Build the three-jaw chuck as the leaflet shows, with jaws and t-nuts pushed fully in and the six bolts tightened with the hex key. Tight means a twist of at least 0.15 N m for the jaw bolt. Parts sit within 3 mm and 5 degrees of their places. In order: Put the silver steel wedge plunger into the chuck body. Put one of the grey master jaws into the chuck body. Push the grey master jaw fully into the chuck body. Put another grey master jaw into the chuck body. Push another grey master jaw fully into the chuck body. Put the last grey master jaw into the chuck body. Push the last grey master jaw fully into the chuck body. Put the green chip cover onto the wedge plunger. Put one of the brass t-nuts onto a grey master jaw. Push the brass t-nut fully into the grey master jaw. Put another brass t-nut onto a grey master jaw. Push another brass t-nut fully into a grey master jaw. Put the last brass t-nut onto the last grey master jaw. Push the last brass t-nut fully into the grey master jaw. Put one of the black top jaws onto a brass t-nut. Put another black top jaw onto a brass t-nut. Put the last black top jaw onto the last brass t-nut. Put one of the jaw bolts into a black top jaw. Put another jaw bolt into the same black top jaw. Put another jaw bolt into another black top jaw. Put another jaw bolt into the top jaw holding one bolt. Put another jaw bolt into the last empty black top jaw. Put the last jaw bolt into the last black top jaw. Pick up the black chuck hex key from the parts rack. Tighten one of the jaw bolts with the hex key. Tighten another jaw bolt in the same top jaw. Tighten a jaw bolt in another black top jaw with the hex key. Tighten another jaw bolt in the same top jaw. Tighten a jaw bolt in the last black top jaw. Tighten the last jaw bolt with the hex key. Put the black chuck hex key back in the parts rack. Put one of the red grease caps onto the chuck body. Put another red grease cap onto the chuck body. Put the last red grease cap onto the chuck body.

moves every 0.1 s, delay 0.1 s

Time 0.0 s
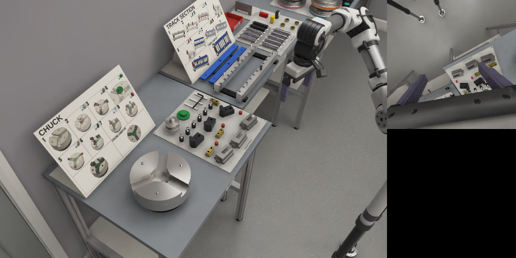C547 R587707480501600501424501435110e648677539

hold
B501502501
B503506503
B505511507
B508517511
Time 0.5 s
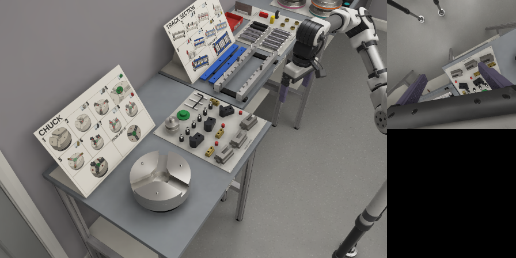C547 R585707479500600501424501435110e646677539

B511523514
B513528517
B515532519
B517536521
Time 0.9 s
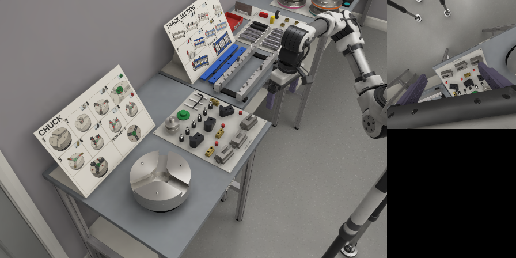C547 R571707470500600501427501432110e632677533

B518539523
B519541525
B520542526
B520543526
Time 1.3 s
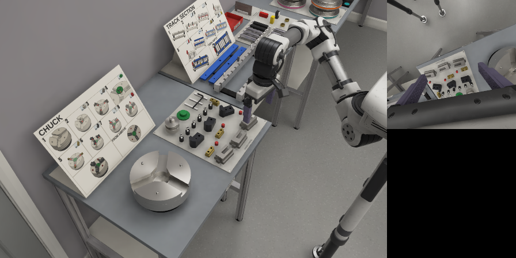C547 R550707455500600501432501427110e607677523

B519543526
B519542525
B518540524
B517537523
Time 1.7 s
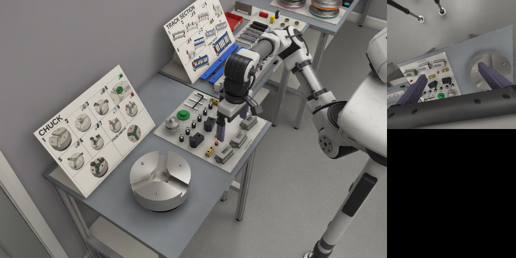C547 R528707437500600501438501422110e580677509

B516534521
B514530518
B512525515
B510520512
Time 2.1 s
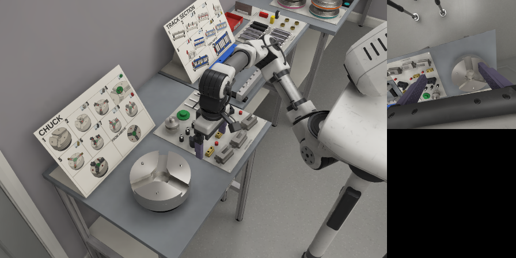C547 R512707422500600501443501418110e558677496

B507515509
B504509506
hold
hold
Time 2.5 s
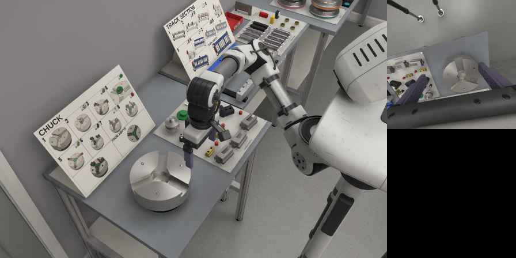C547 R506707415500600501445501417110e549677490

hold
hold
hold
hold
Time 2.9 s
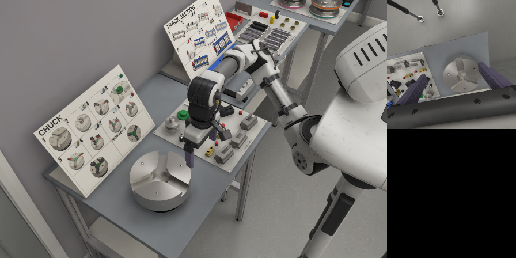C547 R507707416500600501445501417110e549677490

R500499500
R500494500
R499489503
R495492515
R491499529
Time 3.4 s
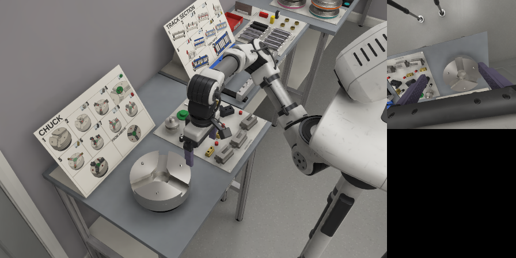C547 R506704416500600501445501417110e549676489

R487512539
R485523545500500500460
R485528546500500500460e522518521
R485528546501500500460e526509517
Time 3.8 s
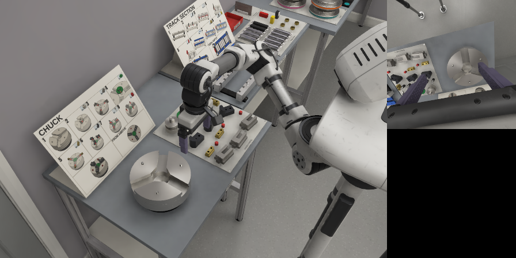C547 R502707429500600500445501417110e554684497

R486527547e522512515
R485527547e521511513
R484528547500500501460e522507511
R485527547500500501460e517510510
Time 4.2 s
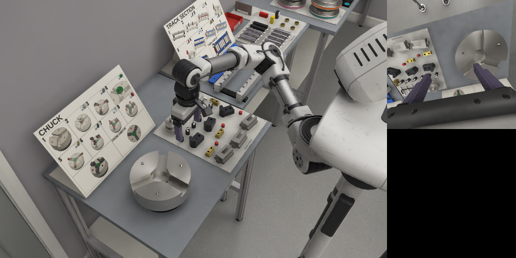C547 R496719448501600501445501417092e564689503

R486527546501499500465
R485528546
R484528546
R485527547
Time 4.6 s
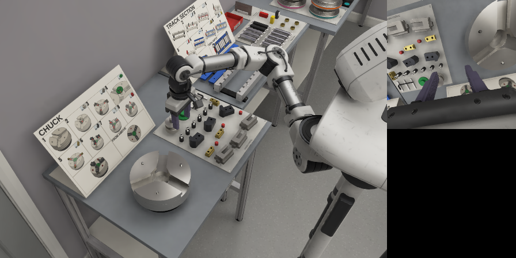C547 R490731468501600501445501416057e569695507

R485527547
R485528546
R485527545
R486527543
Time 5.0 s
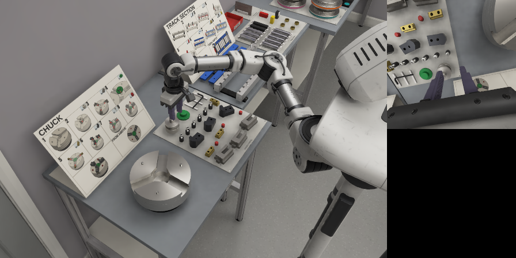C547 R483744491501600500445501416035e570702509

R489528534
R492528523
R495523511
R498517504
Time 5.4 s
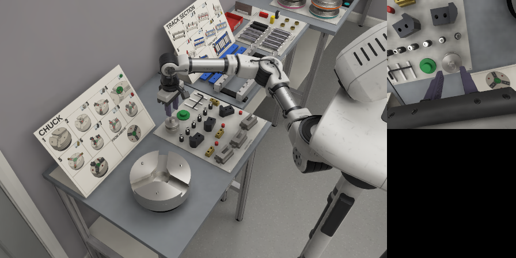C547 R479756505501600500445501416035e568709510

R499508500
hold
R500500500
hold
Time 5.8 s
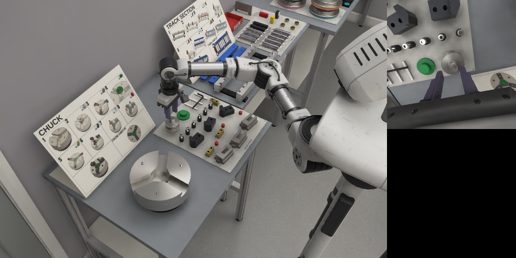C547 R478761506501600501445501416035e568711510

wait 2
R500504498
R500508496
R500513497499500500500
R500515498
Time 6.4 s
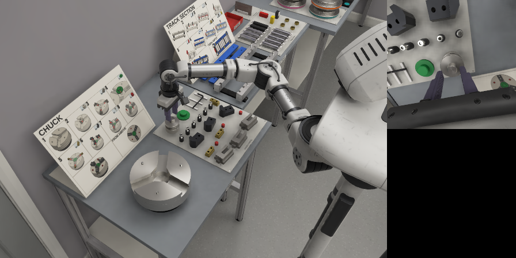C547 R478763505501600500445501416035e568712510

R500514499
R500511499
R500506500
hold
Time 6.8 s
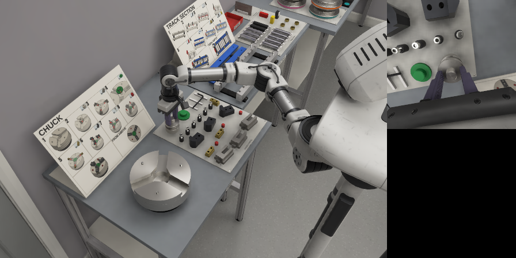C547 R478768505501600500445500416035e568715510

hold
R500500500500500500465
hold
hold
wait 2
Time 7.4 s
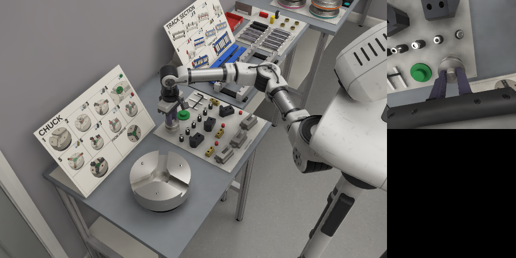C547 R478769505501600500445500416022e568715510

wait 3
R500493500
R500484500
R499468498
R499455494
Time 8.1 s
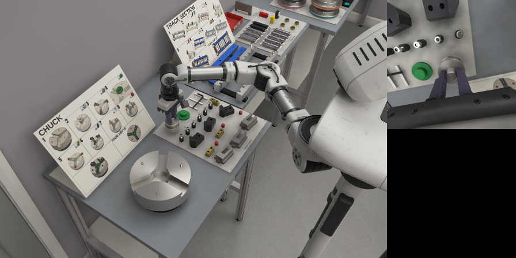C547 R478765505501600499445500416022e568714510

R498448482
R498451470
R497463457
R497476449
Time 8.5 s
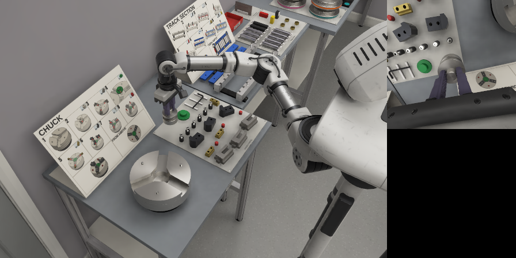C547 R477746496501600500445500416022e566704508

R496484444
R496487443
R496488443
R496488443
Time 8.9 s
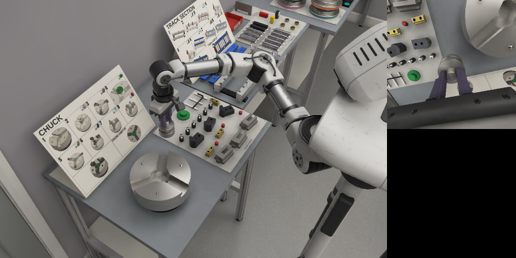C547 R475740472501600500445501416022e559699505

R496488443
R496488443
R496488444
R497490445
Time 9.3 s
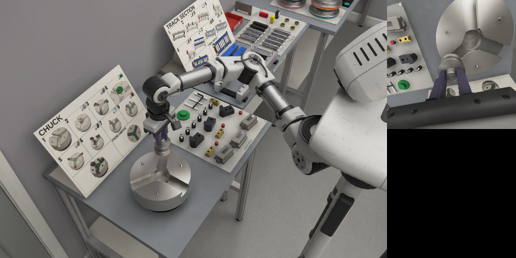C547 R473736448501600500445501416022e548695498

R497498455
R498507466
R499513482
R500512494
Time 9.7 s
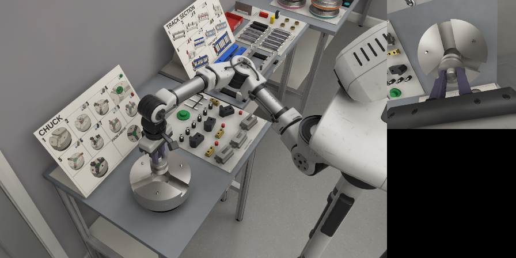C547 R472738431501600500446501416022e539693491

R501506500
hold
hold
hold
R500497501
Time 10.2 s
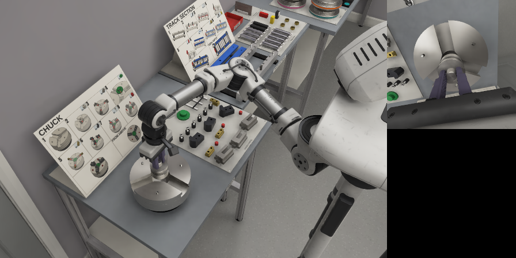C547 R472741430501600500445501416022e538695491

hold
R500497501
hold
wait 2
R502500500
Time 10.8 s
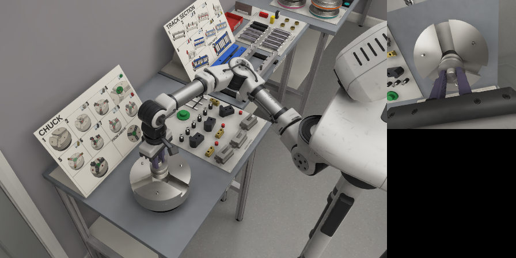C547 R472741431501600500445501416022e538695491

R502503500
R501506501
R501506500
R501506500
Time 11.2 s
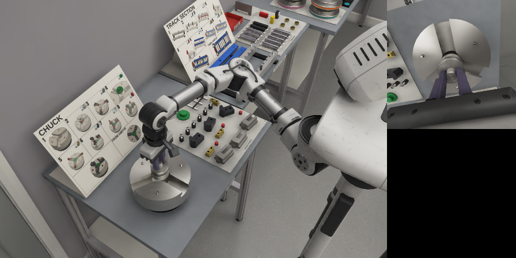C547 R472744431501600500445501416022e538696491

R500506500
R500503500
hold
hold
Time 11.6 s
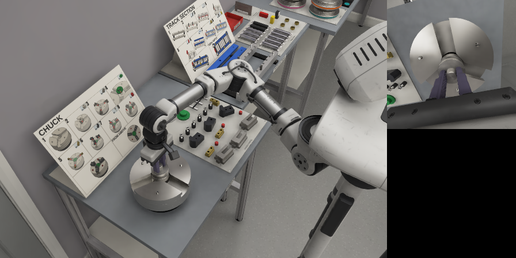C547 R472747431501600500445501416022e538698492

hold
hold
hold
R501496499
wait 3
R500502500
R500507500
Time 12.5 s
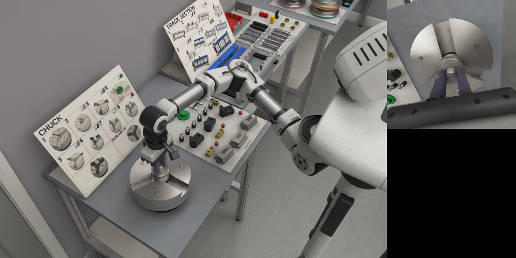C547 R472747430501600500445501416022e538698492

R501511500
R501512500
R501511500
R501510499
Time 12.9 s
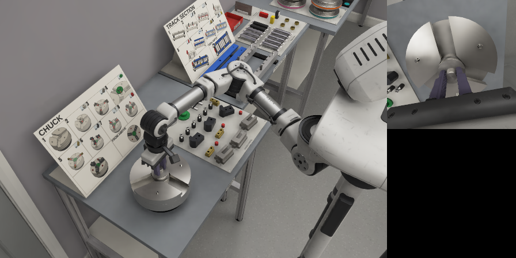C547 R472752431501600500445500416022e538700493

R501506499
R501503500
R501500500
hold
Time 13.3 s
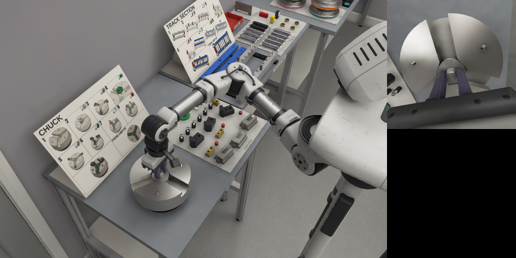C547 R472756430500600500445501416022e537702493

hold
R501500500500500500510
R501500500500500500509
hold
hold
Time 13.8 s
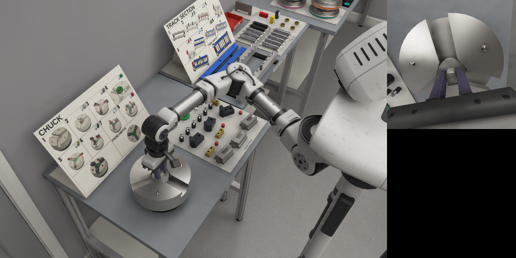C547 R472756430500600500445500416022e538702493

R500500500
hold
R500499500
R500493500
R501486501500500500516
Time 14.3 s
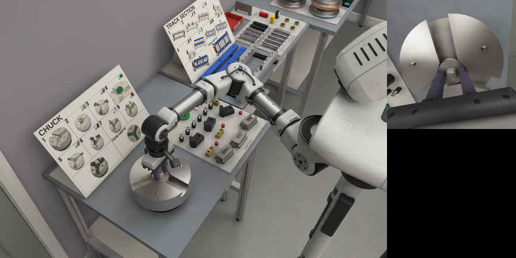C547 R472756430500600500445500416031e537702493

R506477506500503500500
R514472513500508500500
R526482525500515500500
R536498535500520500500
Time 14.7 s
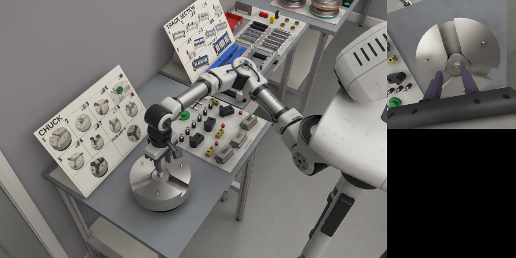C547 R477746434500600500439500421045e541698494

R541507540500523499500
R542509540499524499500
R542509540500524499500
R541509540500523499500
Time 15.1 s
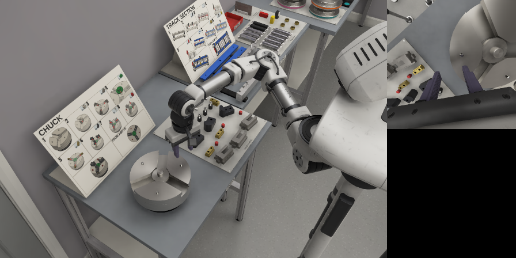C547 R494749451500600500416500446047e562697505

R541508540500523500500
R541508540500523500500
R541508540500523499500
R541509540500523499500
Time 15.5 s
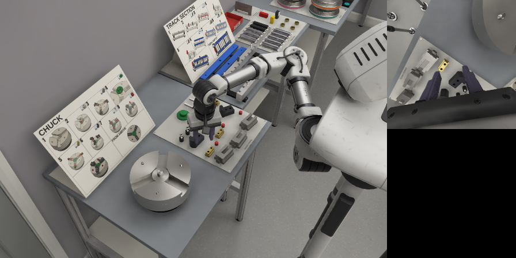C547 R510752466500600500404500473047e588699511

R541509541500523499500
R541508540500523499500
R541508540500524500500
R541508540500524500500
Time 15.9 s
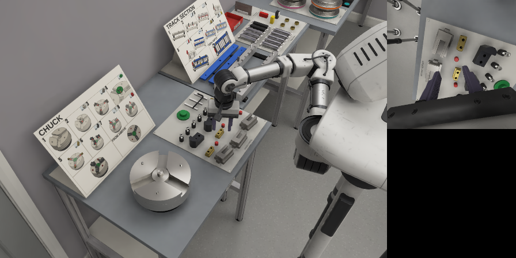C547 R530756485500600499401501512047e613701509

R542508540500523499500
R541509540500523499500
R541509540500523500500
R540509539501522500500
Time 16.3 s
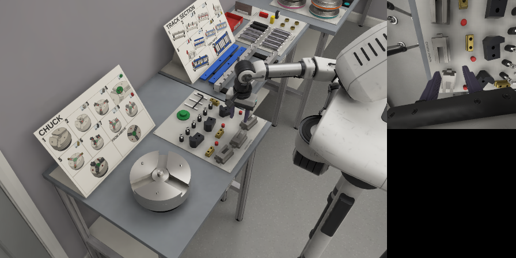C547 R547760501500600499411501546047e635704501

R533514533501519499500
R524519524500514499500
R513520513500507499500
R505516504
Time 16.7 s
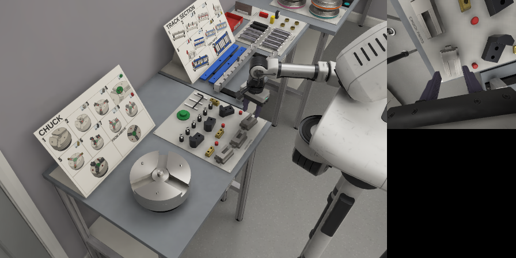C547 R560766514500600499425501566047e648707494

R501509501501501500500
R500503500
R500500500500500500500
hold
R500501500
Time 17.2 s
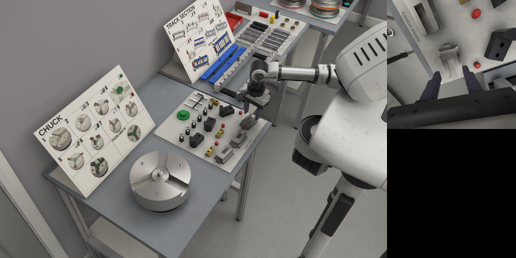C547 R561770514501600499426501567047e649709494

R499507500
R499513501
R499516501
R500516500
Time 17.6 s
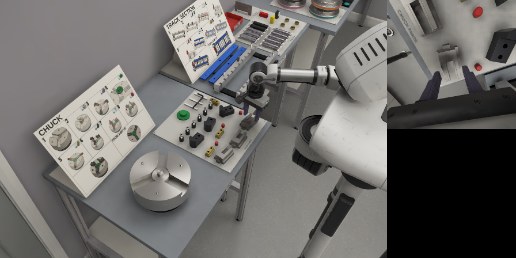C547 R560773514501600499426501567047e648711494

R500510500
hold
R500500500
R500500500501499500460
R500500500501499500460
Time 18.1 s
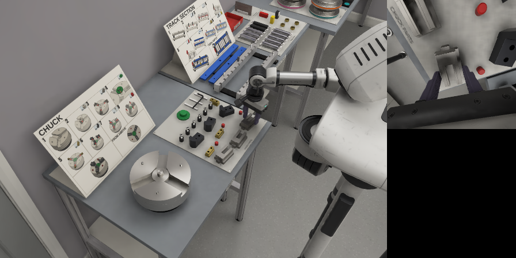C547 R560777514501600499426501567047e648713494

R500500500500500500460
hold
R500500500500500500465
hold
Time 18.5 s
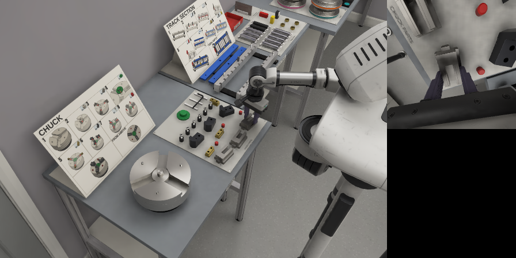C547 R560777514500600500425501566035e648713494

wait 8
R500494500
R499485499
R492471496500499500500
R483461491499496500500
R468467484499493500500e474487516
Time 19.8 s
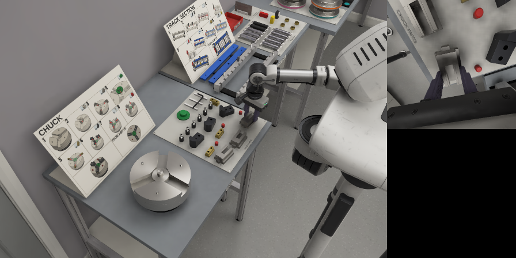C547 R559771514501600500425501566035e647710495

R455479478500490501500
R449487475500489501500
R448488474500488500500
R448489473500488500500
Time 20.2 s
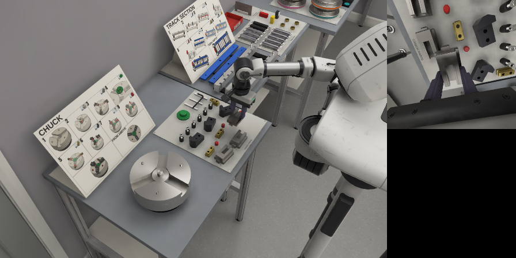C547 R542761506501600500417501555035e632705503

R448490473500488501500
R448490474500488501500
R448490474499488501500
R448490474499489500500
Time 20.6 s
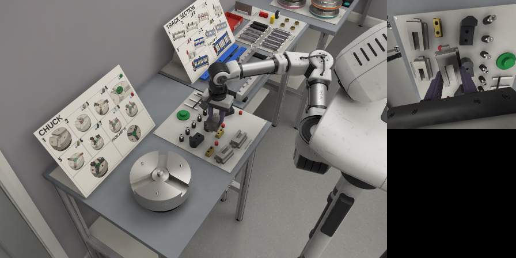C547 R520757495501600500408501540035e609701510

R449489474500489500500
R449489474500488501500
R449489474500488501500
R449490474500488501500
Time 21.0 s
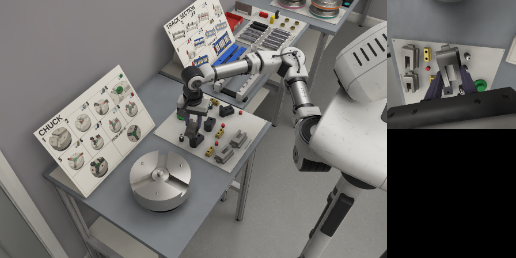C547 R498753484501600500403501523035e583699511

R451492475500489501500
R462503481500491501500
R475514488500494500500
R488519495500497500500
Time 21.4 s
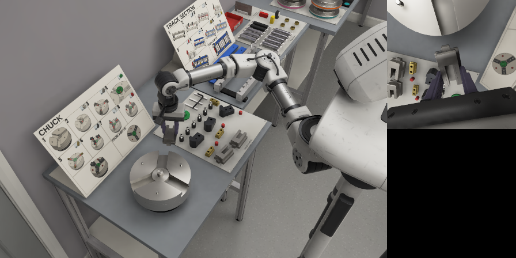C547 R478752474501600500400501508035e562699506

R496515498
R501508501
hold
hold
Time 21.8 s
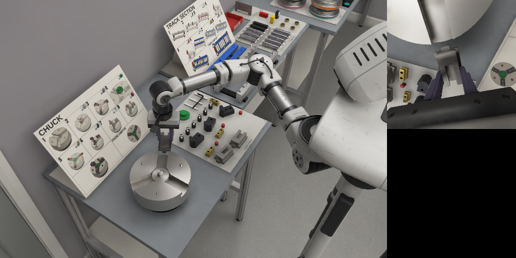C547 R474759472501600500400501505035e558702505

R500498499
hold
R500498494
R500498490
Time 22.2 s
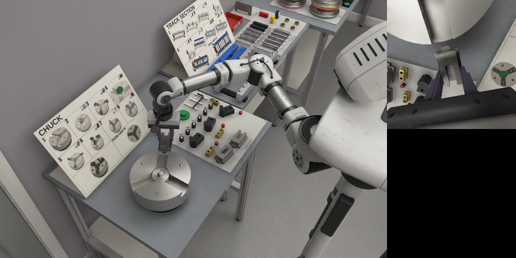C547 R474759472501600500400501505035e558702505

R500498487
R500498487499500500500
R499499483
R499499479
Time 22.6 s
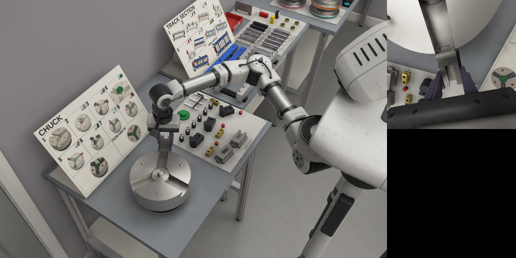C547 R474759468501600500400501505035e557702504

R500498480
R500498484
R500499491
R500499497
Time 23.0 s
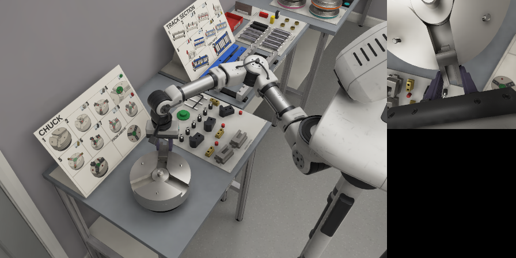C547 R474759460501600500400501505035e553702503

hold
R500499500
R500500500500500500510
R500500500500500500509
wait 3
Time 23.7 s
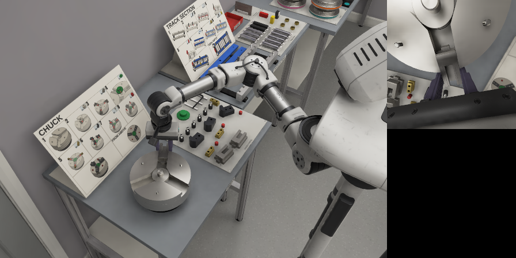C547 R474759459501600500400501505035e553702503

hold
R500500501
R500500504
R501500509
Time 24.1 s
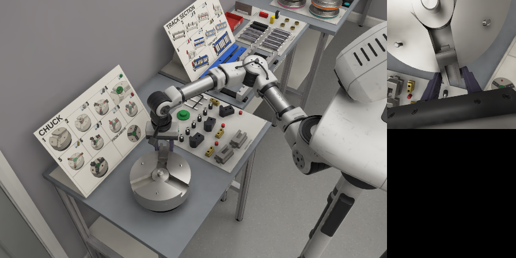C547 R474759459501600500400501505044e553702503

R501501516
R501501520
R501501518
R501501512500500500460
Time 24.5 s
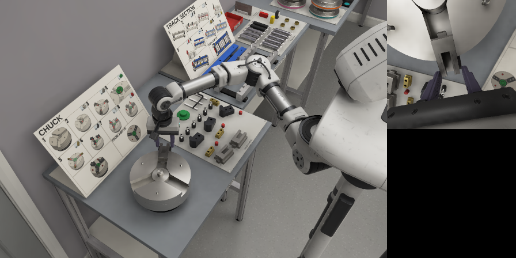C547 R474759466501600500400501505044e556702504

R500504506500500500460
R500508502501500500460
R500506500
R500502498500500500500
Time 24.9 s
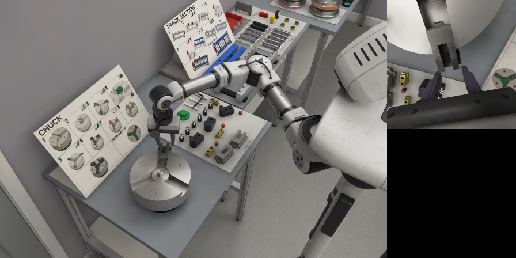C547 R474761468501600500400501505037e557703505

R500500492500500500470
R499500485
R499500479
R499500477
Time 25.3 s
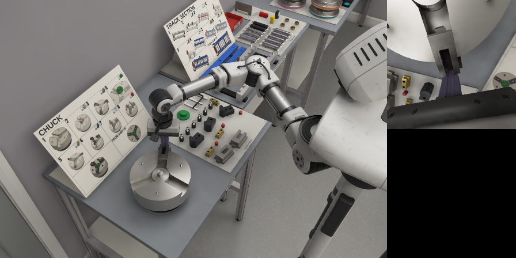C547 R474761464501600501400501505000e556703504

R499500481
R499500488499500500500
R500500495
hold
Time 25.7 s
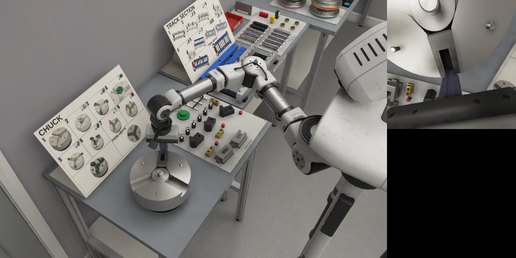C547 R474761458501600500400501505000e552703502

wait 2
R500494502
R501487504500500500540
R507474505500502500540
R515468505500505500540
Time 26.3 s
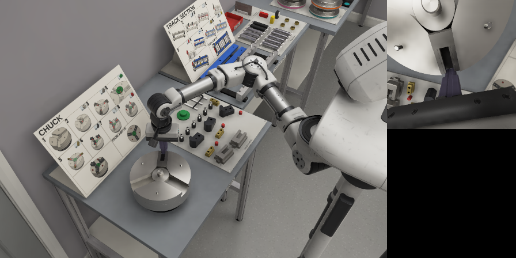C547 R474759458501600500400501505000e553701502

R533481508500511500539
R548500511500515500500
R556511513500517500500
R557514513500518500500
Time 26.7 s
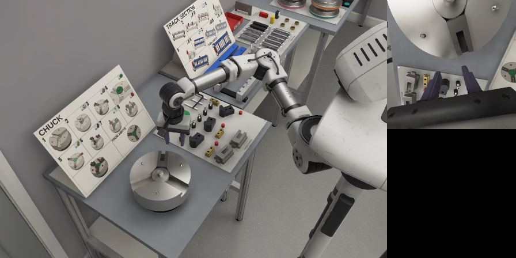C547 R487751461500600500402500519047e565696506

R557514513499519499500
R557514513499518499500
R557514513500518499500
R555514512500517499500
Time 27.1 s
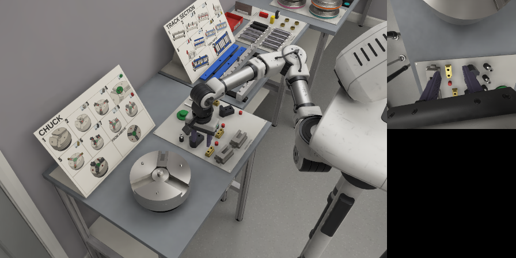C547 R508756466500600500409500542047e590697511

R546518510500515499500
R534522507500511500500e540513497
R519521504499506500500
R508517502
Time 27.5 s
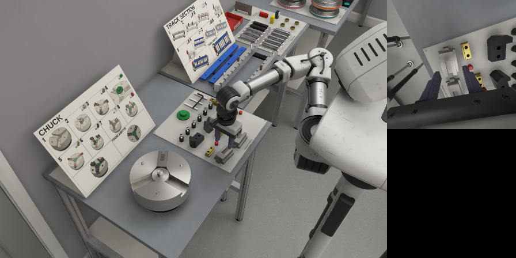C547 R529763471500600500421500562047e612700510

R502510501
R500504500
hold
hold
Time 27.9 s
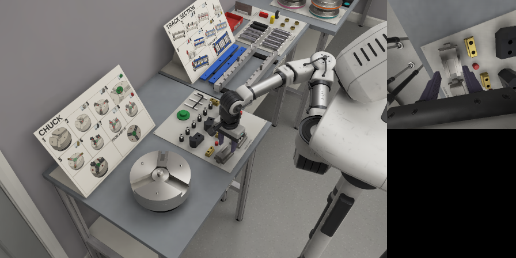C547 R533769471500600499423501564047e614703510

R499504500
R499508500
R499512500
R500515501501500500500
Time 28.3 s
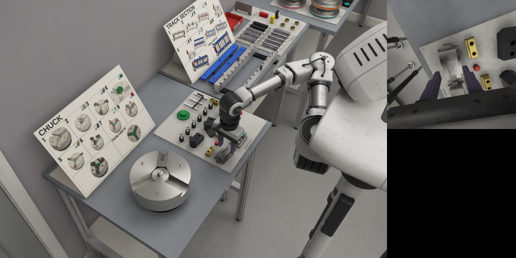C547 R532772471500600499423501564047e614704510

R500514500
R500510500
R500505500
hold
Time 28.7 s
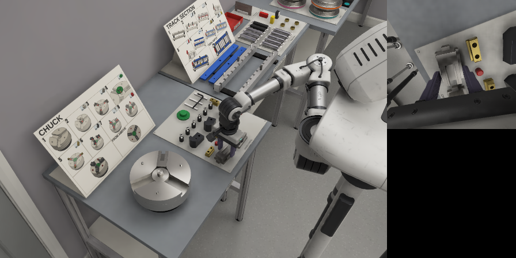C547 R532777471500600500423500564047e613706510

hold
R500500500500500500460
R500500500500500500460
R500500500500500500460
R500500500500500500460
hold
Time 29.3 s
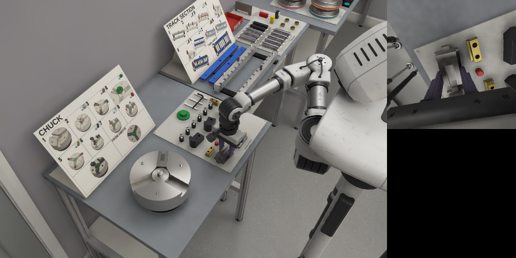C547 R532777471500600500423500564035e613706510

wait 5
R500494500
R500485500
R499470498500501500500
R498457494500504500500
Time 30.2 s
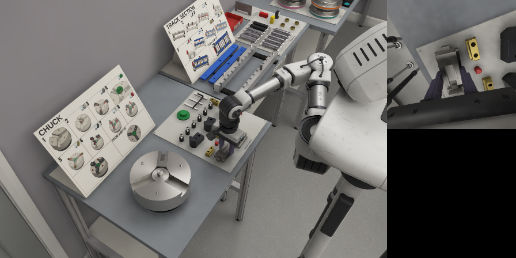C547 R532775471501600500423500564035e613705510

R494453484500511500500
R489456472499518500500
R484467460499525500500e464472497
R481479452500531500500e451483500
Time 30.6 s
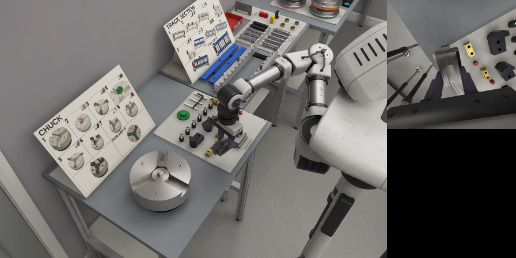C547 R530757465501600500434500575035e608694509

R480487447500533500500e441493500
R480491446500534501500e438495496
R480492447500535501500e435500492
R480492447499535500500e433504487
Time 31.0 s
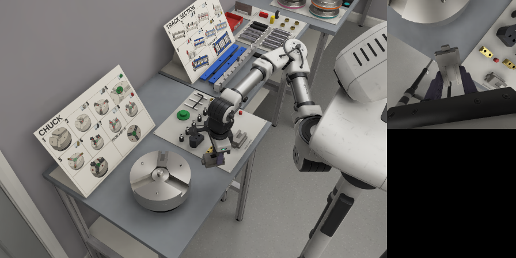C547 R520750441500600501482499598035e584688508

R480492447499535500500e434504481
R481493447500534500500e438499475
R482497451500532501500e444503473
R484504458500528501500e454501473
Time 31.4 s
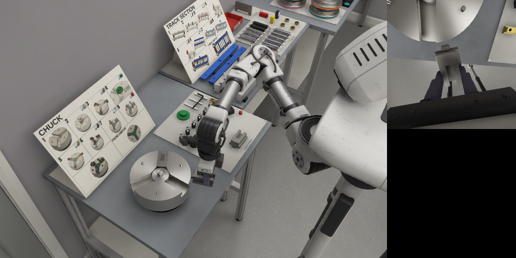C547 R512748419501600501531499595035e556689500

R489515471500520501500
R494524485500511501500
R498523495
R500516499499501500500
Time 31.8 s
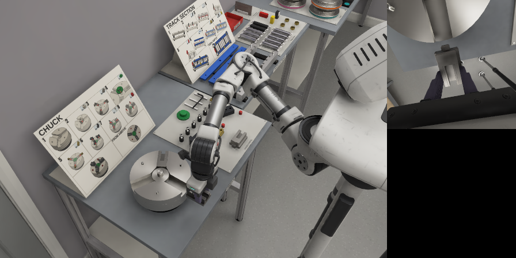C547 R507755408500600501554499584035e541690491

R500507500
hold
hold
hold
R496499504
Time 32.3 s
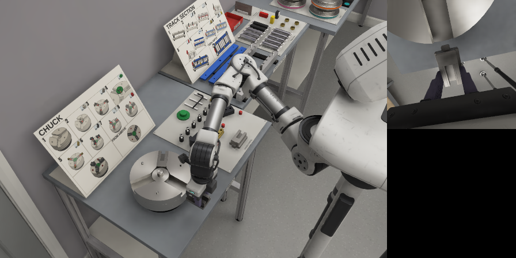C547 R507759408501600500554500584035e540692492

R492499506
R490499507
R489498507501501501500
R486499509
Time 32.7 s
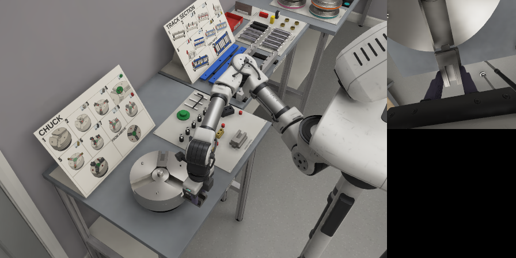C547 R504759410501600500554500584035e541692492

R484498511
R484498511
R487498509
R493498505
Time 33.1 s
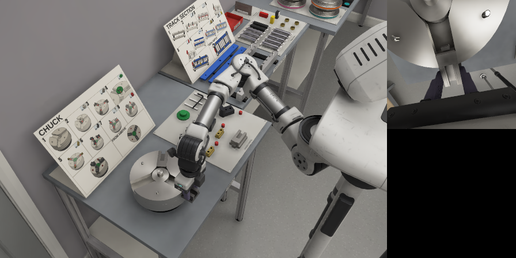C547 R498759414500600501555499584035e541693493

hold
hold
hold
R500500500500500500510
R500500500500500500509
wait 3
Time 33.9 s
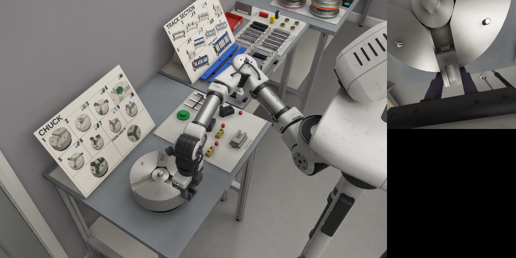C547 R496759415500600501554499584035e541693493

hold
R502500499
R505500497
R510500493
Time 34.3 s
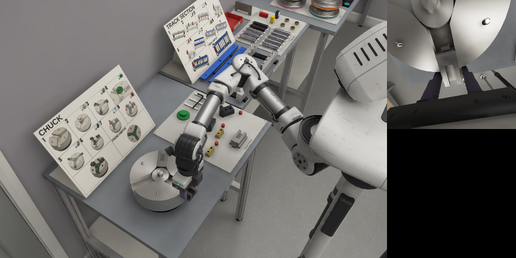C547 R497759415500600501555499584044e541693493

R516501490
R517501489
R512500492e498502499
R507502495500500499460e497504499
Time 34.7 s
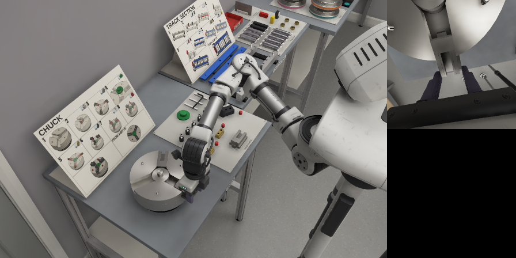C547 R502759411500600501555499584044e541692492

R503507498500500499460
R501508500500500500460
hold
R496501502
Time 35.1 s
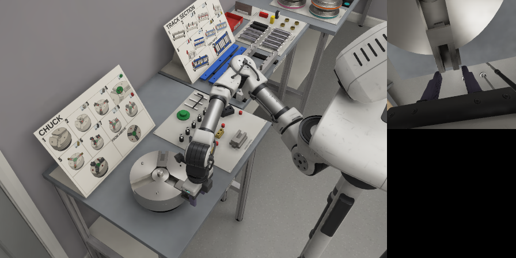C547 R504761410500600501555499584044e540694492

R490500506500500500469
R485500510
R480499513
R481500512
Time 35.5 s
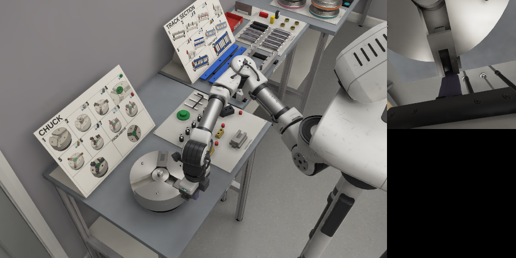C547 R501762412501600501555499584000e540694493

R487500508
R493500504
R497500502
hold
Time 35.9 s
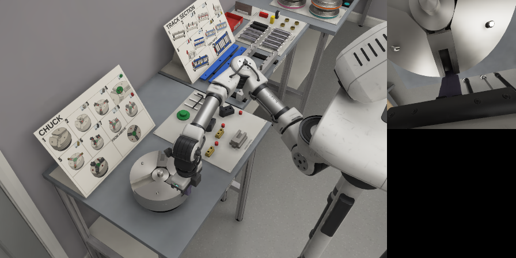C547 R495761416501600501555499584000e541695493

hold
R502495499
R504487498500500500540
R506474502500502500540
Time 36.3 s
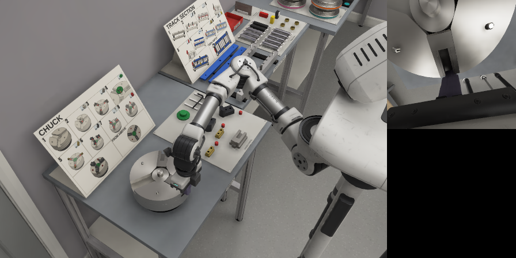C547 R495761416500600501555499584000e541695493

R509466510500506500540
R517477526500516500540
R527494541500524500540e548496526
R531504548500528500528
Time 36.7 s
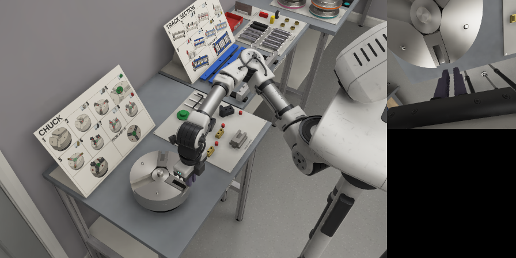C547 R500750421500600501564499577018e549689496

R532506548500528499500
R532506548500528499500
R532506548500529499500
R532507549500529500500e568505510
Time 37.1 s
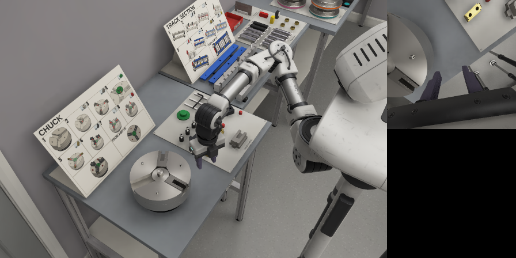C547 R513752441500600500589500545046e575689507

R532507549500528500500e568507505
R533506548500528499500e566506499
R532506548500528499500e564504493
R532506549501528500500e561505488
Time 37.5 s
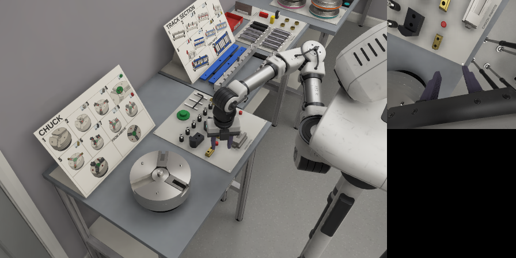C547 R527755461500600500600500504046e605691508

R532507549501528500500
R531509546500527499500
R528513542500525499500
R520520531500519500500
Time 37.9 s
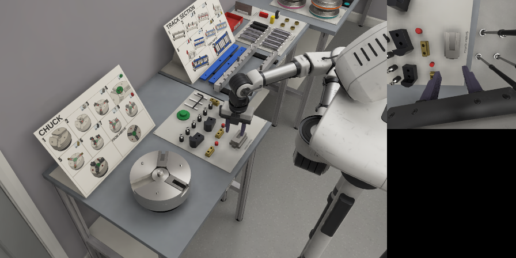C547 R540757479500600500595500468046e629694502

R513525519501511500500
R506524509501505500500
R502518503
R500509500
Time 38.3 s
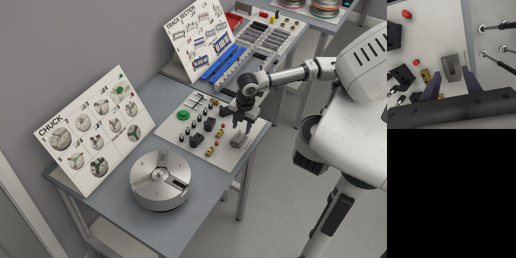C547 R548767491500600500584500445046e637698499

hold
R500500500
hold
R500502500
R499508500
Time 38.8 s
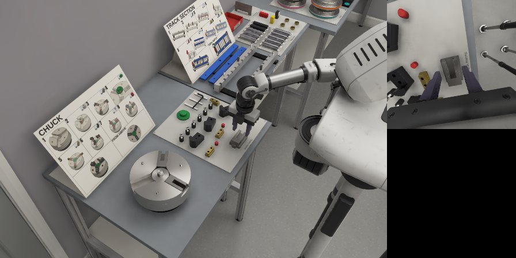C547 R548769491500600500584500445046e637698499

R499514500e497511504
R500517500e498510503
R500517500e498510503
R500510500e498506502
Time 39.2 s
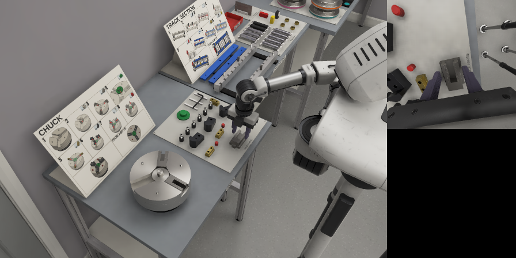C547 R547775491500600500584500446046e636702500

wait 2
R500500500500500500460
R500500500500500500460
R500500500500500500460
hold
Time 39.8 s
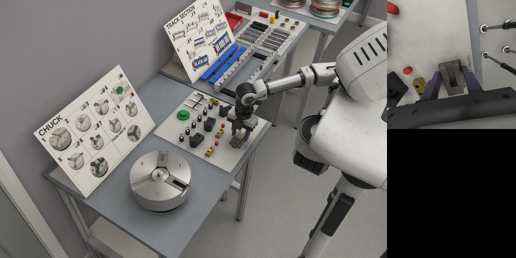C547 R547777491500600500584500445046e636703501

hold
R500500500500500500465
hold
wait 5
R500493500
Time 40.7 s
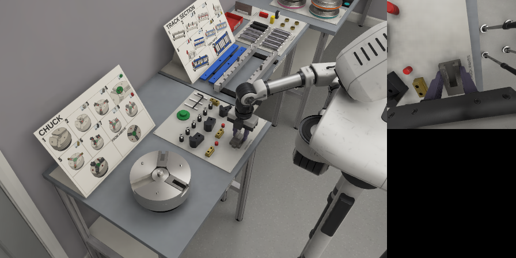C547 R547777491500600500584500445035e636703501

R500484500
R499468500
R498454499500499500500
R491447494500494500500
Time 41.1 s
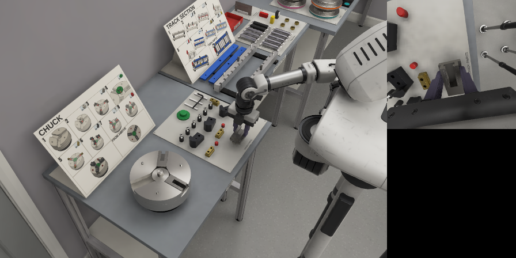C547 R547768491500600500584500446035e636700500

R481449487500488500500
R469461478500480500500
R459475470499473500500
R454486466499469500500e441499519
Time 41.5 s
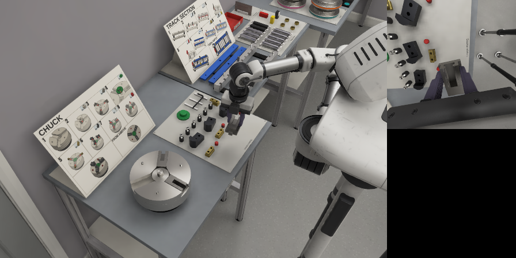C547 R538750484501600500594499466035e629690501

R452492465500468500500
R452495465500468501500
R452495466500469501500
R453496466499469500500
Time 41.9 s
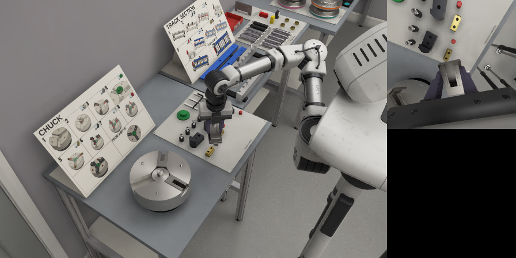C547 R517747470501600500599499513035e602689508

R452495465499468500500
R452495465500468501500
R452495466500468501500e439508488
R453495466500468501500
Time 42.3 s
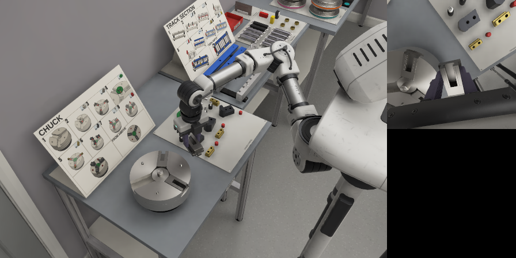C547 R497745455501600501583499556035e574690506

R453496466499468500500
R453495466500468500500
R452495466500468501500
R452495466500468501500
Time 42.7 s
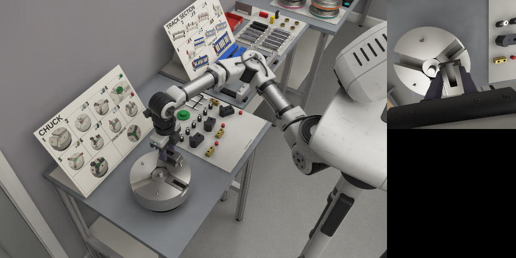C547 R476744441502600501547499588035e549693498

R452495466499468501500
R452495466500469500500
R453495467500469500500
R453497467500468501500
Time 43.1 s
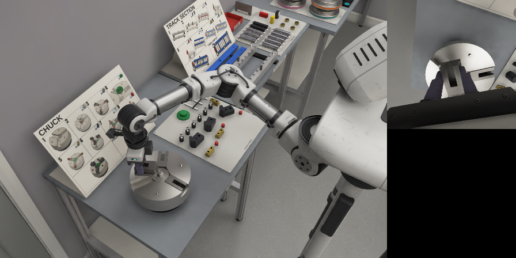C547 R458743428502600500507499600035e528696482

R455501469500470501500
R463510474500476501500
R472519482500482501500
R483526491500489501500
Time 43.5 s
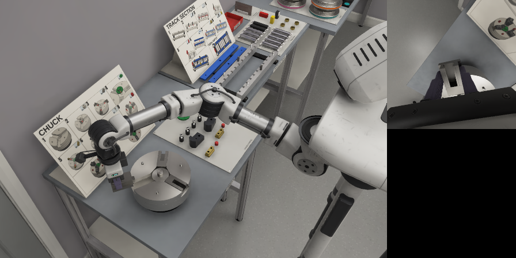C547 R438746413501600500462500593035e514699463

R491529496500494500500
R496525500
R499518501
R501508501
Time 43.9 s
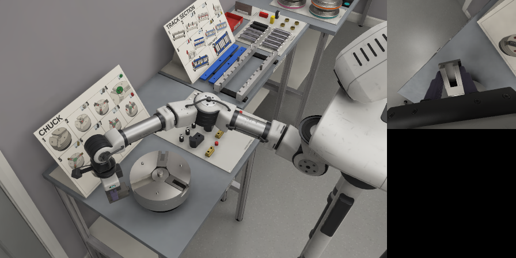C547 R434758411501600500454500589035e511705459

hold
hold
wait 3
R500497500
hold
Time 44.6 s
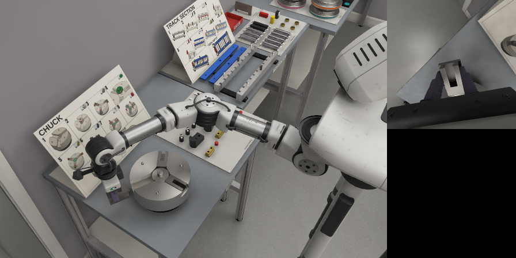C547 R434759411501600500455500589035e511707459

hold
hold
R505498503
R510498505
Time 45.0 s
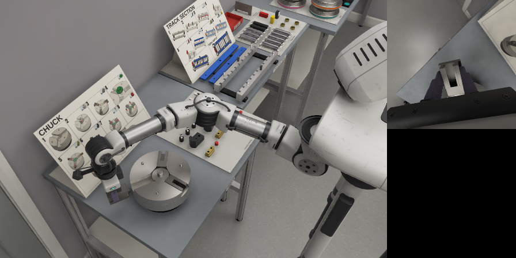C547 R434759411501600500455500589035e511707459

R512498506
R512498505
R514498507
R517498509
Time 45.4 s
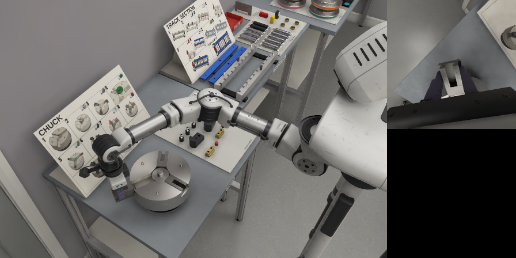C547 R439759414501600500455500589035e513706464

R517498509
R515498508
R509498504
hold
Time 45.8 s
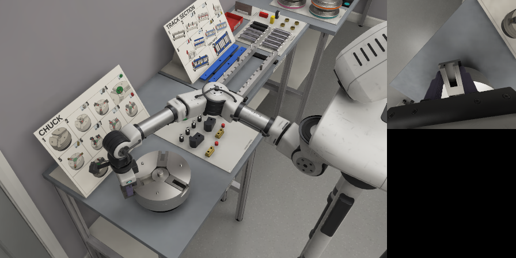C547 R446759417501600500455500589035e517706472

hold
R500498500
R500500500500500500510
R500500500500500500509
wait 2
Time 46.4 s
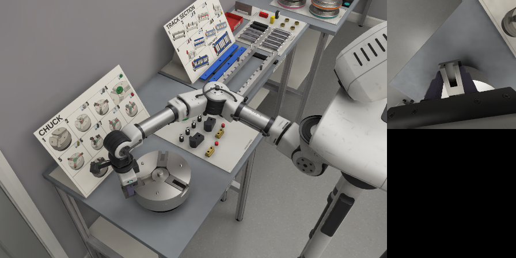C547 R446759417501600500455500589036e518706472

hold
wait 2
R497500499
R493500496
R486501493
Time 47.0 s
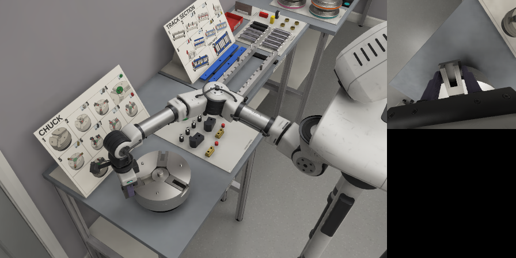C547 R446759417501600500455500589044e517706472

R482501491
R485500492
R490500494500500500460
R495504497500500500460
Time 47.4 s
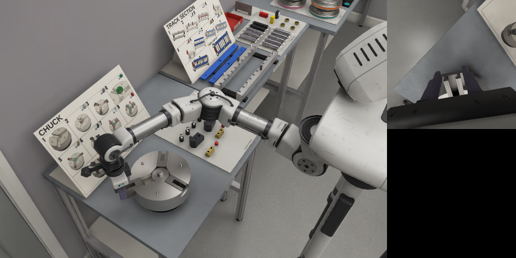C547 R440759414501600500455500589044e513706465

R498508500500500501460
R500506500
R501502501500500500468
R507500503
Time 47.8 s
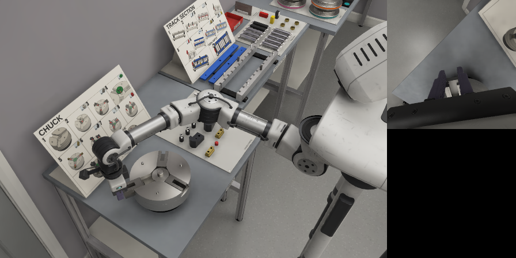C547 R438761413501600500455500589018e513707464

R513500507
R518500510
R520500511e512502521
R516500508
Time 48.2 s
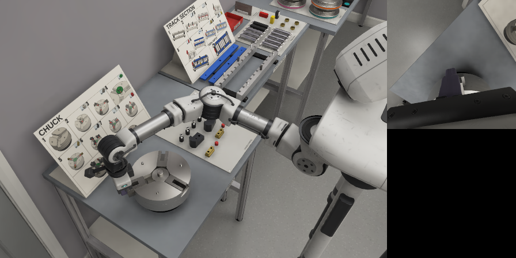C547 R442761415501600500455500589000e516707469

R510500505
R505500502
R502500501
hold
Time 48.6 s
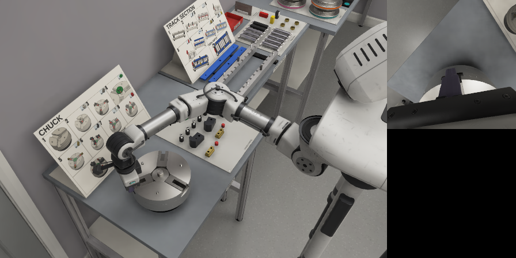C547 R448761418501600500455500589000e519707474

hold
R498494499
R496486498
R497471498
R500459502500500500540
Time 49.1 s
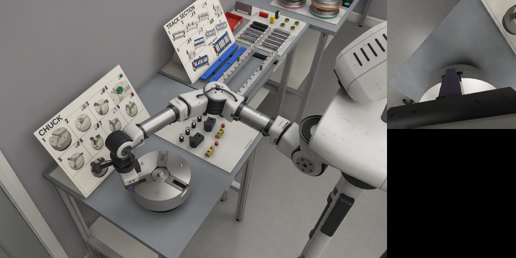C547 R447759418501600500455500589000e518706473

R506459516500500500540
R512469533500500500540
R517488545500500500540
R520504551500500500535
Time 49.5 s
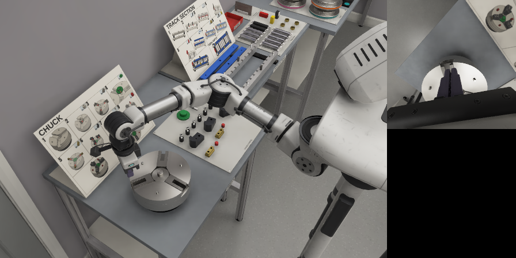C547 R449743425501600500455500589009e522698476

R521512554
R521512554
R521512554
R520512554
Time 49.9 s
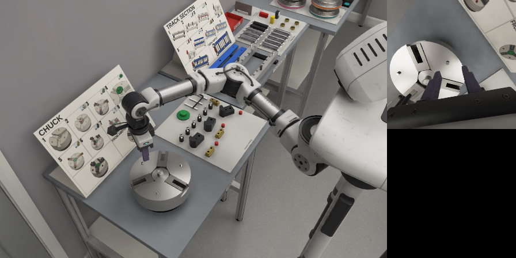C547 R458746447500600500454500589044e536700491

R520513554e533512525
R521513554
R521512554
R521512554
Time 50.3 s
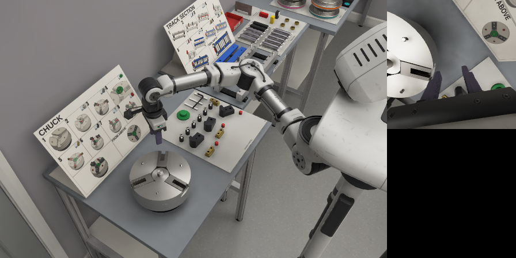C547 R467752470500600500454500589044e551705502

R521512554
R521512554
R520512554
R520512554
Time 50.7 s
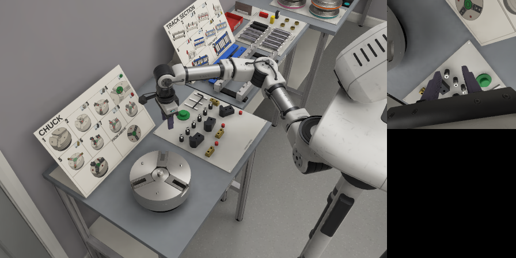C547 R477757493500600500454500589044e565708509

R521512554
R521513552
R517517543
R512521532
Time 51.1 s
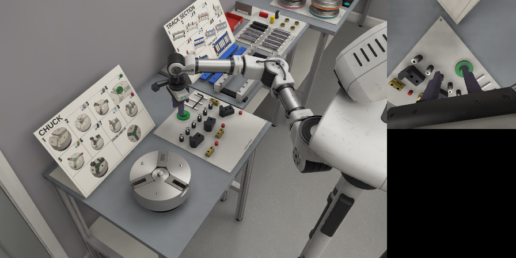C547 R486762515501600499454501589044e575711512

R506521518
R502517506
R500509501
hold
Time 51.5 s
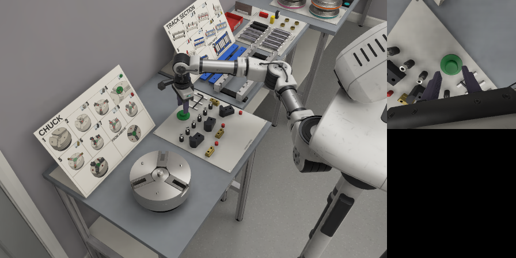C547 R489770524501600499454501589044e578715513

hold
hold
R500507500
R501514500
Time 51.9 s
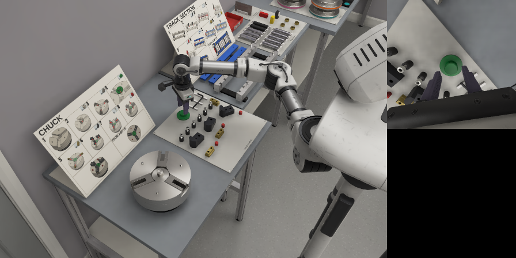C547 R489771524500600500455500589044e578716513

R501518500
R500516499
R500510499
hold
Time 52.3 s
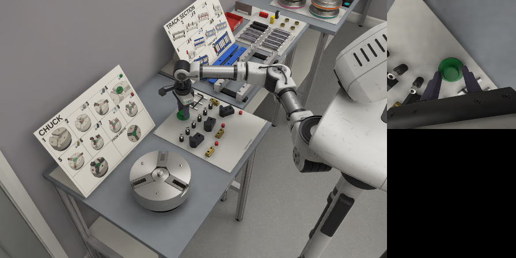C547 R489778524501600500455501589044e579719513

hold
R500500500500500500460
R500500500500500500460
R500500500500500500460
hold
R500500500500500500466
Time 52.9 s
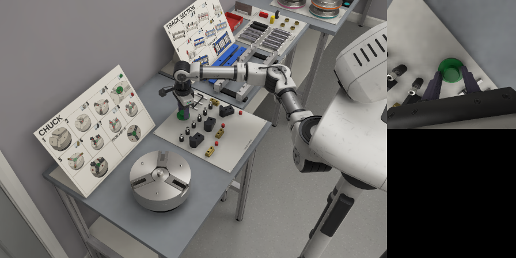C547 R489778524500600500455501589042e579719513

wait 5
R499500500
hold
hold
hold
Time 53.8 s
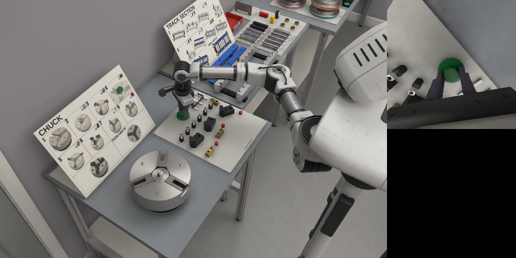C547 R489778524500600500455501589031e579719513

R500494500e501500500
R500486500e500498500
R500473498e498490500
R499462495e498481499
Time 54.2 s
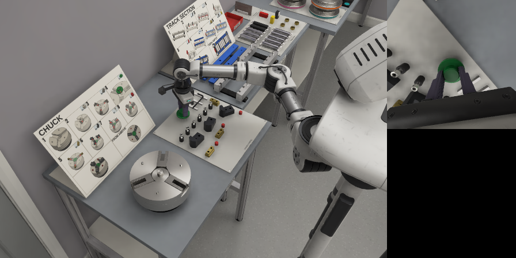C547 R489774524500600500455501589031e579719513

R497457484
R495459472
R492466461
R492478452
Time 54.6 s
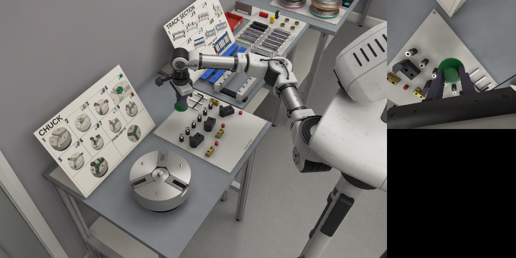C547 R488759518500600500455500589031e577710512

R491487448
R491492446
R491493446
R490493445
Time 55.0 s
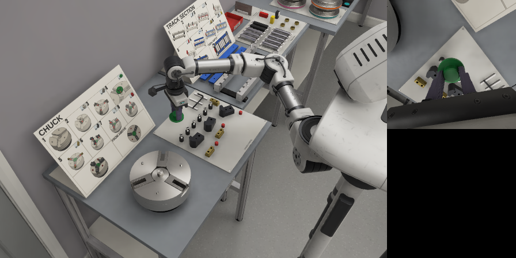C547 R483751494501600501455500589031e572706510

R490493445
R491493446
R491493446
R491493446
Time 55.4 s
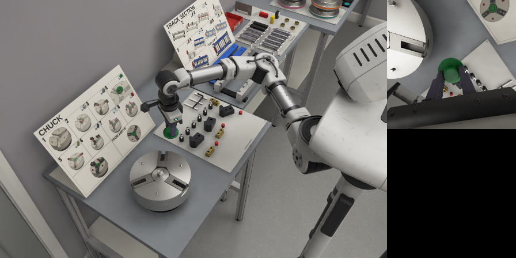C547 R479748470501600501455500589031e563702507

R491493445
R490493445
R490493446e468495480
R491495449e469497479
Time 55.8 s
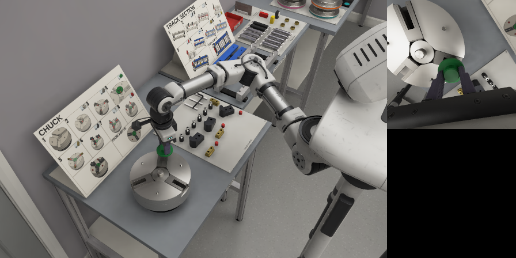C547 R475745447501600501455500589031e550698500

R493503458
R495512469
R497516484
R499515495
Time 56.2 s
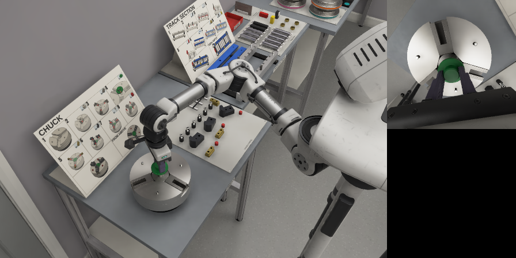C547 R472748431501600501454500589031e538698492

R500509500
hold
hold
R500505500
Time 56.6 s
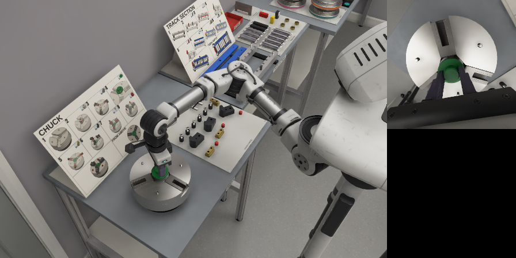C547 R472751431501600500455500589031e537700492

R500508501
R500511501
R500509500
R500510500
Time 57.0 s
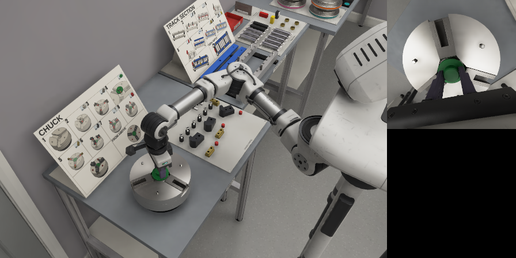C547 R472754431501600500455500589031e538701493

R500510500
R500513500
R500515501
R500515501
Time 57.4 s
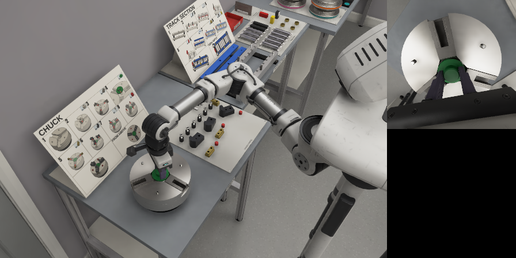C547 R472755431499600500455499589031e538702493

hold
R500511500
R500507500
R500502500
R500498500
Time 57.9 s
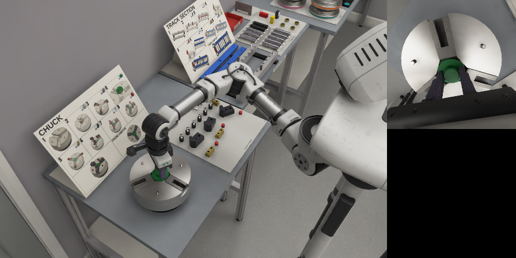C547 R472755431500600500455500589031e538702493

hold
R500497500
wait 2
R500499500
R500500500500500500513
hold
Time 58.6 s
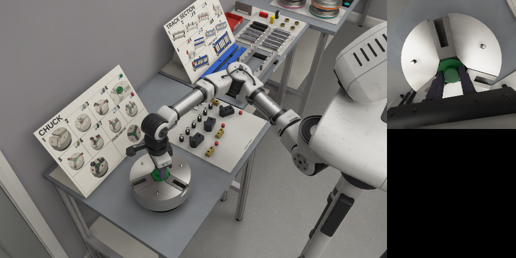C547 R472755431500600500455500589031e538702493

hold
hold
hold
hold
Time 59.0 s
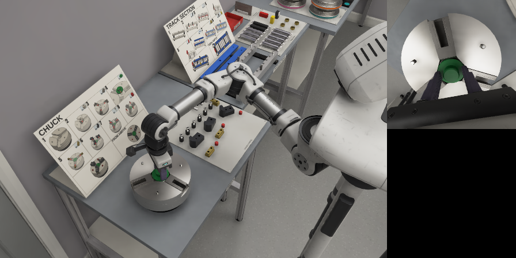C547 R472755431500600500455500589044e538702493

R500500500
R500494500
R502486501
R509478508500497500500
R518476518500494500500
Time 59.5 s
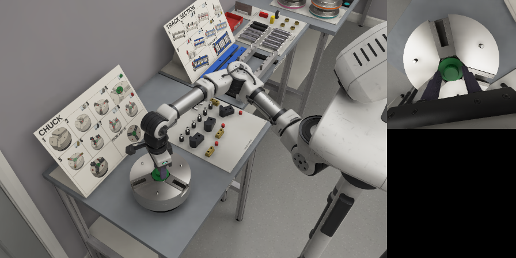C547 R472752431500600500455500589044e538700493

R529488530500491500500
R537503538500488500480
R541511542500487499500e549515530
R541512542500487499500e552520528
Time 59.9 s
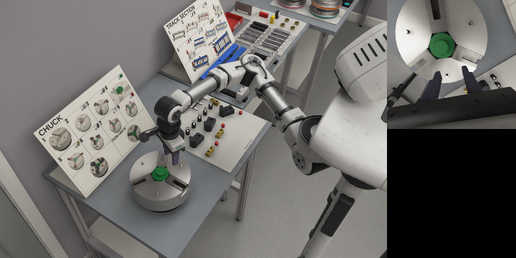C547 R484747442500600500443500582044e552699501

R541512542500486499500
R542512542500486499500
R542512542500487500500
R540514540500487500500
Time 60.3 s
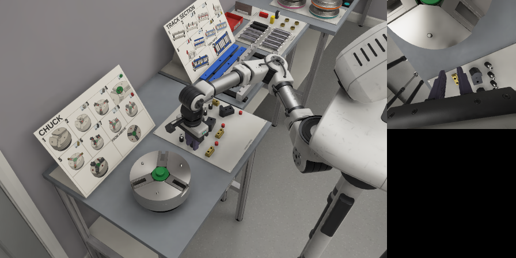C547 R502752460500600500428500569024e575707511

R533520533500489499500
R525527526500492499500
R516531517500495500500
R510532510501497500500
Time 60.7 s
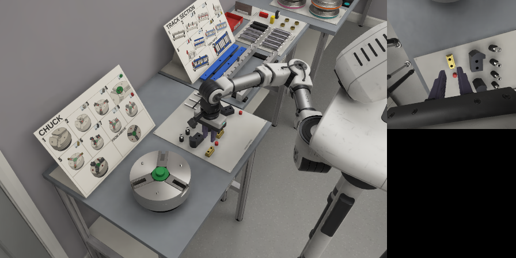C547 R515758473500600500418500558024e596715514

R505527505
R502519501
R500510500
R500503500500500500500
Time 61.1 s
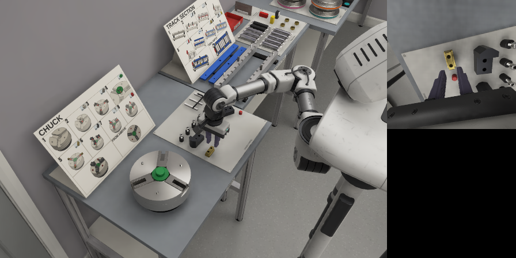C547 R519771477500600500416500555024e601721513

hold
hold
R500506500
R500512501
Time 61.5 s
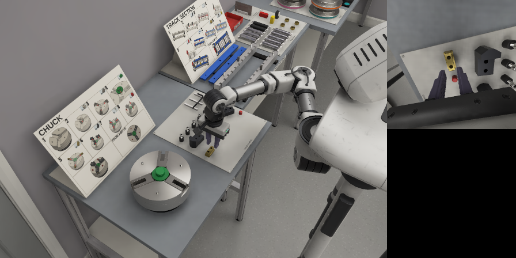C547 R519772477500600500416500555024e601722513

R500514501
R500512500
R500508500
hold
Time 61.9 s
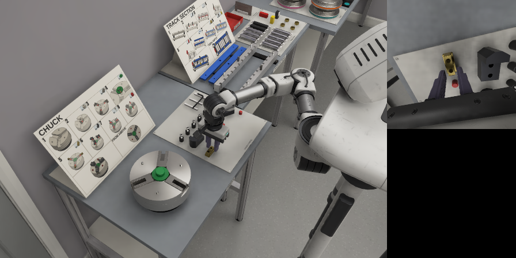C547 R519778477500600500416500555024e602724513

hold
R500500500500500500476
hold
hold
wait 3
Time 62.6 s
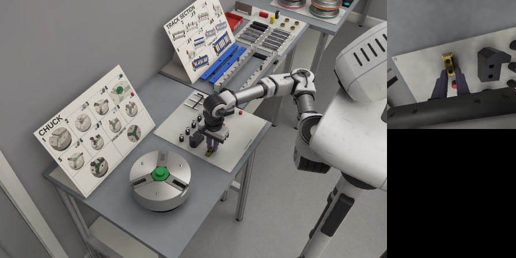C547 R519778477500600500416500555014e602724513

hold
hold
R500493500e499499500
R500484499e498497500
R499471498500501500500e497488501
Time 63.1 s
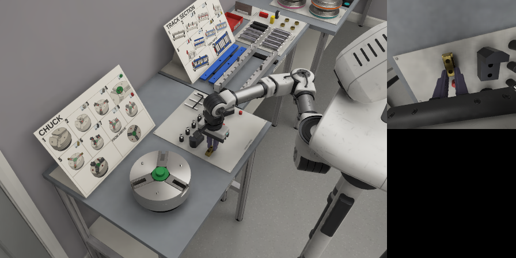C547 R519777477500600500416500555014e602724513

R498460494500504500500
R496455483500511500500
R493456470500519500500
R491467459499528500500
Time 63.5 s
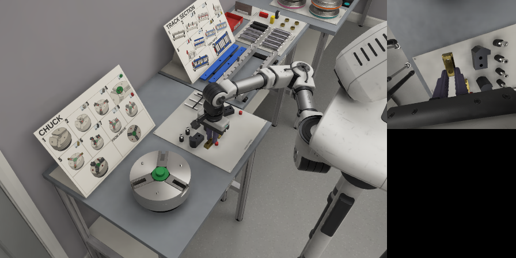C547 R518759472500600501423500564014e598716514

R489478451499533500500
R488486446499536500500
R487489445500537500500
R487491445500537500500
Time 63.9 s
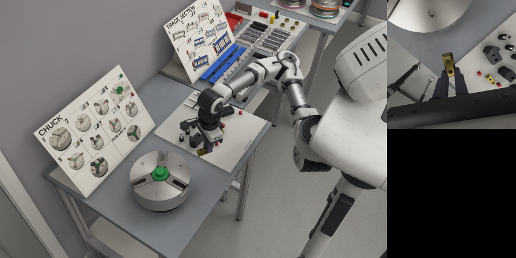C547 R513750451500600501462500593014e582703512

R487491445499537500500
R488491445499538500500e455471475
R488491446499537500500e451485473
R488496449500535501500e453493474
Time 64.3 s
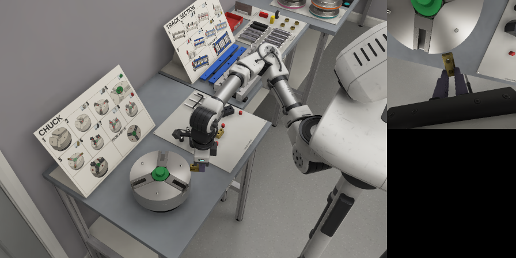C547 R507747428500600501516499599014e562690503

R489503455500531500500e456504477
R493515469499522500500e468511483
R496525483499512500500e481513492
R499524494500505501500
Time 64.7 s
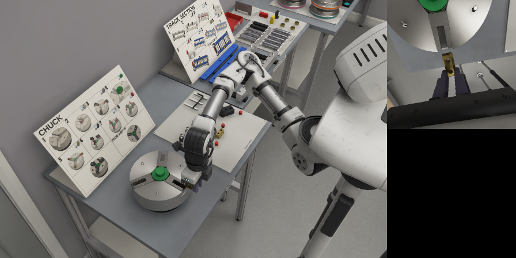C547 R503750411501600501552499585014e543690493

R500518498
R500509500500500500500
hold
hold
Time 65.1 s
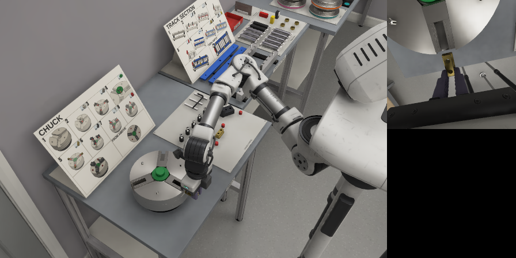C547 R503757410500600501554499584014e541693492

hold
R498501501499500498500
R497503502498500496500
R495503503498499496500
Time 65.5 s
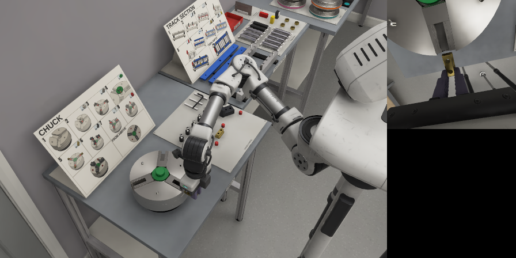C547 R502757411502600499554499584014e541694493

R493501504
R491499506
R489499508
R485500510
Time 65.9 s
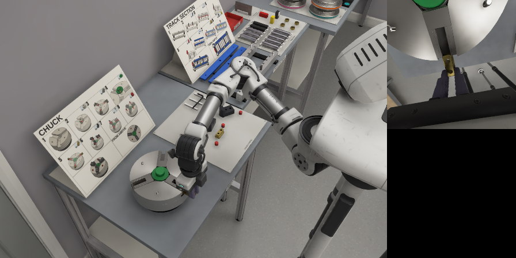C547 R501757412507600497553499585014e540696493

R482501512
R483502511
hold
R483503510503501506500
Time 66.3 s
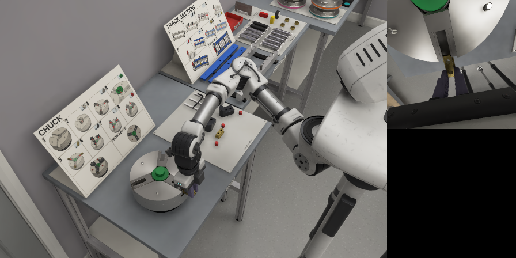C547 R500757412510599495553499585014e540697493

hold
hold
R494503504501500502500
R499502501500500501500
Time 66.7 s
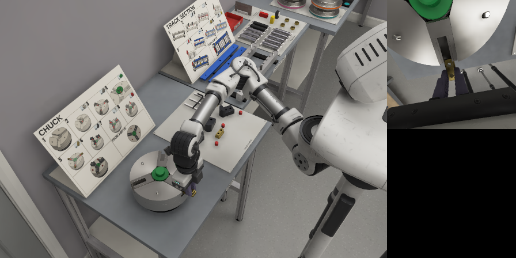C547 R498756413508600496554499584014e540696493

R504501498500500500500
R508500495
R509499494503500505500
R506500496506500511500
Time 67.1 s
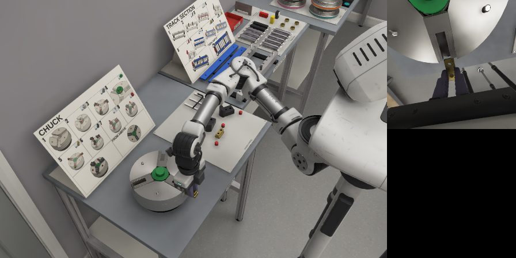C547 R500757412507600497554499584014e540696493

R504500498507500512500
R502500498505500509500
hold
hold
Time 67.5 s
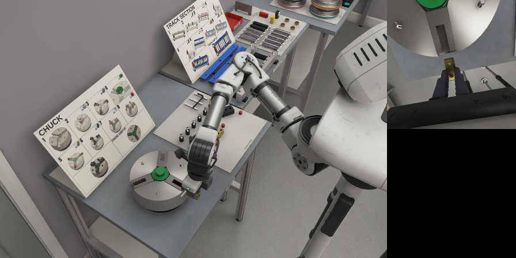C547 R502757411492600505554500584014e541690491

hold
R498499502502501503500
R495498504503501506500
R493498505502501505500
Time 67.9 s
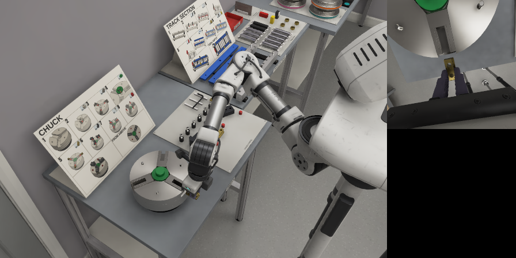C547 R501757412490599507555500584014e541689491

R492499505
R492500505
R492500505
R491500506
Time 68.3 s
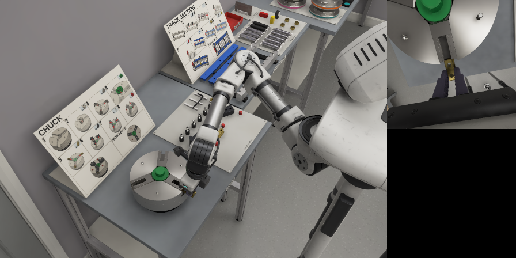C547 R498756414487599508555501584014e542688491

R492500506
R495500503
hold
R500500500
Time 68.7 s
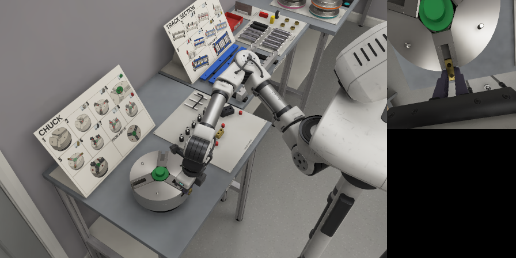C547 R495756416487599508555501584014e542689492

hold
R500500500500500500510
hold
hold
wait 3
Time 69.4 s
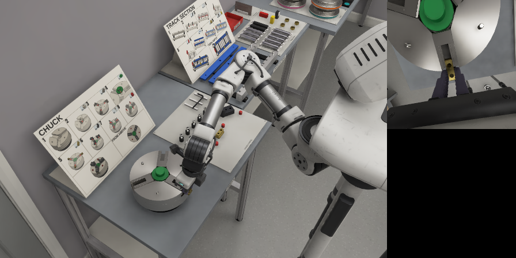C547 R495756416487599508555501584015e542689492

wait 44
R501501500500500500533
R507501496498500496500
R514501493496500492500
R524503495495500490500e502513507
R533504500494500489500
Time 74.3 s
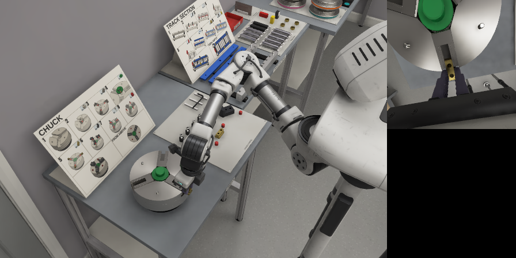C547 R495756416490599506555500583015e542689492

R533504507495500489500
R503497500500500501500 B500500500
R502498500500500500500
R500498501500501500486
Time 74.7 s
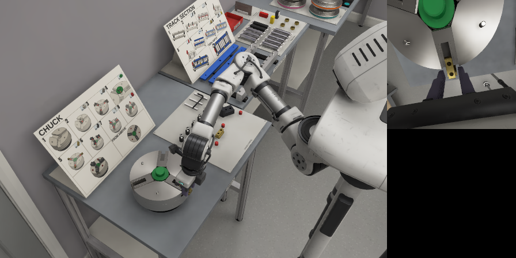C547 R496756415488599504554503584036e543691493

R501501500499501498500
hold
hold
R500500500
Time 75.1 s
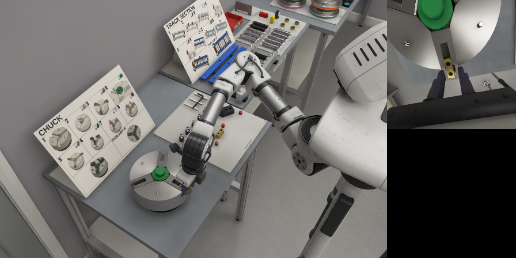C547 R496756415490599504554502584021e543691494

hold
hold
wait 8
R500500500500500500513
hold
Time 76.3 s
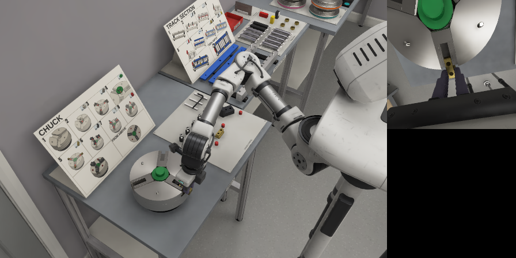C547 R496756415490599504554502584015e543691494

hold
hold
R502501499500500499520
R507502495499500497500
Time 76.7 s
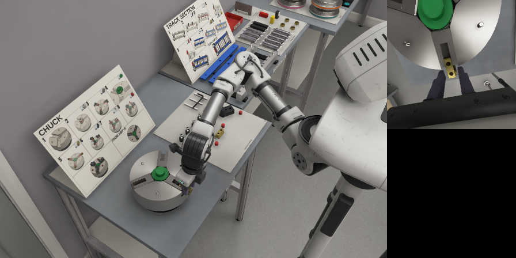C547 R496756415490599504554502584028e543691494

R512503491498500494500
R515503490498500493500
R514502493499500494500
R512502502499500496500
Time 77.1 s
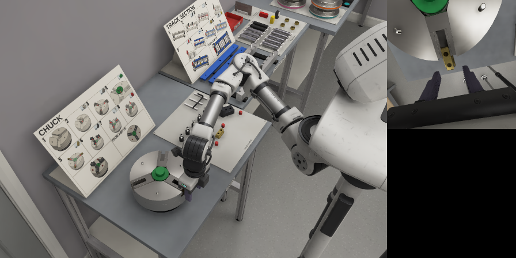C547 R501757412498600501555500584048e541692493

R510502510
R509501514
R506501514
R498500511
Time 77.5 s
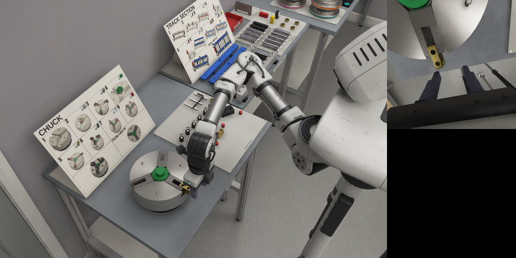C547 R506757416500600501555499584048e545693496

R490500509
R485500510
R484501511
R488500508
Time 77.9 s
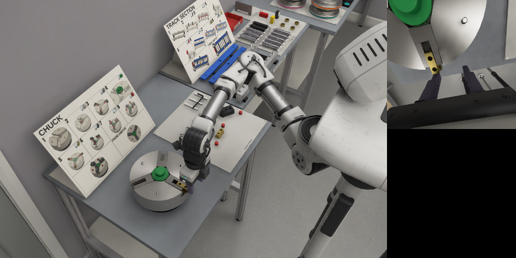C547 R501757420501600500555499584048e547694498

R492500505
hold
hold
R503495498
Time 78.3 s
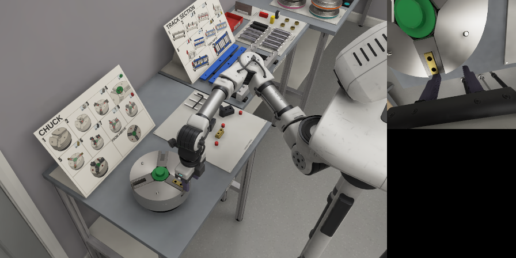C547 R498758422501600501555499584048e547695498

R505489498e502497500
R506479506e510494504
R505473517e519493509
R508483535e532500517
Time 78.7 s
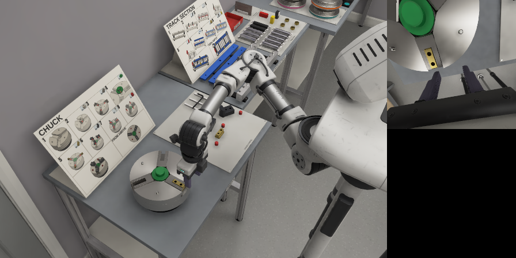C547 R500751424500600501555499584048e549693498

R511498549500500500476e543510523
R512506556
R512507557
R512507557
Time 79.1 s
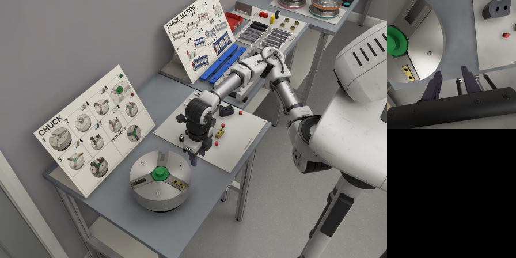C547 R505750444500600500555500584035e566696507

R513507557
R513508557500501500500
R512508557
R512507557e536515503
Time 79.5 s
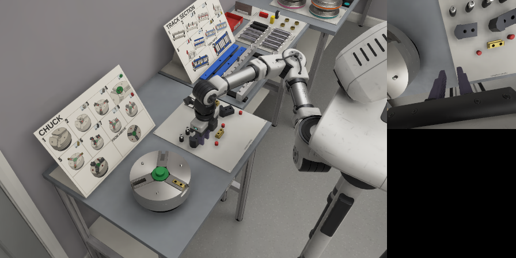C547 R511753468500600500555500583024e587702512

R512507557
R513507556
R513507556
R513507557
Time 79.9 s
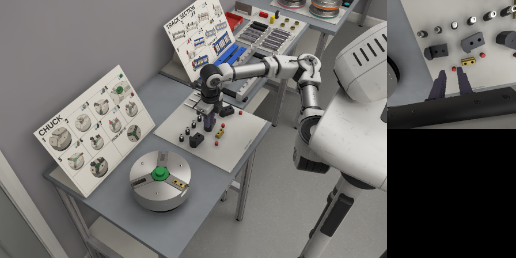C547 R516756492500600499555500583024e602707512

R512507557
R512507557
R512507556
R513507557501501500500
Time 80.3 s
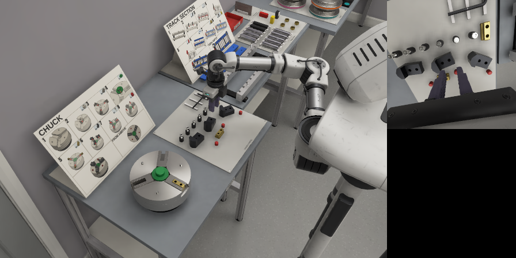C547 R522759516501600499555501583024e611710511

R512508555
R510513545
R507518534
R503519519
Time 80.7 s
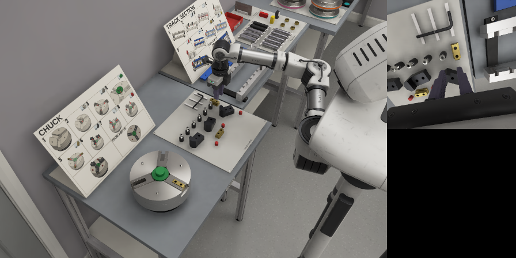C547 R526763536500600499556501583024e613713511

R501516507e499512501
R499509501
hold
R500500499
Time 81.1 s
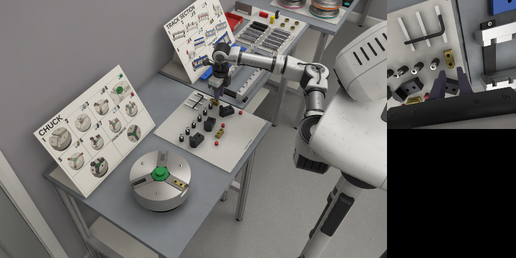C547 R527769541500600499556500583024e612717511

hold
R500500500
R500504500
R500509500
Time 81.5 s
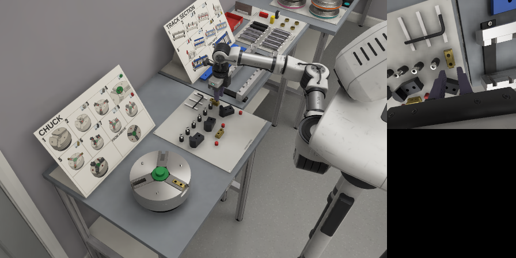C547 R527769541500600500556500583024e613717511

R500515500
R500518500
R500516499
R500511499
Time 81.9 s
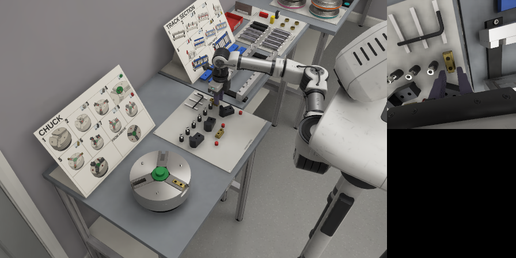C547 R527776541500600499556500583024e613720511

R500506500
hold
hold
R500500500500500499476
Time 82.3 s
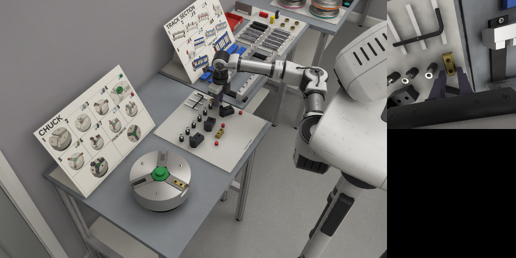C547 R527778540500600499556500583024e613721511

hold
R500500500500500500500
hold
hold
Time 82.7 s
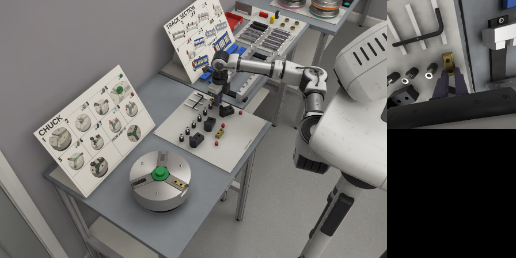C547 R527778540501600499556500583014e612721512

hold
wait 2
R500493500
R499485499
R495472494500495500500
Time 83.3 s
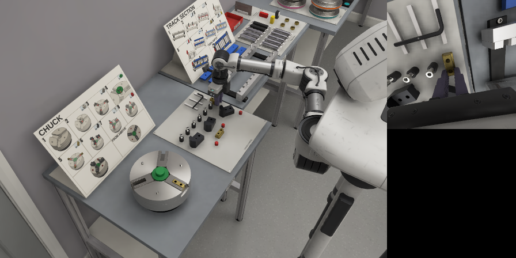C547 R527776540501600499556500583014e613721511

R490464486500489500500
R481468473500478500500
R472478462500469500500
R468485457500465500500
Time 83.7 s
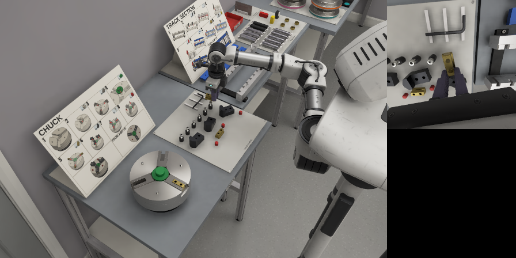C547 R521763532501600500535500594014e610714512

R468488455499463500500
R468489455499463500500
R468489455499463500500
R468489455500463500500e466499500
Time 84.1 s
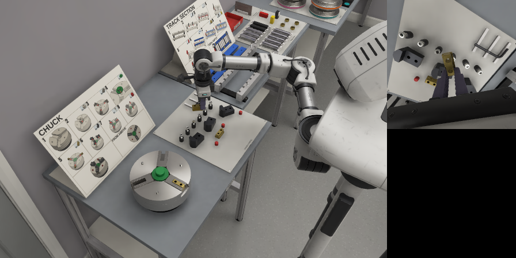C547 R507758513501600500481501598014e598711513

R468489455500463501500
R468490455499464501500
R468489455499464500500
R468489455500463500500
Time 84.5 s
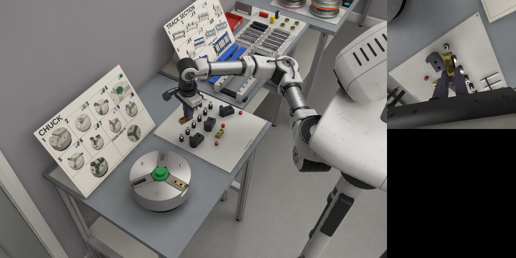C547 R494754494501600500433501574014e583710513

R468489455500463500500
R469490456500464500500e460484486
R470492458500466501500e462483484
R476503467500473501500e472494488
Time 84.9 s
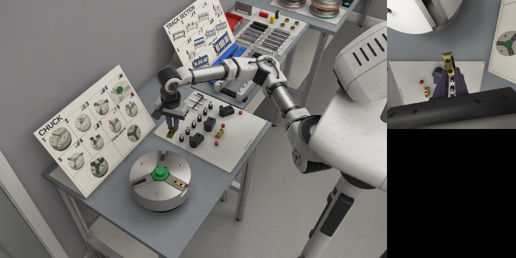C547 R480749476502600501404501529014e565706508

R484515477499481501500e481507493
R492519489499491500500e491511498
R498516497
R500509500
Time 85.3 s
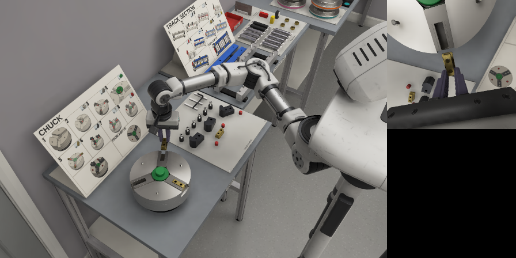C547 R474754468501600500400501506014e555706505

hold
R500500501500500500500
hold
R501499500
R501499497
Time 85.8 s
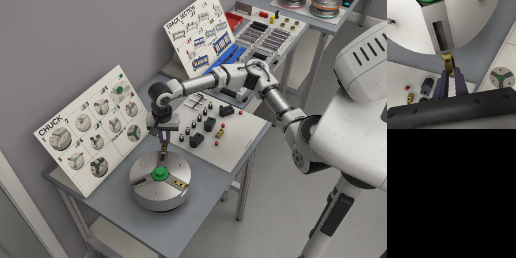C547 R474757468501600500400501505014e555708505

R500499494
R500500492
R500500492
R500500490
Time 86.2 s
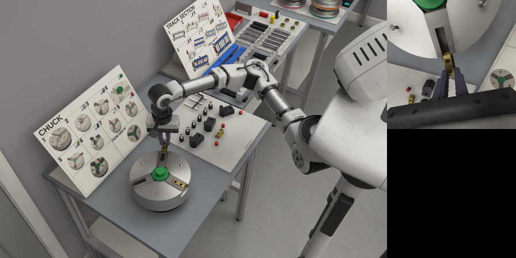C547 R474757465501600500400501506014e555707505

R499499487
R499499487
R500499490
R500499494
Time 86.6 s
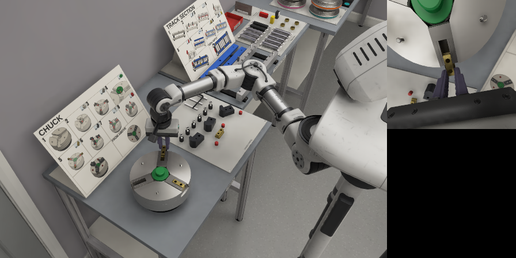C547 R474757460501600500400501505014e552707504

hold
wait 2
R500500500500500500512
hold
hold
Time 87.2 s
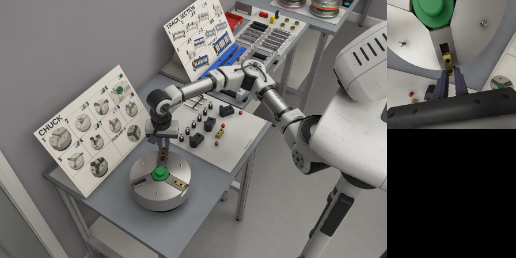C547 R474757459501600500400501505014e552707503

hold
R500500503500500500522
R501500508
R501501511
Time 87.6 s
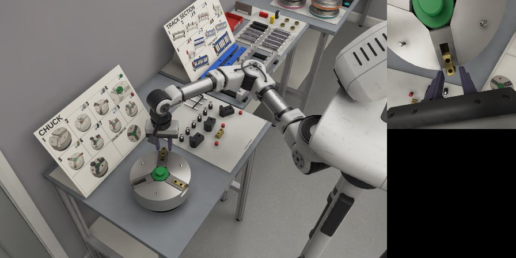C547 R474757460501600500400501505040e552707503

R500501512
R504501509
R511501504
R516501500
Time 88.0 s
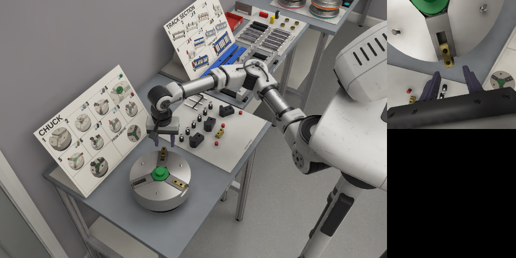C547 R475757464501600500400501505048e554707505

R517501499
R513501497
R506501493
R501500488
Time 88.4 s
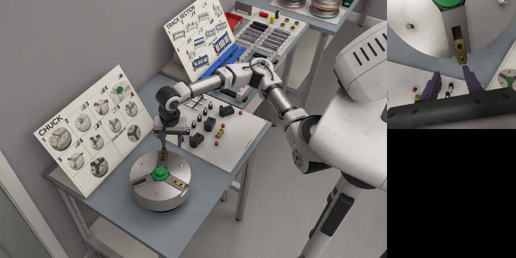C547 R481757464501600501400501505048e560707507

R499500485
R499500486
R500500490
R500500495
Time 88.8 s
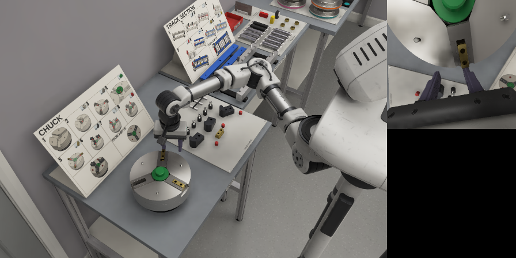C547 R481757458501600501400501505048e557707506

hold
hold
hold
R500496503
R501490506
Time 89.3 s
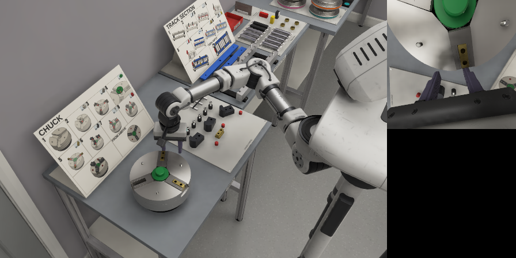C547 R481757457501600501400501505048e556707505

R506480509500502500500
R513475513500505500500
R526488521500509500500
R537507529500512500477
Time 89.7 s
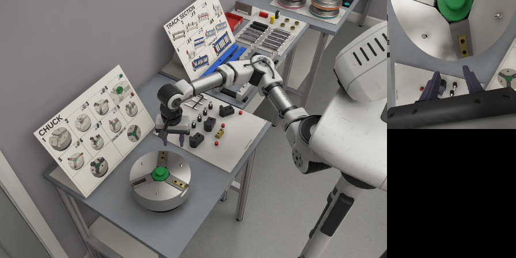C547 R483751460501600501400501508048e560703506

R542517534499514500500
R542518534499515500500
R542517534500515500500e553513508
R542517534501514499500e553514505
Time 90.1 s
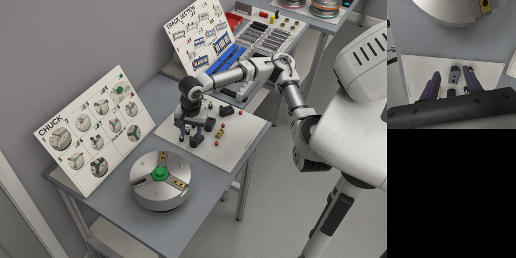C547 R500755474500600500404500528045e582706512

R542517534500514499500
R540518532500514500500
R533521525500511500500
R523524518500508499500
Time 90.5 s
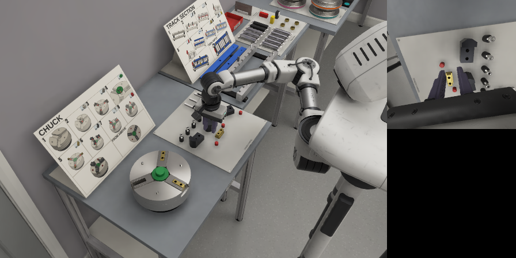C547 R518762488500600500412500548025e605712513

R511522510500504499500
R504516504
R501509500
hold
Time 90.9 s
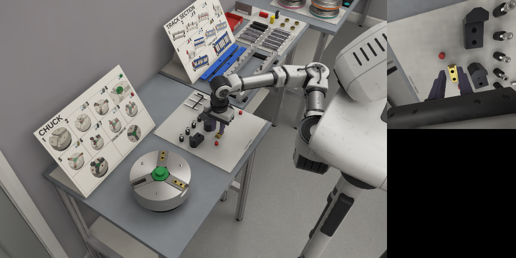C547 R525771493501600500416501554025e613717511

R500500500
hold
R500501500
R500506501
R499511501
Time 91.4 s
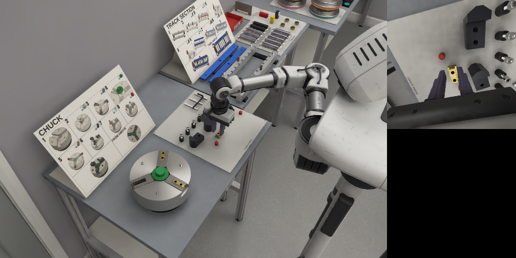C547 R525772493501600500416501554025e613717511

R500513501
R500513500
R500508500
hold
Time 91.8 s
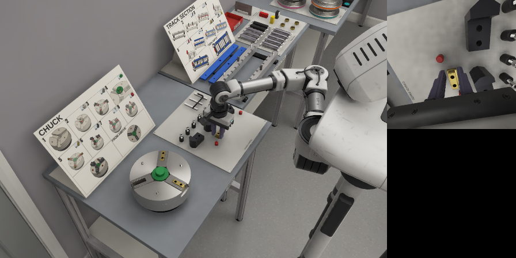C547 R525778493501600500416501554025e613719511

R500500500
R500500500501500500475
hold
R500500499500500500500
hold
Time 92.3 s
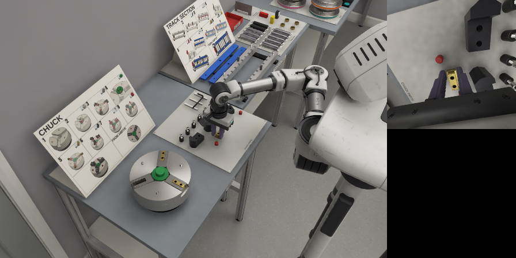C547 R524778493501600501416500554023e613719511

R500500500
hold
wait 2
R500493500
R500484500
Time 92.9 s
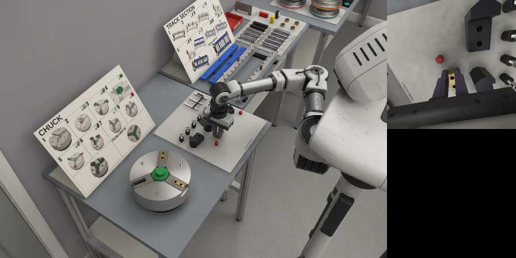C547 R525778493501600500416500554014e613720511

R500470500
R498458498
R492451493500501500500
R484451485500503500500
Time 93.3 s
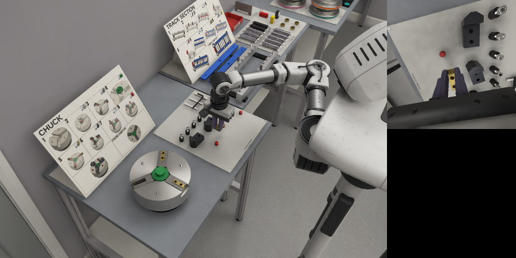C547 R524763492500600500416500554014e612713511

R473462475500505500500
R465475467500506500500
R460487462500507500500
R458494460500507500500
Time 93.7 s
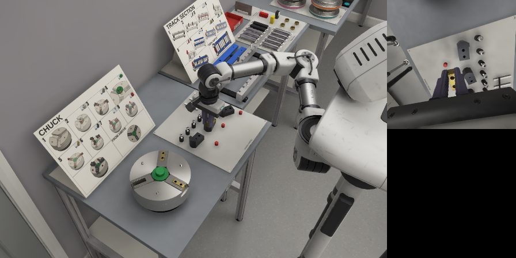C547 R512749481501600501420500561014e598703512

R457497460500507500500
R458497460500508500500
R458496460500508501500
R458497460500507501500
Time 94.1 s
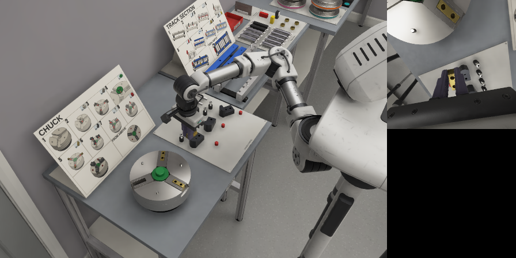C547 R493748464502600501428501569014e574697509

R458497460500507501500e449497479
R457497460500508501500
R457497461500508501500
R458496461500507500500
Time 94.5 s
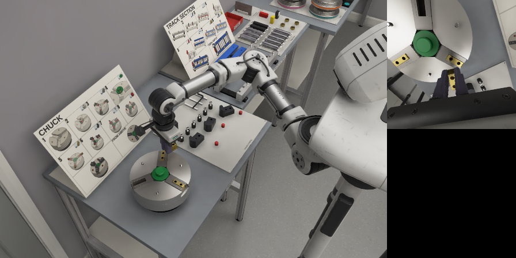C547 R475746447501600500436500577014e551695500

R458496460500507500500
R458497460500508501500
R458497461500508501500
R458497462500507501500
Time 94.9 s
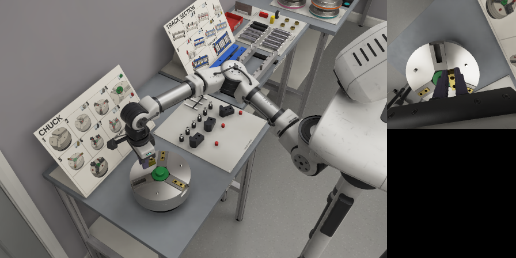C547 R457745430501600500445501584014e532693485

R460501464500507501500
R465509469500506501500
R476519479500504501500
R487527489
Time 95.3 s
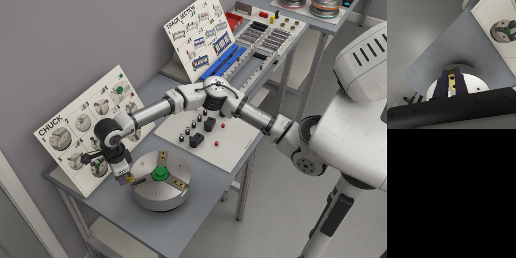C547 R441747415501600500453501589014e517695467

R495525497500501500500
R499519500
R500509501
R500503501
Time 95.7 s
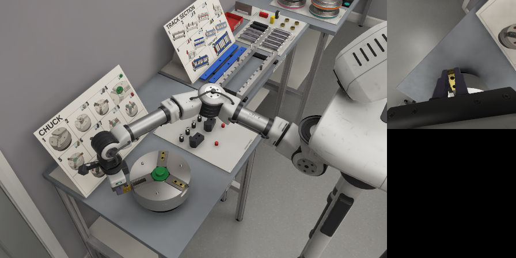C547 R439756414501600500455501589014e514700464

hold
hold
R503500502
R506500503
R507499503
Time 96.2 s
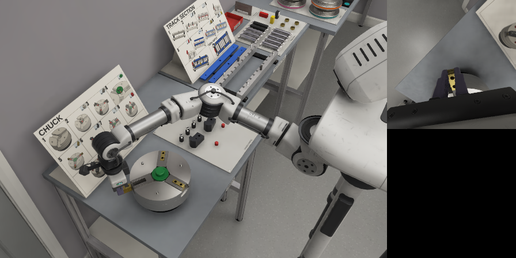C547 R440757414501600500455500589014e514701464

R508499503
R509500504
R511500506
R511500506
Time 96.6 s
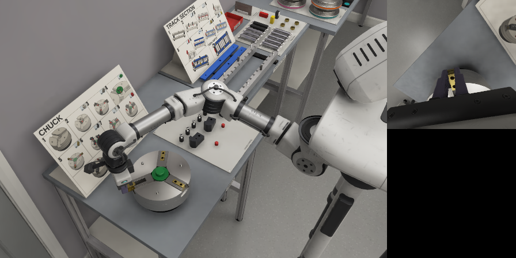C547 R443757416501600500455500589014e516700468

R509500505
R505500503
hold
hold
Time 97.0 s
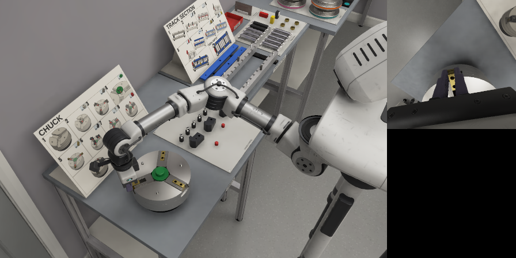C547 R446757417501600500455500589014e518699471

R500501500501500500512
hold
hold
hold
R499500500499500500522
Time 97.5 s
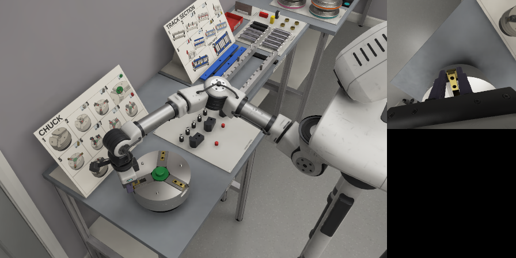C547 R446757417501600501455500589026e518699471

R496500498
R492500496500500500500
R490501494
R489501495
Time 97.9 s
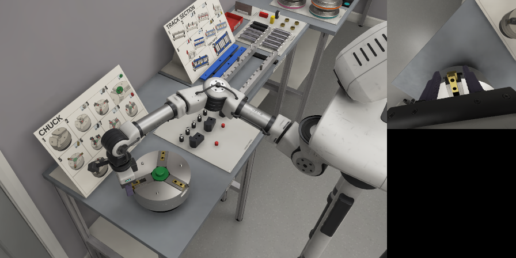C547 R445757417501600500455500589048e517700470

R490501503
R491501511
R492502515
R494502515
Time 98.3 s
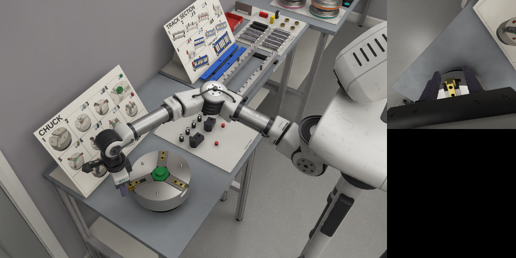C547 R440757418501600500455500589048e515701467

R500501511
R507500507
R511499506
R513500507
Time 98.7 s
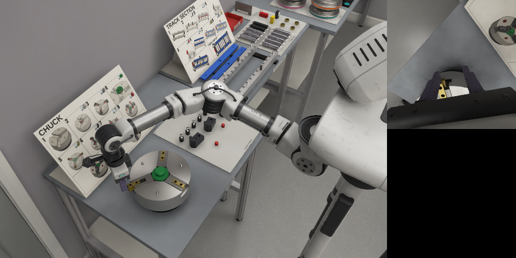C547 R440758422501600500455500589048e517701470

R511500505
R507500504
hold
hold
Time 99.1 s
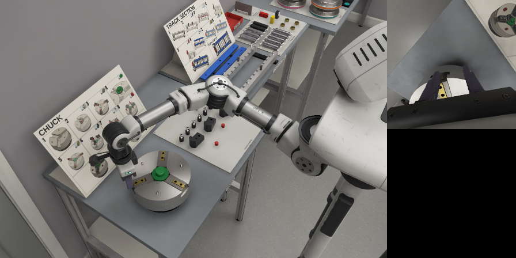C547 R445758425501600500455500589048e520700474

hold
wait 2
R500500499
hold
hold
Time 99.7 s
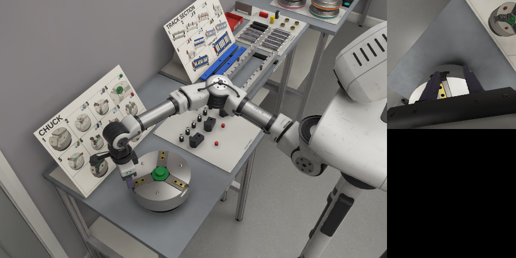C547 R445758425501600500455500589048e520700474

hold
R497495499
R496489497
R498475499
R503465505
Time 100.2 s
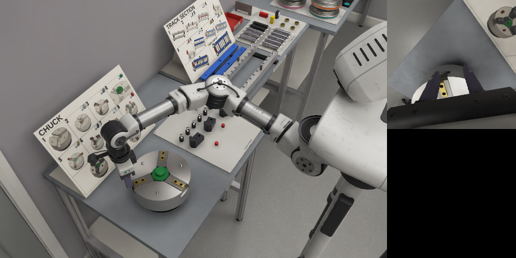C547 R444755424501600500455500589048e519699473

R516472519
R529488533
R536500541
R537504543
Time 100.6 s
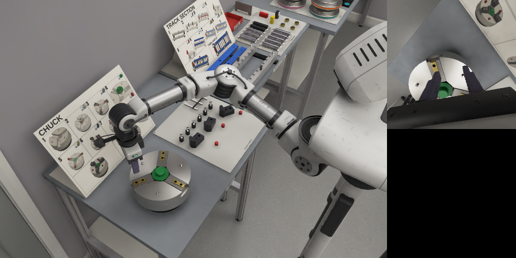C547 R452745434501600501455500589048e526694479

R537507543
R537507542500501500500
R537507542
R537507543
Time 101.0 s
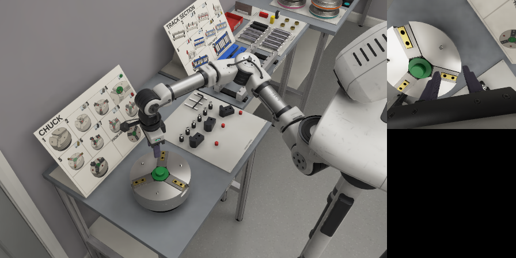C547 R466747449500600501455500589048e544693495

R536507543e544508525
R536507542
R537507542
R537506542500501499500
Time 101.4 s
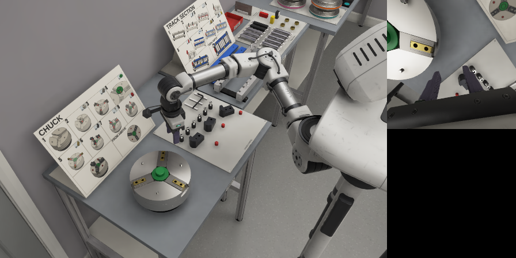C547 R484751470500600500456500590048e564696506

R537506542
R536506543
R536507543
R537507542
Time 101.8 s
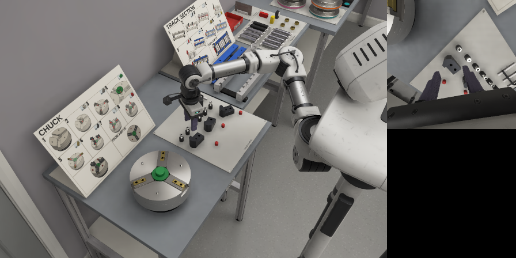C547 R500753488500600500456500590048e584698511

R537507542
R537506543500501500500
R537506543
R537506542
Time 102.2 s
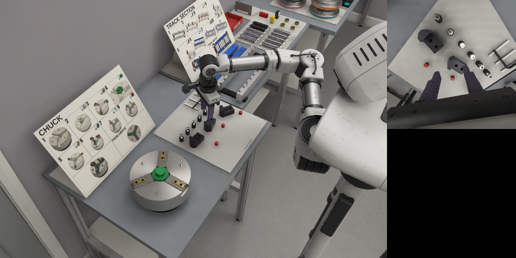C547 R516756506500600500457500590048e604701511

R536506542
R535507541
R529513533
R521519524
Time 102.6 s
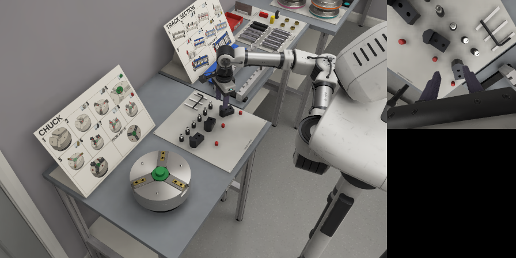C547 R531759523500600500457500590048e619705509

R511519513
R504515505
R501509501
hold
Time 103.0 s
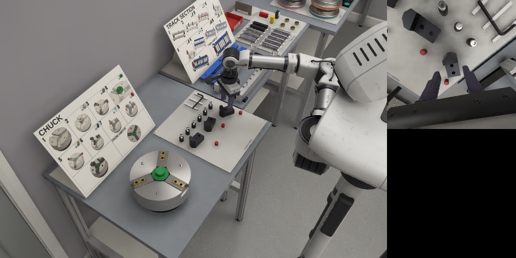C547 R535766528500600500457501590048e623709508

hold
hold
R499507500
R500514500e501512501
R500520500e501513501
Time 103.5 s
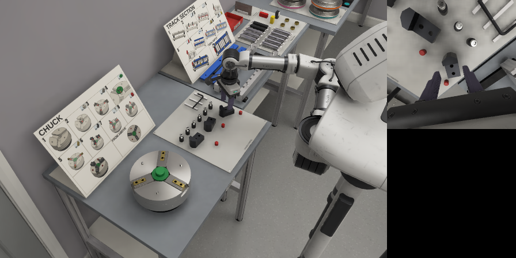C547 R535767528500600500457500590048e623709508

R500523500e500512501
R500521500
R500517500
R500509500
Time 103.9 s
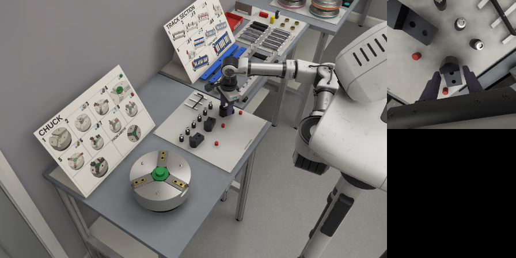C547 R535775528500600500457500590048e623715508

R500503500
hold
R500500500500500500460
R500500500500500500460
R500500500500500500460
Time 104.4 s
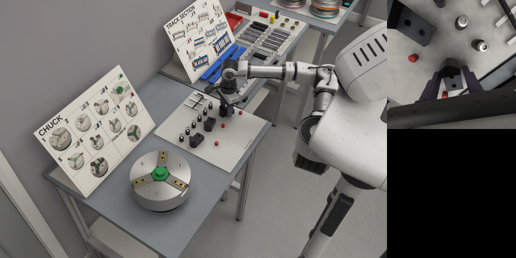C547 R535779528500600500457500590048e623716508

hold
R500500500500500500465
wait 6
R500493500
R499485499
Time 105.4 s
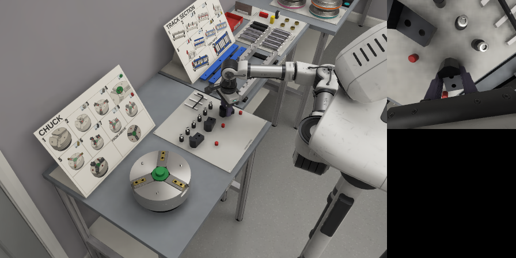C547 R535779528500600499457501590035e623716508

R497472494500502500500
R493462485500504500500
R487466471500508500500
R481476458500511500500
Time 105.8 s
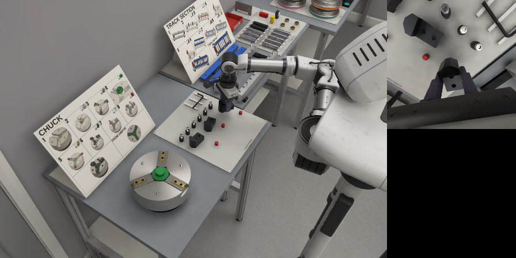C547 R534769525500600500460500592035e623710508

R477483451500513500500
R476486449500514500500
R477488449499514500500
R477488449499514500500
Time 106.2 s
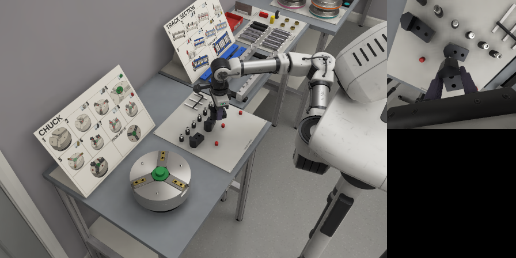C547 R523760503501600500480500598035e615704509

R477487449500514501500
R476487449500514501500e463487501
R477488449500514500500
R477488449499513500500
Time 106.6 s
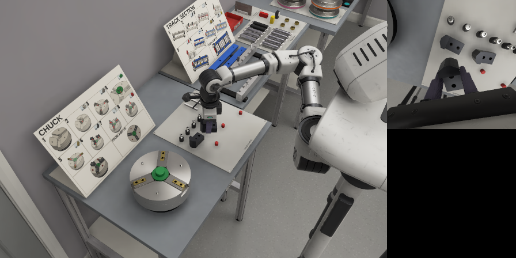C547 R513755481500600500501500600035e601698511

R477487449499513500500
R477487449500514500500
R477488449500514500500e451492490
R477488449500514501500e450502490
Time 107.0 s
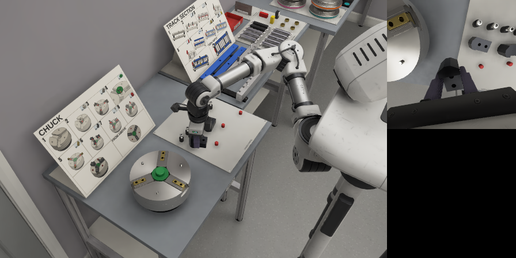C547 R503751459501600501521499598035e582690508

R477488449500514501500
R477487449500514500500e449496480
R477487449500514500500e449501478
R478490451499513500500e454498475
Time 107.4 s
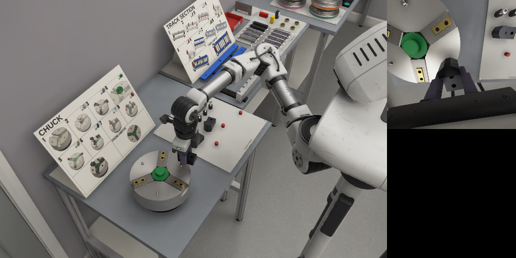C547 R493746438501600501540499592035e560689502

R482499460500511500500e464494476
R486508470500508501500
R492513483500504501500
R497513494
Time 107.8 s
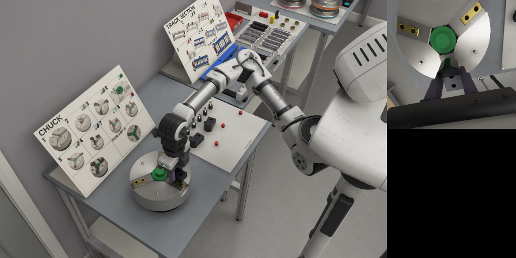C547 R486747422500600501553499585035e543688493

R501508500
hold
hold
hold
R500502500
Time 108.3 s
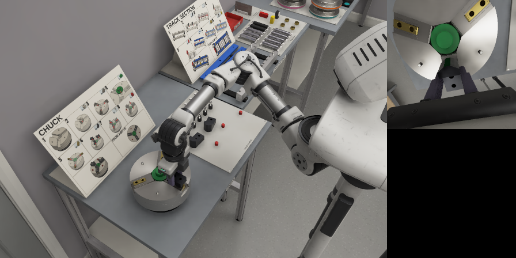C547 R486750422500600501553499585035e542690492

R500505500500501499500
R501506500
R501505500500500500500
R500503500
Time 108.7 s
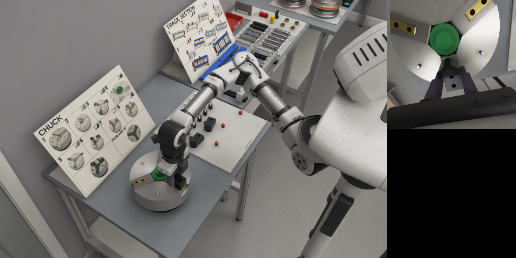C547 R486752422501600501554499584035e541690492

R500500500
hold
hold
R500501500500500500511
hold
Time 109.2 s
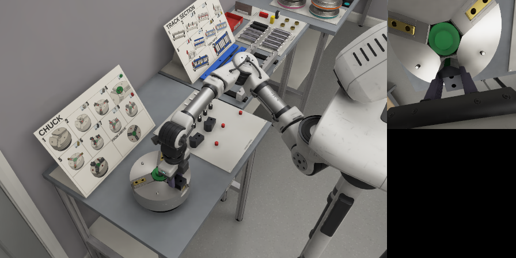C547 R486753422500600501554499584035e541691492

hold
hold
R500496500
R500489500
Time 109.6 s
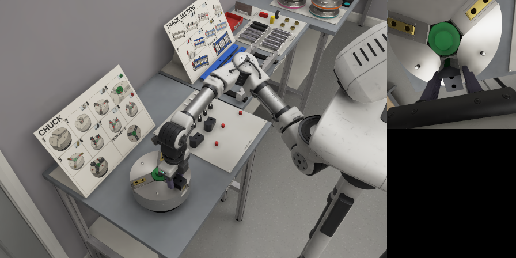C547 R486753422501600501554499584046e541691492

R500477501
R501462503500498500500e505489499
R504463514500490500500e511500508
R509480534500478500500e521513520
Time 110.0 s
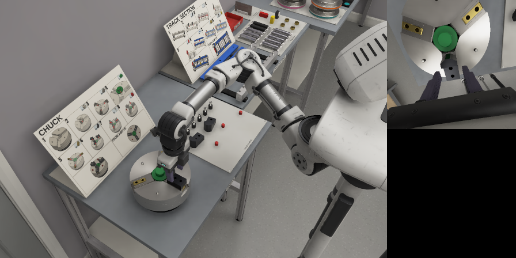C547 R486744422500600501553499585046e543687492

R512500549500469499500
R513513554500465499500
R514520555500465500500
R514522555500464500500
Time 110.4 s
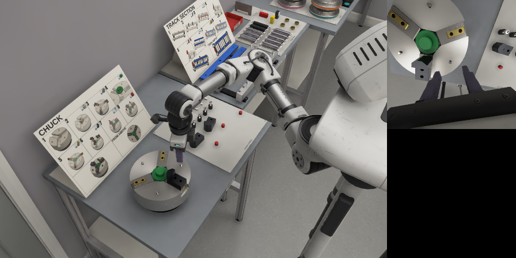C547 R491742443501600500508500600046e554695502

R514522555500464500500e542524520
R514522554500464500500e540520515
R514521554500464500500
R514521555500464500500
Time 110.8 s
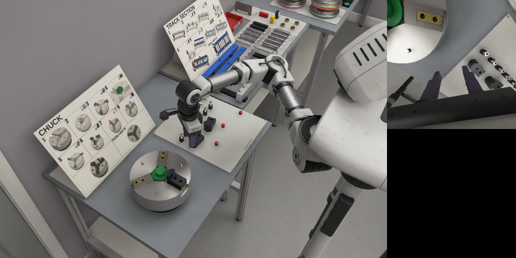C547 R497751466501600500457500590046e572707511

R512523549501468500500e535507506
R510526538501475500500e527500503
R506524524501484500500
R502521511500492500500
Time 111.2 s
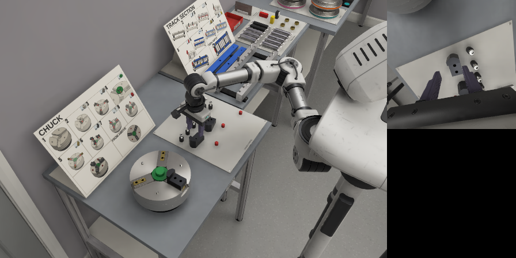C547 R502762485501600500424501565046e587712513

R501514503
R500506500
R500501500
hold
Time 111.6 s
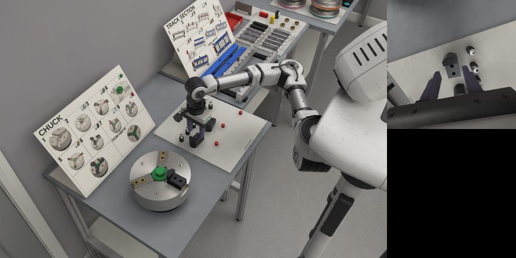C547 R503766486501600500421501562046e589715514

hold
R500507500
R500514501
R500520501
R500522500
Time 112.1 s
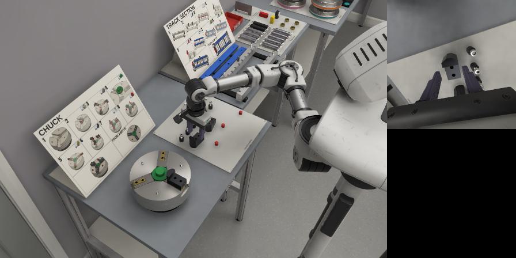C547 R503769486501600500421501562046e589716514

R500520500
R500516500
R500510500
hold
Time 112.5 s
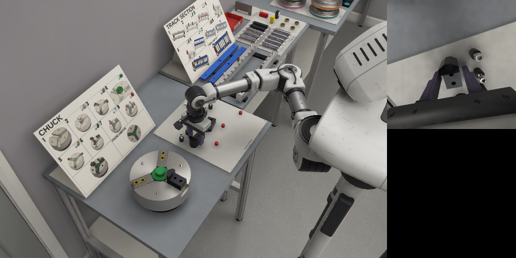C547 R503778487501600500421501562046e589720514

hold
R500499500501500500460
R500500500501500500460
R500500500500500500460
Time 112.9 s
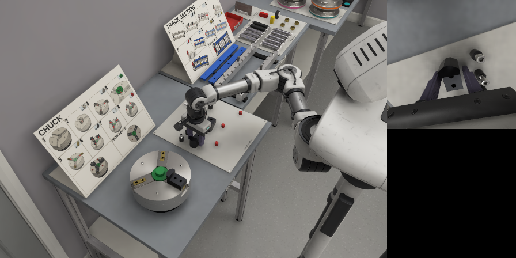C547 R503779486501600500421500562046e589720514

hold
hold
R500500500500500500465
hold
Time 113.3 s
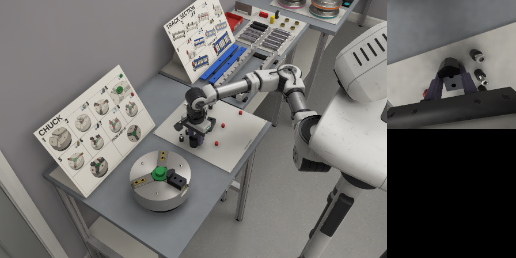C547 R503779486501600500421500562035e589720514

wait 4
R500494500
R500485499
R498470498
R496456495500498500500
R491451487500494500500
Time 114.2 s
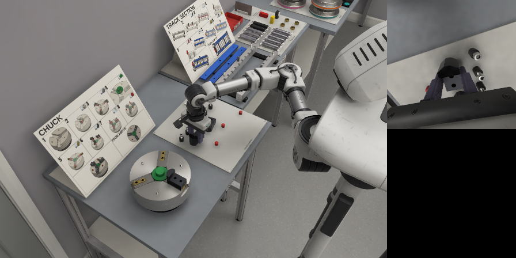C547 R502773486501600500421501562035e588717514

R484453478500490500500
R476462468500486500500
R471472461500483500500e455490490
R468479457500482500500e452492487
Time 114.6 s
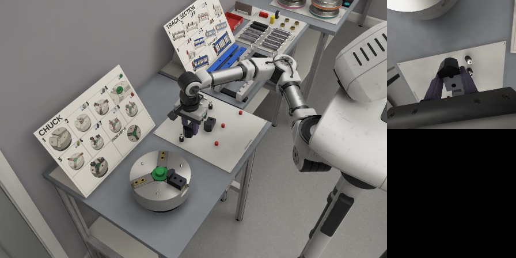C547 R496754478501600500414501550035e578707512

R467483456500481500500
R467484456500481501500
R469486457500481501500
R474495464500484500500
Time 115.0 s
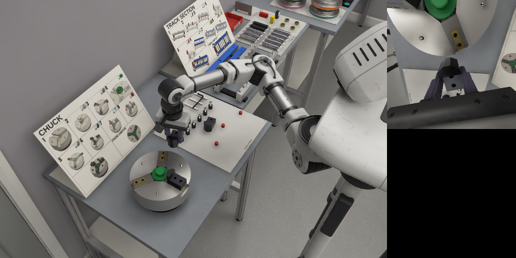C547 R482746459501600501403501524035e558703505

R480505472500488500500
R488512485499493501500
R496513495
R500508500
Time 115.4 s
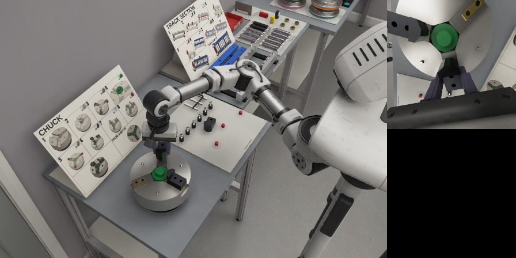C547 R473748447501600500400501506035e545704499

R501502500
hold
hold
R500502501
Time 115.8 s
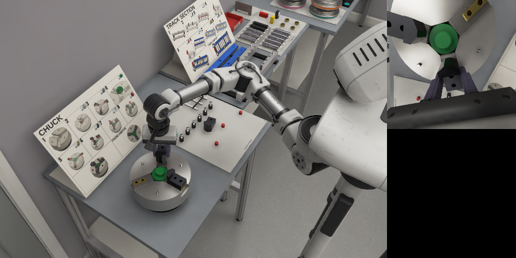C547 R473750447500600500400500506035e545705499

R501505500
R501506500501500499500
R500505500
hold
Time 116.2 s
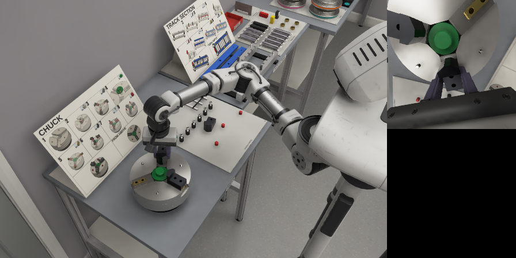C547 R473753447501600501400501506035e545706499

hold
hold
hold
R500501500500500500511
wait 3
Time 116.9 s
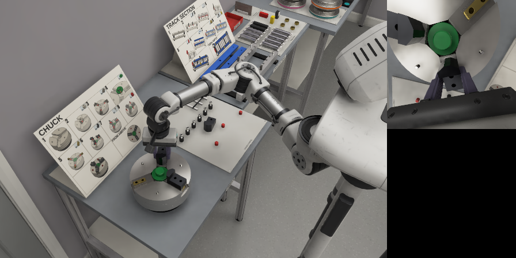C547 R473753447501600500400501506035e545706499

hold
hold
R500497500
R500491500
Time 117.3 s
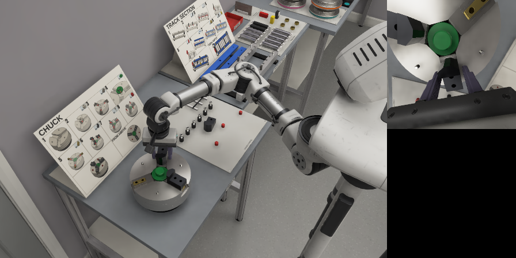C547 R473753447501600501400501506046e545706499

R501479501
R502465502e504475497
R508468511500502500500e514470501
R519484528500505500500e529483512
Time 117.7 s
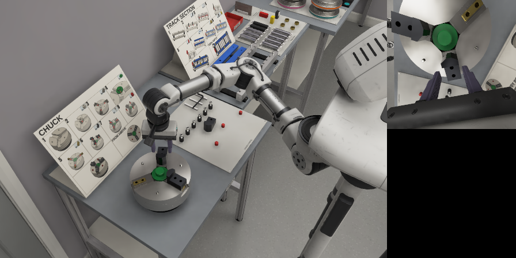C547 R474743448501600501400501506046e546701499

R528502540499506500500e541500521
R531511544499506500500e545508523
R531515544500507500500e545510520
R531516544500507500500e545512517
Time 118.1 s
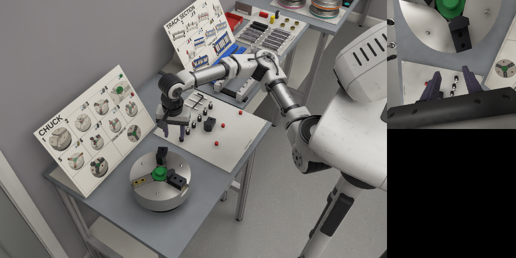C547 R484743462501600500401501514046e561698506

R532516545500507500500
R532515545500507500500
R531515544500506499500
R531516544500506499500
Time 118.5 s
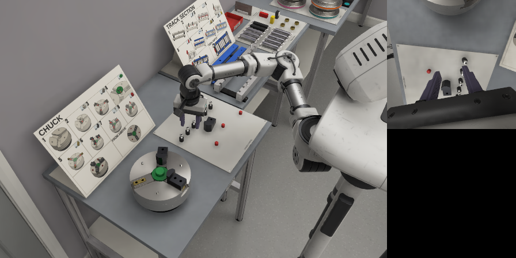C547 R499750483500600500403500525046e582703512

R531516544500507500500
R531515545501507500500
R527517539501506500500
R521522529500504499500
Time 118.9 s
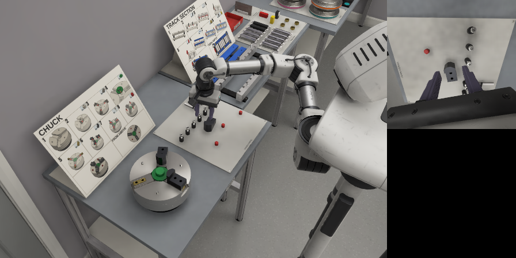C547 R512757502500600500406500534046e600708513

R513523518500502499500
R505520508
R501513502
hold
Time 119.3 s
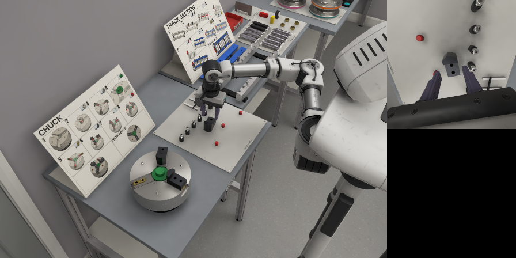C547 R517766508501600500407501537046e607713512

R500501500500501500500
hold
hold
R500506500
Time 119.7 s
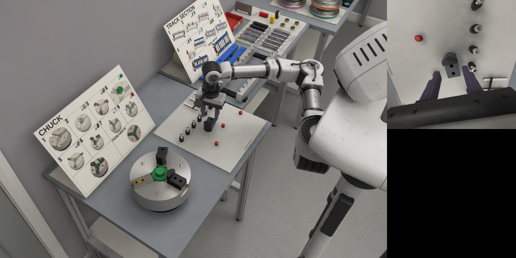C547 R517767508501600500407501538046e607713512

R500514500
R500520500
R500522500
R500521500
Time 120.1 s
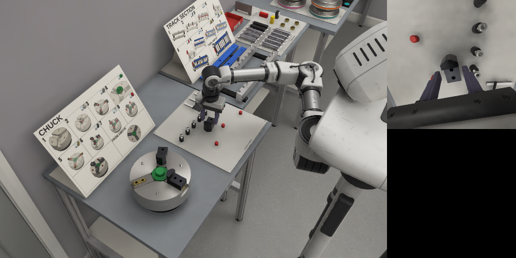C547 R517773508501600500407501538046e607716513

R500517500
R500509500
hold
hold
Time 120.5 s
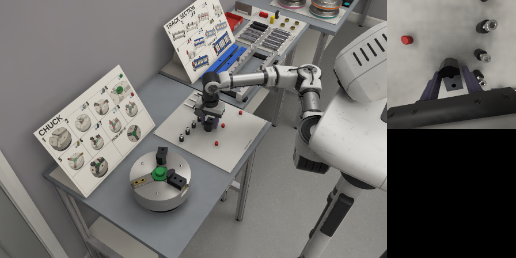C547 R517779508501600500407501538046e607719513

R500500500500500500460
R500500500500500500460
R500500500500500500460
hold
R500500500500500500465
hold
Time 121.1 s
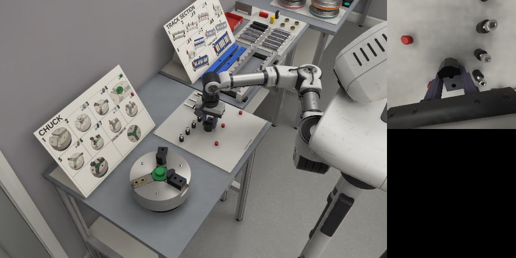C547 R517779508501600500407501538035e607719513

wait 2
R500494500
R500485500
R499470499500499500500e499489500
R497457496500496500500
R491452487500490500500
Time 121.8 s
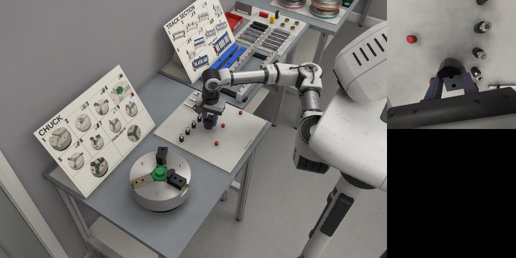C547 R517773508501600500407501537035e607717513

R484453477500482500500
R477462467500474500500
R472472460500468500500
R470480456500465500500
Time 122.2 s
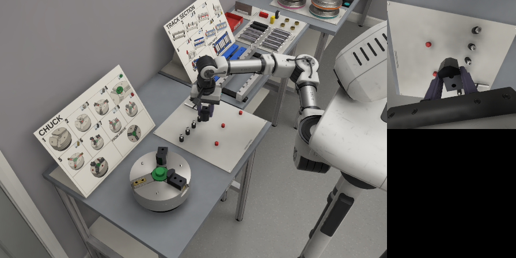C547 R511754499501600500401501513035e599708513

R470483455500464500500
R469484455500464500500e459487494
R469485455499464500500e457479489
R469485455499464500500
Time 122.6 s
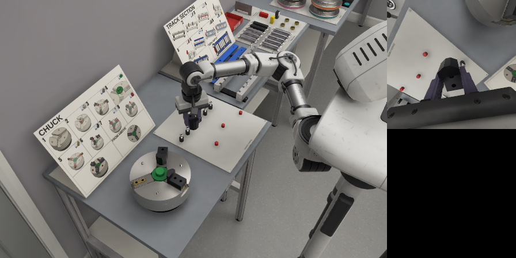C547 R497747481501600501408501461035e581703511

R469485455500464501500
R470485455500464501500
R470484455500463500500
R469484455500463500500
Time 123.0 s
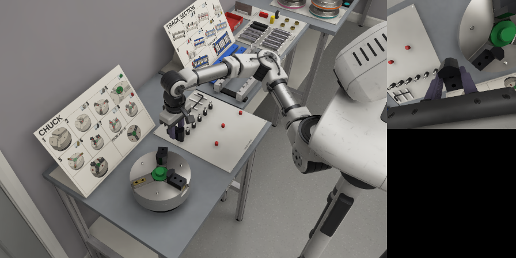C547 R484741462501600500441501419035e561699506

R469485455500464500500
R470485455500464501500
R470486455500464501500
R471492457500465500500
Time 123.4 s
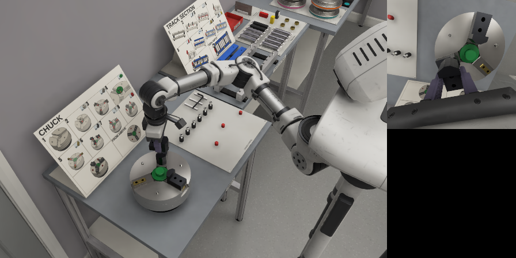C547 R471735442501600500492501400035e541697494

R474501461500468500500
R480513470500476501500
R487523481500484501500
R493529490499491500500
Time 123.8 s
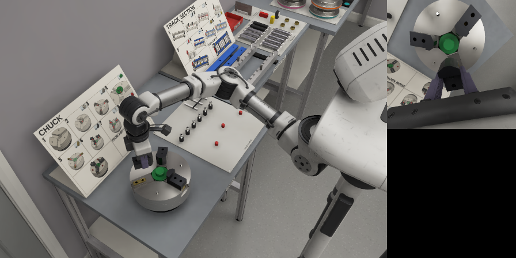C547 R459735426501600501537501407035e527698482

R497530496500496500500
R499525499
R500517500
R500508500
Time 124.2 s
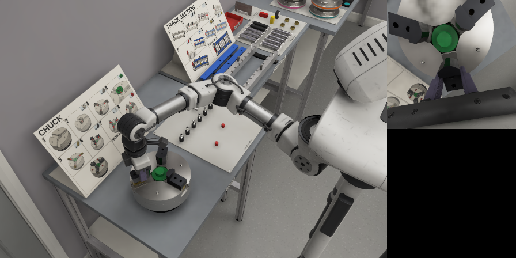C547 R457747423501600501545500411035e524705481

hold
hold
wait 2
R501501500
R501504500
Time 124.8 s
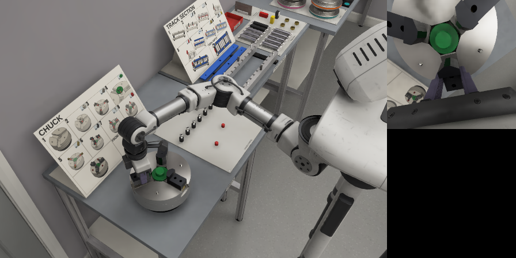C547 R457750423501600501544500410035e524706482

R501506500
R500505499
R500503499499500500500
hold
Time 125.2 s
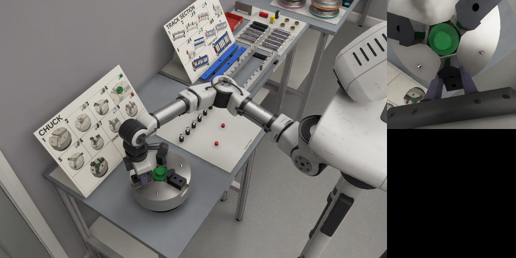C547 R457753423501600501544500410035e524707482

hold
R500501500500500500511
hold
hold
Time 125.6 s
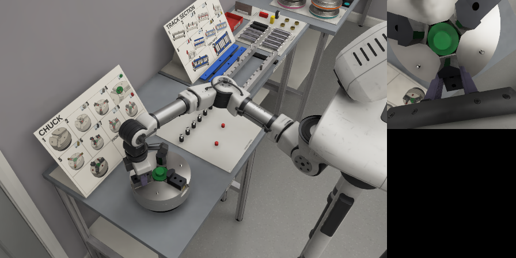C547 R457753423501600500544500410036e525708482

hold
R500496500
R501490500
R501479500
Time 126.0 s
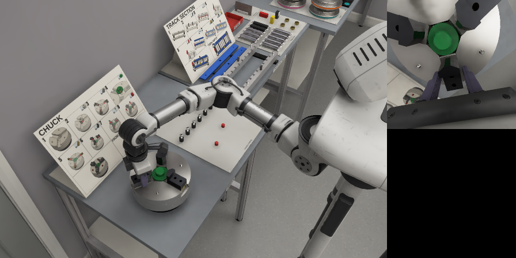C547 R457752423501600500544500410046e525707482

R501467502500501500500
R505465512500509500500
R513476529500522500500
R519489543500532500500
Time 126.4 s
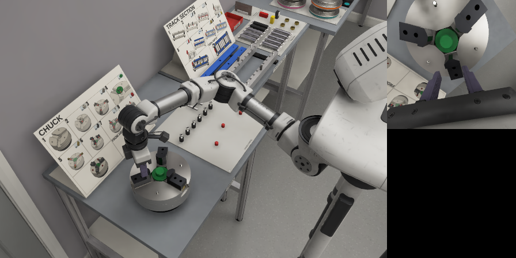C547 R459740427500600500536500407046e526701482

R521498548500535499500e536489530
R521502548500536499477e540482527
R522503548500536500500e540485525
R522503548500536500500
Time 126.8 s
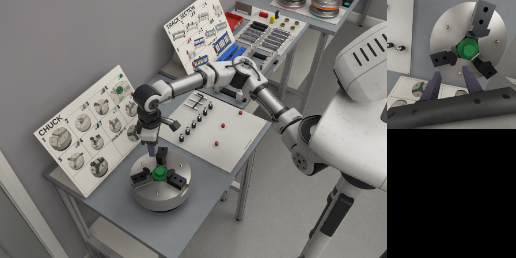C547 R467739444501600500491500400046e541696494

R522503548500536499500
R521503548500536499500
R521503548500536500500
R521506548500535500500
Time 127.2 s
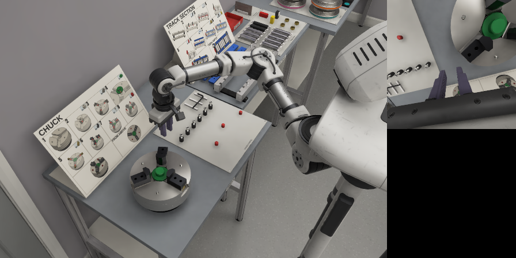C547 R478740467501600500436500423023e557694503

R521511546500534500500
R518518539500529499500
R513523528501522499500
R508527518501514500500
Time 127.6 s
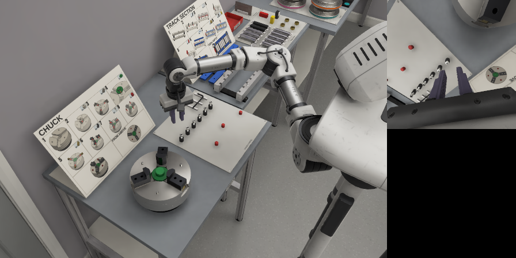C547 R486746485501600499408501460023e572695508

R505531511500508500500
R503533507500504500500
R501533502
R500529500
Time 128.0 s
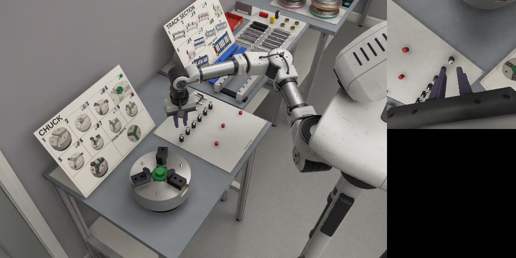C547 R488759489501600500404501471023e576700510

R500522500
R500513500
R500506500
hold
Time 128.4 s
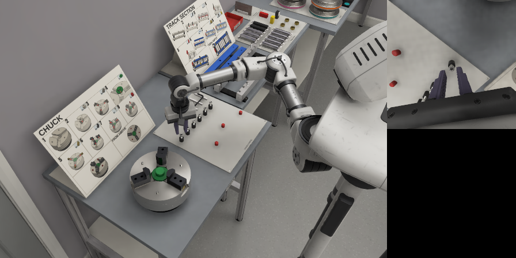C547 R488767489501600500404501471023e575705511

hold
hold
R500505500
R500510500
R500513500
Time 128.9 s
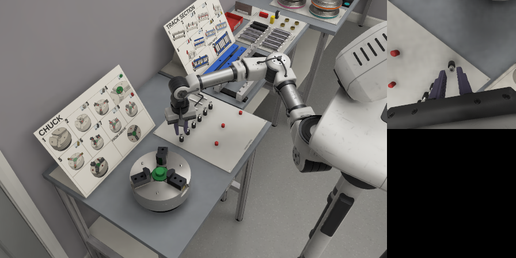C547 R488769489501600500404501471023e575705511

R500512500
R500507500
R500502500
hold
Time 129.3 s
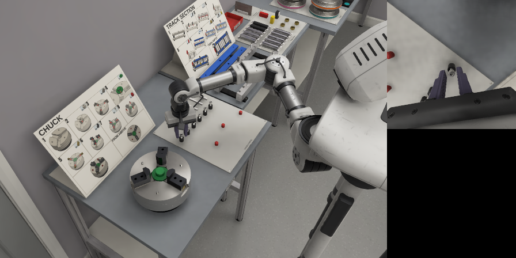C547 R488773489501600500404501471023e575707511

R500500500500500500477
hold
hold
hold
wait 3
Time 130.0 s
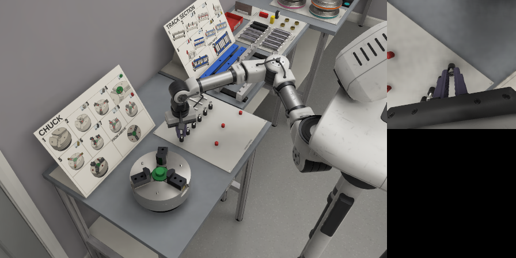C547 R488773489501600500404501471012e575707511

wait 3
R500493500
R500484499
R499470497500501500500
R497459492500503500500
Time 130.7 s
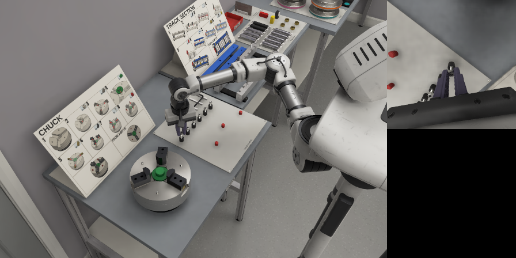C547 R488768489501600500404501471012e575706511

R491455479500506500500
R486459466500509500500
R483464458500511500500
R483467455500512500500
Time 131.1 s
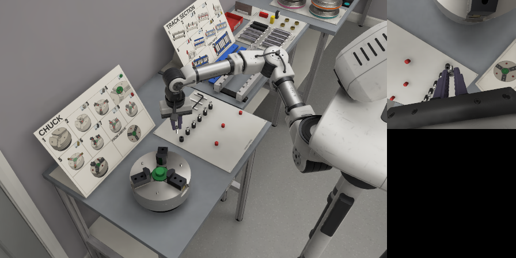C547 R484750478501600500402501481012e571696508

R482468454500513500500
R482470455500512500500
R484480459499511500500
R487492467499509500500e475503488
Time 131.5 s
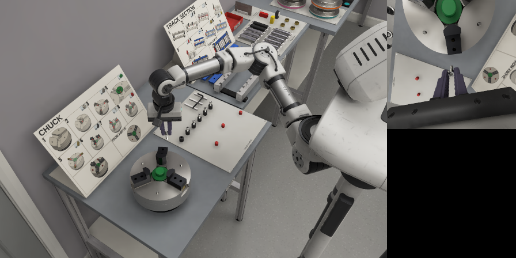C547 R476737459501600501400501499012e558687500

R492505481500505500500e483513496
R497513493500502500500
R500510499
hold
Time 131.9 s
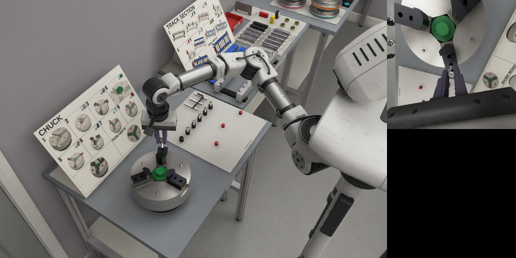C547 R473739452501600500400501506012e550689498

hold
hold
R500502500
R500505500
R500509500
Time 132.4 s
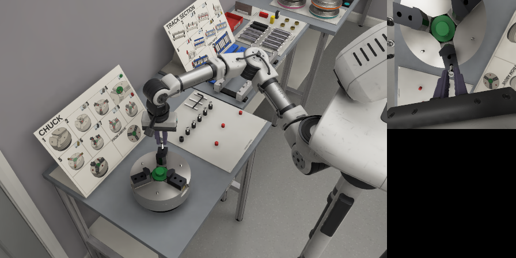C547 R473740452501600500400501506012e551690498

R500512500
R500513500
R500513500
R500510500
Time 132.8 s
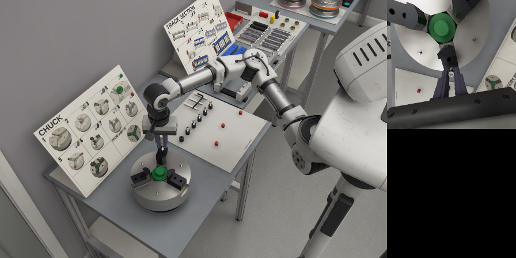C547 R473745452501600500400501506012e550692498

R500507500
R500504500
hold
hold
R500500500
R500499500500500500510
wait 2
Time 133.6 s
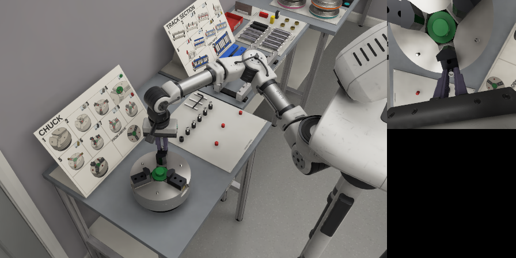C547 R473748452501600500400501506012e550693499

hold
hold
hold
R500499500
R500494500
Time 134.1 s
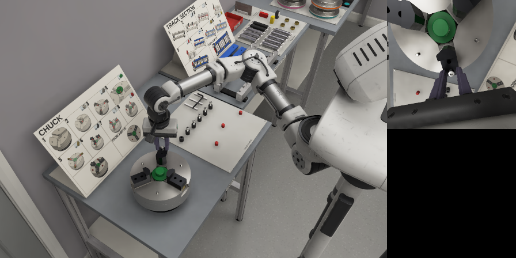C547 R473747452501600500400501506022e550693499

R501488501
R504483508
R508482518
R513496531
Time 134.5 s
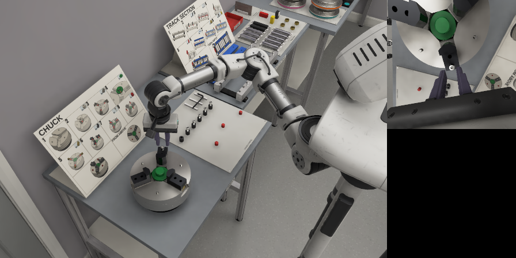C547 R474743453501600500400501506022e551691499

R518513540
R520522545
R520522546
R520522545
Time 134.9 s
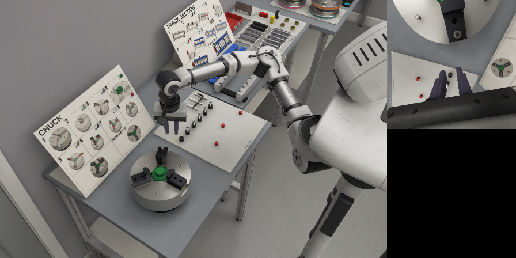C547 R481746469501600500400501506022e563694505

R520522545
R520523545
R519523542
R514524532
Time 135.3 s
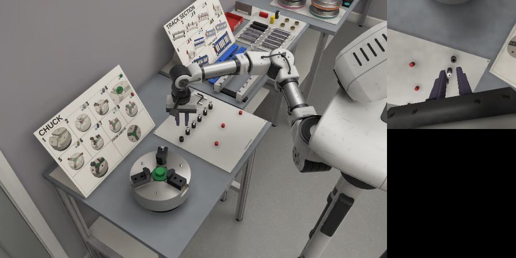C547 R491757490501600500400501506022e577700510

R509525521
R505522511
R502516504
R500509500
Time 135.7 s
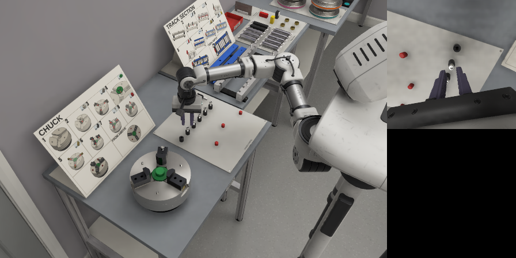C547 R494765498501600500400501506022e583706512

hold
hold
hold
R500505500
R500510500
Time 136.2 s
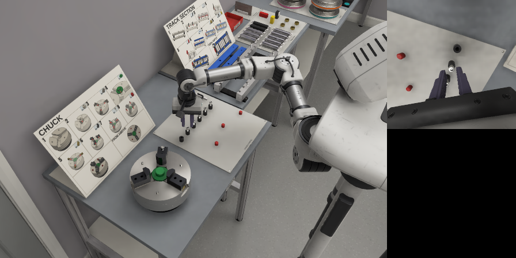C547 R494768498501600500400501506022e583707512

R500513500
R500512500
R500507500
hold
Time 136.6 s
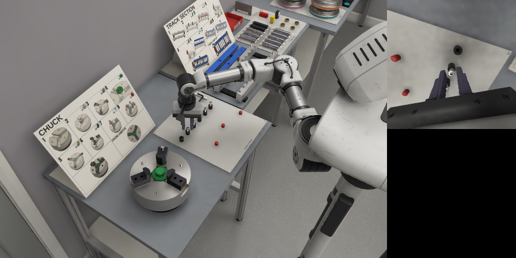C547 R494772498501600500400501506022e583709513

R500500500
R500500500500500500478
hold
hold
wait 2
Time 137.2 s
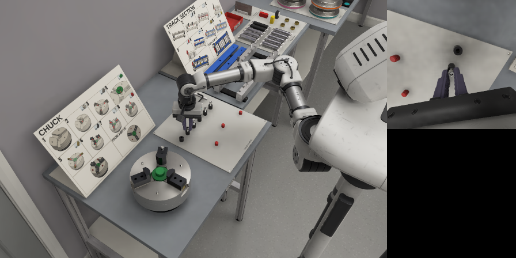C547 R494773498501600500400501506012e583709513

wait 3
R500494500
R500486499
R498474497
R496465491
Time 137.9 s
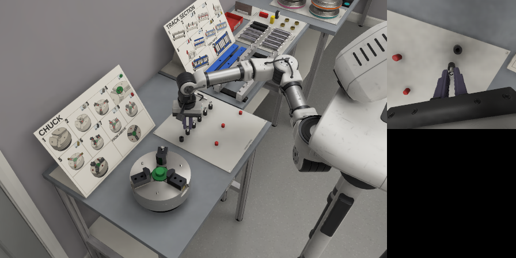C547 R494771498501600500400501506011e583708513

R491463478
R485467464
R482470457
R482472456
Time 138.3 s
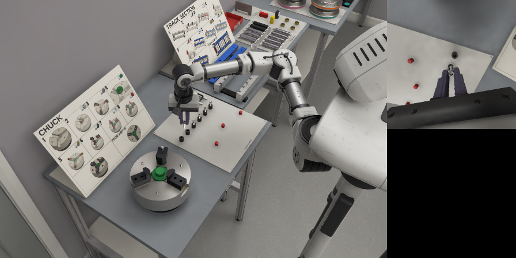C547 R490756490501600500400501506011e578700511

R483472456
R482472456
R482472456
R482473456
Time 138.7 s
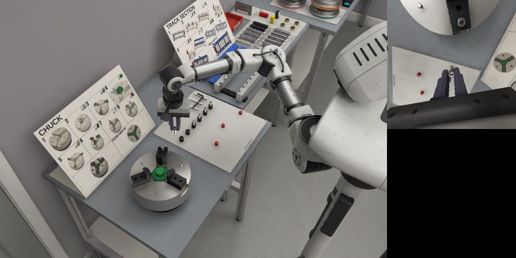C547 R484745473501600500400501506011e565693505

R483474456
R484480459
R487497468
R491514479
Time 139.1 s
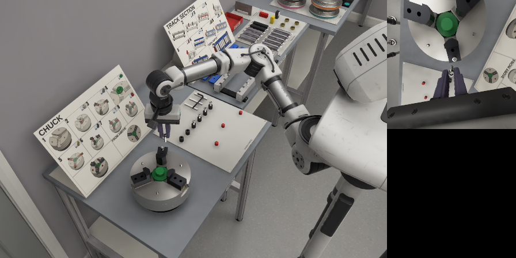C547 R476734455501600501400501506011e552686497

R496519490
R499516497
R500508499
R500503500
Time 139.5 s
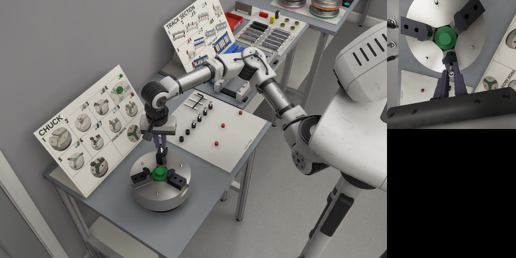C547 R473739447501600500400501506011e548689496

hold
hold
R500503500
R500506500
R500509500
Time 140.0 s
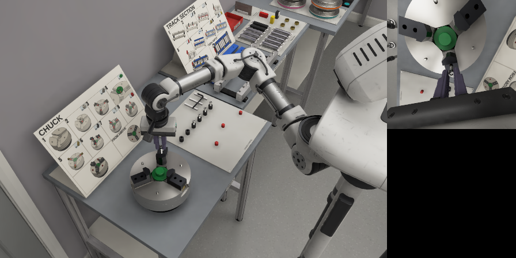C547 R473740447501600500400501506011e548689496

R500511500
R500513500
R500513500
R500510500
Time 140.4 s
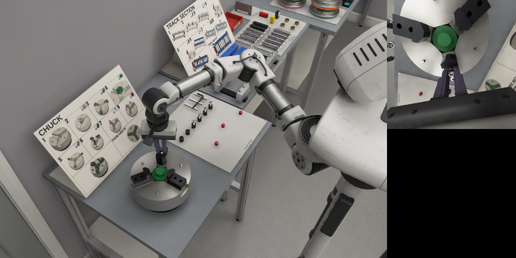C547 R473745447501600500400501506011e548691497

R500507500
hold
R500502500
hold
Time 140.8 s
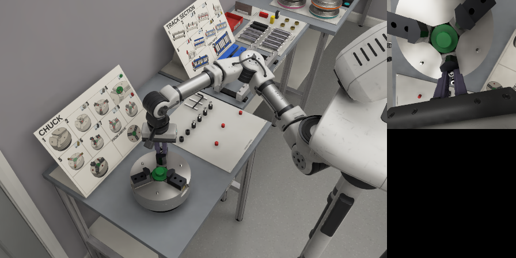C547 R473748447501600500400501506011e547693497

hold
R500501500
R500500500500500500511
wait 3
R500499500
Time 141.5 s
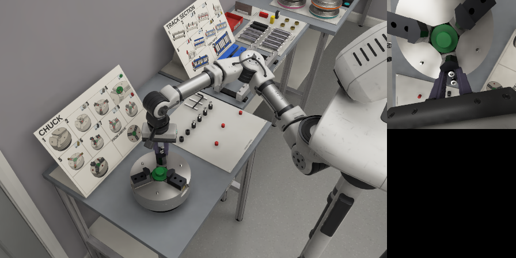C547 R473748447501600500400501506022e548693497

R500494500
R500487501
R504481509500499500500
R509480521500498500500
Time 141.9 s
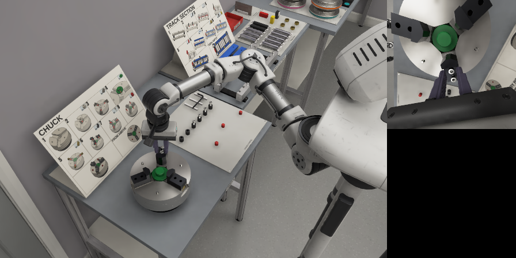C547 R473744447501600500400501505022e548691497

R515493534500497500500
R519510544500497500500
R521518548500496500500
R521519549500496500500
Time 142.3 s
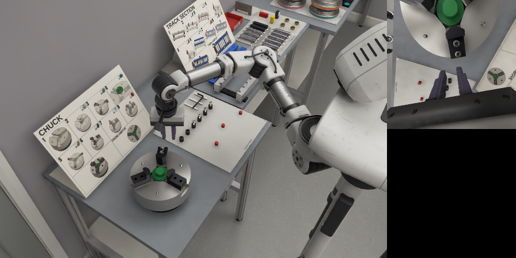C547 R480743463500600500400500501022e558692502

R521518548500496499500
R521518549500496499500
R522519549500496500500
R522519549500496500500
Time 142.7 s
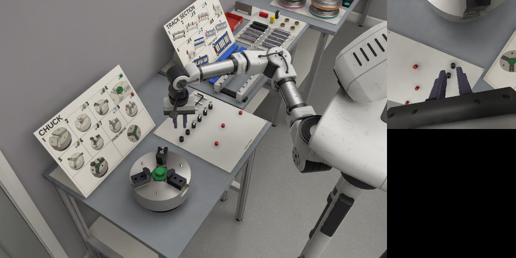C547 R489751483501600500400501495022e573698509

R521518548500496500500
R520518546501497500500
R516522536501497500500
R511524525
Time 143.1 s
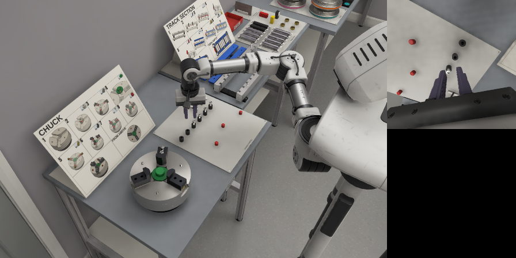C547 R498759503501600500401501490022e587704512

R506522513
R502516505
R500509501
hold
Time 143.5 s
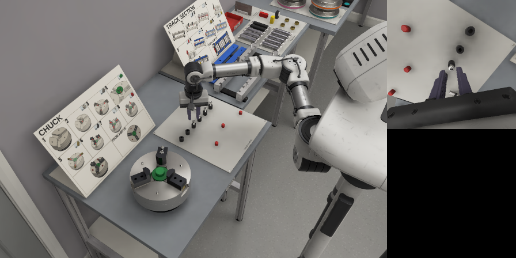C547 R500767508501600500401501488022e590709513

hold
hold
R500504500
R500510500
R500513500
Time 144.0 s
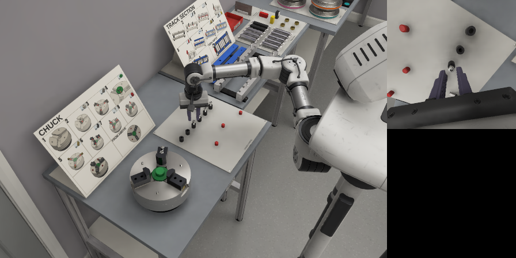C547 R500769508501600500401501488022e590709513

R500512500
R500507500
hold
R500500500
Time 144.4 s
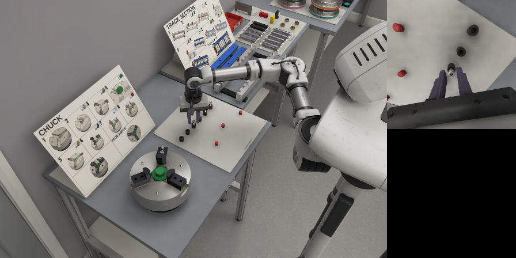C547 R500773508501600500401501488022e590711513

R500500500500500500478
hold
hold
hold
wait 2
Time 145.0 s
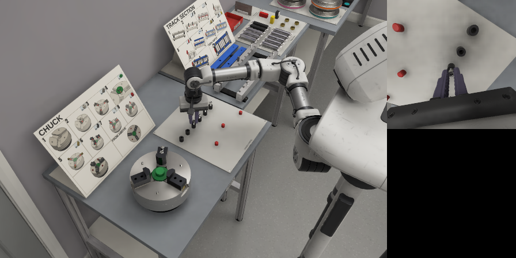C547 R500773508501600500401501488012e590711513

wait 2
R500494500
R500485499500499500500
R499472494500498500500
R498464486500496500500
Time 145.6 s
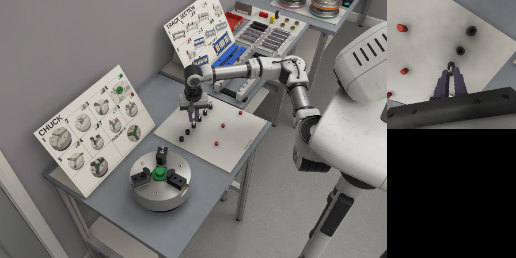C547 R500770508501600500401501488012e590710513

R495466470500492500500
R492474455500487500500
R491479448500485500500
R491480447499485499500
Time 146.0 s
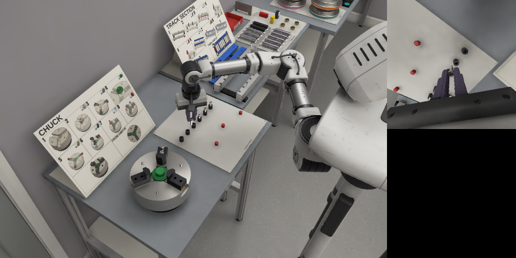C547 R498755493500600501404500473012e587703512

R491480446499484499500
R491480446500484500500
R491480447500485500500
R491480447499485500500
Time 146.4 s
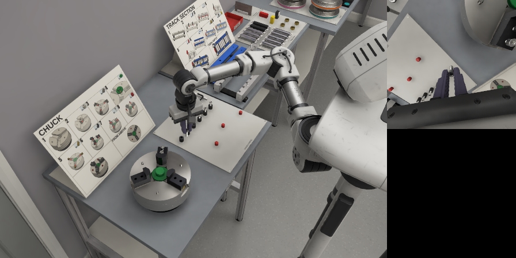C547 R494747470501600501412501452012e576698510

R491480447499485500500
R491480447500484500500
R491479447500484500500
R492480446499485500500
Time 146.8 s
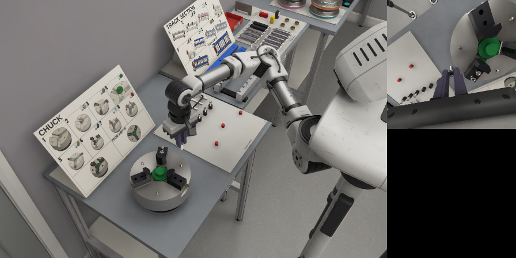C547 R490738448501600501426501433012e562692504

R492482448500485500500
R492487451500486500500
R494502462500489500500
R496517475499493500500
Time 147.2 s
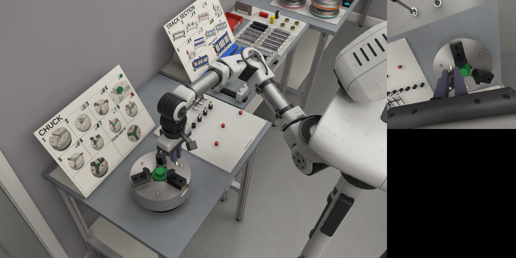C547 R486732426501600501442501419012e546688494

R498521488
R499517497500499501500
R500510500
R500503500500500500500
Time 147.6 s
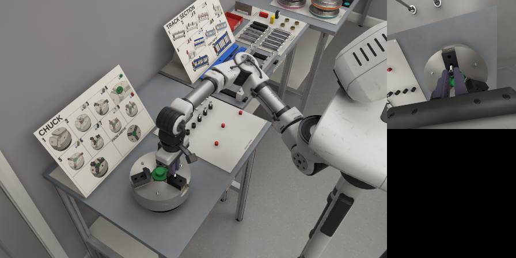C547 R485739422500600501445501416012e541691492

hold
hold
R500503500
R500506500
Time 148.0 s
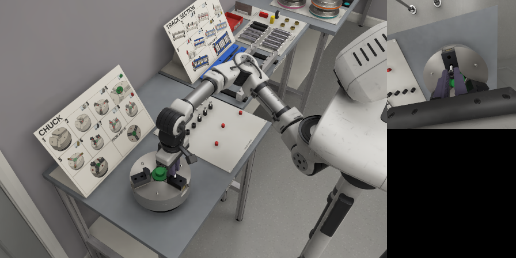C547 R485740422501600501445501416012e541691492

R500509500
R500511500
R501513500
R501513500
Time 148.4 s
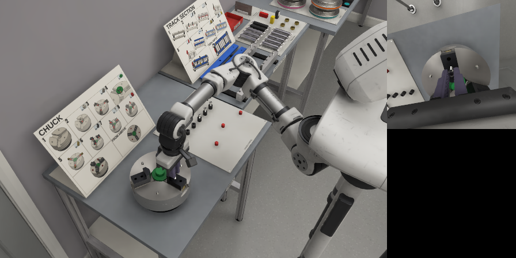C547 R485744422501600501445501416012e540693492

R500510500
R500507500
hold
R500501500
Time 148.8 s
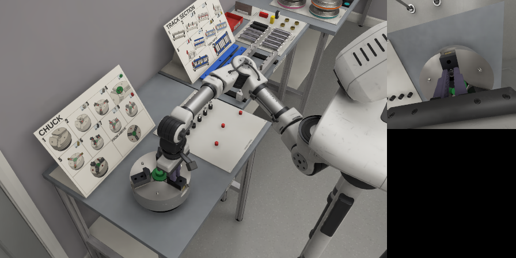C547 R485748422501600501445501416012e540695493

hold
hold
hold
R500500500500500500510
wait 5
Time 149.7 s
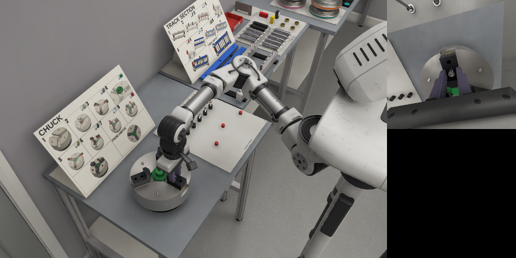C547 R485748422501600501445501416022e540695493

R500498500
R500493500
R500487501
R502480509
R504478520
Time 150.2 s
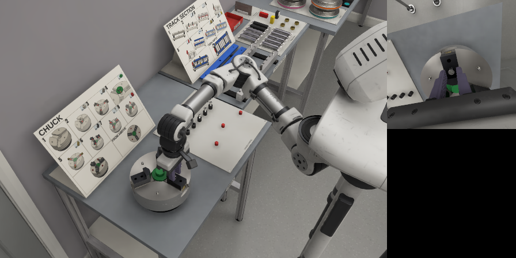C547 R485745422500600501445501416022e541694493

R507488535
R510502547
R511510553
R511511553
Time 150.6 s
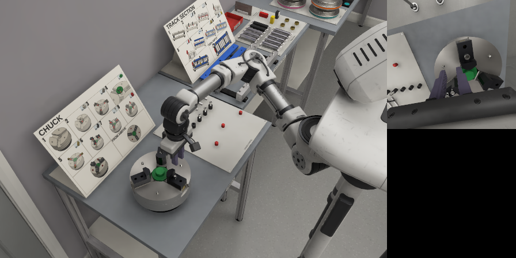C547 R488740436500600501445501416022e551694499

R511511553
R512511553
R512511553
R511511553
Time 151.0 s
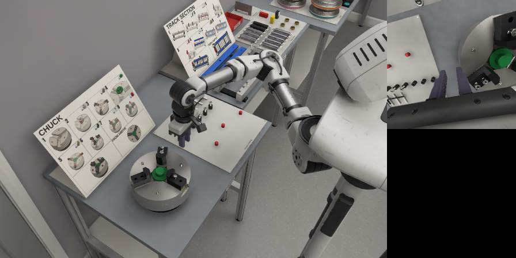C547 R493745458500600500445500416022e567700508

R511511553
R511510553
R511510552
R511511552
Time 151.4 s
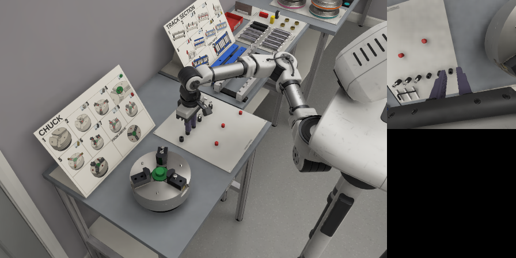C547 R498749478501600500445500416022e582705512

R511511553
R511511552
R510514549
R509518543
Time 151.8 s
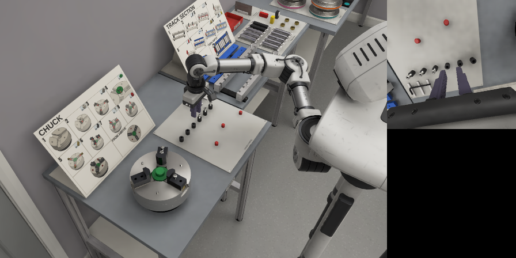C547 R503754503501600500445500416022e592709513

R507523530
R504526517
R502523507
R500516503
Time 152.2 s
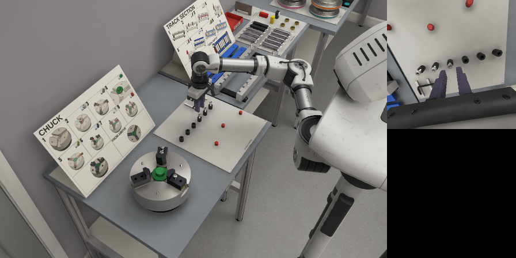C547 R506763516501600499445500416022e596714514

R500508500
hold
hold
hold
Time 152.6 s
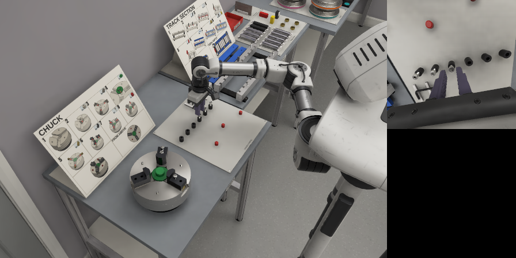C547 R507768517501600500445500416022e596717514

R500505500
R500510501
R500513501
R499511500
R500507500
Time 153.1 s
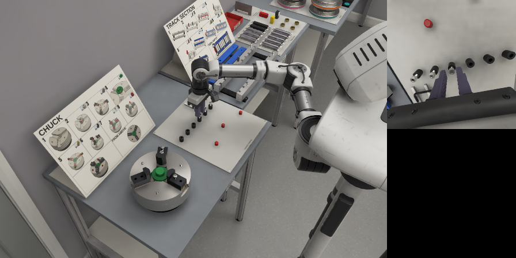C547 R507771517501600500445500416022e597718514

hold
hold
R500500500500500500478
hold
hold
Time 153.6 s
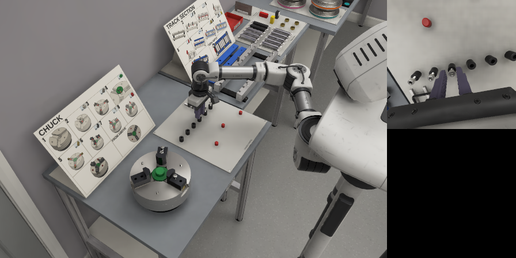C547 R507773517501600500445500416022e597719514

hold
hold
hold
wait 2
R500494500
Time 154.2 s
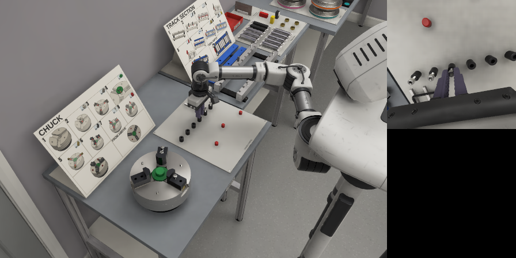C547 R507773517501600500445500416012e597719514

R500486499
R499474495
R497466487
R495469471
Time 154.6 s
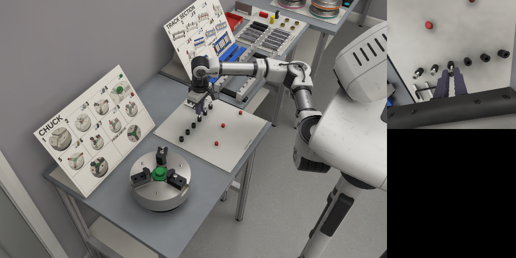C547 R506765516500600500445500416012e596716514

R493477457
R492482449
R491484447
R491485447
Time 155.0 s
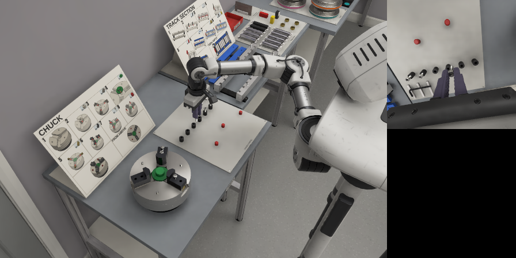C547 R503755498501600501445501416012e592710513

R491484447
R492484447
R492485447
R492485447
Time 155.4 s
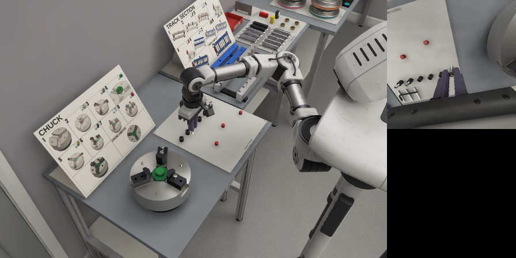C547 R500749478501600501445501416012e582704512

R491485447
R491484448
R492484447
R492484447
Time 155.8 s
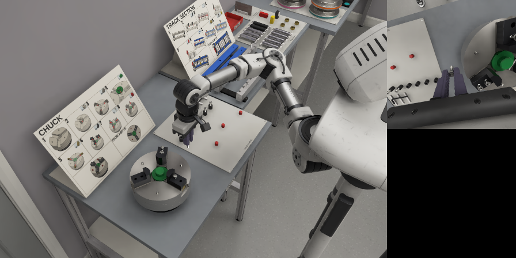C547 R495742453501600501445501416012e568698508

R492485448
R492485448
R492487449
R493496458
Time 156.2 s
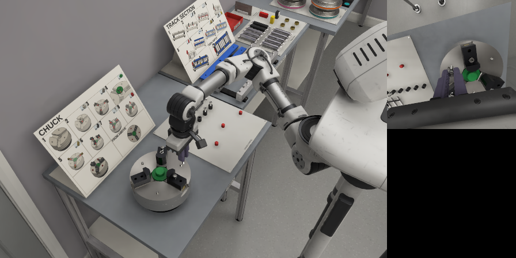C547 R492735430501600501445501416012e552691499

R495507469
R497513483
R499514494
R500509500
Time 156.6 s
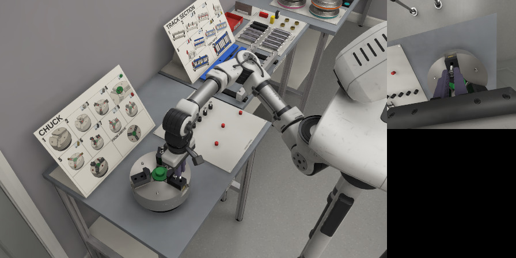C547 R490737419501600501445501416012e542689492

hold
R500500500
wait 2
R500503500
R501506499
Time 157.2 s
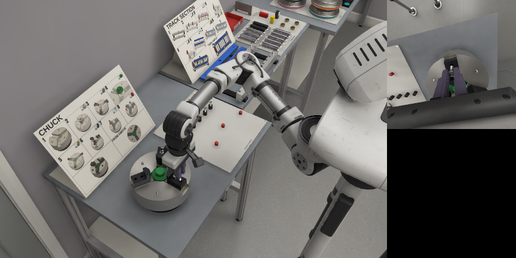C547 R490740419501600501445501416012e542690492

R501509499
R500511500
R500513500
R500513500
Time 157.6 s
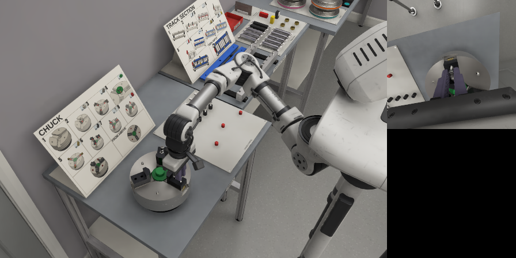C547 R490743419501600501445501416012e541692493

R500510500
R500507500
R500504500
hold
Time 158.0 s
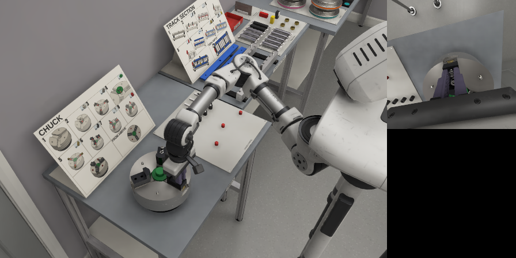C547 R490747419501600501445501416012e541693493

hold
R500501500
R500500500500500500510
hold
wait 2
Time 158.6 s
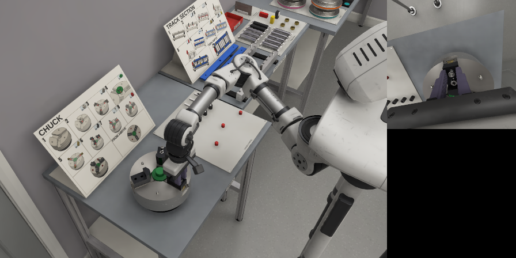C547 R490748419501600501445501416022e541693493

R500499500
R500493500
R500486502
R502480512
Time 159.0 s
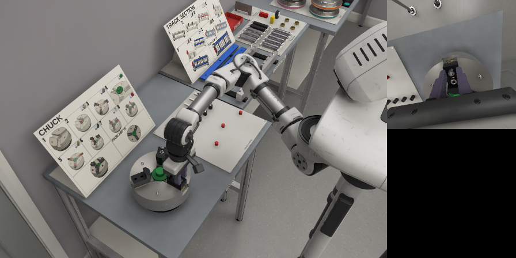C547 R490747419501600501445501416022e541693493

R505479525500501500500
R508490540500502500500
R510504550500502500500
R511512555500502500500
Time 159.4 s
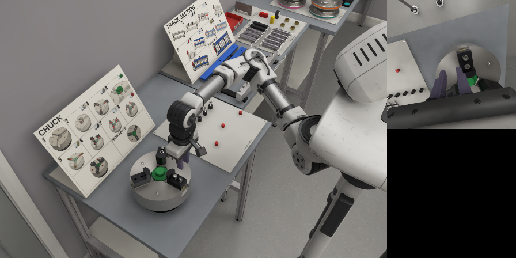C547 R493740432500600501444501417022e549691498

R511512556500503500500
R511512556500503499500
R511512556500503499500
R511512556500503500500
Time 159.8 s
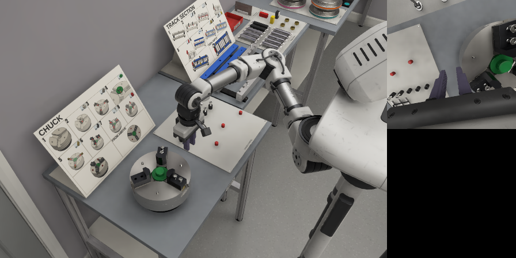C547 R498745455501600500441500420022e567698508

R511512557
R511512556501502500500
R511512556501503500500
R511512556500503500500
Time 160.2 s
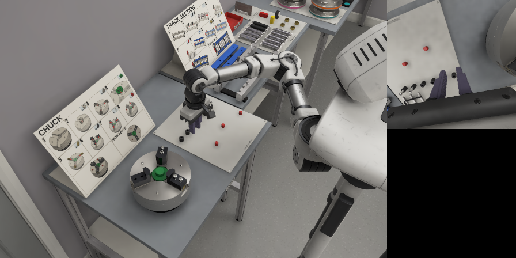C547 R503750479501600500438500422022e584705512

R512512556500503500500
R511512556501503500500
R511512556501502500500
R511512555501502500500
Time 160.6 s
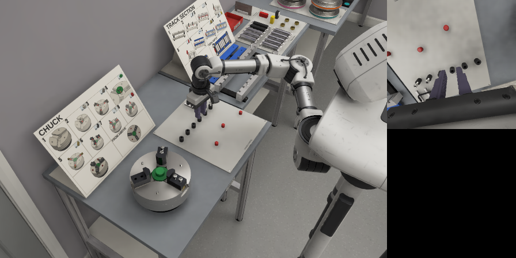C547 R507755500500600499435500424022e596709513

R511512554500503500500
R509517544
R507521532501502500500
R503520517
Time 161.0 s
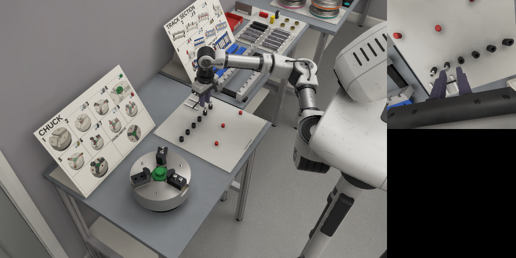C547 R512762523501600499432499426022e601713513

R501516507
R500509501
hold
hold
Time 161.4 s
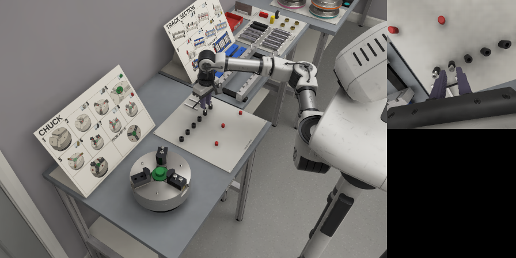C547 R513768526501600499432500427022e602716513

R499505500
R499511500
R499513500
R500511500
R500507500
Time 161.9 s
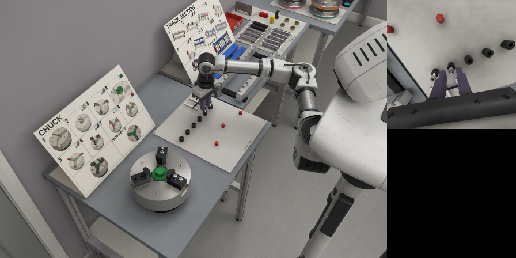C547 R512771526500600499432500427022e602718513

hold
hold
R500500500500500500478
hold
hold
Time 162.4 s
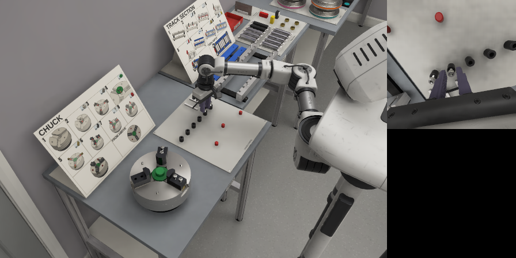C547 R512773526501600500432500427022e602719513

hold
hold
hold
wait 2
R500493500
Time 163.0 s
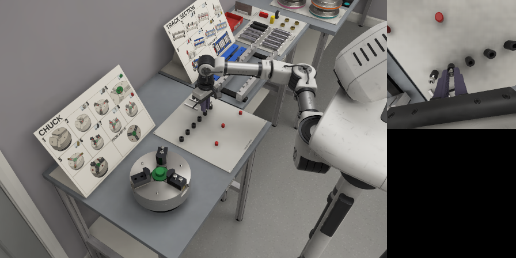C547 R512773526501600499432500427012e602719513

R500485500
R499471497500499500500
R496462491500497500500
R488462477500492500500
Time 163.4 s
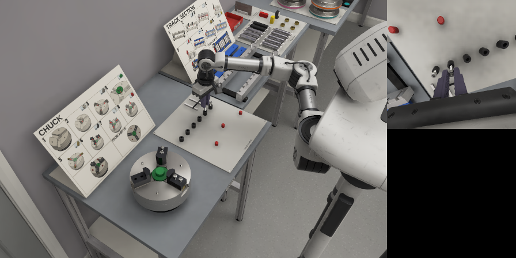C547 R512764526500600500432500426012e601715513

R480469464500488499500
R476477455500485499500
R475482452500484500500
R474484451500483500500
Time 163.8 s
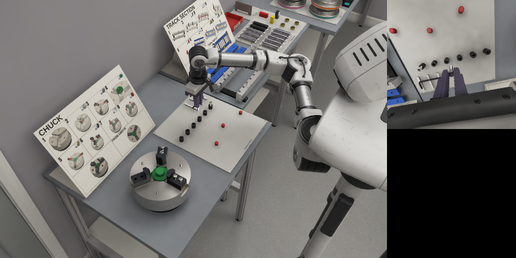C547 R504752510501600500447501415012e594708513

R474484450499483500500
R475484451499484500500
R475484451499484500500
R474484451500483500500
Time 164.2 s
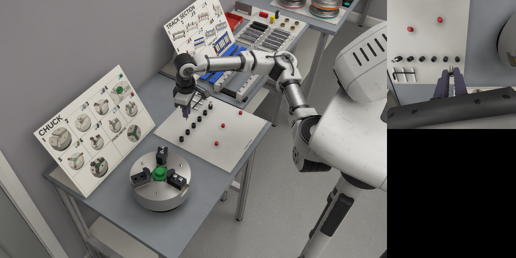C547 R493745489501600500469501405012e580704512

R474484451500483500500
R475484451500484501500
R475484451499484501500
R475484451500484500500
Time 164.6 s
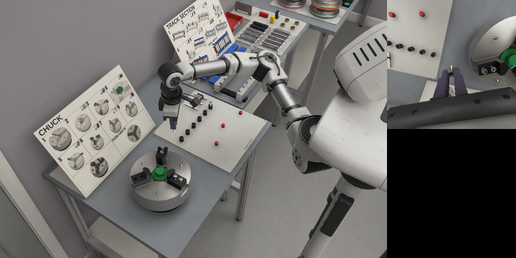C547 R482738468501600501493501400012e563699507

R474484451500484500500
R474484451500483500500
R475484452500483500500
R475485451500484501500
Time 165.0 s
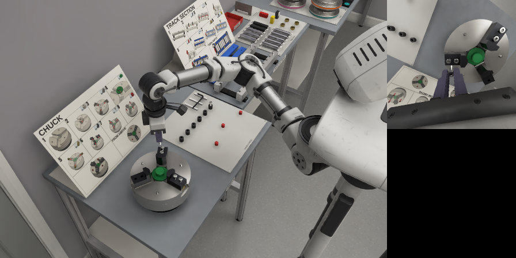C547 R470731448502600501518500402012e545695497

R475488452500484501500
R478497457500486501500
R482509465500488500500
R488521477499492500500
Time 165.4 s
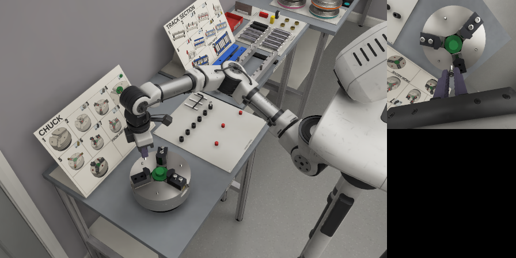C547 R460728429501600501539501408012e530693483

R493528487499495500500
R497525495
R499518499
R500509500
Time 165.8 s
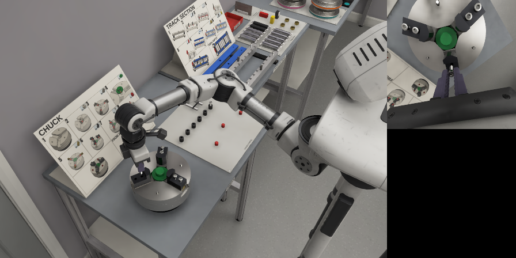C547 R457738424501600500545500411012e525698480

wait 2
R500500500
hold
R500503500
R501506500
R501509500
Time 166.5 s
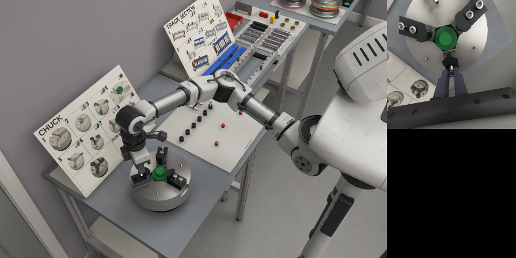C547 R457740423501600500545500411012e525699480

R500511500
R499513500
R500513500
R500510500
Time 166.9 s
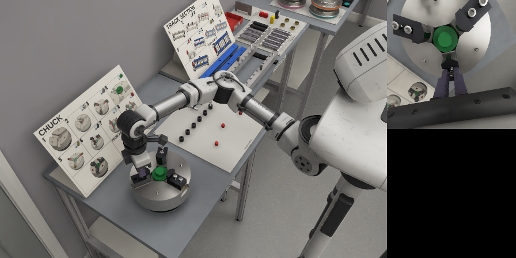C547 R458745423501600500545500411012e525702481

R500507500
R500504499
hold
hold
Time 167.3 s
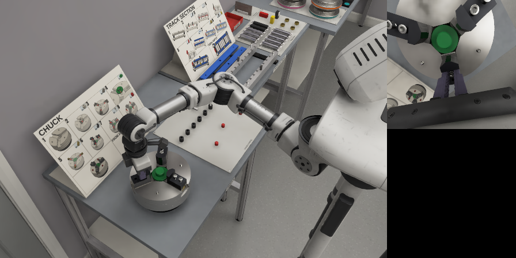C547 R458748423501600500545500411012e525703481

R500501500
R500500500500500500510
hold
hold
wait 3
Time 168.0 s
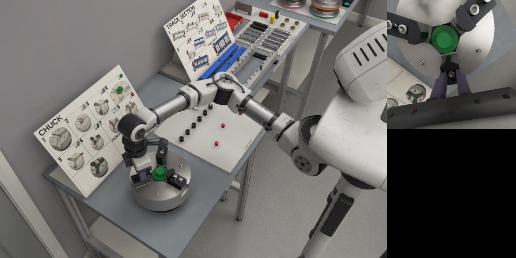C547 R458748423501600500545500411022e525703481

R500499500
R500493500
R500485501500501500500
R504474506500505500500
R509468515500512500500
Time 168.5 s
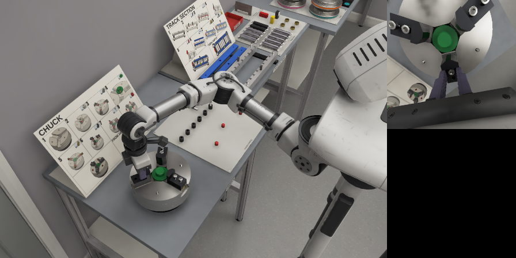C547 R458745424501600500545500411022e525701481

R516478531500523500500
R523496545500532500500
R526506551500537500500
R527509551500538499500
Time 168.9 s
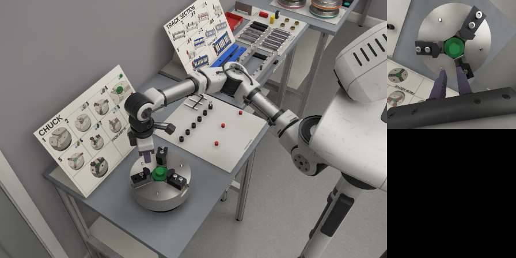C547 R464737435500600500515500401022e535697489

R527510550500538499500
R527511550500538499500
R527510551500538500500
R526510551500538500500
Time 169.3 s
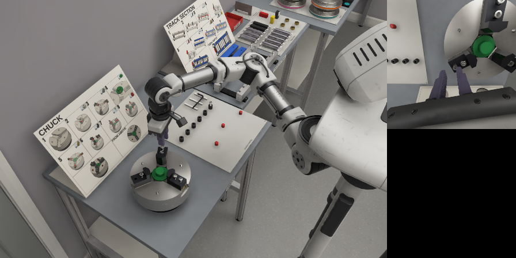C547 R476741457501600500460500409022e553697501

R526510550500538500500
R527510550500538499500
R527510551500538500500
R527510551500538500500
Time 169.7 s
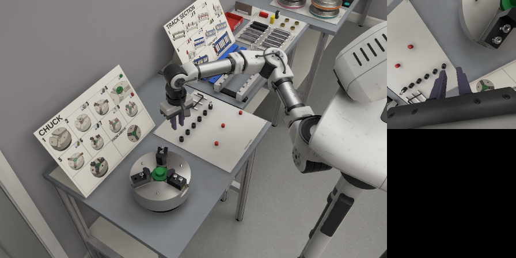C547 R486744476500600500421500439022e572698509

R527510551500537499500
R526510551500537499500
R526510550500538500500
R527510550501538500500
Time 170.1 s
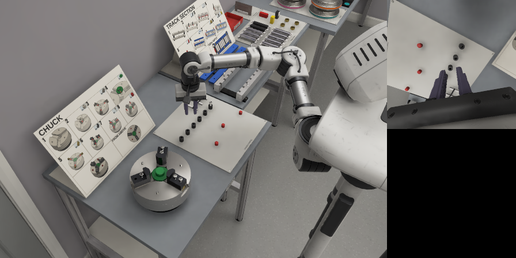C547 R499749500501600499400501497022e588698511

R527510551501538500500
R526511551500537500500
R526513548500535500500
R524516543501532499500
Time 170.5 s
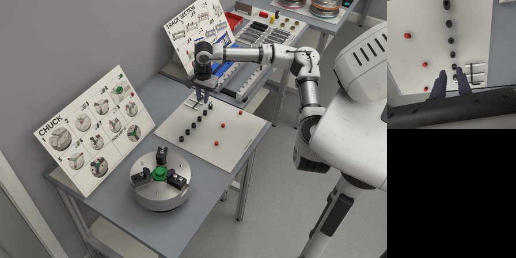C547 R509753519500600499411501546022e600699511

R517522531501524499500
R510527519500514500500
R504524509500507500500
R501518503
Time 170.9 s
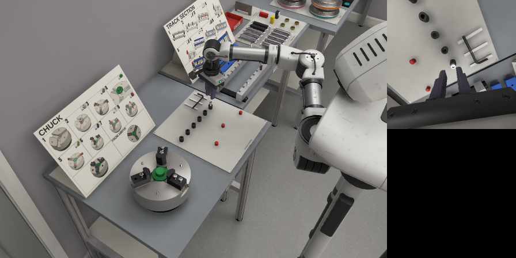C547 R518763535501600499438501579022e605703511

R500509500
R500503500
hold
hold
R500505499
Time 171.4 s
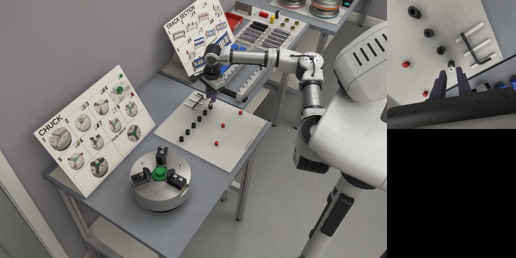C547 R519768536501600499440501580022e605705512

R500510499
R500513500
R499512500
R500507500
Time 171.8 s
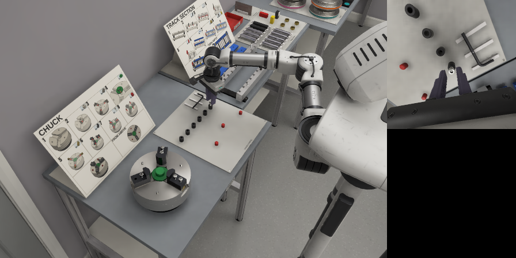C547 R519771536501600499440501580022e605707512

R500502500
hold
R500500500501500501478
hold
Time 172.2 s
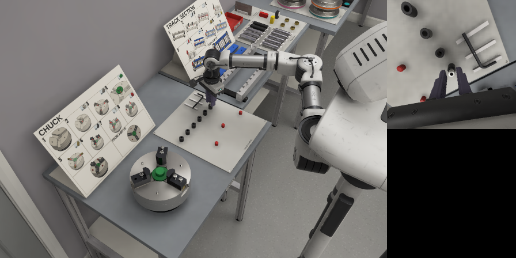C547 R519773536501600499440501580022e605708512

R500500500500500500500
hold
hold
hold
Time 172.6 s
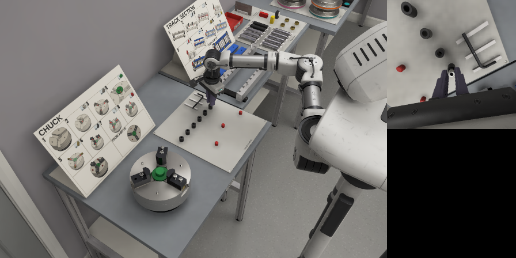C547 R519773536500600500440500580015e606708512

hold
hold
R500493500
R500484500
R498471497
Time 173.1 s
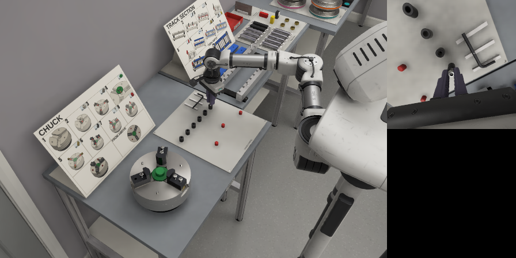C547 R519771536500600500440501580012e606707512

R494462490
R486463476500501500500
R479471462500502500500
R474479454500502500500
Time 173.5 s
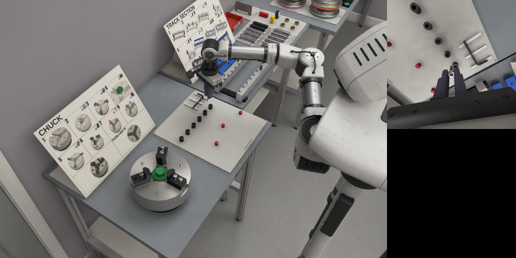C547 R515757529500600500441500581012e604700511

R472483452499502500500
R472485451499502500500
R472485451500502500500
R473486450500502500500e470484494
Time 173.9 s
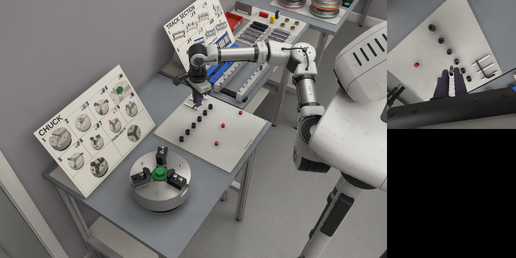C547 R504750511500600500443500582012e594694510

R473486450499502500500
R472486450499502500500
R472485451500502500500e462502494
R472485451500502500500e461504493
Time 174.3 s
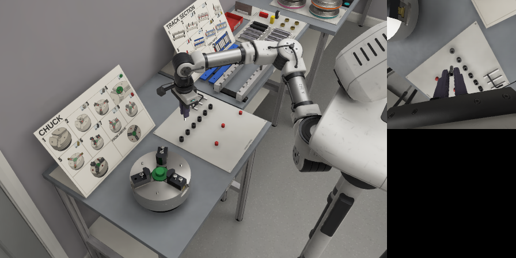C547 R491743487501600500446500584012e581688507

R472486451500502500500
R472486451500502500500
R473486450500502501500
R473486451499502501500
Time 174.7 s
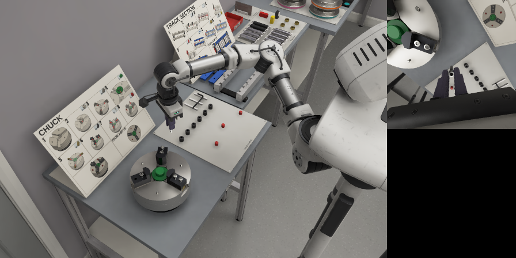C547 R479737466501600501449500586012e563686502

R472485451500502500500e458504479
R472485451500502500500e455506475
R472486450500502500500
R473486451500502501500
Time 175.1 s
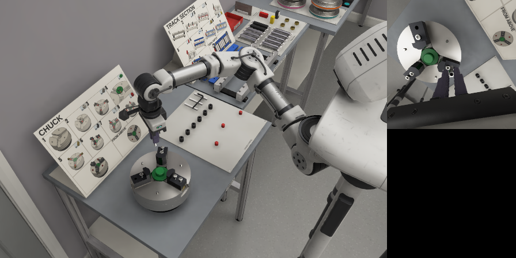C547 R468731448501600500451500587012e545686493

R473488452500502501500
R475498457500502501500
R480510464500502500500
R487522476
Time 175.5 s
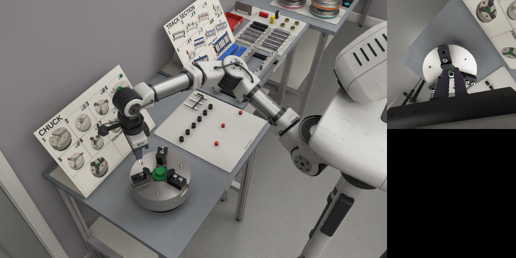C547 R456728426501600501454500589012e530684478

R492528487
R497525495
R499518498
R500510500
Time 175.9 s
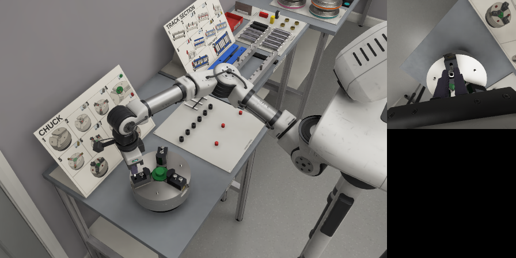C547 R453738421501600501455500589012e524688474

hold
hold
hold
R501502500
R501506500
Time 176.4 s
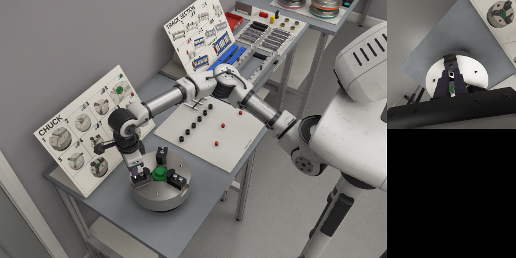C547 R453740421501600500454500589012e524689475

R500510500
R500512500
R500512500
R500512500
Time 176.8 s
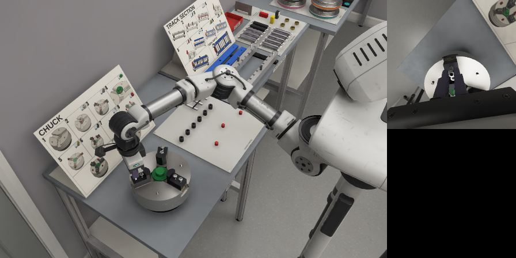C547 R453744421501600501454500589012e524691475

R500510500
R500508500
R500504500
hold
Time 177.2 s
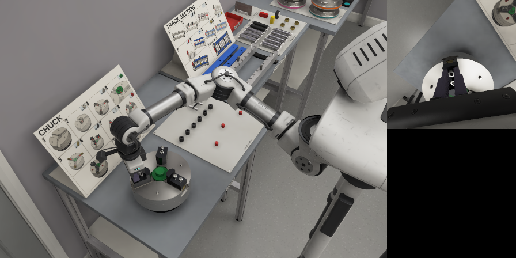C547 R453748421501600500454500589012e524693476

hold
R500501500
R500501500500501500510
R500500500
R500500500500500500500
hold
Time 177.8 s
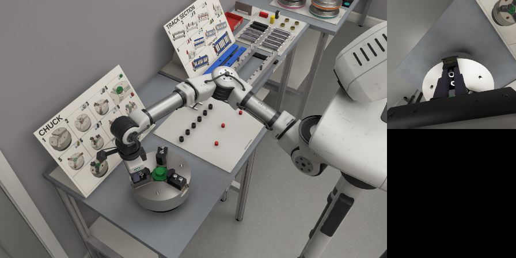C547 R453748421501600500455500589012e524693476

hold
hold
R500499500
R500493500
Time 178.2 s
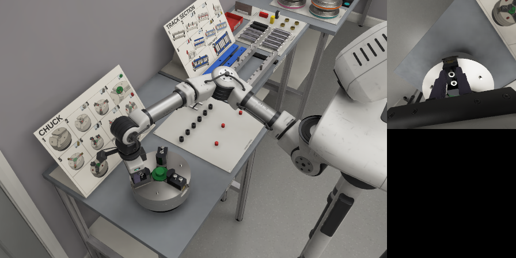C547 R453748421501600500455500589022e524693476

R500485501
R502471505
R505462512499499501500
R511470527497496503500
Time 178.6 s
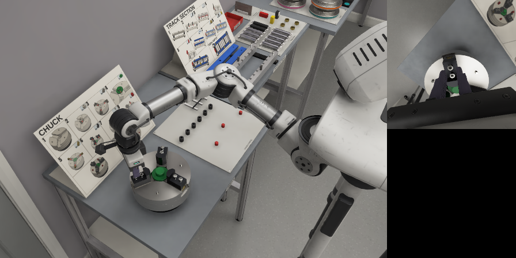C547 R453739422501600500455500589022e525690476

R518486542496495504500
R521502550496495505500
R521511551495494505495
R521515551495494504500
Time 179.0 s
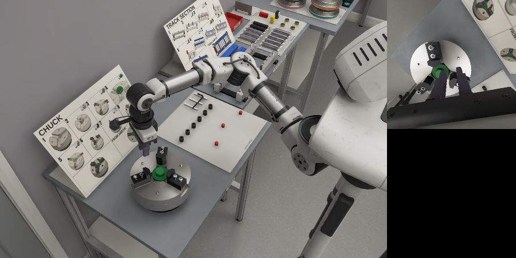C547 R461734440494600494448502586022e538688489

R521515551495494504500
R522516551496494505500
R522516551496494505500
R522515551495494504500
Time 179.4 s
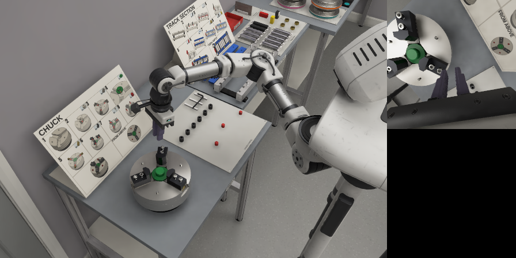C547 R470741462487598487440503580017e557697503

R521515551495494505500
R521515551496495505500
R522515551496495505500
R522515551495494504500
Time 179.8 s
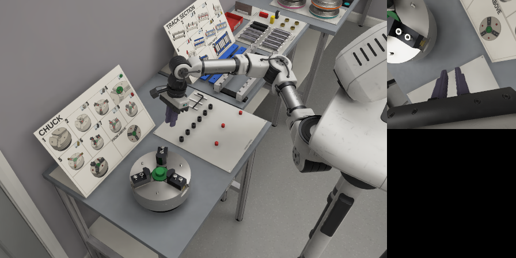C547 R480747483482596478434504575017e576707511

R522515551495494504500
R522515551496494505500
R522515551496495505500
R522515551496495505500
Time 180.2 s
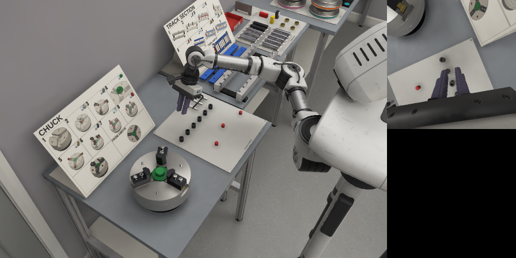C547 R488753502478593470428504569017e590717514

R522515551496494504500
R522515551496494504500
R522515550496494505500
R522515550496494505500
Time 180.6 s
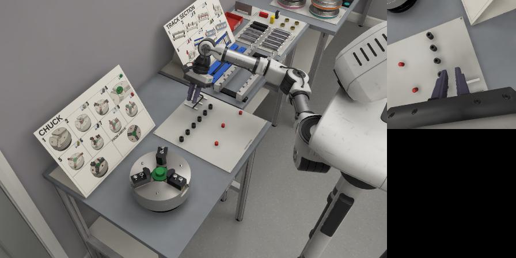C547 R499760526474588461421503561017e596725514

R522515549496495504500
R518519541497496504500
R512522529498497503500
R506521516
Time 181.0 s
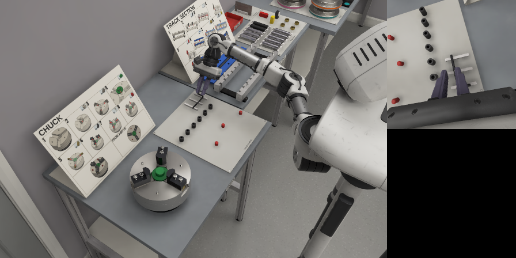C547 R508767545470583453417501555017e593728513

R502517506500499500500
R500510501
hold
hold
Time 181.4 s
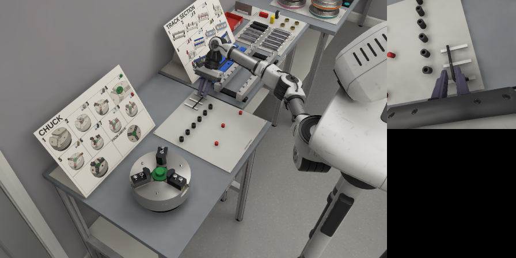C547 R509773548471583452416501554017e591731513

hold
R499505498501500500500
R497510496
R496512494
R496511494
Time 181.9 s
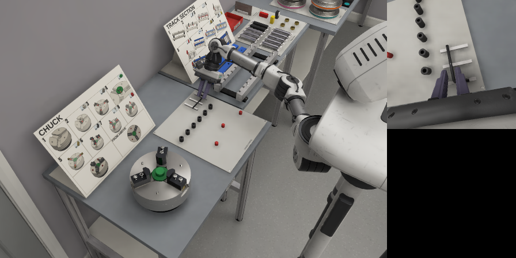C547 R508775547471583453416501554017e591732513

R497506497
R499502499
hold
R500500500500500500483
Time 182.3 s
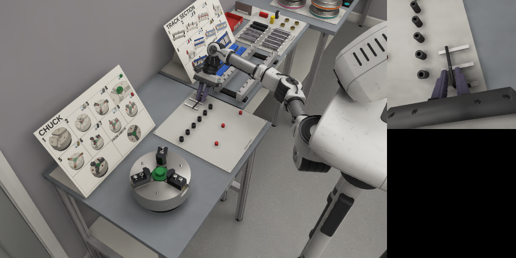C547 R507778545471583453416501554017e591734513

hold
hold
hold
hold
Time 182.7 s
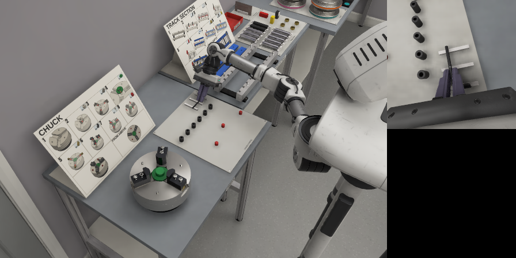C547 R507778545471583453416501554006e591734513

hold
R500494500
R500487500501500500500
R502478500506498498500
R504474499512496497500
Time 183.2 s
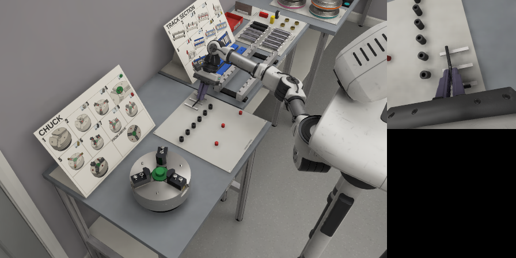C547 R507775546471584455416500554006e592733513

R506475499520494495500
R508479499526493493500
R508480499528492492500
R508480499528491491500
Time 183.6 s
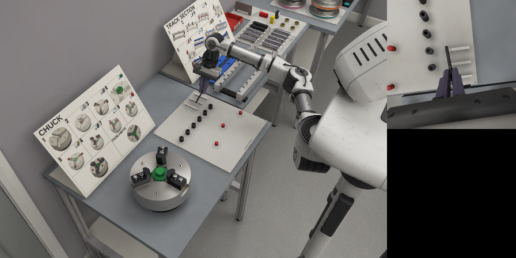C547 R509766545480595477412493547006e598723514

R508480499528491491500e511472498
R508482497529491492500
R508487496529492492500
R508491494528492492500
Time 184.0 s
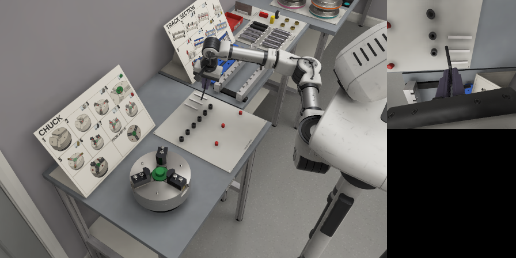C547 R513757544494597523405488528006e604711513

R508494492528491492500
R508496490528491492500
R507497489529492492500e497481496
R507497489528492492500e492484497
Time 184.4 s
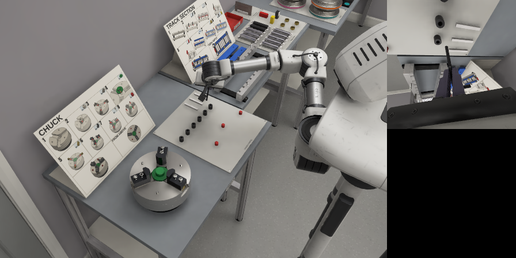C547 R517754541500580560401491511006e607700510

R506501490524493492500
R504507492519494494500
R502512495511497497500
R501513498504499499500
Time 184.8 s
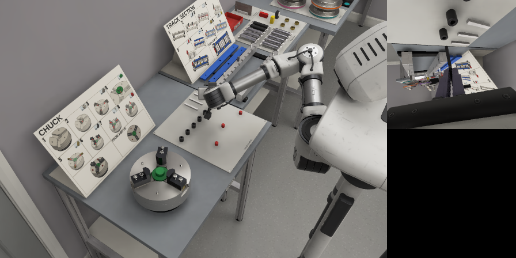C547 R519755537500558582400499501006e603695510

R500508500
hold
hold
R500503500499500500500
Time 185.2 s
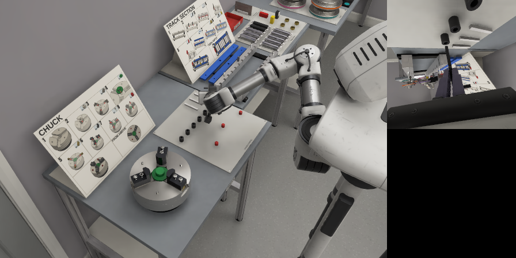C547 R519759537500555584400500500006e601696510

R500507500498500500500
R499507500
R499506500499500500500
hold
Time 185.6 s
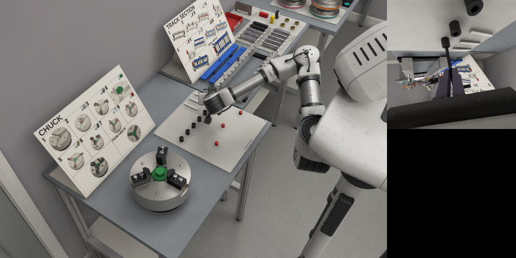C547 R518761537500556583400500500006e601697511

hold
hold
R500503500
R500507500
R500509500
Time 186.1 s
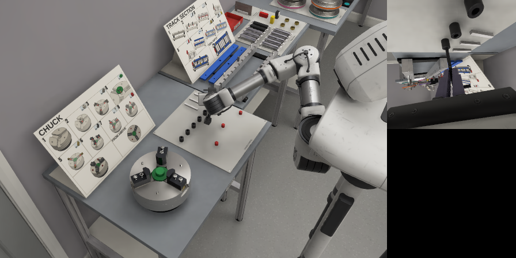C547 R518762537500556583400500500006e601698511

R500508500500500500516
R500505499
hold
hold
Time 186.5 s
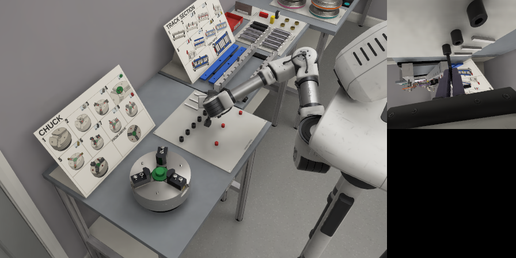C547 R518765537500556583400500500006e600699511

R500500500
hold
R500500499
R500496494
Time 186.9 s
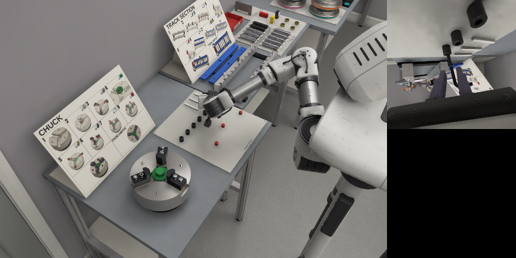C547 R518765537500556583400500500022e600699511

R500491488500501500500
R501483479498504502500
R501477475495509504500e496498500
R502477486491518508500e493492498
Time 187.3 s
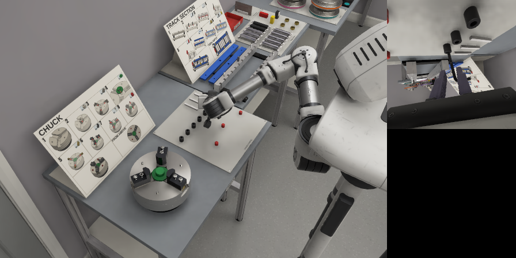C547 R518761532501557582400499502022e599698511

R502481501487527513500e493492498
R501483508485532515500e493488497
R501484508484533515500e495491498
R500485508484532515500e497500500
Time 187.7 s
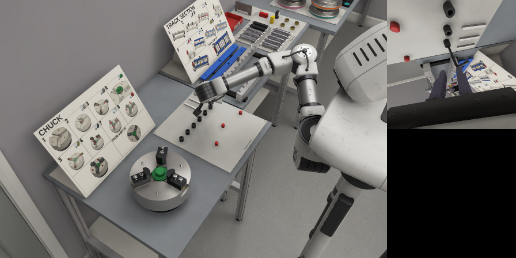C547 R519753529516572568408486537022e596694510

R499489508484532515500e499497499
R498494507484532515500e500498499
R497497507485532515500
R497500507485532515500e504510503
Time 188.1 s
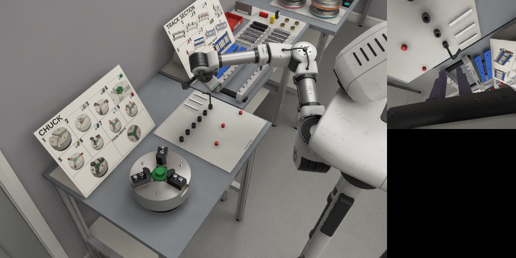C547 R519748532524589538441482579022e595693510

R497502507485531515500e506503501
R496504506486529514500e508505501
R496507506487525512500
R498513504492515508500
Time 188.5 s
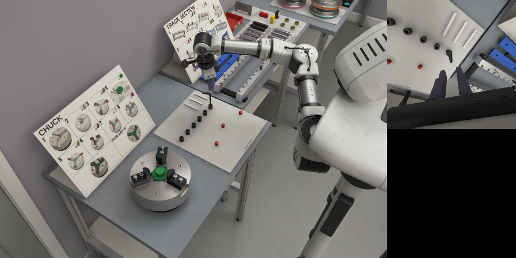C547 R518748535516598511480492598022e597696511

R500515501
R501510500
R500503500500500500500
hold
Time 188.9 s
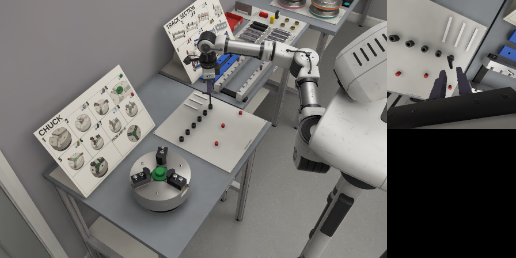C547 R517754536508600500499501600022e599701511

R500500500
R500501500
R501506499500500501500
R502512499500500502500
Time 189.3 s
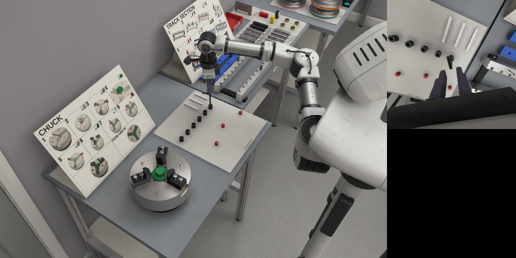C547 R517754536507600499499501600022e600701512

R502517500500501502500
R501519500
R501518500
R501514500
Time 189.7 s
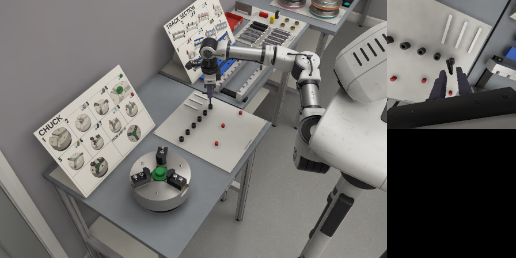C547 R518761536505600499500501600022e602704512

R501508500
R500503500
hold
R500500500500500500478
hold
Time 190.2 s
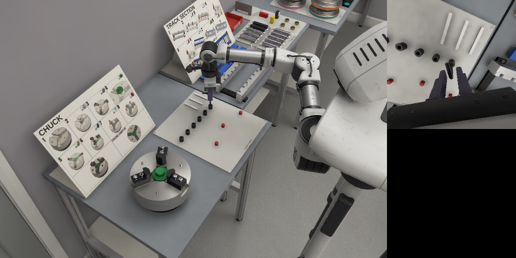C547 R518764536505600499500501600022e602706512

hold
hold
hold
hold
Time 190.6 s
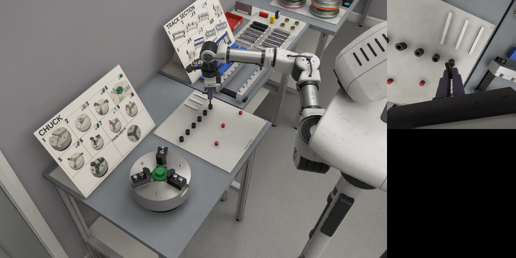C547 R518764536505600499500501600006e602706512

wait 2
R499494500
R499486500
R499478500
R499472498500498500500
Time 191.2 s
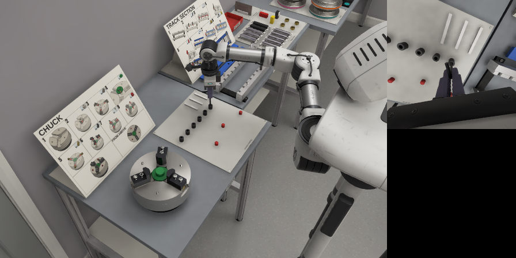C547 R518762536506600499500501600006e602705512

R497470487500488500500
R494472474499477500500
R491478462499467500500
R489484455499460500500
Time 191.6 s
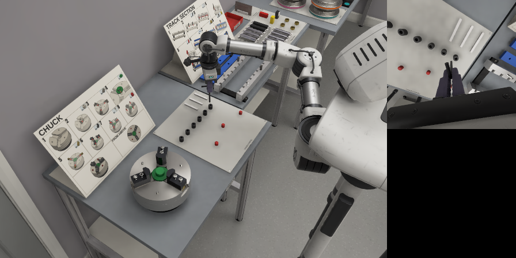C547 R517751532505600500488501599006e601699511

R488487451500457500500
R488487451499457501500
R488487451499457500500
R489487451499457500500
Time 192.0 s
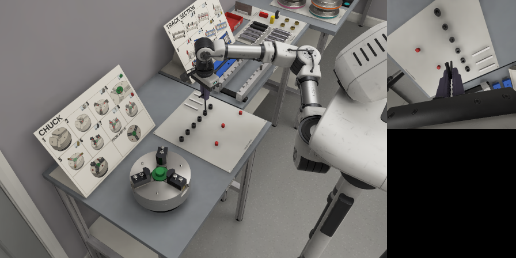C547 R511743510504600503429501570006e599697511

R488487450499456500500e484490498
R488487451499457501500e483486496
R489487450499457501500
R489487450499457500500
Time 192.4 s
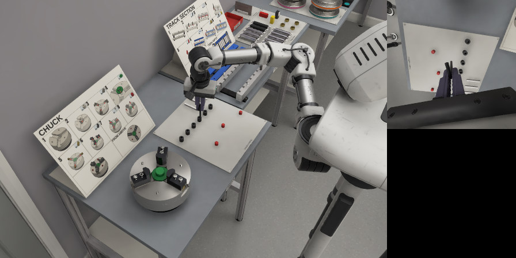C547 R506738490501600504401501513006e592694510

R488487451500457499500
R488487451500457499500
R489487450499457499500
R489488450499457499500e465491489
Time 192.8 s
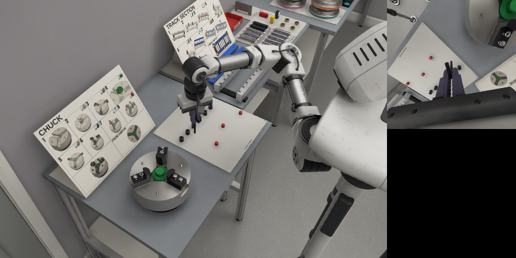C547 R501732469500600504413502451006e579693509

R489488451499457499500e468483485
R490487451499457500500e465489484
R489487450499456500500e459498483
R489487450499457499500
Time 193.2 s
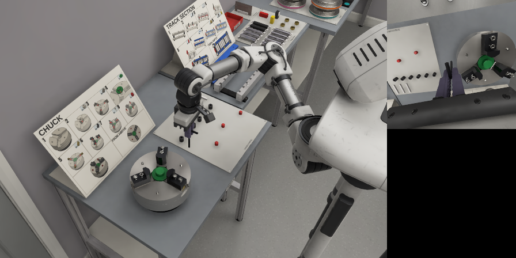C547 R496726447500600502460502409006e564689503

R489488451500458499500
R490490453500459500500
R492499462500466500500
R494508472499475499500
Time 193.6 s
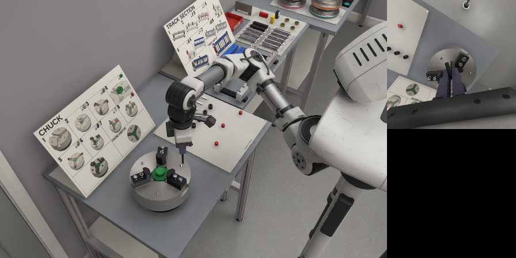C547 R492721427500600502522502402006e545690494

R496514485499487500500
R499515495500496500500
R500509500
R500503501500500500500
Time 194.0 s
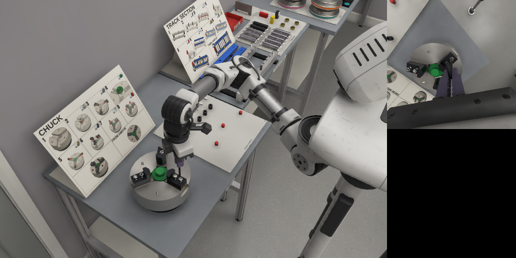C547 R490726419500600501544501410006e538693491

R500500500
hold
R500500500
R501503500
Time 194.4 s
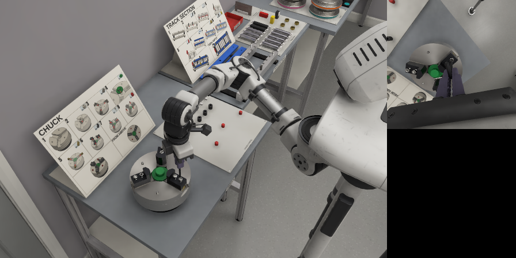C547 R490727419500600501544501410006e538694491

R501506499500499500500
R501505499
hold
R500502501
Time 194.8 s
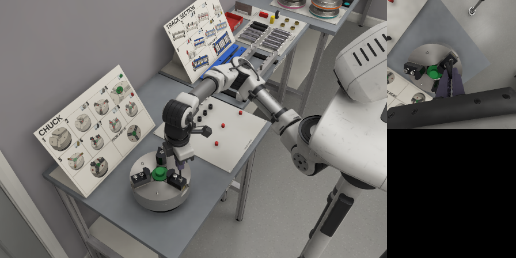C547 R490729419500600501545501411006e538695491

R500503501
R500504500
R500504500
R500503500
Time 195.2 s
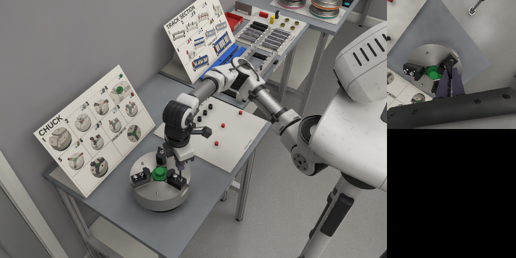C547 R490730419500600501545501411006e538695491

hold
hold
R500501500500524500500
R500501500500548500500
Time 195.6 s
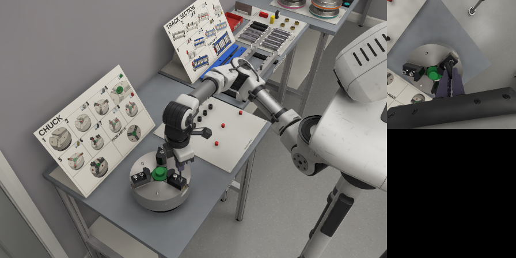C547 R490731419500600501541501409006e538696491

R500500501500558500500e512475499
R500500500500558500500
R500500500500558500500
R500500500500558500500e505490499
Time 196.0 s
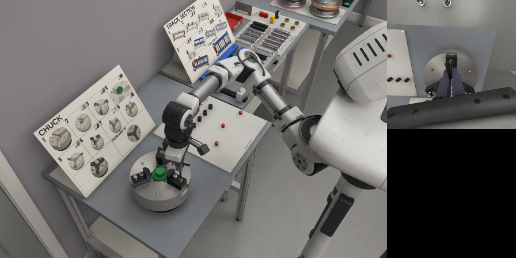C547 R490731419501600501469501405006e542687491

R500500500500558501500e501500501
R500500500500558500500e500501501
R499500500500559500500e499502501
R499500500500559500500e501498500
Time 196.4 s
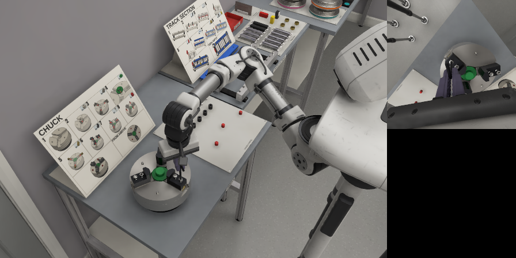C547 R490731419501600501404501471006e543684491

R500500500500558501500e501501501
R500500501500558501500e501501501
R500500501500558500500e500501501
R499500500500559500500e499501500
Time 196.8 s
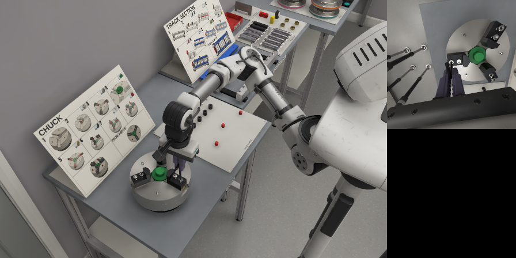C547 R490731419500600501416500554006e543684491

R500500500500559501500e501498499
R500500500500559501500e500501500
R500500501500558500500e501499500
R499500500500558500500e499501500
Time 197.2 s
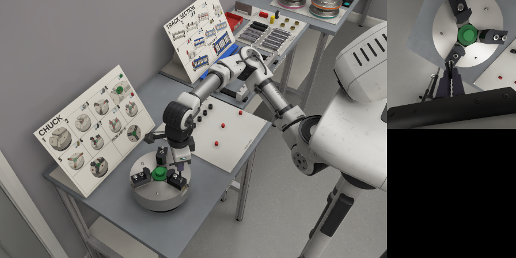C547 R490731419500600501487499599006e543684491

R500500500500559500500e500501501
R500501500500559501500e501499500
R500501500500558501500e500501501
R499500501500558500500e501499500
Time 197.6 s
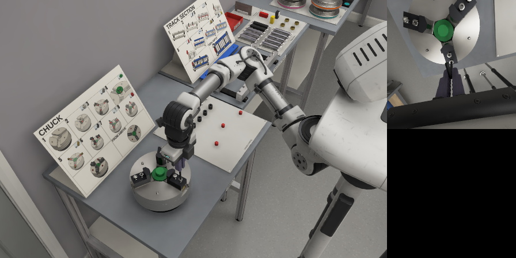C547 R490731419500600501567500575006e544684491

R499500501500559500500e499501500
R500500500500554500500e502497500
R500497500500531501500
R500494500500504500500
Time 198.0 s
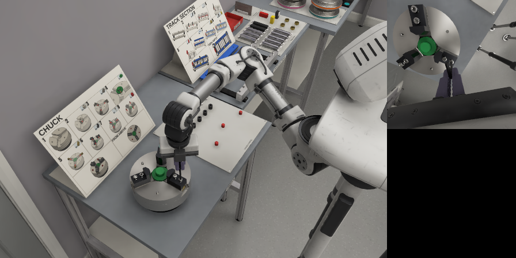C547 R490731419500600500599500511006e544684491

R500494500501474500500
R500498500501453500500
R500500500500443500500
R500500500500441500500
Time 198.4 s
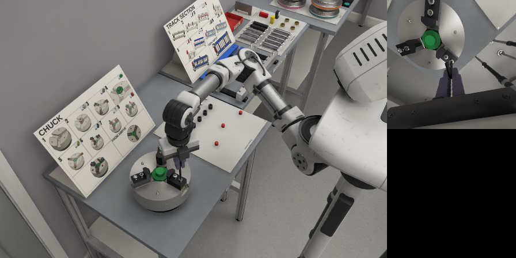C547 R490729419500600501592500538006e542686491

R500500500500441500500e494512500
R500501499501441500500e498503500
R500500499500441500500e501496499
R500500500500441500500e499502500
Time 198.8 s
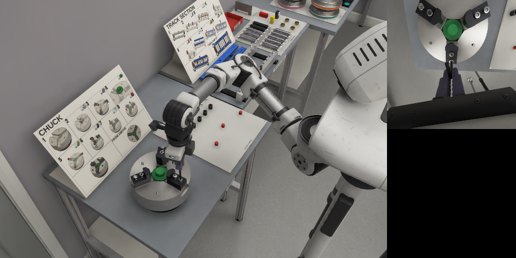C547 R490729419500600501520499598006e540692491

R500500500500441500500e500500500
R500500500500441500500e499502500
R500500500500441500500e501498500
R500500500500441500500e499503500
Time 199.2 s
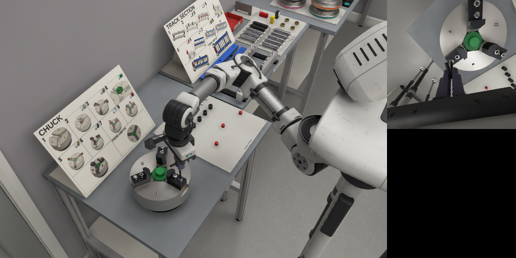C547 R490729419500600501438500578006e540692491

R500500500500441500500e500500500
R500500500500440500500e500500500
R500499500500440500500e501497500
R500500500500441500500e499502500
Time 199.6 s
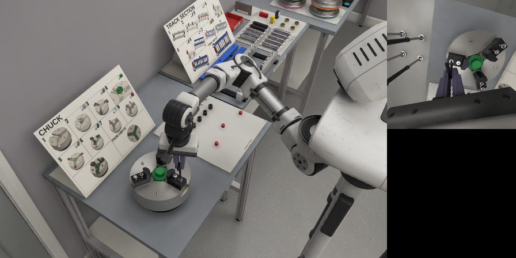C547 R490729419500600501400500502006e540692491

R500500500500441500500e500500500
R500500500500441500500e501497499
R500500500501441500500e500498499
R500500500500441500500e499502500
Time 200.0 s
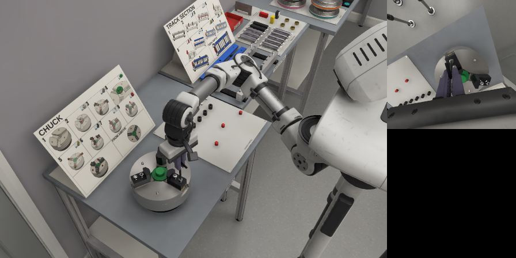C547 R490729419500600500426500432006e540692491

R500500500500441500500e498504500
R500500500500445500500e502496500
R500500500500465500500e504491499
R500499500500487500500
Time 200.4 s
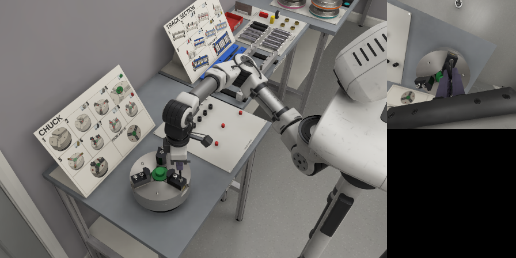C547 R490729419500600500509500400006e540692491

hold
hold
R500501500500475500500
R500501500500454500500
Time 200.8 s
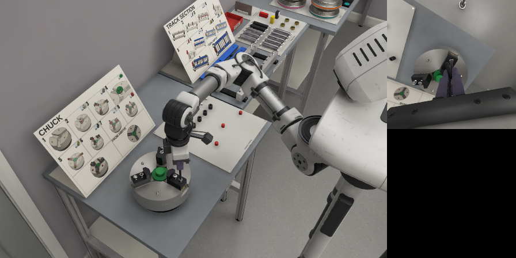C547 R490729419500600500518500402006e540690491

R500502500500465500500
R500502500
R500503500
R500505500
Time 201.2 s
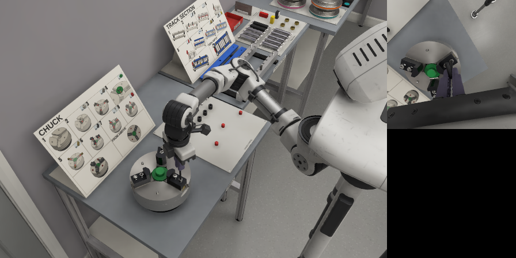C547 R490730419500600500555500417006e538696492

hold
R500501500500500500500
hold
hold
R500500500500524500500
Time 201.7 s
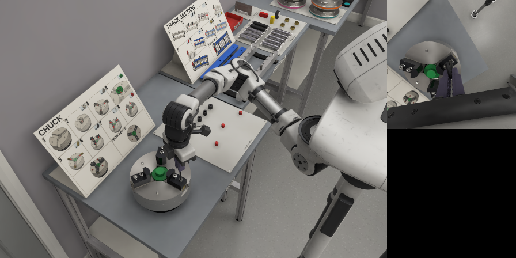C547 R490731419500600500555500417006e538697492

R500500500500549500500
R500500500500559500500e512474499
R500500500500560500500
R500500500500560500500
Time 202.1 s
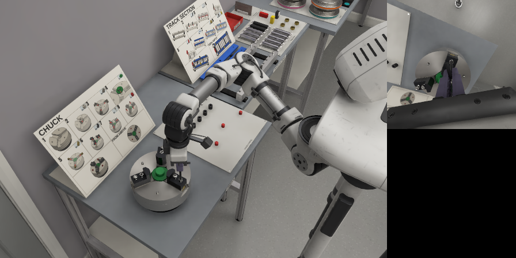C547 R490731419501600501491501400006e541690491

R500500500500560500500e505490499
R499500500500560500500e500499500
R499500500500559500500e500500500
R499500500500559501500e499502500
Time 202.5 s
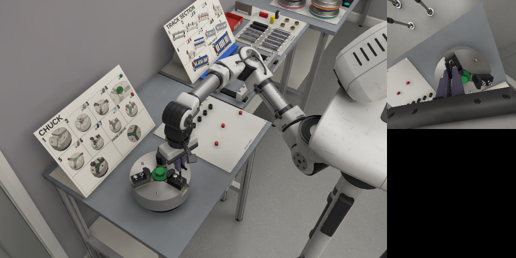C547 R490731419501600500417501444006e543684491

R500500500500560501500e501499500
R499500500500560500500e500501501
R499500501500560500500e501499500
R499500501500560501500e501500500
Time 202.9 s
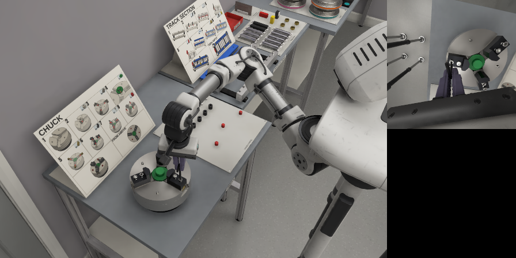C547 R490731419501600500404501528006e543684491

R500500500500560501500e500501501
R500501500500560501500e501498500
R499501500500560500500e499500499
R499500501500560500500e501499500
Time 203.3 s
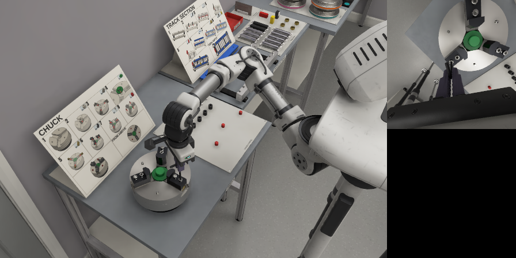C547 R490731419500600501461500592006e543684491

R499500501500560500500e500501500
R500501500500560501500e500501501
R500501500500560501500e501499500
R499501500500560500500e500500500
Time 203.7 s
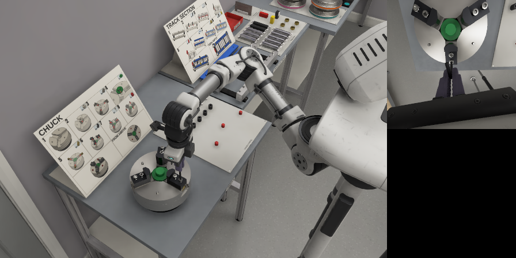C547 R490731419500600501547499588006e543685491

R499500501500560500500e501498499
R500500501500559500500e500501500
R500500501500555501500e502496499
R500497500500533501500
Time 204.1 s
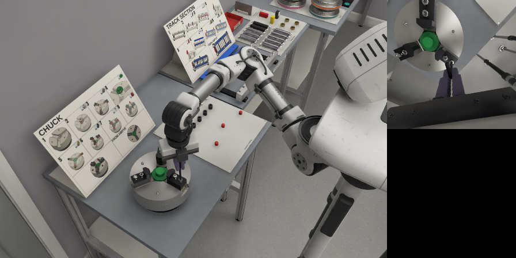C547 R490731419501600500595499531006e544684491

R500494500500504500500
R500494500501474500500
R499498500501452500500
R499500500500443500500
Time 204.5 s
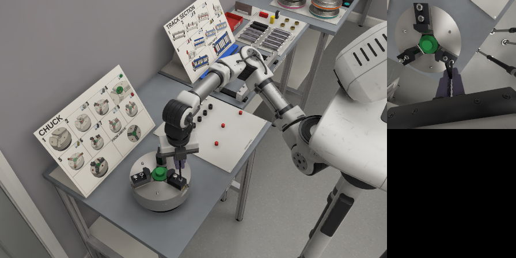C547 R490729419500600501596500528006e544684491

R500501500500441500500
R500500499500441500500e492516501
R500500499501441500500e497503499
R500500499500441500500e501496499
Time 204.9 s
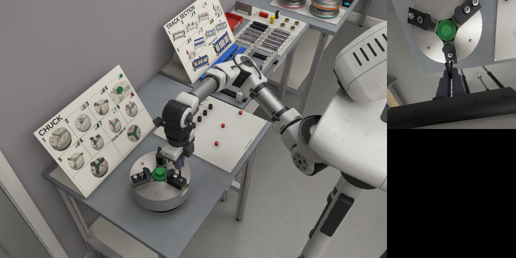C547 R490729419500600500540499592006e539692491

R500500500500441500500e501499500
R500500500500441500500e499502500
R500500500500441500500e499502500
R500500499500441500500e501497500
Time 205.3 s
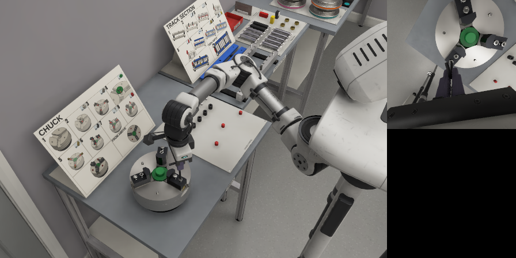C547 R490730419500600501466499594006e539692491

R500500499500441500500e500500500
R500500500500441500500e500500500
R500500500500441500500e499503500
R501500500500441500500e501498500
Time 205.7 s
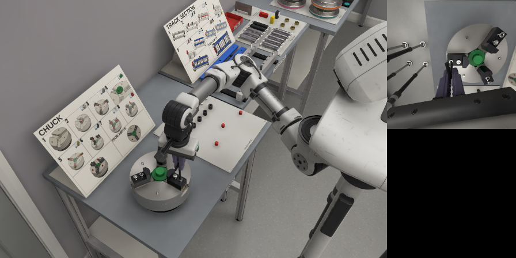C547 R490730419500600501403500524006e539692491

R501500500500440500500e499502500
R500499500500440500500e501498500
R500500500500441500500e500500500
R500500500500441500500e501498500
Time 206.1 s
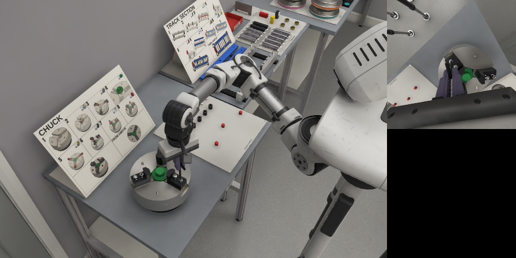C547 R490729419500600501420500440006e539692491

R501500500500441500500e499502500
R500500501501441500500e500500500
R500500501500445500500e500500500
R500500500500465500500
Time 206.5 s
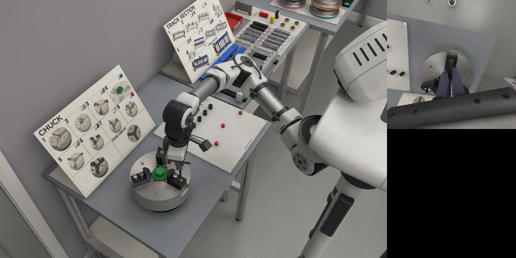C547 R490730419500600501493501400006e539692491

R500500500500487500500
hold
hold
R500500500500475500500e498503499
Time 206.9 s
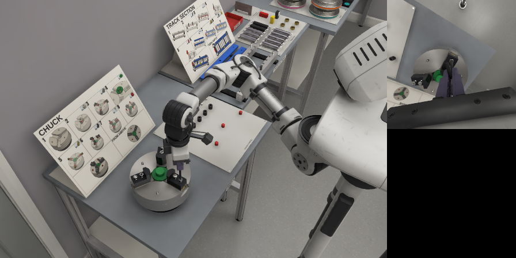C547 R490730419500600501514501401006e539693492

R500500500500454500500e501499500
R500501500500466500500
R500502500500488500500
R500504500500498500500
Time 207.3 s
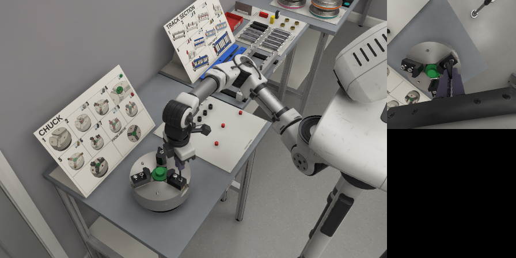C547 R490730419500600500555500416006e539693491

R500504500
R500503500
hold
hold
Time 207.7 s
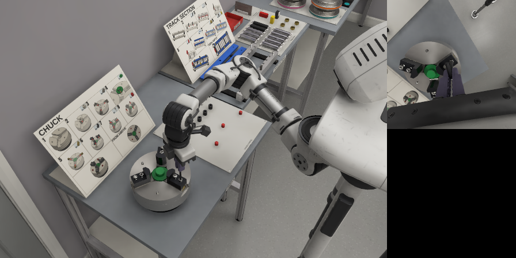C547 R490731419500600501555500417006e539694492

hold
R500500500500524500500e505487499
R500500500500549500500
R499500500500559501500
R499500500500559501500e507486498
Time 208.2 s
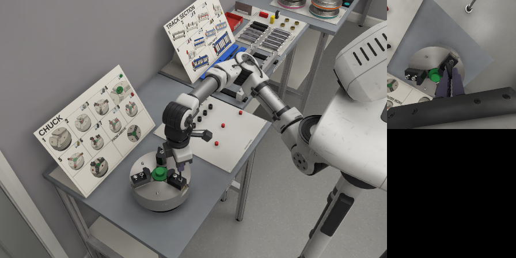C547 R490731419501600501524500403006e541689491

R499500500500560500500e504491498
R499501500500560500500e500500500
R499500501500560501500e501499500
R499500501500560501500e500502501
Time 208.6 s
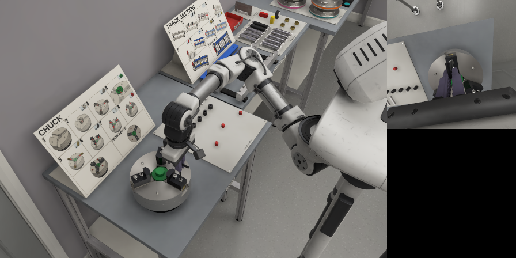C547 R490731419501600501440501420006e543685491

R499501501500560501500e500502501
R499501501500560500500e501498500
R499501501500560500500e502495499
R500501501501560501500e502496499
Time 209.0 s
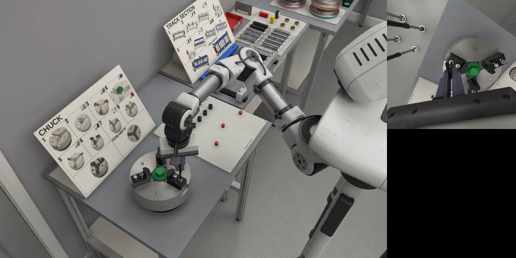C547 R490731419501600500400501496006e543685491

R500501501501560501500e499504501
R500500501500560500500e499502500
R500501501500560500500e500500500
R500501500501560500500e499501500
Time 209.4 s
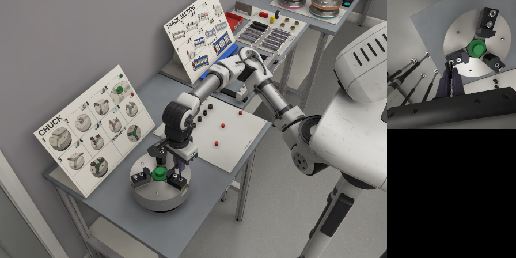C547 R490731419501600500433500575006e543685491

R500501500501559500500e500498499
R500500500500559500500e500500500
R500500500500560500500e501498500
R500501500500560500500e500500500
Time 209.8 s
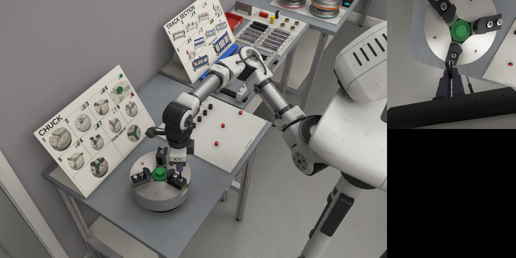C547 R490731419500600500515500599006e543685491

R500501500500560500500e499500499
R500501500500560500500e500500499
R499501500500560500500e501497499
R499500500500556500500e500498499
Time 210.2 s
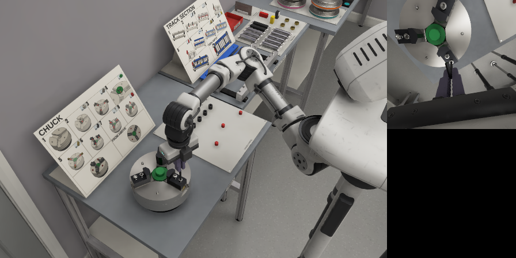C547 R490731419500600500586500551006e543685491

R499497500500533500500
R500494500500504500500
R500495500500474501500
R500498500500452501500
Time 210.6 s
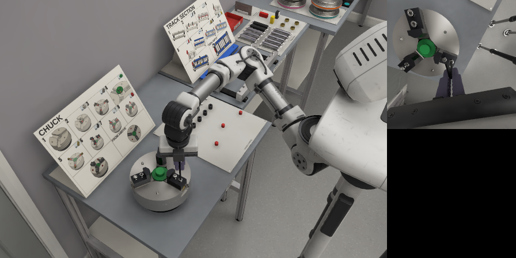C547 R490730419501600500600499506006e544684491

R499500500500442500500
R500500500501441500500
R500500500501441500500e496507500
R500500500501441500500e498503500
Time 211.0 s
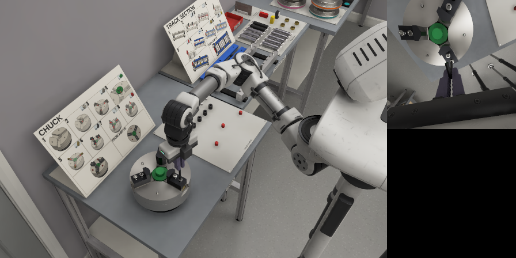C547 R490730419500600500567500574006e540692492

R500500500500441500500e500500500
R500500500500441500500e499502500
R500500500500441500500e501497499
R500500499500441500500e499502500
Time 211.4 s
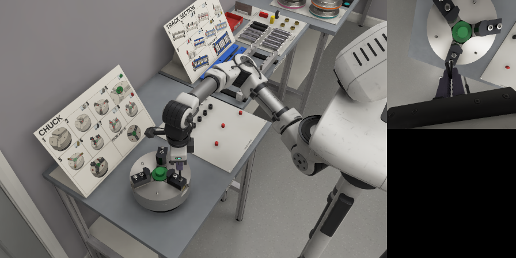C547 R490730419500600501487499599006e539692491

R499500500500441500500e500500500
R499500500500441500500e500500500
R500500500500441500500e501498500
R500500499500440500500e499501500
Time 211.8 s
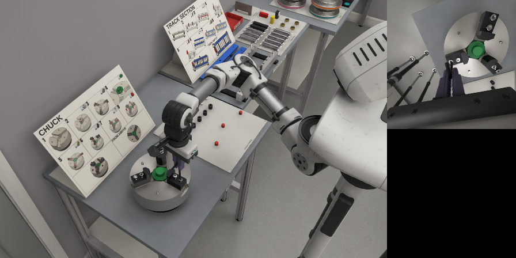C547 R490730419500600501422500562006e539692491

R500500500500440500500e500500500
R500500500500441500500e501497499
R500500500500441500500e500499499
R501499500500441500500e500500500
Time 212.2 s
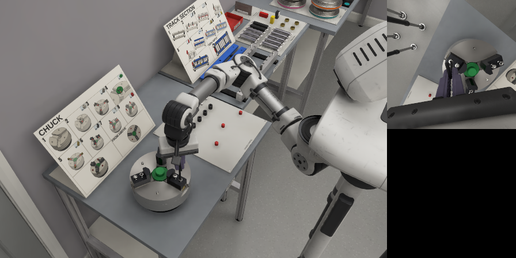C547 R490730419500600501405500469006e540692491

R501500500500441500500e499502500
R500500500500441500500e501497499
R500500500501440500500e498502499
R500500500501445500500e501497500
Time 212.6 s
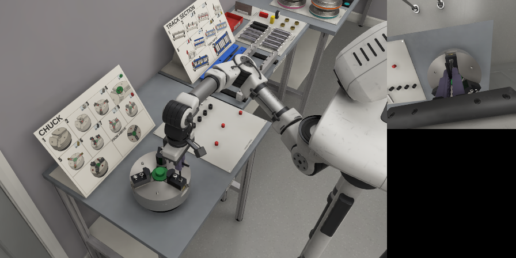C547 R490730419500600500453500412006e540692491

R500500500500465500500e503494500
R500500500500487500500
hold
R500500500
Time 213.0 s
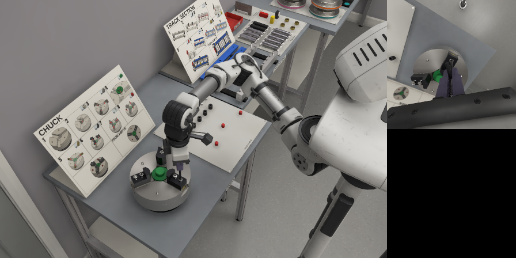C547 R490730419500600501515501401006e540691491

R500500500500496500500
R500500500500475500500
R500500500500458500500
R500501500500468500500
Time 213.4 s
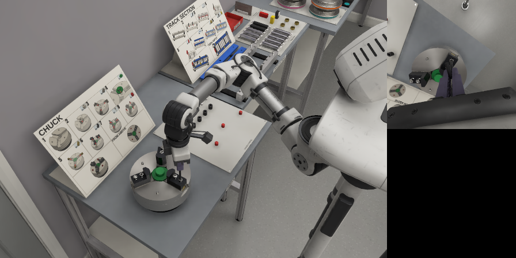C547 R490730419500600501529501404006e539693491

R501502500500487500500
R501503500
R500504500
hold
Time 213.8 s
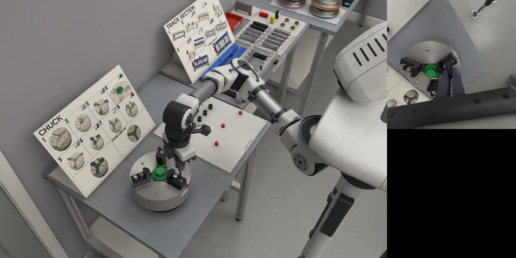C547 R490730419500600501556500417006e538697492

hold
R500501500
hold
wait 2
R500500500500525500500
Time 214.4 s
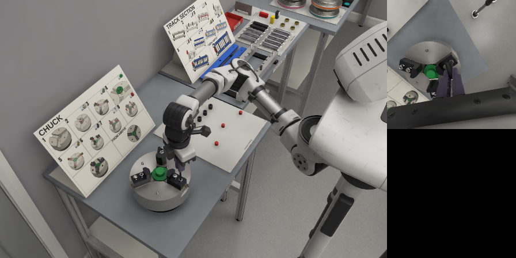C547 R490731419500600501556500417006e538697492

R500500500500549500500e509480500
R499500500500559500500
R499500500500559500500
R499500500500560500500
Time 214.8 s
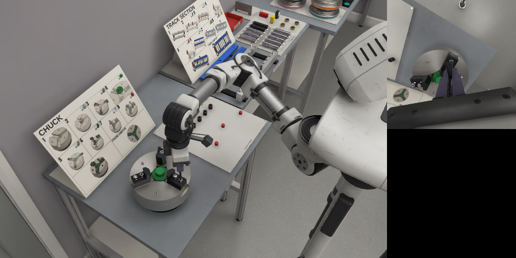C547 R490731419500600501502501400006e540690491

R499500500500560501500e506488499
R499500500500560501500e502498500
R499500500500560501500e501499500
R499500500500560501500e499502500
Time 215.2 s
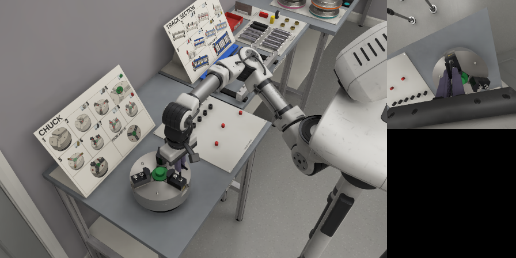C547 R490732419501600501424501435006e543685491

R499501500500560501500e501499500
R499501500500560501500e500501501
R499500500500560501500e501500501
R499500500500559500500e500501501
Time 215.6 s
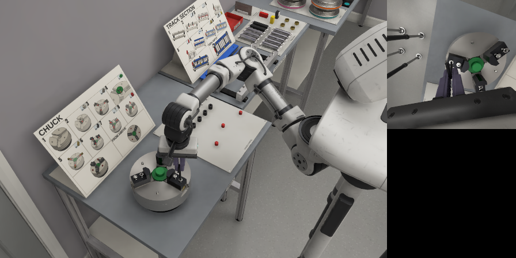C547 R490732419501600501402500518006e543685491

R499501501500560500500e500501501
R500501501500560501500e502498501
R500501500500560501500e501501501
R499501500500560501500e502496499
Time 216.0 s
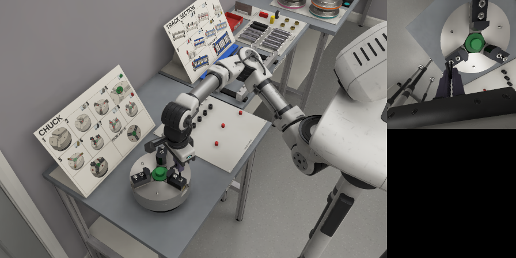C547 R490732419501600500451500587006e543685491

R499500500500560500500e501499500
R499500501500560500500e499503501
R500501501500560501500e500502501
R500501500500560501500e502497500
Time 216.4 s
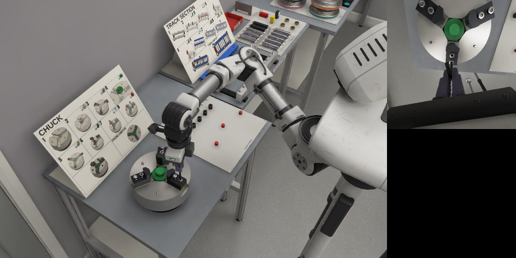C547 R490732419501600500537499593006e543685491

R500501500500560500500e502496499
R500500500500560500500e500500500
R500500500500555500500e500499499
R500497500500532500500
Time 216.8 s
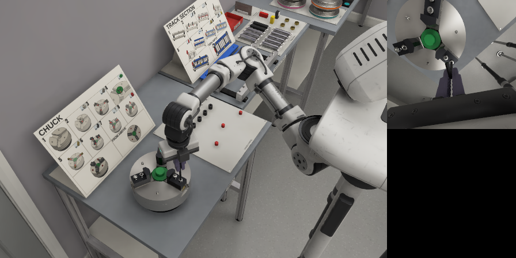C547 R490732419500600501595500530006e544684491

R499494500500504500500
R500494500500474500500
R500498500500452500500
R500500500500443500500
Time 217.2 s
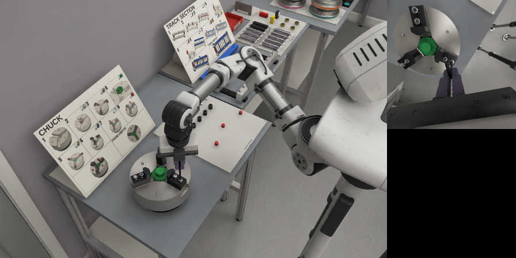C547 R490730419500600501598499519006e543685491

R500500500500441500500
R500500500500441500500e494511500
R500501500500441500500e498503500
R499500499500441501500e499500499
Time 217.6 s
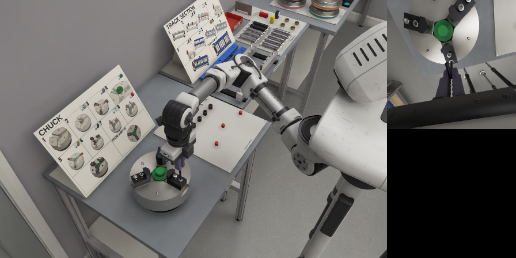C547 R490730419501600500550499587006e540692492

R499500499500441501500e499501499
R500500500500441500500e501497499
R500500500500441500500e499500499
R500500500500441500500e500499500
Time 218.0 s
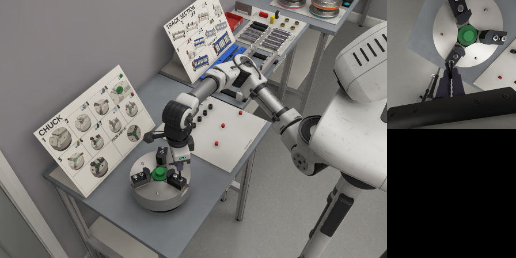C547 R490730419500600501466500594006e539692491

R500500500500440500500e499502500
R500500500500441500500e501498500
R500500499500441500500e499502500
R500499500500441500500e501498500
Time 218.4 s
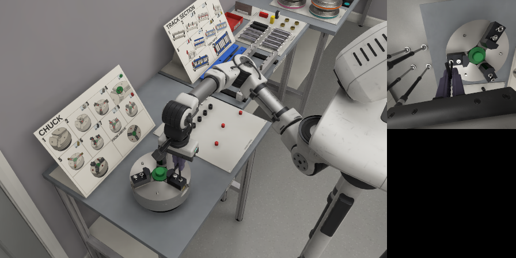C547 R490730419500600501406500534006e539692491

R501500500500440500500e501499500
R501500500500441500500e501498500
R500500500500441500500e499502500
R500500500500441500500e500500500
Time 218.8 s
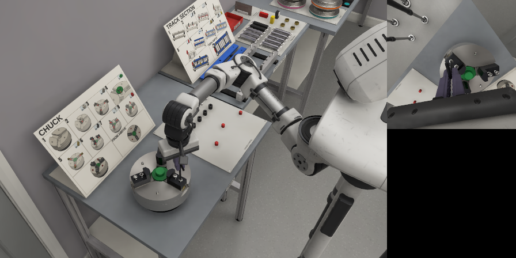C547 R490730419500600501414501449006e540692491

R500500500500441500500e501498500
R500500500500441500500e500500500
R500500500500444500500e499502500
R500500500500464500500
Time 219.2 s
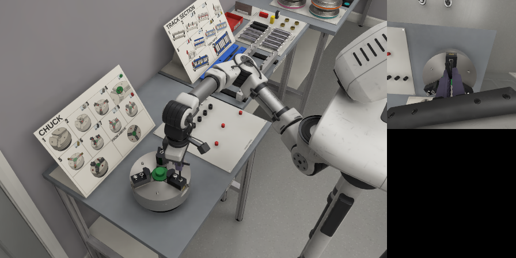C547 R490730419500600500483500401006e540692491

hold
hold
hold
R500500501500475500500e501498500
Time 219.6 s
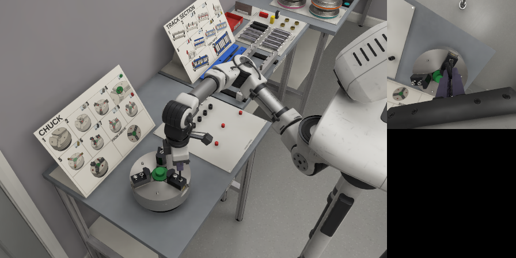C547 R490730419500600500515500401006e539693491

R500501501500455500500e501498500
R500501501500466500500
R500502500
R500504500500498500500
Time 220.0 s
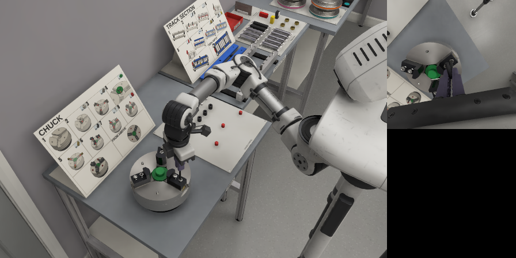C547 R490730419501600500554500416006e539693492

R500505500
R500506500
hold
hold
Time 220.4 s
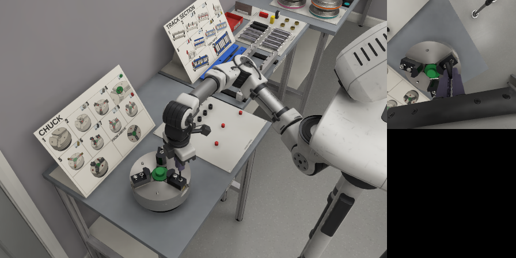C547 R490731419500600500556500417006e539693492

R500502500
R500499500
R500498500
hold
hold
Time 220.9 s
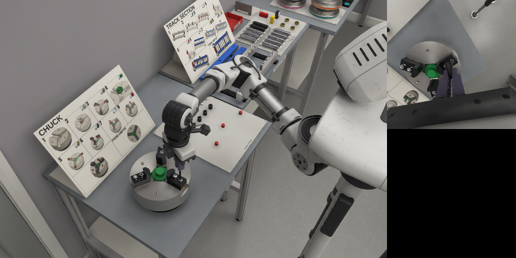C547 R490730419501600500556500417006e539693492

hold
R500501500
R500502499
R500504499
R500505500
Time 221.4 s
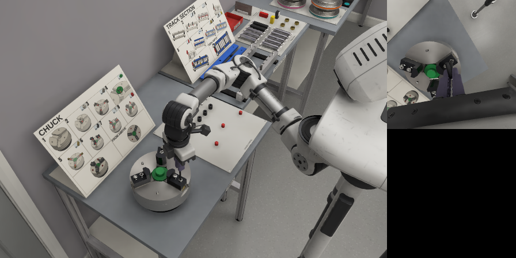C547 R490731419501600500555500417006e539693492

R500505500
hold
hold
R500498500
R500491500
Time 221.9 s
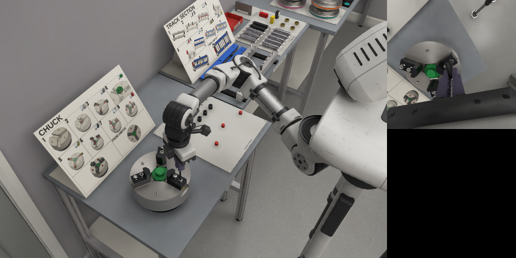C547 R490731419500600501555500417006e539693492

R500489500
hold
hold
hold
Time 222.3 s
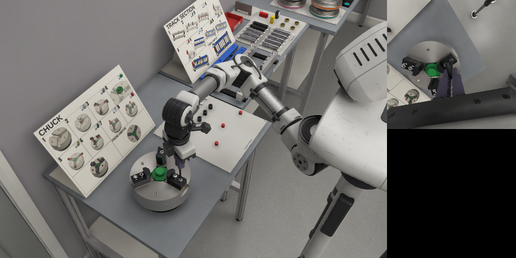C547 R490728419500600500555500417006e539692491

R500503500
R500507500
R500507500
R500505500
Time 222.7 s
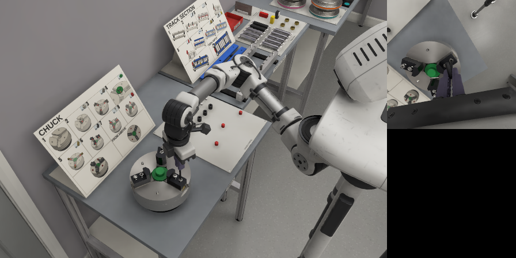C547 R490729419501600500555500417006e539693491

R500504500
R500505500
R500504500
hold
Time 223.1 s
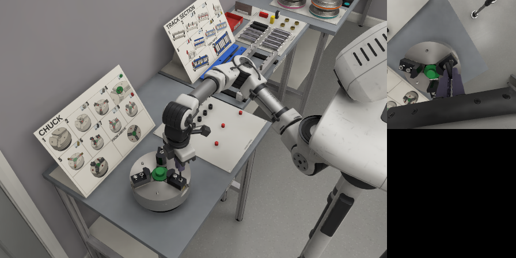C547 R490731419501600500555500417006e539694492

hold
R500501500500524500500
R500501499500549500500e510478498
R500501499500560500500
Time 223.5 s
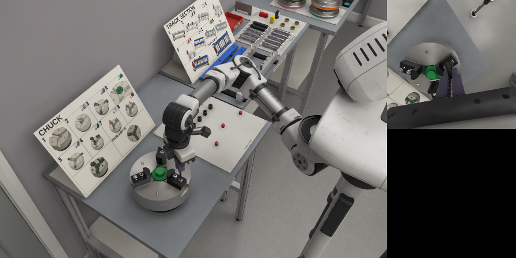C547 R490732419501600500544500410006e540693492

R499501500500560501500e510479497
R499501500500560500500e504491499
R499500500500560500500e498503501
R499500500500561501500e500500500
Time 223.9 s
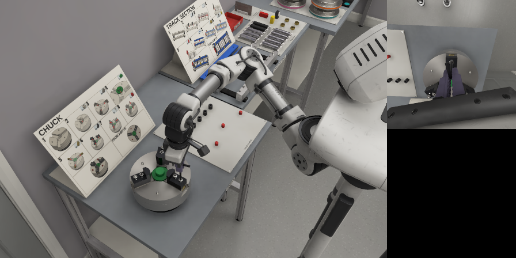C547 R490732419501600501459501409006e543684491

R499500500500561501500e501499500
R499500501500560501500e500502501
R499500501500560500500e500502501
R499500501500560500500e499503501
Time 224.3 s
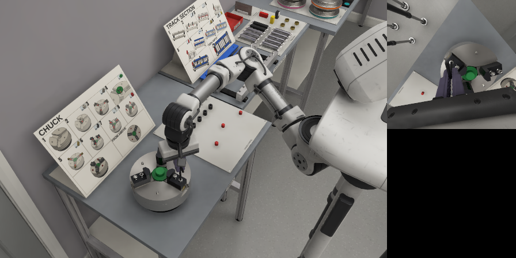C547 R490732419500600501406501465006e543685491

R500500500500561501500e501498500
R500500500501561501500e500500500
R500500500500560500500
R500500500500560500500e501498500
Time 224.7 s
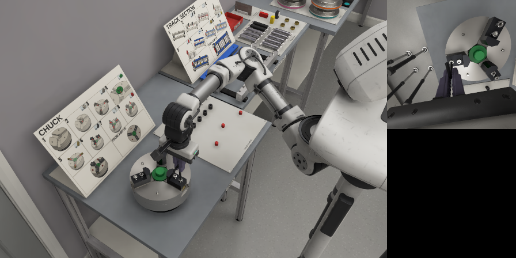C547 R490732419500600501420500560006e543685491

R500500500500560500500e498504501
R500500500500560500500e499502500
R500500500500560500500e499502500
R500500500500561500500e501499500
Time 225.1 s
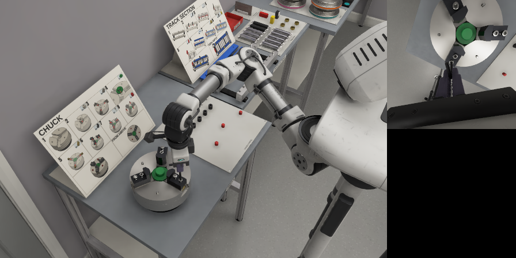C547 R490732419500600501485500599006e543685491

R500500500500561500500e500500500
R500500500500561500500e499501500
R500500500500558500500e499501500
R500500500500548500500
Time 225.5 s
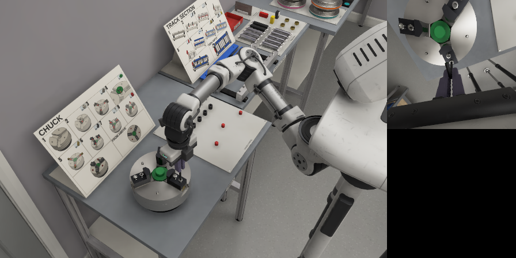C547 R490732419500600501575499566006e543685491

R499500500499534500500
R499500500499519501500
hold
hold
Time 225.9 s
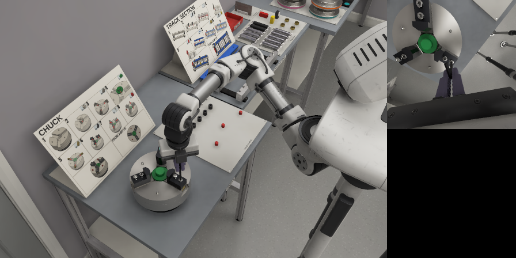C547 R490732419501600501598499521006e544682490

hold
R500500501499521501500e497510503
R500500501499538501500
R500500501499529500500e502499501
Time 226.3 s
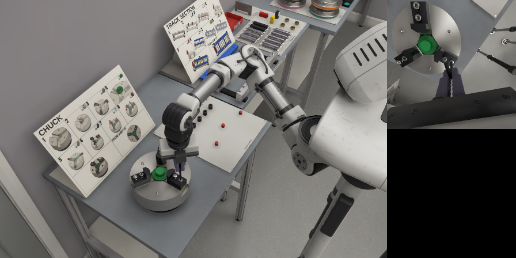C547 R490732419501600501600499509006e544683490

R500500501500512500500
hold
hold
R499500501500484501500
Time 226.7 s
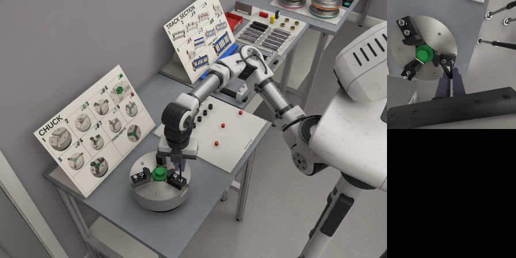C547 R490732419502600501599498484007e544683490

R500500501500469501500
R499500501500475501500
R500499501
R500495500
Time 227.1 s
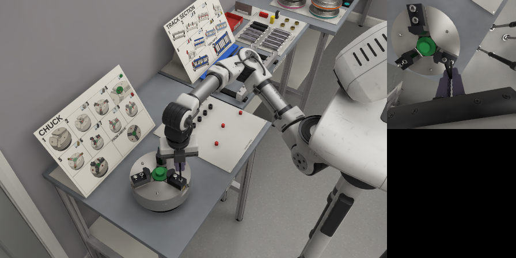C547 R490732419501600500599499513006e543686491

R500492500501496500500
R500489500501475500500
R500488500500453500500e490516500
R499492500500443500500e488520500
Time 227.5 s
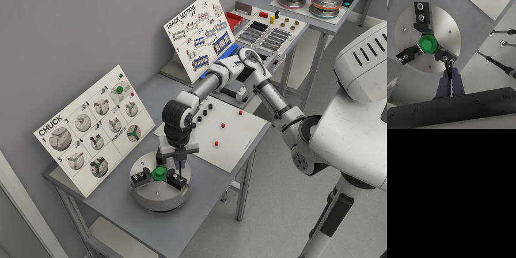C547 R490729419501600501596499529006e542686491

R498497500500441500500e495509500
R498500500500440500500e500500500
R499500501500441500500e500500500
R498500502500441500500e501498500
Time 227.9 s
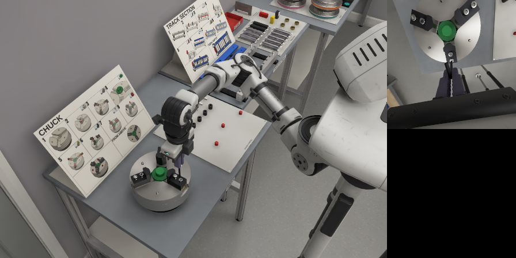C547 R490727419500600501540499592006e539691491

R497500501500440500500e500501500
R497500501500440500500e501498500
R496500501500441500500
R496500502500441500500e500501501
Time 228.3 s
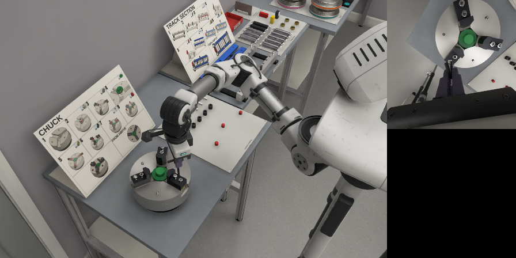C547 R488727420500600501455499589006e539691491

R497500502500440500500e501499500
R497499502500440500500e502498501
R497500502500440500500e502498501
R497501502500440500500e500500500
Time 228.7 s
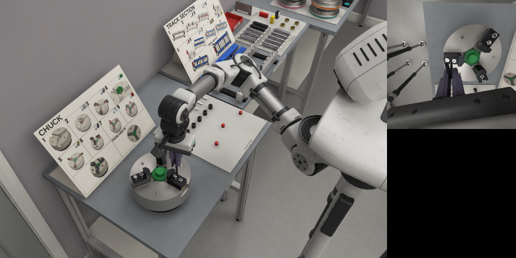C547 R487727421500600501403500522006e539691491

R498500502500441500500e500501500
R498499501500441500500e499502500
R498500501500440500500e501497500
R499500501500440500500e499502500
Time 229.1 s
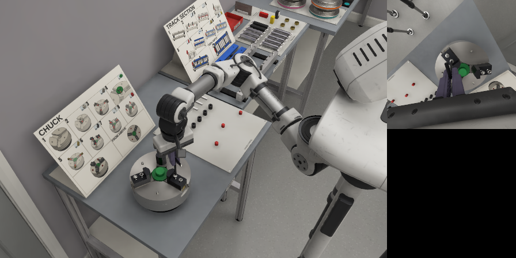C547 R486727421500600500421500439006e539691491

R500500501500440500500e501499500
R500500500500440500500e499502500
R500500500500445500500e501496499
R500500500500465500500
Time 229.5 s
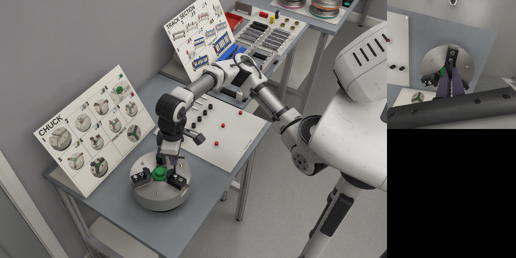C547 R486727422500600500497500400006e539691491

R500500501501487500500
hold
R500500500500500500500
hold
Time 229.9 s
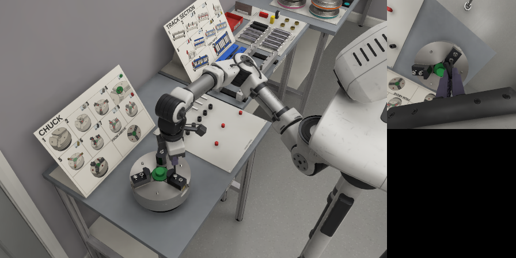C547 R486727422501600501528501404006e539691490

R500503500500501500500
R500507501500502500500
R500507501
R500505500
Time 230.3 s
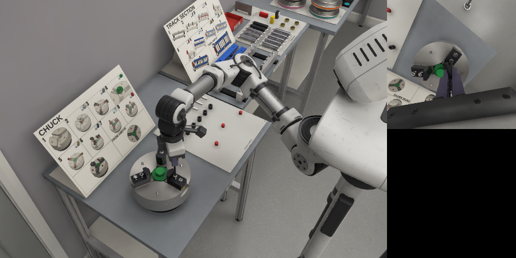C547 R486728422501600501527500404006e539691491

R500504500
R500504500
R500503500
hold
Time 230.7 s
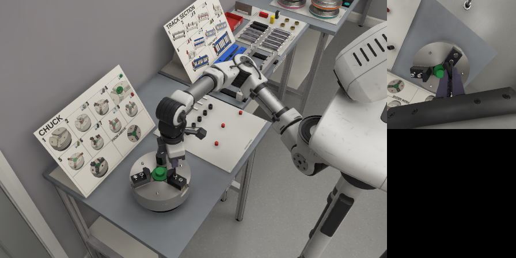C547 R486730422500600500526500403006e539692491

hold
hold
R500500500501524500500e505487499
R500500500500547500500
R500500501500557500500
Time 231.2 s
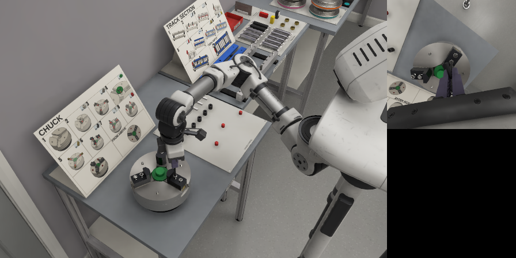C547 R486730422501600501513501401006e540691491

R500500501500557500500e507486498
R500500500501558500500e503492498
R499500500501558500500e499500499
R499500500500557500500e501497499
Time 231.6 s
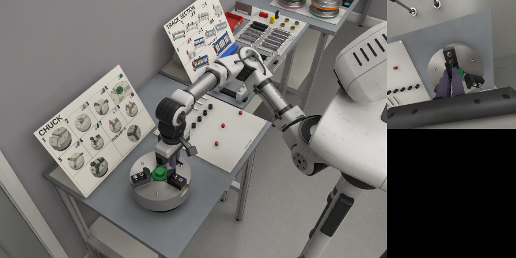C547 R486731422501600501435501424006e543684490

R499500501500557500500e500501501
R500500501500558501500e501499500
R500500501501558501500e500502501
R500500500501558501500e501497499
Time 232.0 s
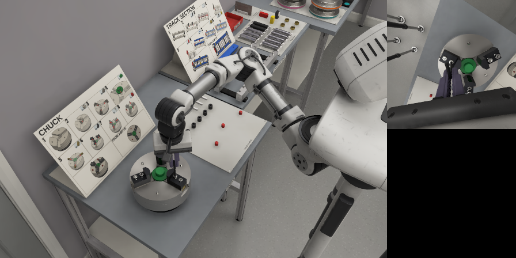C547 R485731422501600500400501499006e543684490

R499500500500558500500e500499500
R499500501500557500500e499501500
R499500501500557500500e500501500
R500500501500558501500e501499500
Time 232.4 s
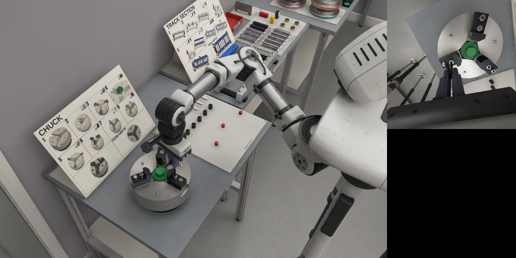C547 R485731422501600500433500574006e543684490

R500500500501558501500e501498500
R500500500501558501500e499501500
R499500501500558500500e501498499
R499500501500558500500e501500501
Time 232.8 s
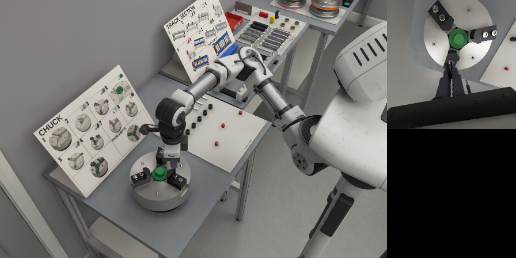C547 R486731422501600501502499600006e543684490

R500500501500558501500e501497499
R500500500501557501500e499501500
R500500501501557500500e500500500
R500500501500558500500e499501500
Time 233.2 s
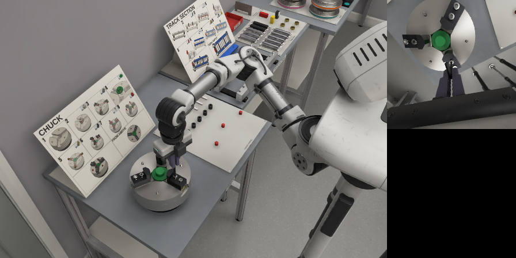C547 R486731422500600500583499556006e543684491

R500499501500554501500
R500496501501531501500
R500494501501504500500e500498498
R499495501501474500500e494511501
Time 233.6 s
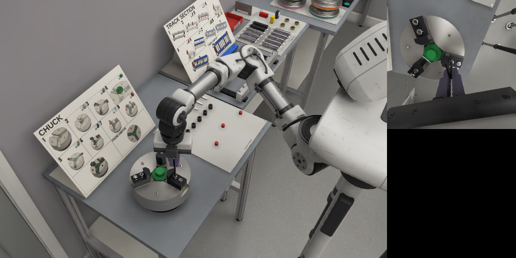C547 R486730422500600500600500490006e544682490

R499498500500452500500
R500499499500442500500e492515502
R500500499501441500500
R500500500501441500500
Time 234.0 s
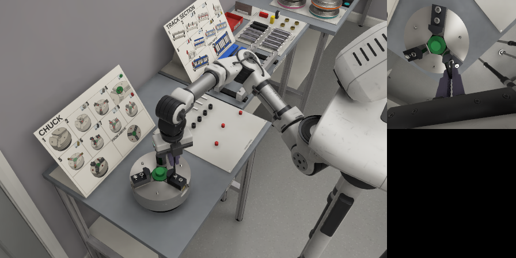C547 R485729422500600500589500546006e541688491

R500501500500441499500e496508500
R500500500500441499500
R500500499500441500500e501499500
R499500499500441500500
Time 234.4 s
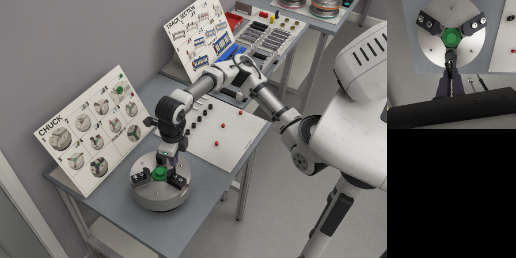C547 R485729422501600501522499598006e539692491

R500500500500441500500e501497500
R500500500500441500500e500501501
R500500500500441500500e502496500
R500500499500441500500e500501500
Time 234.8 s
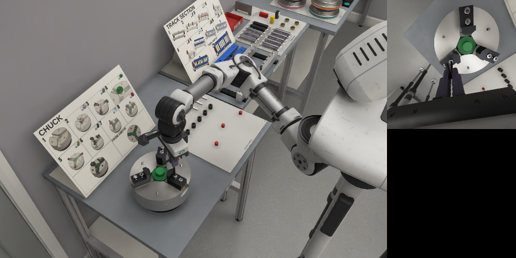C547 R485729422500600501448499585006e539692491

R500500500500441500500e502496500
R501500500500440499500e500500500
R501500500500440499500e501498500
R500500499500441500500e499503500
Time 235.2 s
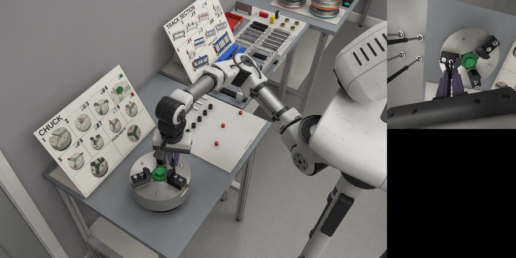C547 R485729422500600501400500504006e539692491

R500500500500441500500e501498500
R500500500500441500500e499502500
R500500500500441500500e501498500
R500500500500441500500e499502500
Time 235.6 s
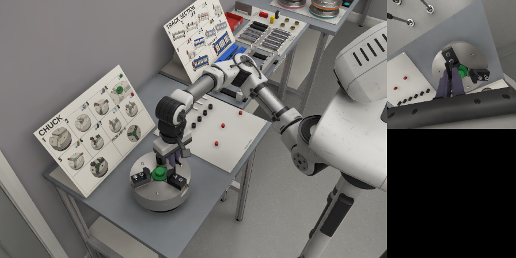C547 R486729422500600501433501426006e539692491

R501499501500445500500e501498500
R501500500500465500500
R500500500500487500500e501497499
hold
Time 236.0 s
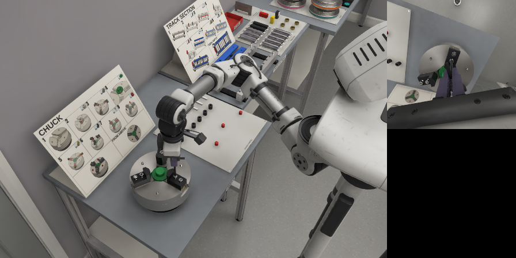C547 R486729422500600501499501400006e540692491

R500500500500500500500
R500500500500496500500
R500500500500475500500
R499501500500456500500e499501500
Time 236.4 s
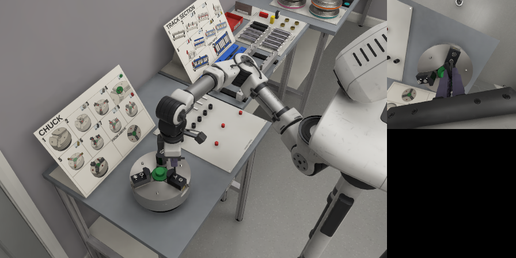C547 R486729422500600501504501400006e540691491

R500502500501466500500
R500502501
R500503500500498500500
R500504500
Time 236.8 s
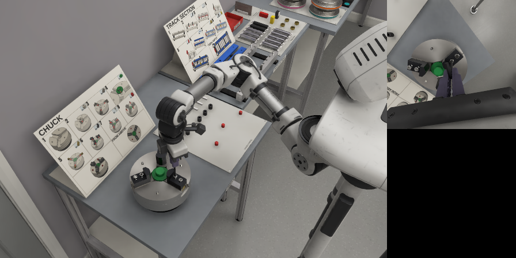C547 R486730422500600501545501411006e539692491

R500504500
hold
R500504500
hold
hold
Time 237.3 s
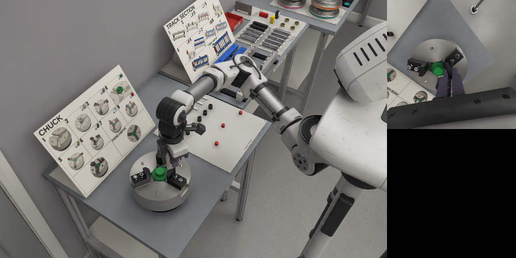C547 R486730422500600501545501411006e539692491

R500501500
R500498500
R500497500
hold
hold
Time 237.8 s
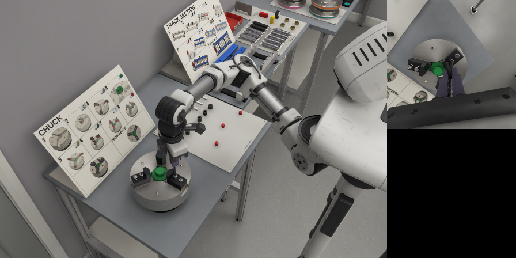C547 R486729422500600501545501411006e539692491

hold
R500501500
R500503499
R500504499e501499500
R500505500e501500501
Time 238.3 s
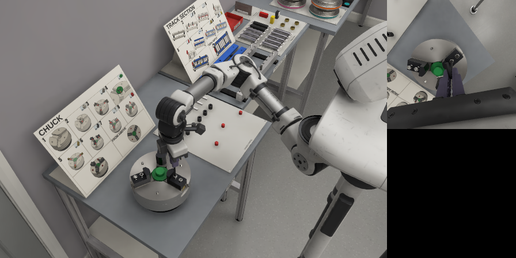C547 R486730422500600501545501411006e539692491

Re501500501
hold
hold
R500500500500524500500
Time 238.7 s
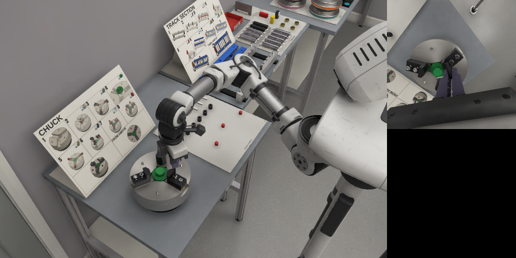C547 R486731422501600501545501411006e539692491

R500500500500549500500
R500500500500559501500
R500500500500560501500e507485498
R499500500500560500500e504491498
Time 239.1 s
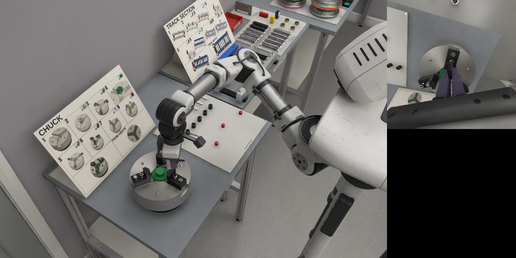C547 R486731422500600501479501402006e542686491

R499500500500560500500e499500499
R499500500500559501500
R500500500500559501500e501500501
R500500500500560501500e500500500
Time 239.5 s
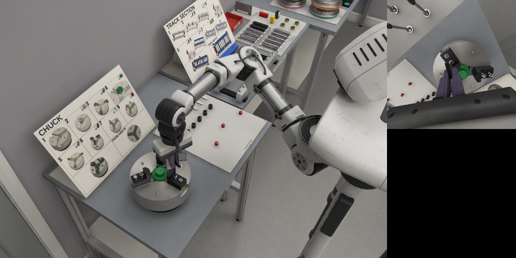C547 R486731422501600501411501454006e543684490

R499500500500560500500e499502500
R499500500500560500500e499502500
R499500500500560501500e500501501
R500500500500560501500e500501501
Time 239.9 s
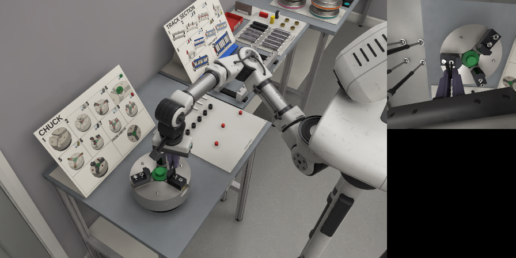C547 R485731422501600501408500539006e543684490

R500500500500560501500e502497500
R499500500500560501500e500500500
R499500500499560501500e501498500
R499500501499559501500e500502501
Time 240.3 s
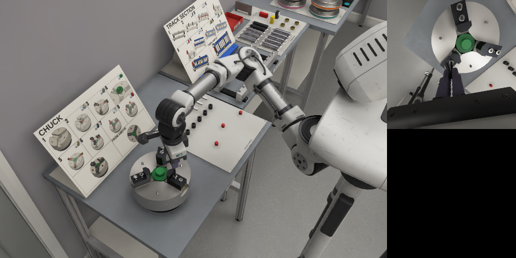C547 R485731422501600501472499596006e543684490

R500500501500559501500e500501500
R500500500500560501500e500501500
R500500500500560500500e499502500
R499500500500560500500e500499500
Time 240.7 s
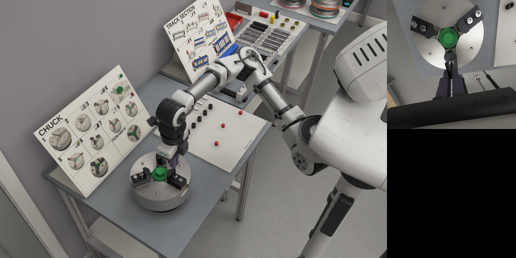C547 R486731422500600501556499583006e543684490

R499500500500560500500e501498500
R500500500500560501500e502497500
R500499500500556501500
R500497500500533501500
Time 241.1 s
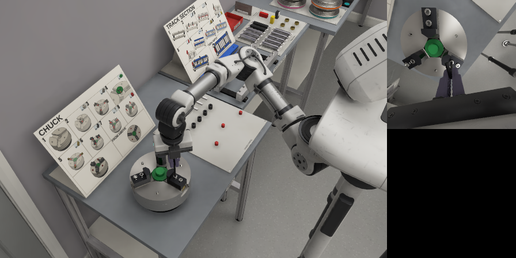C547 R486731422500600501598499520006e543684490

R499494500500504500500
R499494500500474500500
R500498500500452500500e491520504
R500500500500442500500
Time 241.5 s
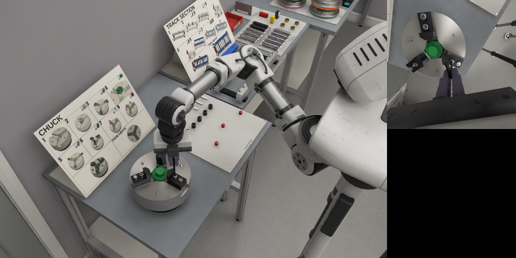C547 R485729422500600501599500517006e544682490

R500500500500441500500e492517502
R500500500501441500500
R500500500501441500500e493513500
R499500500500441500500e497505500
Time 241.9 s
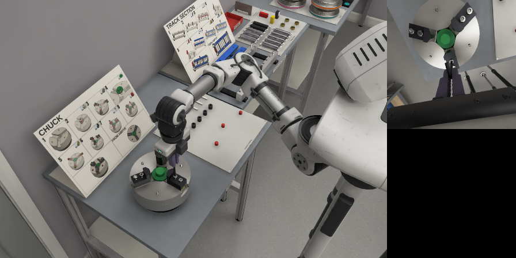C547 R485729422500600501550499586006e540690491

R500500499500441500500e499502500
R500500499500441500500e500500500
R500500499500441500500e499501499
R500500500500441500500e501498500
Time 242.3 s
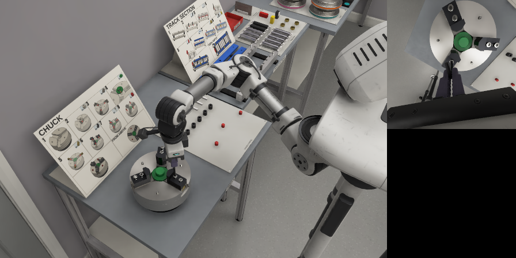C547 R485729422500600501466499594006e539692491

R501500500500441500500e500500500
R501500500500441500500e500500500
R500500499500441499500e499500499
R500500500500441499500e500498499
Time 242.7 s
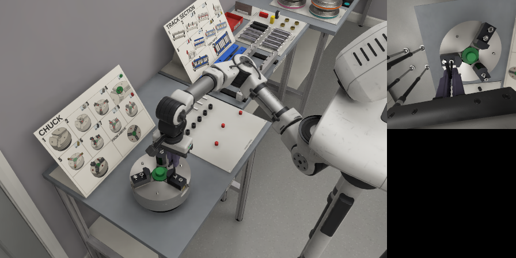C547 R485729422500600501406500535006e539692491

R500500500500441500500e499502500
R500500500500441500500e501500501
R500500500500440500500e500500500
R500500501500441500500e501499500
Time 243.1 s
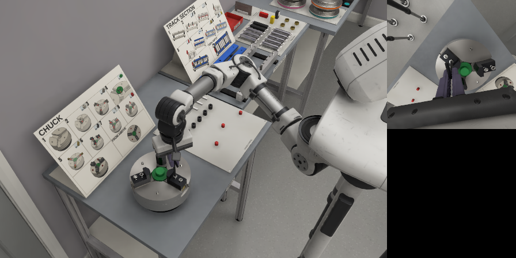C547 R485729422501600501408501460006e539692491

R501500500500441500500e500502501
R501500500500441500500e500499500
R500500500500444500500e501498500
R500500501500465500500
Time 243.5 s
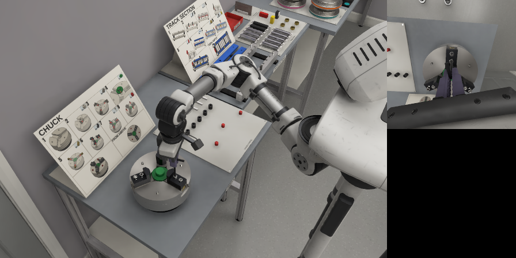C547 R486729422500600501482501402006e539692491

R500500500500487500500
hold
hold
R500500500500475500500e498503500
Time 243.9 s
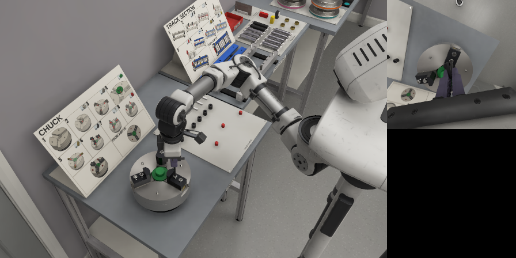C547 R486729422500600501503501400006e539692491

R500501500500455500500e501498500
R500502500500466500500
R500502501501487500500
R500503500
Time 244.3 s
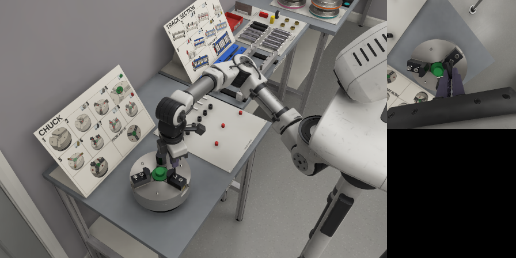C547 R486730422500600501545500411006e539692491

R500504500500500500500
hold
R500501500
hold
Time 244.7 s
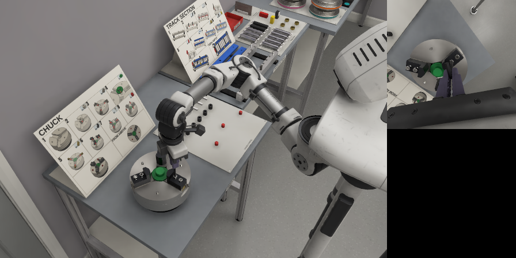C547 R486731422501600501546501411006e539693491

hold
R500500500500524500500
R500500500500549500500e509480499
R500500500500559501500
R499500500500560501500
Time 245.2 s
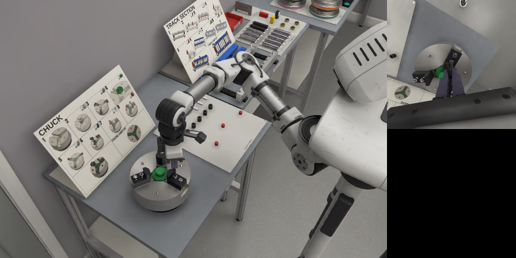C547 R486731422501600501502501400006e541689491

R499500500500560500500e504491498
R499500500500560500500e499502500
R499500501500560501500e500501501
R500500501500560501500e500503502
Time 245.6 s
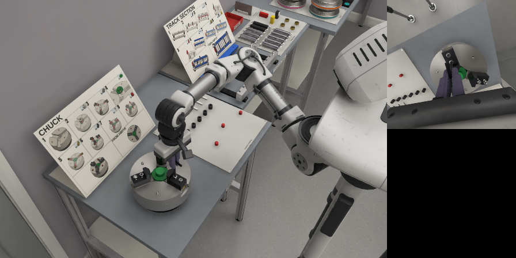C547 R486731422501600501424501435006e543685490

R500500501500560501500e502497500
R500500501500560500500e501499500
R500500500500560500500e501498499
R500500500501559500500e499501499
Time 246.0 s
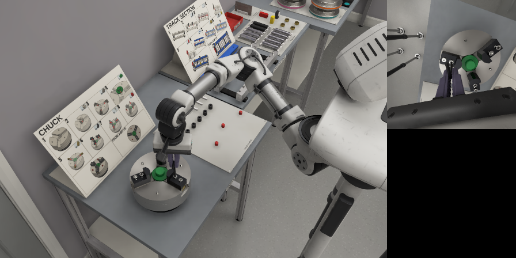C547 R486731422501600500402500518006e543684491

R500500500501559500500e499501500
R500500500500560500500e500499500
R500500500500560500500e499502501
R500500500500560500500e501499500
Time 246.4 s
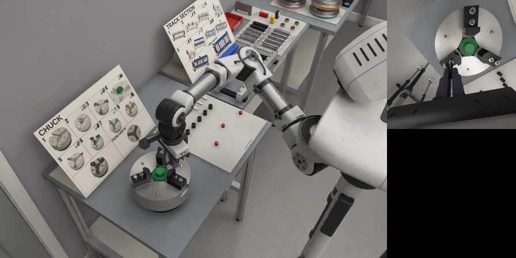C547 R486731422501600501452500587006e543684490

R500500500500560500500e500500500
R500500500500560500500e501497499
R500500499500559500500e499501500
R500500499500560500500e500500500
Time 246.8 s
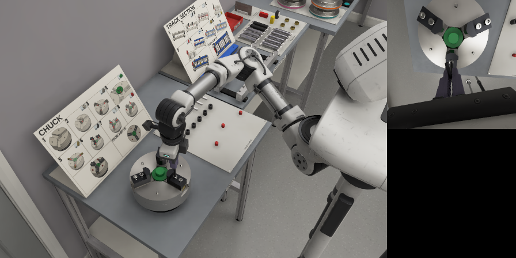C547 R486731422501600501537499593006e543684490

R500500499500560500500e499501500
R500500500500560500500e499503501
R500500500500560500500e500500500
R500499500500555500500
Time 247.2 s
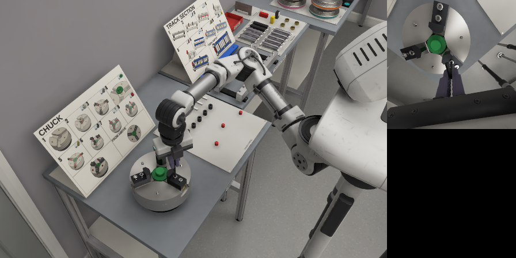C547 R486731422501600501595499531006e543685490

R500497500500532500500
R500494500500504501500
R500494500500474500500e495511503
R500498500500453500500e490522504
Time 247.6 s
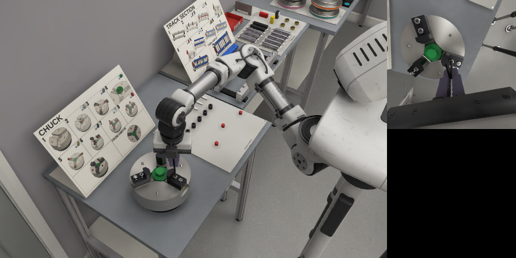C547 R486730422500600501600500495006e544681489

R499501500500443500500e492518503
R500500500500441500500
R500499500500441500500
R500500500500441500500e495510500
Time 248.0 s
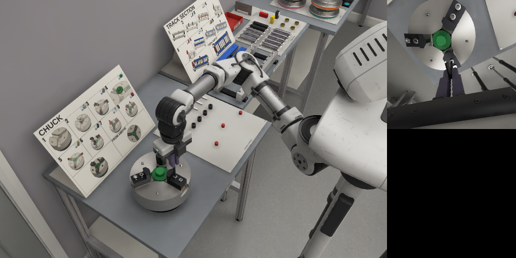C547 R485730422500600501575499566006e541689491

R500501500500441500500e498504500
R500500500500441500500e500500500
R500500500500441500500e499502500
R500500500500441500500e500500500
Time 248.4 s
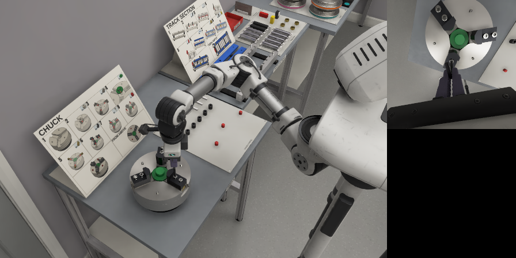C547 R485730422500600501487499599006e539692491

R500500500500441500500e500500500
R500500500500441500500e501498500
R500500500500441500500e500500500
R500500500500441500500e500500500
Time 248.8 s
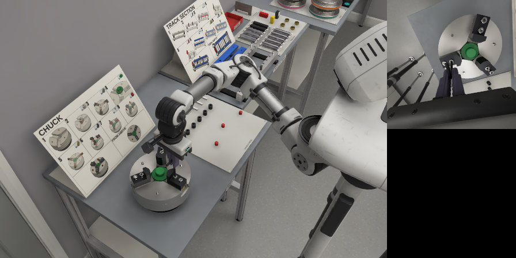C547 R485730422500600501422500563006e539692491

R500500500500440500500e499502500
R500500500500440500500e500500500
R500500500500441500500e500500500
R500500500500441500500e501498500
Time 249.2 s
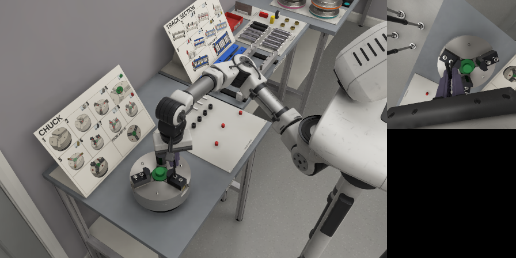C547 R485730422500600501405500470006e539692491

R500500500500441500500e500500500
R500499500500441500500e500499499
R500500500500441500500e499501499
R500500500501445500500e499501500
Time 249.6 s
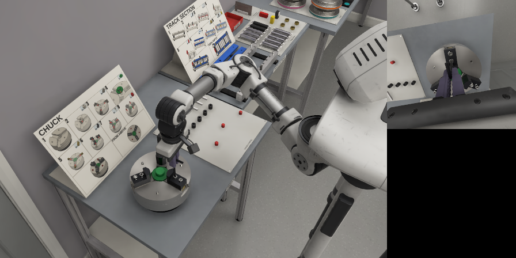C547 R485730422500600500462501408006e539692491

R500500500500465500500
R500500500500486500500
R500500500
hold
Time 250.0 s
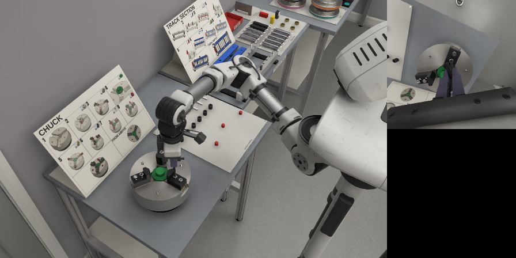C547 R485730422500600501504501400006e539693491

R500500500500496500500
R501500500500476500500e501497499
R501500500500458500500e502495499
R501501501500467500500
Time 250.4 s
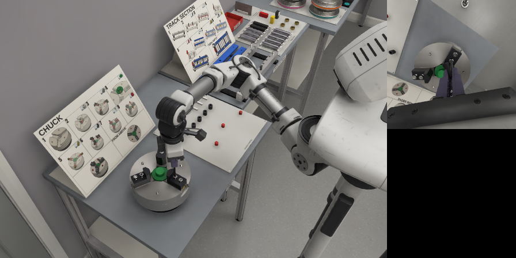C547 R486730422500600501527501404006e539693491

R500502500
R500504500
R500504500
R500503500
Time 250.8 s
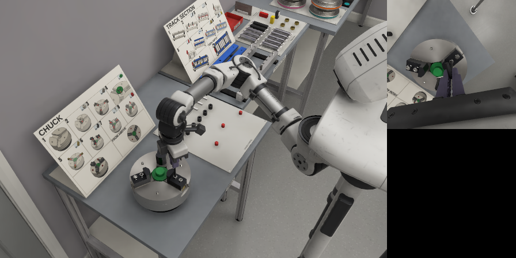C547 R486731422500600500546500411006e539693491

hold
hold
hold
R500500500500524500500
R500500500500549500500
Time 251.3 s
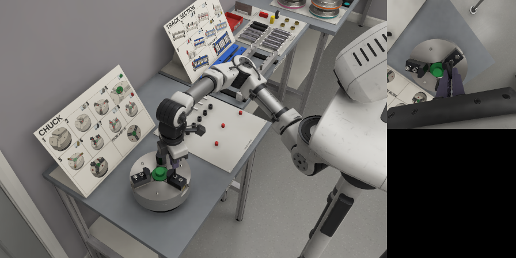C547 R486731422500600500546500411006e539694492

R500500500500559500500e510475497
R500500500500559500500
R500500500500560500500e505489498
R500500500500560500500e501498499
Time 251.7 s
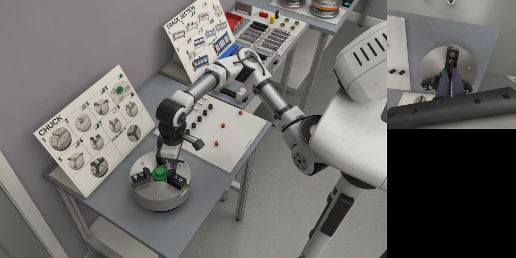C547 R486731422500600500469500405006e543685491

R499500501500560500500e499501500
R500500501500560500500e498502500
R500500500500560500500e500500500
R500500500500559500500e499502500
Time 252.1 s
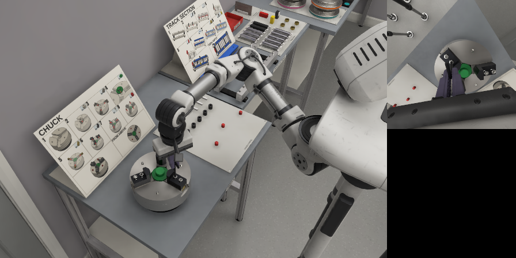C547 R486731422501600500407501464006e543685491

R500500500500559500500e501497499
R500500500501560500500e500499500
R500500501501560500500e501497499
R500500501500560500500e500501500
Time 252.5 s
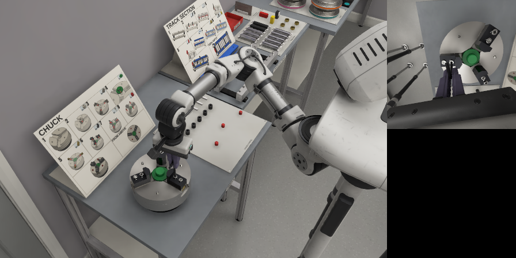C547 R486732422501600500408500539006e543684490

R500500501500560500500e499502500
R500500500501560500500e499501500
R500500500501560500500e500498499
R500500501501560501500e502497500
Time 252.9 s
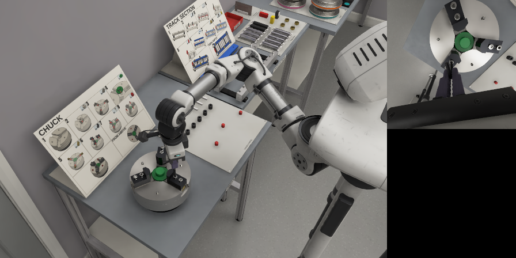C547 R486732422501600500471500596006e543685491

R500500501500560501500e500501501
R500500501500560500500e501499500
R500500500500560500500e499501500
R500500500501560500500e499500499
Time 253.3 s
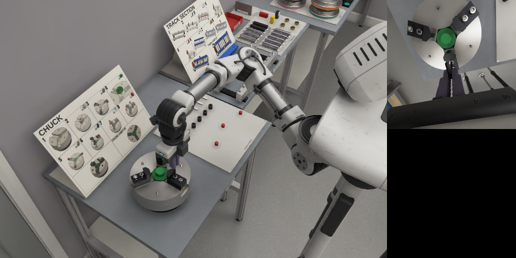C547 R486732422500600500565500576006e543685491

R500500500501559500500e499500500
R500499501500555500500
R500496501500533500500
R500494501500505500500
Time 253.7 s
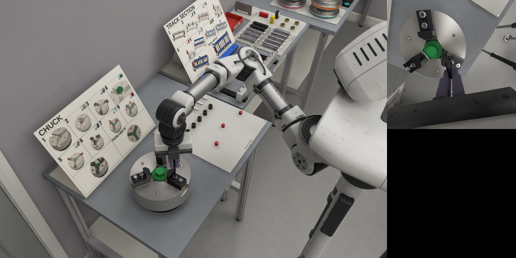C547 R486732422500600501599499510006e543684490

R500495500501474500500e494511501
R500498500501452500500
R499500500500442500500e492517502
R500500500500441500500
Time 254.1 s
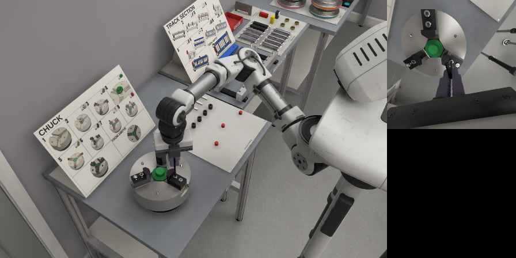C547 R486730422500600501596499528006e542687491

R500500499500441500500
R500500499500441500500e496507500
R500500500500441500500
R500500500500441500500e501498500
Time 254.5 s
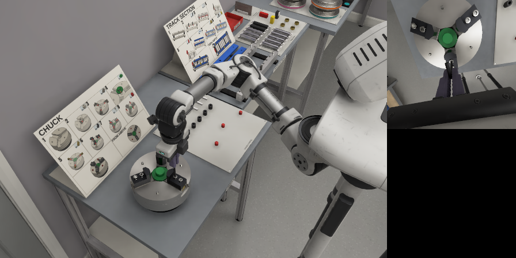C547 R485730422500600501550499587006e539692491

R500500500500441500500
R500500500500441500500e501496499
R500500499500441500500
R500500500500441500500e501497499
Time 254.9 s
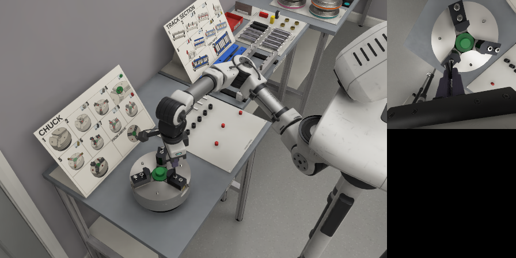C547 R486730422500600501466500594006e539692491

R500500500500441500500e500501500
R500500500500441500500e502496500
R500500499500440500500
R500500500500441500500e501498500
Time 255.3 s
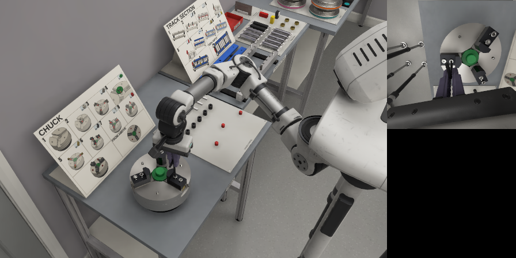C547 R485730422500600501403500524006e539692491

R500500500500441499500e500500500
R501499501500441500500e502496500
R500500500500440500500e499502500
R500500500500441500500e500498499
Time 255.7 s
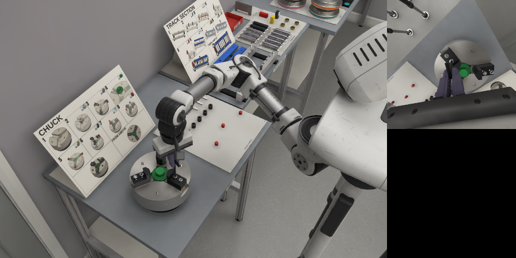C547 R486730422500600500419501441006e539692491

R500500500500441500500e498504500
R500500500500445500500e501496499
R500500500500465500500e503492499
R500500500501487500500
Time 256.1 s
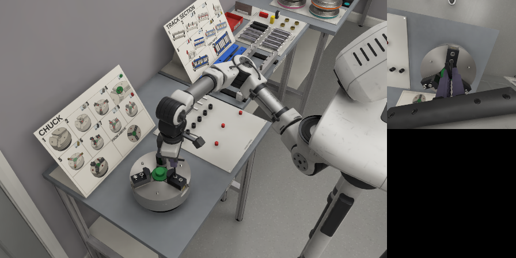C547 R486730422500600500492500400006e539692491

hold
R500500500500500500500
R500500500500496500500
R500500500500475500500
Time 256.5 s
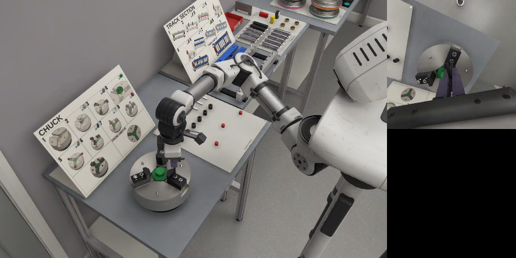C547 R486730422500600501503501400006e540691491

R500500500500457500500
R500501500500467500500
R500503500
R501504500
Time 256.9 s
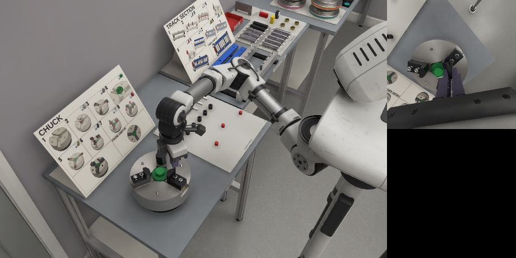C547 R486730422500600501545501410006e538696491

R501505500
hold
R500501500500500499500
hold
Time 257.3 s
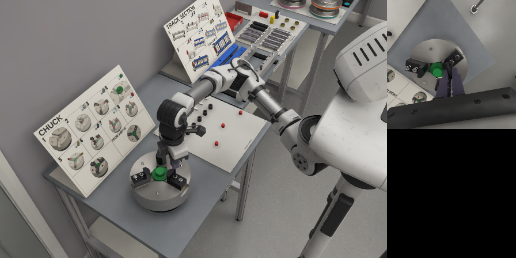C547 R486732422500600501546501411006e538696492

hold
R500501500500524500500
R500501501500547500500
R500501501500557500500
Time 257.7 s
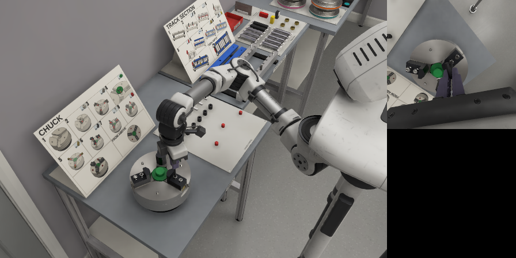C547 R486732422500600501534501406006e538695492

R500501500500558500500e510477498
R500501500500558500500
R500500500500558500500e506486498
R500500500500558500500e503493498
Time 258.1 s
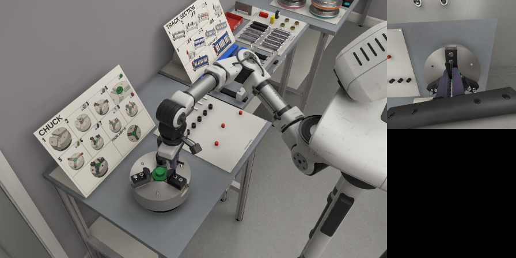C547 R486732422500600501461501408006e542686491

R500500500500557500500e500498499
R500500500500557500500e501497499
R500500500500558500500e498503500
R499500500500558500500e500500500
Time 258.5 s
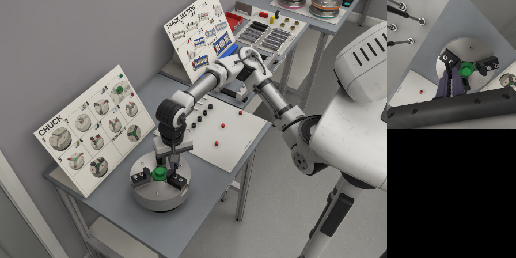C547 R486732422500600501402501478006e543684490

R499500500500557500500e499501500
R500501501500558501500e501499500
R500501501500558501500e500502501
R500500501500558500500e501498500
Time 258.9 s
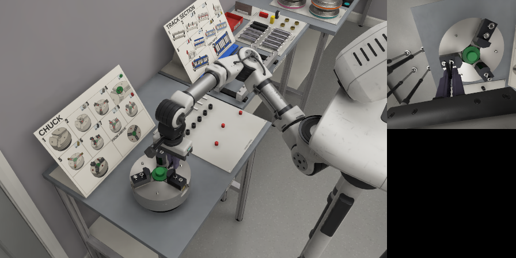C547 R486732422500600501419500559006e543685490

R499500500500558500500e499500499
R500501500501558500500e499501500
R500501501501557500500e499501500
R500501501500557500500e501499500
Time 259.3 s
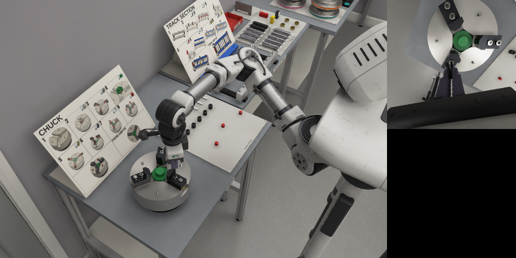C547 R486732422501600501492499600006e543685491

R500501501500558500500e501499500
R500501501500558500500e499503500
R500501501501558500500e500499500
R500501500501558500500e499500500
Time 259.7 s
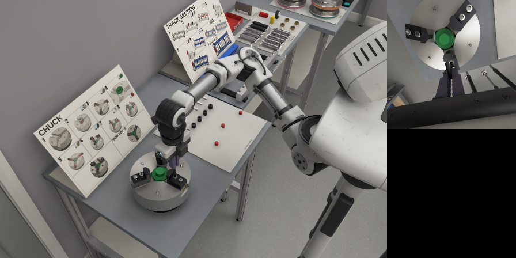C547 R486732422500600500570500572006e543685491

R500501500501556500500e501497499
R500501501500546500500
R499501501500534500500
R499501501500519501500
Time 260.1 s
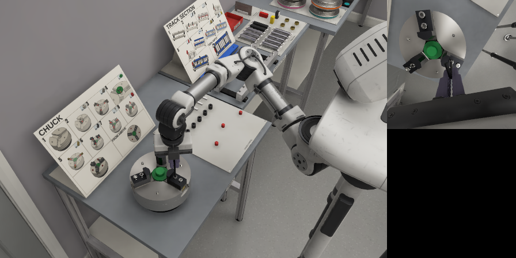C547 R486732422501600501600499503006e543683490

R499501501500508501500
hold
hold
R500501501500492501500
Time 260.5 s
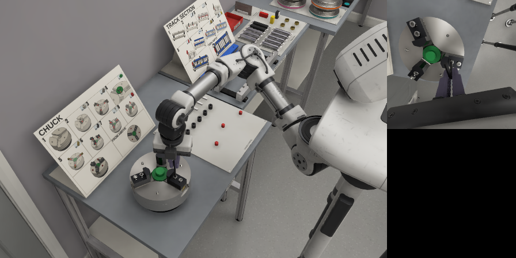C547 R486732422501600501599499486006e544681490

R500500501500485500500
R500500501500489500500
R500499501
R500496500
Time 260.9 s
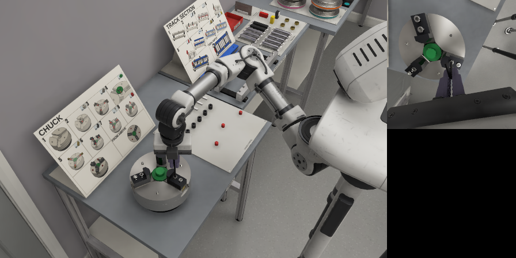C547 R486732422501600501600499499006e544683490

R500491500500495500500
R500484500500476500500e495506500
R500481500500456500500e491512500
R498487500500446500500e488517500
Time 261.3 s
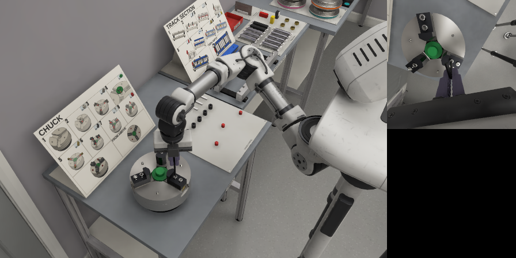C547 R486728422501600501599499514006e543683490

R496495499500444500500e486521499
R492500499500444500500e489513497
R489501500501444500500e492504495
R486500500501444500500e494498494
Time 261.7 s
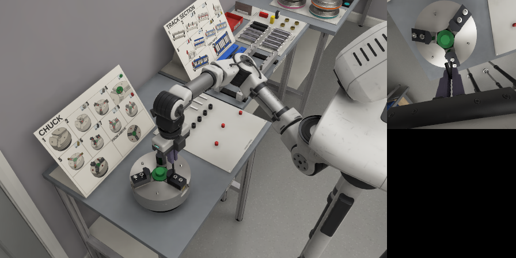C547 R484725422501600500558499582006e538690490

R483500499500443500500e492500493
R481500499500443500500e489504492
R480500499500444500500e490501491
R479500499500444500500e489502490
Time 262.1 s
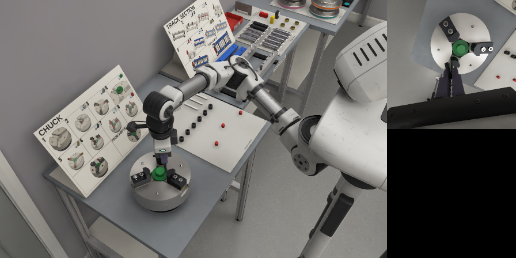C547 R477725422501600501478499598006e534691486

R478500498499444500500e491497489
R477501499499443500500e489500488
R477500499500443501500e487505488
R478500499500444501500e489500488
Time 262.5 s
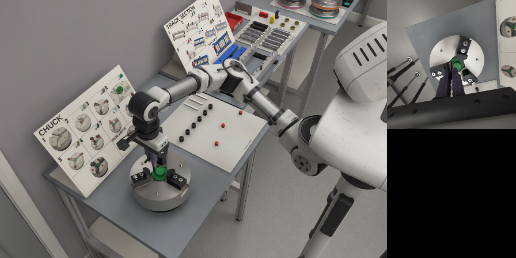C547 R468725421501600500413501550006e530690482

R479500499500444500500e491498488
R481499499500443500500
R483501499500443500500e491502489
R486502499500444500500e495499492
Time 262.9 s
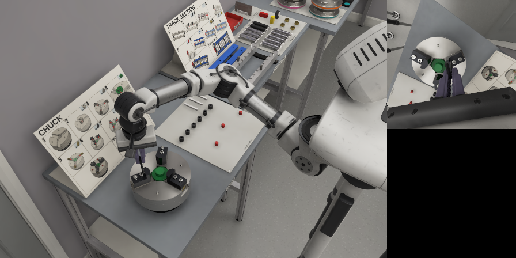C547 R459725421501600501405501469006e525692476

R489502500500444501500e495501494
R492503500500443501500
R494504500500443500500e498499497
R497504500500444499500e500497498
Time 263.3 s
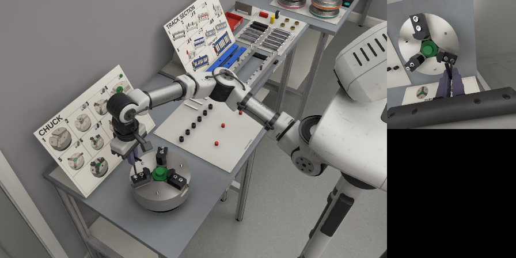C547 R454726421501600501449501414006e522693474

R500502500500448500500
R501502500500467500500
R500501500500487500500
hold
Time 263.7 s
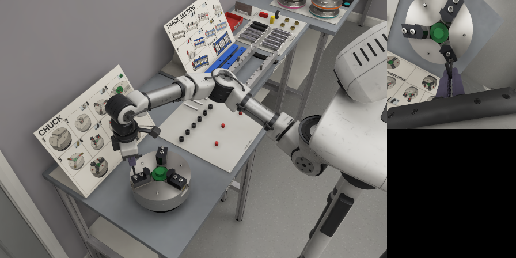C547 R453727421501600500526500404006e522693473

hold
R500503500500501500500
R500507500500502500500
R500507500
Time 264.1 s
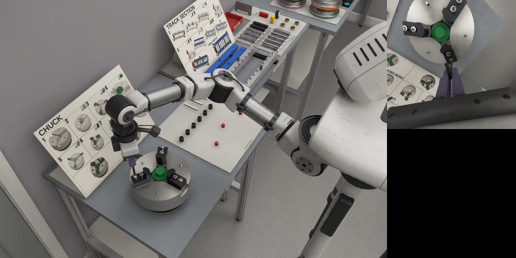C547 R453728421501600500528500404006e522693473

R499504500
R500504500
R500504500
R500503500
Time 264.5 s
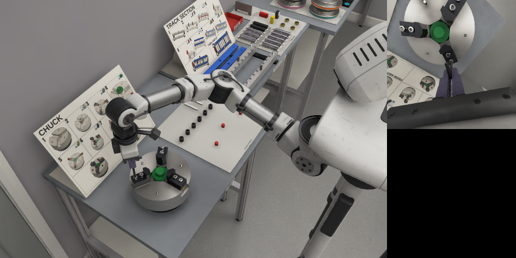C547 R453730421501600500527500404006e522694474

hold
hold
hold
R500500500500523500500
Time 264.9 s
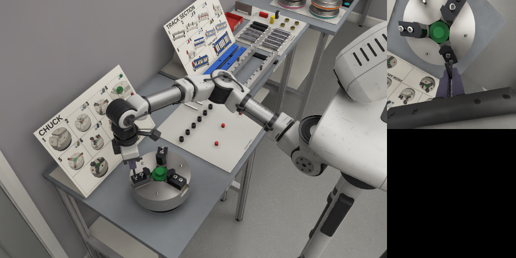C547 R453731421501600500527500404006e522695474

R499500500500546500500
R499500500500555500500
R499500500500555500500
R499500501500555501500
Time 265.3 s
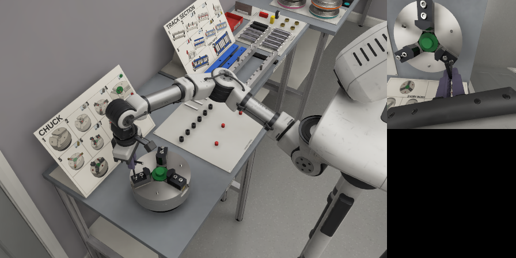C547 R453731421501600500465501406006e522693474

R499500501500556501500
R499500501500556501500
R499500501500556500500
R500500501500556500500
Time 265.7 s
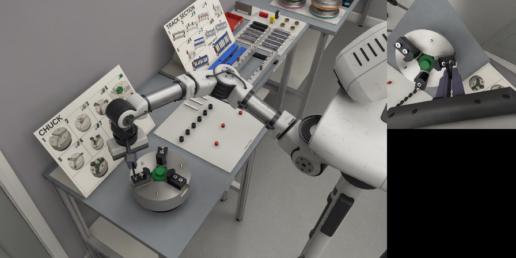C547 R453731421501600500408501462006e524689474

R500500501501556501500
R500500501501556501500
R500500501500556500500e501496499
R500500501500556500500
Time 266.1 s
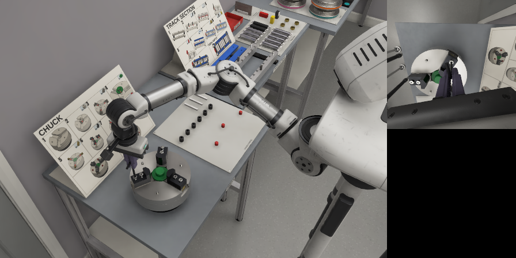C547 R453731421500600500409500543006e525685473

R500500501500556500500e501498500
R501500500501556500500e499503500
R501500500501556500500
R501500500500556500500e499500500
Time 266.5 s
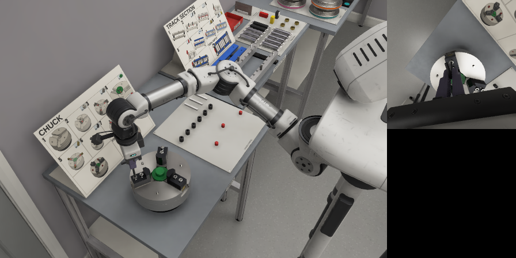C547 R453731421500600500470500595006e525685473

R500500500500556500500e499503501
R500501500500556500500
R500501500500556500500e500498499
R500500500500556500500e499501500
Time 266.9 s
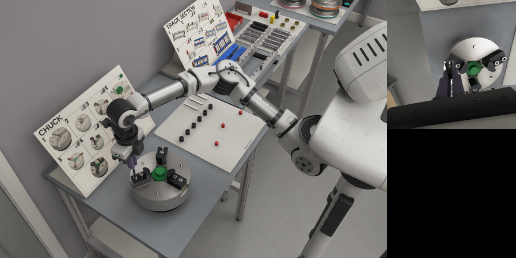C547 R453731421500600501550499587006e526684473

R500500500500556500500
R500500499500555500500e499502500
R500500499500555500500
R499501500500556500500
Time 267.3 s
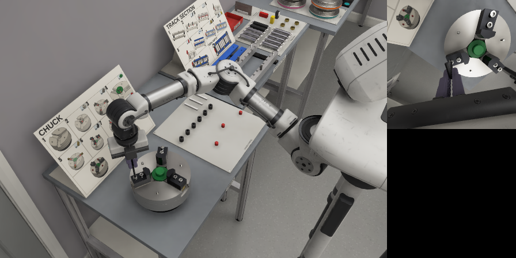C547 R453731421501600501597499523006e525684473

R499500500500552500500e503492497
R500497500500530500500
R500494501500503501500
R500494501500474501500
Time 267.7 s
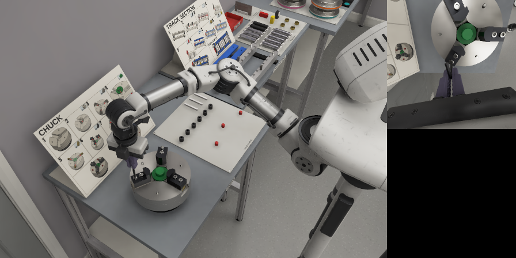C547 R453731421501600501594499467006e526682472

R500497501500453500500
R500500500500443499500
R500501500500441500500
R500501500500441500500
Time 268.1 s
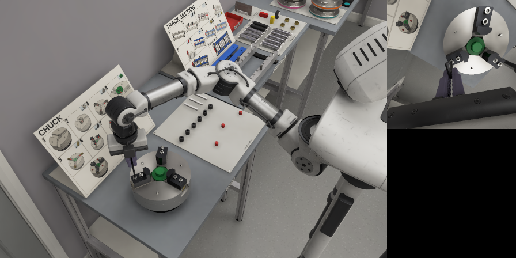C547 R453729421501600500597499523006e525684473

R500500500500441500500
R499500500500441500500
R499500500500441500500
R500500499500441500500
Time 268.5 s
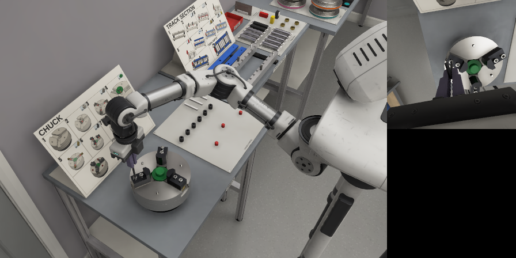C547 R452729421501600500535500594006e524689474

R500500499500441500500
R500500500500441500500
R500500500500441500500
R500500499500441500500
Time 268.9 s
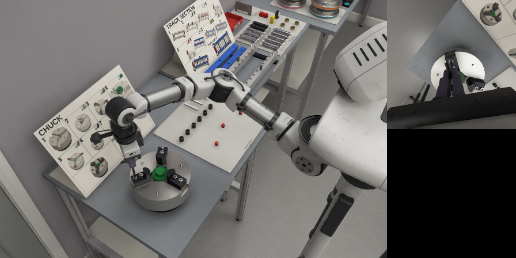C547 R452729421501600500460500592006e522693474

R500500499500440500500e500498499
R500500500500441500500e502494500
R500500500500441500500
R500500500500441500500
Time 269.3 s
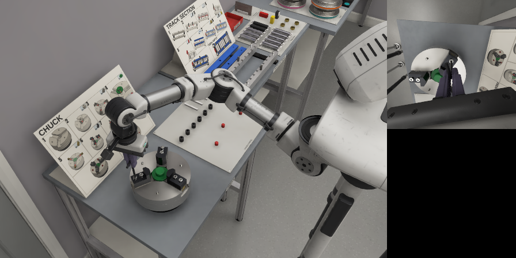C547 R452729421501600501402501518006e522693474

R500500500500440500500e501498500
R500500500500441500500
R501499500500445500500
R500500499500465500500
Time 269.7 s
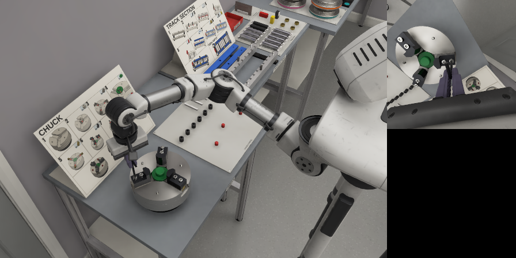C547 R453729421501600500423501437006e522694474

R500500500500487500500
hold
hold
R500501500500475500500e501497500
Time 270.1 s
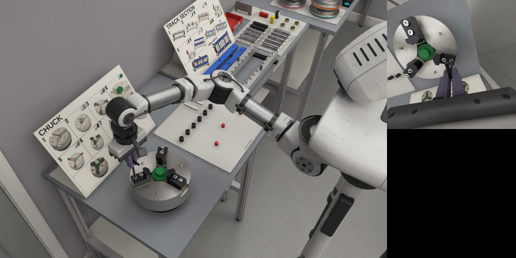C547 R453729421501600500438501422006e521695474

R500501500500450500500e503492500
R500500500500441500500
R500499500500445500500
R500501500500465500500
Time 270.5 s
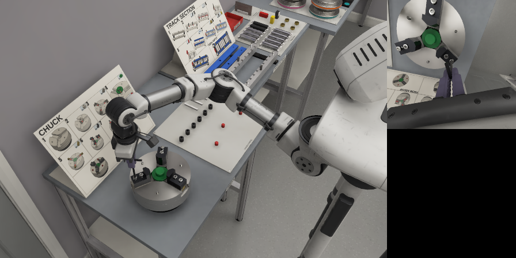C547 R453729421501600500500500400006e522693474

R500502500
R500504500
R500505500
hold
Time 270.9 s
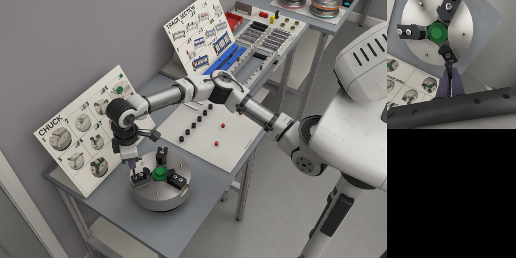C547 R453730421501600500521500402006e522695474

hold
hold
R500500501500524500500
R500500501500549500500
R500500500501559500500
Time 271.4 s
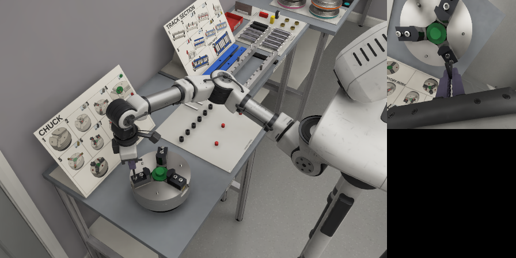C547 R453731421501600500508500400006e522695474

R500500500501559500500
R499500501500560500500
R499500501500560500500
R499500501500560500500
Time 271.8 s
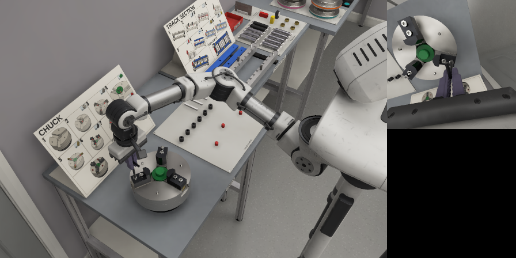C547 R453731421501600500428501430006e523691474

R500500501501560501500e506485499
R500500501501560501500
R500500501500560500500
R500500501500560500500e502496500
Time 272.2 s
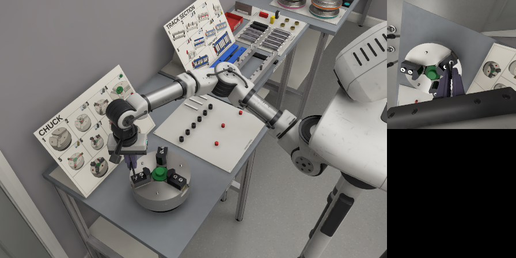C547 R453731421501600500401501511006e525686473

R500500501501560500500e501499500
R500500501501559500500
R500500500501559500500e500501500
R500500500501560500500
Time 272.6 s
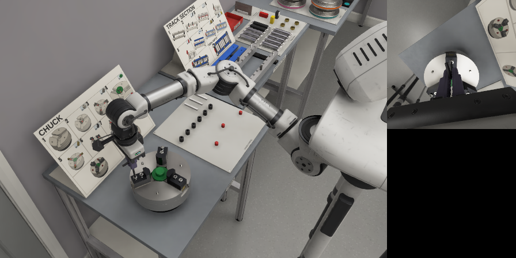C547 R453731421501600500445500584006e526684473

R500501500500560500500e499502500
R500500500500560500500e500502501
R500500500500560500500
R500500500500560500500e500500500
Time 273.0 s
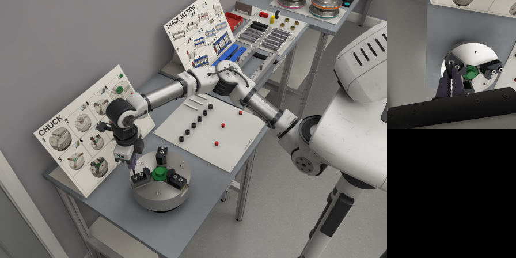C547 R453731421501600500530500595006e525685473

R500500500501560501500e499502500
R500501500500560500500e499502500
R500501500500560500500e499501500
R500501500500560500500
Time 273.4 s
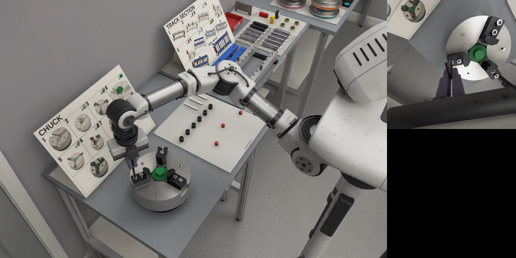C547 R453731421501600501593499537006e525684473

R499500500500555500500
R499497500500532500500
R500494501500504500500
R500494501500474501500
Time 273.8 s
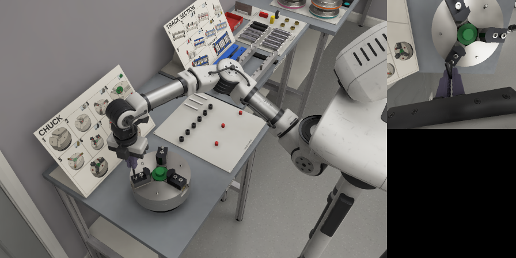C547 R453731421501600500594499467006e526682472

R500498501500452500500
R500500500501443500500
R500500499500442500500
R500500500500441500500
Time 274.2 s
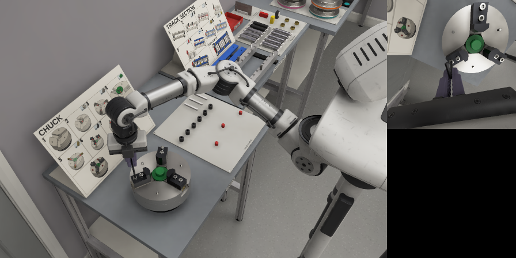C547 R453730421501600501597499524006e525685473

R500500500500441500500
R500500500500441500500
R500500500500441500500
R500500500500441500500
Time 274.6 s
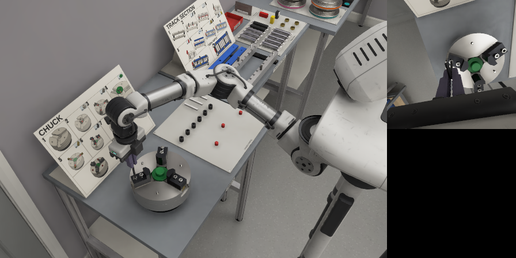C547 R453730421501600500545499589006e524689474

R500500500500441500500
R500501499500440500500
R499500499500440500500
R500500500500441500500
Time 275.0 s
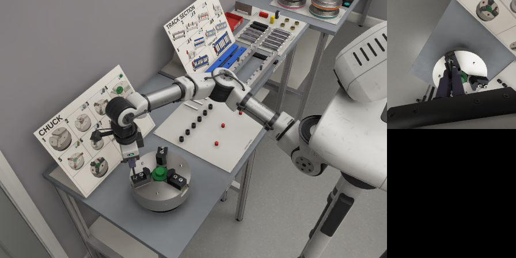C547 R452730421501600500460500592006e522693474

R500500500500441500500e501495499
R500500500500441500500
R500499500500441500500
R500501499500441500500
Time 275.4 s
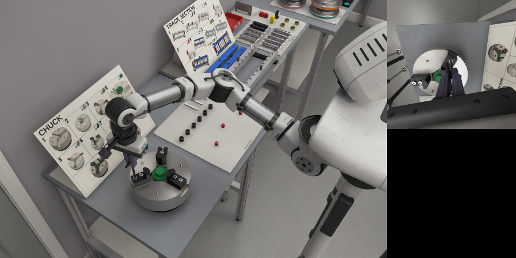C547 R452730421501600501408501538006e522693474

R500500500500441500500e501496500
R500500500500440500500
R500499500500440500500
R500501500500441500500e500500500
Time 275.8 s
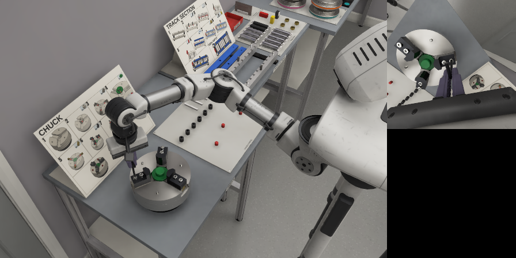C547 R452730421501600500417501444006e522694474

R500500500500445500500e503493500
R501499500500465500500
R500499500500487500500
hold
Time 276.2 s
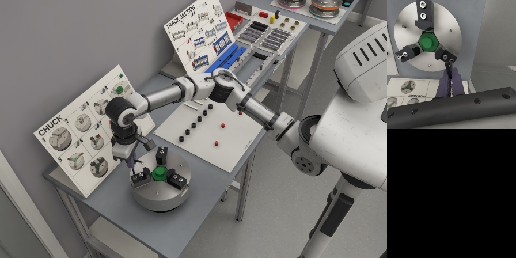C547 R453729421501600500476500403006e522693474

R500501500
R501500500500496500500
R500500500500475500500
R500501499500457500500
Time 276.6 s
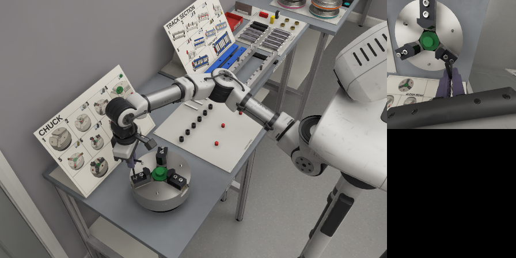C547 R453730421501600500478500402006e522693474

R500502499500467500500
R500502500
R500503500
R500505500500500500500
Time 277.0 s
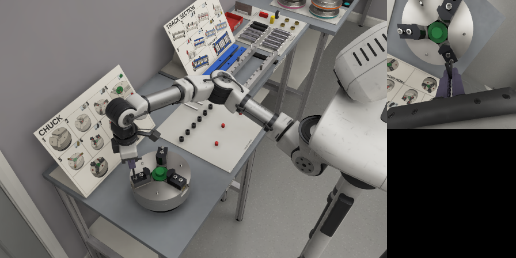C547 R453730421501600500521500402006e521695474

hold
hold
hold
R500501500501524500500
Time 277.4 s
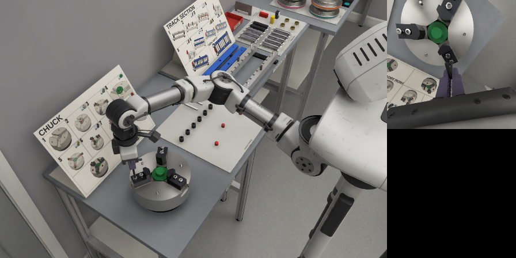C547 R453731421501600500522500402006e521696474

R500501500500549500500
R500501501500559500500
R500500501500560500500
R500500500500560500500
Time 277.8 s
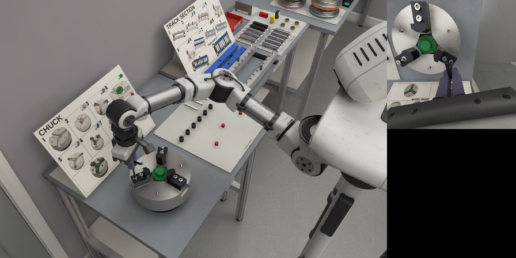C547 R453731421501600500456500410006e522694474

R500500500500560500500
R500500500500560500500
R499500500500560500500
R499500501500559500500
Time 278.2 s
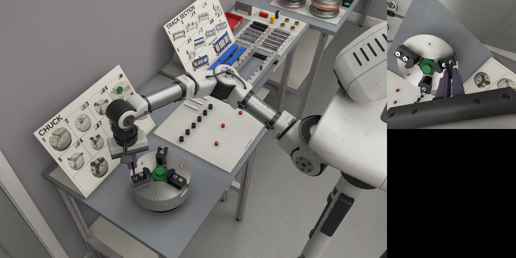C547 R453731421501600500402501478006e524689474

R499500501501559500500e506485497
R499500501501560501500
R500500500501560501500e501498500
R500500501500560501500
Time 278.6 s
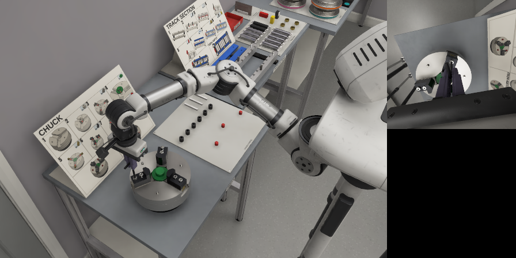C547 R452732421501600501421500561006e525684472

R499501501500560500500e500501500
R499500501500560500500e499502500
R500501500500560500500
R500501501500560500500e500501501
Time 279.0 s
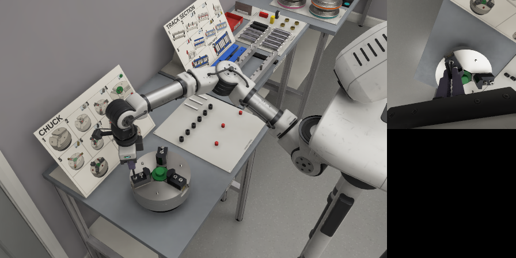C547 R452732421501600500486500599006e525685473

R500501501501560500500
R500501501501560500500e500500500
R500501500501560500500e499504501
R500501501500560501500
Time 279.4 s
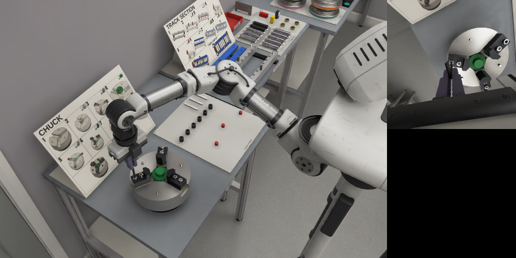C547 R452732421501600500568499574006e525684473

R500501501500559500500e500500500
R500501501500559500500e500500500
R500500500501555500500
R500497501501533500500
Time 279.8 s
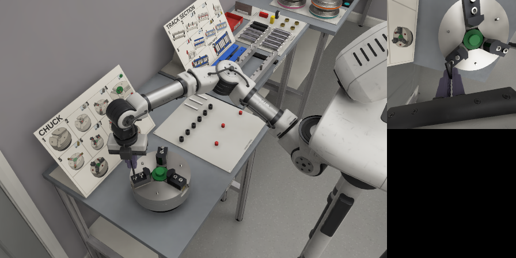C547 R453732421501600500599499485006e525685473

R500494501501505500500
R500494501500474500500
R500497500501452500500
R500500499500443500500
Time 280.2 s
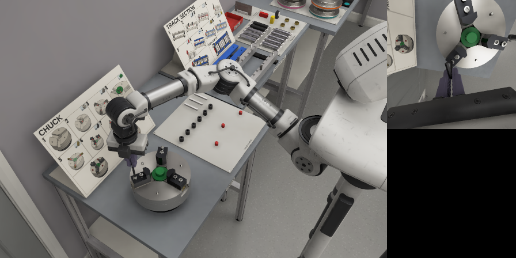C547 R453730421501600500598499482006e526683472

R499500499500441500500
R500500500500441500500
R500500500500441500500
R500500500500441500500
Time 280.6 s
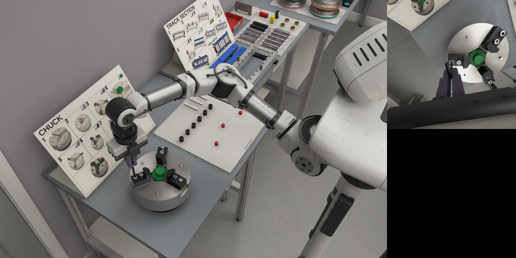C547 R452730421501600500571499571006e524688473

R500501500500441500500
R500500499500441500500
R500500499500441500500
R500500499500441500500
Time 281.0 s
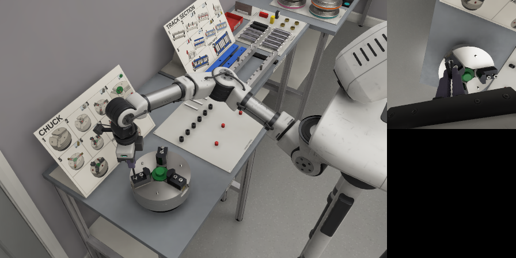C547 R452730421501600500491500600006e523692474

R500500500500440500500
R500500500500440500500e499502500
R500500500500441500500e501495499
R500500500500441500500
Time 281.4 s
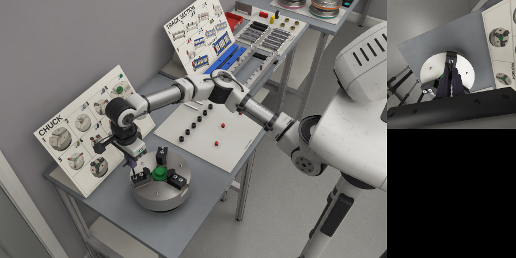C547 R452730421501600500418500557006e522694474

R500500499500441500500
R500500499500441500500e499501500
R500500500500441500500e502494500
R501500501500441500500
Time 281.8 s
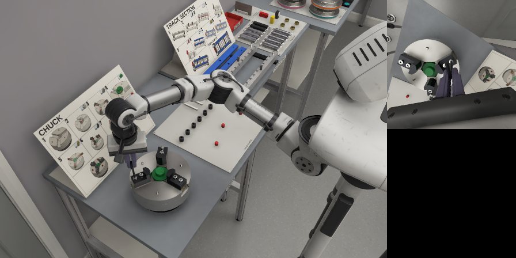C547 R452730421501600500404501473006e522694474

R501500500500441500500
R500500500500440500500e500499500
R500500500500444500500e502494500
R500499501500465500500
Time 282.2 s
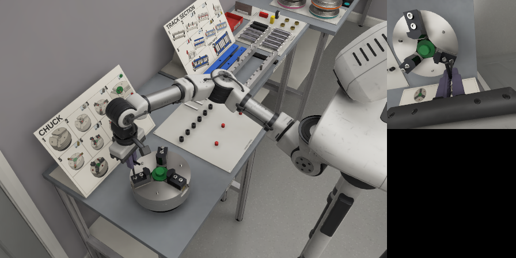C547 R452730421501600500458500409006e522694474

hold
R500500500500498500500
hold
R500500500500496500500
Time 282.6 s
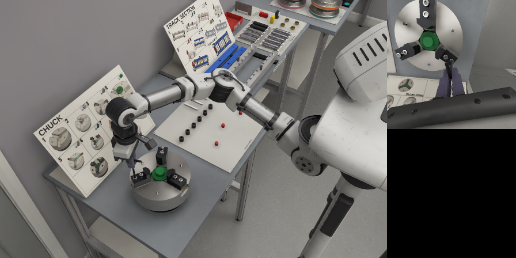C547 R453730421501600500478500402006e522693474

R500501500500476500500
R500501499500457500500
R500501499501467500500
R500501499501487500500
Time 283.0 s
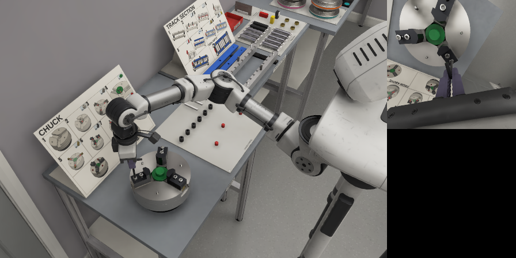C547 R453730421501600500518500402006e522695474

R500503500
R500505500
hold
hold
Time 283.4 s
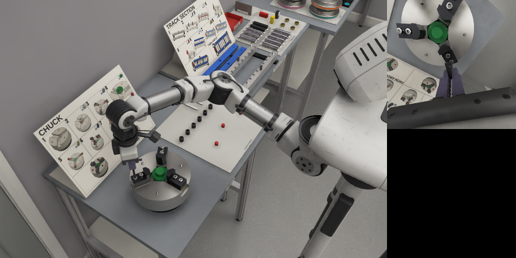C547 R453732421501600501522501403006e521696474

hold
R500500500500525500500
R500500500500549500500
R500501500500559500500
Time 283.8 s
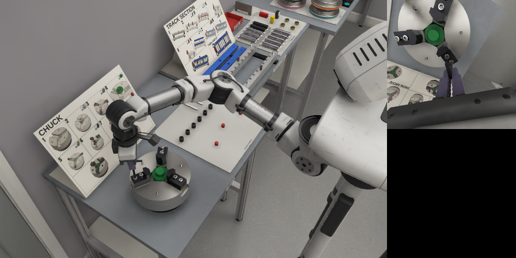C547 R453732421501600501498501400006e522695474

R500500500500559500500
R500500501500560500500
R500500501500560500500
R500500501500560500500
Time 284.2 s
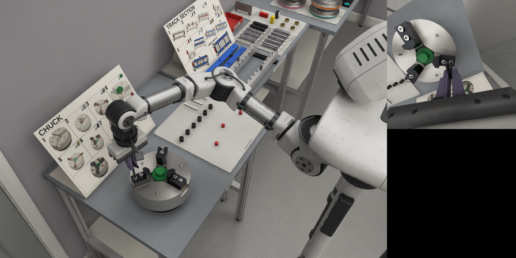C547 R453732421501600500422501438006e523692474

R499500501500560501500
R499500501500560501500
R500500501501560500500
R500500501501560500500
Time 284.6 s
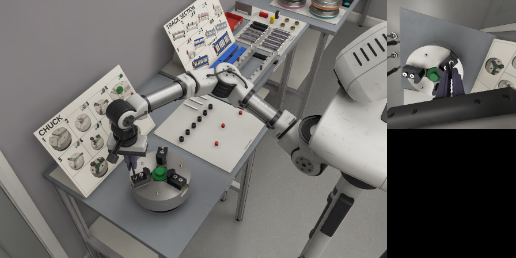C547 R453732421501600500402501521006e524687473

R500500500501559500500e502495499
R500500500500559501500
R500500500500560501500e501498500
R500500500500560500500e499504501
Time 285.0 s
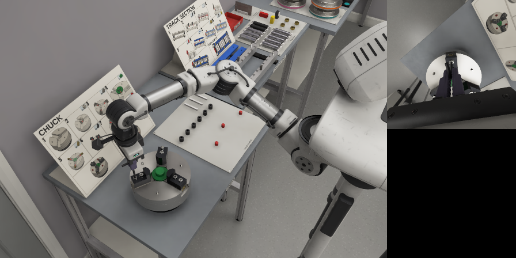C547 R453732421501600500454500589006e525684473

R500500500500560500500
R500500500500560500500e500500500
R500500500500560500500e499501500
R500501500500560500500
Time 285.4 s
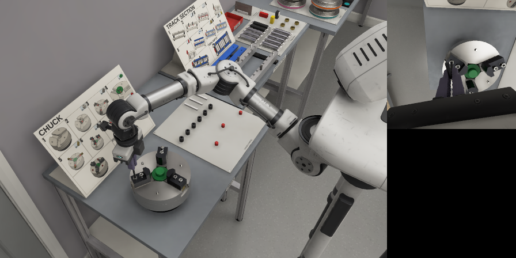C547 R453732421501600500540500592006e525684473

R500500500500560500500e499501500
R500500500500559500500
R500501500500559500500e499502500
R500500500500560500500e499502500
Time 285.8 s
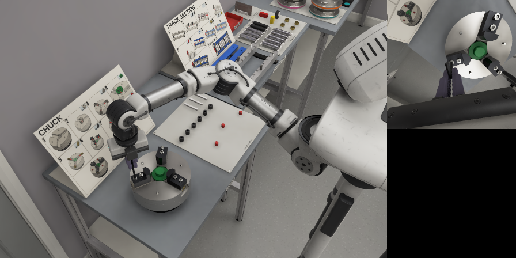C547 R453732421501600500596499528006e525684473

R500500500500556500500
R500497500500533500500
R500494500500504500500
R500494500500474500500
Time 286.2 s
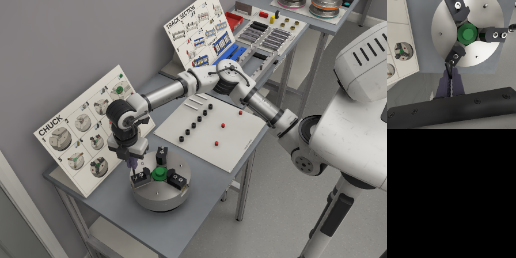C547 R453732421501600501595499468006e526683473

R500498500500452500500
R499500500500443500500
R499500500500442500500
R500500500500441500500
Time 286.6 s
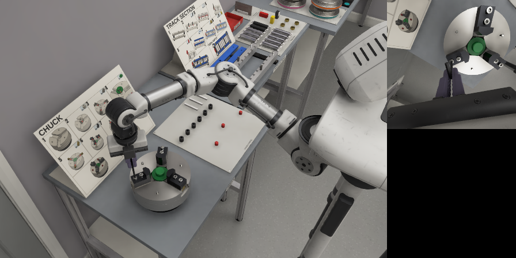C547 R452730421501600500594499535006e525686473

R500501500500441500500
R500500500501441500500
R500500500500441500500
R500500500500441500500
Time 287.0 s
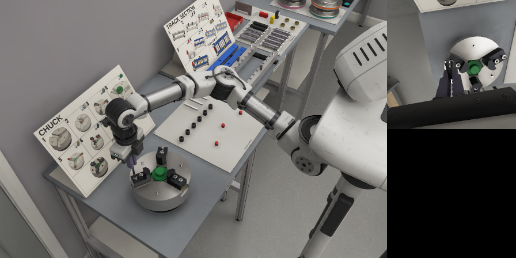C547 R452730421501600501534499594006e523690473

R500501500500441500500
R500500499500440500500
R500500499500440500500
R500500500500441500500e501498500
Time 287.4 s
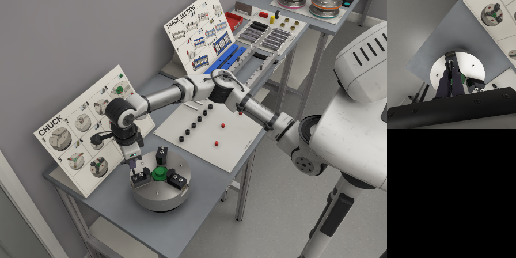C547 R452730421501600500449500586006e522694474

R500500500500441500500
R500499500500441500500
R500500499500441500500
R500500500500441500500e502494500
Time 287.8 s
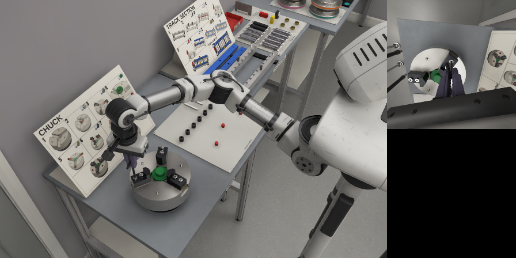C547 R452730421500600500401500516006e522695474

R501500500500441499500
R501499500500441500500
R500501500500440500500
R500500501500440500500e502494500
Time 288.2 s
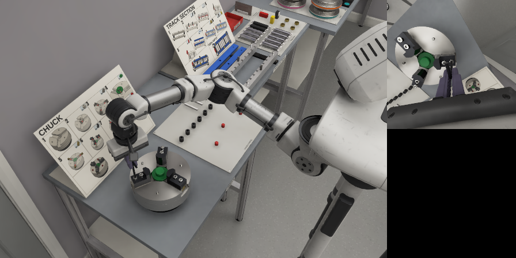C547 R453730421501600500424501435006e522695474

R500500500500445500500
R500499500500465500500
hold
hold
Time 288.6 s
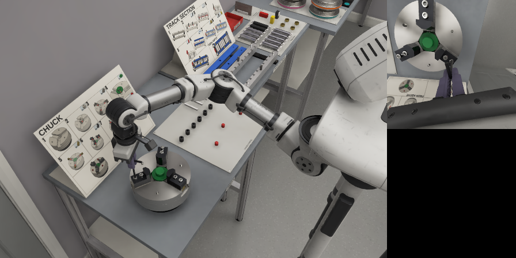C547 R453730421501600500478500402006e522694474

hold
R500500500500475500500
R500500500500455500500
R500501500500466500500
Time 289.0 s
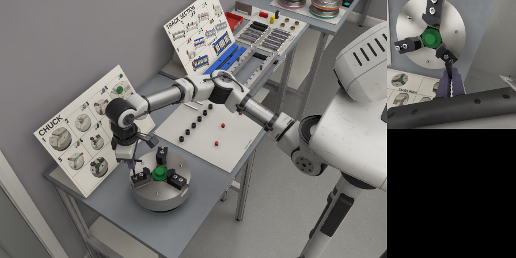C547 R453730421501600500502500400006e522695474

R500502500500487500500
R500504500
R500505500
R500504500
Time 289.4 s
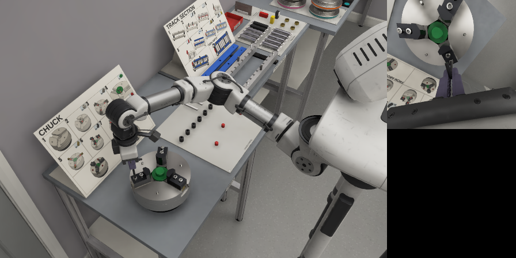C547 R453731421501600500523500403006e521696474

hold
hold
R500501500500525500500
R501501500500549500500
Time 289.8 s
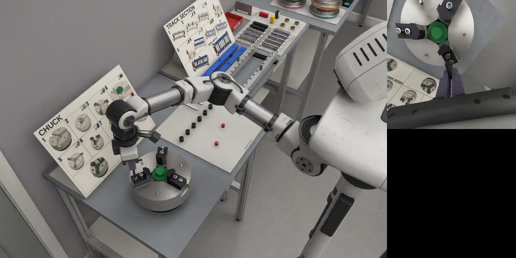C547 R453732421501600500519500402006e521697474

R500501500500559500500
R500501500500559500500
R500501500500560500500
R500501500500560500500
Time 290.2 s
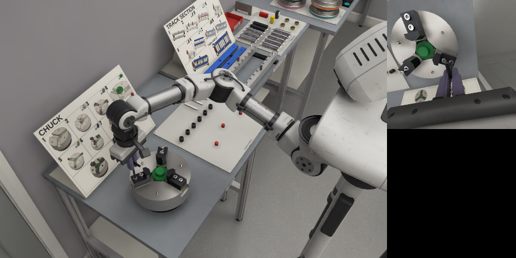C547 R453732421501600500447501415006e522694474

R500501501500560500500
R499501501500560500500e505486498
R499501501500560500500
R499500501500560500500
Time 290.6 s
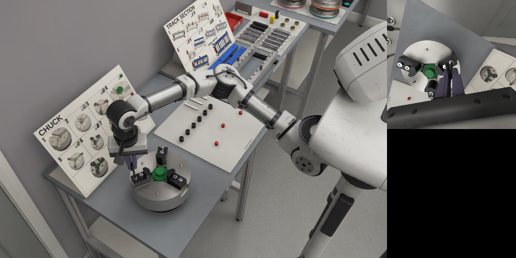C547 R453732421501600500401501488006e524689474

R500500501500560500500
R500500501500560500500e502495499
R500500501501560500500e500500500
R499500501501560500500
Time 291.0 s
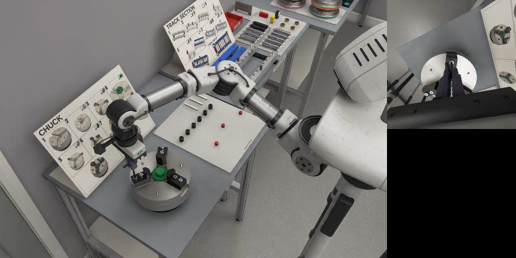C547 R453732421501600500436501577006e525685473

R500500501501560500500e499501500
R500500501501560500500
R500500501500559500500e500500500
R500500501500560500500e500501501
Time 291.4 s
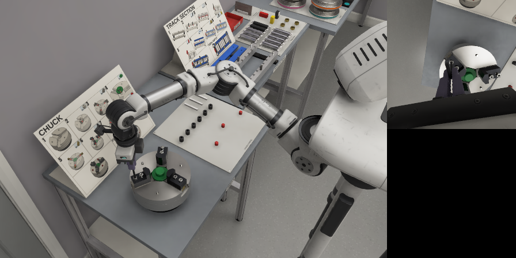C547 R452732421501600500508500600006e525685473

R500500501501560500500
R500500501501560500500e500501500
R500500501501560500500
R500500501500558500500e502497500
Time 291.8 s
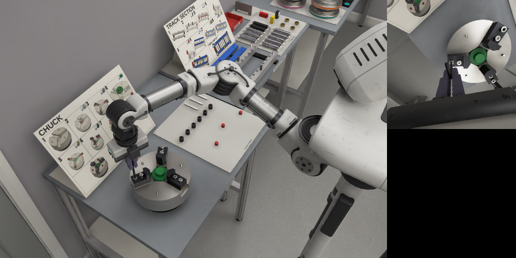C547 R453732421501600500587499549006e525685473

R500500501500548500500e499503501
R500500501500535500500
R500500500500519501500e499503501
R500500500500508501500
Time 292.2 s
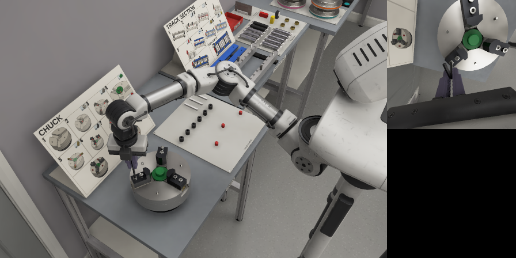C547 R453732421502600500600498493006e525685473

hold
hold
R500501501500487500500
R500501501501475500500
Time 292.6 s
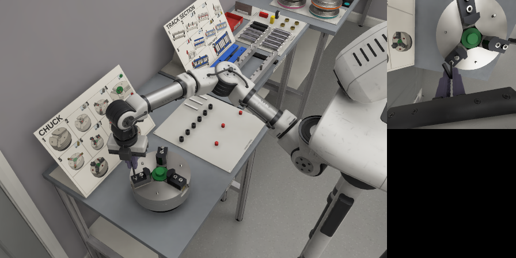C547 R453732421502600501599498489006e525686473

R500500500501480500500
R500499500
R501496500
R501492500500496500500
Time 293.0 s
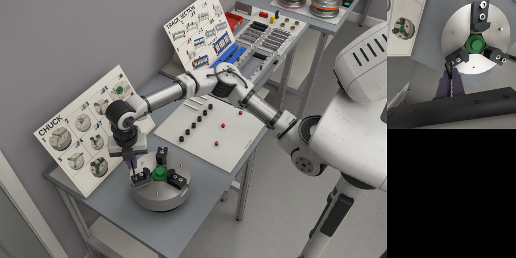C547 R453732421501600501599498512006e524687473

R500488500500477500500
R499487500500456500500
R500492500500446500500
R501498500500444500500
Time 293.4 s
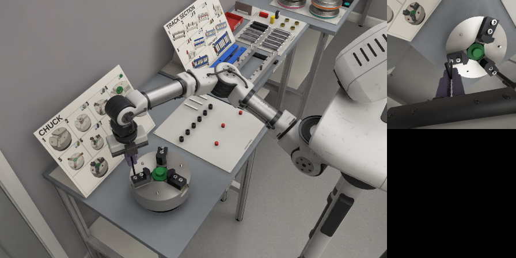C547 R453727421501600501585499553006e524686472

R501500501500443500500
R502500501500443500500
R502500501500444500500
R503500501500444500500
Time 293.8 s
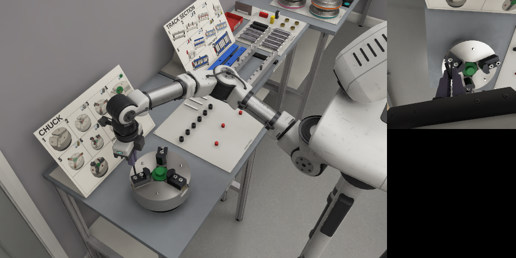C547 R453727421500600501518499598006e523690474

R504500501500444500500
R504500501500443500500e502501504
R504500502500443500500e503499504
R504500502500444500500
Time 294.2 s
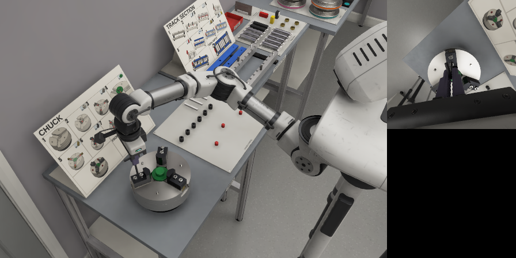C547 R455727422500600500439499579006e524692475

R504500501500444500500e503501504
R504500501500443500500e504496503
R504500501500443500500
R503500501500444500500
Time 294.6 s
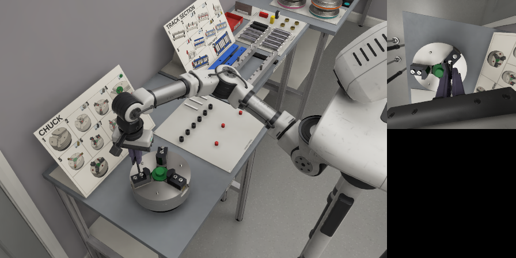C547 R456727423500600500402500518006e525692477

R502500501500444500500e502497501
R502500501500443499500
R502499500500443500500
R501500500500447500500e501497500
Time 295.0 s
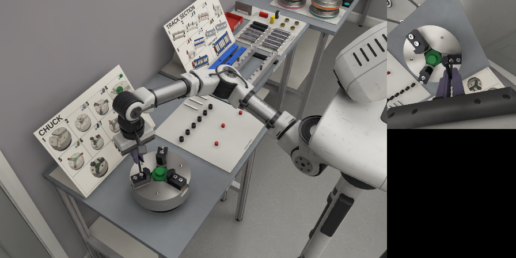C547 R458727423501600499427500431006e525693478

R500501501501467500500
R500499500500488500500e502493499
R500500499500498500500
hold
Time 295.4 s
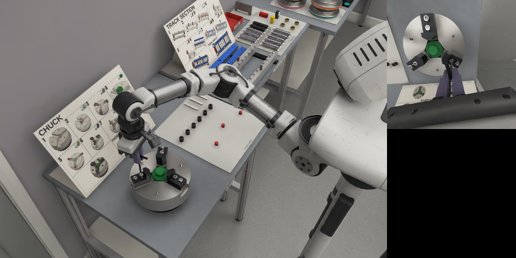C547 R458727423502600499460500408006e526691478

R500501500
R500504500500501500500
R499507500
R499506500500501500500
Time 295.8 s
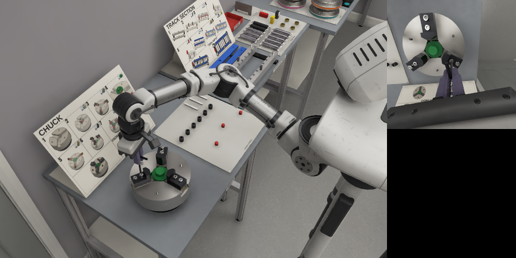C547 R458728423501600500459500409006e526691478

R500504500
R500504500
R500505500
hold
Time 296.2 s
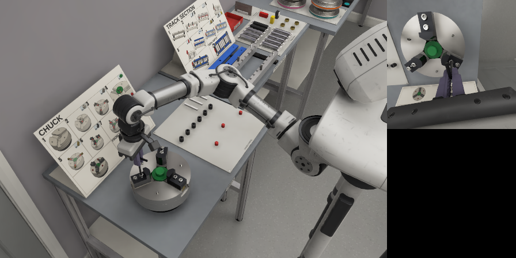C547 R458730423501600500459500409006e526692478

hold
hold
hold
R499500500500523500500
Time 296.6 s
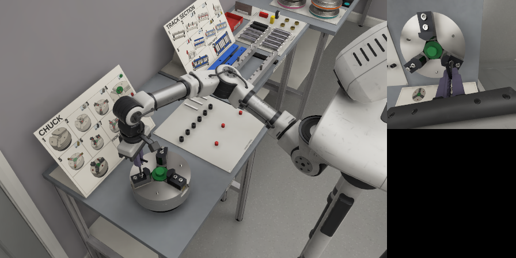C547 R458731423502600500459501409006e526693478

R499500500500547501500
R499500500501557501500
R499500500501557501500
R499500501501557500500
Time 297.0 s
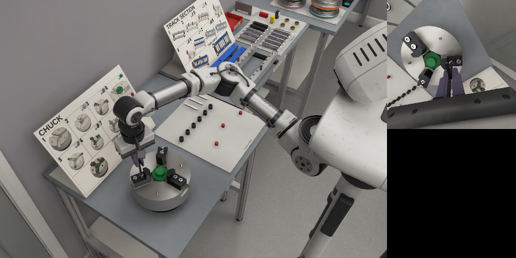C547 R458731423501600500412501453006e527690478

R499500501501557500500
R499500501501557501500
R500500501501557501500e502495500
R500500502501557500500
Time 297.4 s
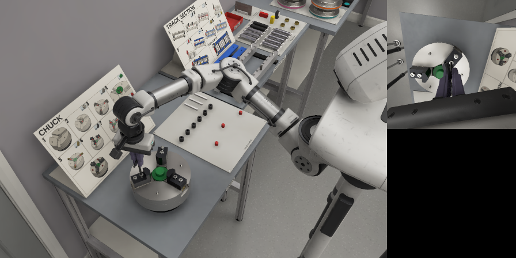C547 R457731423501600500406501534006e528685477

R500500502500557500500e501497499
R500500501500557500500e499503501
R501500501501556500500
R501500500501556499500e499500499
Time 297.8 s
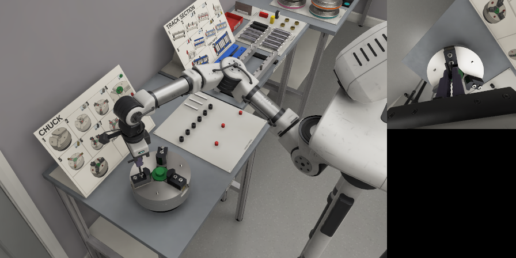C547 R457731423500600500463500593006e529685477

R501500500500557499500e499501499
R501500500500557499500e501498499
R501500500500557500500e499501500
R501500500500557500500
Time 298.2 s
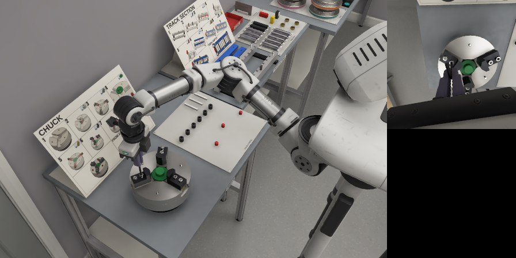C547 R457731423500600500544500590006e529684477

R501500500500557499500e499501499
R500500499500557499500e498503499
R500500499500557500500e499501499
R500500499499557500500e499503501
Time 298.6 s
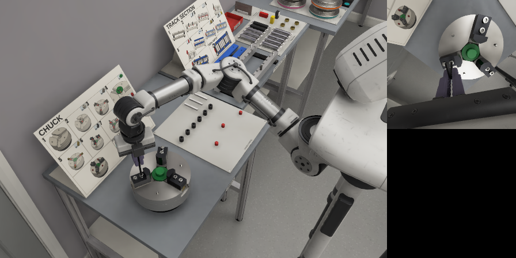C547 R458731423501600501596499527006e529684477

R500499499499553500500
R500496499499531500500
R500494500500503500500
R500495500500474500500
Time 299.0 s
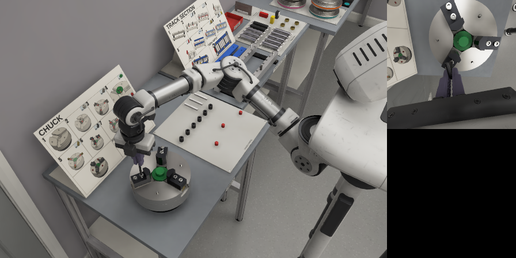C547 R458730423501600501595499470006e529683477

R500498500499452500500
R499500501500443500500e495516504
R499500501500441500500
R500500500500441500500e497507501
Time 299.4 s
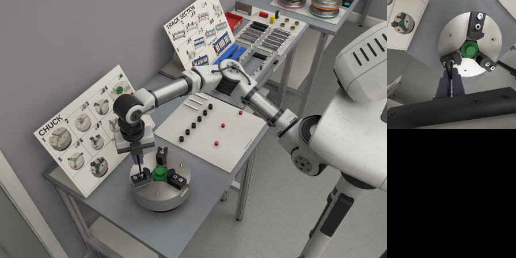C547 R457729423501600500593499537006e528687477

R500500500500441500500
R500500500500441500500
R499501499500441500500
R499501499500441500500
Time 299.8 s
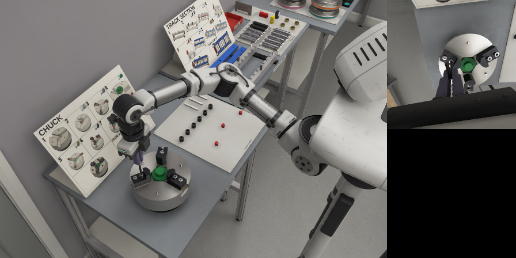C547 R457729423501600500541499591006e526691478

R500500499500441500500
R500500500500441500500e501498500
R500500500500440500500
R500499499500440500500
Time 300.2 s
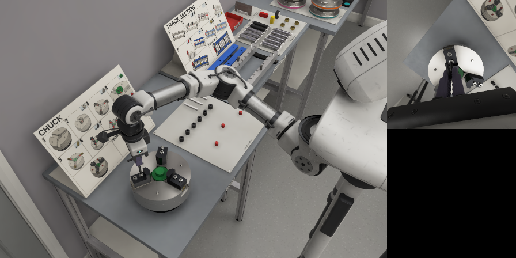C547 R457729423501600501447500585006e525693478

R500500499499441500500e500500500
R500500500500441500500e503496501
R501499500500441500500
R501500499500441500500e499502500
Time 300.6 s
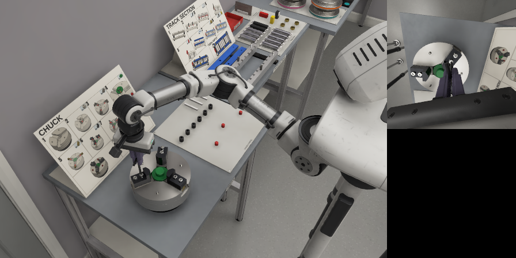C547 R457729423501600501403501525006e525693478

R500501500500441500500e501497500
R500500500500441500500
R501500500500441500500
R500500500500440499500e501498500
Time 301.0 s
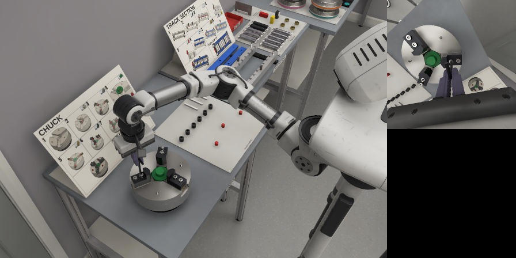C547 R457729423500600500426501433006e525693478

R500500500500444499500
R501499500500465500500
hold
R500500501500498500500
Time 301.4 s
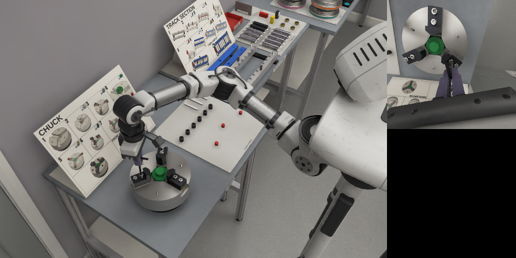C547 R458729423501600500481501402006e525694478

hold
hold
R500500500500488500500
R500500500500475500500
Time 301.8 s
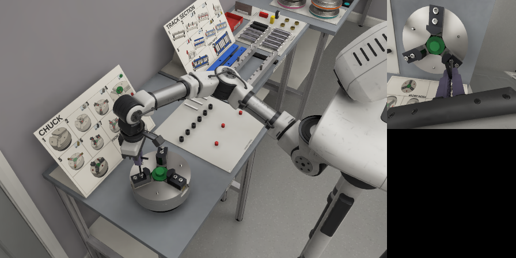C547 R458729423501600500483501401006e525694478

R500500500500470500500
R500500501500472500500
R500501501500482500500
R500502500
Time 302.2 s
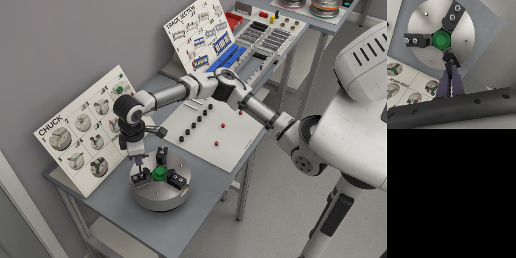C547 R458729423501600500520500402006e524696478

R500503500
R500504500
R500503500500500500500
hold
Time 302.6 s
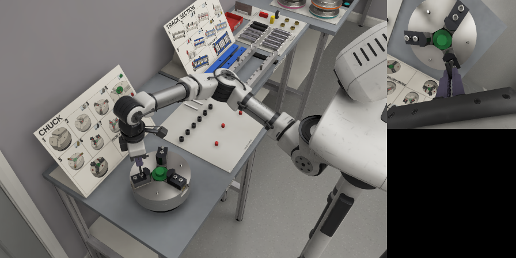C547 R458731423501600500526500403006e524697478

hold
R500500500500524500500
R500501500500548500500
R499500500500558501500
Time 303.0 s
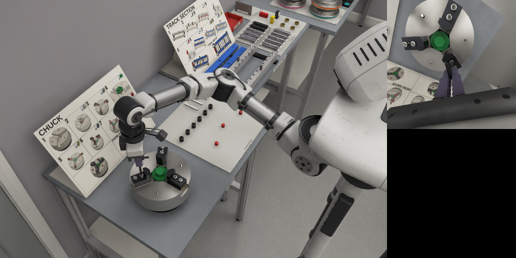C547 R458731423501600500513500401006e524696478

R499500500500559501500e505487500
R499500500500559500500
R499500501500559500500
R499500501501559500500
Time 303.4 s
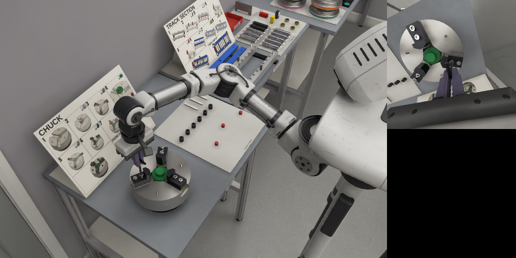C547 R458731423501600500426501433006e526691478

R499500501501559501500
R499500501501559501500
R500500501500559501500
R500500501500559500500e503493499
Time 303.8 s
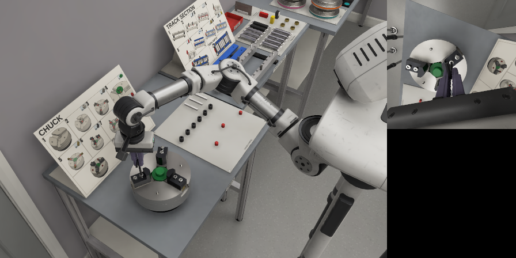C547 R457731423501600500401501514006e528686477

R500500501501559500500e501497499
R500500501501558500500
R500500501501558500500e499500499
R500500501500559500500
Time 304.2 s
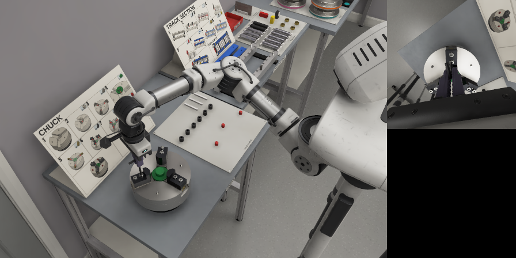C547 R457731423500600500446500584006e529684477

R500500500500559499500e498503500
R500500500500559500500e499502500
R500500500501559500500e500499499
R500500500500559500500e499501500
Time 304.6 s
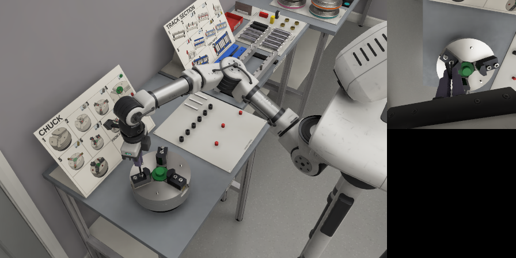C547 R457731423501600500520500598006e529685477

R500500500500559500500
R500500500500559500500e500500500
R500500500500554500500e499502500
R499497500500531500500
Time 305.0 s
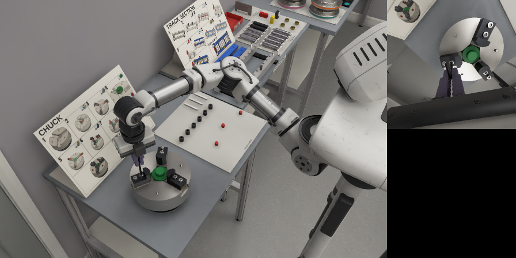C547 R458731423501600501592499539006e529684477

R499494500500504500500
R499494500500475501500
R500498500500454501500
R500500501500445500500
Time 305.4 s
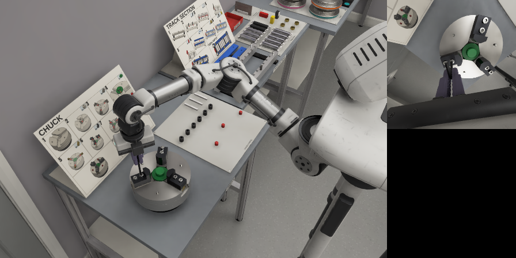C547 R457729423500600501589499546006e528684477

R500500500500444500500
R500500499500444500500
R500501499500443500500
R500500500500443500500
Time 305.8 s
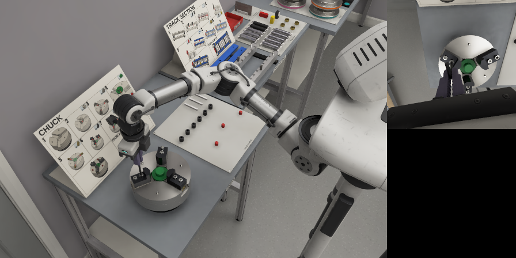C547 R457729423500600500526500597006e527689478

R500500500501443500500
R500500499501443500500
R500500499500443500500
R500500500500443500500e501497500
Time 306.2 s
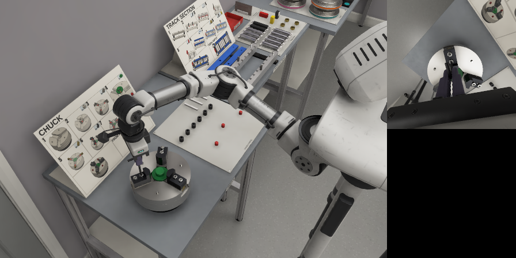C547 R457729423500600501445500584006e525693478

R500500500500443500500
R501500499500444500500
R500501499500444499500e500499499
R500500500500443499500e502493499
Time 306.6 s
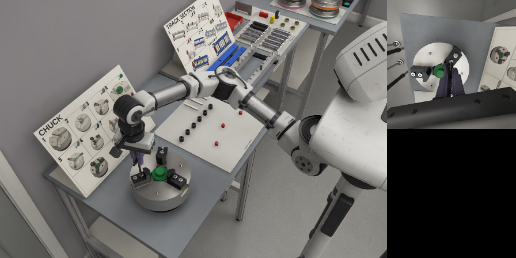C547 R457730423500600500401500515006e525694478

R501499500500443500500
R501500500500443500500
R500500501500447500500e502496500
R500500500500466500500
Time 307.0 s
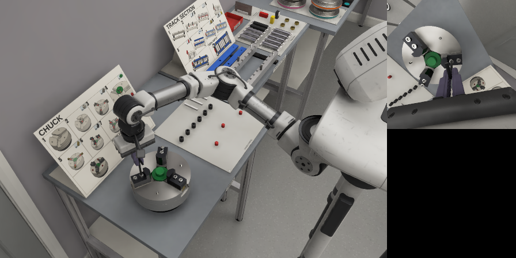C547 R457729423501600500422501437006e525694478

R500499500
R500500500500498500500
hold
R500500500500496500500
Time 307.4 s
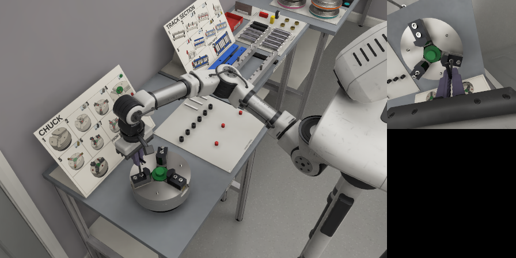C547 R457729423501600501437501423006e526692478

R500500500500476500500
R501501500500459500500
R501502500500469500500
R500502500500488500500
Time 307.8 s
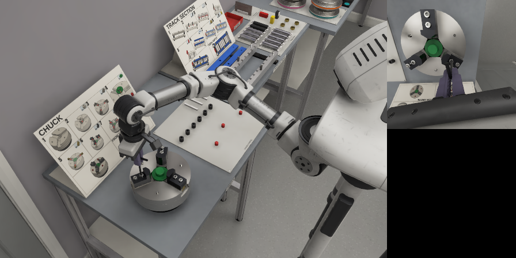C547 R458730423500600500470501405006e525694478

R500503500
R500504500
hold
hold
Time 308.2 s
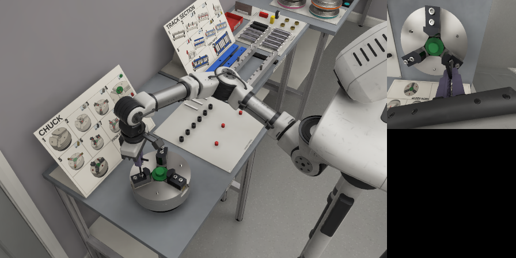C547 R458731423501600500474501403006e525695478

hold
R499501500500524500500
R499501500500547500500
R499500500500557500500
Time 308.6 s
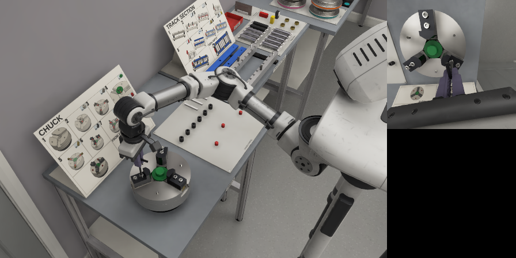C547 R458731423501600500453501412006e525695478

R499500500501557501500
R499500501501558501500
R499500501500558501500
R499500502500558501500
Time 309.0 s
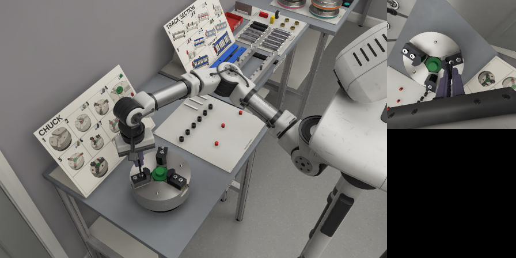C547 R457731423501600500403501477006e526690478

R499500501500557500500
R499500501501558500500e506484497
R500500501501558500500e502493499
R500500501501558501500
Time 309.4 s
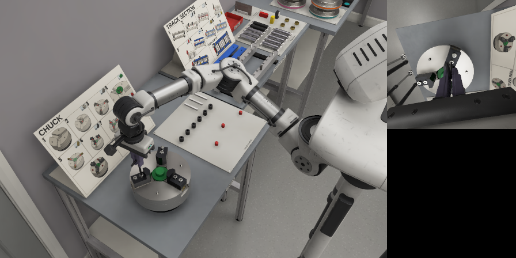C547 R457731423501600500419501558006e528685477

R500500501500557500500e500498499
R500500501500557500500e499503500
R500500500501558500500
R500500500501558500500e499500499
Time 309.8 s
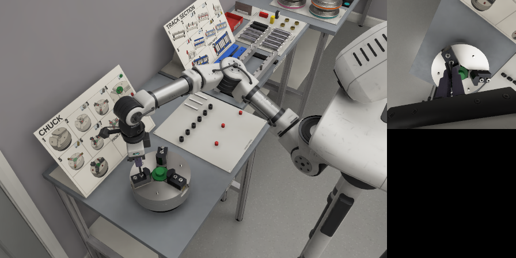C547 R457731423501600500490500599006e529685477

R500500500500558500500e498502500
R500500500500557500500
R500500500500557500500e500501500
R500500500500558500500
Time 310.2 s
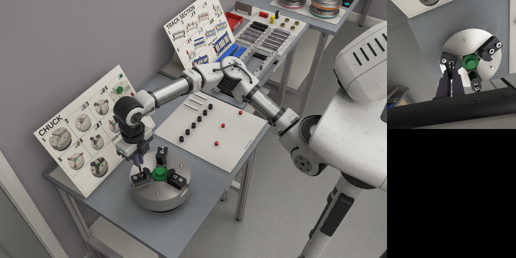C547 R457731423501600500560499580006e529684477

R500500500500553500500e500500500
R500497500500531500500e499503501
R499494500500504500500e497507501
R499494500500475500500e496509501
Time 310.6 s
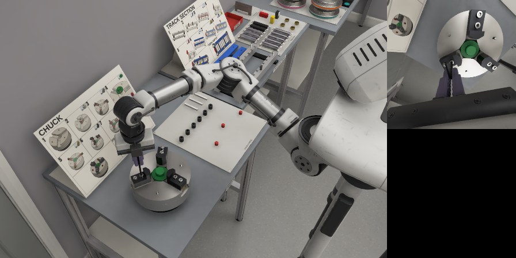C547 R457731423501600500597499523006e529685477

R500498500500454500500e496512502
R500500500500445500500e498507501
R500500500500444500500
R500500500500443500500
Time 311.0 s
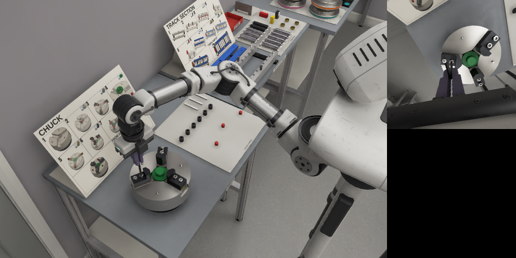C547 R457729423501600500563499578006e527688477

R500501500500443500500
R500500499500443500500
R500500499500443500500
R500500499500443500500
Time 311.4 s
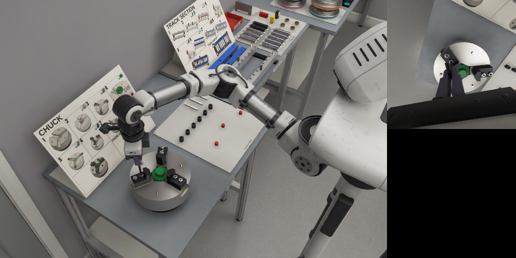C547 R457729423501600501484500599006e526692478

R500501500500443500500e500499500
R500500500500443500500
R500499500500444500500
R500500499500444500500e501498500
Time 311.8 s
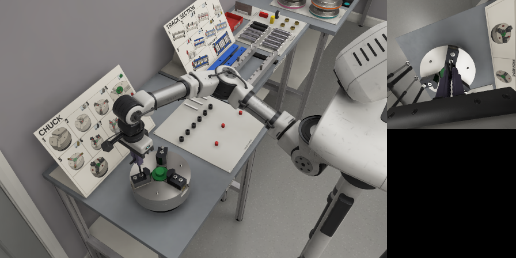C547 R457729423501600501416500554006e525693478

R500500500500443500500e502494500
R500499500500443500500
R500500500500443500500e499503500
R500501500500443499500e502496500
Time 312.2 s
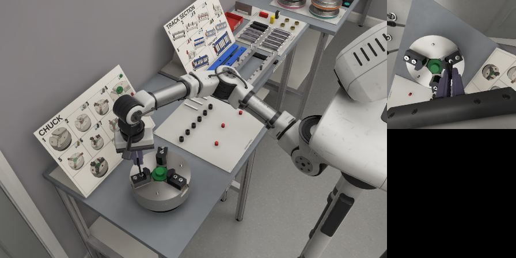C547 R457729423500600501404501473006e525693478

R501500500500447499500
R500500500500466500500
hold
R500500500500498500500
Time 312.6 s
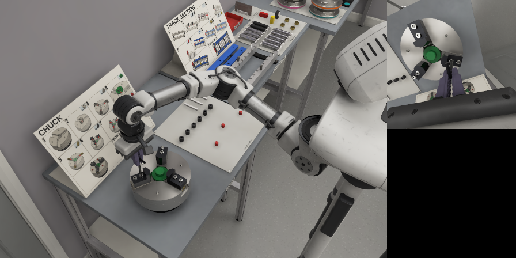C547 R457730423501600501437501423006e525693478

hold
R500499500500496500500
R501500500500477500500
R501500500500459500500e503495501
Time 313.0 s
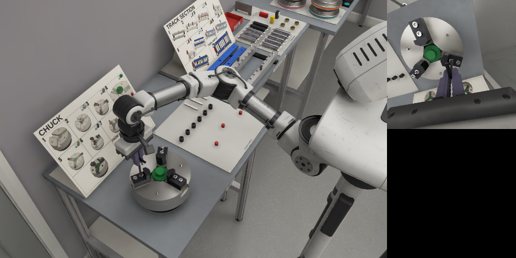C547 R457729423501600501442501419006e525694478

R501501500500468500500
R501501500e503495501
R500504500e502498501
R500504500
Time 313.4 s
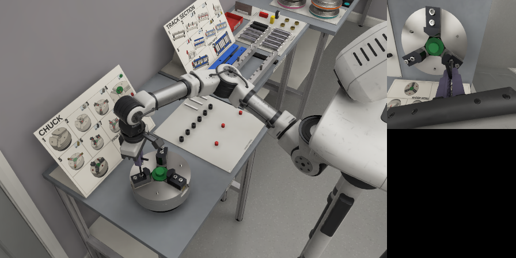C547 R458730423501600501474501403006e526692478

R500503500
hold
hold
hold
R500500500500523500500
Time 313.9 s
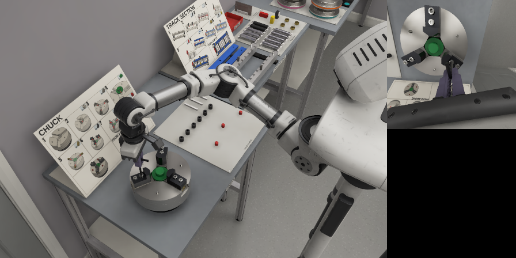C547 R458731423501600501474501403006e526692478

R499500500500547500500
R499500500500557500500
R499500500500557500500
R499500500500557501500
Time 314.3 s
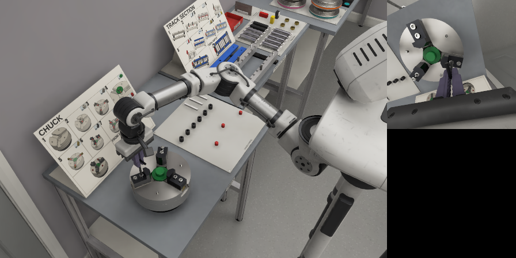C547 R458731423501600500428501431006e527689478

R499500500500558501500
R499500500500558501500
R499500500500557501500e501498500
R499500500500557501500
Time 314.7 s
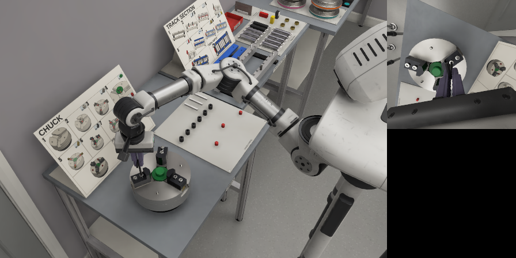C547 R457731423501600500400501509006e529684477

R499500500500558500500e500500500
R499500500500558500500e499501500
R499500501500558501500
R500500501500558501500e500502501
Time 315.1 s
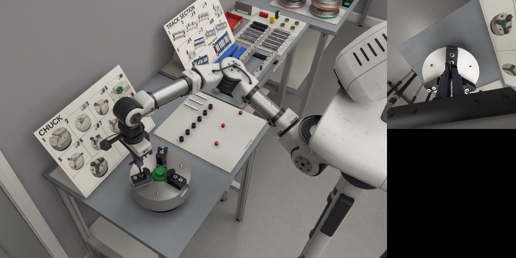C547 R457731423501600501441500581006e528685477

R500500501500558501500
R499500500500557500500e500500500
R499500500500557500500e499502500
R500500500500558501500
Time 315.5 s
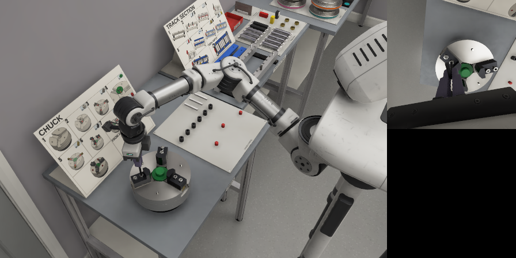C547 R457731423501600500522500598006e529684477

R500500501500558501500e500503502
R500500501500558500500
R500500500500553500500e499500500
R500497500500531500500e498503500
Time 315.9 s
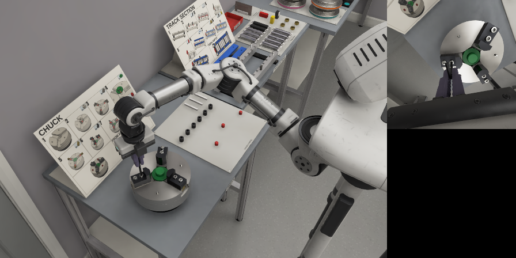C547 R457731423501600500588499548006e529684477

R500494500500504500500
R499495500500475500500e496510501
R500498500500454500500
R499501500500445500500e497508501
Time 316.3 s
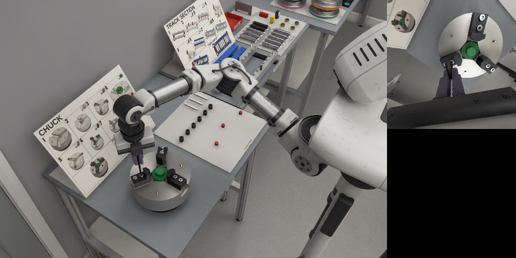C547 R457730423501600500593499538006e528687477

R500500500500443500500
R500500499500443500500
R500500499500444500500
R500500499500444500500
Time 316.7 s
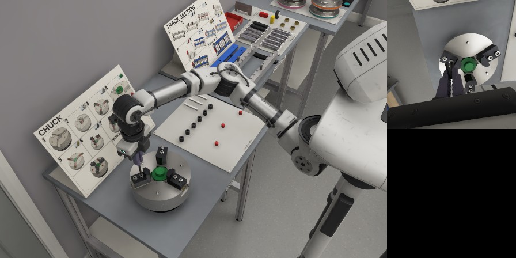C547 R457730423501600500535499594006e526690478

R500500499500443500500
R500500499500443500500e499504500
R500501500500443500500e501497500
R500500500500443500500
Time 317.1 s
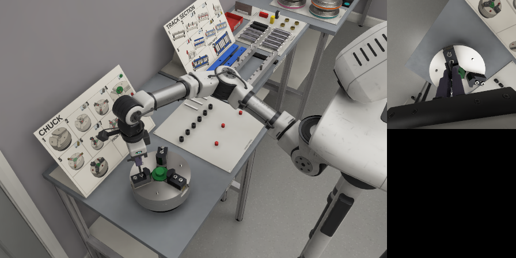C547 R457730423501600500454500589006e525693478

R500500500500443500500
R500500499500443500500e501501501
R501500500500443500500e502495500
R501499500500443500500
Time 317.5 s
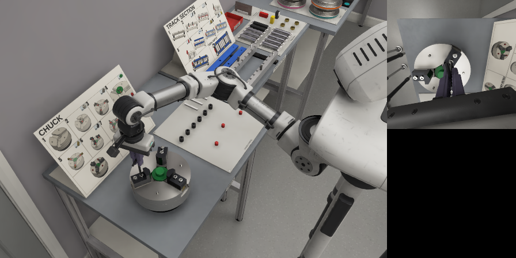C547 R457730423501600501403501525006e525694478

R500500500500443500500e499503500
R500501500500443499500e501497500
R501500500500447499500
R501499500500467500500
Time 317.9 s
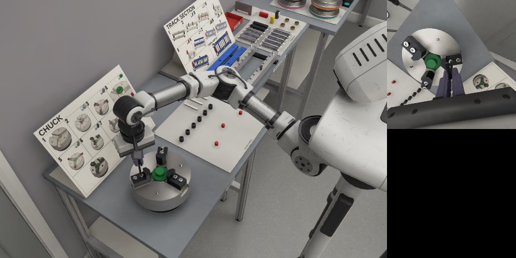C547 R457730423501600501417501444006e525693478

R500500500500488500500
R499500500500498500500
R500500500
R500500500500496500500
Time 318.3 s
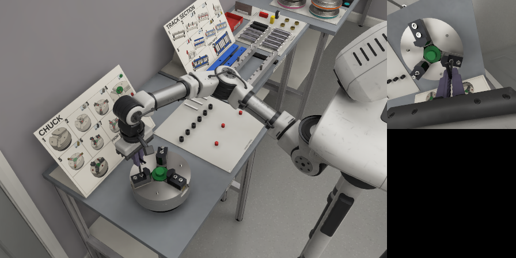C547 R457730423501600501437501422006e525694478

R500500500500476500500
R500500500500459500500e503496501
R500501500500469500500e505491501
R500501501500488500500
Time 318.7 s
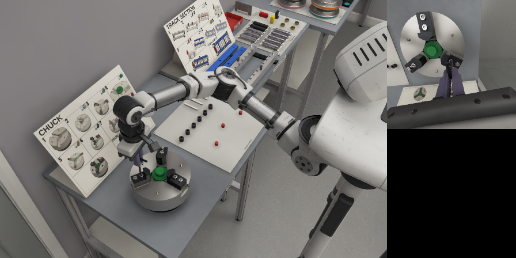C547 R457730423501600500457501410006e525694478

R500504500
R500505500
hold
R500504500
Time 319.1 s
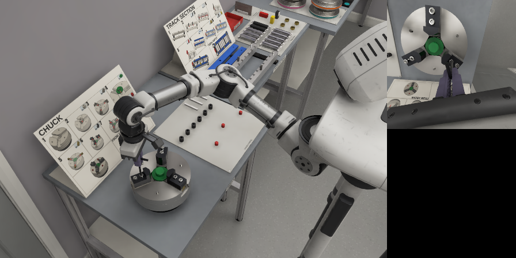C547 R458730423501600501475501403006e526692478

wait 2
R500501500
R500498500
R500497500
hold
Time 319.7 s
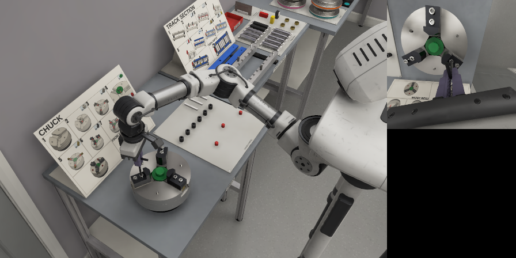C547 R457730423501600500475501403006e526692478

hold
hold
R500501500
R500503500
R500504500
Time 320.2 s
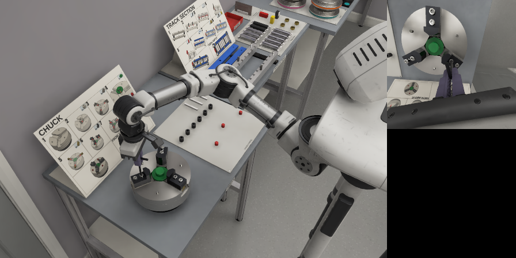C547 R458730423501600501475501403006e526692478

R500505501
hold
hold
hold
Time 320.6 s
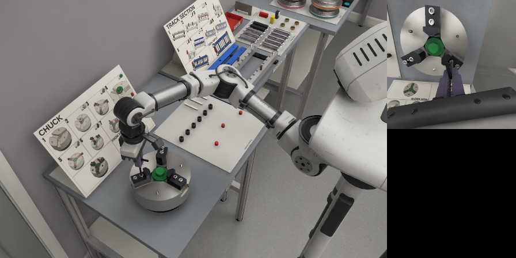C547 R458731423501600500475500403006e526693478

R499500500500524500500
R499500499500547500500
R499500500501556501500
R499500500501557501500
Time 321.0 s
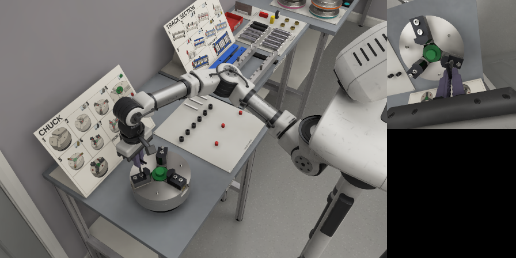C547 R458731423502600500444501417006e526691478

R499500501500558501500
R499500501500558501500
R499500501500558501500
R499500501501558500500e502495499
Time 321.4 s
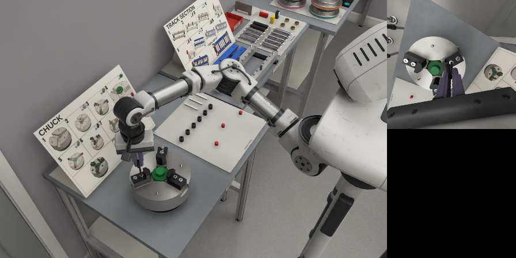C547 R457732423501600500400501498006e528686478

R499500501501558500500
R499500501501557500500e500499499
R500500501501557500500e500502501
R500500501501558500500
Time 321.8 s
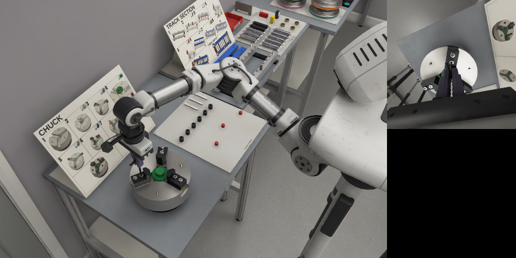C547 R457732423501600500432501574006e528685477

R500500500501558500500e500501500
R500500500501558500500
R500500500500557500500e500500500
R500500500500557500500e500503502
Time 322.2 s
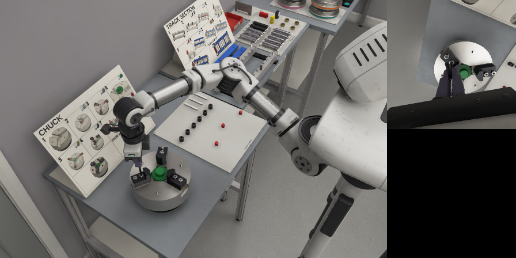C547 R457732423501600500501500600006e529684477

R500500500500557500500
R500500500500558500500e500500500
R500500500500558500500e500500500
R500500500500553500500
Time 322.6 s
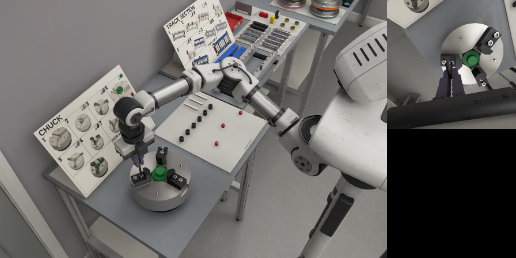C547 R457732423501600500582499557006e529684477

R500497500500531501500
R499494500500504501500
R499494500500475500500
R499498500500454500500
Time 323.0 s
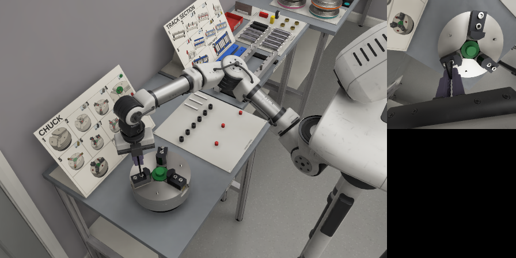C547 R457730423501600500595499530006e529682477

R500500500500445500500
R500500499500444500500
R500500499501443500500
R500500500500443500500
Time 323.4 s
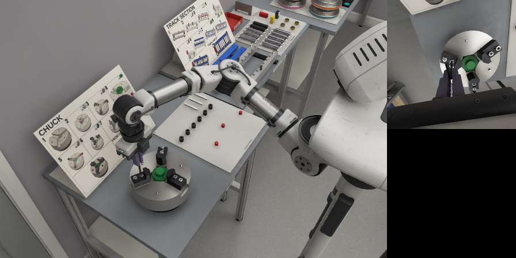C547 R457730423501600500545499589006e528687477

R500500500500443500500
R500501500500443500500
R500500499500443500500
R500500499500444500500
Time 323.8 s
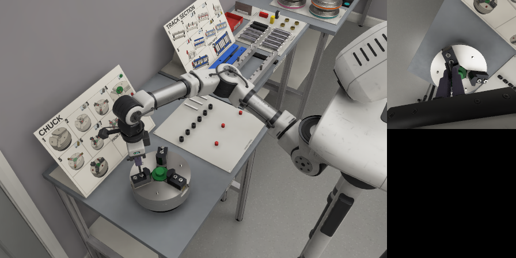C547 R457730423501600500463500593006e526692478

R500500499500444500500
R500500499500443500500e501498500
R501500500500443500500
R501500500500443500500
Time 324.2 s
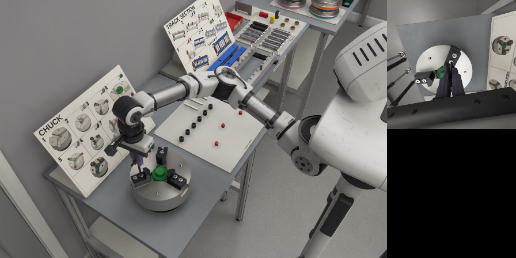C547 R457730423501600501406500535006e525694478

R500501500500443500500e500500500
R500500500500443500500e503492500
R501499500500443500500
R501499500500447500500
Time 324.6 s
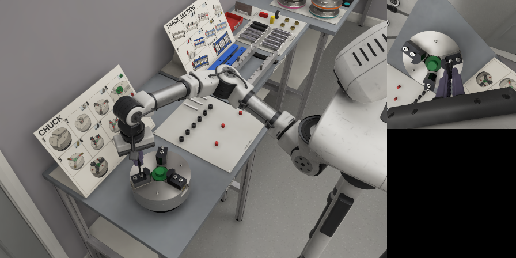C547 R457730423501600500407501463006e525693478

R500501500500466499500
hold
R500500500500498500500
hold
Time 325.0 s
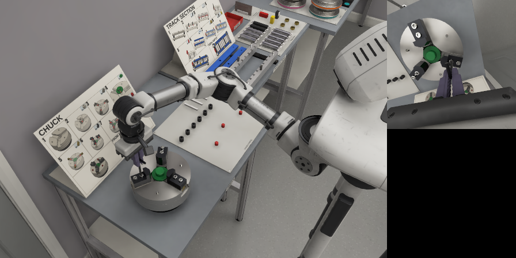C547 R457730423501600500437501422006e525695478

R500499500500496500500
R500499500500477500500e503490499
R501500501500460500500
R501501502500469500500
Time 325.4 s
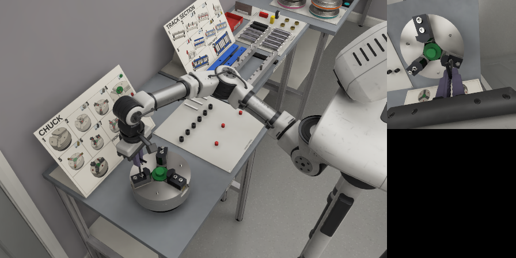C547 R457730423501600501456501410006e525693478

R500502501500488500500
R499504500500498500500
R500505499
hold
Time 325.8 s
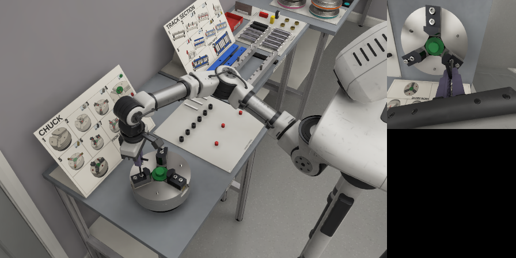C547 R458731423501600500475501403006e525694478

R500504500
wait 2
R500501500
R500498500
R500497499
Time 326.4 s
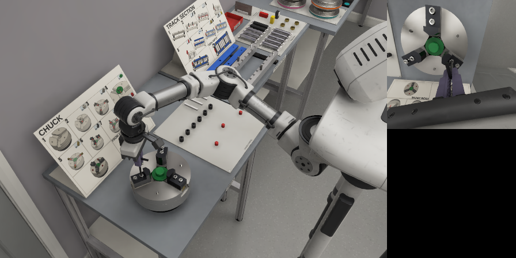C547 R458731423501600500475501403006e525694478

hold
hold
hold
R500501501
R500503501
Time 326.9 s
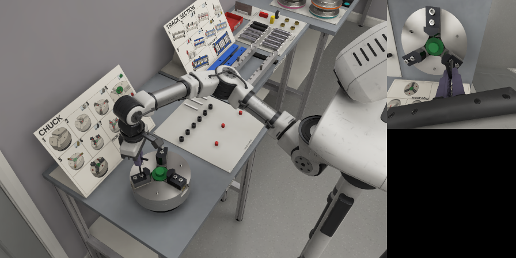C547 R458730423501600500475501403006e525693478

R500505500
R500506500
hold
hold
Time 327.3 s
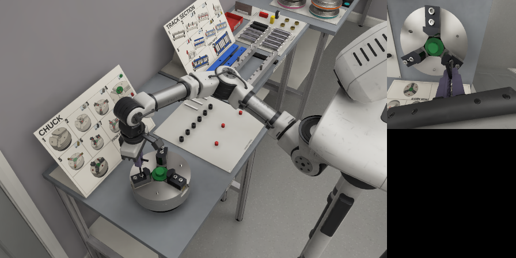C547 R458731423501600500475500403006e525694479

hold
R500500500500524500500
R500500500500549500500
R499500500501559500500
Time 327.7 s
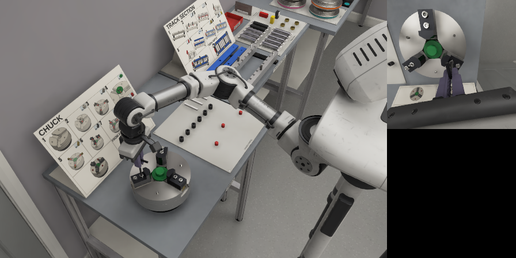C547 R458732423501600500462500407006e526694479

R499500500501559500500
R499500501500559500500
R499500501500560501500
R499500501501560501500e507483498
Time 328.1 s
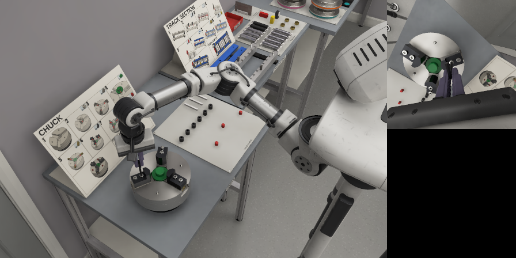C547 R457732423501600499402501480006e527689478

R499500501501560500500
R500500501501560500500e502497500
R500500501501560500500
R500500501501559500500e501501501
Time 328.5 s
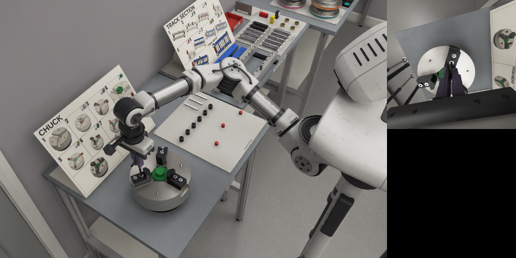C547 R457732423501600500423501563006e529685477

R500500501501559500500e500502501
R500500501501560500500e500502501
R500500501500560500500e499501500
R500500501500560500500
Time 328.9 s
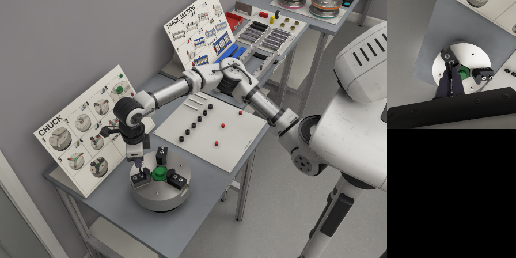C547 R457732423501600500500500600006e528685477

R501500500501560500500e501499500
R501500500501560500500
R500500500500557500500e500496498
R500500500500547500500e498503500
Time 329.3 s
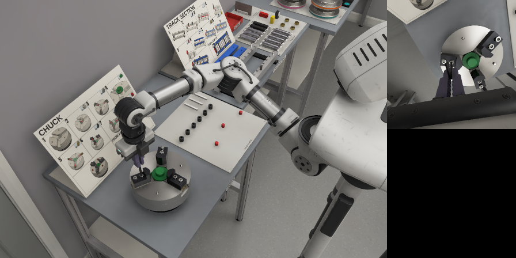C547 R458732423500600500569499572006e529684477

R500500500500534500500
R500500500499519500500e499504501
R500500500499508500500
hold
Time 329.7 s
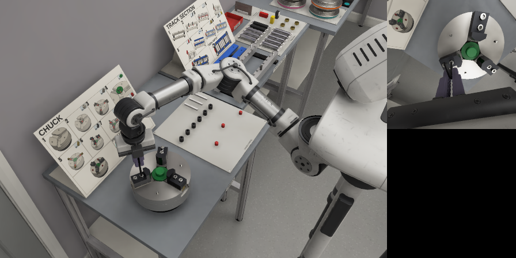C547 R458732423501600501596499530006e529685477

hold
R500500500500492500500
R500500501500484500500
R500500501500487500500
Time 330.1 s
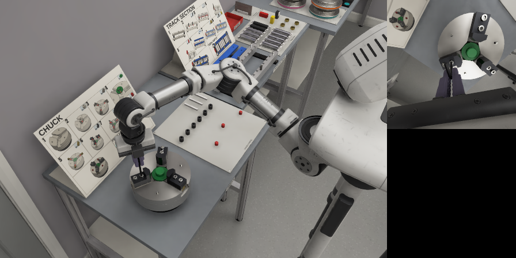C547 R458732423501600501593499536006e528686477

R500499501
R500496500
R500491500500496500500
R500484500500477500500
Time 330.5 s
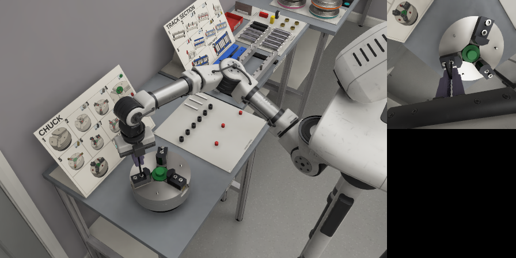C547 R458731423501600500590499543006e528686478

R500480500500457500500
R501487502500447500500
R503496505500445500500
R506500510500445500500
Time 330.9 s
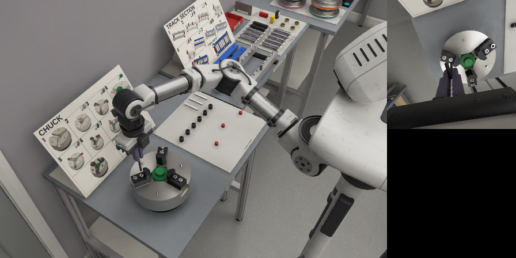C547 R458725424501600501548499588006e528686477

R509500514500445500500
R511500518500444500500
R513500520500444500500e514504517
R514500522500445500500e517501518
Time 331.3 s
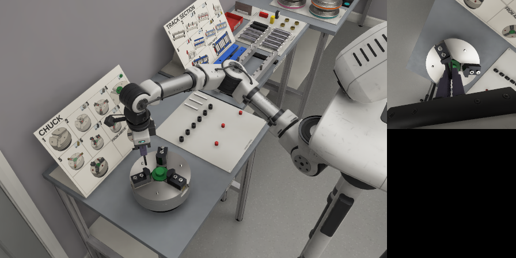C547 R462725431500600500468500595006e530691482

R515499522500445500500e519499518
R515500522500445500500e519499517
R514501521500445500500e517501515
R512501519500445500500e518498513
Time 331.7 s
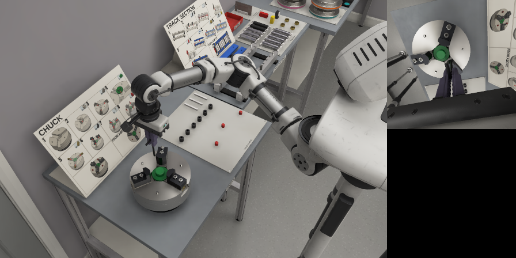C547 R468725440500600500409500542006e538691490

R511501516500445499500e514502511
R508502512500445499500e511498507
R505504508500444500500e506502505
R503504503500444500500e504500503
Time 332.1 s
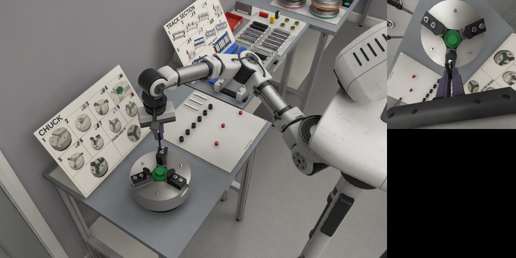C547 R472726446501600500407501463006e544691494

R501504501500449500500e502499501
R500503500500468500500e501499500
R500502500500488500500
R500500500
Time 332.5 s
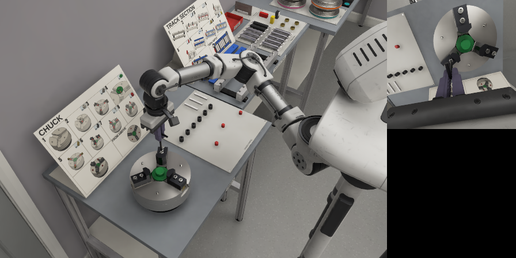C547 R473727446501600500443500418006e545691495

hold
R500500500
R500503501
R500506501500501500500
R500506501
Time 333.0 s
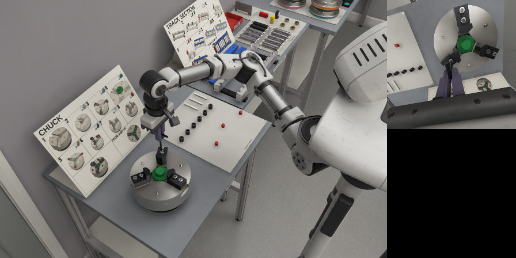C547 R473728447501600500444500417006e545692495

R500505500
R500505500
R500505500
hold
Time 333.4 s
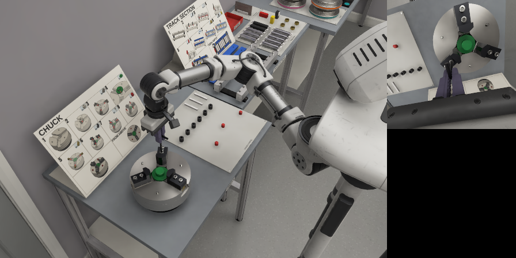C547 R473730447501600500443500418006e546693496

hold
hold
R500500500501523500500
R499500500501546500500
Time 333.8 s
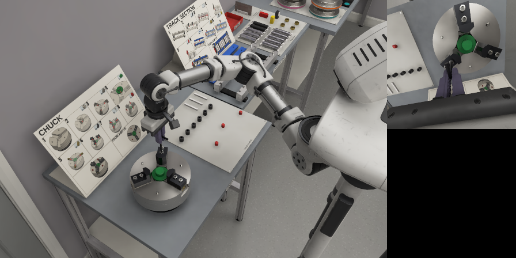C547 R473731447501600500441500420006e546693496

R499500500501555501500
R499500501500556501500
R499500501500556501500
R499500501500556500500e504492499
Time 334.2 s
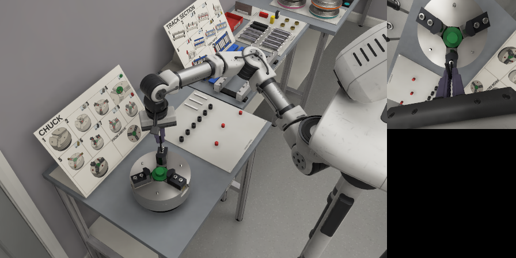C547 R473731447501600501403501477006e547687495

R500500501500556500500e501497500
R500500501500556500500e502497500
R501500501501556500500e501500500
R501500501501556500500
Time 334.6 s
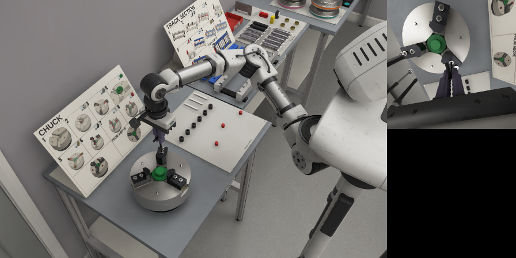C547 R473731447501600500424501565006e549685494

R500500500500556500500e499501500
R500500500500556500500
R500500500500555500500e499501500
R501500500500556500500e499501500
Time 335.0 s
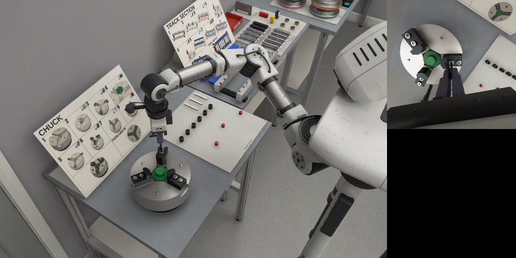C547 R473731447500600500496500600006e549684494

R501500500500556500500e498504501
R500500500500556500500e499501500
R500500499500556499500e500498499
R500500499500556500500e499501500
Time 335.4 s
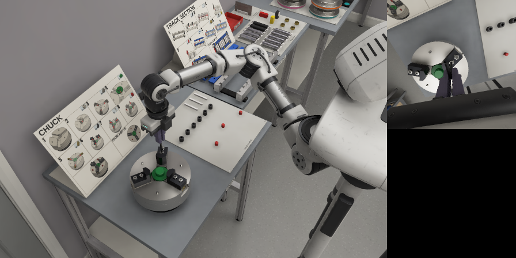C547 R473731447500600501571499571006e549685495

R500500500500556500500
R500500500499556500500e500501500
R500500500499556500500e500501500
R500500500500551500500
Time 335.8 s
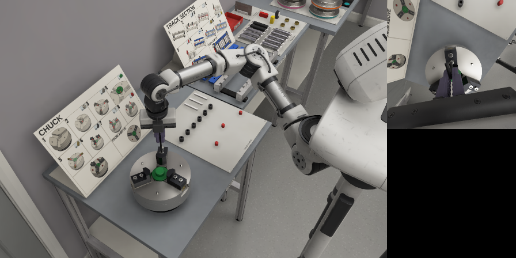C547 R473731447501600500600499496006e549684494

R500497500500530500500
R500494500500503500500
R499494500500474500500
R500498500500452500500
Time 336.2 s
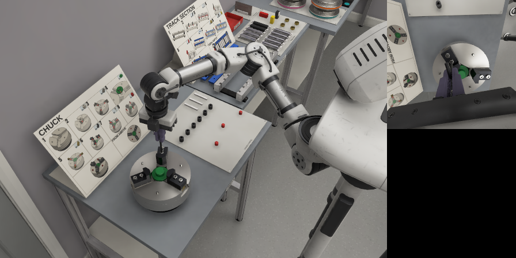C547 R473729447501600500595499468006e549682493

R500500500500443500500
R500500501500442500500
R499500500500441500500
R500501500500441500500
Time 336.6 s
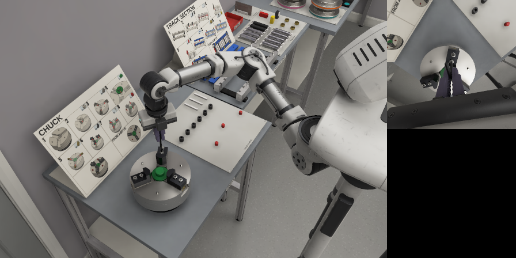C547 R473729447501600500588499548006e547688495

R500500500500441501500
R500500500500441500500e499504501
R500500499500441500500e500497499
R500500499500441500500
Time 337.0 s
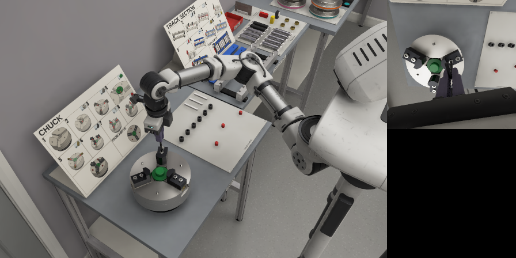C547 R473729447501600500519499598006e545693496

R500500500500441500500e500500500
R500500500500440500500
R500500500500440500500e500499500
R500500499500441500500e502497500
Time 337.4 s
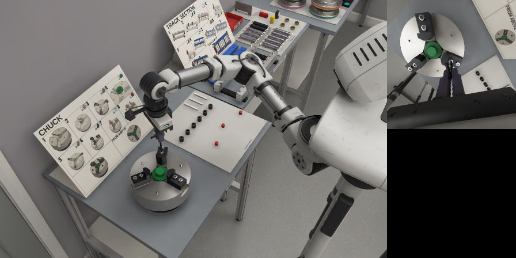C547 R473729447501600500437500577006e545693496

R500500500500441500500
R500500500500441500500e501499500
R500500500500441500500e501498500
R501499500500441500500e499501500
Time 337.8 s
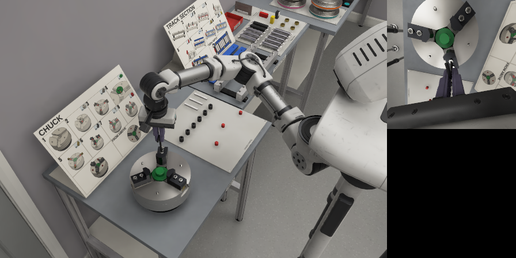C547 R473729447501600501400501502006e545693496

R501500499500440500500e500499500
R500501500500440500500
R500500500500441500500e501498500
R500500500500445499500e501497499
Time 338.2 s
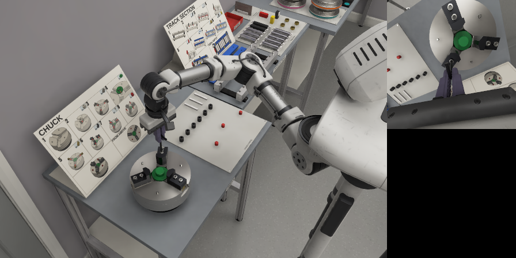C547 R473729447500600500427501431006e545693496

R500499500500465500500
R500500500500487500500
hold
hold
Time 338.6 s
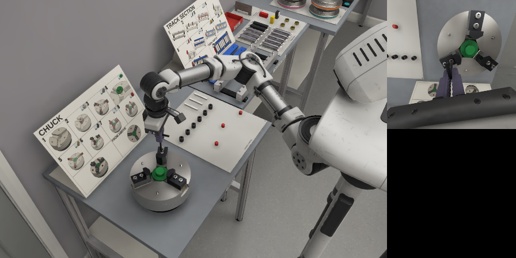C547 R473729447501600500472500404006e545693496

R501500500500475500500
R501501500500454500500e499504501
R500502500500465500500e502496500
R500501500
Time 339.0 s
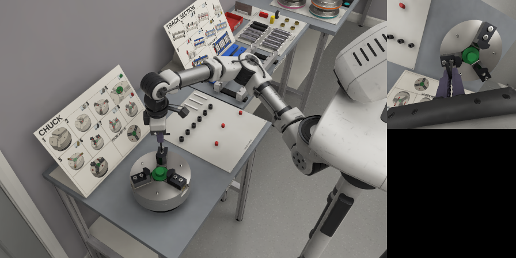C547 R473730447501600500505500400006e545694496

R501503500e503495500
R500504500500500500500
R500503501
hold
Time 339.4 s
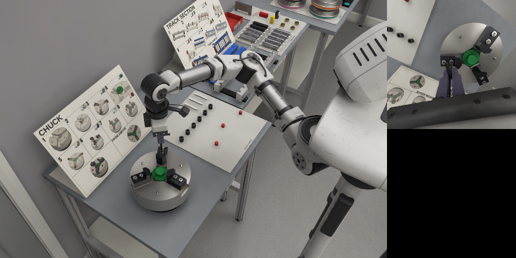C547 R473731447501600500516500401006e546692496

hold
R500500500
R500500500500504500500
R500500500500524500500
R500500499500546500500
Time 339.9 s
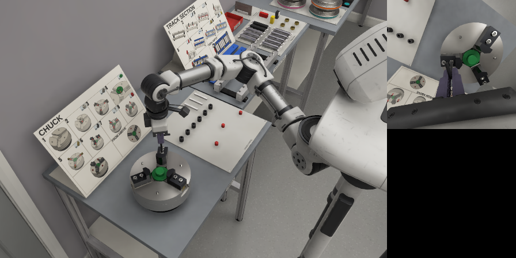C547 R473731447501600500514500401006e546692496

R499500499500557500500
R499500500500558500500
R499500501500558500500
R499500500500559501500e502494499
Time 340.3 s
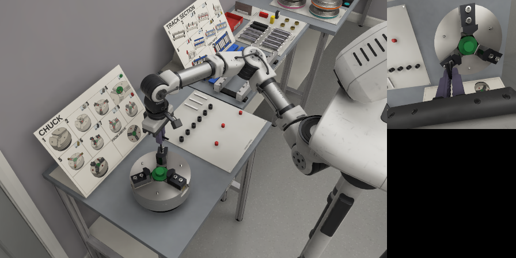C547 R473731447501600500443501418006e548686495

R499500500500559501500
R499500500500559500500e499503501
R499500501500559500500
R500500501500559500500e500503501
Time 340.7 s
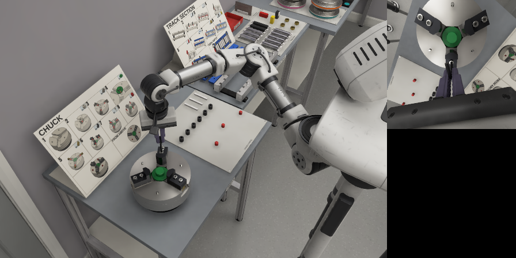C547 R473731447501600500400501491006e548685494

R500500501500559501500
R500500500500558500500e499503501
R500500500500558500500e499501500
R500500500500559500500e500501500
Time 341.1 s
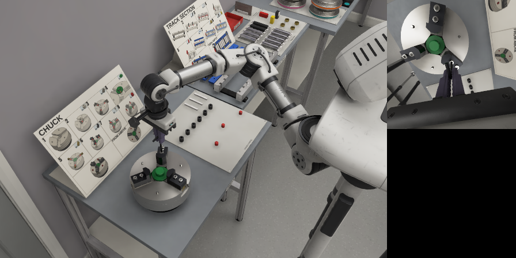C547 R473731447501600500429500570006e549685494

R501500501500559500500e501499500
R501500501500559500500e501497499
R500500500500559500500e500500500
R500500500500559500500e499500500
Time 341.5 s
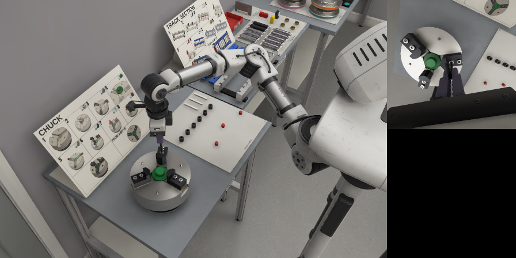C547 R473731447500600500497500600006e549684494

R501500500500559499500e498502500
R501500500500559500500
R500500499500559500500e500501500
R500500499500554500500
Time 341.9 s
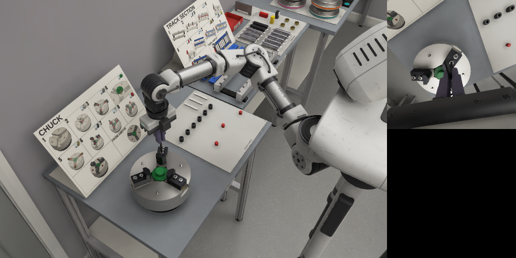C547 R473731447500600500581499558006e549684494

R500497500500532499500e500498499
R500494501500504500500
R500495501500475500500
R500498500500454500500
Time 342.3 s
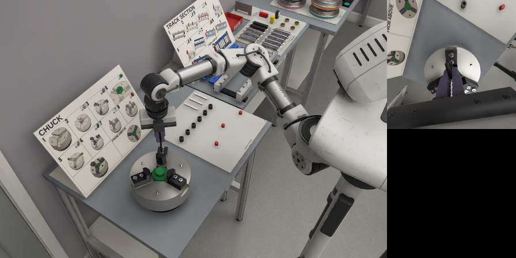C547 R473730447501600501599499516006e549684494

R499500499500445500500
R499500500500444500500e496510502
R500500500500444500500
R500500500500443500500
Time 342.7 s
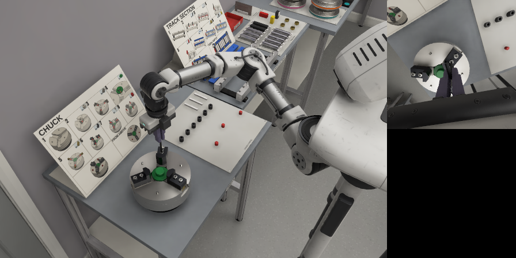C547 R473730447501600500562499578006e547689495

R499500500500443500500
R499500500500443500500e498503500
R500500499500443500500
R501500499500443500500e500501500
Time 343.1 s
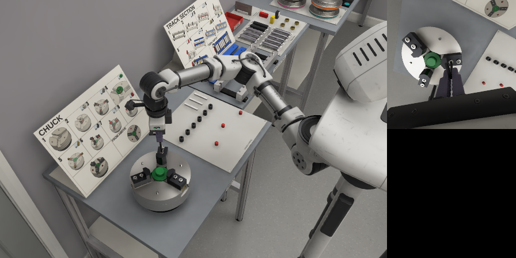C547 R472730447501600500484500599006e545693496

R500501499500443500500e501496499
R500500500500443500500
R500499499500443500500e499502500
R500500499500443500500e501498500
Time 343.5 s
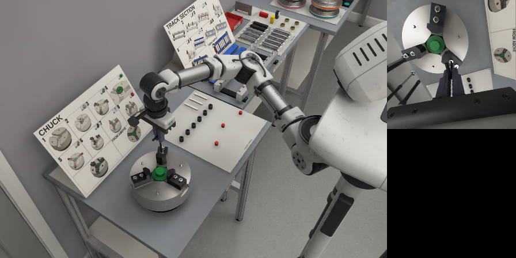C547 R473729447501600500415500553006e545693496

R500500500500444500500
R501500500500444500500e501498500
R501500500500443500500e501499500
R501499500500447500500
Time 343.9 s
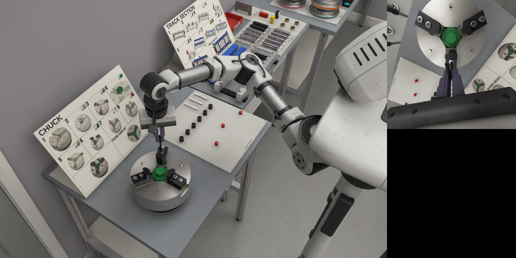C547 R473730447501600500401501483006e545693496

R500500500500466500500
hold
R500500500500498500500
hold
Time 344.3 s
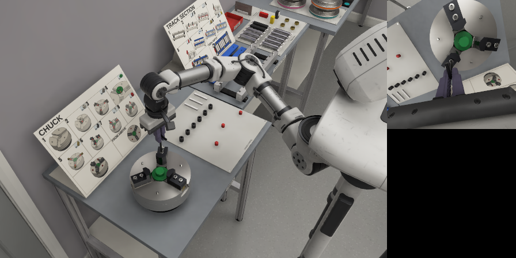C547 R473730447501600500429501429006e545694496

R500500500500496500500e501495499
R500501500500477500500e504490499
R501500500500459500500
R501501500500468500500
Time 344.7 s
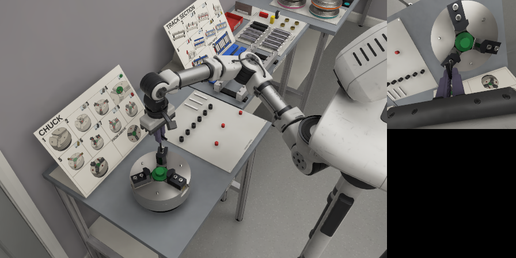C547 R473730447501600500434501425006e546692496

R500502500
R500503500
R500504500
R500503500500500500500
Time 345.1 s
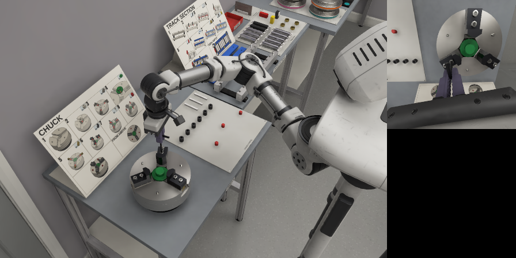C547 R473730447501600500465500406006e545694496

hold
R500500500
hold
R500500500500504500500
R500500500500523500500
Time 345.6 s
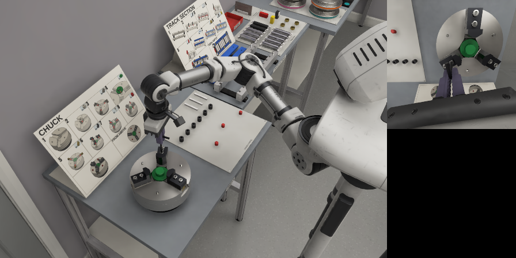C547 R473731447501600500465500406006e545694496

R499500500500545500500
R499500500500555500500
R499500501500557500500
R499500501500558501500
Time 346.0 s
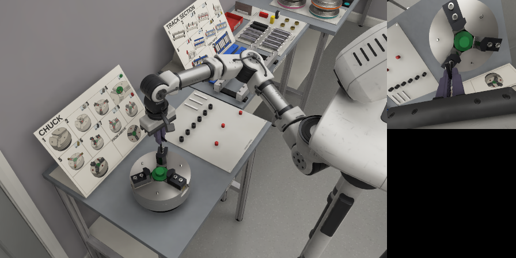C547 R473731447501600500421501438006e546690496

R500500502500558501500
R500500501500557500500e503492498
R500500501500557500500
R500500500501558500500e499499499
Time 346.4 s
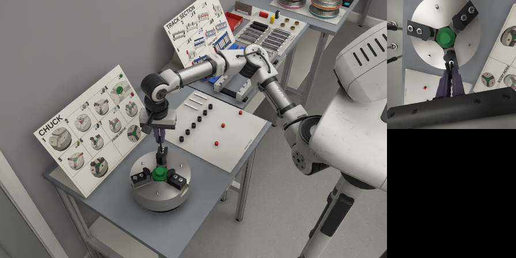C547 R473731447501600500402501518006e549685495

R500500500501558500500e499501500
R500500500500557500500e498504501
R500500500500557500500e500500500
R500500500500558500500e501499500
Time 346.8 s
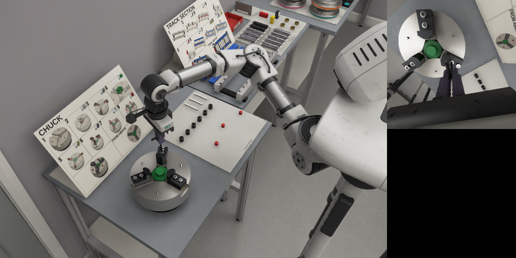C547 R473731447501600501440500580006e549685495

R501500500500558500500e500500500
R501500500500558500500e501498500
R500500500500558500500e500501500
R500500500500557500500e500500500
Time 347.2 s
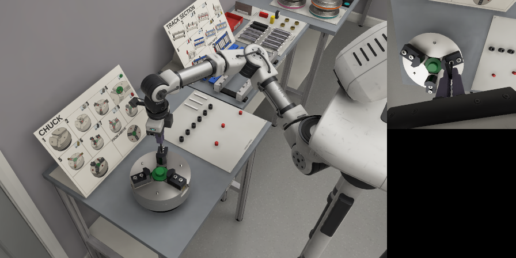C547 R473731447500600501531499595006e549684494

R500500500499557500500e499503501
R500500500499558500500e501498500
R500500500500554500500e499503501
R500497500500531500500
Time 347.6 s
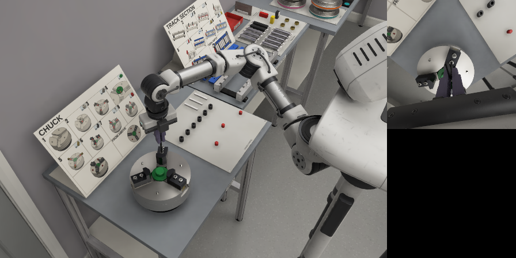C547 R473731447500600500592499539006e549685495

R500494500500504500500e498505501
R500494500500475500500e496509501
R500498500500454500500e496509501
R499500500500445500500
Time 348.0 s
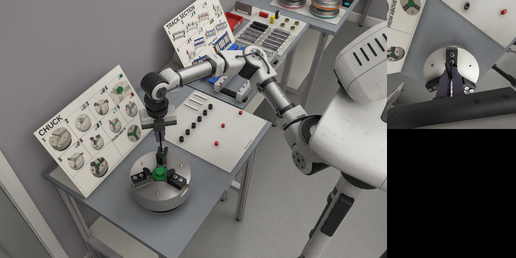C547 R473730447500600501596499528006e548687495

R500500500500444500500
R500500500500443500500
R500501500500443500500e496509501
R499500499500443500500e500499500
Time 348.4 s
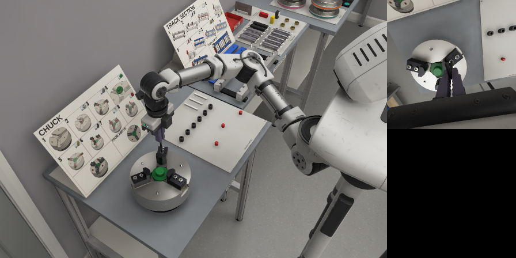C547 R473730447501600500545500590006e546692496

R500500499500443500500
R500500499500443500500e499502500
R500501500500443500500e501498500
R500499500500444500500
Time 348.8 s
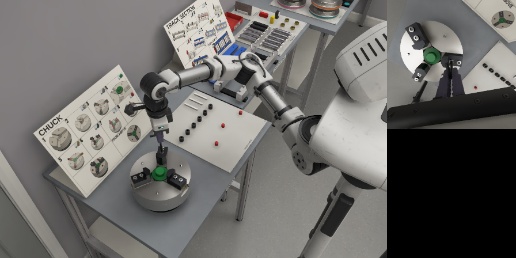C547 R473730447501600500463500593006e545693496

R501499499500444500500e501498500
R500500499500443500500e501499500
R500500500500443500500e500501500
R500500500500443500500e501499500
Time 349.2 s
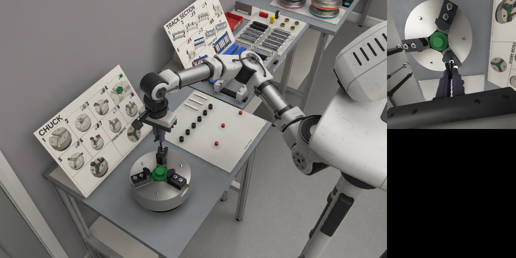C547 R473730447501600501406500535006e545692496

R500500500500443500500
R501500500500443500500e499501500
R501500500500447500500e502497500
R500500500500466500500
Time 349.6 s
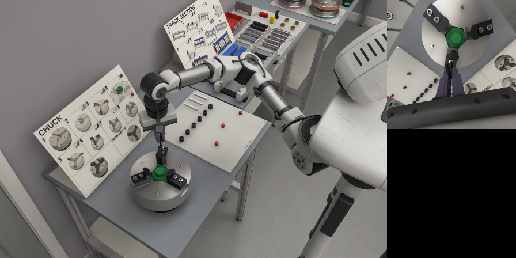C547 R473730447501600500412501453006e545693496

R500500500
R500500500500498500500
hold
R500500500500496500500
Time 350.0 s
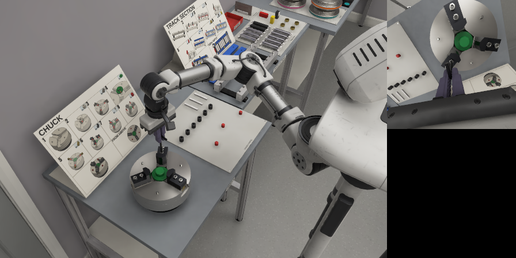C547 R473730447501600500430501429006e546693496

R500500500500477500500
R500500501500459500500e502496500
R500501501500468500500
R500502500e503494500
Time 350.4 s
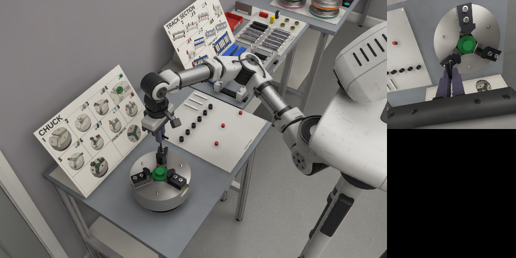C547 R473730447501600500455500411006e546693496

R500504500
R500504501
R500504501
hold
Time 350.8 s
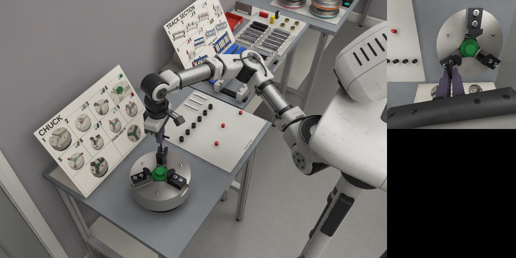C547 R473731447501600500465500406006e546692496

R500500500
R500500500501500500500
R500500500501503500500
R499500500500523500500
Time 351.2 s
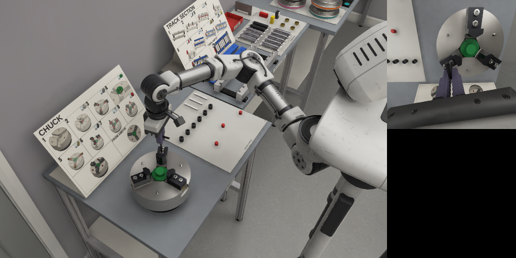C547 R473731447501600501464501407006e546692496

R499500500500545500500
R499500500500556500500
R499500500500557501500
R499500501500557501500e505489498
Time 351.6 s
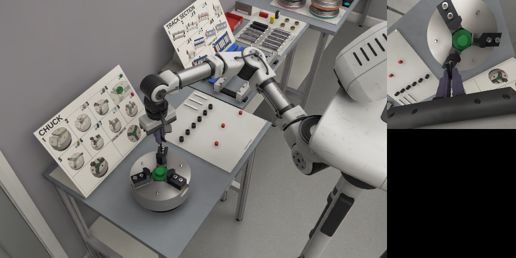C547 R473732447501600500415501447006e547688495

R499500501500558501500e502496499
R499500501500558500500
R500500500500558500500e500500500
R500500500501558500500
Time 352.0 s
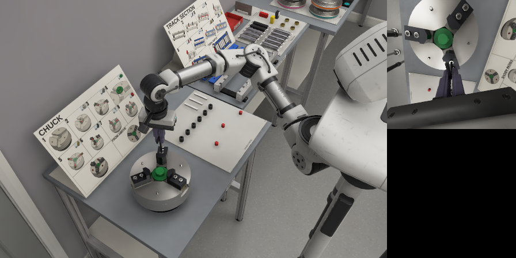C547 R473732447501600500404501529006e549684494

R500500500501557500500e500502501
R501500500500557500500e500501501
R501500500500557500500e499505502
R500500500500558500500e500500500
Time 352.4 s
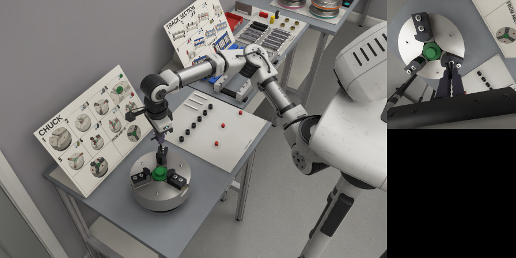C547 R473732447501600500458500591006e549684494

R500500500500558500500e500501500
R500500500500558500500e500500500
R501500500500557500500e500498499
R501500500500557500500e500500500
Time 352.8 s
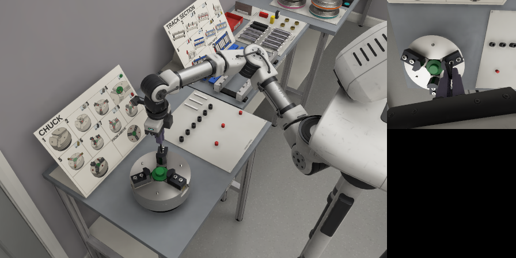C547 R473732447500600500531499595006e549685495

R501500499500558500500e500500500
R500500499500558500500e499502500
R500500500500553499500
R500497500499531499500
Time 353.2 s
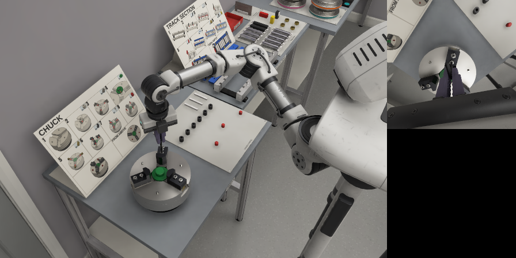C547 R473732447500600501592499539006e549685495

R500494500499504500500
R500494501500475500500
R500498501500454500500
R499500500500445500500
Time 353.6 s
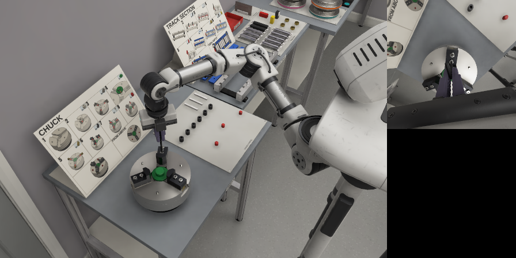C547 R473730447501600500593499537006e549684494

R499501500500444500500
R500500499500444500500
R500500500500443501500
R500500500500443500500
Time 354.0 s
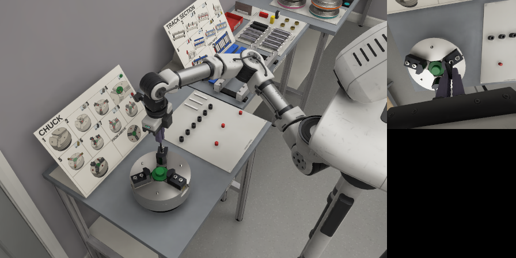C547 R473730447501600500535499594006e546691495

R499500500500443500500e500499500
R499500499500443500500
R500499499500443500500
R500501499500443500500e501499500
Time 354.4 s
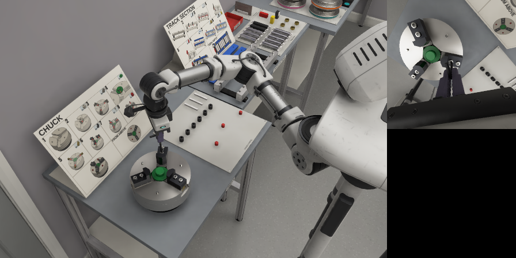C547 R473730447501600500453500588006e545693496

R500501500500443500500
R501499500500444500500e501498500
R500500499500443500500e501498500
R500500500500443500500
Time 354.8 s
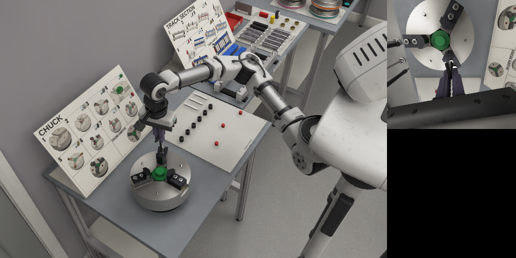C547 R473730447501600501403500525006e545693496

R501500500500443500500e502497500
R500500500500443500500
R501499500500447500500e498503500
R500500499500467499500
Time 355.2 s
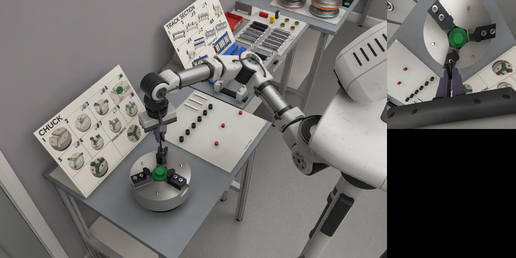C547 R473730447500600500417500444006e545693496

R500500500500488500500
R500500500500498500500
hold
R500500500500496500500
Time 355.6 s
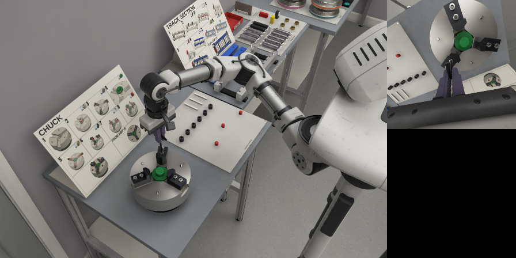C547 R473730447501600500430501429006e545694496

R500501500500476500500e504493500
R501501501500459500500
R501501501500469500500
R500502500500488500500
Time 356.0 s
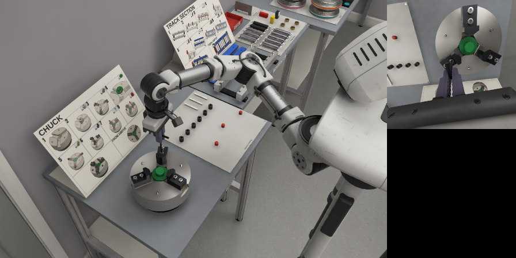C547 R473730447501600500461500408006e546693496

R500503500
R500504500
R500505500
hold
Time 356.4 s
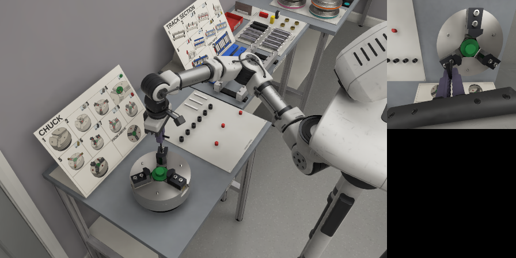C547 R473730447500600501465501406006e545694496

hold
R500501500
R500498500
hold
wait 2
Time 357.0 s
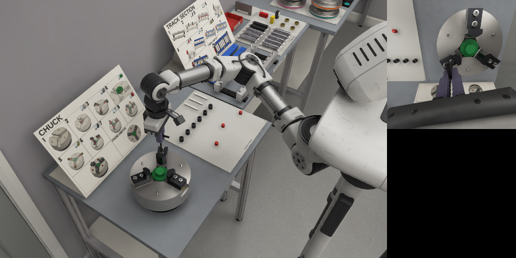C547 R473730447501600500465501406006e545694496

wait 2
R500502499
R500504499
R500505500
hold
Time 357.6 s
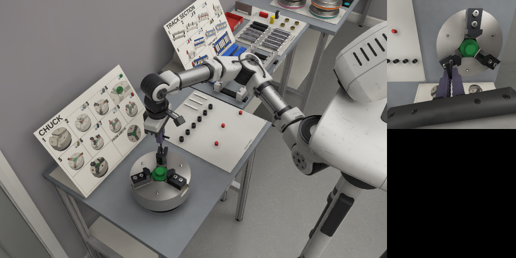C547 R473731447501600500465501406006e545694496

hold
hold
R500500500500523500500
R499500500500547500500
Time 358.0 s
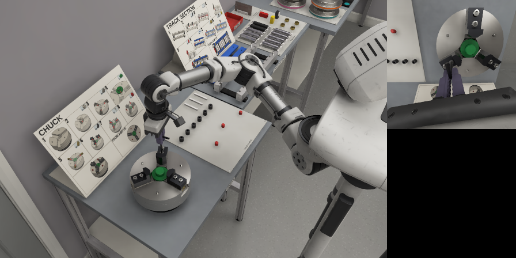C547 R473732447501600500465501406006e545695496

R499500500500557500500e507481497
R499500500500557500500
R499500500500557501500
R499500500500558501500e505488497
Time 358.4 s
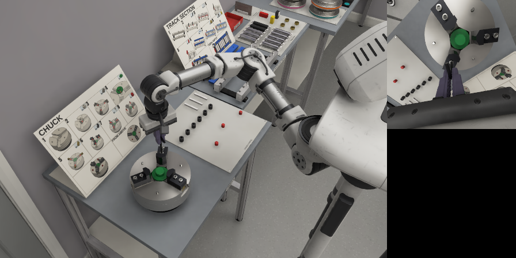C547 R473732447501600500415501447006e547688495

R500500501500558500500e501497499
R499500501500557500500
R499500500500557500500e499501500
R500500500500558501500
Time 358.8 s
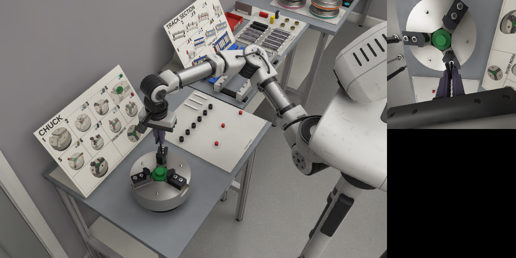C547 R473732447501600500408501538006e549684494

R500500500500558501500e500502501
R500500501500558500500e499502501
R500500501500557500500e499501500
R500500501500557500500e500500500
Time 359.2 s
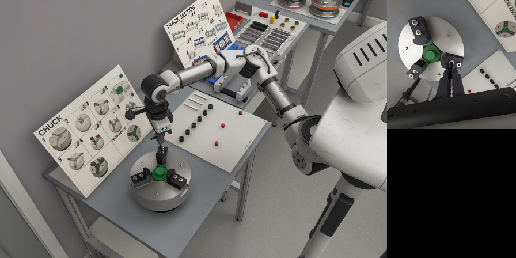C547 R473732447500600500468500595006e549685494

R500500501500558500500e501497499
R500500500500558500500e499501500
R501500500500558500500e500500500
R501500500500557500500e500503501
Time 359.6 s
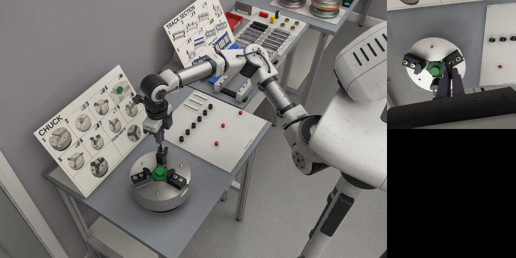C547 R473732447501600500550499587006e549685494

R501500500500557500500
R500500500500553500500e499502501
R500497500500532500500e497507502
R500494500500504500500
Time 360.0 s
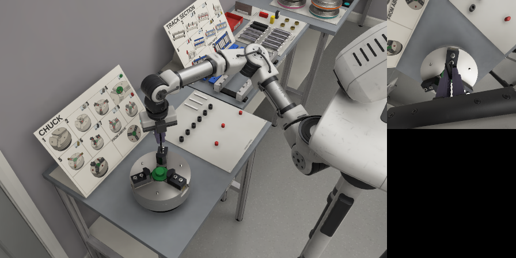C547 R473732447500600501598499522006e549685495

R500494500500475500500
R500497500500454500500
R499500500500445500500e496510502
R499501500500444500500
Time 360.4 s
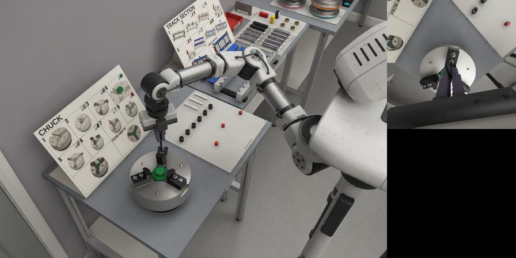C547 R473730447500600501593499538006e547688495

R500500499500444500500
R500500499500443500500
R499501500500443500500e498501499
R500500499500443500500
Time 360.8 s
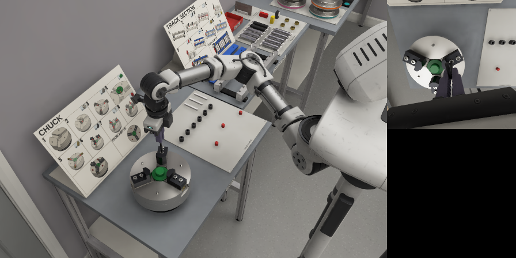C547 R473730447500600500535500594006e545693496

R501499499500443500500e500500500
R500500499500443500500e501496499
R500500500500443500500
R500500499500443500500e501498500
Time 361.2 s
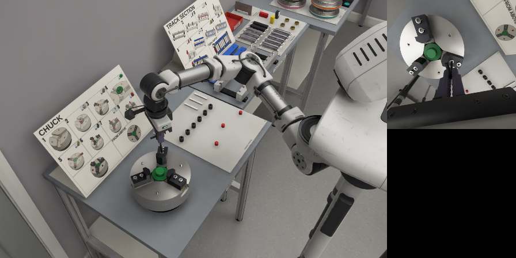C547 R473730447501600500444500583006e545692496

R500501499500443500500
R501500500500443500500e498506501
R501500500500443500500e501498500
R500500500500444500500
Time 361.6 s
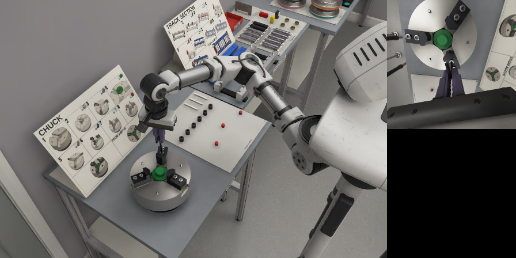C547 R473730447501600500401501513006e545694496

R501499500500444500500e501499500
R500500500500447500500e501496499
R500500500500466500500
R500500500500487500500
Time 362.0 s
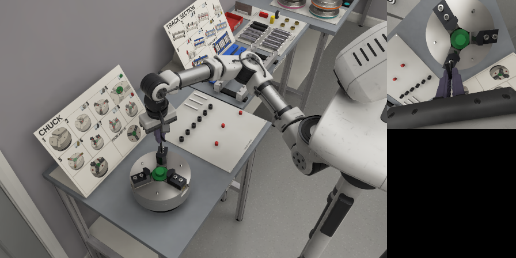C547 R473730447501600500422501437006e546692496

hold
hold
R500500500500477500500
R501500501500457500500e502497500
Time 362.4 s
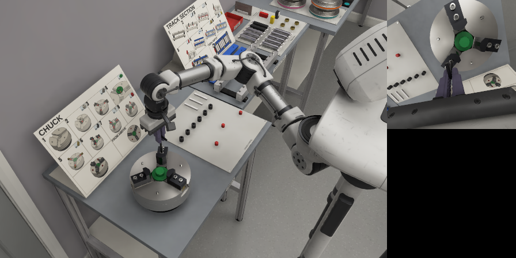C547 R473730447501600500430501428006e546693496

R500501501500467500500e504491499
R500501501
R500504501
R500506501500500500500
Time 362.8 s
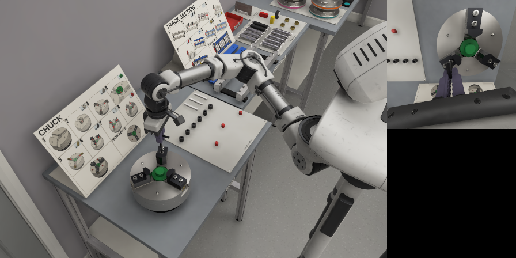C547 R473730447500600500465500406006e546691496

R500504500
hold
hold
R500501500500524500500
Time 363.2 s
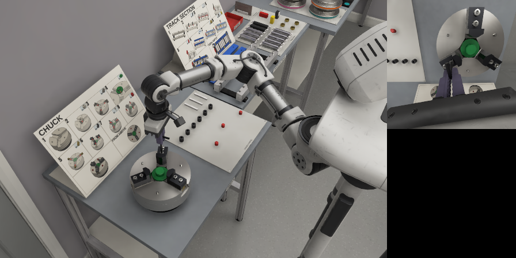C547 R473732447500600500465501406006e546692496

R499501499500548500500
R499501500500558500500
R499501500500559500500
R499501501500559500500e503492498
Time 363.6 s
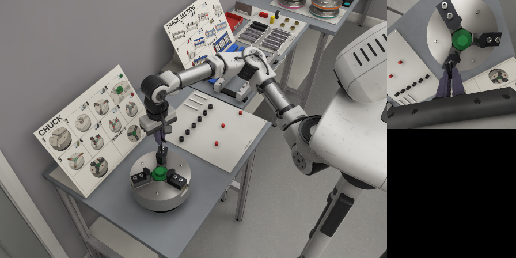C547 R473732447501600501415501448006e548688495

R499500501500559500500e502495499
R499500501500559501500e501498500
R500500500500559501500e501500501
R500501500500559500500
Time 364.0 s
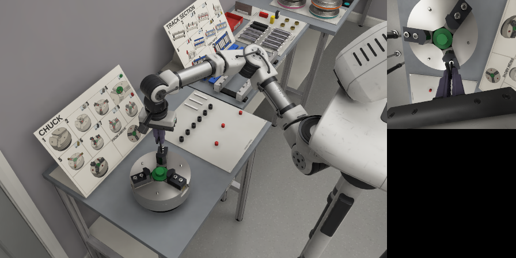C547 R473732447501600500405501532006e549685494

R500500500500558500500e500500500
R500500501500558500500e499502500
R500500500500559500500e498505501
R500500500500559500500
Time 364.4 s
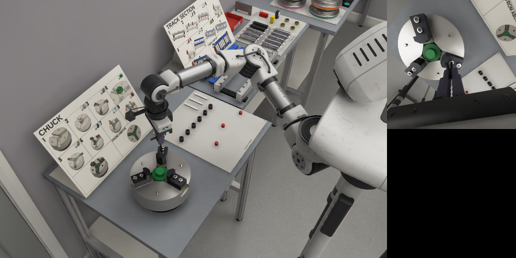C547 R473732447501600500462500593006e549685495

R500500500500559500500e499500500
R500500500500559500500e500500500
R500500500500559500500e498504501
R500500500500559500500e500500500
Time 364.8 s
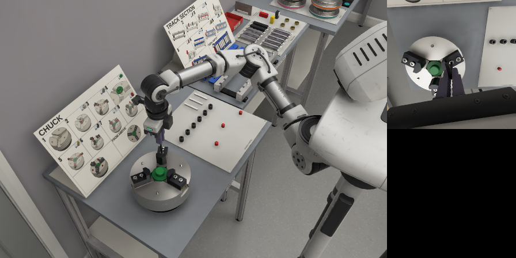C547 R473732447500600500547499588006e549685495

R500500500500557500500e500499499
R500500500500547500500e499502500
R500500500500534500500
R500500500499519500500
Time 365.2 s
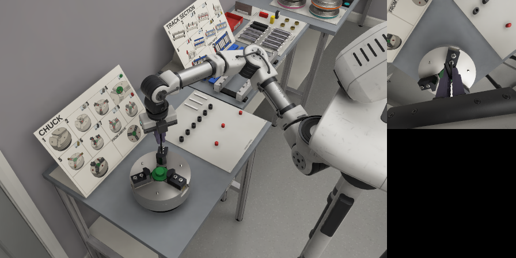C547 R473732447501600501594499535006e549685495

R500500500499508501500
R500500500499503501500
hold
R500500500499499501500
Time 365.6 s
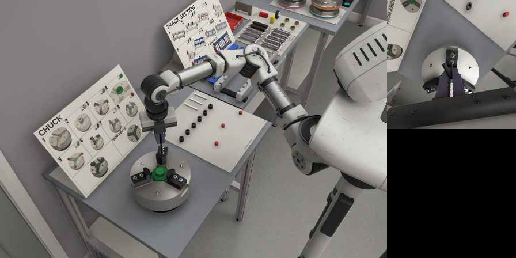C547 R473732447501600501597499524006e549685494

R500500500499488501500
R499500501500477501500
R499500501500482501500
R499499500500493500500
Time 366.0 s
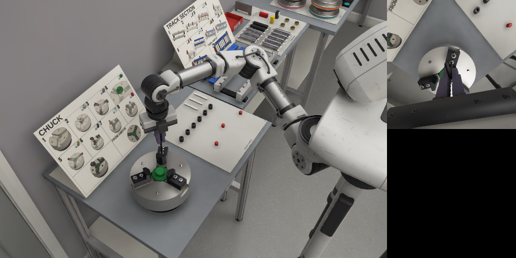C547 R473732447501600500590499544006e549686495

R500496500
R500492500500496500500
R500488500500476501500
R500488500501454500500e493510500
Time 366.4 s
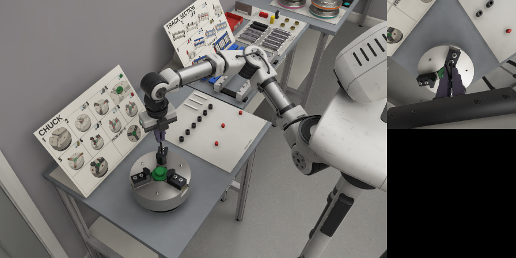C547 R473730447501600500586500552006e548686495

R499492500501443500500
R499498500500442500500
R500500501500442500500e498505501
R500500502500441500500e499501500
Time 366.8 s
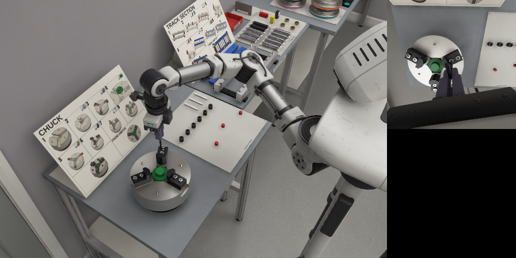C547 R473727448500600500521500598006e546691495

R500500503500441500500e501499500
R500500504500441500500e502499501
R500500504500441500500e500504502
R500500504500442500500e502499501
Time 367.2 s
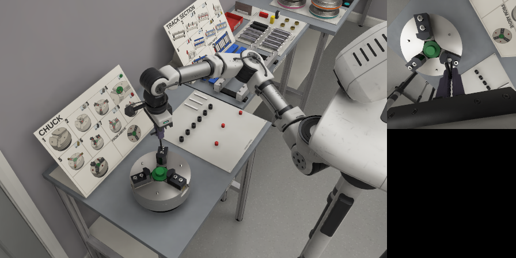C547 R473727449501600500438500579006e546691496

R500501504500442500500e502500501
R501500505500441500500e501501501
R501499504500441500500e502499501
R501500504500441500500e501501501
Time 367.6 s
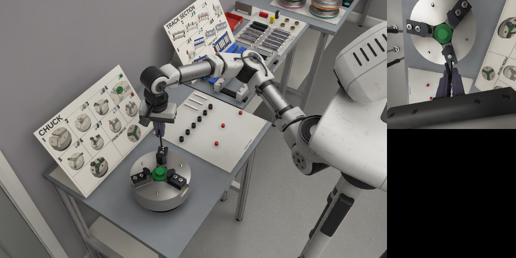C547 R473727451501600500400501504006e547692496

R501500503500441500500e503497501
R500500503500442500500
R500500502500442500500e501501501
R501500501500441500500e502498500
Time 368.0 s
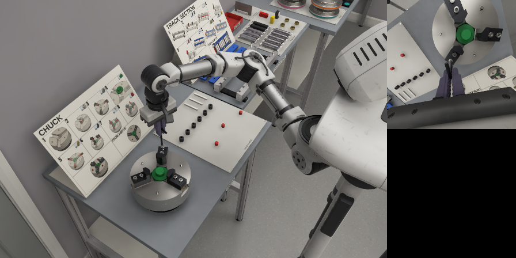C547 R473727452501600500432500427006e548692497

R501500501500441500500
R500500501500445500500
R500500500500465500500
R500500500501487500500
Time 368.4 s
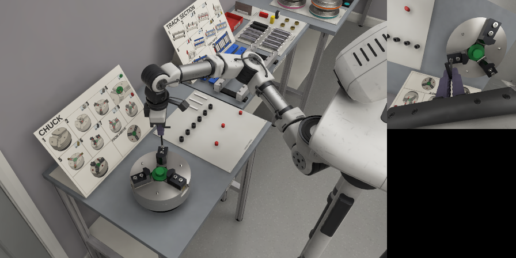C547 R473727452501600500506500400006e547694497

hold
hold
R500504500
R501507501500501500500
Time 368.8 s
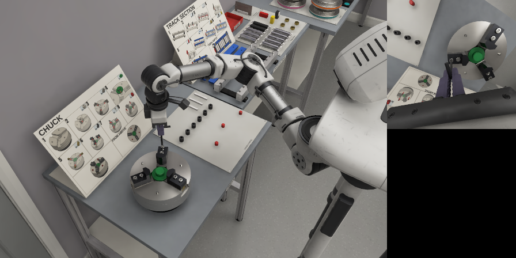C547 R473727452501600501511501401006e547695497

R501506501
R500504500
R500504500
R500505500
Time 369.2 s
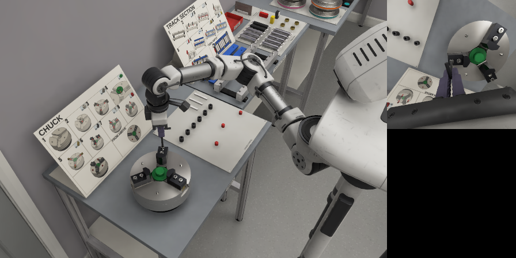C547 R474730453501600501510501400006e547696498

hold
hold
R500500500
hold
R500500500500504500500
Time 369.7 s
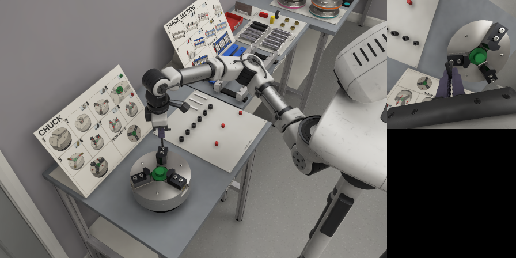C547 R474731453501600501510500400006e547697498

R500500500500525500500
R500500500500547500500
R500500500500557500500
R499500501500559500500e506481497
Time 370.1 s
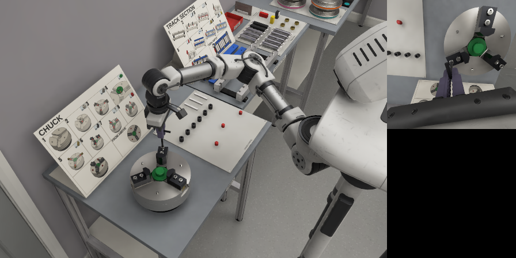C547 R474731453501600500475501403006e548694498

R499500501501560500500
R499500501501560500500
R500500501501560501500
R500500502500560501500e505491498
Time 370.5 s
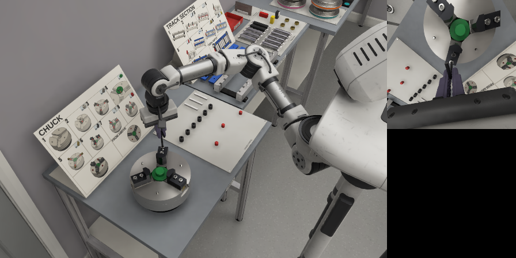C547 R473731452501600500409501458006e550687496

R500500502501560501500e502496499
R500500501501559500500e499501500
R500500501501559500500e500500500
R500500501501560500500e501497499
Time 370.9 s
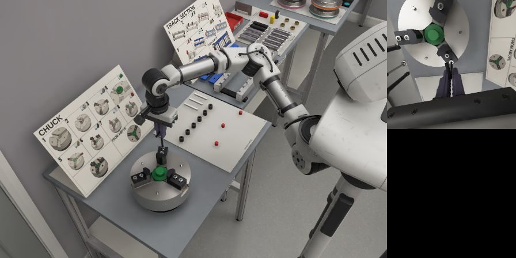C547 R473731453501600500410501543006e551685496

R500500501501560500500e500500500
R500500501501560500500e500499500
R500500500501560500500e500501500
R500500500501560500500e501499500
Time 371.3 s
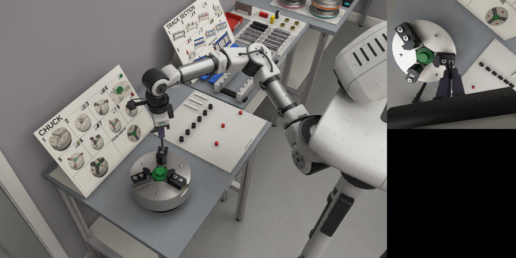C547 R473731453501600500487500599006e551684496

R500500500501560500500e501501501
R500500500500560500500
R500500500501559500500e500501500
R500500500501559500500e500500500
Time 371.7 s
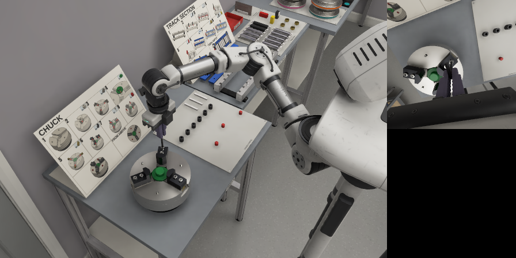C547 R474731453501600500568499573006e552684496

R500500500500560500500e499504501
R500500500500560501500e501498500
R500500500501560500500e500500500
R500499500500556500500e500499500
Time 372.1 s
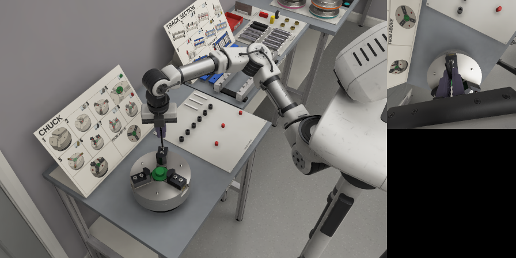C547 R474731452501600500600499494006e552684496

R500496501500533500500
R500494501500504500500
R500495501501474500500
R500498500501452500500
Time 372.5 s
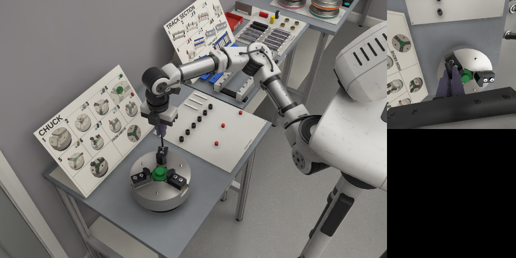C547 R474729453501600500593499463006e552684496

R500500500500442500500
R500500500500441500500
R500500500500441500500
R499500500500441499500
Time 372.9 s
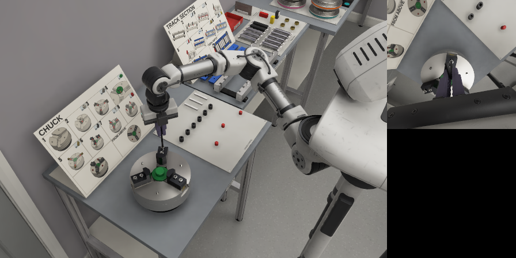C547 R474729453500600501590499544006e550689497

R499500500500441499500e497506500
R500500500500441500500e502498500
R500500500500441500500
R500500500500441500500e501499500
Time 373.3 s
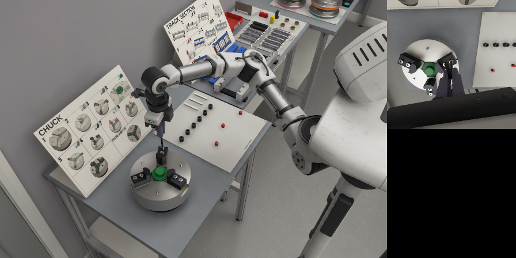C547 R473729453501600501535499594006e548692497

R500500499500441500500
R500500499500441500500e499501500
R500500500500440500500e501497500
R500500500500441500500
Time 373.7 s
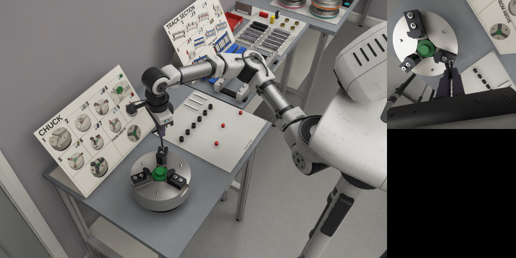C547 R473729453501600501450500587006e548693497

R500500500500441500500e501499500
R500500500500441499500e500498499
R500499500500441499500
R500500499500440500500e500499500
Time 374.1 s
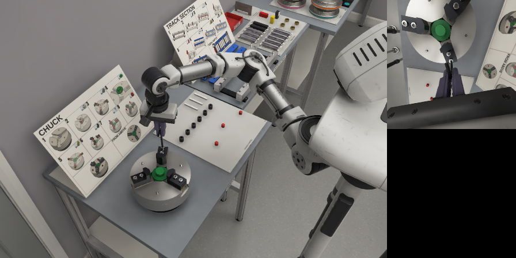C547 R473729453501600501400501507006e548692497

R500501500500440500500
R501499500500441500500e502497500
R501500500500441499500e500498499
R500500500500445499500
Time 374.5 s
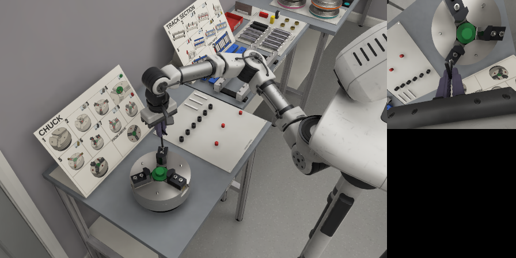C547 R473729453500600501431501428006e548693498

R500500500500465500500
R500500500500487500500
hold
R500500500500500500500
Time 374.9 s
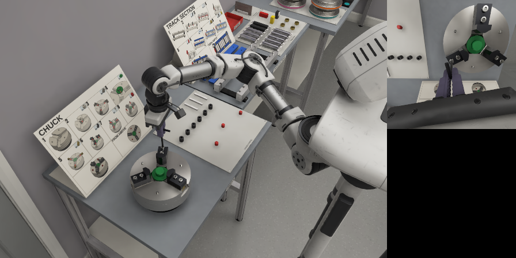C547 R474729453501600501467501406006e548694498

R500500500500496500500
R499501500500475500500e503492499
R499501500500457500500
R500501500500467500500e500500500
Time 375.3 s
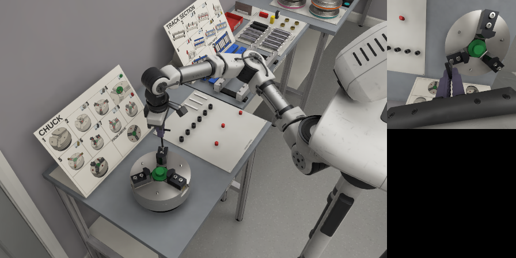C547 R473729453501600501490501400006e548693498

R500502500500487500500
R500503500
R500504500
R500504500500500500500
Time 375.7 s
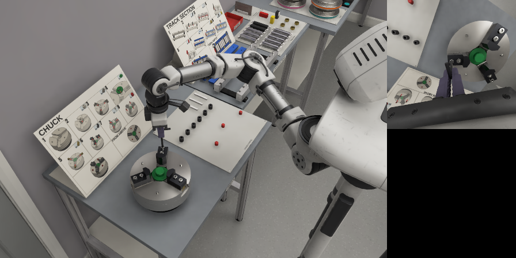C547 R473730453501600501511501401006e548693498

hold
hold
R500500500500524500500
R500500500500549500500
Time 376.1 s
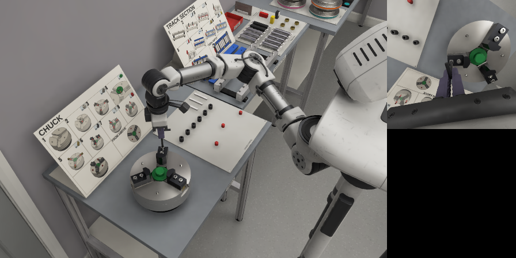C547 R473731453501600501508501400006e548694498

R500500500500559500500
R500500500500560501500
R500500500500560501500e508480496
R500500500500560500500e505484496
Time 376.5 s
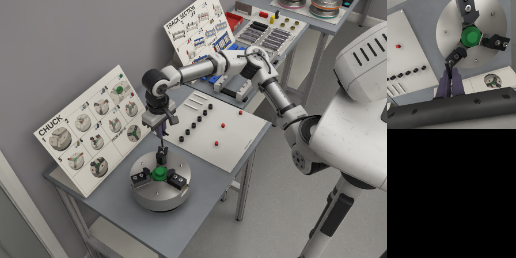C547 R473731452500600501429501430006e550688497

R500500500500560500500e501495498
R500500500500559500500e499500499
R500500500500559500500e499503501
R500500500500560500500
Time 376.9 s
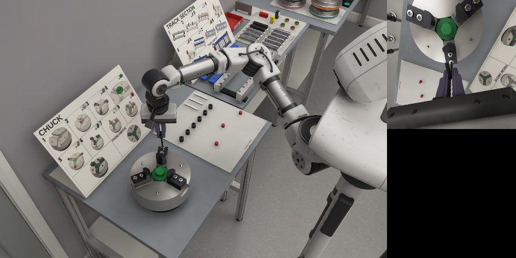C547 R473731452501600501400501510006e551684496

R500500500500560500500e500500500
R500500500500560501500e500500500
R500500500500560500500e499504501
R500500500500560500500
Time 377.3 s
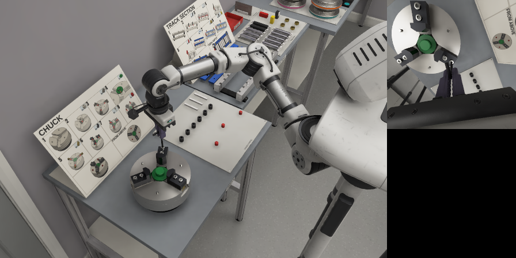C547 R473731453501600501436500576006e551684496

R500500500500560500500e500501500
R500500500500560501500e500501501
R500500500500559501500e498504501
R499500500500560500500e500500500
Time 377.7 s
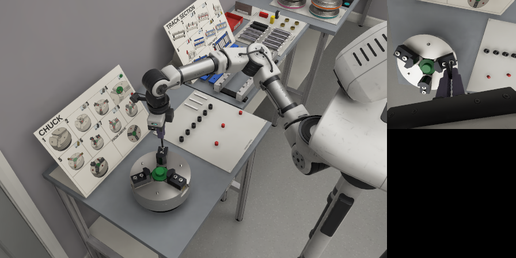C547 R474731453501600500529499596006e551684496

R499500501500560500500e500498499
R500500501500560500500e501499500
R500500500501560501500e501501501
R500500500501560501500e499501500
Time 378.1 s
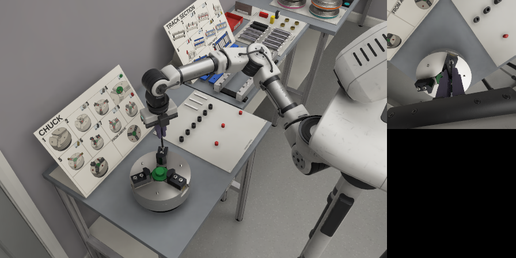C547 R473731453501600500592499538006e551684496

R500500500500560500500
R500499501500555500500e502493498
R500496500500532500500e499501500
R500494500500504500500e497507502
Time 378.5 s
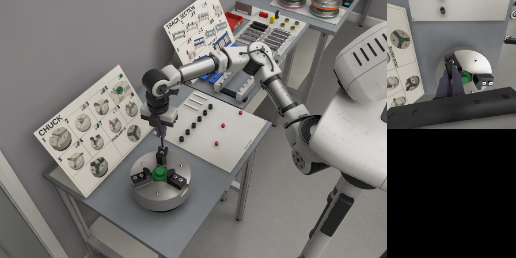C547 R473731452501600500591499459006e552683496

R500495500500474500500e495512503
R500498500500453500500
R500500500500443500500e496510502
R500500500500441500500
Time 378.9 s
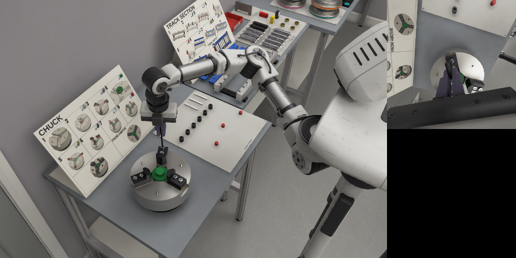C547 R474729453501600500600499503006e550688497

R500500500501441500500
R500500500500441500500
R499500500500441500500e499505501
R500500500500441500500e500501500
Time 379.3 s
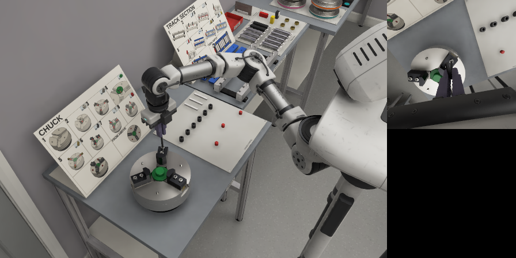C547 R473729453501600500562499578006e548692498

R500500500500441500500
R500500500500441500500e501498500
R499500500500441500500
R500499500500441500500e500497499
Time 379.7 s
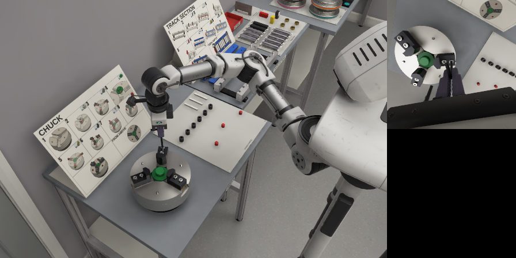C547 R473729453501600501480499598006e548693498

R500501500500441500500e501498500
R500500500500441500500
R500500500500440500500e500500500
R500500500500440500500
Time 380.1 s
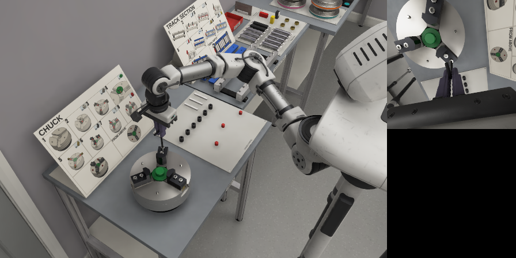C547 R473729453500600500412500547006e548693498

R501500500500441500500e499499499
R500500499500441499500e501496499
R500500500500441500500
R500500500500441500500e501498500
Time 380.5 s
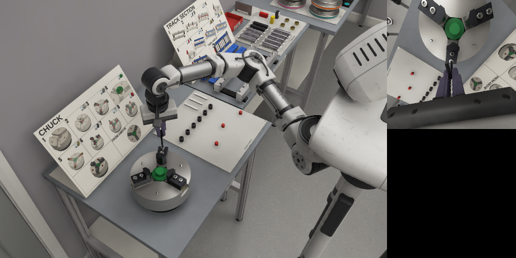C547 R473729453501600501407501463006e548692497

R500500500500441500500
R500499500500445500500e498504500
R500500500500465500500
R500500500501487500500
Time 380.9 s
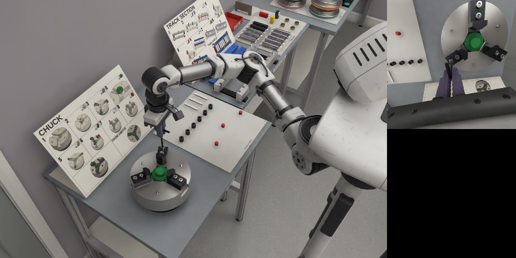C547 R473729453501600500463500407006e548694498

hold
R500500500500499500500
hold
hold
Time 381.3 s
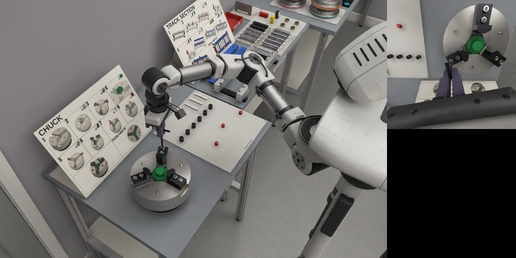C547 R473729453501600501468501405006e548694498

R500500500500476500500e502493499
R499501500500455500500
R499501500500466500500
R500502500
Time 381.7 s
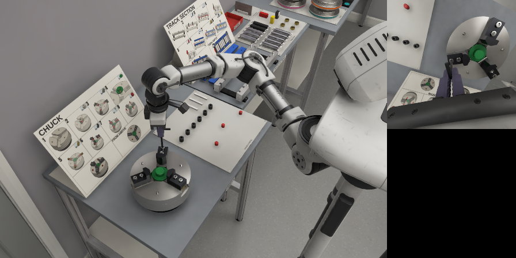C547 R473729453500600501501501400006e548693498

R500503500500498500500
R500505500
hold
hold
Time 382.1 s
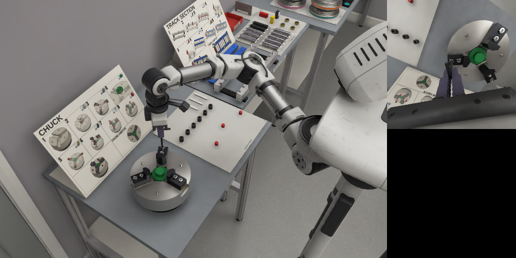C547 R473730453500600500512500401006e548695498

R500501500
R500498500
R500497500
hold
hold
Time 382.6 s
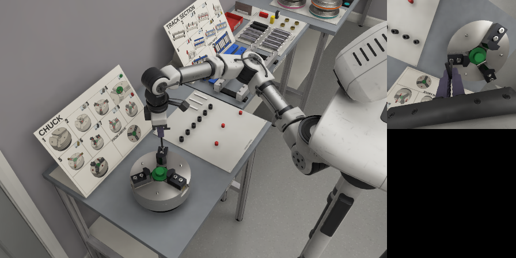C547 R473729453501600500512500401006e548694498

hold
R500501500
R500503500
R500505500
R500505500
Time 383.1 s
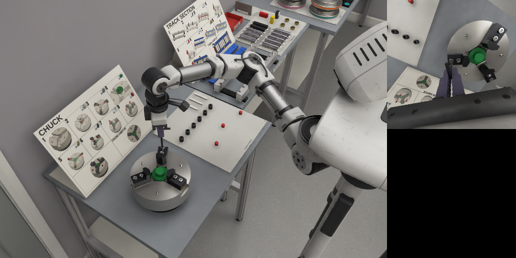C547 R473730453501600500512500401006e548694498

hold
R500505501
hold
hold
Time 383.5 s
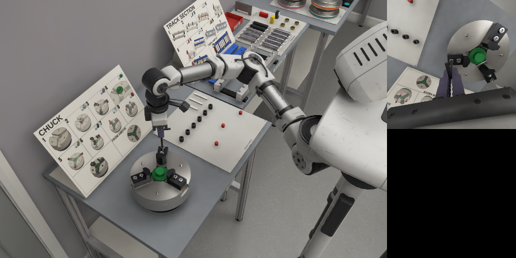C547 R473730453500600500512500401006e548695498

R500497500
R500491500
R500491499
R501495499
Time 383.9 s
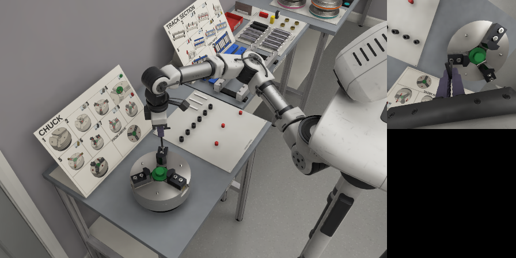C547 R473729453500600500512500401006e548694498

hold
hold
R500504501
R500507501
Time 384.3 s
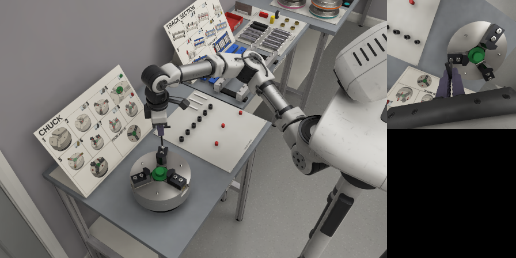C547 R473727452500600500512500401006e548693497

R500506501
R500504500
R500504500
R500505500
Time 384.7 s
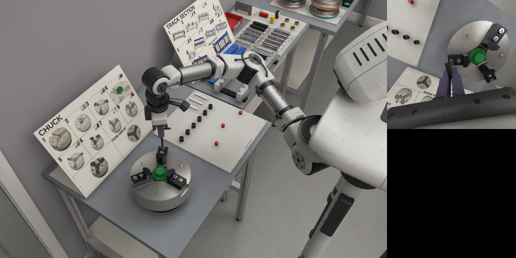C547 R473730453501600500512500401006e548694498

R500504500
hold
hold
hold
R500500500501525500500e503490498
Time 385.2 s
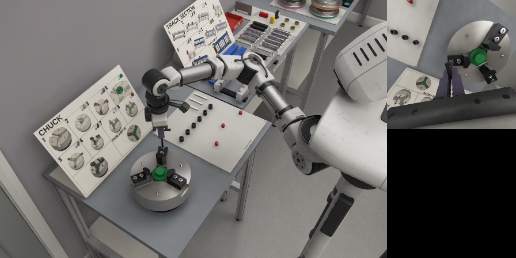C547 R473731453501600500512500401006e548695498

R500500500501549500500
R500500500500559500500
R500500501500559500500
R499500501500560500500
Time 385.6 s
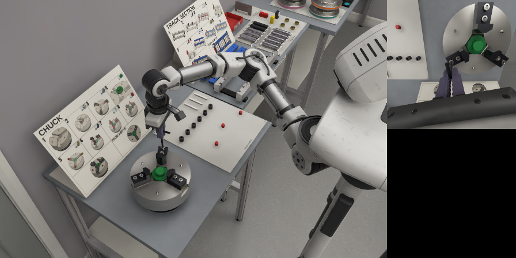C547 R473731453501600501456501410006e549690497

R499500500501560500500
R500500500501560501500e503491498
R500499500501560501500
R499500501500560501500e500502501
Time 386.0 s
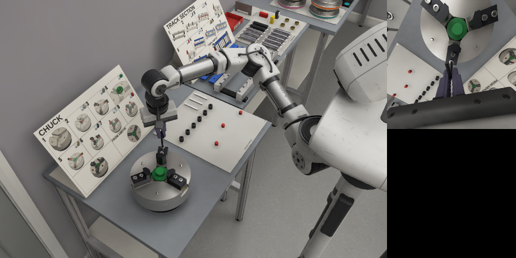C547 R473731452501600501403501477006e551685496

R499500501500560501500
R499500500500560501500e500502501
R500500500500560500500e500500500
R500500500500559500500e499503501
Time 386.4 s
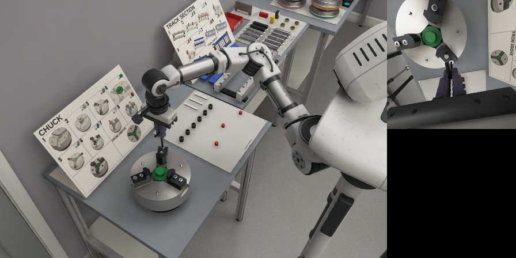C547 R473731453501600500421501561006e551684496

R500500500500560501500e500500500
R500500500501560501500e501498500
R499500500500560500500e500499500
R499500501500559500500e500501500
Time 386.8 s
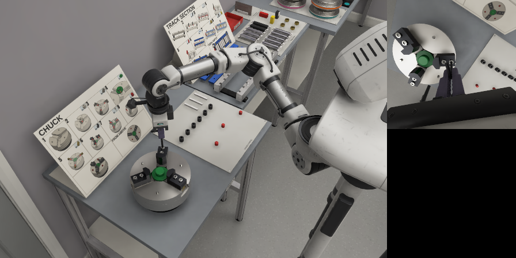C547 R473731453501600500497500600006e551685496

R500500501500560501500e500501500
R500500500501560501500e502496499
R500500500501560500500e500499500
R499500500500560500500e500499500
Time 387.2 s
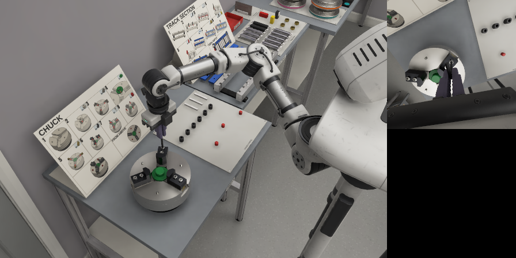C547 R473731453501600500575499566006e552684496

R500500501500560500500e500503501
R500500501500560501500
R500499501501555500500e504489497
R500496500501532500500
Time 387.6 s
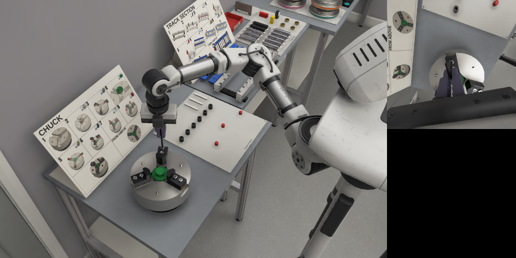C547 R473731453501600500599499484006e552684496

R500493500501504500500
R500495501500474500500
R500498500500453500500
R500500500500443500500
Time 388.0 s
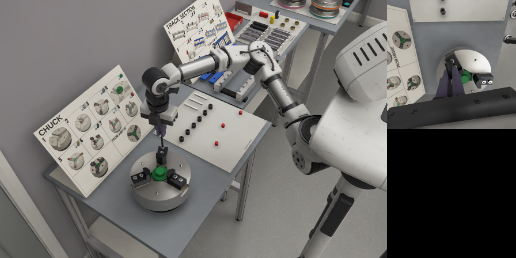C547 R473729453501600500596499472006e552682495

R500500499500441500500
R500501500500441500500
R500500500500441500500
R499500500500441500500
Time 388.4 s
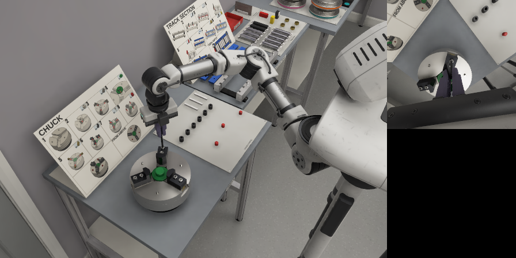C547 R473730453501600500584499554006e550689497

R500500500500441500500
R500500500500441500500e500498499
R500500500500441500500
R500499500500441500500e501499500
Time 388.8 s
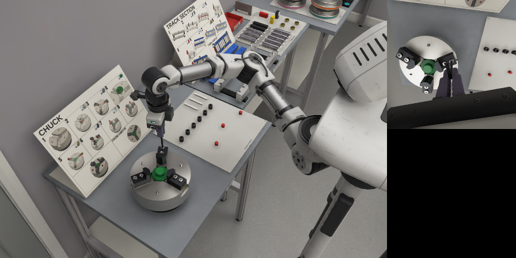C547 R473730453501600500523500597006e548693498

R500501500500441500500e501498500
R500500500500441500500
R500500499500440500500e501499500
R500500500500440500500
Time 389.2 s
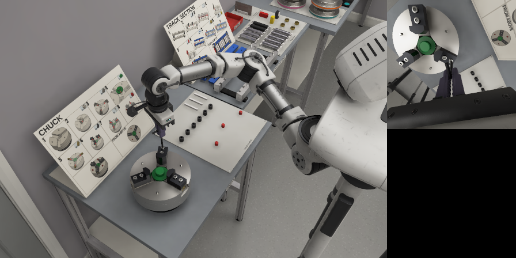C547 R473730453501600501440500580006e548693498

R500499500500441500500e500500500
R500500500500441500500e501497500
R500500500500441500500
R501500500500441500500e501499500
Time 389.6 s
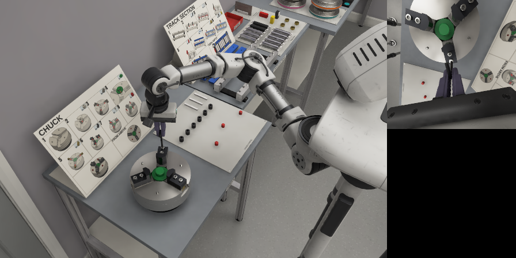C547 R473729453501600501400501494006e548692498

R500501500500441500500e500498499
R500500500500441500500e499501500
R500500500500444499500e500497499
R500500500500465500500
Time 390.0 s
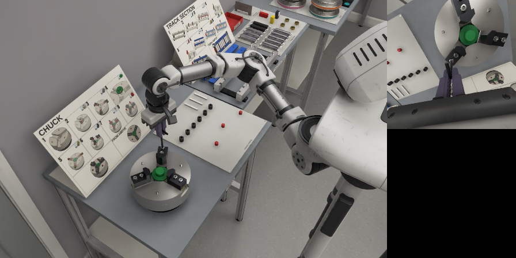C547 R473730453500600500432501427006e548693498

R500499500500487500500
hold
hold
R500501500500476500500
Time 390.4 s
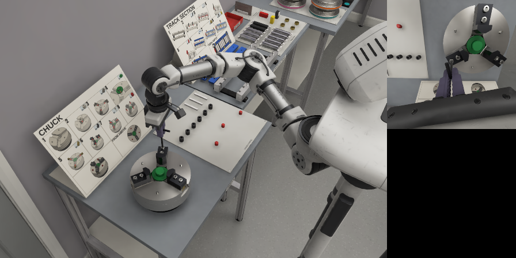C547 R473729453501600500468501405006e548692497

R500501500500455500500
R499502500500465500500
R499502500
R500503500
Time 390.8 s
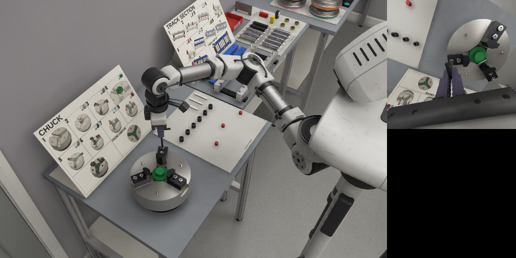C547 R473730453501600500510500401006e547696498

R501504500
R500504500500500500500
hold
hold
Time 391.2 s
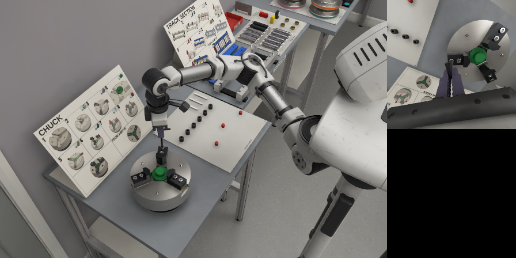C547 R473730453500600500512500401006e547696498

R500501501
R500497501
hold
hold
hold
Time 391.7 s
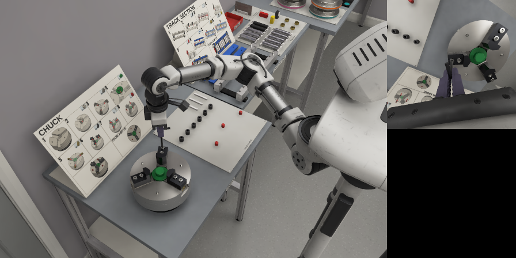C547 R473730453501600500512500401006e547695498

hold
R500499499
R501499499
R501501499
R500503500
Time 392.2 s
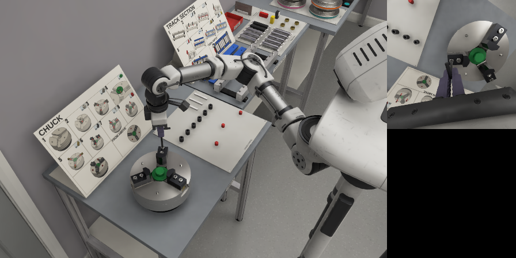C547 R473729453501600500512500401006e547695498

R500504500
R500505500
hold
hold
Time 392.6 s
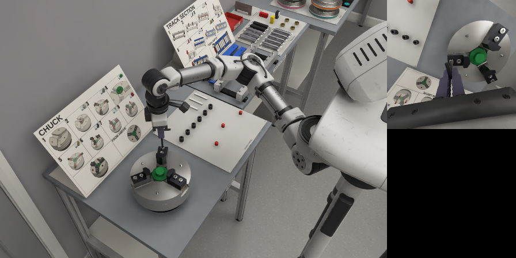C547 R473731453501600500512500401006e547696498

hold
R500500500500524500500
R500500500500549500500e505485498
R500500500500559500500
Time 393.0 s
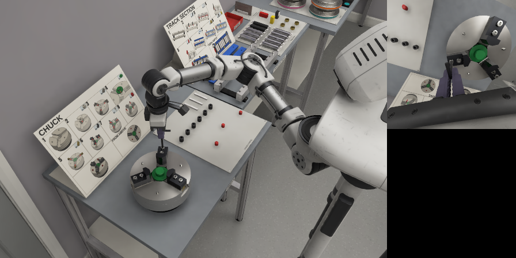C547 R473731453501600500488500401006e548695498

R500500500500559500500
R500500500500560500500
R500500500500560500500
R500500500500560500500
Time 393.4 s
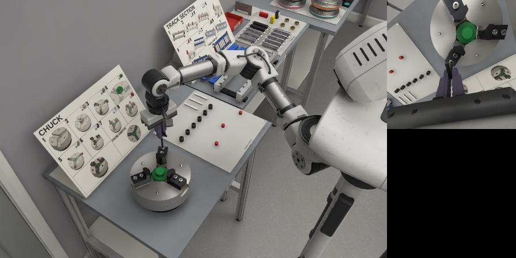C547 R473731453501600500422501437006e550688497

R500500500500560500500e502494498
R500500500500560500500e500498499
R500500500500559500500e499503501
R500500500500559500500
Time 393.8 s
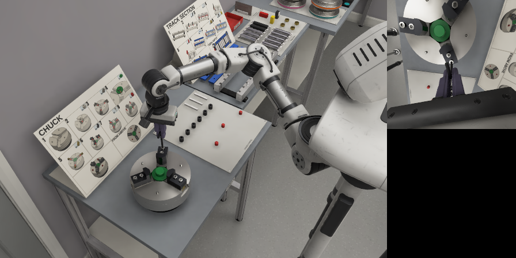C547 R473731453501600500405501531006e551685496

R500500500500560500500e499501500
R500500500500560500500e500500500
R499500500500560500500e499504501
R500500500500560500500e500500500
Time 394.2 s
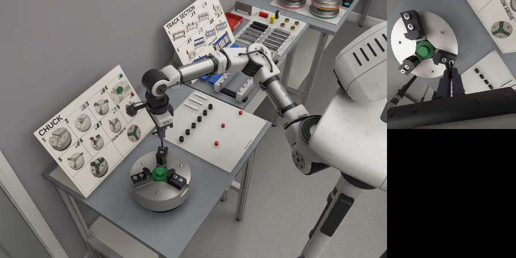C547 R473731453501600500463500593006e551685496

R500500500501560500500e500500500
R500500500501560501500e501499500
R500500501500560501500e501497499
R500500501500560500500e500499500
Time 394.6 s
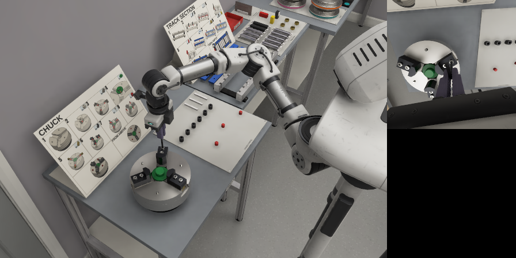C547 R473732453501600501549499587006e551685496

R499500501500560500500e500499500
R500500500501560500500e499501500
R500500500501560500500e500500500
R500500501500560500500e500502501
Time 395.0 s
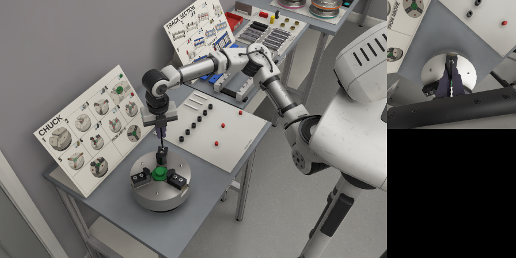C547 R473732453501600500598499517006e551685496

R500500501500555500500
R500497501501532500500
R500494500501504500500
R500494500501474500500e497508502
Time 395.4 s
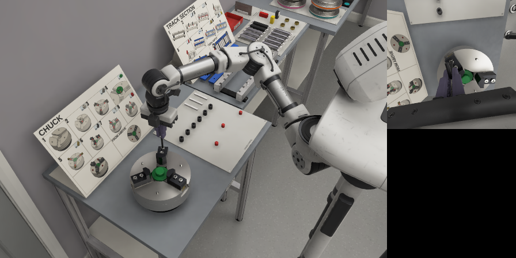C547 R473731453501600500591499458006e552683496

R500498500500452500500
R499500500500443500500
R499500500500441500500e496510502
R500500500500441500500
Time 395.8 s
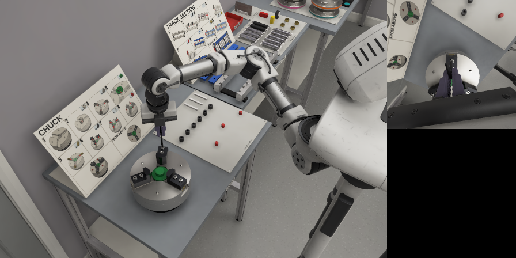C547 R473730453501600501597499525006e550688497

R500500500500441500500
R500500500500441500500
R500500500500441500500e498503500
R501500499500441500500
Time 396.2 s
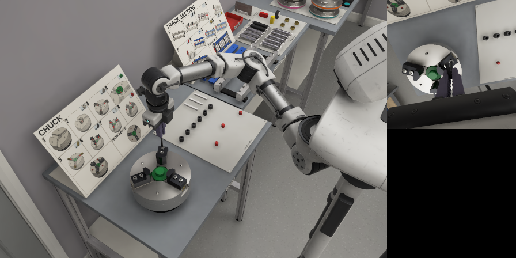C547 R473730453501600500543499590006e548693498

R501500500500441500500e499501500
R500501500500441500500e500497499
R499500500500441500500
R500499499500441500500e500498499
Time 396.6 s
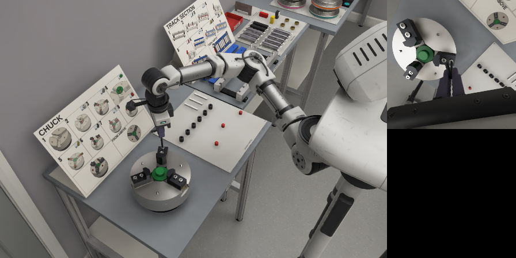C547 R473730453501600501459500591006e548693498

R500500500500441500500e501498500
R500500500500441500500
R500500500500441500500e501498500
R500500500500441500500
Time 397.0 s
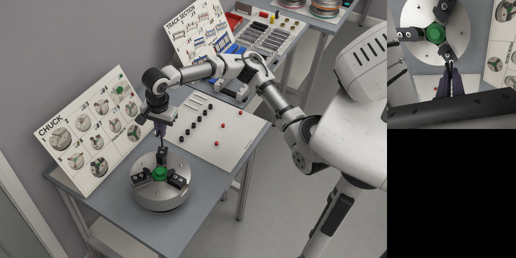C547 R473730453500600500404500527006e548694498

R501499500500440500500e500497499
R500500500500440499500e500498499
R500500501500441500500
R500500500500441500500e501499500
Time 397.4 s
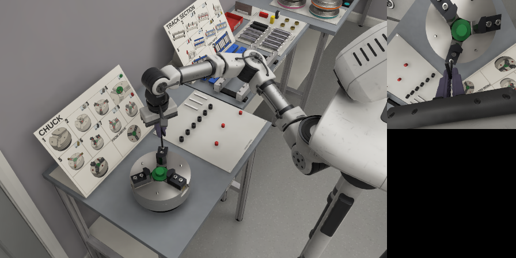C547 R473730453501600501412501452006e548692498

R500500500500445500500
R501499500500465500500e500499500
R500501500500487500500
hold
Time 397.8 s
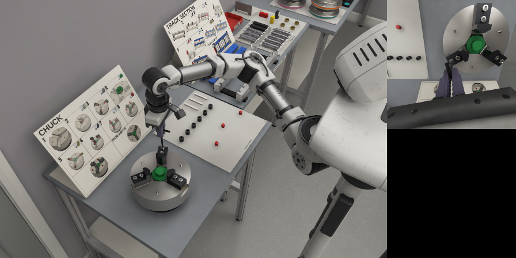C547 R473730453501600500468500405006e548693498

hold
R500500500500475500500
R500500500500455500500e500500500
R500501500500466500500e502493499
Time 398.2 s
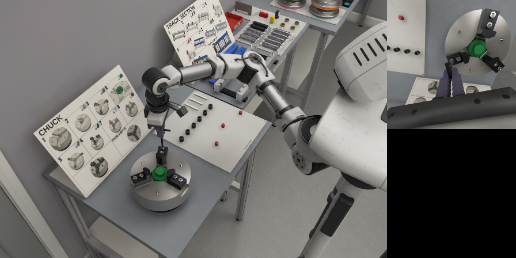C547 R473730453501600500492500400006e548694498

R501501500
R501503500500498500500
R500506500
hold
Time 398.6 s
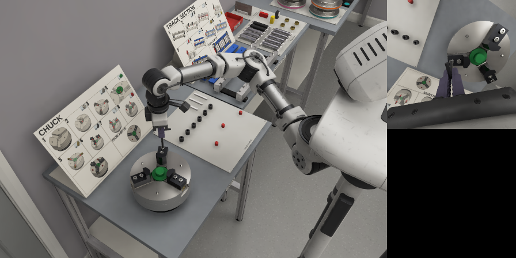C547 R474731453501600500512500401006e549693498

hold
hold
R500500500500523500500
R500500500500547500500
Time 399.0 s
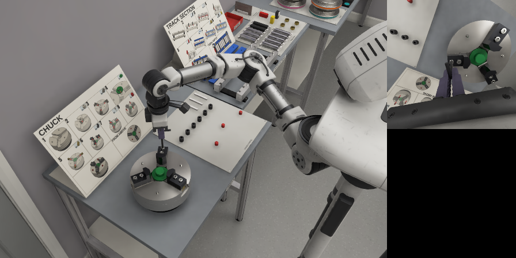C547 R473732453500600500512500401006e549693498

R500500501500557500500
R499500501500557500500e505482495
R499500501500557500500
R500500500501558500500e502493498
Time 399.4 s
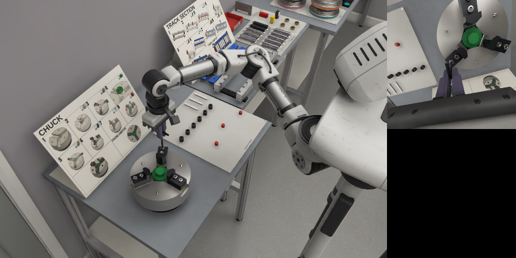C547 R473732453501600500440500420006e551687497

R500500500501558500500
R500500500501557500500e500500500
R499500501500557500500e499502500
R499500501500558500500e501499500
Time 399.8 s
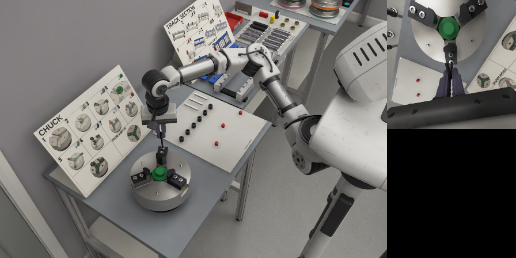C547 R473732453501600500400501502006e551685496

R500500501501558500500e500500500
R500500500501557501500
R500500500501557501500e500501500
R500500501501558500500
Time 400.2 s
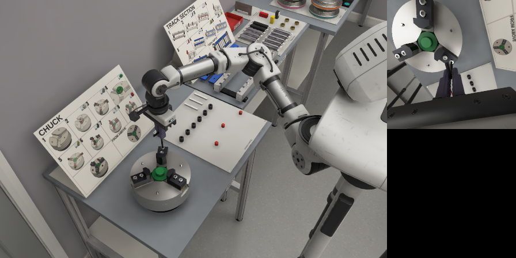C547 R473732453501600500436501577006e552684496

R499500501500558500500e498502500
R500500501500558500500e500501501
R500500500501557500500e500500500
R500500500501557500500e501499500
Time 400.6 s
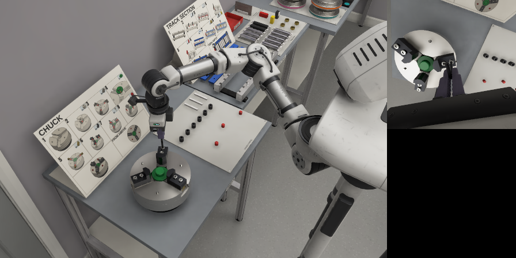C547 R473732453501600500515500599006e551685496

R500500500501557500500e500501500
R500500501501558500500e500502501
R500500501501558500500e501498500
R500500501501556500500e500501501
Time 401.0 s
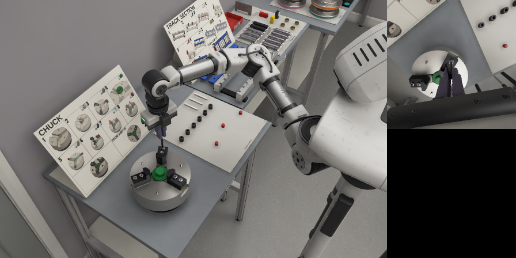C547 R473732453501600500584499554006e551685496

R500500501500546500500
R499500501500533501500
R500500501500519501500
hold
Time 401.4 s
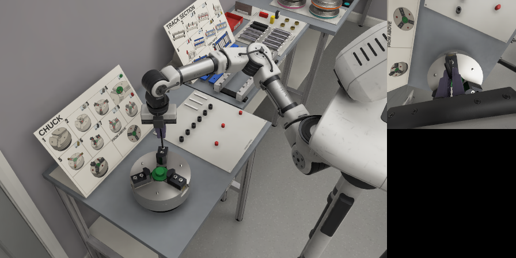C547 R473732453501600500600499498006e551684496

hold
hold
R499500501500496500500
R499500500500492500500
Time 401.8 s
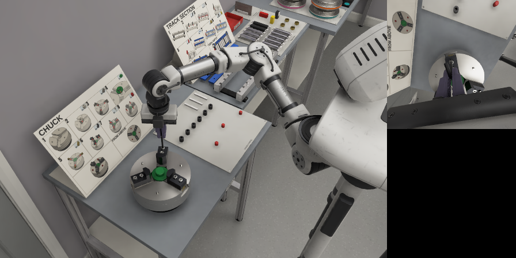C547 R474732453501600500600499496006e552683496

R499497500500491500500
R500493500500492500500
R500486500
R501481502500497501500e502496499
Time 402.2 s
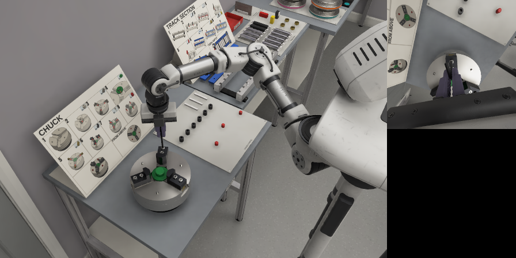C547 R474730453501600500600499508006e551684496

R508484515500492501500e510501506
R516492530500485500500
R522503541500480500500
R524512546500477500500
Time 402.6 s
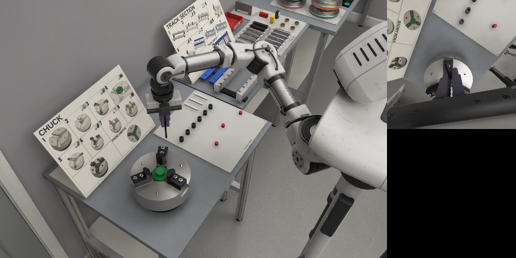C547 R478725461500600500597500523006e556684498

R525517547500475499500
R525517548500475499500
R526516548501476500500
R526516548500476500500e538509511
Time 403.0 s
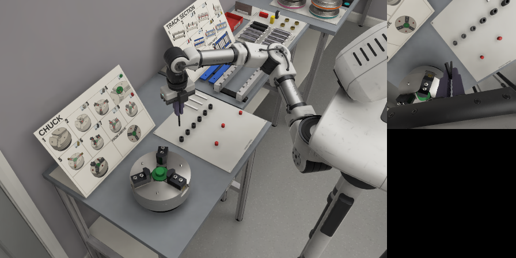C547 R487731479501600500585499552006e571692507

R525516547500475500500e537506508
R525516548500475500500
R525517548500476500500e532510505
R525516548501476500500e531503502
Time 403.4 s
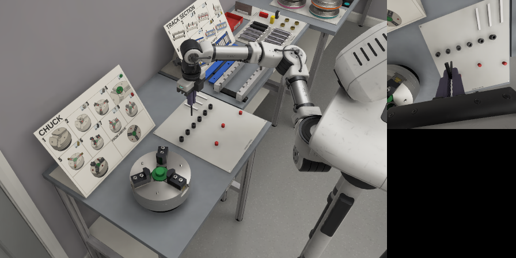C547 R500739502501600499558500582006e586697511

R525516548501475500500e528505501
R526516548500475500500e525512502
R526517547500476500500e521518503
R524517545501477500500e518516502
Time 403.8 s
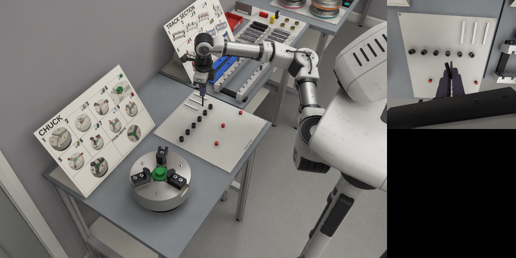C547 R511746522501600499525501597006e598701511

R519520536501481500500
R513523525500487500500
R507522513500493500500
R502517505
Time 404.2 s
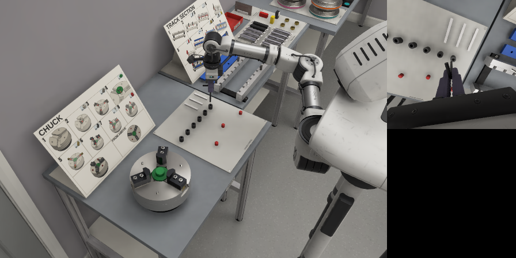C547 R518753535501600499502501600006e604707512

R500509500
hold
hold
hold
R500502500
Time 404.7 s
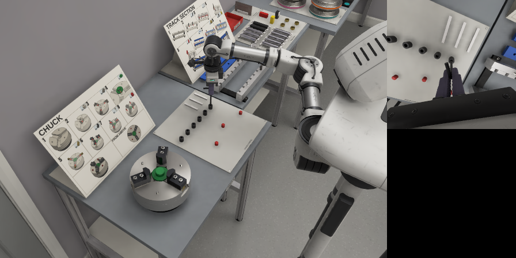C547 R519758536501600499500501600006e605710512

R500505500500501500500
R500507500500502500500
R500506500
hold
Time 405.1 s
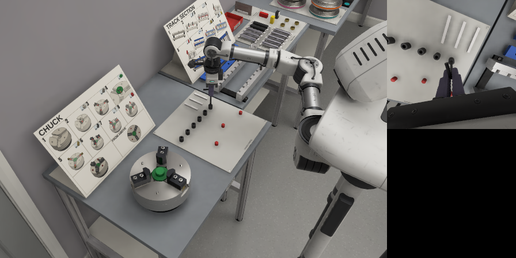C547 R518760536501600499502501600006e605710512

R500501500
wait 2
R500503500
R500507500
R500509500
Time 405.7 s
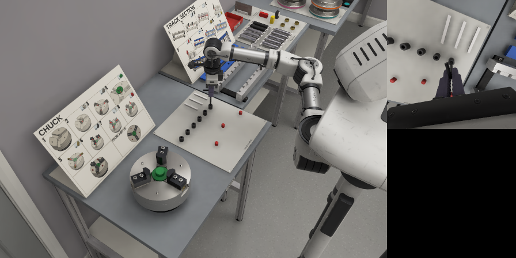C547 R518761536501600499502501600006e605711512

R500508500500500500520
R500505500
hold
hold
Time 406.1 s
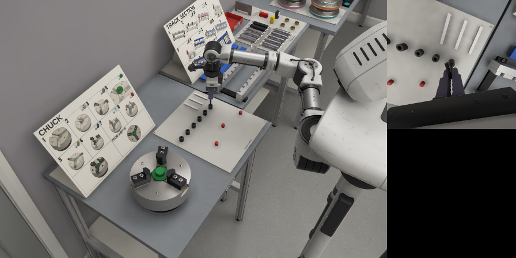C547 R518764536501600499502501600006e605713513

hold
hold
R500499500
R500494500
R500487500
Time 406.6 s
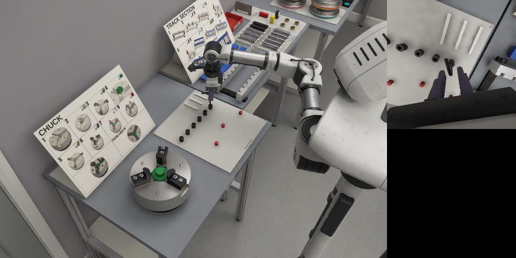C547 R518764536501600499502501600026e605713513

R500475500501499499500
R501468499502496498500
R501475495506487493500
R502487493511478488500
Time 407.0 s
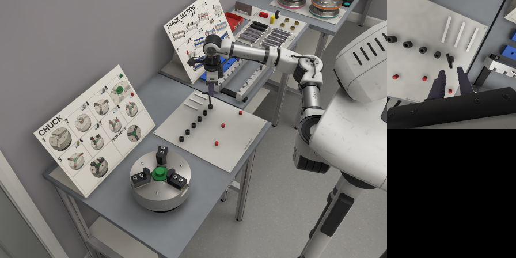C547 R519755536502600501499499600026e604707512

R502494491514473485500
R502496491514472484500
R502497492514472484500
R501498492514472484500
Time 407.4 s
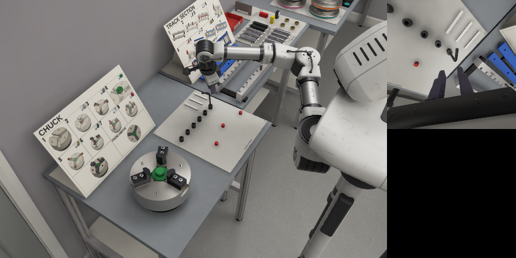C547 R519751532518596522462486591026e599698511

R500500491514472484500
R499502491514472484500
R499504491514472484500e491489496
R498507491514473485500
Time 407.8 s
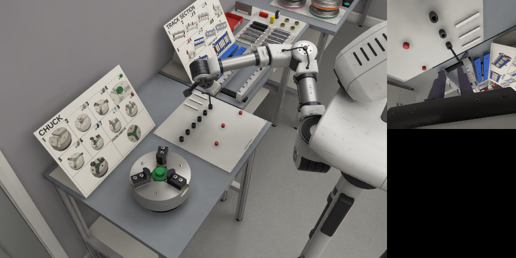C547 R520751529524583550425483564026e595690509

R497508491513473485500
R497508491513472484500
R497509492513473485500
R497511495512476487500e496500500
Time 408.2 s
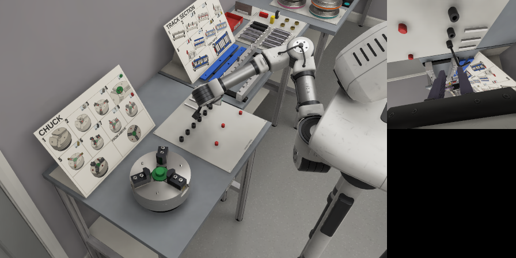C547 R518754525515566574403494525026e591686507

R498514507508484491500e503515506
R500517518504492495500e507517507
R501514520
R500509514
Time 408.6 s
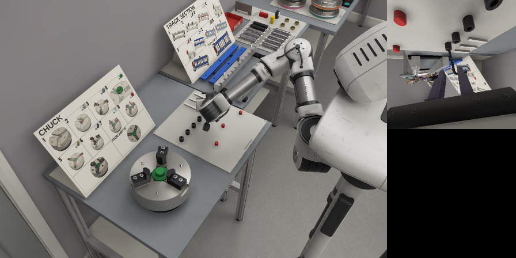C547 R517759526504555584400506501026e592689508

R500505507
R500502502
hold
hold
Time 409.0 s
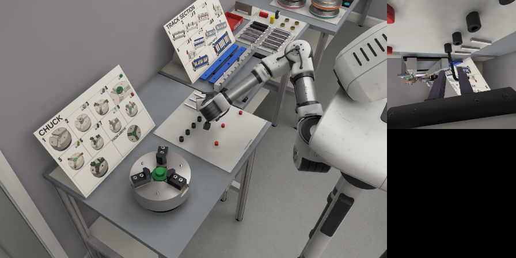C547 R518762531504554584400507500026e592690509

R499503506499499499500
R499507512498499498500
R500508514499499498500
R500508512
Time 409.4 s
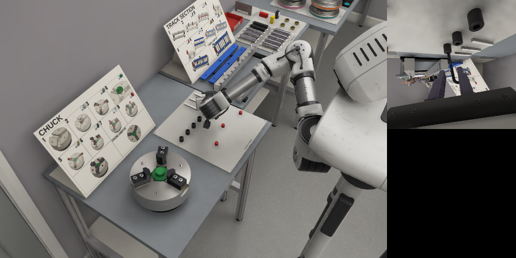C547 R517764535504556583400509499026e593691509

R500505508
hold
hold
R500500500500500500475
R500500500
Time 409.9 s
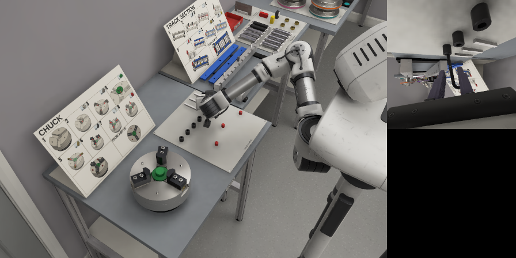C547 R517766537504555583400509498026e593692509

hold
hold
hold
hold
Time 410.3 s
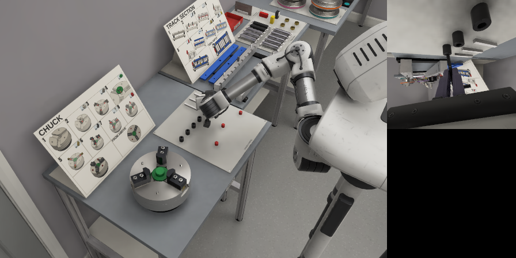C547 R517766537504555583400509498006e593692509

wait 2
R500494500
R499487500
R498479500e507498499
R497476500499501500500e511505502
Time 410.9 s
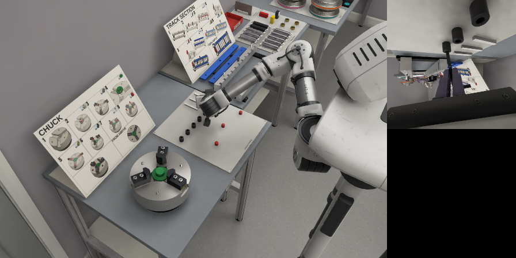C547 R517763537504555583400509498006e594690509

R497478502495502501500e511503501
R497483505490504503500
R496492508483506506500
R495500509476509508500
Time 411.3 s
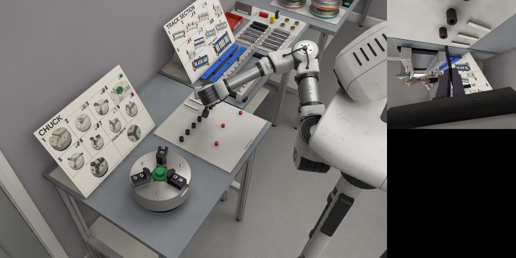C547 R516754538505562579400507501006e598691509

R495504510472510509500
R495504510472510510500
R495505510472510510500
R494506508472510509500
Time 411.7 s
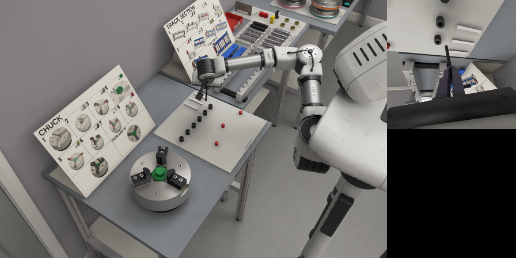C547 R514755542505584553401499512006e602697510

R493510506472510509500
R493514504472510510500
R494518502472510510500
R494520500472510509500
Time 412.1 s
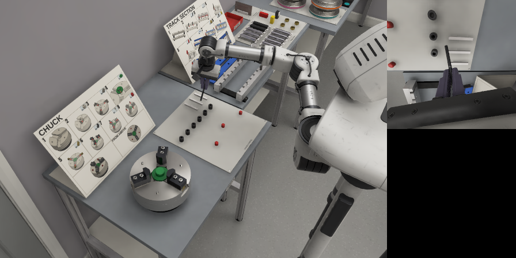C547 R511759545495600509405493531006e600708513

R492520500472510509500
R492520500473510509500
R493521500476509508500
R495521501479508507500
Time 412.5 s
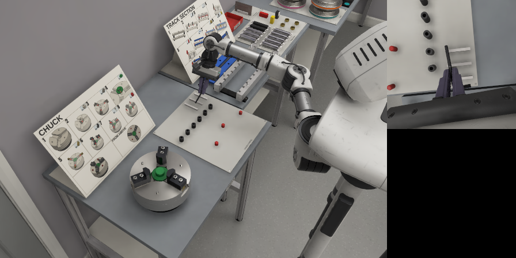C547 R508767545480593470412496547006e596722514

R497518501487505504500
R499515500495502501500
R500508499
R500503500
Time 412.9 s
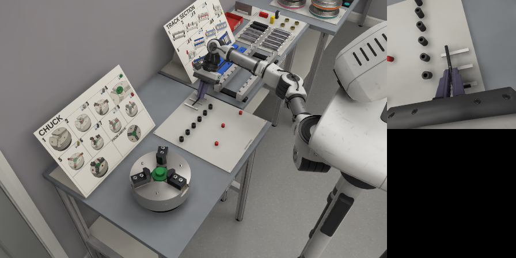C547 R507774545471583453416501554006e592730513

hold
hold
R500504501501500500500
R500507502502500501500
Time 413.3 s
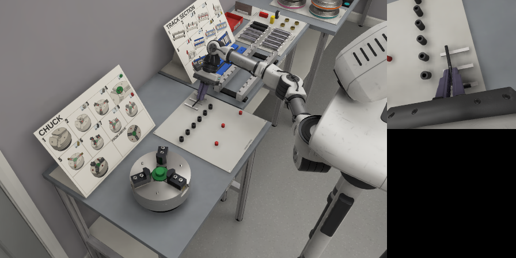C547 R507776545471584453416501554006e592730513

R500507501
R500505501
hold
R500501500
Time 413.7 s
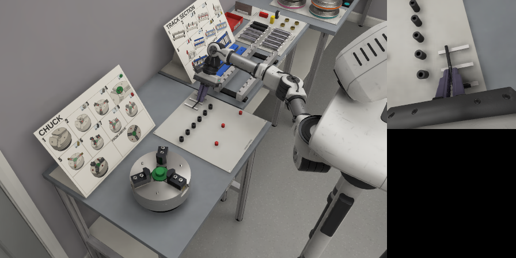C547 R507779546470584455416500554006e592732513

hold
hold
R500500500500500500512
hold
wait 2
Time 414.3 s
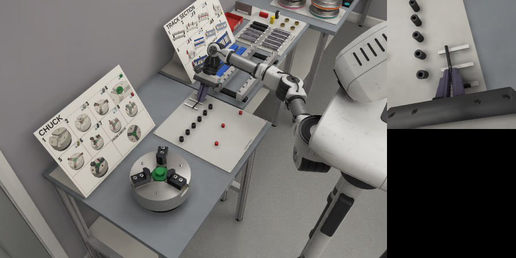C547 R507779546470584455416500554007e592732513

R500499501
R502494503
R504487506
R505476507
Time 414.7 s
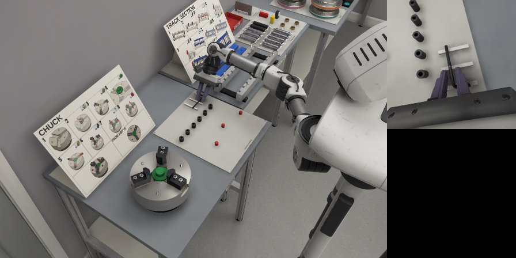C547 R507778546470584455416500554018e592731513

R505468504501500499507
R507472485504500497500
R510482464508500495500
R512492451510500493500
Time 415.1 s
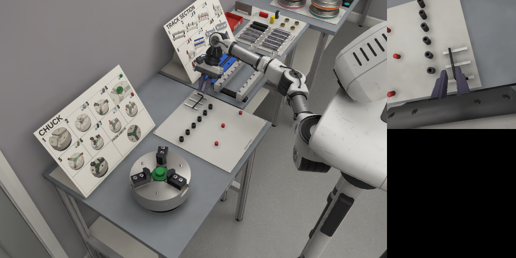C547 R509767546472586457416500554018e595725514

R513498445511500493500
R513503443511500492500
R513503443511500492500
R513502444511500492500e516479496
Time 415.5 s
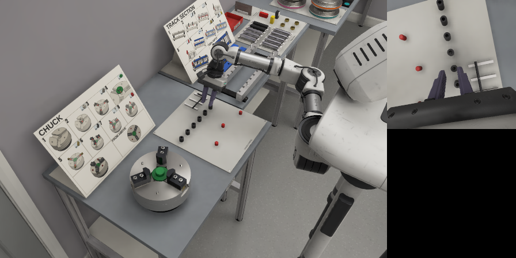C547 R514765526480593470416500554025e611721512

R513501444511500492500e508476498
R513501443511500492500
R512502445511500493500
R511510453509500494500
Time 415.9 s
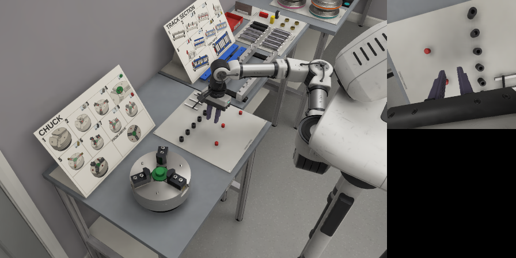C547 R519765503492599487416500555025e614711511

R508514465507500495500
R505517480
R502516492501500498500
R501510498
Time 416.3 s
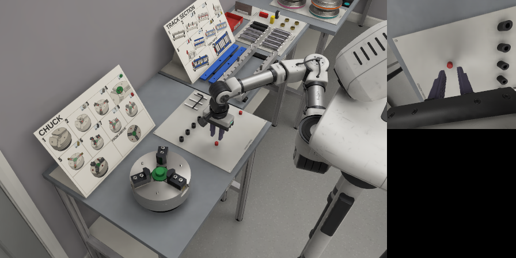C547 R523771484500600500416500555025e610707511

hold
hold
hold
R500506500
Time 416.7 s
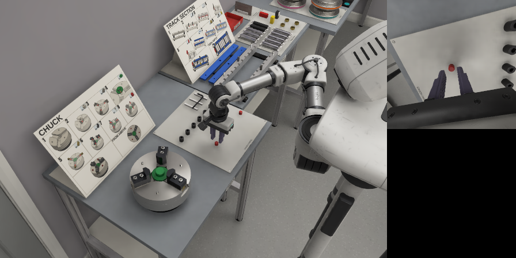C547 R524773484501600501416500555025e609708512

R500512500
R500515500
R500513500
R500508500
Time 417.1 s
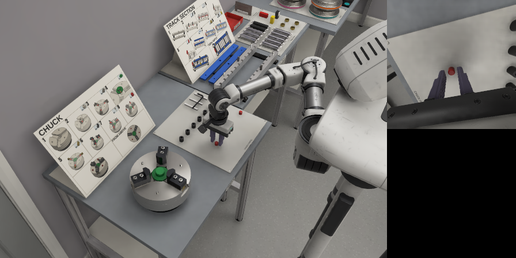C547 R524778484501600500416501555025e609710512

hold
hold
R500500500500500500475
hold
hold
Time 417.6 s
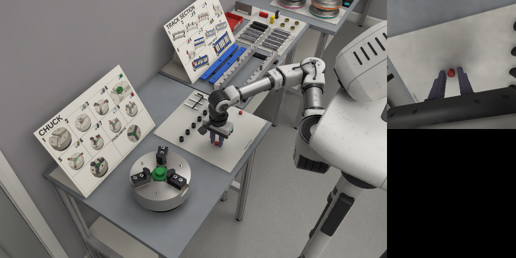C547 R523779484501600500416500555025e609711512

hold
hold
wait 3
R500494500
R499486498
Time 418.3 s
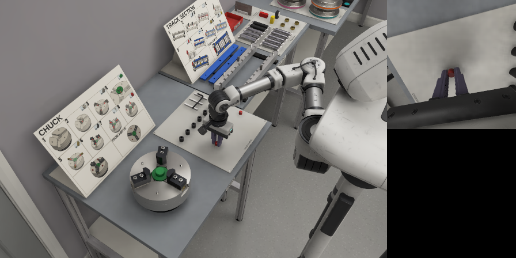C547 R523779484501600500416500555014e609711512

R494475492
R488467484
R479467473
R472472464
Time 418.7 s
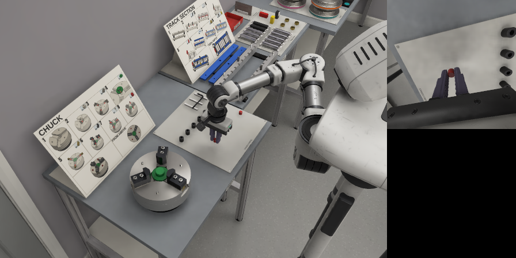C547 R521770481501600501416500555014e605706512

R469475459
R469475458
R469475458
R469475459
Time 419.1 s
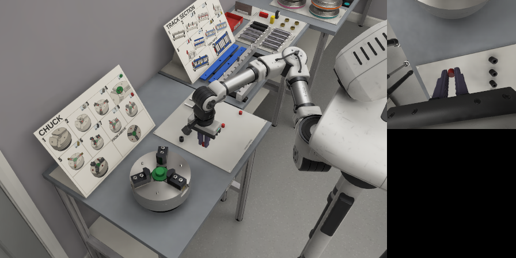C547 R508758464501600501416500555014e585698511

R469476459
R470478460
R474488465
R480499472
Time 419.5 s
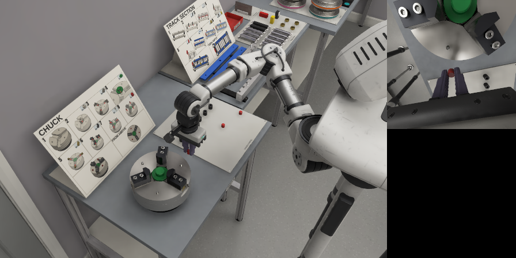C547 R495748447501600501416501555014e564691505

R489509484
R496513495
R499509500
hold
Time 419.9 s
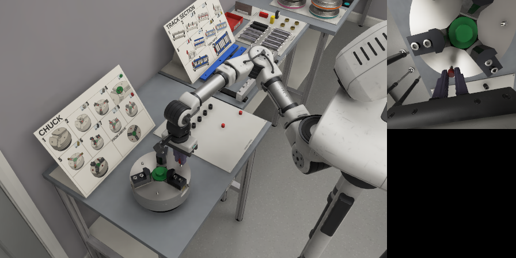C547 R490750439501600501416500555014e555691501

hold
hold
R501503500
R501507500
R501510500
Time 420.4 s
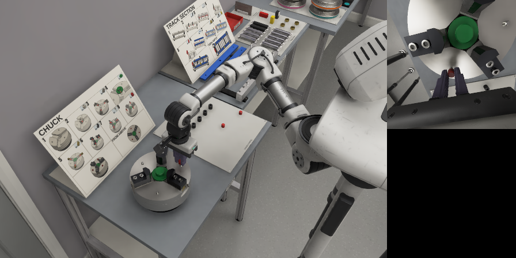C547 R490751439501600501416500555014e555692501

R500510500
R500510500
R500508500
R500508500
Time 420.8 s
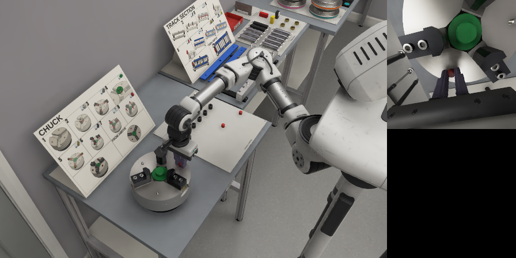C547 R490755440501600501416500555014e555693501

R500507500
R500503500
R500499500
R501498500
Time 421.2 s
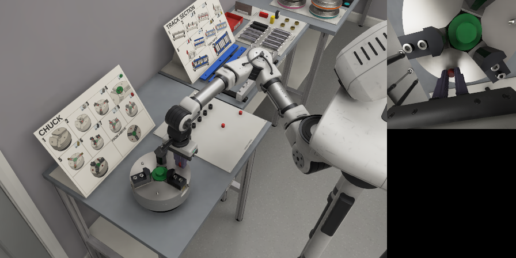C547 R490755440501600501416500555014e555693501

hold
hold
R500499500
R500500500500500500511
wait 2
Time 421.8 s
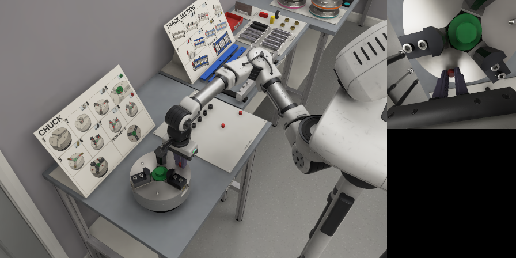C547 R490755440501600501416500555014e555693501

hold
hold
R500494500
R501488502
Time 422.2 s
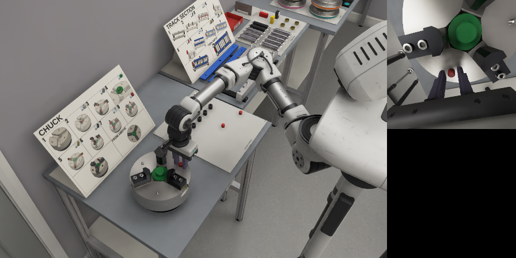C547 R490755440501600501416500555025e555693502

R506481510
R511480519
R519492532
R525506542
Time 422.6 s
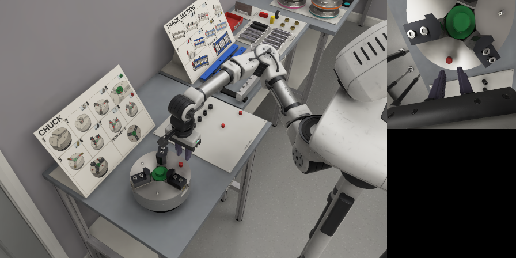C547 R493747445500600501416500555025e560690503

R528513547
R527514547
R527515546
R528515547
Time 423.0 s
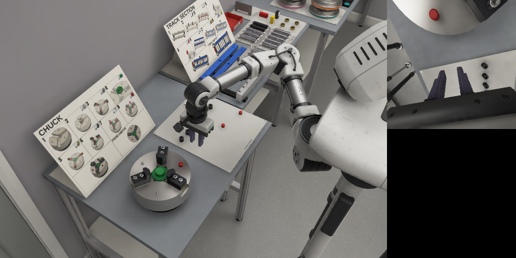C547 R505752465500600500416500555025e580695510

R528514547
R528514547
R527514546e542516499
R527515547
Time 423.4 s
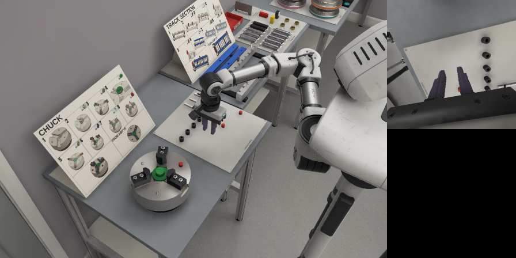C547 R517759484500600500416500555025e601701512

R528515547
R526514545500500500500
R521518535
R515523525
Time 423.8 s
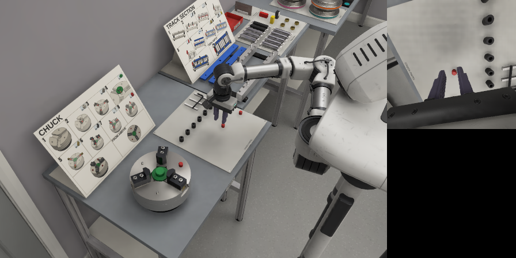C547 R528765504500600500416500555025e617707509

R508521513
R503516505
R500509500
hold
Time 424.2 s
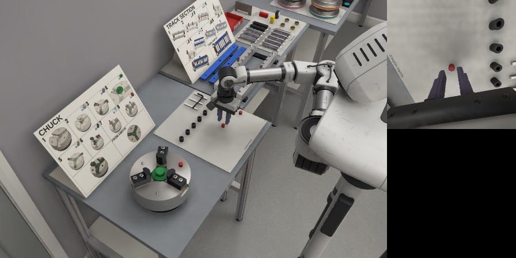C547 R531773508500600500416501555025e622712509

hold
hold
R500506501
R500512501
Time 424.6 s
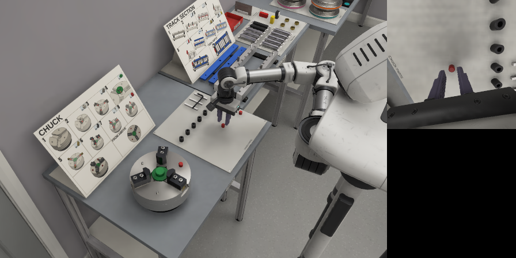C547 R531773508500600500416500555025e622712509

R500514500
R500513500
R500508500
hold
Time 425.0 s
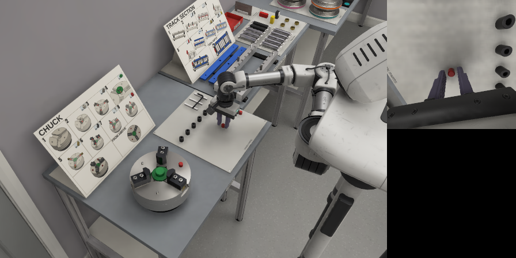C547 R531779508500600500416500555025e621715509

hold
R500500500500500500475
hold
hold
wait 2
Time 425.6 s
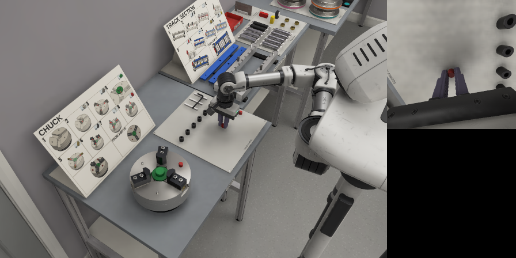C547 R531779508500600500416500555014e621715509

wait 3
R500494500
R499486500
R497473497
R493462494
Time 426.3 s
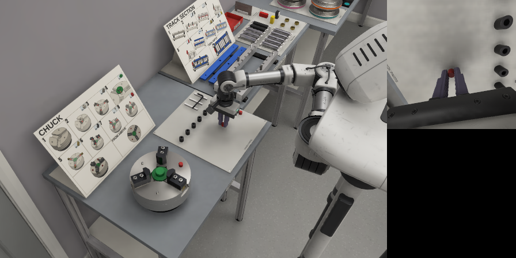C547 R531777508500600500416500555014e621714509

R484459485
R474463476
R466472469
R461480466
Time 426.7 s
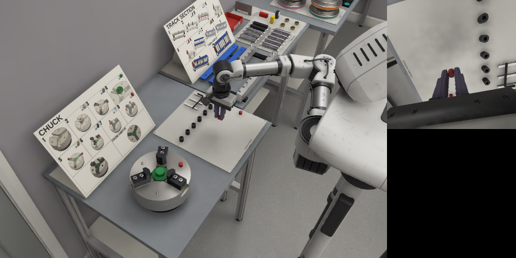C547 R526762504500600500416500555014e614705510

R460485464
R460486463
R460486463
R460486464
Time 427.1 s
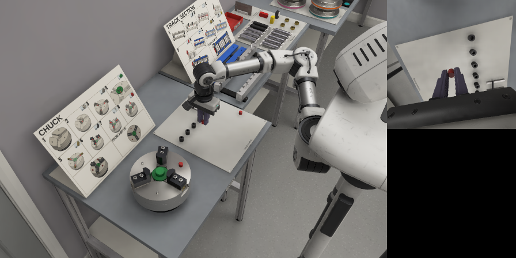C547 R510754490501600500416501555014e594699511

R460486464
R460485463
R460485463
R460486463
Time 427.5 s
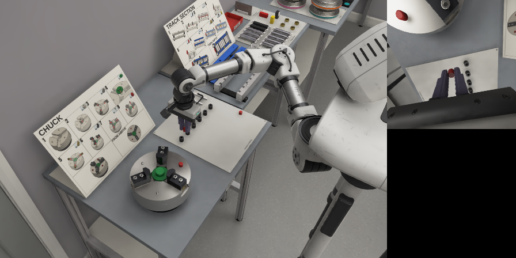C547 R490747472501600500416501555014e573694508

R460486464
R460486464
R460487464
R461490464
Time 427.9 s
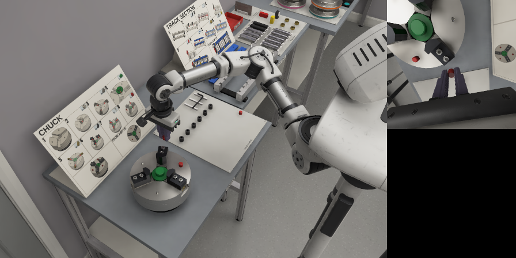C547 R473741457501600500416501554014e552690499

R466499469
R473511475
R482523485
R490528492
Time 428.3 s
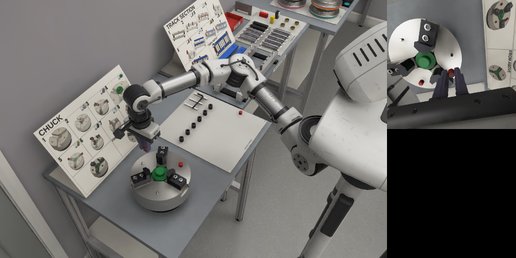C547 R459740443501600500416501554014e536690488

R496525497
R499517499
R500509500
R500503500
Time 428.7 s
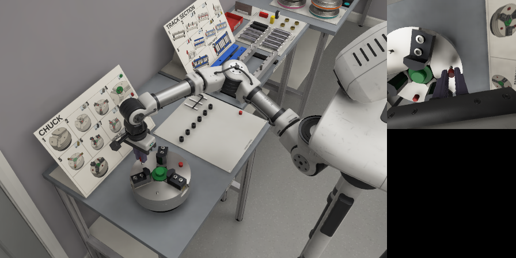C547 R456750441501600500416501555014e533695487

hold
hold
R500503500
R501507500
R501510500
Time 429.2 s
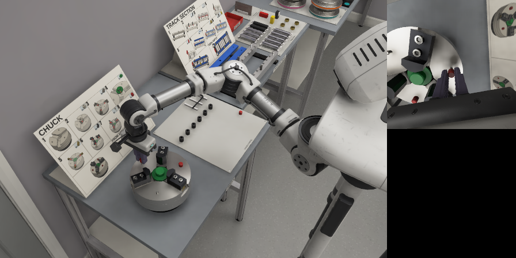C547 R456751441501600500416501554014e533696487

R500510500
R500509500
R500508500
R500508501
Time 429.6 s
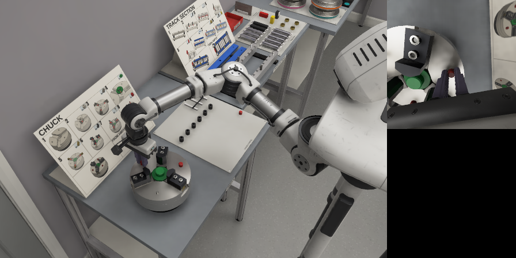C547 R456755441501600500416500554014e533697488

R500507501
R500503500
R500499500
R500498500
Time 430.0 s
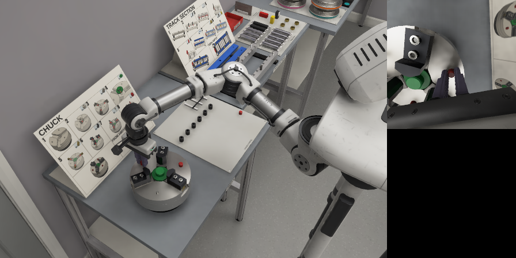C547 R456755441500600500416500554014e533697488

hold
hold
R500499500
R500501501500500500511
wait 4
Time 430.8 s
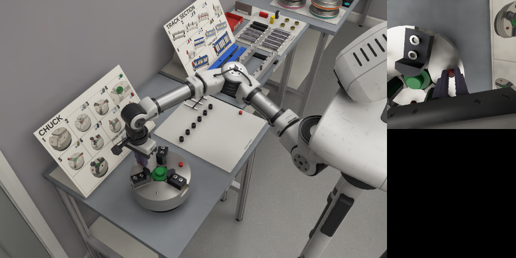C547 R456755441501600500416501554014e533697488

hold
R500499499
R500493499
R501485500
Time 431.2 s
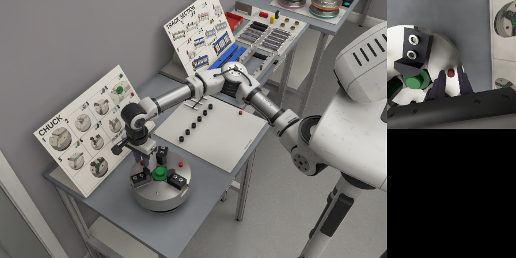C547 R456755441501600500416501554025e533697488

R504472503
R509463508
R521469519
R533483531
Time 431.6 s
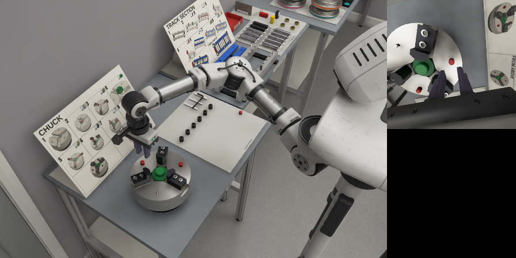C547 R459742444500600500416500554025e536692488

R540499537
R541508538
R541513538
R541514539e547511525
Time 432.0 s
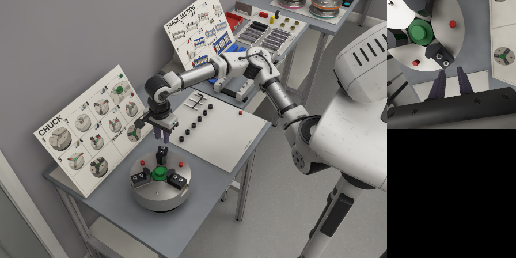C547 R476742459500600500416500554025e553690499

R541514539e548513522
R541513538
R542513538
R542513538
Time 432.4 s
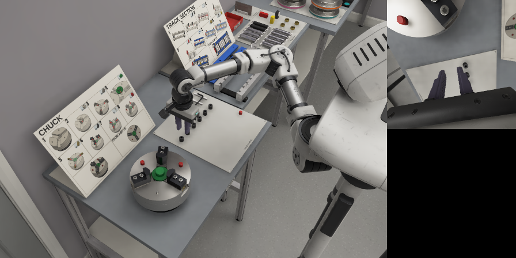C547 R493748475500600500416500554025e574695509

R541514538
R541513538
R541513538
R542513538
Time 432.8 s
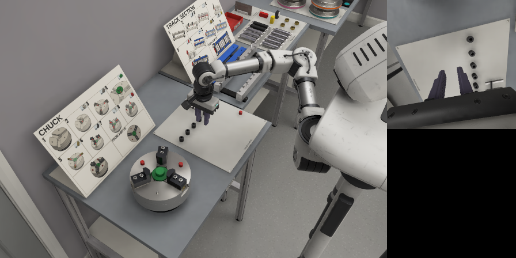C547 R511754491500600500416500554025e597700512

R542513538
R541513539
R541513539
R541513538
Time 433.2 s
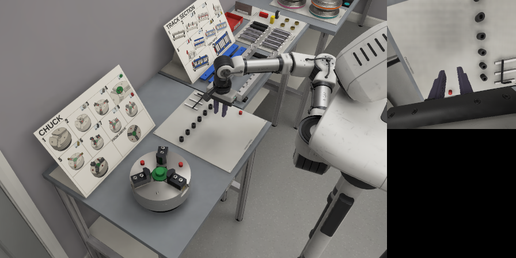C547 R527758505500600500416500554025e617705509

R541513538
R540514537
R533518530
R524522522
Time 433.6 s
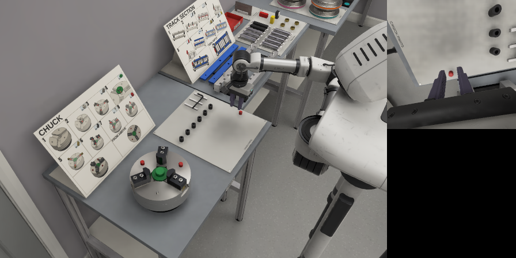C547 R544764521500600499416501554025e633710504

R512521511
R504516504
R500509501
hold
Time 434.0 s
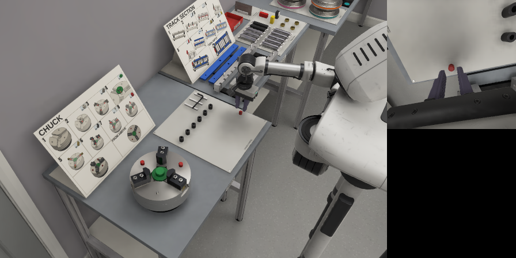C547 R551773527500600499416501554025e638714501

hold
hold
R500506499
R500512500
R500514500
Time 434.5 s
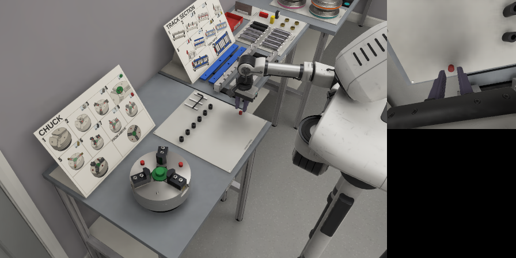C547 R551774527501600500416501554025e637715502

R500513500
R500508500
R500503500
hold
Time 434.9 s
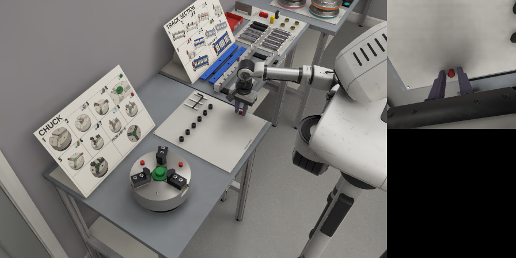C547 R551779527500600499416501554025e637717502

R500500500500500500475
hold
hold
hold
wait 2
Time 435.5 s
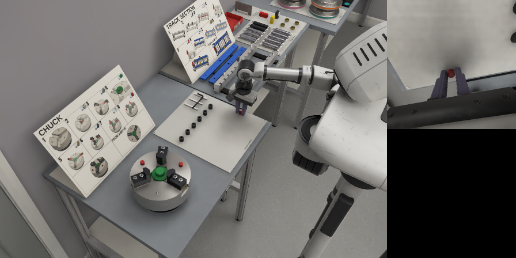C547 R551779527500600499416501554014e637717502

hold
hold
R500494500
R500485499
R498472496e499490500
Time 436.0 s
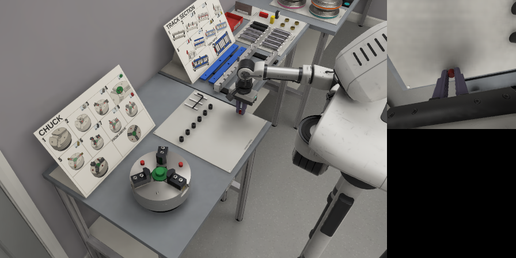C547 R551778527500600500416501554014e637717502

R494462491
R486461480
R478465469
R472475460
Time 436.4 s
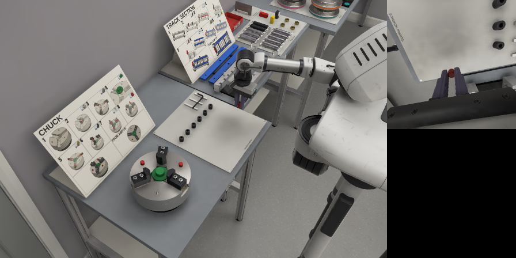C547 R547763521501600500416500555014e636710502

R470484455
R469489453
R468490453
R468490454
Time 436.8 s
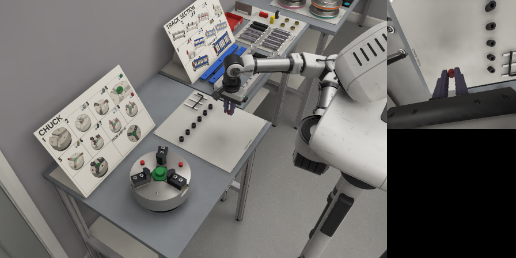C547 R534756502501600500416501555014e625704506

R468489454
R469489453
R469489453
R469489454
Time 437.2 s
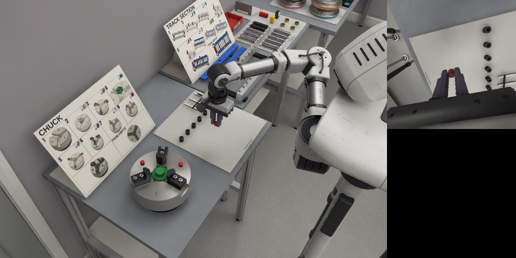C547 R522752485501600500416501554014e608698510

R468489454
R468490454
R469490453
R469490453
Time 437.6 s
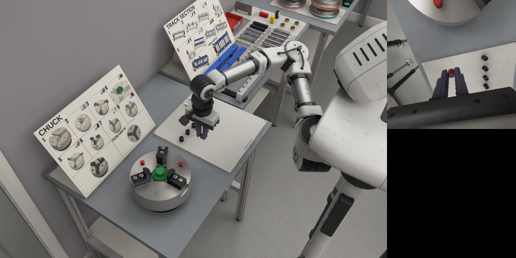C547 R507746463501600500416501554014e587692509

R469489454
R469489454e445503484
R469489453e445507481
R468490453
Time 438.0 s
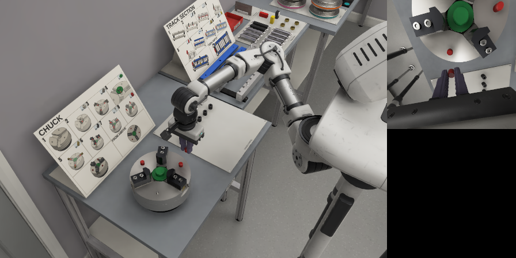C547 R493742443501600500416501554014e564688503

R469490454
R469490454
R470493455
R473503461
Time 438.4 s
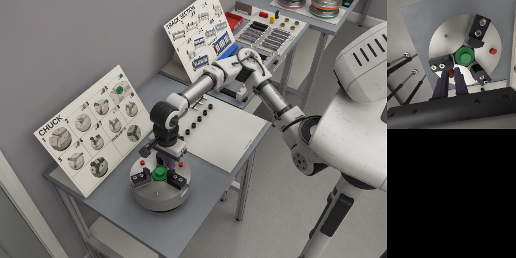C547 R479738424501600501416501554014e543686491

R479514469
R486524480
R492529489
R497525496
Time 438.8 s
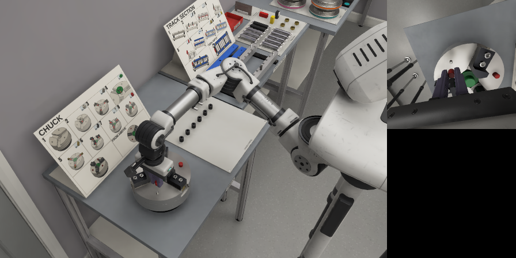C547 R471744412501600500416501554014e530688481

R499518499
R500509500
hold
hold
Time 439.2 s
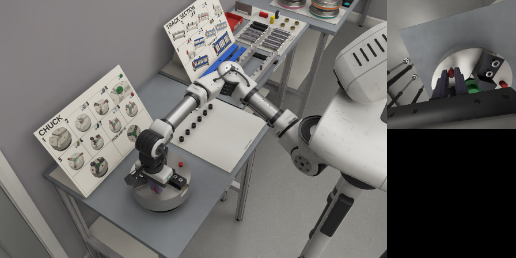C547 R471751411501600500416500554014e528691481

hold
R500504500
R501507500
R501509500
R500510500
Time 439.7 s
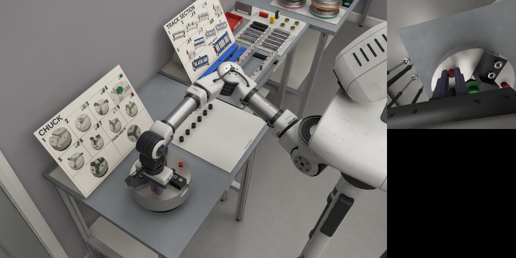C547 R471753411501600500416500554014e528692481

R500510500
R500508500
R500507500
hold
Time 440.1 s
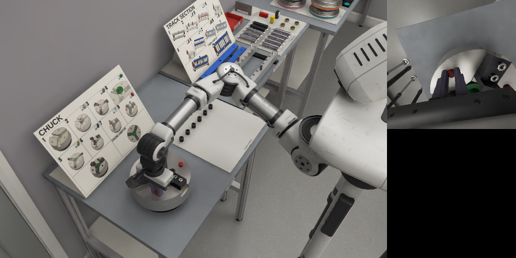C547 R471755411500600500416500554014e528693481

R500503500
R500499500
R500498500
hold
hold
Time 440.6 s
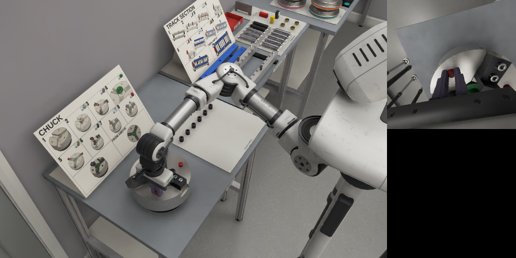C547 R471755411501600500416500554014e528693481

R500499500
R500500500500500500511
hold
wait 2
R500499500
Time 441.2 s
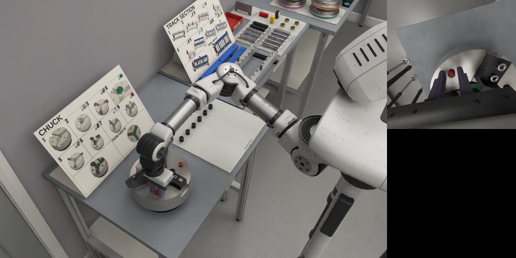C547 R471755411501600500416500554025e528693481

R500494500
R500485500
R500471500
R501459502500500500535
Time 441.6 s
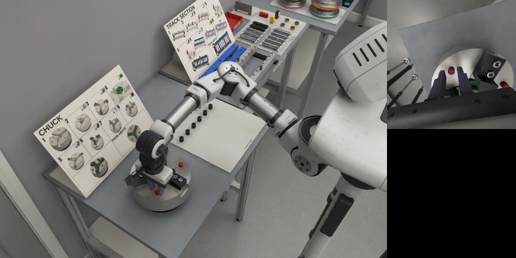C547 R471750411501600500416500554025e528692481

R506453511
R512456523
R518467536
R522479546
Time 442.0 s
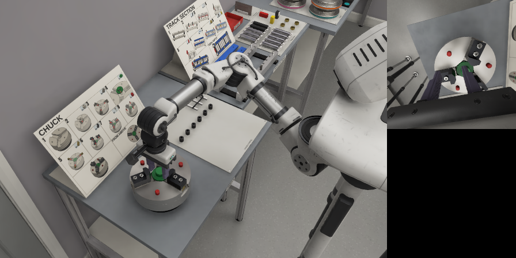C547 R475732418500600500416500554051e534684482

R524486550
R526488551
R526488551
R525488550
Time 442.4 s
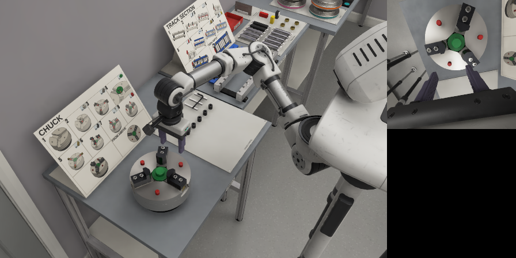C547 R485725439500600500416500554060e551682495

R523488547
R520490542
R515493531
R509496519
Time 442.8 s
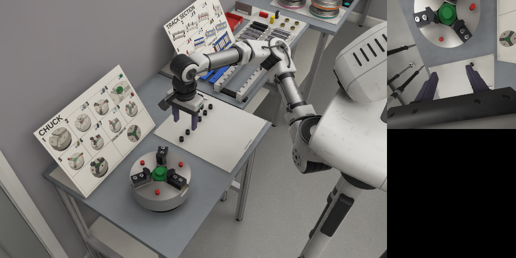C547 R494721456500600500416500554060e568684503

R504498509
hold
hold
hold
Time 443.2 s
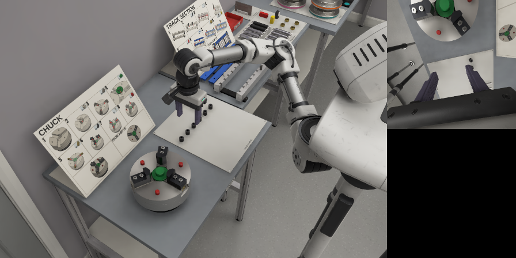C547 R497719461501600500416500554060e572685504

hold
hold
hold
hold
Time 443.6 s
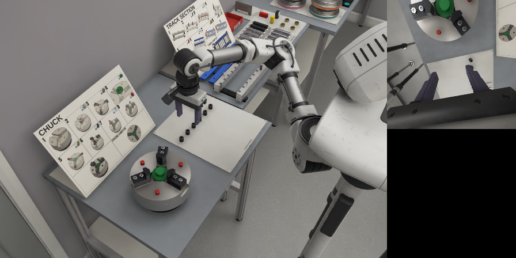C547 R496720461501600500416500554060e572685504

hold
hold
hold
hold
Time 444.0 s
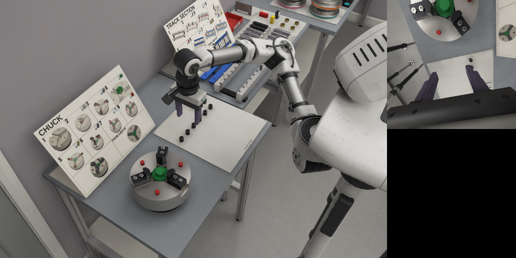C547 R496720461501600500416500554060e572685504

done
